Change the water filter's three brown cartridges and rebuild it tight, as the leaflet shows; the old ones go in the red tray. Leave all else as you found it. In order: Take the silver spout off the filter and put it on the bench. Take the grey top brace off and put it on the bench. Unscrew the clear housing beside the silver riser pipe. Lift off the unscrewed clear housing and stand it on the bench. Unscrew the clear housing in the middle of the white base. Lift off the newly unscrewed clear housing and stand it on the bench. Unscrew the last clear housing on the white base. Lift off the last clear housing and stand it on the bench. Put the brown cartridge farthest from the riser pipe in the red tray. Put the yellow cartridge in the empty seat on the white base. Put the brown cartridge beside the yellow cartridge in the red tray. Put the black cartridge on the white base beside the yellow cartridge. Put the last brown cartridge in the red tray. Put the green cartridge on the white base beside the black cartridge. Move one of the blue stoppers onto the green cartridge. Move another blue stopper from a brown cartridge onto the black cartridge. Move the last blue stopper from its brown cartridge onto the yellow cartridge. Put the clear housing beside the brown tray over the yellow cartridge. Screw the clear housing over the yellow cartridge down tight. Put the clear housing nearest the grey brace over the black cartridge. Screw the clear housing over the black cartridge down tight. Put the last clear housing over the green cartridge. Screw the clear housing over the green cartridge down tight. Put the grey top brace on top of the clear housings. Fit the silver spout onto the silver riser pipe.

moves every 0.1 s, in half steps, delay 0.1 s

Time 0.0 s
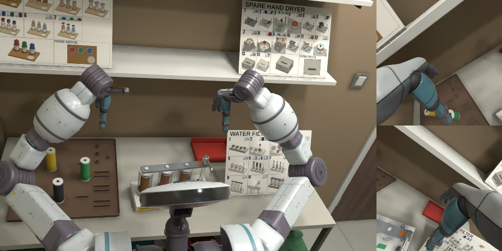C536 R564704553500600499481501598119t521487652i530630654m506630655e651726511 L446716549500600500520500402119t521514652i530370654m506370654e385740473

hold
B499499500
B498495500
B496490500
B494485500
B492480499
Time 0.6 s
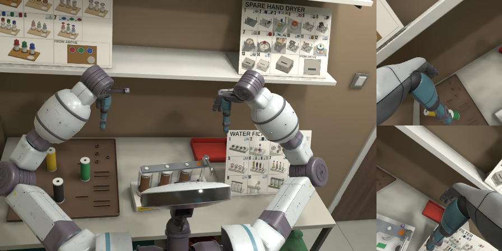C536 R566704552501600499481501598119t521487652i530630654m506630655e655726511 L448717548501600500520499402119t521514652i530370654m506370654e388740472

B490475499
B489471499
B487468500
B486465500
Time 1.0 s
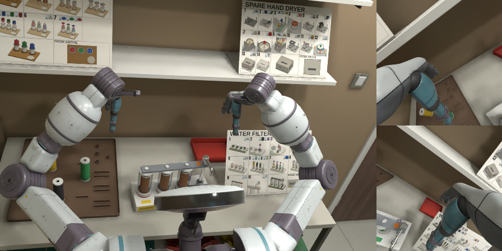C536 R577704550501600499481501598119t521487652i530630654m506630655e667726508 L460716546500600500520500402119t521514652i530370654m506370654e400740470

B485462499
B484461499
B484460499
B484460499
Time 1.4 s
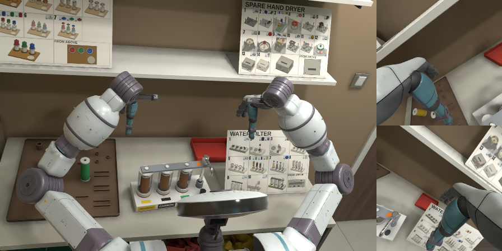C536 R594704547500600499481501598119t521487652i530630654m506630655e683726505 L476716543500600500519500402119t521514652i530370654m506370654e417740467

B484460499
B484461499
B485462500
B486465500
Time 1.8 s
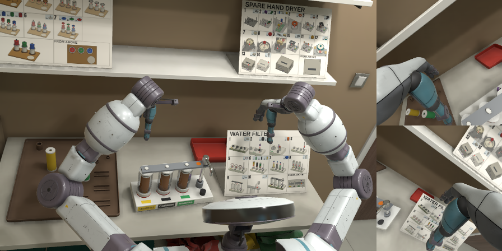C536 R611704544500600499482501598119t521487652i530630654m506630655e700726502 L494716540500600500519500402119t521514652i530370654m506370654e434740465

B488468500
B489472499
B491476499
B492481499
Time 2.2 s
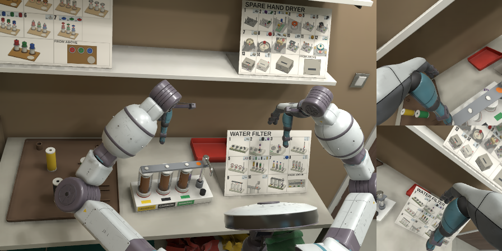C536 R625704542500600499482501598119t521487652i530630654m506630655e713726499 L507716538500600500519500402119t521514652i530370654m506370654e446740463

B494485500
B496490500
hold
hold
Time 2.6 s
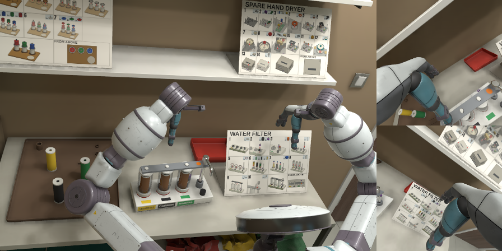C536 R631704540500600500482501598119t521487652i530630654m506630655e718726498 L513716537500600500519500402119t521514652i530370654m506370654e451740462

hold
hold
hold
hold
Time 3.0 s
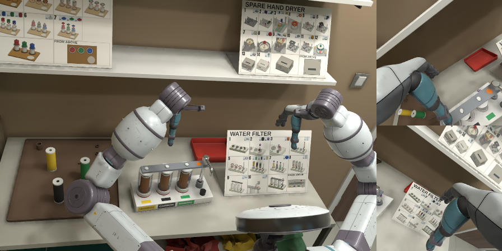C536 R630704540500600499482501598119t521487652i530630654m506630655e718726498 L512716537500600500519500402119t521514652i530370654m506370654e451740462

E506499
E526497
E549494
E562492
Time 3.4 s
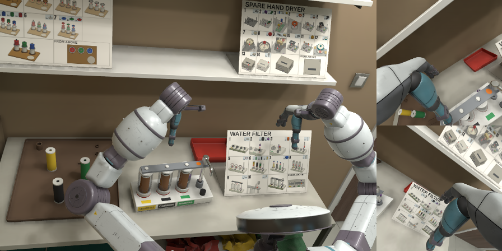C536 R630704540500600499482501598119t521487652i530630654m506630655e718726498 L513716537500600500519500402119t521514652i530370654m506370654e451740462

E552493
hold
hold
hold
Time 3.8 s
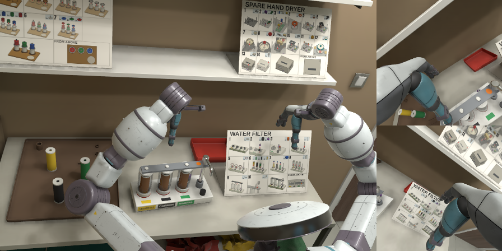C536 R630704540500600499482501598119t521487652i530630654m506630655e718726498 L513716537500600500519500402119t521514652i530370654m506370654e451740462

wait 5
Li501500500m501500500
Li503500500m502500500
Lm503500500
Li503499500
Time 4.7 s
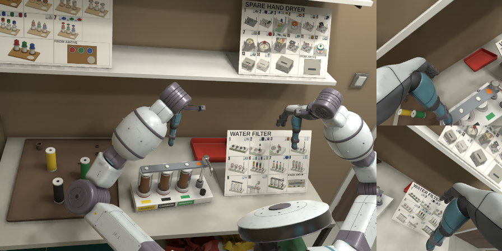C536 R630704540500600499482501598119t521487652i530630654m506630655e718726498 L513716537500600500519500402119t521514652i532371654m507370654e451740462

hold
hold
hold
L509504500500506500500i500503501m500501500e496498495
L518508501500514500500t500496501i500507501m500504500e493494492
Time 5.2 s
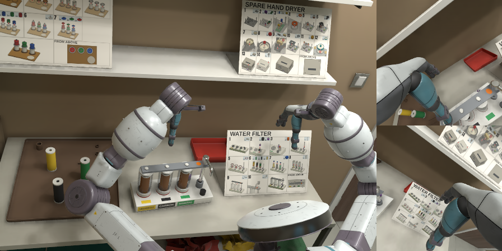C536 R630704540500600499482501598119t521487652i530630654m506630655e718726498 L513717537500600500518500402119t521514652i534370654m509370654e451740462

L530512500500522500500t500493501i500510501m500508500e491488488
L538514501500528500500t500490501i500510500m500510500e486486483
L545520502500534500500t500490501i500510500m500511500e486488483
L546522503501536498500t500489500i500510500m500511500e488490484
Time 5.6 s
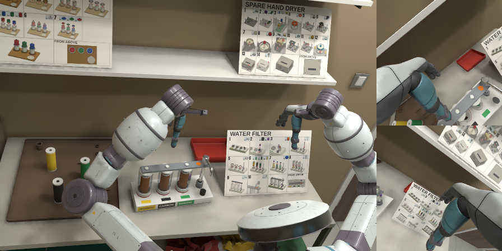C536 R630704540500600499482501598119t521487652i530630654m506630655e718726498 L521720537499600499499499400101t522504653i534383655m509381654e449737459

L549522502501538498500t500489500i500511500m500511500e492490489
L552522501501538498500t500489500i500511500m500511500e500502500
L552522501499540497500t500490500i500511500m500511500e508516511
L551522503499540497500t500489500i500511500m500511500
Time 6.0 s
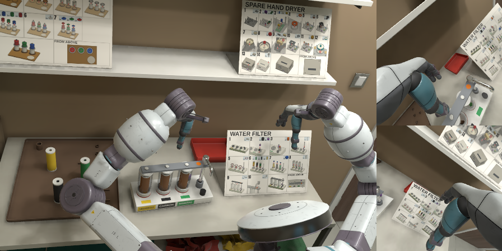C536 R630704540500600499482501598119t521487652i530630654m506630655e718726498 L531724537499600500473500404075t522491653i534397655m509394654e449737459

L551522503501538498500t500490500i500505500m500511500
L553520504501538498500t500491500i500505500m500505500
L552520501500538500500t500498500i500503500m500505500
L554518502498538499500t500498500
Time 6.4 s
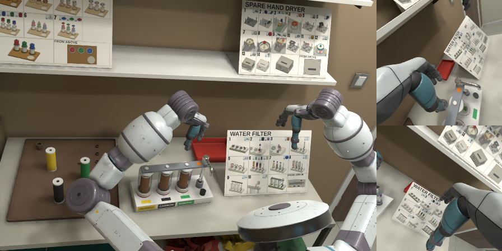C536 R630704540500600499482501598119t521487652i530630654m506630655e718726498 L541728538500600500448500414056t522480653i534404655m509404654e453742464

L552520501498538499500m500502500
L553520504501538498500t500492499i500504499m500504499
L548522504501536498500t500498500i500501500m501500500
L542522503500532500500
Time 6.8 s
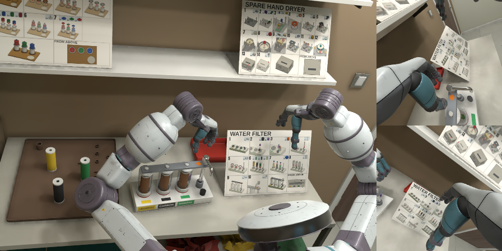C536 R630704540500600499482501598119t521487652i530630654m506630655e718726498 L551732538500600500428500431048t522476653i534407654m509407654e458746470

L530522500498526499500m500498500
L519520499500520500500e508512507
L507512499500512500500
hold
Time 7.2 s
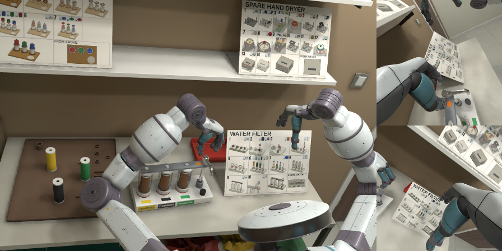C536 R630704540500600499482501598119t521487652i530630654m506630655e718726498 L556736538500600500418500442052t521478653i534406655m509405654e461748472

hold
hold
L500520500t500497500i500502500m500501501
L500538500498498499500t500494500i500506500m500504501
L498554499t500491500i500509500m500508500
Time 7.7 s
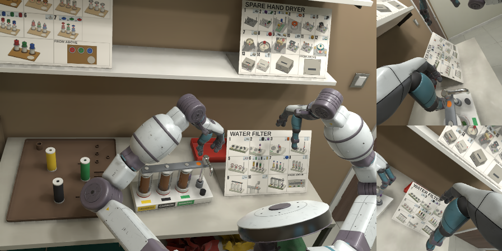C536 R630704540500600499482501598119t521487652i530630654m506630655e718726498 L556738538500600500418500442050t522477653i534407655m509406655e460751471

L498552499t500489500i500511500m500510500
L500544500t500489500i500511500m500511500
L502528501t500489500i500511500m500511500
L502514501t500491500i500506500m500511500
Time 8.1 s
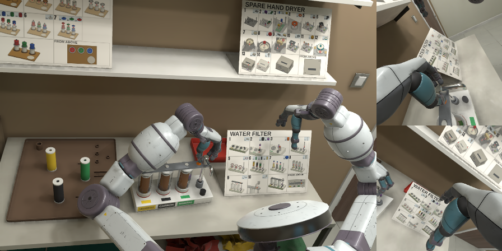C536 R630704540500600499482501598119t521487652i530630654m506630655e718726498 L556747538500600499419500442026t522465654i534420655m509417655e459756469

Lt500496500i500505500m500506500
Lt500496498i499504499m500502499
Lt501485495i499508497m500506496
Lt502477492i498511496m499510495
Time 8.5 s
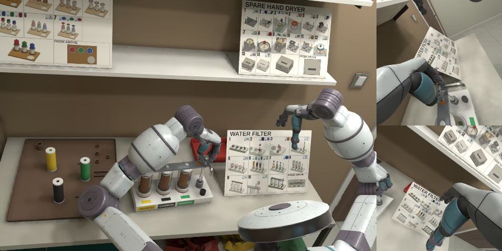C536 R630704540500600499482501598119t521487652i530630654m506630655e718726498 L556748538500600499419500442017t522461653i534425655m509423655e459756469

Lt502479493m499509496
Lt502478493m499509496
L498498499i498511496
Lm500510496
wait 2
L500486500
L500474500
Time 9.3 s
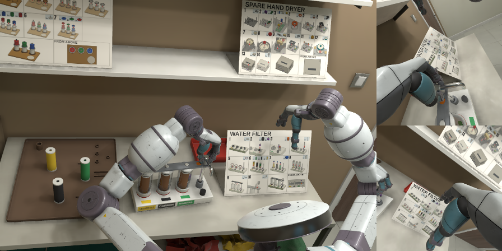C536 R630704540500600499482501598119t521487652i530630654m506630655e718726498 L556749538500600499419500442015t521460653i534425654m509423654e459756469

L500462500t502480493m499509496
L501466498
L506464497500494500500t502481494i498510497
L516468493500486500500
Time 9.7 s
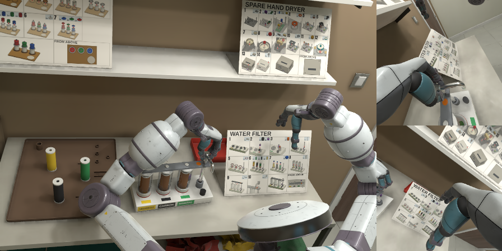C536 R630704540500600499482501598119t521487652i530630654m506630655e718726498 L556742538500600499419500442015t521460653i534425654m508423654e460752471

L537490479500476500500t502480493e501478503
L557520467500468500500
L567548461502462501500
L564564462500458500500
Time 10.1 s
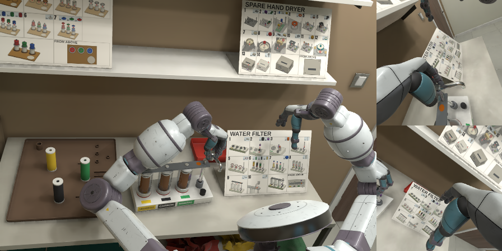C536 R630704540500600499482501598119t521487652i530630654m506630655e718726498 L564742534500600499431500428015t522459653i534425655m508423654e461750472

L558572466501458498500i498512496
L553574465501458498500
L549578465500460500500
L546582466500460500500
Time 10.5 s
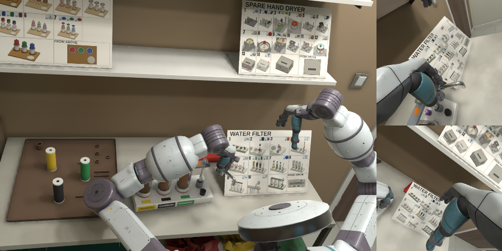C536 R630704540500600499482501598119t521487652i530630654m506630655e718726498 L575756526501600500455500411015t522459652i534425655m508423654e465754475

L542584469500458500500
L540584469500458500500e538528526
L536586472500458500500e540522527
L532584474499460502500e529494525
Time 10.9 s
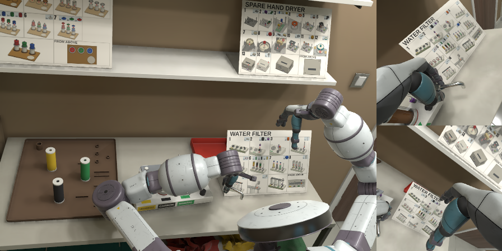C536 R630704540500600499482501598119t521487652i530630654m506630655e718726498 L584773520501600500482500402015t522459652i534425655m508423654e472760480

L525574480499466502500e522474521
L516560488502474501500e515466515
L508546493500480500500e510476510
L502534496500486500500e506482506
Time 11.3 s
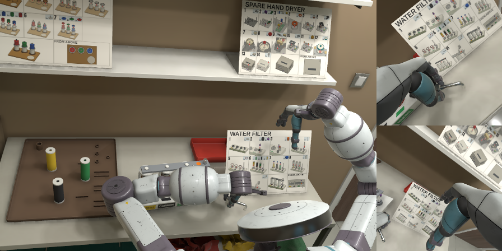C536 R630704540500600499482501598119t521487652i530630654m506630655e718726498 L588788516501600500504500400015t522459652i534425655m508423654e476755483

L500528500500492500500e501486503
L500530500e498490499
L500520500e498494499
hold
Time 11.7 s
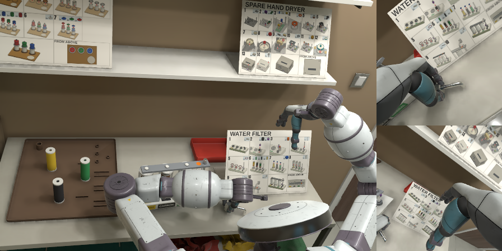C536 R630704540500600499482501598119t521487652i530630654m506630655e718726498 L588794516500600500510500400015t522459652i534425655m508423654e476753483

hold
hold
hold
hold
L500500500t501490497i499506498m500505498
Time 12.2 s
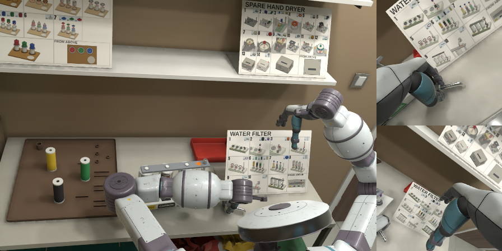C536 R630704540500600499482501598119t521487652i530630654m506630655e718726498 L588794516500600500509500400015t522459652i534425655m508423654e476753483

L500498500t500501500i500501500m500501500
Li500499500m500499500
hold
Lt500499500i500499500m500499500
Lt500501500i500499500m500499500
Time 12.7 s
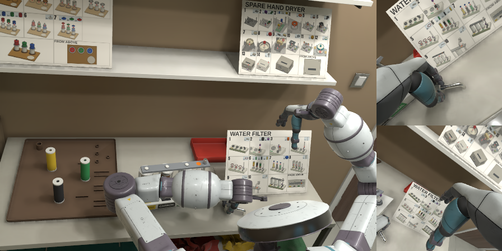C536 R630704540500600499482501598119t521487652i530630654m506630655e718726498 L588793516501600500509500400019t521462653i534423655m508422654e476753483

Lt500504500i500494500m500495500
Lt500510500i500488500m500490500
Lt500510500i499489500m501490500
Lt500506500i499494500m501495500
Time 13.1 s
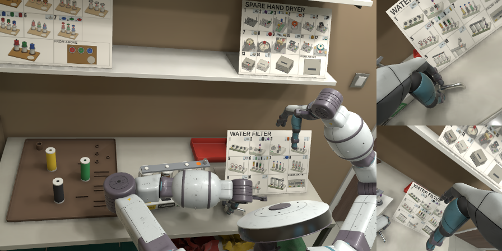C536 R630704540500600499482501598119t521487652i530630654m506630655e718726498 L588793516501600500509500400032t521468653i534415655m508415654e476753483

hold
L500496500t500501500m500499500
L500480500t500505500i500496499m500496500
L498458499500498500500t500508500i500493499m500492500
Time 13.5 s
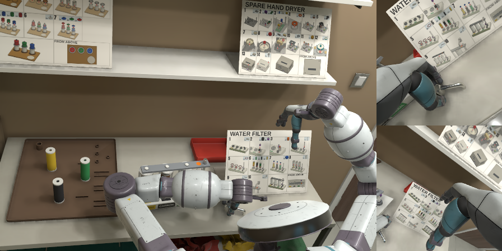C536 R630704540500600499482501598119t521487652i530630654m506630655e718726498 L588793516501600500509500400040t521472653i533412655m509411654e476752483

L494434499t500511500i500490500m500490500e499440502
L486418497500496500500t500510500i500490500m500491500e489406494
L468406492500494500500e474376477
L451406485497492501500i500497500e461388463
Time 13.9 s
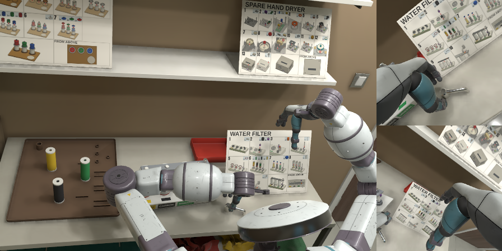C536 R630704541500600499482501598119t521487652i530630654m506630655e718726498 L586779516501600500512500401062t521483653i533401654m509401655e473736482

L435408485498492499500e447422450
L429416488500492500500e446452450
L421422493500492500500e444462444
L419428499499492502500e442442431
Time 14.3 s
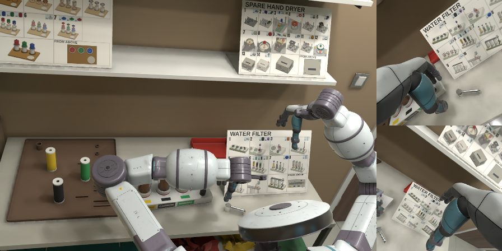C536 R630704540500600500482501598119t521487652i530630654m506630655e718727498 L574762513501600500517500401066t521485653i533399654m509399654e463723471

L415428506499492502500e438438422
L411436508499494502500e443462425
L408442518497494501500e447488434
L404452529498492499500e453500440
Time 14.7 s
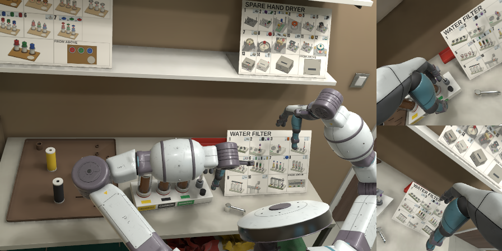C536 R631704540500600500482500598119t521487652i530630654m506630655e718727498 L556748514500600500522500402066t521485653i533399654m509399654e451715457

L404460538500492500500e459504446
L406472542502492501500e462510449
L412484548501492503500
L421496548
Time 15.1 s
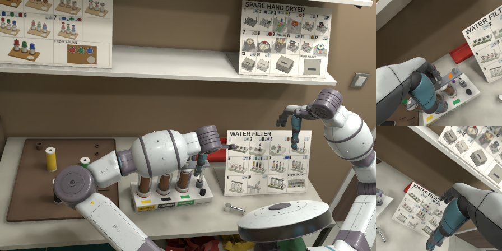C536 R630704540500600499482501598119t521487652i530630654m506630655e718727498 L537741522500600500527500404066t521485653i533399654m509399654e443717447

L442510539500496500500
L462516527500496500500
L484514512
hold
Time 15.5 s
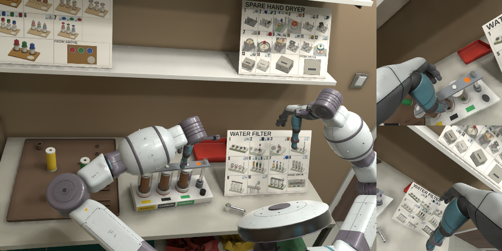C536 R630704540500600499482501598119t521487652i530630654m506630655e718727498 L527742529500600499530499405066t521485653i533399654m509399654e441720444

hold
hold
L502518501502500501500t500498500i500501500m500501500
L504536502t500495500i500504500m500504500
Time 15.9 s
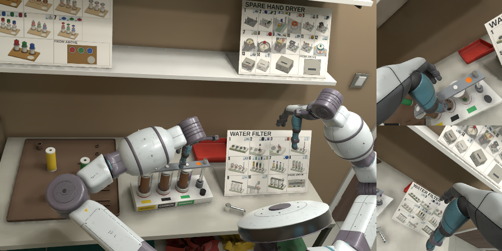C536 R630704540500600499482501598119t521487652i530630654m506630655e718726498 L527743529500600499530499405066t521485653i533399654m509399654e441721444

L504552502502500501500t500491500i500508500m500508500e490516492
L501550503t500489500i500510500m500510500e492516493
L500540500t500489500i500511500m500511500
L500528500t500491500i500511500m500511500
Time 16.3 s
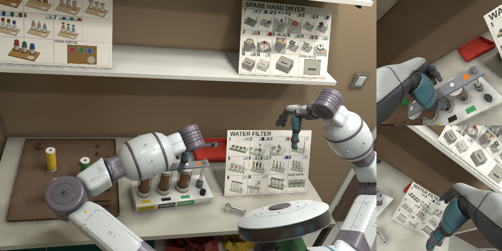C536 R630704540500600499482501598119t521487652i530630654m506630655e718726498 L527752530499600500530501405047t521476653i533408655m509408655e440724443

L500514500t500491500i500506500m500505500
Lt500497500i500505500m500505500
Lt500502500i500501500m500501500
Lt501492498i500506499m500506498
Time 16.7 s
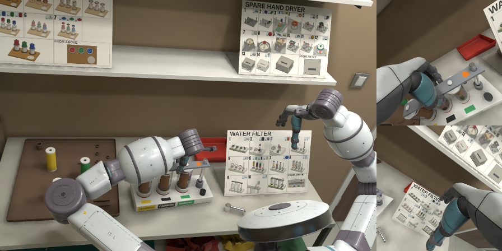C536 R630704540500600499482501598119t521487652i530630654m506630655e718726498 L527755530499600500530501405034t521470653i534415655m509415655e439725443

Lt502480495i499511497m499511496
L501494498t503473492i498514496m499514495
L501478498t502475493
L501462498i498514496m499514495
L501452498
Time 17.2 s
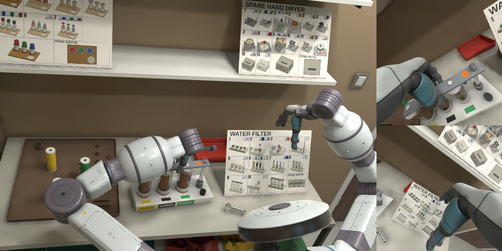C536 R630704541500600499482501598119t521487652i530630654m506630655e718726498 L527752530499600500530500405030t521468653i533417654m509417654e440724444

L500452504501504498500t502477494i499513497m500512496
L499456513501510498500t502478494i499512497
L497470530498520499500t502479494i499511497m500511496e502492501
L495484550498530499500t502481495i499510497m499510497e501500503
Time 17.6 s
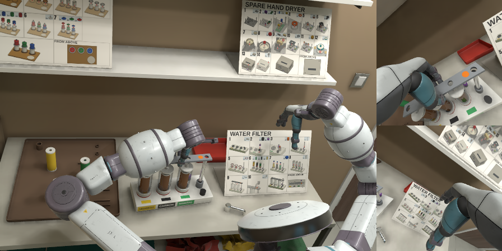C536 R630704540500600499482501598119t521487652i530630654m506630655e718726498 L527743531500600501525501403030t521468653i533418654m509417654e441721444

L493498567497538496500t502482496
L492508573498542495500i499509498m499509497
L493518574498542495500t501483496
L494522572500542496500i499508498m500508497
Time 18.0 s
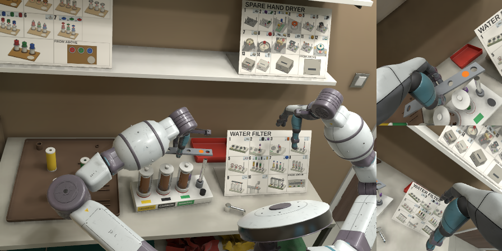C536 R630704540500600499482501598119t521487652i530630654m506630655e718726498 L526743544502600498499498400031t521469653i534418654m509418654e442725447

L495526571500542496500t501484496e512528525
L494530570500542496500e513528526
L493534567500540496500t501485496e518526530
L494536565498540495500i499507498
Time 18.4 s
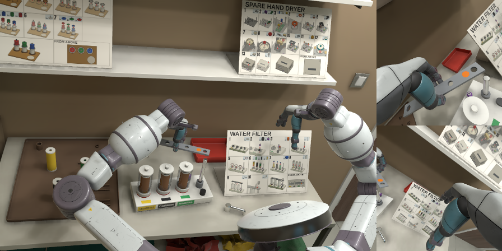C536 R630704540500600499482501598119t521487652i530630654m506630655e718726498 L525748558504600496471497404031t521469653i534418654m509418654e445730453

L493544562497542496500
L497548560499542497500t501483496i499508498
L497552555500540496500
L495554550500540496500t502481496i499509498m499509497
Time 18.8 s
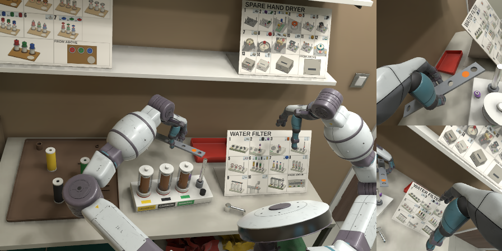C536 R630704540501600499482501598119t521487652i530630654m506630655e718726498 L524757570505600493444497417031t521469653i533418654m509418654e451737462

L494560540497542496500
L495564534497542496500
L496570523499540497500e532534533
L497574514499540497500t501484496i499508498m500508497e528532527
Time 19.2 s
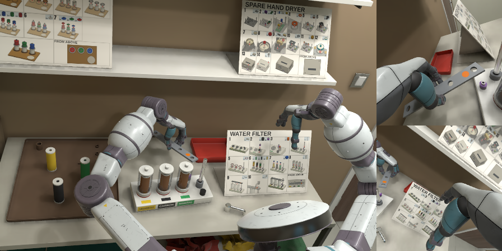C536 R630704540501600500482501598119t521487652i530630654m506630655e718726498 L523769578506599490423498436030t521469653i533418655m509418654e458745470

L498570504499538497500
L497562501497536496500
L499550497498530499500t501485497m500507498
L500536500498522499500t501486497i499507498
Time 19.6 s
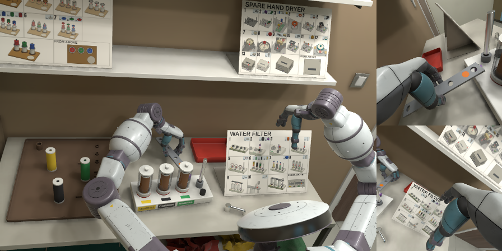C536 R630704540500600499482501598119t521487652i530630654m506630655e718726498 L523783578505599488409500459031t521469653i533418655m509418654e463752474

L500526500498514499500
L500522500498512499500
L500522500499510502500
L500526500
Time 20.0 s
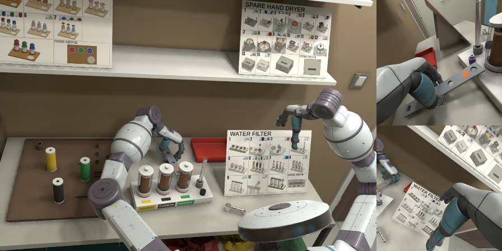C536 R630704540500600499482501598119t521487652i530630654m506630655e718726498 L523788578505599487405500469031t521469653i533418654m509417655e466755476

L500522500
L500512500
hold
hold
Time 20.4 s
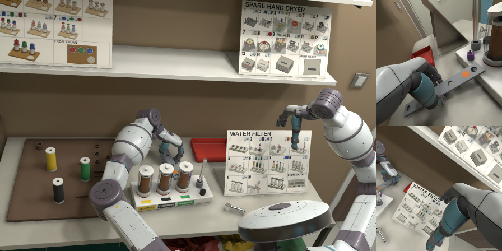C536 R630704540500600499482501598119t521487652i530630654m506630655e718726498 L523792578504599486405500470031t521469653i533418654m509417655e466756476

hold
Lt501489498i500505499m500505498
Lt500496500i500502500m500502500
Lt500501500i500499500m500499500
hold
L500502500i500499500m500499500
Lt500501500i500499500m500499500
Lt500503500i500497500m500497500
Lt500507500i500493500m500491500
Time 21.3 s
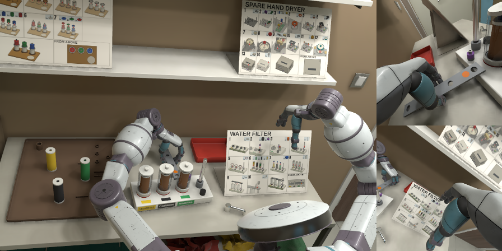C536 R630704540500600499482501598119t521487652i530630654m506630655e718726498 L523792578504599486405499470036t521472653i534415655m509415655e466756476

Lt500509500i500490500m500489500
Li500490500m500490500
hold
hold
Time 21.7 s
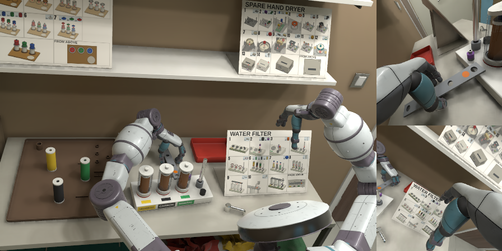C536 R630704540500600499482501598119t521487652i530630654m506630655e718726498 L523792578504599486405499470056t521480653i534404655m510404655e466756476

hold
L500482500t500501500i500499500e499486502
L500462500t500504500i500496500m500497500e499476502
L501434494503500499500e494468499
L505418482504500500500e486466492
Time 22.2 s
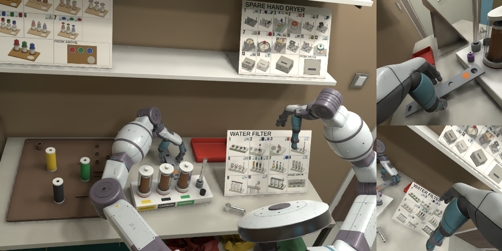C536 R630704540500600499482501598119t521487652i530630654m506630655e718726498 L523787578504599486405499470060t521482653i534402655m510402655e466752476

L510410462506500501500e470466476
L514414441506500501500e460470469
L517418427506500501500e452474458
L519422419504500500500e453474456
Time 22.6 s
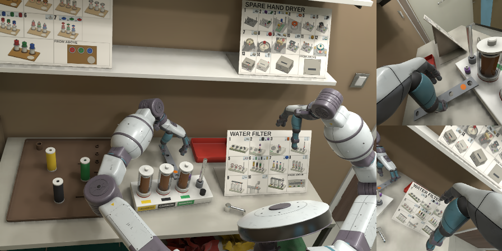C536 R630704540500600499482501598119t521487652i530630654m506630655e718726498 L525770570503600491405500470064t521484653i534400655m510400655e459746470

L521426416504500500500e456476455
L524430415504502500500e461476458
L525432413506502501500e465478460
L526436412504500500500e466478458
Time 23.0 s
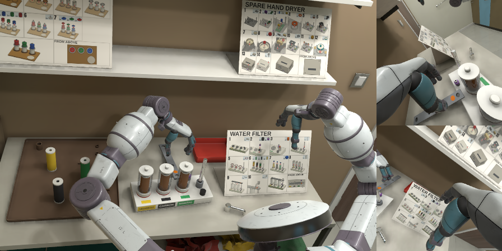C536 R630704540500600499482501598119t521487652i530630654m506630655e718727498 L529755554501600496404500470064t521484653i534400655m510400655e450741461

L528446412504500500500e469480460
L530456416503500499500e474484465
L528480433503500499500e480492473
L521500454
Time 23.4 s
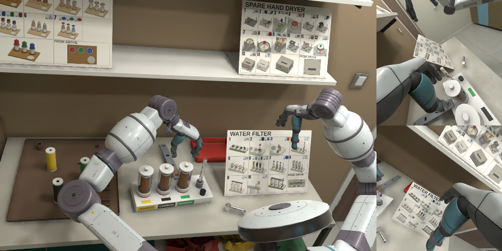C536 R630704540500600499482501598119t521487652i530630654m506630655e718727498 L535745537500600500405500470064t521484653i534400655m510400655e444738453

L510506478
L502506492
hold
L502500501500502500500
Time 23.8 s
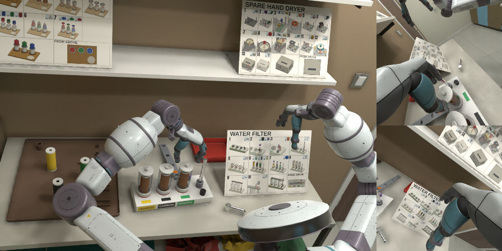C536 R630704540500600499482501598119t521487652i530630654m506630655e718726498 L537746532501600500405501470064t521484653i534400655m510400655e443738452

hold
L500500500
hold
hold
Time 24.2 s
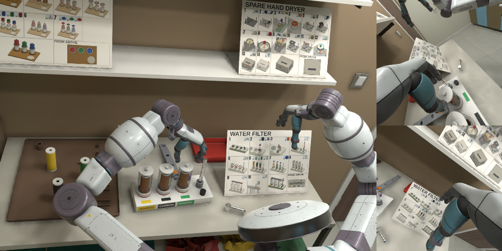C536 R630704540500600499482501598119t521487652i530630654m506630655e718726498 L537746532501600500404501471064t521484653i534400655m510400655e444738452

L499512502499516502500
L501522503499530502500
L501528503499534502500
L501524503500528500500
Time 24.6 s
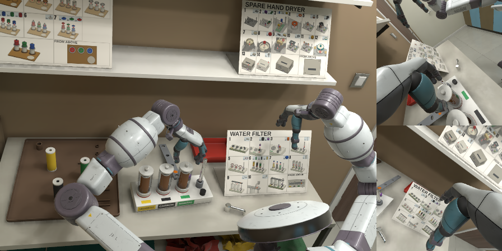C536 R630704540500600500482501598119t521487652i530630654m506630655e718726498 L537748532500600500401500484064t521484653i534400655m510400655e446741455

L500522500500524500500
L501520498499522502500
L500518500499522502500e509504512
L502518501500522500500
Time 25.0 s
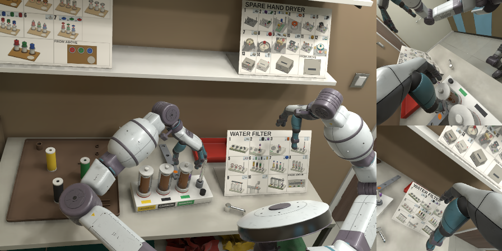C536 R630704540500600499482501598119t521487652i530630654m506630655e718726498 L537753532500600500400500500064t521484653i534400655m510400655e448743458

L500518500500522500500
L500516500499520502500
L500514500499518502500
L500512500500514500500
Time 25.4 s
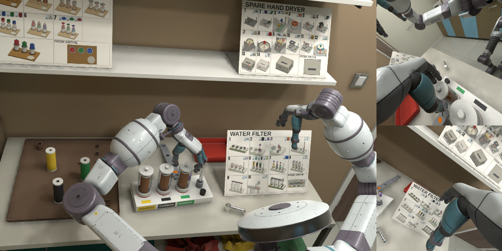C536 R630704540500600499482501598119t521487652i530630654m506630655e718726498 L537756533500600500401500515064t521484653i534400655m510400655e450745460

L500508500
hold
L500500500
hold
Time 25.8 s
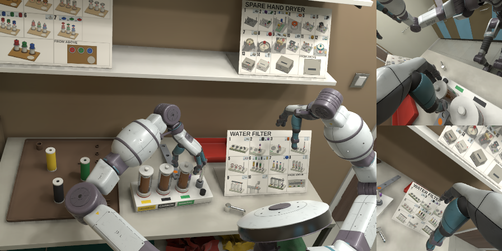C536 R630704540500600499482501598119t521487652i530630654m506630655e718726498 L537757533500600500402500520064t521484653i534400655m510400655e450746461

hold
Lt501495500i500504500m500504500
Lt501494500i500507500m500506500
L501500498499498502500i500510500
L501500498499496502500t500496500i500505500m500506500
L500500500500488500500t500500499i500500499m500501500
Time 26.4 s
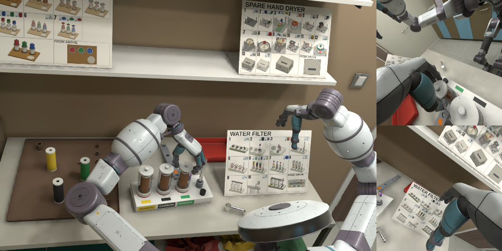C536 R630704540500600499482501598119t521487652i530630654m506630655e718726498 L537757533499600500402499519054t521480653i534407655m509405655e450746461

L500500500501476498500t501489498i499504499m499505498
L500500500501450498500t502477496i499510499m499510497e468492459
L498498499500426500500t503469494i499514498m499514496
L498496499500410500500
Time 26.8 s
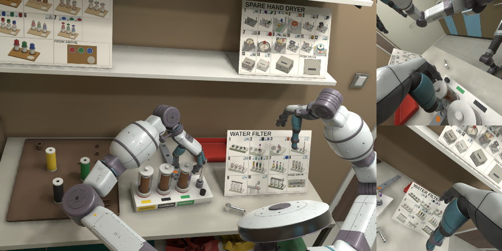C536 R630704541500600499482501598119t521487652i530630654m506630655e718727498 L537758533499600499400499495050t521478653i534407654m510407654e445744454

L500498500501402498500t504471494i498516497m498516496e458474436
L500498500503400499500t503474494i498515497
L500498500503404499500t502476495i498513498m499514496
L500498500503406499500t502478496i499512498m500512497
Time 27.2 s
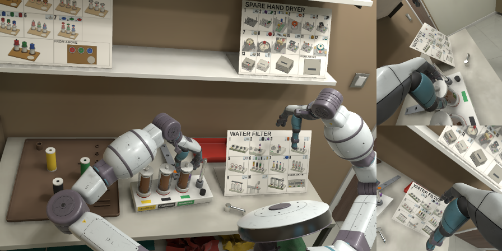C536 R630704540500600499482501598119t521487652i530630654m506630655e718726498 L537758532500600499425499434049t522477653i534408654m509407655e438739444

L500498500502406501500t502479496i499511498m500511497
L500498500502404501500t501480496
L500498500502402501500i499510498
L500498500502398501500t501481496m500510497
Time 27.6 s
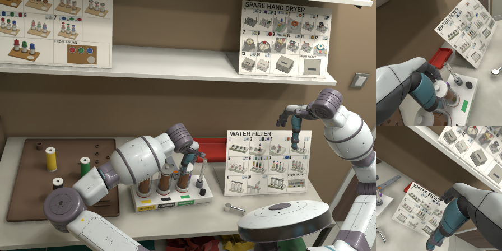C536 R630704540500600499482501598119t521487652i530630654m506630655e718726498 L537758533500600499480499402050t522478653i534408655m509407655e440734446

L500498500501394503500t501481497
L500498500499388502500e571460587
Re498500499 L501498498499388502500t501480496m499511497e576450585
Re500500500 L503498499500402504500e570424564
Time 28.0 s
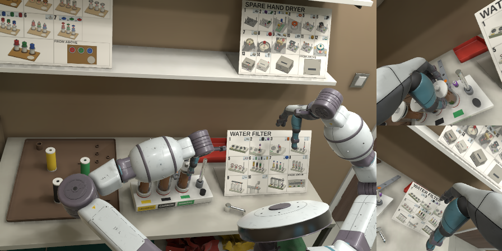C536 R630704540501600499482501598119t521487652i530630654m506630655e718726498 L537757533502600500552499415050t522478653i534408654m509407654e451727460

L503496499499426506500e555406537
L501496498498460504500e537426516
Lt502478496i498511498
L499498497499498502500
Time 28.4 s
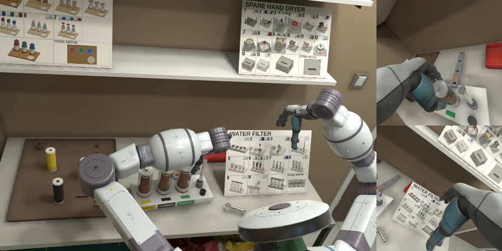C536 R631704541500600499482501598119t521487652i530630654m506630655e718726498 L537757533501600500583500444050t521478653i534408654m509407654e458714465

hold
hold
Lt501480497i499510499m500510498e503492499
L501496498499502502500t501491499i500505499m500505499e502484496
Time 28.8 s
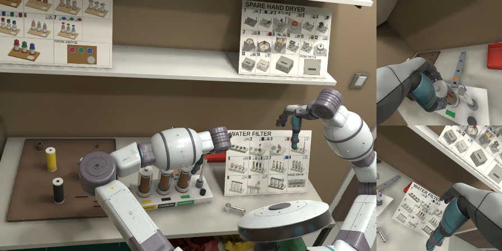C536 R630704541500600499482501598119t521487652i530630654m506630655e718726498 L537757533500600500583500445050t522478653i534408654m509407654e459714465

L501496498500506500500t500501500i500500499m500501500e496486491
L499498497500512500500i500499500m500499500
L498498499500536500500
L500498500500564500500t499501500m500499500e454516454
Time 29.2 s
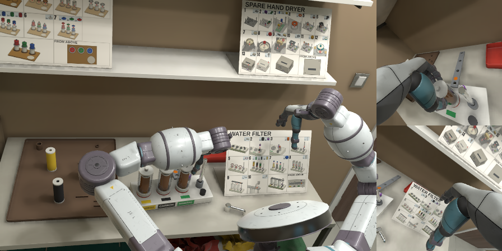C536 R630704540500600499482501598119t521487652i530630654m506630655e718726498 L537757533500600500580500440054t522480653i534405654m509406655e457713462

L498500499500590500500t499502500i500499500m500498500
L496500498500606500500t499505500i500496500m500496500e426538418
L496500498501610498500i500496500m500495500
L498500499502608496500t500502500m500497500e441548424
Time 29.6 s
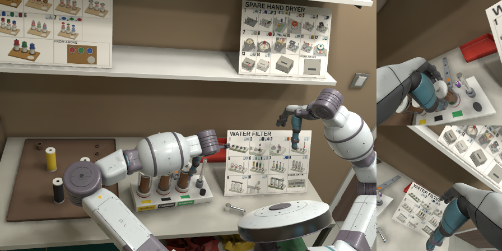C536 R630704540500600499482501598119t521487652i530630654m506630655e718726498 L537757533498600499529499404059t522483653i534403655m509402655e444719449

L497500501500602496500
Re499500502 L496502503499596497500e468538455
L499502502499592497500
L499500502500590496500
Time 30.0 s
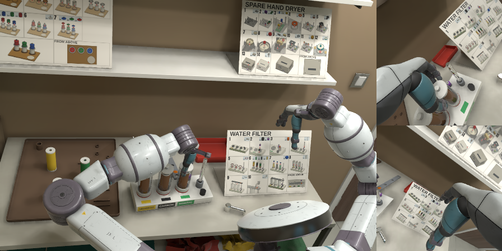C536 R630704540500600500482501598119t521487652i530630654m506630655e718726498 L537757532498600499461498408062t521484653i534401655m509400655e437727440

L499500502500590496500
L498502504499592497500e512530527
L501502503498594499500
L501502503496598498500
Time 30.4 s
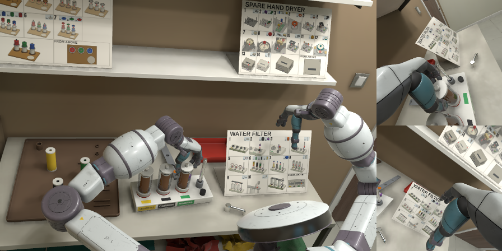C536 R630704540500600500482501598119t521487652i530630654m506630655e718726498 L537757533499600501414499449062t522484653i534401655m509400655e439733444

L502504501496606500500e549526577
L501504503497604501500t499500500
L504502500497570501500
L504502500497530501500
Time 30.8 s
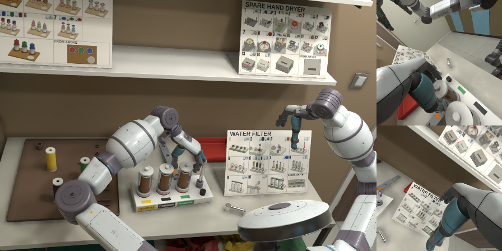C536 R630704541501600499482501598119t521487652i530630654m506630655e718726498 L537757533501600501401500515062t522483653i534401655m509401655e448738458

hold
L499500497
hold
hold
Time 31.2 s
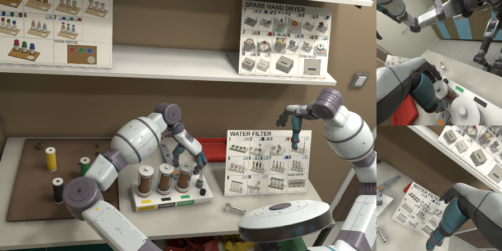C536 R630704540500600500482501598119t521487652i530630654m506630655e718726498 L537757533500600500402500521062t521483653i534401655m509401655e449738459

hold
hold
hold
L498500499500498500500t500498500i500502500m500503500
L497500501499494502500t500495500i500505500m500506500
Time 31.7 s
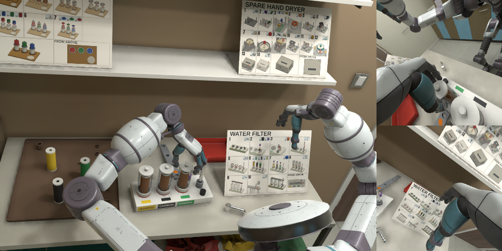C536 R630704540500600499482501598119t521487652i530630654m506630655e718726498 L537757533500600500402500520062t521483653i534401655m509401655e449738459

L497500501500486500500
L500500500500474500500t500495500i500505500m500505500
L498500499502450501500t500501500i500501500m500501499e469490458
L498500499502426501500t501492499i499504499m500505498
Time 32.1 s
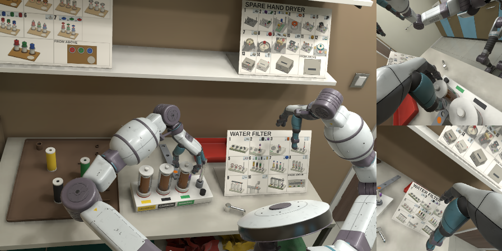C536 R630704540500600499482501598119t521487652i530630654m506630655e718726498 L537758533499600499400500507053t521479653i534406655m509406655e446737455

L498498499503410499500t502482497i499508498m500508497e454472429
L499500502501404498500t502478496i498511498m498512497
L499498502501404498500t501482497
L499498502503406499500t500482497i498511499e478466456
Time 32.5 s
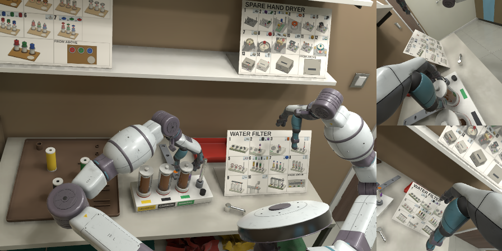C536 R630704540500600499482501598119t521487652i530630654m506630655e718726498 L537758532499600499414498449050t522476653i534406654m509406654e438732443

L499498502503408499500t499483497i499510499m500510498
L499498502503410499500t499485497i499509499
L499498502503412499500t498486498i499508499m501508498
L499498502502410501500t498488498i499507499m500507498
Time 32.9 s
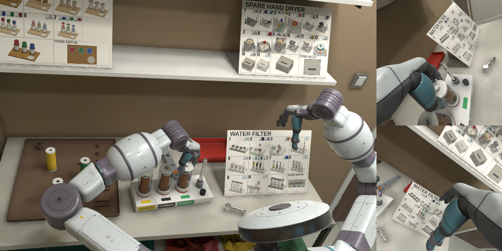C536 R630704540500600499482501598119t521487652i530630654m506630655e718726498 L537758532500600499461499408050t523477653i534407654m509407655e438725440

L499498502502404501500t498489498i499506499
L499498502502398501500t498490498m500506498
L500498500502390501500m500506499e564456579
L500498500501386503500t498489499e575452587
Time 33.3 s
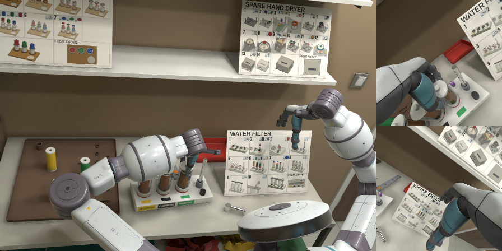C536 R631704540500600499482501598119t521487652i530630654m506630655e718726498 L537757533501600500527499404051t522478653i534407654m509407654e446719451

L500498500499396502500t498487499e580432574
L500498500498416504500e572410547
L498498499498448504500e548422520
Lt500489499i499504500m500505499
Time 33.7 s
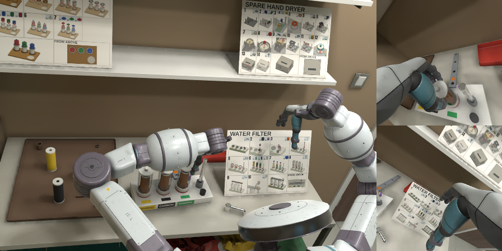C536 R630704541500600499482501598119t521487652i530630654m506630655e718726498 L537757533501600500581500441051t520479653i534408654m509407655e459705461

L498498499499496502500t500490499
Lt500491499i499503500m500504499
L499500497t500492499
L499500497500502500500t500495499i499502499m500502499
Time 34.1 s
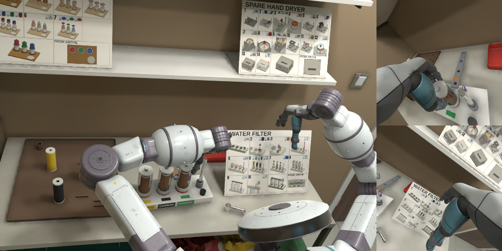C536 R630704541500600499482501598119t521487652i530630654m506630655e718726498 L537757533500600500583500445051t520479654i534407655m509407655e460703462

L498500499500506500500t500499500i500501500m500501500
L498500499500520500500t500501500i500499500m500499500
L498500499500546500500
L498500499500574500500t499500500i500499500e441526445
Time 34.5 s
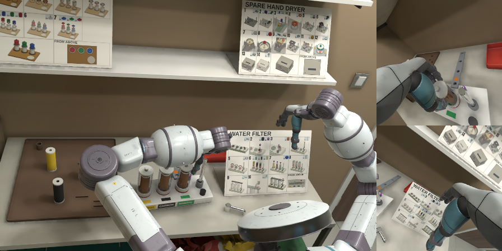C536 R630704540500600499482501598119t521487652i530630654m506630655e718726498 L537757533499600500579500438054t521480654i534406655m509406655e457705459

L498502499498598499500t499501500i500499500m500498500e429534426
L498500499498610499500t499504500i500496500m500496500
L498500499501610498500t499504500i500495500m500495500e428554419
L498500499502604496500t500502500
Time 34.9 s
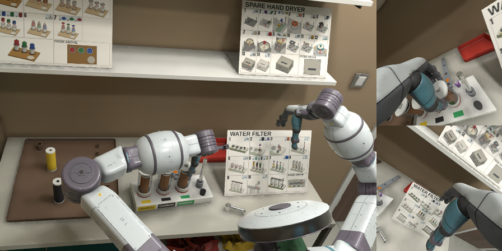C536 R630704540500600500482501598119t521487652i530630654m506630655e718726498 L537757533498600498524499403059t520483654i534404655m509403655e444712445

L500500500502598496500t501500500i499498500
L499500502500592496500e467548461
L499500502500590496500
L499500502500588496500e491536495
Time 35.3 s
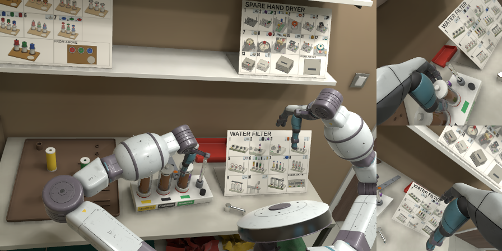C536 R630704540500600500482501598119t521487652i530630654m506630655e718726498 L536757533498600499460499408063t521484654i534401655m509400655e437721438

L501500503499588497500
L501500503499590497500t500499500
L502500501499594497500e518532542
L501502503499596497500
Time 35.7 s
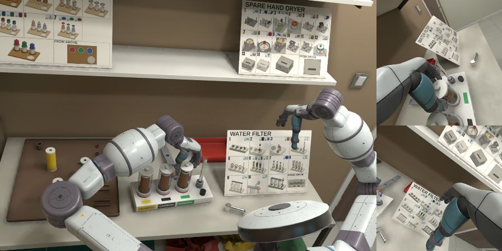C536 R630704540500600500482501598119t521487652i530630654m506630655e718726498 L536757533499600500415499448062t521484654i533401655m509400655e439728443

L501500503498604499500
L501502503498606499500e556522585
L504502500498574499500
L504500502
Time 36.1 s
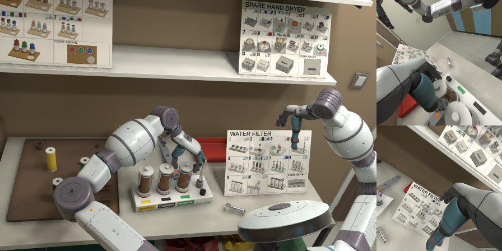C536 R630704541501600499482501598119t521487652i530630654m506630655e718726498 L536757533500600500401500514061t521482654i533401655m509401655e447732456

L501500498499506502500
hold
hold
L503502504t500497500i500504500m500504500
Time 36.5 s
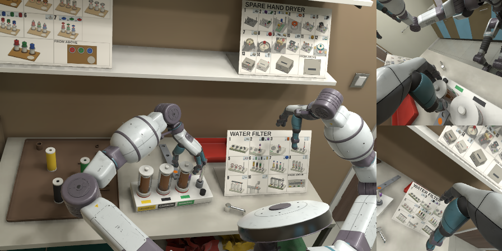C536 R630704540500600500482501598119t521487652i530630654m506630655e718726498 L536757533499600500402499520061t521483654i533401655m509401655e448732457

L503500504501496498500t500495500i500505500m500506500
L502500501501488498500i500505500
L498498499500476500500t500496500i500505500m500505500
L498498499500450500500t500496499i500503499m500502499e472488460
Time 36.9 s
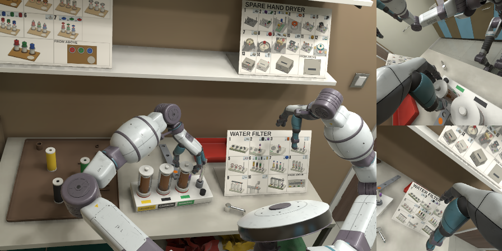C536 R630704541500600499482501598119t521487652i530630654m506630655e718726498 L537758533500600500401500515053t521479654i534405655m509406655e447732456

L500498500500426500500t502486498i499507499m500506498
L498498499501412498500t503477496i499511498m499510497
L500498500501406498500t503481497i499510499m498509497e461472433
L500498500501408498500t503484498i499511499
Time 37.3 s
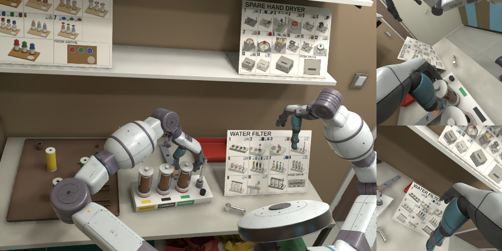C536 R630704540500600499482501598119t521487652i530630654m506630655e718726498 L537758533499600499406499465050t521477653i534406655m509407654e439728444

L503496499503410499500t502486498i499509499m500508498
L502498501503412499500t502488498i499508499m500506499e490464469
L502498501503414499500t502489498i499506499m500505499
L501498498503414499500t502490499m500503499
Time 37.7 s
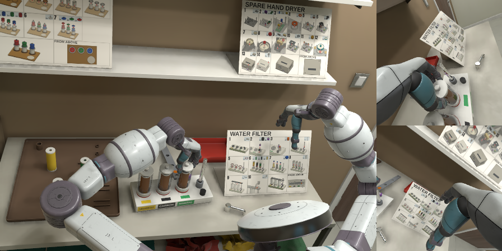C536 R630704540500600499482501598119t521487652i530630654m506630655e718726498 L537758533500600499444499417050t521478653i534407655m509408654e437721438

L503498499502414501500t502492499i499504499
L503496499502408501500
L504498502502404501500
L504498502501398503500t502489499i500505500e556450568
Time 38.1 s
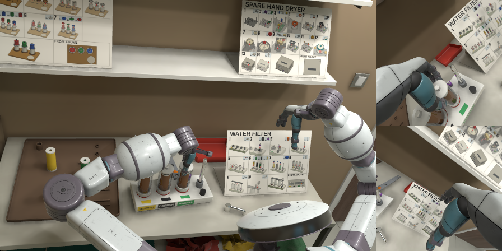C536 R630704540500600499482501598119t521487652i530630654m506630655e718726498 L536757533501600499502499400051t521479653i533407655m509408654e442715443

L504498502501392503500i500506499m500504499
L504496502500392504500t503487498e582446584
L504498502500406504500t503488498
L504498502500430504500t504489499
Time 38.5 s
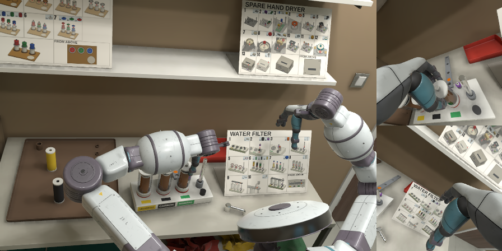C536 R630704540501600499482501598119t521487652i530630654m506630655e718726498 L536757533502600500568499427050t520479653i534407654m509408654e455706458

L504496502500464504500
L504496502498488504500
hold
hold
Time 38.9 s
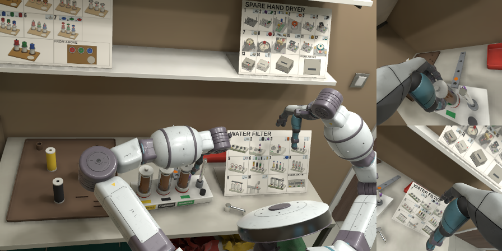C536 R630704540501600499482501598119t521487652i530630654m506630655e718726498 L537757533500600500583500444050t520479653i534407654m509408654e459705462

L501498503500504500500t504490499i499504499
L501498503500512500500t502496500i500502500m500502500
L501498503500538500500t500501500i501500500m500499500e474502472
L501498503499566502500i500499500
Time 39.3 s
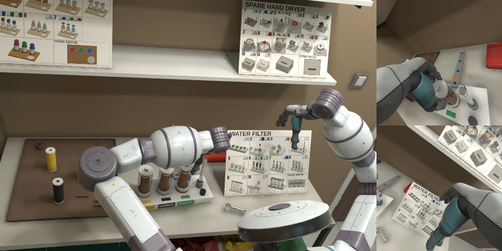C536 R630704540500600499482501598119t521487652i530630654m506630655e718726498 L537757533500600500580500440051t520479653i533406654m509408654e457705460

L501498503500592500500t500501500i500499500m500499500e434532434
L500500500500608500500m500499500
L496500498501610498500t500502500i500497500m500498500e428552419
L496500498501604498500t500504500i500496500m500495500
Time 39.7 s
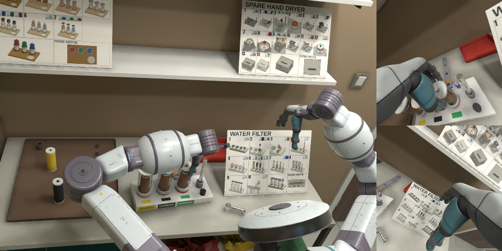C536 R630704540500600499482501598119t521487652i530630654m506630655e718726498 L537757533499600499528499404055t520481653i534406654m508406655e444713447

L497498501501598498500e454546443
L499500502501592498500t500502500
L499502502500590496500t501500500i500499500
L497502501499588497500t501499500m501500500e486536488
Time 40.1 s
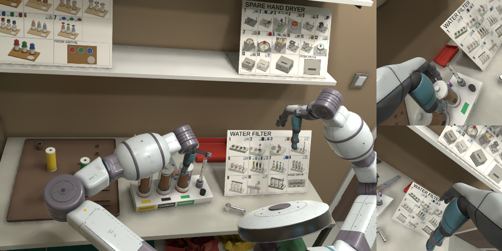C536 R630704540500600499482501598119t521487652i530630654m506630655e718726498 L537757533498600500464499407062t520485653i534402654m508401655e438721439

L496502503499588497500
L497500501498588499500t501499500
L499500502498592499500e518534542
L502502501498594499500
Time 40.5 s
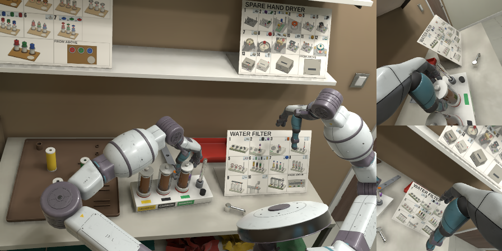C536 R630704540500600500482501598119t521487652i530630654m506630655e718726498 L537757533499600500417499444062t521484653i534402654m509401655e438728442

L501502503498602499500e541524571
L502504501496610500500
L504502500496586500500
L504502500497544501500m500499500
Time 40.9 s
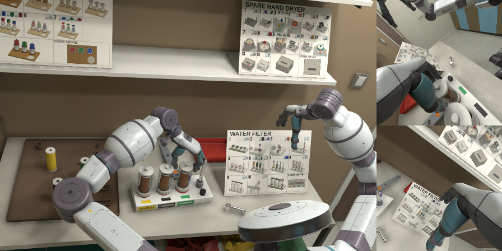C536 R630704540501600500482501598119t521487652i530630654m506630655e718726498 L536757533501600501401500511061t521483653i534401654m509402655e447733456

hold
L499496497
hold
hold
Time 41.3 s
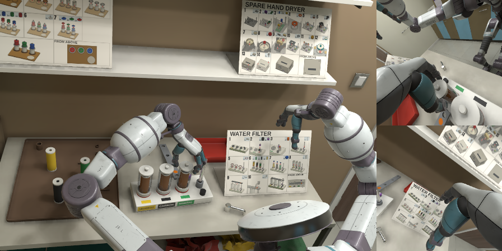C536 R630704540500600500482501598119t521487652i530630654m506630655e718726498 L537757533500600500402500521061t521483653i534401654m509401655e448733458

L501502503500498500500t500499500i500501500m500501500
L500502500500494500500t500496500i500504500m500504500
L501500498500486500500t500495500i500505500m500505500
L501500498500474500500t500495500i500505500m500505500e483492477
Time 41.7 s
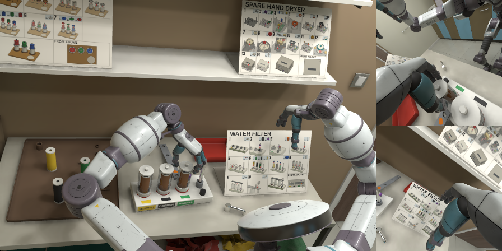C536 R630704541500600499482501598119t521487652i530630654m506630655e718726498 L537758533500600500402500518057t521481653i534403654m509404655e447733457

L500500500500450500500t500496500i500504500m500504500
L498500499500428500500t501495500i500502500e460478439
L498498499503412499500t502485498i499506499m499505498
L499500502501406498500t504476495i499511498m498510496
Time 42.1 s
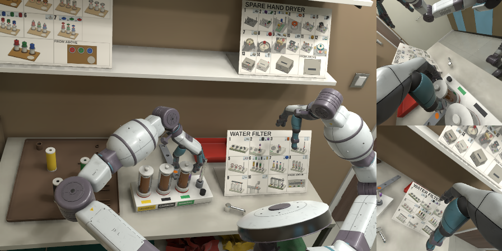C536 R630704540500600499482501598119t521487652i530630654m506630655e718726498 L537757533500600500402500481052t520479653i534406655m510406655e441729447

L500500500501406498500t503482497i499509499m499509497
L502498501501410498500t502483497i499510499m500509498e483460456
L502498501503412499500t501485498i499509499m500508499
L502498501503414499500t501486498i499508499m500507499
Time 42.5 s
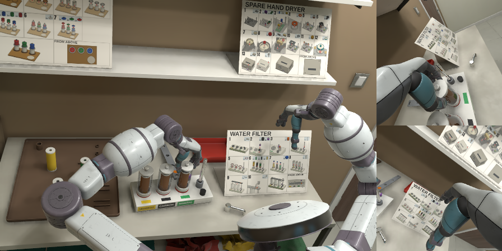C536 R630704540500600499482501598119t521487652i530630654m506630655e718727498 L537758533500600499432499426050t521478653i534407655m509408654e437723438

L502498501502414501500t501487498i499506499m500505499
L502498501502412501500t501490499i499504500m500504499
L504498502502408501500t502491499m500503499
L504498502502404501500t502492499i500503499
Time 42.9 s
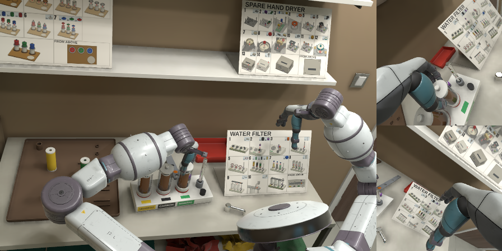C536 R630704540500600499482501598119t521487652i530630654m506630655e718726498 L537757533501600499486499401051t521479653i533407655m509409655e440716441

L504500502501398503500i500503499m500502499
L504500502501390503500t502492499i500502499e575450584
L504498502501392503500t502490499i500503500
L504498502500406504500t503487499i500504500m500504500e576456574
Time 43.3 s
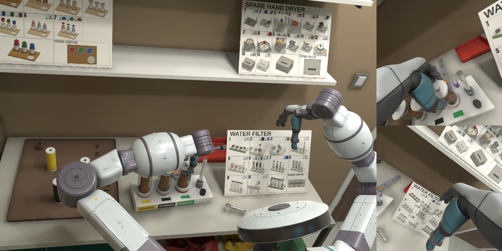C536 R630704540501600499482501598119t521487652i530630654m506630655e718726498 L536757533502600500555499416051t520480653i534407654m509408654e452708455

L504498502500432504500t504486498i499505499m500505499e563456551
L503498504500464504500t505487499i499505499
Lt505489499
L501498503499498502500t505490499i500504500m500504499
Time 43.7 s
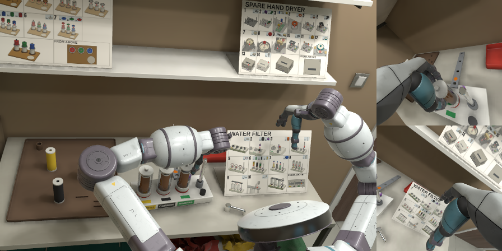C536 R630704540500600499482501598119t521487652i530630654m506630655e718726498 L537757533500600501583500444050t519479653i533407654m509408655e459703461

hold
Lt504491499i500503500m500503499
L503500504499502502500t501496500i500502500m500501500
L503500504500508500500t499500500i500500499m500499500
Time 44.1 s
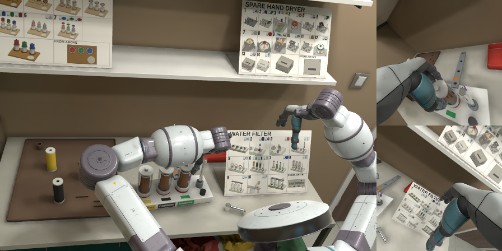C536 R630704540500600499482501598119t521487652i530630654m506630655e718726498 L537757533500600500583500444051t520479653i534407655m509408655e459703461

L503500504500532500500t500501500i500499500
L501500503500560500500m500499500e457516458
L499500502499588502500t501501500i500499500
L498500499500604500500t500502500i500498500m500498500e424542422
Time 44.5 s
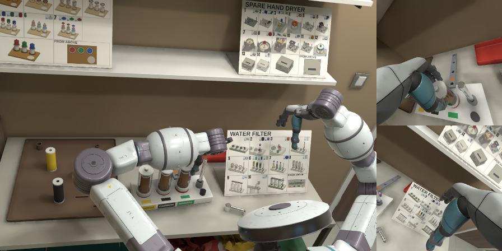C536 R630704541500600499482501598119t521487652i530630654m506630655e718726498 L537757533499600500558500418055t520481653i534406655m509406655e452706454

L496502498499610497500t500504500i500496500m500494500
L496500500499606497500i500496500e436552426
L496502503501598498500t501502500m500497500
L499500502502592496500t501500500
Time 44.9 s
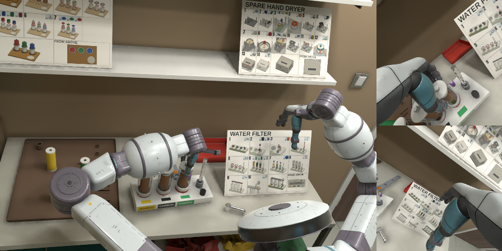C536 R630704540500600500482501598119t521487652i530630654m506630655e718726498 L537757533498600499489499401063t520485653i534402655m509400655e440715441

L499502502499588497500t501499500e474542472
L497500501499588497500
L499500502499588497500
L499502502497588496500e504534518
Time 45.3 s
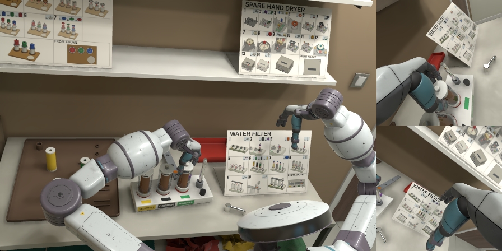C536 R630704540500600500482501598119t521487652i530630654m506630655e718726498 L537757533498600500434499425062t521484653i534401655m509401655e437723439

L499502502496590498500
L501502503498592499500
L502504501498598499500e538532569
L502502501497608501500
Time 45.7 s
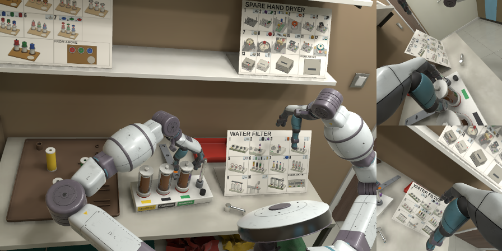C536 R630704540500600500482501598119t521487652i530630654m506630655e718726498 L537757534500600501402500479062t521484653i534401655m508402655e441730448

L503500499496592500500
L508502498497554501500m502497500e535508549
hold
hold
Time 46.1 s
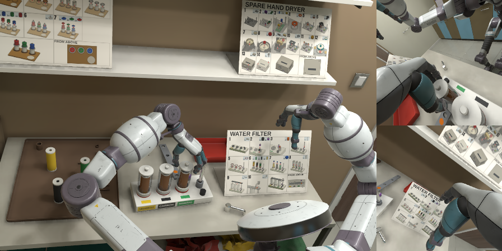C536 R631704541500600499482501598119t521487652i530630654m506630655e718727498 L537758534501600501402501521062t521484653i534401655m509401655e448732457

hold
Lm499500500
hold
L500500500499498502500t500496500i500504500m500504500
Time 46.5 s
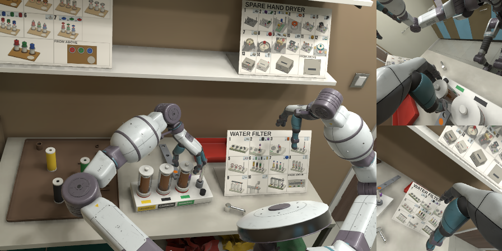C536 R630704540500600499482501598119t521487652i530630654m506630655e718726498 L537758533500600500402500521062t521484653i534401655m509401655e448732457

L500500500499496502500t500495500i500505500m500506500
L500500500499490502500i500505500
L500500500500482500500t500496500i500504500m500504500
L500500500500464500500t501496499m500502499e478494470
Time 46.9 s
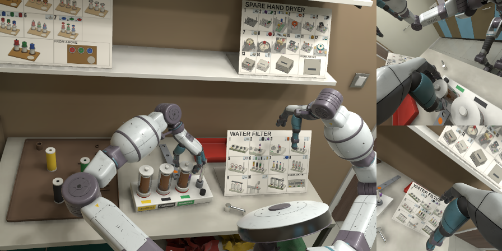C536 R630704540500600499482501598119t521487652i530630654m506630655e718726498 L537758534499600499401499514054t521480653i534406655m509406655e447731456

L498498499500438500500t502485498i499506499m500506498
L498498499500418500500t503476496i499510498m499510497e457478433
L499500502501408498500t504478496
L502500501500406500500t504484497i499509498m498509497e469464440
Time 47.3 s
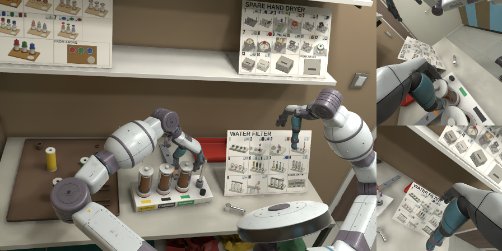C536 R630704540500600500482501598119t521487652i530630654m506630655e718726498 L537758533499600499406499465050t521478653i534406654m509407654e440728446

L502498501503408499500t502486498i499507499m500507498
L502498501503410499500t501486498m500505498
L502498501503412499500t501486498i500505499m500504499e495462477
L504498502502414501500
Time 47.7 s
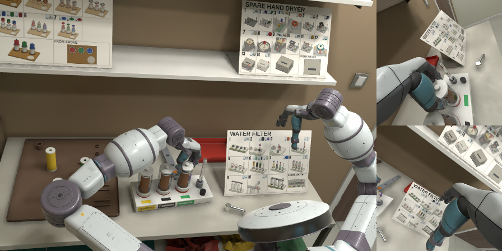C536 R630704540500600499482501598119t521487652i530630654m506630655e718726498 L536758533500600498444498417051t521479653i533407654m509408654e437721438

L504498502504414502500e514478517
L504498502504412502500e523498540
L504498502504406502500
L505498503502400501500i499504500
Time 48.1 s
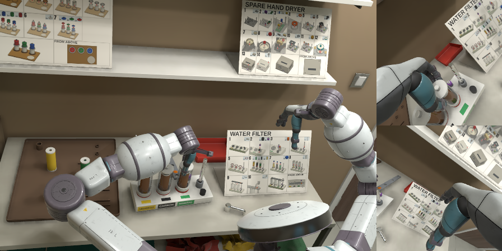C536 R630704540501600499482501598119t521487652i530630654m506630655e718726498 L536758533500600499502499400051t520479653i534408654m509408654e441718444

L505498503502394501500e567454578
L505498503501390503500
L504498505500398504500e581442577
L506498506500416504500t505487498m500504499e576432558
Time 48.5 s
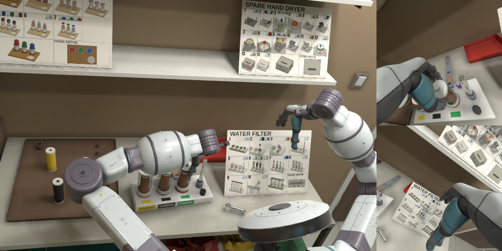C536 R630704540501600500482501598119t521487652i530630654m506630655e718726498 L537757533502600499568499427051t518479653i533407654m509408654e454710458

L504498505500448504500e552448533
L503498504500478504500
hold
hold
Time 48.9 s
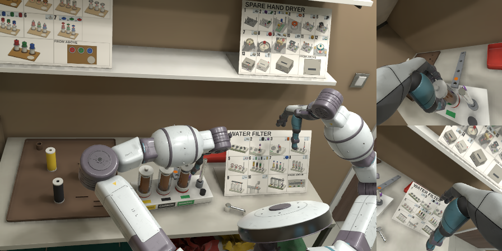C536 R630704540500600500482501598119t521487652i530630654m506630655e718726498 L537757533500600500583500444051t519479653i533407655m508407654e460703461

hold
L502498505499502502500t504492500i500503500m500503500
L502498505499512502500t501499500i500501500m500501500
L502500505500536500500t500501500i500499500m500499500
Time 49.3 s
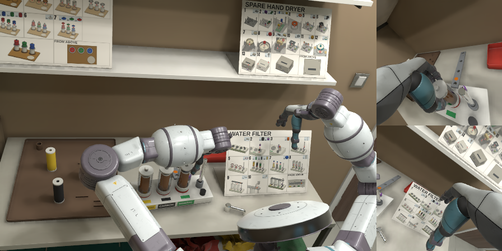C536 R630704540500600500482501598119t521487652i530630654m506630655e718726498 L537757533499600500582501442052t518480653i533407655m508407655e459703461

L503500504498566499500e452520455
L499500502498592499500t500501500i500498500m500499500
L496500498500608500500i500498500m500499500e422544418
L495502497501608498500t500503500i500496500m500496500
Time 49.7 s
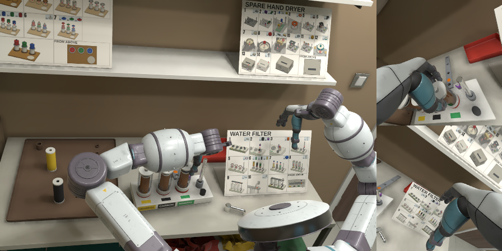C536 R631704540500600499482501598119t521487652i530630654m506630655e718726498 L537757534499600499538499407056t519482653i533405655m508406655e448709451

L496500498501604498500
L497500501499598497500t499502500e453550444
L496500503499592497500t501500500i500498500
L497500501499588497500t502499500m501499500
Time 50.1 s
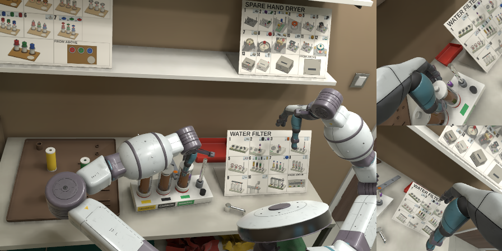C536 R630704540500600499482501598119t521487652i530630654m506630655e718726498 L537757533498600499471499404062t519484653i533402655m508402655e439718440

L497502501499588497500e487538491
L499502502497588496500i501500500
L499502502497588496500
L500504500496590498500e515532538
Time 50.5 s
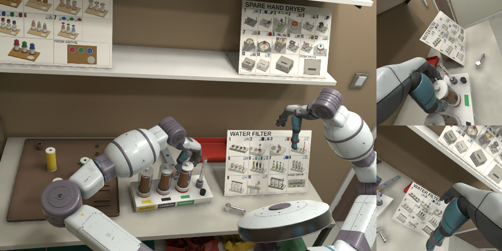C536 R630704540500600500482501598119t521487652i530630654m506630655e718726498 L537757533499600500422499438062t521483653i534401655m509401655e438726441

L500502500498594499500
L502500501497602501500
L502502501497610501500e556524588
L504502500496586500500
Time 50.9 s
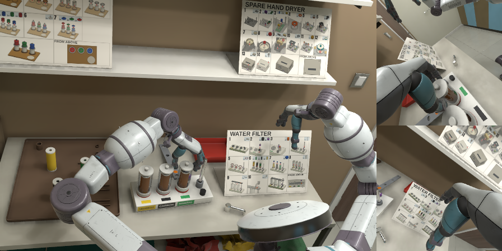C536 R630704540501600500482501598119t521487652i530630654m506630655e718726498 L536757533500600501400500501060t521483653i534401655m509403654e444731453

L507502499497544501500
hold
hold
hold
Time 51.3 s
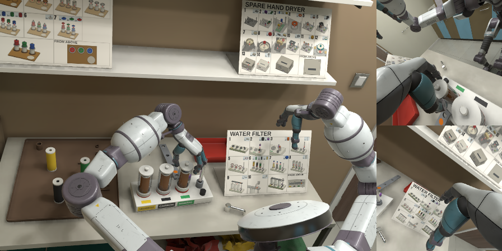C536 R630704540500600500482501598119t521487652i530630654m506630655e718726498 L537757533500600500402500520061t521483653i534401655m509401655e448732457

hold
Lt500499501i500501500m500501500
L500500500500496500500t500496501i500504500m500504500
L498500499500486500500t500495500i500505500m500505500
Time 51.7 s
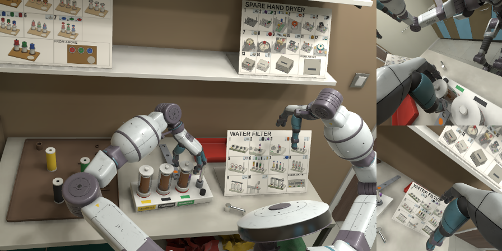C536 R630704541500600499482501598119t521487652i530630654m506630655e718726498 L537758533500600500402500519059t521482653i534402655m509402655e448732457

L498500499500474500500t500495500i500505500m500505500
L499500497500450500500t501498500i500501500m500501500e472488460
L499498497500428500500t502488498i499505499m500504498
L500498500501412498500t503477496i499509499m498508498e456478430
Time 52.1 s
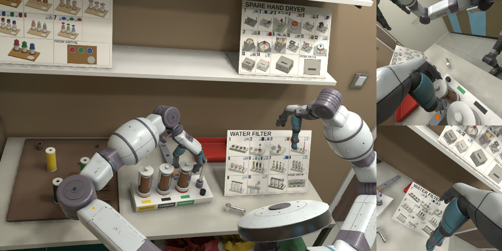C536 R630704540500600499482501598119t521487652i530630654m506630655e718726498 L537757533499600499401499489053t521478653i534405655m511405655e443730450

L500500504501406498500t502477495i498511498m497511496
L502498505500406500500t502480496i499512498m498514496e472464443
L501498503503410499500t500482497i499511498m500511497
L501498503503412499500t499483497i499509499m500509498
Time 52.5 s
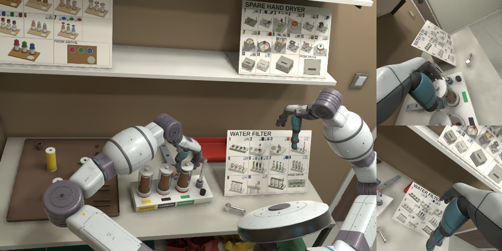C536 R630704540500600499482501598119t521487652i530630654m506630655e718726498 L537758533499600498427498432049t523477653i534407654m508407654e437724440

L501498503503412499500t499483497i499507499m500507499e498460483
L501498503503414499500t499485498
L501498503502414501500t500486498i499505499m500505499e516474520
L501500503502410501500t499488499
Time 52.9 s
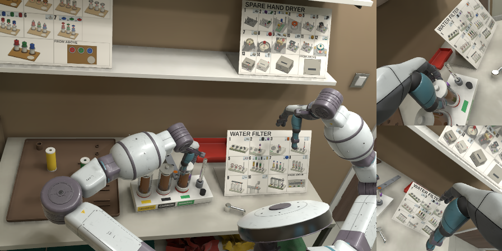C536 R630704540500600499482501598119t521487652i530630654m506630655e718726498 L537757533500600498478499402050t521478653i535408654m509407654e439717439

L501500503502404501500t500489499i499504500m500504499e542462553
L501500503501398503500i499503500
L502500501501390503500t501489499e571444578
L502500501500392504500m500503499
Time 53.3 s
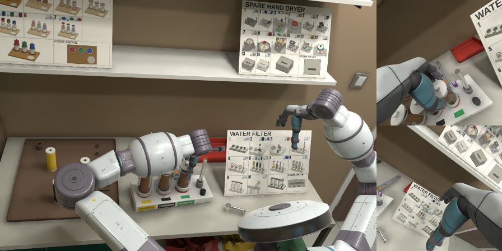C536 R630704540500600499482501598119t521487652i530630654m506630655e718726498 L537757533502600499546499411051t520479653i534408655m509407654e448709451

L502500501500406504500t501490499e576460574
L502500501498432504500t502491499i499503499
L500500500498464504500
hold
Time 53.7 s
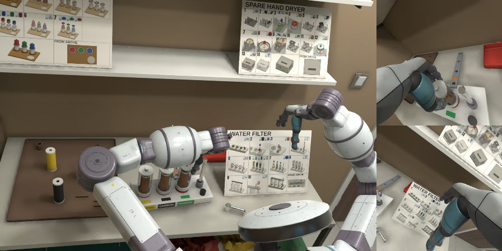C536 R630704540500600499482501598119t521487652i530630654m506630655e718726498 L537757533501600500583499444051t519478653i534407654m508406654e459705461

Lt503490499m501505499
Lt503489499i499504500
Lt502490499
L500500500499502502500t501496500i500502500m500502500
L499500502500508500500t500501500i500500499m499500500
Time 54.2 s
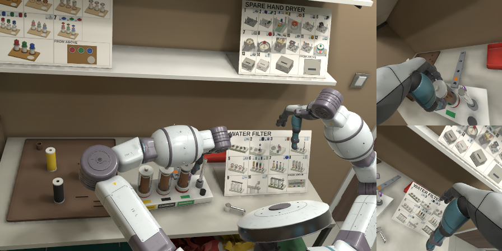C536 R630704540500600499482501598119t521487652i530630654m506630655e718726498 L537757533500600500583500444051t520478653i534407655m509406654e459704462

L499500502500532500500i500499500m499499500
L500500500500560500500t500501500i500499500e457516458
L498502499500586500500t500501500i500498500m500498500e437526436
L498500499500604500500t499502500i500497500m500497500
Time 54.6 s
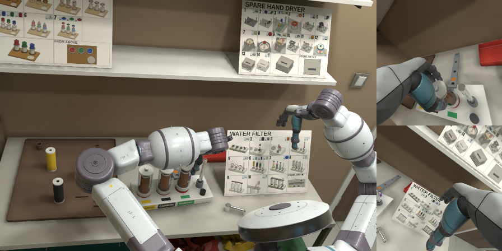C536 R630704541500600499482501598119t521487652i530630654m506630655e718726498 L537757533499600499564500424054t520481653i534406655m508405655e452707455

L496500498501610498500t499504500i500496500m500496500e424552417
L496500500501606498500
L497502501499598497500t500502500
L497502501499592497500t501500500i500499500m501500500e462546454
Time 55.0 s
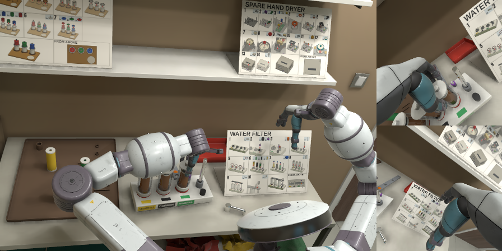C536 R630704540500600500482501598119t521487652i530630654m506630655e718726498 L537757533498600499497499400062t519484653i534402655m508401655e440717442

L499502502500590496500m501500500
L499500502500588496500t501499500
L500500500497586496500t501499500i500499500e495534504
L498502499497586496500
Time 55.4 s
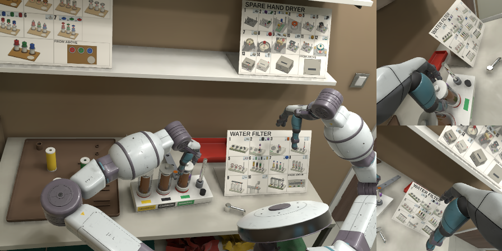C536 R630704540500600500482501598119t521487652i530630654m506630655e718726498 L537757533498600500440499420062t520484653i534402655m509401655e437724439

L500502500497590496500
L502504501498594499500e526534553
L501502503498600499500
L502502501497608501500e554520584
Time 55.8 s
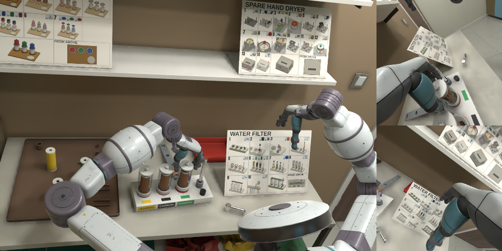C536 R630704540500600500482501598119t521487652i530630654m506630655e718726498 L537757533499600501404499471061t521483653i534401655m509401655e441730448

L503502499496592500500
L507502499497552501500m501497500
Lm500499500
L499498497497502501500
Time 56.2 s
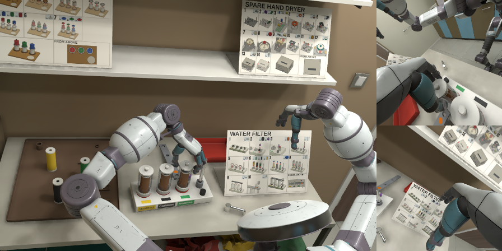C536 R631704541500600499482501598119t521487652i530630654m506630655e718726498 L537758534500600500402500520061t521483653i534401655m509401655e448733457

hold
hold
L502502501499498502500t500498500i500502500m500502500
L502500501501494503500t500495500i500505500m500505500
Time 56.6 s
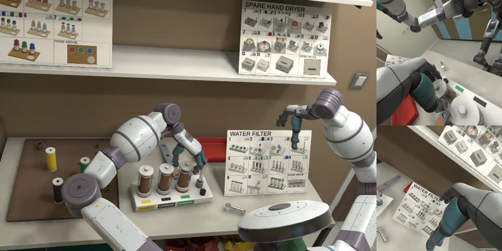C536 R630704540500600499482501598119t521487652i530630654m506630655e718726498 L537758533500600499402500520061t521483653i534401655m509401655e448733458

L500500500502486501500m500505500
L498498499500476500500t500495500i500505500m500505500
L498500499500450500500i499502500m500502500e472486460
L498500499500426500500t502485498i499507499m500506498
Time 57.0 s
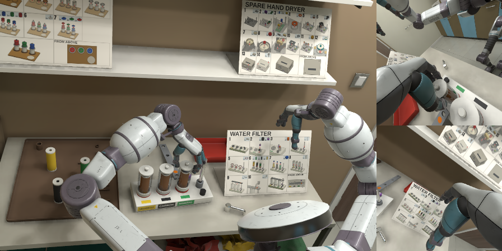C536 R630704540500600499482501598119t521487652i530630654m506630655e718726498 L537758533499600499400499508053t521479654i534405655m509406655e445732454

L498498499503412499500t503475495i498512498m499509497
L501500503501406498500t503478495i499512498e462470436
L502500501503406499500t503482496m499511497
L502498501503410499500t502484497i499510499m499509498
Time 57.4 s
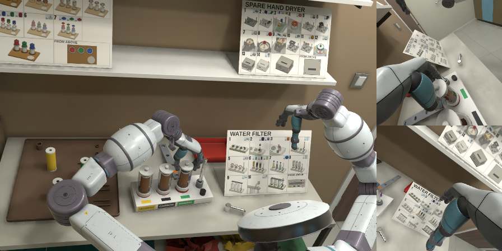C536 R630704540500600499482501598119t521487652i530630654m506630655e718726498 L537758533499600499413498450050t521477653i534406654m509407654e438726441

L502498501503414499500t501485498i499509499m499507499
L502498501503414499500t501485498i499508499m500506499e501462487
L502498501503412499500t501486498i499507499m500505499
L502498501503410499500t502488498i499505499m500504499
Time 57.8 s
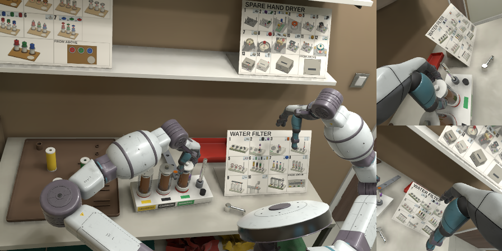C536 R630704540500600499482501598119t521487652i530630654m506630655e718726498 L537757533499600499457499410050t521478653i534407655m509408654e438719438

L502498501502406501500t502489499
L502500501502402501500m500503499
L504500502501396503500
L504500502501390503500e575452584
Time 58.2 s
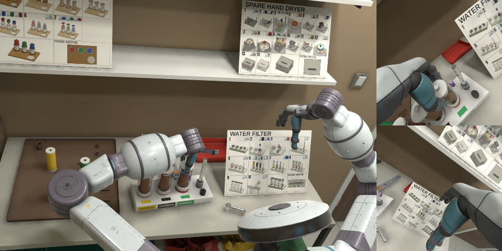C536 R630704540501600499482501598119t521487652i530630654m506630655e718726498 L537757533501600500522499402051t520479653i533407654m509408654e445712448

L504498502500394504500t503488499m500504499
L504498502500410504500e575458571
L504500502498436504500e561456547
L502500501498466504500
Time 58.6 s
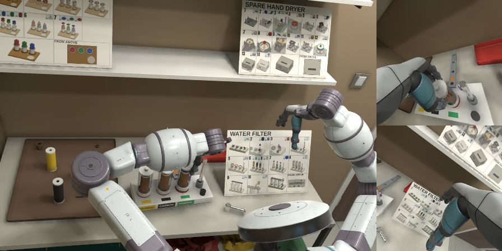C536 R630704540500600499482501598119t521487652i530630654m506630655e718726498 L537757533501600500578500437051t519479653i533407654m509408654e458704460

hold
hold
hold
L503500504499504502500t502494500i500503500m500502500
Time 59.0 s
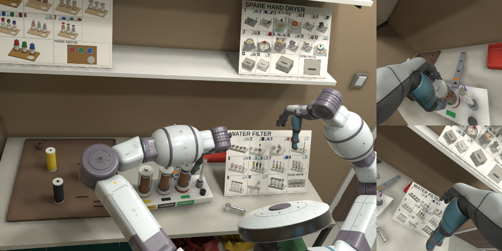C536 R630704540500600499482501598119t521487652i530630654m506630655e718726498 L537757533500600500583500445051t520478653i533407654m509408654e460702461

L503500504499512502500t500499500i500501500m500501500
L501500503500538500500t500501500i500499500m500499500
L501500503500566500500e453522456
L500502500500592500500t501501500i500499500m500499500e432534433
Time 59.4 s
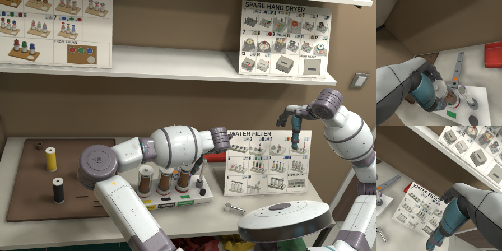C536 R631704540500600499482501598119t521487652i530630654m506630655e718726498 L537757533499600500573500432053t519480653i533406654m508407655e455704457

L498502499498606499500i500498500m500499500
L496502498498610499500t500503500i500495500m500496500e427554421
L496500500501604498500t499504500i500497500
L497500501501598498500i500498500e452546442
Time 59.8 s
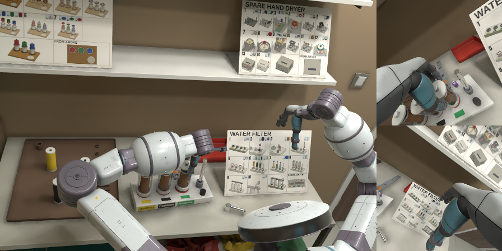C536 R630704540500600500482501598119t521487652i530630654m506630655e718726498 L537757533498600499511499401059t520482653i533403654m508404655e442713443

L497502501499592497500t500501500m500498500
L498502499497590496500t501499500i500499500
L497502501497588496500
L499502502499588497500e498534508
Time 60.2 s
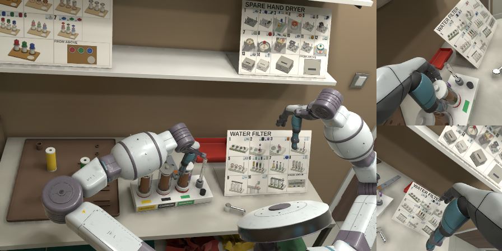C536 R630704540500600500482501598119t521487652i530630654m506630655e718726498 L537757533498600500450499413062t520484653i533402654m508401655e437722438

L499502502498588499500t501499500m501500500
L500502500496590498500
L502502501496594498500e526536556
L501502503496602498500
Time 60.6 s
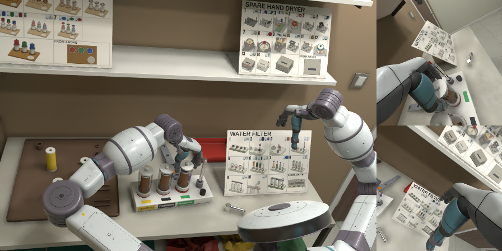C536 R630704540500600500482501598119t521487652i530630654m506630655e718726498 L537757533499600501409499458062t521483653i533401654m509401655e440728445

L502502501496610500500e554522584
L504504497496586500500
L507502499497544501500m500498500
hold
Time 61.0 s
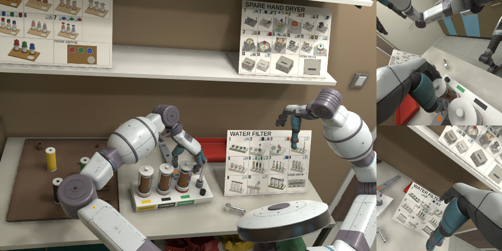C536 R630704541501600499482501598119t521487652i530630654m506630655e718726498 L537758533500600501402500518061t521483653i533401654m509402655e447732457

L499498497
hold
hold
Lt500499500m500501500
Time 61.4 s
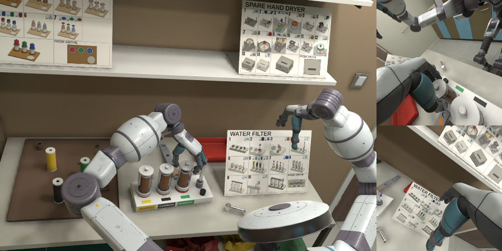C536 R630704540500600500482501598119t521487652i530630654m506630655e718726498 L537758533500600500402500520062t521483653i533401654m509401655e448732457

L500498500499496502500t500496500i500504500m500505500
L500498500500488500500t500495500i500505500
L500498500500476500500m500505500
L498500499500450500500t500501500i500504500m500504500e472488460
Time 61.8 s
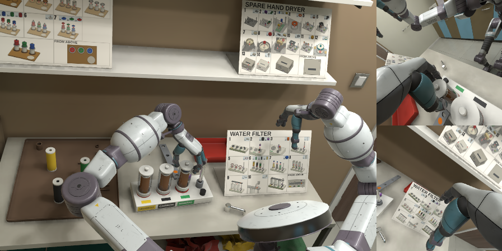C536 R630704540500600499482501598119t521487652i530630654m506630655e718726498 L537757533499600500401500515055t521480654i533405654m509405655e447731456

L498500499500426500500t501493499m500503499
L498498499503412499500t502482497i500507499m499507498
L499500502503406499500t502474495i499511498m498512496e463472434
L501500503503406499500t502480497i499509499m499511497
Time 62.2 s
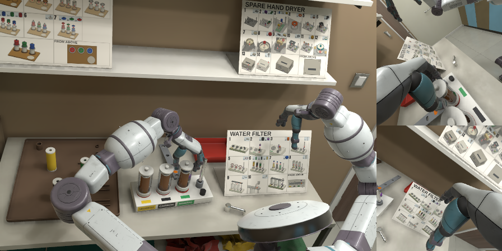C536 R630704540500600500482501598119t521487652i530630654m506630655e718726498 L537757533499600499406499466051t521478653i534406654m509406655e439727444

L501498503503410499500t501481497i499510499m499512497e483460456
L501498503503412499500t500482497i499509499m500510498
L501500503503414499500t499484497i499508499m500509498
L501500503503414499500t499485498i499506499m500507498
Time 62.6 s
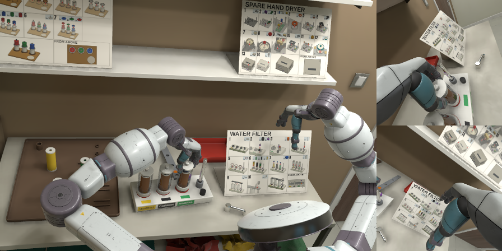C536 R630704540500600499482501598119t521487652i530630654m506630655e718726498 L537757533499600499444498417050t522478653i534408655m509407655e437720438

L499500502503414499500t499488498i499504499m500505498e516492525
L501500503502410501500t499489499i500503500m500505499
L501500503502404501500m500504499
L502498501502398501500m499505499
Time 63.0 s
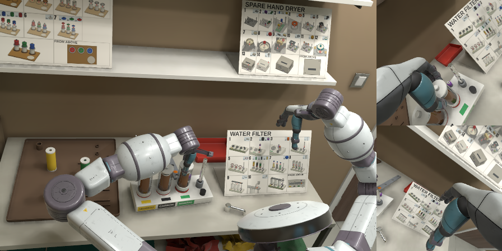C536 R630704540500600499482501598119t521487652i530630654m506630655e718726498 L537757533500600499502499400051t520480653i534408655m510407655e442716445

L502500501501390503500t501488499
L502500501500392504500t502490499i499502499m500504499e577452584
L504500502500406504500t502491499e577438567
L502500501498432504500i499502499e561440543
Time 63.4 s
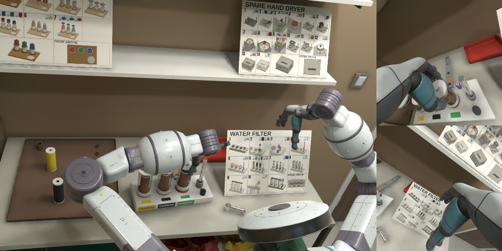C536 R630704540501600499482501598119t521487652i530630654m506630655e718726498 L537757533501600500568499427051t520479653i534407655m509407655e455707459

L501498498498464504500t501491499
L498494499t501488499i499504500m500506499
L498490499i499505499
L500482500t501487498
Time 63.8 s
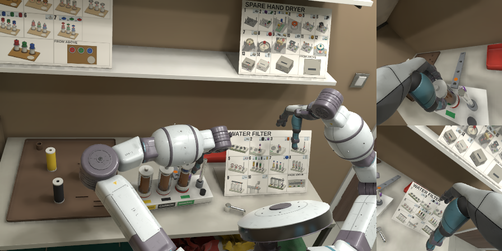C536 R630704540500600499482501598119t521487652i530630654m506630655e718726498 L537756533500600500583500444051t521478653i533407655m510406655e460703461

L501474498t501489498
L501470498t501490498
L501468498
L500472500t501489499
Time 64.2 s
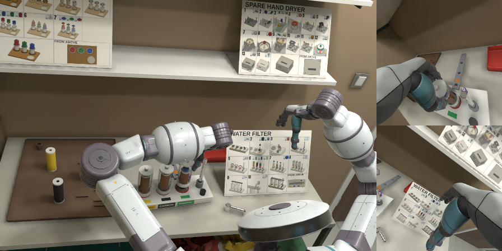C536 R630704540500600499482501598119t521487652i530630654m506630655e718726498 L537751533499600500583500444051t521478653i533407654m510406655e460701461

Lt500488499m500507498
L500494500t500487499
L500500500
Lt500488498
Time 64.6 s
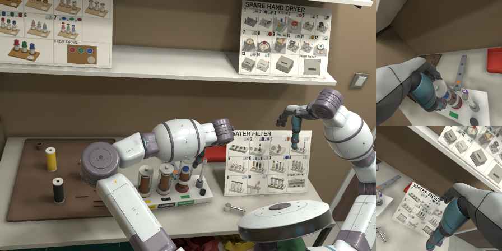C536 R630704540500600499482501598119t521487652i530630654m506630655e718726498 L537749533499600500583500444051t521478653i533407654m510407655e461700461

L500498500t500489498m500506498
L500480500i500504500e503486495
L500458500500502500500e501478489
L500438500500512500500t501488499i500505500e498474483
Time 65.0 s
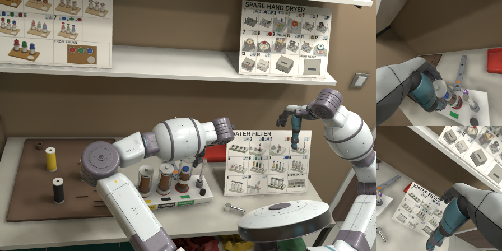C536 R630704541500600499482501598119t521487652i530630654m506630655e718726498 L537745533499600500583500444051t520478653i534407655m510406655e461698460

L501430498500524500500e490478476
L499426497500532500500e488480473
L501426498500534500500i499505499e486482472
L511434488500534500500t500490498i499504499e487484474
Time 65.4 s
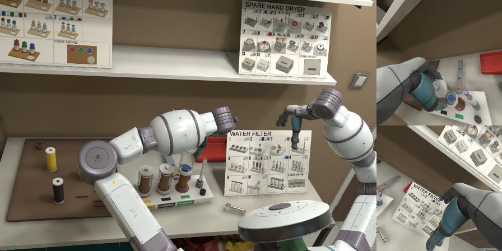C536 R630704540500600499482501598119t521487652i530630654m506630655e718726498 L537731533499600499570500429051t520478653i534407655m510406655e459694455

L525448475500536500500m500505499e487488477
L539480458500538500500e486498481
L550512447500540500500t501489499m500506499e481512485
L551538444501540498500t501487498i499506499m500507498e479522488
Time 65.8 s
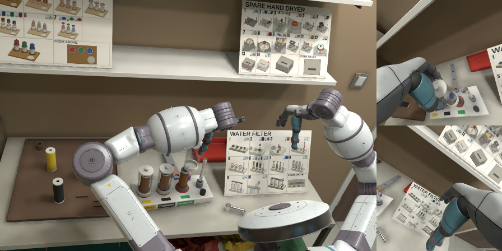C536 R630704540500600499482501598119t521487652i530630654m506630655e718726498 L544726526499600500549500413051t520478653i533407654m510406655e457693451

L548550446499540497500e479530493
L546558450498540499500e478532495
L544562453498540499500e478534495
L540568456498540499500
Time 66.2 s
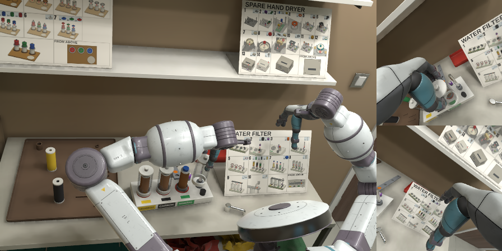C536 R630704540500600499482501598119t521487652i530630654m506630655e718726498 L553736516498600500523501403051t520478653i533407654m510407655e453698450

L538570457499540497500
L535574462499540497500
L531576465498540499500e477548496
L525576471498538499500e480548496
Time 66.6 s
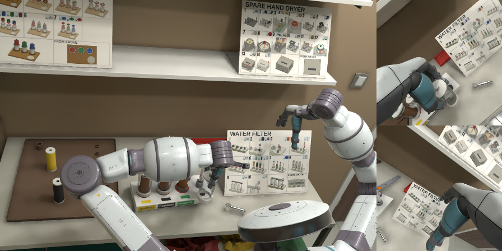C536 R630704540500600499482501598119t521487652i530630654m506630655e718726498 L560751508498600500495500400051t520478653i533407654m510407655e448708450

L520570477498534499500e479546493
L512560486499528497500
L507548492499522497500
L501536498499516497500
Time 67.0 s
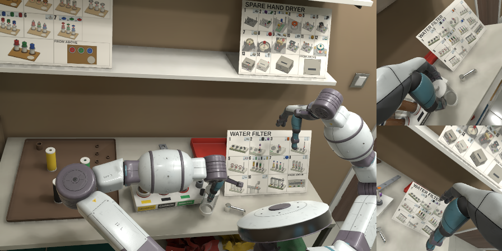C536 R630704540500600499482501598119t521487652i530630654m506630655e718726498 L564763504499600500475500403051t520478653i533407654m510407655e445716449

L498532499498512499500
L500532500498508499500
L500532500
L500522500
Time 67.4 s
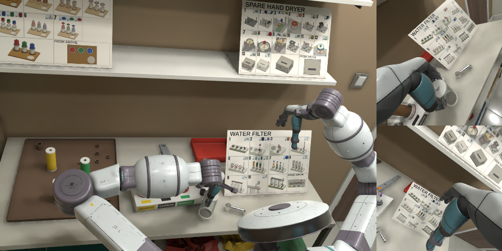C536 R630704540500600499482501598119t521487652i530630654m506630655e718726498 L563769504499600499469499405051t520478653i533407654m510407655e443721449

L500510500
hold
Lt502486498
hold
Lt501491499i499504499m500504499
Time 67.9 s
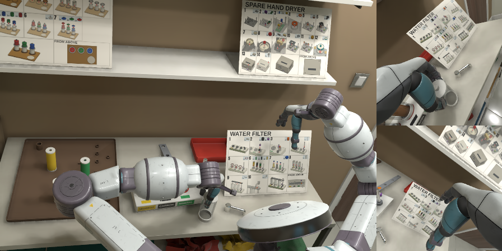C536 R630704540500600499482501598119t521487652i530630654m506630655e718726498 L563770504500600500469499405051t520478653i533407654m510406654e443722449

Lt500499500i500501500m500501500
L500502500t500501500i500499500m500499500
hold
Lt500501500i500499500m500499500
Li500499500m500499500
Lt500504500i500495500m500496500
Lt501507500i500492500m500491500
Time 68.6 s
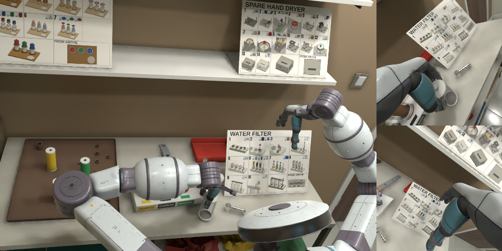C536 R630704540500600499482501598119t521487652i530630654m506630655e718726498 L563771504499600499469499405056t520481653i533405654m510404655e443722449

Lt501509500i500490500m499490500
Lt501506500m499493500
Lt501503500
hold
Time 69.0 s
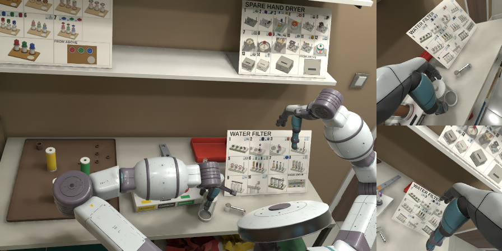C536 R630704540500600499482501598119t521487652i530630654m506630655e718726498 L563771504499600499469499405074t521489653i533395654m509394655e443722449

L500490500t501495500i500505500m500504500
L500474500m500505500e502482496
L500454500500506500500t500498500i500501500m500501500e499474490
L497438501500518500500t500494500i500502500m500502499e494474481
L480436507500528500500t500499500i500501500m500502500
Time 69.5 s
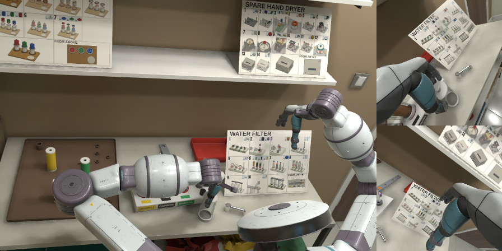C536 R630704540500600499482501598119t521487652i530630654m506630655e718726498 L563764504499600499467499406067t522485653i533399654m509398655e443718447

L455446519500534500500t500497500i500503500m500503500
L435458531500538500500t500502500i500500501m500501500
L425468536500538500500
L423474535498538499500i500499500
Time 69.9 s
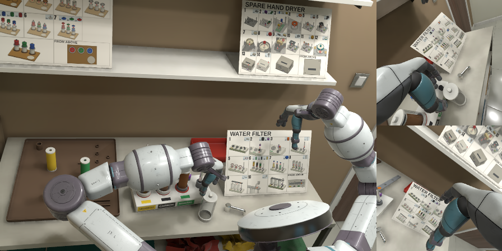C536 R630704540500600499482501598119t521487652i530630654m506630655e718726498 L554754508499600500445499417063t522483653i533400655m509400654e437721437

L423476535498538499500e479522463
L425476536500538500500
L424478538500538500500
L425480536500538500500
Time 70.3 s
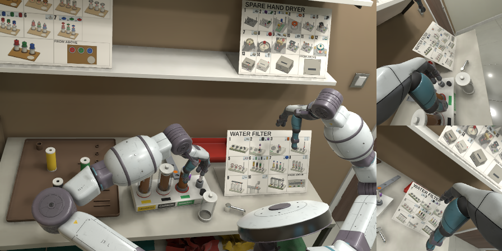C536 R630704540500600500482501598119t521487652i530630654m506630655e718726498 L539749515499600500425500434064t522484653i533400654m509400654e433726431

L422480537500538500500
L426480535500538500500e501510510
L431484535499536502500e504504514
L442492530499530502500
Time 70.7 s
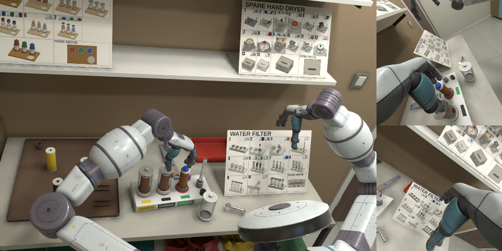C536 R630704540500600500482501598119t521487652i530630654m506630655e718726498 L524745523501600501410501456064t522484653i533400654m509400654e433729432

L458506523499524502500
L476512514499516502500
L490508506
hold
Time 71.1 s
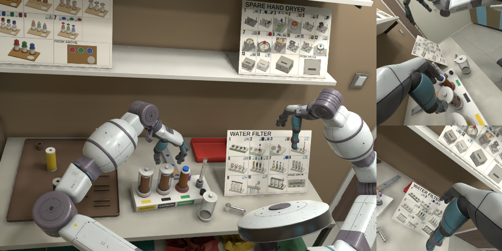C536 R630704541500600499482501598119t521487652i530630654m506630655e718726498 L517746527501600500404501470064t522484653i533400654m509400654e434730434

hold
hold
hold
hold
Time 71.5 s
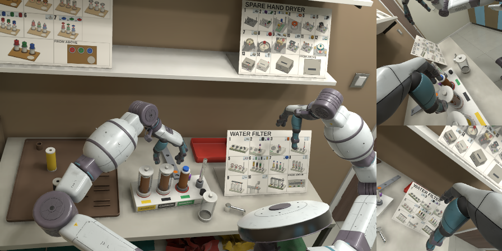C536 R630704540500600499482501598119t521487652i530630654m506630655e718726498 L517745527500600500405500470064t522484653i533400654m509400654e434730435

L500512500500512500500
L501524498500526500500
L500536500499534502500
L499542502499534502500e509516521
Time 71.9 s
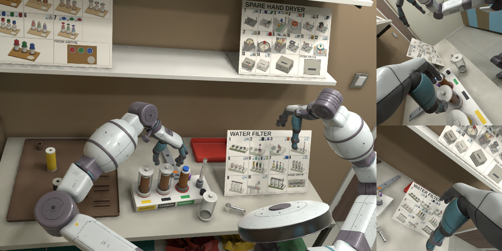C536 R630704540500600499482501598119t521487652i530630654m506630655e718726498 L517749526500600500401500484064t522484653i533400654m509400654e435733437

L502540501500534500500e512514525
L500536500500532500500e511512522
L501524498500524500500
L500516500497514501500
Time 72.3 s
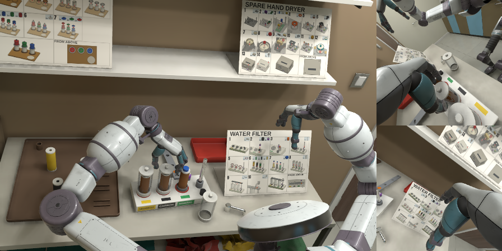C536 R630704540500600499482501598119t521487652i530630654m506630655e718726498 L517756526500600501400500505064t522484653i533400654m509400654e437735441

L500508500
L500502500499502502500
L500500500
hold
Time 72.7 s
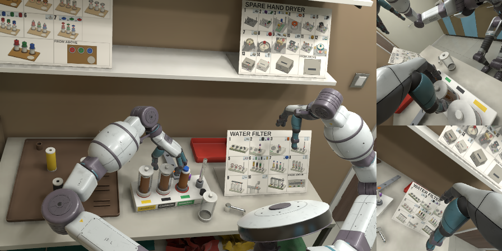C536 R630704540500600499482501598119t521487652i530630654m506630655e718726498 L517757526500600500400500508064t522484653i533400654m509400654e437736442

hold
Lt500496500i500503500m500503500
L502500501501498498500t500493500i500507500m500507500
Lt500490500i500510500m500510500
L500500500500496500500t500496500i500502500m500501500
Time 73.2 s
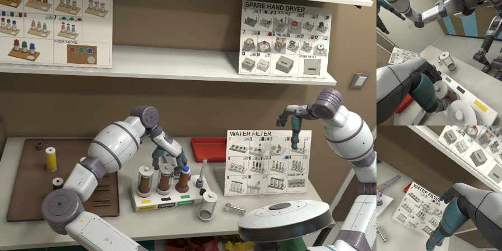C536 R630704540500600499482501598119t521487652i530630654m506630655e718726498 L517757527500600500400500507054t522480653i533406655m509406654e437736441

L500500500500488500500t501488498i500503499m500502499
L500500500500476500500t502477496i499507499m500507498
L501498498500452500500t503470494i499512498m499512497
L501498498500428500500e470490438
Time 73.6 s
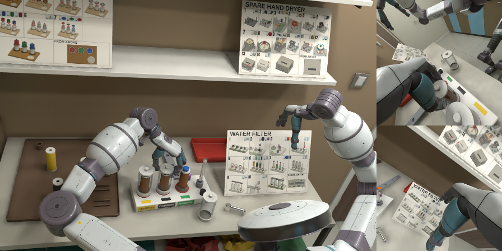C536 R630704541500600499482501598119t521487652i530630654m506630655e718726498 L516758527500600500400500490051t521477653i534406654m509406654e435736438

L501496498501412498500t503469493i499515498m499514497
L501496498503406499500m500514497e472478430
L503496499503404499500t502471494
L503496499503406499500t503473494i498513498m500512497
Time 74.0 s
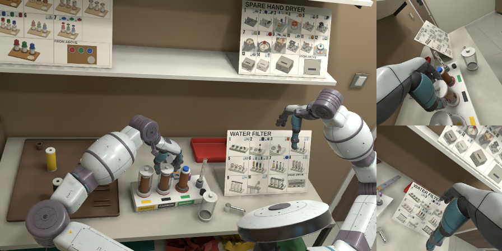C536 R630704540500600499482501598119t521487652i530630654m506630655e718726498 L517758526500600499425499434049t521477653i534407655m509407654e430732425

L503498499503408499500t503475495i498511498m500510498
L502498501503410499500t503478496i498510498m500509498e500474491
L502496501502410501500t503479496i498509498
L502498501500408500500t503480496m500508498
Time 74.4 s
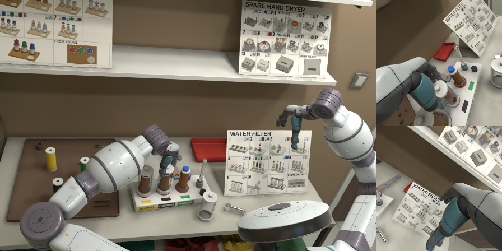C536 R630704540500600499482501598119t521487652i530630654m506630655e718727498 L517758526501600500478500402050t521477653i534407655m509407654e429728422

L502498501500404500500t503481497
L502496501500398500500
L504496502499392502500t503479496
L504498500499388502500t502478496i499510499m500509498e561460604
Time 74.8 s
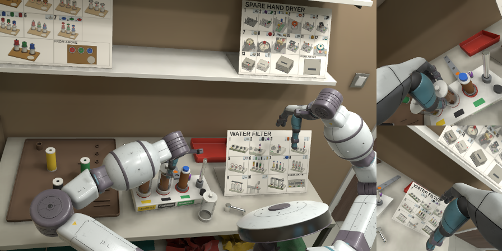C536 R630704540501600499482501598119t521487652i530630654m506630655e718726498 L517757526502600500545499411050t521478653i533407654m508407654e435723435

L504498500498396504500e563438589
L504496502498414504500e561414563
L502496501498444504500e544428536
L500496500499474502500
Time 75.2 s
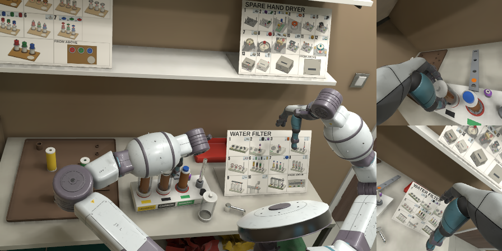C536 R630704540500600499482501598119t521487652i530630654m506630655e718726498 L517757526501600501587500451050t520477653i534407655m508406654e446710448

L500498500t504480496
hold
Lt503481497m501509498
Lt502488498i499507499m500506499
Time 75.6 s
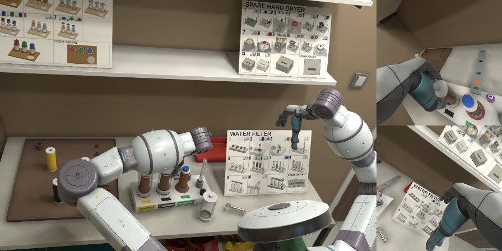C536 R630704540500600499482501598119t521487652i530630654m506630655e718726498 L517757526500600501589500454050t521477653i534407655m509406654e447709448

Lt500497500i500502500m500501500
L500498500500502500500t499500500i500499500m499500500
L502498501500504500500t500501500m500499500
L502498501500516500500i500499500m500499500
L500500500498542499500t500501500i500499500m500499500
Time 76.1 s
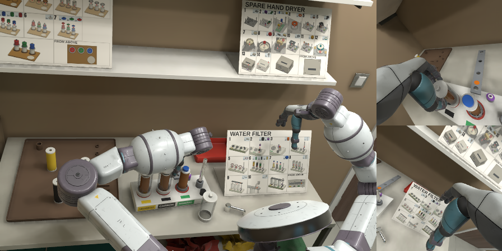C536 R630704540500600499482501598119t521487652i530630654m506630655e718726498 L517757527500600501587500450054t521479653i534405655m508404655e446709448

L498500499500570500500t500503500i500496500m500496500e458522440
L498500499500594500500t500505500i500495500m501495500
L496500498500608500500i500497500e439540403
L496502498501610498500t501502500m501499500
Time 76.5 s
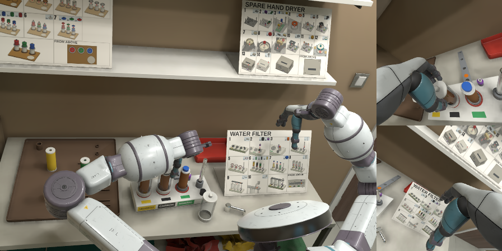C536 R630704540500600499482501598119t521487652i530630654m506630655e718726498 L517757526499600499544499410062t521483653i534400655m508400655e437715434

L496500500502606496500m501501500
L497500501502598496500e467544436
L497500501502592496500
L499502502501590498500
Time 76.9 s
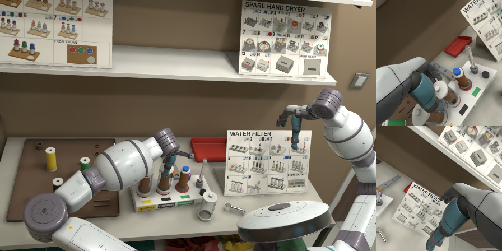C536 R630704540500600499482501598119t521487652i530630654m506630655e718726498 L517757526499600500477500403062t521484653i534401655m509400655e430723422

L499502502499588497500e494526494
L499502502499588497500
L499502502499588497500
L499504502498592499500e513522546
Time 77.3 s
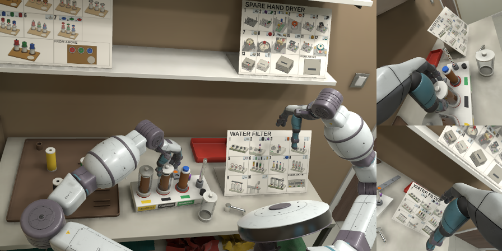C536 R630704540500600499482501598119t521487652i530630654m506630655e718726498 L517757526499600501425500434062t521484653i534401655m509401655e430728423

L499502502498596499500
Re502500501 L502502501497604501500e534512580
L502504501497602501500
L502502501496568500500
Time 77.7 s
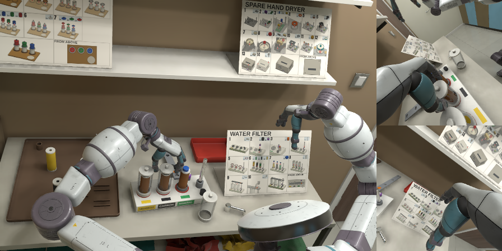C536 R630704540500600499482501598119t521487652i530630654m506630655e718726498 L517757527500600502400500496062t522483653i534401655m509401655e435731437

hold
L499498497497504501500
hold
L501500498
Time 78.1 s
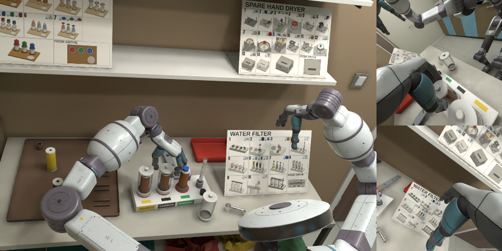C536 R630704540500600499482501598119t521487652i530630654m506630655e718726498 L517757526501600501400501509062t522483653i534401655m509401655e437732440

hold
hold
L502502501
hold
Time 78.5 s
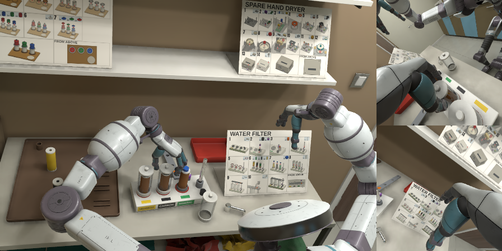C536 R630704540500600499482501598119t521487652i530630654m506630655e718726498 L517758527500600500400500508062t522483653i534401655m509401655e437732441

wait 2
L498500499499498502500t500498500i500502500m500503500
L496500500499494502500t500495500i500505500m500505500
L497498501500488500500i500505500m500505500e493494487
L498498499500476500500t500495500i500506500m500505500
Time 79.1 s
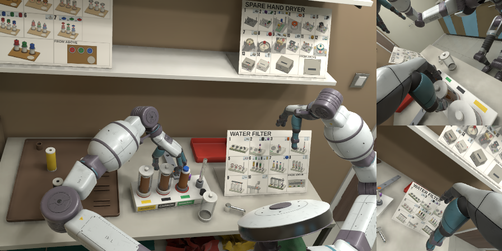C536 R630704540500600499482501598119t521487652i530630654m506630655e718726498 L517758527500600500400500504055t522480653i534404655m509405655e437731440

L500498500500452500500t500501500i500501500m500501500
L498498499500428500500t501491499i499505499m499504499e472488439
L498498499501412498500t502481496i498510498m499509497
L499498497503408499500t502477496i498511498m499510497
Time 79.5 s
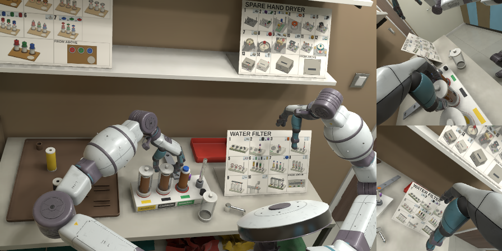C536 R630704540500600499482501598119t521487652i530630654m506630655e717727498 L516758527499600498408499462051t521478653i534406655m509407654e432729430

L501496498503408499500t502482497i499510499m500508498e479478438
L503496499503410499500m500509498
L503496499503412499500t502485498m500508499
L501496498504412500500t502487498i499508499m500507499
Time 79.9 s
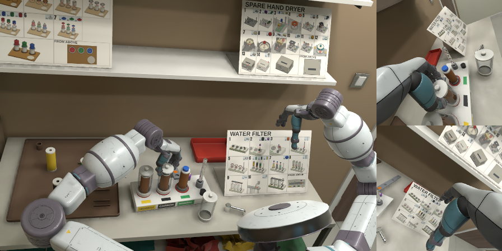C536 R630704540500600499482501598119t521487652i530630654m506630655e717727498 L516758527500600498447499415050t521478653i534407655m509408654e429725421

L502496501503412499500t502488499i499507499m500506499
L502496501502410501500t502491499i499505499m500504499
L502498501502406501500t502493499m500503499
L504498500501402503500t501493499i500504499e532460563
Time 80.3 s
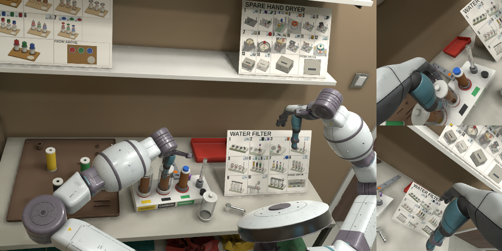C536 R630704540500600499482501598119t521487652i530630654m506630655e717727498 L516758526501600499507499400051t521479653i534407655m509408655e431721425

L504496500501396503500t501493499m500502499
L504496502501390503500t502491499m500503499e558444594
L504496502501394503500t502489499i499506499m500505499
L504496502498408504500t503488499e559458583
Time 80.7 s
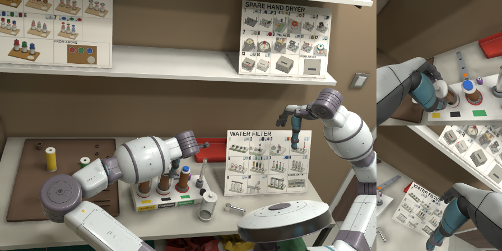C536 R630704540501600499482501598119t521487652i530630654m506630655e717726498 L516757526502600500571499430051t520479653i534407655m509408654e441712441

L504498502498434504500e550462559
L504496502498466504500
L502496501t504489499
hold
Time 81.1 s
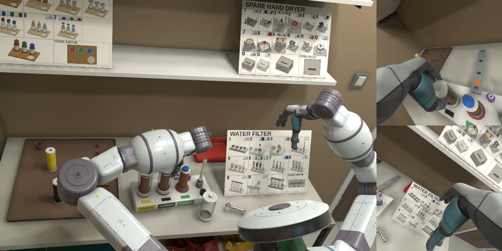C536 R630704540500600499482501598119t521487652i530630654m506630655e717727499 L516757526500600500589500454051t520478653i534407655m509408655e447708448

Lt504490499i499505500m500504499
Lt502492499i500504500m500503499
L501498503502504501500t501497500i500502500m500501500
L501498503500510500500t499500500i500500499m500499500
L501498503500534500500t500501500i500499500
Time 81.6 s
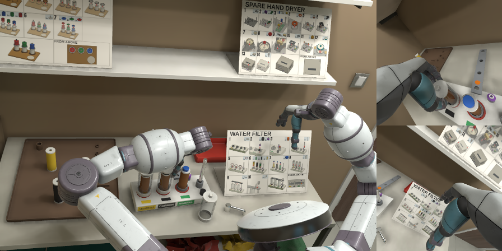C536 R630704540500600499482501598119t521487652i530630654m506630655e717727498 L516757526500600500588500453052t521479653i534407655m509407655e446708447

L501498503500562500500m500499500e465516451
L498500499500590500500t500501500i500499500m500499500
L497500496500606500500t500502500i500497500m500497500e439542407
L496500498501610498500t500504500i500496500m500494500
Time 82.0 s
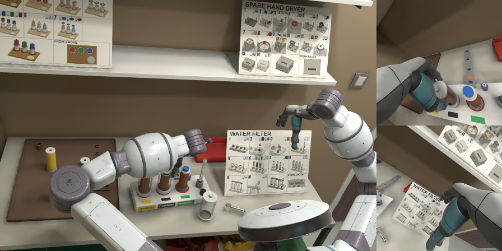C536 R631704541500600499482501598119t521487652i530630654m506630655e718727498 L517757527499600499558500418055t521481654i534405655m508405655e438713435

L497500501501606498500t500503500e450548413
L497502501502600496500t500501500m501497500
L499500502502596496500m501500500
L497500501500592496500e483532468
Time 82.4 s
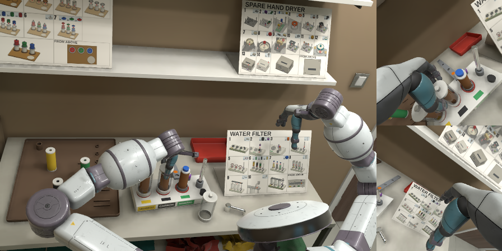C536 R630704540500600499482501598119t521487652i530630654m506630655e718727498 L517757526498600499489499401062t521484654i534402655m509400655e430722422

L497500501499590497500
L499502502499588497500
L499502502499588497500
L499502502499590497500e513518539
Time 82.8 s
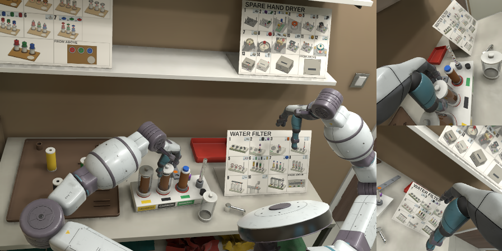C536 R630704540500600500482501598119t521487652i530630654m506630655e718727498 L516757526499600500434499425062t521483654i534402655m509401655e430727422

L500502500496592498500
L502502501497600501500
L502500501497608501500e540514593
L501502503496582498500
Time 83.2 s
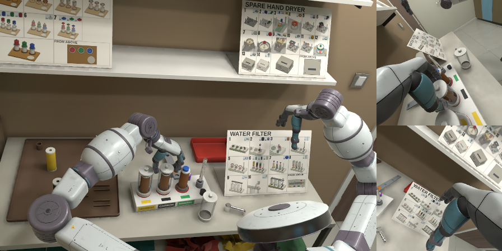C536 R630704540500600500482501598119t521487652i530630654m506630655e717727499 L516757526499600501402499482061t521482654i534402655m509401655e434730435

L501500503496540498500
hold
hold
hold
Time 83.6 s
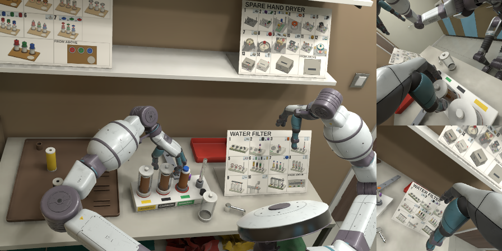C536 R630704540500600499482501598119t521487652i530630654m506630655e717727499 L516757527501600500400501509061t521483654i534402655m509401655e437731440

hold
hold
L500500500
hold
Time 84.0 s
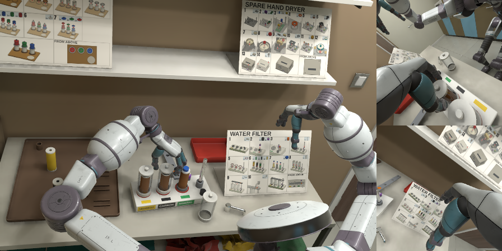C536 R630704541500600499482501598119t521487652i530630654m506630655e717727499 L516757527500600500400500509061t521483654i534402655m509401655e437731440

hold
hold
hold
L500500500499498502500t500497500i500503500m500503500
L502500501501494503500t500495500i500505500m500506500
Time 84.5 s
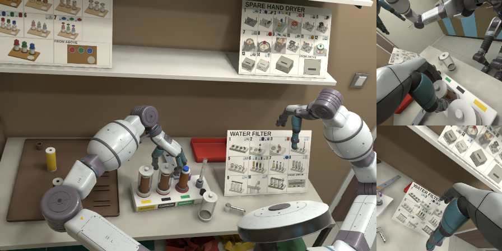C536 R630704540500600499482501598119t521487652i530630654m506630655e717727499 L516757527500600500400500509061t521483654i534402655m509401655e437730440

L502500501502486501500i500505500
L500500500500476500500t500495500i500505500m500505500
L498500499500452500500t501495499i500502499m500502499e478490453
L498500499501428498500t502485498i499507499m499507498
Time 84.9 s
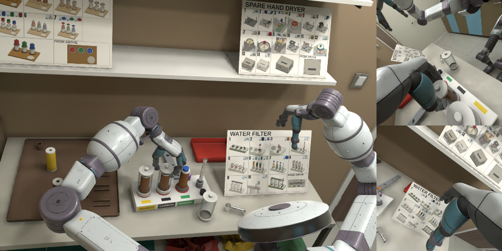C536 R630704540500600499482501598119t521487652i530630654m506630655e717727498 L516757527499600499400499496053t521479654i534406655m509406655e435730436

L499498497503412499500t502476495i499511498m499511496
L498498499503408499500t502479496m499510497e474484431
L500498500503408499500t502481497m500511498
L500496500504410497500t502484497i499510499m500510498
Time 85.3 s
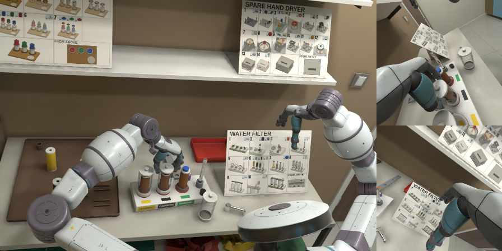C536 R630704540500600499482501598119t521487652i530630654m506630655e717727498 L516758527499600499419498441050t521477653i534406655m509406654e430726424

L500498500504412497500t501485498i499509499m500509498e494476469
L500498500503414499500t501486498i499508499m500508498
L502498501502412501500t501488498i499507499m499507498
L502498501502410501500t501490499i499506499m499506499e511498534
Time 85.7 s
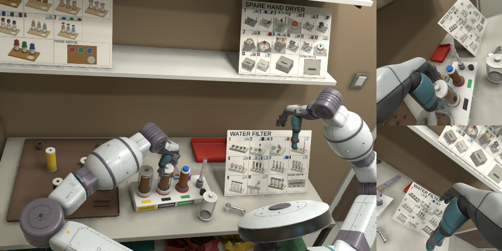C536 R630704540500600499482501598119t521487652i530630654m506630655e718727498 L516757526500600499468499405051t521478653i534407655m510407655e430722421

L502498501504406502500i499505499m500505499
L502498501502400501500t501490499
L502498501501394503500t501490499
L502498501501388503500e560454599
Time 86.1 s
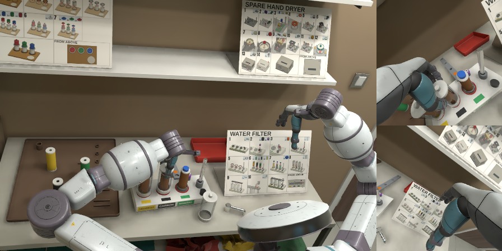C536 R630704540501600499482501598119t521487652i530630654m506630655e717727498 L516757526501600499534499406051t521479653i534407655m509407655e435719433

L504498502501394503500
L504498502500410504500e561438575
L502498501498438504500
L502498501498470504500
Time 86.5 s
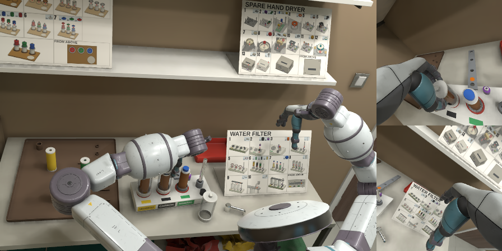C536 R630704540501600499482501598119t521487652i530630654m506630655e717727499 L516757527501600501585500448051t520479653i534408654m509407655e446709447

Lt504489499
hold
hold
L502498501499504502500t502492499i499503500m500503499
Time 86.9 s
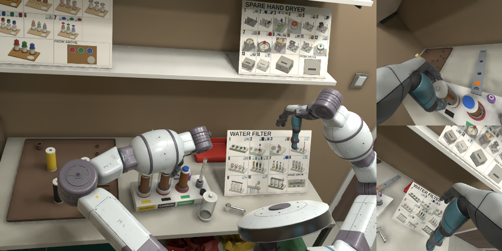C536 R630704540500600499482501598119t521487652i530630654m506630655e717727498 L516757526500600500589500454051t521479653i534408654m509407655e447709448

L502498501499512502500t500497500i500501500m500501500
L502498501499538502500t499500500i500499500m500499500e478504470
L499500502500566500500t499501500
L498500499500592500500t500501500i500499500m500499500e446530420
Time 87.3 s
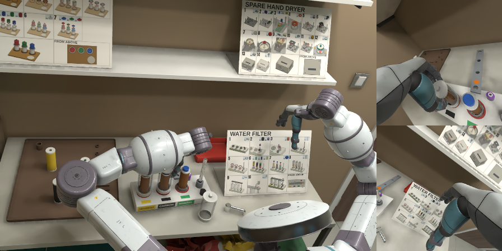C536 R630704541500600499482501598119t521487652i530630654m506630655e717727498 L517757527499600500580501440054t520480653i534406655m509406655e443710443

L496502498498608499500t500501500m500499500
L496500498500612500500t500503500i500497500m500497500e443548405
L497500501501606498500i500496500m500496500
L500500500501600498500
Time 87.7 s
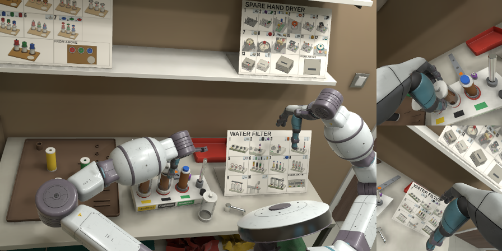C536 R630704540500600499482501598119t521487652i530630654m506630655e717727498 L516757527498600499521500402058t520483653i534405655m509404655e433719427

L500502500499596497500e476536453
L498502499499592497500t501500500i500499500
L497500501500588496500
L499502502497588496500t501499500
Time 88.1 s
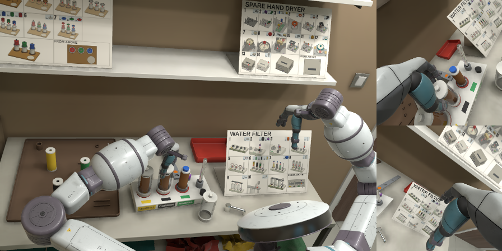C536 R630704540500600499482501598119t521487652i530630654m506630655e718727498 L517757526498600500458499409062t521484653i534402655m509401655e429725421

L499502502497588496500e508518527
L499502502498592499500
L501500503498594499500
L502502501496604498500e530518578
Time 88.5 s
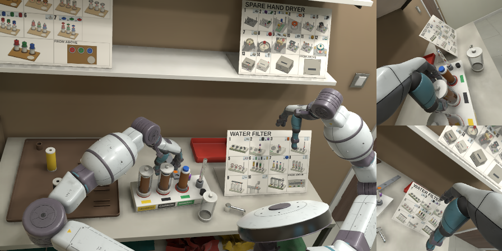C536 R630704540500600499482501598119t521487652i530630654m506630655e717727498 L516757526498600501413499451061t521483653i534402655m509401655e431729428

L502502501496606500500
L501502503497576501500
L504500502497536501500
hold
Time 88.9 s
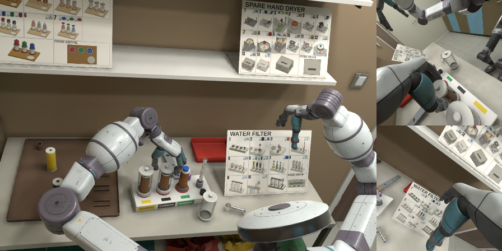C536 R630704541500600499482501598119t521487652i530630654m506630655e717727499 L516758527499600501400499507061t521483653i534402655m509401655e437731440

hold
hold
hold
L501502503499498497500t500499500i500501500m500502500
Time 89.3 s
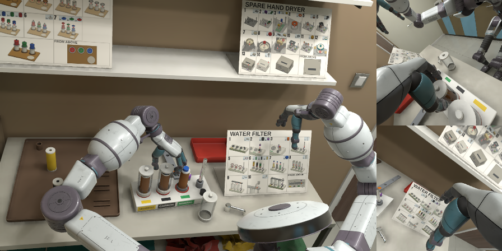C536 R630704540500600500482501598119t521487652i530630654m506630655e717727499 L516757526499600500400499508061t521483653i534402655m509401655e437731441

L501502503499494497500t500495500i500505500m500506500
L500500500501486498500
L498500499500476500500t500495500i500505500m500505500e488490475
L498498499500452500500i500502499m500502499
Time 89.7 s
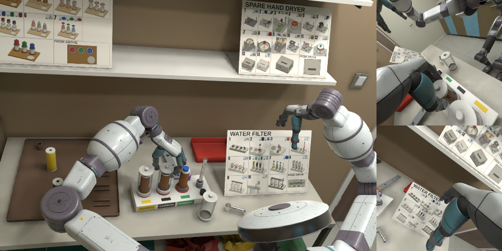C536 R630704540500600499482501598119t521487652i530630654m506630655e717727498 L517758527500600500400500502053t521480654i534405655m509406655e436731438

L498498499500428500500t502487498i499506499m500506498
L499500497501412498500t502479496i498511498m499510497e469490428
L498498499503408499500
L501498498503408499500t502482497i499511499
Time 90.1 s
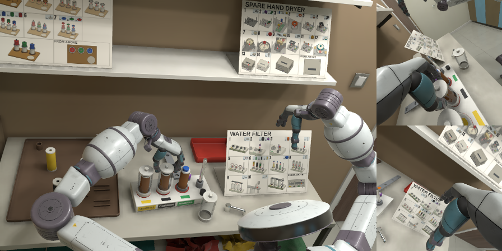C536 R630704540500600499482501598119t521487652i530630654m506630655e718726498 L516758527500600499411499454050t521477653i534406654m509408654e431728426

L502498501503410499500t502484497i499510499e487476454
L502498501503412499500t502486498i499509499m500507499
L500498500503414499500t502487498i499507499m500506499
L500498500503412499500t502488498i499506499m500505499
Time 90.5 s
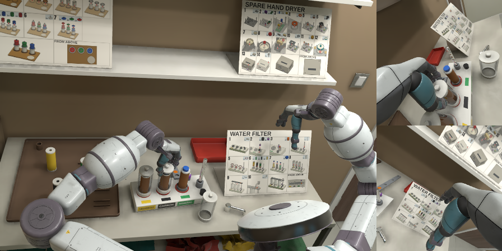C536 R630704540500600499482501598119t521487652i530630654m506630655e718726498 L516758527500600499454499411050t521478653i534407654m508409654e429724420

L502498501502410501500t502490499i499505500m500504499
L502498501502406501500t502491499m500503499
L504498502499402502500
L504498502499396502500i500504499e546454582
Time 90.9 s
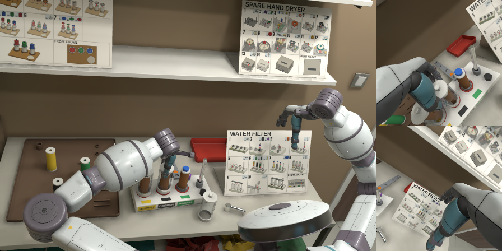C536 R630704540500600499482501598119t521487652i530630654m506630655e718726498 L516757527501600500515499401051t521479653i533406655m508409654e433719428

L504498502499390502500t502491499
L504498502500394504500t502492499e564448595
L504498502498408504500t502491499
L504498502498434504500t503489499i499504500
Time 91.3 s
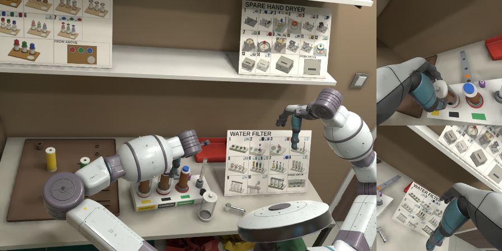C536 R630704540501600499482501598119t521487652i530630654m506630655e717727499 L516757526502600500577499436051t520479653i534407654m508409654e443711444

L504498502498466504500i499505500
Lt505488499
L503498504499498502500t505490499m501504499
hold
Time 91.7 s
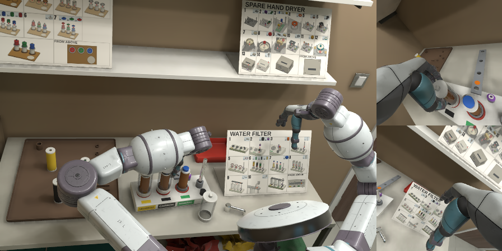C536 R630704540500600499482501598119t521487652i530630654m506630655e717727498 L516757526500600500589500454051t520478653i533406655m508408654e447710449

Lt503492499i500504499m500503499
L503498504500504500500t501497500i500502500m500501500
L503498504500510500500t500501500i500499500m499500500
L501498503500534500500m500499500e480502471
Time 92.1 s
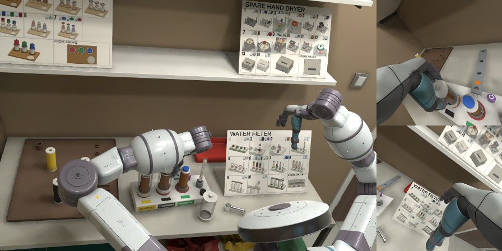C536 R630704540500600499482501598119t521487652i530630654m506630655e717727498 L516757526500600500588500453052t520479653i534406655m508408654e446710448

L501500503500562500500i500499500m500499500
L499500502500590500500t501501500i500499500m501499500
L498500499501606498500t500502500i500497500m500497500e437546406
L498500499501610498500t501505500i500495500m501494500
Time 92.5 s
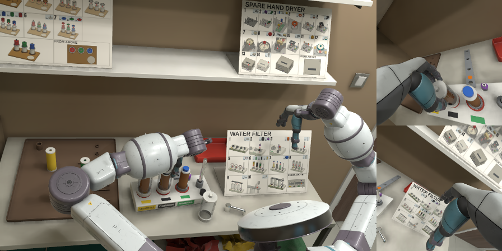C536 R631704540500600499482501598119t521487652i530630654m506630655e718727498 L517757527499600499558499418055t520481653i534405655m508406655e438715436

L498500499501608498500i500496500m500495500e451546414
L497502501502602496500t501502500i500498500
L496500503502596496500t501499500
L497502501502590496500e483534468
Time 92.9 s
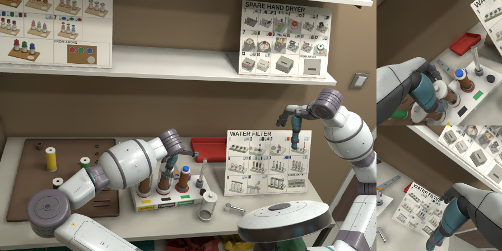C536 R630704540500600499482501598119t521487652i530630654m506630655e717727498 L517757527499600499489499401064t521485653i534401655m508401655e430723423

L499500502500588496500m501500500
L499500502499588497500
L498502504499588497500e505520521
L499502502498590499500
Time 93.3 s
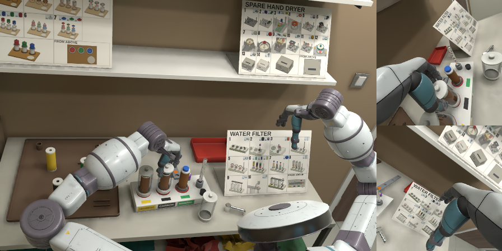C536 R630704540500600500482501598119t521487652i530630654m506630655e717727498 L517757527499600500434500425062t521483653i534401655m509401655e430728423

L501502503498594499500
L502502501498602499500e529518575
L501502503498608499500
L502500501498580499500
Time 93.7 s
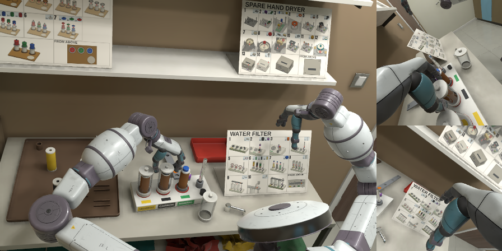C536 R630704540501600500482501598119t521487652i530630654m506630655e717727498 L516757527500600501402500482062t522483653i534401655m509401655e435731436

L504502502496538500500
hold
hold
hold
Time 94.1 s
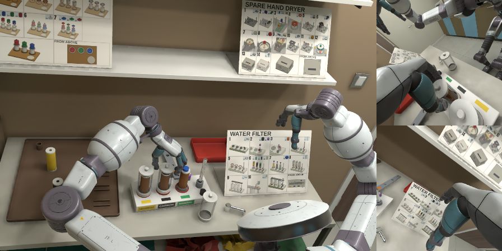C536 R630704540500600499482501598119t521487652i530630654m506630655e717727498 L517757527501600500400501508062t522483653i534401655m509401655e437732441

hold
Lt500499500i500501500m500501500
L500500500502496501500t500496500i500505500m500505500
L500500500502488501500t500495500
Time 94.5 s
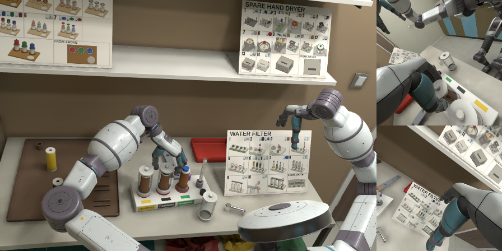C536 R630704541500600499482501598119t521487652i530630654m506630655e717727498 L517758527500600499400500508061t522483653i534401655m509401655e437732441

L498500499500476500500i500506500m500505500e489490478
L498500499500452500500t500500499i500501500m500501500
L498498499500428500500t501490499i500505499m499504499
L499498497503412499500t502480497i499510498m499508497e469488428
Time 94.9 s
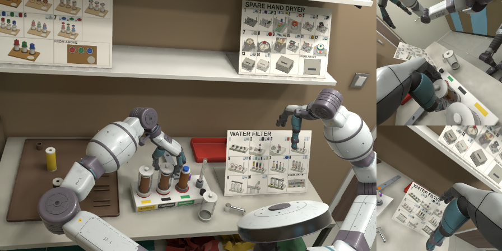C536 R630704541500600499482501598119t521487652i530630654m506630655e717727499 L517758527499600499401499484054t521480653i534405655m509406655e434730434

L499498497503408499500t503475496i499512498m499511497
L501498498503408499500t503478496i499511498m500508498e479476438
L503498499504410497500i499512498m500509498
L503498499504412497500t503482497i499511498m500508498
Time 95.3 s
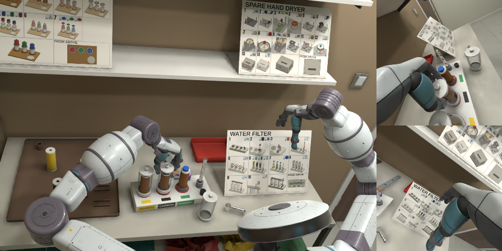C536 R630704540500600499482501598119t521487652i530630654m506630655e717727498 L516758527499600499429498429050t520478653i534407655m509408654e430726422

L504498500503412499500t503483498i498510499m500506499
L504498500503412499500t503485498i498508499
L504498500503410499500t503486498i499507499m500504499
L504498500502406501500t504487498i499506499
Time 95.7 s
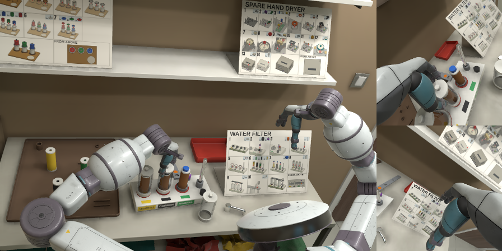C536 R630704540500600499482501598119t521487652i530630654m506630655e717727498 L516758527500600499482499402050t519479653i533407655m508409654e430723423

L505498503502402501500t504489499m500503499e533460564
L507498504502396501500i499505499
L507498504501390503500t504489499m501502500e559448596
L507498504501394503500e565452597
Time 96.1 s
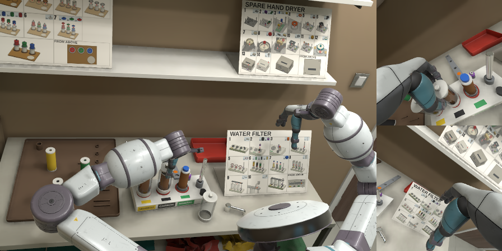C536 R630704540501600500482501598119t521487652i530630654m506630655e717726498 L516757526502600500549499413051t519480653i533408655m508409654e438715436

L507498504500410504500e561458584
L506498506500434504500t506487499m500503499e548460558
L504498505498466504500
hold
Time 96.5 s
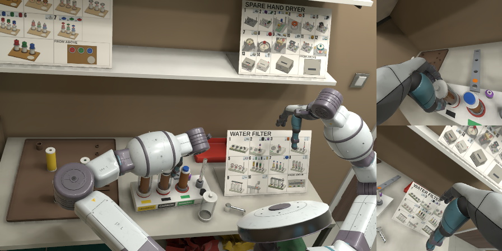C536 R630704540501600499482501598119t521487652i530630654m506630655e717726498 L516757526501600500588500452051t518479653i533407655m509408654e447708448

hold
hold
L503498506502504501500t504494500i500503500m500503500
L503498506502512501500t500499500i500501500m500501500
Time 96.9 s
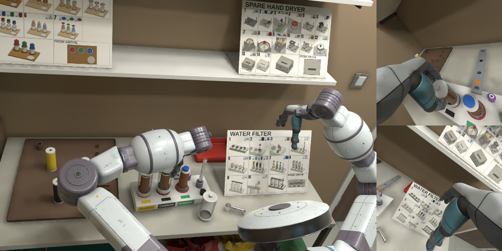C536 R630704540500600500482501598119t521487652i530630654m506630655e718727498 L516757526500600499588500453051t518479653i533407655m508407654e447708448

L502500505500536500500t500501500i500499500m500499500
L502500505500564500500e462522449
L499500502500590500500t501501500i500498500m500499500
L496500498500608500500i500498500m500499500e437542404
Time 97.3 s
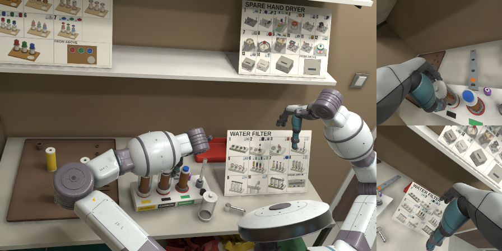C536 R631704541500600499482501598119t521487652i530630654m506630655e718727498 L517757527499600499570500429055t519481653i533406655m508406655e441712440

L495500497501610498500t500504500i500495500m500495500
L496500498501606498500t499504500i500496500
L497502501502600496500m500497500e464546432
L498502504502596496500t501500500
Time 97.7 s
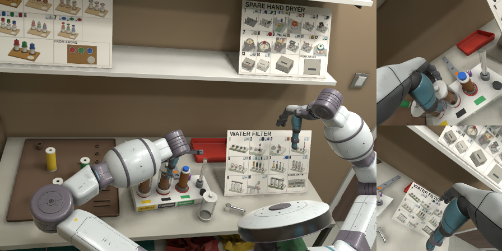C536 R630704540500600500482500598119t521487652i530630654m506630655e718727498 L517757527498600499504499400063t519485653i533402655m508401655e431720424

L497500501500592496500t502499500m501500500
L498500499499588497500t503498500
L497500501499588497500e499522506
L499502502499588497500
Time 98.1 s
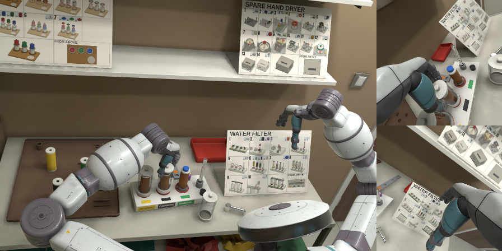C536 R630704540500600500482501598119t521487652i530630654m506630655e718727498 L517757527499600500444499417062t520484653i533401655m509401655e429726422

L499500502498590499500
L502502501498594499500e521516562
L502502501498602499500
L502500501498606499500e541508591
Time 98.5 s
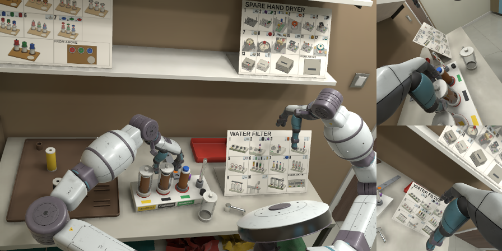C536 R630704540500600500482501598119t521487652i530630654m506630655e717727498 L516757527499600501406500466061t522483653i533401655m509401655e433730432

L502502501497576501500
L501500503497536501500
hold
L499498497
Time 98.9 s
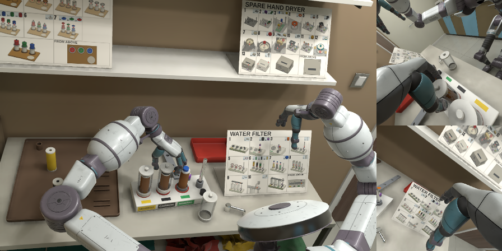C536 R630704541500600499482501598119t521487652i530630654m506630655e717727498 L516758527500600501400500509061t521483653i533401655m509401655e437730440

hold
hold
L502502501497498501500t500499500i501501500m500502500
L500500500497494501500t500495500i501505500m500505500
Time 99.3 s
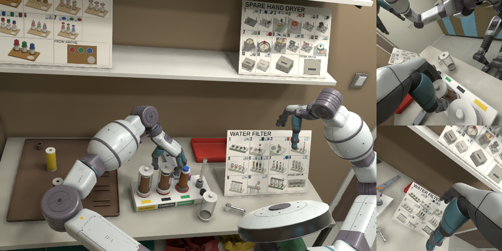C536 R630704540500600499482501598119t521487652i530630654m506630655e717727498 L517757527500600500400500509061t521483653i533401655m509401655e437730441

L500500500498486499500m500505500
L500498500500474500500i500505500m500505500
L500500500500452500500t500501500i499500500m500501500
L498500499502428501500t501490499i499505500m500504499e469488435
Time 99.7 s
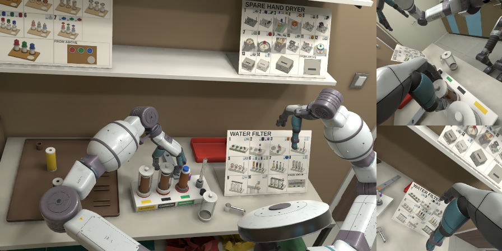C536 R630704540500600499482501598119t521487652i530630654m506630655e717727498 L517757527499600499400499496053t521480653i534405655m509406655e435730437

L499498497503414499500t502479496i499509498m500509497
L499496497503408499500t503475495i499513498m499511497
L501498498503408499500t503481497i499511498m499508498e480482441
L503496499503410499500i499511498m500509498
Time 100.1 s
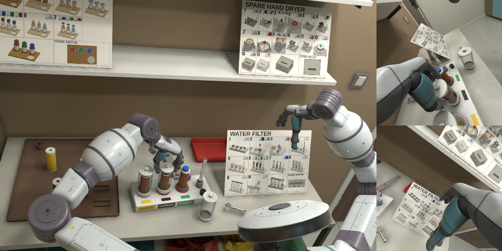C536 R630704540500600499482501598119t521487652i530630654m506630655e717727498 L516758527499600498419498441049t520477653i534406655m509408654e430727424

L503496499503412499500t503484498i499510499m500507499
L503496499503412499500t503486498i499509499e499474486
L503496499504412500500t503487498i499507499m500505499
L504496500504412502500t503490499i499506499m500504499
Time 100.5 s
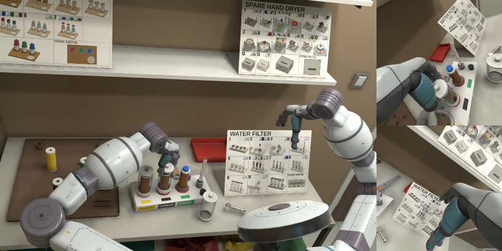C536 R630704540500600499482501598119t521487652i530630654m506630655e718726498 L516758527500600498468498405050t520478653i534407655m509409654e430722421

L504496500502406501500t503492499i499505499m500503499
L504498502502402501500m500502499
L506498501501396503500t503492499i499504499e546456582
L506496501501390503500
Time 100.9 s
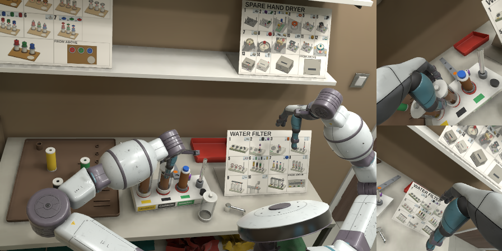C536 R630704540501600499482501598119t521487652i530630654m506630655e717727498 L516758527501600499532499405051t520479653i534407654m509409654e435716432

L505496503500394504500t504489499i500505500m500503500e567450598
L504496505500410504500t505487498i500507499m500505499
L505496503500434504500
L503498504499466502500t505488499i499506499
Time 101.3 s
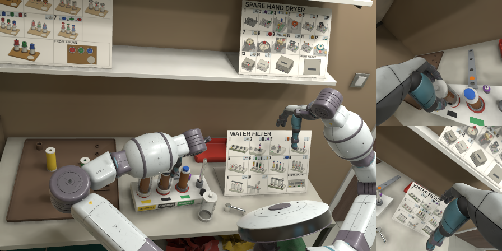C536 R630704540500600499482501598119t521487652i530630654m506630655e717727498 L516757526501600500584499446050t519479653i534407655m509409654e446710447

Lm500504499
Lt506490499i499506499
Li500505499
Lt504492499i500504499m500503499
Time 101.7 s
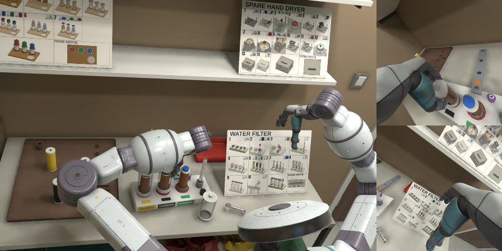C536 R630704540500600500482501598119t521487652i530630654m506630655e717727498 L516757526501600499589499454051t520479653i533407655m509409654e447709448

L504498505501504503500t501497500i500502500m500501500
L504498505501510503500t499500500i499500500m500499500
L503498504500534500500t500501500i500499500e482504474
L503498504500562500500i500499500m500499500
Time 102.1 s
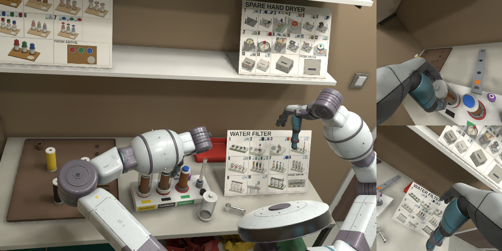C536 R630704540500600499482501598119t521487652i530630654m506630655e717727498 L516757527499600499587500450053t519480653i533406655m508407655e446710447

L499498502501590498500t501501500i500499500m500499500e446526420
L498500499501606498500t500502500i500497500m500498500
L496500498501610498500t501504500i500496500m501494500
L496502498501606498500m501495500e454548418
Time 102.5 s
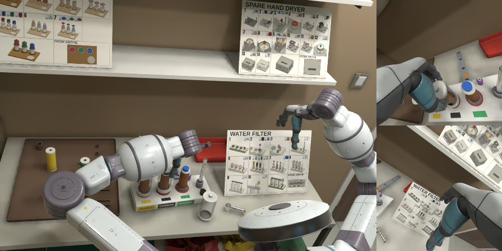C536 R630704540500600499482501598119t521487652i530630654m506630655e718727498 L517757527499600499541499409057t520482653i533404655m508405655e435717431

L497502501499600497500t501501500
L499500502500596496500
L499500502500592496500t501499500
L497500501500588496500e492526486
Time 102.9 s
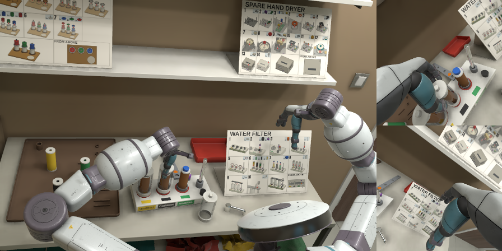C536 R630704540500600499482501598119t521487652i530630654m506630655e718727498 L517757527498600499473499404062t520484653i533402655m509401655e430724422

L499502502499586497500
L499502502499588497500
L499502502497592496500
L499502502496594498500e518514555
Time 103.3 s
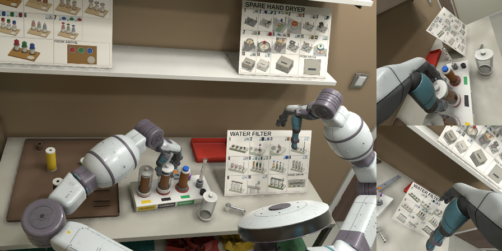C536 R630704540500600500482501598119t521487652i530630654m506630655e717727498 L516757527499600500423499436062t521483653i533401655m509401655e430729425

L502502501496600498500
L504502502497606501500
L502502501498580499500
L502502501496540500500e520500538
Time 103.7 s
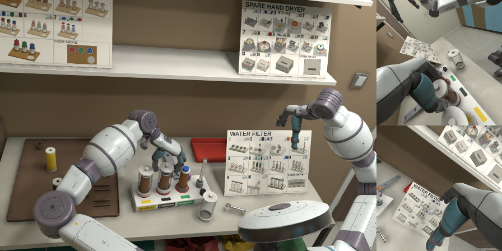C536 R630704540501600500482501598119t521487652i530630654m506630655e717727498 L517757527500600501400500500061t521483653i533401655m509401655e436732440

hold
hold
hold
L501500503500500500500
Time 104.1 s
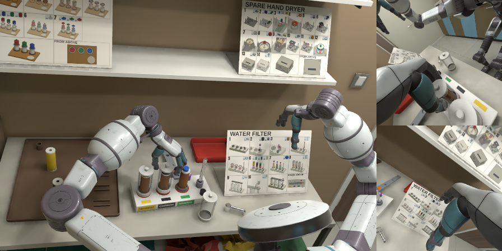C536 R630704540500600500482501598119t521487652i530630654m506630655e717727498 L517757527500600499400500509061t521483653i533401655m509401655e437731441

Lt500499500i500501500m500501500
L499500502500498500500t500496500i500504500m500505500
L500500500502496501500t500495500i500505500
L500500500502488501500t500495500i500505500m500505500
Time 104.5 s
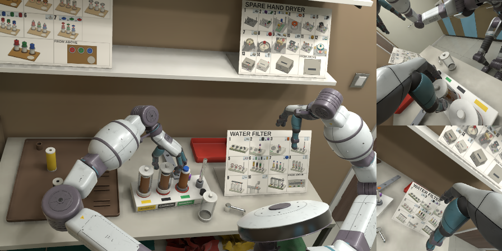C536 R630704540500600499482501598119t521487652i530630654m506630655e717727498 L517758527500600499400500508057t521481653i533403655m509403655e437731441

L500500500502480501500t500496500i501500500m500504500
L500500500500456500500t501492499i500503500m500504499
L498498499501432498500t502481497i499509499m499508498e473490442
L498498499501414498500t503474495i498513498m499511497
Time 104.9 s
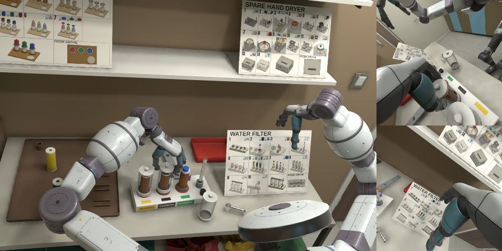C536 R630704541500600499482501598119t521487652i530630654m506630655e717727498 L517758528499600499401499486052t521479653i534405655m509407655e434730434

L499498497503408499500t502478496i499511498m500509497
L503498499503408499500t502480496e477482437
L503498499504410497500t502483497m500508498
L503496499504412497500t502484498i499508499m500506499
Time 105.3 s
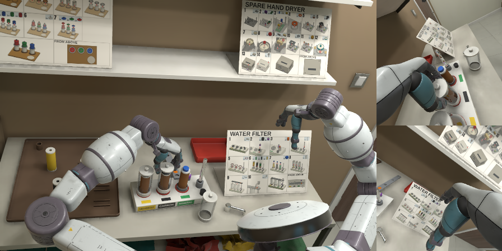C536 R630704540500600499482501598119t521487652i530630654m506630655e717727498 L516758527499600499428499431050t521478653i534407654m509409654e430727423

L504496500503414499500t503485498i499507499m500505499e498472483
L504496500503412499500t503485498
L506498501503410499500t503487498i499505499m500504499
L505498503502408501500m500503499
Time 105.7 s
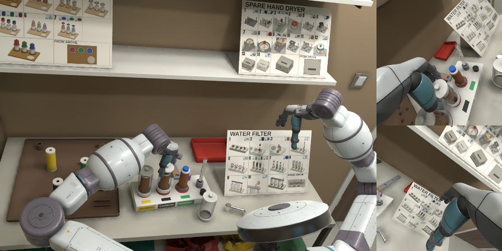C536 R630704540500600499482501598119t521487652i530630654m506630655e717727499 L516758527500600499480499402050t520479653i534407654m509409654e430722422

L505498503502404501500t504488499
L507498504502398501500
L507498504501390503500t505487499
L506498506501392503500t506486499e564452599
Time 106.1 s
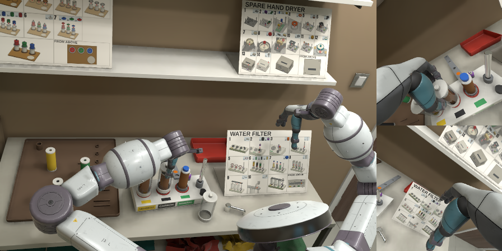C536 R630704540501600500482501598119t521487652i530630654m506630655e717727499 L516758527502600500546499411051t519480653i533408654m509409654e437716435

L508498507500406504500t503486499i500505500m500504499e561458588
L506496506500428504500e555458567
L505498507500460504500e536466538
Lt506488499i500504499e520480518
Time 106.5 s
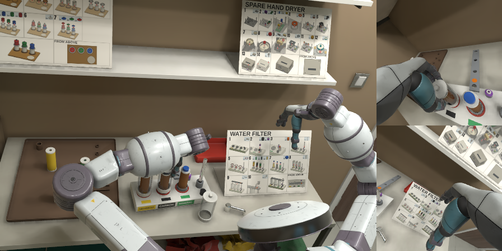C536 R630704540501600499482501598119t521487652i530630654m506630655e717727498 L516757527501600500588500452051t516479653i534408655m508408654e446708448

L503498506499498502500t507490499m501504499
Lt508491499i500503499
Lt507492500
L503498506500502500500t503496500i500501500m500502500
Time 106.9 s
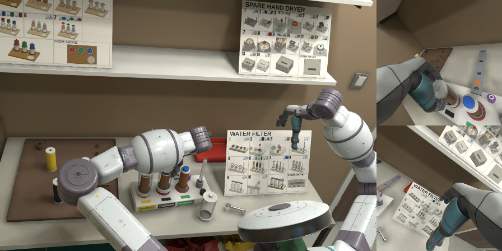C536 R630704540500600500482501598119t521487652i530630654m506630655e717727498 L516757527500600500589500454051t516480653i534408654m509408654e447708448

L503498506500506500500t499500500i500499500m499500500
L502500505500528500500m499499500
L503500504500556500500t500501500i500499500m500499500
L500500500500584500500i500498500m500499500e448528428
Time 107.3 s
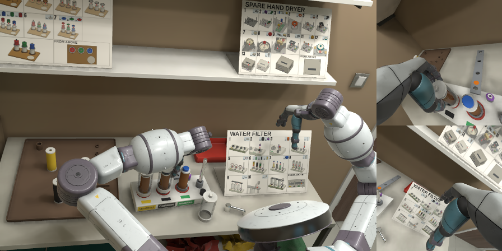C536 R631704541500600499482501598119t521487652i530630654m506630655e718727498 L517757528500600500582500443054t515481653i534407654m508407655e444710445

L496500498500604500500t500501500i500497500m500498500
L495500497500610500500t500504500i500495500m500494500e439546403
L496502498501608498500t503503500i500495500m501495500
L497500501501602498500t504501500
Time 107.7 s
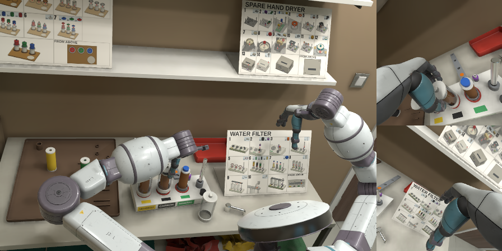C536 R630704540500600500482501598119t521487652i530630654m506630655e717727499 L517757527498600499527499404060t516484653i534404654m508403655e434717428

L497500501502596496500t504499500e473540446
L497500501502590496500
L497500501499586497500
L499502502499586497500t501499500e496524500
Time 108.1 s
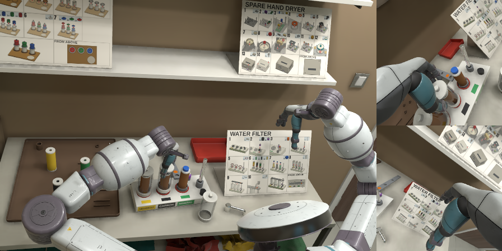C536 R630704540500600499482501598119t521487652i530630654m506630655e718727498 L517757527499600500463500407063t520484653i534401654m509401655e429724421

L499502502499588497500
L499502502498590499500
L502500501498592499500e521518553
L502502501498598499500
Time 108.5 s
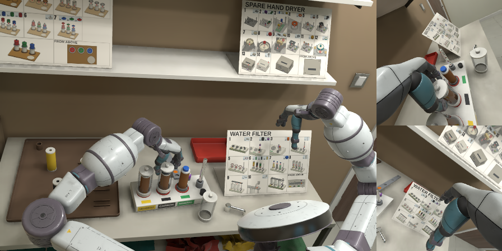C536 R630704540500600499482501598119t521487652i530630654m506630655e718727498 L516757527499600501416500445062t521484653i534401654m509401655e431728427

L501502503497608501500e539512590
L501500503497592501500
L504498502496552500500
hold
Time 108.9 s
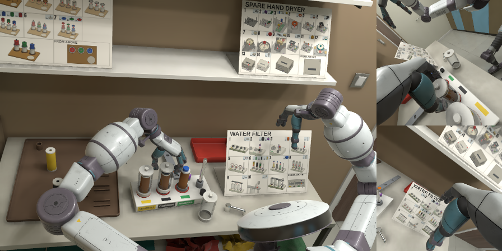C536 R630704541500600499482501598119t521487652i530630654m506630655e718726498 L517757528500600502400500506062t521483653i534401654m509401655e437731440

hold
L499500497500500500500
hold
hold
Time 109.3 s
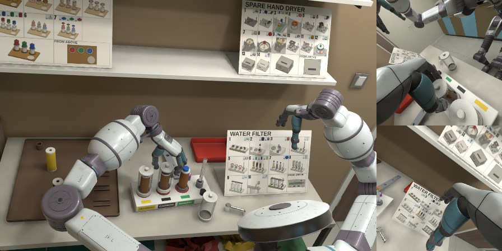C536 R630704540500600499482501598119t521487652i530630654m506630655e718726498 L517757527500600501400500508062t521483653i534401654m509401655e437731441

L500500500498498499500t500498500i500502500m500502499
L499500497497494501500t500495500i500505500m500505499
L499500497499488502500m500505500
L500500500500476500500t500496500i500504500m500504500
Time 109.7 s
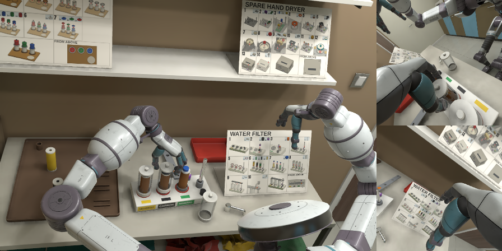C536 R630704540500600499482501598119t521487652i530630654m506630655e718726498 L517757527500600499400500506056t521481653i534404654m509404654e437730440

L500500500500452500500t501496500i500501500m500501500e478490456
L498500499500428500500t502484498i499506500m500506499
L499498497503414499500t503474495i498512498m500510497
L501498498503408499500t503473494i498513498m500511497e474482431
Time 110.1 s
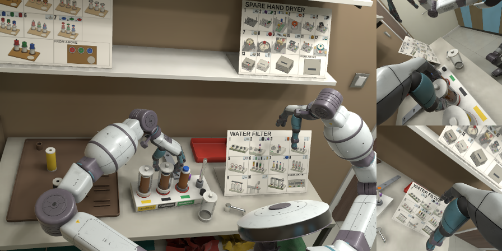C536 R630704540500600499482501598119t521487652i530630654m506630655e717727498 L516758527499600498405499469052t521478653i534406655m509407654e432729430

L501498498503408499500t503475495i499514498m500511497
L503498499503410499500t503478496i499512498m500510498
L502498501503412499500t503481497i499511499m500508499e493480471
L504498502503412499500t503482497i498509499m500507499
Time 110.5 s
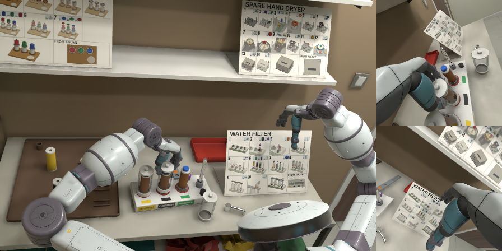C536 R630704540500600499482501598119t521487652i530630654m506630655e718727498 L516758527500600498441498419050t520478653i534407654m509408654e429725421

L504498502502412501500t503484498i499508499m500505499
L504498502502410501500t503487498i499506499m500504499e512492532
L504498502502406501500t503489499i499505499m500503499
L505498503502402501500t503490499i499504499m500502499
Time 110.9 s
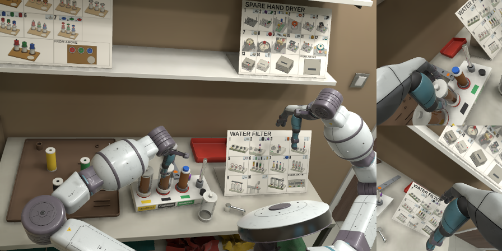C536 R630704540500600499482501598119t521487652i530630654m506630655e718727498 L516757527501600499499499400051t520479653i534407655m509408654e431722425

L505498503501398503500t504490499
L505498503500390504500t504489499
L505498503500394504500t505487499e566456600
L504498505500408504500t504486498i499506499m500504499e566438580
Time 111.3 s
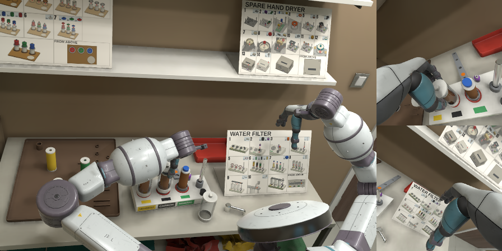C536 R630704540501600500482501598119t521487652i530630654m506630655e718726498 L516757527502600500565498424052t521479653i534406654m509408654e441715442

L501498503500434504500t503485498i499507499e550442550
L500498500498466504500t502485498i499508499m500505499
L498494499
L498488499
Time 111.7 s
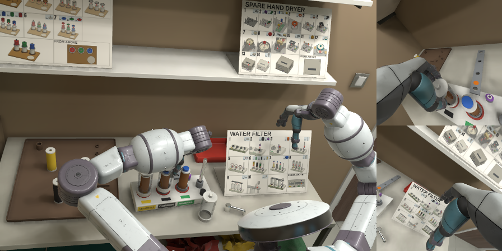C536 R631704540500600499482501598119t521487652i530630654m506630655e718727498 L517757527501600500589499454051t522478653i534406654m509408654e447708448

L500480500t501486498
L502472501
L502468501
L500466500
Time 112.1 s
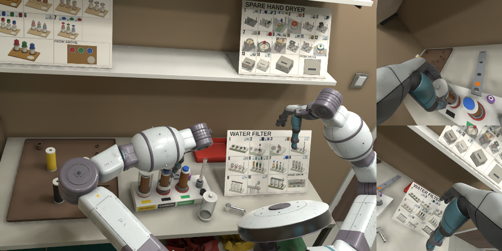C536 R630704540500600499482501598119t521487652i530630654m506630655e717727498 L517753527500600499589499454051t522478653i534406654m509407654e448706448

L498474499
L500486500
L500496500
hold
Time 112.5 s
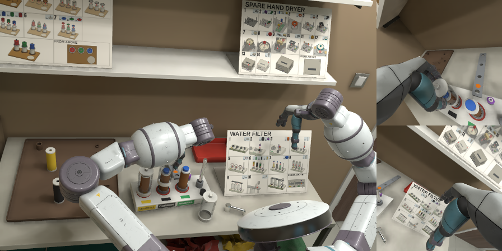C536 R630704540500600499482501598119t521487652i530630654m506630655e718727498 L517749527500600499589500454051t522478653i534406654m509407654e448705448

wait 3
L501498498
Lt500487498
hold
hold
L498476499e503484495
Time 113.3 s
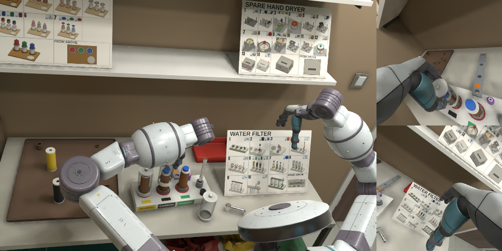C536 R630704540500600499482501598119t521487652i530630654m506630655e717727498 L517748527500600499589500454051t521478653i534406654m509407654e448705448

L498454499500504500500e503476490
L501436498502516501500e500476484
L501436498500526500500e494482478
L500434500500532500500e491484475
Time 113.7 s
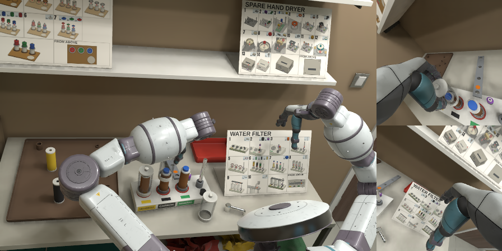C536 R630704540500600499482501598119t521487652i530630654m506630655e718727498 L517738527500600499584500446051t521478653i534406654m509407654e448701445

L497434501500532500500e489486474
L496436507500534500500e492488477
L490442518501534498500e489494478
L481468538501536498500e485510482
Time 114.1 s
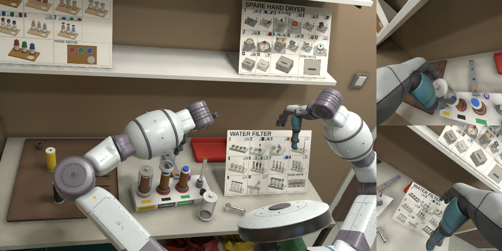C536 R630704540500600499482501598119t521487652i530630654m506630655e718727498 L516725529500600499569499428051t521478653i534406654m509407654e446698441

L472500555503538499500e482526488
L466530566500540500500e479542493
L467542564500540500500e479544493
L472552560501540498500e479546493
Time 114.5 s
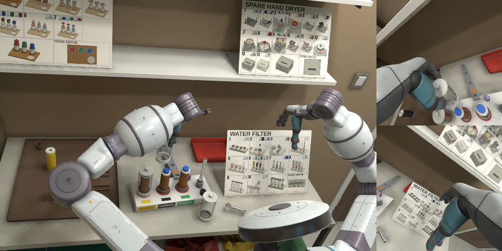C536 R630704540500600499482501598119t521487652i530630654m506630655e717727498 L510728540499600498547499412051t521478653i534406654m509407654e443705440

L477554554503540499500
L479560550503540499500
L481564547503540499500
L484568546501540498500
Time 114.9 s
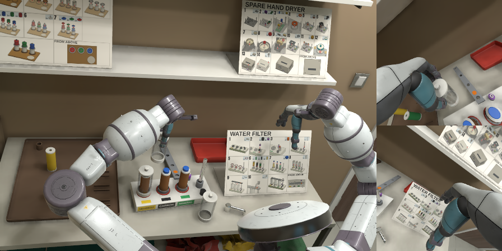C536 R630704540500600500482501598119t521487652i530630654m506630655e717727498 L506739550499600499520499402051t521478653i534406654m509407654e440714439

L486570542501540498500e488544498
L488574539501540498500e491538500
L489574533501538498500
L493570526501536498500
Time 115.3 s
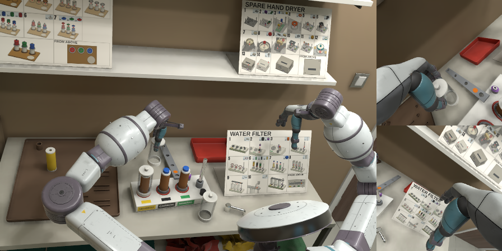C536 R630704540500600499482501598119t521487652i530630654m506630655e717727498 L503753558499600499493499400051t521478653i534406654m509407654e438722439

L495562518501532498500
L497550510501524498500
L501538503501518498500
L500528500501514498500
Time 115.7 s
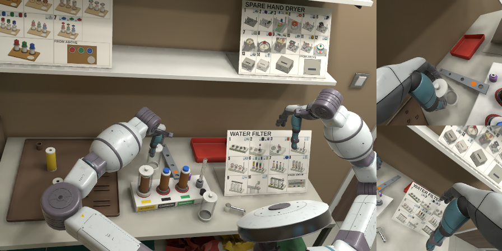C536 R630704541500600499482501598119t521487652i530630654m506630655e717727498 L503764561500600500475500403051t521478653i534406654m509407654e437728439

L501528498500510500500
L500528500500506500500e497506496
L500530500
L500520500
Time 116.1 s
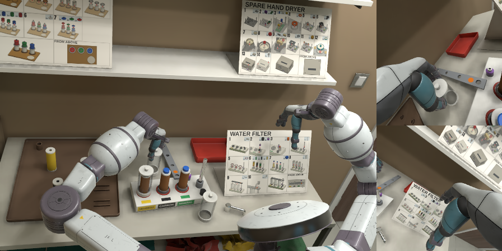C536 R630704540500600499482501598119t521487652i530630654m506630655e718726498 L503769561500600500470500405051t521478653i534406654m509407654e436730439

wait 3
Lt501494500i499504500m500502500
L500500500t501500500i500501500m500501500
Lt500501500i500499500m500499500
hold
Lt500500499i500499500m500498500
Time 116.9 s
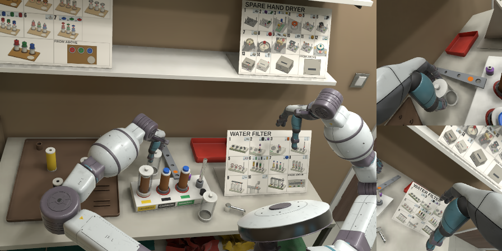C536 R630704540500600499482501598119t521487652i530630654m506630655e718726498 L503770561500600500470500405054t521480653i534404655m509406654e436731439

Lt500501500i500499500
Lt500505500i500495500m500494500
Lt500509500i499490500m500490500
Lt501509500m500490500
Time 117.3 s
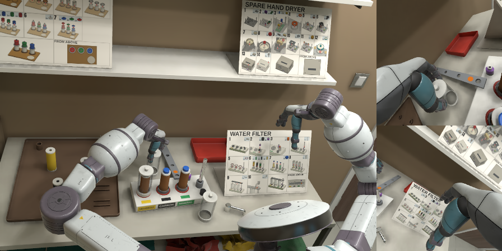C536 R630704540500600499482501598119t521487652i530630654m506630655e718726498 L503770561500600500470500405063t521484653i534399655m509401654e436731439

Lt501506500i500495500
Li500499500
Lt500497500m500501500
L500488500t500495500i500504500m500505500
L500470500i500505500
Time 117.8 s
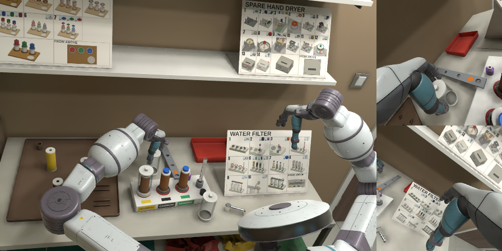C536 R630704540500600499482501598119t521487652i530630654m506630655e718726498 L503770561500600500470500405073t521488653i534395655m509395654e436730439

L501452498500508500500
L499442497500520500500t500496500i500501500
L495444484500530500500t500501500
L492448468500536500500t500499500i500501500m500501500e493490484
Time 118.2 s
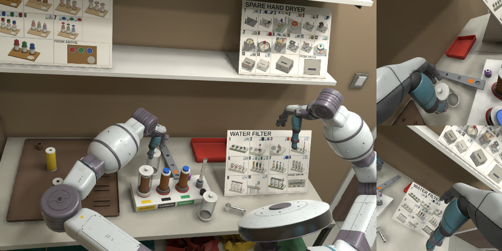C536 R630704540500600499482501598119t521487652i530630654m506630655e718726498 L503761560500600500462500408064t522484653i534399655m509399654e437728439

L486456451498538499500t500501500e487494474
L484462441498540499500e484500471
L486470435498540499500e483506468
L487474436498538499500e483506468
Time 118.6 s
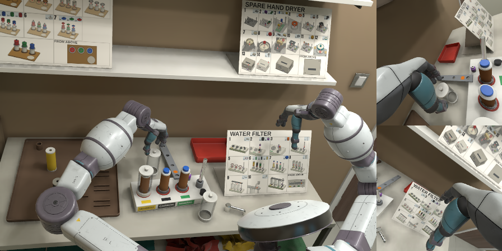C536 R630704540500600499482501598119t521487652i530630654m506630655e718727498 L500752550500600500439500421064t521484653i534400655m509400654e434728433

L488476434498538499500e484506471
L487478431498540499500e486506472
L489478432498540499500e488504475
L489480432497538501500e492502477
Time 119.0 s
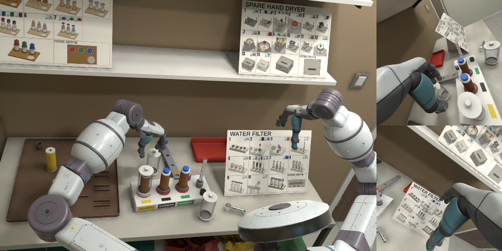C536 R630704540500600499482501598119t521487652i530630654m506630655e718727498 L498747537500600501420501440064t521484653i534400655m509400654e431729427

L493484434497538501500e491504479
L494488437497536501500e490504481
L496496450498530499500e492506482
L497508464498522499500e495504488
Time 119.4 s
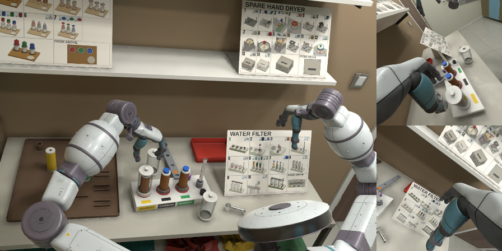C536 R630704540500600499482501598119t521487652i530630654m506630655e718727498 L496744524500600501407500462064t521484653i534400655m509400654e429730422

L499512481496514500500
L499508493
hold
hold
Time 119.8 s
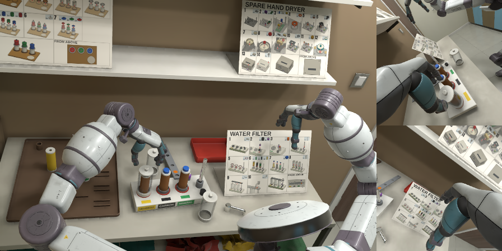C536 R630704540500600499482501598119t521487652i530630654m506630655e718727498 L496745521500600500404500470064t521484653i534400655m509400654e429731422

L501500498500500500500
L501504498500502500500
L501514498502510501500
L502526496500516500500
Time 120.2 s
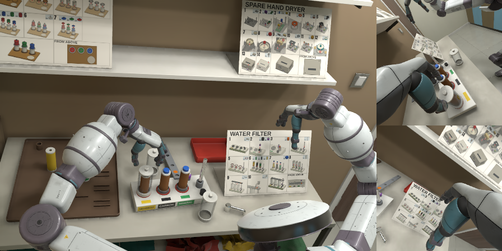C536 R630704540500600499482501598119t521487652i530630654m506630655e718727498 L496746520500600500404500471064t521484653i534400655m509400654e429731422

L502536496500520500500
L501540498500522500500
L500540500500522500500
L500532500500520500500
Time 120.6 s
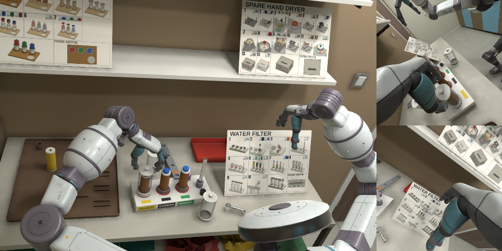C536 R630704540500600499482501598119t521487652i530630654m506630655e718727498 L496753520500600500401500485064t521484653i534400655m509400654e429734424

L502524501500514500500
L502514501500508500500
hold
hold
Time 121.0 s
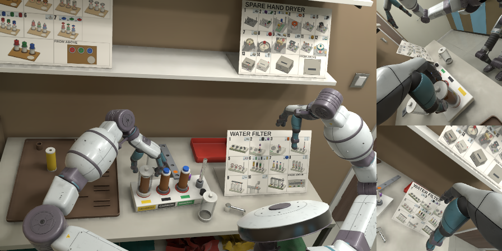C536 R630704540500600499482501598119t521487652i530630654m506630655e718727498 L497757520500600500400500494064t521484653i534400655m509400654e430736425

hold
L497500501499500502500t500498500i500502500m500502500
Lt500494500i500506500m500506500
L499500502499498502500t500491500i500509500m500509500
L500500500500496500500t500496500i500505500m500505500
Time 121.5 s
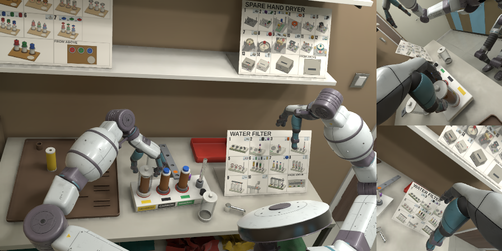C536 R630704540500600499482501598119t521487652i530630654m506630655e718727498 L496757520500600500400500494054t522480653i534405655m509405654e430736425

L500500500500488500500t500501500i500501500m500499500
L498500499500476500500t500490499i499505499m500504499e491494475
L498500499500452500500t502478496i499510498m500510497
L498498499500428500500t503469493i498515497m500515496
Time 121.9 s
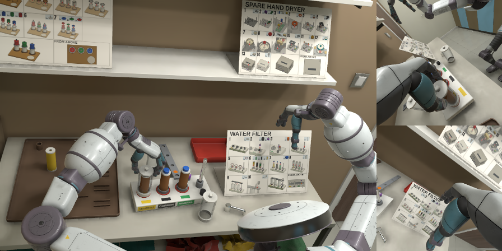C536 R630704540500600499482501598119t521487652i530630654m506630655e717727499 L496758520499600499403499477051t521478653i534406655m509407654e428735421

L498498499503412499500i498515497e480492428
L498498499503406499500i498517497m500515496
L500496500503404499500t502473494m500514497
L500496500503406499500t502474495i498516498m500513497
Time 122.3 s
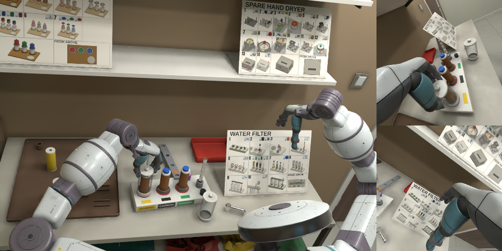C536 R630704540500600499482501598119t521487652i530630654m506630655e718727498 L496758520500600498435499424049t522477653i534406654m509407654e425734408

L500496500504410500500t502476495i498514498m500512497e497486473
L500498500504410502500t502478496i498513498m500510497
L500498500502408501500t501480497i499511498
L500498500502406501500t501482497m499508498
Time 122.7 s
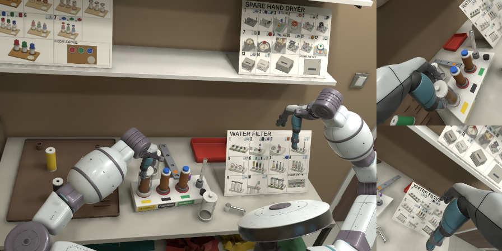C536 R630704540500600499482501598119t521487652i530630654m506630655e718726498 L496757520500600499492499400050t522477653i534407655m509408654e425731407

L500498500502402501500t501483497i499510498
L500498500501396503500t501483497
L500498500499390502500e537464603
L502498501499386502500e546458612
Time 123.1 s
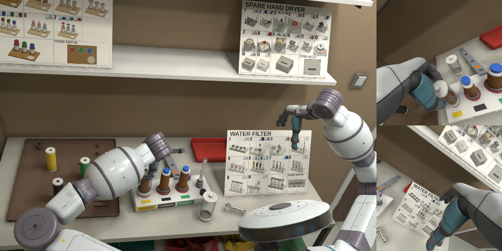C536 R630704540500600499482501598119t521487652i530630654m506630655e718726498 L496757520501600500559499420050t521478653i535407655m508408654e429727421

L502498501498398504500e549442598
L502498501498418504500t501481497e547426572
L501496498498450504500
Le515472518
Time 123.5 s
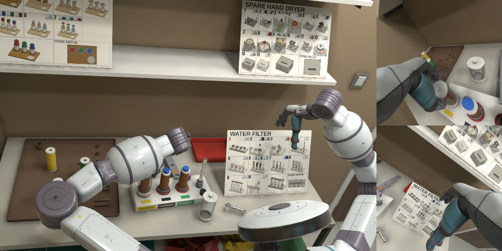C536 R630704541500600499482501598119t521487652i530630654m506630655e717726498 L496757520500600501594500465050t520478653i534407654m508408654e437716434

hold
hold
L498498499499500502500
Lt502489499i499506500m500505499
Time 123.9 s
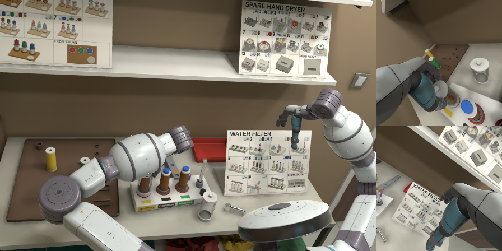C536 R630704540500600499482501598119t521487652i530630654m506630655e717727498 L496757520500600500594500466050t521478653i534407654m508408654e437715435

L500498500t500499500i500501500m500501500
L500498500500504500500t500501500i500499500m500499500
L500498500500506500500
L501500498500520500500t500501500i500499500m500499500
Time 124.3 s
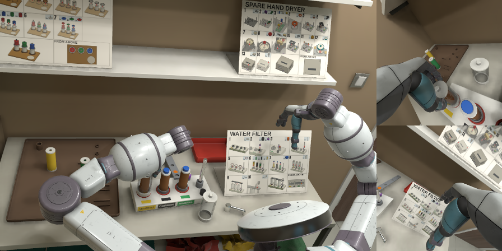C536 R630704540500600499482501598119t521487652i530630654m506630655e717727498 L496757520500600500593500464054t521480653i535406655m508407655e437715435

L501500498500546500500i500499500m500499500e478508456
L498500499500576500500t500504500i500495500m500495500
L498500499500598500500i499495500m501493500
L496500498500610500500e457544396
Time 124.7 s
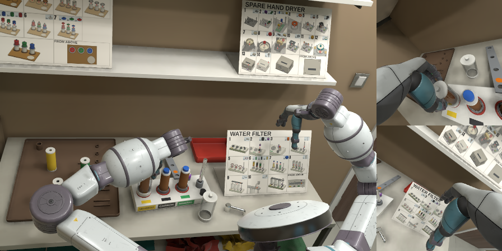C536 R630704540500600499482501598119t521487652i530630654m506630655e717727498 L496757520499600499568500427060t521483653i534402655m508402655e431719423

L498500499501608498500m501498500
L497500501502604496500t501500500
L497502501500598496500e480530432
L497500501500594496500
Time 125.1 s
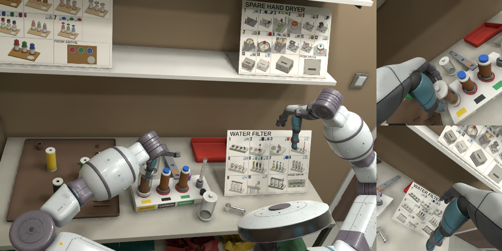C536 R630704540500600499482501598119t521487652i530630654m506630655e718727498 L496758520498600499502499400063t521484653i534400655m509400655e425727407

L499498502502590496500
L499502502499590497500
L499502502499590497500
L499500502499592497500e506508531
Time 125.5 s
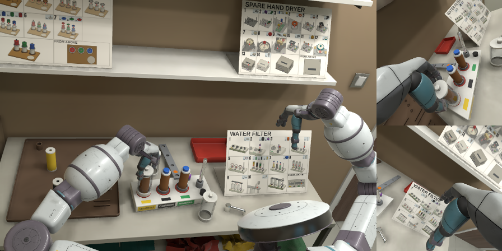C536 R630704540500600500482501598119t521487652i530630654m506630655e718726498 L496757520498600500443499418063t522484653i534400655m509400655e425730406

L499502502499592497500
L501500503496596498500
L502500501496604500500e522502588
L504500502496594498500
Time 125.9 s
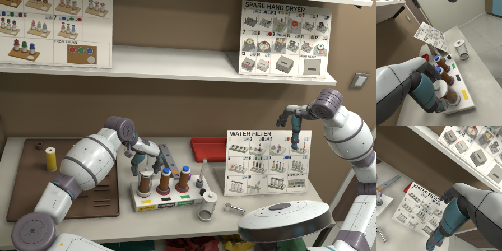C536 R630704540500600500482501598119t521487652i530630654m506630655e718727498 L496757520499600501405499470063t522484653i534400655m509400655e427731417

L504500502498556499500
hold
L499498497497502501500
hold
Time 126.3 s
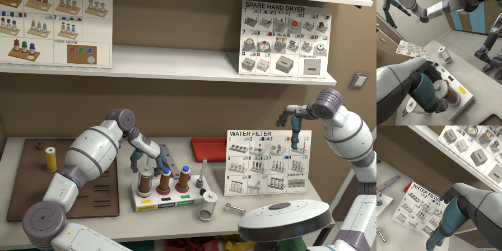C536 R630704540500600499482501598119t521487652i530630654m506630655e717727498 L496757520500600500400500495063t522484653i534400655m509400655e430731424

Lt500499500i500501500m500501500
Lt500495500i500505500m500505500
L502502501498496499500
L503502499498488499500t500495500i500505500m500506500
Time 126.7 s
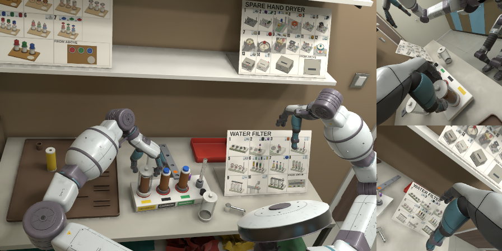C536 R630704541500600499482501598119t521487652i530630654m506630655e718727498 L496757521500600499400500494056t522481653i534404655m509404655e430731424

L501500498500480500500t500496500i500505500m500504500e493494480
L498498499500458500500t500498500i500502500m500501500
L498498499502432501500t501487498i499506499m500505498
L499498497502414501500t502477496i499511498m499510497e480496425
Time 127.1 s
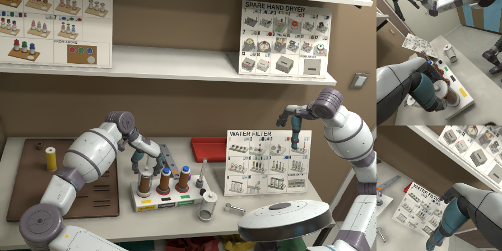C536 R630704541500600499482501598119t521487652i530630654m506630655e718727498 L496758521499600498406499466052t521479653i534406655m509407655e427731417

L499498497502408501500
L498498499503408499500t503480497i499511498
L500498500503408499500t503484497i499510498
L501498498503410499500t502486498i499509499m500507499e498486471
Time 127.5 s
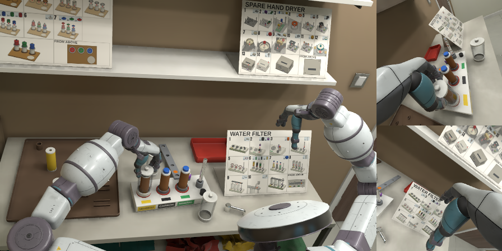C536 R630704540500600499482501598119t521487652i530630654m506630655e718727498 L496758520500600498444498417050t521477653i534407655m509408654e425730406

L501498498502410501500t502488498i499507499m500506499
L501496498504410502500t502488498m500505499
L502498501502410501500t502490499i499506499m500505499
L502498501501406503500
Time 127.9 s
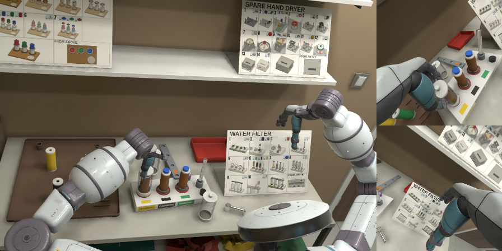C536 R630704540500600499482501598119t521487652i530630654m506630655e717727498 L496758520501600499502499400050t521478653i534406655m509408654e425727406

L502498501501400503500t502491499m500504499
L504498502501392503500e530460590
L504498502499388502500
L504498502498394504500e547454606
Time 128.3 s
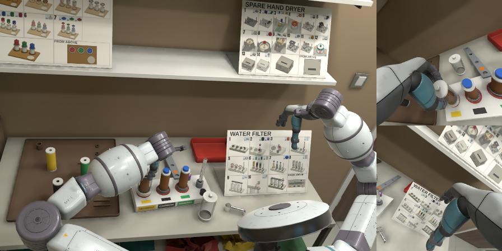C536 R630704540501600499482501598119t521487652i530630654m506630655e717727498 L496757520502600500568498427051t521478653i534407654m509408654e430720422

L504498502497408505500
L502496501499434506500t503489498e539468570
L502498501498466504500
hold
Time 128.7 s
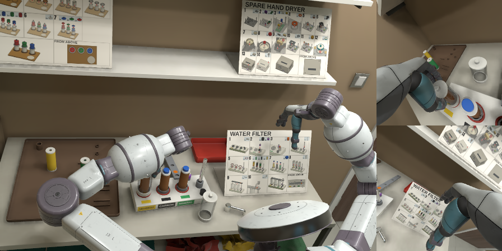C536 R630704541500600499482501598119t521487652i530630654m506630655e717727498 L496757520500600500594500466051t520478653i534407654m509408654e437715435

L499498502499498502500t503488499i499507499m500505499
Lm500506499
Lt502490499i499506499m500504499
L502498501500504500500t501496500i500502500m500501500
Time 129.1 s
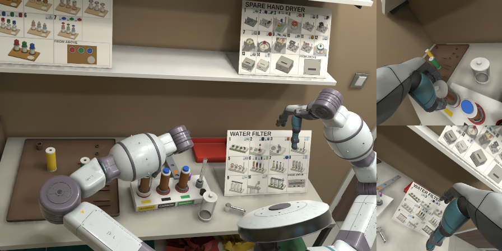C536 R630704540500600499482501598119t521487652i530630654m506630655e718727498 L496757520499600499594500466051t520478653i533407654m509408655e437715435

L502498501500510500500t501500500i500499500m500499500
L501498503500534500500t500501500
L499498502498562499500i500499500m500499500e470516442
L500500500498590499500t500501500i500499500m500499500
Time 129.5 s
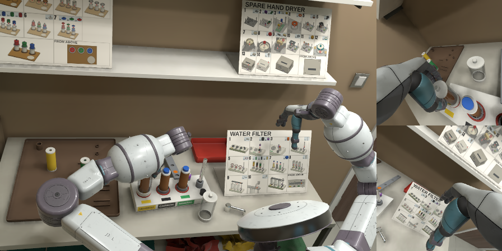C536 R630704541500600499482501598119t521487652i530630654m506630655e718727498 L496757521499600499584500446054t520480653i533405655m508406655e435716430

L498500499501606498500t500502500i500497500m500497500e456538398
L496500498501610498500t500505500i500496500m500495500
L496500498502606496500t500504500
L498500499502600496500e476536423
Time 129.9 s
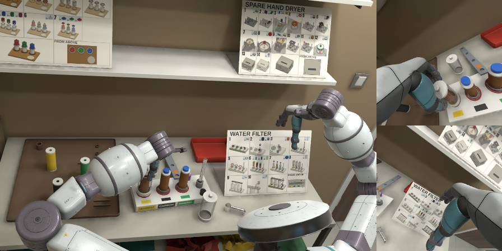C536 R630704540500600500482501598119t521487652i530630654m506630655e718727498 L496757520498600498527498404062t520484653i533402655m508402655e427724412

L497500501502594496500t501500500
L497500501500592496500m501500500
L499502502500590496500
L499500502500590496500
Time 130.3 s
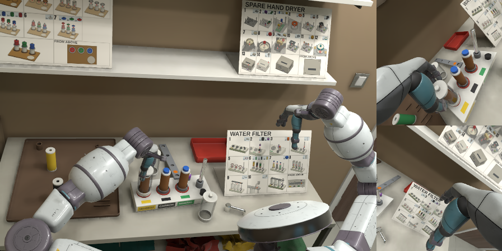C536 R630704540500600500482501598119t521487652i530630654m506630655e717727498 L496757520498600499464499407062t521484653i533401655m509401655e425729405

L499502502499590497500e505504521
L500502500497592496500
L502500501496594498500
L501500503496600498500
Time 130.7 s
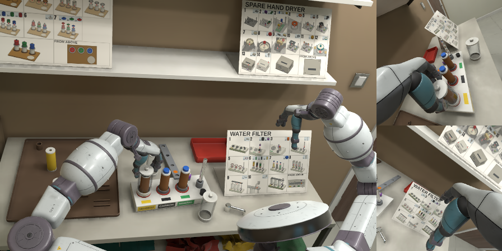C536 R630704540500600500482501598119t521487652i530630654m506630655e717727499 L496757520499600500416499446062t521484653i533401655m509401655e426730412

L501502503496604498500e524500589
L502502501496576498500
L502500501498536499500
hold
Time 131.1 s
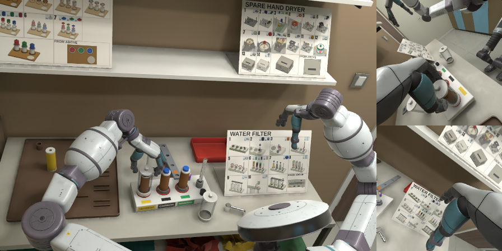C536 R630704541500600499482501598119t521487652i530630654m506630655e717727498 L496758521500600500400500494062t521484653i533401655m509401655e430731424

L499498497
L501500498497500501500
hold
hold
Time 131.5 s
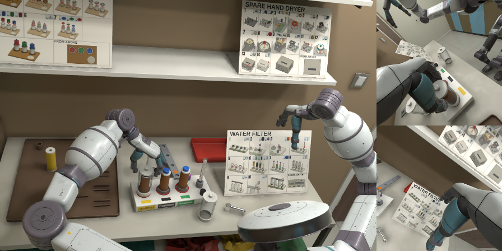C536 R630704540500600499482501598119t521487652i530630654m506630655e717727498 L496758520500600499400500495062t521484653i533401655m509401655e430731425

hold
L498498499502498501500t500499500i500501500m500502500
L498498499503494499500t500495500i500504500m500505500
L498498499503488499500i500505500m500506500
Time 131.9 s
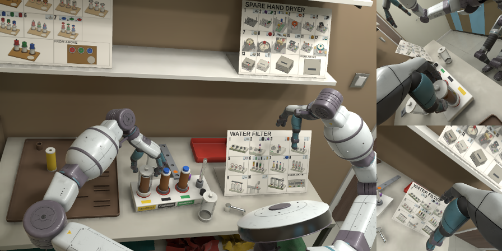C536 R630704540500600499482501598119t521487652i530630654m506630655e717727498 L496757521500600500400500493060t521483653i533402655m509403655e430731424

L498500499500476500500t500495500i500505500m500506500
L498498499500452500500t500496500i500504500m500501500
L498498499500428500500i500502500m500503499
L498498499503412499500t501486498i499506499m499508498e481492423
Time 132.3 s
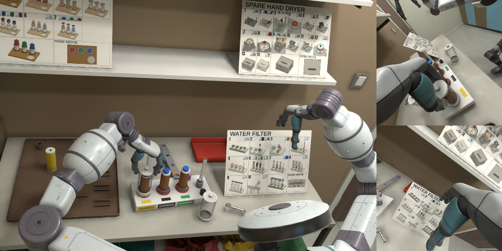C536 R630704541500600499482501598119t521487652i530630654m506630655e717727498 L496757521499600499407499464053t521479653i534406655m509405655e427731417

L498498499503408499500t502477495i499511498m499512496
L498498499503408499500t502479496
L500498500503408499500i499512498m500512497
L500496500503410499500t501484498i499510499m500510498
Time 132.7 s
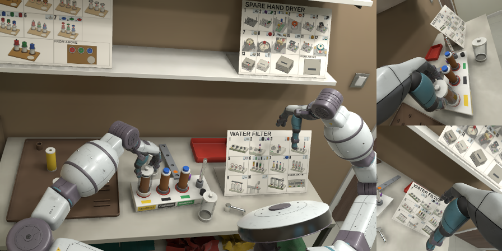C536 R630704540500600499482501598119t521487652i530630654m506630655e717727498 L496757520500600499447499415050t522477653i534406654m509407654e425730405

L500496500503410499500t501485498i499509499m500508499e500484491
L500498500503410499500t501487498i499508499
L502498501502410501500t500488498i499506499m500506498
L502498501502406501500t500490498m500505498
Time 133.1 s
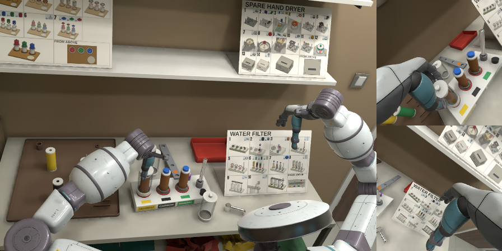C536 R630704540500600499482501598119t521487652i530630654m506630655e718726498 L496757520501600500506500400050t521478653i534407655m509408655e425727406

L502498501501400503500t501491499i499505499m500504499
L502498501499392502500e531460593
L502498501499388502500t502489499m500505499
L502498501499396502500t502488499
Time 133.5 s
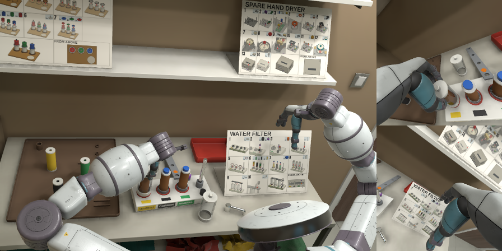C536 R630704540501600499482501598119t521487652i530630654m506630655e717727499 L496757520502600501571499430051t521480653i534408654m509408654e431720422

L504498502498412504500t502487499e546464591
L502498501498442504500
L502498501496472503500
Lt504489499
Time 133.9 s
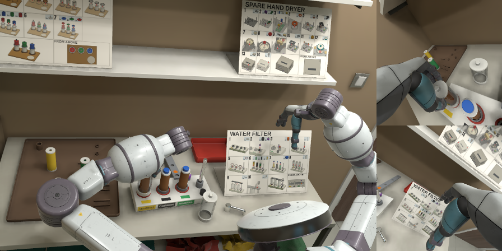C536 R630704540500600499482501598119t521487652i530630654m506630655e717727499 L496757520501600501594500466051t520479653i534407654m509408655e437716434

hold
hold
L501498503499504502500t502493499i499503499m500503499
L501498503499512502500t500498500i500501500m500501500
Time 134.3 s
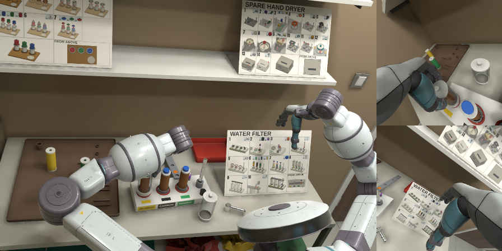C536 R630704540500600499482501598119t521487652i530630654m506630655e717727499 L496757520500600501594500466051t521479653i534407654m509408655e437716435

L501498503499538502500t499500500i500499500m500499500e483500465
L501500503500566500500t500501500
L500500500500592500500i500499500m500499500
L498502499498608499500t500501500i500498500m500499500e452546396
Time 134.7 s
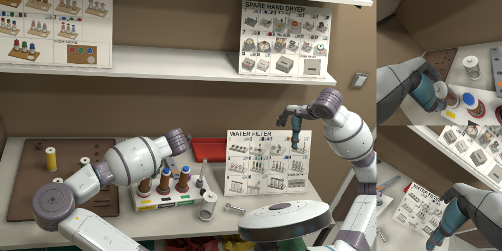C536 R631704540500600499482501598119t521487652i530630654m506630655e718727498 L497757521499600500574500433055t521482653i534406654m509406655e432719425

L496500498500612500500t499503500i500496500m500496500
L496500498501608498500t500504500i500495500m501493500e469542407
L498502499501600498500m500495500
L497502501501594498500t501501500
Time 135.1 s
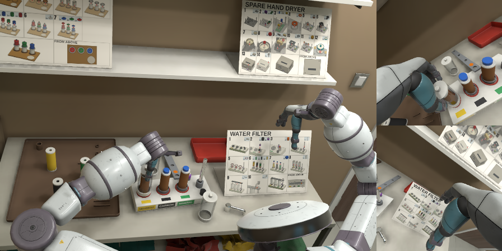C536 R630704540500600499482501598119t521487652i530630654m506630655e717727499 L496757520498600499509499400063t520485653i534402654m509401655e426726409

L499502502499592497500t501499500e490520465
L498502499499592497500
L500500500499592497500
L499502502499592497500
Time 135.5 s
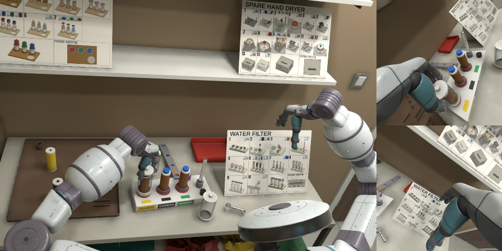C536 R630704540500600499482501598119t521487652i530630654m506630655e718727498 L496757520498600500449499414063t521484653i534401654m509400655e425730405

L501502503499592497500e509506542
L501502503497594496500
L499502502496602498500
L502502501497604501500e524498589
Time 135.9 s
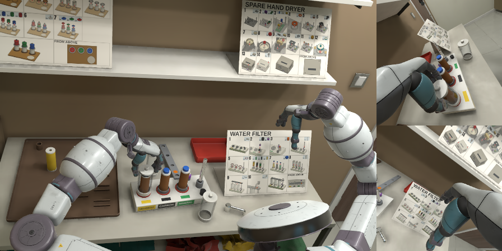C536 R630704540500600500482501598119t521487652i530630654m506630655e717727498 L496757520499600501407500463063t521484653i534401654m508400655e427731415

L504500502498574499500
hold
hold
hold
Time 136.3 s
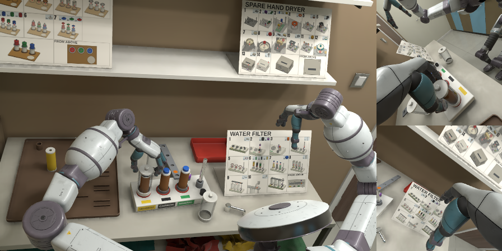C536 R630704541500600499482501598119t521487652i530630654m506630655e717727499 L496757521500600501400500494063t521484653i534401654m509400655e430731424

hold
L499502502t500497500i500503500m501504500
L499504502499498502500t500495500i500505500m501505500
L500502500499488502500t500495500m500506500
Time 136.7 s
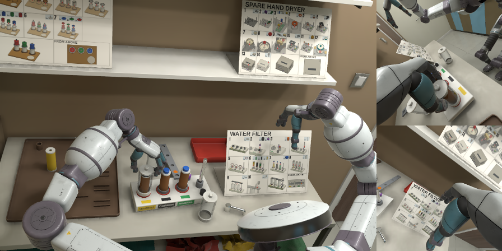C536 R630704541500600499482501598119t521487652i530630654m506630655e717727498 L496757521500600500400500494058t521482653i534403654m509403655e430731424

L501500498500476500500t500495500i500501500m500505500
L498498499500452500500t500496500i500499500
L498500499500428500500t501491499i499504500m500504499
L499498497501414498500t502482497i499509499m499508497e482492429
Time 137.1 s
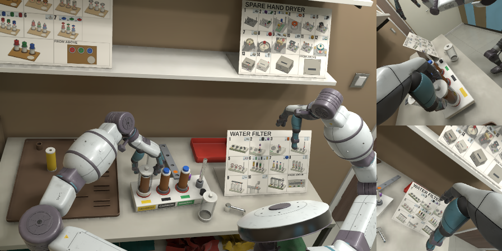C536 R630704541500600499482501598119t521487652i530630654m506630655e717727498 L496758521499600499407498464052t521478653i534404654m509407655e427731417

L499498497503408499500t503477495i499512498m499511496
L501498498503408499500t503482497i499509499m500509498
L503498499504408500500t503483497i499510499m500510498
L503498499504410500500t502486498i499508499m500508498
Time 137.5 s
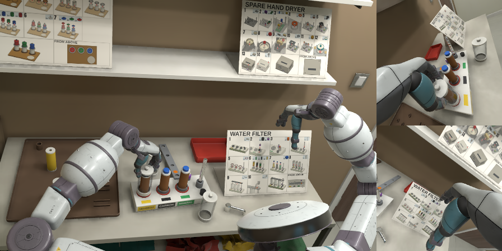C536 R630704540500600499482501598119t521487652i530630654m506630655e717727498 L496758521499600498446498416049t521477653i534406654m509408654e425730406

L503498499504410500500t502488498m500506498e500486488
L502498501503410499500t502489499i500506500m500505499
L504498502502410501500t502490499i500505500
L504498502502404501500t502491499m500504499
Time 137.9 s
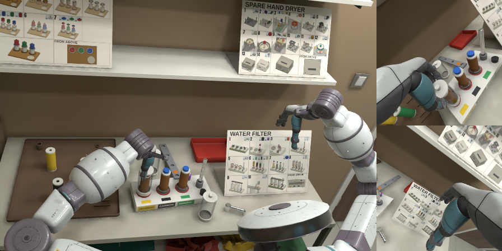C536 R630704540500600499482501598119t521487652i530630654m506630655e718726498 L496757520500600499505499400050t520478653i534407655m509409654e425727407

L504498502502398501500t502492499i499503499m500503499
L504498502501392503500t503493499e533458594
L505498503501388503500t503493499i500502499m500502499
L505498503500396504500e549456607
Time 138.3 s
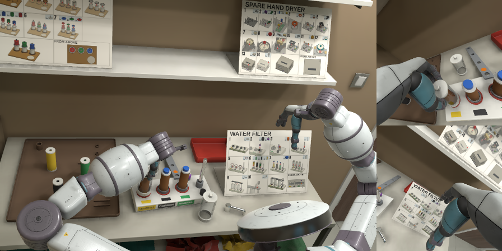C536 R630704540501600500482501598119t521487652i530630654m506630655e717726498 L496757520501600500570499429051t520479653i533407654m509409654e431720423

L504498505498412504500t504489499i500503500m500503499
L503498504498442504500t505487499i499505500m500505499e535468560
L503498504498472504500t505486499
hold
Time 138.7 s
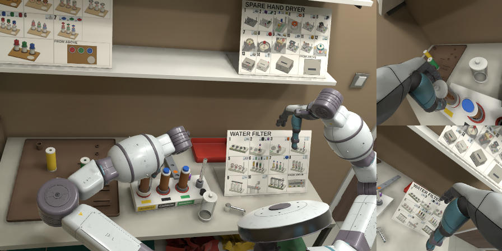C536 R630704540500600499482501598119t521487652i530630654m506630655e717727498 L496757520500600500594500465050t519478653i533407655m509408654e437715434

L500498504499498502500t505488499i500505499
Lt505490499i500505499m500505499
Lt503494499i500503499m500503499
L502500505500504500500t501498500i500501500m500501500
L502500505500514500500t500499500i500499500m500499500
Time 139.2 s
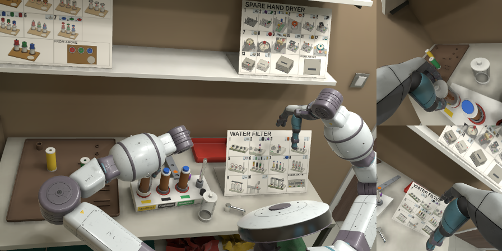C536 R630704540500600499482501598119t521487652i530630654m506630655e717727498 L496757520500600500594500466051t519479653i534407655m509408655e437715435

L501500503500540500500t501500500
L501500503500568500500t501500500i500498500m500499500
L498500499500594500500t501500500m500499500e458532411
L498500499500608500500t500503500i500496500m500496500
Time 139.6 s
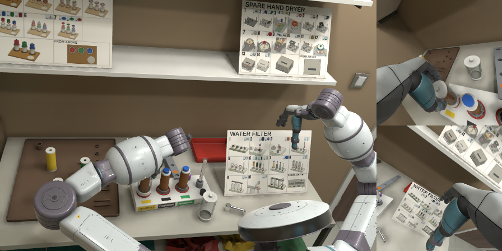C536 R631704541500600499482501598119t521487652i530630654m506630655e718727498 L496757521499600499578500438054t519481653i534405655m508406655e432719425

L496500498501610498500t501505500i500495500m501493500
L498502499501606498500i500496500e469538407
L497500501502600496500t501502500m500497500
L497500501502594496500t501500500
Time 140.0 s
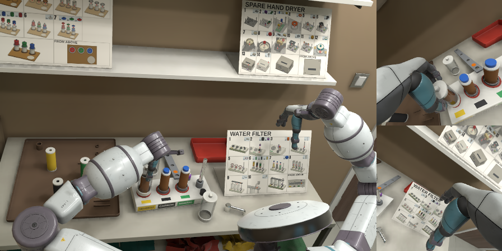C536 R630704540500600499482501598119t521487652i530630654m506630655e717727498 L496757520498600499515499401064t520485653i533400655m509400655e426726408

L497500501500590496500t501499500
L497502501499590497500
L499502502499590497500e501510507
L499500502499590497500
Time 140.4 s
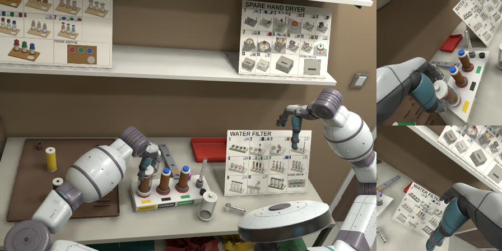C536 R630704540500600500482501598119t521487652i530630654m506630655e717727498 L496757520498600500454499411064t521484653i533400655m509400655e425730405

L500500500496592498500
L502502501496596498500
L501502503496602498500e519500581
L501502503496600498500
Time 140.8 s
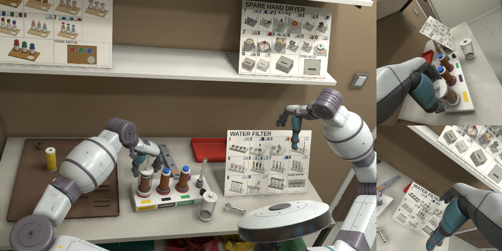C536 R630704540500600500482501598119t521487652i530630654m506630655e717727498 L496757520499600501410499457064t521484653i533400655m509400655e427731416

L502500501498568499500
L502500501497530501500
hold
hold
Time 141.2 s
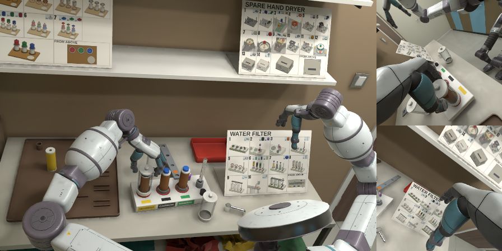C536 R630704541500600499482501598119t521487652i530630654m506630655e718726498 L496758521500600500400500495064t521484653i533400655m509400655e430731424

L501500498
hold
hold
L502500501
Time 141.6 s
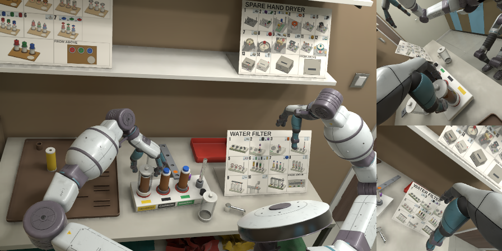C536 R630704540500600499482501598119t521487652i530630654m506630655e718726498 L496757521499600500400499495064t521484653i533400655m509400655e430731425

hold
hold
hold
L500502500500498500500t500496500i500504500m500504500
L498502499501494498500t500495500i500505500m500506500
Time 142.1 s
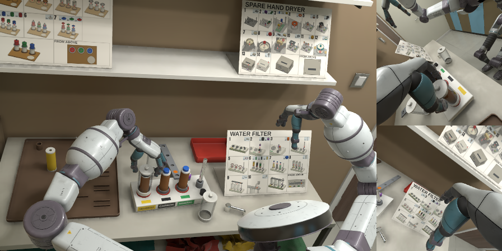C536 R630704540500600499482501598119t521487652i530630654m506630655e718726498 L496758521499600500400499495063t521484653i533401655m509400655e430731425

L498500499501486498500t500495500i500505500
L498498499501476498500t500496500i500505500m500505500
L500498500500452500500t500496500i500501500e484494455
L498500499500428500500t501496499i500502499m500503499
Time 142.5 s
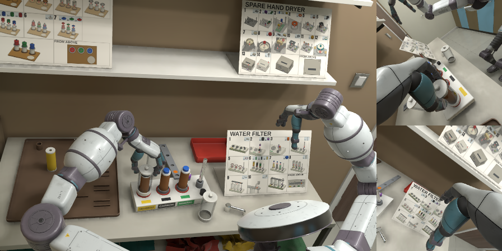C536 R630704541500600499482501598119t521487652i530630654m506630655e718726498 L496758521500600500403500477053t521480653i534405655m509407655e428731420

L498498499500412500500t501485498i499507499m500507498
L499498497503408499500t502476495i499513498m500511496
L501498498503408499500t502479496i499511498m500509497e488490439
L501498498503410499500i499511499m500510498
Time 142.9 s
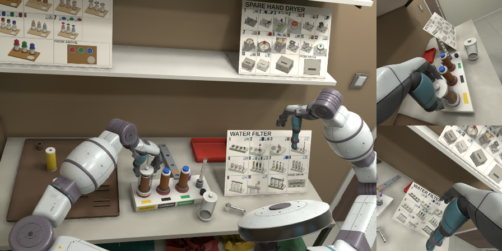C536 R630704540500600499482501598119t521487652i530630654m506630655e718727498 L496758520500600499434499425050t521477653i534406654m509408654e425730407

L502496501503410499500t502484498i498510499m500508499
L502498501503410499500t502485498i498509499
L502498501503410499500t502486498i499507499m500506498
L502498501502408501500t502489499i499506499m500504499
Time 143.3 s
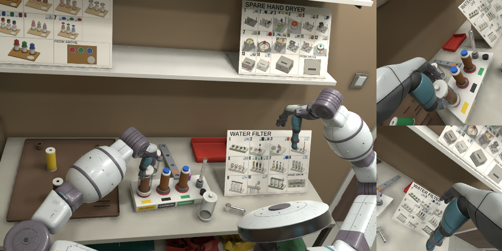C536 R630704540500600499482501598119t521487652i530630654m506630655e717727499 L496758520501600499490499401050t520478653i534407655m509409655e425728405

L502498501501404503500t502491499i499505499m500503499
L504498502501398503500t503492499i499504499e523462574
L504498502501392503500t503492499m500502499
L504498502499388502500
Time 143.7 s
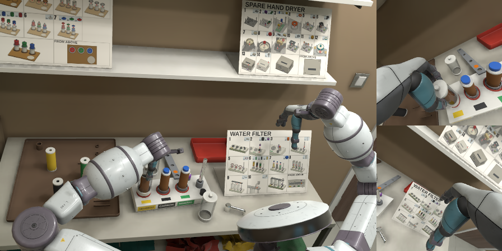C536 R630704540501600499482501598119t521487652i530630654m506630655e717727498 L496757520502600500556499417051t520479653i534407654m508408654e429722418

L504498502499396502500t503490499m500503499e547462606
L504498505498412504500t503488498i499505499m500504499
L503498504498442504500t504487498i499506499e536472563
L503498504498472504500m501505499
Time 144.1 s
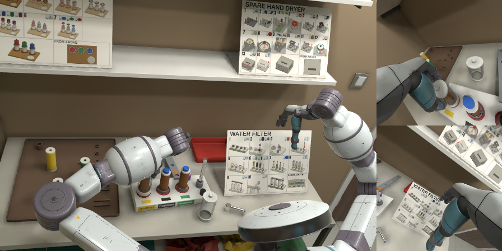C536 R630704540501600499482501598119t521487652i530630654m506630655e717727498 L496757520501600500593499463051t519479653i533407654m508408654e436717434

hold
Lt505487499
hold
Lt503491499i500504500m500504499
L501498503500504500500t501497500i500501500m500501500
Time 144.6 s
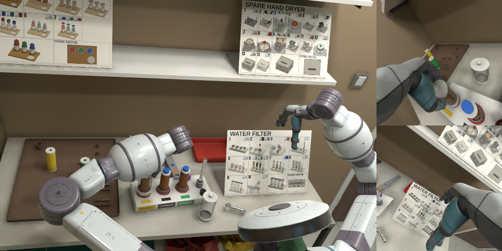C536 R630704540500600500482501598119t521487652i530630654m506630655e717727498 L496757520500600500594500466051t520478653i533407654m509408654e437716435

L500498504500514500500t500501500i500499500m500499500
L500498504500540500500
L501500503500568500500t500501500i500499500m500499500e470514438
L498500499500594500500i500498500m500499500
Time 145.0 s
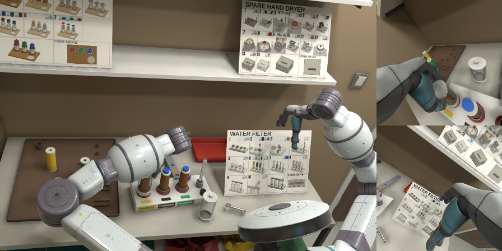C536 R631704541500600499482501598119t521487652i530630654m506630655e718727498 L496757521500600500587500450054t520481653i534406654m508406655e434718429

L497500496502608501500t500503500i500496500m500497500
L495500497503610499500t499504500m500495500e461544396
L496500498501606498500m500497500
L497500501501598498500t501501500m500497500
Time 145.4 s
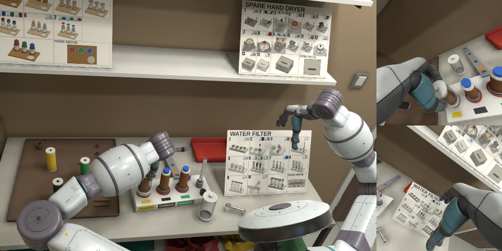C536 R630704540500600500482501598119t521487652i530630654m506630655e718726498 L496757521499600499533500405061t519484653i534402654m508403655e427725411

L500502500501594498500i500499500
L497502501502592496500t502499500e493518467
L497502501500590496500i500499500
L497500501499590497500m501500500
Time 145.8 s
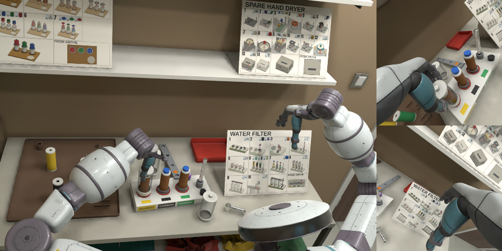C536 R630704540500600499482501598119t521487652i530630654m506630655e717727498 L496758520499600500468499405063t521484653i534401654m508401655e425729404

L499500502499592497500
L499502502499592497500
L500502500498594499500e514506558
L500502500497602501500
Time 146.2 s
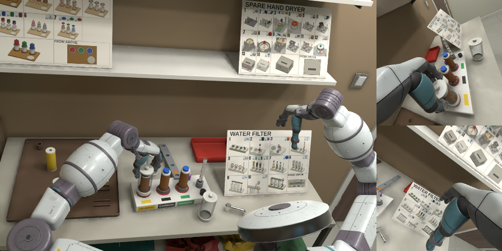C536 R630704540500600500482501598119t521487652i530630654m506630655e717727498 L496757520500600501419500442062t521484653i534401654m509401655e426732412

L502500501498602499500e526496590
L504502502496570498500
hold
L500500500497506501500
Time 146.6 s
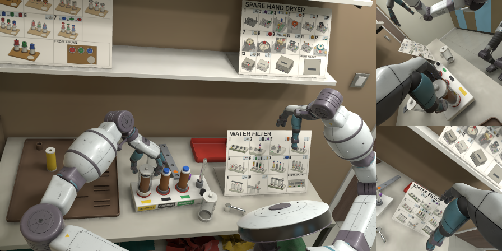C536 R630704541500600499482501598119t521487652i530630654m506630655e717727499 L496757521501600501400501494062t521484653i534401654m509401655e429731424

hold
hold
L500502500499498502500t500496500i500503500m500504500
L500502500499494502500t500495500i500505500m500505500
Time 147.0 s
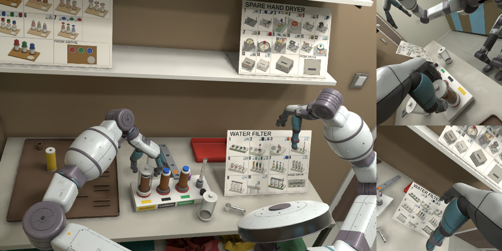C536 R630704540500600500482501598119t521487652i530630654m506630655e717727498 L496757520500600500400500495062t521484653i534401654m509401655e430731424

L501500498499488502500t500495500m500505500
L501498498500476500500t500496500i500505500m500505500
L498498499500452500500t500501500i500499500m500501500
L498498499502428501500t501491499i500503500m499504499e481498435
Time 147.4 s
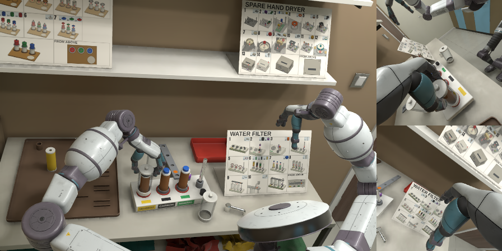C536 R630704540500600499482501598119t521487652i530630654m506630655e717727498 L496758520499600499402499483053t521480653i534406654m509406655e428731420

L498498499502414501500t502480497i499508499m499508498
L499498497503408499500t503475495i499512498m499512496
L499498497504408497500t502480496i499510498m500510497e488492439
L501498498504408500500t502482497i499511499m500511498
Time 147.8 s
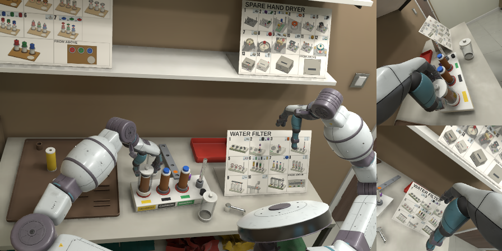C536 R630704540500600499482501598119t521487652i530630654m506630655e717727498 L496758520499600498428498431050t521477653i534406654m509407654e425730408

L503496499504410500500t501485498i499510499m500509498
L502496501503410499500t501486498i499509499
L502498501503410499500t501487498i499507499m500507498e504478509
L502498501502408501500t502490498i499505499m500506498
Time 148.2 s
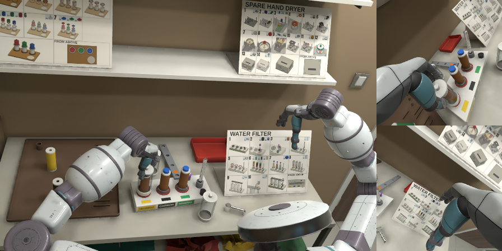C536 R630704540500600499482501598119t521487652i530630654m506630655e717727498 L496758520500600499482499402050t520478653i534407655m509408655e425728405

L503498499504404502500t501491499m500505499
L502498501504398502500t502492499i500504499m500504499
L502498501501392503500t501491499i500505499m500505499
L504498502499388502500t502489499
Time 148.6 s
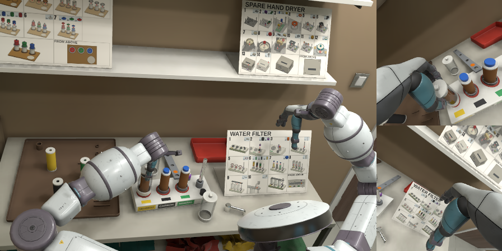C536 R630704540500600499482501598119t521487652i530630654m506630655e718726498 L496758520501600500547499412051t520479653i534407654m509408655e429722418

L504498502501396503500t502488499e547464606
L504498502500412504500e546456587
L501496503500440504500
L501498503498472504500
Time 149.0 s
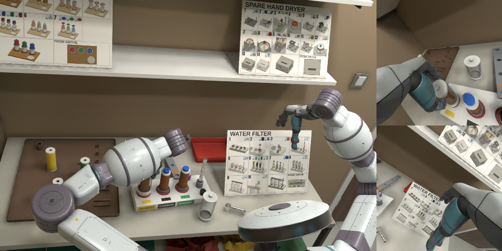C536 R630704540501600499482501598119t521487652i530630654m506630655e717726498 L496757520501600500592499460050t519478653i534407654m509408655e436716434

hold
Lt504490499
Li499504500
Lt502493499i499503500m500503499
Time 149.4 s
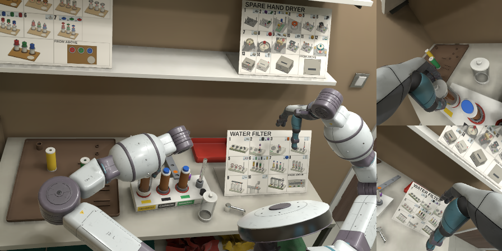C536 R630704540500600499482501598119t521487652i530630654m506630655e718726498 L496757520500600500594500466051t520478653i534407654m509408655e437715435

L501498503499504502500t500498500i500501500m500501500
L501498503500514500500t499500500i501500500m500499500
L499500502500540500500t500501500i500499500e484504464
L499500502500568500500m500499500
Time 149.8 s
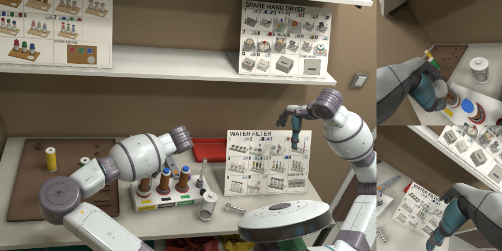C536 R630704540500600499482501598119t521487652i530630654m506630655e718727498 L496757520500600500592500460053t519480653i534406655m509407655e436716432

L498500499500592500500t500501500i500498500m500499500
L496500498500608500500t500503500i500496500m500496500e455540395
L496500498501610498500t500505500i500495500m500493500
L498500499501606498500t501504500m500495500
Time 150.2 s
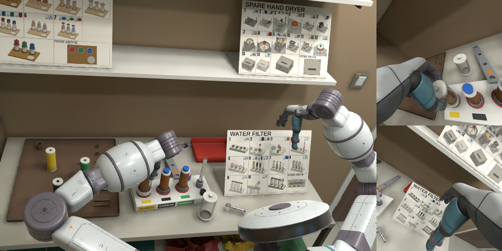C536 R630704540500600499482501598119t521487652i530630654m506630655e717727498 L496757520498600498549500413058t519482653i534403655m509404655e428722415

L498500499502600496500t502501500
L497500501502594496500e486528447
L497500501500590496500
L497500501499590497500
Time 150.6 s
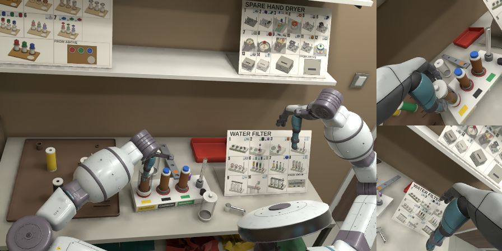C536 R630704540500600499482501598119t521487652i530630654m506630655e717727499 L496757520498600499484499401064t521484653i534401655m509400655e425728405

L499500502499590497500m500501499e499514506
L499502502499592497500
L502500501499594497500e509502542
L500504500498596499500
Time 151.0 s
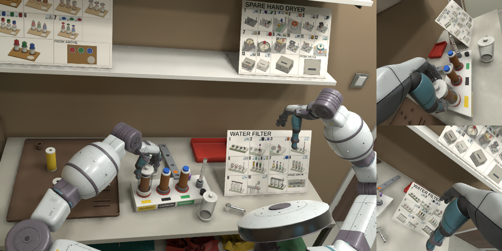C536 R630704540500600500482501598119t521487652i530630654m506630655e718727498 L496757520498600500429499430063t521484653i534401655m509401654e425730409

L499500502498602499500
L501502503496600500500e525500591
L503500504496568500500
L502500501497530501500
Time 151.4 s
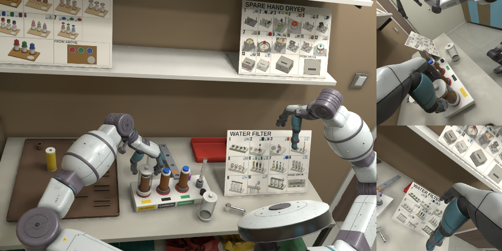C536 R630704540501600500482501598119t521487652i530630654m506630655e717727498 L496758520499600501401499489063t521484653i534401655m509401654e429731423

hold
hold
hold
hold
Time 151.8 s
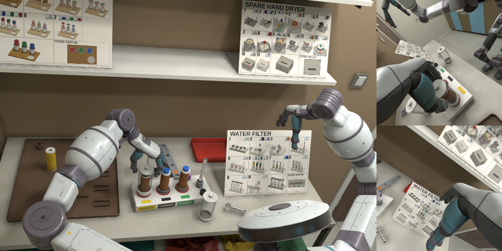C536 R630704540500600500482501598119t521487652i530630654m506630655e717727498 L496757520499600500400499495063t521484653i534401655m509401654e430731424

hold
L501500503
hold
hold
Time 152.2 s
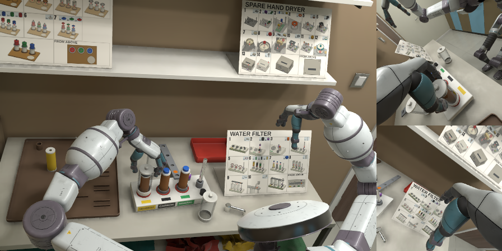C536 R630704540500600499482501598119t521487652i530630654m506630655e717727498 L496758521499600500400499495063t521484653i534401655m509401654e430730424

hold
L500500500501498498500t500498500i500502500m500501500
L501498498499494497500t500495500i500505500m500504500
L501498498499486497500
L500500500500476500500t500495500i500505500m500504500
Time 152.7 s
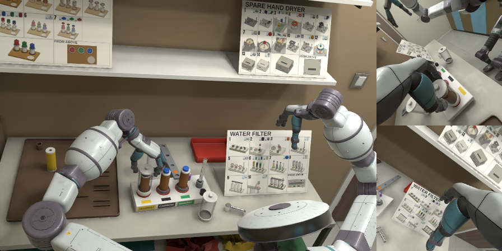C536 R630704540500600499482501598119t521487652i530630654m506630655e717727498 L496757520500600500400500490056t521481653i534404655m509404654e429731423

L498500499500452500500t500501500i500504500m500504500
L498500499500428500500t501493499e481498435
L499498497503414499500t502481497i499508499m500507499
L499498497503410499500t503471494i498513498m500511497
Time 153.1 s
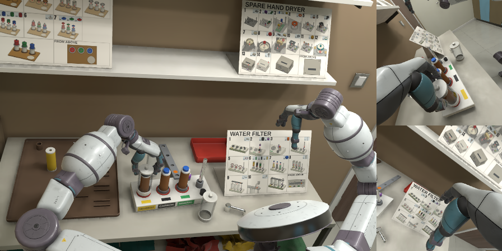C536 R630704540500600499482501598119t521487652i530630654m506630655e718727498 L496757521499600499414499449052t521479653i534406655m509406654e426730413

L500498500503408499500t502476496i498511498m500509497e487494440
L502498501503408499500t502478496i499513498m500511497
L502498501503410499500t502482497i499511498m500509498
L502498501503410499500t502484498i499509499m500508499e500486491
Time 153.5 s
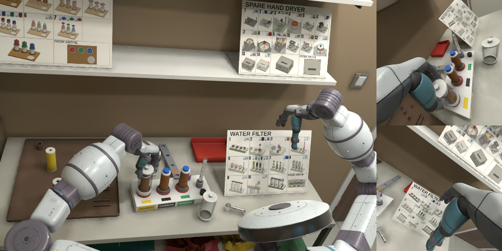C536 R630704540500600499482501598119t521487652i530630654m506630655e718726498 L496757520500600499460499408050t520478653i534407655m509407654e425729404

L502498501502410501500t502486498i499508499m500507499
L502498501502410501500t502487498i499507499m500506499
L502498501500406500500t502488499i499506499m500505499
L502498501499398502500t503490499i499505499m500504499
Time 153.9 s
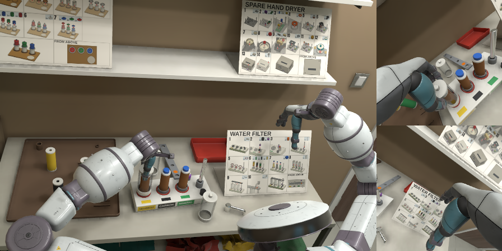C536 R630704540500600499482501598119t521487652i530630654m506630655e717727499 L496757520502600500522499402051t520479653i534408655m509407654e426726409

L504498502499392502500
L504500502498388504500t502490499i499504499m500503499e545450609
L504498502498396504500
L504498502498412504500
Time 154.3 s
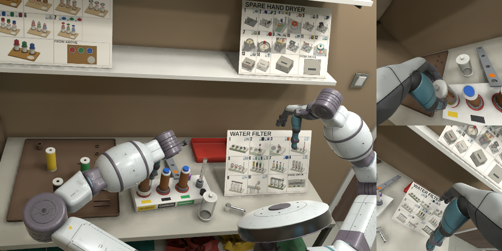C536 R630704540501600499482501598119t521487652i530630654m506630655e717726498 L496757520502600500582499443052t520479653i534407655m509407654e433718427

L501500503498442504500t503489499i499505499m500504499
L501498503498472504500t504488499m500505499
hold
Lt505487499i499506500m500505499
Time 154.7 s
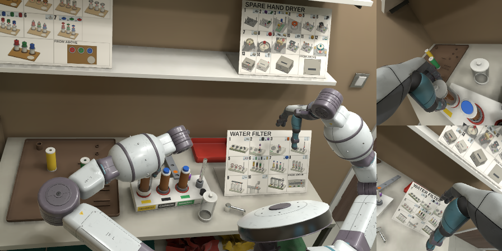C536 R630704540500600499482501598119t521487652i530630654m506630655e717727498 L496757520501600501594500467051t520479653i534407654m509407654e437716435

hold
Lt503491499i499504499m500504499e501490498
L501500503497506501500t500498500i500501500m500501500
L501500503497516501500t500501500i500500499m500499500
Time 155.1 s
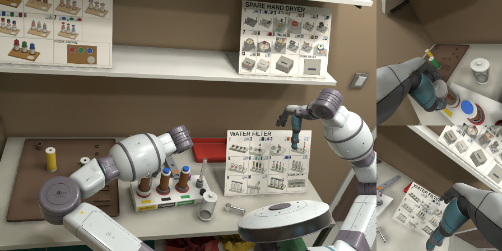C536 R630704540500600499482501598119t521487652i530630654m506630655e717727498 L496757520500600500594500466052t520479653i533407655m509407654e437715435

L499500502500540500500i500499500
L500500500500568500500t500501500m500499500
L499500497500594500500i500498500m500499500e458532411
L497500496500608500500t499503500i500496500m500496500
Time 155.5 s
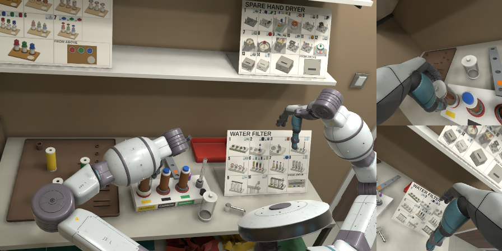C536 R630704541500600499482501598119t521487652i530630654m506630655e718727498 L497757521500600499572500431055t520481654i533406655m509405655e432719425

L496500498501610498500t500504500i500495500m500494500e461540396
L496502498501606498500t501503500m500496500
L497500501501600498500t501501500
L497502501502594496500
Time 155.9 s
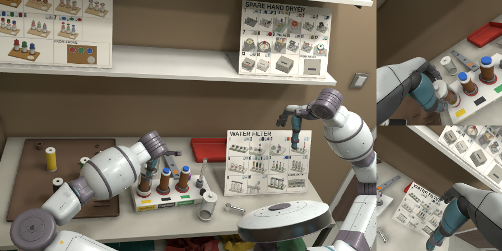C536 R630704540500600499482501598119t521487652i530630654m506630655e717727498 L496757520498600499508499400063t521484654i533401655m509400655e426726408

L497502501502592496500e492522466
L497502501500590496500
L500498500499590497500
L499500502499592497500
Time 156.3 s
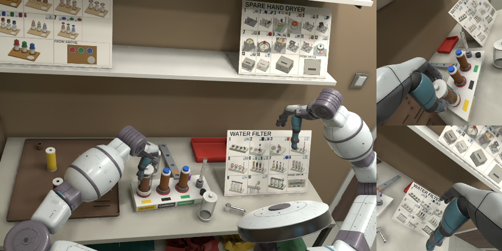C536 R630704540500600500482501598119t521487652i530630654m506630655e717727499 L496757520499600500448499414063t521484654i533401655m509400655e425730405

L499502502499594497500e509502542
L501502503499596497500
L502500501498602499500
L502502501498602499500
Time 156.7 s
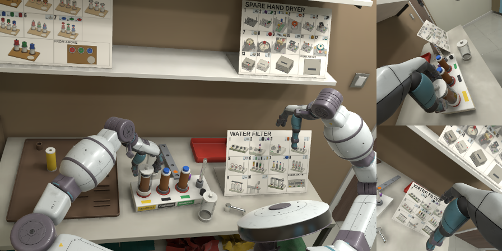C536 R630704540500600500482501598119t521487652i530630654m506630655e718727498 L496757520500600501407500464063t521484654i533401655m509400655e427731416

L501502503498570499500
hold
L501498498497506501500
hold
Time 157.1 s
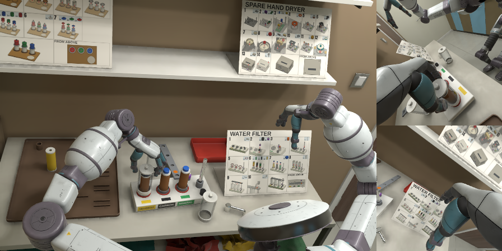C536 R630704541500600499482501598119t521487652i530630654m506630655e717727498 L496757521501600500400501494063t521484654i533401655m509400655e430732424

hold
L502502501499498502500t501496500i500503500m500504500e499492497
L502502501499496502500t501494500i500505500m500505500
L500498500499488502500m500505500
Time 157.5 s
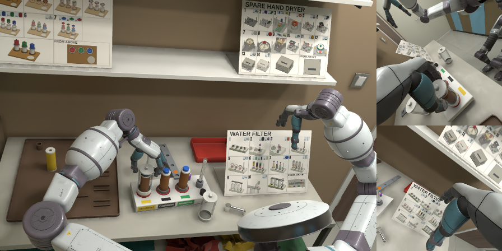C536 R630704541500600499482501598119t521487652i530630654m506630655e717727498 L496757521500600500400500493058t521482654i533403655m509403655e430731424

L498498499500476500500t500500499i500505500m500505500
L498498499500452500500t500494499i500502500m500502499
L498500499502428501500t501483497i499506499m500506498e481498435
L498498499503412499500t502473495i499511498m500511497
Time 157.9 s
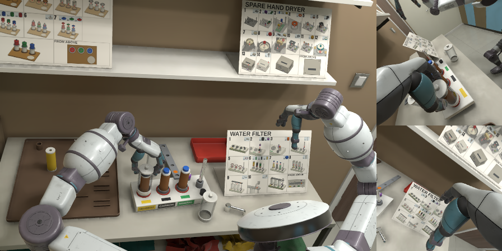C536 R630704540500600499482501598119t521487652i530630654m506630655e717727498 L496757521499600498407498464052t521479653i534406655m509406654e427731417

L499498497503408499500t502476495
L501498498503408499500t502477496i499513498m500512497e487494440
L502498501503408499500t502480497i499512498m500511498
L502498501504410500500t502483497i499510498m500510498
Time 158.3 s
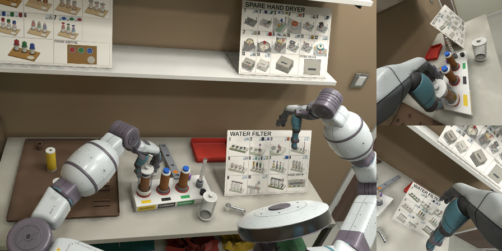C536 R630704540500600499482501598119t521487652i530630654m506630655e717727498 L496757520500600498446498416050t521477653i534407655m509407654e425730406

L500498500504410502500t502484498i499508499m499508499e500482491
L502498501502408501500t502486498i499506499m499506498
L502498501502406501500t502488498
L502498501502402501500t502489499i499506499m500505499
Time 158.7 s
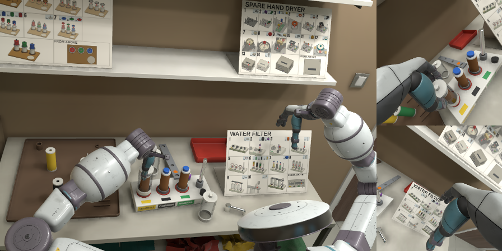C536 R630704540500600499482501598119t521487652i530630654m506630655e718726498 L496757520500600498507498400051t521478653i534407655m508407654e426726407

L502498501502396501500i499505499
L502498501501392503500i499506499
L504498502501388503500e545458609
L504498502500398504500
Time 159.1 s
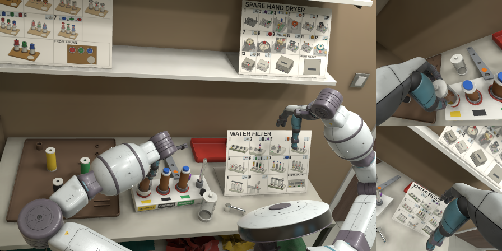C536 R630704540501600499482501598119t521487652i530630654m506630655e718726498 L496757520502600500572498430051t521478653i534407654m509407654e431720424

L502498501500414504500e547458585
L500498500498444504500
L500496500498474504500
L500492500e507486508
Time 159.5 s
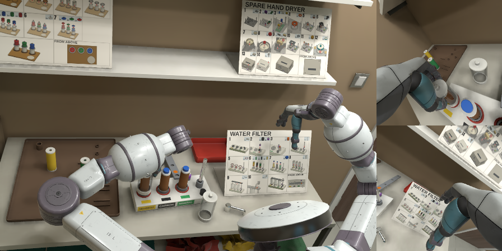C536 R630704541500600499482501598119t521487652i530630654m506630655e717727498 L497757520501600500594499466051t522479653i534407654m509407654e437715435

L500486500e504482500
L500476500e505480498
L500470500e505480498
L500468500e506476497
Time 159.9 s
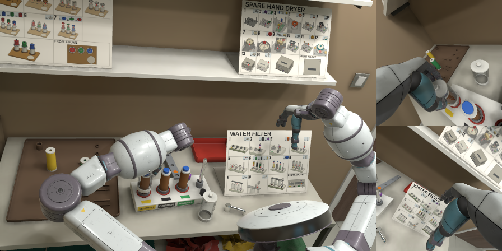C536 R630704540500600499482501598119t521487652i530630654m506630655e717727498 L496753520500600500594500466051t522478653i534407654m509407654e438712435

L501468498e504474493
L501478498e505480496
Le503490499
L500498500
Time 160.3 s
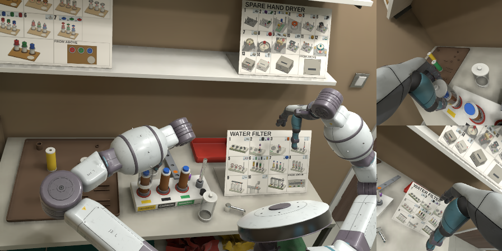C536 R630704540500600499482501598119t521487652i530630654m506630655e717727498 L496748520500600500594500466051t522478653i534407654m509407654e439708434

hold
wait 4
L501498498
hold
hold
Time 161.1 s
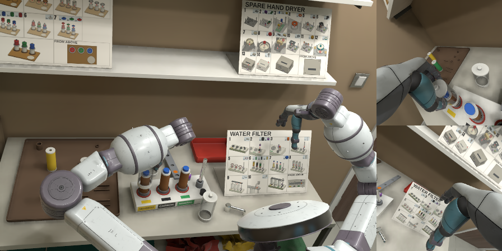C536 R630704540500600499482501598119t521487652i530630654m506630655e718727498 L496748520500600500594500466051t522478653i534407654m509407654e439708434

Lt500489499i499505500
hold
L500492500
L500470500500502500500t500490499i499505499m500504499e505482496
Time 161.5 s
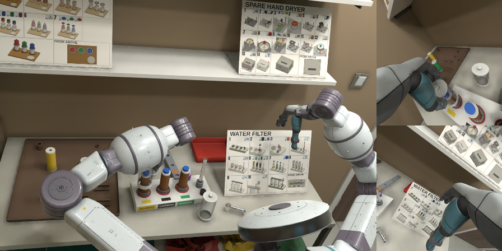C536 R630704540500600499482501598119t521487652i530630654m506630655e718727498 L496748520500600500594500466051t521478653i534407655m509407655e439708434

L500442500500506500500t500491499e509466491
L500416500500514500500t500492499e507460483
L499406502500522500500i499504499e503466479
L494406511500526500500e504472484
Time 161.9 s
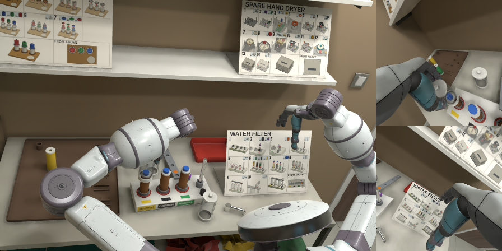C536 R630704540500600499482501598119t521487652i530630654m506630655e717727498 L496734521500600499591500458051t521479653i534407655m509407655e440701431

L485426528500528500500t501491499i499505499e501484489
L467474560500530500500t501490499e496506498
L452526583500532500500t501489498e490526501
L447568587500532500500
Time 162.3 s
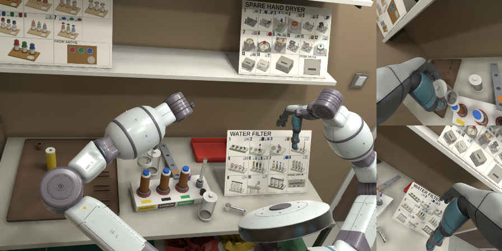C536 R631704540500600500482501598119t521487652i530630654m506630655e718727498 L491727530499600498580500440051t521479653i533407654m509407655e440701431

L451582580503532499500
L457592570503532499500i499506500m501505499
L460598560503532499500t501488498i499507499m501506498e480552491
L465604551503532499500e480548487
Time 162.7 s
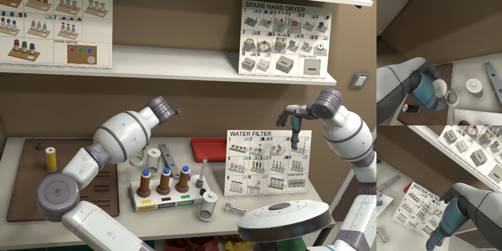C536 R630704540500600499482501598119t521487652i530630654m506630655e717727498 L482744545499600498565499424051t521478653i533407655m509407655e436711431

L472602542503530499500
L480588528504526500500m500505499
L490572515503520499500t501487498
L495556504503514499500
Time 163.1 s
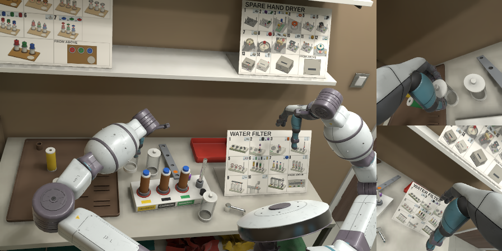C536 R630704541500600499482501598119t521487652i530630654m506630655e718727498 L478761552499600499550499413051t521478653i534407655m509407654e433719429

L500544500503510499500
L501540498
L500532500e497508496
L500520500e499500497
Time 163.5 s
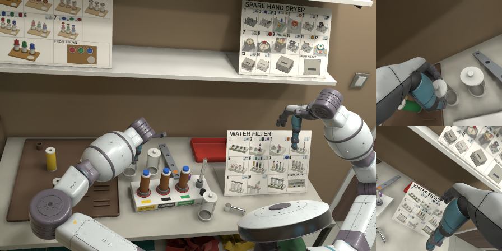C536 R630704540500600499482501598119t521487652i530630654m506630655e718727498 L478770552499600500546500411051t521478653i534407655m509407654e432723428

hold
hold
hold
Lt501489499i499506499
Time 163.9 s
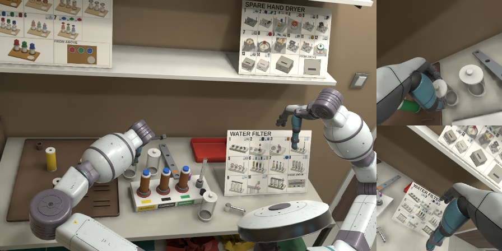C536 R630704540500600499482501598119t521487652i530630654m506630655e717727499 L478770552499600500546500411051t521478653i534407655m509407654e432723428

Lt500495500i500503500m500502500
Lt500501500i500499500m500499500
hold
Li500499500m500499500
Lt500501500i500499500m500499500
Lt500502500i500498500m500498500
Lt500506500i500494500m500494500
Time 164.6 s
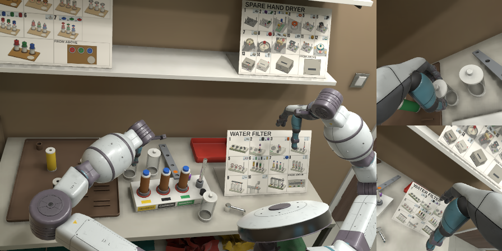C536 R630704540500600499482501598119t521487652i530630654m506630655e717727499 L478770552499600500546500411055t521480653i534405655m509405655e432723428

Lt500508500i500491500m500491500
Lt500508500i500492500m500492500
Lt500505500
hold
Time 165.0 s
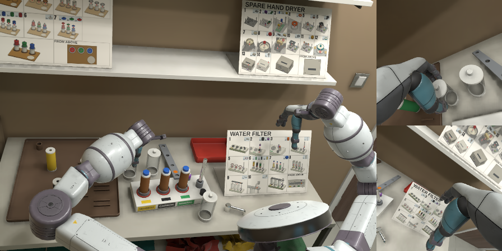C536 R630704540500600499482501598119t521487652i530630654m506630655e717727499 L478770552499600500546500411072t521488653i534396655m509396655e432723428

Lt500497500i500501500m500501500
L500486500t500495500i500504500m500505500
L500468500t501494500i500502500m500502500
L503444495500506500500t500499500
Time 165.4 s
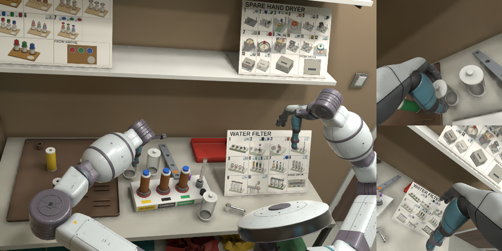C536 R630704540500600499482501598119t521487652i530630654m506630655e717727499 L478767552499600500546500411067t521485653i534398655m509398655e432722428

L508426486500514500500t500499500i500502500m500502500
L518420462498520499500t500493500i499505500m500505499e493478471
L533430436498522499500t500501500i500501500m500501500e487482457
L545446415500524500500t500501500i500501500m500501500e484488446
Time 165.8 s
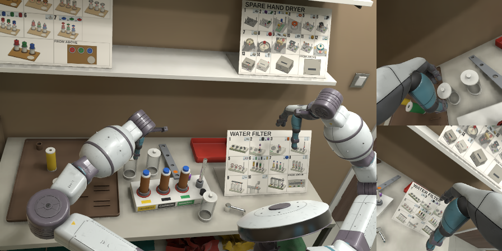C536 R630704541500600499482501598119t521487652i530630654m506630655e717727498 L481753545500600500535500406060t521481653i533401655m509401654e431718423

L551462407500524500500t500503500i500499500m500499500
L553478408498524499500e481520451
L554490414498522499500e485528462
L545508431496520498500e485524465
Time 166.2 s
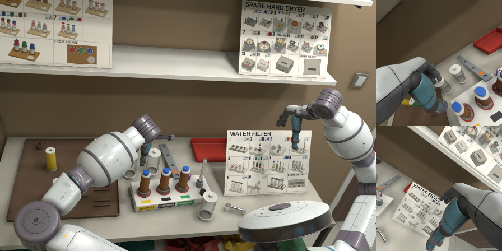C536 R630704540500600499482501598119t521487652i530630654m506630655e717727498 L492747527499600501520501402063t521484653i533400655m509400654e427721412

L533518452496516498500
L516520475
L508512490
hold
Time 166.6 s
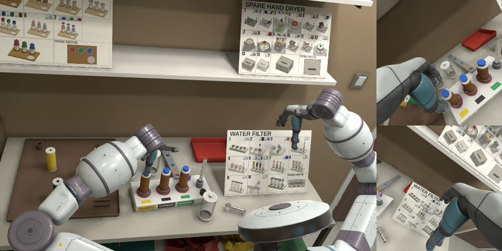C536 R630704540500600499482501598119t521487652i530630654m506630655e718727498 L496750520499600500513500401063t521484653i533400655m509400654e426723409

hold
hold
L501522498501500498500t500497500i500502500m500502500
L501546498503500499500t500494500i500506500m500506500
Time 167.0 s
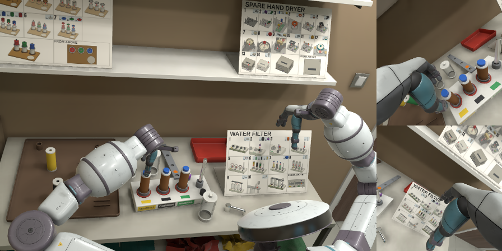C536 R630704540500600499482501598119t521487652i530630654m506630655e718726498 L496751520500600500513500401063t521484653i533400655m509400654e426724409

L501564498t500490500i500509500m500509500
L500562500t500489500i500511500m500511500
L500550500t500489500i500511500m500511500
L501534498t500490500i500511500m500511500
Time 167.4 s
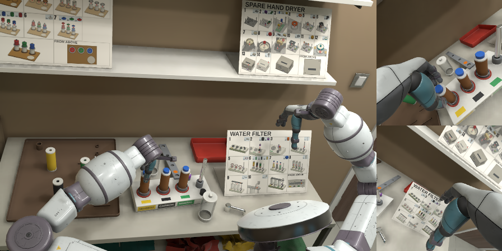C536 R630704540500600499482501598119t521487652i530630654m506630655e718727498 L496763520500600500513500401040t521472653i533412655m509412654e425728407

L500516500t500492500i500506500m500505500
Lt500502500i500502500m499500500
L500504500t501491497i499505498m500504498
Lt502481494i499510497m500510496
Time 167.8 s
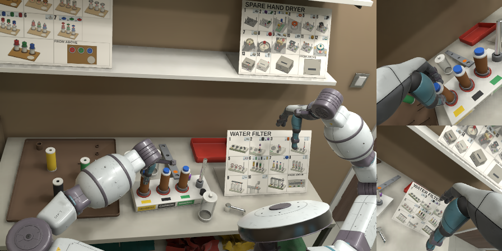C536 R630704540500600499482501598119t521487652i530630654m506630655e718726498 L497765520500600501513501401032t521469653i533417655m509416654e425729406

Lt502477494i499511497m500511496
L500492500t501482495i499509497m500509497
L500474500t501481495i499510497m499510497e502486501
L502454501500502500500e504478505
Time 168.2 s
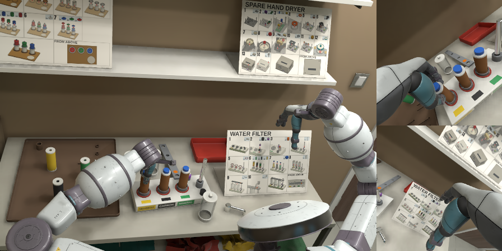C536 R630704540500600499482501598119t521487652i530630654m506630655e718727498 L496763520500600500513500401029t521467653i534418654m509417654e425728407

L501442503500506500500t502480495
L511446522500512500500t502478494i498511497m500511496
L526458553500518500500t503476493i498512497m500512496
L546474582500522500500t503474493i498513497m500513496
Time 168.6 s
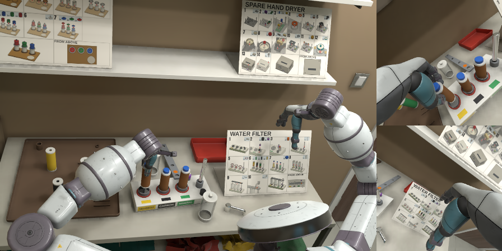C536 R630704540500600500482500598119t521487652i530630654m506630655e717727499 L499753524500600501505501400029t521467653i534418654m509417654e427724412

L560488595500526500500t503475493m499512496e534476596
L570498598500528500500i498512497e537478595
L571504594502530501500t503478494i498511497m500511496e543482597
L575506592502528501500t502480494m500510496e545490596
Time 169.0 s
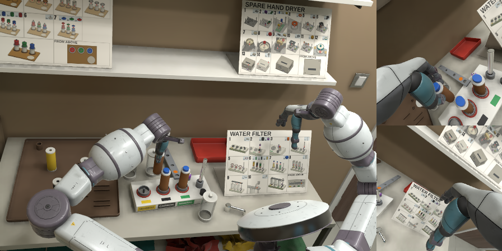C536 R630704541501600499482501598119t521487652i530630654m506630655e717727499 L512752543500600499486499401028t521467653i534418655m508418654e434720431

L579506589503528499500t502481495i498510497e549494593
L582508588503528499500t502482495m500509496
L583510587503528499500i498509498m500509497
L583508585503528499500t502483495m500508497
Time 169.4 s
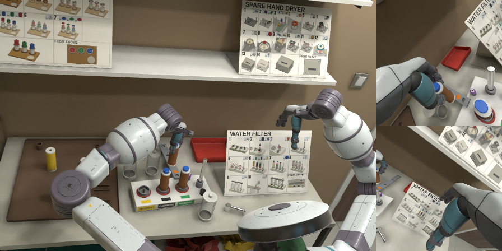C536 R630704540501600499482501598119t521487652i530630654m506630655e717727499 L527754561500600500467500406029t521467653i534419654m509418654e445719451

L584508583501530498500t502482495e566506587
L584508583500530500500m500509497e574506586
L584508583502528501500e579506585
L587510582503528499500e583510582
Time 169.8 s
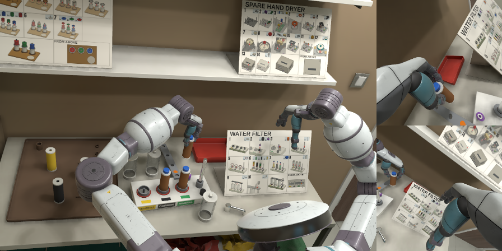C536 R630704540501600499482501598119t521487652i530630654m506630655e717727499 L544755578500600499449499414029t521467653i534418655m509417654e460721469

L587510582503528499500
L586512579503528499500
L587510582502528501500
L587510582502528501500e620514573
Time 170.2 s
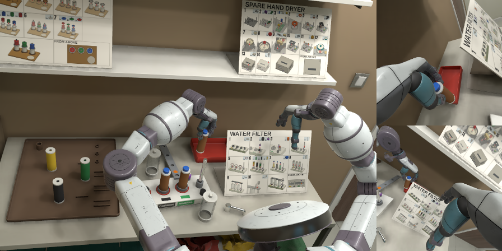C536 R630704540501600499482501598119t521487652i530630654m506630655e717727499 L562757594500600499433500426029t521467653i534418655m509417654e480724485

L588510580502528501500e630512567
L583510578503528499500e635512558
L578514575503526499500e646512553
L566516566502522501500
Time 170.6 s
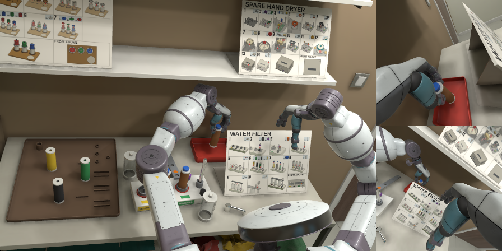C536 R630704540501600499482501598119t521487652i530630654m506630655e717727499 L578759610501600499420500441029t521467653i534418655m509417654e508726498

L553518550502516501500
L534518530502512501500
hold
hold
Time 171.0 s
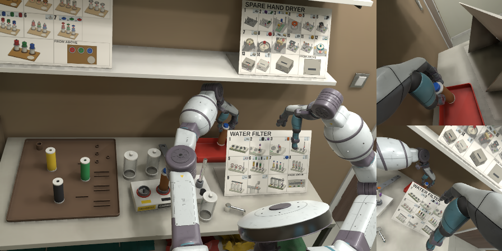C536 R631704541500600499482501598119t521487652i530630654m506630655e717727499 L586763617501600499414500449029t521467653i534418655m509417654e529728502

hold
hold
L495500488502498501500
L488504475
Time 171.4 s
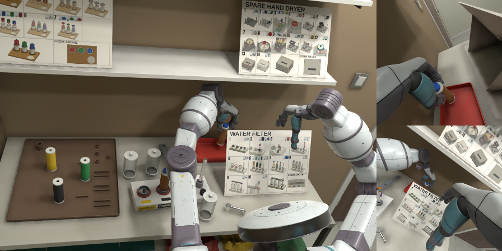C536 R630704540500600499482501598119t521487652i530630654m506630655e717727499 L586763616500600500415500448029t521467653i534418655m509417654e526728502

L481516472
L484528475500500500500
L492540486
L498544495
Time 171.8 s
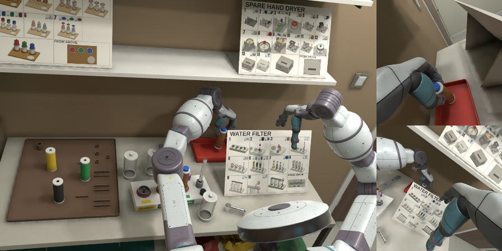C536 R630704540500600499482501598119t521487652i530630654m506630655e717727499 L583768611499600501415500447029t521467653i534418655m509417654e514732500

L500540500e491516500
L500534500
L500518500
L500508500
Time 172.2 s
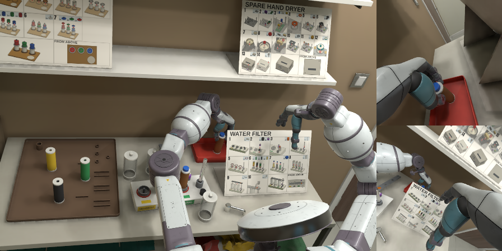C536 R630704540500600499482501598119t521487652i530630654m506630655e717727498 L583774612500600501415500448029t521467653i534419655m509417654e513734500

hold
Lt503482496i498510497
hold
Lt501491498i499505498m500505498
L500504500t500499500i500499500m500499500
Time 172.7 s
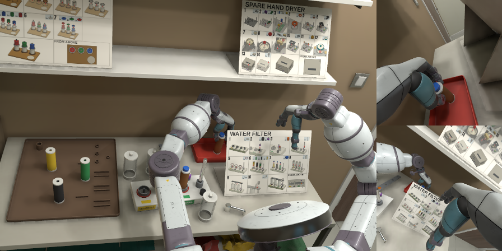C536 R630704540500600499482501598119t521487652i530630654m506630655e717727498 L583774612500600501415500448029t521468653i534419654m509418654e513735500

L500502500t500500499
Lt500500499i500499500m500499500
Lt500501500i500499500m500499500
Li500498500m500499500
Lt500504500i500494500m500495500
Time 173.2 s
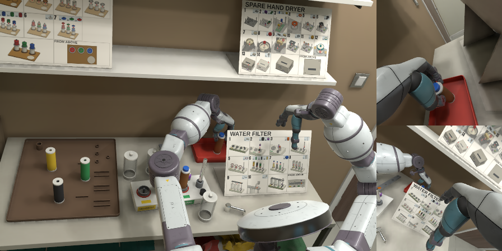C536 R630704540500600499482501598119t521487652i530630654m506630655e717727498 L583774612500600501415500448034t521470653i534417654m509415654e513735500

Lt500509500i500490500m500490500
hold
Lt500505500m500495500
Lt500500501i500499500m500500501
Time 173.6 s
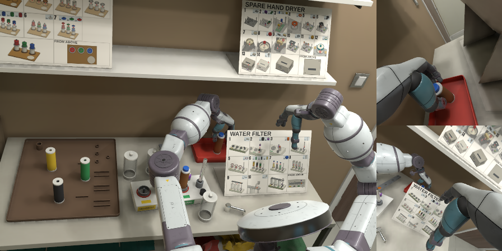C536 R630704540500600499482501598119t521487652i530630654m506630655e717727498 L583774612500600501415500448051t521478653i534407655m509406654e513735500

L500486500t500502500i500497500m500498500
L500466500t501505500i500494500m500494500
L498438499500494500500i500493500
L495420497500486500500t500504500
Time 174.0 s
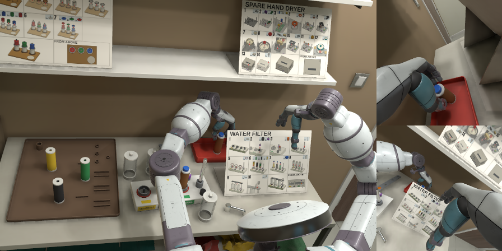C536 R630704541500600499482501598119t521487652i530630654m506630655e717727498 L583768612500600501415500447060t521482653i534402655m509402654e513732500

L464422487500480500500i500498500e459450484
L425442475500476500500e414458469
L391470465500474500500
L380488461498476499500
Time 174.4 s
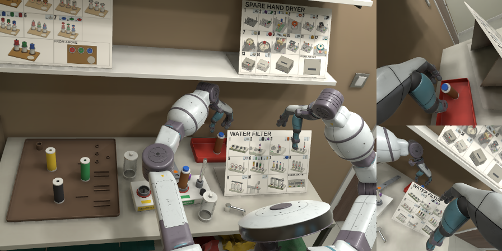C536 R631704540500600499482501598119t521487652i530630654m506630655e718726498 L571756607499600501425500434063t521484653i534400655m509400654e499724494

L382496462498476499500e389494448
L383498463498476499500e395494442
L386498462500476500500e401494439
L384500461500476500500e408498438
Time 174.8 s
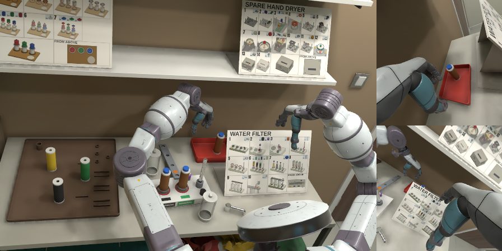C536 R630704541500600499482501598119t521487652i530630654m506630655e718727498 L547756600499600501437500422063t521484653i534400655m509400654e477723483

L384502461498476499500e416502438
L383506460498474499500e419504435
L384506461498476499500e425502433
L386500462500476500500e433496436
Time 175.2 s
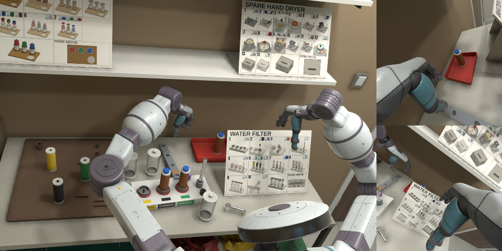C536 R630704541500600499482501598119t521487652i530630654m506630655e717727498 L524756592500600501452501412063t521484653i534400655m509400654e461723470

L385504460499476502500e437500436
L384504461499476502500e442502436
L383504463498476499500e446506436
L383504463498474499500e451504436
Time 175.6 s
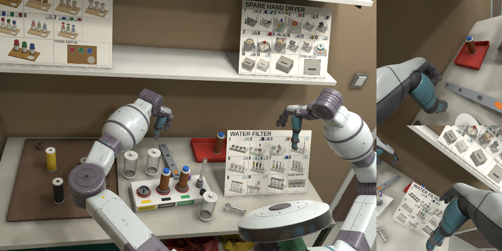C536 R630704540500600499482501598119t521487652i530630654m506630655e718727498 L501757584500600501467500406063t521484653i534400655m509400654e449724457

L384506461498474499500e453504436
L387502461500476500500e457504437
L385502460499476502500e461504438
L384502461499476502500e466506442
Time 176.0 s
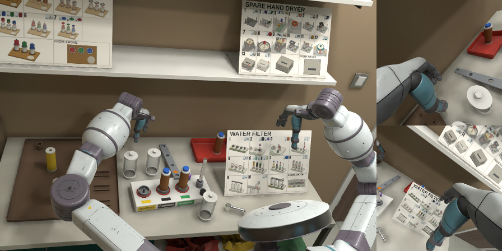C536 R630704540500600500482501598119t521487652i530630654m506630655e718726498 L478758576500600500484500401063t521484653i534400655m509400654e440725444

L383504463499474502500e469506444
L385502464500476500500e471508445
L385502460500476500500e474504444
L385500460500476500500e476504448
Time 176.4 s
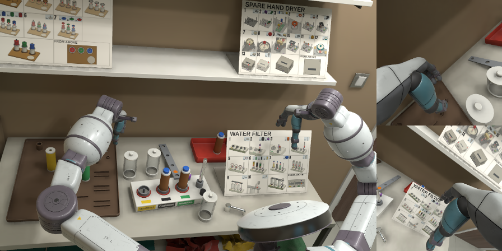C536 R630704540500600500482501598119t521487652i530630654m506630655e717727498 L454758569500600500501500400063t521484653i534400655m509400654e434726432

L385502460499474502500e480506457
L386500462499474502500e483502456
L384504461500474500500
L384500461500476500500
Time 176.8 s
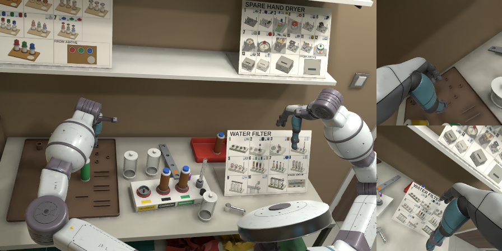C536 R630704540500600499482501598119t521487652i530630654m506630655e717727498 L431758561500600500519500402063t521484653i534400655m509400654e430727423

L384500461499476502500
L386500462499476502500e491502470
L388502463499476502500e493500476
L392504464500476500500e494500478
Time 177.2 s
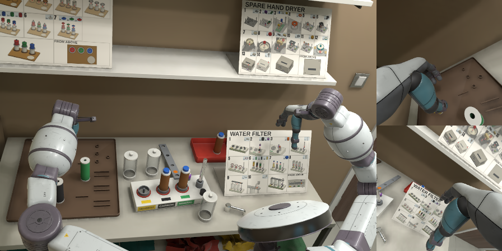C536 R630704540500600499482501598119t521487652i530630654m506630655e718727498 L408758553500600500535500406063t521484653i534400655m509400654e428728418

L412508470500480500500e495504484
L435512478499484502500e497504489
L464512487e498502495
L484506496501496503500
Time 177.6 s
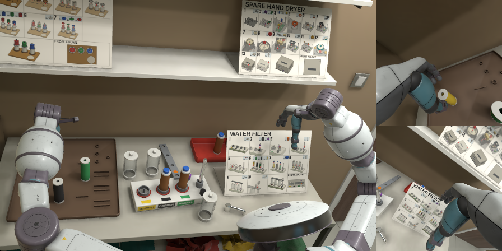C536 R630704540500600499482501598119t521487652i530630654m506630655e717727498 L394761548500600499545499411063t521484653i534400655m509400654e427729415

hold
hold
hold
L500520500t500497500i500502500m500502500
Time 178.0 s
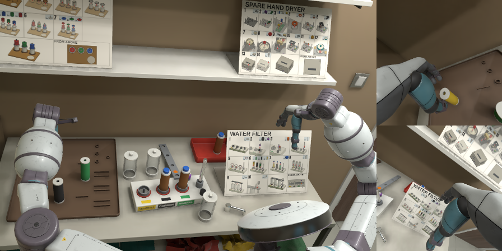C536 R630704540500600499482501598119t521487652i530630654m506630655e717727498 L393761549500600500546500411063t521484653i534400655m509400654e427729415

L498540499498502499500t500493500i500506500m500506500
L498556499t500490500i500509500m500509500
L498554499t500489500i500511500m500511500
L500546500t500490500i500511500m500511500
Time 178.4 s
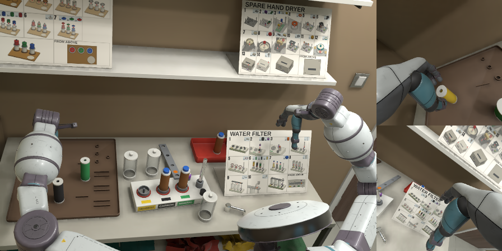C536 R630704540500600499482501598119t521487652i530630654m506630655e717727498 L393770548500600499545499411046t521475653i534408655m509409654e426732414

L500530500t500491500i500511500m500511500
L502514501t500492500i500505500m500505500
Lt500502500i500505500m500504500
Lt501493498i499504499m500504498
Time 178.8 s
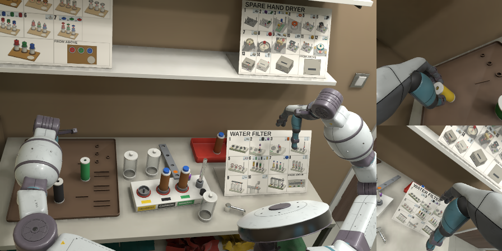C536 R630704540500600499482501598119t521487652i530630654m506630655e717727498 L393774548500600499545499411032t521469653i534416655m509417655e426734414

Lt502482495i498510497m500509496
Lt503472492i498511496m500511495
Lt503475492
L500496500t503473492i498513496m499512496
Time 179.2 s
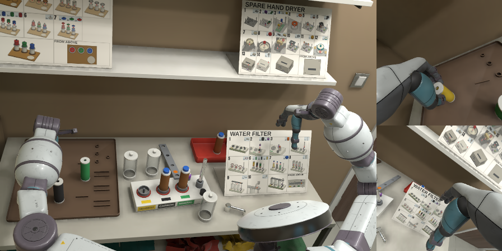C536 R630704540500600499482501598119t521487652i530630654m506630655e717727498 L393774548500600499545499411028t522467652i534418654m509419654e426734414

L500482500
L504464497502502501500t502475493
Re499500502 L517450482502506501500e497484480
L536448463500508500500t502477493i498513497m500511496
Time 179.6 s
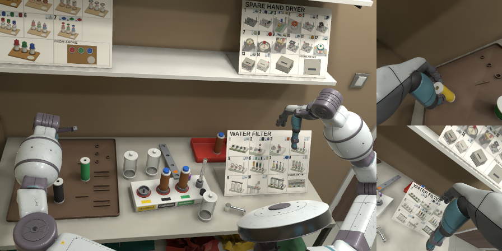C536 R630704541500600499482501598119t521487652i530630654m506630655e717727498 L394768547500600500543500410028t521467653i534418654m508419654e426732412

L559458443500508500500t502478494
L578476433498508499500t502479494i499512497m500510496
L589488433498510499500t502480495m500510497
L596492438499510497500t502481495i499511497m500509497
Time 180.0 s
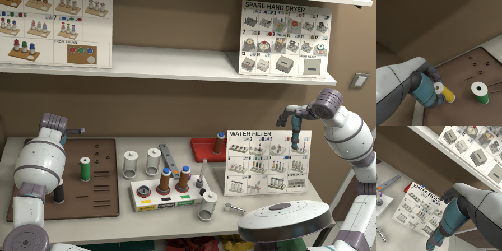C536 R630704540500600499482501598119t521487652i530630654m506630655e717727499 L409762535499600500538500407028t521467653i534418655m508419654e423733399

L599492445499510497500i498510497
L603492449499510497500t501482495
L606490456499510497500m500508497e499500465
L608492461496510498500e500496475
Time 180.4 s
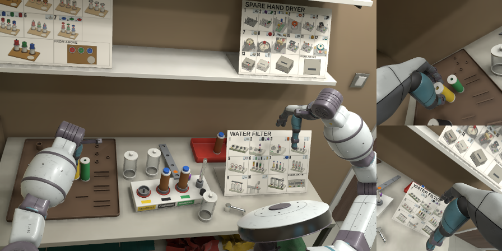C536 R630704540500600499482501598119t521487652i530630654m506630655e717727498 L429760525499600501532501405028t521467653i534418654m509419654e422735389

L609490468496510498500t502482496e500494488
L610490474496510498500
L614486480499510497500
L614488483499510497500
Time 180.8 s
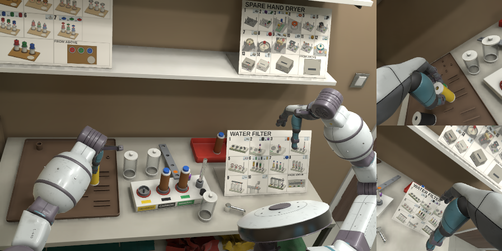C536 R630704540500600499482501598119t521487652i530630654m506630655e717727499 L451758519499600500525500403029t521467653i534418654m509419654e422734388

L615484490499510497500
L615484495498508499500e505476537
L615482499498508499500
L613482503498510499500
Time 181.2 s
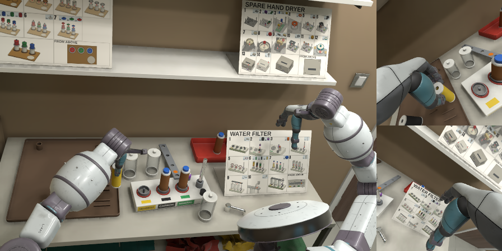C536 R630704540500600499482501598119t521487652i530630654m506630655e717727499 L473755518499600500520500402029t521467653i534418654m509419654e423730395

L609486505499510497500
L600490509501508498500
L578500508500506500500
L553506507498506499500e508486532
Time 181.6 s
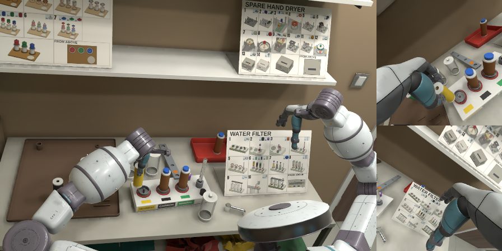C536 R630704540500600499482501598119t521487652i530630654m506630655e717727499 L493753519499600500514500401029t521467653i534418654m509419654e425727406

L528506504
hold
hold
hold
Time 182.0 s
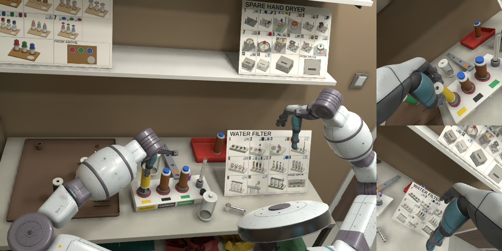C536 R630704540500600499482501598119t521487652i530630654m506630655e717727499 L497754519500600499512499401029t521467653i534418654m509419654e426725408

hold
L499512502502500501500
L499524502
L499532502
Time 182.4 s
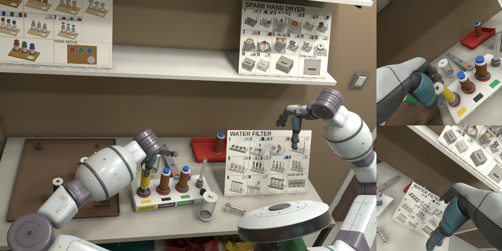C536 R630704540500600499482501598119t521487652i530630654m506630655e717727499 L496756520500600500512500401029t521467653i534418654m509419654e426726408

L499530502501500498500
L500528500
L500528500
L500528500
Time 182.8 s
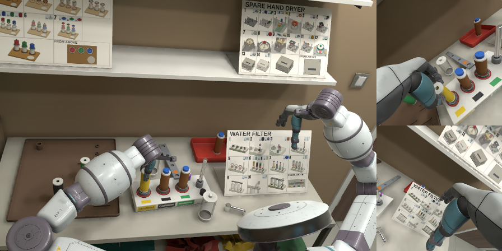C536 R630704540500600499482501598119t521487652i530630654m506630655e717727499 L496762520500600500512500401029t521467653i534418654m509419654e425729407

L500528500
hold
L500506500
hold
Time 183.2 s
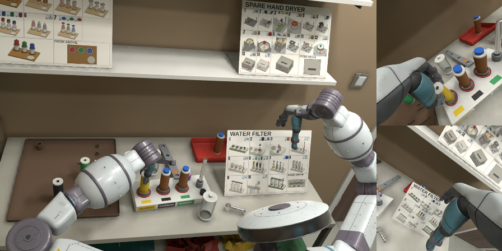C536 R630704540500600499482501598119t521487652i530630654m506630655e717727499 L497765520500600501512501401028t521467653i534418654m509419654e425730406

hold
Lt502487497i499507498m500506498
Lt501495499i500502499m500502499
L500502500t500501500i500499500m500499500
hold
Lt500501500m500499500
Lt500501500i500499500
Lt500503500i500497500m500497500
Lt500507500i500492500m500492500
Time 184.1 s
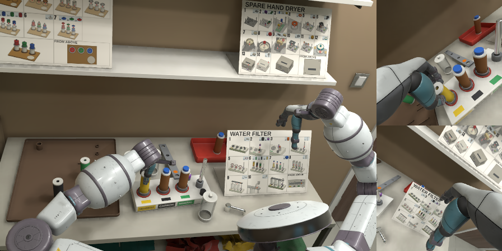C536 R630704540500600499482501598119t521487652i530630654m506630655e717727499 L497765520500600500512500401033t521470653i534416654m509416654e425730406

Lt500509500i499490500m500488500
Lt501506500i499493500m500492500
hold
L500498500
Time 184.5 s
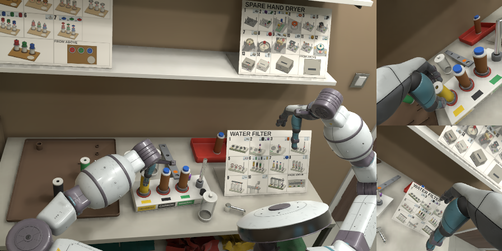C536 R630704540500600499482501598119t521487652i530630654m506630655e717727499 L497765520500600500512500401051t521478653i533406654m509406654e425730406

L500486500t500504500i500497500m500497500
L500470500t500506500i500494500m500494500e502484501
L502450501
L511436504
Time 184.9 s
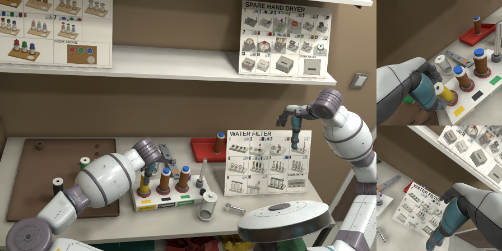C536 R630704540500600499482501598119t521487652i530630654m506630655e717727499 L496761520500600500512500401059t521482653i533403654m509402654e425727407

L540446515
L567460528
L581478531e530460578
L578484525499498502500
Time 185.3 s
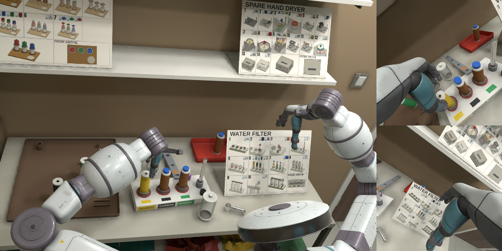C536 R630704540501600499482501598119t521487652i530630654m506630655e717727499 L505751523501600500512500401063t521483653i533401654m509400654e429721418

L560492515
L540502506
L520506502
hold
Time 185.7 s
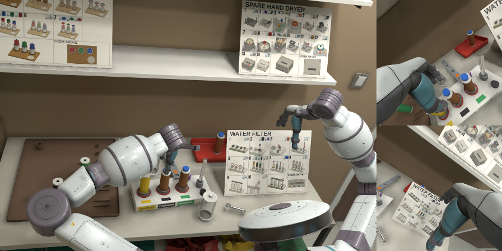C536 R631704540500600499482501598119t521487652i530630654m506630655e717727499 L516751526500600500513500401063t521483653i533401654m509400654e433718427

hold
hold
L500520500500502500500t500496500i500502500m500501500
L499544502t500493500i500505500m500505500
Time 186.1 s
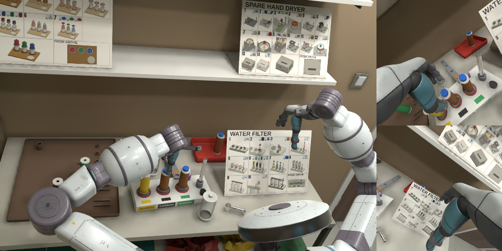C536 R630704540500600499482501598119t521487652i530630654m506630655e717727499 L517751526500600500513500401063t521483653i533401654m509400654e432719427

L497562501t500490500i500508500m500508500
L499562502t500489500i500510500m500511500e494518494
L500548500t500490500i500511500m500511500
L501530498t500491500i500512500m500511500
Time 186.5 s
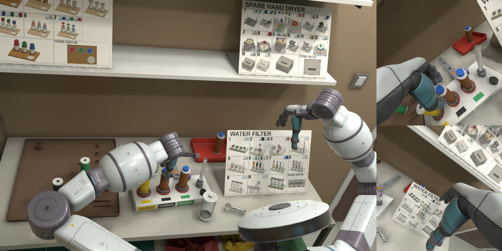C536 R630704541500600499482501598119t521487652i530630654m506630655e717727499 L516762526500600500513500401043t522473653i533410654m509409654e431723426

L500514500t500501500i500501500m500501500
Lt501491498i500504499m500504499
Lt502480494i499508497m500508496
Lt503472491i499513496m500513495
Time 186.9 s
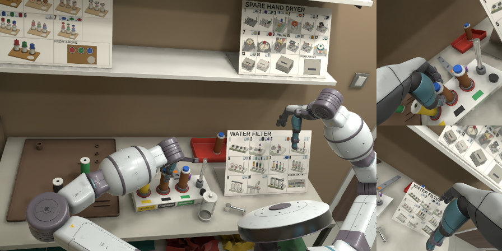C536 R630704540500600499482501598119t521487652i530630654m506630655e717727498 L517765526500600500512500401032t522468653i534416654m509415654e431723426

Lt502475492i498513496
L500490500t502475493i498514497m499513496
L500474500
L500458500501502498500t502477493i498513497m499512496
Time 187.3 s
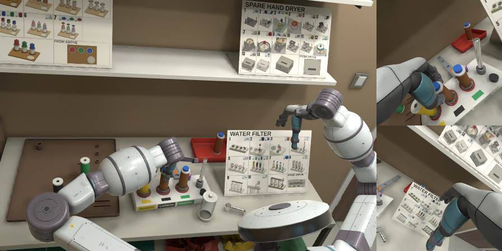C536 R630704540500600499482501598119t521487652i530630654m506630655e717727499 L516764526500600500512500401029t521466652i534417654m509416653e431723426

L502448501500506500500t502484496i499509498m500508498
L510450515500514500500
L524458543500522500500t502482495i499510497m500509497
L537474570500530500500t502480494i498511497m500510496e526484553
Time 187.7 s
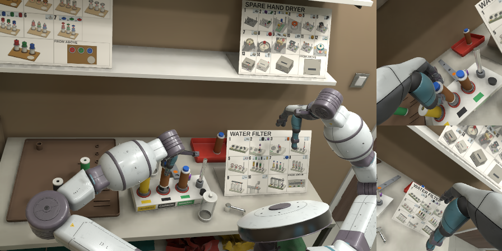C536 R630704540500600500482501598119t521487652i530630654m506630655e717727499 L518754528500600500506500400029t521466652i534417654m508416654e433720429

L548490588500536500500t503478494i498512497m500511496e532488566
L554498593500538500500e537494573
L556504593500538500500e542502578
L557504591503540499500
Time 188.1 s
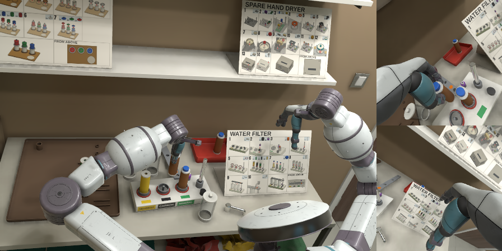C536 R630704541501600499482501598119t521487652i530630654m506630655e717727499 L527752545500600499482499402029t521466652i534417654m508417654e441718444

L557506591503540499500
L558506594503540499500
L561508593501538498500e562514582
L562510591500538500500e568512581
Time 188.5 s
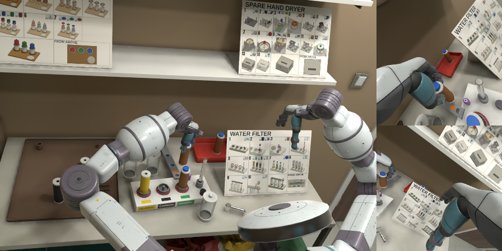C536 R630704540501600500482501598119t521487652i530630654m506630655e717727499 L539753564500600500455500411029t521466652i534417654m508417654e452721460

L563508589502538501500e573516579
L563510589503538499500e581520581
L561514588503538499500e588526580
L557520586503538499500e593528576
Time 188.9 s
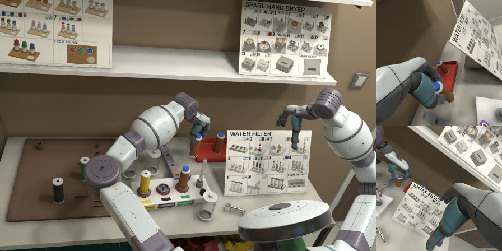C536 R630704540501600499482501598119t521487652i530630654m506630655e717727499 L551755581500600499433500426029t521466652i534417654m508417654e469725477

L556524581502536501500e601524574
L546528566502530501500e587522557
L532530545502524501500e566522541
L516526525502516501500e537518520
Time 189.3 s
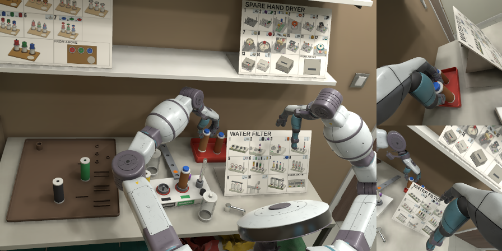C536 R631704541501600499482501598119t521487652i530630654m506630655e717727499 L562760597500600500417500444029t521466652i534417654m508417654e487730489

hold
hold
hold
Lt503480494m500510497
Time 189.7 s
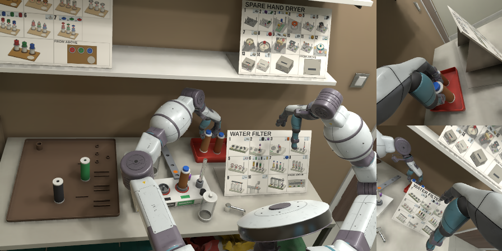C536 R630704540500600499482501598119t521487652i530630654m506630655e717727498 L563763599500600500415500448029t521466652i534417654m508417654e488731490

L502502501
L501514503
L501528503
L501540503
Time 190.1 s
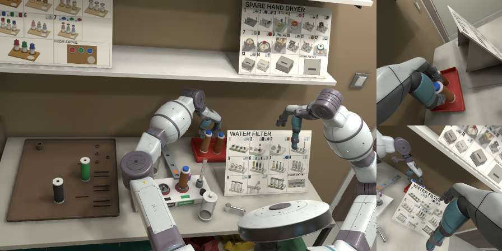C536 R630704540500600499482501598119t521487652i530630654m506630655e717727498 L563765599500600500415500448029t522466652i534417654m508417654e489732490

L502544501
L500542500
L500532500e493514496
L500518500e496504498
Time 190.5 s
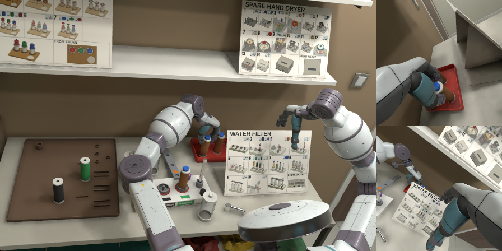C536 R630704541500600499482501598119t521487652i530630654m506630655e717727498 L563773599500600500415500448029t522466652i534417654m508417654e488736490

hold
hold
L500504500
L500504500498498499500
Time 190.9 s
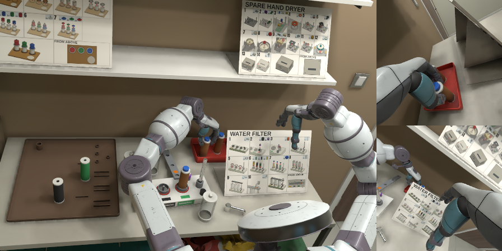C536 R630704540500600499482501598119t521487652i530630654m506630655e717727498 L563774599500600500415500448029t522466652i534417654m508417654e487736490

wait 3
Lt501489498i499506499m500505499
L500502500t501500500i500501500m500501500
Lt500501500i500499500m500499500
hold
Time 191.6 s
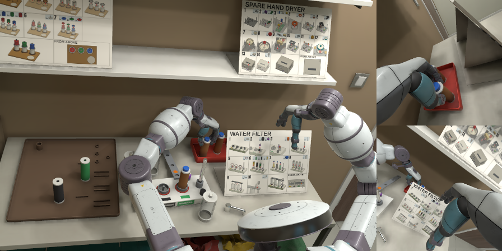C536 R630704540500600499482501598119t521487652i530630654m506630655e717727498 L563774599500600500415500447032t522469653i534416655m508416654e487736490

Lt500500499i500499500m500498500
Li500498500
Lt500504500i500494500m500495500
Lt500509501i500490500m500490500
Lt500509501i500493500m500492500
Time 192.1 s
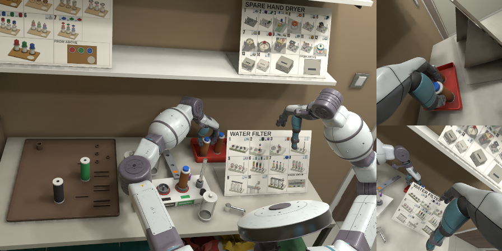C536 R630704540500600499482501598119t521487652i530630654m506630655e717727498 L563774599500600500415500447041t522472653i534410655m508411654e487736490

Lm501496500
L500496500t500501500m501501500
L500482500t500503500i500497500m500498500
L500462500t500506500i500494500m500494500
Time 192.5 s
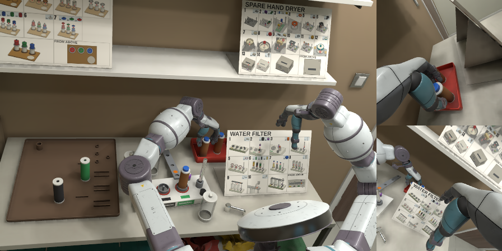C536 R630704540500600499482501598119t521487652i530630654m506630655e717727498 L563773599500600500415500447051t522478653i534406655m509407654e488736490

L498436499500492500500i500494500m500493500
L492420493500484500500e490450490
L465424476502478501500t500502500e454450468
L430444457500474500500e422464450
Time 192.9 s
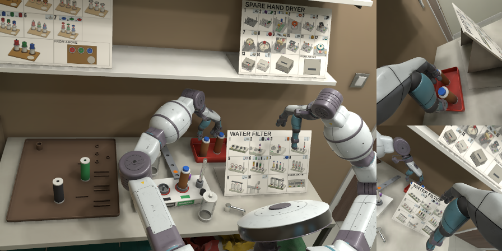C536 R631704541500600499482501598119t521487652i530630654m506630655e717727499 L561759597500600500420500440062t521483653i534400655m509400654e485728488

L406468443500472500500e401478434
L399480440501472498500e400488429
L400488441501472498500e405494425
L400492441498472499500e413492422
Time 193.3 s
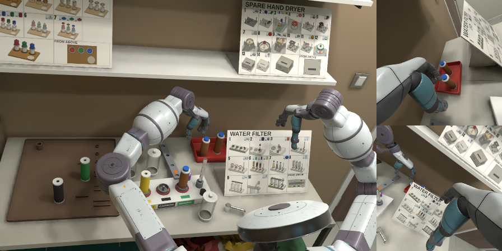C536 R630704540500600499482501598119t521487652i530630654m506630655e717727499 L542754586500600501434501425063t521484653i534400655m509400654e465725474

L401494439498474499500e420494422
L401494439498474499500e425496420
L401496439498472499500e431498419
L401498439497472501500e436498417
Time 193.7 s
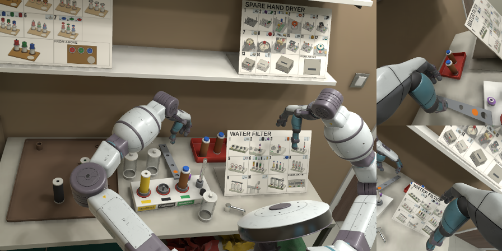C536 R630704540500600499482501598119t521487652i530630654m506630655e717727498 L522753574501600501449501414063t521484653i534400655m509400654e449724457

L401500439497472501500e441504417
L400500441499474502500e444504415
L400500441500472500500e448504412
L401498439500472500500e455502416
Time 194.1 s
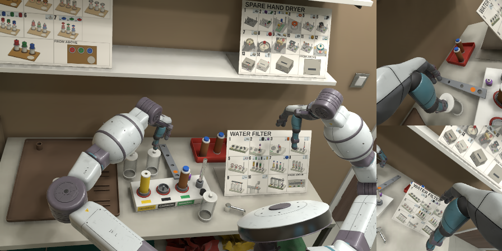C536 R630704540500600499482501598119t521487652i530630654m506630655e718727498 L502753562500600501467501406063t521484653i534400655m509400654e438724440

L401502439498472499500e458512415
L401502439497474501500e463512418
L400502441497474501500e467508418
L401502439499472502500
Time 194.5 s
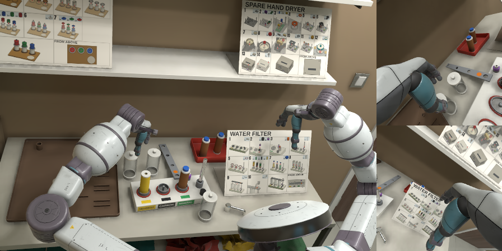C536 R630704540500600499482501598119t521487652i530630654m506630655e717727498 L482753549500600501486501401063t521484653i534400655m509400654e430726423

L401504439500472500500
L401504439500472500500
L401504439498472499500
L401506439497472501500e485510423
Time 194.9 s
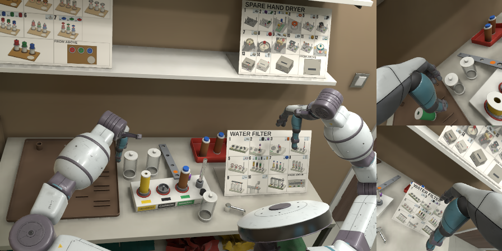C536 R630704540500600499482501598119t521487652i530630654m506630655e717727498 L462754537501600501505501400063t521484653i534400655m509400654e425730406

L401506439499474502500
L401504439499474502500
L402508437497472501500
L401508439500472500500
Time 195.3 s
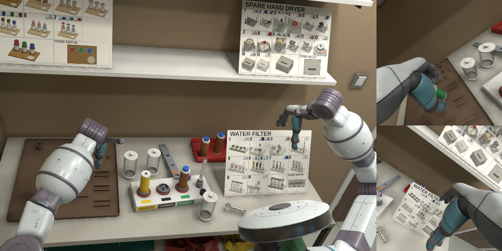C536 R630704540500600499482501598119t521487652i530630654m506630655e717727499 L442755524500600500524500403063t521484653i534400655m509400654e423733391

L403510440500472500500
L403510440499472502500
L407512442499474502500
L414516446499476502500
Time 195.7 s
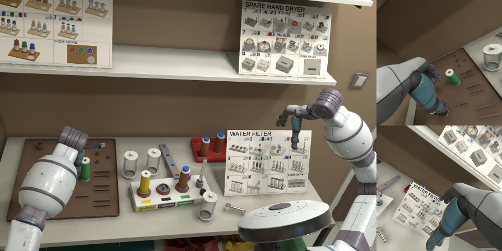C536 R630704540500600499482501598119t521487652i530630654m506630655e717727498 L423757513500600501542501409063t521484653i534400655m509400654e422737379

L432520458500480500500
L454520472499484502500
L476514485
hold
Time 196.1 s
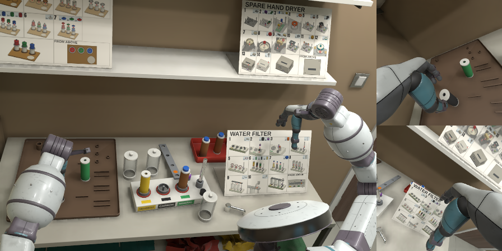C536 R630704540500600499482501598119t521487652i530630654m506630655e717727498 L412761506500600501552500415063t521484653i534400655m509400654e423739372

L500500500500500500500
hold
hold
L503518499t500496500i500504500m500503500
L505536498498498499500t500492500i500507500m500507500
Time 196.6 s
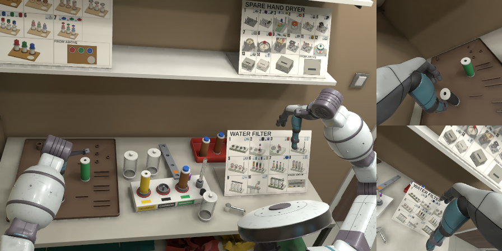C536 R630704540500600499482501598119t521487652i530630654m506630655e717727499 L413762506500600501552501415062t521483653i534401655m509400654e423739372

L505552498t500489500i500510500m500510500
L503552499t500489500i500511500m500511500
L501544498t500490500i500511500m500511500
L501530498t500491500i500505500m500511500
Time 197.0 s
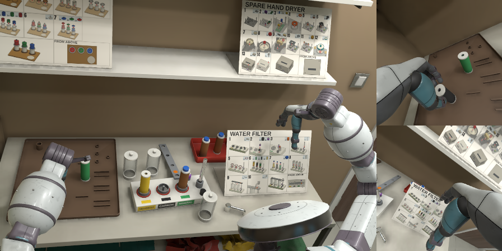C536 R630704540500600499482501598119t521487652i530630654m506630655e717727499 L413772505501600500553499415037t522471653i534414655m509413654e423740370

Lt500498500i500505500m500505500
L500504500t500501500i500501500m500500499
Lt501491498i499506499m500504498
Lt502478494i498510497m499509496
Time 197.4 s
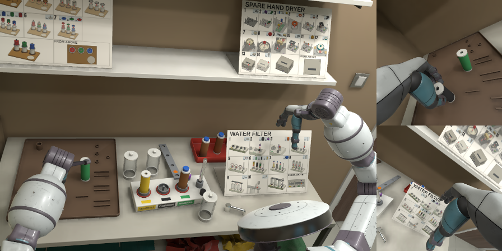C536 R630704540500600499482501598119t521487652i530630654m506630655e717727499 L413773505501600500553500415032t522469653i534417655m509416654e423741370

Lt502476493i498511497m499511497
Lt501483496i499509498m499508498
L500496500t501483496i499510498m500509498
L500482500500502500500
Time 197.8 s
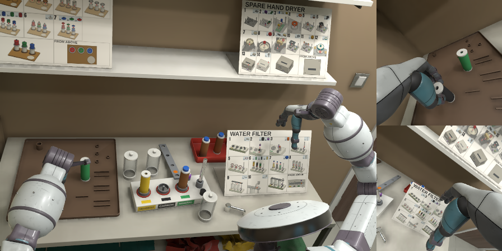C536 R630704540500600499482501598119t521487652i530630654m506630655e717727499 L413773505501600500553500415029t521467653i534418655m508417654e423741370

L504464502500504500500t501484496
L523448513500506500500m500508497
L546444525500510500500t501486497i499508498m500507498
L574452541500512500500t502485496m500508497
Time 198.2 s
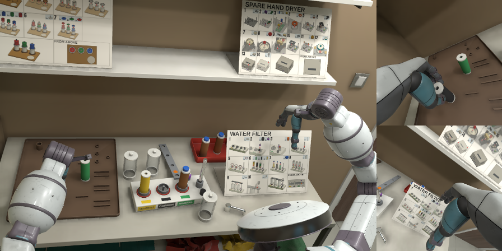C536 R630704540500600499482501598119t521487652i530630654m506630655e717727499 L417765508501600500549500413029t521467653i534418655m509417654e422739373

L589466549499512502500t502483496i498509497
L599476552499510502500
L602482551500510500500t502484496
L603482550501512498500
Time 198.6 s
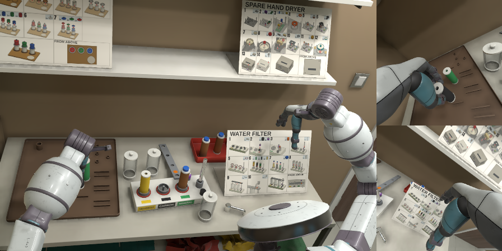C536 R630704540500600499482501598119t521487652i530630654m506630655e717727499 L436759518500600500542500409029t521467653i534418654m509418654e422737386

L604484548501512498500
L605484546500512500500t501483496
L606486544500512500500
L608488541500512500500
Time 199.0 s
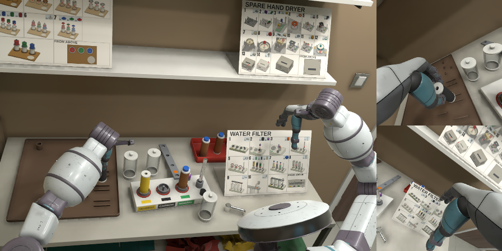C536 R630704540501600499482501598119t521487652i530630654m506630655e717727499 L457756527500600500535500406029t521467653i534418654m509418654e423736400

L608486536500512500500
Re502500501 L608486532498512499500e517434553
L610486529499512497500e519428549
L618484522501512498500e521438553
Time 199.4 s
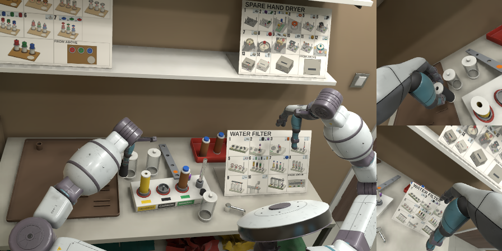C536 R630704541501600499482501598119t521487652i530630654m506630655e717727499 L477754533500600500527499404029t521467653i534418654m509418654e426728412

Re502500496 L625488514500512500500e523466563
L611490502500512500500e520482555
L610490490501512498500e520480547
L602496472501510498500e516482534
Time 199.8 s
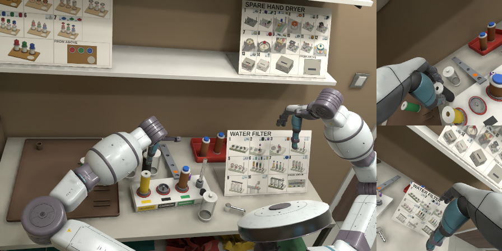C536 R630704541500600499482501598119t521487652i530630654m506630655e718726498 L501752534500600500519500402029t521467653i534418654m509418654e431722424

L592500462501510498500
L567510461500508500500
L541514470498506499500
L519514483498504499500
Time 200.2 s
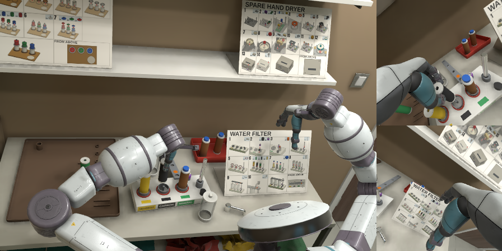C536 R631704540500600499482501598119t521487652i530630654m506630655e718726498 L516753527500600500514500401029t521467653i534418654m509418654e432721427

hold
hold
hold
hold
L498512499
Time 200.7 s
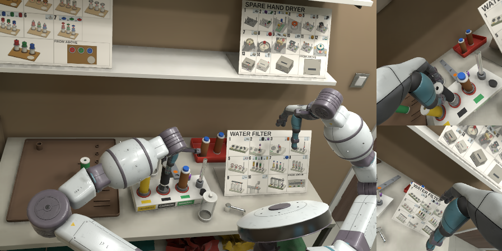C536 R630704540500600499482501598119t521487652i530630654m506630655e718727498 L517754526500600500513500401029t521467653i534418654m509418654e432721427

L496524498
L496530498
L498528499
L502526501
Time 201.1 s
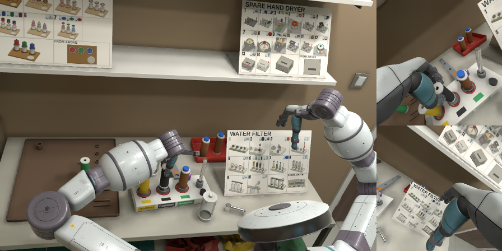C536 R630704540500600499482501598119t521487652i530630654m506630655e718727498 L516758526500600500513500401029t521467653i534418654m509418654e431724426

L503528499
L502526501
L500526500e497506496
L500516500e497502496
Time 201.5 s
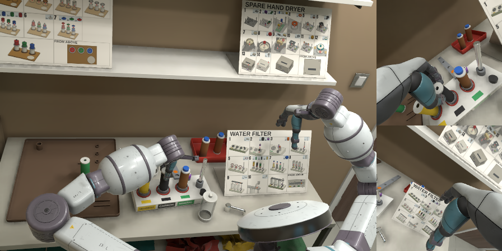C536 R630704540500600499482501598119t521487652i530630654m506630655e718727498 L517764526500600500513500401029t521467653i534418654m509418654e431726426

Le497500496
Lt502482496
hold
hold
Lt501491498i499505499m500504499
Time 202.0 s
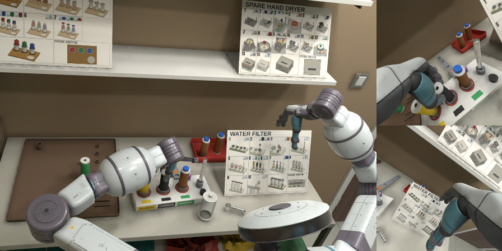C536 R630704540500600499482501598119t521487652i530630654m506630655e718726498 L517765526500600500513500401030t521468653i534418655m509417654e431726426

L500502500t500501500i500501500m500501500
Li500499500m500499500
Lt500501500
Li500499500m500499500
Lt500501500i500499500m500499500
Lt500505500i500495500m500495500
Lt500509500i499490500m500490500
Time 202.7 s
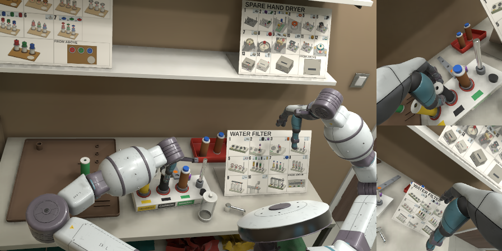C536 R630704540500600499482501598119t521487652i530630654m506630655e718726498 L517765526500600500513500401035t521470653i534415655m509415654e431726426

Li499489500m500490500
Lt500505500i500494500m500494500
Lt500501500i500499500m500499500
L500498500t500501500i500501500
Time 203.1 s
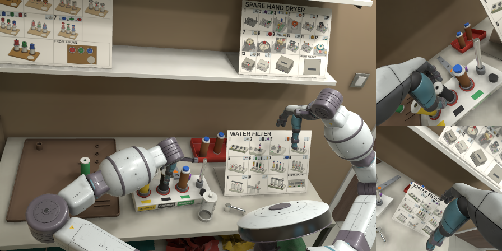C536 R630704540500600499482501598119t521487652i530630654m506630655e718726498 L517765526500600500513500401052t521478653i534406655m509406654e431726426

L500486500t500504500i500497500m500497500
L500470500t500506500i500494500m500494500
L504450502
L511438504e512470516
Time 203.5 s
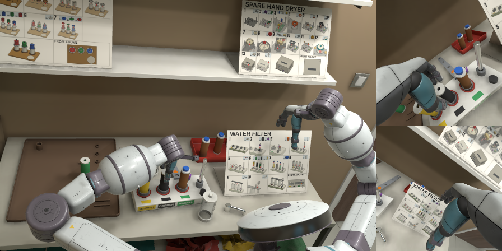C536 R630704540500600499482501598119t521487652i530630654m506630655e718726498 L517760526500600500513500401061t521483653i534401655m509401654e432724427

L540444515e525462541
L566462525e536462563
L582478529e544466574
L578484525
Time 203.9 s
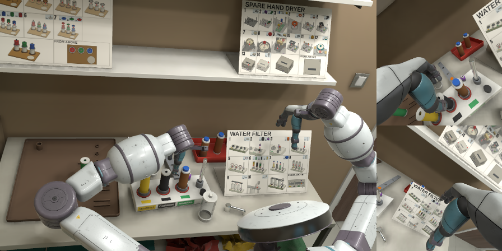C536 R630704540500600499482501598119t521487652i530630654m506630655e718726498 L528751530500600500513500401063t521484653i534401655m509400654e438717437

L560492515502500501500
L540500506
L520506502
hold
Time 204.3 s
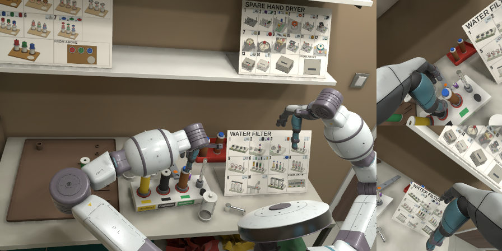C536 R630704540500600499482501598119t521487652i530630654m506630655e718726498 L537750532500600500513500401063t521484653i534401655m509400654e443715445

hold
hold
hold
L500520500t501495500i500503500m500503500
L500544500t501491500i500507500m500507500
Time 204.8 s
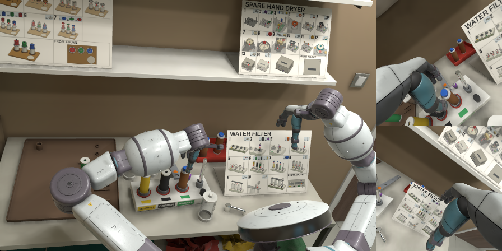C536 R630704540500600499482501598119t521487652i530630654m506630655e718726498 L537751532500600500513500401063t521483653i534401655m509400654e443715445

L499562502t501488500i500510500m500510500
L499562502t500489500i500511500m500511500e494522499
L500548500t500490500i500511500m500511500
L501532498t500495500i500507500m500507500
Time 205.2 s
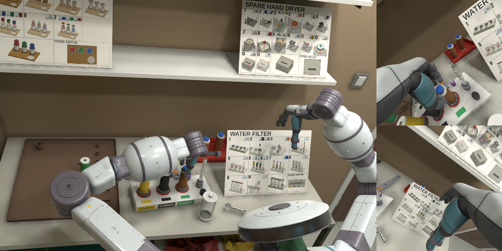C536 R630704541500600499482501598119t521487652i530630654m506630655e718726498 L537762533500600500513500401039t522471653i534412655m509411654e442720445

L500516500t500495499i500504499m500503499
Lt501485496i499507498m500506498
Lt502474492i498512497m499511496
Lt502473491i498513496m499512495
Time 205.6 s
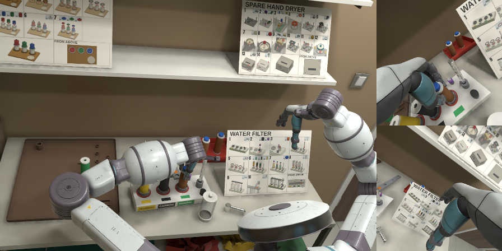C536 R630704540500600499482501598119t521487652i530630654m506630655e718726498 L537765532500600500513500401030t522467653i534417654m509416654e441721445

Lt502473491i498515496m499514495
L500492500m500515495
L500476500
L500458500500502500500m500514495
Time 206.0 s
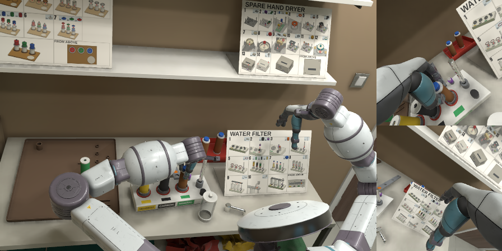C536 R630704540500600499482501598119t521487652i530630654m506630655e718726498 L537764532500600500513500401028t521466652i533417654m508416654e441720445

L502446501500506500500t503474492m500513495
L503448520500512500500t503476493i498513497m500513496e509480505
L505462553500522500500t503477493m500512496e515486518
L506480585500530500500t502478494i499512497e523498533
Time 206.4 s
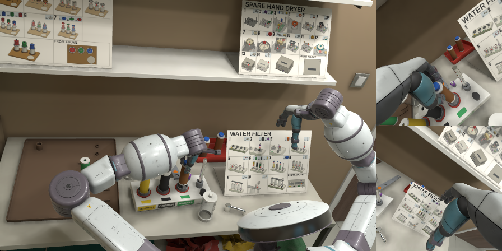C536 R630704540500600500482501598119t521487652i530630654m506630655e717727498 L537755535500600500507500400029t521466653i533417654m509416654e443717446

L508492605500536500500t502479494m500511496e528510545
L509500612500538500500t502480494i499511497e531520551
L510504615500540500500t502481495m499510497e537522557
L513506614501540498500i498510497e544520561
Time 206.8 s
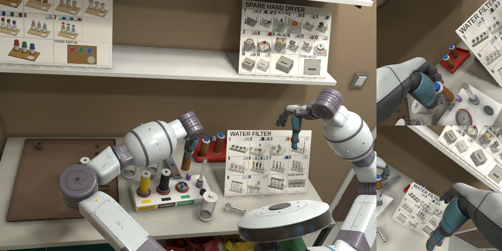C536 R630704540501600499482501598119t521487652i530630654m506630655e718727498 L539753555499600499482499402029t521466653i534418655m509416654e450720457

L514504615503538499500e549518561
L515508613503538499500e558524569
L518508613503538499500i498509498m500509497e566522571
L522508613503540499500
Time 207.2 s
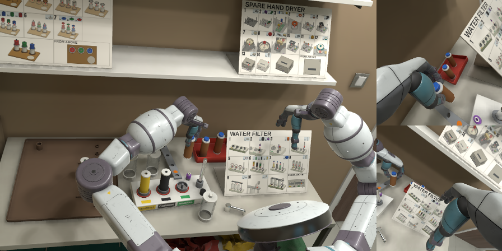C536 R630704540501600499482501598119t521487652i530630654m506630655e718726498 L542754578500600499456499410029t521467653i534418654m508417654e462723471

L526508610503538499500
L533512610503538499500
L541512607502538501500
L554518593502538501500
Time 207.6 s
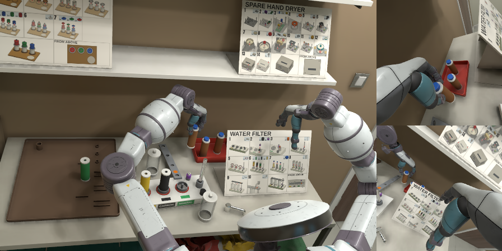C536 R630704540501600499482501598119t521487652i530630654m506630655e718726498 L547756600500600499434500425029t521467653i533417655m508417654e483728487

L569522574502536501500
L566530546502530501500e613502548
L553532520502524501500t502482495
L529526502502516501500
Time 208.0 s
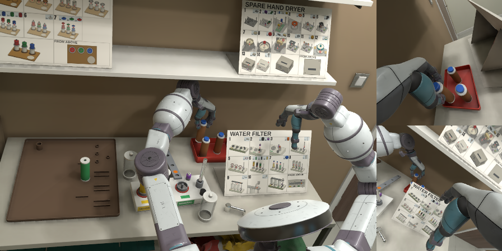C536 R631704541500600499482501598119t521487652i530630654m506630655e718727498 L560761613500600499418500443029t521466653i533417655m508417654e506729497

L513514498
hold
hold
hold
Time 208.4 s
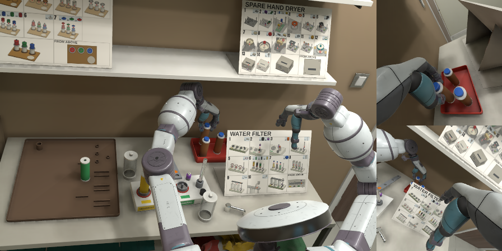C536 R630704540500600499482501598119t521487652i530630654m506630655e717726498 L562763613500600500415500447029t521467653i533417655m508417654e507731498

L503514499502500501500
L503528499
L501542498
L501542498500498500500
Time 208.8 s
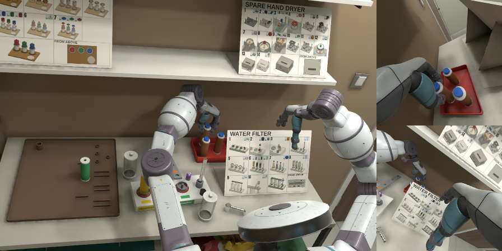C536 R630704540500600499482501598119t521487652i530630654m506630655e718727498 L563767613500600501415500447029t521467653i533417655m508417654e506733498

L500540500
L500532500
L500518500
L500508500
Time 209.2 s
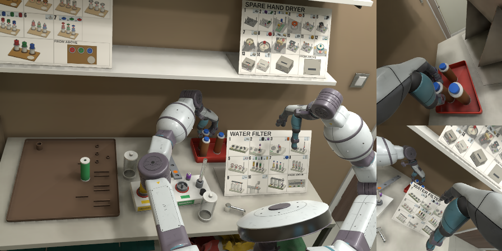C536 R630704540500600499482501598119t521487652i530630654m506630655e718727498 L563774613500600501416500446029t521467653i533418655m508417654e504737497

Lt502481495i499510497
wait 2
Lt501490498i499505499m500505499
L500504500t500499500i499500500m500501500
Lt500501500i500499500m500499500
Li500499500
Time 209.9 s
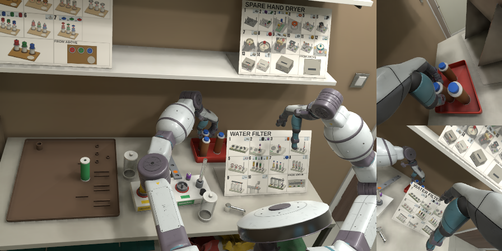C536 R630704540500600499482501598119t521487652i530630654m506630655e718727498 L563774613500600501416500446031t521469653i533417654m508416654e504737497

Lt500500499i500499500m500498500
Li500498500
Lt500504500i500494500m500495500
Lt501509500i500491500m500491500
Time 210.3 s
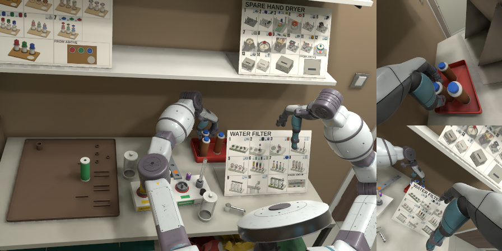C536 R630704540500600499482501598119t521487652i530630654m506630655e718727498 L563774613500600501416500446035t521470652i534415654m508414654e504737497

Lt501509501i500492500m501492500
Lt500505500m501496500
hold
L500488500t500502500i500498500m500498500
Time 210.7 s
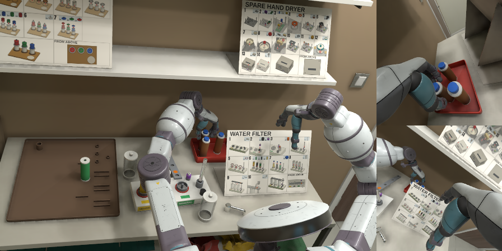C536 R630704540500600499482501598119t521487652i530630654m506630655e718727498 L563774613500600500416500446050t521478653i534407654m509406654e504737497

L500470500t500506500i500494500m500495500
L498444499500496500500i500494500m500494500
L495422497500486500500t500505500i500495500e496450498
L473418487500478500500e462448482
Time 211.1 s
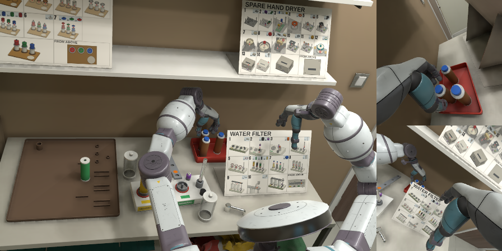C536 R630704541500600499482501598119t521487652i530630654m506630655e718726498 L562765613500600500418500443061t521483653i534401654m509401654e504732497

L436436472500474500500m500499500e418466462
L401466457500472500500e385486448
L385484452500470500500e378494440
L386492451500470500500e386496437
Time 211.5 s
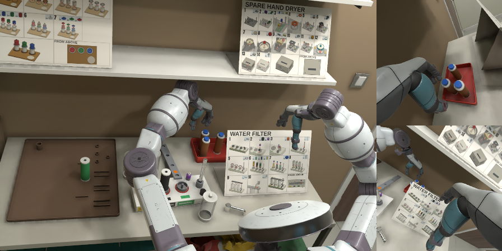C536 R630704540500600499482501598119t521487652i530630654m506630655e718727498 L546756606499600501430500428063t521484653i534400654m509400654e485727488

L389496448498470499500e395496433
L392500447498472499500e403502431
L390498446499472497500e408498427
L390502446500472500500
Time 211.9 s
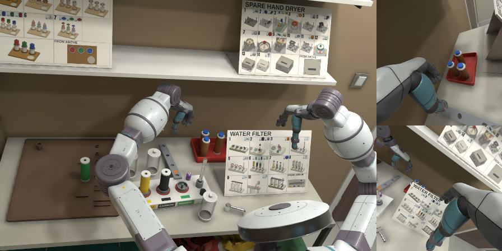C536 R631704540500600499482501598119t521487652i530630654m506630655e718727498 L524755595499600501446500416064t521484653i534400654m509400654e464727474

L390500446500470500500
L391502445498470499500
L391502445498470499500e433498422
L391502445498472499500e439496423
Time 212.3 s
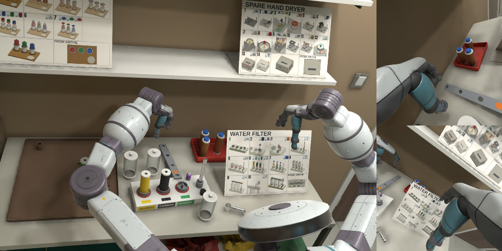C536 R630704540500600499482501598119t521487652i530630654m506630655e718726498 L502756584500600500465500406064t521484653i534400654m509400654e449727458

L392500443499472502500e446496424
L393502441499470502500e448502424
L396500440500470500500e450500420
L395506438498472499500
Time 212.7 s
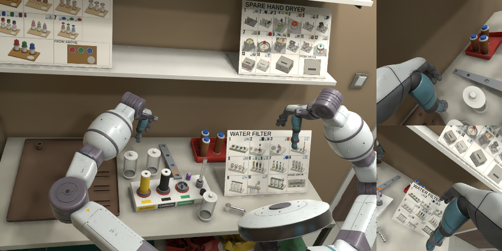C536 R630704540500600499482501598119t521487652i530630654m506630655e718727498 L480756573500600501485500401064t521484653i534400654m509400654e438727442

L395502438498472499500
L395502438498470499500
L396502436499470502500e469502424
L399502435499470502500
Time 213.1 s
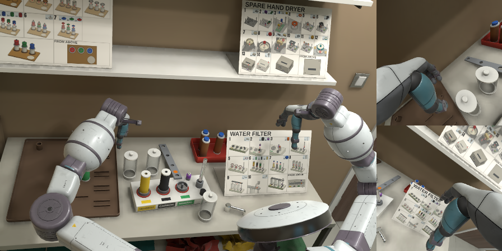C536 R630704540500600499482501598119t521487652i530630654m506630655e718727498 L459757560500600500505500400064t521484653i534400654m509400654e431729427

L400502433499472502500
L402506433498472499500
L407508433498472499500
L420512442500476500500e485508439
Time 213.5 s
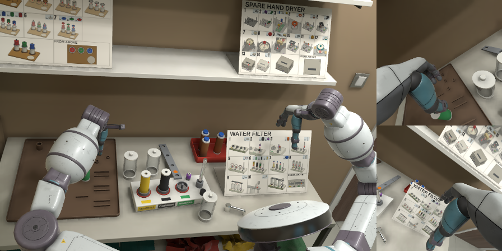C536 R630704540500600499482501598119t521487652i530630654m506630655e718727498 L440757547500600500525500403064t521484653i534400654m509400654e426732412

L443518455499482502500e490502451
L465516472499488502500e493504471
Le498504487
hold
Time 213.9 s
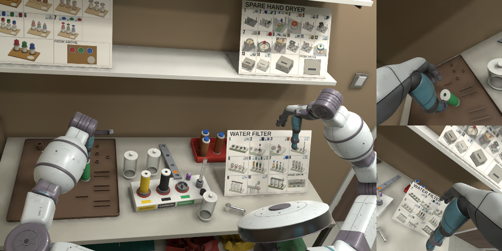C536 R630704540500600499482501598119t521487652i530630654m506630655e718726498 L431760540500600500534500406064t521484653i534400654m509400654e424733405

hold
L500500500
L498504499t500498500i500502500m500502500
L500520496t500494500i500505500m500505500
L501540494500498500500t500491500i500509500m500508500
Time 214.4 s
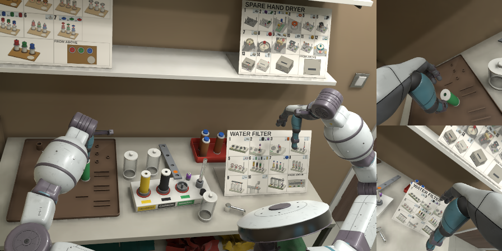C536 R630704540500600499482501598119t521487652i530630654m506630655e718726498 L431761540500600500534500406062t521483653i534401654m509401654e424733404

L501554494t500489500i500510500m500510500
L499556497t500490500i500511500m500511500
L501546498t500491500i500511500m500512500
L500532500t500491500i500505500m500505500
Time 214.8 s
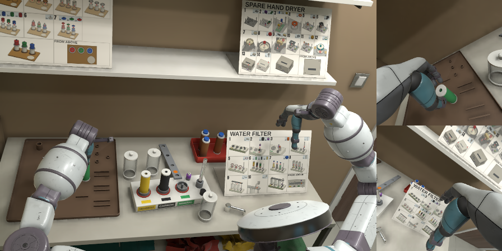C536 R630704540500600499482501598119t521487652i530630654m506630655e718726498 L431771539500600500535500406038t521472653i534413655m509413654e424736402

Lt500498500i500505500m500505500
L500506500t500497499i499503499m500502499
Lt502487496i499509497m499508497
Lt503475492i498513496m499511495
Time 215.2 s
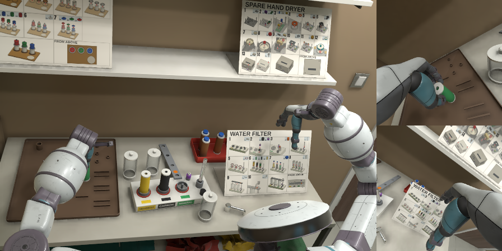C536 R630704540500600499482501598119t521487652i530630654m506630655e718726498 L432773539500600500535500406032t521470653i534417655m509418654e424737402

Lt503473492i498513496m499512495
L500492500t503472492i498515496m500513496
L500474500500502500500t503473492
L504448500
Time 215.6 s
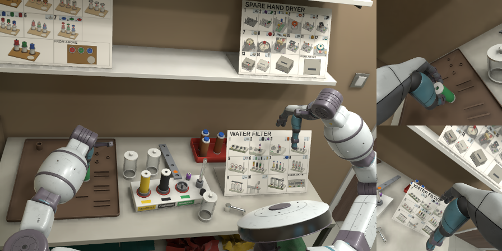C536 R630704540500600499482501598119t521487652i530630654m506630655e718726498 L432773539500600500535500406029t522467652i534417654m509419654e424736402

Re502500501 L512422500500504500500t502474492m499512495e503476511
L530408499500506500500t502476493i498514496m499511495e506470515
L553404499500506500500t502478494i498513497m499510496e507468524
L572414501498506499500t502479494i498512497m500509497e509470530
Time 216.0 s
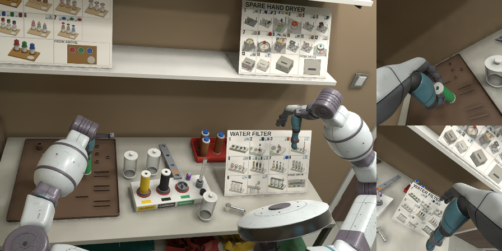C536 R630704540500600499482501598119t521487652i530630654m506630655e717727498 L435758539500600500532500405029t522468653i534418654m508419654e424731405

L584422505500506500500
L593436505500506500500t502480495
L601446508i499511497m500508497
L605454508498506499500t501481495
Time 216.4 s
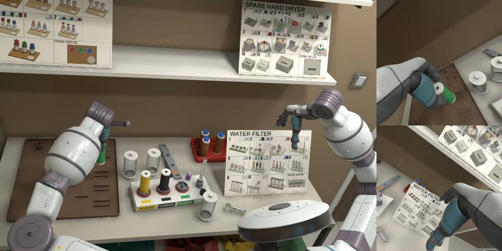C536 R630704540500600499482501598119t521487652i530630654m506630655e717727498 L452743540500600500528500404029t522468653i534417654m509419654e426726412

L609462510498506499500e518468546
L609470510498506499500t501482495
L613478510500506500500
L614488508500506500500
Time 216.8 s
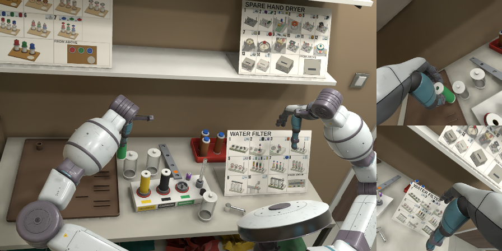C536 R630704540500600499482501598119t521487652i530630654m506630655e717727498 L474736541500600500524500403029t521468653i534418654m509419654e430721422

L614496508500506500500e523476549
L613504505500506500500
L614510501501506498500t502481495
L614520496499506497500
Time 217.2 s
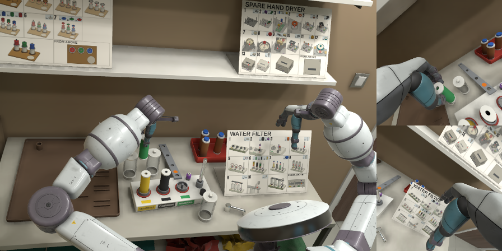C536 R630704540500600499482501598119t521487652i530630654m506630655e718726498 L497736543499600500520500402029t521468653i534418654m509419654e435717432

L610526492498506499500e528488549
L606534485500506500500e525486541
L605540480500506500500
L598544472501506498500
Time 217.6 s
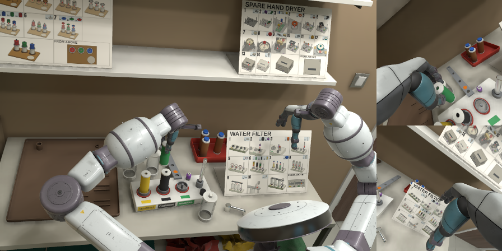C536 R630704541500600499482501598119t521487652i530630654m506630655e717727498 L519742541499600500517500401029t521468653i534418654m509419654e440716441

L586548465
L565548465498504499500
L543544471498504499500e507508513
L524530481e503502504
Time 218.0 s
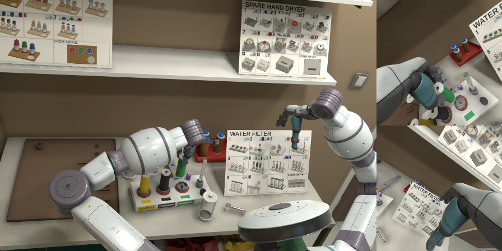C536 R630704540500600499482501598119t521487652i530630654m506630655e717727498 L535751534499600500514500401029t522468653i534418654m509419654e442718446

L509514491
hold
L500500500
hold
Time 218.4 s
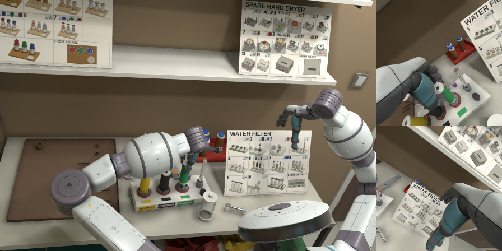C536 R630704540500600499482501598119t521487652i530630654m506630655e717727498 L537754532500600500513500401029t522468653i534418654m509419654e442718446

hold
hold
L499510502
L500522504502502501500
L500528504
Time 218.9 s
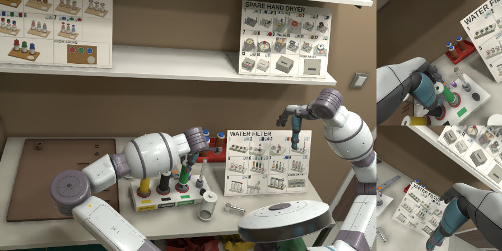C536 R630704540500600499482501598119t521487652i530630654m506630655e717727498 L537756533500600500513500401029t522468653i534418654m509419654e442719446

L501528503
L500526500
L499528497
L499526497
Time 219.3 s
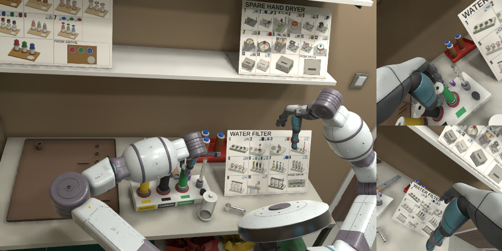C536 R630704540500600499482501598119t521487652i530630654m506630655e717727498 L537762533500600500512500401029t522468653i534418654m509419654e442722446

L501526498
L500516500
hold
hold
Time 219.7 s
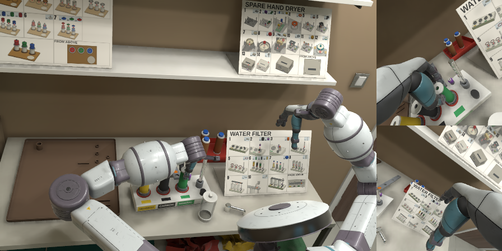C536 R630704540500600499482501598119t521487652i530630654m506630655e717727498 L537765533500600501512501401029t521468653i534418654m509419654e441723446

Lt501480495i498512497
hold
Lt501490498i499506499m500504499
Lt501500500i501500500m500501500
Lt500501500i500499500m500499500
L500504500
Lt500501500i499499500m500499500
Li500499500m500499500
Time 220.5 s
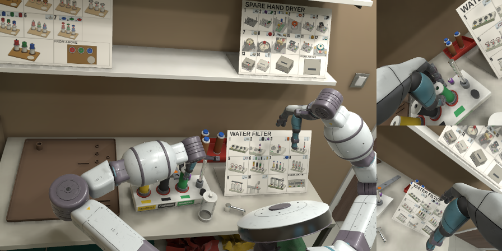C536 R630704540500600499482501598119t521487652i530630654m506630655e717727498 L537765533500600500512500401033t521470653i534416655m509418654e441724446

Lt500505500i500494500m500494500
Lt500509500i500490500m500488500
Lt500508500i500492500
Lt500504500m500494500
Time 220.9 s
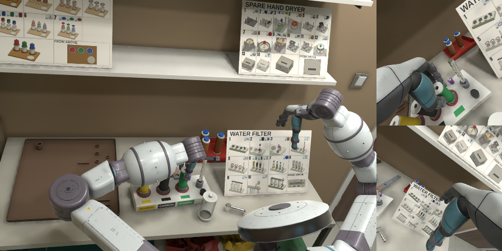C536 R630704540500600499482501598119t521487652i530630654m506630655e717727498 L537765533500600500512500401049t521477653i534407655m509407654e441724446

hold
L500490500t500494500i499505500m500504500e503488499
L500472500m500505500e502478496
L502450508501506498500
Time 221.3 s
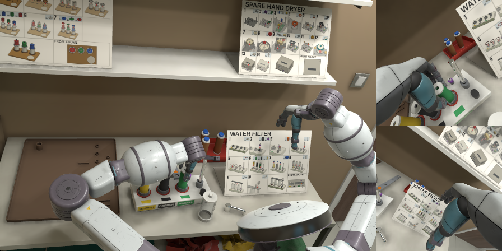C536 R630704540500600499482501598119t521487652i530630654m506630655e717727498 L537763533500600500512500401044t521474653i534410655m509409654e441722446

L507434520503518499500m500501500
L514442544502530501500t501493499i500504499m500503499
L524464577502536501500t500500501i501500500m500501500
L532488600501540498500t500497500i500502500m500502500e532506550
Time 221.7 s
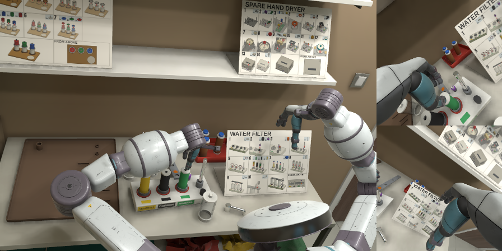C536 R630704540500600500482500598119t521487652i530630654m506630655e717727498 L539752541500600501495501400036t522469652i533414654m509412654e444719449

L534502608503540499500t500503501i500498501m500500501e536510554
L533506607504540497500i500499500e540516556
L532508604505540498500t500502500
L531508606505540498500
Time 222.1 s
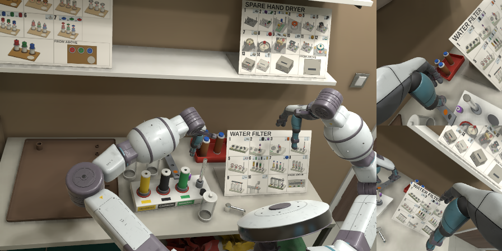C536 R630704540501600499482501598119t521487652i530630654m506630655e717727499 L546753562501600502467502406039t522472653i534412655m509412655e453722461

L532508607505540498500
L532510607504538497500e564526567
L533510605504538497500e571522566
L533508605504538500500e584520571
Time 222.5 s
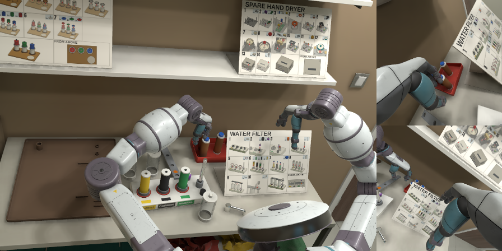C536 R630704540501600499482501598119t521487652i530630654m506630655e717727498 L553754583503600503443504418040t521472653i534412655m509412655e466727475

L532506607504540500500e596522571
L532508604504538500500e608518573
L529508601505536498500e617516569
L527512583504532500500e616506559
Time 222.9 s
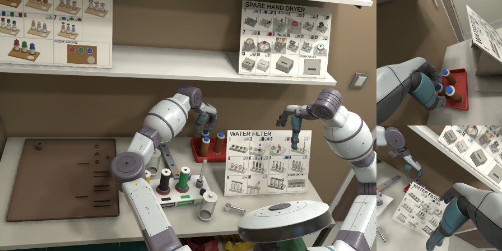C536 R630704541501600499482501598119t521487652i530630654m506630655e717727498 L559755604505600504423506437040t521472653i534412655m509412655e488730490

L520518559503524499500
L511516534502516501500
L503508515
hold
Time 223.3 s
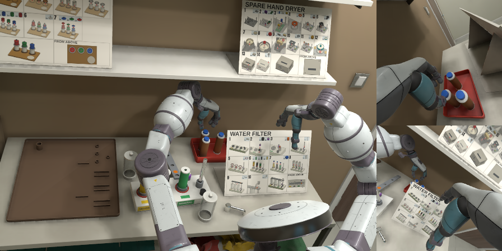C536 R630704541500600499482501598119t521487652i530630654m506630655e717727498 L562758613506600504415507447040t521472653i534412655m509412655e502731496

hold
hold
L500518500502500501500t500498500i500501500m500502500
L500536500t500497500
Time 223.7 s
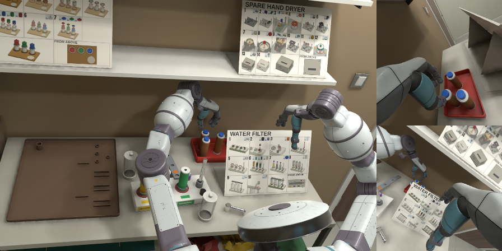C536 R630704540500600499482501598119t521487652i530630654m506630655e717727498 L562759613505600505415507447039t521472653i534412655m509412655e502731496

L500548500t500493499i500503500m500503499
L500542500t500499500i500501500m500501500
L497526501i500501500
L498512499m500499500
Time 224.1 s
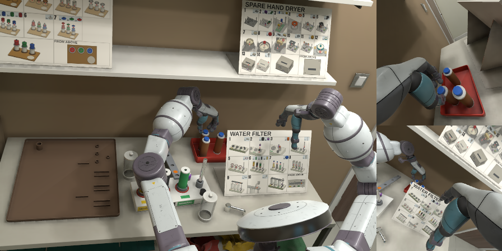C536 R630704541500600499482501598119t521487652i530630654m506630655e717727498 L562767613505600505415507447034t522469653i534414655m509414654e500736496

hold
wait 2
Lt500497500i500503500m500503500
Lt500493500i500507500m500507500
Lt500490500i500510500m500510500
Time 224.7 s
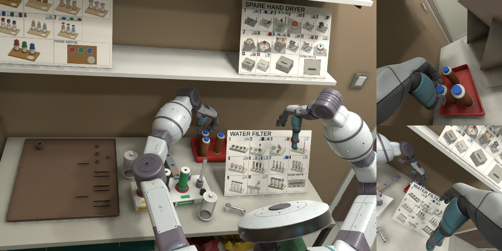C536 R630704540500600499482501598119t521487652i530630654m506630655e717727498 L562767613505600505415507447033t521469653i534415655m509415654e500737496

Lt500497500i500501500m500501500
Lt501488497i499505498m500505498
Lt502479493i498510497m500508496
Lt503472490i498515496m499514495
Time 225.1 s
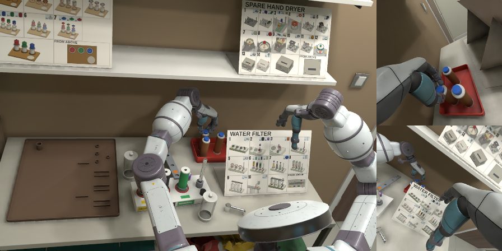C536 R630704540500600499482501598119t521487652i530630654m506630655e717727498 L562767613505600505415507447018t522460652i533421654m509421654e500737496

Li498515496
hold
hold
Lt502477492i498513496m500510496
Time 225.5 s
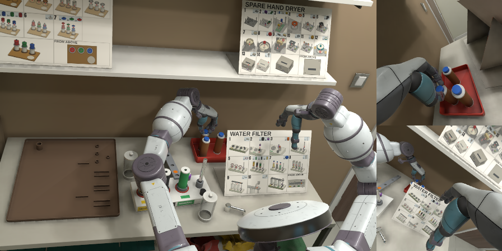C536 R630704540500600499482501598119t521487652i530630654m506630655e717727498 L562767613505600505415507447015t522459652i533422654m508423653e500737496

Lt502478492i498512496
Lt502479493m500509496
L500498500t502481494i498511497m500508497
L500490500t502482494
L500480500i499510497
L501472498500498500500t501482494m500507497
L498468495500492500500t501483495
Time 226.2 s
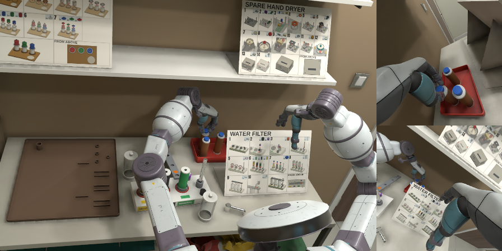C536 R630704540500600499482501598119t521487652i530630654m506630655e717727498 L562765613505600505415507447016t522459652i534422655m508423654e500735496

L491464475502484501500e450478479
L483462452502476501500e415478460
L475466425500470500500e389478441
L470474406499464497500t502484495i498509497e382478433
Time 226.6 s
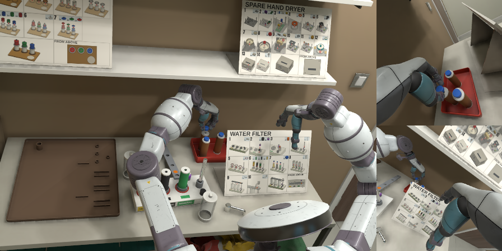C536 R630704541500600499482501598119t521487652i530630654m506630655e718727498 L560758607503600507423507437016t521459652i534423654m509423654e486731489

L467482398499462497500e386474426
L468488396499460497500
L470488397499460497500m500506498
L470492397498460499500
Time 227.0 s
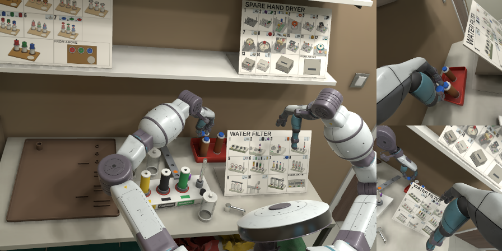C536 R630704540500600499482501598119t521487652i530630654m506630655e718726498 L553754587502600508443508418016t522459652i533423654m509423653e464726474

L469490399498462499500e434472434
L470490397498462499500e441474433
L470492397498460499500e451474439
L472492398497460501500e455478441
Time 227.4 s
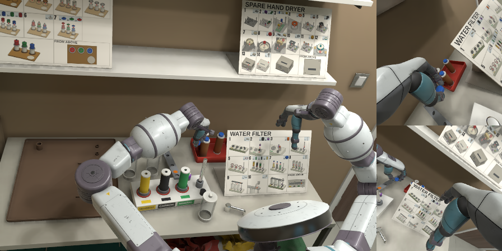C536 R630704540500600499482501598119t521487652i530630654m506630655e718727498 L547753566501600509467509406016t522459652i533423654m509423654e452722460

L471492399497460501500e462476445
L471494399497462501500e468482450
L472496402497462501500e474482456
L474500410497466501500e477484460
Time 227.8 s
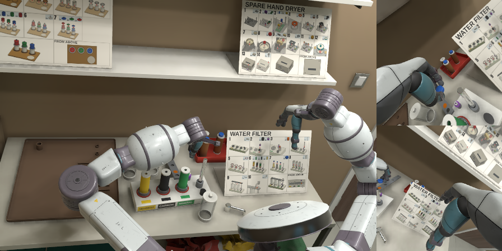C536 R630704540500600499482501598119t521487652i530630654m506630655e717727498 L541751545499600509494509401016t522459652i533423654m509423654e444718449

L480508429497472501500
L485514453497480501500
L494512478496488503500
L498506495
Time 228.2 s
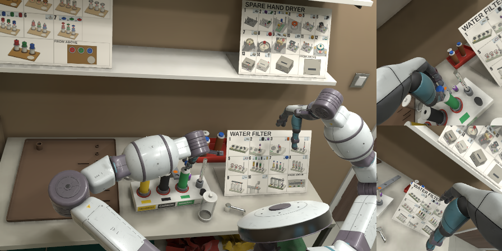C536 R630704540500600499482501598119t521487652i530630654m506630655e718727498 L537753532498600509512509401016t522459652i533423654m509423654e441717444

hold
hold
hold
L497506501498500499500
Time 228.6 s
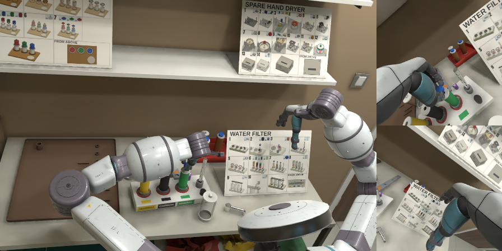C536 R630704540500600499482501598119t521487652i530630654m506630655e717727498 L537753532497600507513508401016t522459652i533423654m509423654e442717445

L497512501
L497514501
L500512500
L500510500
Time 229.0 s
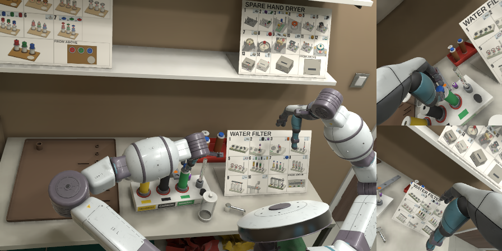C536 R630704540500600499482501598119t521487652i530630654m506630655e717727498 L537755532497600507513507401016t522459652i533423654m509423654e442718445

L500512500
hold
hold
hold
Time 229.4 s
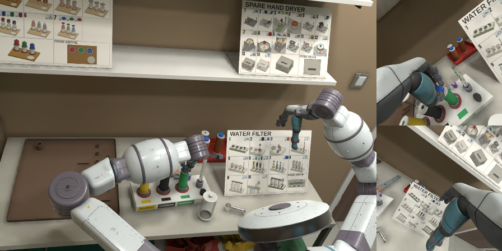C536 R630704540500600499482501598119t521487652i530630654m506630655e717727498 L537757532497600507513507401016t522459652i533423654m509423654e441719445

L500504500t501488497i499507498m500505498
L500506500t500496499i500502499m500502499
Lt500501500i500499500m500499500
hold
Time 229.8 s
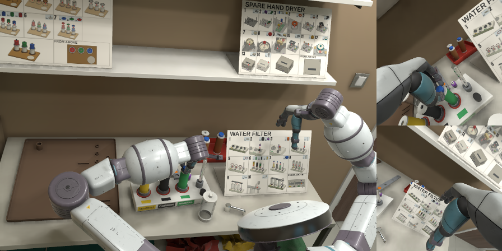C536 R630704540500600499482501598119t521487652i530630654m506630655e717727498 L537758532497600507513507401018t521460653i534422654m509422654e441719445

Lt500501500i500499500m500499500
Li500499500m500499500
Lt500503500i500497500m500497500
Lt500508500i500493500m500492500
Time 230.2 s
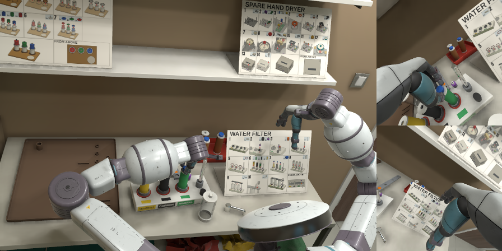C536 R630704540500600499482501598119t521487652i530630654m506630655e717727498 L537758532497600507513507401021t521462653i534420654m509420654e441719445

Lt500512500i500491500m500490500
Lt500508500i500494500m500493500
hold
L500496500
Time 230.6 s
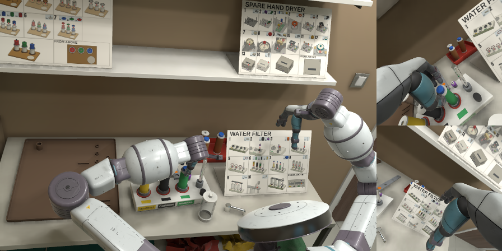C536 R630704540500600499482501598119t521487652i530630654m506630655e717727498 L537758532497600507513507401040t521472653i534412654m509411654e441719445

L500480500
L501460503500504500500e504480497
L506444510500514500500e503474495
L512444525500526500500
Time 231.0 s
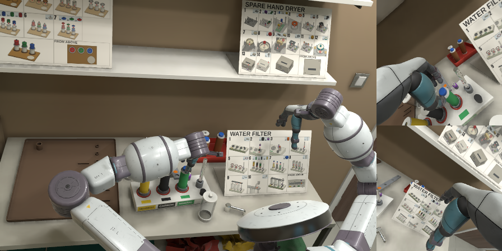C536 R630704540500600499482501598119t521487652i530630654m506630655e717727498 L537751533498600507509507401040t521472653i534412654m509411654e442716444

L519466552500536500500
L527494574498540499500
L533514589498540499500
L534518592501540498500e529520548
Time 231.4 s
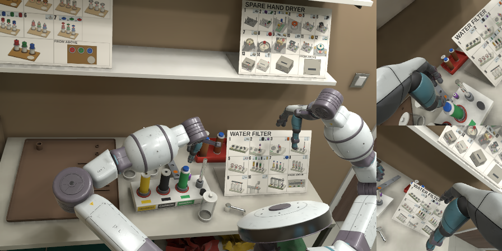C536 R630704540501600500482501598119t521487652i530630654m506630655e717727498 L542748546499600506483506402040t521472653i534412654m509411654e446718451

L533520589503540499500
L532518586503540499500
L534518587501540498500
L534516592501540498500e549526561
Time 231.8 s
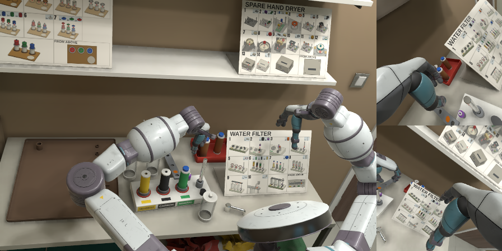C536 R630704540501600500482501598119t521487652i530630654m506630655e717727499 L549751563501600506456506410040t521472653i534412654m509411654e453722462

L534518592501540498500e553526561
L535514590503540499500e561522563
L536514588503540499500
L536508588503540499500
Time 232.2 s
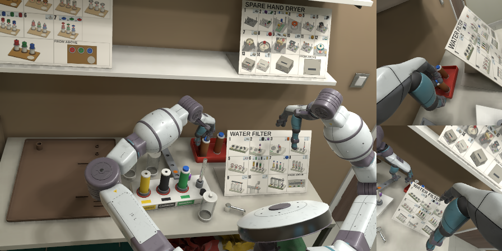C536 R630704540501600499482501598119t521487652i530630654m506630655e718726498 L556753581503600506433506426040t521472653i534412654m509411654e466727475

L533514585501538498500
L528514577502534501500
L523520558502526501500
L516518538502520501500
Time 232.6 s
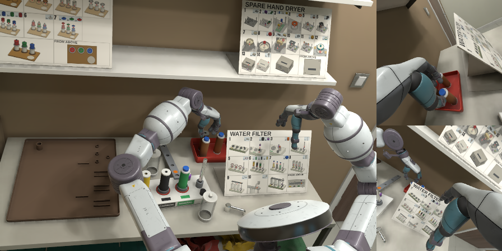C536 R630704541501600499482501598119t521487652i530630654m506630655e718726498 L562757597505600505417507444040t521472653i534412654m509411654e483732487

L506512517
hold
hold
hold
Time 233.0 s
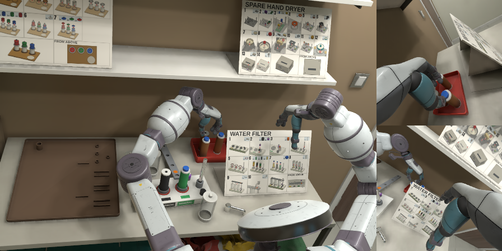C536 R630704540500600499482501598119t521487652i530630654m506630655e718726498 L563758599505600505415507448040t521472653i534412654m509411654e486733489

L500504500m500499500
L497518501t500498500i500502500m500502500
L495534502t501496500m500501500e489516494
L495544502t500500501i500501500m500500501e488518493
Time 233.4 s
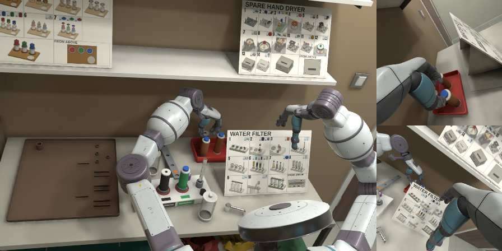C536 R630704540500600499482501598119t521487652i530630654m506630655e718727498 L563761599505600505415507448037t521471653i534413654m509412654e485735489

L498542499t500501500e489520494
L501526498t500495499i499503499m500503499e495514497
Lt500499500i500501500m500502500e498508499
hold
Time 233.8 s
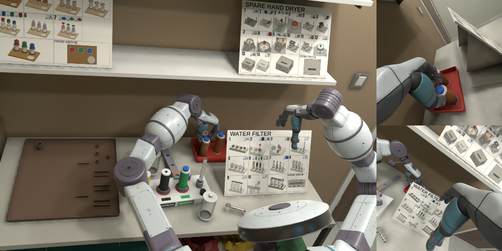C536 R630704540500600499482501598119t521487652i530630654m506630655e717727498 L562767599505600505415507448033t521468653i533415654m509414654e484737489

L500500500i500499501
hold
Lt500501500
Lt500498500i500502500m500502500
Lt500495500i500506500m500506500
Lt500491500m500509500
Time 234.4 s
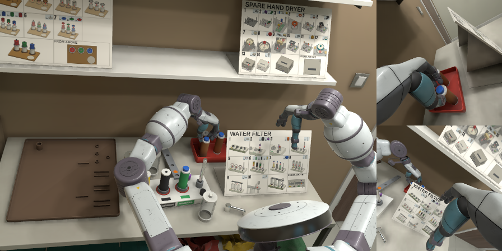C536 R630704540500600499482501598119t521487652i530630654m506630655e717727498 L562767599505600505415507448032t521468653i533416655m509415655e484738489

Lt500495500i500506500m500505500
Lt500496500i500506500m500501500
Lt500496500
Lt501490497i500505498m500506497
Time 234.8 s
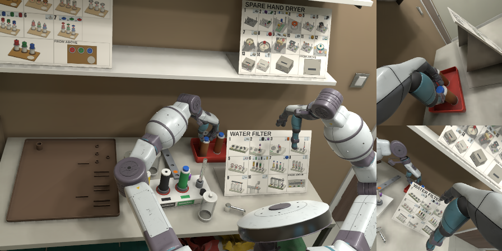C536 R630704540500600499482501598119t521487652i530630654m506630655e717727498 L562767599505600505415507448021t521463654i534423655m509419655e484738489

Lt502480494i499508497m500512496
Lt503477492i498511496m499514495
Lt502482494i498510496m500509497
Lt502488496i498509497m500506498
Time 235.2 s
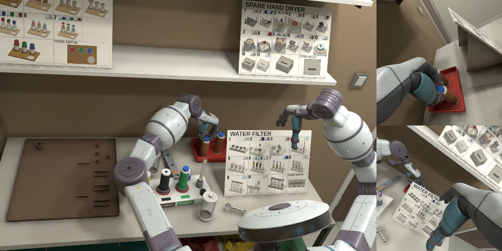C536 R630704540500600499482501598119t521487652i530630654m506630655e717727498 L562767599505600505415507448016t521459652i534423654m508423654e484738489

Lt501490497i499508498m500505499
Lt501489497
Lt501487497
L500494500t501488497m500505498
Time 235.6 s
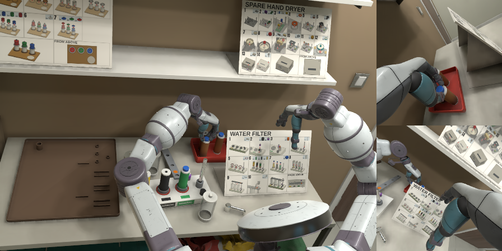C536 R630704540500600499482501598119t521487652i530630654m506630655e717727498 L562767599505600505415507448016t521460653i534423655m509423654e484738489

L500486500t501490497i499506498m500504498
L500474500501498498500t501493498i499505498m500503498
L498470499501496498500m500503499
L492468486500488500500t501491498e478476486
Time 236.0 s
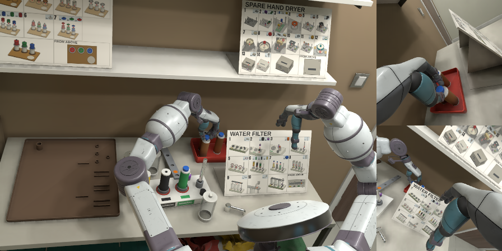C536 R630704540500600499482501598119t521487652i530630654m506630655e717727498 L562763599506600505416508447017t521461653i534424654m509423654e484736488

L478468465500480500500t502489497i499506499m500504499e449470468
L462470440500472500500t502488497m500505498
L449476422500466500500t502487496i498508498m500506498
L444484412500462500500t502485496
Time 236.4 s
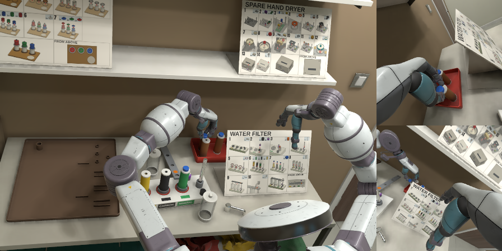C536 R630704540500600499482501598119t521487652i530630654m506630655e718727498 L556757589504600506427507432016t522460653i534423655m509423654e470731479

L441486408500460500500t502484496i498510497m500508498
L442490406498460499500m500507497e413476413
L444488407498462499500t501485496i499509497e424472415
L443490409498462499500t501487496i499507497m499506497
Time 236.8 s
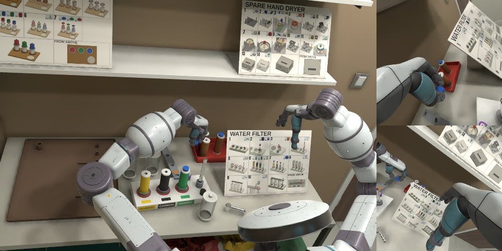C536 R630704540500600499482501598119t521487652i530630654m506630655e717727498 L544755570502600508448508415016t522460653i534424655m509424654e453726462

L443488409498460499500t501488497i499506498m499505498
L444490407498460499500t501489497
L444488407497460501500
L443490409497462501500i498507498e456486423
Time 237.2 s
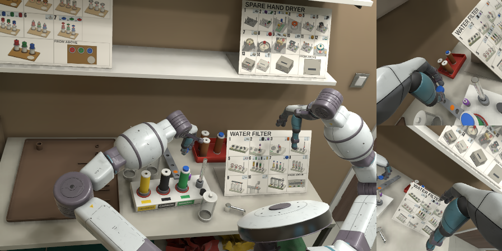C536 R630704540500600499482501598119t521487652i530630654m506630655e718727498 L533753551501600508474508404016t522461653i534423654m508424654e441724446

L443488409497462501500e463484427
L444492410497462501500e466488429
L449494415497462501500
L455504428497468501500
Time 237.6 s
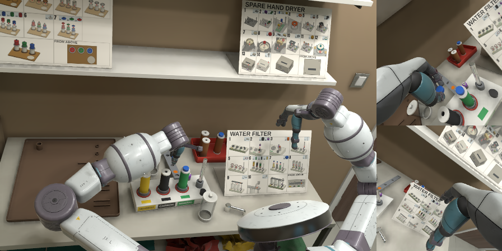C536 R630704540500600499482501598119t521487652i530630654m506630655e717727498 L521751533499600508500508400016t522461653i533423654m508424654e434722431

L467510448497474501500
L481514469497484501500
hold
Lt501490498i499506499m501504499
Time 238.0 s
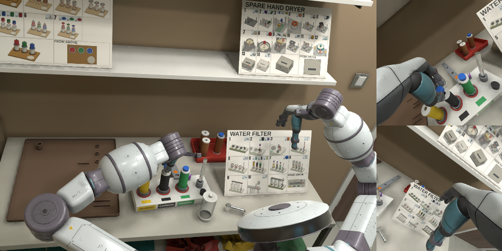C536 R630704540500600499482501598119t521487652i530630654m506630655e717727498 L517753526498600508513508401016t522461653i533423654m508424654e431723425

Lt500492498i499505499m501503499
L500500500
L500502500499500502500t500493498m500503499
L500508500
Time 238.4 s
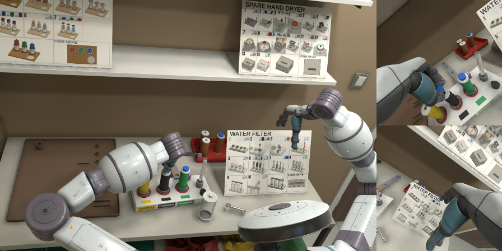C536 R630704540500600499482501598119t521487652i530630654m506630655e717727498 L517753526498600507512507401017t521461653i533423655m509424654e431723425

L502514501499500502500t500494498i500504498m500502499
L502516501i500504499
L500514500t501493498
L500512500t501491498i499505499m500504499
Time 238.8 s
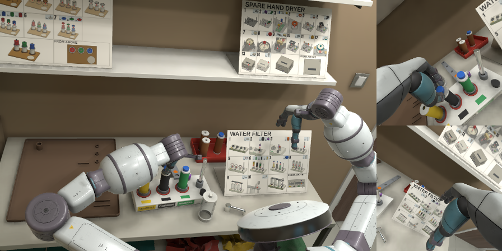C536 R630704540500600499482501598119t521487652i530630654m506630655e717727498 L517756526497600507512507401017t521461653i534423655m509423654e431724426

L500510500t501490497
L500506500
Lt501491498
hold
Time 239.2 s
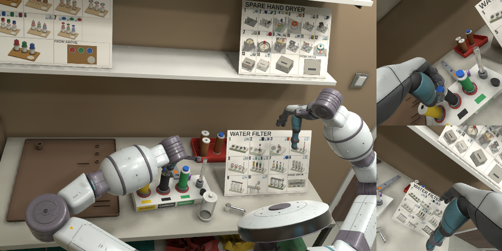C536 R630704540500600499482501598119t521487652i530630654m506630655e717727498 L517757526497600507512507401017t521461653i534423655m509423655e431725426

hold
L499504502t501496499i499503499m500502499
L499508502t500500499i500499500m500499500
L500506500
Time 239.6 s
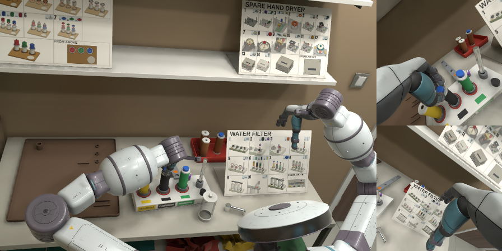C536 R630704540500600499482501598119t521487652i530630654m506630655e717727498 L517758526497600507512507401018t521462653i534423655m509423654e431725426

L500500500t500501500i500499500m500499500
Li500499500m500498500
Lt500501500i500499500
Lt500505500i500495500m500494500
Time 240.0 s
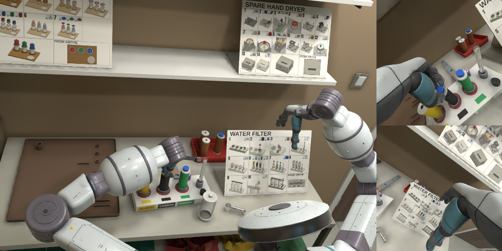C536 R630704540500600499482501598119t521487652i530630654m506630655e717727498 L517758526497600507512507401021t521463653i534421655m509421654e431725426

Lt500510500i500491500m500492500
Lt500511500i500491499m500491500
Lt500506500i500494500
Lt500501500
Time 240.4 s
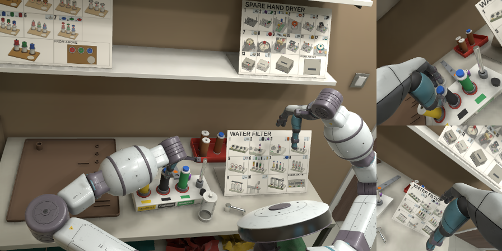C536 R630704540500600499482501598119t521487652i530630654m506630655e717727498 L517758526497600507512507401040t521473653i534412654m509412654e431725426

L500490500e503486499
L500474500
L506454506500504500500
L515442515498514499500
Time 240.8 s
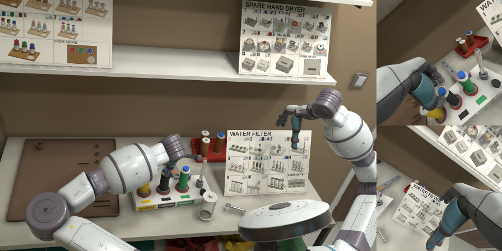C536 R630704540500600499482501598119t521487652i530630654m506630655e718726498 L517753526497600507512507401040t521472653i534411655m509411654e432722426

L531448540500524500500
L547474567500530500500
L563502585500532500500e536496575
L569514590500532500500e542494578
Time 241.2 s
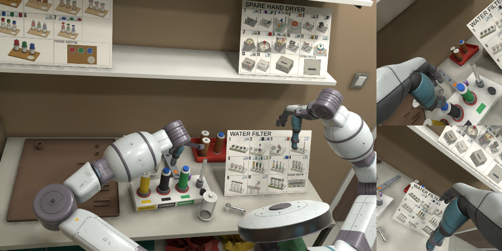C536 R630704540501600500482501598119t521487652i530630654m506630655e718726498 L526747538498600506493506400040t521472653i534411655m509411654e437720437

L569516590500532500500
L567514589501532498500
L567516589501532498500
L567516589503532499500
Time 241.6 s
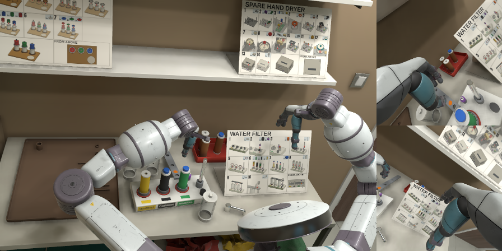C536 R630704540501600500482501598119t521487652i530630654m506630655e717727498 L539750555500600506471505404040t521472653i534411655m509411654e447721453

L569516590503534499500e556512572
L569514590503534499500
L567512589503532499500
L567510589501532498500
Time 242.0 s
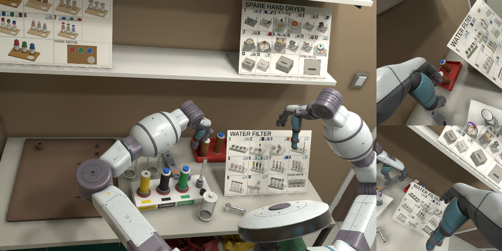C536 R630704540501600499482501598119t521487652i530630654m506630655e717727498 L553752573501600506450506414040t521472653i534411655m509411654e460723469

L567512589501532498500e584516576
L569510590503532499500
L569510590503532499500
L567508589503532499500
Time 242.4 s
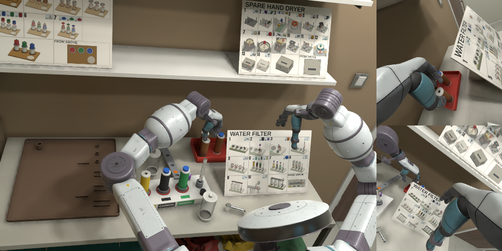C536 R630704540501600499482501598119t521487652i530630654m506630655e717727498 L567754591503600505432506427040t521472653i534411655m509411654e478727484

L566510587501530498500
L562510582503528499500
L554514568502524501500e617506548
L540516552502520501500e595498531
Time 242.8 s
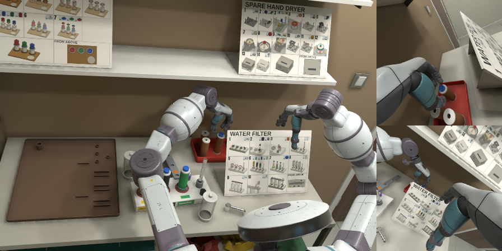C536 R630704541501600499482501598119t521487652i530630654m506630655e717726498 L579756608505600504418507443040t521472653i534411655m509411654e503730496

L524514531502512501500e559500517
L508508514
hold
L496498500502500501500
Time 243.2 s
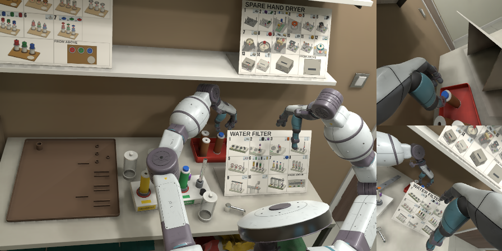C536 R630704540500600499482501598119t521487652i530630654m506630655e717727498 L582758612505600504415507447040t521472653i534411655m509411654e511730499

L498500499
hold
L502504501t500498500i499502500m500502500
L499518502m500501500
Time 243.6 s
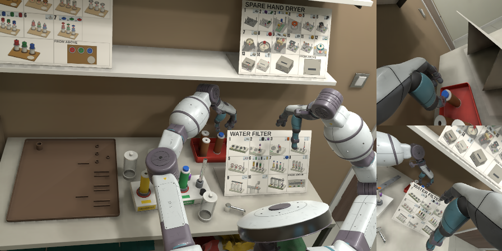C536 R630704540500600499482501598119t521487652i530630654m506630655e717727498 L582758612505600505415507448040t521472653i534412655m509412654e511730499

L497534501t501494499i499504499m500503499
L496544500t500500501i500501500m500501500
L498542499t500497500i500503500m500502500
L500528500t500502501i500499501m500500501
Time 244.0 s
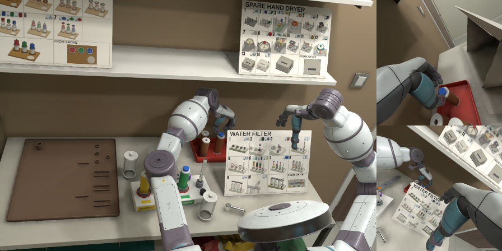C536 R630704540500600499482501598119t521487652i530630654m506630655e717727498 L582766612505600505415507447035t521469653i533414655m509414654e509735499

Lt500501500i500499500
hold
hold
hold
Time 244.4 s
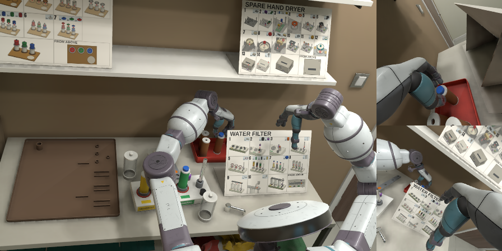C536 R630704540500600499482501598119t521487652i530630654m506630655e717727498 L582767612505600505415507448036t521470653i533414655m509414655e509736499

Lt500496500i500504500m500504500
Lt500492500i500508500m500508500
Lt500489500i500511500
Lt500496500i500506500m500506500
Lt500496500i500505500m500501500
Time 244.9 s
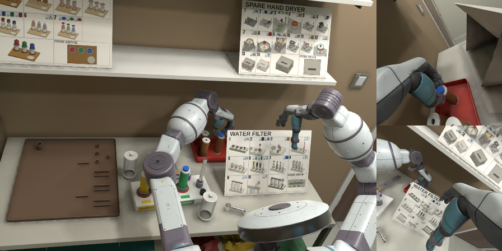C536 R630704540500600499482501598119t521487652i530630654m506630655e717727498 L582767612505600505415507448022t521463654i533422655m509420655e509736499

Lt501495498i500503499m500504498
Lt502484495i499507497m499508496
Lt502477492i498511496m499512495
Lt502480494i498510497
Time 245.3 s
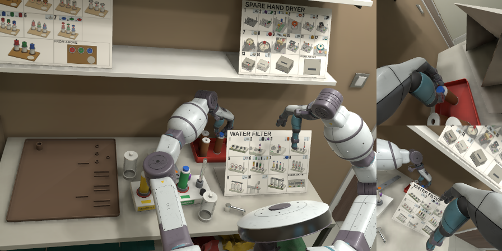C536 R630704540500600499482501598119t521487652i530630654m506630655e717727498 L582767612505600505415507448018t521461653i534423654m509421655e509736499

L500500500501500498500t502480494i498511497
Lm499512495
Lt503481494
Lt503484495m500508497
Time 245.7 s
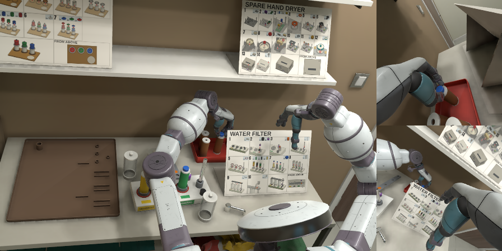C536 R630704540500600499482501598119t521487652i530630654m506630655e717727498 L582767612505600505415507448016t520459652i534423655m508424654e508736499

L500500500t503486496i499510497m500506498
L500492500
L500480500
L498470499500498500500
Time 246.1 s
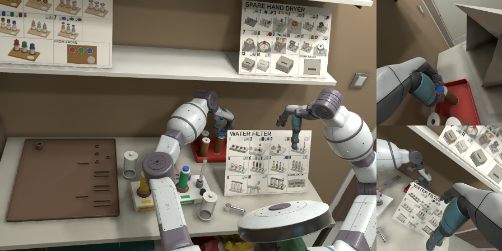C536 R630704540500600499482501598119t521487652i530630654m506630655e717727498 L582766612506600505415507448016t521460652i534423655m508424654e508735499

L494468494500496500500e489476494
L478466479500490500500
L458466461500484500500t502487496m500505498
L436472442500476500500
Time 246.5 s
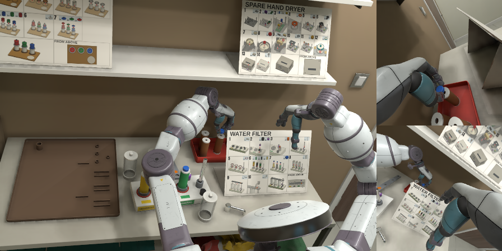C536 R631704541500600499482501598119t521487652i530630654m506630655e718727498 L579760609505600505418507444016t521460652i534423655m508424654e501731496

L423478428500472500500
L416484420500472500500e373486432
L417486418498472499500e383478426
L418488421498472499500
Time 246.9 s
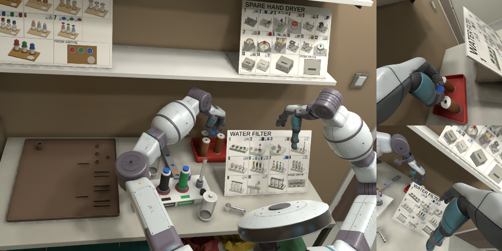C536 R630704540500600499482501598119t521487652i530630654m506630655e717727499 L564756595503600507430507429016t521460652i534423655m509424654e476728483

L418486421498470499500
L419492419498470499500
L419490419498472499500e418486421
L419490419498472499500e423484416
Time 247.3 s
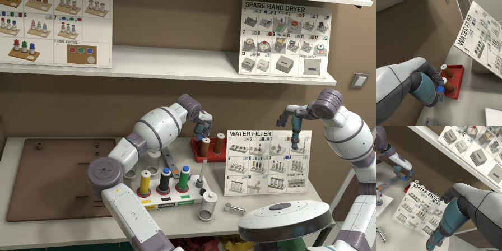C536 R630704540500600499482501598119t521487652i530630654m506630655e718727498 L548753579503600508446508416016t521460652i534423655m509424654e457726467

L420488417498472499500e430484416
L423490416497472501500
L423490416497472501500
L423494416497470501500
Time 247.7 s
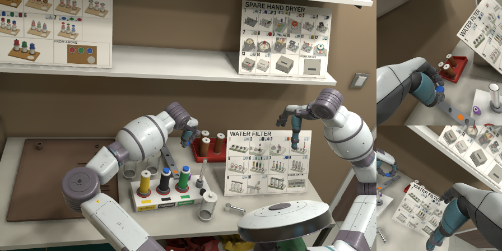C536 R630704540500600499482501598119t521487652i530630654m506630655e718727498 L532751562501600508464508407016t521460652i534423655m509424654e443724449

L421492415498470499500e450498413
L424492415498470499500e453496410
L425494413497472501500e458498411
L427496412499472502500e461506410
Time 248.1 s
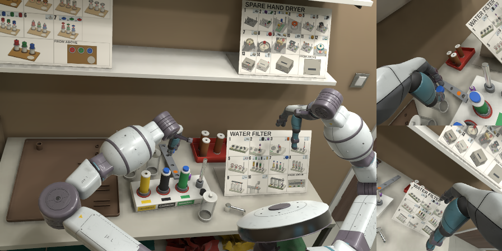C536 R630704540500600499482501598119t521487652i530630654m506630655e717727499 L516750545501600508484508402016t521460652i534423655m509424654e433724431

L427500412497472501500e465510410
L433504415497472501500e469512412
L439508421497474501500e477510421
L455514436497478501500
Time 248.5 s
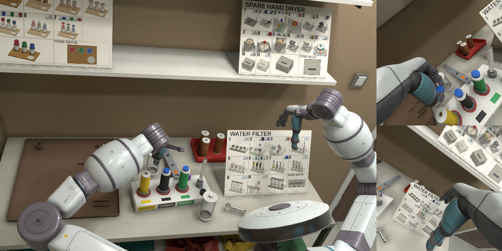C536 R630704540500600499482501598119t521487652i530630654m506630655e717727498 L502750527499600508503508400016t521460652i534423655m509424654e427727412

L470520456497484501500
L486516481
L494506494
hold
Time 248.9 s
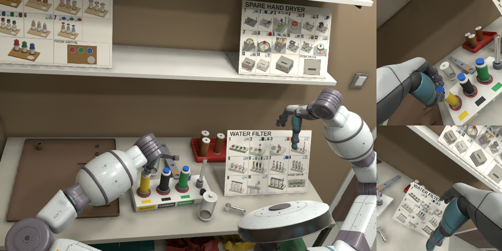C536 R630704540500600499482501598119t521487652i530630654m506630655e717727498 L497753519498600508513508401016t521460652i534424655m509424654e425729406

Lt503487497i498510497
hold
L499504502
L498510504499500502500m500504499
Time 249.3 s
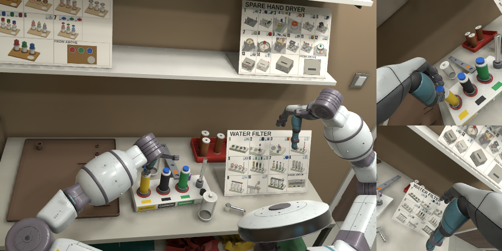C536 R630704540500600499482501598119t521487652i530630654m506630655e717727498 L497753519498600507512507401016t521461653i534424655m509424654e425729406

L498514504
L499514502t502488497m500503499
L500512500t502489497i498509497
L500512500m500502499
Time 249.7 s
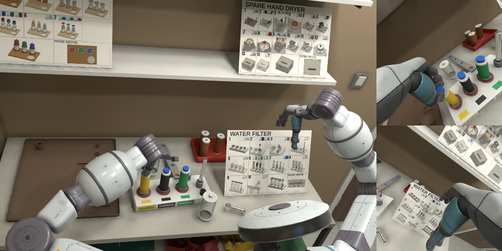C536 R630704540500600499482501598119t521487652i530630654m506630655e717727498 L497756520497600506512507401016t521461653i534424655m509424654e425729407

L500508500t502490497
Li498508497
hold
L500500500
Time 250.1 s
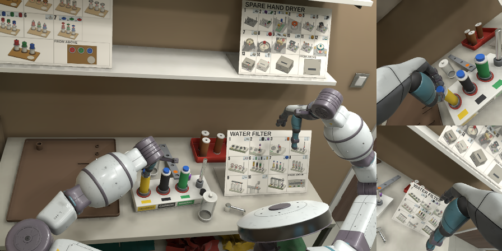C536 R630704540500600499482501598119t521487652i530630654m506630655e717727498 L497757520497600507512507401017t521461653i533424654m509424654e425730406

Lt502486496i498510497m500503499
L500502500t502489497i499508498
L500504500t501496499i500503499m500501499
L500508500t500501500i500499500m500499500
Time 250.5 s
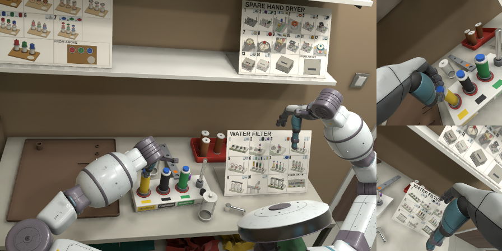C536 R630704540500600499482501598119t521487652i530630654m506630655e717727498 L497757520497600507512507401017t521461653i533423655m509424654e425730406

hold
L500500500t500501500m500499500
Lt500501500i500499500m500498500
Lt500503500i500497500m500496500
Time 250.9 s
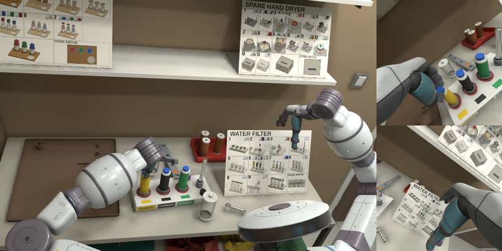C536 R630704540500600499482501598119t521487652i530630654m506630655e717727498 L497758520497600507512507401020t521463653i533422655m509422654e425730406

Lt500508500i500492500m500492500
Lt500510500i500491500m500491500
Lt500507500
hold
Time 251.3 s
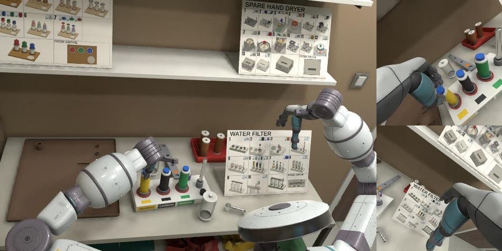C536 R630704540500600499482501598119t521487652i530630654m506630655e717727498 L497758520497600507512507401036t521471653i533414655m509414654e425730406

hold
L500484500t500502500i500498500m500497500
L499464502t500506500i500494500m500494500
L493442508498502499500t500509500i500491500m500491500
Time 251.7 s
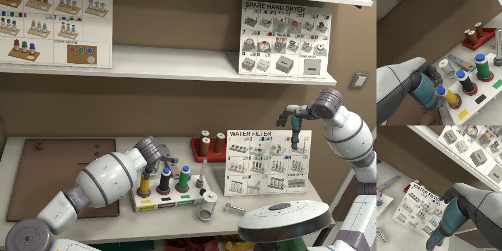C536 R630704540500600499482501598119t521487652i530630654m506630655e717727498 L496755520497600506512507401043t521474653i534410655m509410654e425729407

L486434522496504498500t500511500i500489500m500489500e506474517
L468460551496506498500t500512500i500489500m500489500
L451496576496506500500t501512500i500489500m500489500
L443524592494506499500t501512500i500489500m500489500
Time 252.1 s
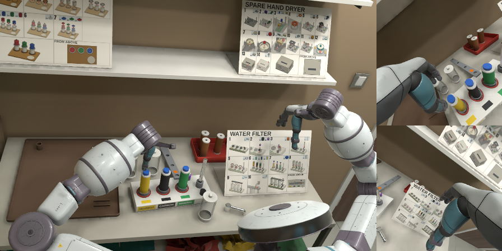C536 R631704540500600500482500598119t521487652i530630654m506630655e717727498 L491747528498600504509504400070t521487653i534397655m509397654e427726412

L443528596496506498500i500492500m500491500e512506545
L448530590496504498500t500505500m500495500e513502543
L456528581498504499500e512504541
L469532561500504500500e509510533
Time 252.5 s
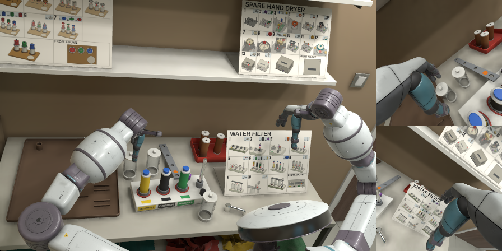C536 R630704540501600499482501598119t521487652i530630654m506630655e717727499 L481752546500600500505500400087t521496653i534389655m509388654e429727422

L478532540500502500500e506510519
L489524519
L496508507
hold
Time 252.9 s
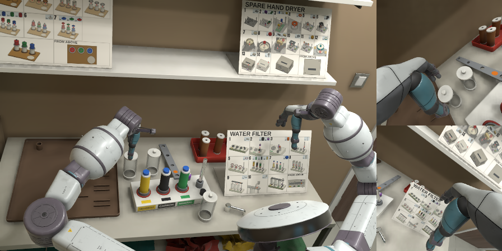C536 R630704541500600499482501598119t521487652i530630654m506630655e717727499 L478757552500600499504499400087t521496653i534389655m509388654e430728425

hold
hold
L500522500502502501500t500495500i500502500m500504500
L500542500t500491500i500506500m500507500
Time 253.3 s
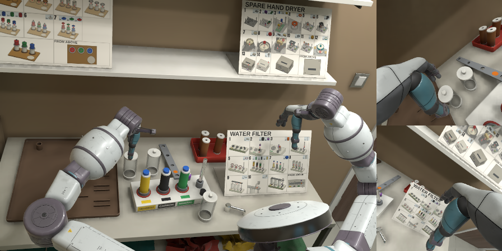C536 R630704540500600499482501598119t521487652i530630654m506630655e717727498 L478757552500600500504500400086t521495653i534389655m509389654e430729424

L500560500t500488500i500509500m500510500
L499556502t500488500i500511500m500511500
L499548502t500489500i500511500m500511500
L500530500t500491500i500511500m500510500e499502497
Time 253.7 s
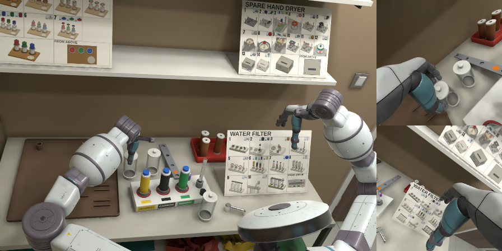C536 R630704540500600499482501598119t521487652i530630654m506630655e717727498 L478769552500600500503500400060t522482653i534401655m509402654e429733423

L500516500t500495500i500503500m500503500
Lt501485498i499507499m500507499
Lt502474495i499511498m500511497
Lt502474494i499512497m500512496
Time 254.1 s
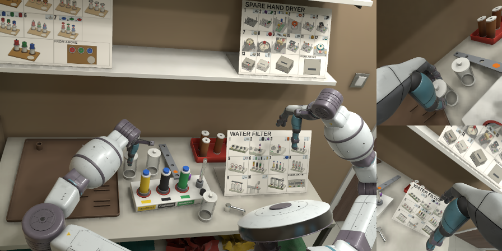C536 R630704540500600499482501598119t521487652i530630654m506630655e718726498 L478770552500600501503501400050t522476653i534406655m509406654e429733423

Li499514498m500514497
L500494500500496500500t501479496i499512498m500512497
L500482500500490500500t501481497i499511499m500511498
L502466501500482500500t501483497i499509499m500510498
L503450499500476500500t501485498i499508499m500508499
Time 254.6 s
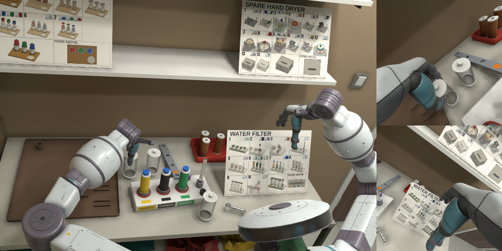C536 R630704540500600499482501598119t521487652i530630654m506630655e718726498 L478769552500600500508500400050t522477653i534406655m509406654e429732423

L506436494500468500500t501487498i499506499m500507499
L509430487500464500500t501488498m500506498
L515428481500460500500t501490498i499505499m500506498e513462518
L519432474499460502500t501491499m500505499e512460516
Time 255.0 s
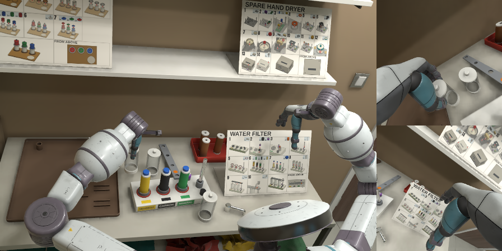C536 R630704540500600499482501598119t521487652i530630654m506630655e718726498 L479756550500600501530500405050t522477653i534406655m509406654e431726426

L522432469499460502500i499504499e514458517
L524432465499460502500t501488499i499505500m500506499
L525436463500460500500t500487498
L527440460498460499500i499506499
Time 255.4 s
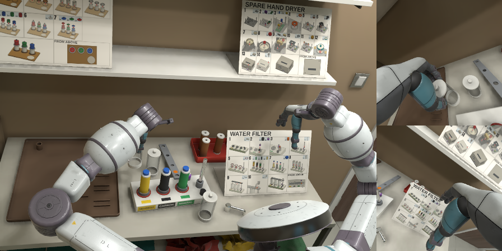C536 R630704540500600499482501598119t521487652i530630654m506630655e717727498 L483743544500600501555501417051t522477653i534406655m509406655e434719430

L526444457497460501500t500488498i499506499
L528446454497460501500e521456521
L532450449497460501500t501490499i499505500m500505499e522454519
L533456445497460501500e521456516
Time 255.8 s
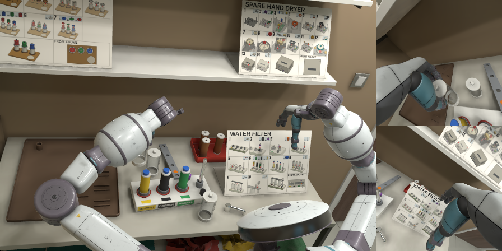C536 R630704541500600499482501598119t521487652i530630654m506630655e717727498 L488732535501600501576500435051t522477653i534406655m509406655e437711433

L532466442497462501500e521448507
L529476443497464501500e522422485
L525488450497470501500t500491499i500504499e523414474
L518502462497474501500e519434478
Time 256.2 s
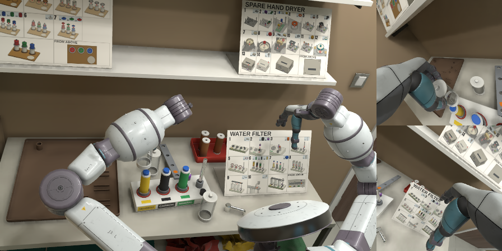C536 R630704541500600499482501598119t521487652i530630654m506630655e717727499 L494726524500600501590500457051t522478653i534406655m509406655e441698431

L511510476498482499500t500492499m500504499e511462488
Lt500491499
Lm500505499
L500500500t501490499
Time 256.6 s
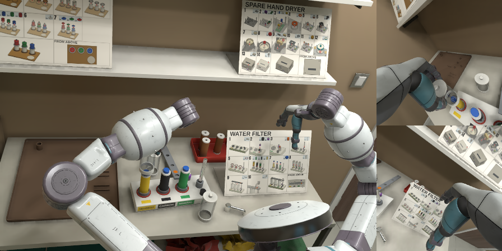C536 R630704540500600499482501598119t521487652i530630654m506630655e718727498 L496727520500600501594500466051t522478653i534406655m509406655e443693430

hold
hold
hold
L501516498499500502500
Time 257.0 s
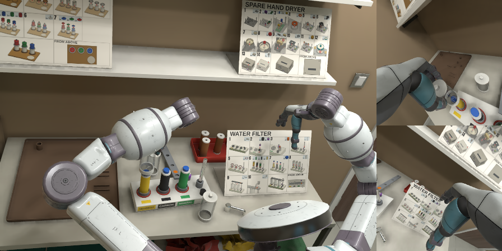C536 R630704540500600499482501598119t521487652i530630654m506630655e718727498 L496727520500600500594500466051t522477653i534406655m509406655e443693430

L501534498
L501558498
L500574500e488526500
L498586499e487530499
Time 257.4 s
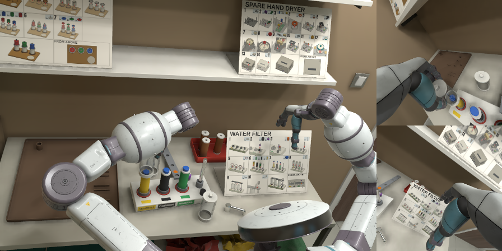C536 R630704540500600499482501598119t521487652i530630654m506630655e718727498 L496735520499600500594501466051t522477653i534406655m509406655e441697430

L500584500e489530503
L500570500e489528503
L500550500e494520503
L500526500
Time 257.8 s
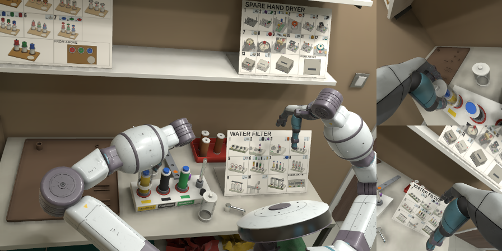C536 R630704540500600499482501598119t521487652i530630654m506630655e717727498 L496751520499600500594501466051t522477653i534406655m509406655e439703431

hold
L500500500
hold
hold
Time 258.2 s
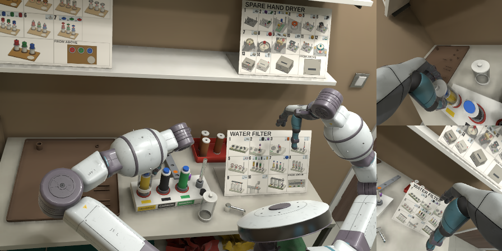C536 R630704540500600499482501598119t521487652i530630654m506630655e717727498 L496753519499600500594501466051t522477653i534406655m509406655e439703431

L500504500501498498500
L500508500
L500512500
L500510500
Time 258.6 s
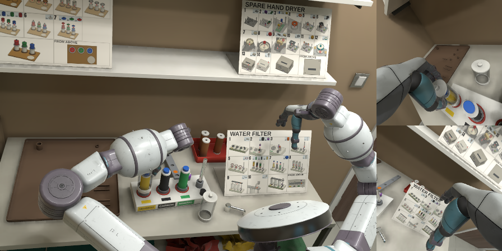C536 R630704540500600499482501598119t521487652i530630654m506630655e717727498 L496755519500600500594500467051t522477653i534406655m509406655e439704431

L500510500
L500508500
L500506500
hold
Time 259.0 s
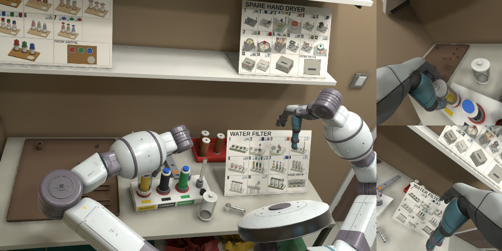C536 R630704540500600499482501598119t521487652i530630654m506630655e718727498 L496757520500600500594500467051t523478653i534406655m509407655e439705431

Lt498491499
L499500497
hold
L499502497
L499504497
L499506497
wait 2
L500504500500516500500
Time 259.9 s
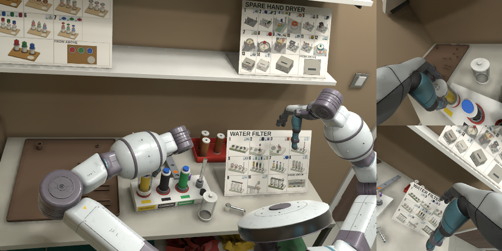C536 R630704540500600499482501598119t521487652i530630654m506630655e717727498 L496757520500600501594500467051t523477654i535406655m509407654e439705431

L501504503500536500500
L500506500500568500500e466526438
L498506499500594500500
L498504499500608500500e451554398
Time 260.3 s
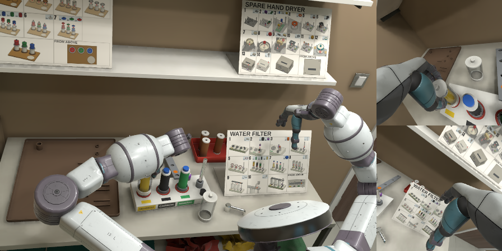C536 R630704540500600499482501598119t521487652i530630654m506630655e717727498 L496757520500600500579500439051t521477653i534406655m508407654e433710421

L498506499500608500500
L498504499501602498500
L498504499501596498500e474550431
L498506499501592498500
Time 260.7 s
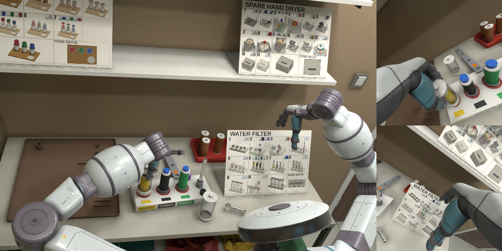C536 R630704540500600499482501598119t521487652i530630654m506630655e717727498 L496757520499600499519499402051t521477653i534406655m509406655e426720406

L500506500501588498500e488526464
L500506500501586498500
L500504500499586497500
L500506500499588497500t502491499i498505500
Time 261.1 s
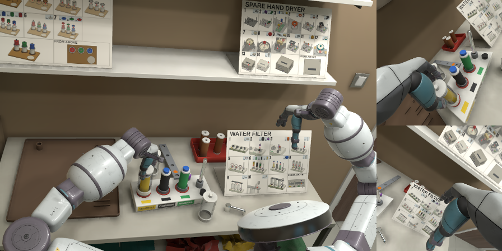C536 R630704540500600500482501598119t521487652i530630654m506630655e718727498 L496757520499600501460500408051t520477653i534406655m508406655e425724402

L500506500499590497500e505506532
L500506500498594499500
L502506501497596501500
L502506501497590501500e519500574
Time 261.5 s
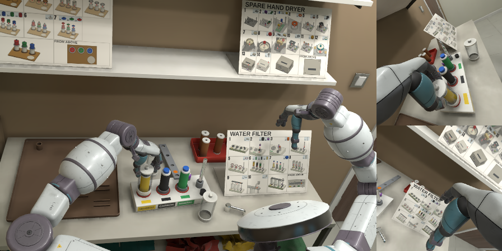C536 R630704540500600500482501598119t521487652i530630654m506630655e718726498 L496757520500600501414500449051t521477653i533405655m508406655e427725412

L502506501498578499500
L501506498497554501500t501492499i500504499m501504499
L501506498497526501500
hold
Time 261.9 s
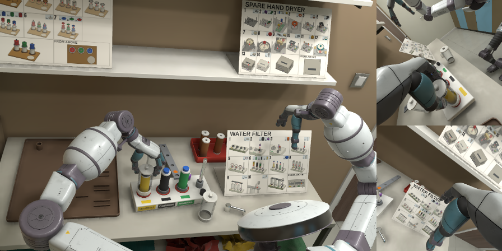C536 R630704540500600499482501598119t521487652i530630654m506630655e718726498 L496757520500600501400500493051t521478653i533406655m508407654e429725421

Lt501490499
Lt501488498i499504500m501505499
Lt501492499i499503500m500503499
L501504498498496499500t500498500i500501500m500501500e500492496
L501502498498484499500t500501500i500499500m500499500
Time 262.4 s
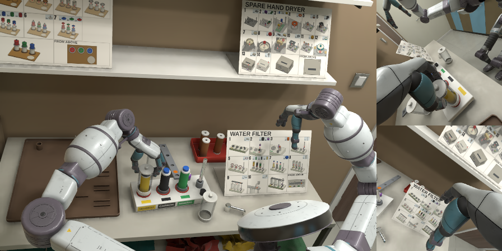C536 R630704540500600499482501598119t521487652i530630654m506630655e718727498 L496757520500600501400500494051t521478653i533406655m509407654e430724421

L501502498500458500500
L499502497500432500500t501501500i500498500m500499500
L499500497500414500500t501501500m500499500e480500425
L499498497501408498500t502504500i500496500m500496500
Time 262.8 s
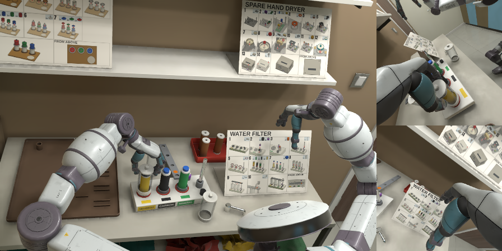C536 R630704541500600499482501598119t521487652i530630654m506630655e717727499 L496758520500600499408500462055t520480653i534405655m509405654e427725412

L501498498503408499500t501504500i500496500m500495500
L500500500503412499500m500495500
L502500501503416499500t500501500m500498500
L502500501503416499500e494512485
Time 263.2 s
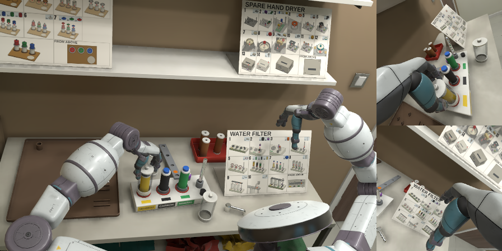C536 R630704540500600499482501598119t521487652i530630654m506630655e718727498 L496758520500600499447499415063t521484653i534401655m509400654e425724403

L501500498503414499500m500501500e499516506
L500500500502412501500
L502498501502408501500
L504498502502404501500
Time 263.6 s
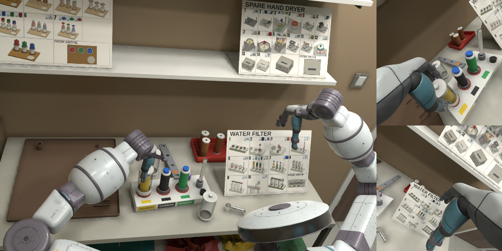C536 R630704540500600499482501598119t521487652i530630654m506630655e717727499 L496758520501600499504499400063t521484653i534401655m509400655e426725407

L503500499502398501500
L502500501499392502500e536454597
L502500501499386502500
L503498504498386504500e555448615
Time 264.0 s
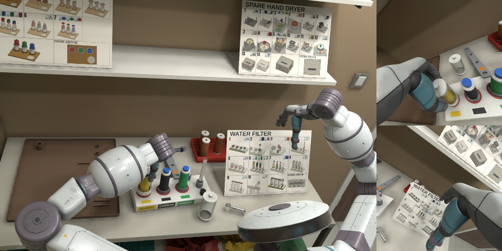C536 R630704540501600499482501598119t521487652i530630654m506630655e717727499 L496758520502600501568499427063t521484653i534401655m509400655e431718423

L504500502498416504500
L502498501497458505500
hold
hold
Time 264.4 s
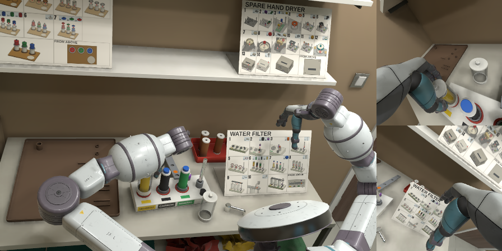C536 R631704541500600499482501598119t521487652i530630654m506630655e717727499 L496758520500600501594500467063t521484653i534401655m509400655e437713434

hold
L502500501500502500500t500497500i500503500m500502500
L502500501500506500500t500495500i500505500m500505500
L500500500500514500500t500495500i500505500
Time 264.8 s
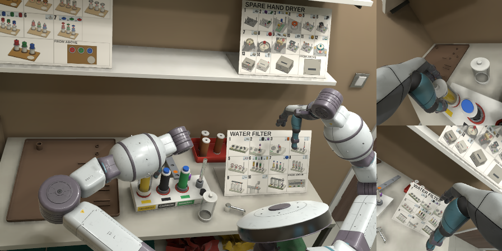C536 R630704540500600499482501598119t521487652i530630654m506630655e717727499 L497758520500600500594500466061t521483653i534402655m509401655e437713434

L500500500500524500500t500496500i500505500m500505500
L500500500500548500500t500496500i500499500m500504500
L500500500500572500500t500496499i500503499m500502499e465524431
L498500499500594500500t501486498i499508499m500507498
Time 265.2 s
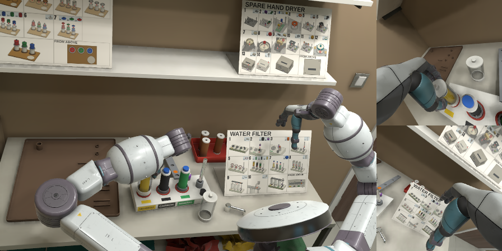C536 R630704541500600499482501598119t521487652i530630654m506630655e717727499 L496758520500600500583500445053t521479653i534404655m509406655e433716427

L499500497500604500500t502477495i499513498m500511497e457540399
L498500499501606498500t502479496i499511498
L498500499501602498500t501480496i499512498m500511497
L498500499502596496500t501482497i499510499m500510498e480534432
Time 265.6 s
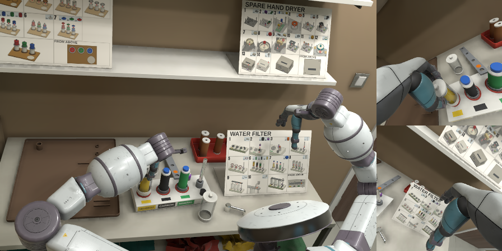C536 R630704540500600499482501598119t521487652i530630654m506630655e718727498 L496758520499600499528499404050t522476653i534406654m509406654e426724410

L500500500502592496500t500484497m500509498
L500500500500590496500t500485497i499509499
L500500500499590497500t500486498i499508499m500508498
L500500500499590497500t501488498i499507499m500507498
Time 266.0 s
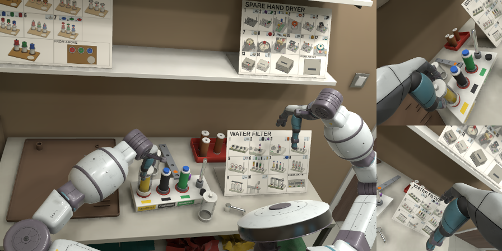C536 R630704540500600499482501598119t521487652i530630654m506630655e718726498 L496758520499600500465500406050t521477653i534406655m508406654e425729404

L500500500498590499500t501489499i499506499m501506499e505504528
L500500500498594499500
L502500501498598499500t501490499
L502502501498594499500e520498575
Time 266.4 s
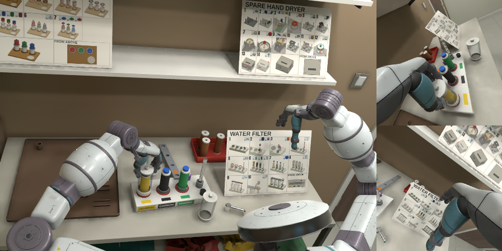C536 R630704540500600499482501598119t521487652i530630654m506630655e717727498 L496758520500600501416500446050t521477653i534406654m509406654e426730412

L503502499497584501500m500506499
L501500498497560501500i499505500
L501502498497530501500t502490499m500505499
hold
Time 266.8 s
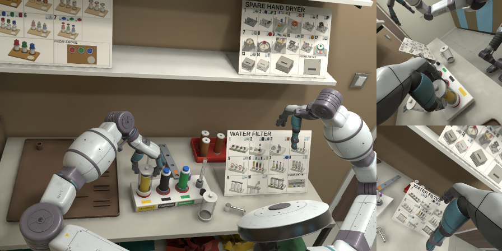C536 R630704541500600499482501598119t521487652i530630654m506630655e717727498 L496758520501600500400501494051t521478653i534407655m509407655e429730423

Li499504499
Lt501491499m500504499
Lt501493499i500503499m500503499
L501500498499496502500t500498500i500501500m500501500
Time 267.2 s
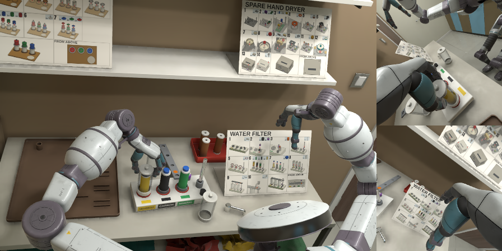C536 R630704540500600499482501598119t521487652i530630654m506630655e717727498 L496758520501600500400501495051t521478653i533407654m508407654e429730423

L500498500499486502500t500501500i500500501m500499500
L500498500500462500500i500499500
L498500499500436500500t501500500i500499500m500499500e481500439
L499500497502416501500t501500500i500498500m500498500
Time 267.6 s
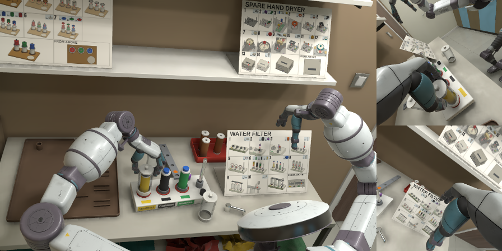C536 R630704541500600499482501598119t521487652i530630654m506630655e718727498 L497758520500600499404500472054t520480653i534406655m508406655e428730418

L499498497502406501500t501503500i500497500m500497500
L501500498503404499500t501505500i500494500m500495500e487492433
L500500500503406499500t500504500i500496500m501496500
L500498500503408499500t500501500
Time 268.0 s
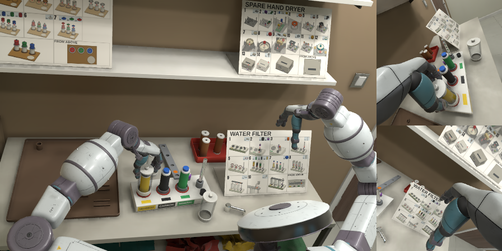C536 R630704540500600499482501598119t521487652i530630654m506630655e718727498 L496758520500600498440498420063t521484653i534401655m509401655e425728406

L500498500504408500500
L502498501504408500500
L502498501504408502500
L502498501502406501500
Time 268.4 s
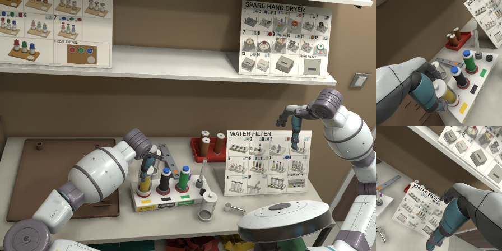C536 R630704540500600499482501598119t521487652i530630654m506630655e717727498 L496758520501600499498499400063t521484653i534400655m509400655e425727406

L502500501502402501500e519466561
L502500501502396501500
L502498501501390503500e539450599
L501498503500386504500
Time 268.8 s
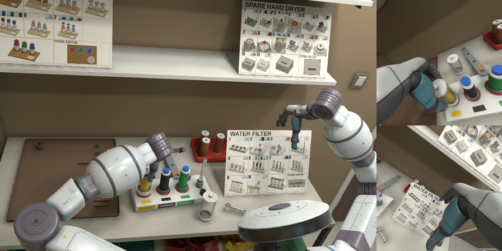C536 R630704540501600499482501598119t521487652i530630654m506630655e717727498 L497758520502600500564498423063t521484653i534400655m509400655e430720419

L503496504500388504500e553456611
L503498504500424504500
L502498501500466504500
L496498498498492504500
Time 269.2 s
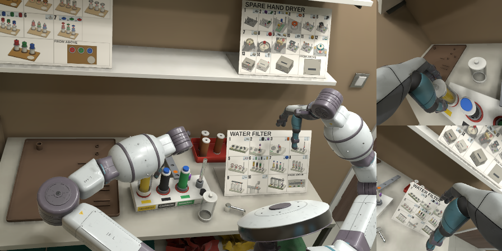C536 R631704541500600499482501598119t521487652i530630654m506630655e717727498 L497758520501600501594499466063t521484653i534400655m509400655e437714434

hold
hold
hold
hold
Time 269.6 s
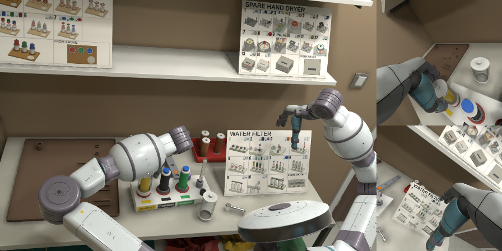C536 R630704540500600499482501598119t521487652i530630654m506630655e717727498 L496758520500600500594500466063t521484653i534400655m509400655e437714435

L501500503
hold
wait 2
L498500499500502500500t500496500i500503500m500503500
L498500499500504500500t500494500i500505500m500505500
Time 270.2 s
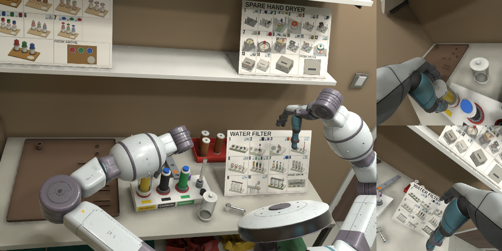C536 R630704540500600499482501598119t521487652i530630654m506630655e717727498 L497758520500600500594500466062t521483653i534401655m509400655e437714435

L498500499500512500500i500505500m500505500
L500500500500524500500t500496500i500506500m500505500
L498502499500548500500t500496499i500503499m500502499e476512453
L499502497500572500500t501485498i499507499m499506498
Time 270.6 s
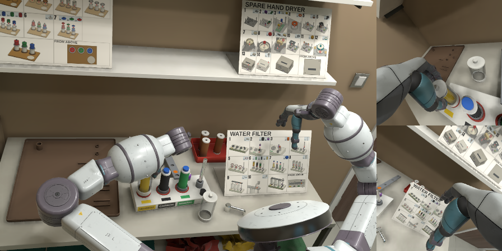C536 R630704541500600499482501598119t521487652i530630654m506630655e717727498 L496758520500600499587500450053t521479653i534406655m509405655e435716431

L499500497501594498500t502476495i499511498m499511497
L498500499501604498500t501477496i499510499m500510498e456546398
L496500498503606499500i499511498m500511498
L498500499503602499500t500482497i499510499m500510498e472538414
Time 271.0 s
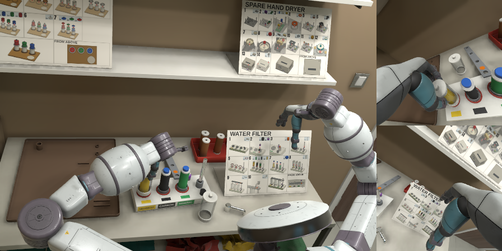C536 R630704540500600499482501598119t521487652i530630654m506630655e717727498 L497758520499600499537500407050t522477653i534407655m509406654e427723413

L497500501501598498500t499484497i499509499m500509498
L497500501499594497500t499487498i499507499m500507499
L497502501500590496500t499488498m500506499e491522470
L497502501500588496500t499490498i499506499m500505499
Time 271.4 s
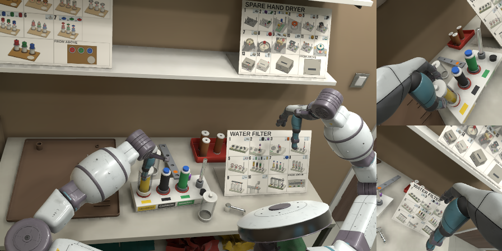C536 R630704540500600499482501598119t521487652i530630654m506630655e717727498 L497758520499600500472499404050t522477653i534407655m509406654e425728404

L497502501499590497500t499491499i499505499
L499502502498590499500
L499502502498594499500e509504546
L500502500498598499500t499490499
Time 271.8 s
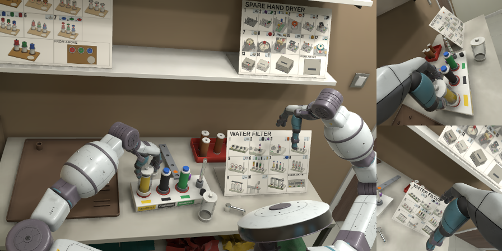C536 R630704540500600499482501598119t521487652i530630654m506630655e718726498 L496758520499600501421500438051t522478653i534407654m509406654e425730409

L500502500498594499500
L499502502497584501500i499506499e520498575
L501502503497560501500
L502502501497532501500
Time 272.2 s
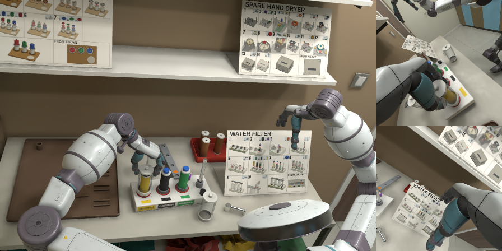C536 R630704540500600499482501598119t521487652i530630654m506630655e718726498 L496758520500600501400500490051t522477653i534407654m509406654e429730421

hold
hold
hold
L499500502498496499500t500492499i500504500m500504499
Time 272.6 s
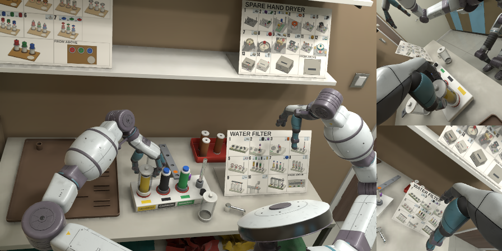C536 R630704540500600499482501598119t521487652i530630654m506630655e718726498 L496758520500600501400500495051t521478653i534407654m509406654e429730423

L499500502498488499500t500497500i500501500m500501500
L499500502500462500500t500501500i500499500m500499500
Re502500501 L499500502500436500500e483496443
L500500500500416500500t500501500i499499500m500499500
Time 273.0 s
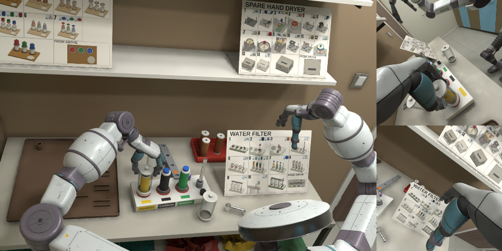C536 R630704540500600499482501598119t521487652i530630654m506630655e718726498 L496758520500600500404499471054t521479654i534405654m509405654e428730418

L500498500501408498500t500501500i499499500m500499500
L500498500503404499500t500503500i499497500m500497500
L500498500503406499500t500505500i500495500m500496500e489494446
L501500498503410499500i500496500
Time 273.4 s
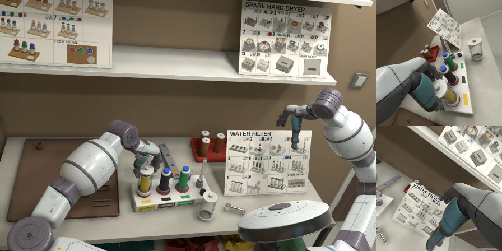C536 R630704540500600499482501598119t521487652i530630654m506630655e718726498 L496758520500600499441499419059t521482654i533402654m509402655e425730406

L501498498504410500500t500502500
L503502499502410501500e502484501
L502500501502408501500
L502500501502404501500
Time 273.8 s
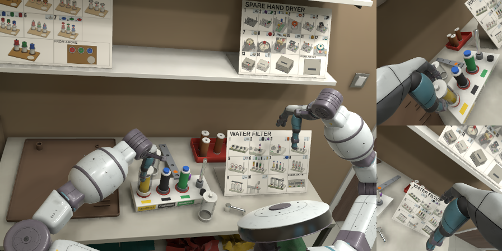C536 R630704540500600499482501598119t521487652i530630654m506630655e718726498 L496758520501600499499499400063t521484654i533400654m509401655e425727406

L502498501502400501500
L502498501501394503500
L502498501499390502500e541454605
L504500502498386504500
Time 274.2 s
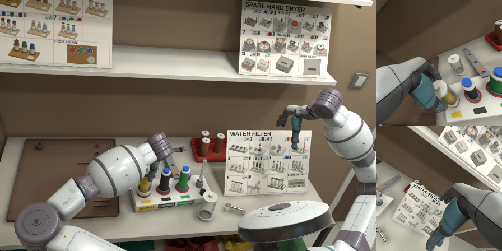C536 R630704540501600499482501598119t521487652i530630654m506630655e718726498 L496758520502600501565499424063t521484654i533400654m509401655e430721420

L503500499498392504500e554458610
L503500499497428505500
hold
L498500499496494503500
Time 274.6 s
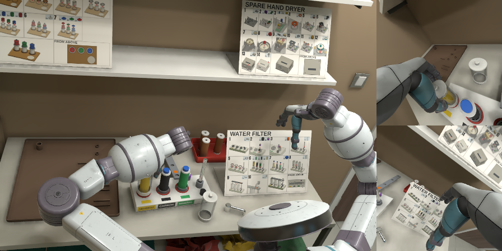C536 R631704541500600499482501598119t521487652i530630654m506630655e718726498 L497758521500600501594500466063t521484654i533400654m509401655e437715435

hold
hold
hold
L502500501500502500500t500497500i500502500m500502500
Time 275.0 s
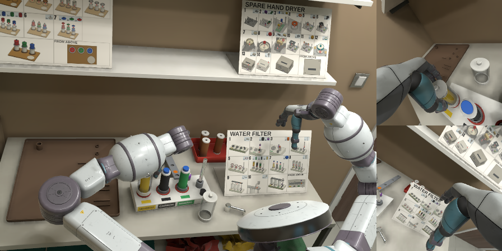C536 R630704540500600499482501598119t521487652i530630654m506630655e718726498 L496758520500600500594500467063t521484654i533400654m509401655e437715435

L503498499500506500500t500494500i500505500m500505500
L501498498500512500500
L500500500500524500500t500495500i500505500m500505500
L500502500500548500500t500500499i501500500m501500500e478510456
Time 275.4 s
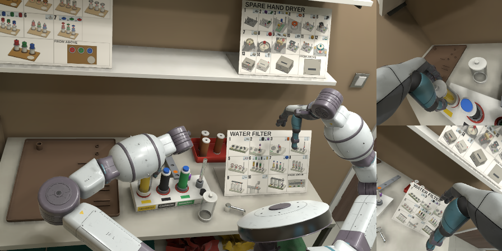C536 R630704540500600499482501598119t521487652i530630654m506630655e718726498 L497758521500600500591500459054t521480654i533405655m509405655e436716434

L500502500500574500500t501489498i500504499m500505498
L498500499500592500500t502479496i499509499m500510497
L496500498500604500500t502473495i499512498m500513497e456544398
L497500501501606498500t501476496m500511498
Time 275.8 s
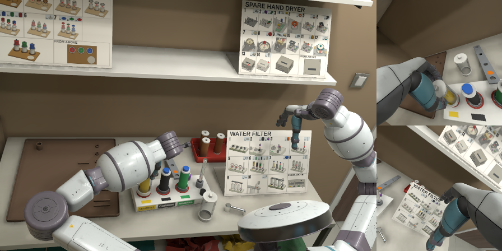C536 R630704540500600499482501598119t521487652i530630654m506630655e718726498 L497758520499600498553499415050t522478653i533407654m509407654e429721419

L497500501502602496500t500477496m500511498e471534411
L497500501502596496500t500480496i499509499m500510498
L497500501502592496500t499482497i499508499m500508498
L496500503501590498500t499484497i499507499m500507498
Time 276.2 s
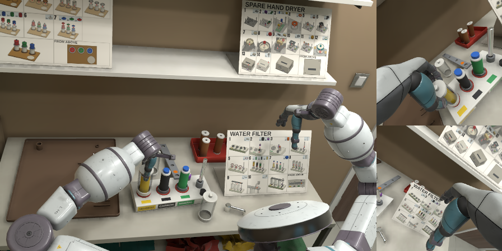C536 R630704540500600500482501598119t521487652i530630654m506630655e718726498 L497758520498600499487499401050t522478653i534407654m509407654e425727406

L496500503499590497500t499486498i499506500
L498502504499590497500t499487498i499505499m500506498e502508513
L498502504499590497500t498488498m500505499
L498502504498594499500t498489498i499505499
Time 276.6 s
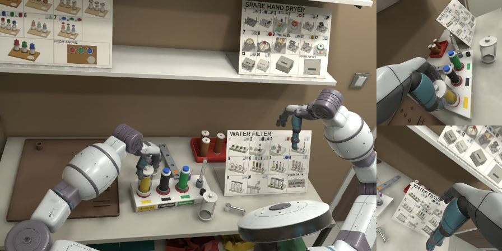C536 R630704540500600500482500598119t521487652i530630654m506630655e718726498 L497758520499600501432499427051t523478653i534407654m509407654e425730407

L498502504498598499500t498488498
L500502504496594498500m500506499e519502577
L500502504496582498500t498486498i499506500
L501502503497560501500
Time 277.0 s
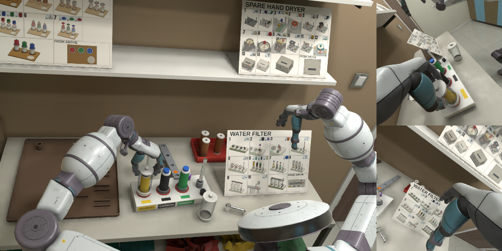C536 R630704540500600500482501598119t521487652i530630654m506630655e718726498 L496758520500600501402500481051t523478653i534406654m509407654e428731420

L501502503497532501500
hold
Lt497487498
Lt497488498
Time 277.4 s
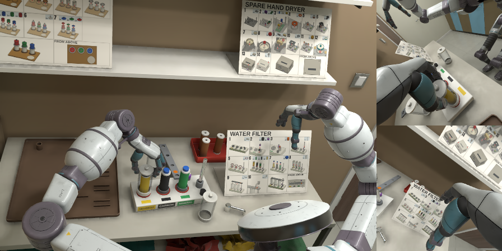C536 R630704540500600500482501598119t521487652i530630654m506630655e718726498 L496758520500600500400500495051t522478653i534407655m509407654e429731424

L503502504499498502500t498491499i500504499m500504499
L501500503499496502500t500497500i500501500m500501500
L502500501500488500500t501500500i500499500m500499500
L500500500500464500500e487494465
L500500500500436500500t500500499i500499500m500499500
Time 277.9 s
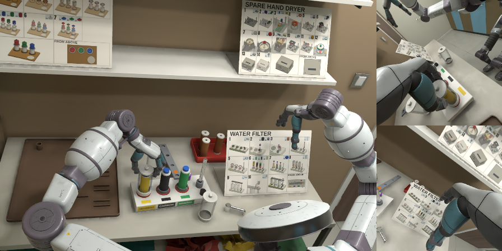C536 R630704540500600499482501598119t521487652i530630654m506630655e718726498 L497758520500600500401500489054t523480653i534406655m509406655e429731421

L499498497500416500500t501500500i500498500m500498500
L502498496501406498500t500503500i500496500m500497500e481496423
L501498498503404499500t500504500i500495500m500495500
L501498498503406499500t499503500m500496500
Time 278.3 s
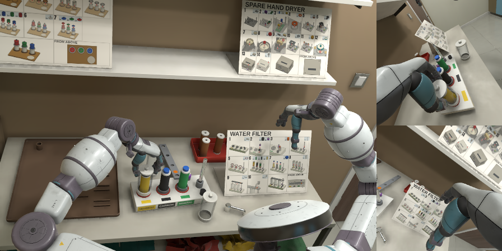C536 R630704540500600499482501598119t521487652i530630654m506630655e718726498 L496758520499600499423499437058t523482653i534403655m509404655e425730408

L501500498503408499500
L500500500503410499500e497490480
L502498501503410499500
L503498499502408501500
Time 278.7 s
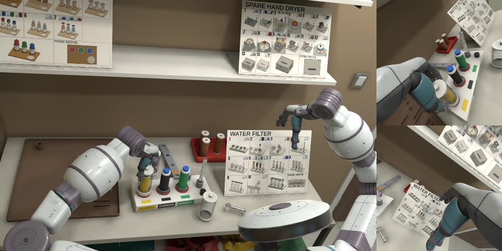C536 R630704540500600499482501598119t521487652i530630654m506630655e718726498 L496758520500600499475499403063t522484653i534400655m509400655e425728404

L503498499502402501500
L502500501502398501500
L504498502502392501500e530458587
L504500502499390502500
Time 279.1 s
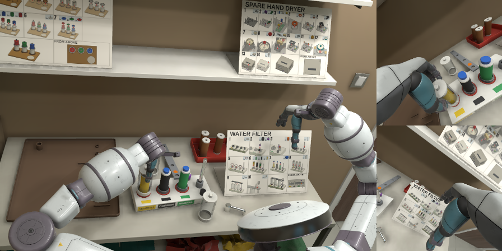C536 R630704540500600499482501598119t521487652i530630654m506630655e718726498 L496758520501600500541499409063t522484653i534400655m509400655e428723416

L504498502498386504500
L502500501498390504500e552458609
L502498501500426504500
L500498500
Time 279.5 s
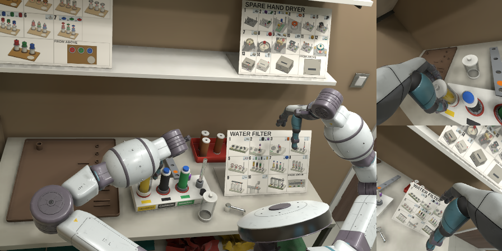C536 R630704541501600499482501598119t521487652i530630654m506630655e718726498 L497758520502600501592499461063t522484653i534400655m509400655e436716434

L499500497498494504500
hold
L500500500
hold
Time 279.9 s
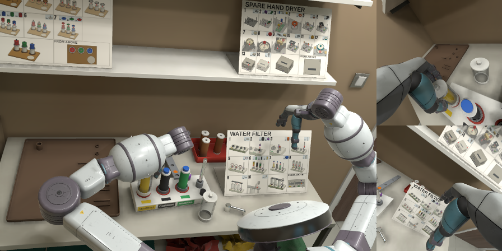C536 R630704540500600500482501598119t521487652i530630654m506630655e718726498 L496758520500600501594500467063t522484653i534400655m509400655e437715435

Lt500497500i500502500m500502500
L499500502498502499500t500494500i500505500m500505500
L499500502498504499500
L499500502498512499500t499495500i500505500m500505500
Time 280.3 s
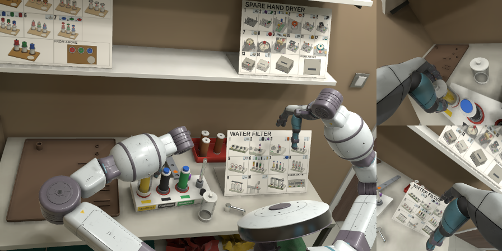C536 R630704540500600499482501598119t521487652i530630654m506630655e718726498 L497758520500600500594500466057t522481653i534403655m509403655e437715435

L500500500500524500500t499496500i500504500m500504500
L498500499500548500500t500492499i499505499m500504499
L498500499500574500500t501481497i499509499m500509498e466518429
L498500499500594500500t502476495i498512498m500511497
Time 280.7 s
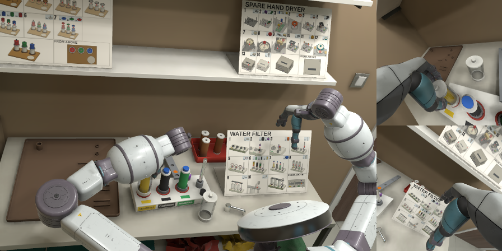C536 R630704541500600499482501598119t521487652i530630654m506630655e718726498 L497758520500600499583500445051t522478653i534406655m509406655e433718428

L498500499501604498500t501480496i499509498m500509497
L498500499502604496500i499510499m500510498e463544402
L498500499502602496500t501483497i499509499m500509498
L497500501502598496500t500484497i499508499m500508498
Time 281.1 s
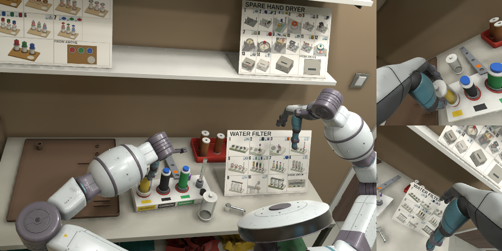C536 R630704540500600499482501598119t521487652i530630654m506630655e718726498 L497758520499600498529499404050t522477653i534407655m509407654e426725410

L497500501502594496500t500486498m500507498
L497500501499590497500t500487498i499507499e494516474
L497500501499588497500t500488498i499506499m500506499
L499500502499590497500
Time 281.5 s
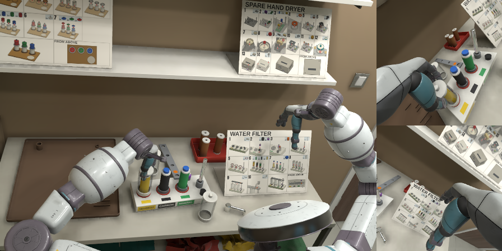C536 R630704540500600500482501598119t521487652i530630654m506630655e718726498 L497758520498600499465499406050t522477653i534407655m508407654e425729405

L499500502499590497500t499489499m500505499
L499500502499594497500i499506499e511502550
L499500502496598498500
L501502503496594498500
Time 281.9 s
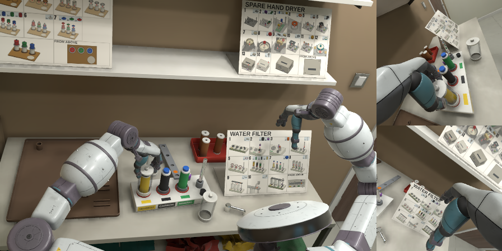C536 R630704540500600500482501598119t521487652i530630654m506630655e718726498 L496758520499600500416500445050t522478653i534407655m508407654e426731413

L501502503498584499500
L501500503498560499500e518498558
L502500501497530501500
L502500501497510501500
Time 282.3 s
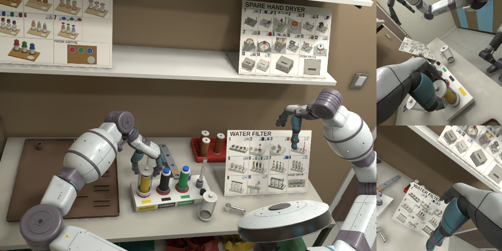C536 R630704540501600499482501598119t521487652i530630654m506630655e718726498 L496758520500600500400500493050t522478653i534407655m508407654e429731423

Lt499490498i500505499
hold
Lt499492499i500504500m501503500
L500500500500496500500t500497500i499501500m500501500
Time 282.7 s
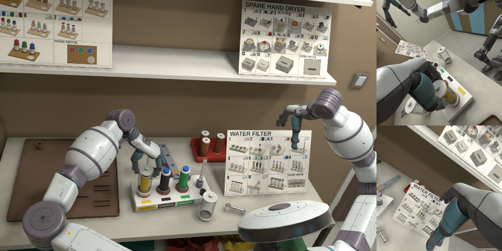C536 R630704540500600499482501598119t521487652i530630654m506630655e718726498 L496758520500600500400500495051t522478653i534407654m508407654e430731424

L500498500500488500500t500500501i499499500m500499500
L500498500500462500500
L499500502500436500500t500501500i500499500m500499500
L498500499500416500500i500499500m500498500e480494428
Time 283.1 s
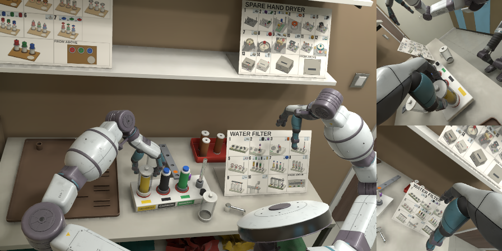C536 R630704541500600499482501598119t521487652i530630654m506630655e718726498 L496758520499600499402499478054t521480654i534406654m508406654e428731419

L499498497501408498500t501502499i500497500m500496500
L502496496503404499500t501504500i500494500m500495500
L501500498503406499500t500503500
L502500501503408499500i500497500e493490462
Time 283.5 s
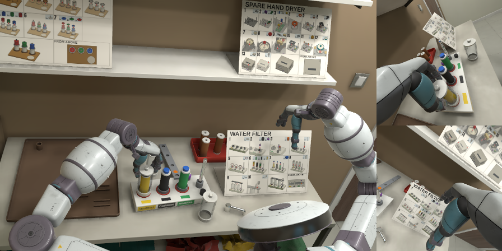C536 R630704540500600499482501598119t521487652i530630654m506630655e718726498 L496758520500600498434498425061t522483653i534401655m508402655e425730407

L500500500503410499500
L501498498504410502500i500501500
L503498499502408501500m501500500
L502500501501406503500
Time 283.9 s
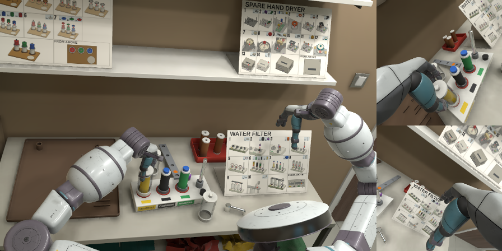C536 R630704540500600499482501598119t521487652i530630654m506630655e718726498 L496758520501600499491499400063t522484653i534400655m508400654e425727406

L502500501501402503500
L502500501501398503500
L502500501501392503500e537458598
L502500501498386504500
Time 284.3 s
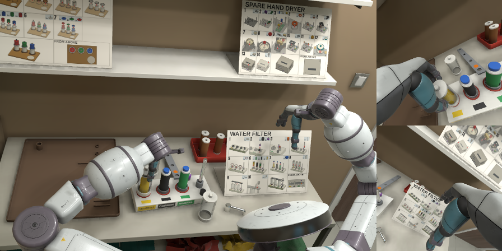C536 R630704540501600499482501598119t521487652i530630654m506630655e718726498 L496758520502600500556499417063t522484653i534401655m509401654e430722420

L502500501498388504500e556450611
L504500502497424505500
L502498501497466505500
hold
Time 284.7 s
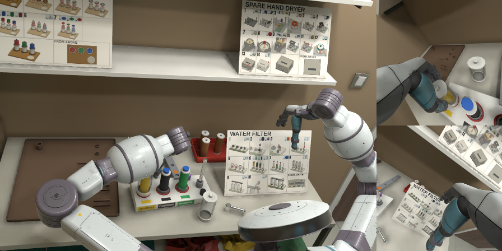C536 R631704541500600499482501598119t521487652i530630654m506630655e718726498 L497758521501600500594499466063t522484653i534401655m509401654e437716435

hold
hold
hold
L500500500500502500500t499499500i500501500m500501500
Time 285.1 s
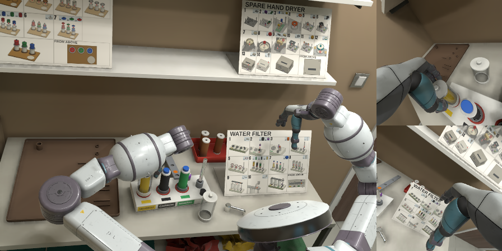C536 R630704540500600499482501598119t521487652i530630654m506630655e718726498 L496758520500600499594500467063t522484653i534401655m509401654e437715436

L498500499502506501500t499495500i500505500m500505500
L499500497502512501500
L501500498500524500500t500495500i500505500m500505500
L500502500500548500500t500496500i500504500m500504500e476510453
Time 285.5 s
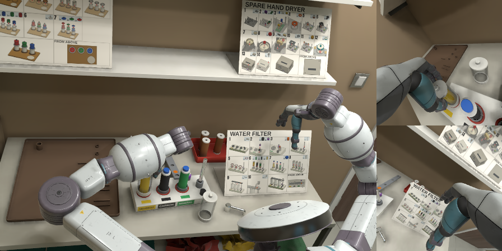C536 R630704540500600499482501598119t521487652i530630654m506630655e718726498 L496758520499600500592500461055t521480654i534404655m509405654e436716434

L500502500501574498500t500496499m500502499
L498500499501592498500t501485497i499507499m500507498
L498500499501604498500t502476495i499511498m499511497e459540400
L498500499501606498500t502479496i499510498m499510497
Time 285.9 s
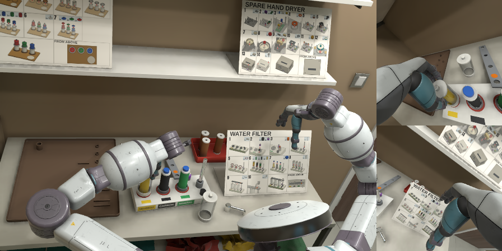C536 R630704540500600499482501598119t521487652i530630654m506630655e718726498 L496758520499600499561500421051t521478653i534406655m509406654e429722418

L498500499501602498500i499510499m500510498
L498500499501596498500t501482497
L500500500502594496500t500484498i499509499m500508499e489522453
L499500502500592496500t500486498i499508499
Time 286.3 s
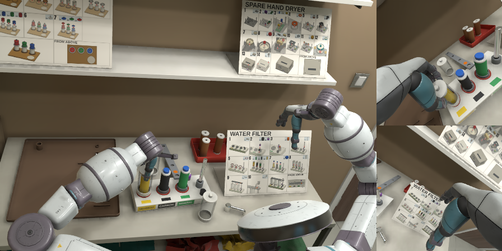C536 R630704540500600499482501598119t521487652i530630654m506630655e718726498 L497758520498600500495499400050t522477653i534407655m509407654e425728405

L500500500499590497500t500487498i499507499m500507499
L499502502499588497500t500489498i499506499m500506499
L499502502498590499500t500491499i499505499m501505499
L500502500498594499500t500492499i499504499m500504499e511502550
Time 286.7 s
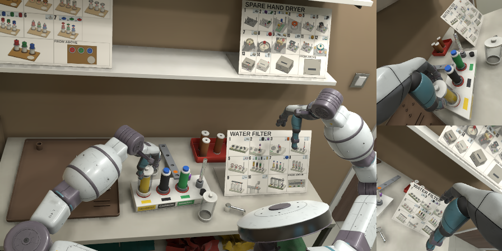C536 R630704540500600500482501598119t521487652i530630654m506630655e718726498 L496758520499600501438500421050t521478653i534407655m509407654e425731407

L500502500496598498500
L500502500496594498500t500491499m500504499
L500502500497584501500t500490499i500505500m501505499e520498575
L502500501497560501500t500488499i500506500m501506499
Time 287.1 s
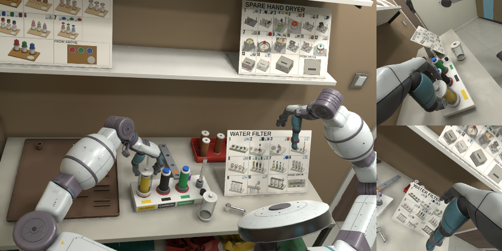C536 R630704540500600500482501598119t521487652i530630654m506630655e718726498 L496758520500600501403501475051t521478653i534407654m508407654e428731419

L502500501497530501500t500488498
Lt500489498
Lt500490498i499504499m500504499
Lt499491499
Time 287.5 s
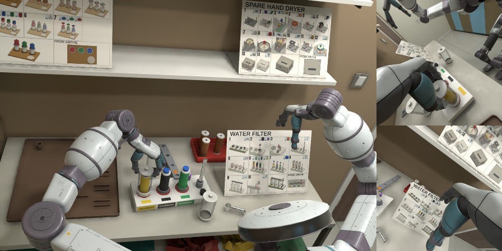C536 R630704540500600499482501598119t521487652i530630654m506630655e718726498 L496758520500600501400500494050t521478653i534407655m509407655e429731423

Lt499492499i499503499m500503499
Lt500491499m500504499
Lt500489499i499504500
L499500497t500488498i499505499m500505499
Lt500487498
Li499505499
Lt501489499
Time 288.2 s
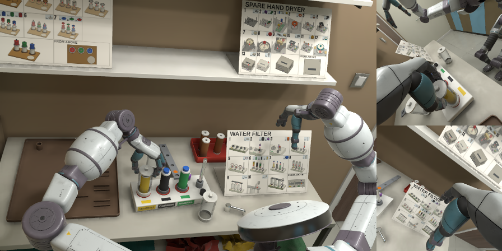C536 R630704540500600499482501598119t521487652i530630654m506630655e718726498 L496758520500600500400500494051t521478653i534407654m509407654e429731423

hold
Lt501491499i499504500m500504499
L500500500500498500500t500497500i500501500m500501500
L500498500500488500500t500501500i500499500m500499500
L500498500500462500500
L500500500500436500500t500501500i500499500m500499500
L498500499500416500500i500499500m500499500e480496428
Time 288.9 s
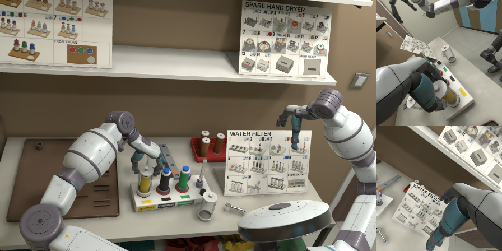C536 R630704541500600499482501598119t521487652i530630654m506630655e718726498 L496758520500600499404499471054t520480653i534405655m509406654e428731418

L499498497501408498500t500503500i500497500m500497500
L501498498503406499500t501504500i500495500m500495500
L501500498503406499500m500495500
L502500501503408499500t501502500m500497500e494490465
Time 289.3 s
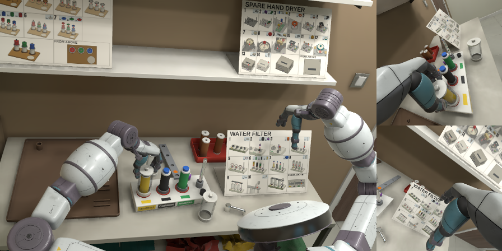C536 R630704540500600499482501598119t521487652i530630654m506630655e718726498 L496758520500600499440499420062t521483653i534401655m509401655e425730406

L500500500503410499500
L502498501502410501500m500501500
L501500498502408501500
L502498501502406501500
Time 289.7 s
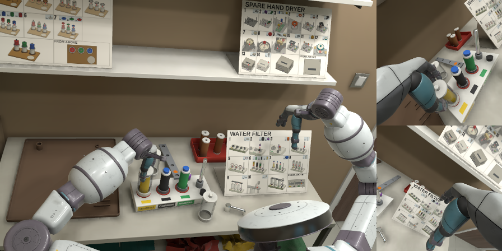C536 R630704540500600499482501598119t521487652i530630654m506630655e718726498 L496758520501600499499499400063t521484653i534400655m509400655e425728406

L502500501502404501500
L504500502501398503500e529458584
L504502502501392503500
L504498502498386504500
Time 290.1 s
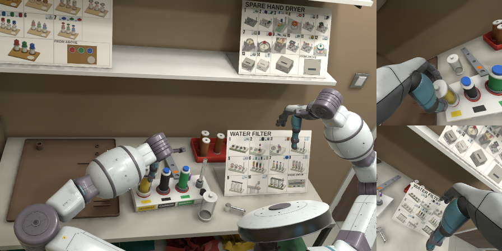C536 R630704540501600499482501598119t521487652i530630654m506630655e718726498 L496758520502600501563499423063t521484653i534400655m509401655e430721420

L502500501498388504500e553456611
L502500501497424505500
L500498500497466505500
hold
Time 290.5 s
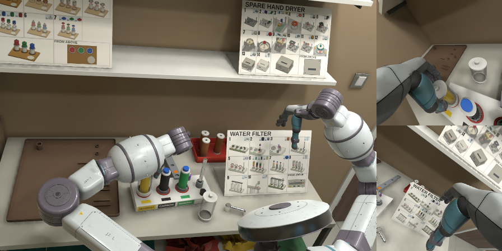C536 R631704541500600499482501598119t521487652i530630654m506630655e718726498 L497758520500600501594500466063t521484653i534400655m509401655e437716435

hold
hold
L502502501500502500500t500497500i500503500m500503500
L502502501500504500500t500495500i500505500m500505500
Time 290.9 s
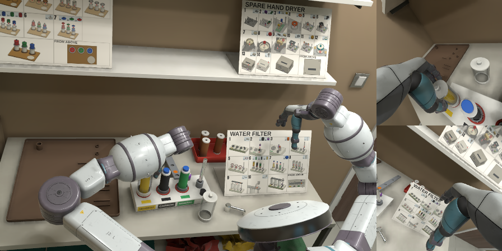C536 R630704540500600499482501598119t521487652i530630654m506630655e718726498 L496758520500600500594500466062t521484653i534401655m509401655e437716435

L500500500500512500500m500505500
L500500500500524500500t500495500i500505500m500505500
L500500500500548500500t500496500i500504500m501500500
L500500500500572500500i499502500m500502500e467520432
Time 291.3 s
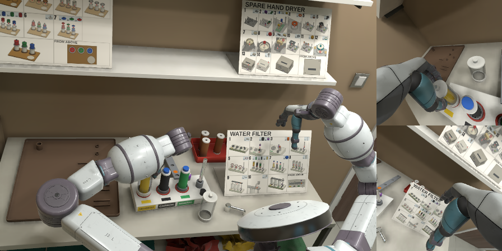C536 R630704540500600499482501598119t521487652i530630654m506630655e718726498 L497758520500600500587500450053t521479653i534406655m509405655e435717431

L498500499500594500500t501487498i499506499m500507498
L499500497501604498500t502478495i499510498m499512496
L498500499501606498500t502479496m500511497e462542399
L498500499501602498500i499510498m500512497
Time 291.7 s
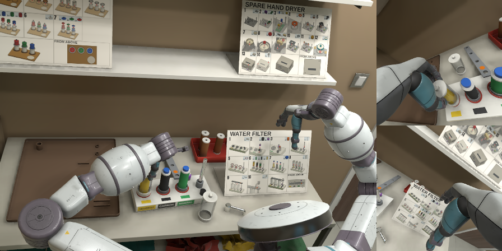C536 R630704540500600499482501598119t521487652i530630654m506630655e718726498 L497758520499600499536499407050t522477653i534407654m509406654e427724414

L498500499502596496500t500483497i499509499m500511498
L498500499500592496500t499485497i499508499m500510498
L497500501500590496500t499486498m500509498e494518474
L499500502499590497500t499487498i500507499m500508498
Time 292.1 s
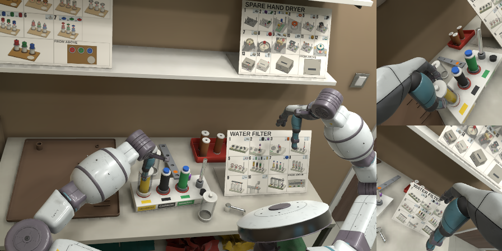C536 R630704540500600499482501598119t521487652i530630654m506630655e718726498 L497758520499600499472499404050t522477653i534407654m509406654e425729405

L500500500499590497500t499488498
L500502500499590497500t499489498i500505499m500507498e506510531
L499502502498594499500m500507499
L500500500498598499500t500489499e517498564
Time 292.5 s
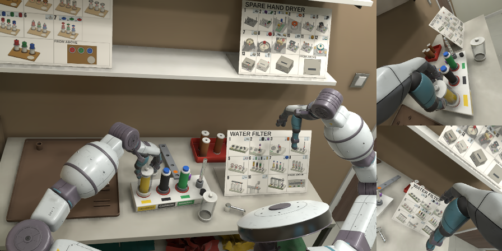C536 R630704540500600499482501598119t521487652i530630654m506630655e718726498 L497758520499600501421500439050t522478653i534407654m509406654e425731409

L500502500496594498500t500488499
L502500501496584500500
L502502501497560501500
L502502501497530501500
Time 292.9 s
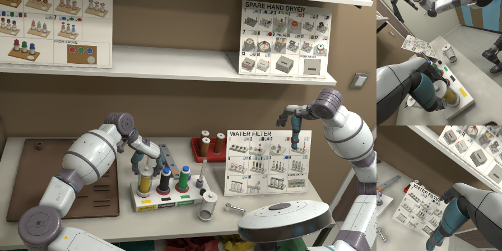C536 R630704541500600499482501598119t521487652i530630654m506630655e718726498 L497758520500600501400500491051t522479653i534408654m509407655e429732422

Lt499489498i499504500m500506498
hold
Lm500505499
Lt499492499i500503500m500504499
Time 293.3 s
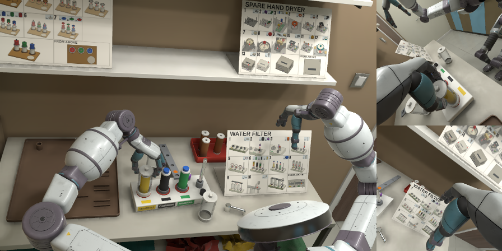C536 R630704540500600499482501598119t521487652i530630654m506630655e718726498 L497758520500600500400500494051t522479653i534408654m509407654e429732424

L500500500500498500500t500497500i500501500m500501500
L500498500500488500500t500500501i500499500m500499500
L500498500500464500500t500501500e488494468
L500500500500436500500i500499500m500499500
L499500497500416500500t501500500i500498500m500499500
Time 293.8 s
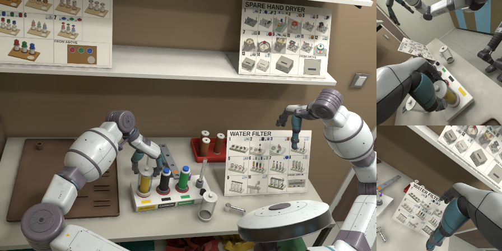C536 R630704541500600499482501598119t521487652i530630654m506630655e718726498 L497758520500600499402500478054t521481654i534407655m509406655e428731418

L499498497503406499500t501502500i500496500m500497500e481498426
L498498499503404499500t500504500i500494500m500495500
L500498500503406499500
L503500499503410499500t500502500i500498500e496486466
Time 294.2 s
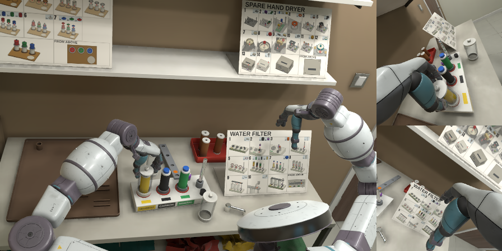C536 R630704540500600499482501598119t521487652i530630654m506630655e718726498 L496758520500600498434498425061t522483653i534402655m509402655e425730406

L502498501503410499500
L501498498503410499500t500499500
L501498498502408501500
L502500501503406504500
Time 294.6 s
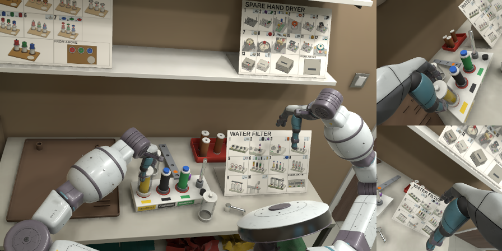C536 R630704540500600499482501598119t521487652i530630654m506630655e718726498 L497758520501600499491499400063t522484653i534401655m509400655e425727406

L502500501501402503500
L502500501501398503500
L502500501501392503500e538458601
L504500502499386502500
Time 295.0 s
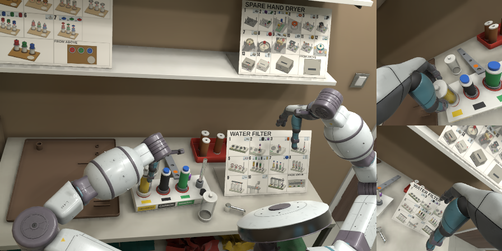C536 R630704540501600499482501598119t521487652i530630654m506630655e718726498 L497758520502600500556499417062t522483653i534401655m509400655e430722420

L502498501498388504500e556452613
L502500501497424505500
L502498501497466505500
hold
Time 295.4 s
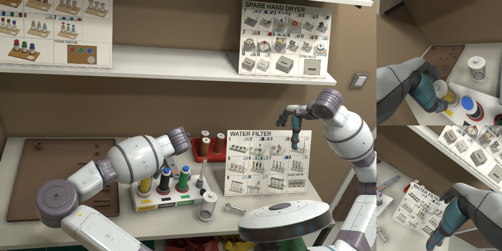C536 R631704541500600499482501598119t521487652i530630654m506630655e718726498 L497758520501600500594499466062t522483653i534401655m509400655e437716435

hold
hold
L499500502499502502500t500497500i499503500m500503500
L497498501500506500500t500495500i499505500m500505500
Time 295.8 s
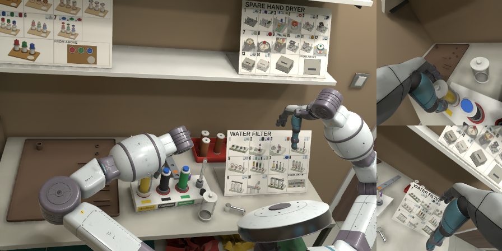C536 R630704540500600499482501598119t521487652i530630654m506630655e718726498 L497758520500600500594500467062t522483653i534401655m509400655e437716436

L497498501500514500500i500505500m500505500
L498498499500524500500t500495500i500505500m500505500
L500500500500548500500t499500500i500501500m500501500e476508453
L500500500500572500500t500490498i499505499m500505498
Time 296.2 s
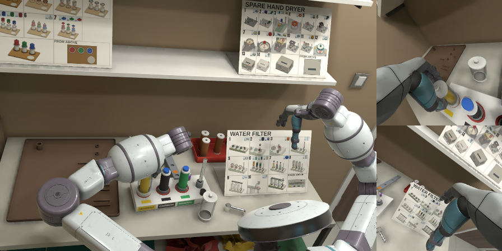C536 R630704540500600499482501598119t521487652i530630654m506630655e718726498 L496758520499600499589500455053t522479654i534406655m509406655e435717431

L499500497500592500500t501480496i499509498m500509497
L497500496501604498500t501476495i499511498m500511497e457542396
L496498498501606498500t501480497i499509499m500510498
L496498498501602498500t500480497i499510499m499511498
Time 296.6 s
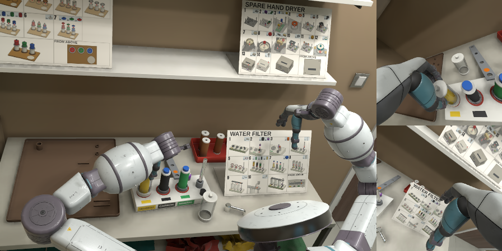C536 R630704540500600499482501598119t521487652i530630654m506630655e718726498 L497758520499600498545499411050t523477653i534407654m509406654e427723414

L497498501502598496500t499482497m499510498e480532432
L497500501502594496500t499485497i500508499m500508498
L497500501500590496500t499487498i500507499m500507498
L497500501499590497500t499489498i500506499m500506498
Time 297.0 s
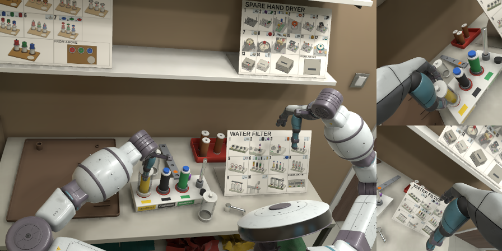C536 R630704540500600499482501598119t521487652i530630654m506630655e718726498 L497758520498600500480499402050t523478653i534407655m509407654e425729405

L497500501499590497500t498490499m500505499e501510510
L500500500499592497500t496491498i500506499
L500500500498596499500t492489498i500507499
L504500497498600499500i500510499m501504499e516504566
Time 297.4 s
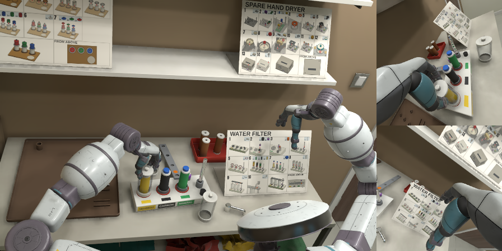C536 R630704541500600499482501598119t521487652i530630654m506630655e718726498 L496758520499600500427499432050t526477653i534406654m508408654e425731409

L504500497498596499500i499508499
L503500499497586501500t492488498i499508499m501506499
L502500501496564500500e520498563
L501500498496534500500t492488498
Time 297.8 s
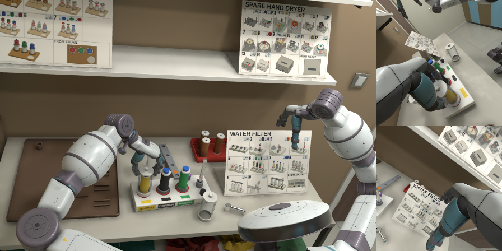C536 R630704540500600499482501598119t521487652i530630654m506630655e718726498 L496758520500600501401500486050t525478653i534407654m508407654e429731422

Li500506499m501505499
Lt491489498
Lt491490498i500505499
Lt493493499i500504500m501503499
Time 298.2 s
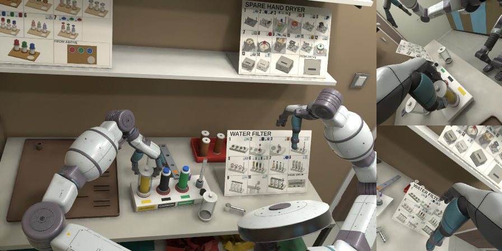C536 R630704540500600499482501598119t521487652i530630654m506630655e718726498 L496758520500600500400500493050t525478653i534407654m508407655e429731423

L500498500500500500500t498497500i500501500m500501500
L500498500500492500500t501500500i500499500m500499500
L499498502500466500500t500501500
L499498502500438500500i500499500m500499500
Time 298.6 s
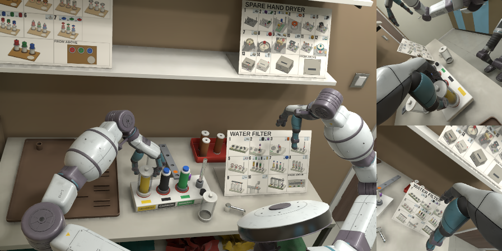C536 R630704541500600499482501598119t521487652i530630654m506630655e718726498 L496758520500600499401500484053t526480654i534406654m508406655e429731421

L498498499502416501500i500499500m500499500e480496428
L499498497502408501500t500502500i500497500m500497500
L501498498503406499500t499505500i499495500m500495500
L501500498503408499500t498504500i499495500e490490447
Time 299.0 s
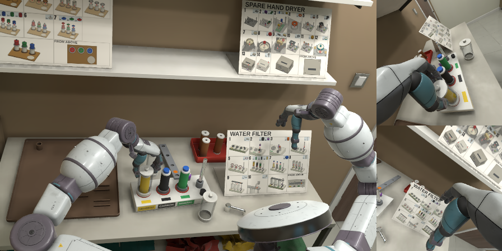C536 R630704540500600499482501598119t521487652i530630654m506630655e718726498 L496758520499600498428498430058t525481654i534403655m508403655e425730409

L500498500503430499500t497502500i500497500
L500498500504464500500i501500500
hold
Lt499500500i500501500
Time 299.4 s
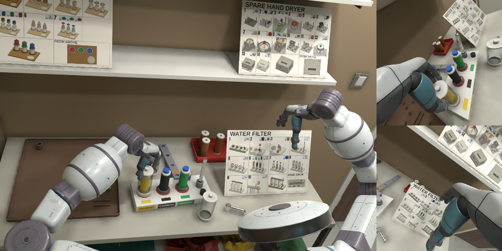C536 R630704540500600499482501598119t521487652i530630654m506630655e718726498 L496757520499600500454499411063t522484654i534400655m508400655e425729404

Lm501500500
Lt499498500i500502500m501503500
L502500501501502498500t500495500i500505500m500505500
L503502499499506497500t500495500i500505500m500506500
L500502500499512497500t500495500i500505500m500505500
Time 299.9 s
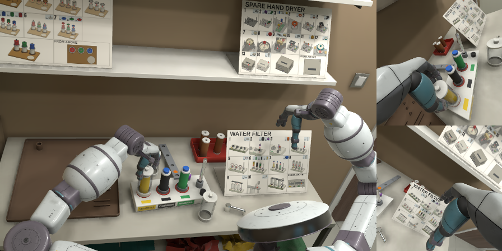C536 R630704540500600499482501598119t521487652i530630654m506630655e718726498 L497757520500600500453500412057t522481654i534403655m509404655e424729404

L500500500500524500500t500498500i500501500m500501500
L500500500500546500500t500487498i499505499m500506498
L500500500500568500500t501477495i499510498m500510496
L500502500500586500500t501476495i499512498m500511496e510504549
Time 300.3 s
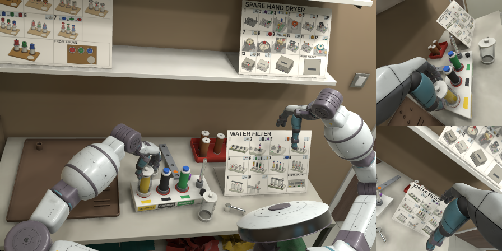C536 R630704540500600499482501598119t521487652i530630654m506630655e718726498 L496758520500600500434500425051t523478653i533406654m509407654e425731407

L502500501499596502500t497479496i499512498m500511497
L505498498499594502500t491483497m501509499
L503498499497584501500t486485497i500510499e522500576
L499498502498558499500t481487497i500508499m502507499
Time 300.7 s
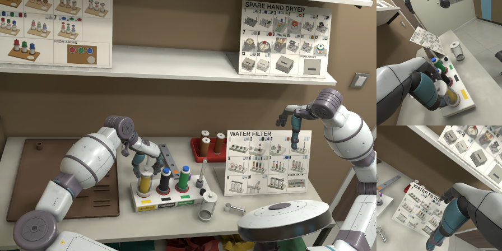C536 R630704540500600499482501598119t521487652i530630654m506630655e718726498 L497758520500600501403500476046t535475653i533409654m507408654e428731419

L498500504497530501500t482490498i501502500m502506498
Lt488494499i501496501m502505499
Lt490497499i501495501m501504499
Lt491499499i500497500m501503499
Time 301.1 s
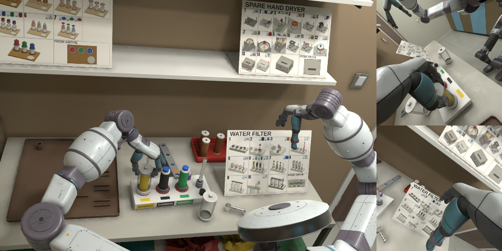C536 R630704540500600499482501598119t521487652i530630654m506630655e718726498 L496758519501600500400501494045t528475653i534411654m509407655e429731423

Lt495499500m500502500
L499498506t499499500i500502500m500501500
Lt500499500m500499500
Li500501500m500499500
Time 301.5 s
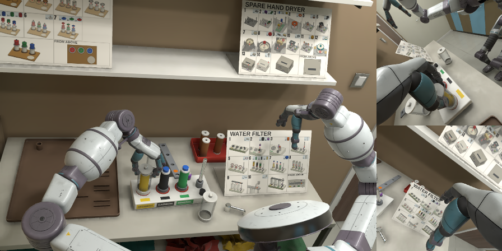C536 R630704540500600499482501598119t521487652i530630654m506630655e718726498 L497757520501600500400501494048t529477654i534410654m509407655e429731424

Lt498500500i500499500m500498500
Lt498500500i500498500
Lt498503500i500496500m500496500
Lt495507500i500492500m500494500
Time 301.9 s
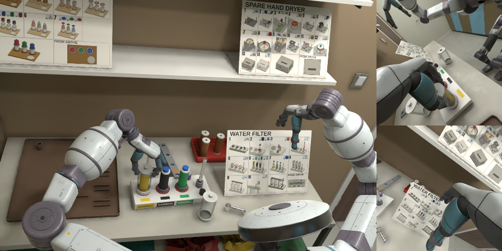C536 R630704540500600499482501598119t521487652i530630654m506630655e718726498 L496757520501600500400501495051t530478654i534409654m509405655e430731424

Lt492508499i500492500m500496499
L500500500t491506499
Lt496501500
L501494498t499500500i500497500m500498500
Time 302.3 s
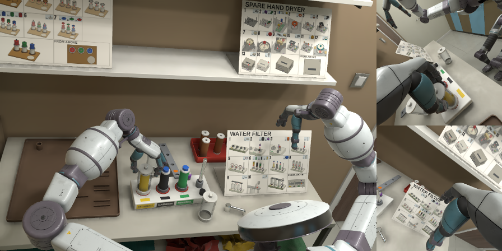C536 R630704540500600499482501598119t521487652i530630654m506630655e718726498 L496757520500600500400500495064t521485653i534401654m509401654e430731424

L500478500t501503500i500494500m500495500
L500462500500496500500t500507500i500491500m500492500
L500456500500484500500t500510500i500490500m500490500e500480491
L501458503500474500500t500508500i500492500m500492500
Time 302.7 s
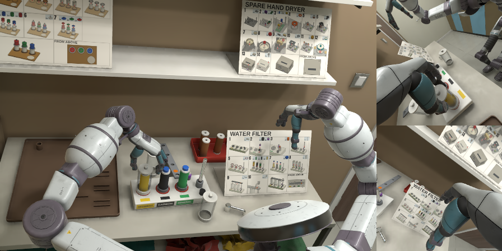C536 R630704541500600499482501598119t521487652i530630654m506630655e718726498 L496751520500600500400500491077t521491653i534393654m509393654e430729424

L501462510501466498500t500505500
L502466522503462499500
L502478533500460500500
L503488540500462500500
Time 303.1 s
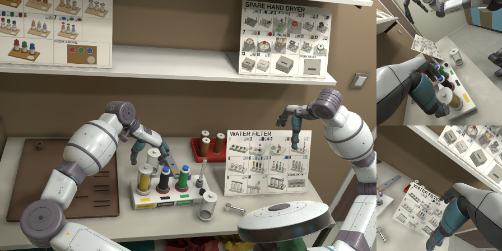C536 R630704540500600499482501598119t521487652i530630654m506630655e718726498 L497745524500600500406500466087t521496653i534388654m509389654e430726422

L504498546500462500500e504484505
L504502546503460499500
L505504544503460499500
L505504544503462499500
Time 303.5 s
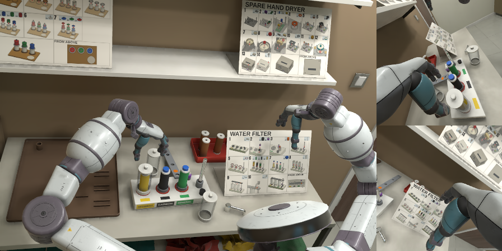C536 R630704540500600499482501598119t521487652i530630654m506630655e717727498 L498745533501600499419500442087t521496653i534388654m509389654e430724423

L505508544502462501500
L504510546502460501500
L505510544502460501500
L508510543502460501500e509484516
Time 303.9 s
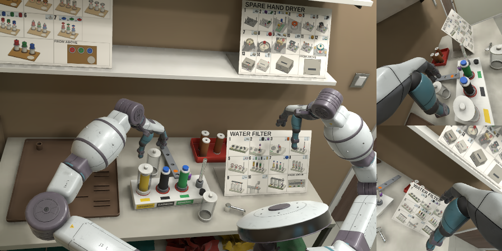C536 R630704540500600499482501598119t521487652i530630654m506630655e717727498 L499746542500600499437500422087t521496653i534388654m509388654e432722427

L508514543502462501500e509484516
L508514543502462501500e511480517
L506518542502460501500
L509516542502460501500
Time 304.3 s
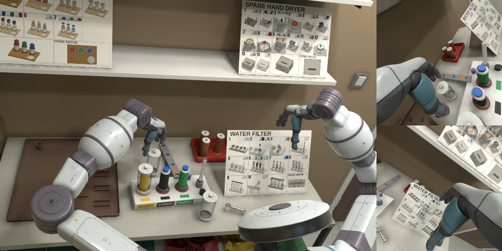C536 R630704540500600499482501598119t521487652i530630654m506630655e718726498 L500749551500600499461499408087t521496653i534388654m509388654e434718431

L509520542502460501500
L511520538502462501500
L508524534502464501500
L508526527502468501500
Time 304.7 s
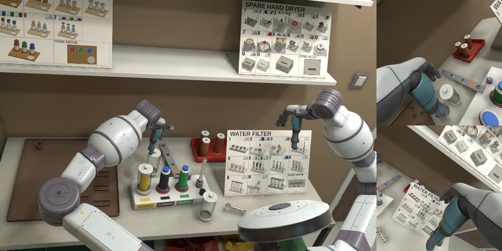C536 R630704540500600499482501598119t521487652i530630654m506630655e718726498 L502752558500600500486500401087t521496653i534388654m509388654e437716437

L505526516502474501500e510490515
L502520508502482501500
L501508503502490501500
L500504500
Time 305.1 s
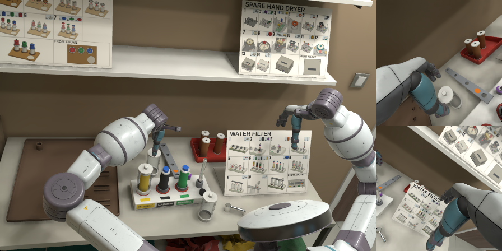C536 R630704540500600499482501598119t521487652i530630654m506630655e718726498 L503756561500600500500500400087t521496653i534388654m509388654e439715439

hold
hold
L498520499t500498500i500502500m500501500
L498542499499502502500t500494500i500506500m500505500
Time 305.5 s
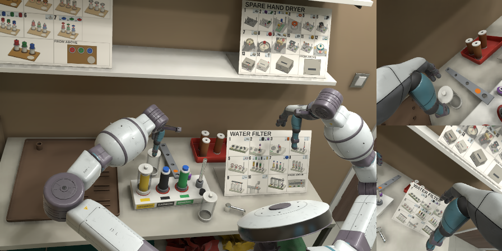C536 R630704540500600499482501598119t521487652i530630654m506630655e718726498 L503757561500600501500501400087t521496653i534388654m509389654e439716439

L497560501t500491500i500509500m500508500
L499558502t500489500i500511500m500511500
L499546502t500488500i500511500m500511500
L500532500t500489500i500511500m500511500e498506499
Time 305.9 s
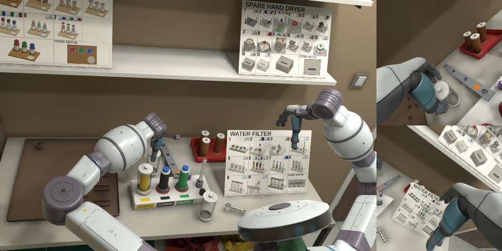C536 R630704541500600499482501598119t521487652i530630654m506630655e718726498 L502769561499600500500500400064t521484653i534400654m509400654e438721439

Lt500491500i500505500m500505500
L501504498t500498500i500505500m500504500
Lt500498500i499502500m500501500
Lt501487498i499508499m500507499
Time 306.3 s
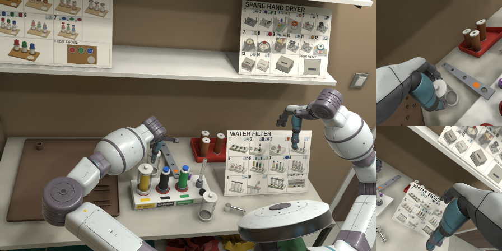C536 R630704540500600499482501598119t521487652i530630654m506630655e718726498 L502770561499600500500500400053t521479653i534406655m509406654e438720439

Lt502475495i498513498m500511497
L500494500500496500500
L500480500500490500500i499514498m500512498
L501460498500482500500t502480497i499513498m500511498
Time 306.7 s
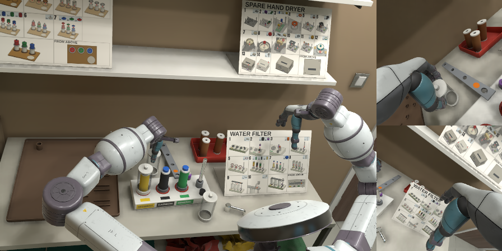C536 R630704540500600499482501598119t521487652i530630654m506630655e718726498 L502769561499600500503500400050t521477653i534406654m509407654e438720439

L502442496500474500500t502482497i499512498m500509498
L505430491500468500500t501484498i499510499m499508498e516458509
L507422483500464500500t501487498i499508499m499506498
L510420474500460500500t501489499i499507499m500505499
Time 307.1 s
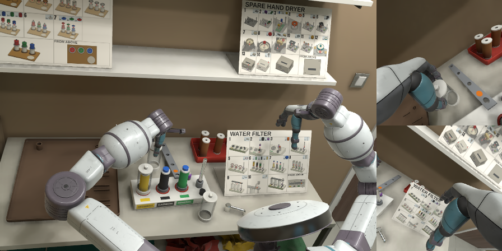C536 R630704540500600499482501598119t521487652i530630654m506630655e718726498 L503756559500600500523500403050t521478653i534407655m509408654e440713440

L512420466499460502500t501491499i499506499m500504499
L512424461499460502500t501492499m500503499e517470511
L514426458499460502500t501492499i500505499e517474514
L519432453499460502500e520468513
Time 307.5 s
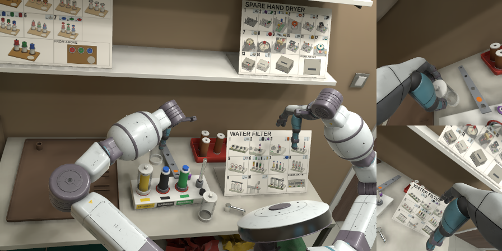C536 R630704540500600499482501598119t521487652i530630654m506630655e718726498 L505741552500600500549500413051t521479653i534407655m509408654e443707442

L522434448499460502500e524456511
L525438443499460502500t501490499e524452506
L528444440497460501500e526452507
L530458437497462501500i499506499m500504499e524458506
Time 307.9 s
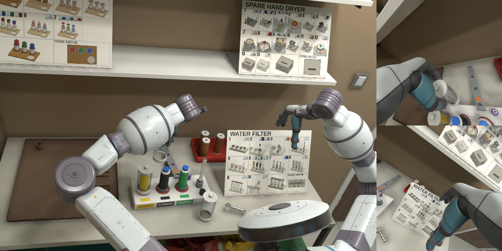C536 R630704540500600499482501598119t521487652i530630654m506630655e718726498 L510729541500600501571501430051t521479653i534407654m509408654e447698443

L531470435497462501500e523464508
L529486443497468501500e518474508
L521502457497474501500e516476504
L513512475497484501500e512478500
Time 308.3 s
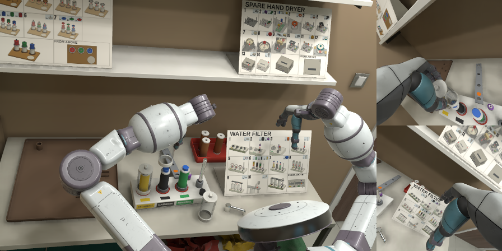C536 R630704540500600499482501598119t521487652i530630654m506630655e718726498 L515726530500600501585501447051t521479653i534407654m509408654e451693443

L506508489
hold
hold
hold
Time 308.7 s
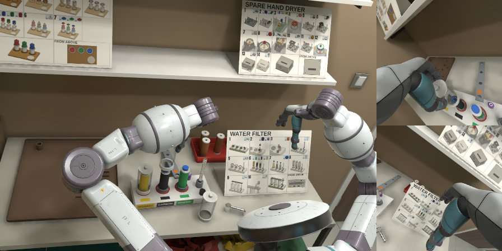C536 R630704540500600499482501598119t521487652i530630654m506630655e718726498 L516727528499600500587501450051t521479653i534407654m509408654e452691443

L499516497500498500500
L500534496499498497500
L497560496
L498574499e486530504
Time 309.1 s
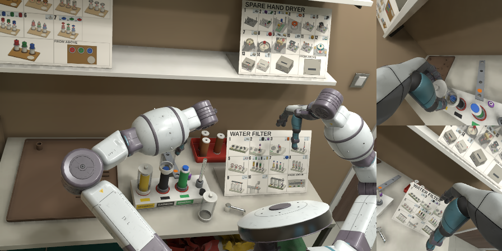C536 R630704540500600499482501598119t521487652i530630654m506630655e718726498 L516733528500600500587500451051t521479653i534407654m509408654e450694444

L500586500e488530505
L502584501e488530505
L500572500
L500552500
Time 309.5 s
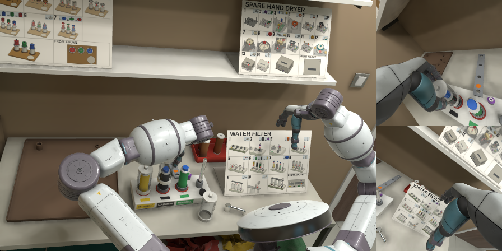C536 R630704540500600499482501598119t521487652i530630654m506630655e718726498 L516750528500600499587499451051t521479653i534407654m509408654e448700445

L501528498
L501510498
hold
hold
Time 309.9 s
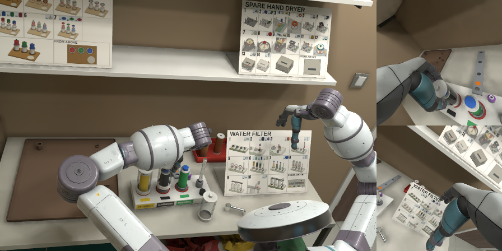C536 R630704540500600499482501598119t521487652i530630654m506630655e718726498 L516753527500600499587499451051t521479653i534407654m509408654e447702445

hold
L502502501502500501500
L502506501
L502510501
L500512500
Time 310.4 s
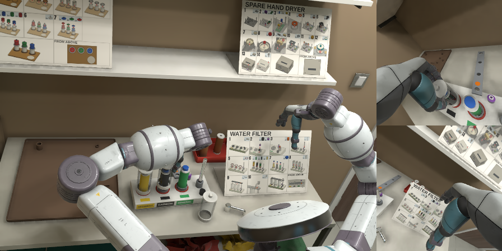C536 R630704540500600499482501598119t521487652i530630654m506630655e718726498 L516754528500600500587500451051t521479653i534407654m509408654e447703446

L500512500
L500510500
L500506500
hold
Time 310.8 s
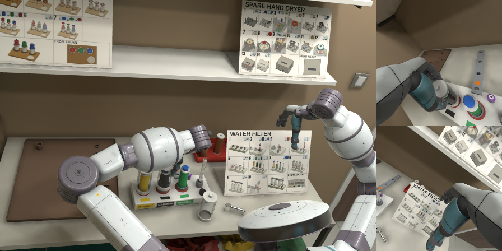C536 R630704540500600499482501598119t521487652i530630654m506630655e718726498 L516756528500600500587500451051t521479653i534407654m509408654e447704446

hold
Lt500489498
hold
L500500500
L500502500
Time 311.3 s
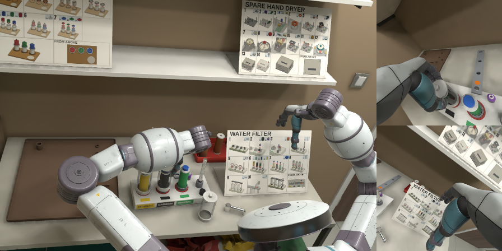C536 R630704540500600499482501598119t521487652i530630654m506630655e718726498 L516757528500600500587500451051t521479653i534407654m509408654e447704446

L500504500
Lt501488498i499507499
Lm500505499
Lt501488499i499508499
hold
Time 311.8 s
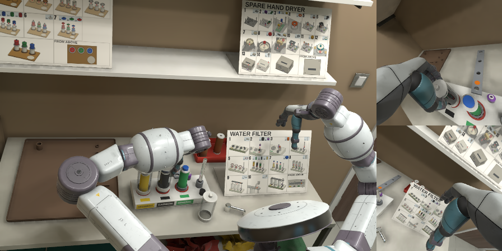C536 R630704540500600499482501598119t521487652i530630654m506630655e718726498 L516757528500600500587500451050t521478653i534407654m509408654e447704446

L501502498500502500500
L500502500500516500500
L502504501500536500500e480510473
L501504503500568500500
L500504500500594500500t501490499e442536418
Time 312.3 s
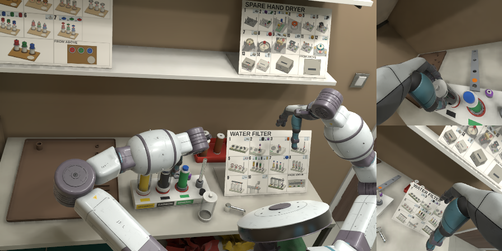C536 R630704540500600499482501598119t521487652i530630654m506630655e718726498 L516757528500600500573500432050t520478653i534407655m509407654e443706441

L498504499500608500500i499507499
L498504499500608500500
L500504500501602498500m500505499e456550426
L500504500501596498500
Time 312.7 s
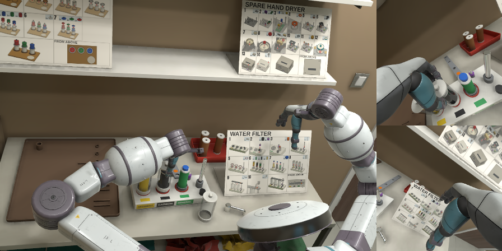C536 R630704540500600499482501598119t521487652i530630654m506630655e718726498 L516757528498600499509499400050t521478653i533407654m509407654e433715425

L500504500501592498500
L500504500501590498500
L500504500499586497500e491526491
L500506500499586497500
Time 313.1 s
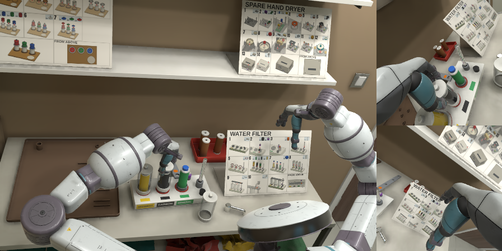C536 R630704540500600499482501598119t521487652i530630654m506630655e718726498 L516757528498600501450500413050t520478653i533407654m509407654e430722420

L500506500498588499500
L500506500498590499500e513520543
L500506500498594499500
L500506500497600501500
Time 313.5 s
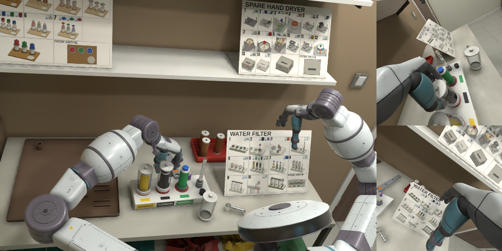C536 R630704540500600500482501598119t521487652i530630654m506630655e718726498 L516757528499600501409500458050t520478653i533407654m509407654e432725428

L500506500497592501500e536512579
L500506500497578501500
L500504500497550501500
hold
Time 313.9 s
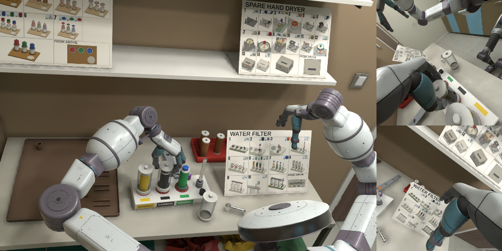C536 R630704541500600499482501598119t521487652i530630654m506630655e718726498 L516757528500600501401500510051t521479653i533407654m509408654e437728440

hold
hold
hold
L498504499499498502500t501493500i500504500m500502500
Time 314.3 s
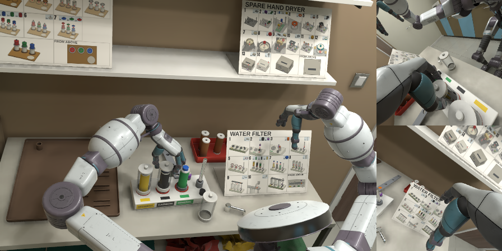C536 R630704540500600499482501598119t521487652i530630654m506630655e718726498 L516757528500600501401500512051t521479653i533407654m509408654e438728441

L498502499500488500500t500499500i500501500m500501500
L498500499500464500500t500501500i500499500m500499500e484492466
L497502501500436500500
L496502500500416500500t501500500i500499500m500499500
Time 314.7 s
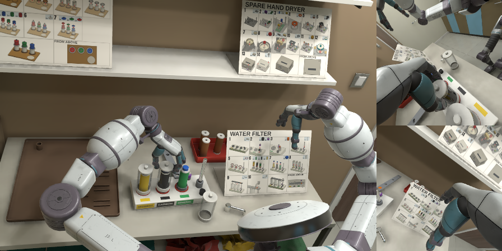C536 R630704541500600499482501598119t521487652i530630654m506630655e718726498 L516757528499600500401499489054t520480653i534406654m509406654e435726436

L498500499501406498500t501501500i500499500m500499500e469486424
L498498499504404497500t501504500i500496500m500496500
L498498499505408498500i499495500m500496500
L498500499504412497500i500497500e488480455
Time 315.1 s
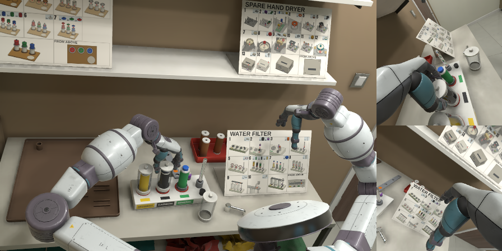C536 R630704540500600499482501598119t521487652i530630654m506630655e718726498 L516757528499600499427499432060t521483653i533402655m509403654e430724423

L500500500504412497500t500501500
L502498501503412499500
L502496501503412499500t500499500
L500498500502410501500t501499500
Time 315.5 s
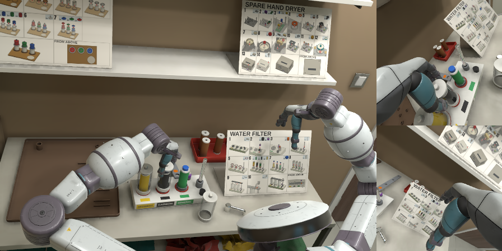C536 R630704540500600499482501598119t521487652i530630654m506630655e718726498 L516757528500600499478499402062t521484653i534401655m509401654e430719421

L500500500502408501500
L502500501502400501500
L504498502502394501500e550448583
L503498504501388503500e564438595
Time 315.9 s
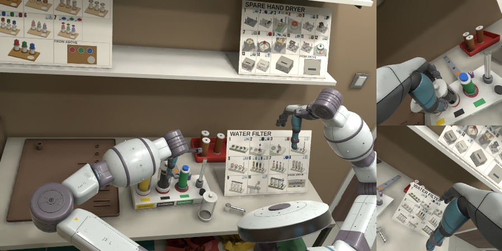C536 R630704540501600499482501598119t521487652i530630654m506630655e718726498 L516758528502600500544499410062t521483653i534401655m509401654e436712431

L501498503501384503500
L502498501500410504500
L502500501500454504500
hold
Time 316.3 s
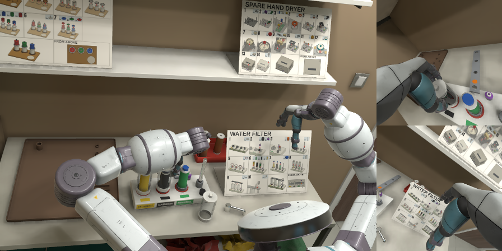C536 R631704541500600499482501598119t521487652i530630654m506630655e718726498 L516757528501600501587500450062t521483653i534401655m509401654e447705446

hold
L498498499499500502500
Lt500498500i500502500m500502500e503490499
L500500500497502501500t500495500i500505500m500505500
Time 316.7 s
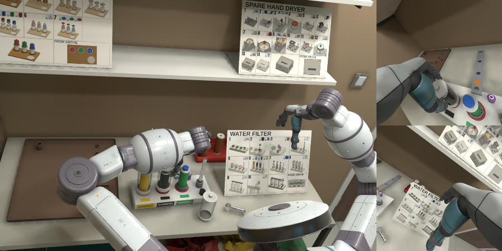C536 R630704540500600499482501598119t521487652i530630654m506630655e718726498 L516757528500600501587501451061t521483653i534401655m509402654e447705446

L500498500497506501500
L498500499497514501500t500495500i500505500m500505500
L498500499498526499500t500501500i500501500m501500500
L498500499500552500500t500490499i500504500m500504499
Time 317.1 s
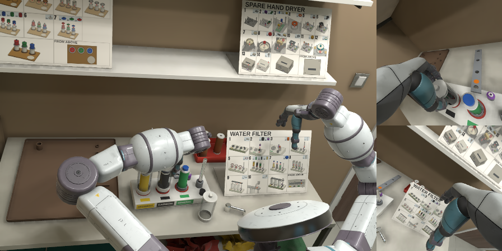C536 R630704540500600499482501598119t521487652i530630654m506630655e718726498 L516757528499600499582500442053t522480654i534406655m509406655e446705445

L498500499500576500500t501480496i499509498m500509497e453530436
L498500499501594498500t501475495i499511498m499512497
L498500499499604497500t500480496i499509498m500509497e442548411
L496500500501604498500i499510499m500510498
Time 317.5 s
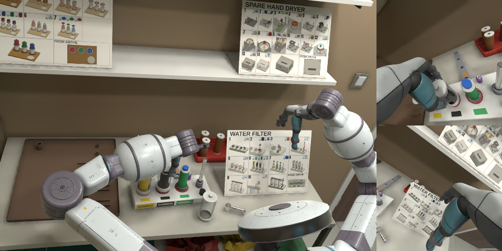C536 R630704540500600499482501598119t521487652i530630654m506630655e718726498 L516757528498600498535499406050t522477653i534407654m509407654e436712431

L497500501501598498500t500483497i499509499
L497500501500592496500t499485497i499508499m500509498e472540448
L497500501498590495500t499486498m500508498
L497500501497588496500t499487498i500507499m500507499
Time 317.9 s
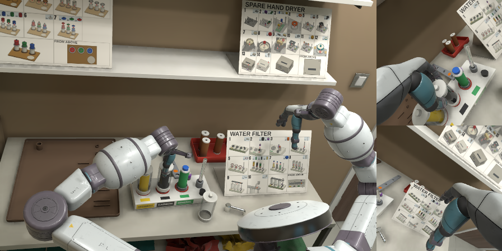C536 R630704540500600499482501598119t521487652i530630654m506630655e718726498 L516757528498600499471499404050t522478653i534407654m509407654e430720421

L498500499499586497500
L498500499499586497500t499488498i500506499e502522517
L498502499496588498500t499489499m500506499
L497502501496592498500t499490499
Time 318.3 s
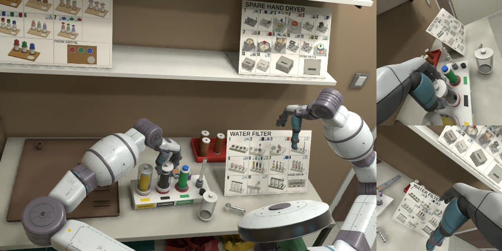C536 R630704540500600500482501598119t521487652i530630654m506630655e718726498 L516757528499600500422499438051t522477653i534407654m509406655e430725424

L499502502496596498500e525514566
L500502500496594500500i499505500
L500502500497586501500t500491499
L500502500497566501500
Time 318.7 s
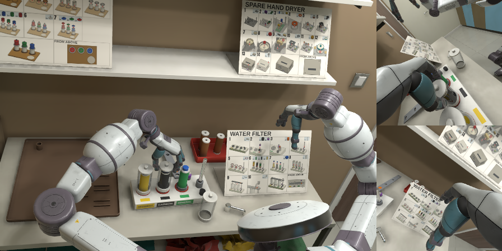C536 R630704540500600499482501598119t521487652i530630654m506630655e718726498 L516757528500600501400500496051t521478653i534407655m509406655e436728437

L498502499497536501500m500506499
L498502499t500491499m500505499
Lt500492499i499504499
hold
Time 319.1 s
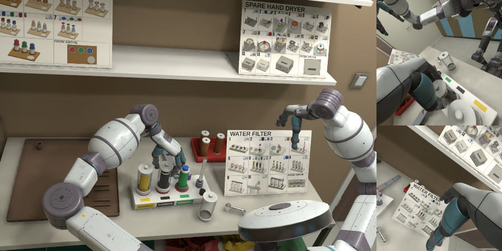C536 R630704540500600499482501598119t521487652i530630654m506630655e718726498 L516757528500600500401500512051t521478653i534407655m509406655e438729442

Lt500494499i500503499m500504499
L500500500499498502500t500497500i500502500m500502500
L499500502499492502500t500501500i500500501m500500501e499490497
L499500502500470500500i500499500m500499500e487490474
L499500502500442500500i500499500
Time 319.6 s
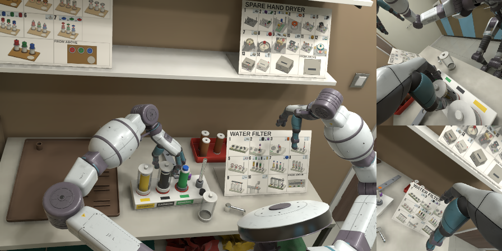C536 R630704540500600499482501598119t521487652i530630654m506630655e718726498 L516757528499600499400499508053t521479654i534406655m509405655e437727440

L497500501500418500500t500501500i500499500m500499500
L498498499502408501500t500502500i500498500m500498500e467484423
L498496499503404499500t500504500i499495500m500496500
L501498498503408499500
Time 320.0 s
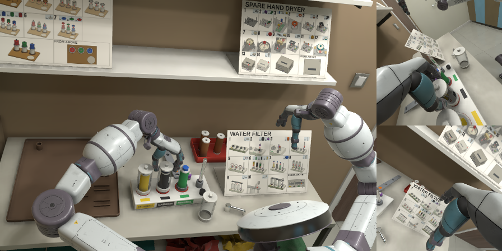C536 R630704540500600499482501598119t521487652i530630654m506630655e718726498 L516758528498600498411498454057t521481653i534404655m509404655e432725427

L501500498503410499500t500502500e486478451
L502498501504412500500i500500499
L502498501504414500500i500501500
L501498498504414500500
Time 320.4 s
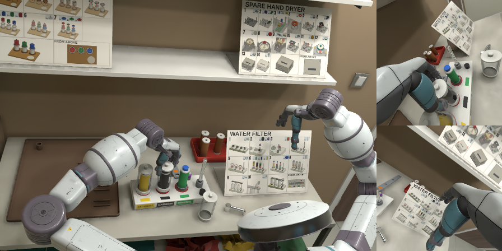C536 R630704540500600499482501598119t521487652i530630654m506630655e718726498 L516758528499600498454498411062t521483653i533400654m509401655e430720421

L500498500504410502500
L502498501504408502500
L504498502502402501500
L504500502501396503500e546450578
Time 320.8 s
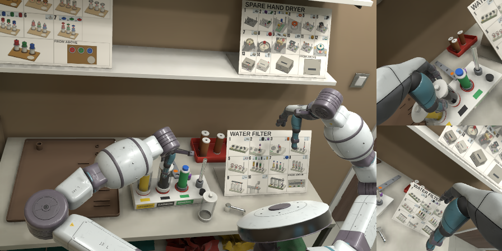C536 R630704540500600499482501598119t521487652i530630654m506630655e718726498 L516757528501600499514499401062t521483653i533401655m509401655e434715427

L504500502501390503500
L504498502500386504500e572444601
L503500499500402504500
L502498501500444504500
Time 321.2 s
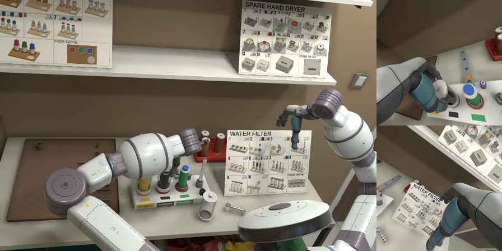C536 R630704540501600499482501598119t521487652i530630654m506630655e718726498 L516758528501600500578499438062t521483653i533401655m509401655e445706444

hold
hold
L499498497499500502500
Lt500499500i500501500m500502500
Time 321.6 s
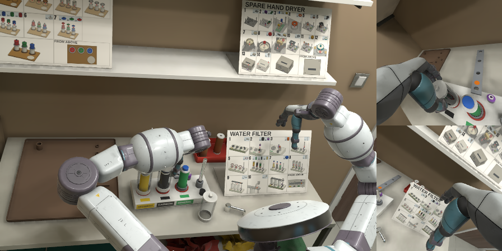C536 R630704540500600499482501598119t521487652i530630654m506630655e718726498 L516757528500600500587500450062t521483653i533401655m509401655e447705447

L502500501499502502500t500495500i500505500m500505500
L502500501500504500500m500506500
L500500500500512500500t500495500i500505500m500506500
L500500500500522500500t500499500i500501500m500501500e486502481
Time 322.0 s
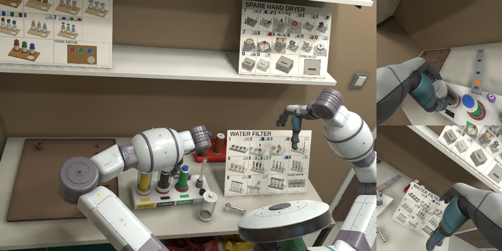C536 R630704541500600499482501598119t521487652i530630654m506630655e718726498 L516757528499600499586500449054t521480654i533405655m509405655e447706446

L498500499500546500500t501490498i500505499m500504498
L498500499500570500500t501480496i500509498m500508497e453522436
L496502498501592498500t501478496i499510498m500510497
L498500499499604497500i499510499m500510498
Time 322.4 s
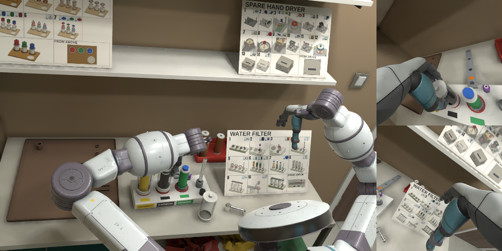C536 R631704540500600499482501598119t521487652i530630654m506630655e718726498 L516758528499600499562500422050t522478653i534408654m509407654e439709436

L496500500499604497500t500482497i499509499e448552416
L497500501501600498500t500484497i499508499m500509498
L497500501501594498500t499485498i499507499m500508499
L497500501500590496500t499487498i499506499m500506499e478536461
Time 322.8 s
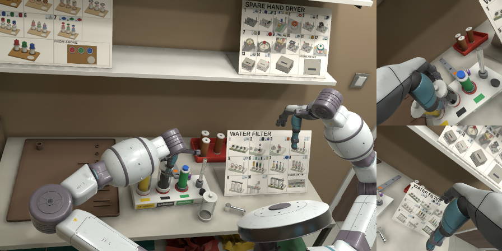C536 R630704540500600499482501598119t521487652i530630654m506630655e718726498 L516758528498600499496499400050t522478653i534408655m509407654e431719423

L496500503497588496500t499488498i500505499
L496500503499586497500t499490499i500504500m500505499
L497502501499586497500
L497502501497586496500t498490499m500504499e507520529
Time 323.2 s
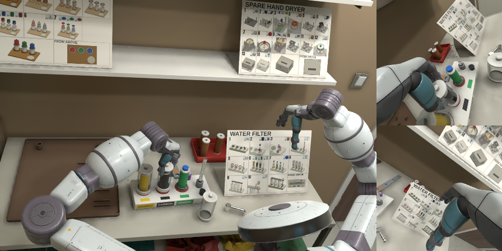C536 R630704540500600500482501598119t521487652i530630654m506630655e718726498 L516757528498600500440499420051t522479653i534408655m509407655e430724422

L496502503496590498500t498491499i499504499
L498502504497596501500t498492499
L499502502497598501500t498493499i499504499e530516578
L499502502496588500500
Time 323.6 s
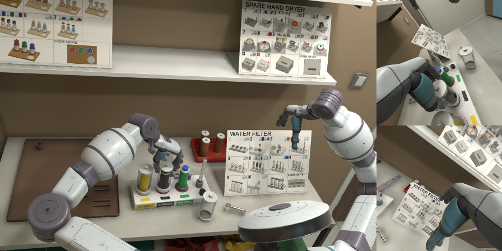C536 R630704540500600500482501598119t521487652i530630654m506630655e718726498 L516757528499600501404499471051t522478653i534407655m509406655e434728433

L501502503496572500500t498491499e535502569
L501502503497542501500i500505500m500506499
Lt498490499
Lt498489498i499505499
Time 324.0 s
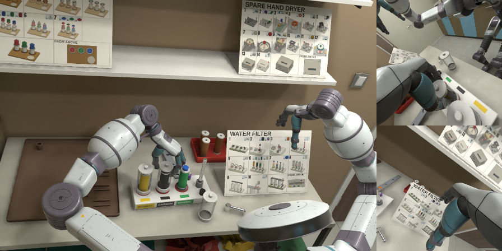C536 R630704540500600499482501598119t521487652i530630654m506630655e718726498 L516757528500600500401500512051t522478653i534407655m509407655e438728442

L499502502
Lt499491499i499504499m500505499
Lt499496500i500502500m500502500
L499500502500494500500t500501500i500500501m500501500
L499500502500474500500m500499500
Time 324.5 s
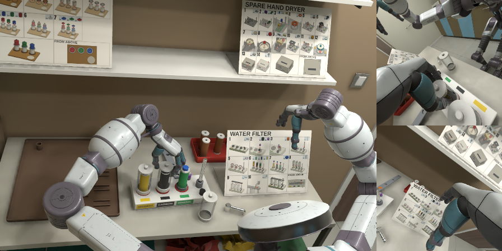C536 R630704540500600499482501598119t521487652i530630654m506630655e718726498 L516757528500600500401500512052t522479653i534407655m510406655e438728442

L499500502500446500500t500501500i500499500e477494455
L499500502500422500500m500499500
L498498499500408500500t500501500i500498500m500498500e467482423
L499498497503404499500t500504500i500495500m500495500
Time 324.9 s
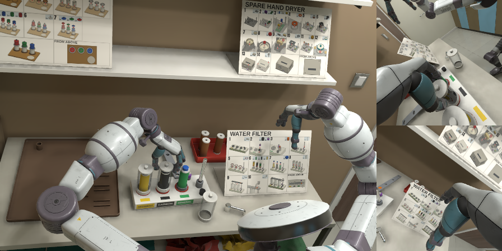C536 R630704540500600499482501598119t521487652i530630654m506630655e718726498 L516758529499600499404499473055t522481653i534405655m510405655e433726431

L499496497503408499500t500503500i499494500
L501498498503410499500i499496500m500497500e484482450
L500500500503412499500i500499500
L500500500504412500500e498470478
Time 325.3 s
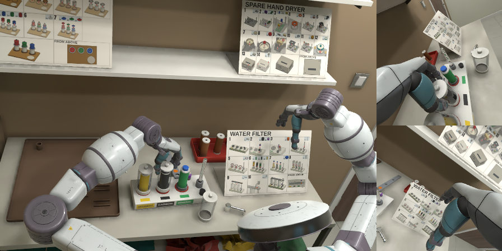C536 R630704540500600499482501598119t521487652i530630654m506630655e718726498 L516758528499600498439498421063t522483653i533400655m510400655e430722422

L503500499504414500500
L503496499503412499500e512480520
L502498501502408501500t500499500
L502500501502402501500e531462556
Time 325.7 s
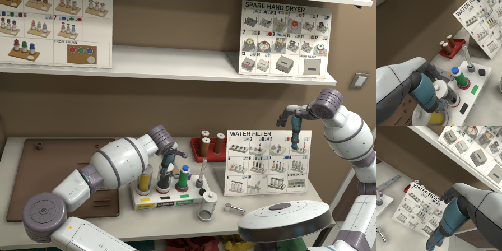C536 R630704540500600499482501598119t521487652i530630654m506630655e718726498 L516757528501600499495499400063t522484653i534400655m510400655e432718424

L502500501501396503500
L503498499501390503500e555446587
L502498501501386503500
L504498502500396504500e570452593
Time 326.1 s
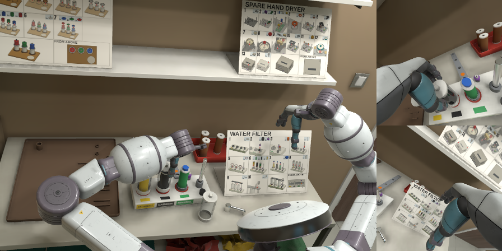C536 R630704540500600499482501598119t521487652i530630654m506630655e718726498 L516757528502600500562499422062t522483653i534400655m510400655e441709439

L502502501497436505500
hold
hold
hold
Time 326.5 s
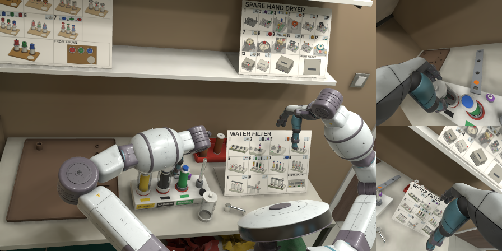C536 R631704541500600499482501598119t521487652i530630654m506630655e718726498 L516758528500600499587500450062t522483653i534400655m510400655e447705447

L500498500502500501500i499501500m499501500
L501500503502504501500t500496500i499505500m499505500
L502500501502512501500t500495500m500506500
L500500500500524500500i500505500m500506500
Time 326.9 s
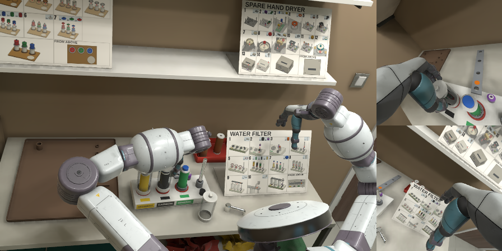C536 R630704540500600499482501598119t521487652i530630654m506630655e718726498 L516757529499600500586501449058t522481653i533403655m509403655e447706446

L498500499500548500500t500498499i500502499m500501499
L496500498500572500500t500489498i500506499m500505498e452528435
L496500498500594500500t501478496i499510498m500509497
L496500498501604498500t501475495i499511498m500510497e441548408
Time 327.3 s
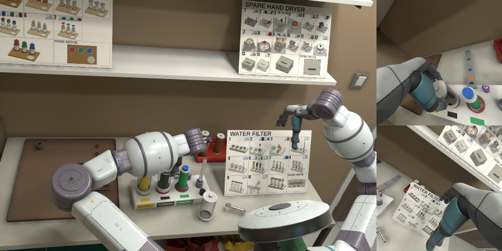C536 R630704540500600499482501598119t521487652i530630654m506630655e718726498 L516758528499600500561501421052t523479653i533407654m509406654e439710436

L496500500501604498500i499511498m500511497
L495498502501598498500t500478496m500510498
L495500502499594497500t499481497i499509499m500509498e469542444
L496500503499590497500t499482498
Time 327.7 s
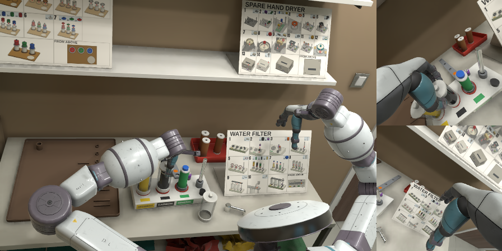C536 R630704540500600500482501598119t521487652i530630654m506630655e718726498 L516758528498600500495500400050t523478653i534408654m509407654e431719423

L496500503499588497500t498484498i499508499m499507499
L496500503499588497500t498485498i499507499e495522497
L496502503499586497500t498486498i500506499m500506499
L496502503498586499500t498488498i500505499m500505499
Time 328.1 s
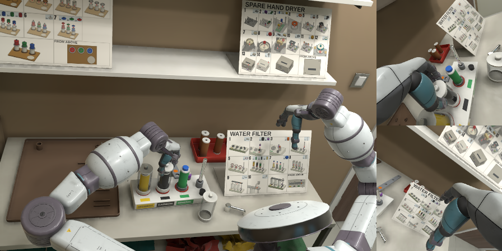C536 R630704540500600500482501598119t521487652i530630654m506630655e718726498 L516757528499600500439499421051t523479653i533408655m509407654e430724422

L496502503498590499500t498489498
L498502504498596499500t498490498m500505499e525516566
L498502504497596501500
L500502504497588501500t498489499
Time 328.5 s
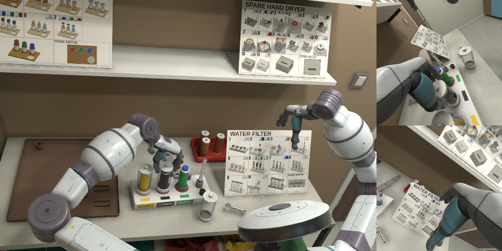C536 R630704540500600500482501598119t521487652i530630654m506630655e718726498 L516758528500600502404500472051t523479653i534407654m509407654e434728433

L500502504497570501500t498487498i499507499m500506498e532504566
L500500504497540501500
Lm499506499
hold
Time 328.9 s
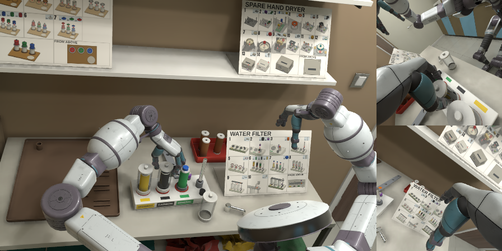C536 R630704540500600499482501598119t521487652i530630654m506630655e718726498 L516758528500600501401500512051t523478653i534407654m510407654e438729441

hold
L501500503499496502500t498488498i499506499
L501498503499488502500t499495500i500503500m500503500
L500498504500462500500t500501500i500499500m500499500
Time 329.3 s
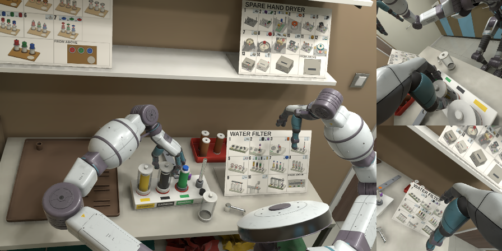C536 R630704540500600499482501598119t521487652i530630654m506630655e718726498 L516758528500600501401500511051t523479653i534407654m509407654e437728441

L500498504500436500500
L497498501500416500500i500499500e467488427
L499498497501406498500t500501500i500499500m500499500
L499498497504404497500t500502500i500498500m500498500e472480426
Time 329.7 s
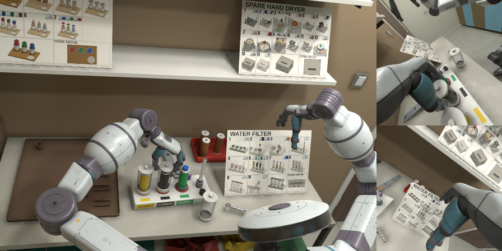C536 R630704541500600499482501598119t521487652i530630654m506630655e718726498 L516758529499600499406498467054t523480653i535405654m509406654e432726430

L501500498504408497500t500503500i499496500m500496500
L500498500504412497500
L500500500503414499500e496478475
L502500501503412499500t499501500m500499500
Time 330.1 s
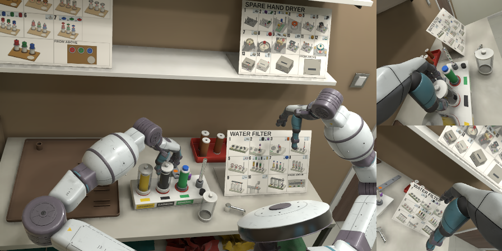C536 R630704540500600499482501598119t521487652i530630654m506630655e718726498 L516757528500600499444499417060t523483653i534402654m509402655e430723421

L503498499503412499500
L503498499503410499500t499500500
L501500498502408501500
L502502501501400503500
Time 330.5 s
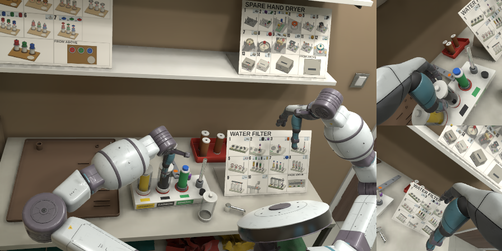C536 R630704540500600499482501598119t521487652i530630654m506630655e718726498 L516757528501600500501500400061t522483653i534401654m509401655e432718425

L502500501501394503500e549448582
L504498502499388502500
L502498501499384502500e572446601
L503498499500410504500
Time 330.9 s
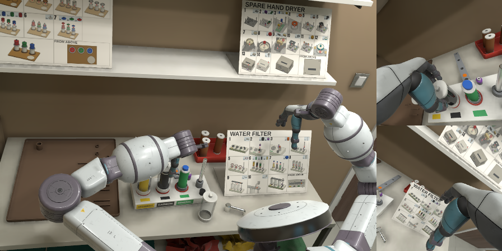C536 R630704540501600499482501598119t521487652i530630654m506630655e718726498 L516757528502600500568499427061t522483653i534401654m509401655e443709442

L502498501500454504500
hold
hold
L499500497499500502500
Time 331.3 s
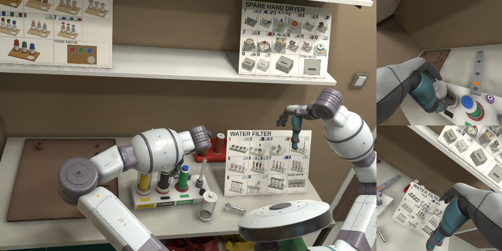C536 R630704540500600499482501598119t521487652i530630654m506630655e718726498 L516757529500600501587500451061t522483653i534401654m509401655e447706447

Lt500498500i500502500m500502500
L502502501499502502500t500495500i500505500m500505500
L500502500497506501500
L498500499497514501500t500495500i500505500m500505500
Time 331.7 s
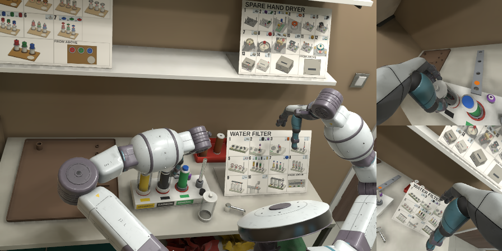C536 R630704540500600499482501598119t521487652i530630654m506630655e718726498 L516757529499600500586501450056t522481653i534404654m509404655e447706447

L498500499500526500500t500499500i499500500m500501500
L498500499500550500500t500488498i499505499m500505498e466514454
L498500499500574500500t501478496i499510499m500510497
L498500499500596500500t501474495i499512498m500511497e442540415
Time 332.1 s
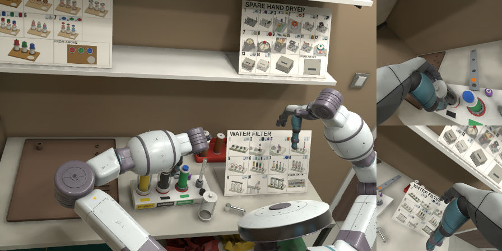C536 R630704541500600499482501598119t521487652i530630654m506630655e718726498 L516758528499600499571500430052t522478653i533406654m509406654e441709440

L496500500501604498500t500477495m500512497
L496500500499604497500t500479497i499510499m500510498e449548415
L495500502499598497500t499482497i499508499m500509498
L496500503499594497500t499485497i499507499m500508498
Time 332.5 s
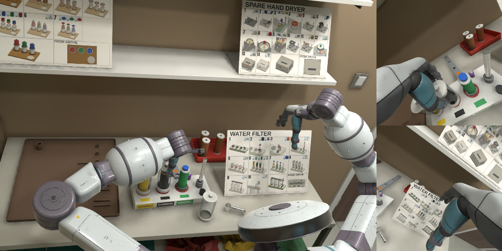C536 R630704540500600500482501598119t521487652i530630654m506630655e718726498 L516758528498600499510499400050t523478653i534407654m509407654e432718425

L496500503499590497500t499487498i499506499m500506499e480536466
L496500503499588497500t498489498i500505499m500505499
L496502503499586497500t498490498i500504499
L496502503497586496500m500504499e504518518
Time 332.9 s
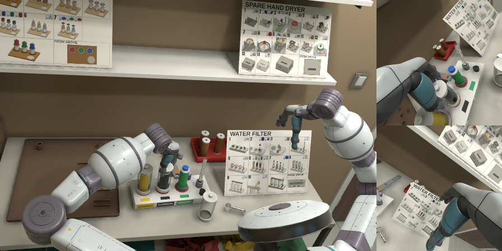C536 R630704540500600500482501598119t521487652i530630654m506630655e718726498 L516758528498600500450499414051t523478653i534407654m509407654e430724422

L496502503496586498500i499504500
L496502503496590498500t498488499i499505500m500505499
L498502504497596501500t498487498i499506499m500507498
L498502504497596501500i499507499m500507499e534510580
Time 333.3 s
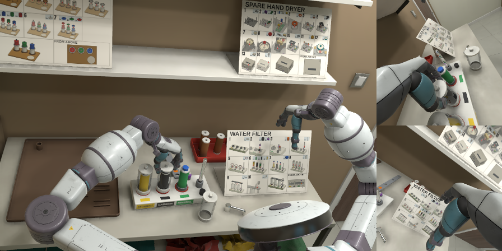C536 R630704540500600500482501598119t521487652i530630654m506630655e718726498 L516758528499600501409500458051t523478653i534406655m509406654e432728430

L499502502497586501500t497488498
L499500502496566500500i499506499m500506499
L499502502497536501500t497489498
hold
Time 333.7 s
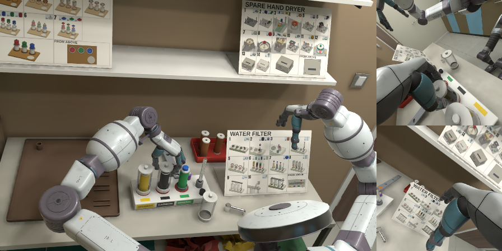C536 R630704540500600499482501598119t521487652i530630654m506630655e718726498 L516758528500600500401500510050t522478653i534407654m509407654e438730441

L501500503499502502500
hold
Lt499490499i499505500m500505499
L499500502499496502500t499496500i500502500m500502500
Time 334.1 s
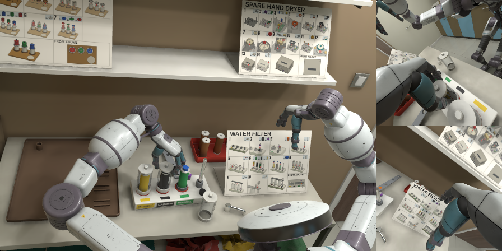C536 R630704540500600500482501598119t521487652i530630654m506630655e718726498 L516758528500600500401500512050t522478653i534407654m509407654e438730442

L500498500499490502500t499500500i500499500m500499500
L500500500499468502500t500501500e486488472
L499500502500442500500i500499500m500499500
L498498499500420500500t501500500i500499500m500499500
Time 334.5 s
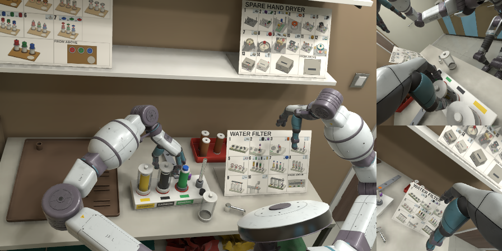C536 R630704541500600499482501598119t521487652i530630654m506630655e718726498 L516758528499600499400499498054t521480653i534405654m509406654e436728437

L499498497503408499500t501502500i500498500m500497500e467488423
L499498497503404499500t501504500i500496500m500496500
L499498497503408499500t500503500i500496500
L500498500504410497500e488476455
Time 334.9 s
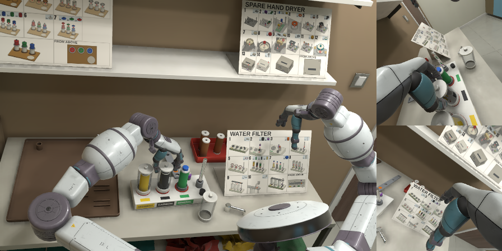C536 R630704540500600499482501598119t521487652i530630654m506630655e718726498 L516758528499600498420498440059t522482653i534403654m509402655e431725425

L502500501504412500500i499500500
L503498499504412500500i499500500
L501500498503412499500
L500500500503410499500
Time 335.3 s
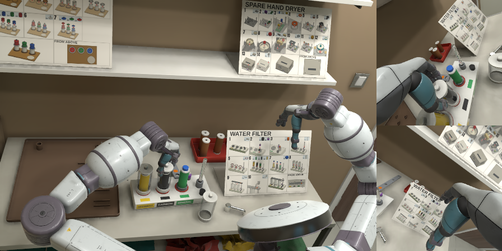C536 R630704540500600499482501598119t521487652i530630654m506630655e718726498 L516758528499600499468499405061t522483653i534401654m509401655e430721421

L502500501502408501500
L502500501501404503500
L502500501501396503500e547454581
L502500501501388503500
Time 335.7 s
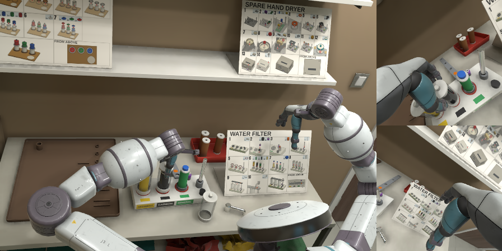C536 R630704540501600499482501598119t521487652i530630654m506630655e718726498 L516758528501600499531499405062t522483653i534401654m509401655e436715432

L504498502501384503500e570444600
L502500501500404504500
L502498501499446506500
L500500500500480504500
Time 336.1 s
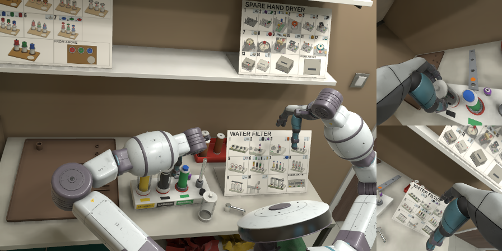C536 R631704541500600499482501598119t521487652i530630654m506630655e718726498 L516757528501600500585500448062t522483653i534401654m509401655e446707447

L499500497499496502500
hold
L500500500
hold
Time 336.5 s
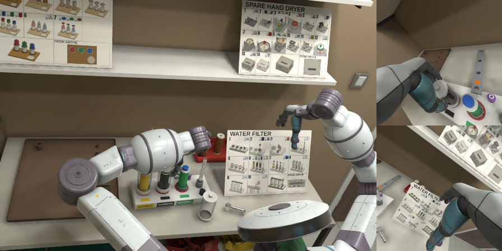C536 R630704540500600500482501598119t521487652i530630654m506630655e718726498 L516757528500600500587500451062t522483653i534401654m509401655e447707447

hold
L500500500500502500500t500497500i500503500m500503500
L500500500500506500500t500495500i500505500m500505500
L500500500500514500500m500505500
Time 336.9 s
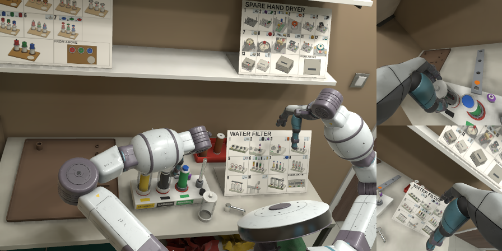C536 R630704540500600499482501598119t521487652i530630654m506630655e718726498 L516757528499600500587500450059t522482653i534402654m509402655e447707447

L500500500500524500500t500496500i500505500m500505500
L499500502500548500500t499500500i500501500m500501500
L497500501500572500500t500490499i500505500m500505499e453526435
L498500499501594498500t501479496i499509498m500509497
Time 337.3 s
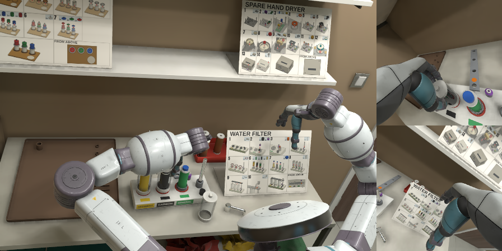C536 R630704541500600499482501598119t521487652i530630654m506630655e718726498 L516758528499600499572500431054t521480653i534406655m509406655e441710440

L498500499501604498500t502475495i499511498m500510497e443546409
L496500498501604498500t501479496i499509498m500509497
L497500501499598497500i499510499m500510498
L497500501499594497500t500483497i499509499m500509498e472540448
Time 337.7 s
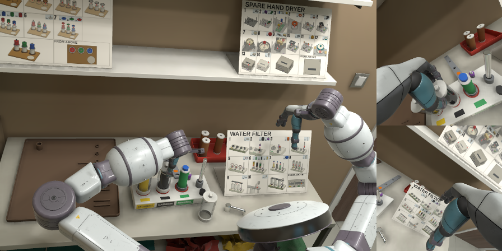C536 R630704540500600500482501598119t521487652i530630654m506630655e718726498 L516758528498600499511500401050t523477653i534407654m509407654e432719426

L497500501499590497500t500485497i499508499m500508498
L497500501500588496500t499486498i499507499m500507499e487524477
L497500501499586497500t499487498m500506499
L499500502499586497500t499488498i499506499
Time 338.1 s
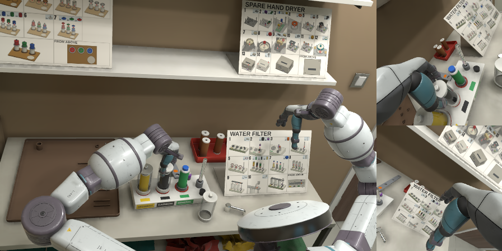C536 R630704540500600499482501598119t521487652i530630654m506630655e718726498 L516758528499600500451500413050t523478653i534407654m509407654e430724421

L499502502496586498500t499489499
L498502504496590498500m500506499e518518554
L499502502497596501500t499490499
L499502502497596501500i499505500m500505499e533508577
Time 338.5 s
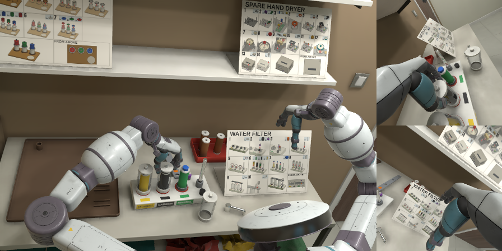C536 R630704540500600500482501598119t521487652i530630654m506630655e718726498 L516758528500600501410500457051t523478653i534407654m509407654e432728430

L499502502497588501500
L501502503496570500500
L501502503497540501500t498491498
hold
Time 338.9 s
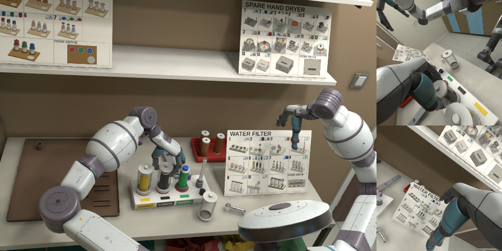C536 R630704540500600499482501598119t521487652i530630654m506630655e718726498 L516758528501600501401501510051t523478654i534406655m509407655e438730442

Lm500504499
Lt497491499
hold
L500500500499496502500t499496500i500502500m500502500
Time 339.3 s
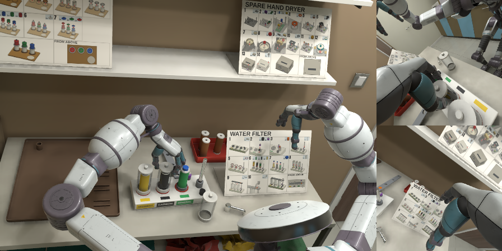C536 R630704540500600500482501598119t521487652i530630654m506630655e718726498 L516758528500600501401500513051t523478653i534406655m509407654e438730442

L500500500499492502500t501500500i500499500m500499500
L500500500499472502500t500501500e487494474
L499500502500444500500i500499500m500499500
L498498499500420500500t500501500i500499500m500499500e467488432
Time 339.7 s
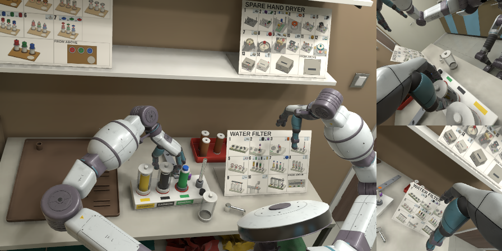C536 R630704541500600499482501598119t521487652i530630654m506630655e718726498 L516758529499600500400499493054t522480653i534405655m509406655e436729438

L497498496501408498500t501501500i500498500m500498500
L499496497503404499500t501504500i500495500m500496500e471482425
L501500498503408499500t501503500i499495500m500496500
L502498501503412499500t500502500e487476454
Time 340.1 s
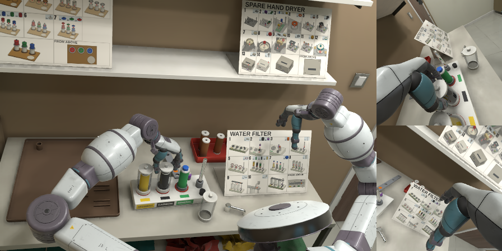C536 R630704540500600499482501598119t521487652i530630654m506630655e718727498 L516758528499600499424498436061t523483653i534401655m509402655e430726425

L500498500504412497500t499500500i500499500
L501498498503412499500i500501500
L502500496503412499500
L503500499503410499500
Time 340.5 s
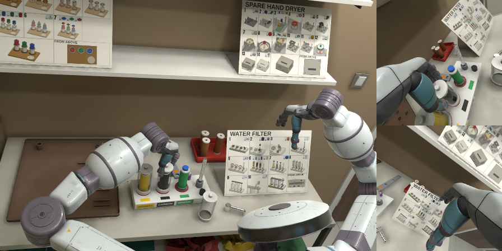C536 R630704540500600499482501598119t521487652i530630654m506630655e718726498 L516758528500600499473499404062t522483653i533400655m509401655e430722421

L502500501502408501500
L502500501502404501500
L502498501501396503500e544450577
L502500501501390503500
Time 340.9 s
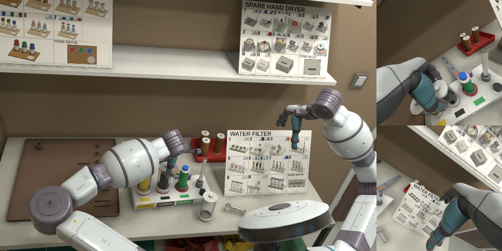C536 R630704540501600499482501598119t521487652i530630654m506630655e718726498 L516758528501600500538499408062t522483653i533400655m509401655e435716431

L504498502499384502500e569446602
L504500502499400502500
L502498501500440504500
hold
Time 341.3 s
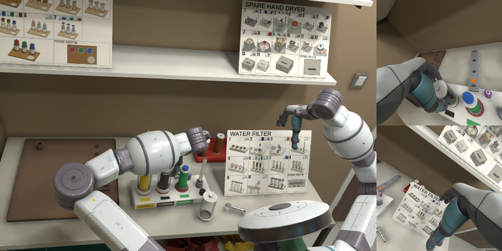C536 R631704541500600499482501598119t521487652i530630654m506630655e718726498 L516758529501600501586499449062t522483653i533400655m509401655e446709447

L497500496498496504500
hold
Lt499499500i500501500m500501500
Lt499495500i500505500m500505500
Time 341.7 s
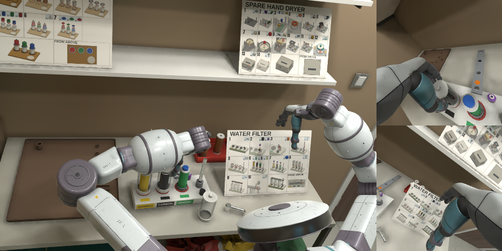C536 R630704540500600500482501598119t521487652i530630654m506630655e718726498 L516758528500600500587500451062t522483653i533401655m509401655e446708448

L502500501497504501500
L500500500498512499500t500495500i500505500m500505500
L498500499500522500500t500501500i500501500m501500500
L498500499500544500500t501493499i500505499m500503499e471512461
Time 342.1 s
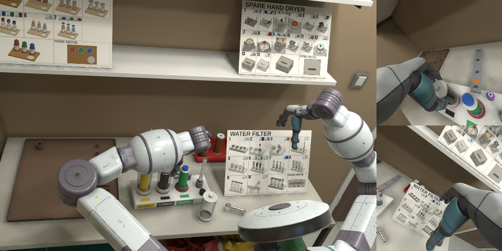C536 R630704540500600499482501598119t521487652i530630654m506630655e718726498 L516758528500600499583500444054t521479654i533405655m509406655e445709446

L498500499500568500500t501483497i500509498m500507498
L498500499500590500500t502477496i499512498m500511497e446532420
L498500499501602498500t501480496i499511498m500509497
L498498499499604497500i499511499m500510498
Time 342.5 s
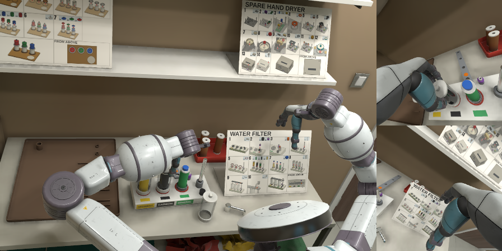C536 R630704540500600499482501598119t521487652i530630654m506630655e718726498 L516758528498600498540499408050t522477653i534406654m509407654e436714433

L498498499500600496500t501483497m500509498e459544425
L498498499500596496500t500485498i499510499m500508499
L498500499500590496500t500486498i499509499m500507499
L500500500499588497500t500488498i499508499m500506499e489528483
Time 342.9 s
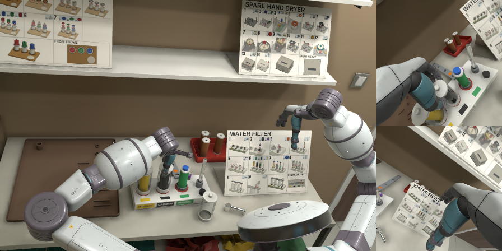C536 R630704540500600499482501598119t521487652i530630654m506630655e718726498 L516758528498600499475499403050t522477653i534406655m509407654e430723422

L500500500499588497500t500491499i499507499m500505499
L500500500499588497500t500492499i499506499m500504499
L498500499496588498500e509520533
L500500500496592498500t501492499
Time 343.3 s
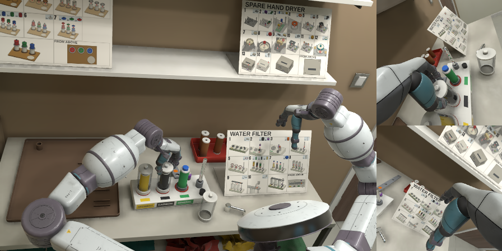C536 R630704540500600499482501598119t521487652i530630654m506630655e718726498 L516758528499600500424499435051t521478653i533406655m509407654e430727424

L500500500496596500500
L500500500497596501500t501491499m500505499e530514574
L500500500497588501500t501490499i500507499
L501500498497572501500e534500567
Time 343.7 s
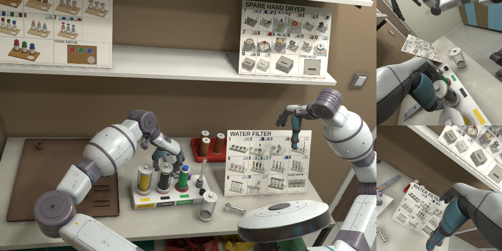C536 R630704541500600499482501598119t521487652i530630654m506630655e718726498 L516758528500600501400500494051t521478653i533406655m509407654e435730437

L501500498497542501500
hold
L499500497
hold
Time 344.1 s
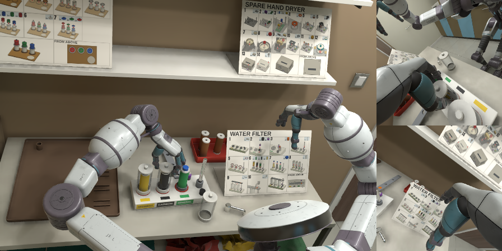C536 R630704540500600499482501598119t521487652i530630654m506630655e718726498 L516758528500600500401500513051t521478653i534406655m509407654e438730442

Li499505499
L498500499499498502500t501495500i500503500m500502500
L499498497499494502500t501500500i500499500m500499500
L499498497500474500500t500501500
L498498499500446500500i500499500m500499500e473496449
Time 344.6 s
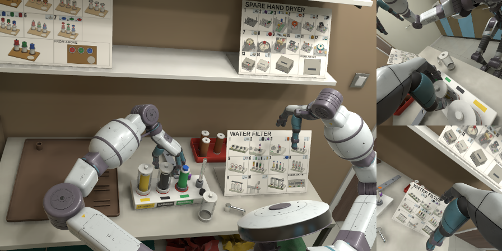C536 R630704541500600499482501598119t521487652i530630654m506630655e718726498 L516758528499600499400499510053t520479654i534406655m509406655e437730441

L496498498502420501500t501501500i500499500m500499500
L499498497502406501500t501501500i500498500m500498500e466480420
L499498497503400499500t501504500i500495500m500496500
L500498500504404497500t500504500i500496500
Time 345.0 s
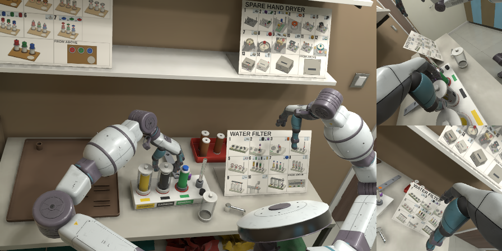C536 R630704540500600499482501598119t521487652i530630654m506630655e718726498 L516758528498600498410498457056t521480653i534404655m509403655e431727428

L500500500504410497500i500498500
L500500500503412499500t500501500e492476466
L500498500504412500500
L502496501504412502500
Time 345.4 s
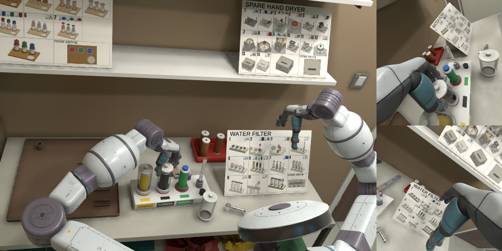C536 R630704540500600499482501598119t521487652i530630654m506630655e718726498 L516758528500600498452498412062t521484653i534401655m509401655e430723421

L503498499504408502500
L502498501504404502500
L502500501504400502500t501499500
L504498502502394501500
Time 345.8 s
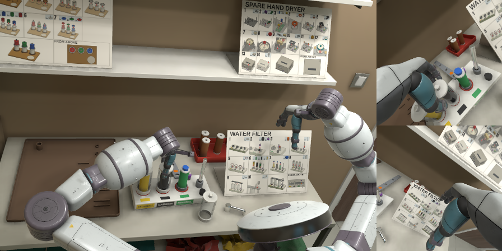C536 R630704540500600499482501598119t521487652i530630654m506630655e718726498 L516758528500600498514498401062t521484653i534401655m509401655e433718428

L504500502501388503500e556448593
L504498502501384503500
L504498502502404505500
L502498501500446504500
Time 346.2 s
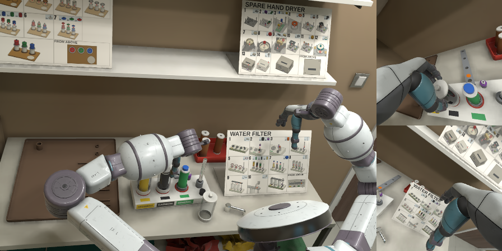C536 R630704540500600499482501598119t521487652i530630654m506630655e718726498 L516758528502600499579498438062t521483653i534401655m509401655e444710445

L499498502500482504500
hold
hold
Lt500499500i500502500m500502500
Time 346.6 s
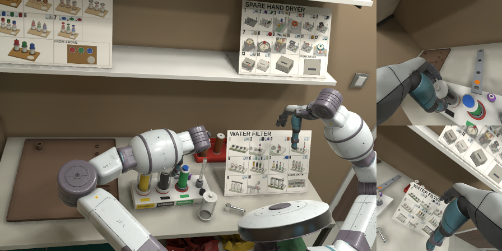C536 R630704540500600499482501598119t521487652i530630654m506630655e718726498 L516757528500600500587500450062t521483653i534401655m509401655e446709448

L502500501500504500500t500495500i500505500m500505500
L502500501500512500500m500505500e493494487
L500500500500524500500t500495500i500505500m500505500
L498500499500548500500t500501500i500501500m500501500
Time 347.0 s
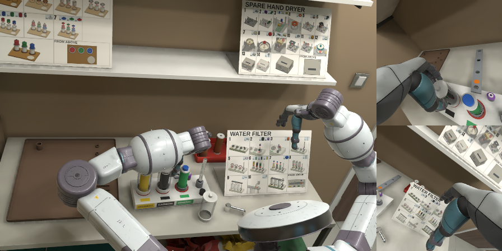C536 R630704541500600499482501598119t521487652i530630654m506630655e718726498 L516758528499600499584500446054t522480654i534405655m509405655e445709446

L498500499501574498500t500490498i499505499m500505498
L498500499501594498500t501479496i499510498m500510497e445538417
L498500499501604498500t501475495i499512498m500512497
L498498499501604498500t501479496i499510499m500510498e450544413
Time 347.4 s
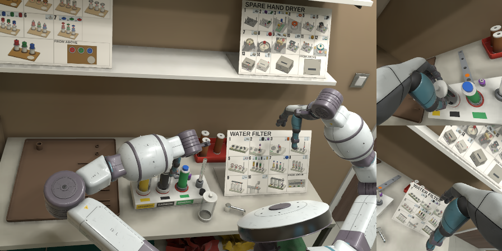C536 R630704540500600499482501598119t521487652i530630654m506630655e718726498 L516758528499600499546500411050t522477653i534406654m509407654e436716432

L498498499501598498500i499511499m500510498
L498498499499594497500t500483497i499510499m500509498
L500498500499590497500t500485498i499509499e481532464
L500498500499588497500t500486498i499508499m500508498
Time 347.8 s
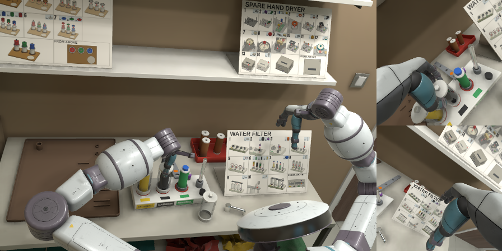C536 R630704540500600499482501598119t521487652i530630654m506630655e718726498 L516758528498600500480499402050t522477653i534406655m508407654e430723422

L500498500499588497500t500488498i499507499m500507498
L500498500497588496500t500489498m501506499e504520518
L501498498496590498500t498490499i499506499m501505499
L504500497498594499500t494490498
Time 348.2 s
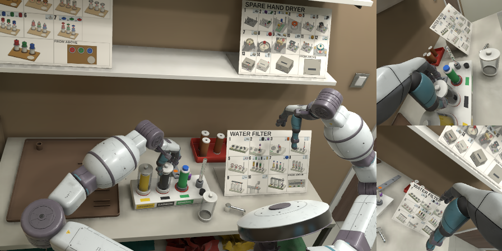C536 R630704541500600499482501598119t521487652i530630654m506630655e718726498 L516758528499600500428500431050t527477653i534406655m508407654e430727424

L501500498498598499500t491491498e526516569
L498500504497598501500t488491498
L496500507497588501500i500503500m501507499
L500500504497570501500e532506566
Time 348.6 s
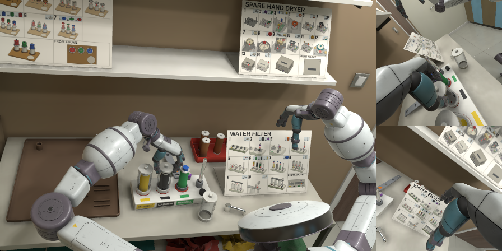C536 R630704540500600500482500598119t521487652i530630654m506630655e718726498 L516758527500600501401500488050t527477653i533407654m508406655e435731437

L499500502497540501500
hold
Lt492490498i500505499m501504498
hold
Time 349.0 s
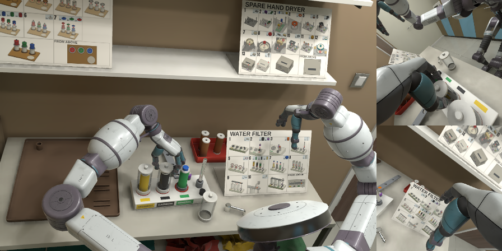C536 R630704541500600499482501598119t521487652i530630654m506630655e718726498 L516758528501600500401501511050t524478653i533406655m508408655e438731442

L501500498t494492499i500504500m501503499
L501498498499500502500t498497500i500502500m501502500
L501498498499494502500t501500500i500499500m500500501
L501498498499472502500t501500500
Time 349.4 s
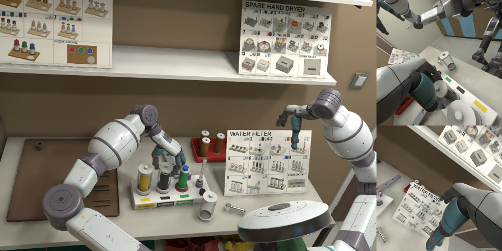C536 R630704541500600499482501598119t521487652i530630654m506630655e718727498 L516758528500600500400500510051t524479653i534406655m508407655e438731441

L500498500500444500500t500501500i500499500m500499500e475492450
L498498499502418501500i500498500m500499500
L499498497502404501500t501501500i500497500m500497500
L499500497503402499500t501504500i500495500m500495500e471484425
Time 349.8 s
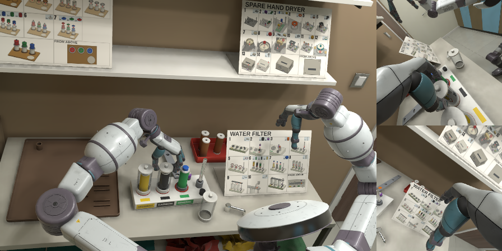C536 R630704540500600499482501598119t521487652i530630654m506630655e718726498 L516757528499600499405498469055t523480653i534404655m508405655e432729431

L500500500504406497500t501503500i500497500
L500498500504426497500t500502500m500496500
L500498500504460497500t498500500m501499500
hold
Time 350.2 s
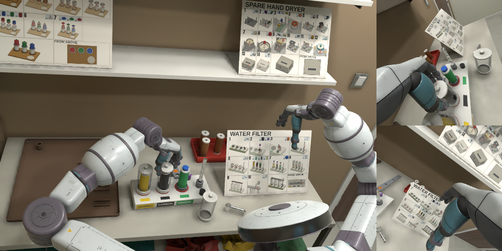C536 R630704540500600499482501598119t521487652i530630654m506630655e718726498 L516757528500600499437499422062t524483653i534401655m508401655e430726422

Lt498500500
hold
Lt499498500i500502500m500503499
L500500500500502500500t499495500i500505500m500506499
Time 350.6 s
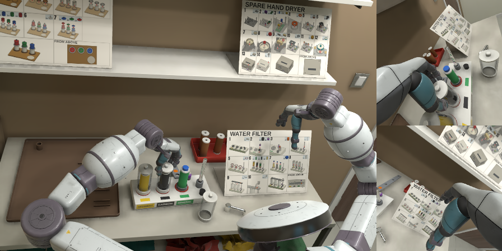C536 R630704540500600499482501598119t521487652i530630654m506630655e718726498 L516757528500600500438500421061t522483653i534401655m509401655e429726422

L500500500499506502500
L500500500499512502500t500495500i500505500m500505500
L500500500500522500500t500501500i500501500m501500500e502502505
L500502500500544500500t500490498i499505499m500504499
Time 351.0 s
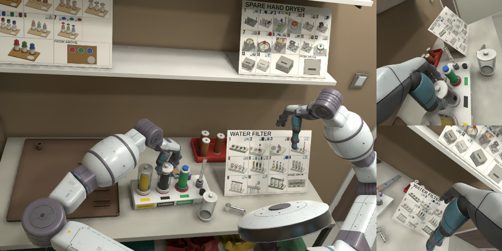C536 R630704540500600499482501598119t521487652i530630654m506630655e718726498 L516757528499600500432500427053t522480654i534406655m509406655e430726423

L498502499500566500500t500479496i499510498m500509497
L500502500499584502500t501474495i499513498m499512497e519512552
L499500502497594501500t498478495i499512498m500511497
L502500501497594501500t493480496i499514498
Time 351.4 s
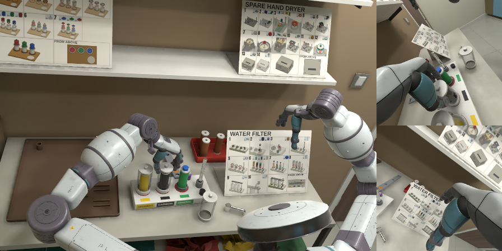C536 R630704541500600499482501598119t521487652i530630654m506630655e718726498 L516758528499600501405499470049t530476653i533405655m507408654e433729431

L504500497497586501500t489483496i499513498m502508498e537506578
L504498493497562501500t486485497i500512499m503505499
L502498492497534501500t483486497i501510499m503503500
Lt482487498m503503500
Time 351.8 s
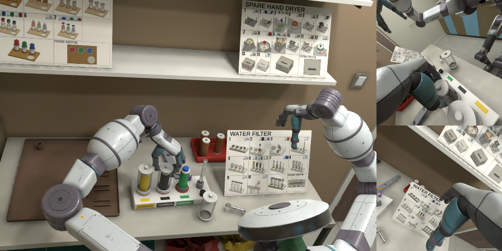C536 R630704541500600499482501598119t521487652i530630654m506630655e718726498 L516758528500600500400500510049t531476653i533405655m507408654e437730441

Lt484488498i501508499
Lt486490498i501507499m502504499
Lt492493499i500505500m501503499
Lt504498500i499502500m500501500
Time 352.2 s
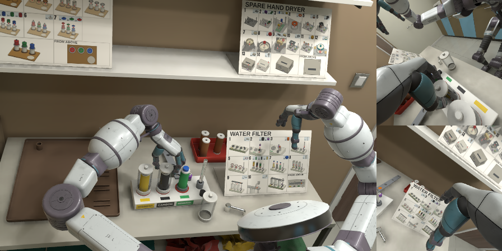C536 R630704541500600499482501598119t521487652i530630654m506630655e718726498 L516758528500600500401500511050t523477653i534405655m509407655e438730442

L499498497t507500500i499500500m499500500
Lt506500500i499500500m499499500
Lt504500500i500499500
Lt502501500m500499500
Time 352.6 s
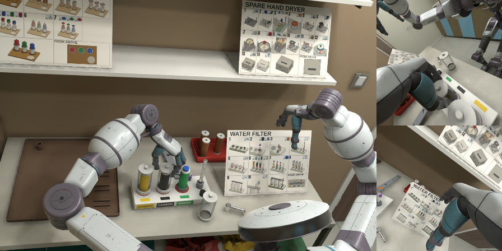C536 R630704541500600499482501598119t521487652i530630654m506630655e718726498 L516757528500600500401500512054t528479654i533403655m507406655e438730442

Lt502503500i500497500m500496500
L500498500t499506500i500495500m501494500
Lt495505499i500496499m501494499
Lt494501500i500501500m501499500
L500490500t495502500i500499500m501498500
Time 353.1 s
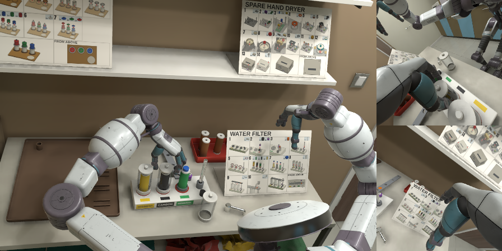C536 R630704540500600499482501598119t521487652i530630654m506630655e718726498 L516757528500600500401500512064t526484653i533399655m508400654e438730442

L500472500t497505500i500496500m501496500
L500458500500492500500t498509500i500491500m501492500
L500454500500480500500t498511500i500490500m500490500e495478488
L507460495500470500500m500492500e489476474
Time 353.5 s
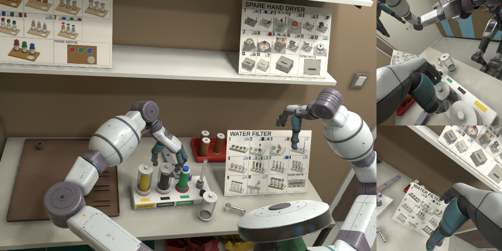C536 R630704540500600499482501598119t521487652i530630654m506630655e718726498 L516751528500600500400500509075t522489653i533394655m509395655e438727442

L517464489502464501500
L530476482502462501500
L539488478501460498500
L543502476501460498500
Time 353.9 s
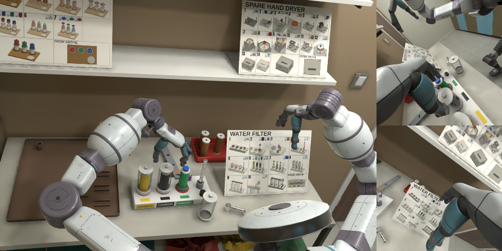C536 R630704540500600499482501598119t521487652i530630654m506630655e718726498 L520745526499600500401499484086t521496654i533389655m509389654e436724436

L543508476501462498500e486492467
L542508477501462498500e488486468
L545510477501460498500
L545508477503460499500
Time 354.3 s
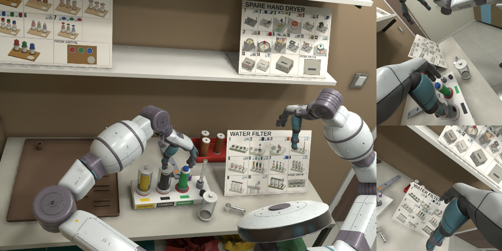C536 R630704540500600499482501598119t521487652i530630654m506630655e718726498 L529746521499600499409499458087t521496654i533389655m509388654e434721431

L545512477503462499500
L542510477501462498500
L545510477501460498500e500478491
L545510477501460498500e505472496
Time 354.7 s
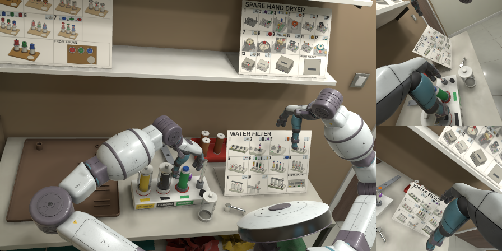C536 R630704540500600499482501598119t521487652i530630654m506630655e718726498 L538748517499600500424499435087t521496654i533389655m509388654e434718429

L545510477501462498500
L545510477501462498500
L544508478502460501500
L544510478502460501500
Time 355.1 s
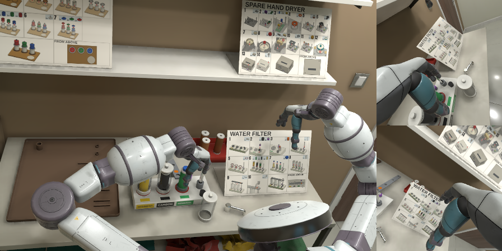C536 R630704540500600499482501598119t521487652i530630654m506630655e718726498 L546750512500600500445500417087t521496654i533389655m509388654e436713431

L544510478500460500500e523484540
L547508478500462500500e529486550
L546510479500462500500e537474552
L545510481502462501500
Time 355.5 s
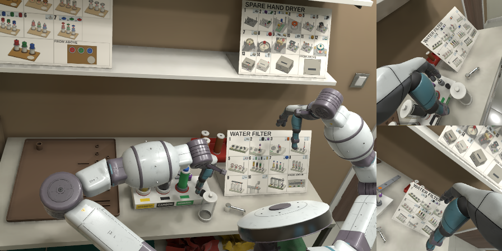C536 R630704540500600499482501598119t521487652i530630654m506630655e718726498 L555752508500600500470500405087t521496654i533389655m509388654e441708439

L540514481500464500500e542474553
L532516483500468500500e537490552
L522520489500476500500e526504544
L511514497500486500500e519510531
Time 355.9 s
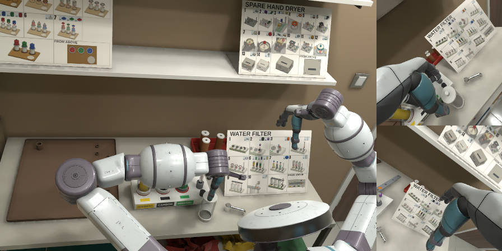C536 R631704540500600499482501598119t521487652i530630654m506630655e718726498 L562755504500600500494500400087t521496654i533389655m509388654e449705449

L503508499500494500500e510508515
hold
hold
hold
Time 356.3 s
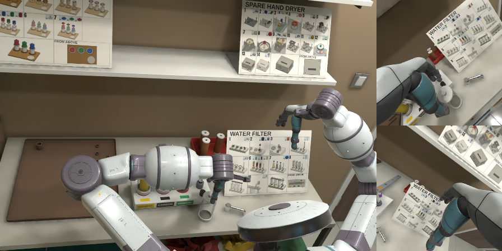C536 R630704540500600499482501598119t521487652i530630654m506630655e718726498 L563757504500600500498500400087t521496654i533389655m509388654e449706451

L499520502t500499500m500502500
L496540503t500496500i500504500m500506500
L496556503t500492500i500507500m500509500
L498556504t500489500i500510500m500511500e496524507
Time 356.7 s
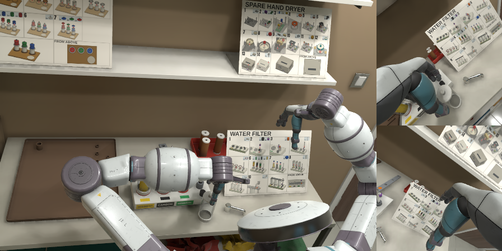C536 R630704540500600499482501598119t521487652i530630654m506630655e718726498 L563762504500600500498500400082t521494654i533390655m509392654e449710452

L499546502t500490500i500510500m500511500
L500530500500500500500t500491500i500511500m500511500
L501516498t500491500i500510500m500505500
Lt500493500i500505500m500504500
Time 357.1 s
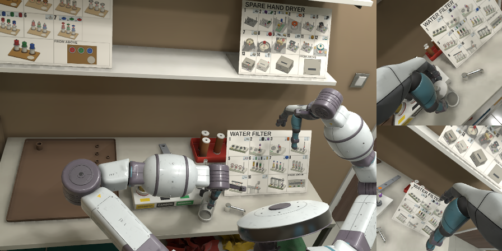C536 R630704540500600499482501598119t521487652i530630654m506630655e718726498 L563770504500600500498500400057t521482654i533403655m509405655e449713453

L500500500t500502500i500503500m500502500
Lt501493499i500505499m500505499
Lt502482497i499511498m500510498
L500492500500496500500t502476496i499511498m500510497
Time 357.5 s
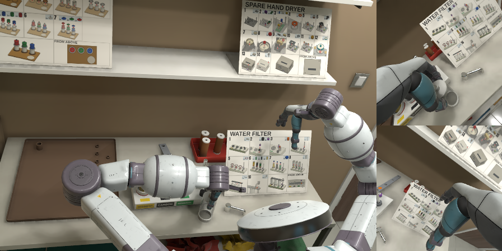C536 R630704540500600499482501598119t521487652i530630654m506630655e718726498 L563770504500600500498500400052t521480653i534407655m509408654e449713453

L500476500500490500500t501481496i499509498m500508497
L499452502500482500500t501482497i499511498m499509498
L498430504500474500500t501485498i499510499m500508499e526450507
L491416511500466500500t501487498i499509499m500507499e528438504
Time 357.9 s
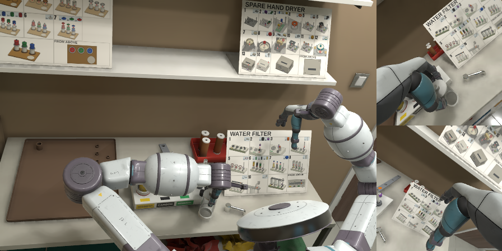C536 R630704540500600499482501598119t521487652i530630654m506630655e718726498 L562764505500600500506500400050t521479653i534408655m509409654e451708454

L483408523500462500500t501488499i499508499e530436500
L473408533500460500500t500490499i500506499m500505499e526444498
L465412538499458502500t500492499i500505499m500504499e525450500
L462416545499458502500t500493499i500504499m500503499e525452500
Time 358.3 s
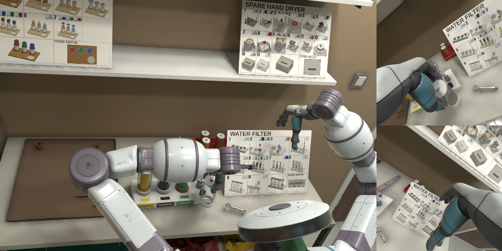C536 R630704540500600499482501598119t521487652i530630654m506630655e718726498 L559746509501600500532500405051t521480653i534408655m509409655e456697453

L460420549499458502500t500494499e525456500
L453426552502458501500e522462498
L449436556501458503500t501492499e520470502
L441448561501460503500t501489499i499504500m500504499e517476502
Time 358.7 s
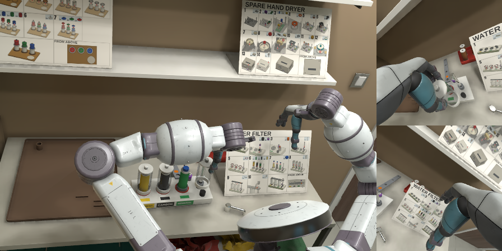C536 R630704540500600499482501598119t521487652i530630654m506630655e718726498 L550731519501600500558500419051t521481653i534409654m509409655e460690453

L439464565499462502500t501488499i499505500e517484507
L446482557502466501500
L459504541502474501500t501490499
L475512525502484501500t501492499
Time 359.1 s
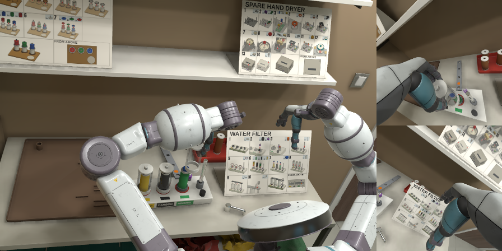C536 R630704540500600499482501598119t521487652i530630654m506630655e718726498 L539725531501600500576499435051t521480653i534408655m509409655e462688455

L489510512501492503500t501493499i499505499m500504499
Lt500494499m500503499
Li500504499
L501498498
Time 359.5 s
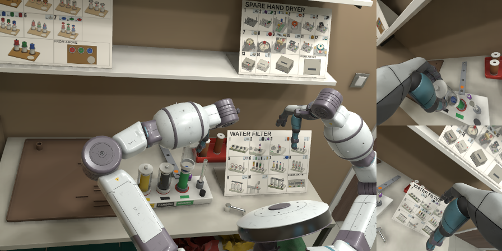C536 R630704540500600499482501598119t521487652i530630654m506630655e718726498 L537727533500600500580500440051t521481653i534409655m509409654e463689456

Lt501490499i500504499m500503499
Lt501489499i499505499m500504499
L497508501t501488499
L495524502499500497500
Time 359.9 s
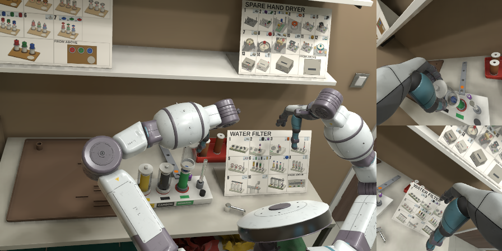C536 R630704540500600499482501598119t521487652i530630654m506630655e718726498 L537727533499600500580501439051t521480653i534408655m509409654e463689456

L493548501t501490499
L496568500e486528504
L497584501e489530508
L502590501e490534510
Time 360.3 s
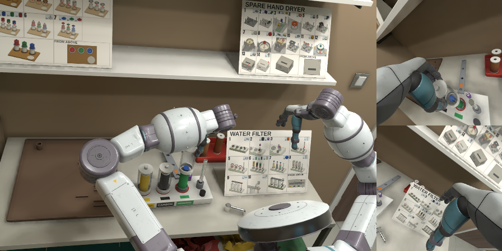C536 R630704540500600499482501598119t521487652i530630654m506630655e718726498 L536737533501600500580499439051t522480653i534408655m509409654e460694456

L500582500e491534511
L501566498
L498540499
L500518500
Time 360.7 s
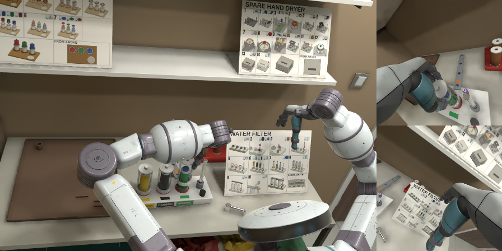C536 R630704541500600499482501598119t521487652i530630654m506630655e718726498 L536753533500600499580499439051t522480653i534408655m509409654e458700458

L500502500
hold
Lt501491499
L500500500
L500504500502498501500
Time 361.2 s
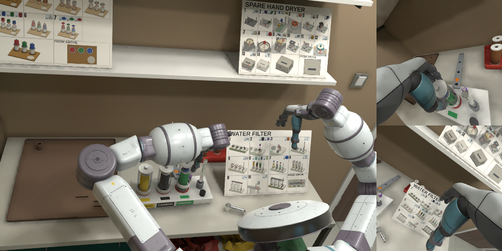C536 R630704540500600499482501598119t521487652i530630654m506630655e718726498 L536754533501600500580499439051t522480653i534408655m509409654e458701458

L499510497t500491499
L499512497
L499512497
L501512498
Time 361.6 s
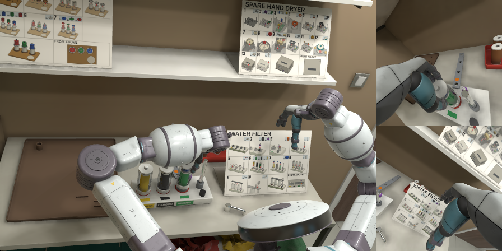C536 R630704540500600499482501598119t521487652i530630654m506630655e718726498 L536756533500600500580500440051t522480653i534408655m509409654e458702459

L500510500
L500506500
hold
hold
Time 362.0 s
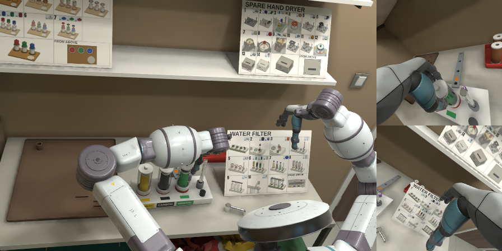C536 R631704540500600499482501598119t521487652i530630654m506630655e718726498 L536757533500600501580500440051t522480653i534408655m509410654e458702459

L503504499499516502500
L504506500499536502500e476508478
L504506500500568500500
L503506499498596499500t500489499i499506499m500505499e433536431
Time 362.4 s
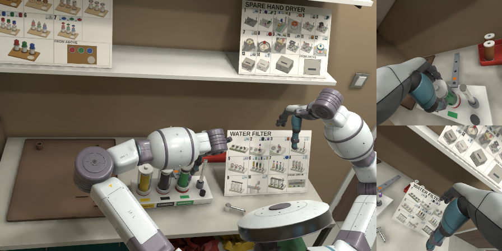C536 R630704540500600499482501598119t521487652i530630654m506630655e718726498 L537757533499600500564501423051t521479653i534408655m509409654e454704455

L501506498500608500500
L501504498500608500500t501489499i500507499m500506499
L499506497501602498500t501490499e442554431
L501506498499596497500
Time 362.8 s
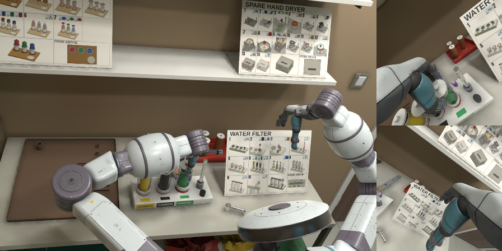C536 R630704540500600499482501598119t521487652i530630654m506630655e718726498 L537757533498600500497500400050t521479653i534407654m509408654e441713441

L501506498499590497500
L501506498499588497500
L499506497499586497500e489538494
L498506499498586499500t502491499i499507499
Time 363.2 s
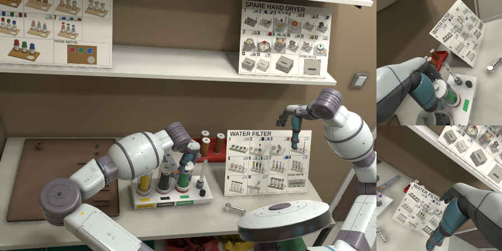C536 R630704540500600499482501598119t521487652i530630654m506630655e718726498 L537757533499600501440500420050t520479653i534407654m509408655e437721437

L501506498498588499500
L501506498497590501500e517532544
L499506497497594501500
L499506497496600503500e542524573
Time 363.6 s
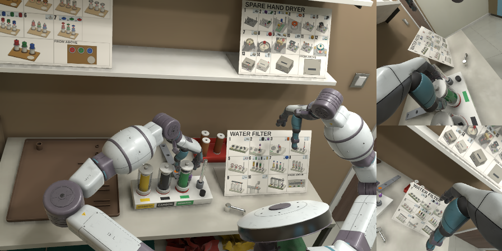C536 R630704540500600500482501598119t521487652i530630654m506630655e718726498 L537757533500600502405500469050t520479653i534407654m509408655e440727444

L498506499497594501500
L498506499497582501500
L499506497496554503500e535508549
L499506497496526503500
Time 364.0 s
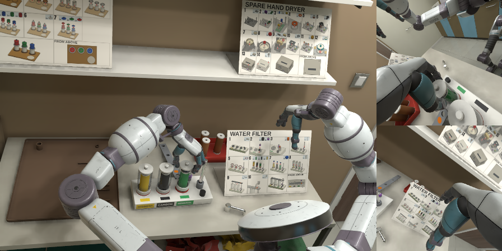C536 R631704540500600499482501598119t521487652i530630654m506630655e718726498 L537757533501600501403501523050t521479653i534408654m509409654e448731457

hold
Lt503490499
hold
L498506499t502494500i499504500m500504499
L497504501499496502500t500499500i500501500m500501500
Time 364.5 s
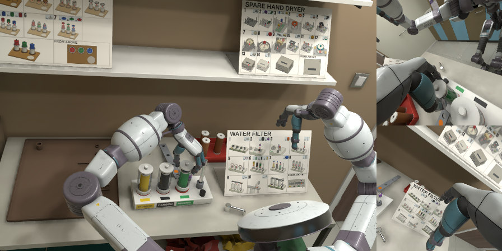C536 R630704540500600499482501598119t521487652i530630654m506630655e718726498 L537757533501600500403500525051t520479653i534408654m509409654e448731458

L497502501499484502500t500501500i500499500m500499500
L497502501500456500500e473490462
L497504501500430500500t500501500i500499500m500499500
L496502498502414501500i500499500m500499500
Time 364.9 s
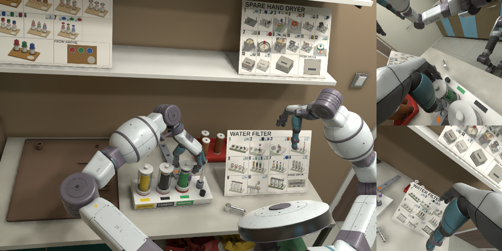C536 R630704541500600499482501598119t521487652i530630654m506630655e718726498 L537758533500600500400500500054t520481653i534406655m510407655e444729452

L500502500503406499500t500504500i500496500m499497500e456476430
L500502504501404498500i500496500m498498499
L501500503501406498500t501502500i500496500m499498499e473462442
L500498500503410499500i500498500m500497500
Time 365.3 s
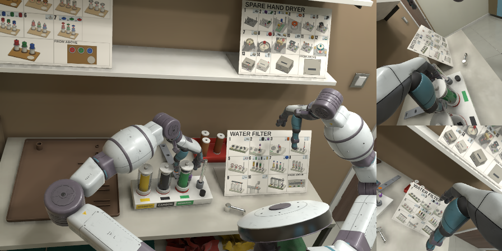C536 R630704541500600499482501598119t521487652i530630654m506630655e718726498 L537758533499600499420499440061t520484653i534402655m509403654e438724440

L501496498503414499500
L501498498503416499500t501499500
L500498500503414499500
L502500501503410499500
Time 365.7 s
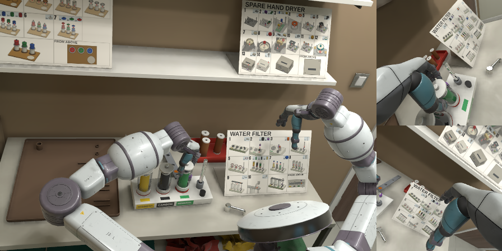C536 R630704540500600499482501598119t521487652i530630654m506630655e718726498 L537758533500600499467499406062t521483653i534401655m509401655e438718438

L502498501502406501500
L503500499502402501500e547452556
L504498502501398503500
L504498502501392503500e576442581
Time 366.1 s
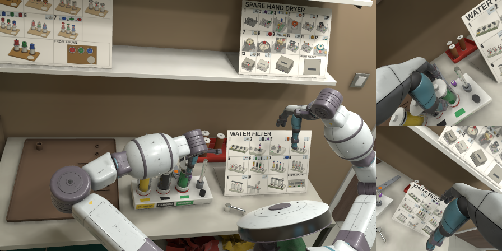C536 R630704540501600499482501598119t521487652i530630654m506630655e718726498 L537758533502600500533499406062t521483653i534401655m509401655e446710447

L504498502501386503500
L502498501500410504500
L502500501500454504500e542482539
hold
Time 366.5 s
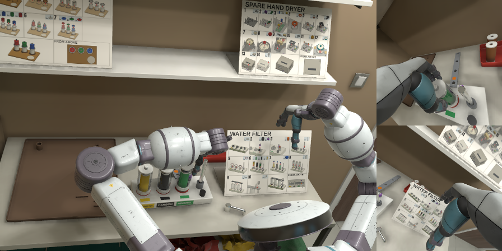C536 R631704541500600499482501598119t521487652i530630654m506630655e718726498 L537758533501600500580500440062t521483653i534401655m509401655e458703460

hold
L499498497499500502500
Lt500498500i500502500m500502500
L502500501499502502500t500495500i500505500m500505500
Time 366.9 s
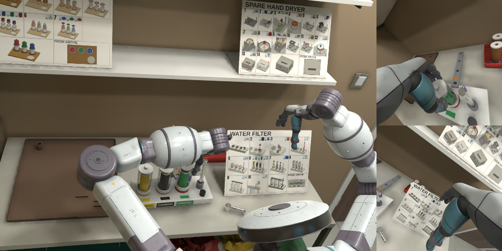C536 R630704540500600499482501598119t521487652i530630654m506630655e718726498 L537758533500600500580500440061t521483653i534401655m509401655e459702460

L500500500499506502500m500505500
L499500497500514500500t500495500i500505500m500505500
L499500497500528500500t500496500m500501500
L498500499500552500500t500495500m500504499e459514459
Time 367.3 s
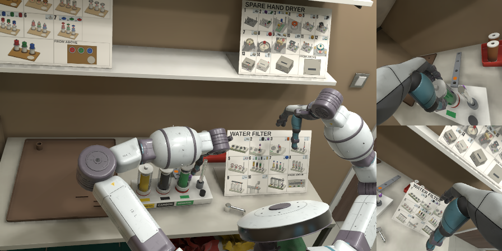C536 R630704540500600499482501598119t521487652i530630654m506630655e718726498 L537758533499600500574501432053t522479653i534406655m509405655e457703458

L500502500498576499500t501485498i499507499m500508498
L498500499498596499500t501476495i499512498m500512496e427542426
L498500499501606498500t501480496i499510498m500511497
L497500501501604498500t501482497i499511499e436550426
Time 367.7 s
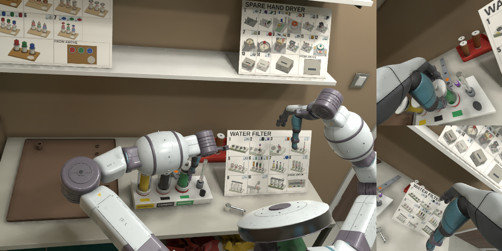C536 R630704540500600499482501598119t521487652i530630654m506630655e718726498 L537758533498600499522499402050t522477653i534407654m509406654e445710446

L497500501499598497500t500484498i499509499
L497500501499594497500t500486498i499508499m500509498
L497502501499590497500t499487498i499507499m500508499
L497502501499588497500t500489498i499506499m500507499e487538491
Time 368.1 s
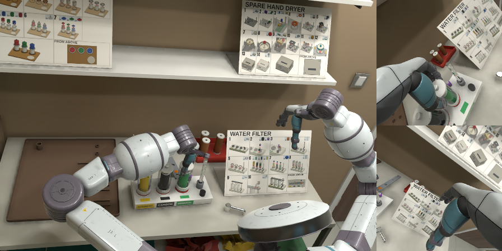C536 R630704540500600499482501598119t521487652i530630654m506630655e718726498 L537758533498600500458499409050t522477653i534407655m509406654e438719438

L499502502499586497500t499491499i499505499m500506499
L499502502499586497500t499492499
L497502501496588498500t499492499i499504500m500505499e512534536
L497502501496592500500
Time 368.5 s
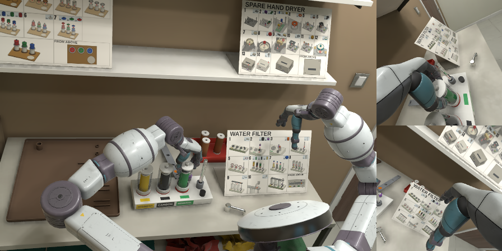C536 R630704540500600500482501598119t521487652i530630654m506630655e718726498 L537758533499600501414499449051t522478653i534407655m509406655e438726441

L500502500497600501500e538528569
L500504500497598501500
L499504502497588501500e549512573
L502504501496566503500t498493499i500505499
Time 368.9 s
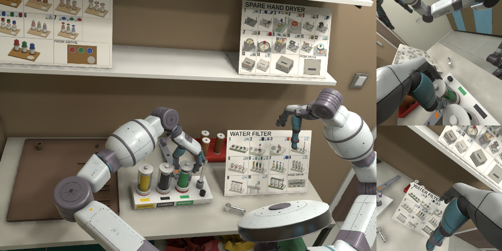C536 R630704540501600499482501598119t521487652i530630654m506630655e718726498 L537758533501600501401500511051t522478653i534407655m509406655e445731454

L502502501496534503500t499494499m500505499
hold
L500502500499502502500t499492499
Lt499490499m500505499
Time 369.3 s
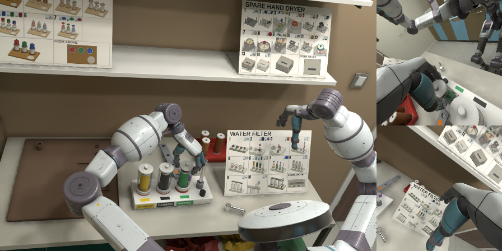C536 R630704540500600499482501598119t521487652i530630654m506630655e718726498 L537758533500600500403500526051t521479653i534408655m509406655e449731458

Lt499489499
Lt499491499m500504499
L500500500500496500500t500497500i500501500m500502500
L500500500500490500500t500501500i500499500m500499500
L500500500500466500500
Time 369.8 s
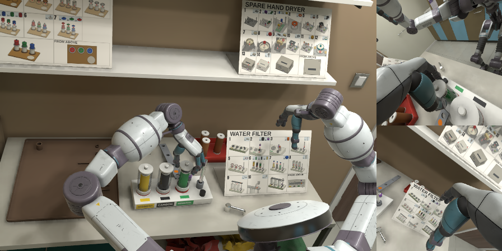C536 R630704540500600499482501598119t521487652i530630654m506630655e718726498 L537758533500600500403500524052t521479653i534407655m509406655e448731457

L500500500500438500500t500501500i500499500m500499500e465490451
L498500499500416500500t501501500i500499500m500499500
L497498501503404499500t501503500i500497500m499496500e455470425
L500502504501400498500t501504500i500495500m498496500
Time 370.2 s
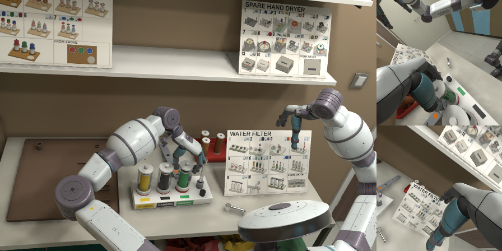C536 R630704540500600500482501598119t521487652i530630654m506630655e718726498 L537758532499600500402499482056t521481653i534405655m511403655e441728446

L503500504501404498500t500503500m498496499
L502500501503410499500i500497500m499498500e483464456
L498496499503412499500i499499500
L499496497503412499500t500499500m501501500
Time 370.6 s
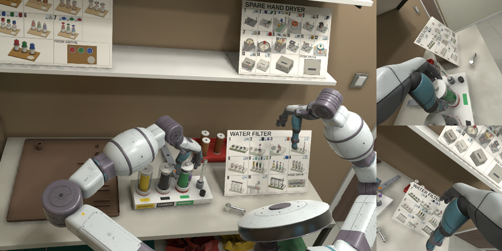C536 R630704541500600499482501598119t521487652i530630654m506630655e718726498 L537758533499600499433498426063t522484653i534401655m508400655e437721438

L501498498503410499500
L502500501504408502500
L502500501502404501500m500501500
L504498502502400501500
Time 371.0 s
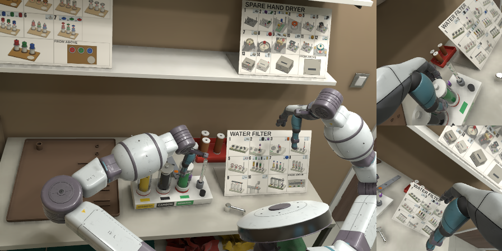C536 R630704540500600499482501598119t521487652i530630654m506630655e718726498 L537758532500600499489499401062t522483653i533401655m509400655e440714441

L503498499501396503500e565444572
L502498501501390503500
L502500501500386504500e591444589
L502500501500412504500
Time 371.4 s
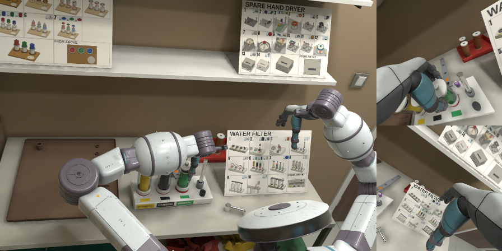C536 R630704540501600499482501598119t521487652i530630654m506630655e718726498 L537758532502600500558499419062t522483653i533401655m509401655e453705455

L502498501499454506500
hold
hold
hold
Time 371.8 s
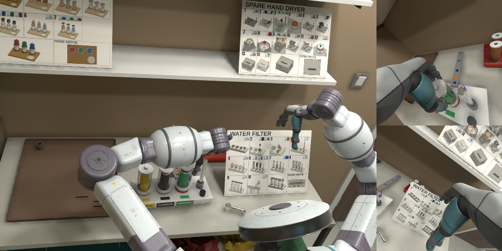C536 R630704540500600499482501598119t521487652i530630654m506630655e718726498 L537758533500600500580500440062t522483653i533401655m509401655e459703460

L502500501500502500500t500498500i500502500m500502500
L502500501500506500500t500495500i500505500m500505500
L500500500500514500500m500505500
L500500500500526500500t500495500i500505500m500505500
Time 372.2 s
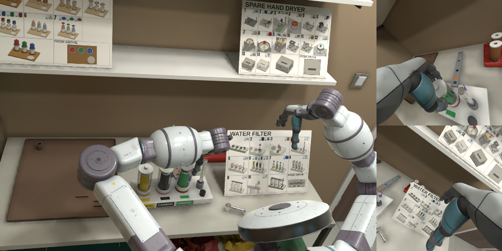C536 R630704541500600499482501598119t521487652i530630654m506630655e718726498 L537758533499600500578500438056t522480653i533404655m509404655e458703459

L500500500501550498500t499500500i500501500m500501500
L500502500501574498500t500491499i500504500m500504499e441530442
L498502499500594500500t501482497i499508499m500509498
L498500499500604500500t502479496i499510498m500510497e431546423
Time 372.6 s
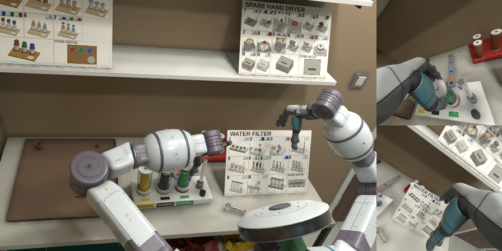C536 R630704540500600499482501598119t521487652i530630654m506630655e718726498 L537758533499600499549500413052t522478653i534406655m509406655e448708450

L497500501501604498500t501482496i499509498
L497500501502598496500t501483497i500510498e450550438
L497500501499594497500t500485498i500508499m500509498
L499500502499590497500t500486498m500508498
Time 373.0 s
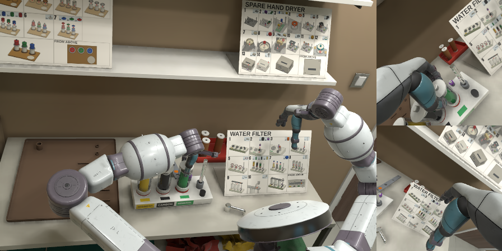C536 R630704540500600499482501598119t521487652i530630654m506630655e718726498 L537758532498600500481500402050t522477653i534407654m509406654e439717439

L499500502499588497500t500487498i499507499m500508499e484538487
L500500500499586497500t500487498i499506499m500507499
L499500502499586497500t500488498i499505499m500506499
L499502502498586499500t500489499e513530535
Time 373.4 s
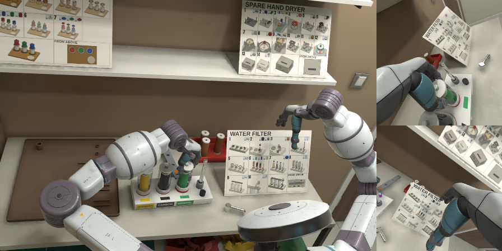C536 R630704540500600500482501598119t521487652i530630654m506630655e718726498 L537758532499600501428500430050t522478653i534407654m509407655e437725439

L499502502496590498500t500490499
L502502501496598500500
L502502501497598501500e548522579
L502502501497588501500
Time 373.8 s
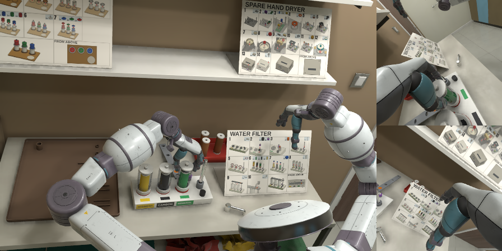C536 R630704540500600500482501598119t521487652i530630654m506630655e718726498 L537758533500600501401500487051t523478653i534407654m509407655e443731450

L503504499496570503500
L503502499496538503500m500505499
L502502501498514504500
Li499504500
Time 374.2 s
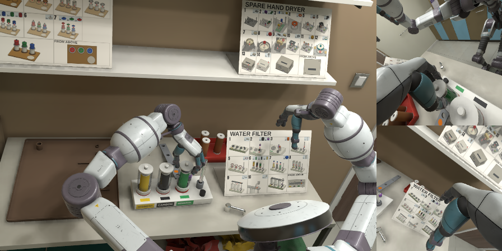C536 R630704540500600499482501598119t521487652i530630654m506630655e718726498 L537758533501600501403501526051t523479654i534408654m509407655e448732458

Lt499489498
Lt499490499i500504500
L500500500498496499500t499496500i500502500m500502500
L500500500500490500500t500501500i500500499m500499500
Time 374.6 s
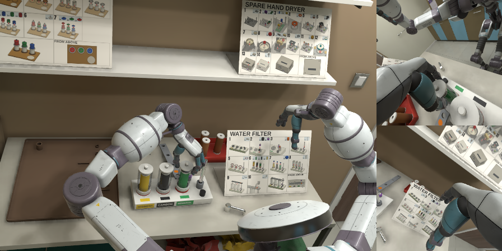C536 R630704540500600499482501598119t521487652i530630654m506630655e718726498 L537758533500600500403500526051t523479653i534407655m509407655e449732458

L500500500500468500500i500499500e480490473
L500500500500442500500t501501500i500499500m500499500
L498498499500418500500i500498500m500499500e453482431
L497498501503404499500t501502500i500497500m499497500
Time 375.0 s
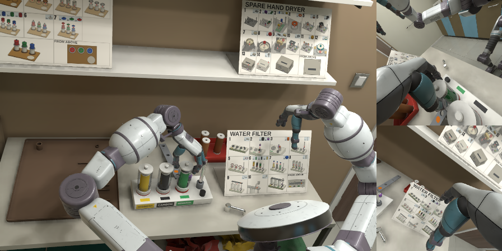C536 R630704540500600499482501598119t521487652i530630654m506630655e718726498 L537758532499600500400499499055t522481654i534406655m511405655e443730450

L500500504501400498500t500504500i500496500m498496500e462470431
L502502505501404498500m498497499
L502500501501410498500t500502500e482458454
L499498497503412499500t499500500i500499500m500499500
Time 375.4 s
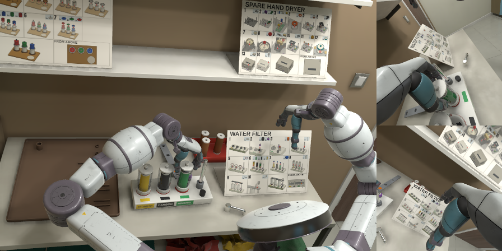C536 R630704541500600499482501598119t521487652i530630654m506630655e718726498 L537758533499600499421499438062t522484654i534402654m509401655e437723439

L499496497503412499500m500501500
L500498500503412499500t499499500i500499500
L502500501503408499500m500501500
L502500501502406501500
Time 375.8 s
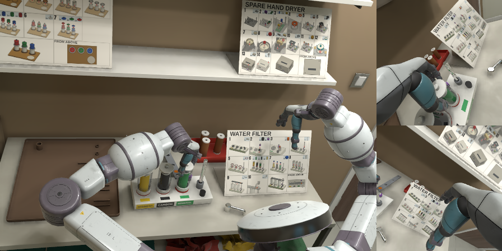C536 R630704540500600499482501598119t521487652i530630654m506630655e718726498 L537758533500600499471499404062t522484654i534402654m509401655e438717438

L503498499502402501500
L502500501501398503500e557454570
L502498501501392503500e572448581
L504498502501388503500e584448587
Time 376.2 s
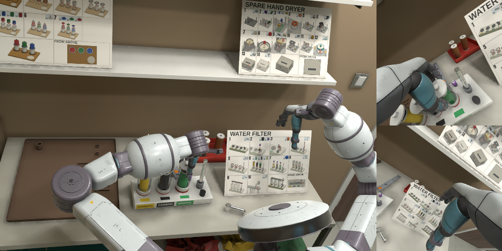C536 R630704540501600499482501598119t521487652i530630654m506630655e718726498 L537758533501600500538499407062t522483654i534401654m509401655e448709450

L502498501500404504500
L502498501500444504500
hold
hold
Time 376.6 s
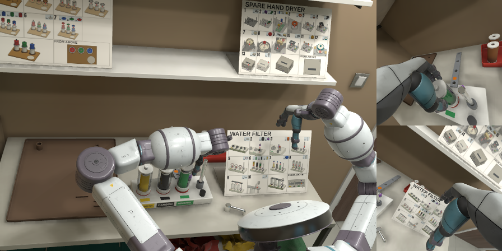C536 R631704541500600499482501598119t521487652i530630654m506630655e718726498 L537758533501600501580500440062t522483654i534401654m509401655e458704460

hold
L500500500497502501500t500499500i500501500m500502500
L502500501497506501500t500495500i500505500m500505500
L500500500497514501500m500505500e496494491
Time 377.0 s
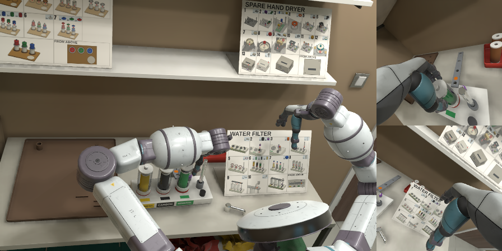C536 R630704540500600499482501598119t521487652i530630654m506630655e718726498 L537758533500600500579500439061t522483654i534402654m509402655e458704460

L498500499499526502500t500495500i500505500m500505500
L498500499500550500500t500496500i500503500m501500500
L498500499501574498500t500491499i499504500m500504499
L498500499501594498500t501482497i499508499m500508498e430540427
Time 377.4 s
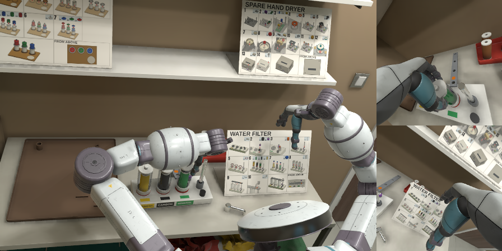C536 R631704540500600499482501598119t521487652i530630654m506630655e718726498 L537758533499600499562500421053t522480654i534406655m509405655e452707454

L498500499501604498500t501478495i499510498m499511497
L498500499499604497500t500481496m500509497
L497500501499600497500t500483497m500510498e450550441
L499500502499594497500t500486498i499509499m500509498
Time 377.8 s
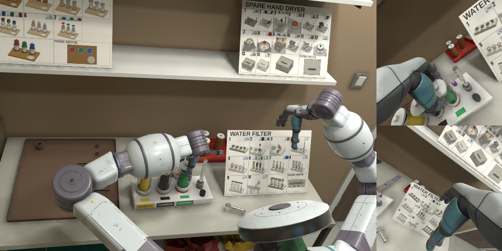C536 R630704540500600500482501598119t521487652i530630654m506630655e718726498 L537758532498600499497499400050t522477653i534406654m509407654e440716441

L500500500499590497500m500508499
L497500501497588496500t500487498i499507500m500507499e483542486
L497500501497588496500m500506499
L500500500497586496500t499488498e504534518
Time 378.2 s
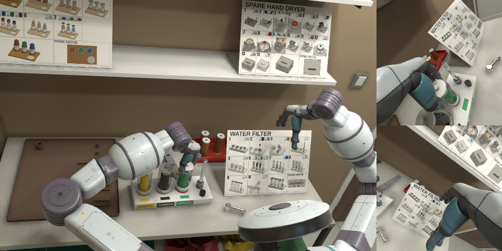C536 R630704540500600499482501598119t521487652i530630654m506630655e718726498 L537758533498600500439499420051t522478653i534406655m509407655e437723438

L500502500496586498500t499489499i500506499m500506499
L500502500498592499500t499490499m500505499e525526550
L500502500497598501500t499491499i500505499
L500502500497598501500t500491499
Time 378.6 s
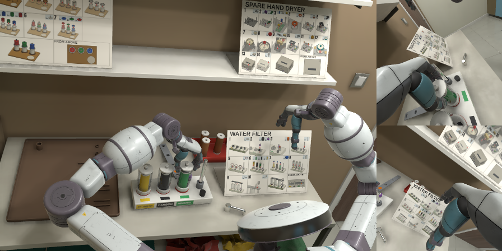C536 R630704540500600499482501598119t521487652i530630654m506630655e718726498 L537758533499600501405500470051t521478653i534407655m509407655e441729447

L500502500496588500500t500492499e550518575
L503504499496570503500
L503502499498538504500
L501502498498514504500t500491499
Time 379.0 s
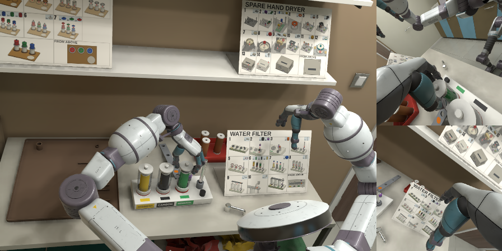C536 R630704541500600499482501598119t521487652i530630654m506630655e718726498 L537758533500600500403500524051t521478653i534406655m509407655e448732458

Lt500489499
hold
Lt501491499m500504499
L501500498498496499500t500496500i500502500m500502500
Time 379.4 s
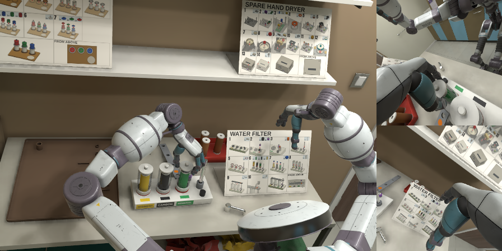C536 R630704540500600499482501598119t521487652i530630654m506630655e718726498 L537758533499600500404500526051t521479653i534407654m509407655e449732458

L499500497498492499500t500501500i500499500m500499500
L499500497500468500500
L499500497502442501500t501501500i500499500m500499500e465486451
L499498497502418501500i500499500m500499500
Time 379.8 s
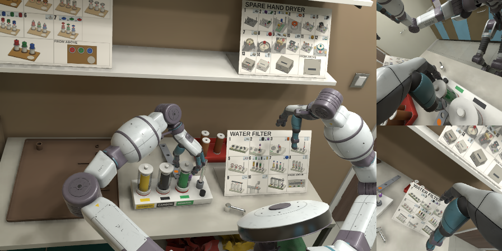C536 R630704541500600499482501598119t521487652i530630654m506630655e718726498 L537758533499600499401499512054t520481654i534406655m509406655e445731454

L498498499503404499500t501502500i500497500m499498500e453476424
L500500504501398498500t500504500i500496500m498496499
L500500504501404498500m498498499e471466441
L499498502501410498500i500498500
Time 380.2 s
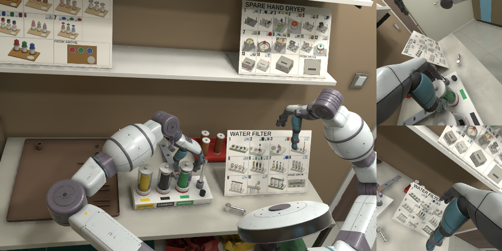C536 R630704540500600499482501598119t521487652i530630654m506630655e718726498 L537758532499600499413498451060t521483654i534403655m509402655e438726441

L500496500503412499500t501500500m500499500e489460466
L501498498503412499500m501500500
L501498498504410502500
L502498501502408501500
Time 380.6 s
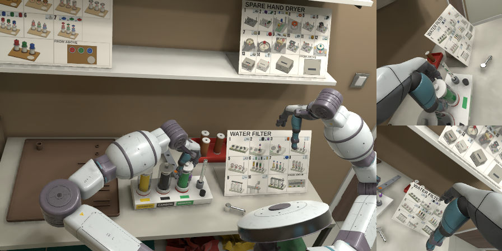C536 R630704540500600499482501598119t521487652i530630654m506630655e718726498 L537758532500600498456498410062t521484654i534402655m509401654e438719438

L502500501502404501500t500499500
L502498501504398502500
L503500499503392504500e562448573
L504498502501388503500
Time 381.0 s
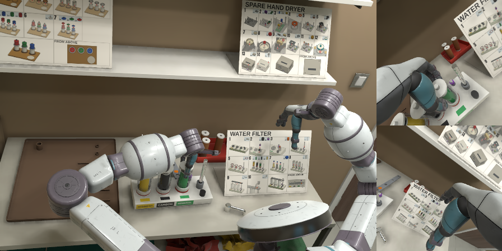C536 R630704540501600499482501598119t521487652i530630654m506630655e718726498 L537758532501600499522499403062t521483654i534402655m509401654e445711447

L504498502501384503500e588448589
L502498501500410504500
L502498501499454506500
L500500500500486504500
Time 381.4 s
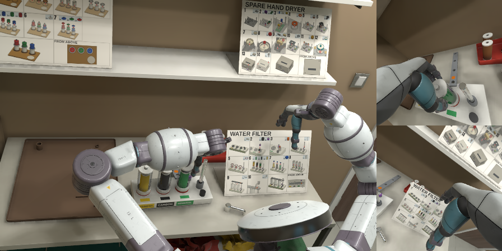C536 R631704541500600499482501598119t521487652i530630654m506630655e718726498 L537758532501600500578499438062t521483654i534402655m509401654e458704460

hold
hold
L500498500499504502500t500498500i500502500m500502500
L500498500500506500500t500495500i500505500m500505500
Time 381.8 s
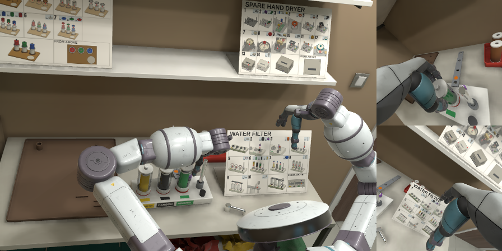C536 R630704540500600499482501598119t521487652i530630654m506630655e718726498 L537758532500600500580500440062t521483654i534402655m509401654e458704460

L499498502500514500500
L497500501500526500500t500495500i500505500m500505500
L500500500500550500500t500500499i499500500m500501500e463514464
L499500497500574500500t500491499i499504500m500504499
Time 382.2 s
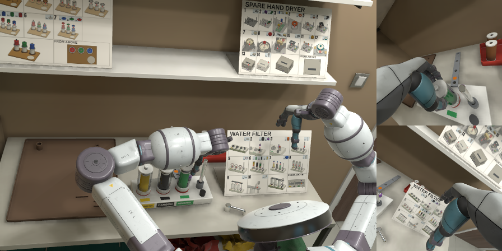C536 R630704540500600499482501598119t521487652i530630654m506630655e718726498 L537758533499600499571500430053t522479654i534406655m509405655e454706457

L498500499498594499500t501481497i499508499m500508498e430538427
L498502499499604497500t501477496i499512498m500511497
L498500499499604497500t501480496i499511498e438550427
L498500499502600496500i499511498m500511497
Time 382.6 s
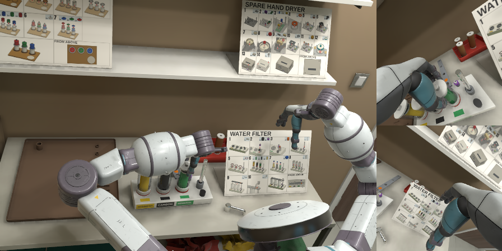C536 R630704540500600500482501598119t521487652i530630654m506630655e718726498 L537758532498600499514499401050t522476653i534406655m509406654e442714444

L500500500499594497500t500485497i499510498m500510498
L498500499499590497500t500486498i499509499m500509498e473542469
L500500500499588497500t500487498
L500500500497588496500i499508499m500508498
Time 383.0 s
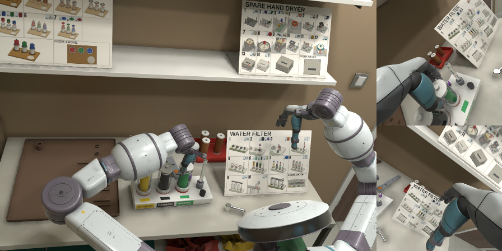C536 R630704541500600499482501598119t521487652i530630654m506630655e718727498 L537758532498600500452499412050t522477653i534406654m509406654e437722438

L498502499497588496500t500487498m500508499e506536522
L498502499496586498500t500488498i499507499m500507499
L501502498498590499500e525526550
L501502498497598501500t500489498
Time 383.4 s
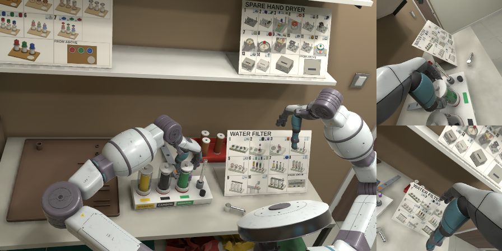C536 R630704540500600499482501598119t521487652i530630654m506630655e718726498 L537758533499600500411499455051t521477653i534406655m509405655e439728444

L500502500497598501500i500507499
L500502500497588501500t502490498e549512573
L501502498496568503500t501490499
L501502498498536504500t501489498
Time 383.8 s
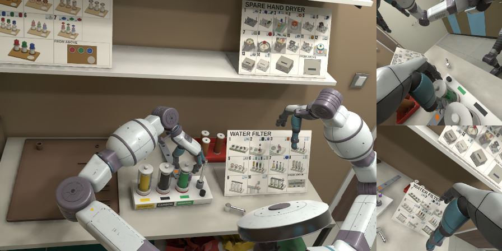C536 R630704541501600499482501598119t521487652i530630654m506630655e718726498 L537758533501600501401501517051t521478653i534407654m509406655e447732457

L499502497498512504500t502487498
hold
hold
L501500498499496502500t502489499i499505500m500506499
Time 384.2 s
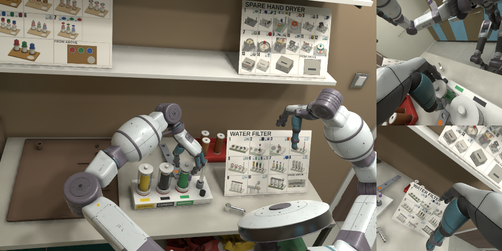C536 R630704540500600499482501598119t521487652i530630654m506630655e718726498 L537758533500600500404500527051t520478653i534407654m509406654e449732458

L500498500499486502500t501495500i500502500m500502500
L500498500499462502500t499500500i500499500m500499500
L498500499500434500500t500501500e463486448
L498500499502414501500i500499500m500499500
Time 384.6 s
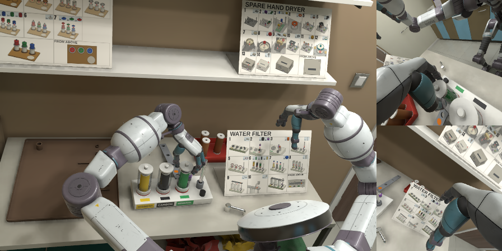C536 R630704541500600499482501598119t521487652i530630654m506630655e718726498 L537758533499600499401499511053t520479653i534407655m509405655e445731454

L497498501503402499500t501501500i500499500m499499500
L502500505501398498500t500502500i500498500m498499499e462470433
L502500505501404498500t500503500i500496500m499499499
L500498500503410499500
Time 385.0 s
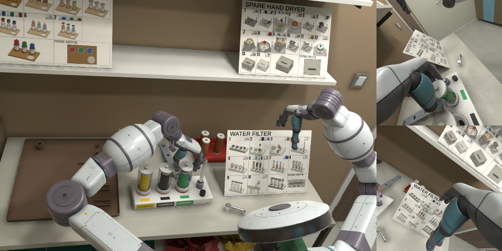C536 R630704540500600499482501598119t521487652i530630654m506630655e718726498 L537758533499600498414499449057t520481653i534404655m509403654e438726441

L499498497503412499500e493460471
L501496498504410500500t501501500
L502498501504410500500i499500500
L504498502504406500500
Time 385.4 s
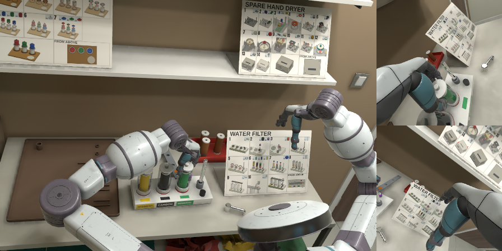C536 R630704540500600499482501598119t521487652i530630654m506630655e718726498 L537758532500600498459498409061t520483653i534401655m509401654e438718438

L502498501502402501500
L503496499502396501500
L504498500502392501500
L504498502503386504500e578448586
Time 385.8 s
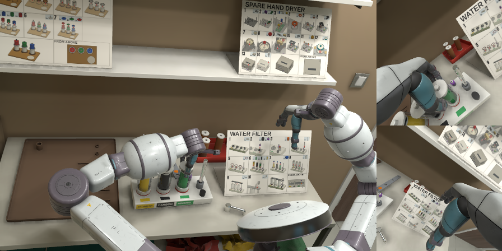C536 R630704540500600499482501598119t521487652i530630654m506630655e718726498 L537758532501600499526498403061t521483653i534401655m509401654e446711448

L504498502502386505500e587444587
L504498502502418505500
L502498501500462504500
hold
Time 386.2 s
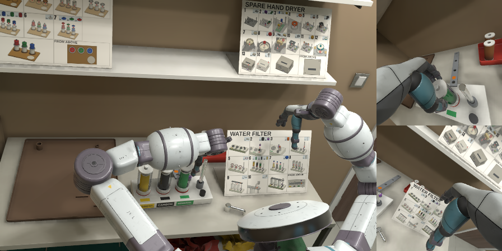C536 R631704541500600499482501598119t521487652i530630654m506630655e718726498 L537758533500600500579500438061t521483653i533401655m509401654e458704460

hold
hold
L502500501502500501500t500497500i500503500m500503500
L504500502503504499500t500495500i500505500m500505500
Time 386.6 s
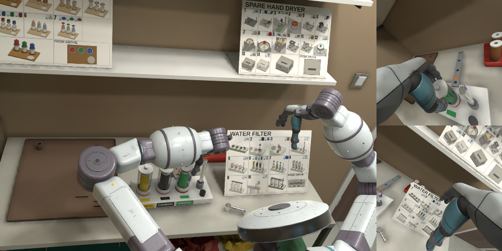C536 R630704540500600499482501598119t521487652i530630654m506630655e718726498 L537758532500600499579500439061t521483653i533401655m509401654e458704460

L502500501503512499500i500505500
L498500499500524500500t500496500i500501500m500505500
L498500499500550500500t500499500i500501500m500501500
L500500500500574500500t501489499i500506499m500505499e444526444
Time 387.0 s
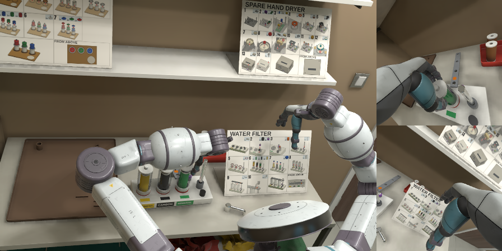C536 R630704540500600499482501598119t521487652i530630654m506630655e718726498 L537758533499600500572500430053t521479653i534405655m509406655e454706457

L498500499500594500500t502479496i499511498m500509497
L498500499500604500500t502477496i499512498m500510497e431548423
L497500501501604498500i499512498m500511497
L499500502499600497500t501481497i499511499m500510498e451546439
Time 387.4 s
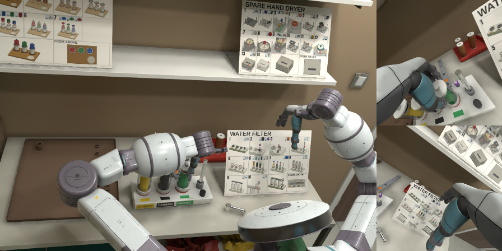C536 R630704540500600500482501598119t521487652i530630654m506630655e718726498 L537758532498600500515500401050t522477653i534406654m509406654e442714444

L499500502499594497500t500484497i499509499m500508498
L499500502499590497500t500485498i499508499m500507499
L499500502499588497500t500487498i499507499m500506499e484538487
L500500500499588497500t500489498i499506499m500505499
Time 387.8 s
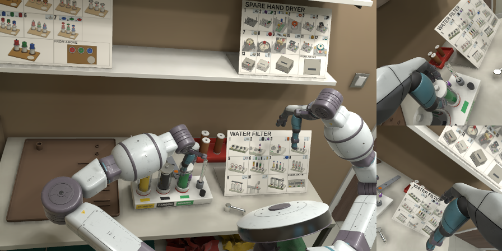C536 R630704540500600500482501598119t521487652i530630654m506630655e718726498 L537758533498600500452499412050t521477653i534407655m509407654e437722438

L500500500499586497500t500490498i499505499
L499502502498586499500t500491499m500504499e513532535
L499502502497590501500
L502502501497598501500t500489499m500505499e538528569
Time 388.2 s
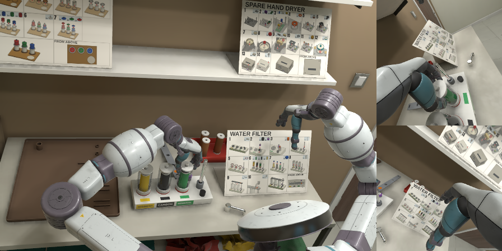C536 R630704540500600499482501598119t521487652i530630654m506630655e718727498 L537758533499600502411500455051t522478653i534407654m508407654e439729444

L502502501496598500500t500488498i499506499
L502502501497588501500e549512573
L503502499496568503500
L503500499498538504500
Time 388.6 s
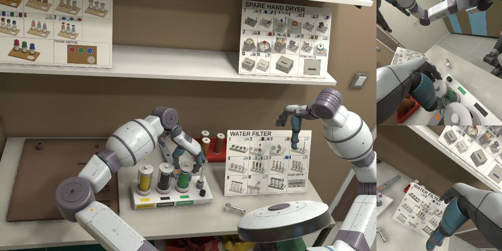C536 R630704541501600499482501598119t521487652i530630654m506630655e718726498 L537758533501600502401501516050t522477653i534406654m508407654e447732456

hold
Lt499486498i499506500m501505499
hold
Lt499488499
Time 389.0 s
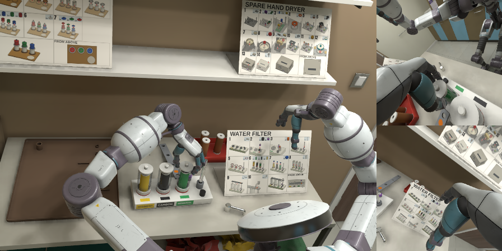C536 R630704540500600499482501598119t521487652i530630654m506630655e718726498 L537758533501600501403500526050t521478653i534407654m508407654e448732458

L500500500499498502500t500495500i500502500m500502500
L501500498499492502500t501500500i500500499m499500500
L501500498500468500500t501500500i500499500m499499500
L500500500500440500500t501500500i500498500m500499500e465486451
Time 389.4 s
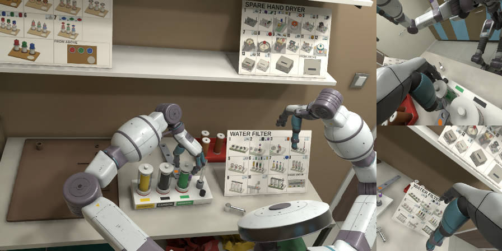C536 R630704540500600499482501598119t521487652i530630654m506630655e718726498 L537758533500600500402500522052t521480653i534407654m508407654e447732456

L498498499500418500500t501500500i500498500m500498500
L498498499503404499500t501502500i500497500m499497500
L500500504501400498500t501503500i500496500m498496499e461472430
L502500505501404498500m499498499
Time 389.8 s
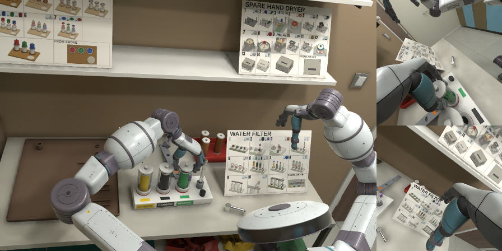C536 R630704540500600500482500598119t521487652i530630654m506630655e718726498 L537758532499600500406499466057t522481653i534404654m508403655e439728443

L502498501503410499500i500499500
L501498498503412499500t500501500m500499500e490464469
L501498498504412497500m501500500
L501498498503412499500i500499500
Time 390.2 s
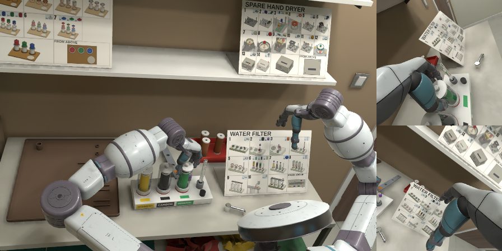C536 R630704540500600499482501598119t521487652i530630654m506630655e718726498 L537758533500600499444499417061t522483653i534402655m508401654e437721438

L500500500503408499500
L502498501502404501500
L502500501502398501500
L503500499501392503500e562446573
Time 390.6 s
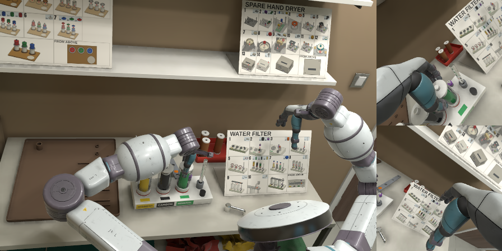C536 R630704540500600499482501598119t521487652i530630654m506630655e718726498 L537758532501600499504499400062t522483653i534401655m509401654e442714444

L502500501501386503500
L504498502501384503500e587452591
L504498502500412504500
L502500501500454504500
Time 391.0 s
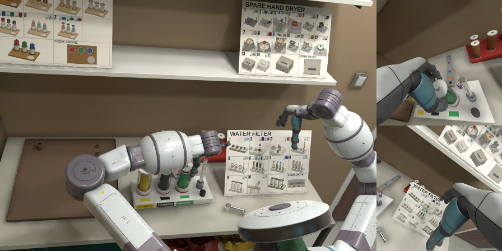C536 R630704540500600499482501598119t521487652i530630654m506630655e718726498 L537758533502600501573499431062t522483653i534401655m509401654e456706459

L498500499
hold
hold
L500500500499502502500t499498500i500502500m500502500
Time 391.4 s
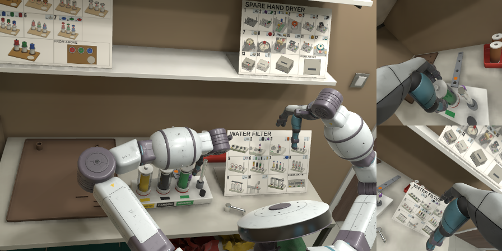C536 R630704540500600499482501598119t521487652i530630654m506630655e718726498 L537758532500600501580500440062t522483653i534401655m509401654e458706461

L502500501497506501500t499495500i500505500m500504500
L500500500497514501500m500504500
L498500499499526502500t500495500i500505500m500504500e481502480
L499500497500550500500t501500500i499500500m500500501
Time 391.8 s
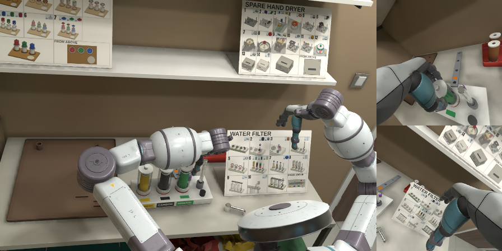C536 R630704541500600499482501598119t521487652i530630654m506630655e718726498 L537758533499600499576500435054t521479653i534405655m509404654e456706459

L501500498500574500500t501490498i499505499m500504499e444526444
L498500499498594499500t501480496i499510498m500509497e430538427
L498500499499604497500t501475495i499513498m500512497
L498500499499604497500t501478496m500510498e436552426
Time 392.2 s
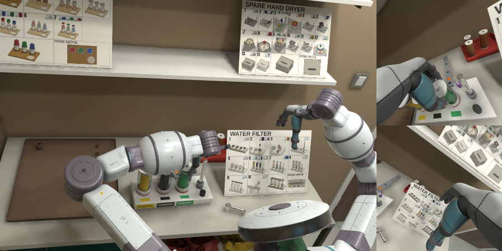C536 R630704540500600499482501598119t521487652i530630654m506630655e718726498 L537758532498600498533499405050t522477653i533406654m509405654e445712447

L498500499501600498500m500511498
L500500500499594497500t501482497i499511499m500510498e463544455
L499500502500590496500t501484497i499510499m500509498
L500500500497588496500t501485497i499509499m500508498e486536488
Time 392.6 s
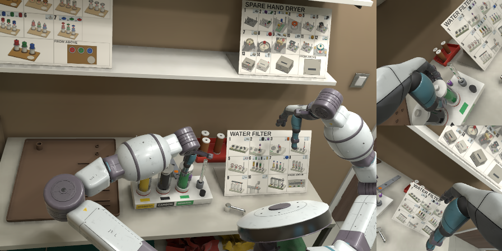C536 R630704540500600499482501598119t521487652i530630654m506630655e718727498 L537758532498600499466499406050t521476653i533406654m509406654e437721438

L500500500499588497500t501487498i500507499m500507499
L500500500498588499500t501488498m500506499
L500502500496588498500t501489498i500506499e513534535
L500502500496594500500
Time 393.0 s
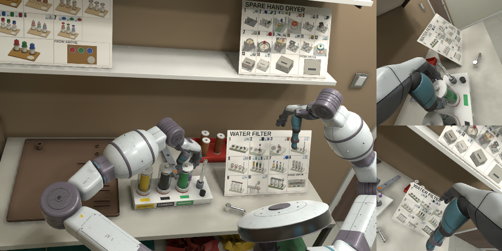C536 R630704540500600499482501598119t521487652i530630654m506630655e718726498 L537758532499600501418499442051t521477653i534406654m509406654e438728442

L503502499497600501500m500505499e539526570
L503502499497598501500t502489499
L503502499497586501500t502487499m500506499e548508570
L504502497498566504500
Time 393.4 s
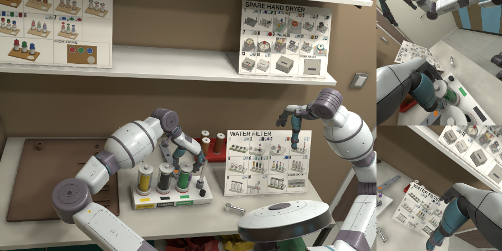C536 R630704541501600499482501598119t521487652i530630654m506630655e718726498 L537758533501600501400501504051t522477653i534406654m509406655e446733454

L504500497497534505500m500505499
L501502498498512504500
Lt502487498i499504500m500504499
hold
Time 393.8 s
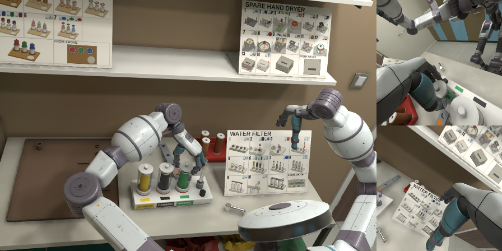C536 R630704540500600499482501598119t521487652i530630654m506630655e718726498 L537758533500600500404500527051t521478654i534408654m509407654e449733458

L501502498499498502500t502490499i499503500m500503500
L503500499499494502500t501496500i500501500m500501500
L502500501499488502500t500501500i501500500m500499500
L502500501501466503500i500499500
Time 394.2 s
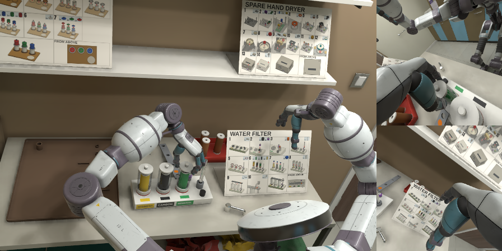C536 R630704540500600499482501598119t521487652i530630654m506630655e718726498 L537758533500600499403500524053t521480654i534407655m509406655e449733458

L500500500502438501500m500499500
L498498499502414501500t501500500i500498500m500499500e453478431
L497500501503402499500t501502500i500497500m498497500
L499502506500398500500t501504500i500496500m498495500
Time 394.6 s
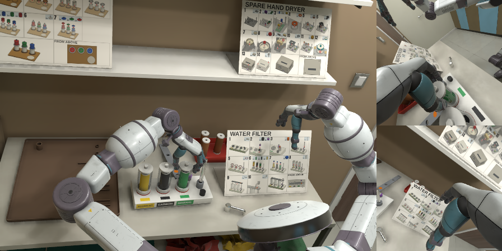C536 R630704540500600500482500598119t521487652i530630654m506630655e718726498 L537757532499600500403499474057t521481653i534405655m510403655e441729447

L502504508500402500500t500503500m498497499e474466447
L501500503503408499500t500502500m500498500
L499496497504410500500i500499500e489460466
L499496497503412499500t500499500i500499500m500501500
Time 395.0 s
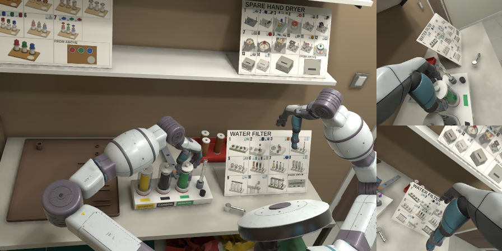C536 R630704541500600499482501598119t521487652i530630654m506630655e718726498 L537758533499600498438498421062t521484653i534402655m509400655e437723439

L500498500503410499500
L501500503504406500500
L502500501504402502500
L504498500504398502500
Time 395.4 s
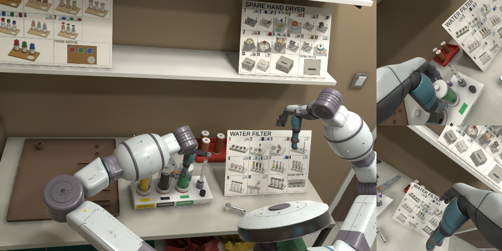C536 R630704540500600499482501598119t521487652i530630654m506630655e718726498 L537758533500600498497498400061t522483653i534402655m509401654e440716442

L503498499503392504500e563450576
L502498501503386504500e579442585
L501498503501384503500
L503498504500414504500
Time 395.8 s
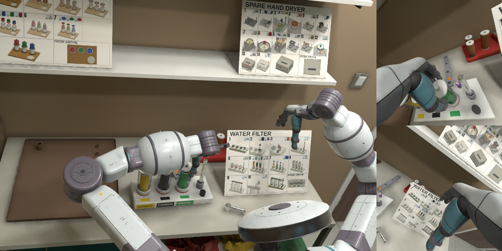C536 R630704540501600499482501598119t521487652i530630654m506630655e718726498 L537758532502600499567499426061t522483653i534402655m509401654e453707457

L501498503500458504500
hold
hold
L498500499501500503500
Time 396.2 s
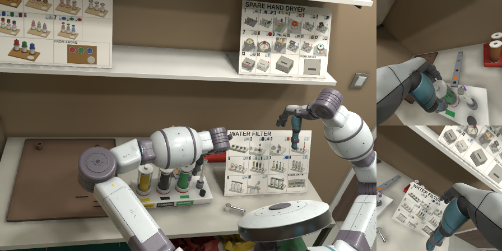C536 R630704540500600499482501598119t521487652i530630654m506630655e718726498 L537758533500600499580500440061t522483653i534402655m509401654e458706461

Lt500498500i500502500m500502500
L502502501502502501500t500495500i500505500m500505500
L500500500502506501500
L498500499500514500500t500495500i500505500m500505500e489498487
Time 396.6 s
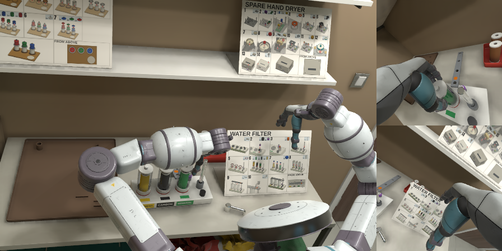C536 R630704541500600499482501598119t521487652i530630654m506630655e718726498 L537758533499600500579501438054t522480654i534405655m509404655e458706461

L500498500500528500500t500499500i500501500m500501500
L500498500500554500500t500489498i500505499m500505499
L500500500500580500500t500480496i499509498m500509497e438530438
L496500498500598500500t501478496i499510498m500510497
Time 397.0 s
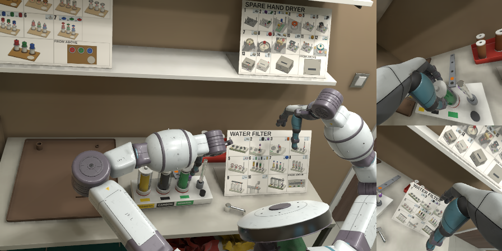C536 R631704541500600499482501598119t521487652i530630654m506630655e718726498 L537758533498600500553501415051t522478653i534407654m509406654e451709454

L496498498498606499500i499510499m500510498e430546420
L496498500499604497500t500482497i499509499m500509498
L497498501499598497500t500484497e451544439
L497500501499592497500t499487498i499507499m500507499
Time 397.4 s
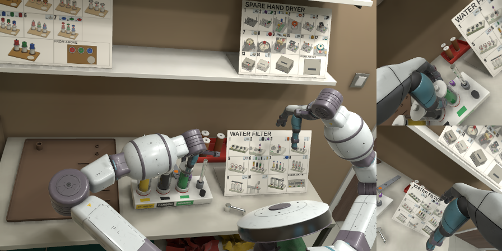C536 R630704540500600499482501598119t521487652i530630654m506630655e718726498 L537758533498600500486499401050t523477653i534408654m509407654e440717441

L497500501499588497500t499488498i499506499m500506499
L496500503499588497500t499489498i499505499m500505499
L496500503498588499500t499490499e497532505
L498500504498586499500t499491499i500504500m500504499
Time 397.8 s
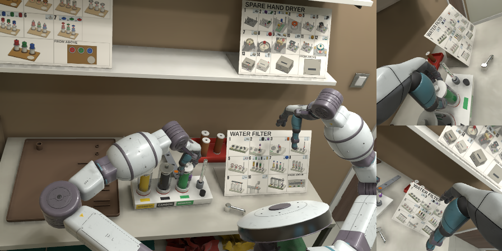C536 R630704540500600500482501598119t521487652i530630654m506630655e718726498 L537758532498600501431499427051t523478653i534407654m509407654e437725439

L499500502496586498500t498490499i500505500m500505499
L499500502496592500500e527526554
L501500503497600501500
L501500503497598501500
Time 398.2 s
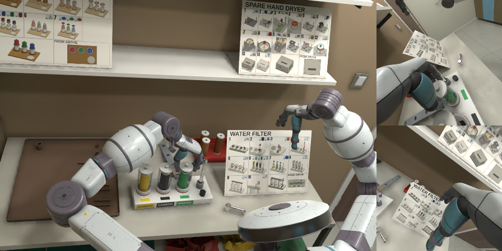C536 R630704540501600500482501598119t521487652i530630654m506630655e718726498 L537758533499600501402499482051t524478654i534407655m509407654e441730448

L501502503496586503500t496491498i499504499m500503499e549518573
L503502499495564504500t493493498
L502500496498534504500i500506499m501501500
Lt494491498i500506499m501502499
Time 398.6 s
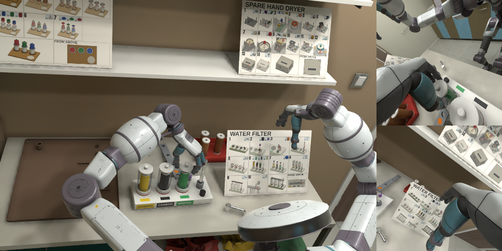C536 R631704541500600499482501598119t521487652i530630654m506630655e718726498 L537758533500600501403500525051t525479653i533407654m508408654e448733458

Lt494486498i500507499m501504499
Lt495486498m501506499
Lt496486498
Lt495486498
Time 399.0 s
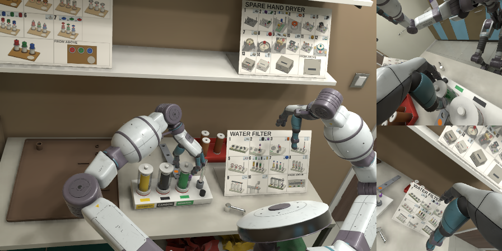C536 R630704540500600499482501598119t521487652i530630654m506630655e718726498 L537758533500600500403499525050t523478653i534408654m509407654e448733458

L502498501499500502500t497493499i500503500m500503499
L502498501499496502500t500499500i500499500m499500500
L501498503500478500500t500501500m500499500e487488482
L499498502500450500500i500499500m500499500
L498496499502424501500t499500500i500499500m500498500
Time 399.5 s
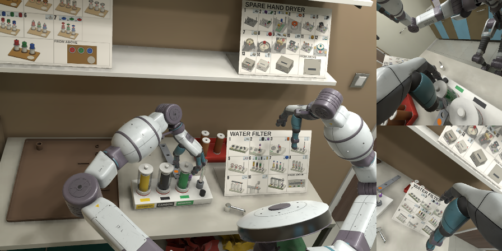C536 R630704541500600499482501598119t521487652i530630654m506630655e718726498 L537758533499600500401499515053t524480653i534406654m508406654e446731455

L498500499503408499500t500501500i499499500e454480429
L500502504501402498500t501504500i499496500m498495500
L501504507501402498500t500503500i499496500m498497499
L501500503503408499500i500496500m499497499e479466452
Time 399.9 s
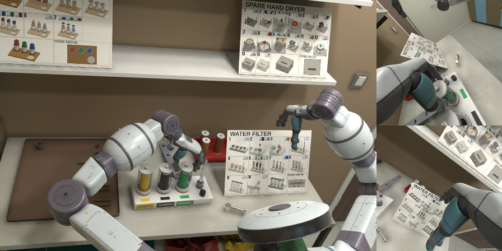C536 R630704540500600500482501598119t521487652i530630654m506630655e718726498 L537758533499600499410498456059t523482653i533403655m509402655e439727442

L501498498503412499500i500498500m500500499
L500498496504416497500t499500500m500501500
L501498498504440497500
L500500500503472499500t499500500m501500501
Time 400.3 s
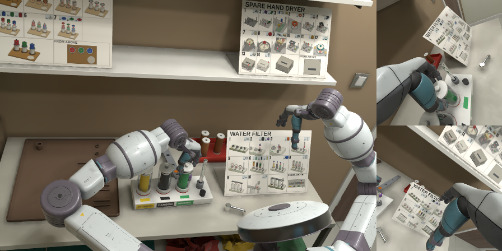C536 R630704540500600500482501598119t521487652i530630654m506630655e718726498 L537758533499600500451499413062t523483653i533401655m508401654e437721438

Lt499500500
hold
L500500500
Lt499497500i500503500m500503500
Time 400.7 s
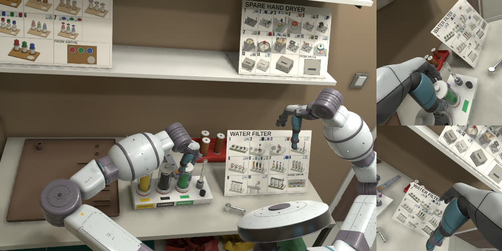C536 R630704540500600499482501598119t521487652i530630654m506630655e718727498 L537758533499600500456500410062t522483653i533401655m509401655e437721438

L500500500500502500500t500495500i500505500m500505500
L499500502500506500500t500495500m500505500e499496497
L499500502500512500500t500495500i500505500m500505500
L500500500500522500500t500496499i500501500m500502499
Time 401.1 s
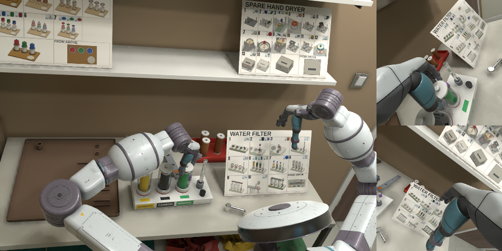C536 R630704540500600499482501598119t521487652i530630654m506630655e718726498 L537758533499600500454500411055t522480654i533405655m509405655e437721437

L500502500500540500500t500486498i500505499m500505498
L500502500498558499500t500478496i499510498m499509497
L499500502498574499500e507524520
L501500503498584499500t495479496i499511499m500510498
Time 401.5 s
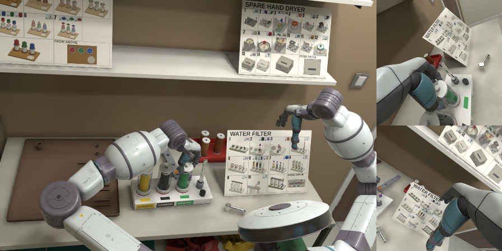C536 R630704540500600500482501598119t521487652i530630654m506630655e718726498 L537758533499600500430500429050t527477653i533406654m508407654e437725439

L502500501499592502500t492481496
L502500501499600502500t488484497i500510499m502508499e538526569
L502500501497602501500t484487497i501508499m502506499
L500500504497594501500t481490498i500505499m502505499
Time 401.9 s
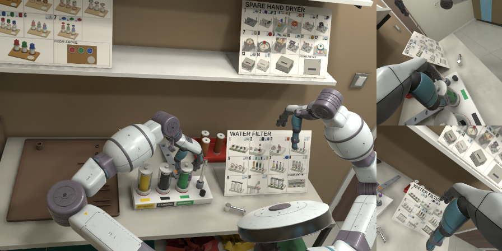C536 R630704540500600500482500598119t521487652i530630654m506630655e718726498 L537758532500600501401500483045t537474653i533409655m507408654e442730449

L501502507497576501500t480495499i500502500m503504499e547512567
L502500508498546504500t486498500i500498500m501502499
L504504509498520504500t488500500
Lt489502500i500497500m500499500
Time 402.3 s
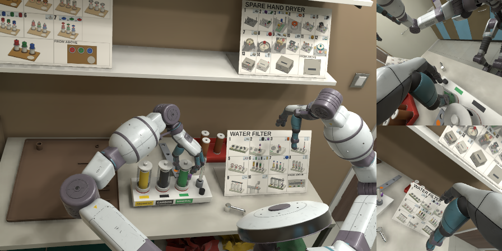C536 R630704540501600500482500598119t521487652i530630654m506630655e718726498 L536757532500600501403500524043t533473653i533410654m509409654e448732457

Lt488502500
Lt492503500i500498500
Lt491501500i500498500m500499500
L504498505t491501500i500495501m500497500
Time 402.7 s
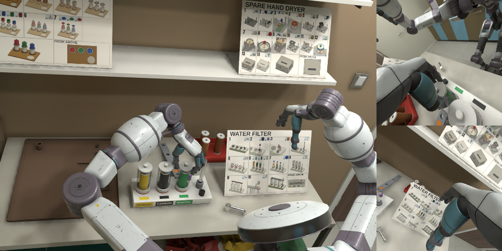C536 R630704540500600499482501598119t521487652i530630654m506630655e718726498 L537758532500600500403500526051t530479653i533408654m509407655e449732458

Lt491503500i500494500m500494500
Lt492503500i500494500
Lt495502500
Lt496501499
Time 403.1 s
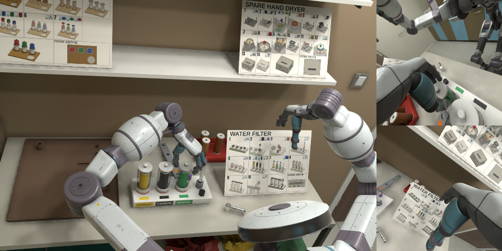C536 R630704540500600499482501598119t521487652i530630654m506630655e718726498 L537757533500600500404500526062t523484654i533401654m509401655e449732459

hold
L500496500t498501499i500498500m500498500
L500480500
L498458504500498500500t501501500
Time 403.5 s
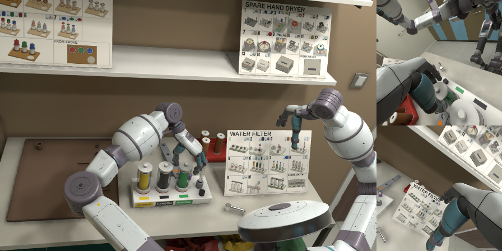C536 R630704540500600499482501598119t521487652i530630654m506630655e718726498 L537757533500600500404500526064t519485653i533400654m509400655e449731459

L494436511497490501500e509468505
L489436528496482500500t502500501e513466509
L482466561494476499500e522474521
L478512590491474500500e530496533
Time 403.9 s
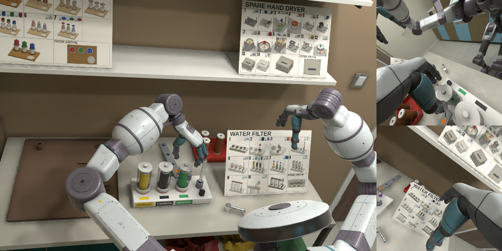C536 R630704540500600500482501598119t521487652i530630654m506630655e718726498 L536745536500600498402500518066t521486653i533399654m509399655e452726461

L475546603493472501500e532512538
L478566598493472501500e530522537
L478570590496472500500e526526532
L476572585496472500500e524524527
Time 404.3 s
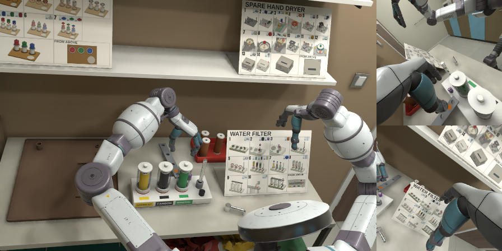C536 R630704541500600499482501598119t521487652i530630654m506630655e718726498 L531754556501600491400501499066t521485654i533399654m509399655e458729468

L475576582496472500500e527528531
L472578580495472502500e528526529
L470580575495474502500e527528526
L472572564497476501500
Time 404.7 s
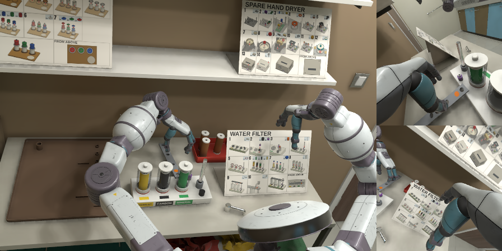C536 R630704540500600500482501598119t521487652i530630654m506630655e718726498 L526769572503599487402501480066t521485654i533399654m509399655e464734474

L479560546497482501500
L486546526499488502500
L493524512502494501500
hold
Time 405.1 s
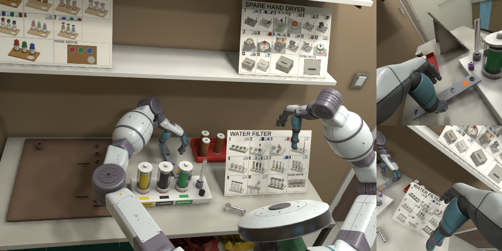C536 R630704540500600499482501598119t521487652i530630654m506630655e718726498 L522779580505599485405500470066t521485654i533399654m509399655e467738477

hold
hold
L502518501i500501500m500501500
L504538502t500496500i500504500m500504500
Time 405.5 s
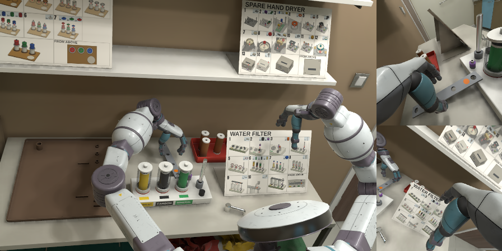C536 R630704540500600499482501598119t521487652i530630654m506630655e718726498 L522780580505599486405500469066t521485654i533399654m509399655e466739477

L502554501t500493500i500508500m500508500e496518498
L501552503t500490500i500510500m500510500
L500540500t500489500i500511500m500511500
L500526500t500489500i500511500m500511500
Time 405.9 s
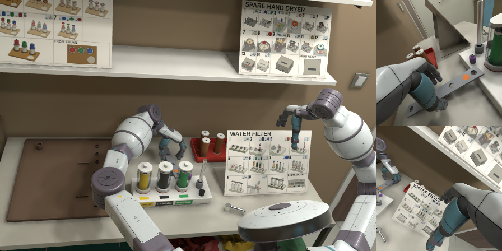C536 R630704540500600499482501598119t521487652i530630654m506630655e718726498 L523790580505599486405500469049t521478654i533408654m509408655e466743477

L500512500t500490500i500510500m500505500
Lt500496500i500504500m500505500
Lt500500499i500499500m500501500
Lt501490497i499504499m499506498
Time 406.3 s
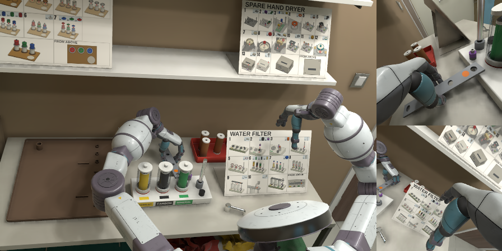C536 R630704540500600499482501598119t521487652i530630654m506630655e718726498 L523792580505599486405500469034t521470654i534416655m509416655e466744476

Lt502479494i499509497m499509496
L498496499500496500500t502475493i499512497m499511496
L500484500501492503500m499511496
L500472500501486503500t502475493i499512497m499512496
L501466498502484501500
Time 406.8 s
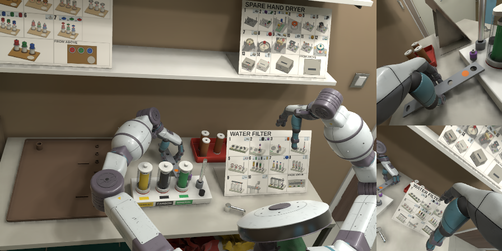C536 R630704541500600499482501598119t521487652i530630654m506630655e718726498 L523790580504599486406499466030t521468653i534417654m509417654e465742475

L499462497502480501500t502476493m500512496
L499458497504478502500
L501450494503474504500t502478494i499511497m500511496e476462478
L501440489503468504500e471452470
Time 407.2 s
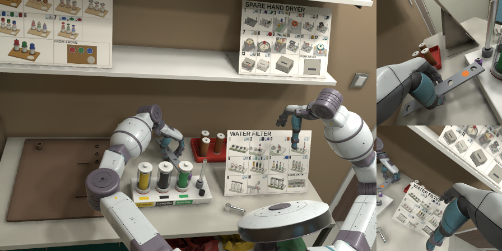C536 R630704540500600499482501598119t521487652i530630654m506630655e718726498 L523783580505599488412498453030t521468653i534417654m509417654e460738471

L505432482504464505500
L505432475504462505500t502480495i498510498
L506432469504462505500m499510497
L504436463503462504500e466448454
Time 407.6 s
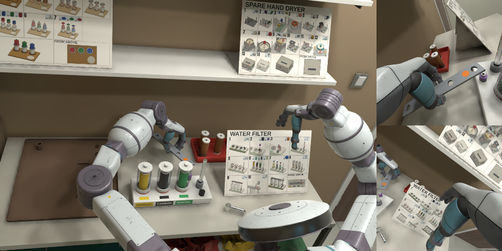C536 R630704540500600499482501598119t521487652i530630654m506630655e718726498 L523770576504600491427496432030t521468653i534417654m509417654e454728463

L503440458503462504500t502481495e470446451
L504444452504462505500i499509497e471450450
L506448448504462505500t502482496m500509497e473450449
L505450446504462505500t501483496
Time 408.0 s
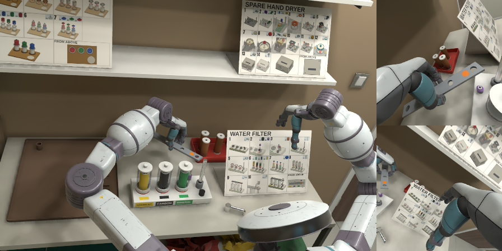C536 R630704540500600499482501598119t521487652i530630654m506630655e718726498 L524759568502600494447496415030t521468653i533417654m509417654e448717453

L505454441503462504500
L504460438503460504500t501481495
L504464438502460505500
L505466437502462505500
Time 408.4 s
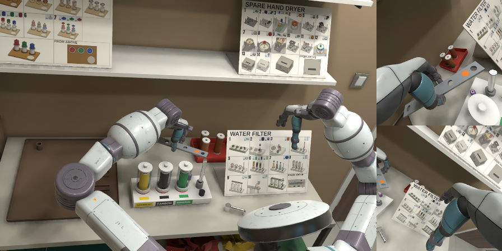C536 R630704540500600499482501598119t521487652i530630654m506630655e718726498 L525750556501600497473497404030t521468653i533417654m509417654e444710444

L507470433502462505500e491482475
L505474432502462505500e492494482
L505480432502462505500e496508495
L505486437502464505500e497502496
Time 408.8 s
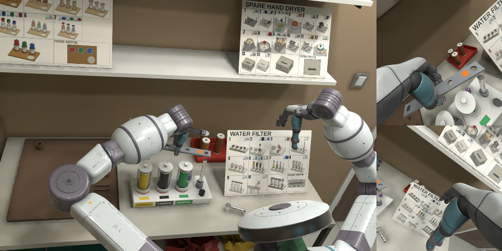C536 R630704540500600499482501598119t521487652i530630654m506630655e718726498 L526744543498600499499499400030t521468653i533417654m509417654e442708440

L505496446500470504500
L503504458500476504500
L503508474498484504500
L501506489
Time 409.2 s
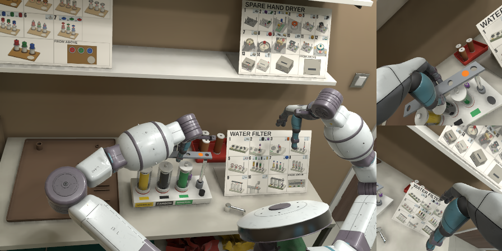C536 R630704540500600499482501598119t521487652i530630654m506630655e718726498 L526744533495600500519501402030t521468653i533417654m509417654e441707439

hold
hold
hold
L501504498499500502500
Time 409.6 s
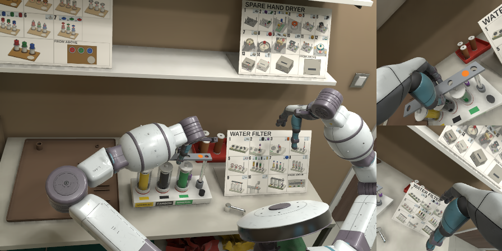C536 R630704540500600499482501598119t521487652i530630654m506630655e718726498 L526744532495600499521500402030t521468653i533417654m509417654e442707439

L500508496498498504500
hold
hold
L500500500
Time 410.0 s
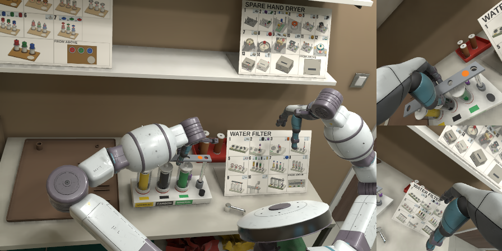C536 R630704540500600499482501598119t521487652i530630654m506630655e718726498 L526745532493600498522500402030t521468653i533417654m509417654e442707440

Lt502481495m499510496
hold
L502502501
L502504501
L502508501
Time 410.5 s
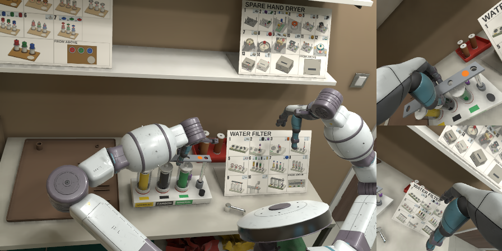C536 R630704540500600499482501598119t521487652i530630654m506630655e718726498 L526745532493600498522500402030t521468653i533417654m509417654e442707440

L500510500
L500512500
L500514500
L500512500
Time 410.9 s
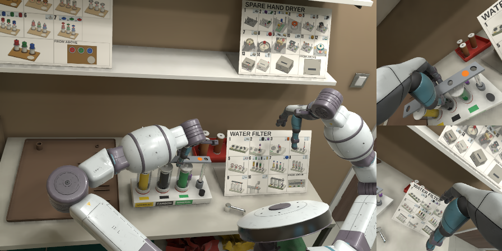C536 R630704540500600499482501598119t521487652i530630654m506630655e718726498 L526748532493600498521500402030t521468653i533417654m509417654e442708440

hold
hold
hold
L500508500501502498500
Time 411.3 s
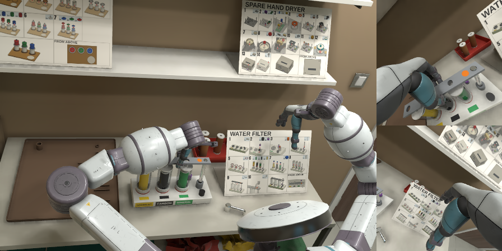C536 R630704540500600499482501598119t521487652i530630654m506630655e718726498 L526749532493600498522500402030t521468653i533417654m509417654e442709440

L499516502502502496500
L497520501503502495500
L500516500e493506492
L500516500499500497500
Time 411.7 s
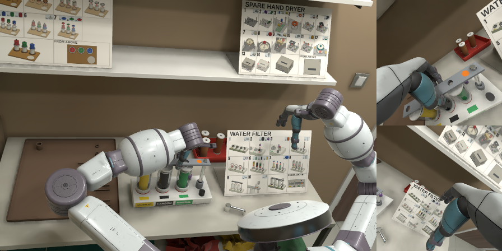C536 R630704540500600499482501598119t521487652i530630654m506630655e718726498 L526752532496600500520500402030t521468653i533417654m509417654e440711439

L500514500499500497500
L500514500
L500512500
L500510500
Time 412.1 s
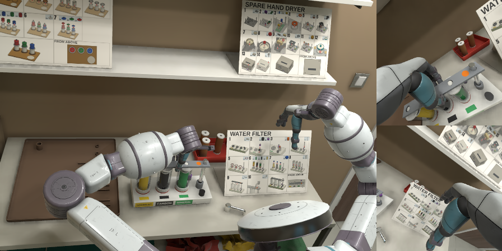C536 R630704540500600499482501598119t521487652i530630654m506630655e718726498 L526755532497600499520500402030t521468653i533417654m509418654e440712438

L500508500
Lt501479495i500509498
hold
hold
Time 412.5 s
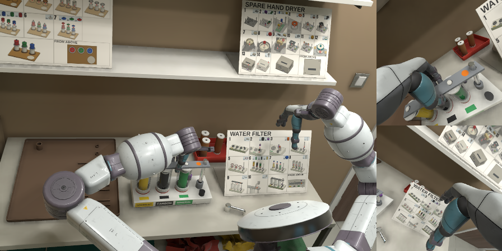C536 R630704540500600499482501598119t521487652i530630654m506630655e718726498 L526755532497600500520500402031t521469653i533417654m509417654e439713438

Lt501489498i499505499m500505498
L500504500t500500499i499500500m500501500
Lt500501500i499499500m500499500
Li500499500
Lt500501500i500499500m500499500
Li500499500m500499500
Lt500504500i500495500m500494500
Lt500508500i500491500m500489500
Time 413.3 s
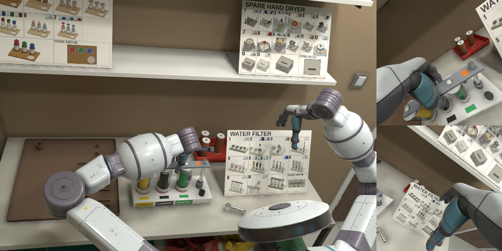C536 R630704540500600499482501598119t521487652i530630654m506630655e718726498 L526756532497600499520500402035t521471653i533415654m509415654e439713438

Lm500491500
hold
hold
L500480500
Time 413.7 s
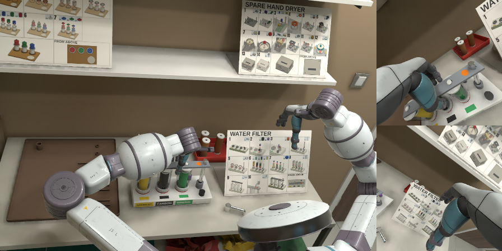C536 R630704540500600499482501598119t521487652i530630654m506630655e718726498 L526756532497600499520500402052t521478653i533406654m509406654e439713438

L504458497
L516434488e511468501
L535430474500502500500t500499500e511474509
L564450455500504500500e520486527
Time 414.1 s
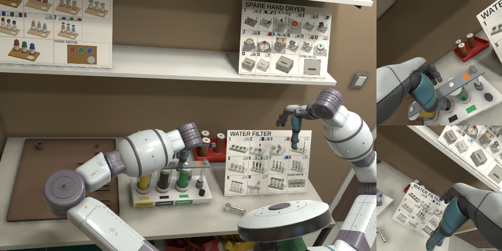C536 R630704540500600499482501598119t521487652i530630654m506630655e718726498 L528747530497600499520500402052t521479653i533406654m509405654e441708439

L588480444500506500500
L602510444500506500500
L607528451
L608544461498504499500e549484564
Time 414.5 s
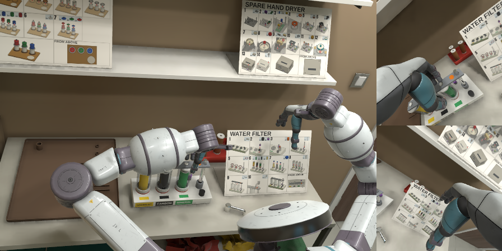C536 R630704540500600499482501598119t521487652i530630654m506630655e718726498 L545744520497600500517501401052t521478653i533406654m509405654e448706448

L605554471499504497500e555488567
L602564481499506497500e560494569
L597572490
L592578498499504497500
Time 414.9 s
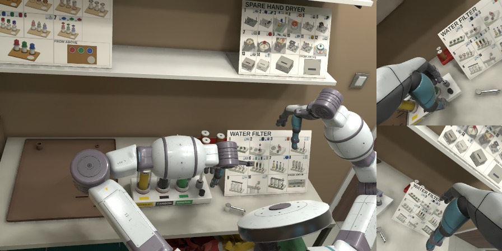C536 R630704540500600499482501598119t521487652i530630654m506630655e718726498 L566755514498600500514500401052t521478653i533406654m509405654e460704462

L588584505499504497500
L578588511499506497500e564534567
L566586513e558532557
L544574511501504498500
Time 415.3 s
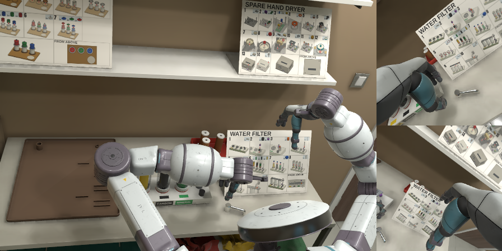C536 R630704541501600499482501598119t521487652i530630654m506630655e718726498 L583772516499600499511500401052t521478653i533406654m509405654e473711476

L527556506
L510532503
hold
hold
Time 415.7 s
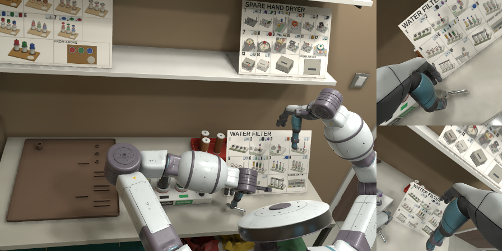C536 R630704540500600499482501598119t521487652i530630654m506630655e718726498 L588781517499600500510500400052t521478653i533406654m509405654e476715480

hold
hold
L500518500t500497500i501502500m500503500
L499538497t500493500i501506500m500507500
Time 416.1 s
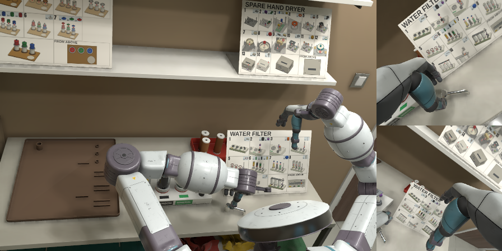C536 R630704540500600499482501598119t521487652i530630654m506630655e718726498 L588782517500600500510500400051t521478653i533406654m509406654e476716480

L499552497t500490500i500509500m500510500e498530508
L500550500501502498500t500489500i500511500m500511500e499524506
L500542500t500490500i500511500m500511500
L500528500t500491500i500511500m500511500
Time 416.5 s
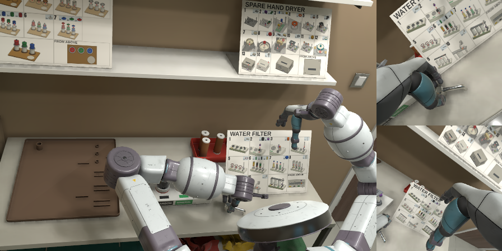C536 R630704540500600499482501598119t521487652i530630654m506630655e717727498 L588792516500600500509500400027t521466653i534418654m509418654e476721481

L500512500t500492500i500504500m500505500
L500504500t500503500i500504500
Lt501497499m500503499
Lt502486496i499507498m499509497
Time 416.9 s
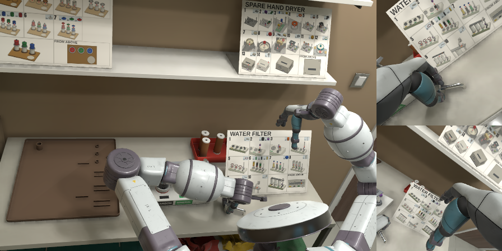C536 R630704540500600499482501598119t521487652i530630654m506630655e717727498 L588794516500600500509500400020t521464653i534424655m509423654e475722481

Lt503473491i498511496m499512495
L500494500500502500500t503472490i498512495m499513494
L500480500500508500500t503472490i498513495m499514494
L500466500500514500500t501480494i498511497m499511496
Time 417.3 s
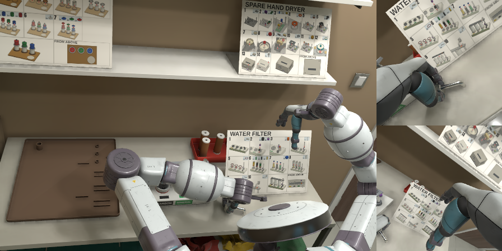C536 R630704540500600499482501598119t521487652i530630654m506630655e717727498 L588792516500600500507500400015t522460652i534425654m509425654e475722481

L499456502500518500500t501483494i498509497m500510496
L494446503500524500500t501483495e472472471
L486434508500530500500t501484495i498509497m500509496e460466460
L476424514500536500500t501482495
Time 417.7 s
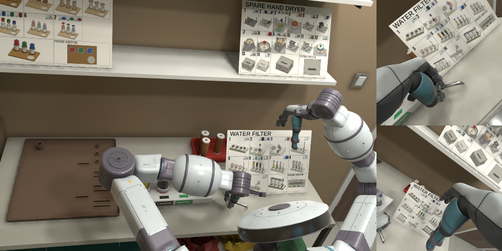C536 R630704541500600499482501598119t521487652i530630654m506630655e718726498 L587782517500600500491500400015t522461653i534425654m509425654e469716475

L470420518498538499500t501480494i498510497m499510496
L465424522498540499500t501478493i498511497m499511496
L463422525500540500500t501477492m499512495e450492450
L460424526500540500500i498511496e455494453
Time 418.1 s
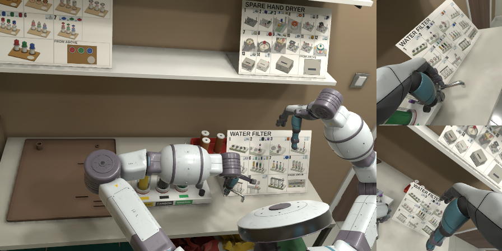C536 R630704540500600499482501598119t521487652i530630654m506630655e718726498 L581766521499600500464500407015t522460653i534425655m509425654e459714466

L459424525498540499500t501479493m500511495e462494456
L458428527498540499500t501480493e466500463
L456430530499540497500i498510497
L452434533500538500500
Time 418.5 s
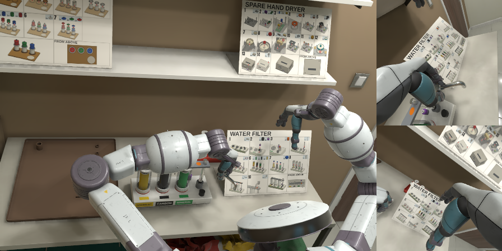C536 R630704540500600500482500598119t521487652i530630654m506630655e718726498 L572751527500600500440500420015t521461653i534425654m509425654e453713458

L448438536500538500500
L445446538500538500500
L444458540498538499500
L450478537497532501500
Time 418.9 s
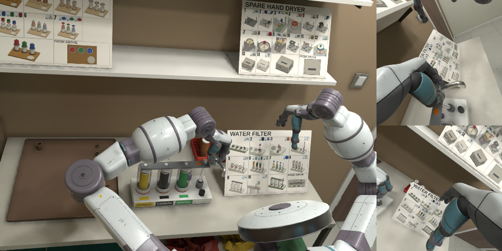C536 R630704540500600500482501598119t521487652i530630654m506630655e718726498 L562740534500600500421500439015t521461652i533425654m509425654e450717457

L462496527499524502500e500514504
L478510515499516502500e497512501
L492506507e498502499
Le500498500
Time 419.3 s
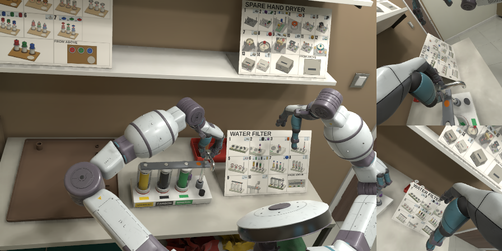C536 R630704540500600499482501598119t521487652i530630654m506630655e718726498 L556741538500600500414500450015t521461652i533425654m509425654e450720457

hold
L500502500
hold
hold
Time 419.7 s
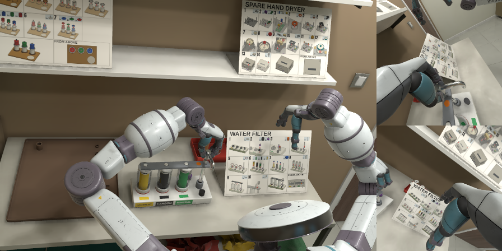C536 R630704540500600499482501598119t521487652i530630654m506630655e718726498 L556741538500600500414500449015t521461652i533425654m509425654e450719457

hold
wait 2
L497504501
L496510500
L496514498
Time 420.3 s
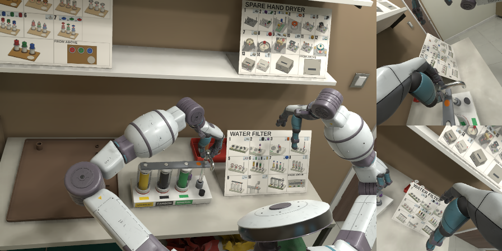C536 R630704540500600499482501598119t521487652i530630654m506630655e718726498 L556741538500600500414500449015t521461652i533425654m509425654e450720457

L498516499t500480494m499510496
L500516500
L500514500
L500510500
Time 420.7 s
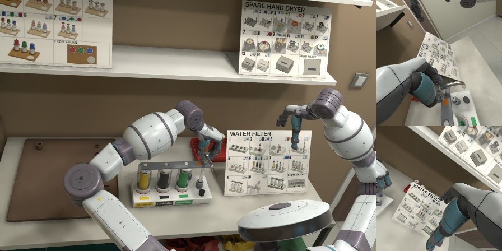C536 R630704540500600499482501598119t521487652i530630654m506630655e718726498 L556744538500600500414500449015t521461653i533425654m509425654e450721457

Lt500487497i499507498m500508497
Lm500507497
Lt500488497i499506498
Lt500487496
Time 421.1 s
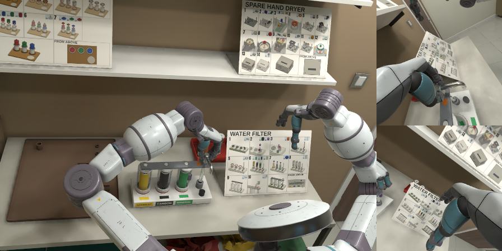C536 R630704540500600499482501598119t521487652i530630654m506630655e718726498 L556745538500600500414500449016t521461653i534425654m509425655e449722457

L500502500t500488496
L500508500i499505498m499506497
L500514500
L500518500t500486496i499506498m499507497
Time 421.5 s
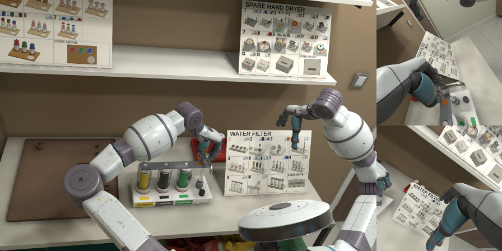C536 R630704540500600499482501598119t521487652i530630654m506630655e718726498 L556746538500600500414500449016t521461653i534425654m509425654e449722457

L500518500t501485496i499507498m500508497
L500516500t501484496i499508498
L499510502m500509497
Lt501483495
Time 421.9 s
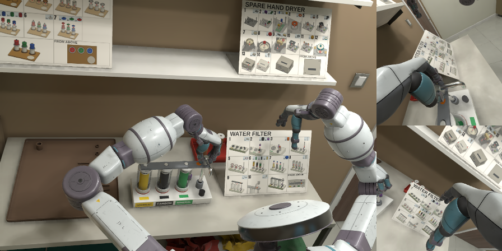C536 R630704540500600499482501598119t521487652i530630654m506630655e718726498 L556749538500600500414500449015t521461653i534426654m509425654e449724457

Lt501480494i498509497m499510496
Lt501479493
Li498510497
L499506502500500500500i498509497m500510496
L499500502
L499494502t501480494
hold
Lt501482494i499508497m500509496
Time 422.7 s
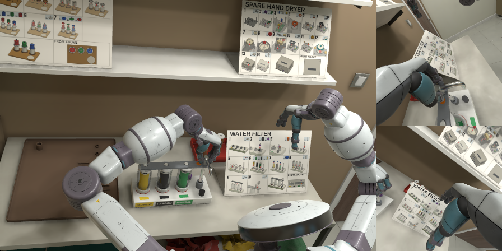C536 R630704540500600499482501598119t521487652i530630654m506630655e718726498 L556749538500600500414500449015t521461653i534426654m509425654e449724457

Lt501480494i499509497
Lt501481494
hold
L500498500
L500502500
L500504500
Lt500485495i498507498m499508497
Lt500488497i498505499m499506498
Lt500486496i498506498m499507497
Lt501482495i498508497m500508497
Lt501486496i499507498m500507497
Lt500495499i500502500m500502500
Lt500501500i500499500m500499500
Li500499500
Lt500501500i500499500m500499500
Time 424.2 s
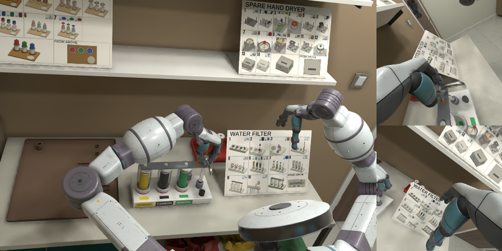C536 R630704540500600499482501598119t521487652i530630654m506630655e718726498 L556749538500600500414500449019t521463653i534424655m509424654e449724457

Lt500501500i500499500m500499500
Lt500503500i500497500m500497500
Lt500507500i500491500m500491500
Lt500508500i500489500m500491500
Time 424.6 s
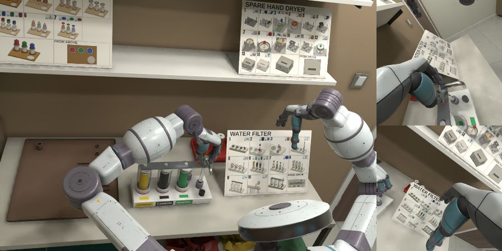C536 R630704540500600499482501598119t521487652i530630654m506630655e718726498 L556749538500600500414500449025t521466653i534421655m509420654e449724457

Lt500505500i500493500
Lt500501500
hold
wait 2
L500484500t501503500i500497500m500497500
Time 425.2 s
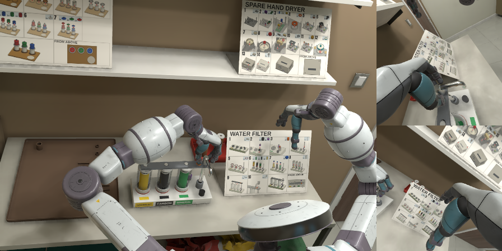C536 R630704540500600499482501598119t521487652i530630654m506630655e718726498 L556749538500600500414500449036t521470653i534413655m509414655e449724457

L500466500t501507500i500494500m500493500e504480500
L500450500500490500500t500510500i500490500m500490500e503468495
L499448497500480500500t500511500i500489500m500489500e501460489
L496448486500470500500t500512500i500489500m500489500
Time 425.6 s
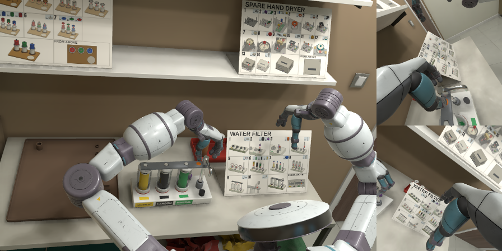C536 R630704540500600499482501598119t521487652i530630654m506630655e718727498 L556741538500600500417500444055t521479653i534404655m509404655e449719456

L489446474500466500500t500512500i500489500m500489500
L484458459500462500500t500510500i500491500m500491500
L481466448503462499500
L478472445502462501500
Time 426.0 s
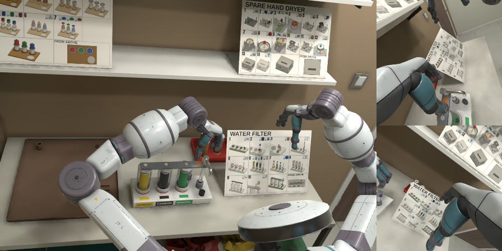C536 R630704540500600499482501598119t521487652i530630654m506630655e718726498 L553732531500600500434500425078t521491653i534393655m509392655e446712449

L476472444500462500500e480468450
L478472445498462499500e483466452
L480472445500464500500e487482465
L481470448500466500500e489496478
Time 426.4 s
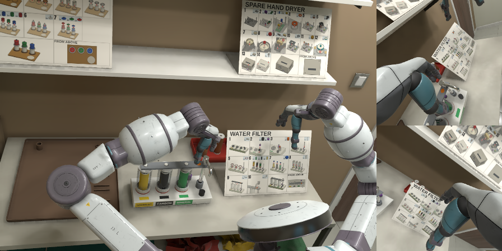C536 R630704540500600499482501598119t521487652i530630654m506630655e718726498 L548726520501600501456501410080t521492653i534392655m509392655e442706439

L482474454500468500500e494494483
L484484466497474501500e495494488
L490496476499480502500e497500496
hold
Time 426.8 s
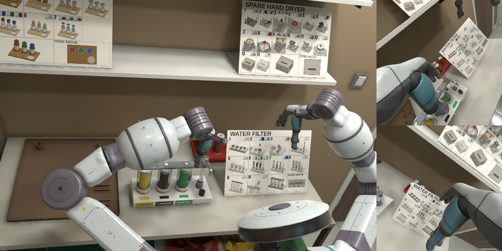C536 R630704540500600499482501598119t521487652i530630654m506630655e718726498 L545723512501600501474501403080t521492653i534392655m509392655e441706437

hold
hold
hold
L501500498
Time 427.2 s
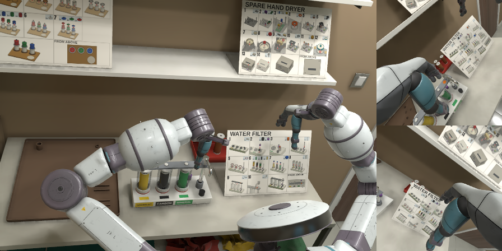C536 R630704540500600499482501598119t521487652i530630654m506630655e718726498 L545723512500600501475501403080t521492653i534392655m509392655e441706437

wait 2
L501500498
hold
L501500498
hold
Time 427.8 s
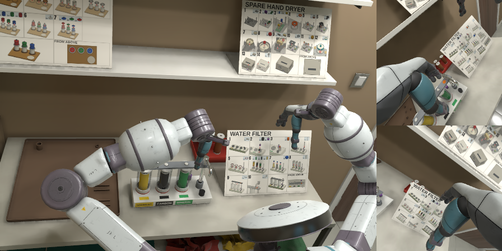C536 R630704540500600499482501598119t521487652i530630654m506630655e718726498 L545723511500600501475501403080t521492653i534392655m509392655e441706437

hold
hold
hold
hold
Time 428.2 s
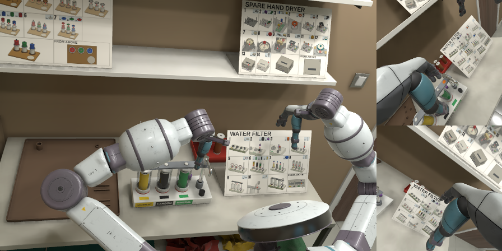C536 R630704540500600499482501598119t521487652i530630654m506630655e718726498 L545723511500600501475501403080t521492653i534392655m509392655e441706437

hold
hold
hold
hold
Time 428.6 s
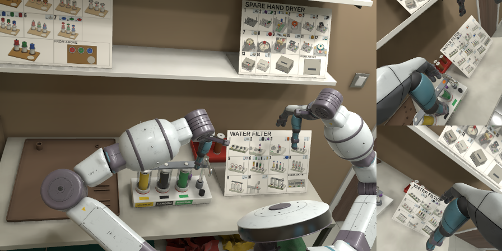C536 R630704540500600499482501598119t521487652i530630654m506630655e718726498 L545723511500600501475501403080t521492653i534392655m509392655e441706437

done
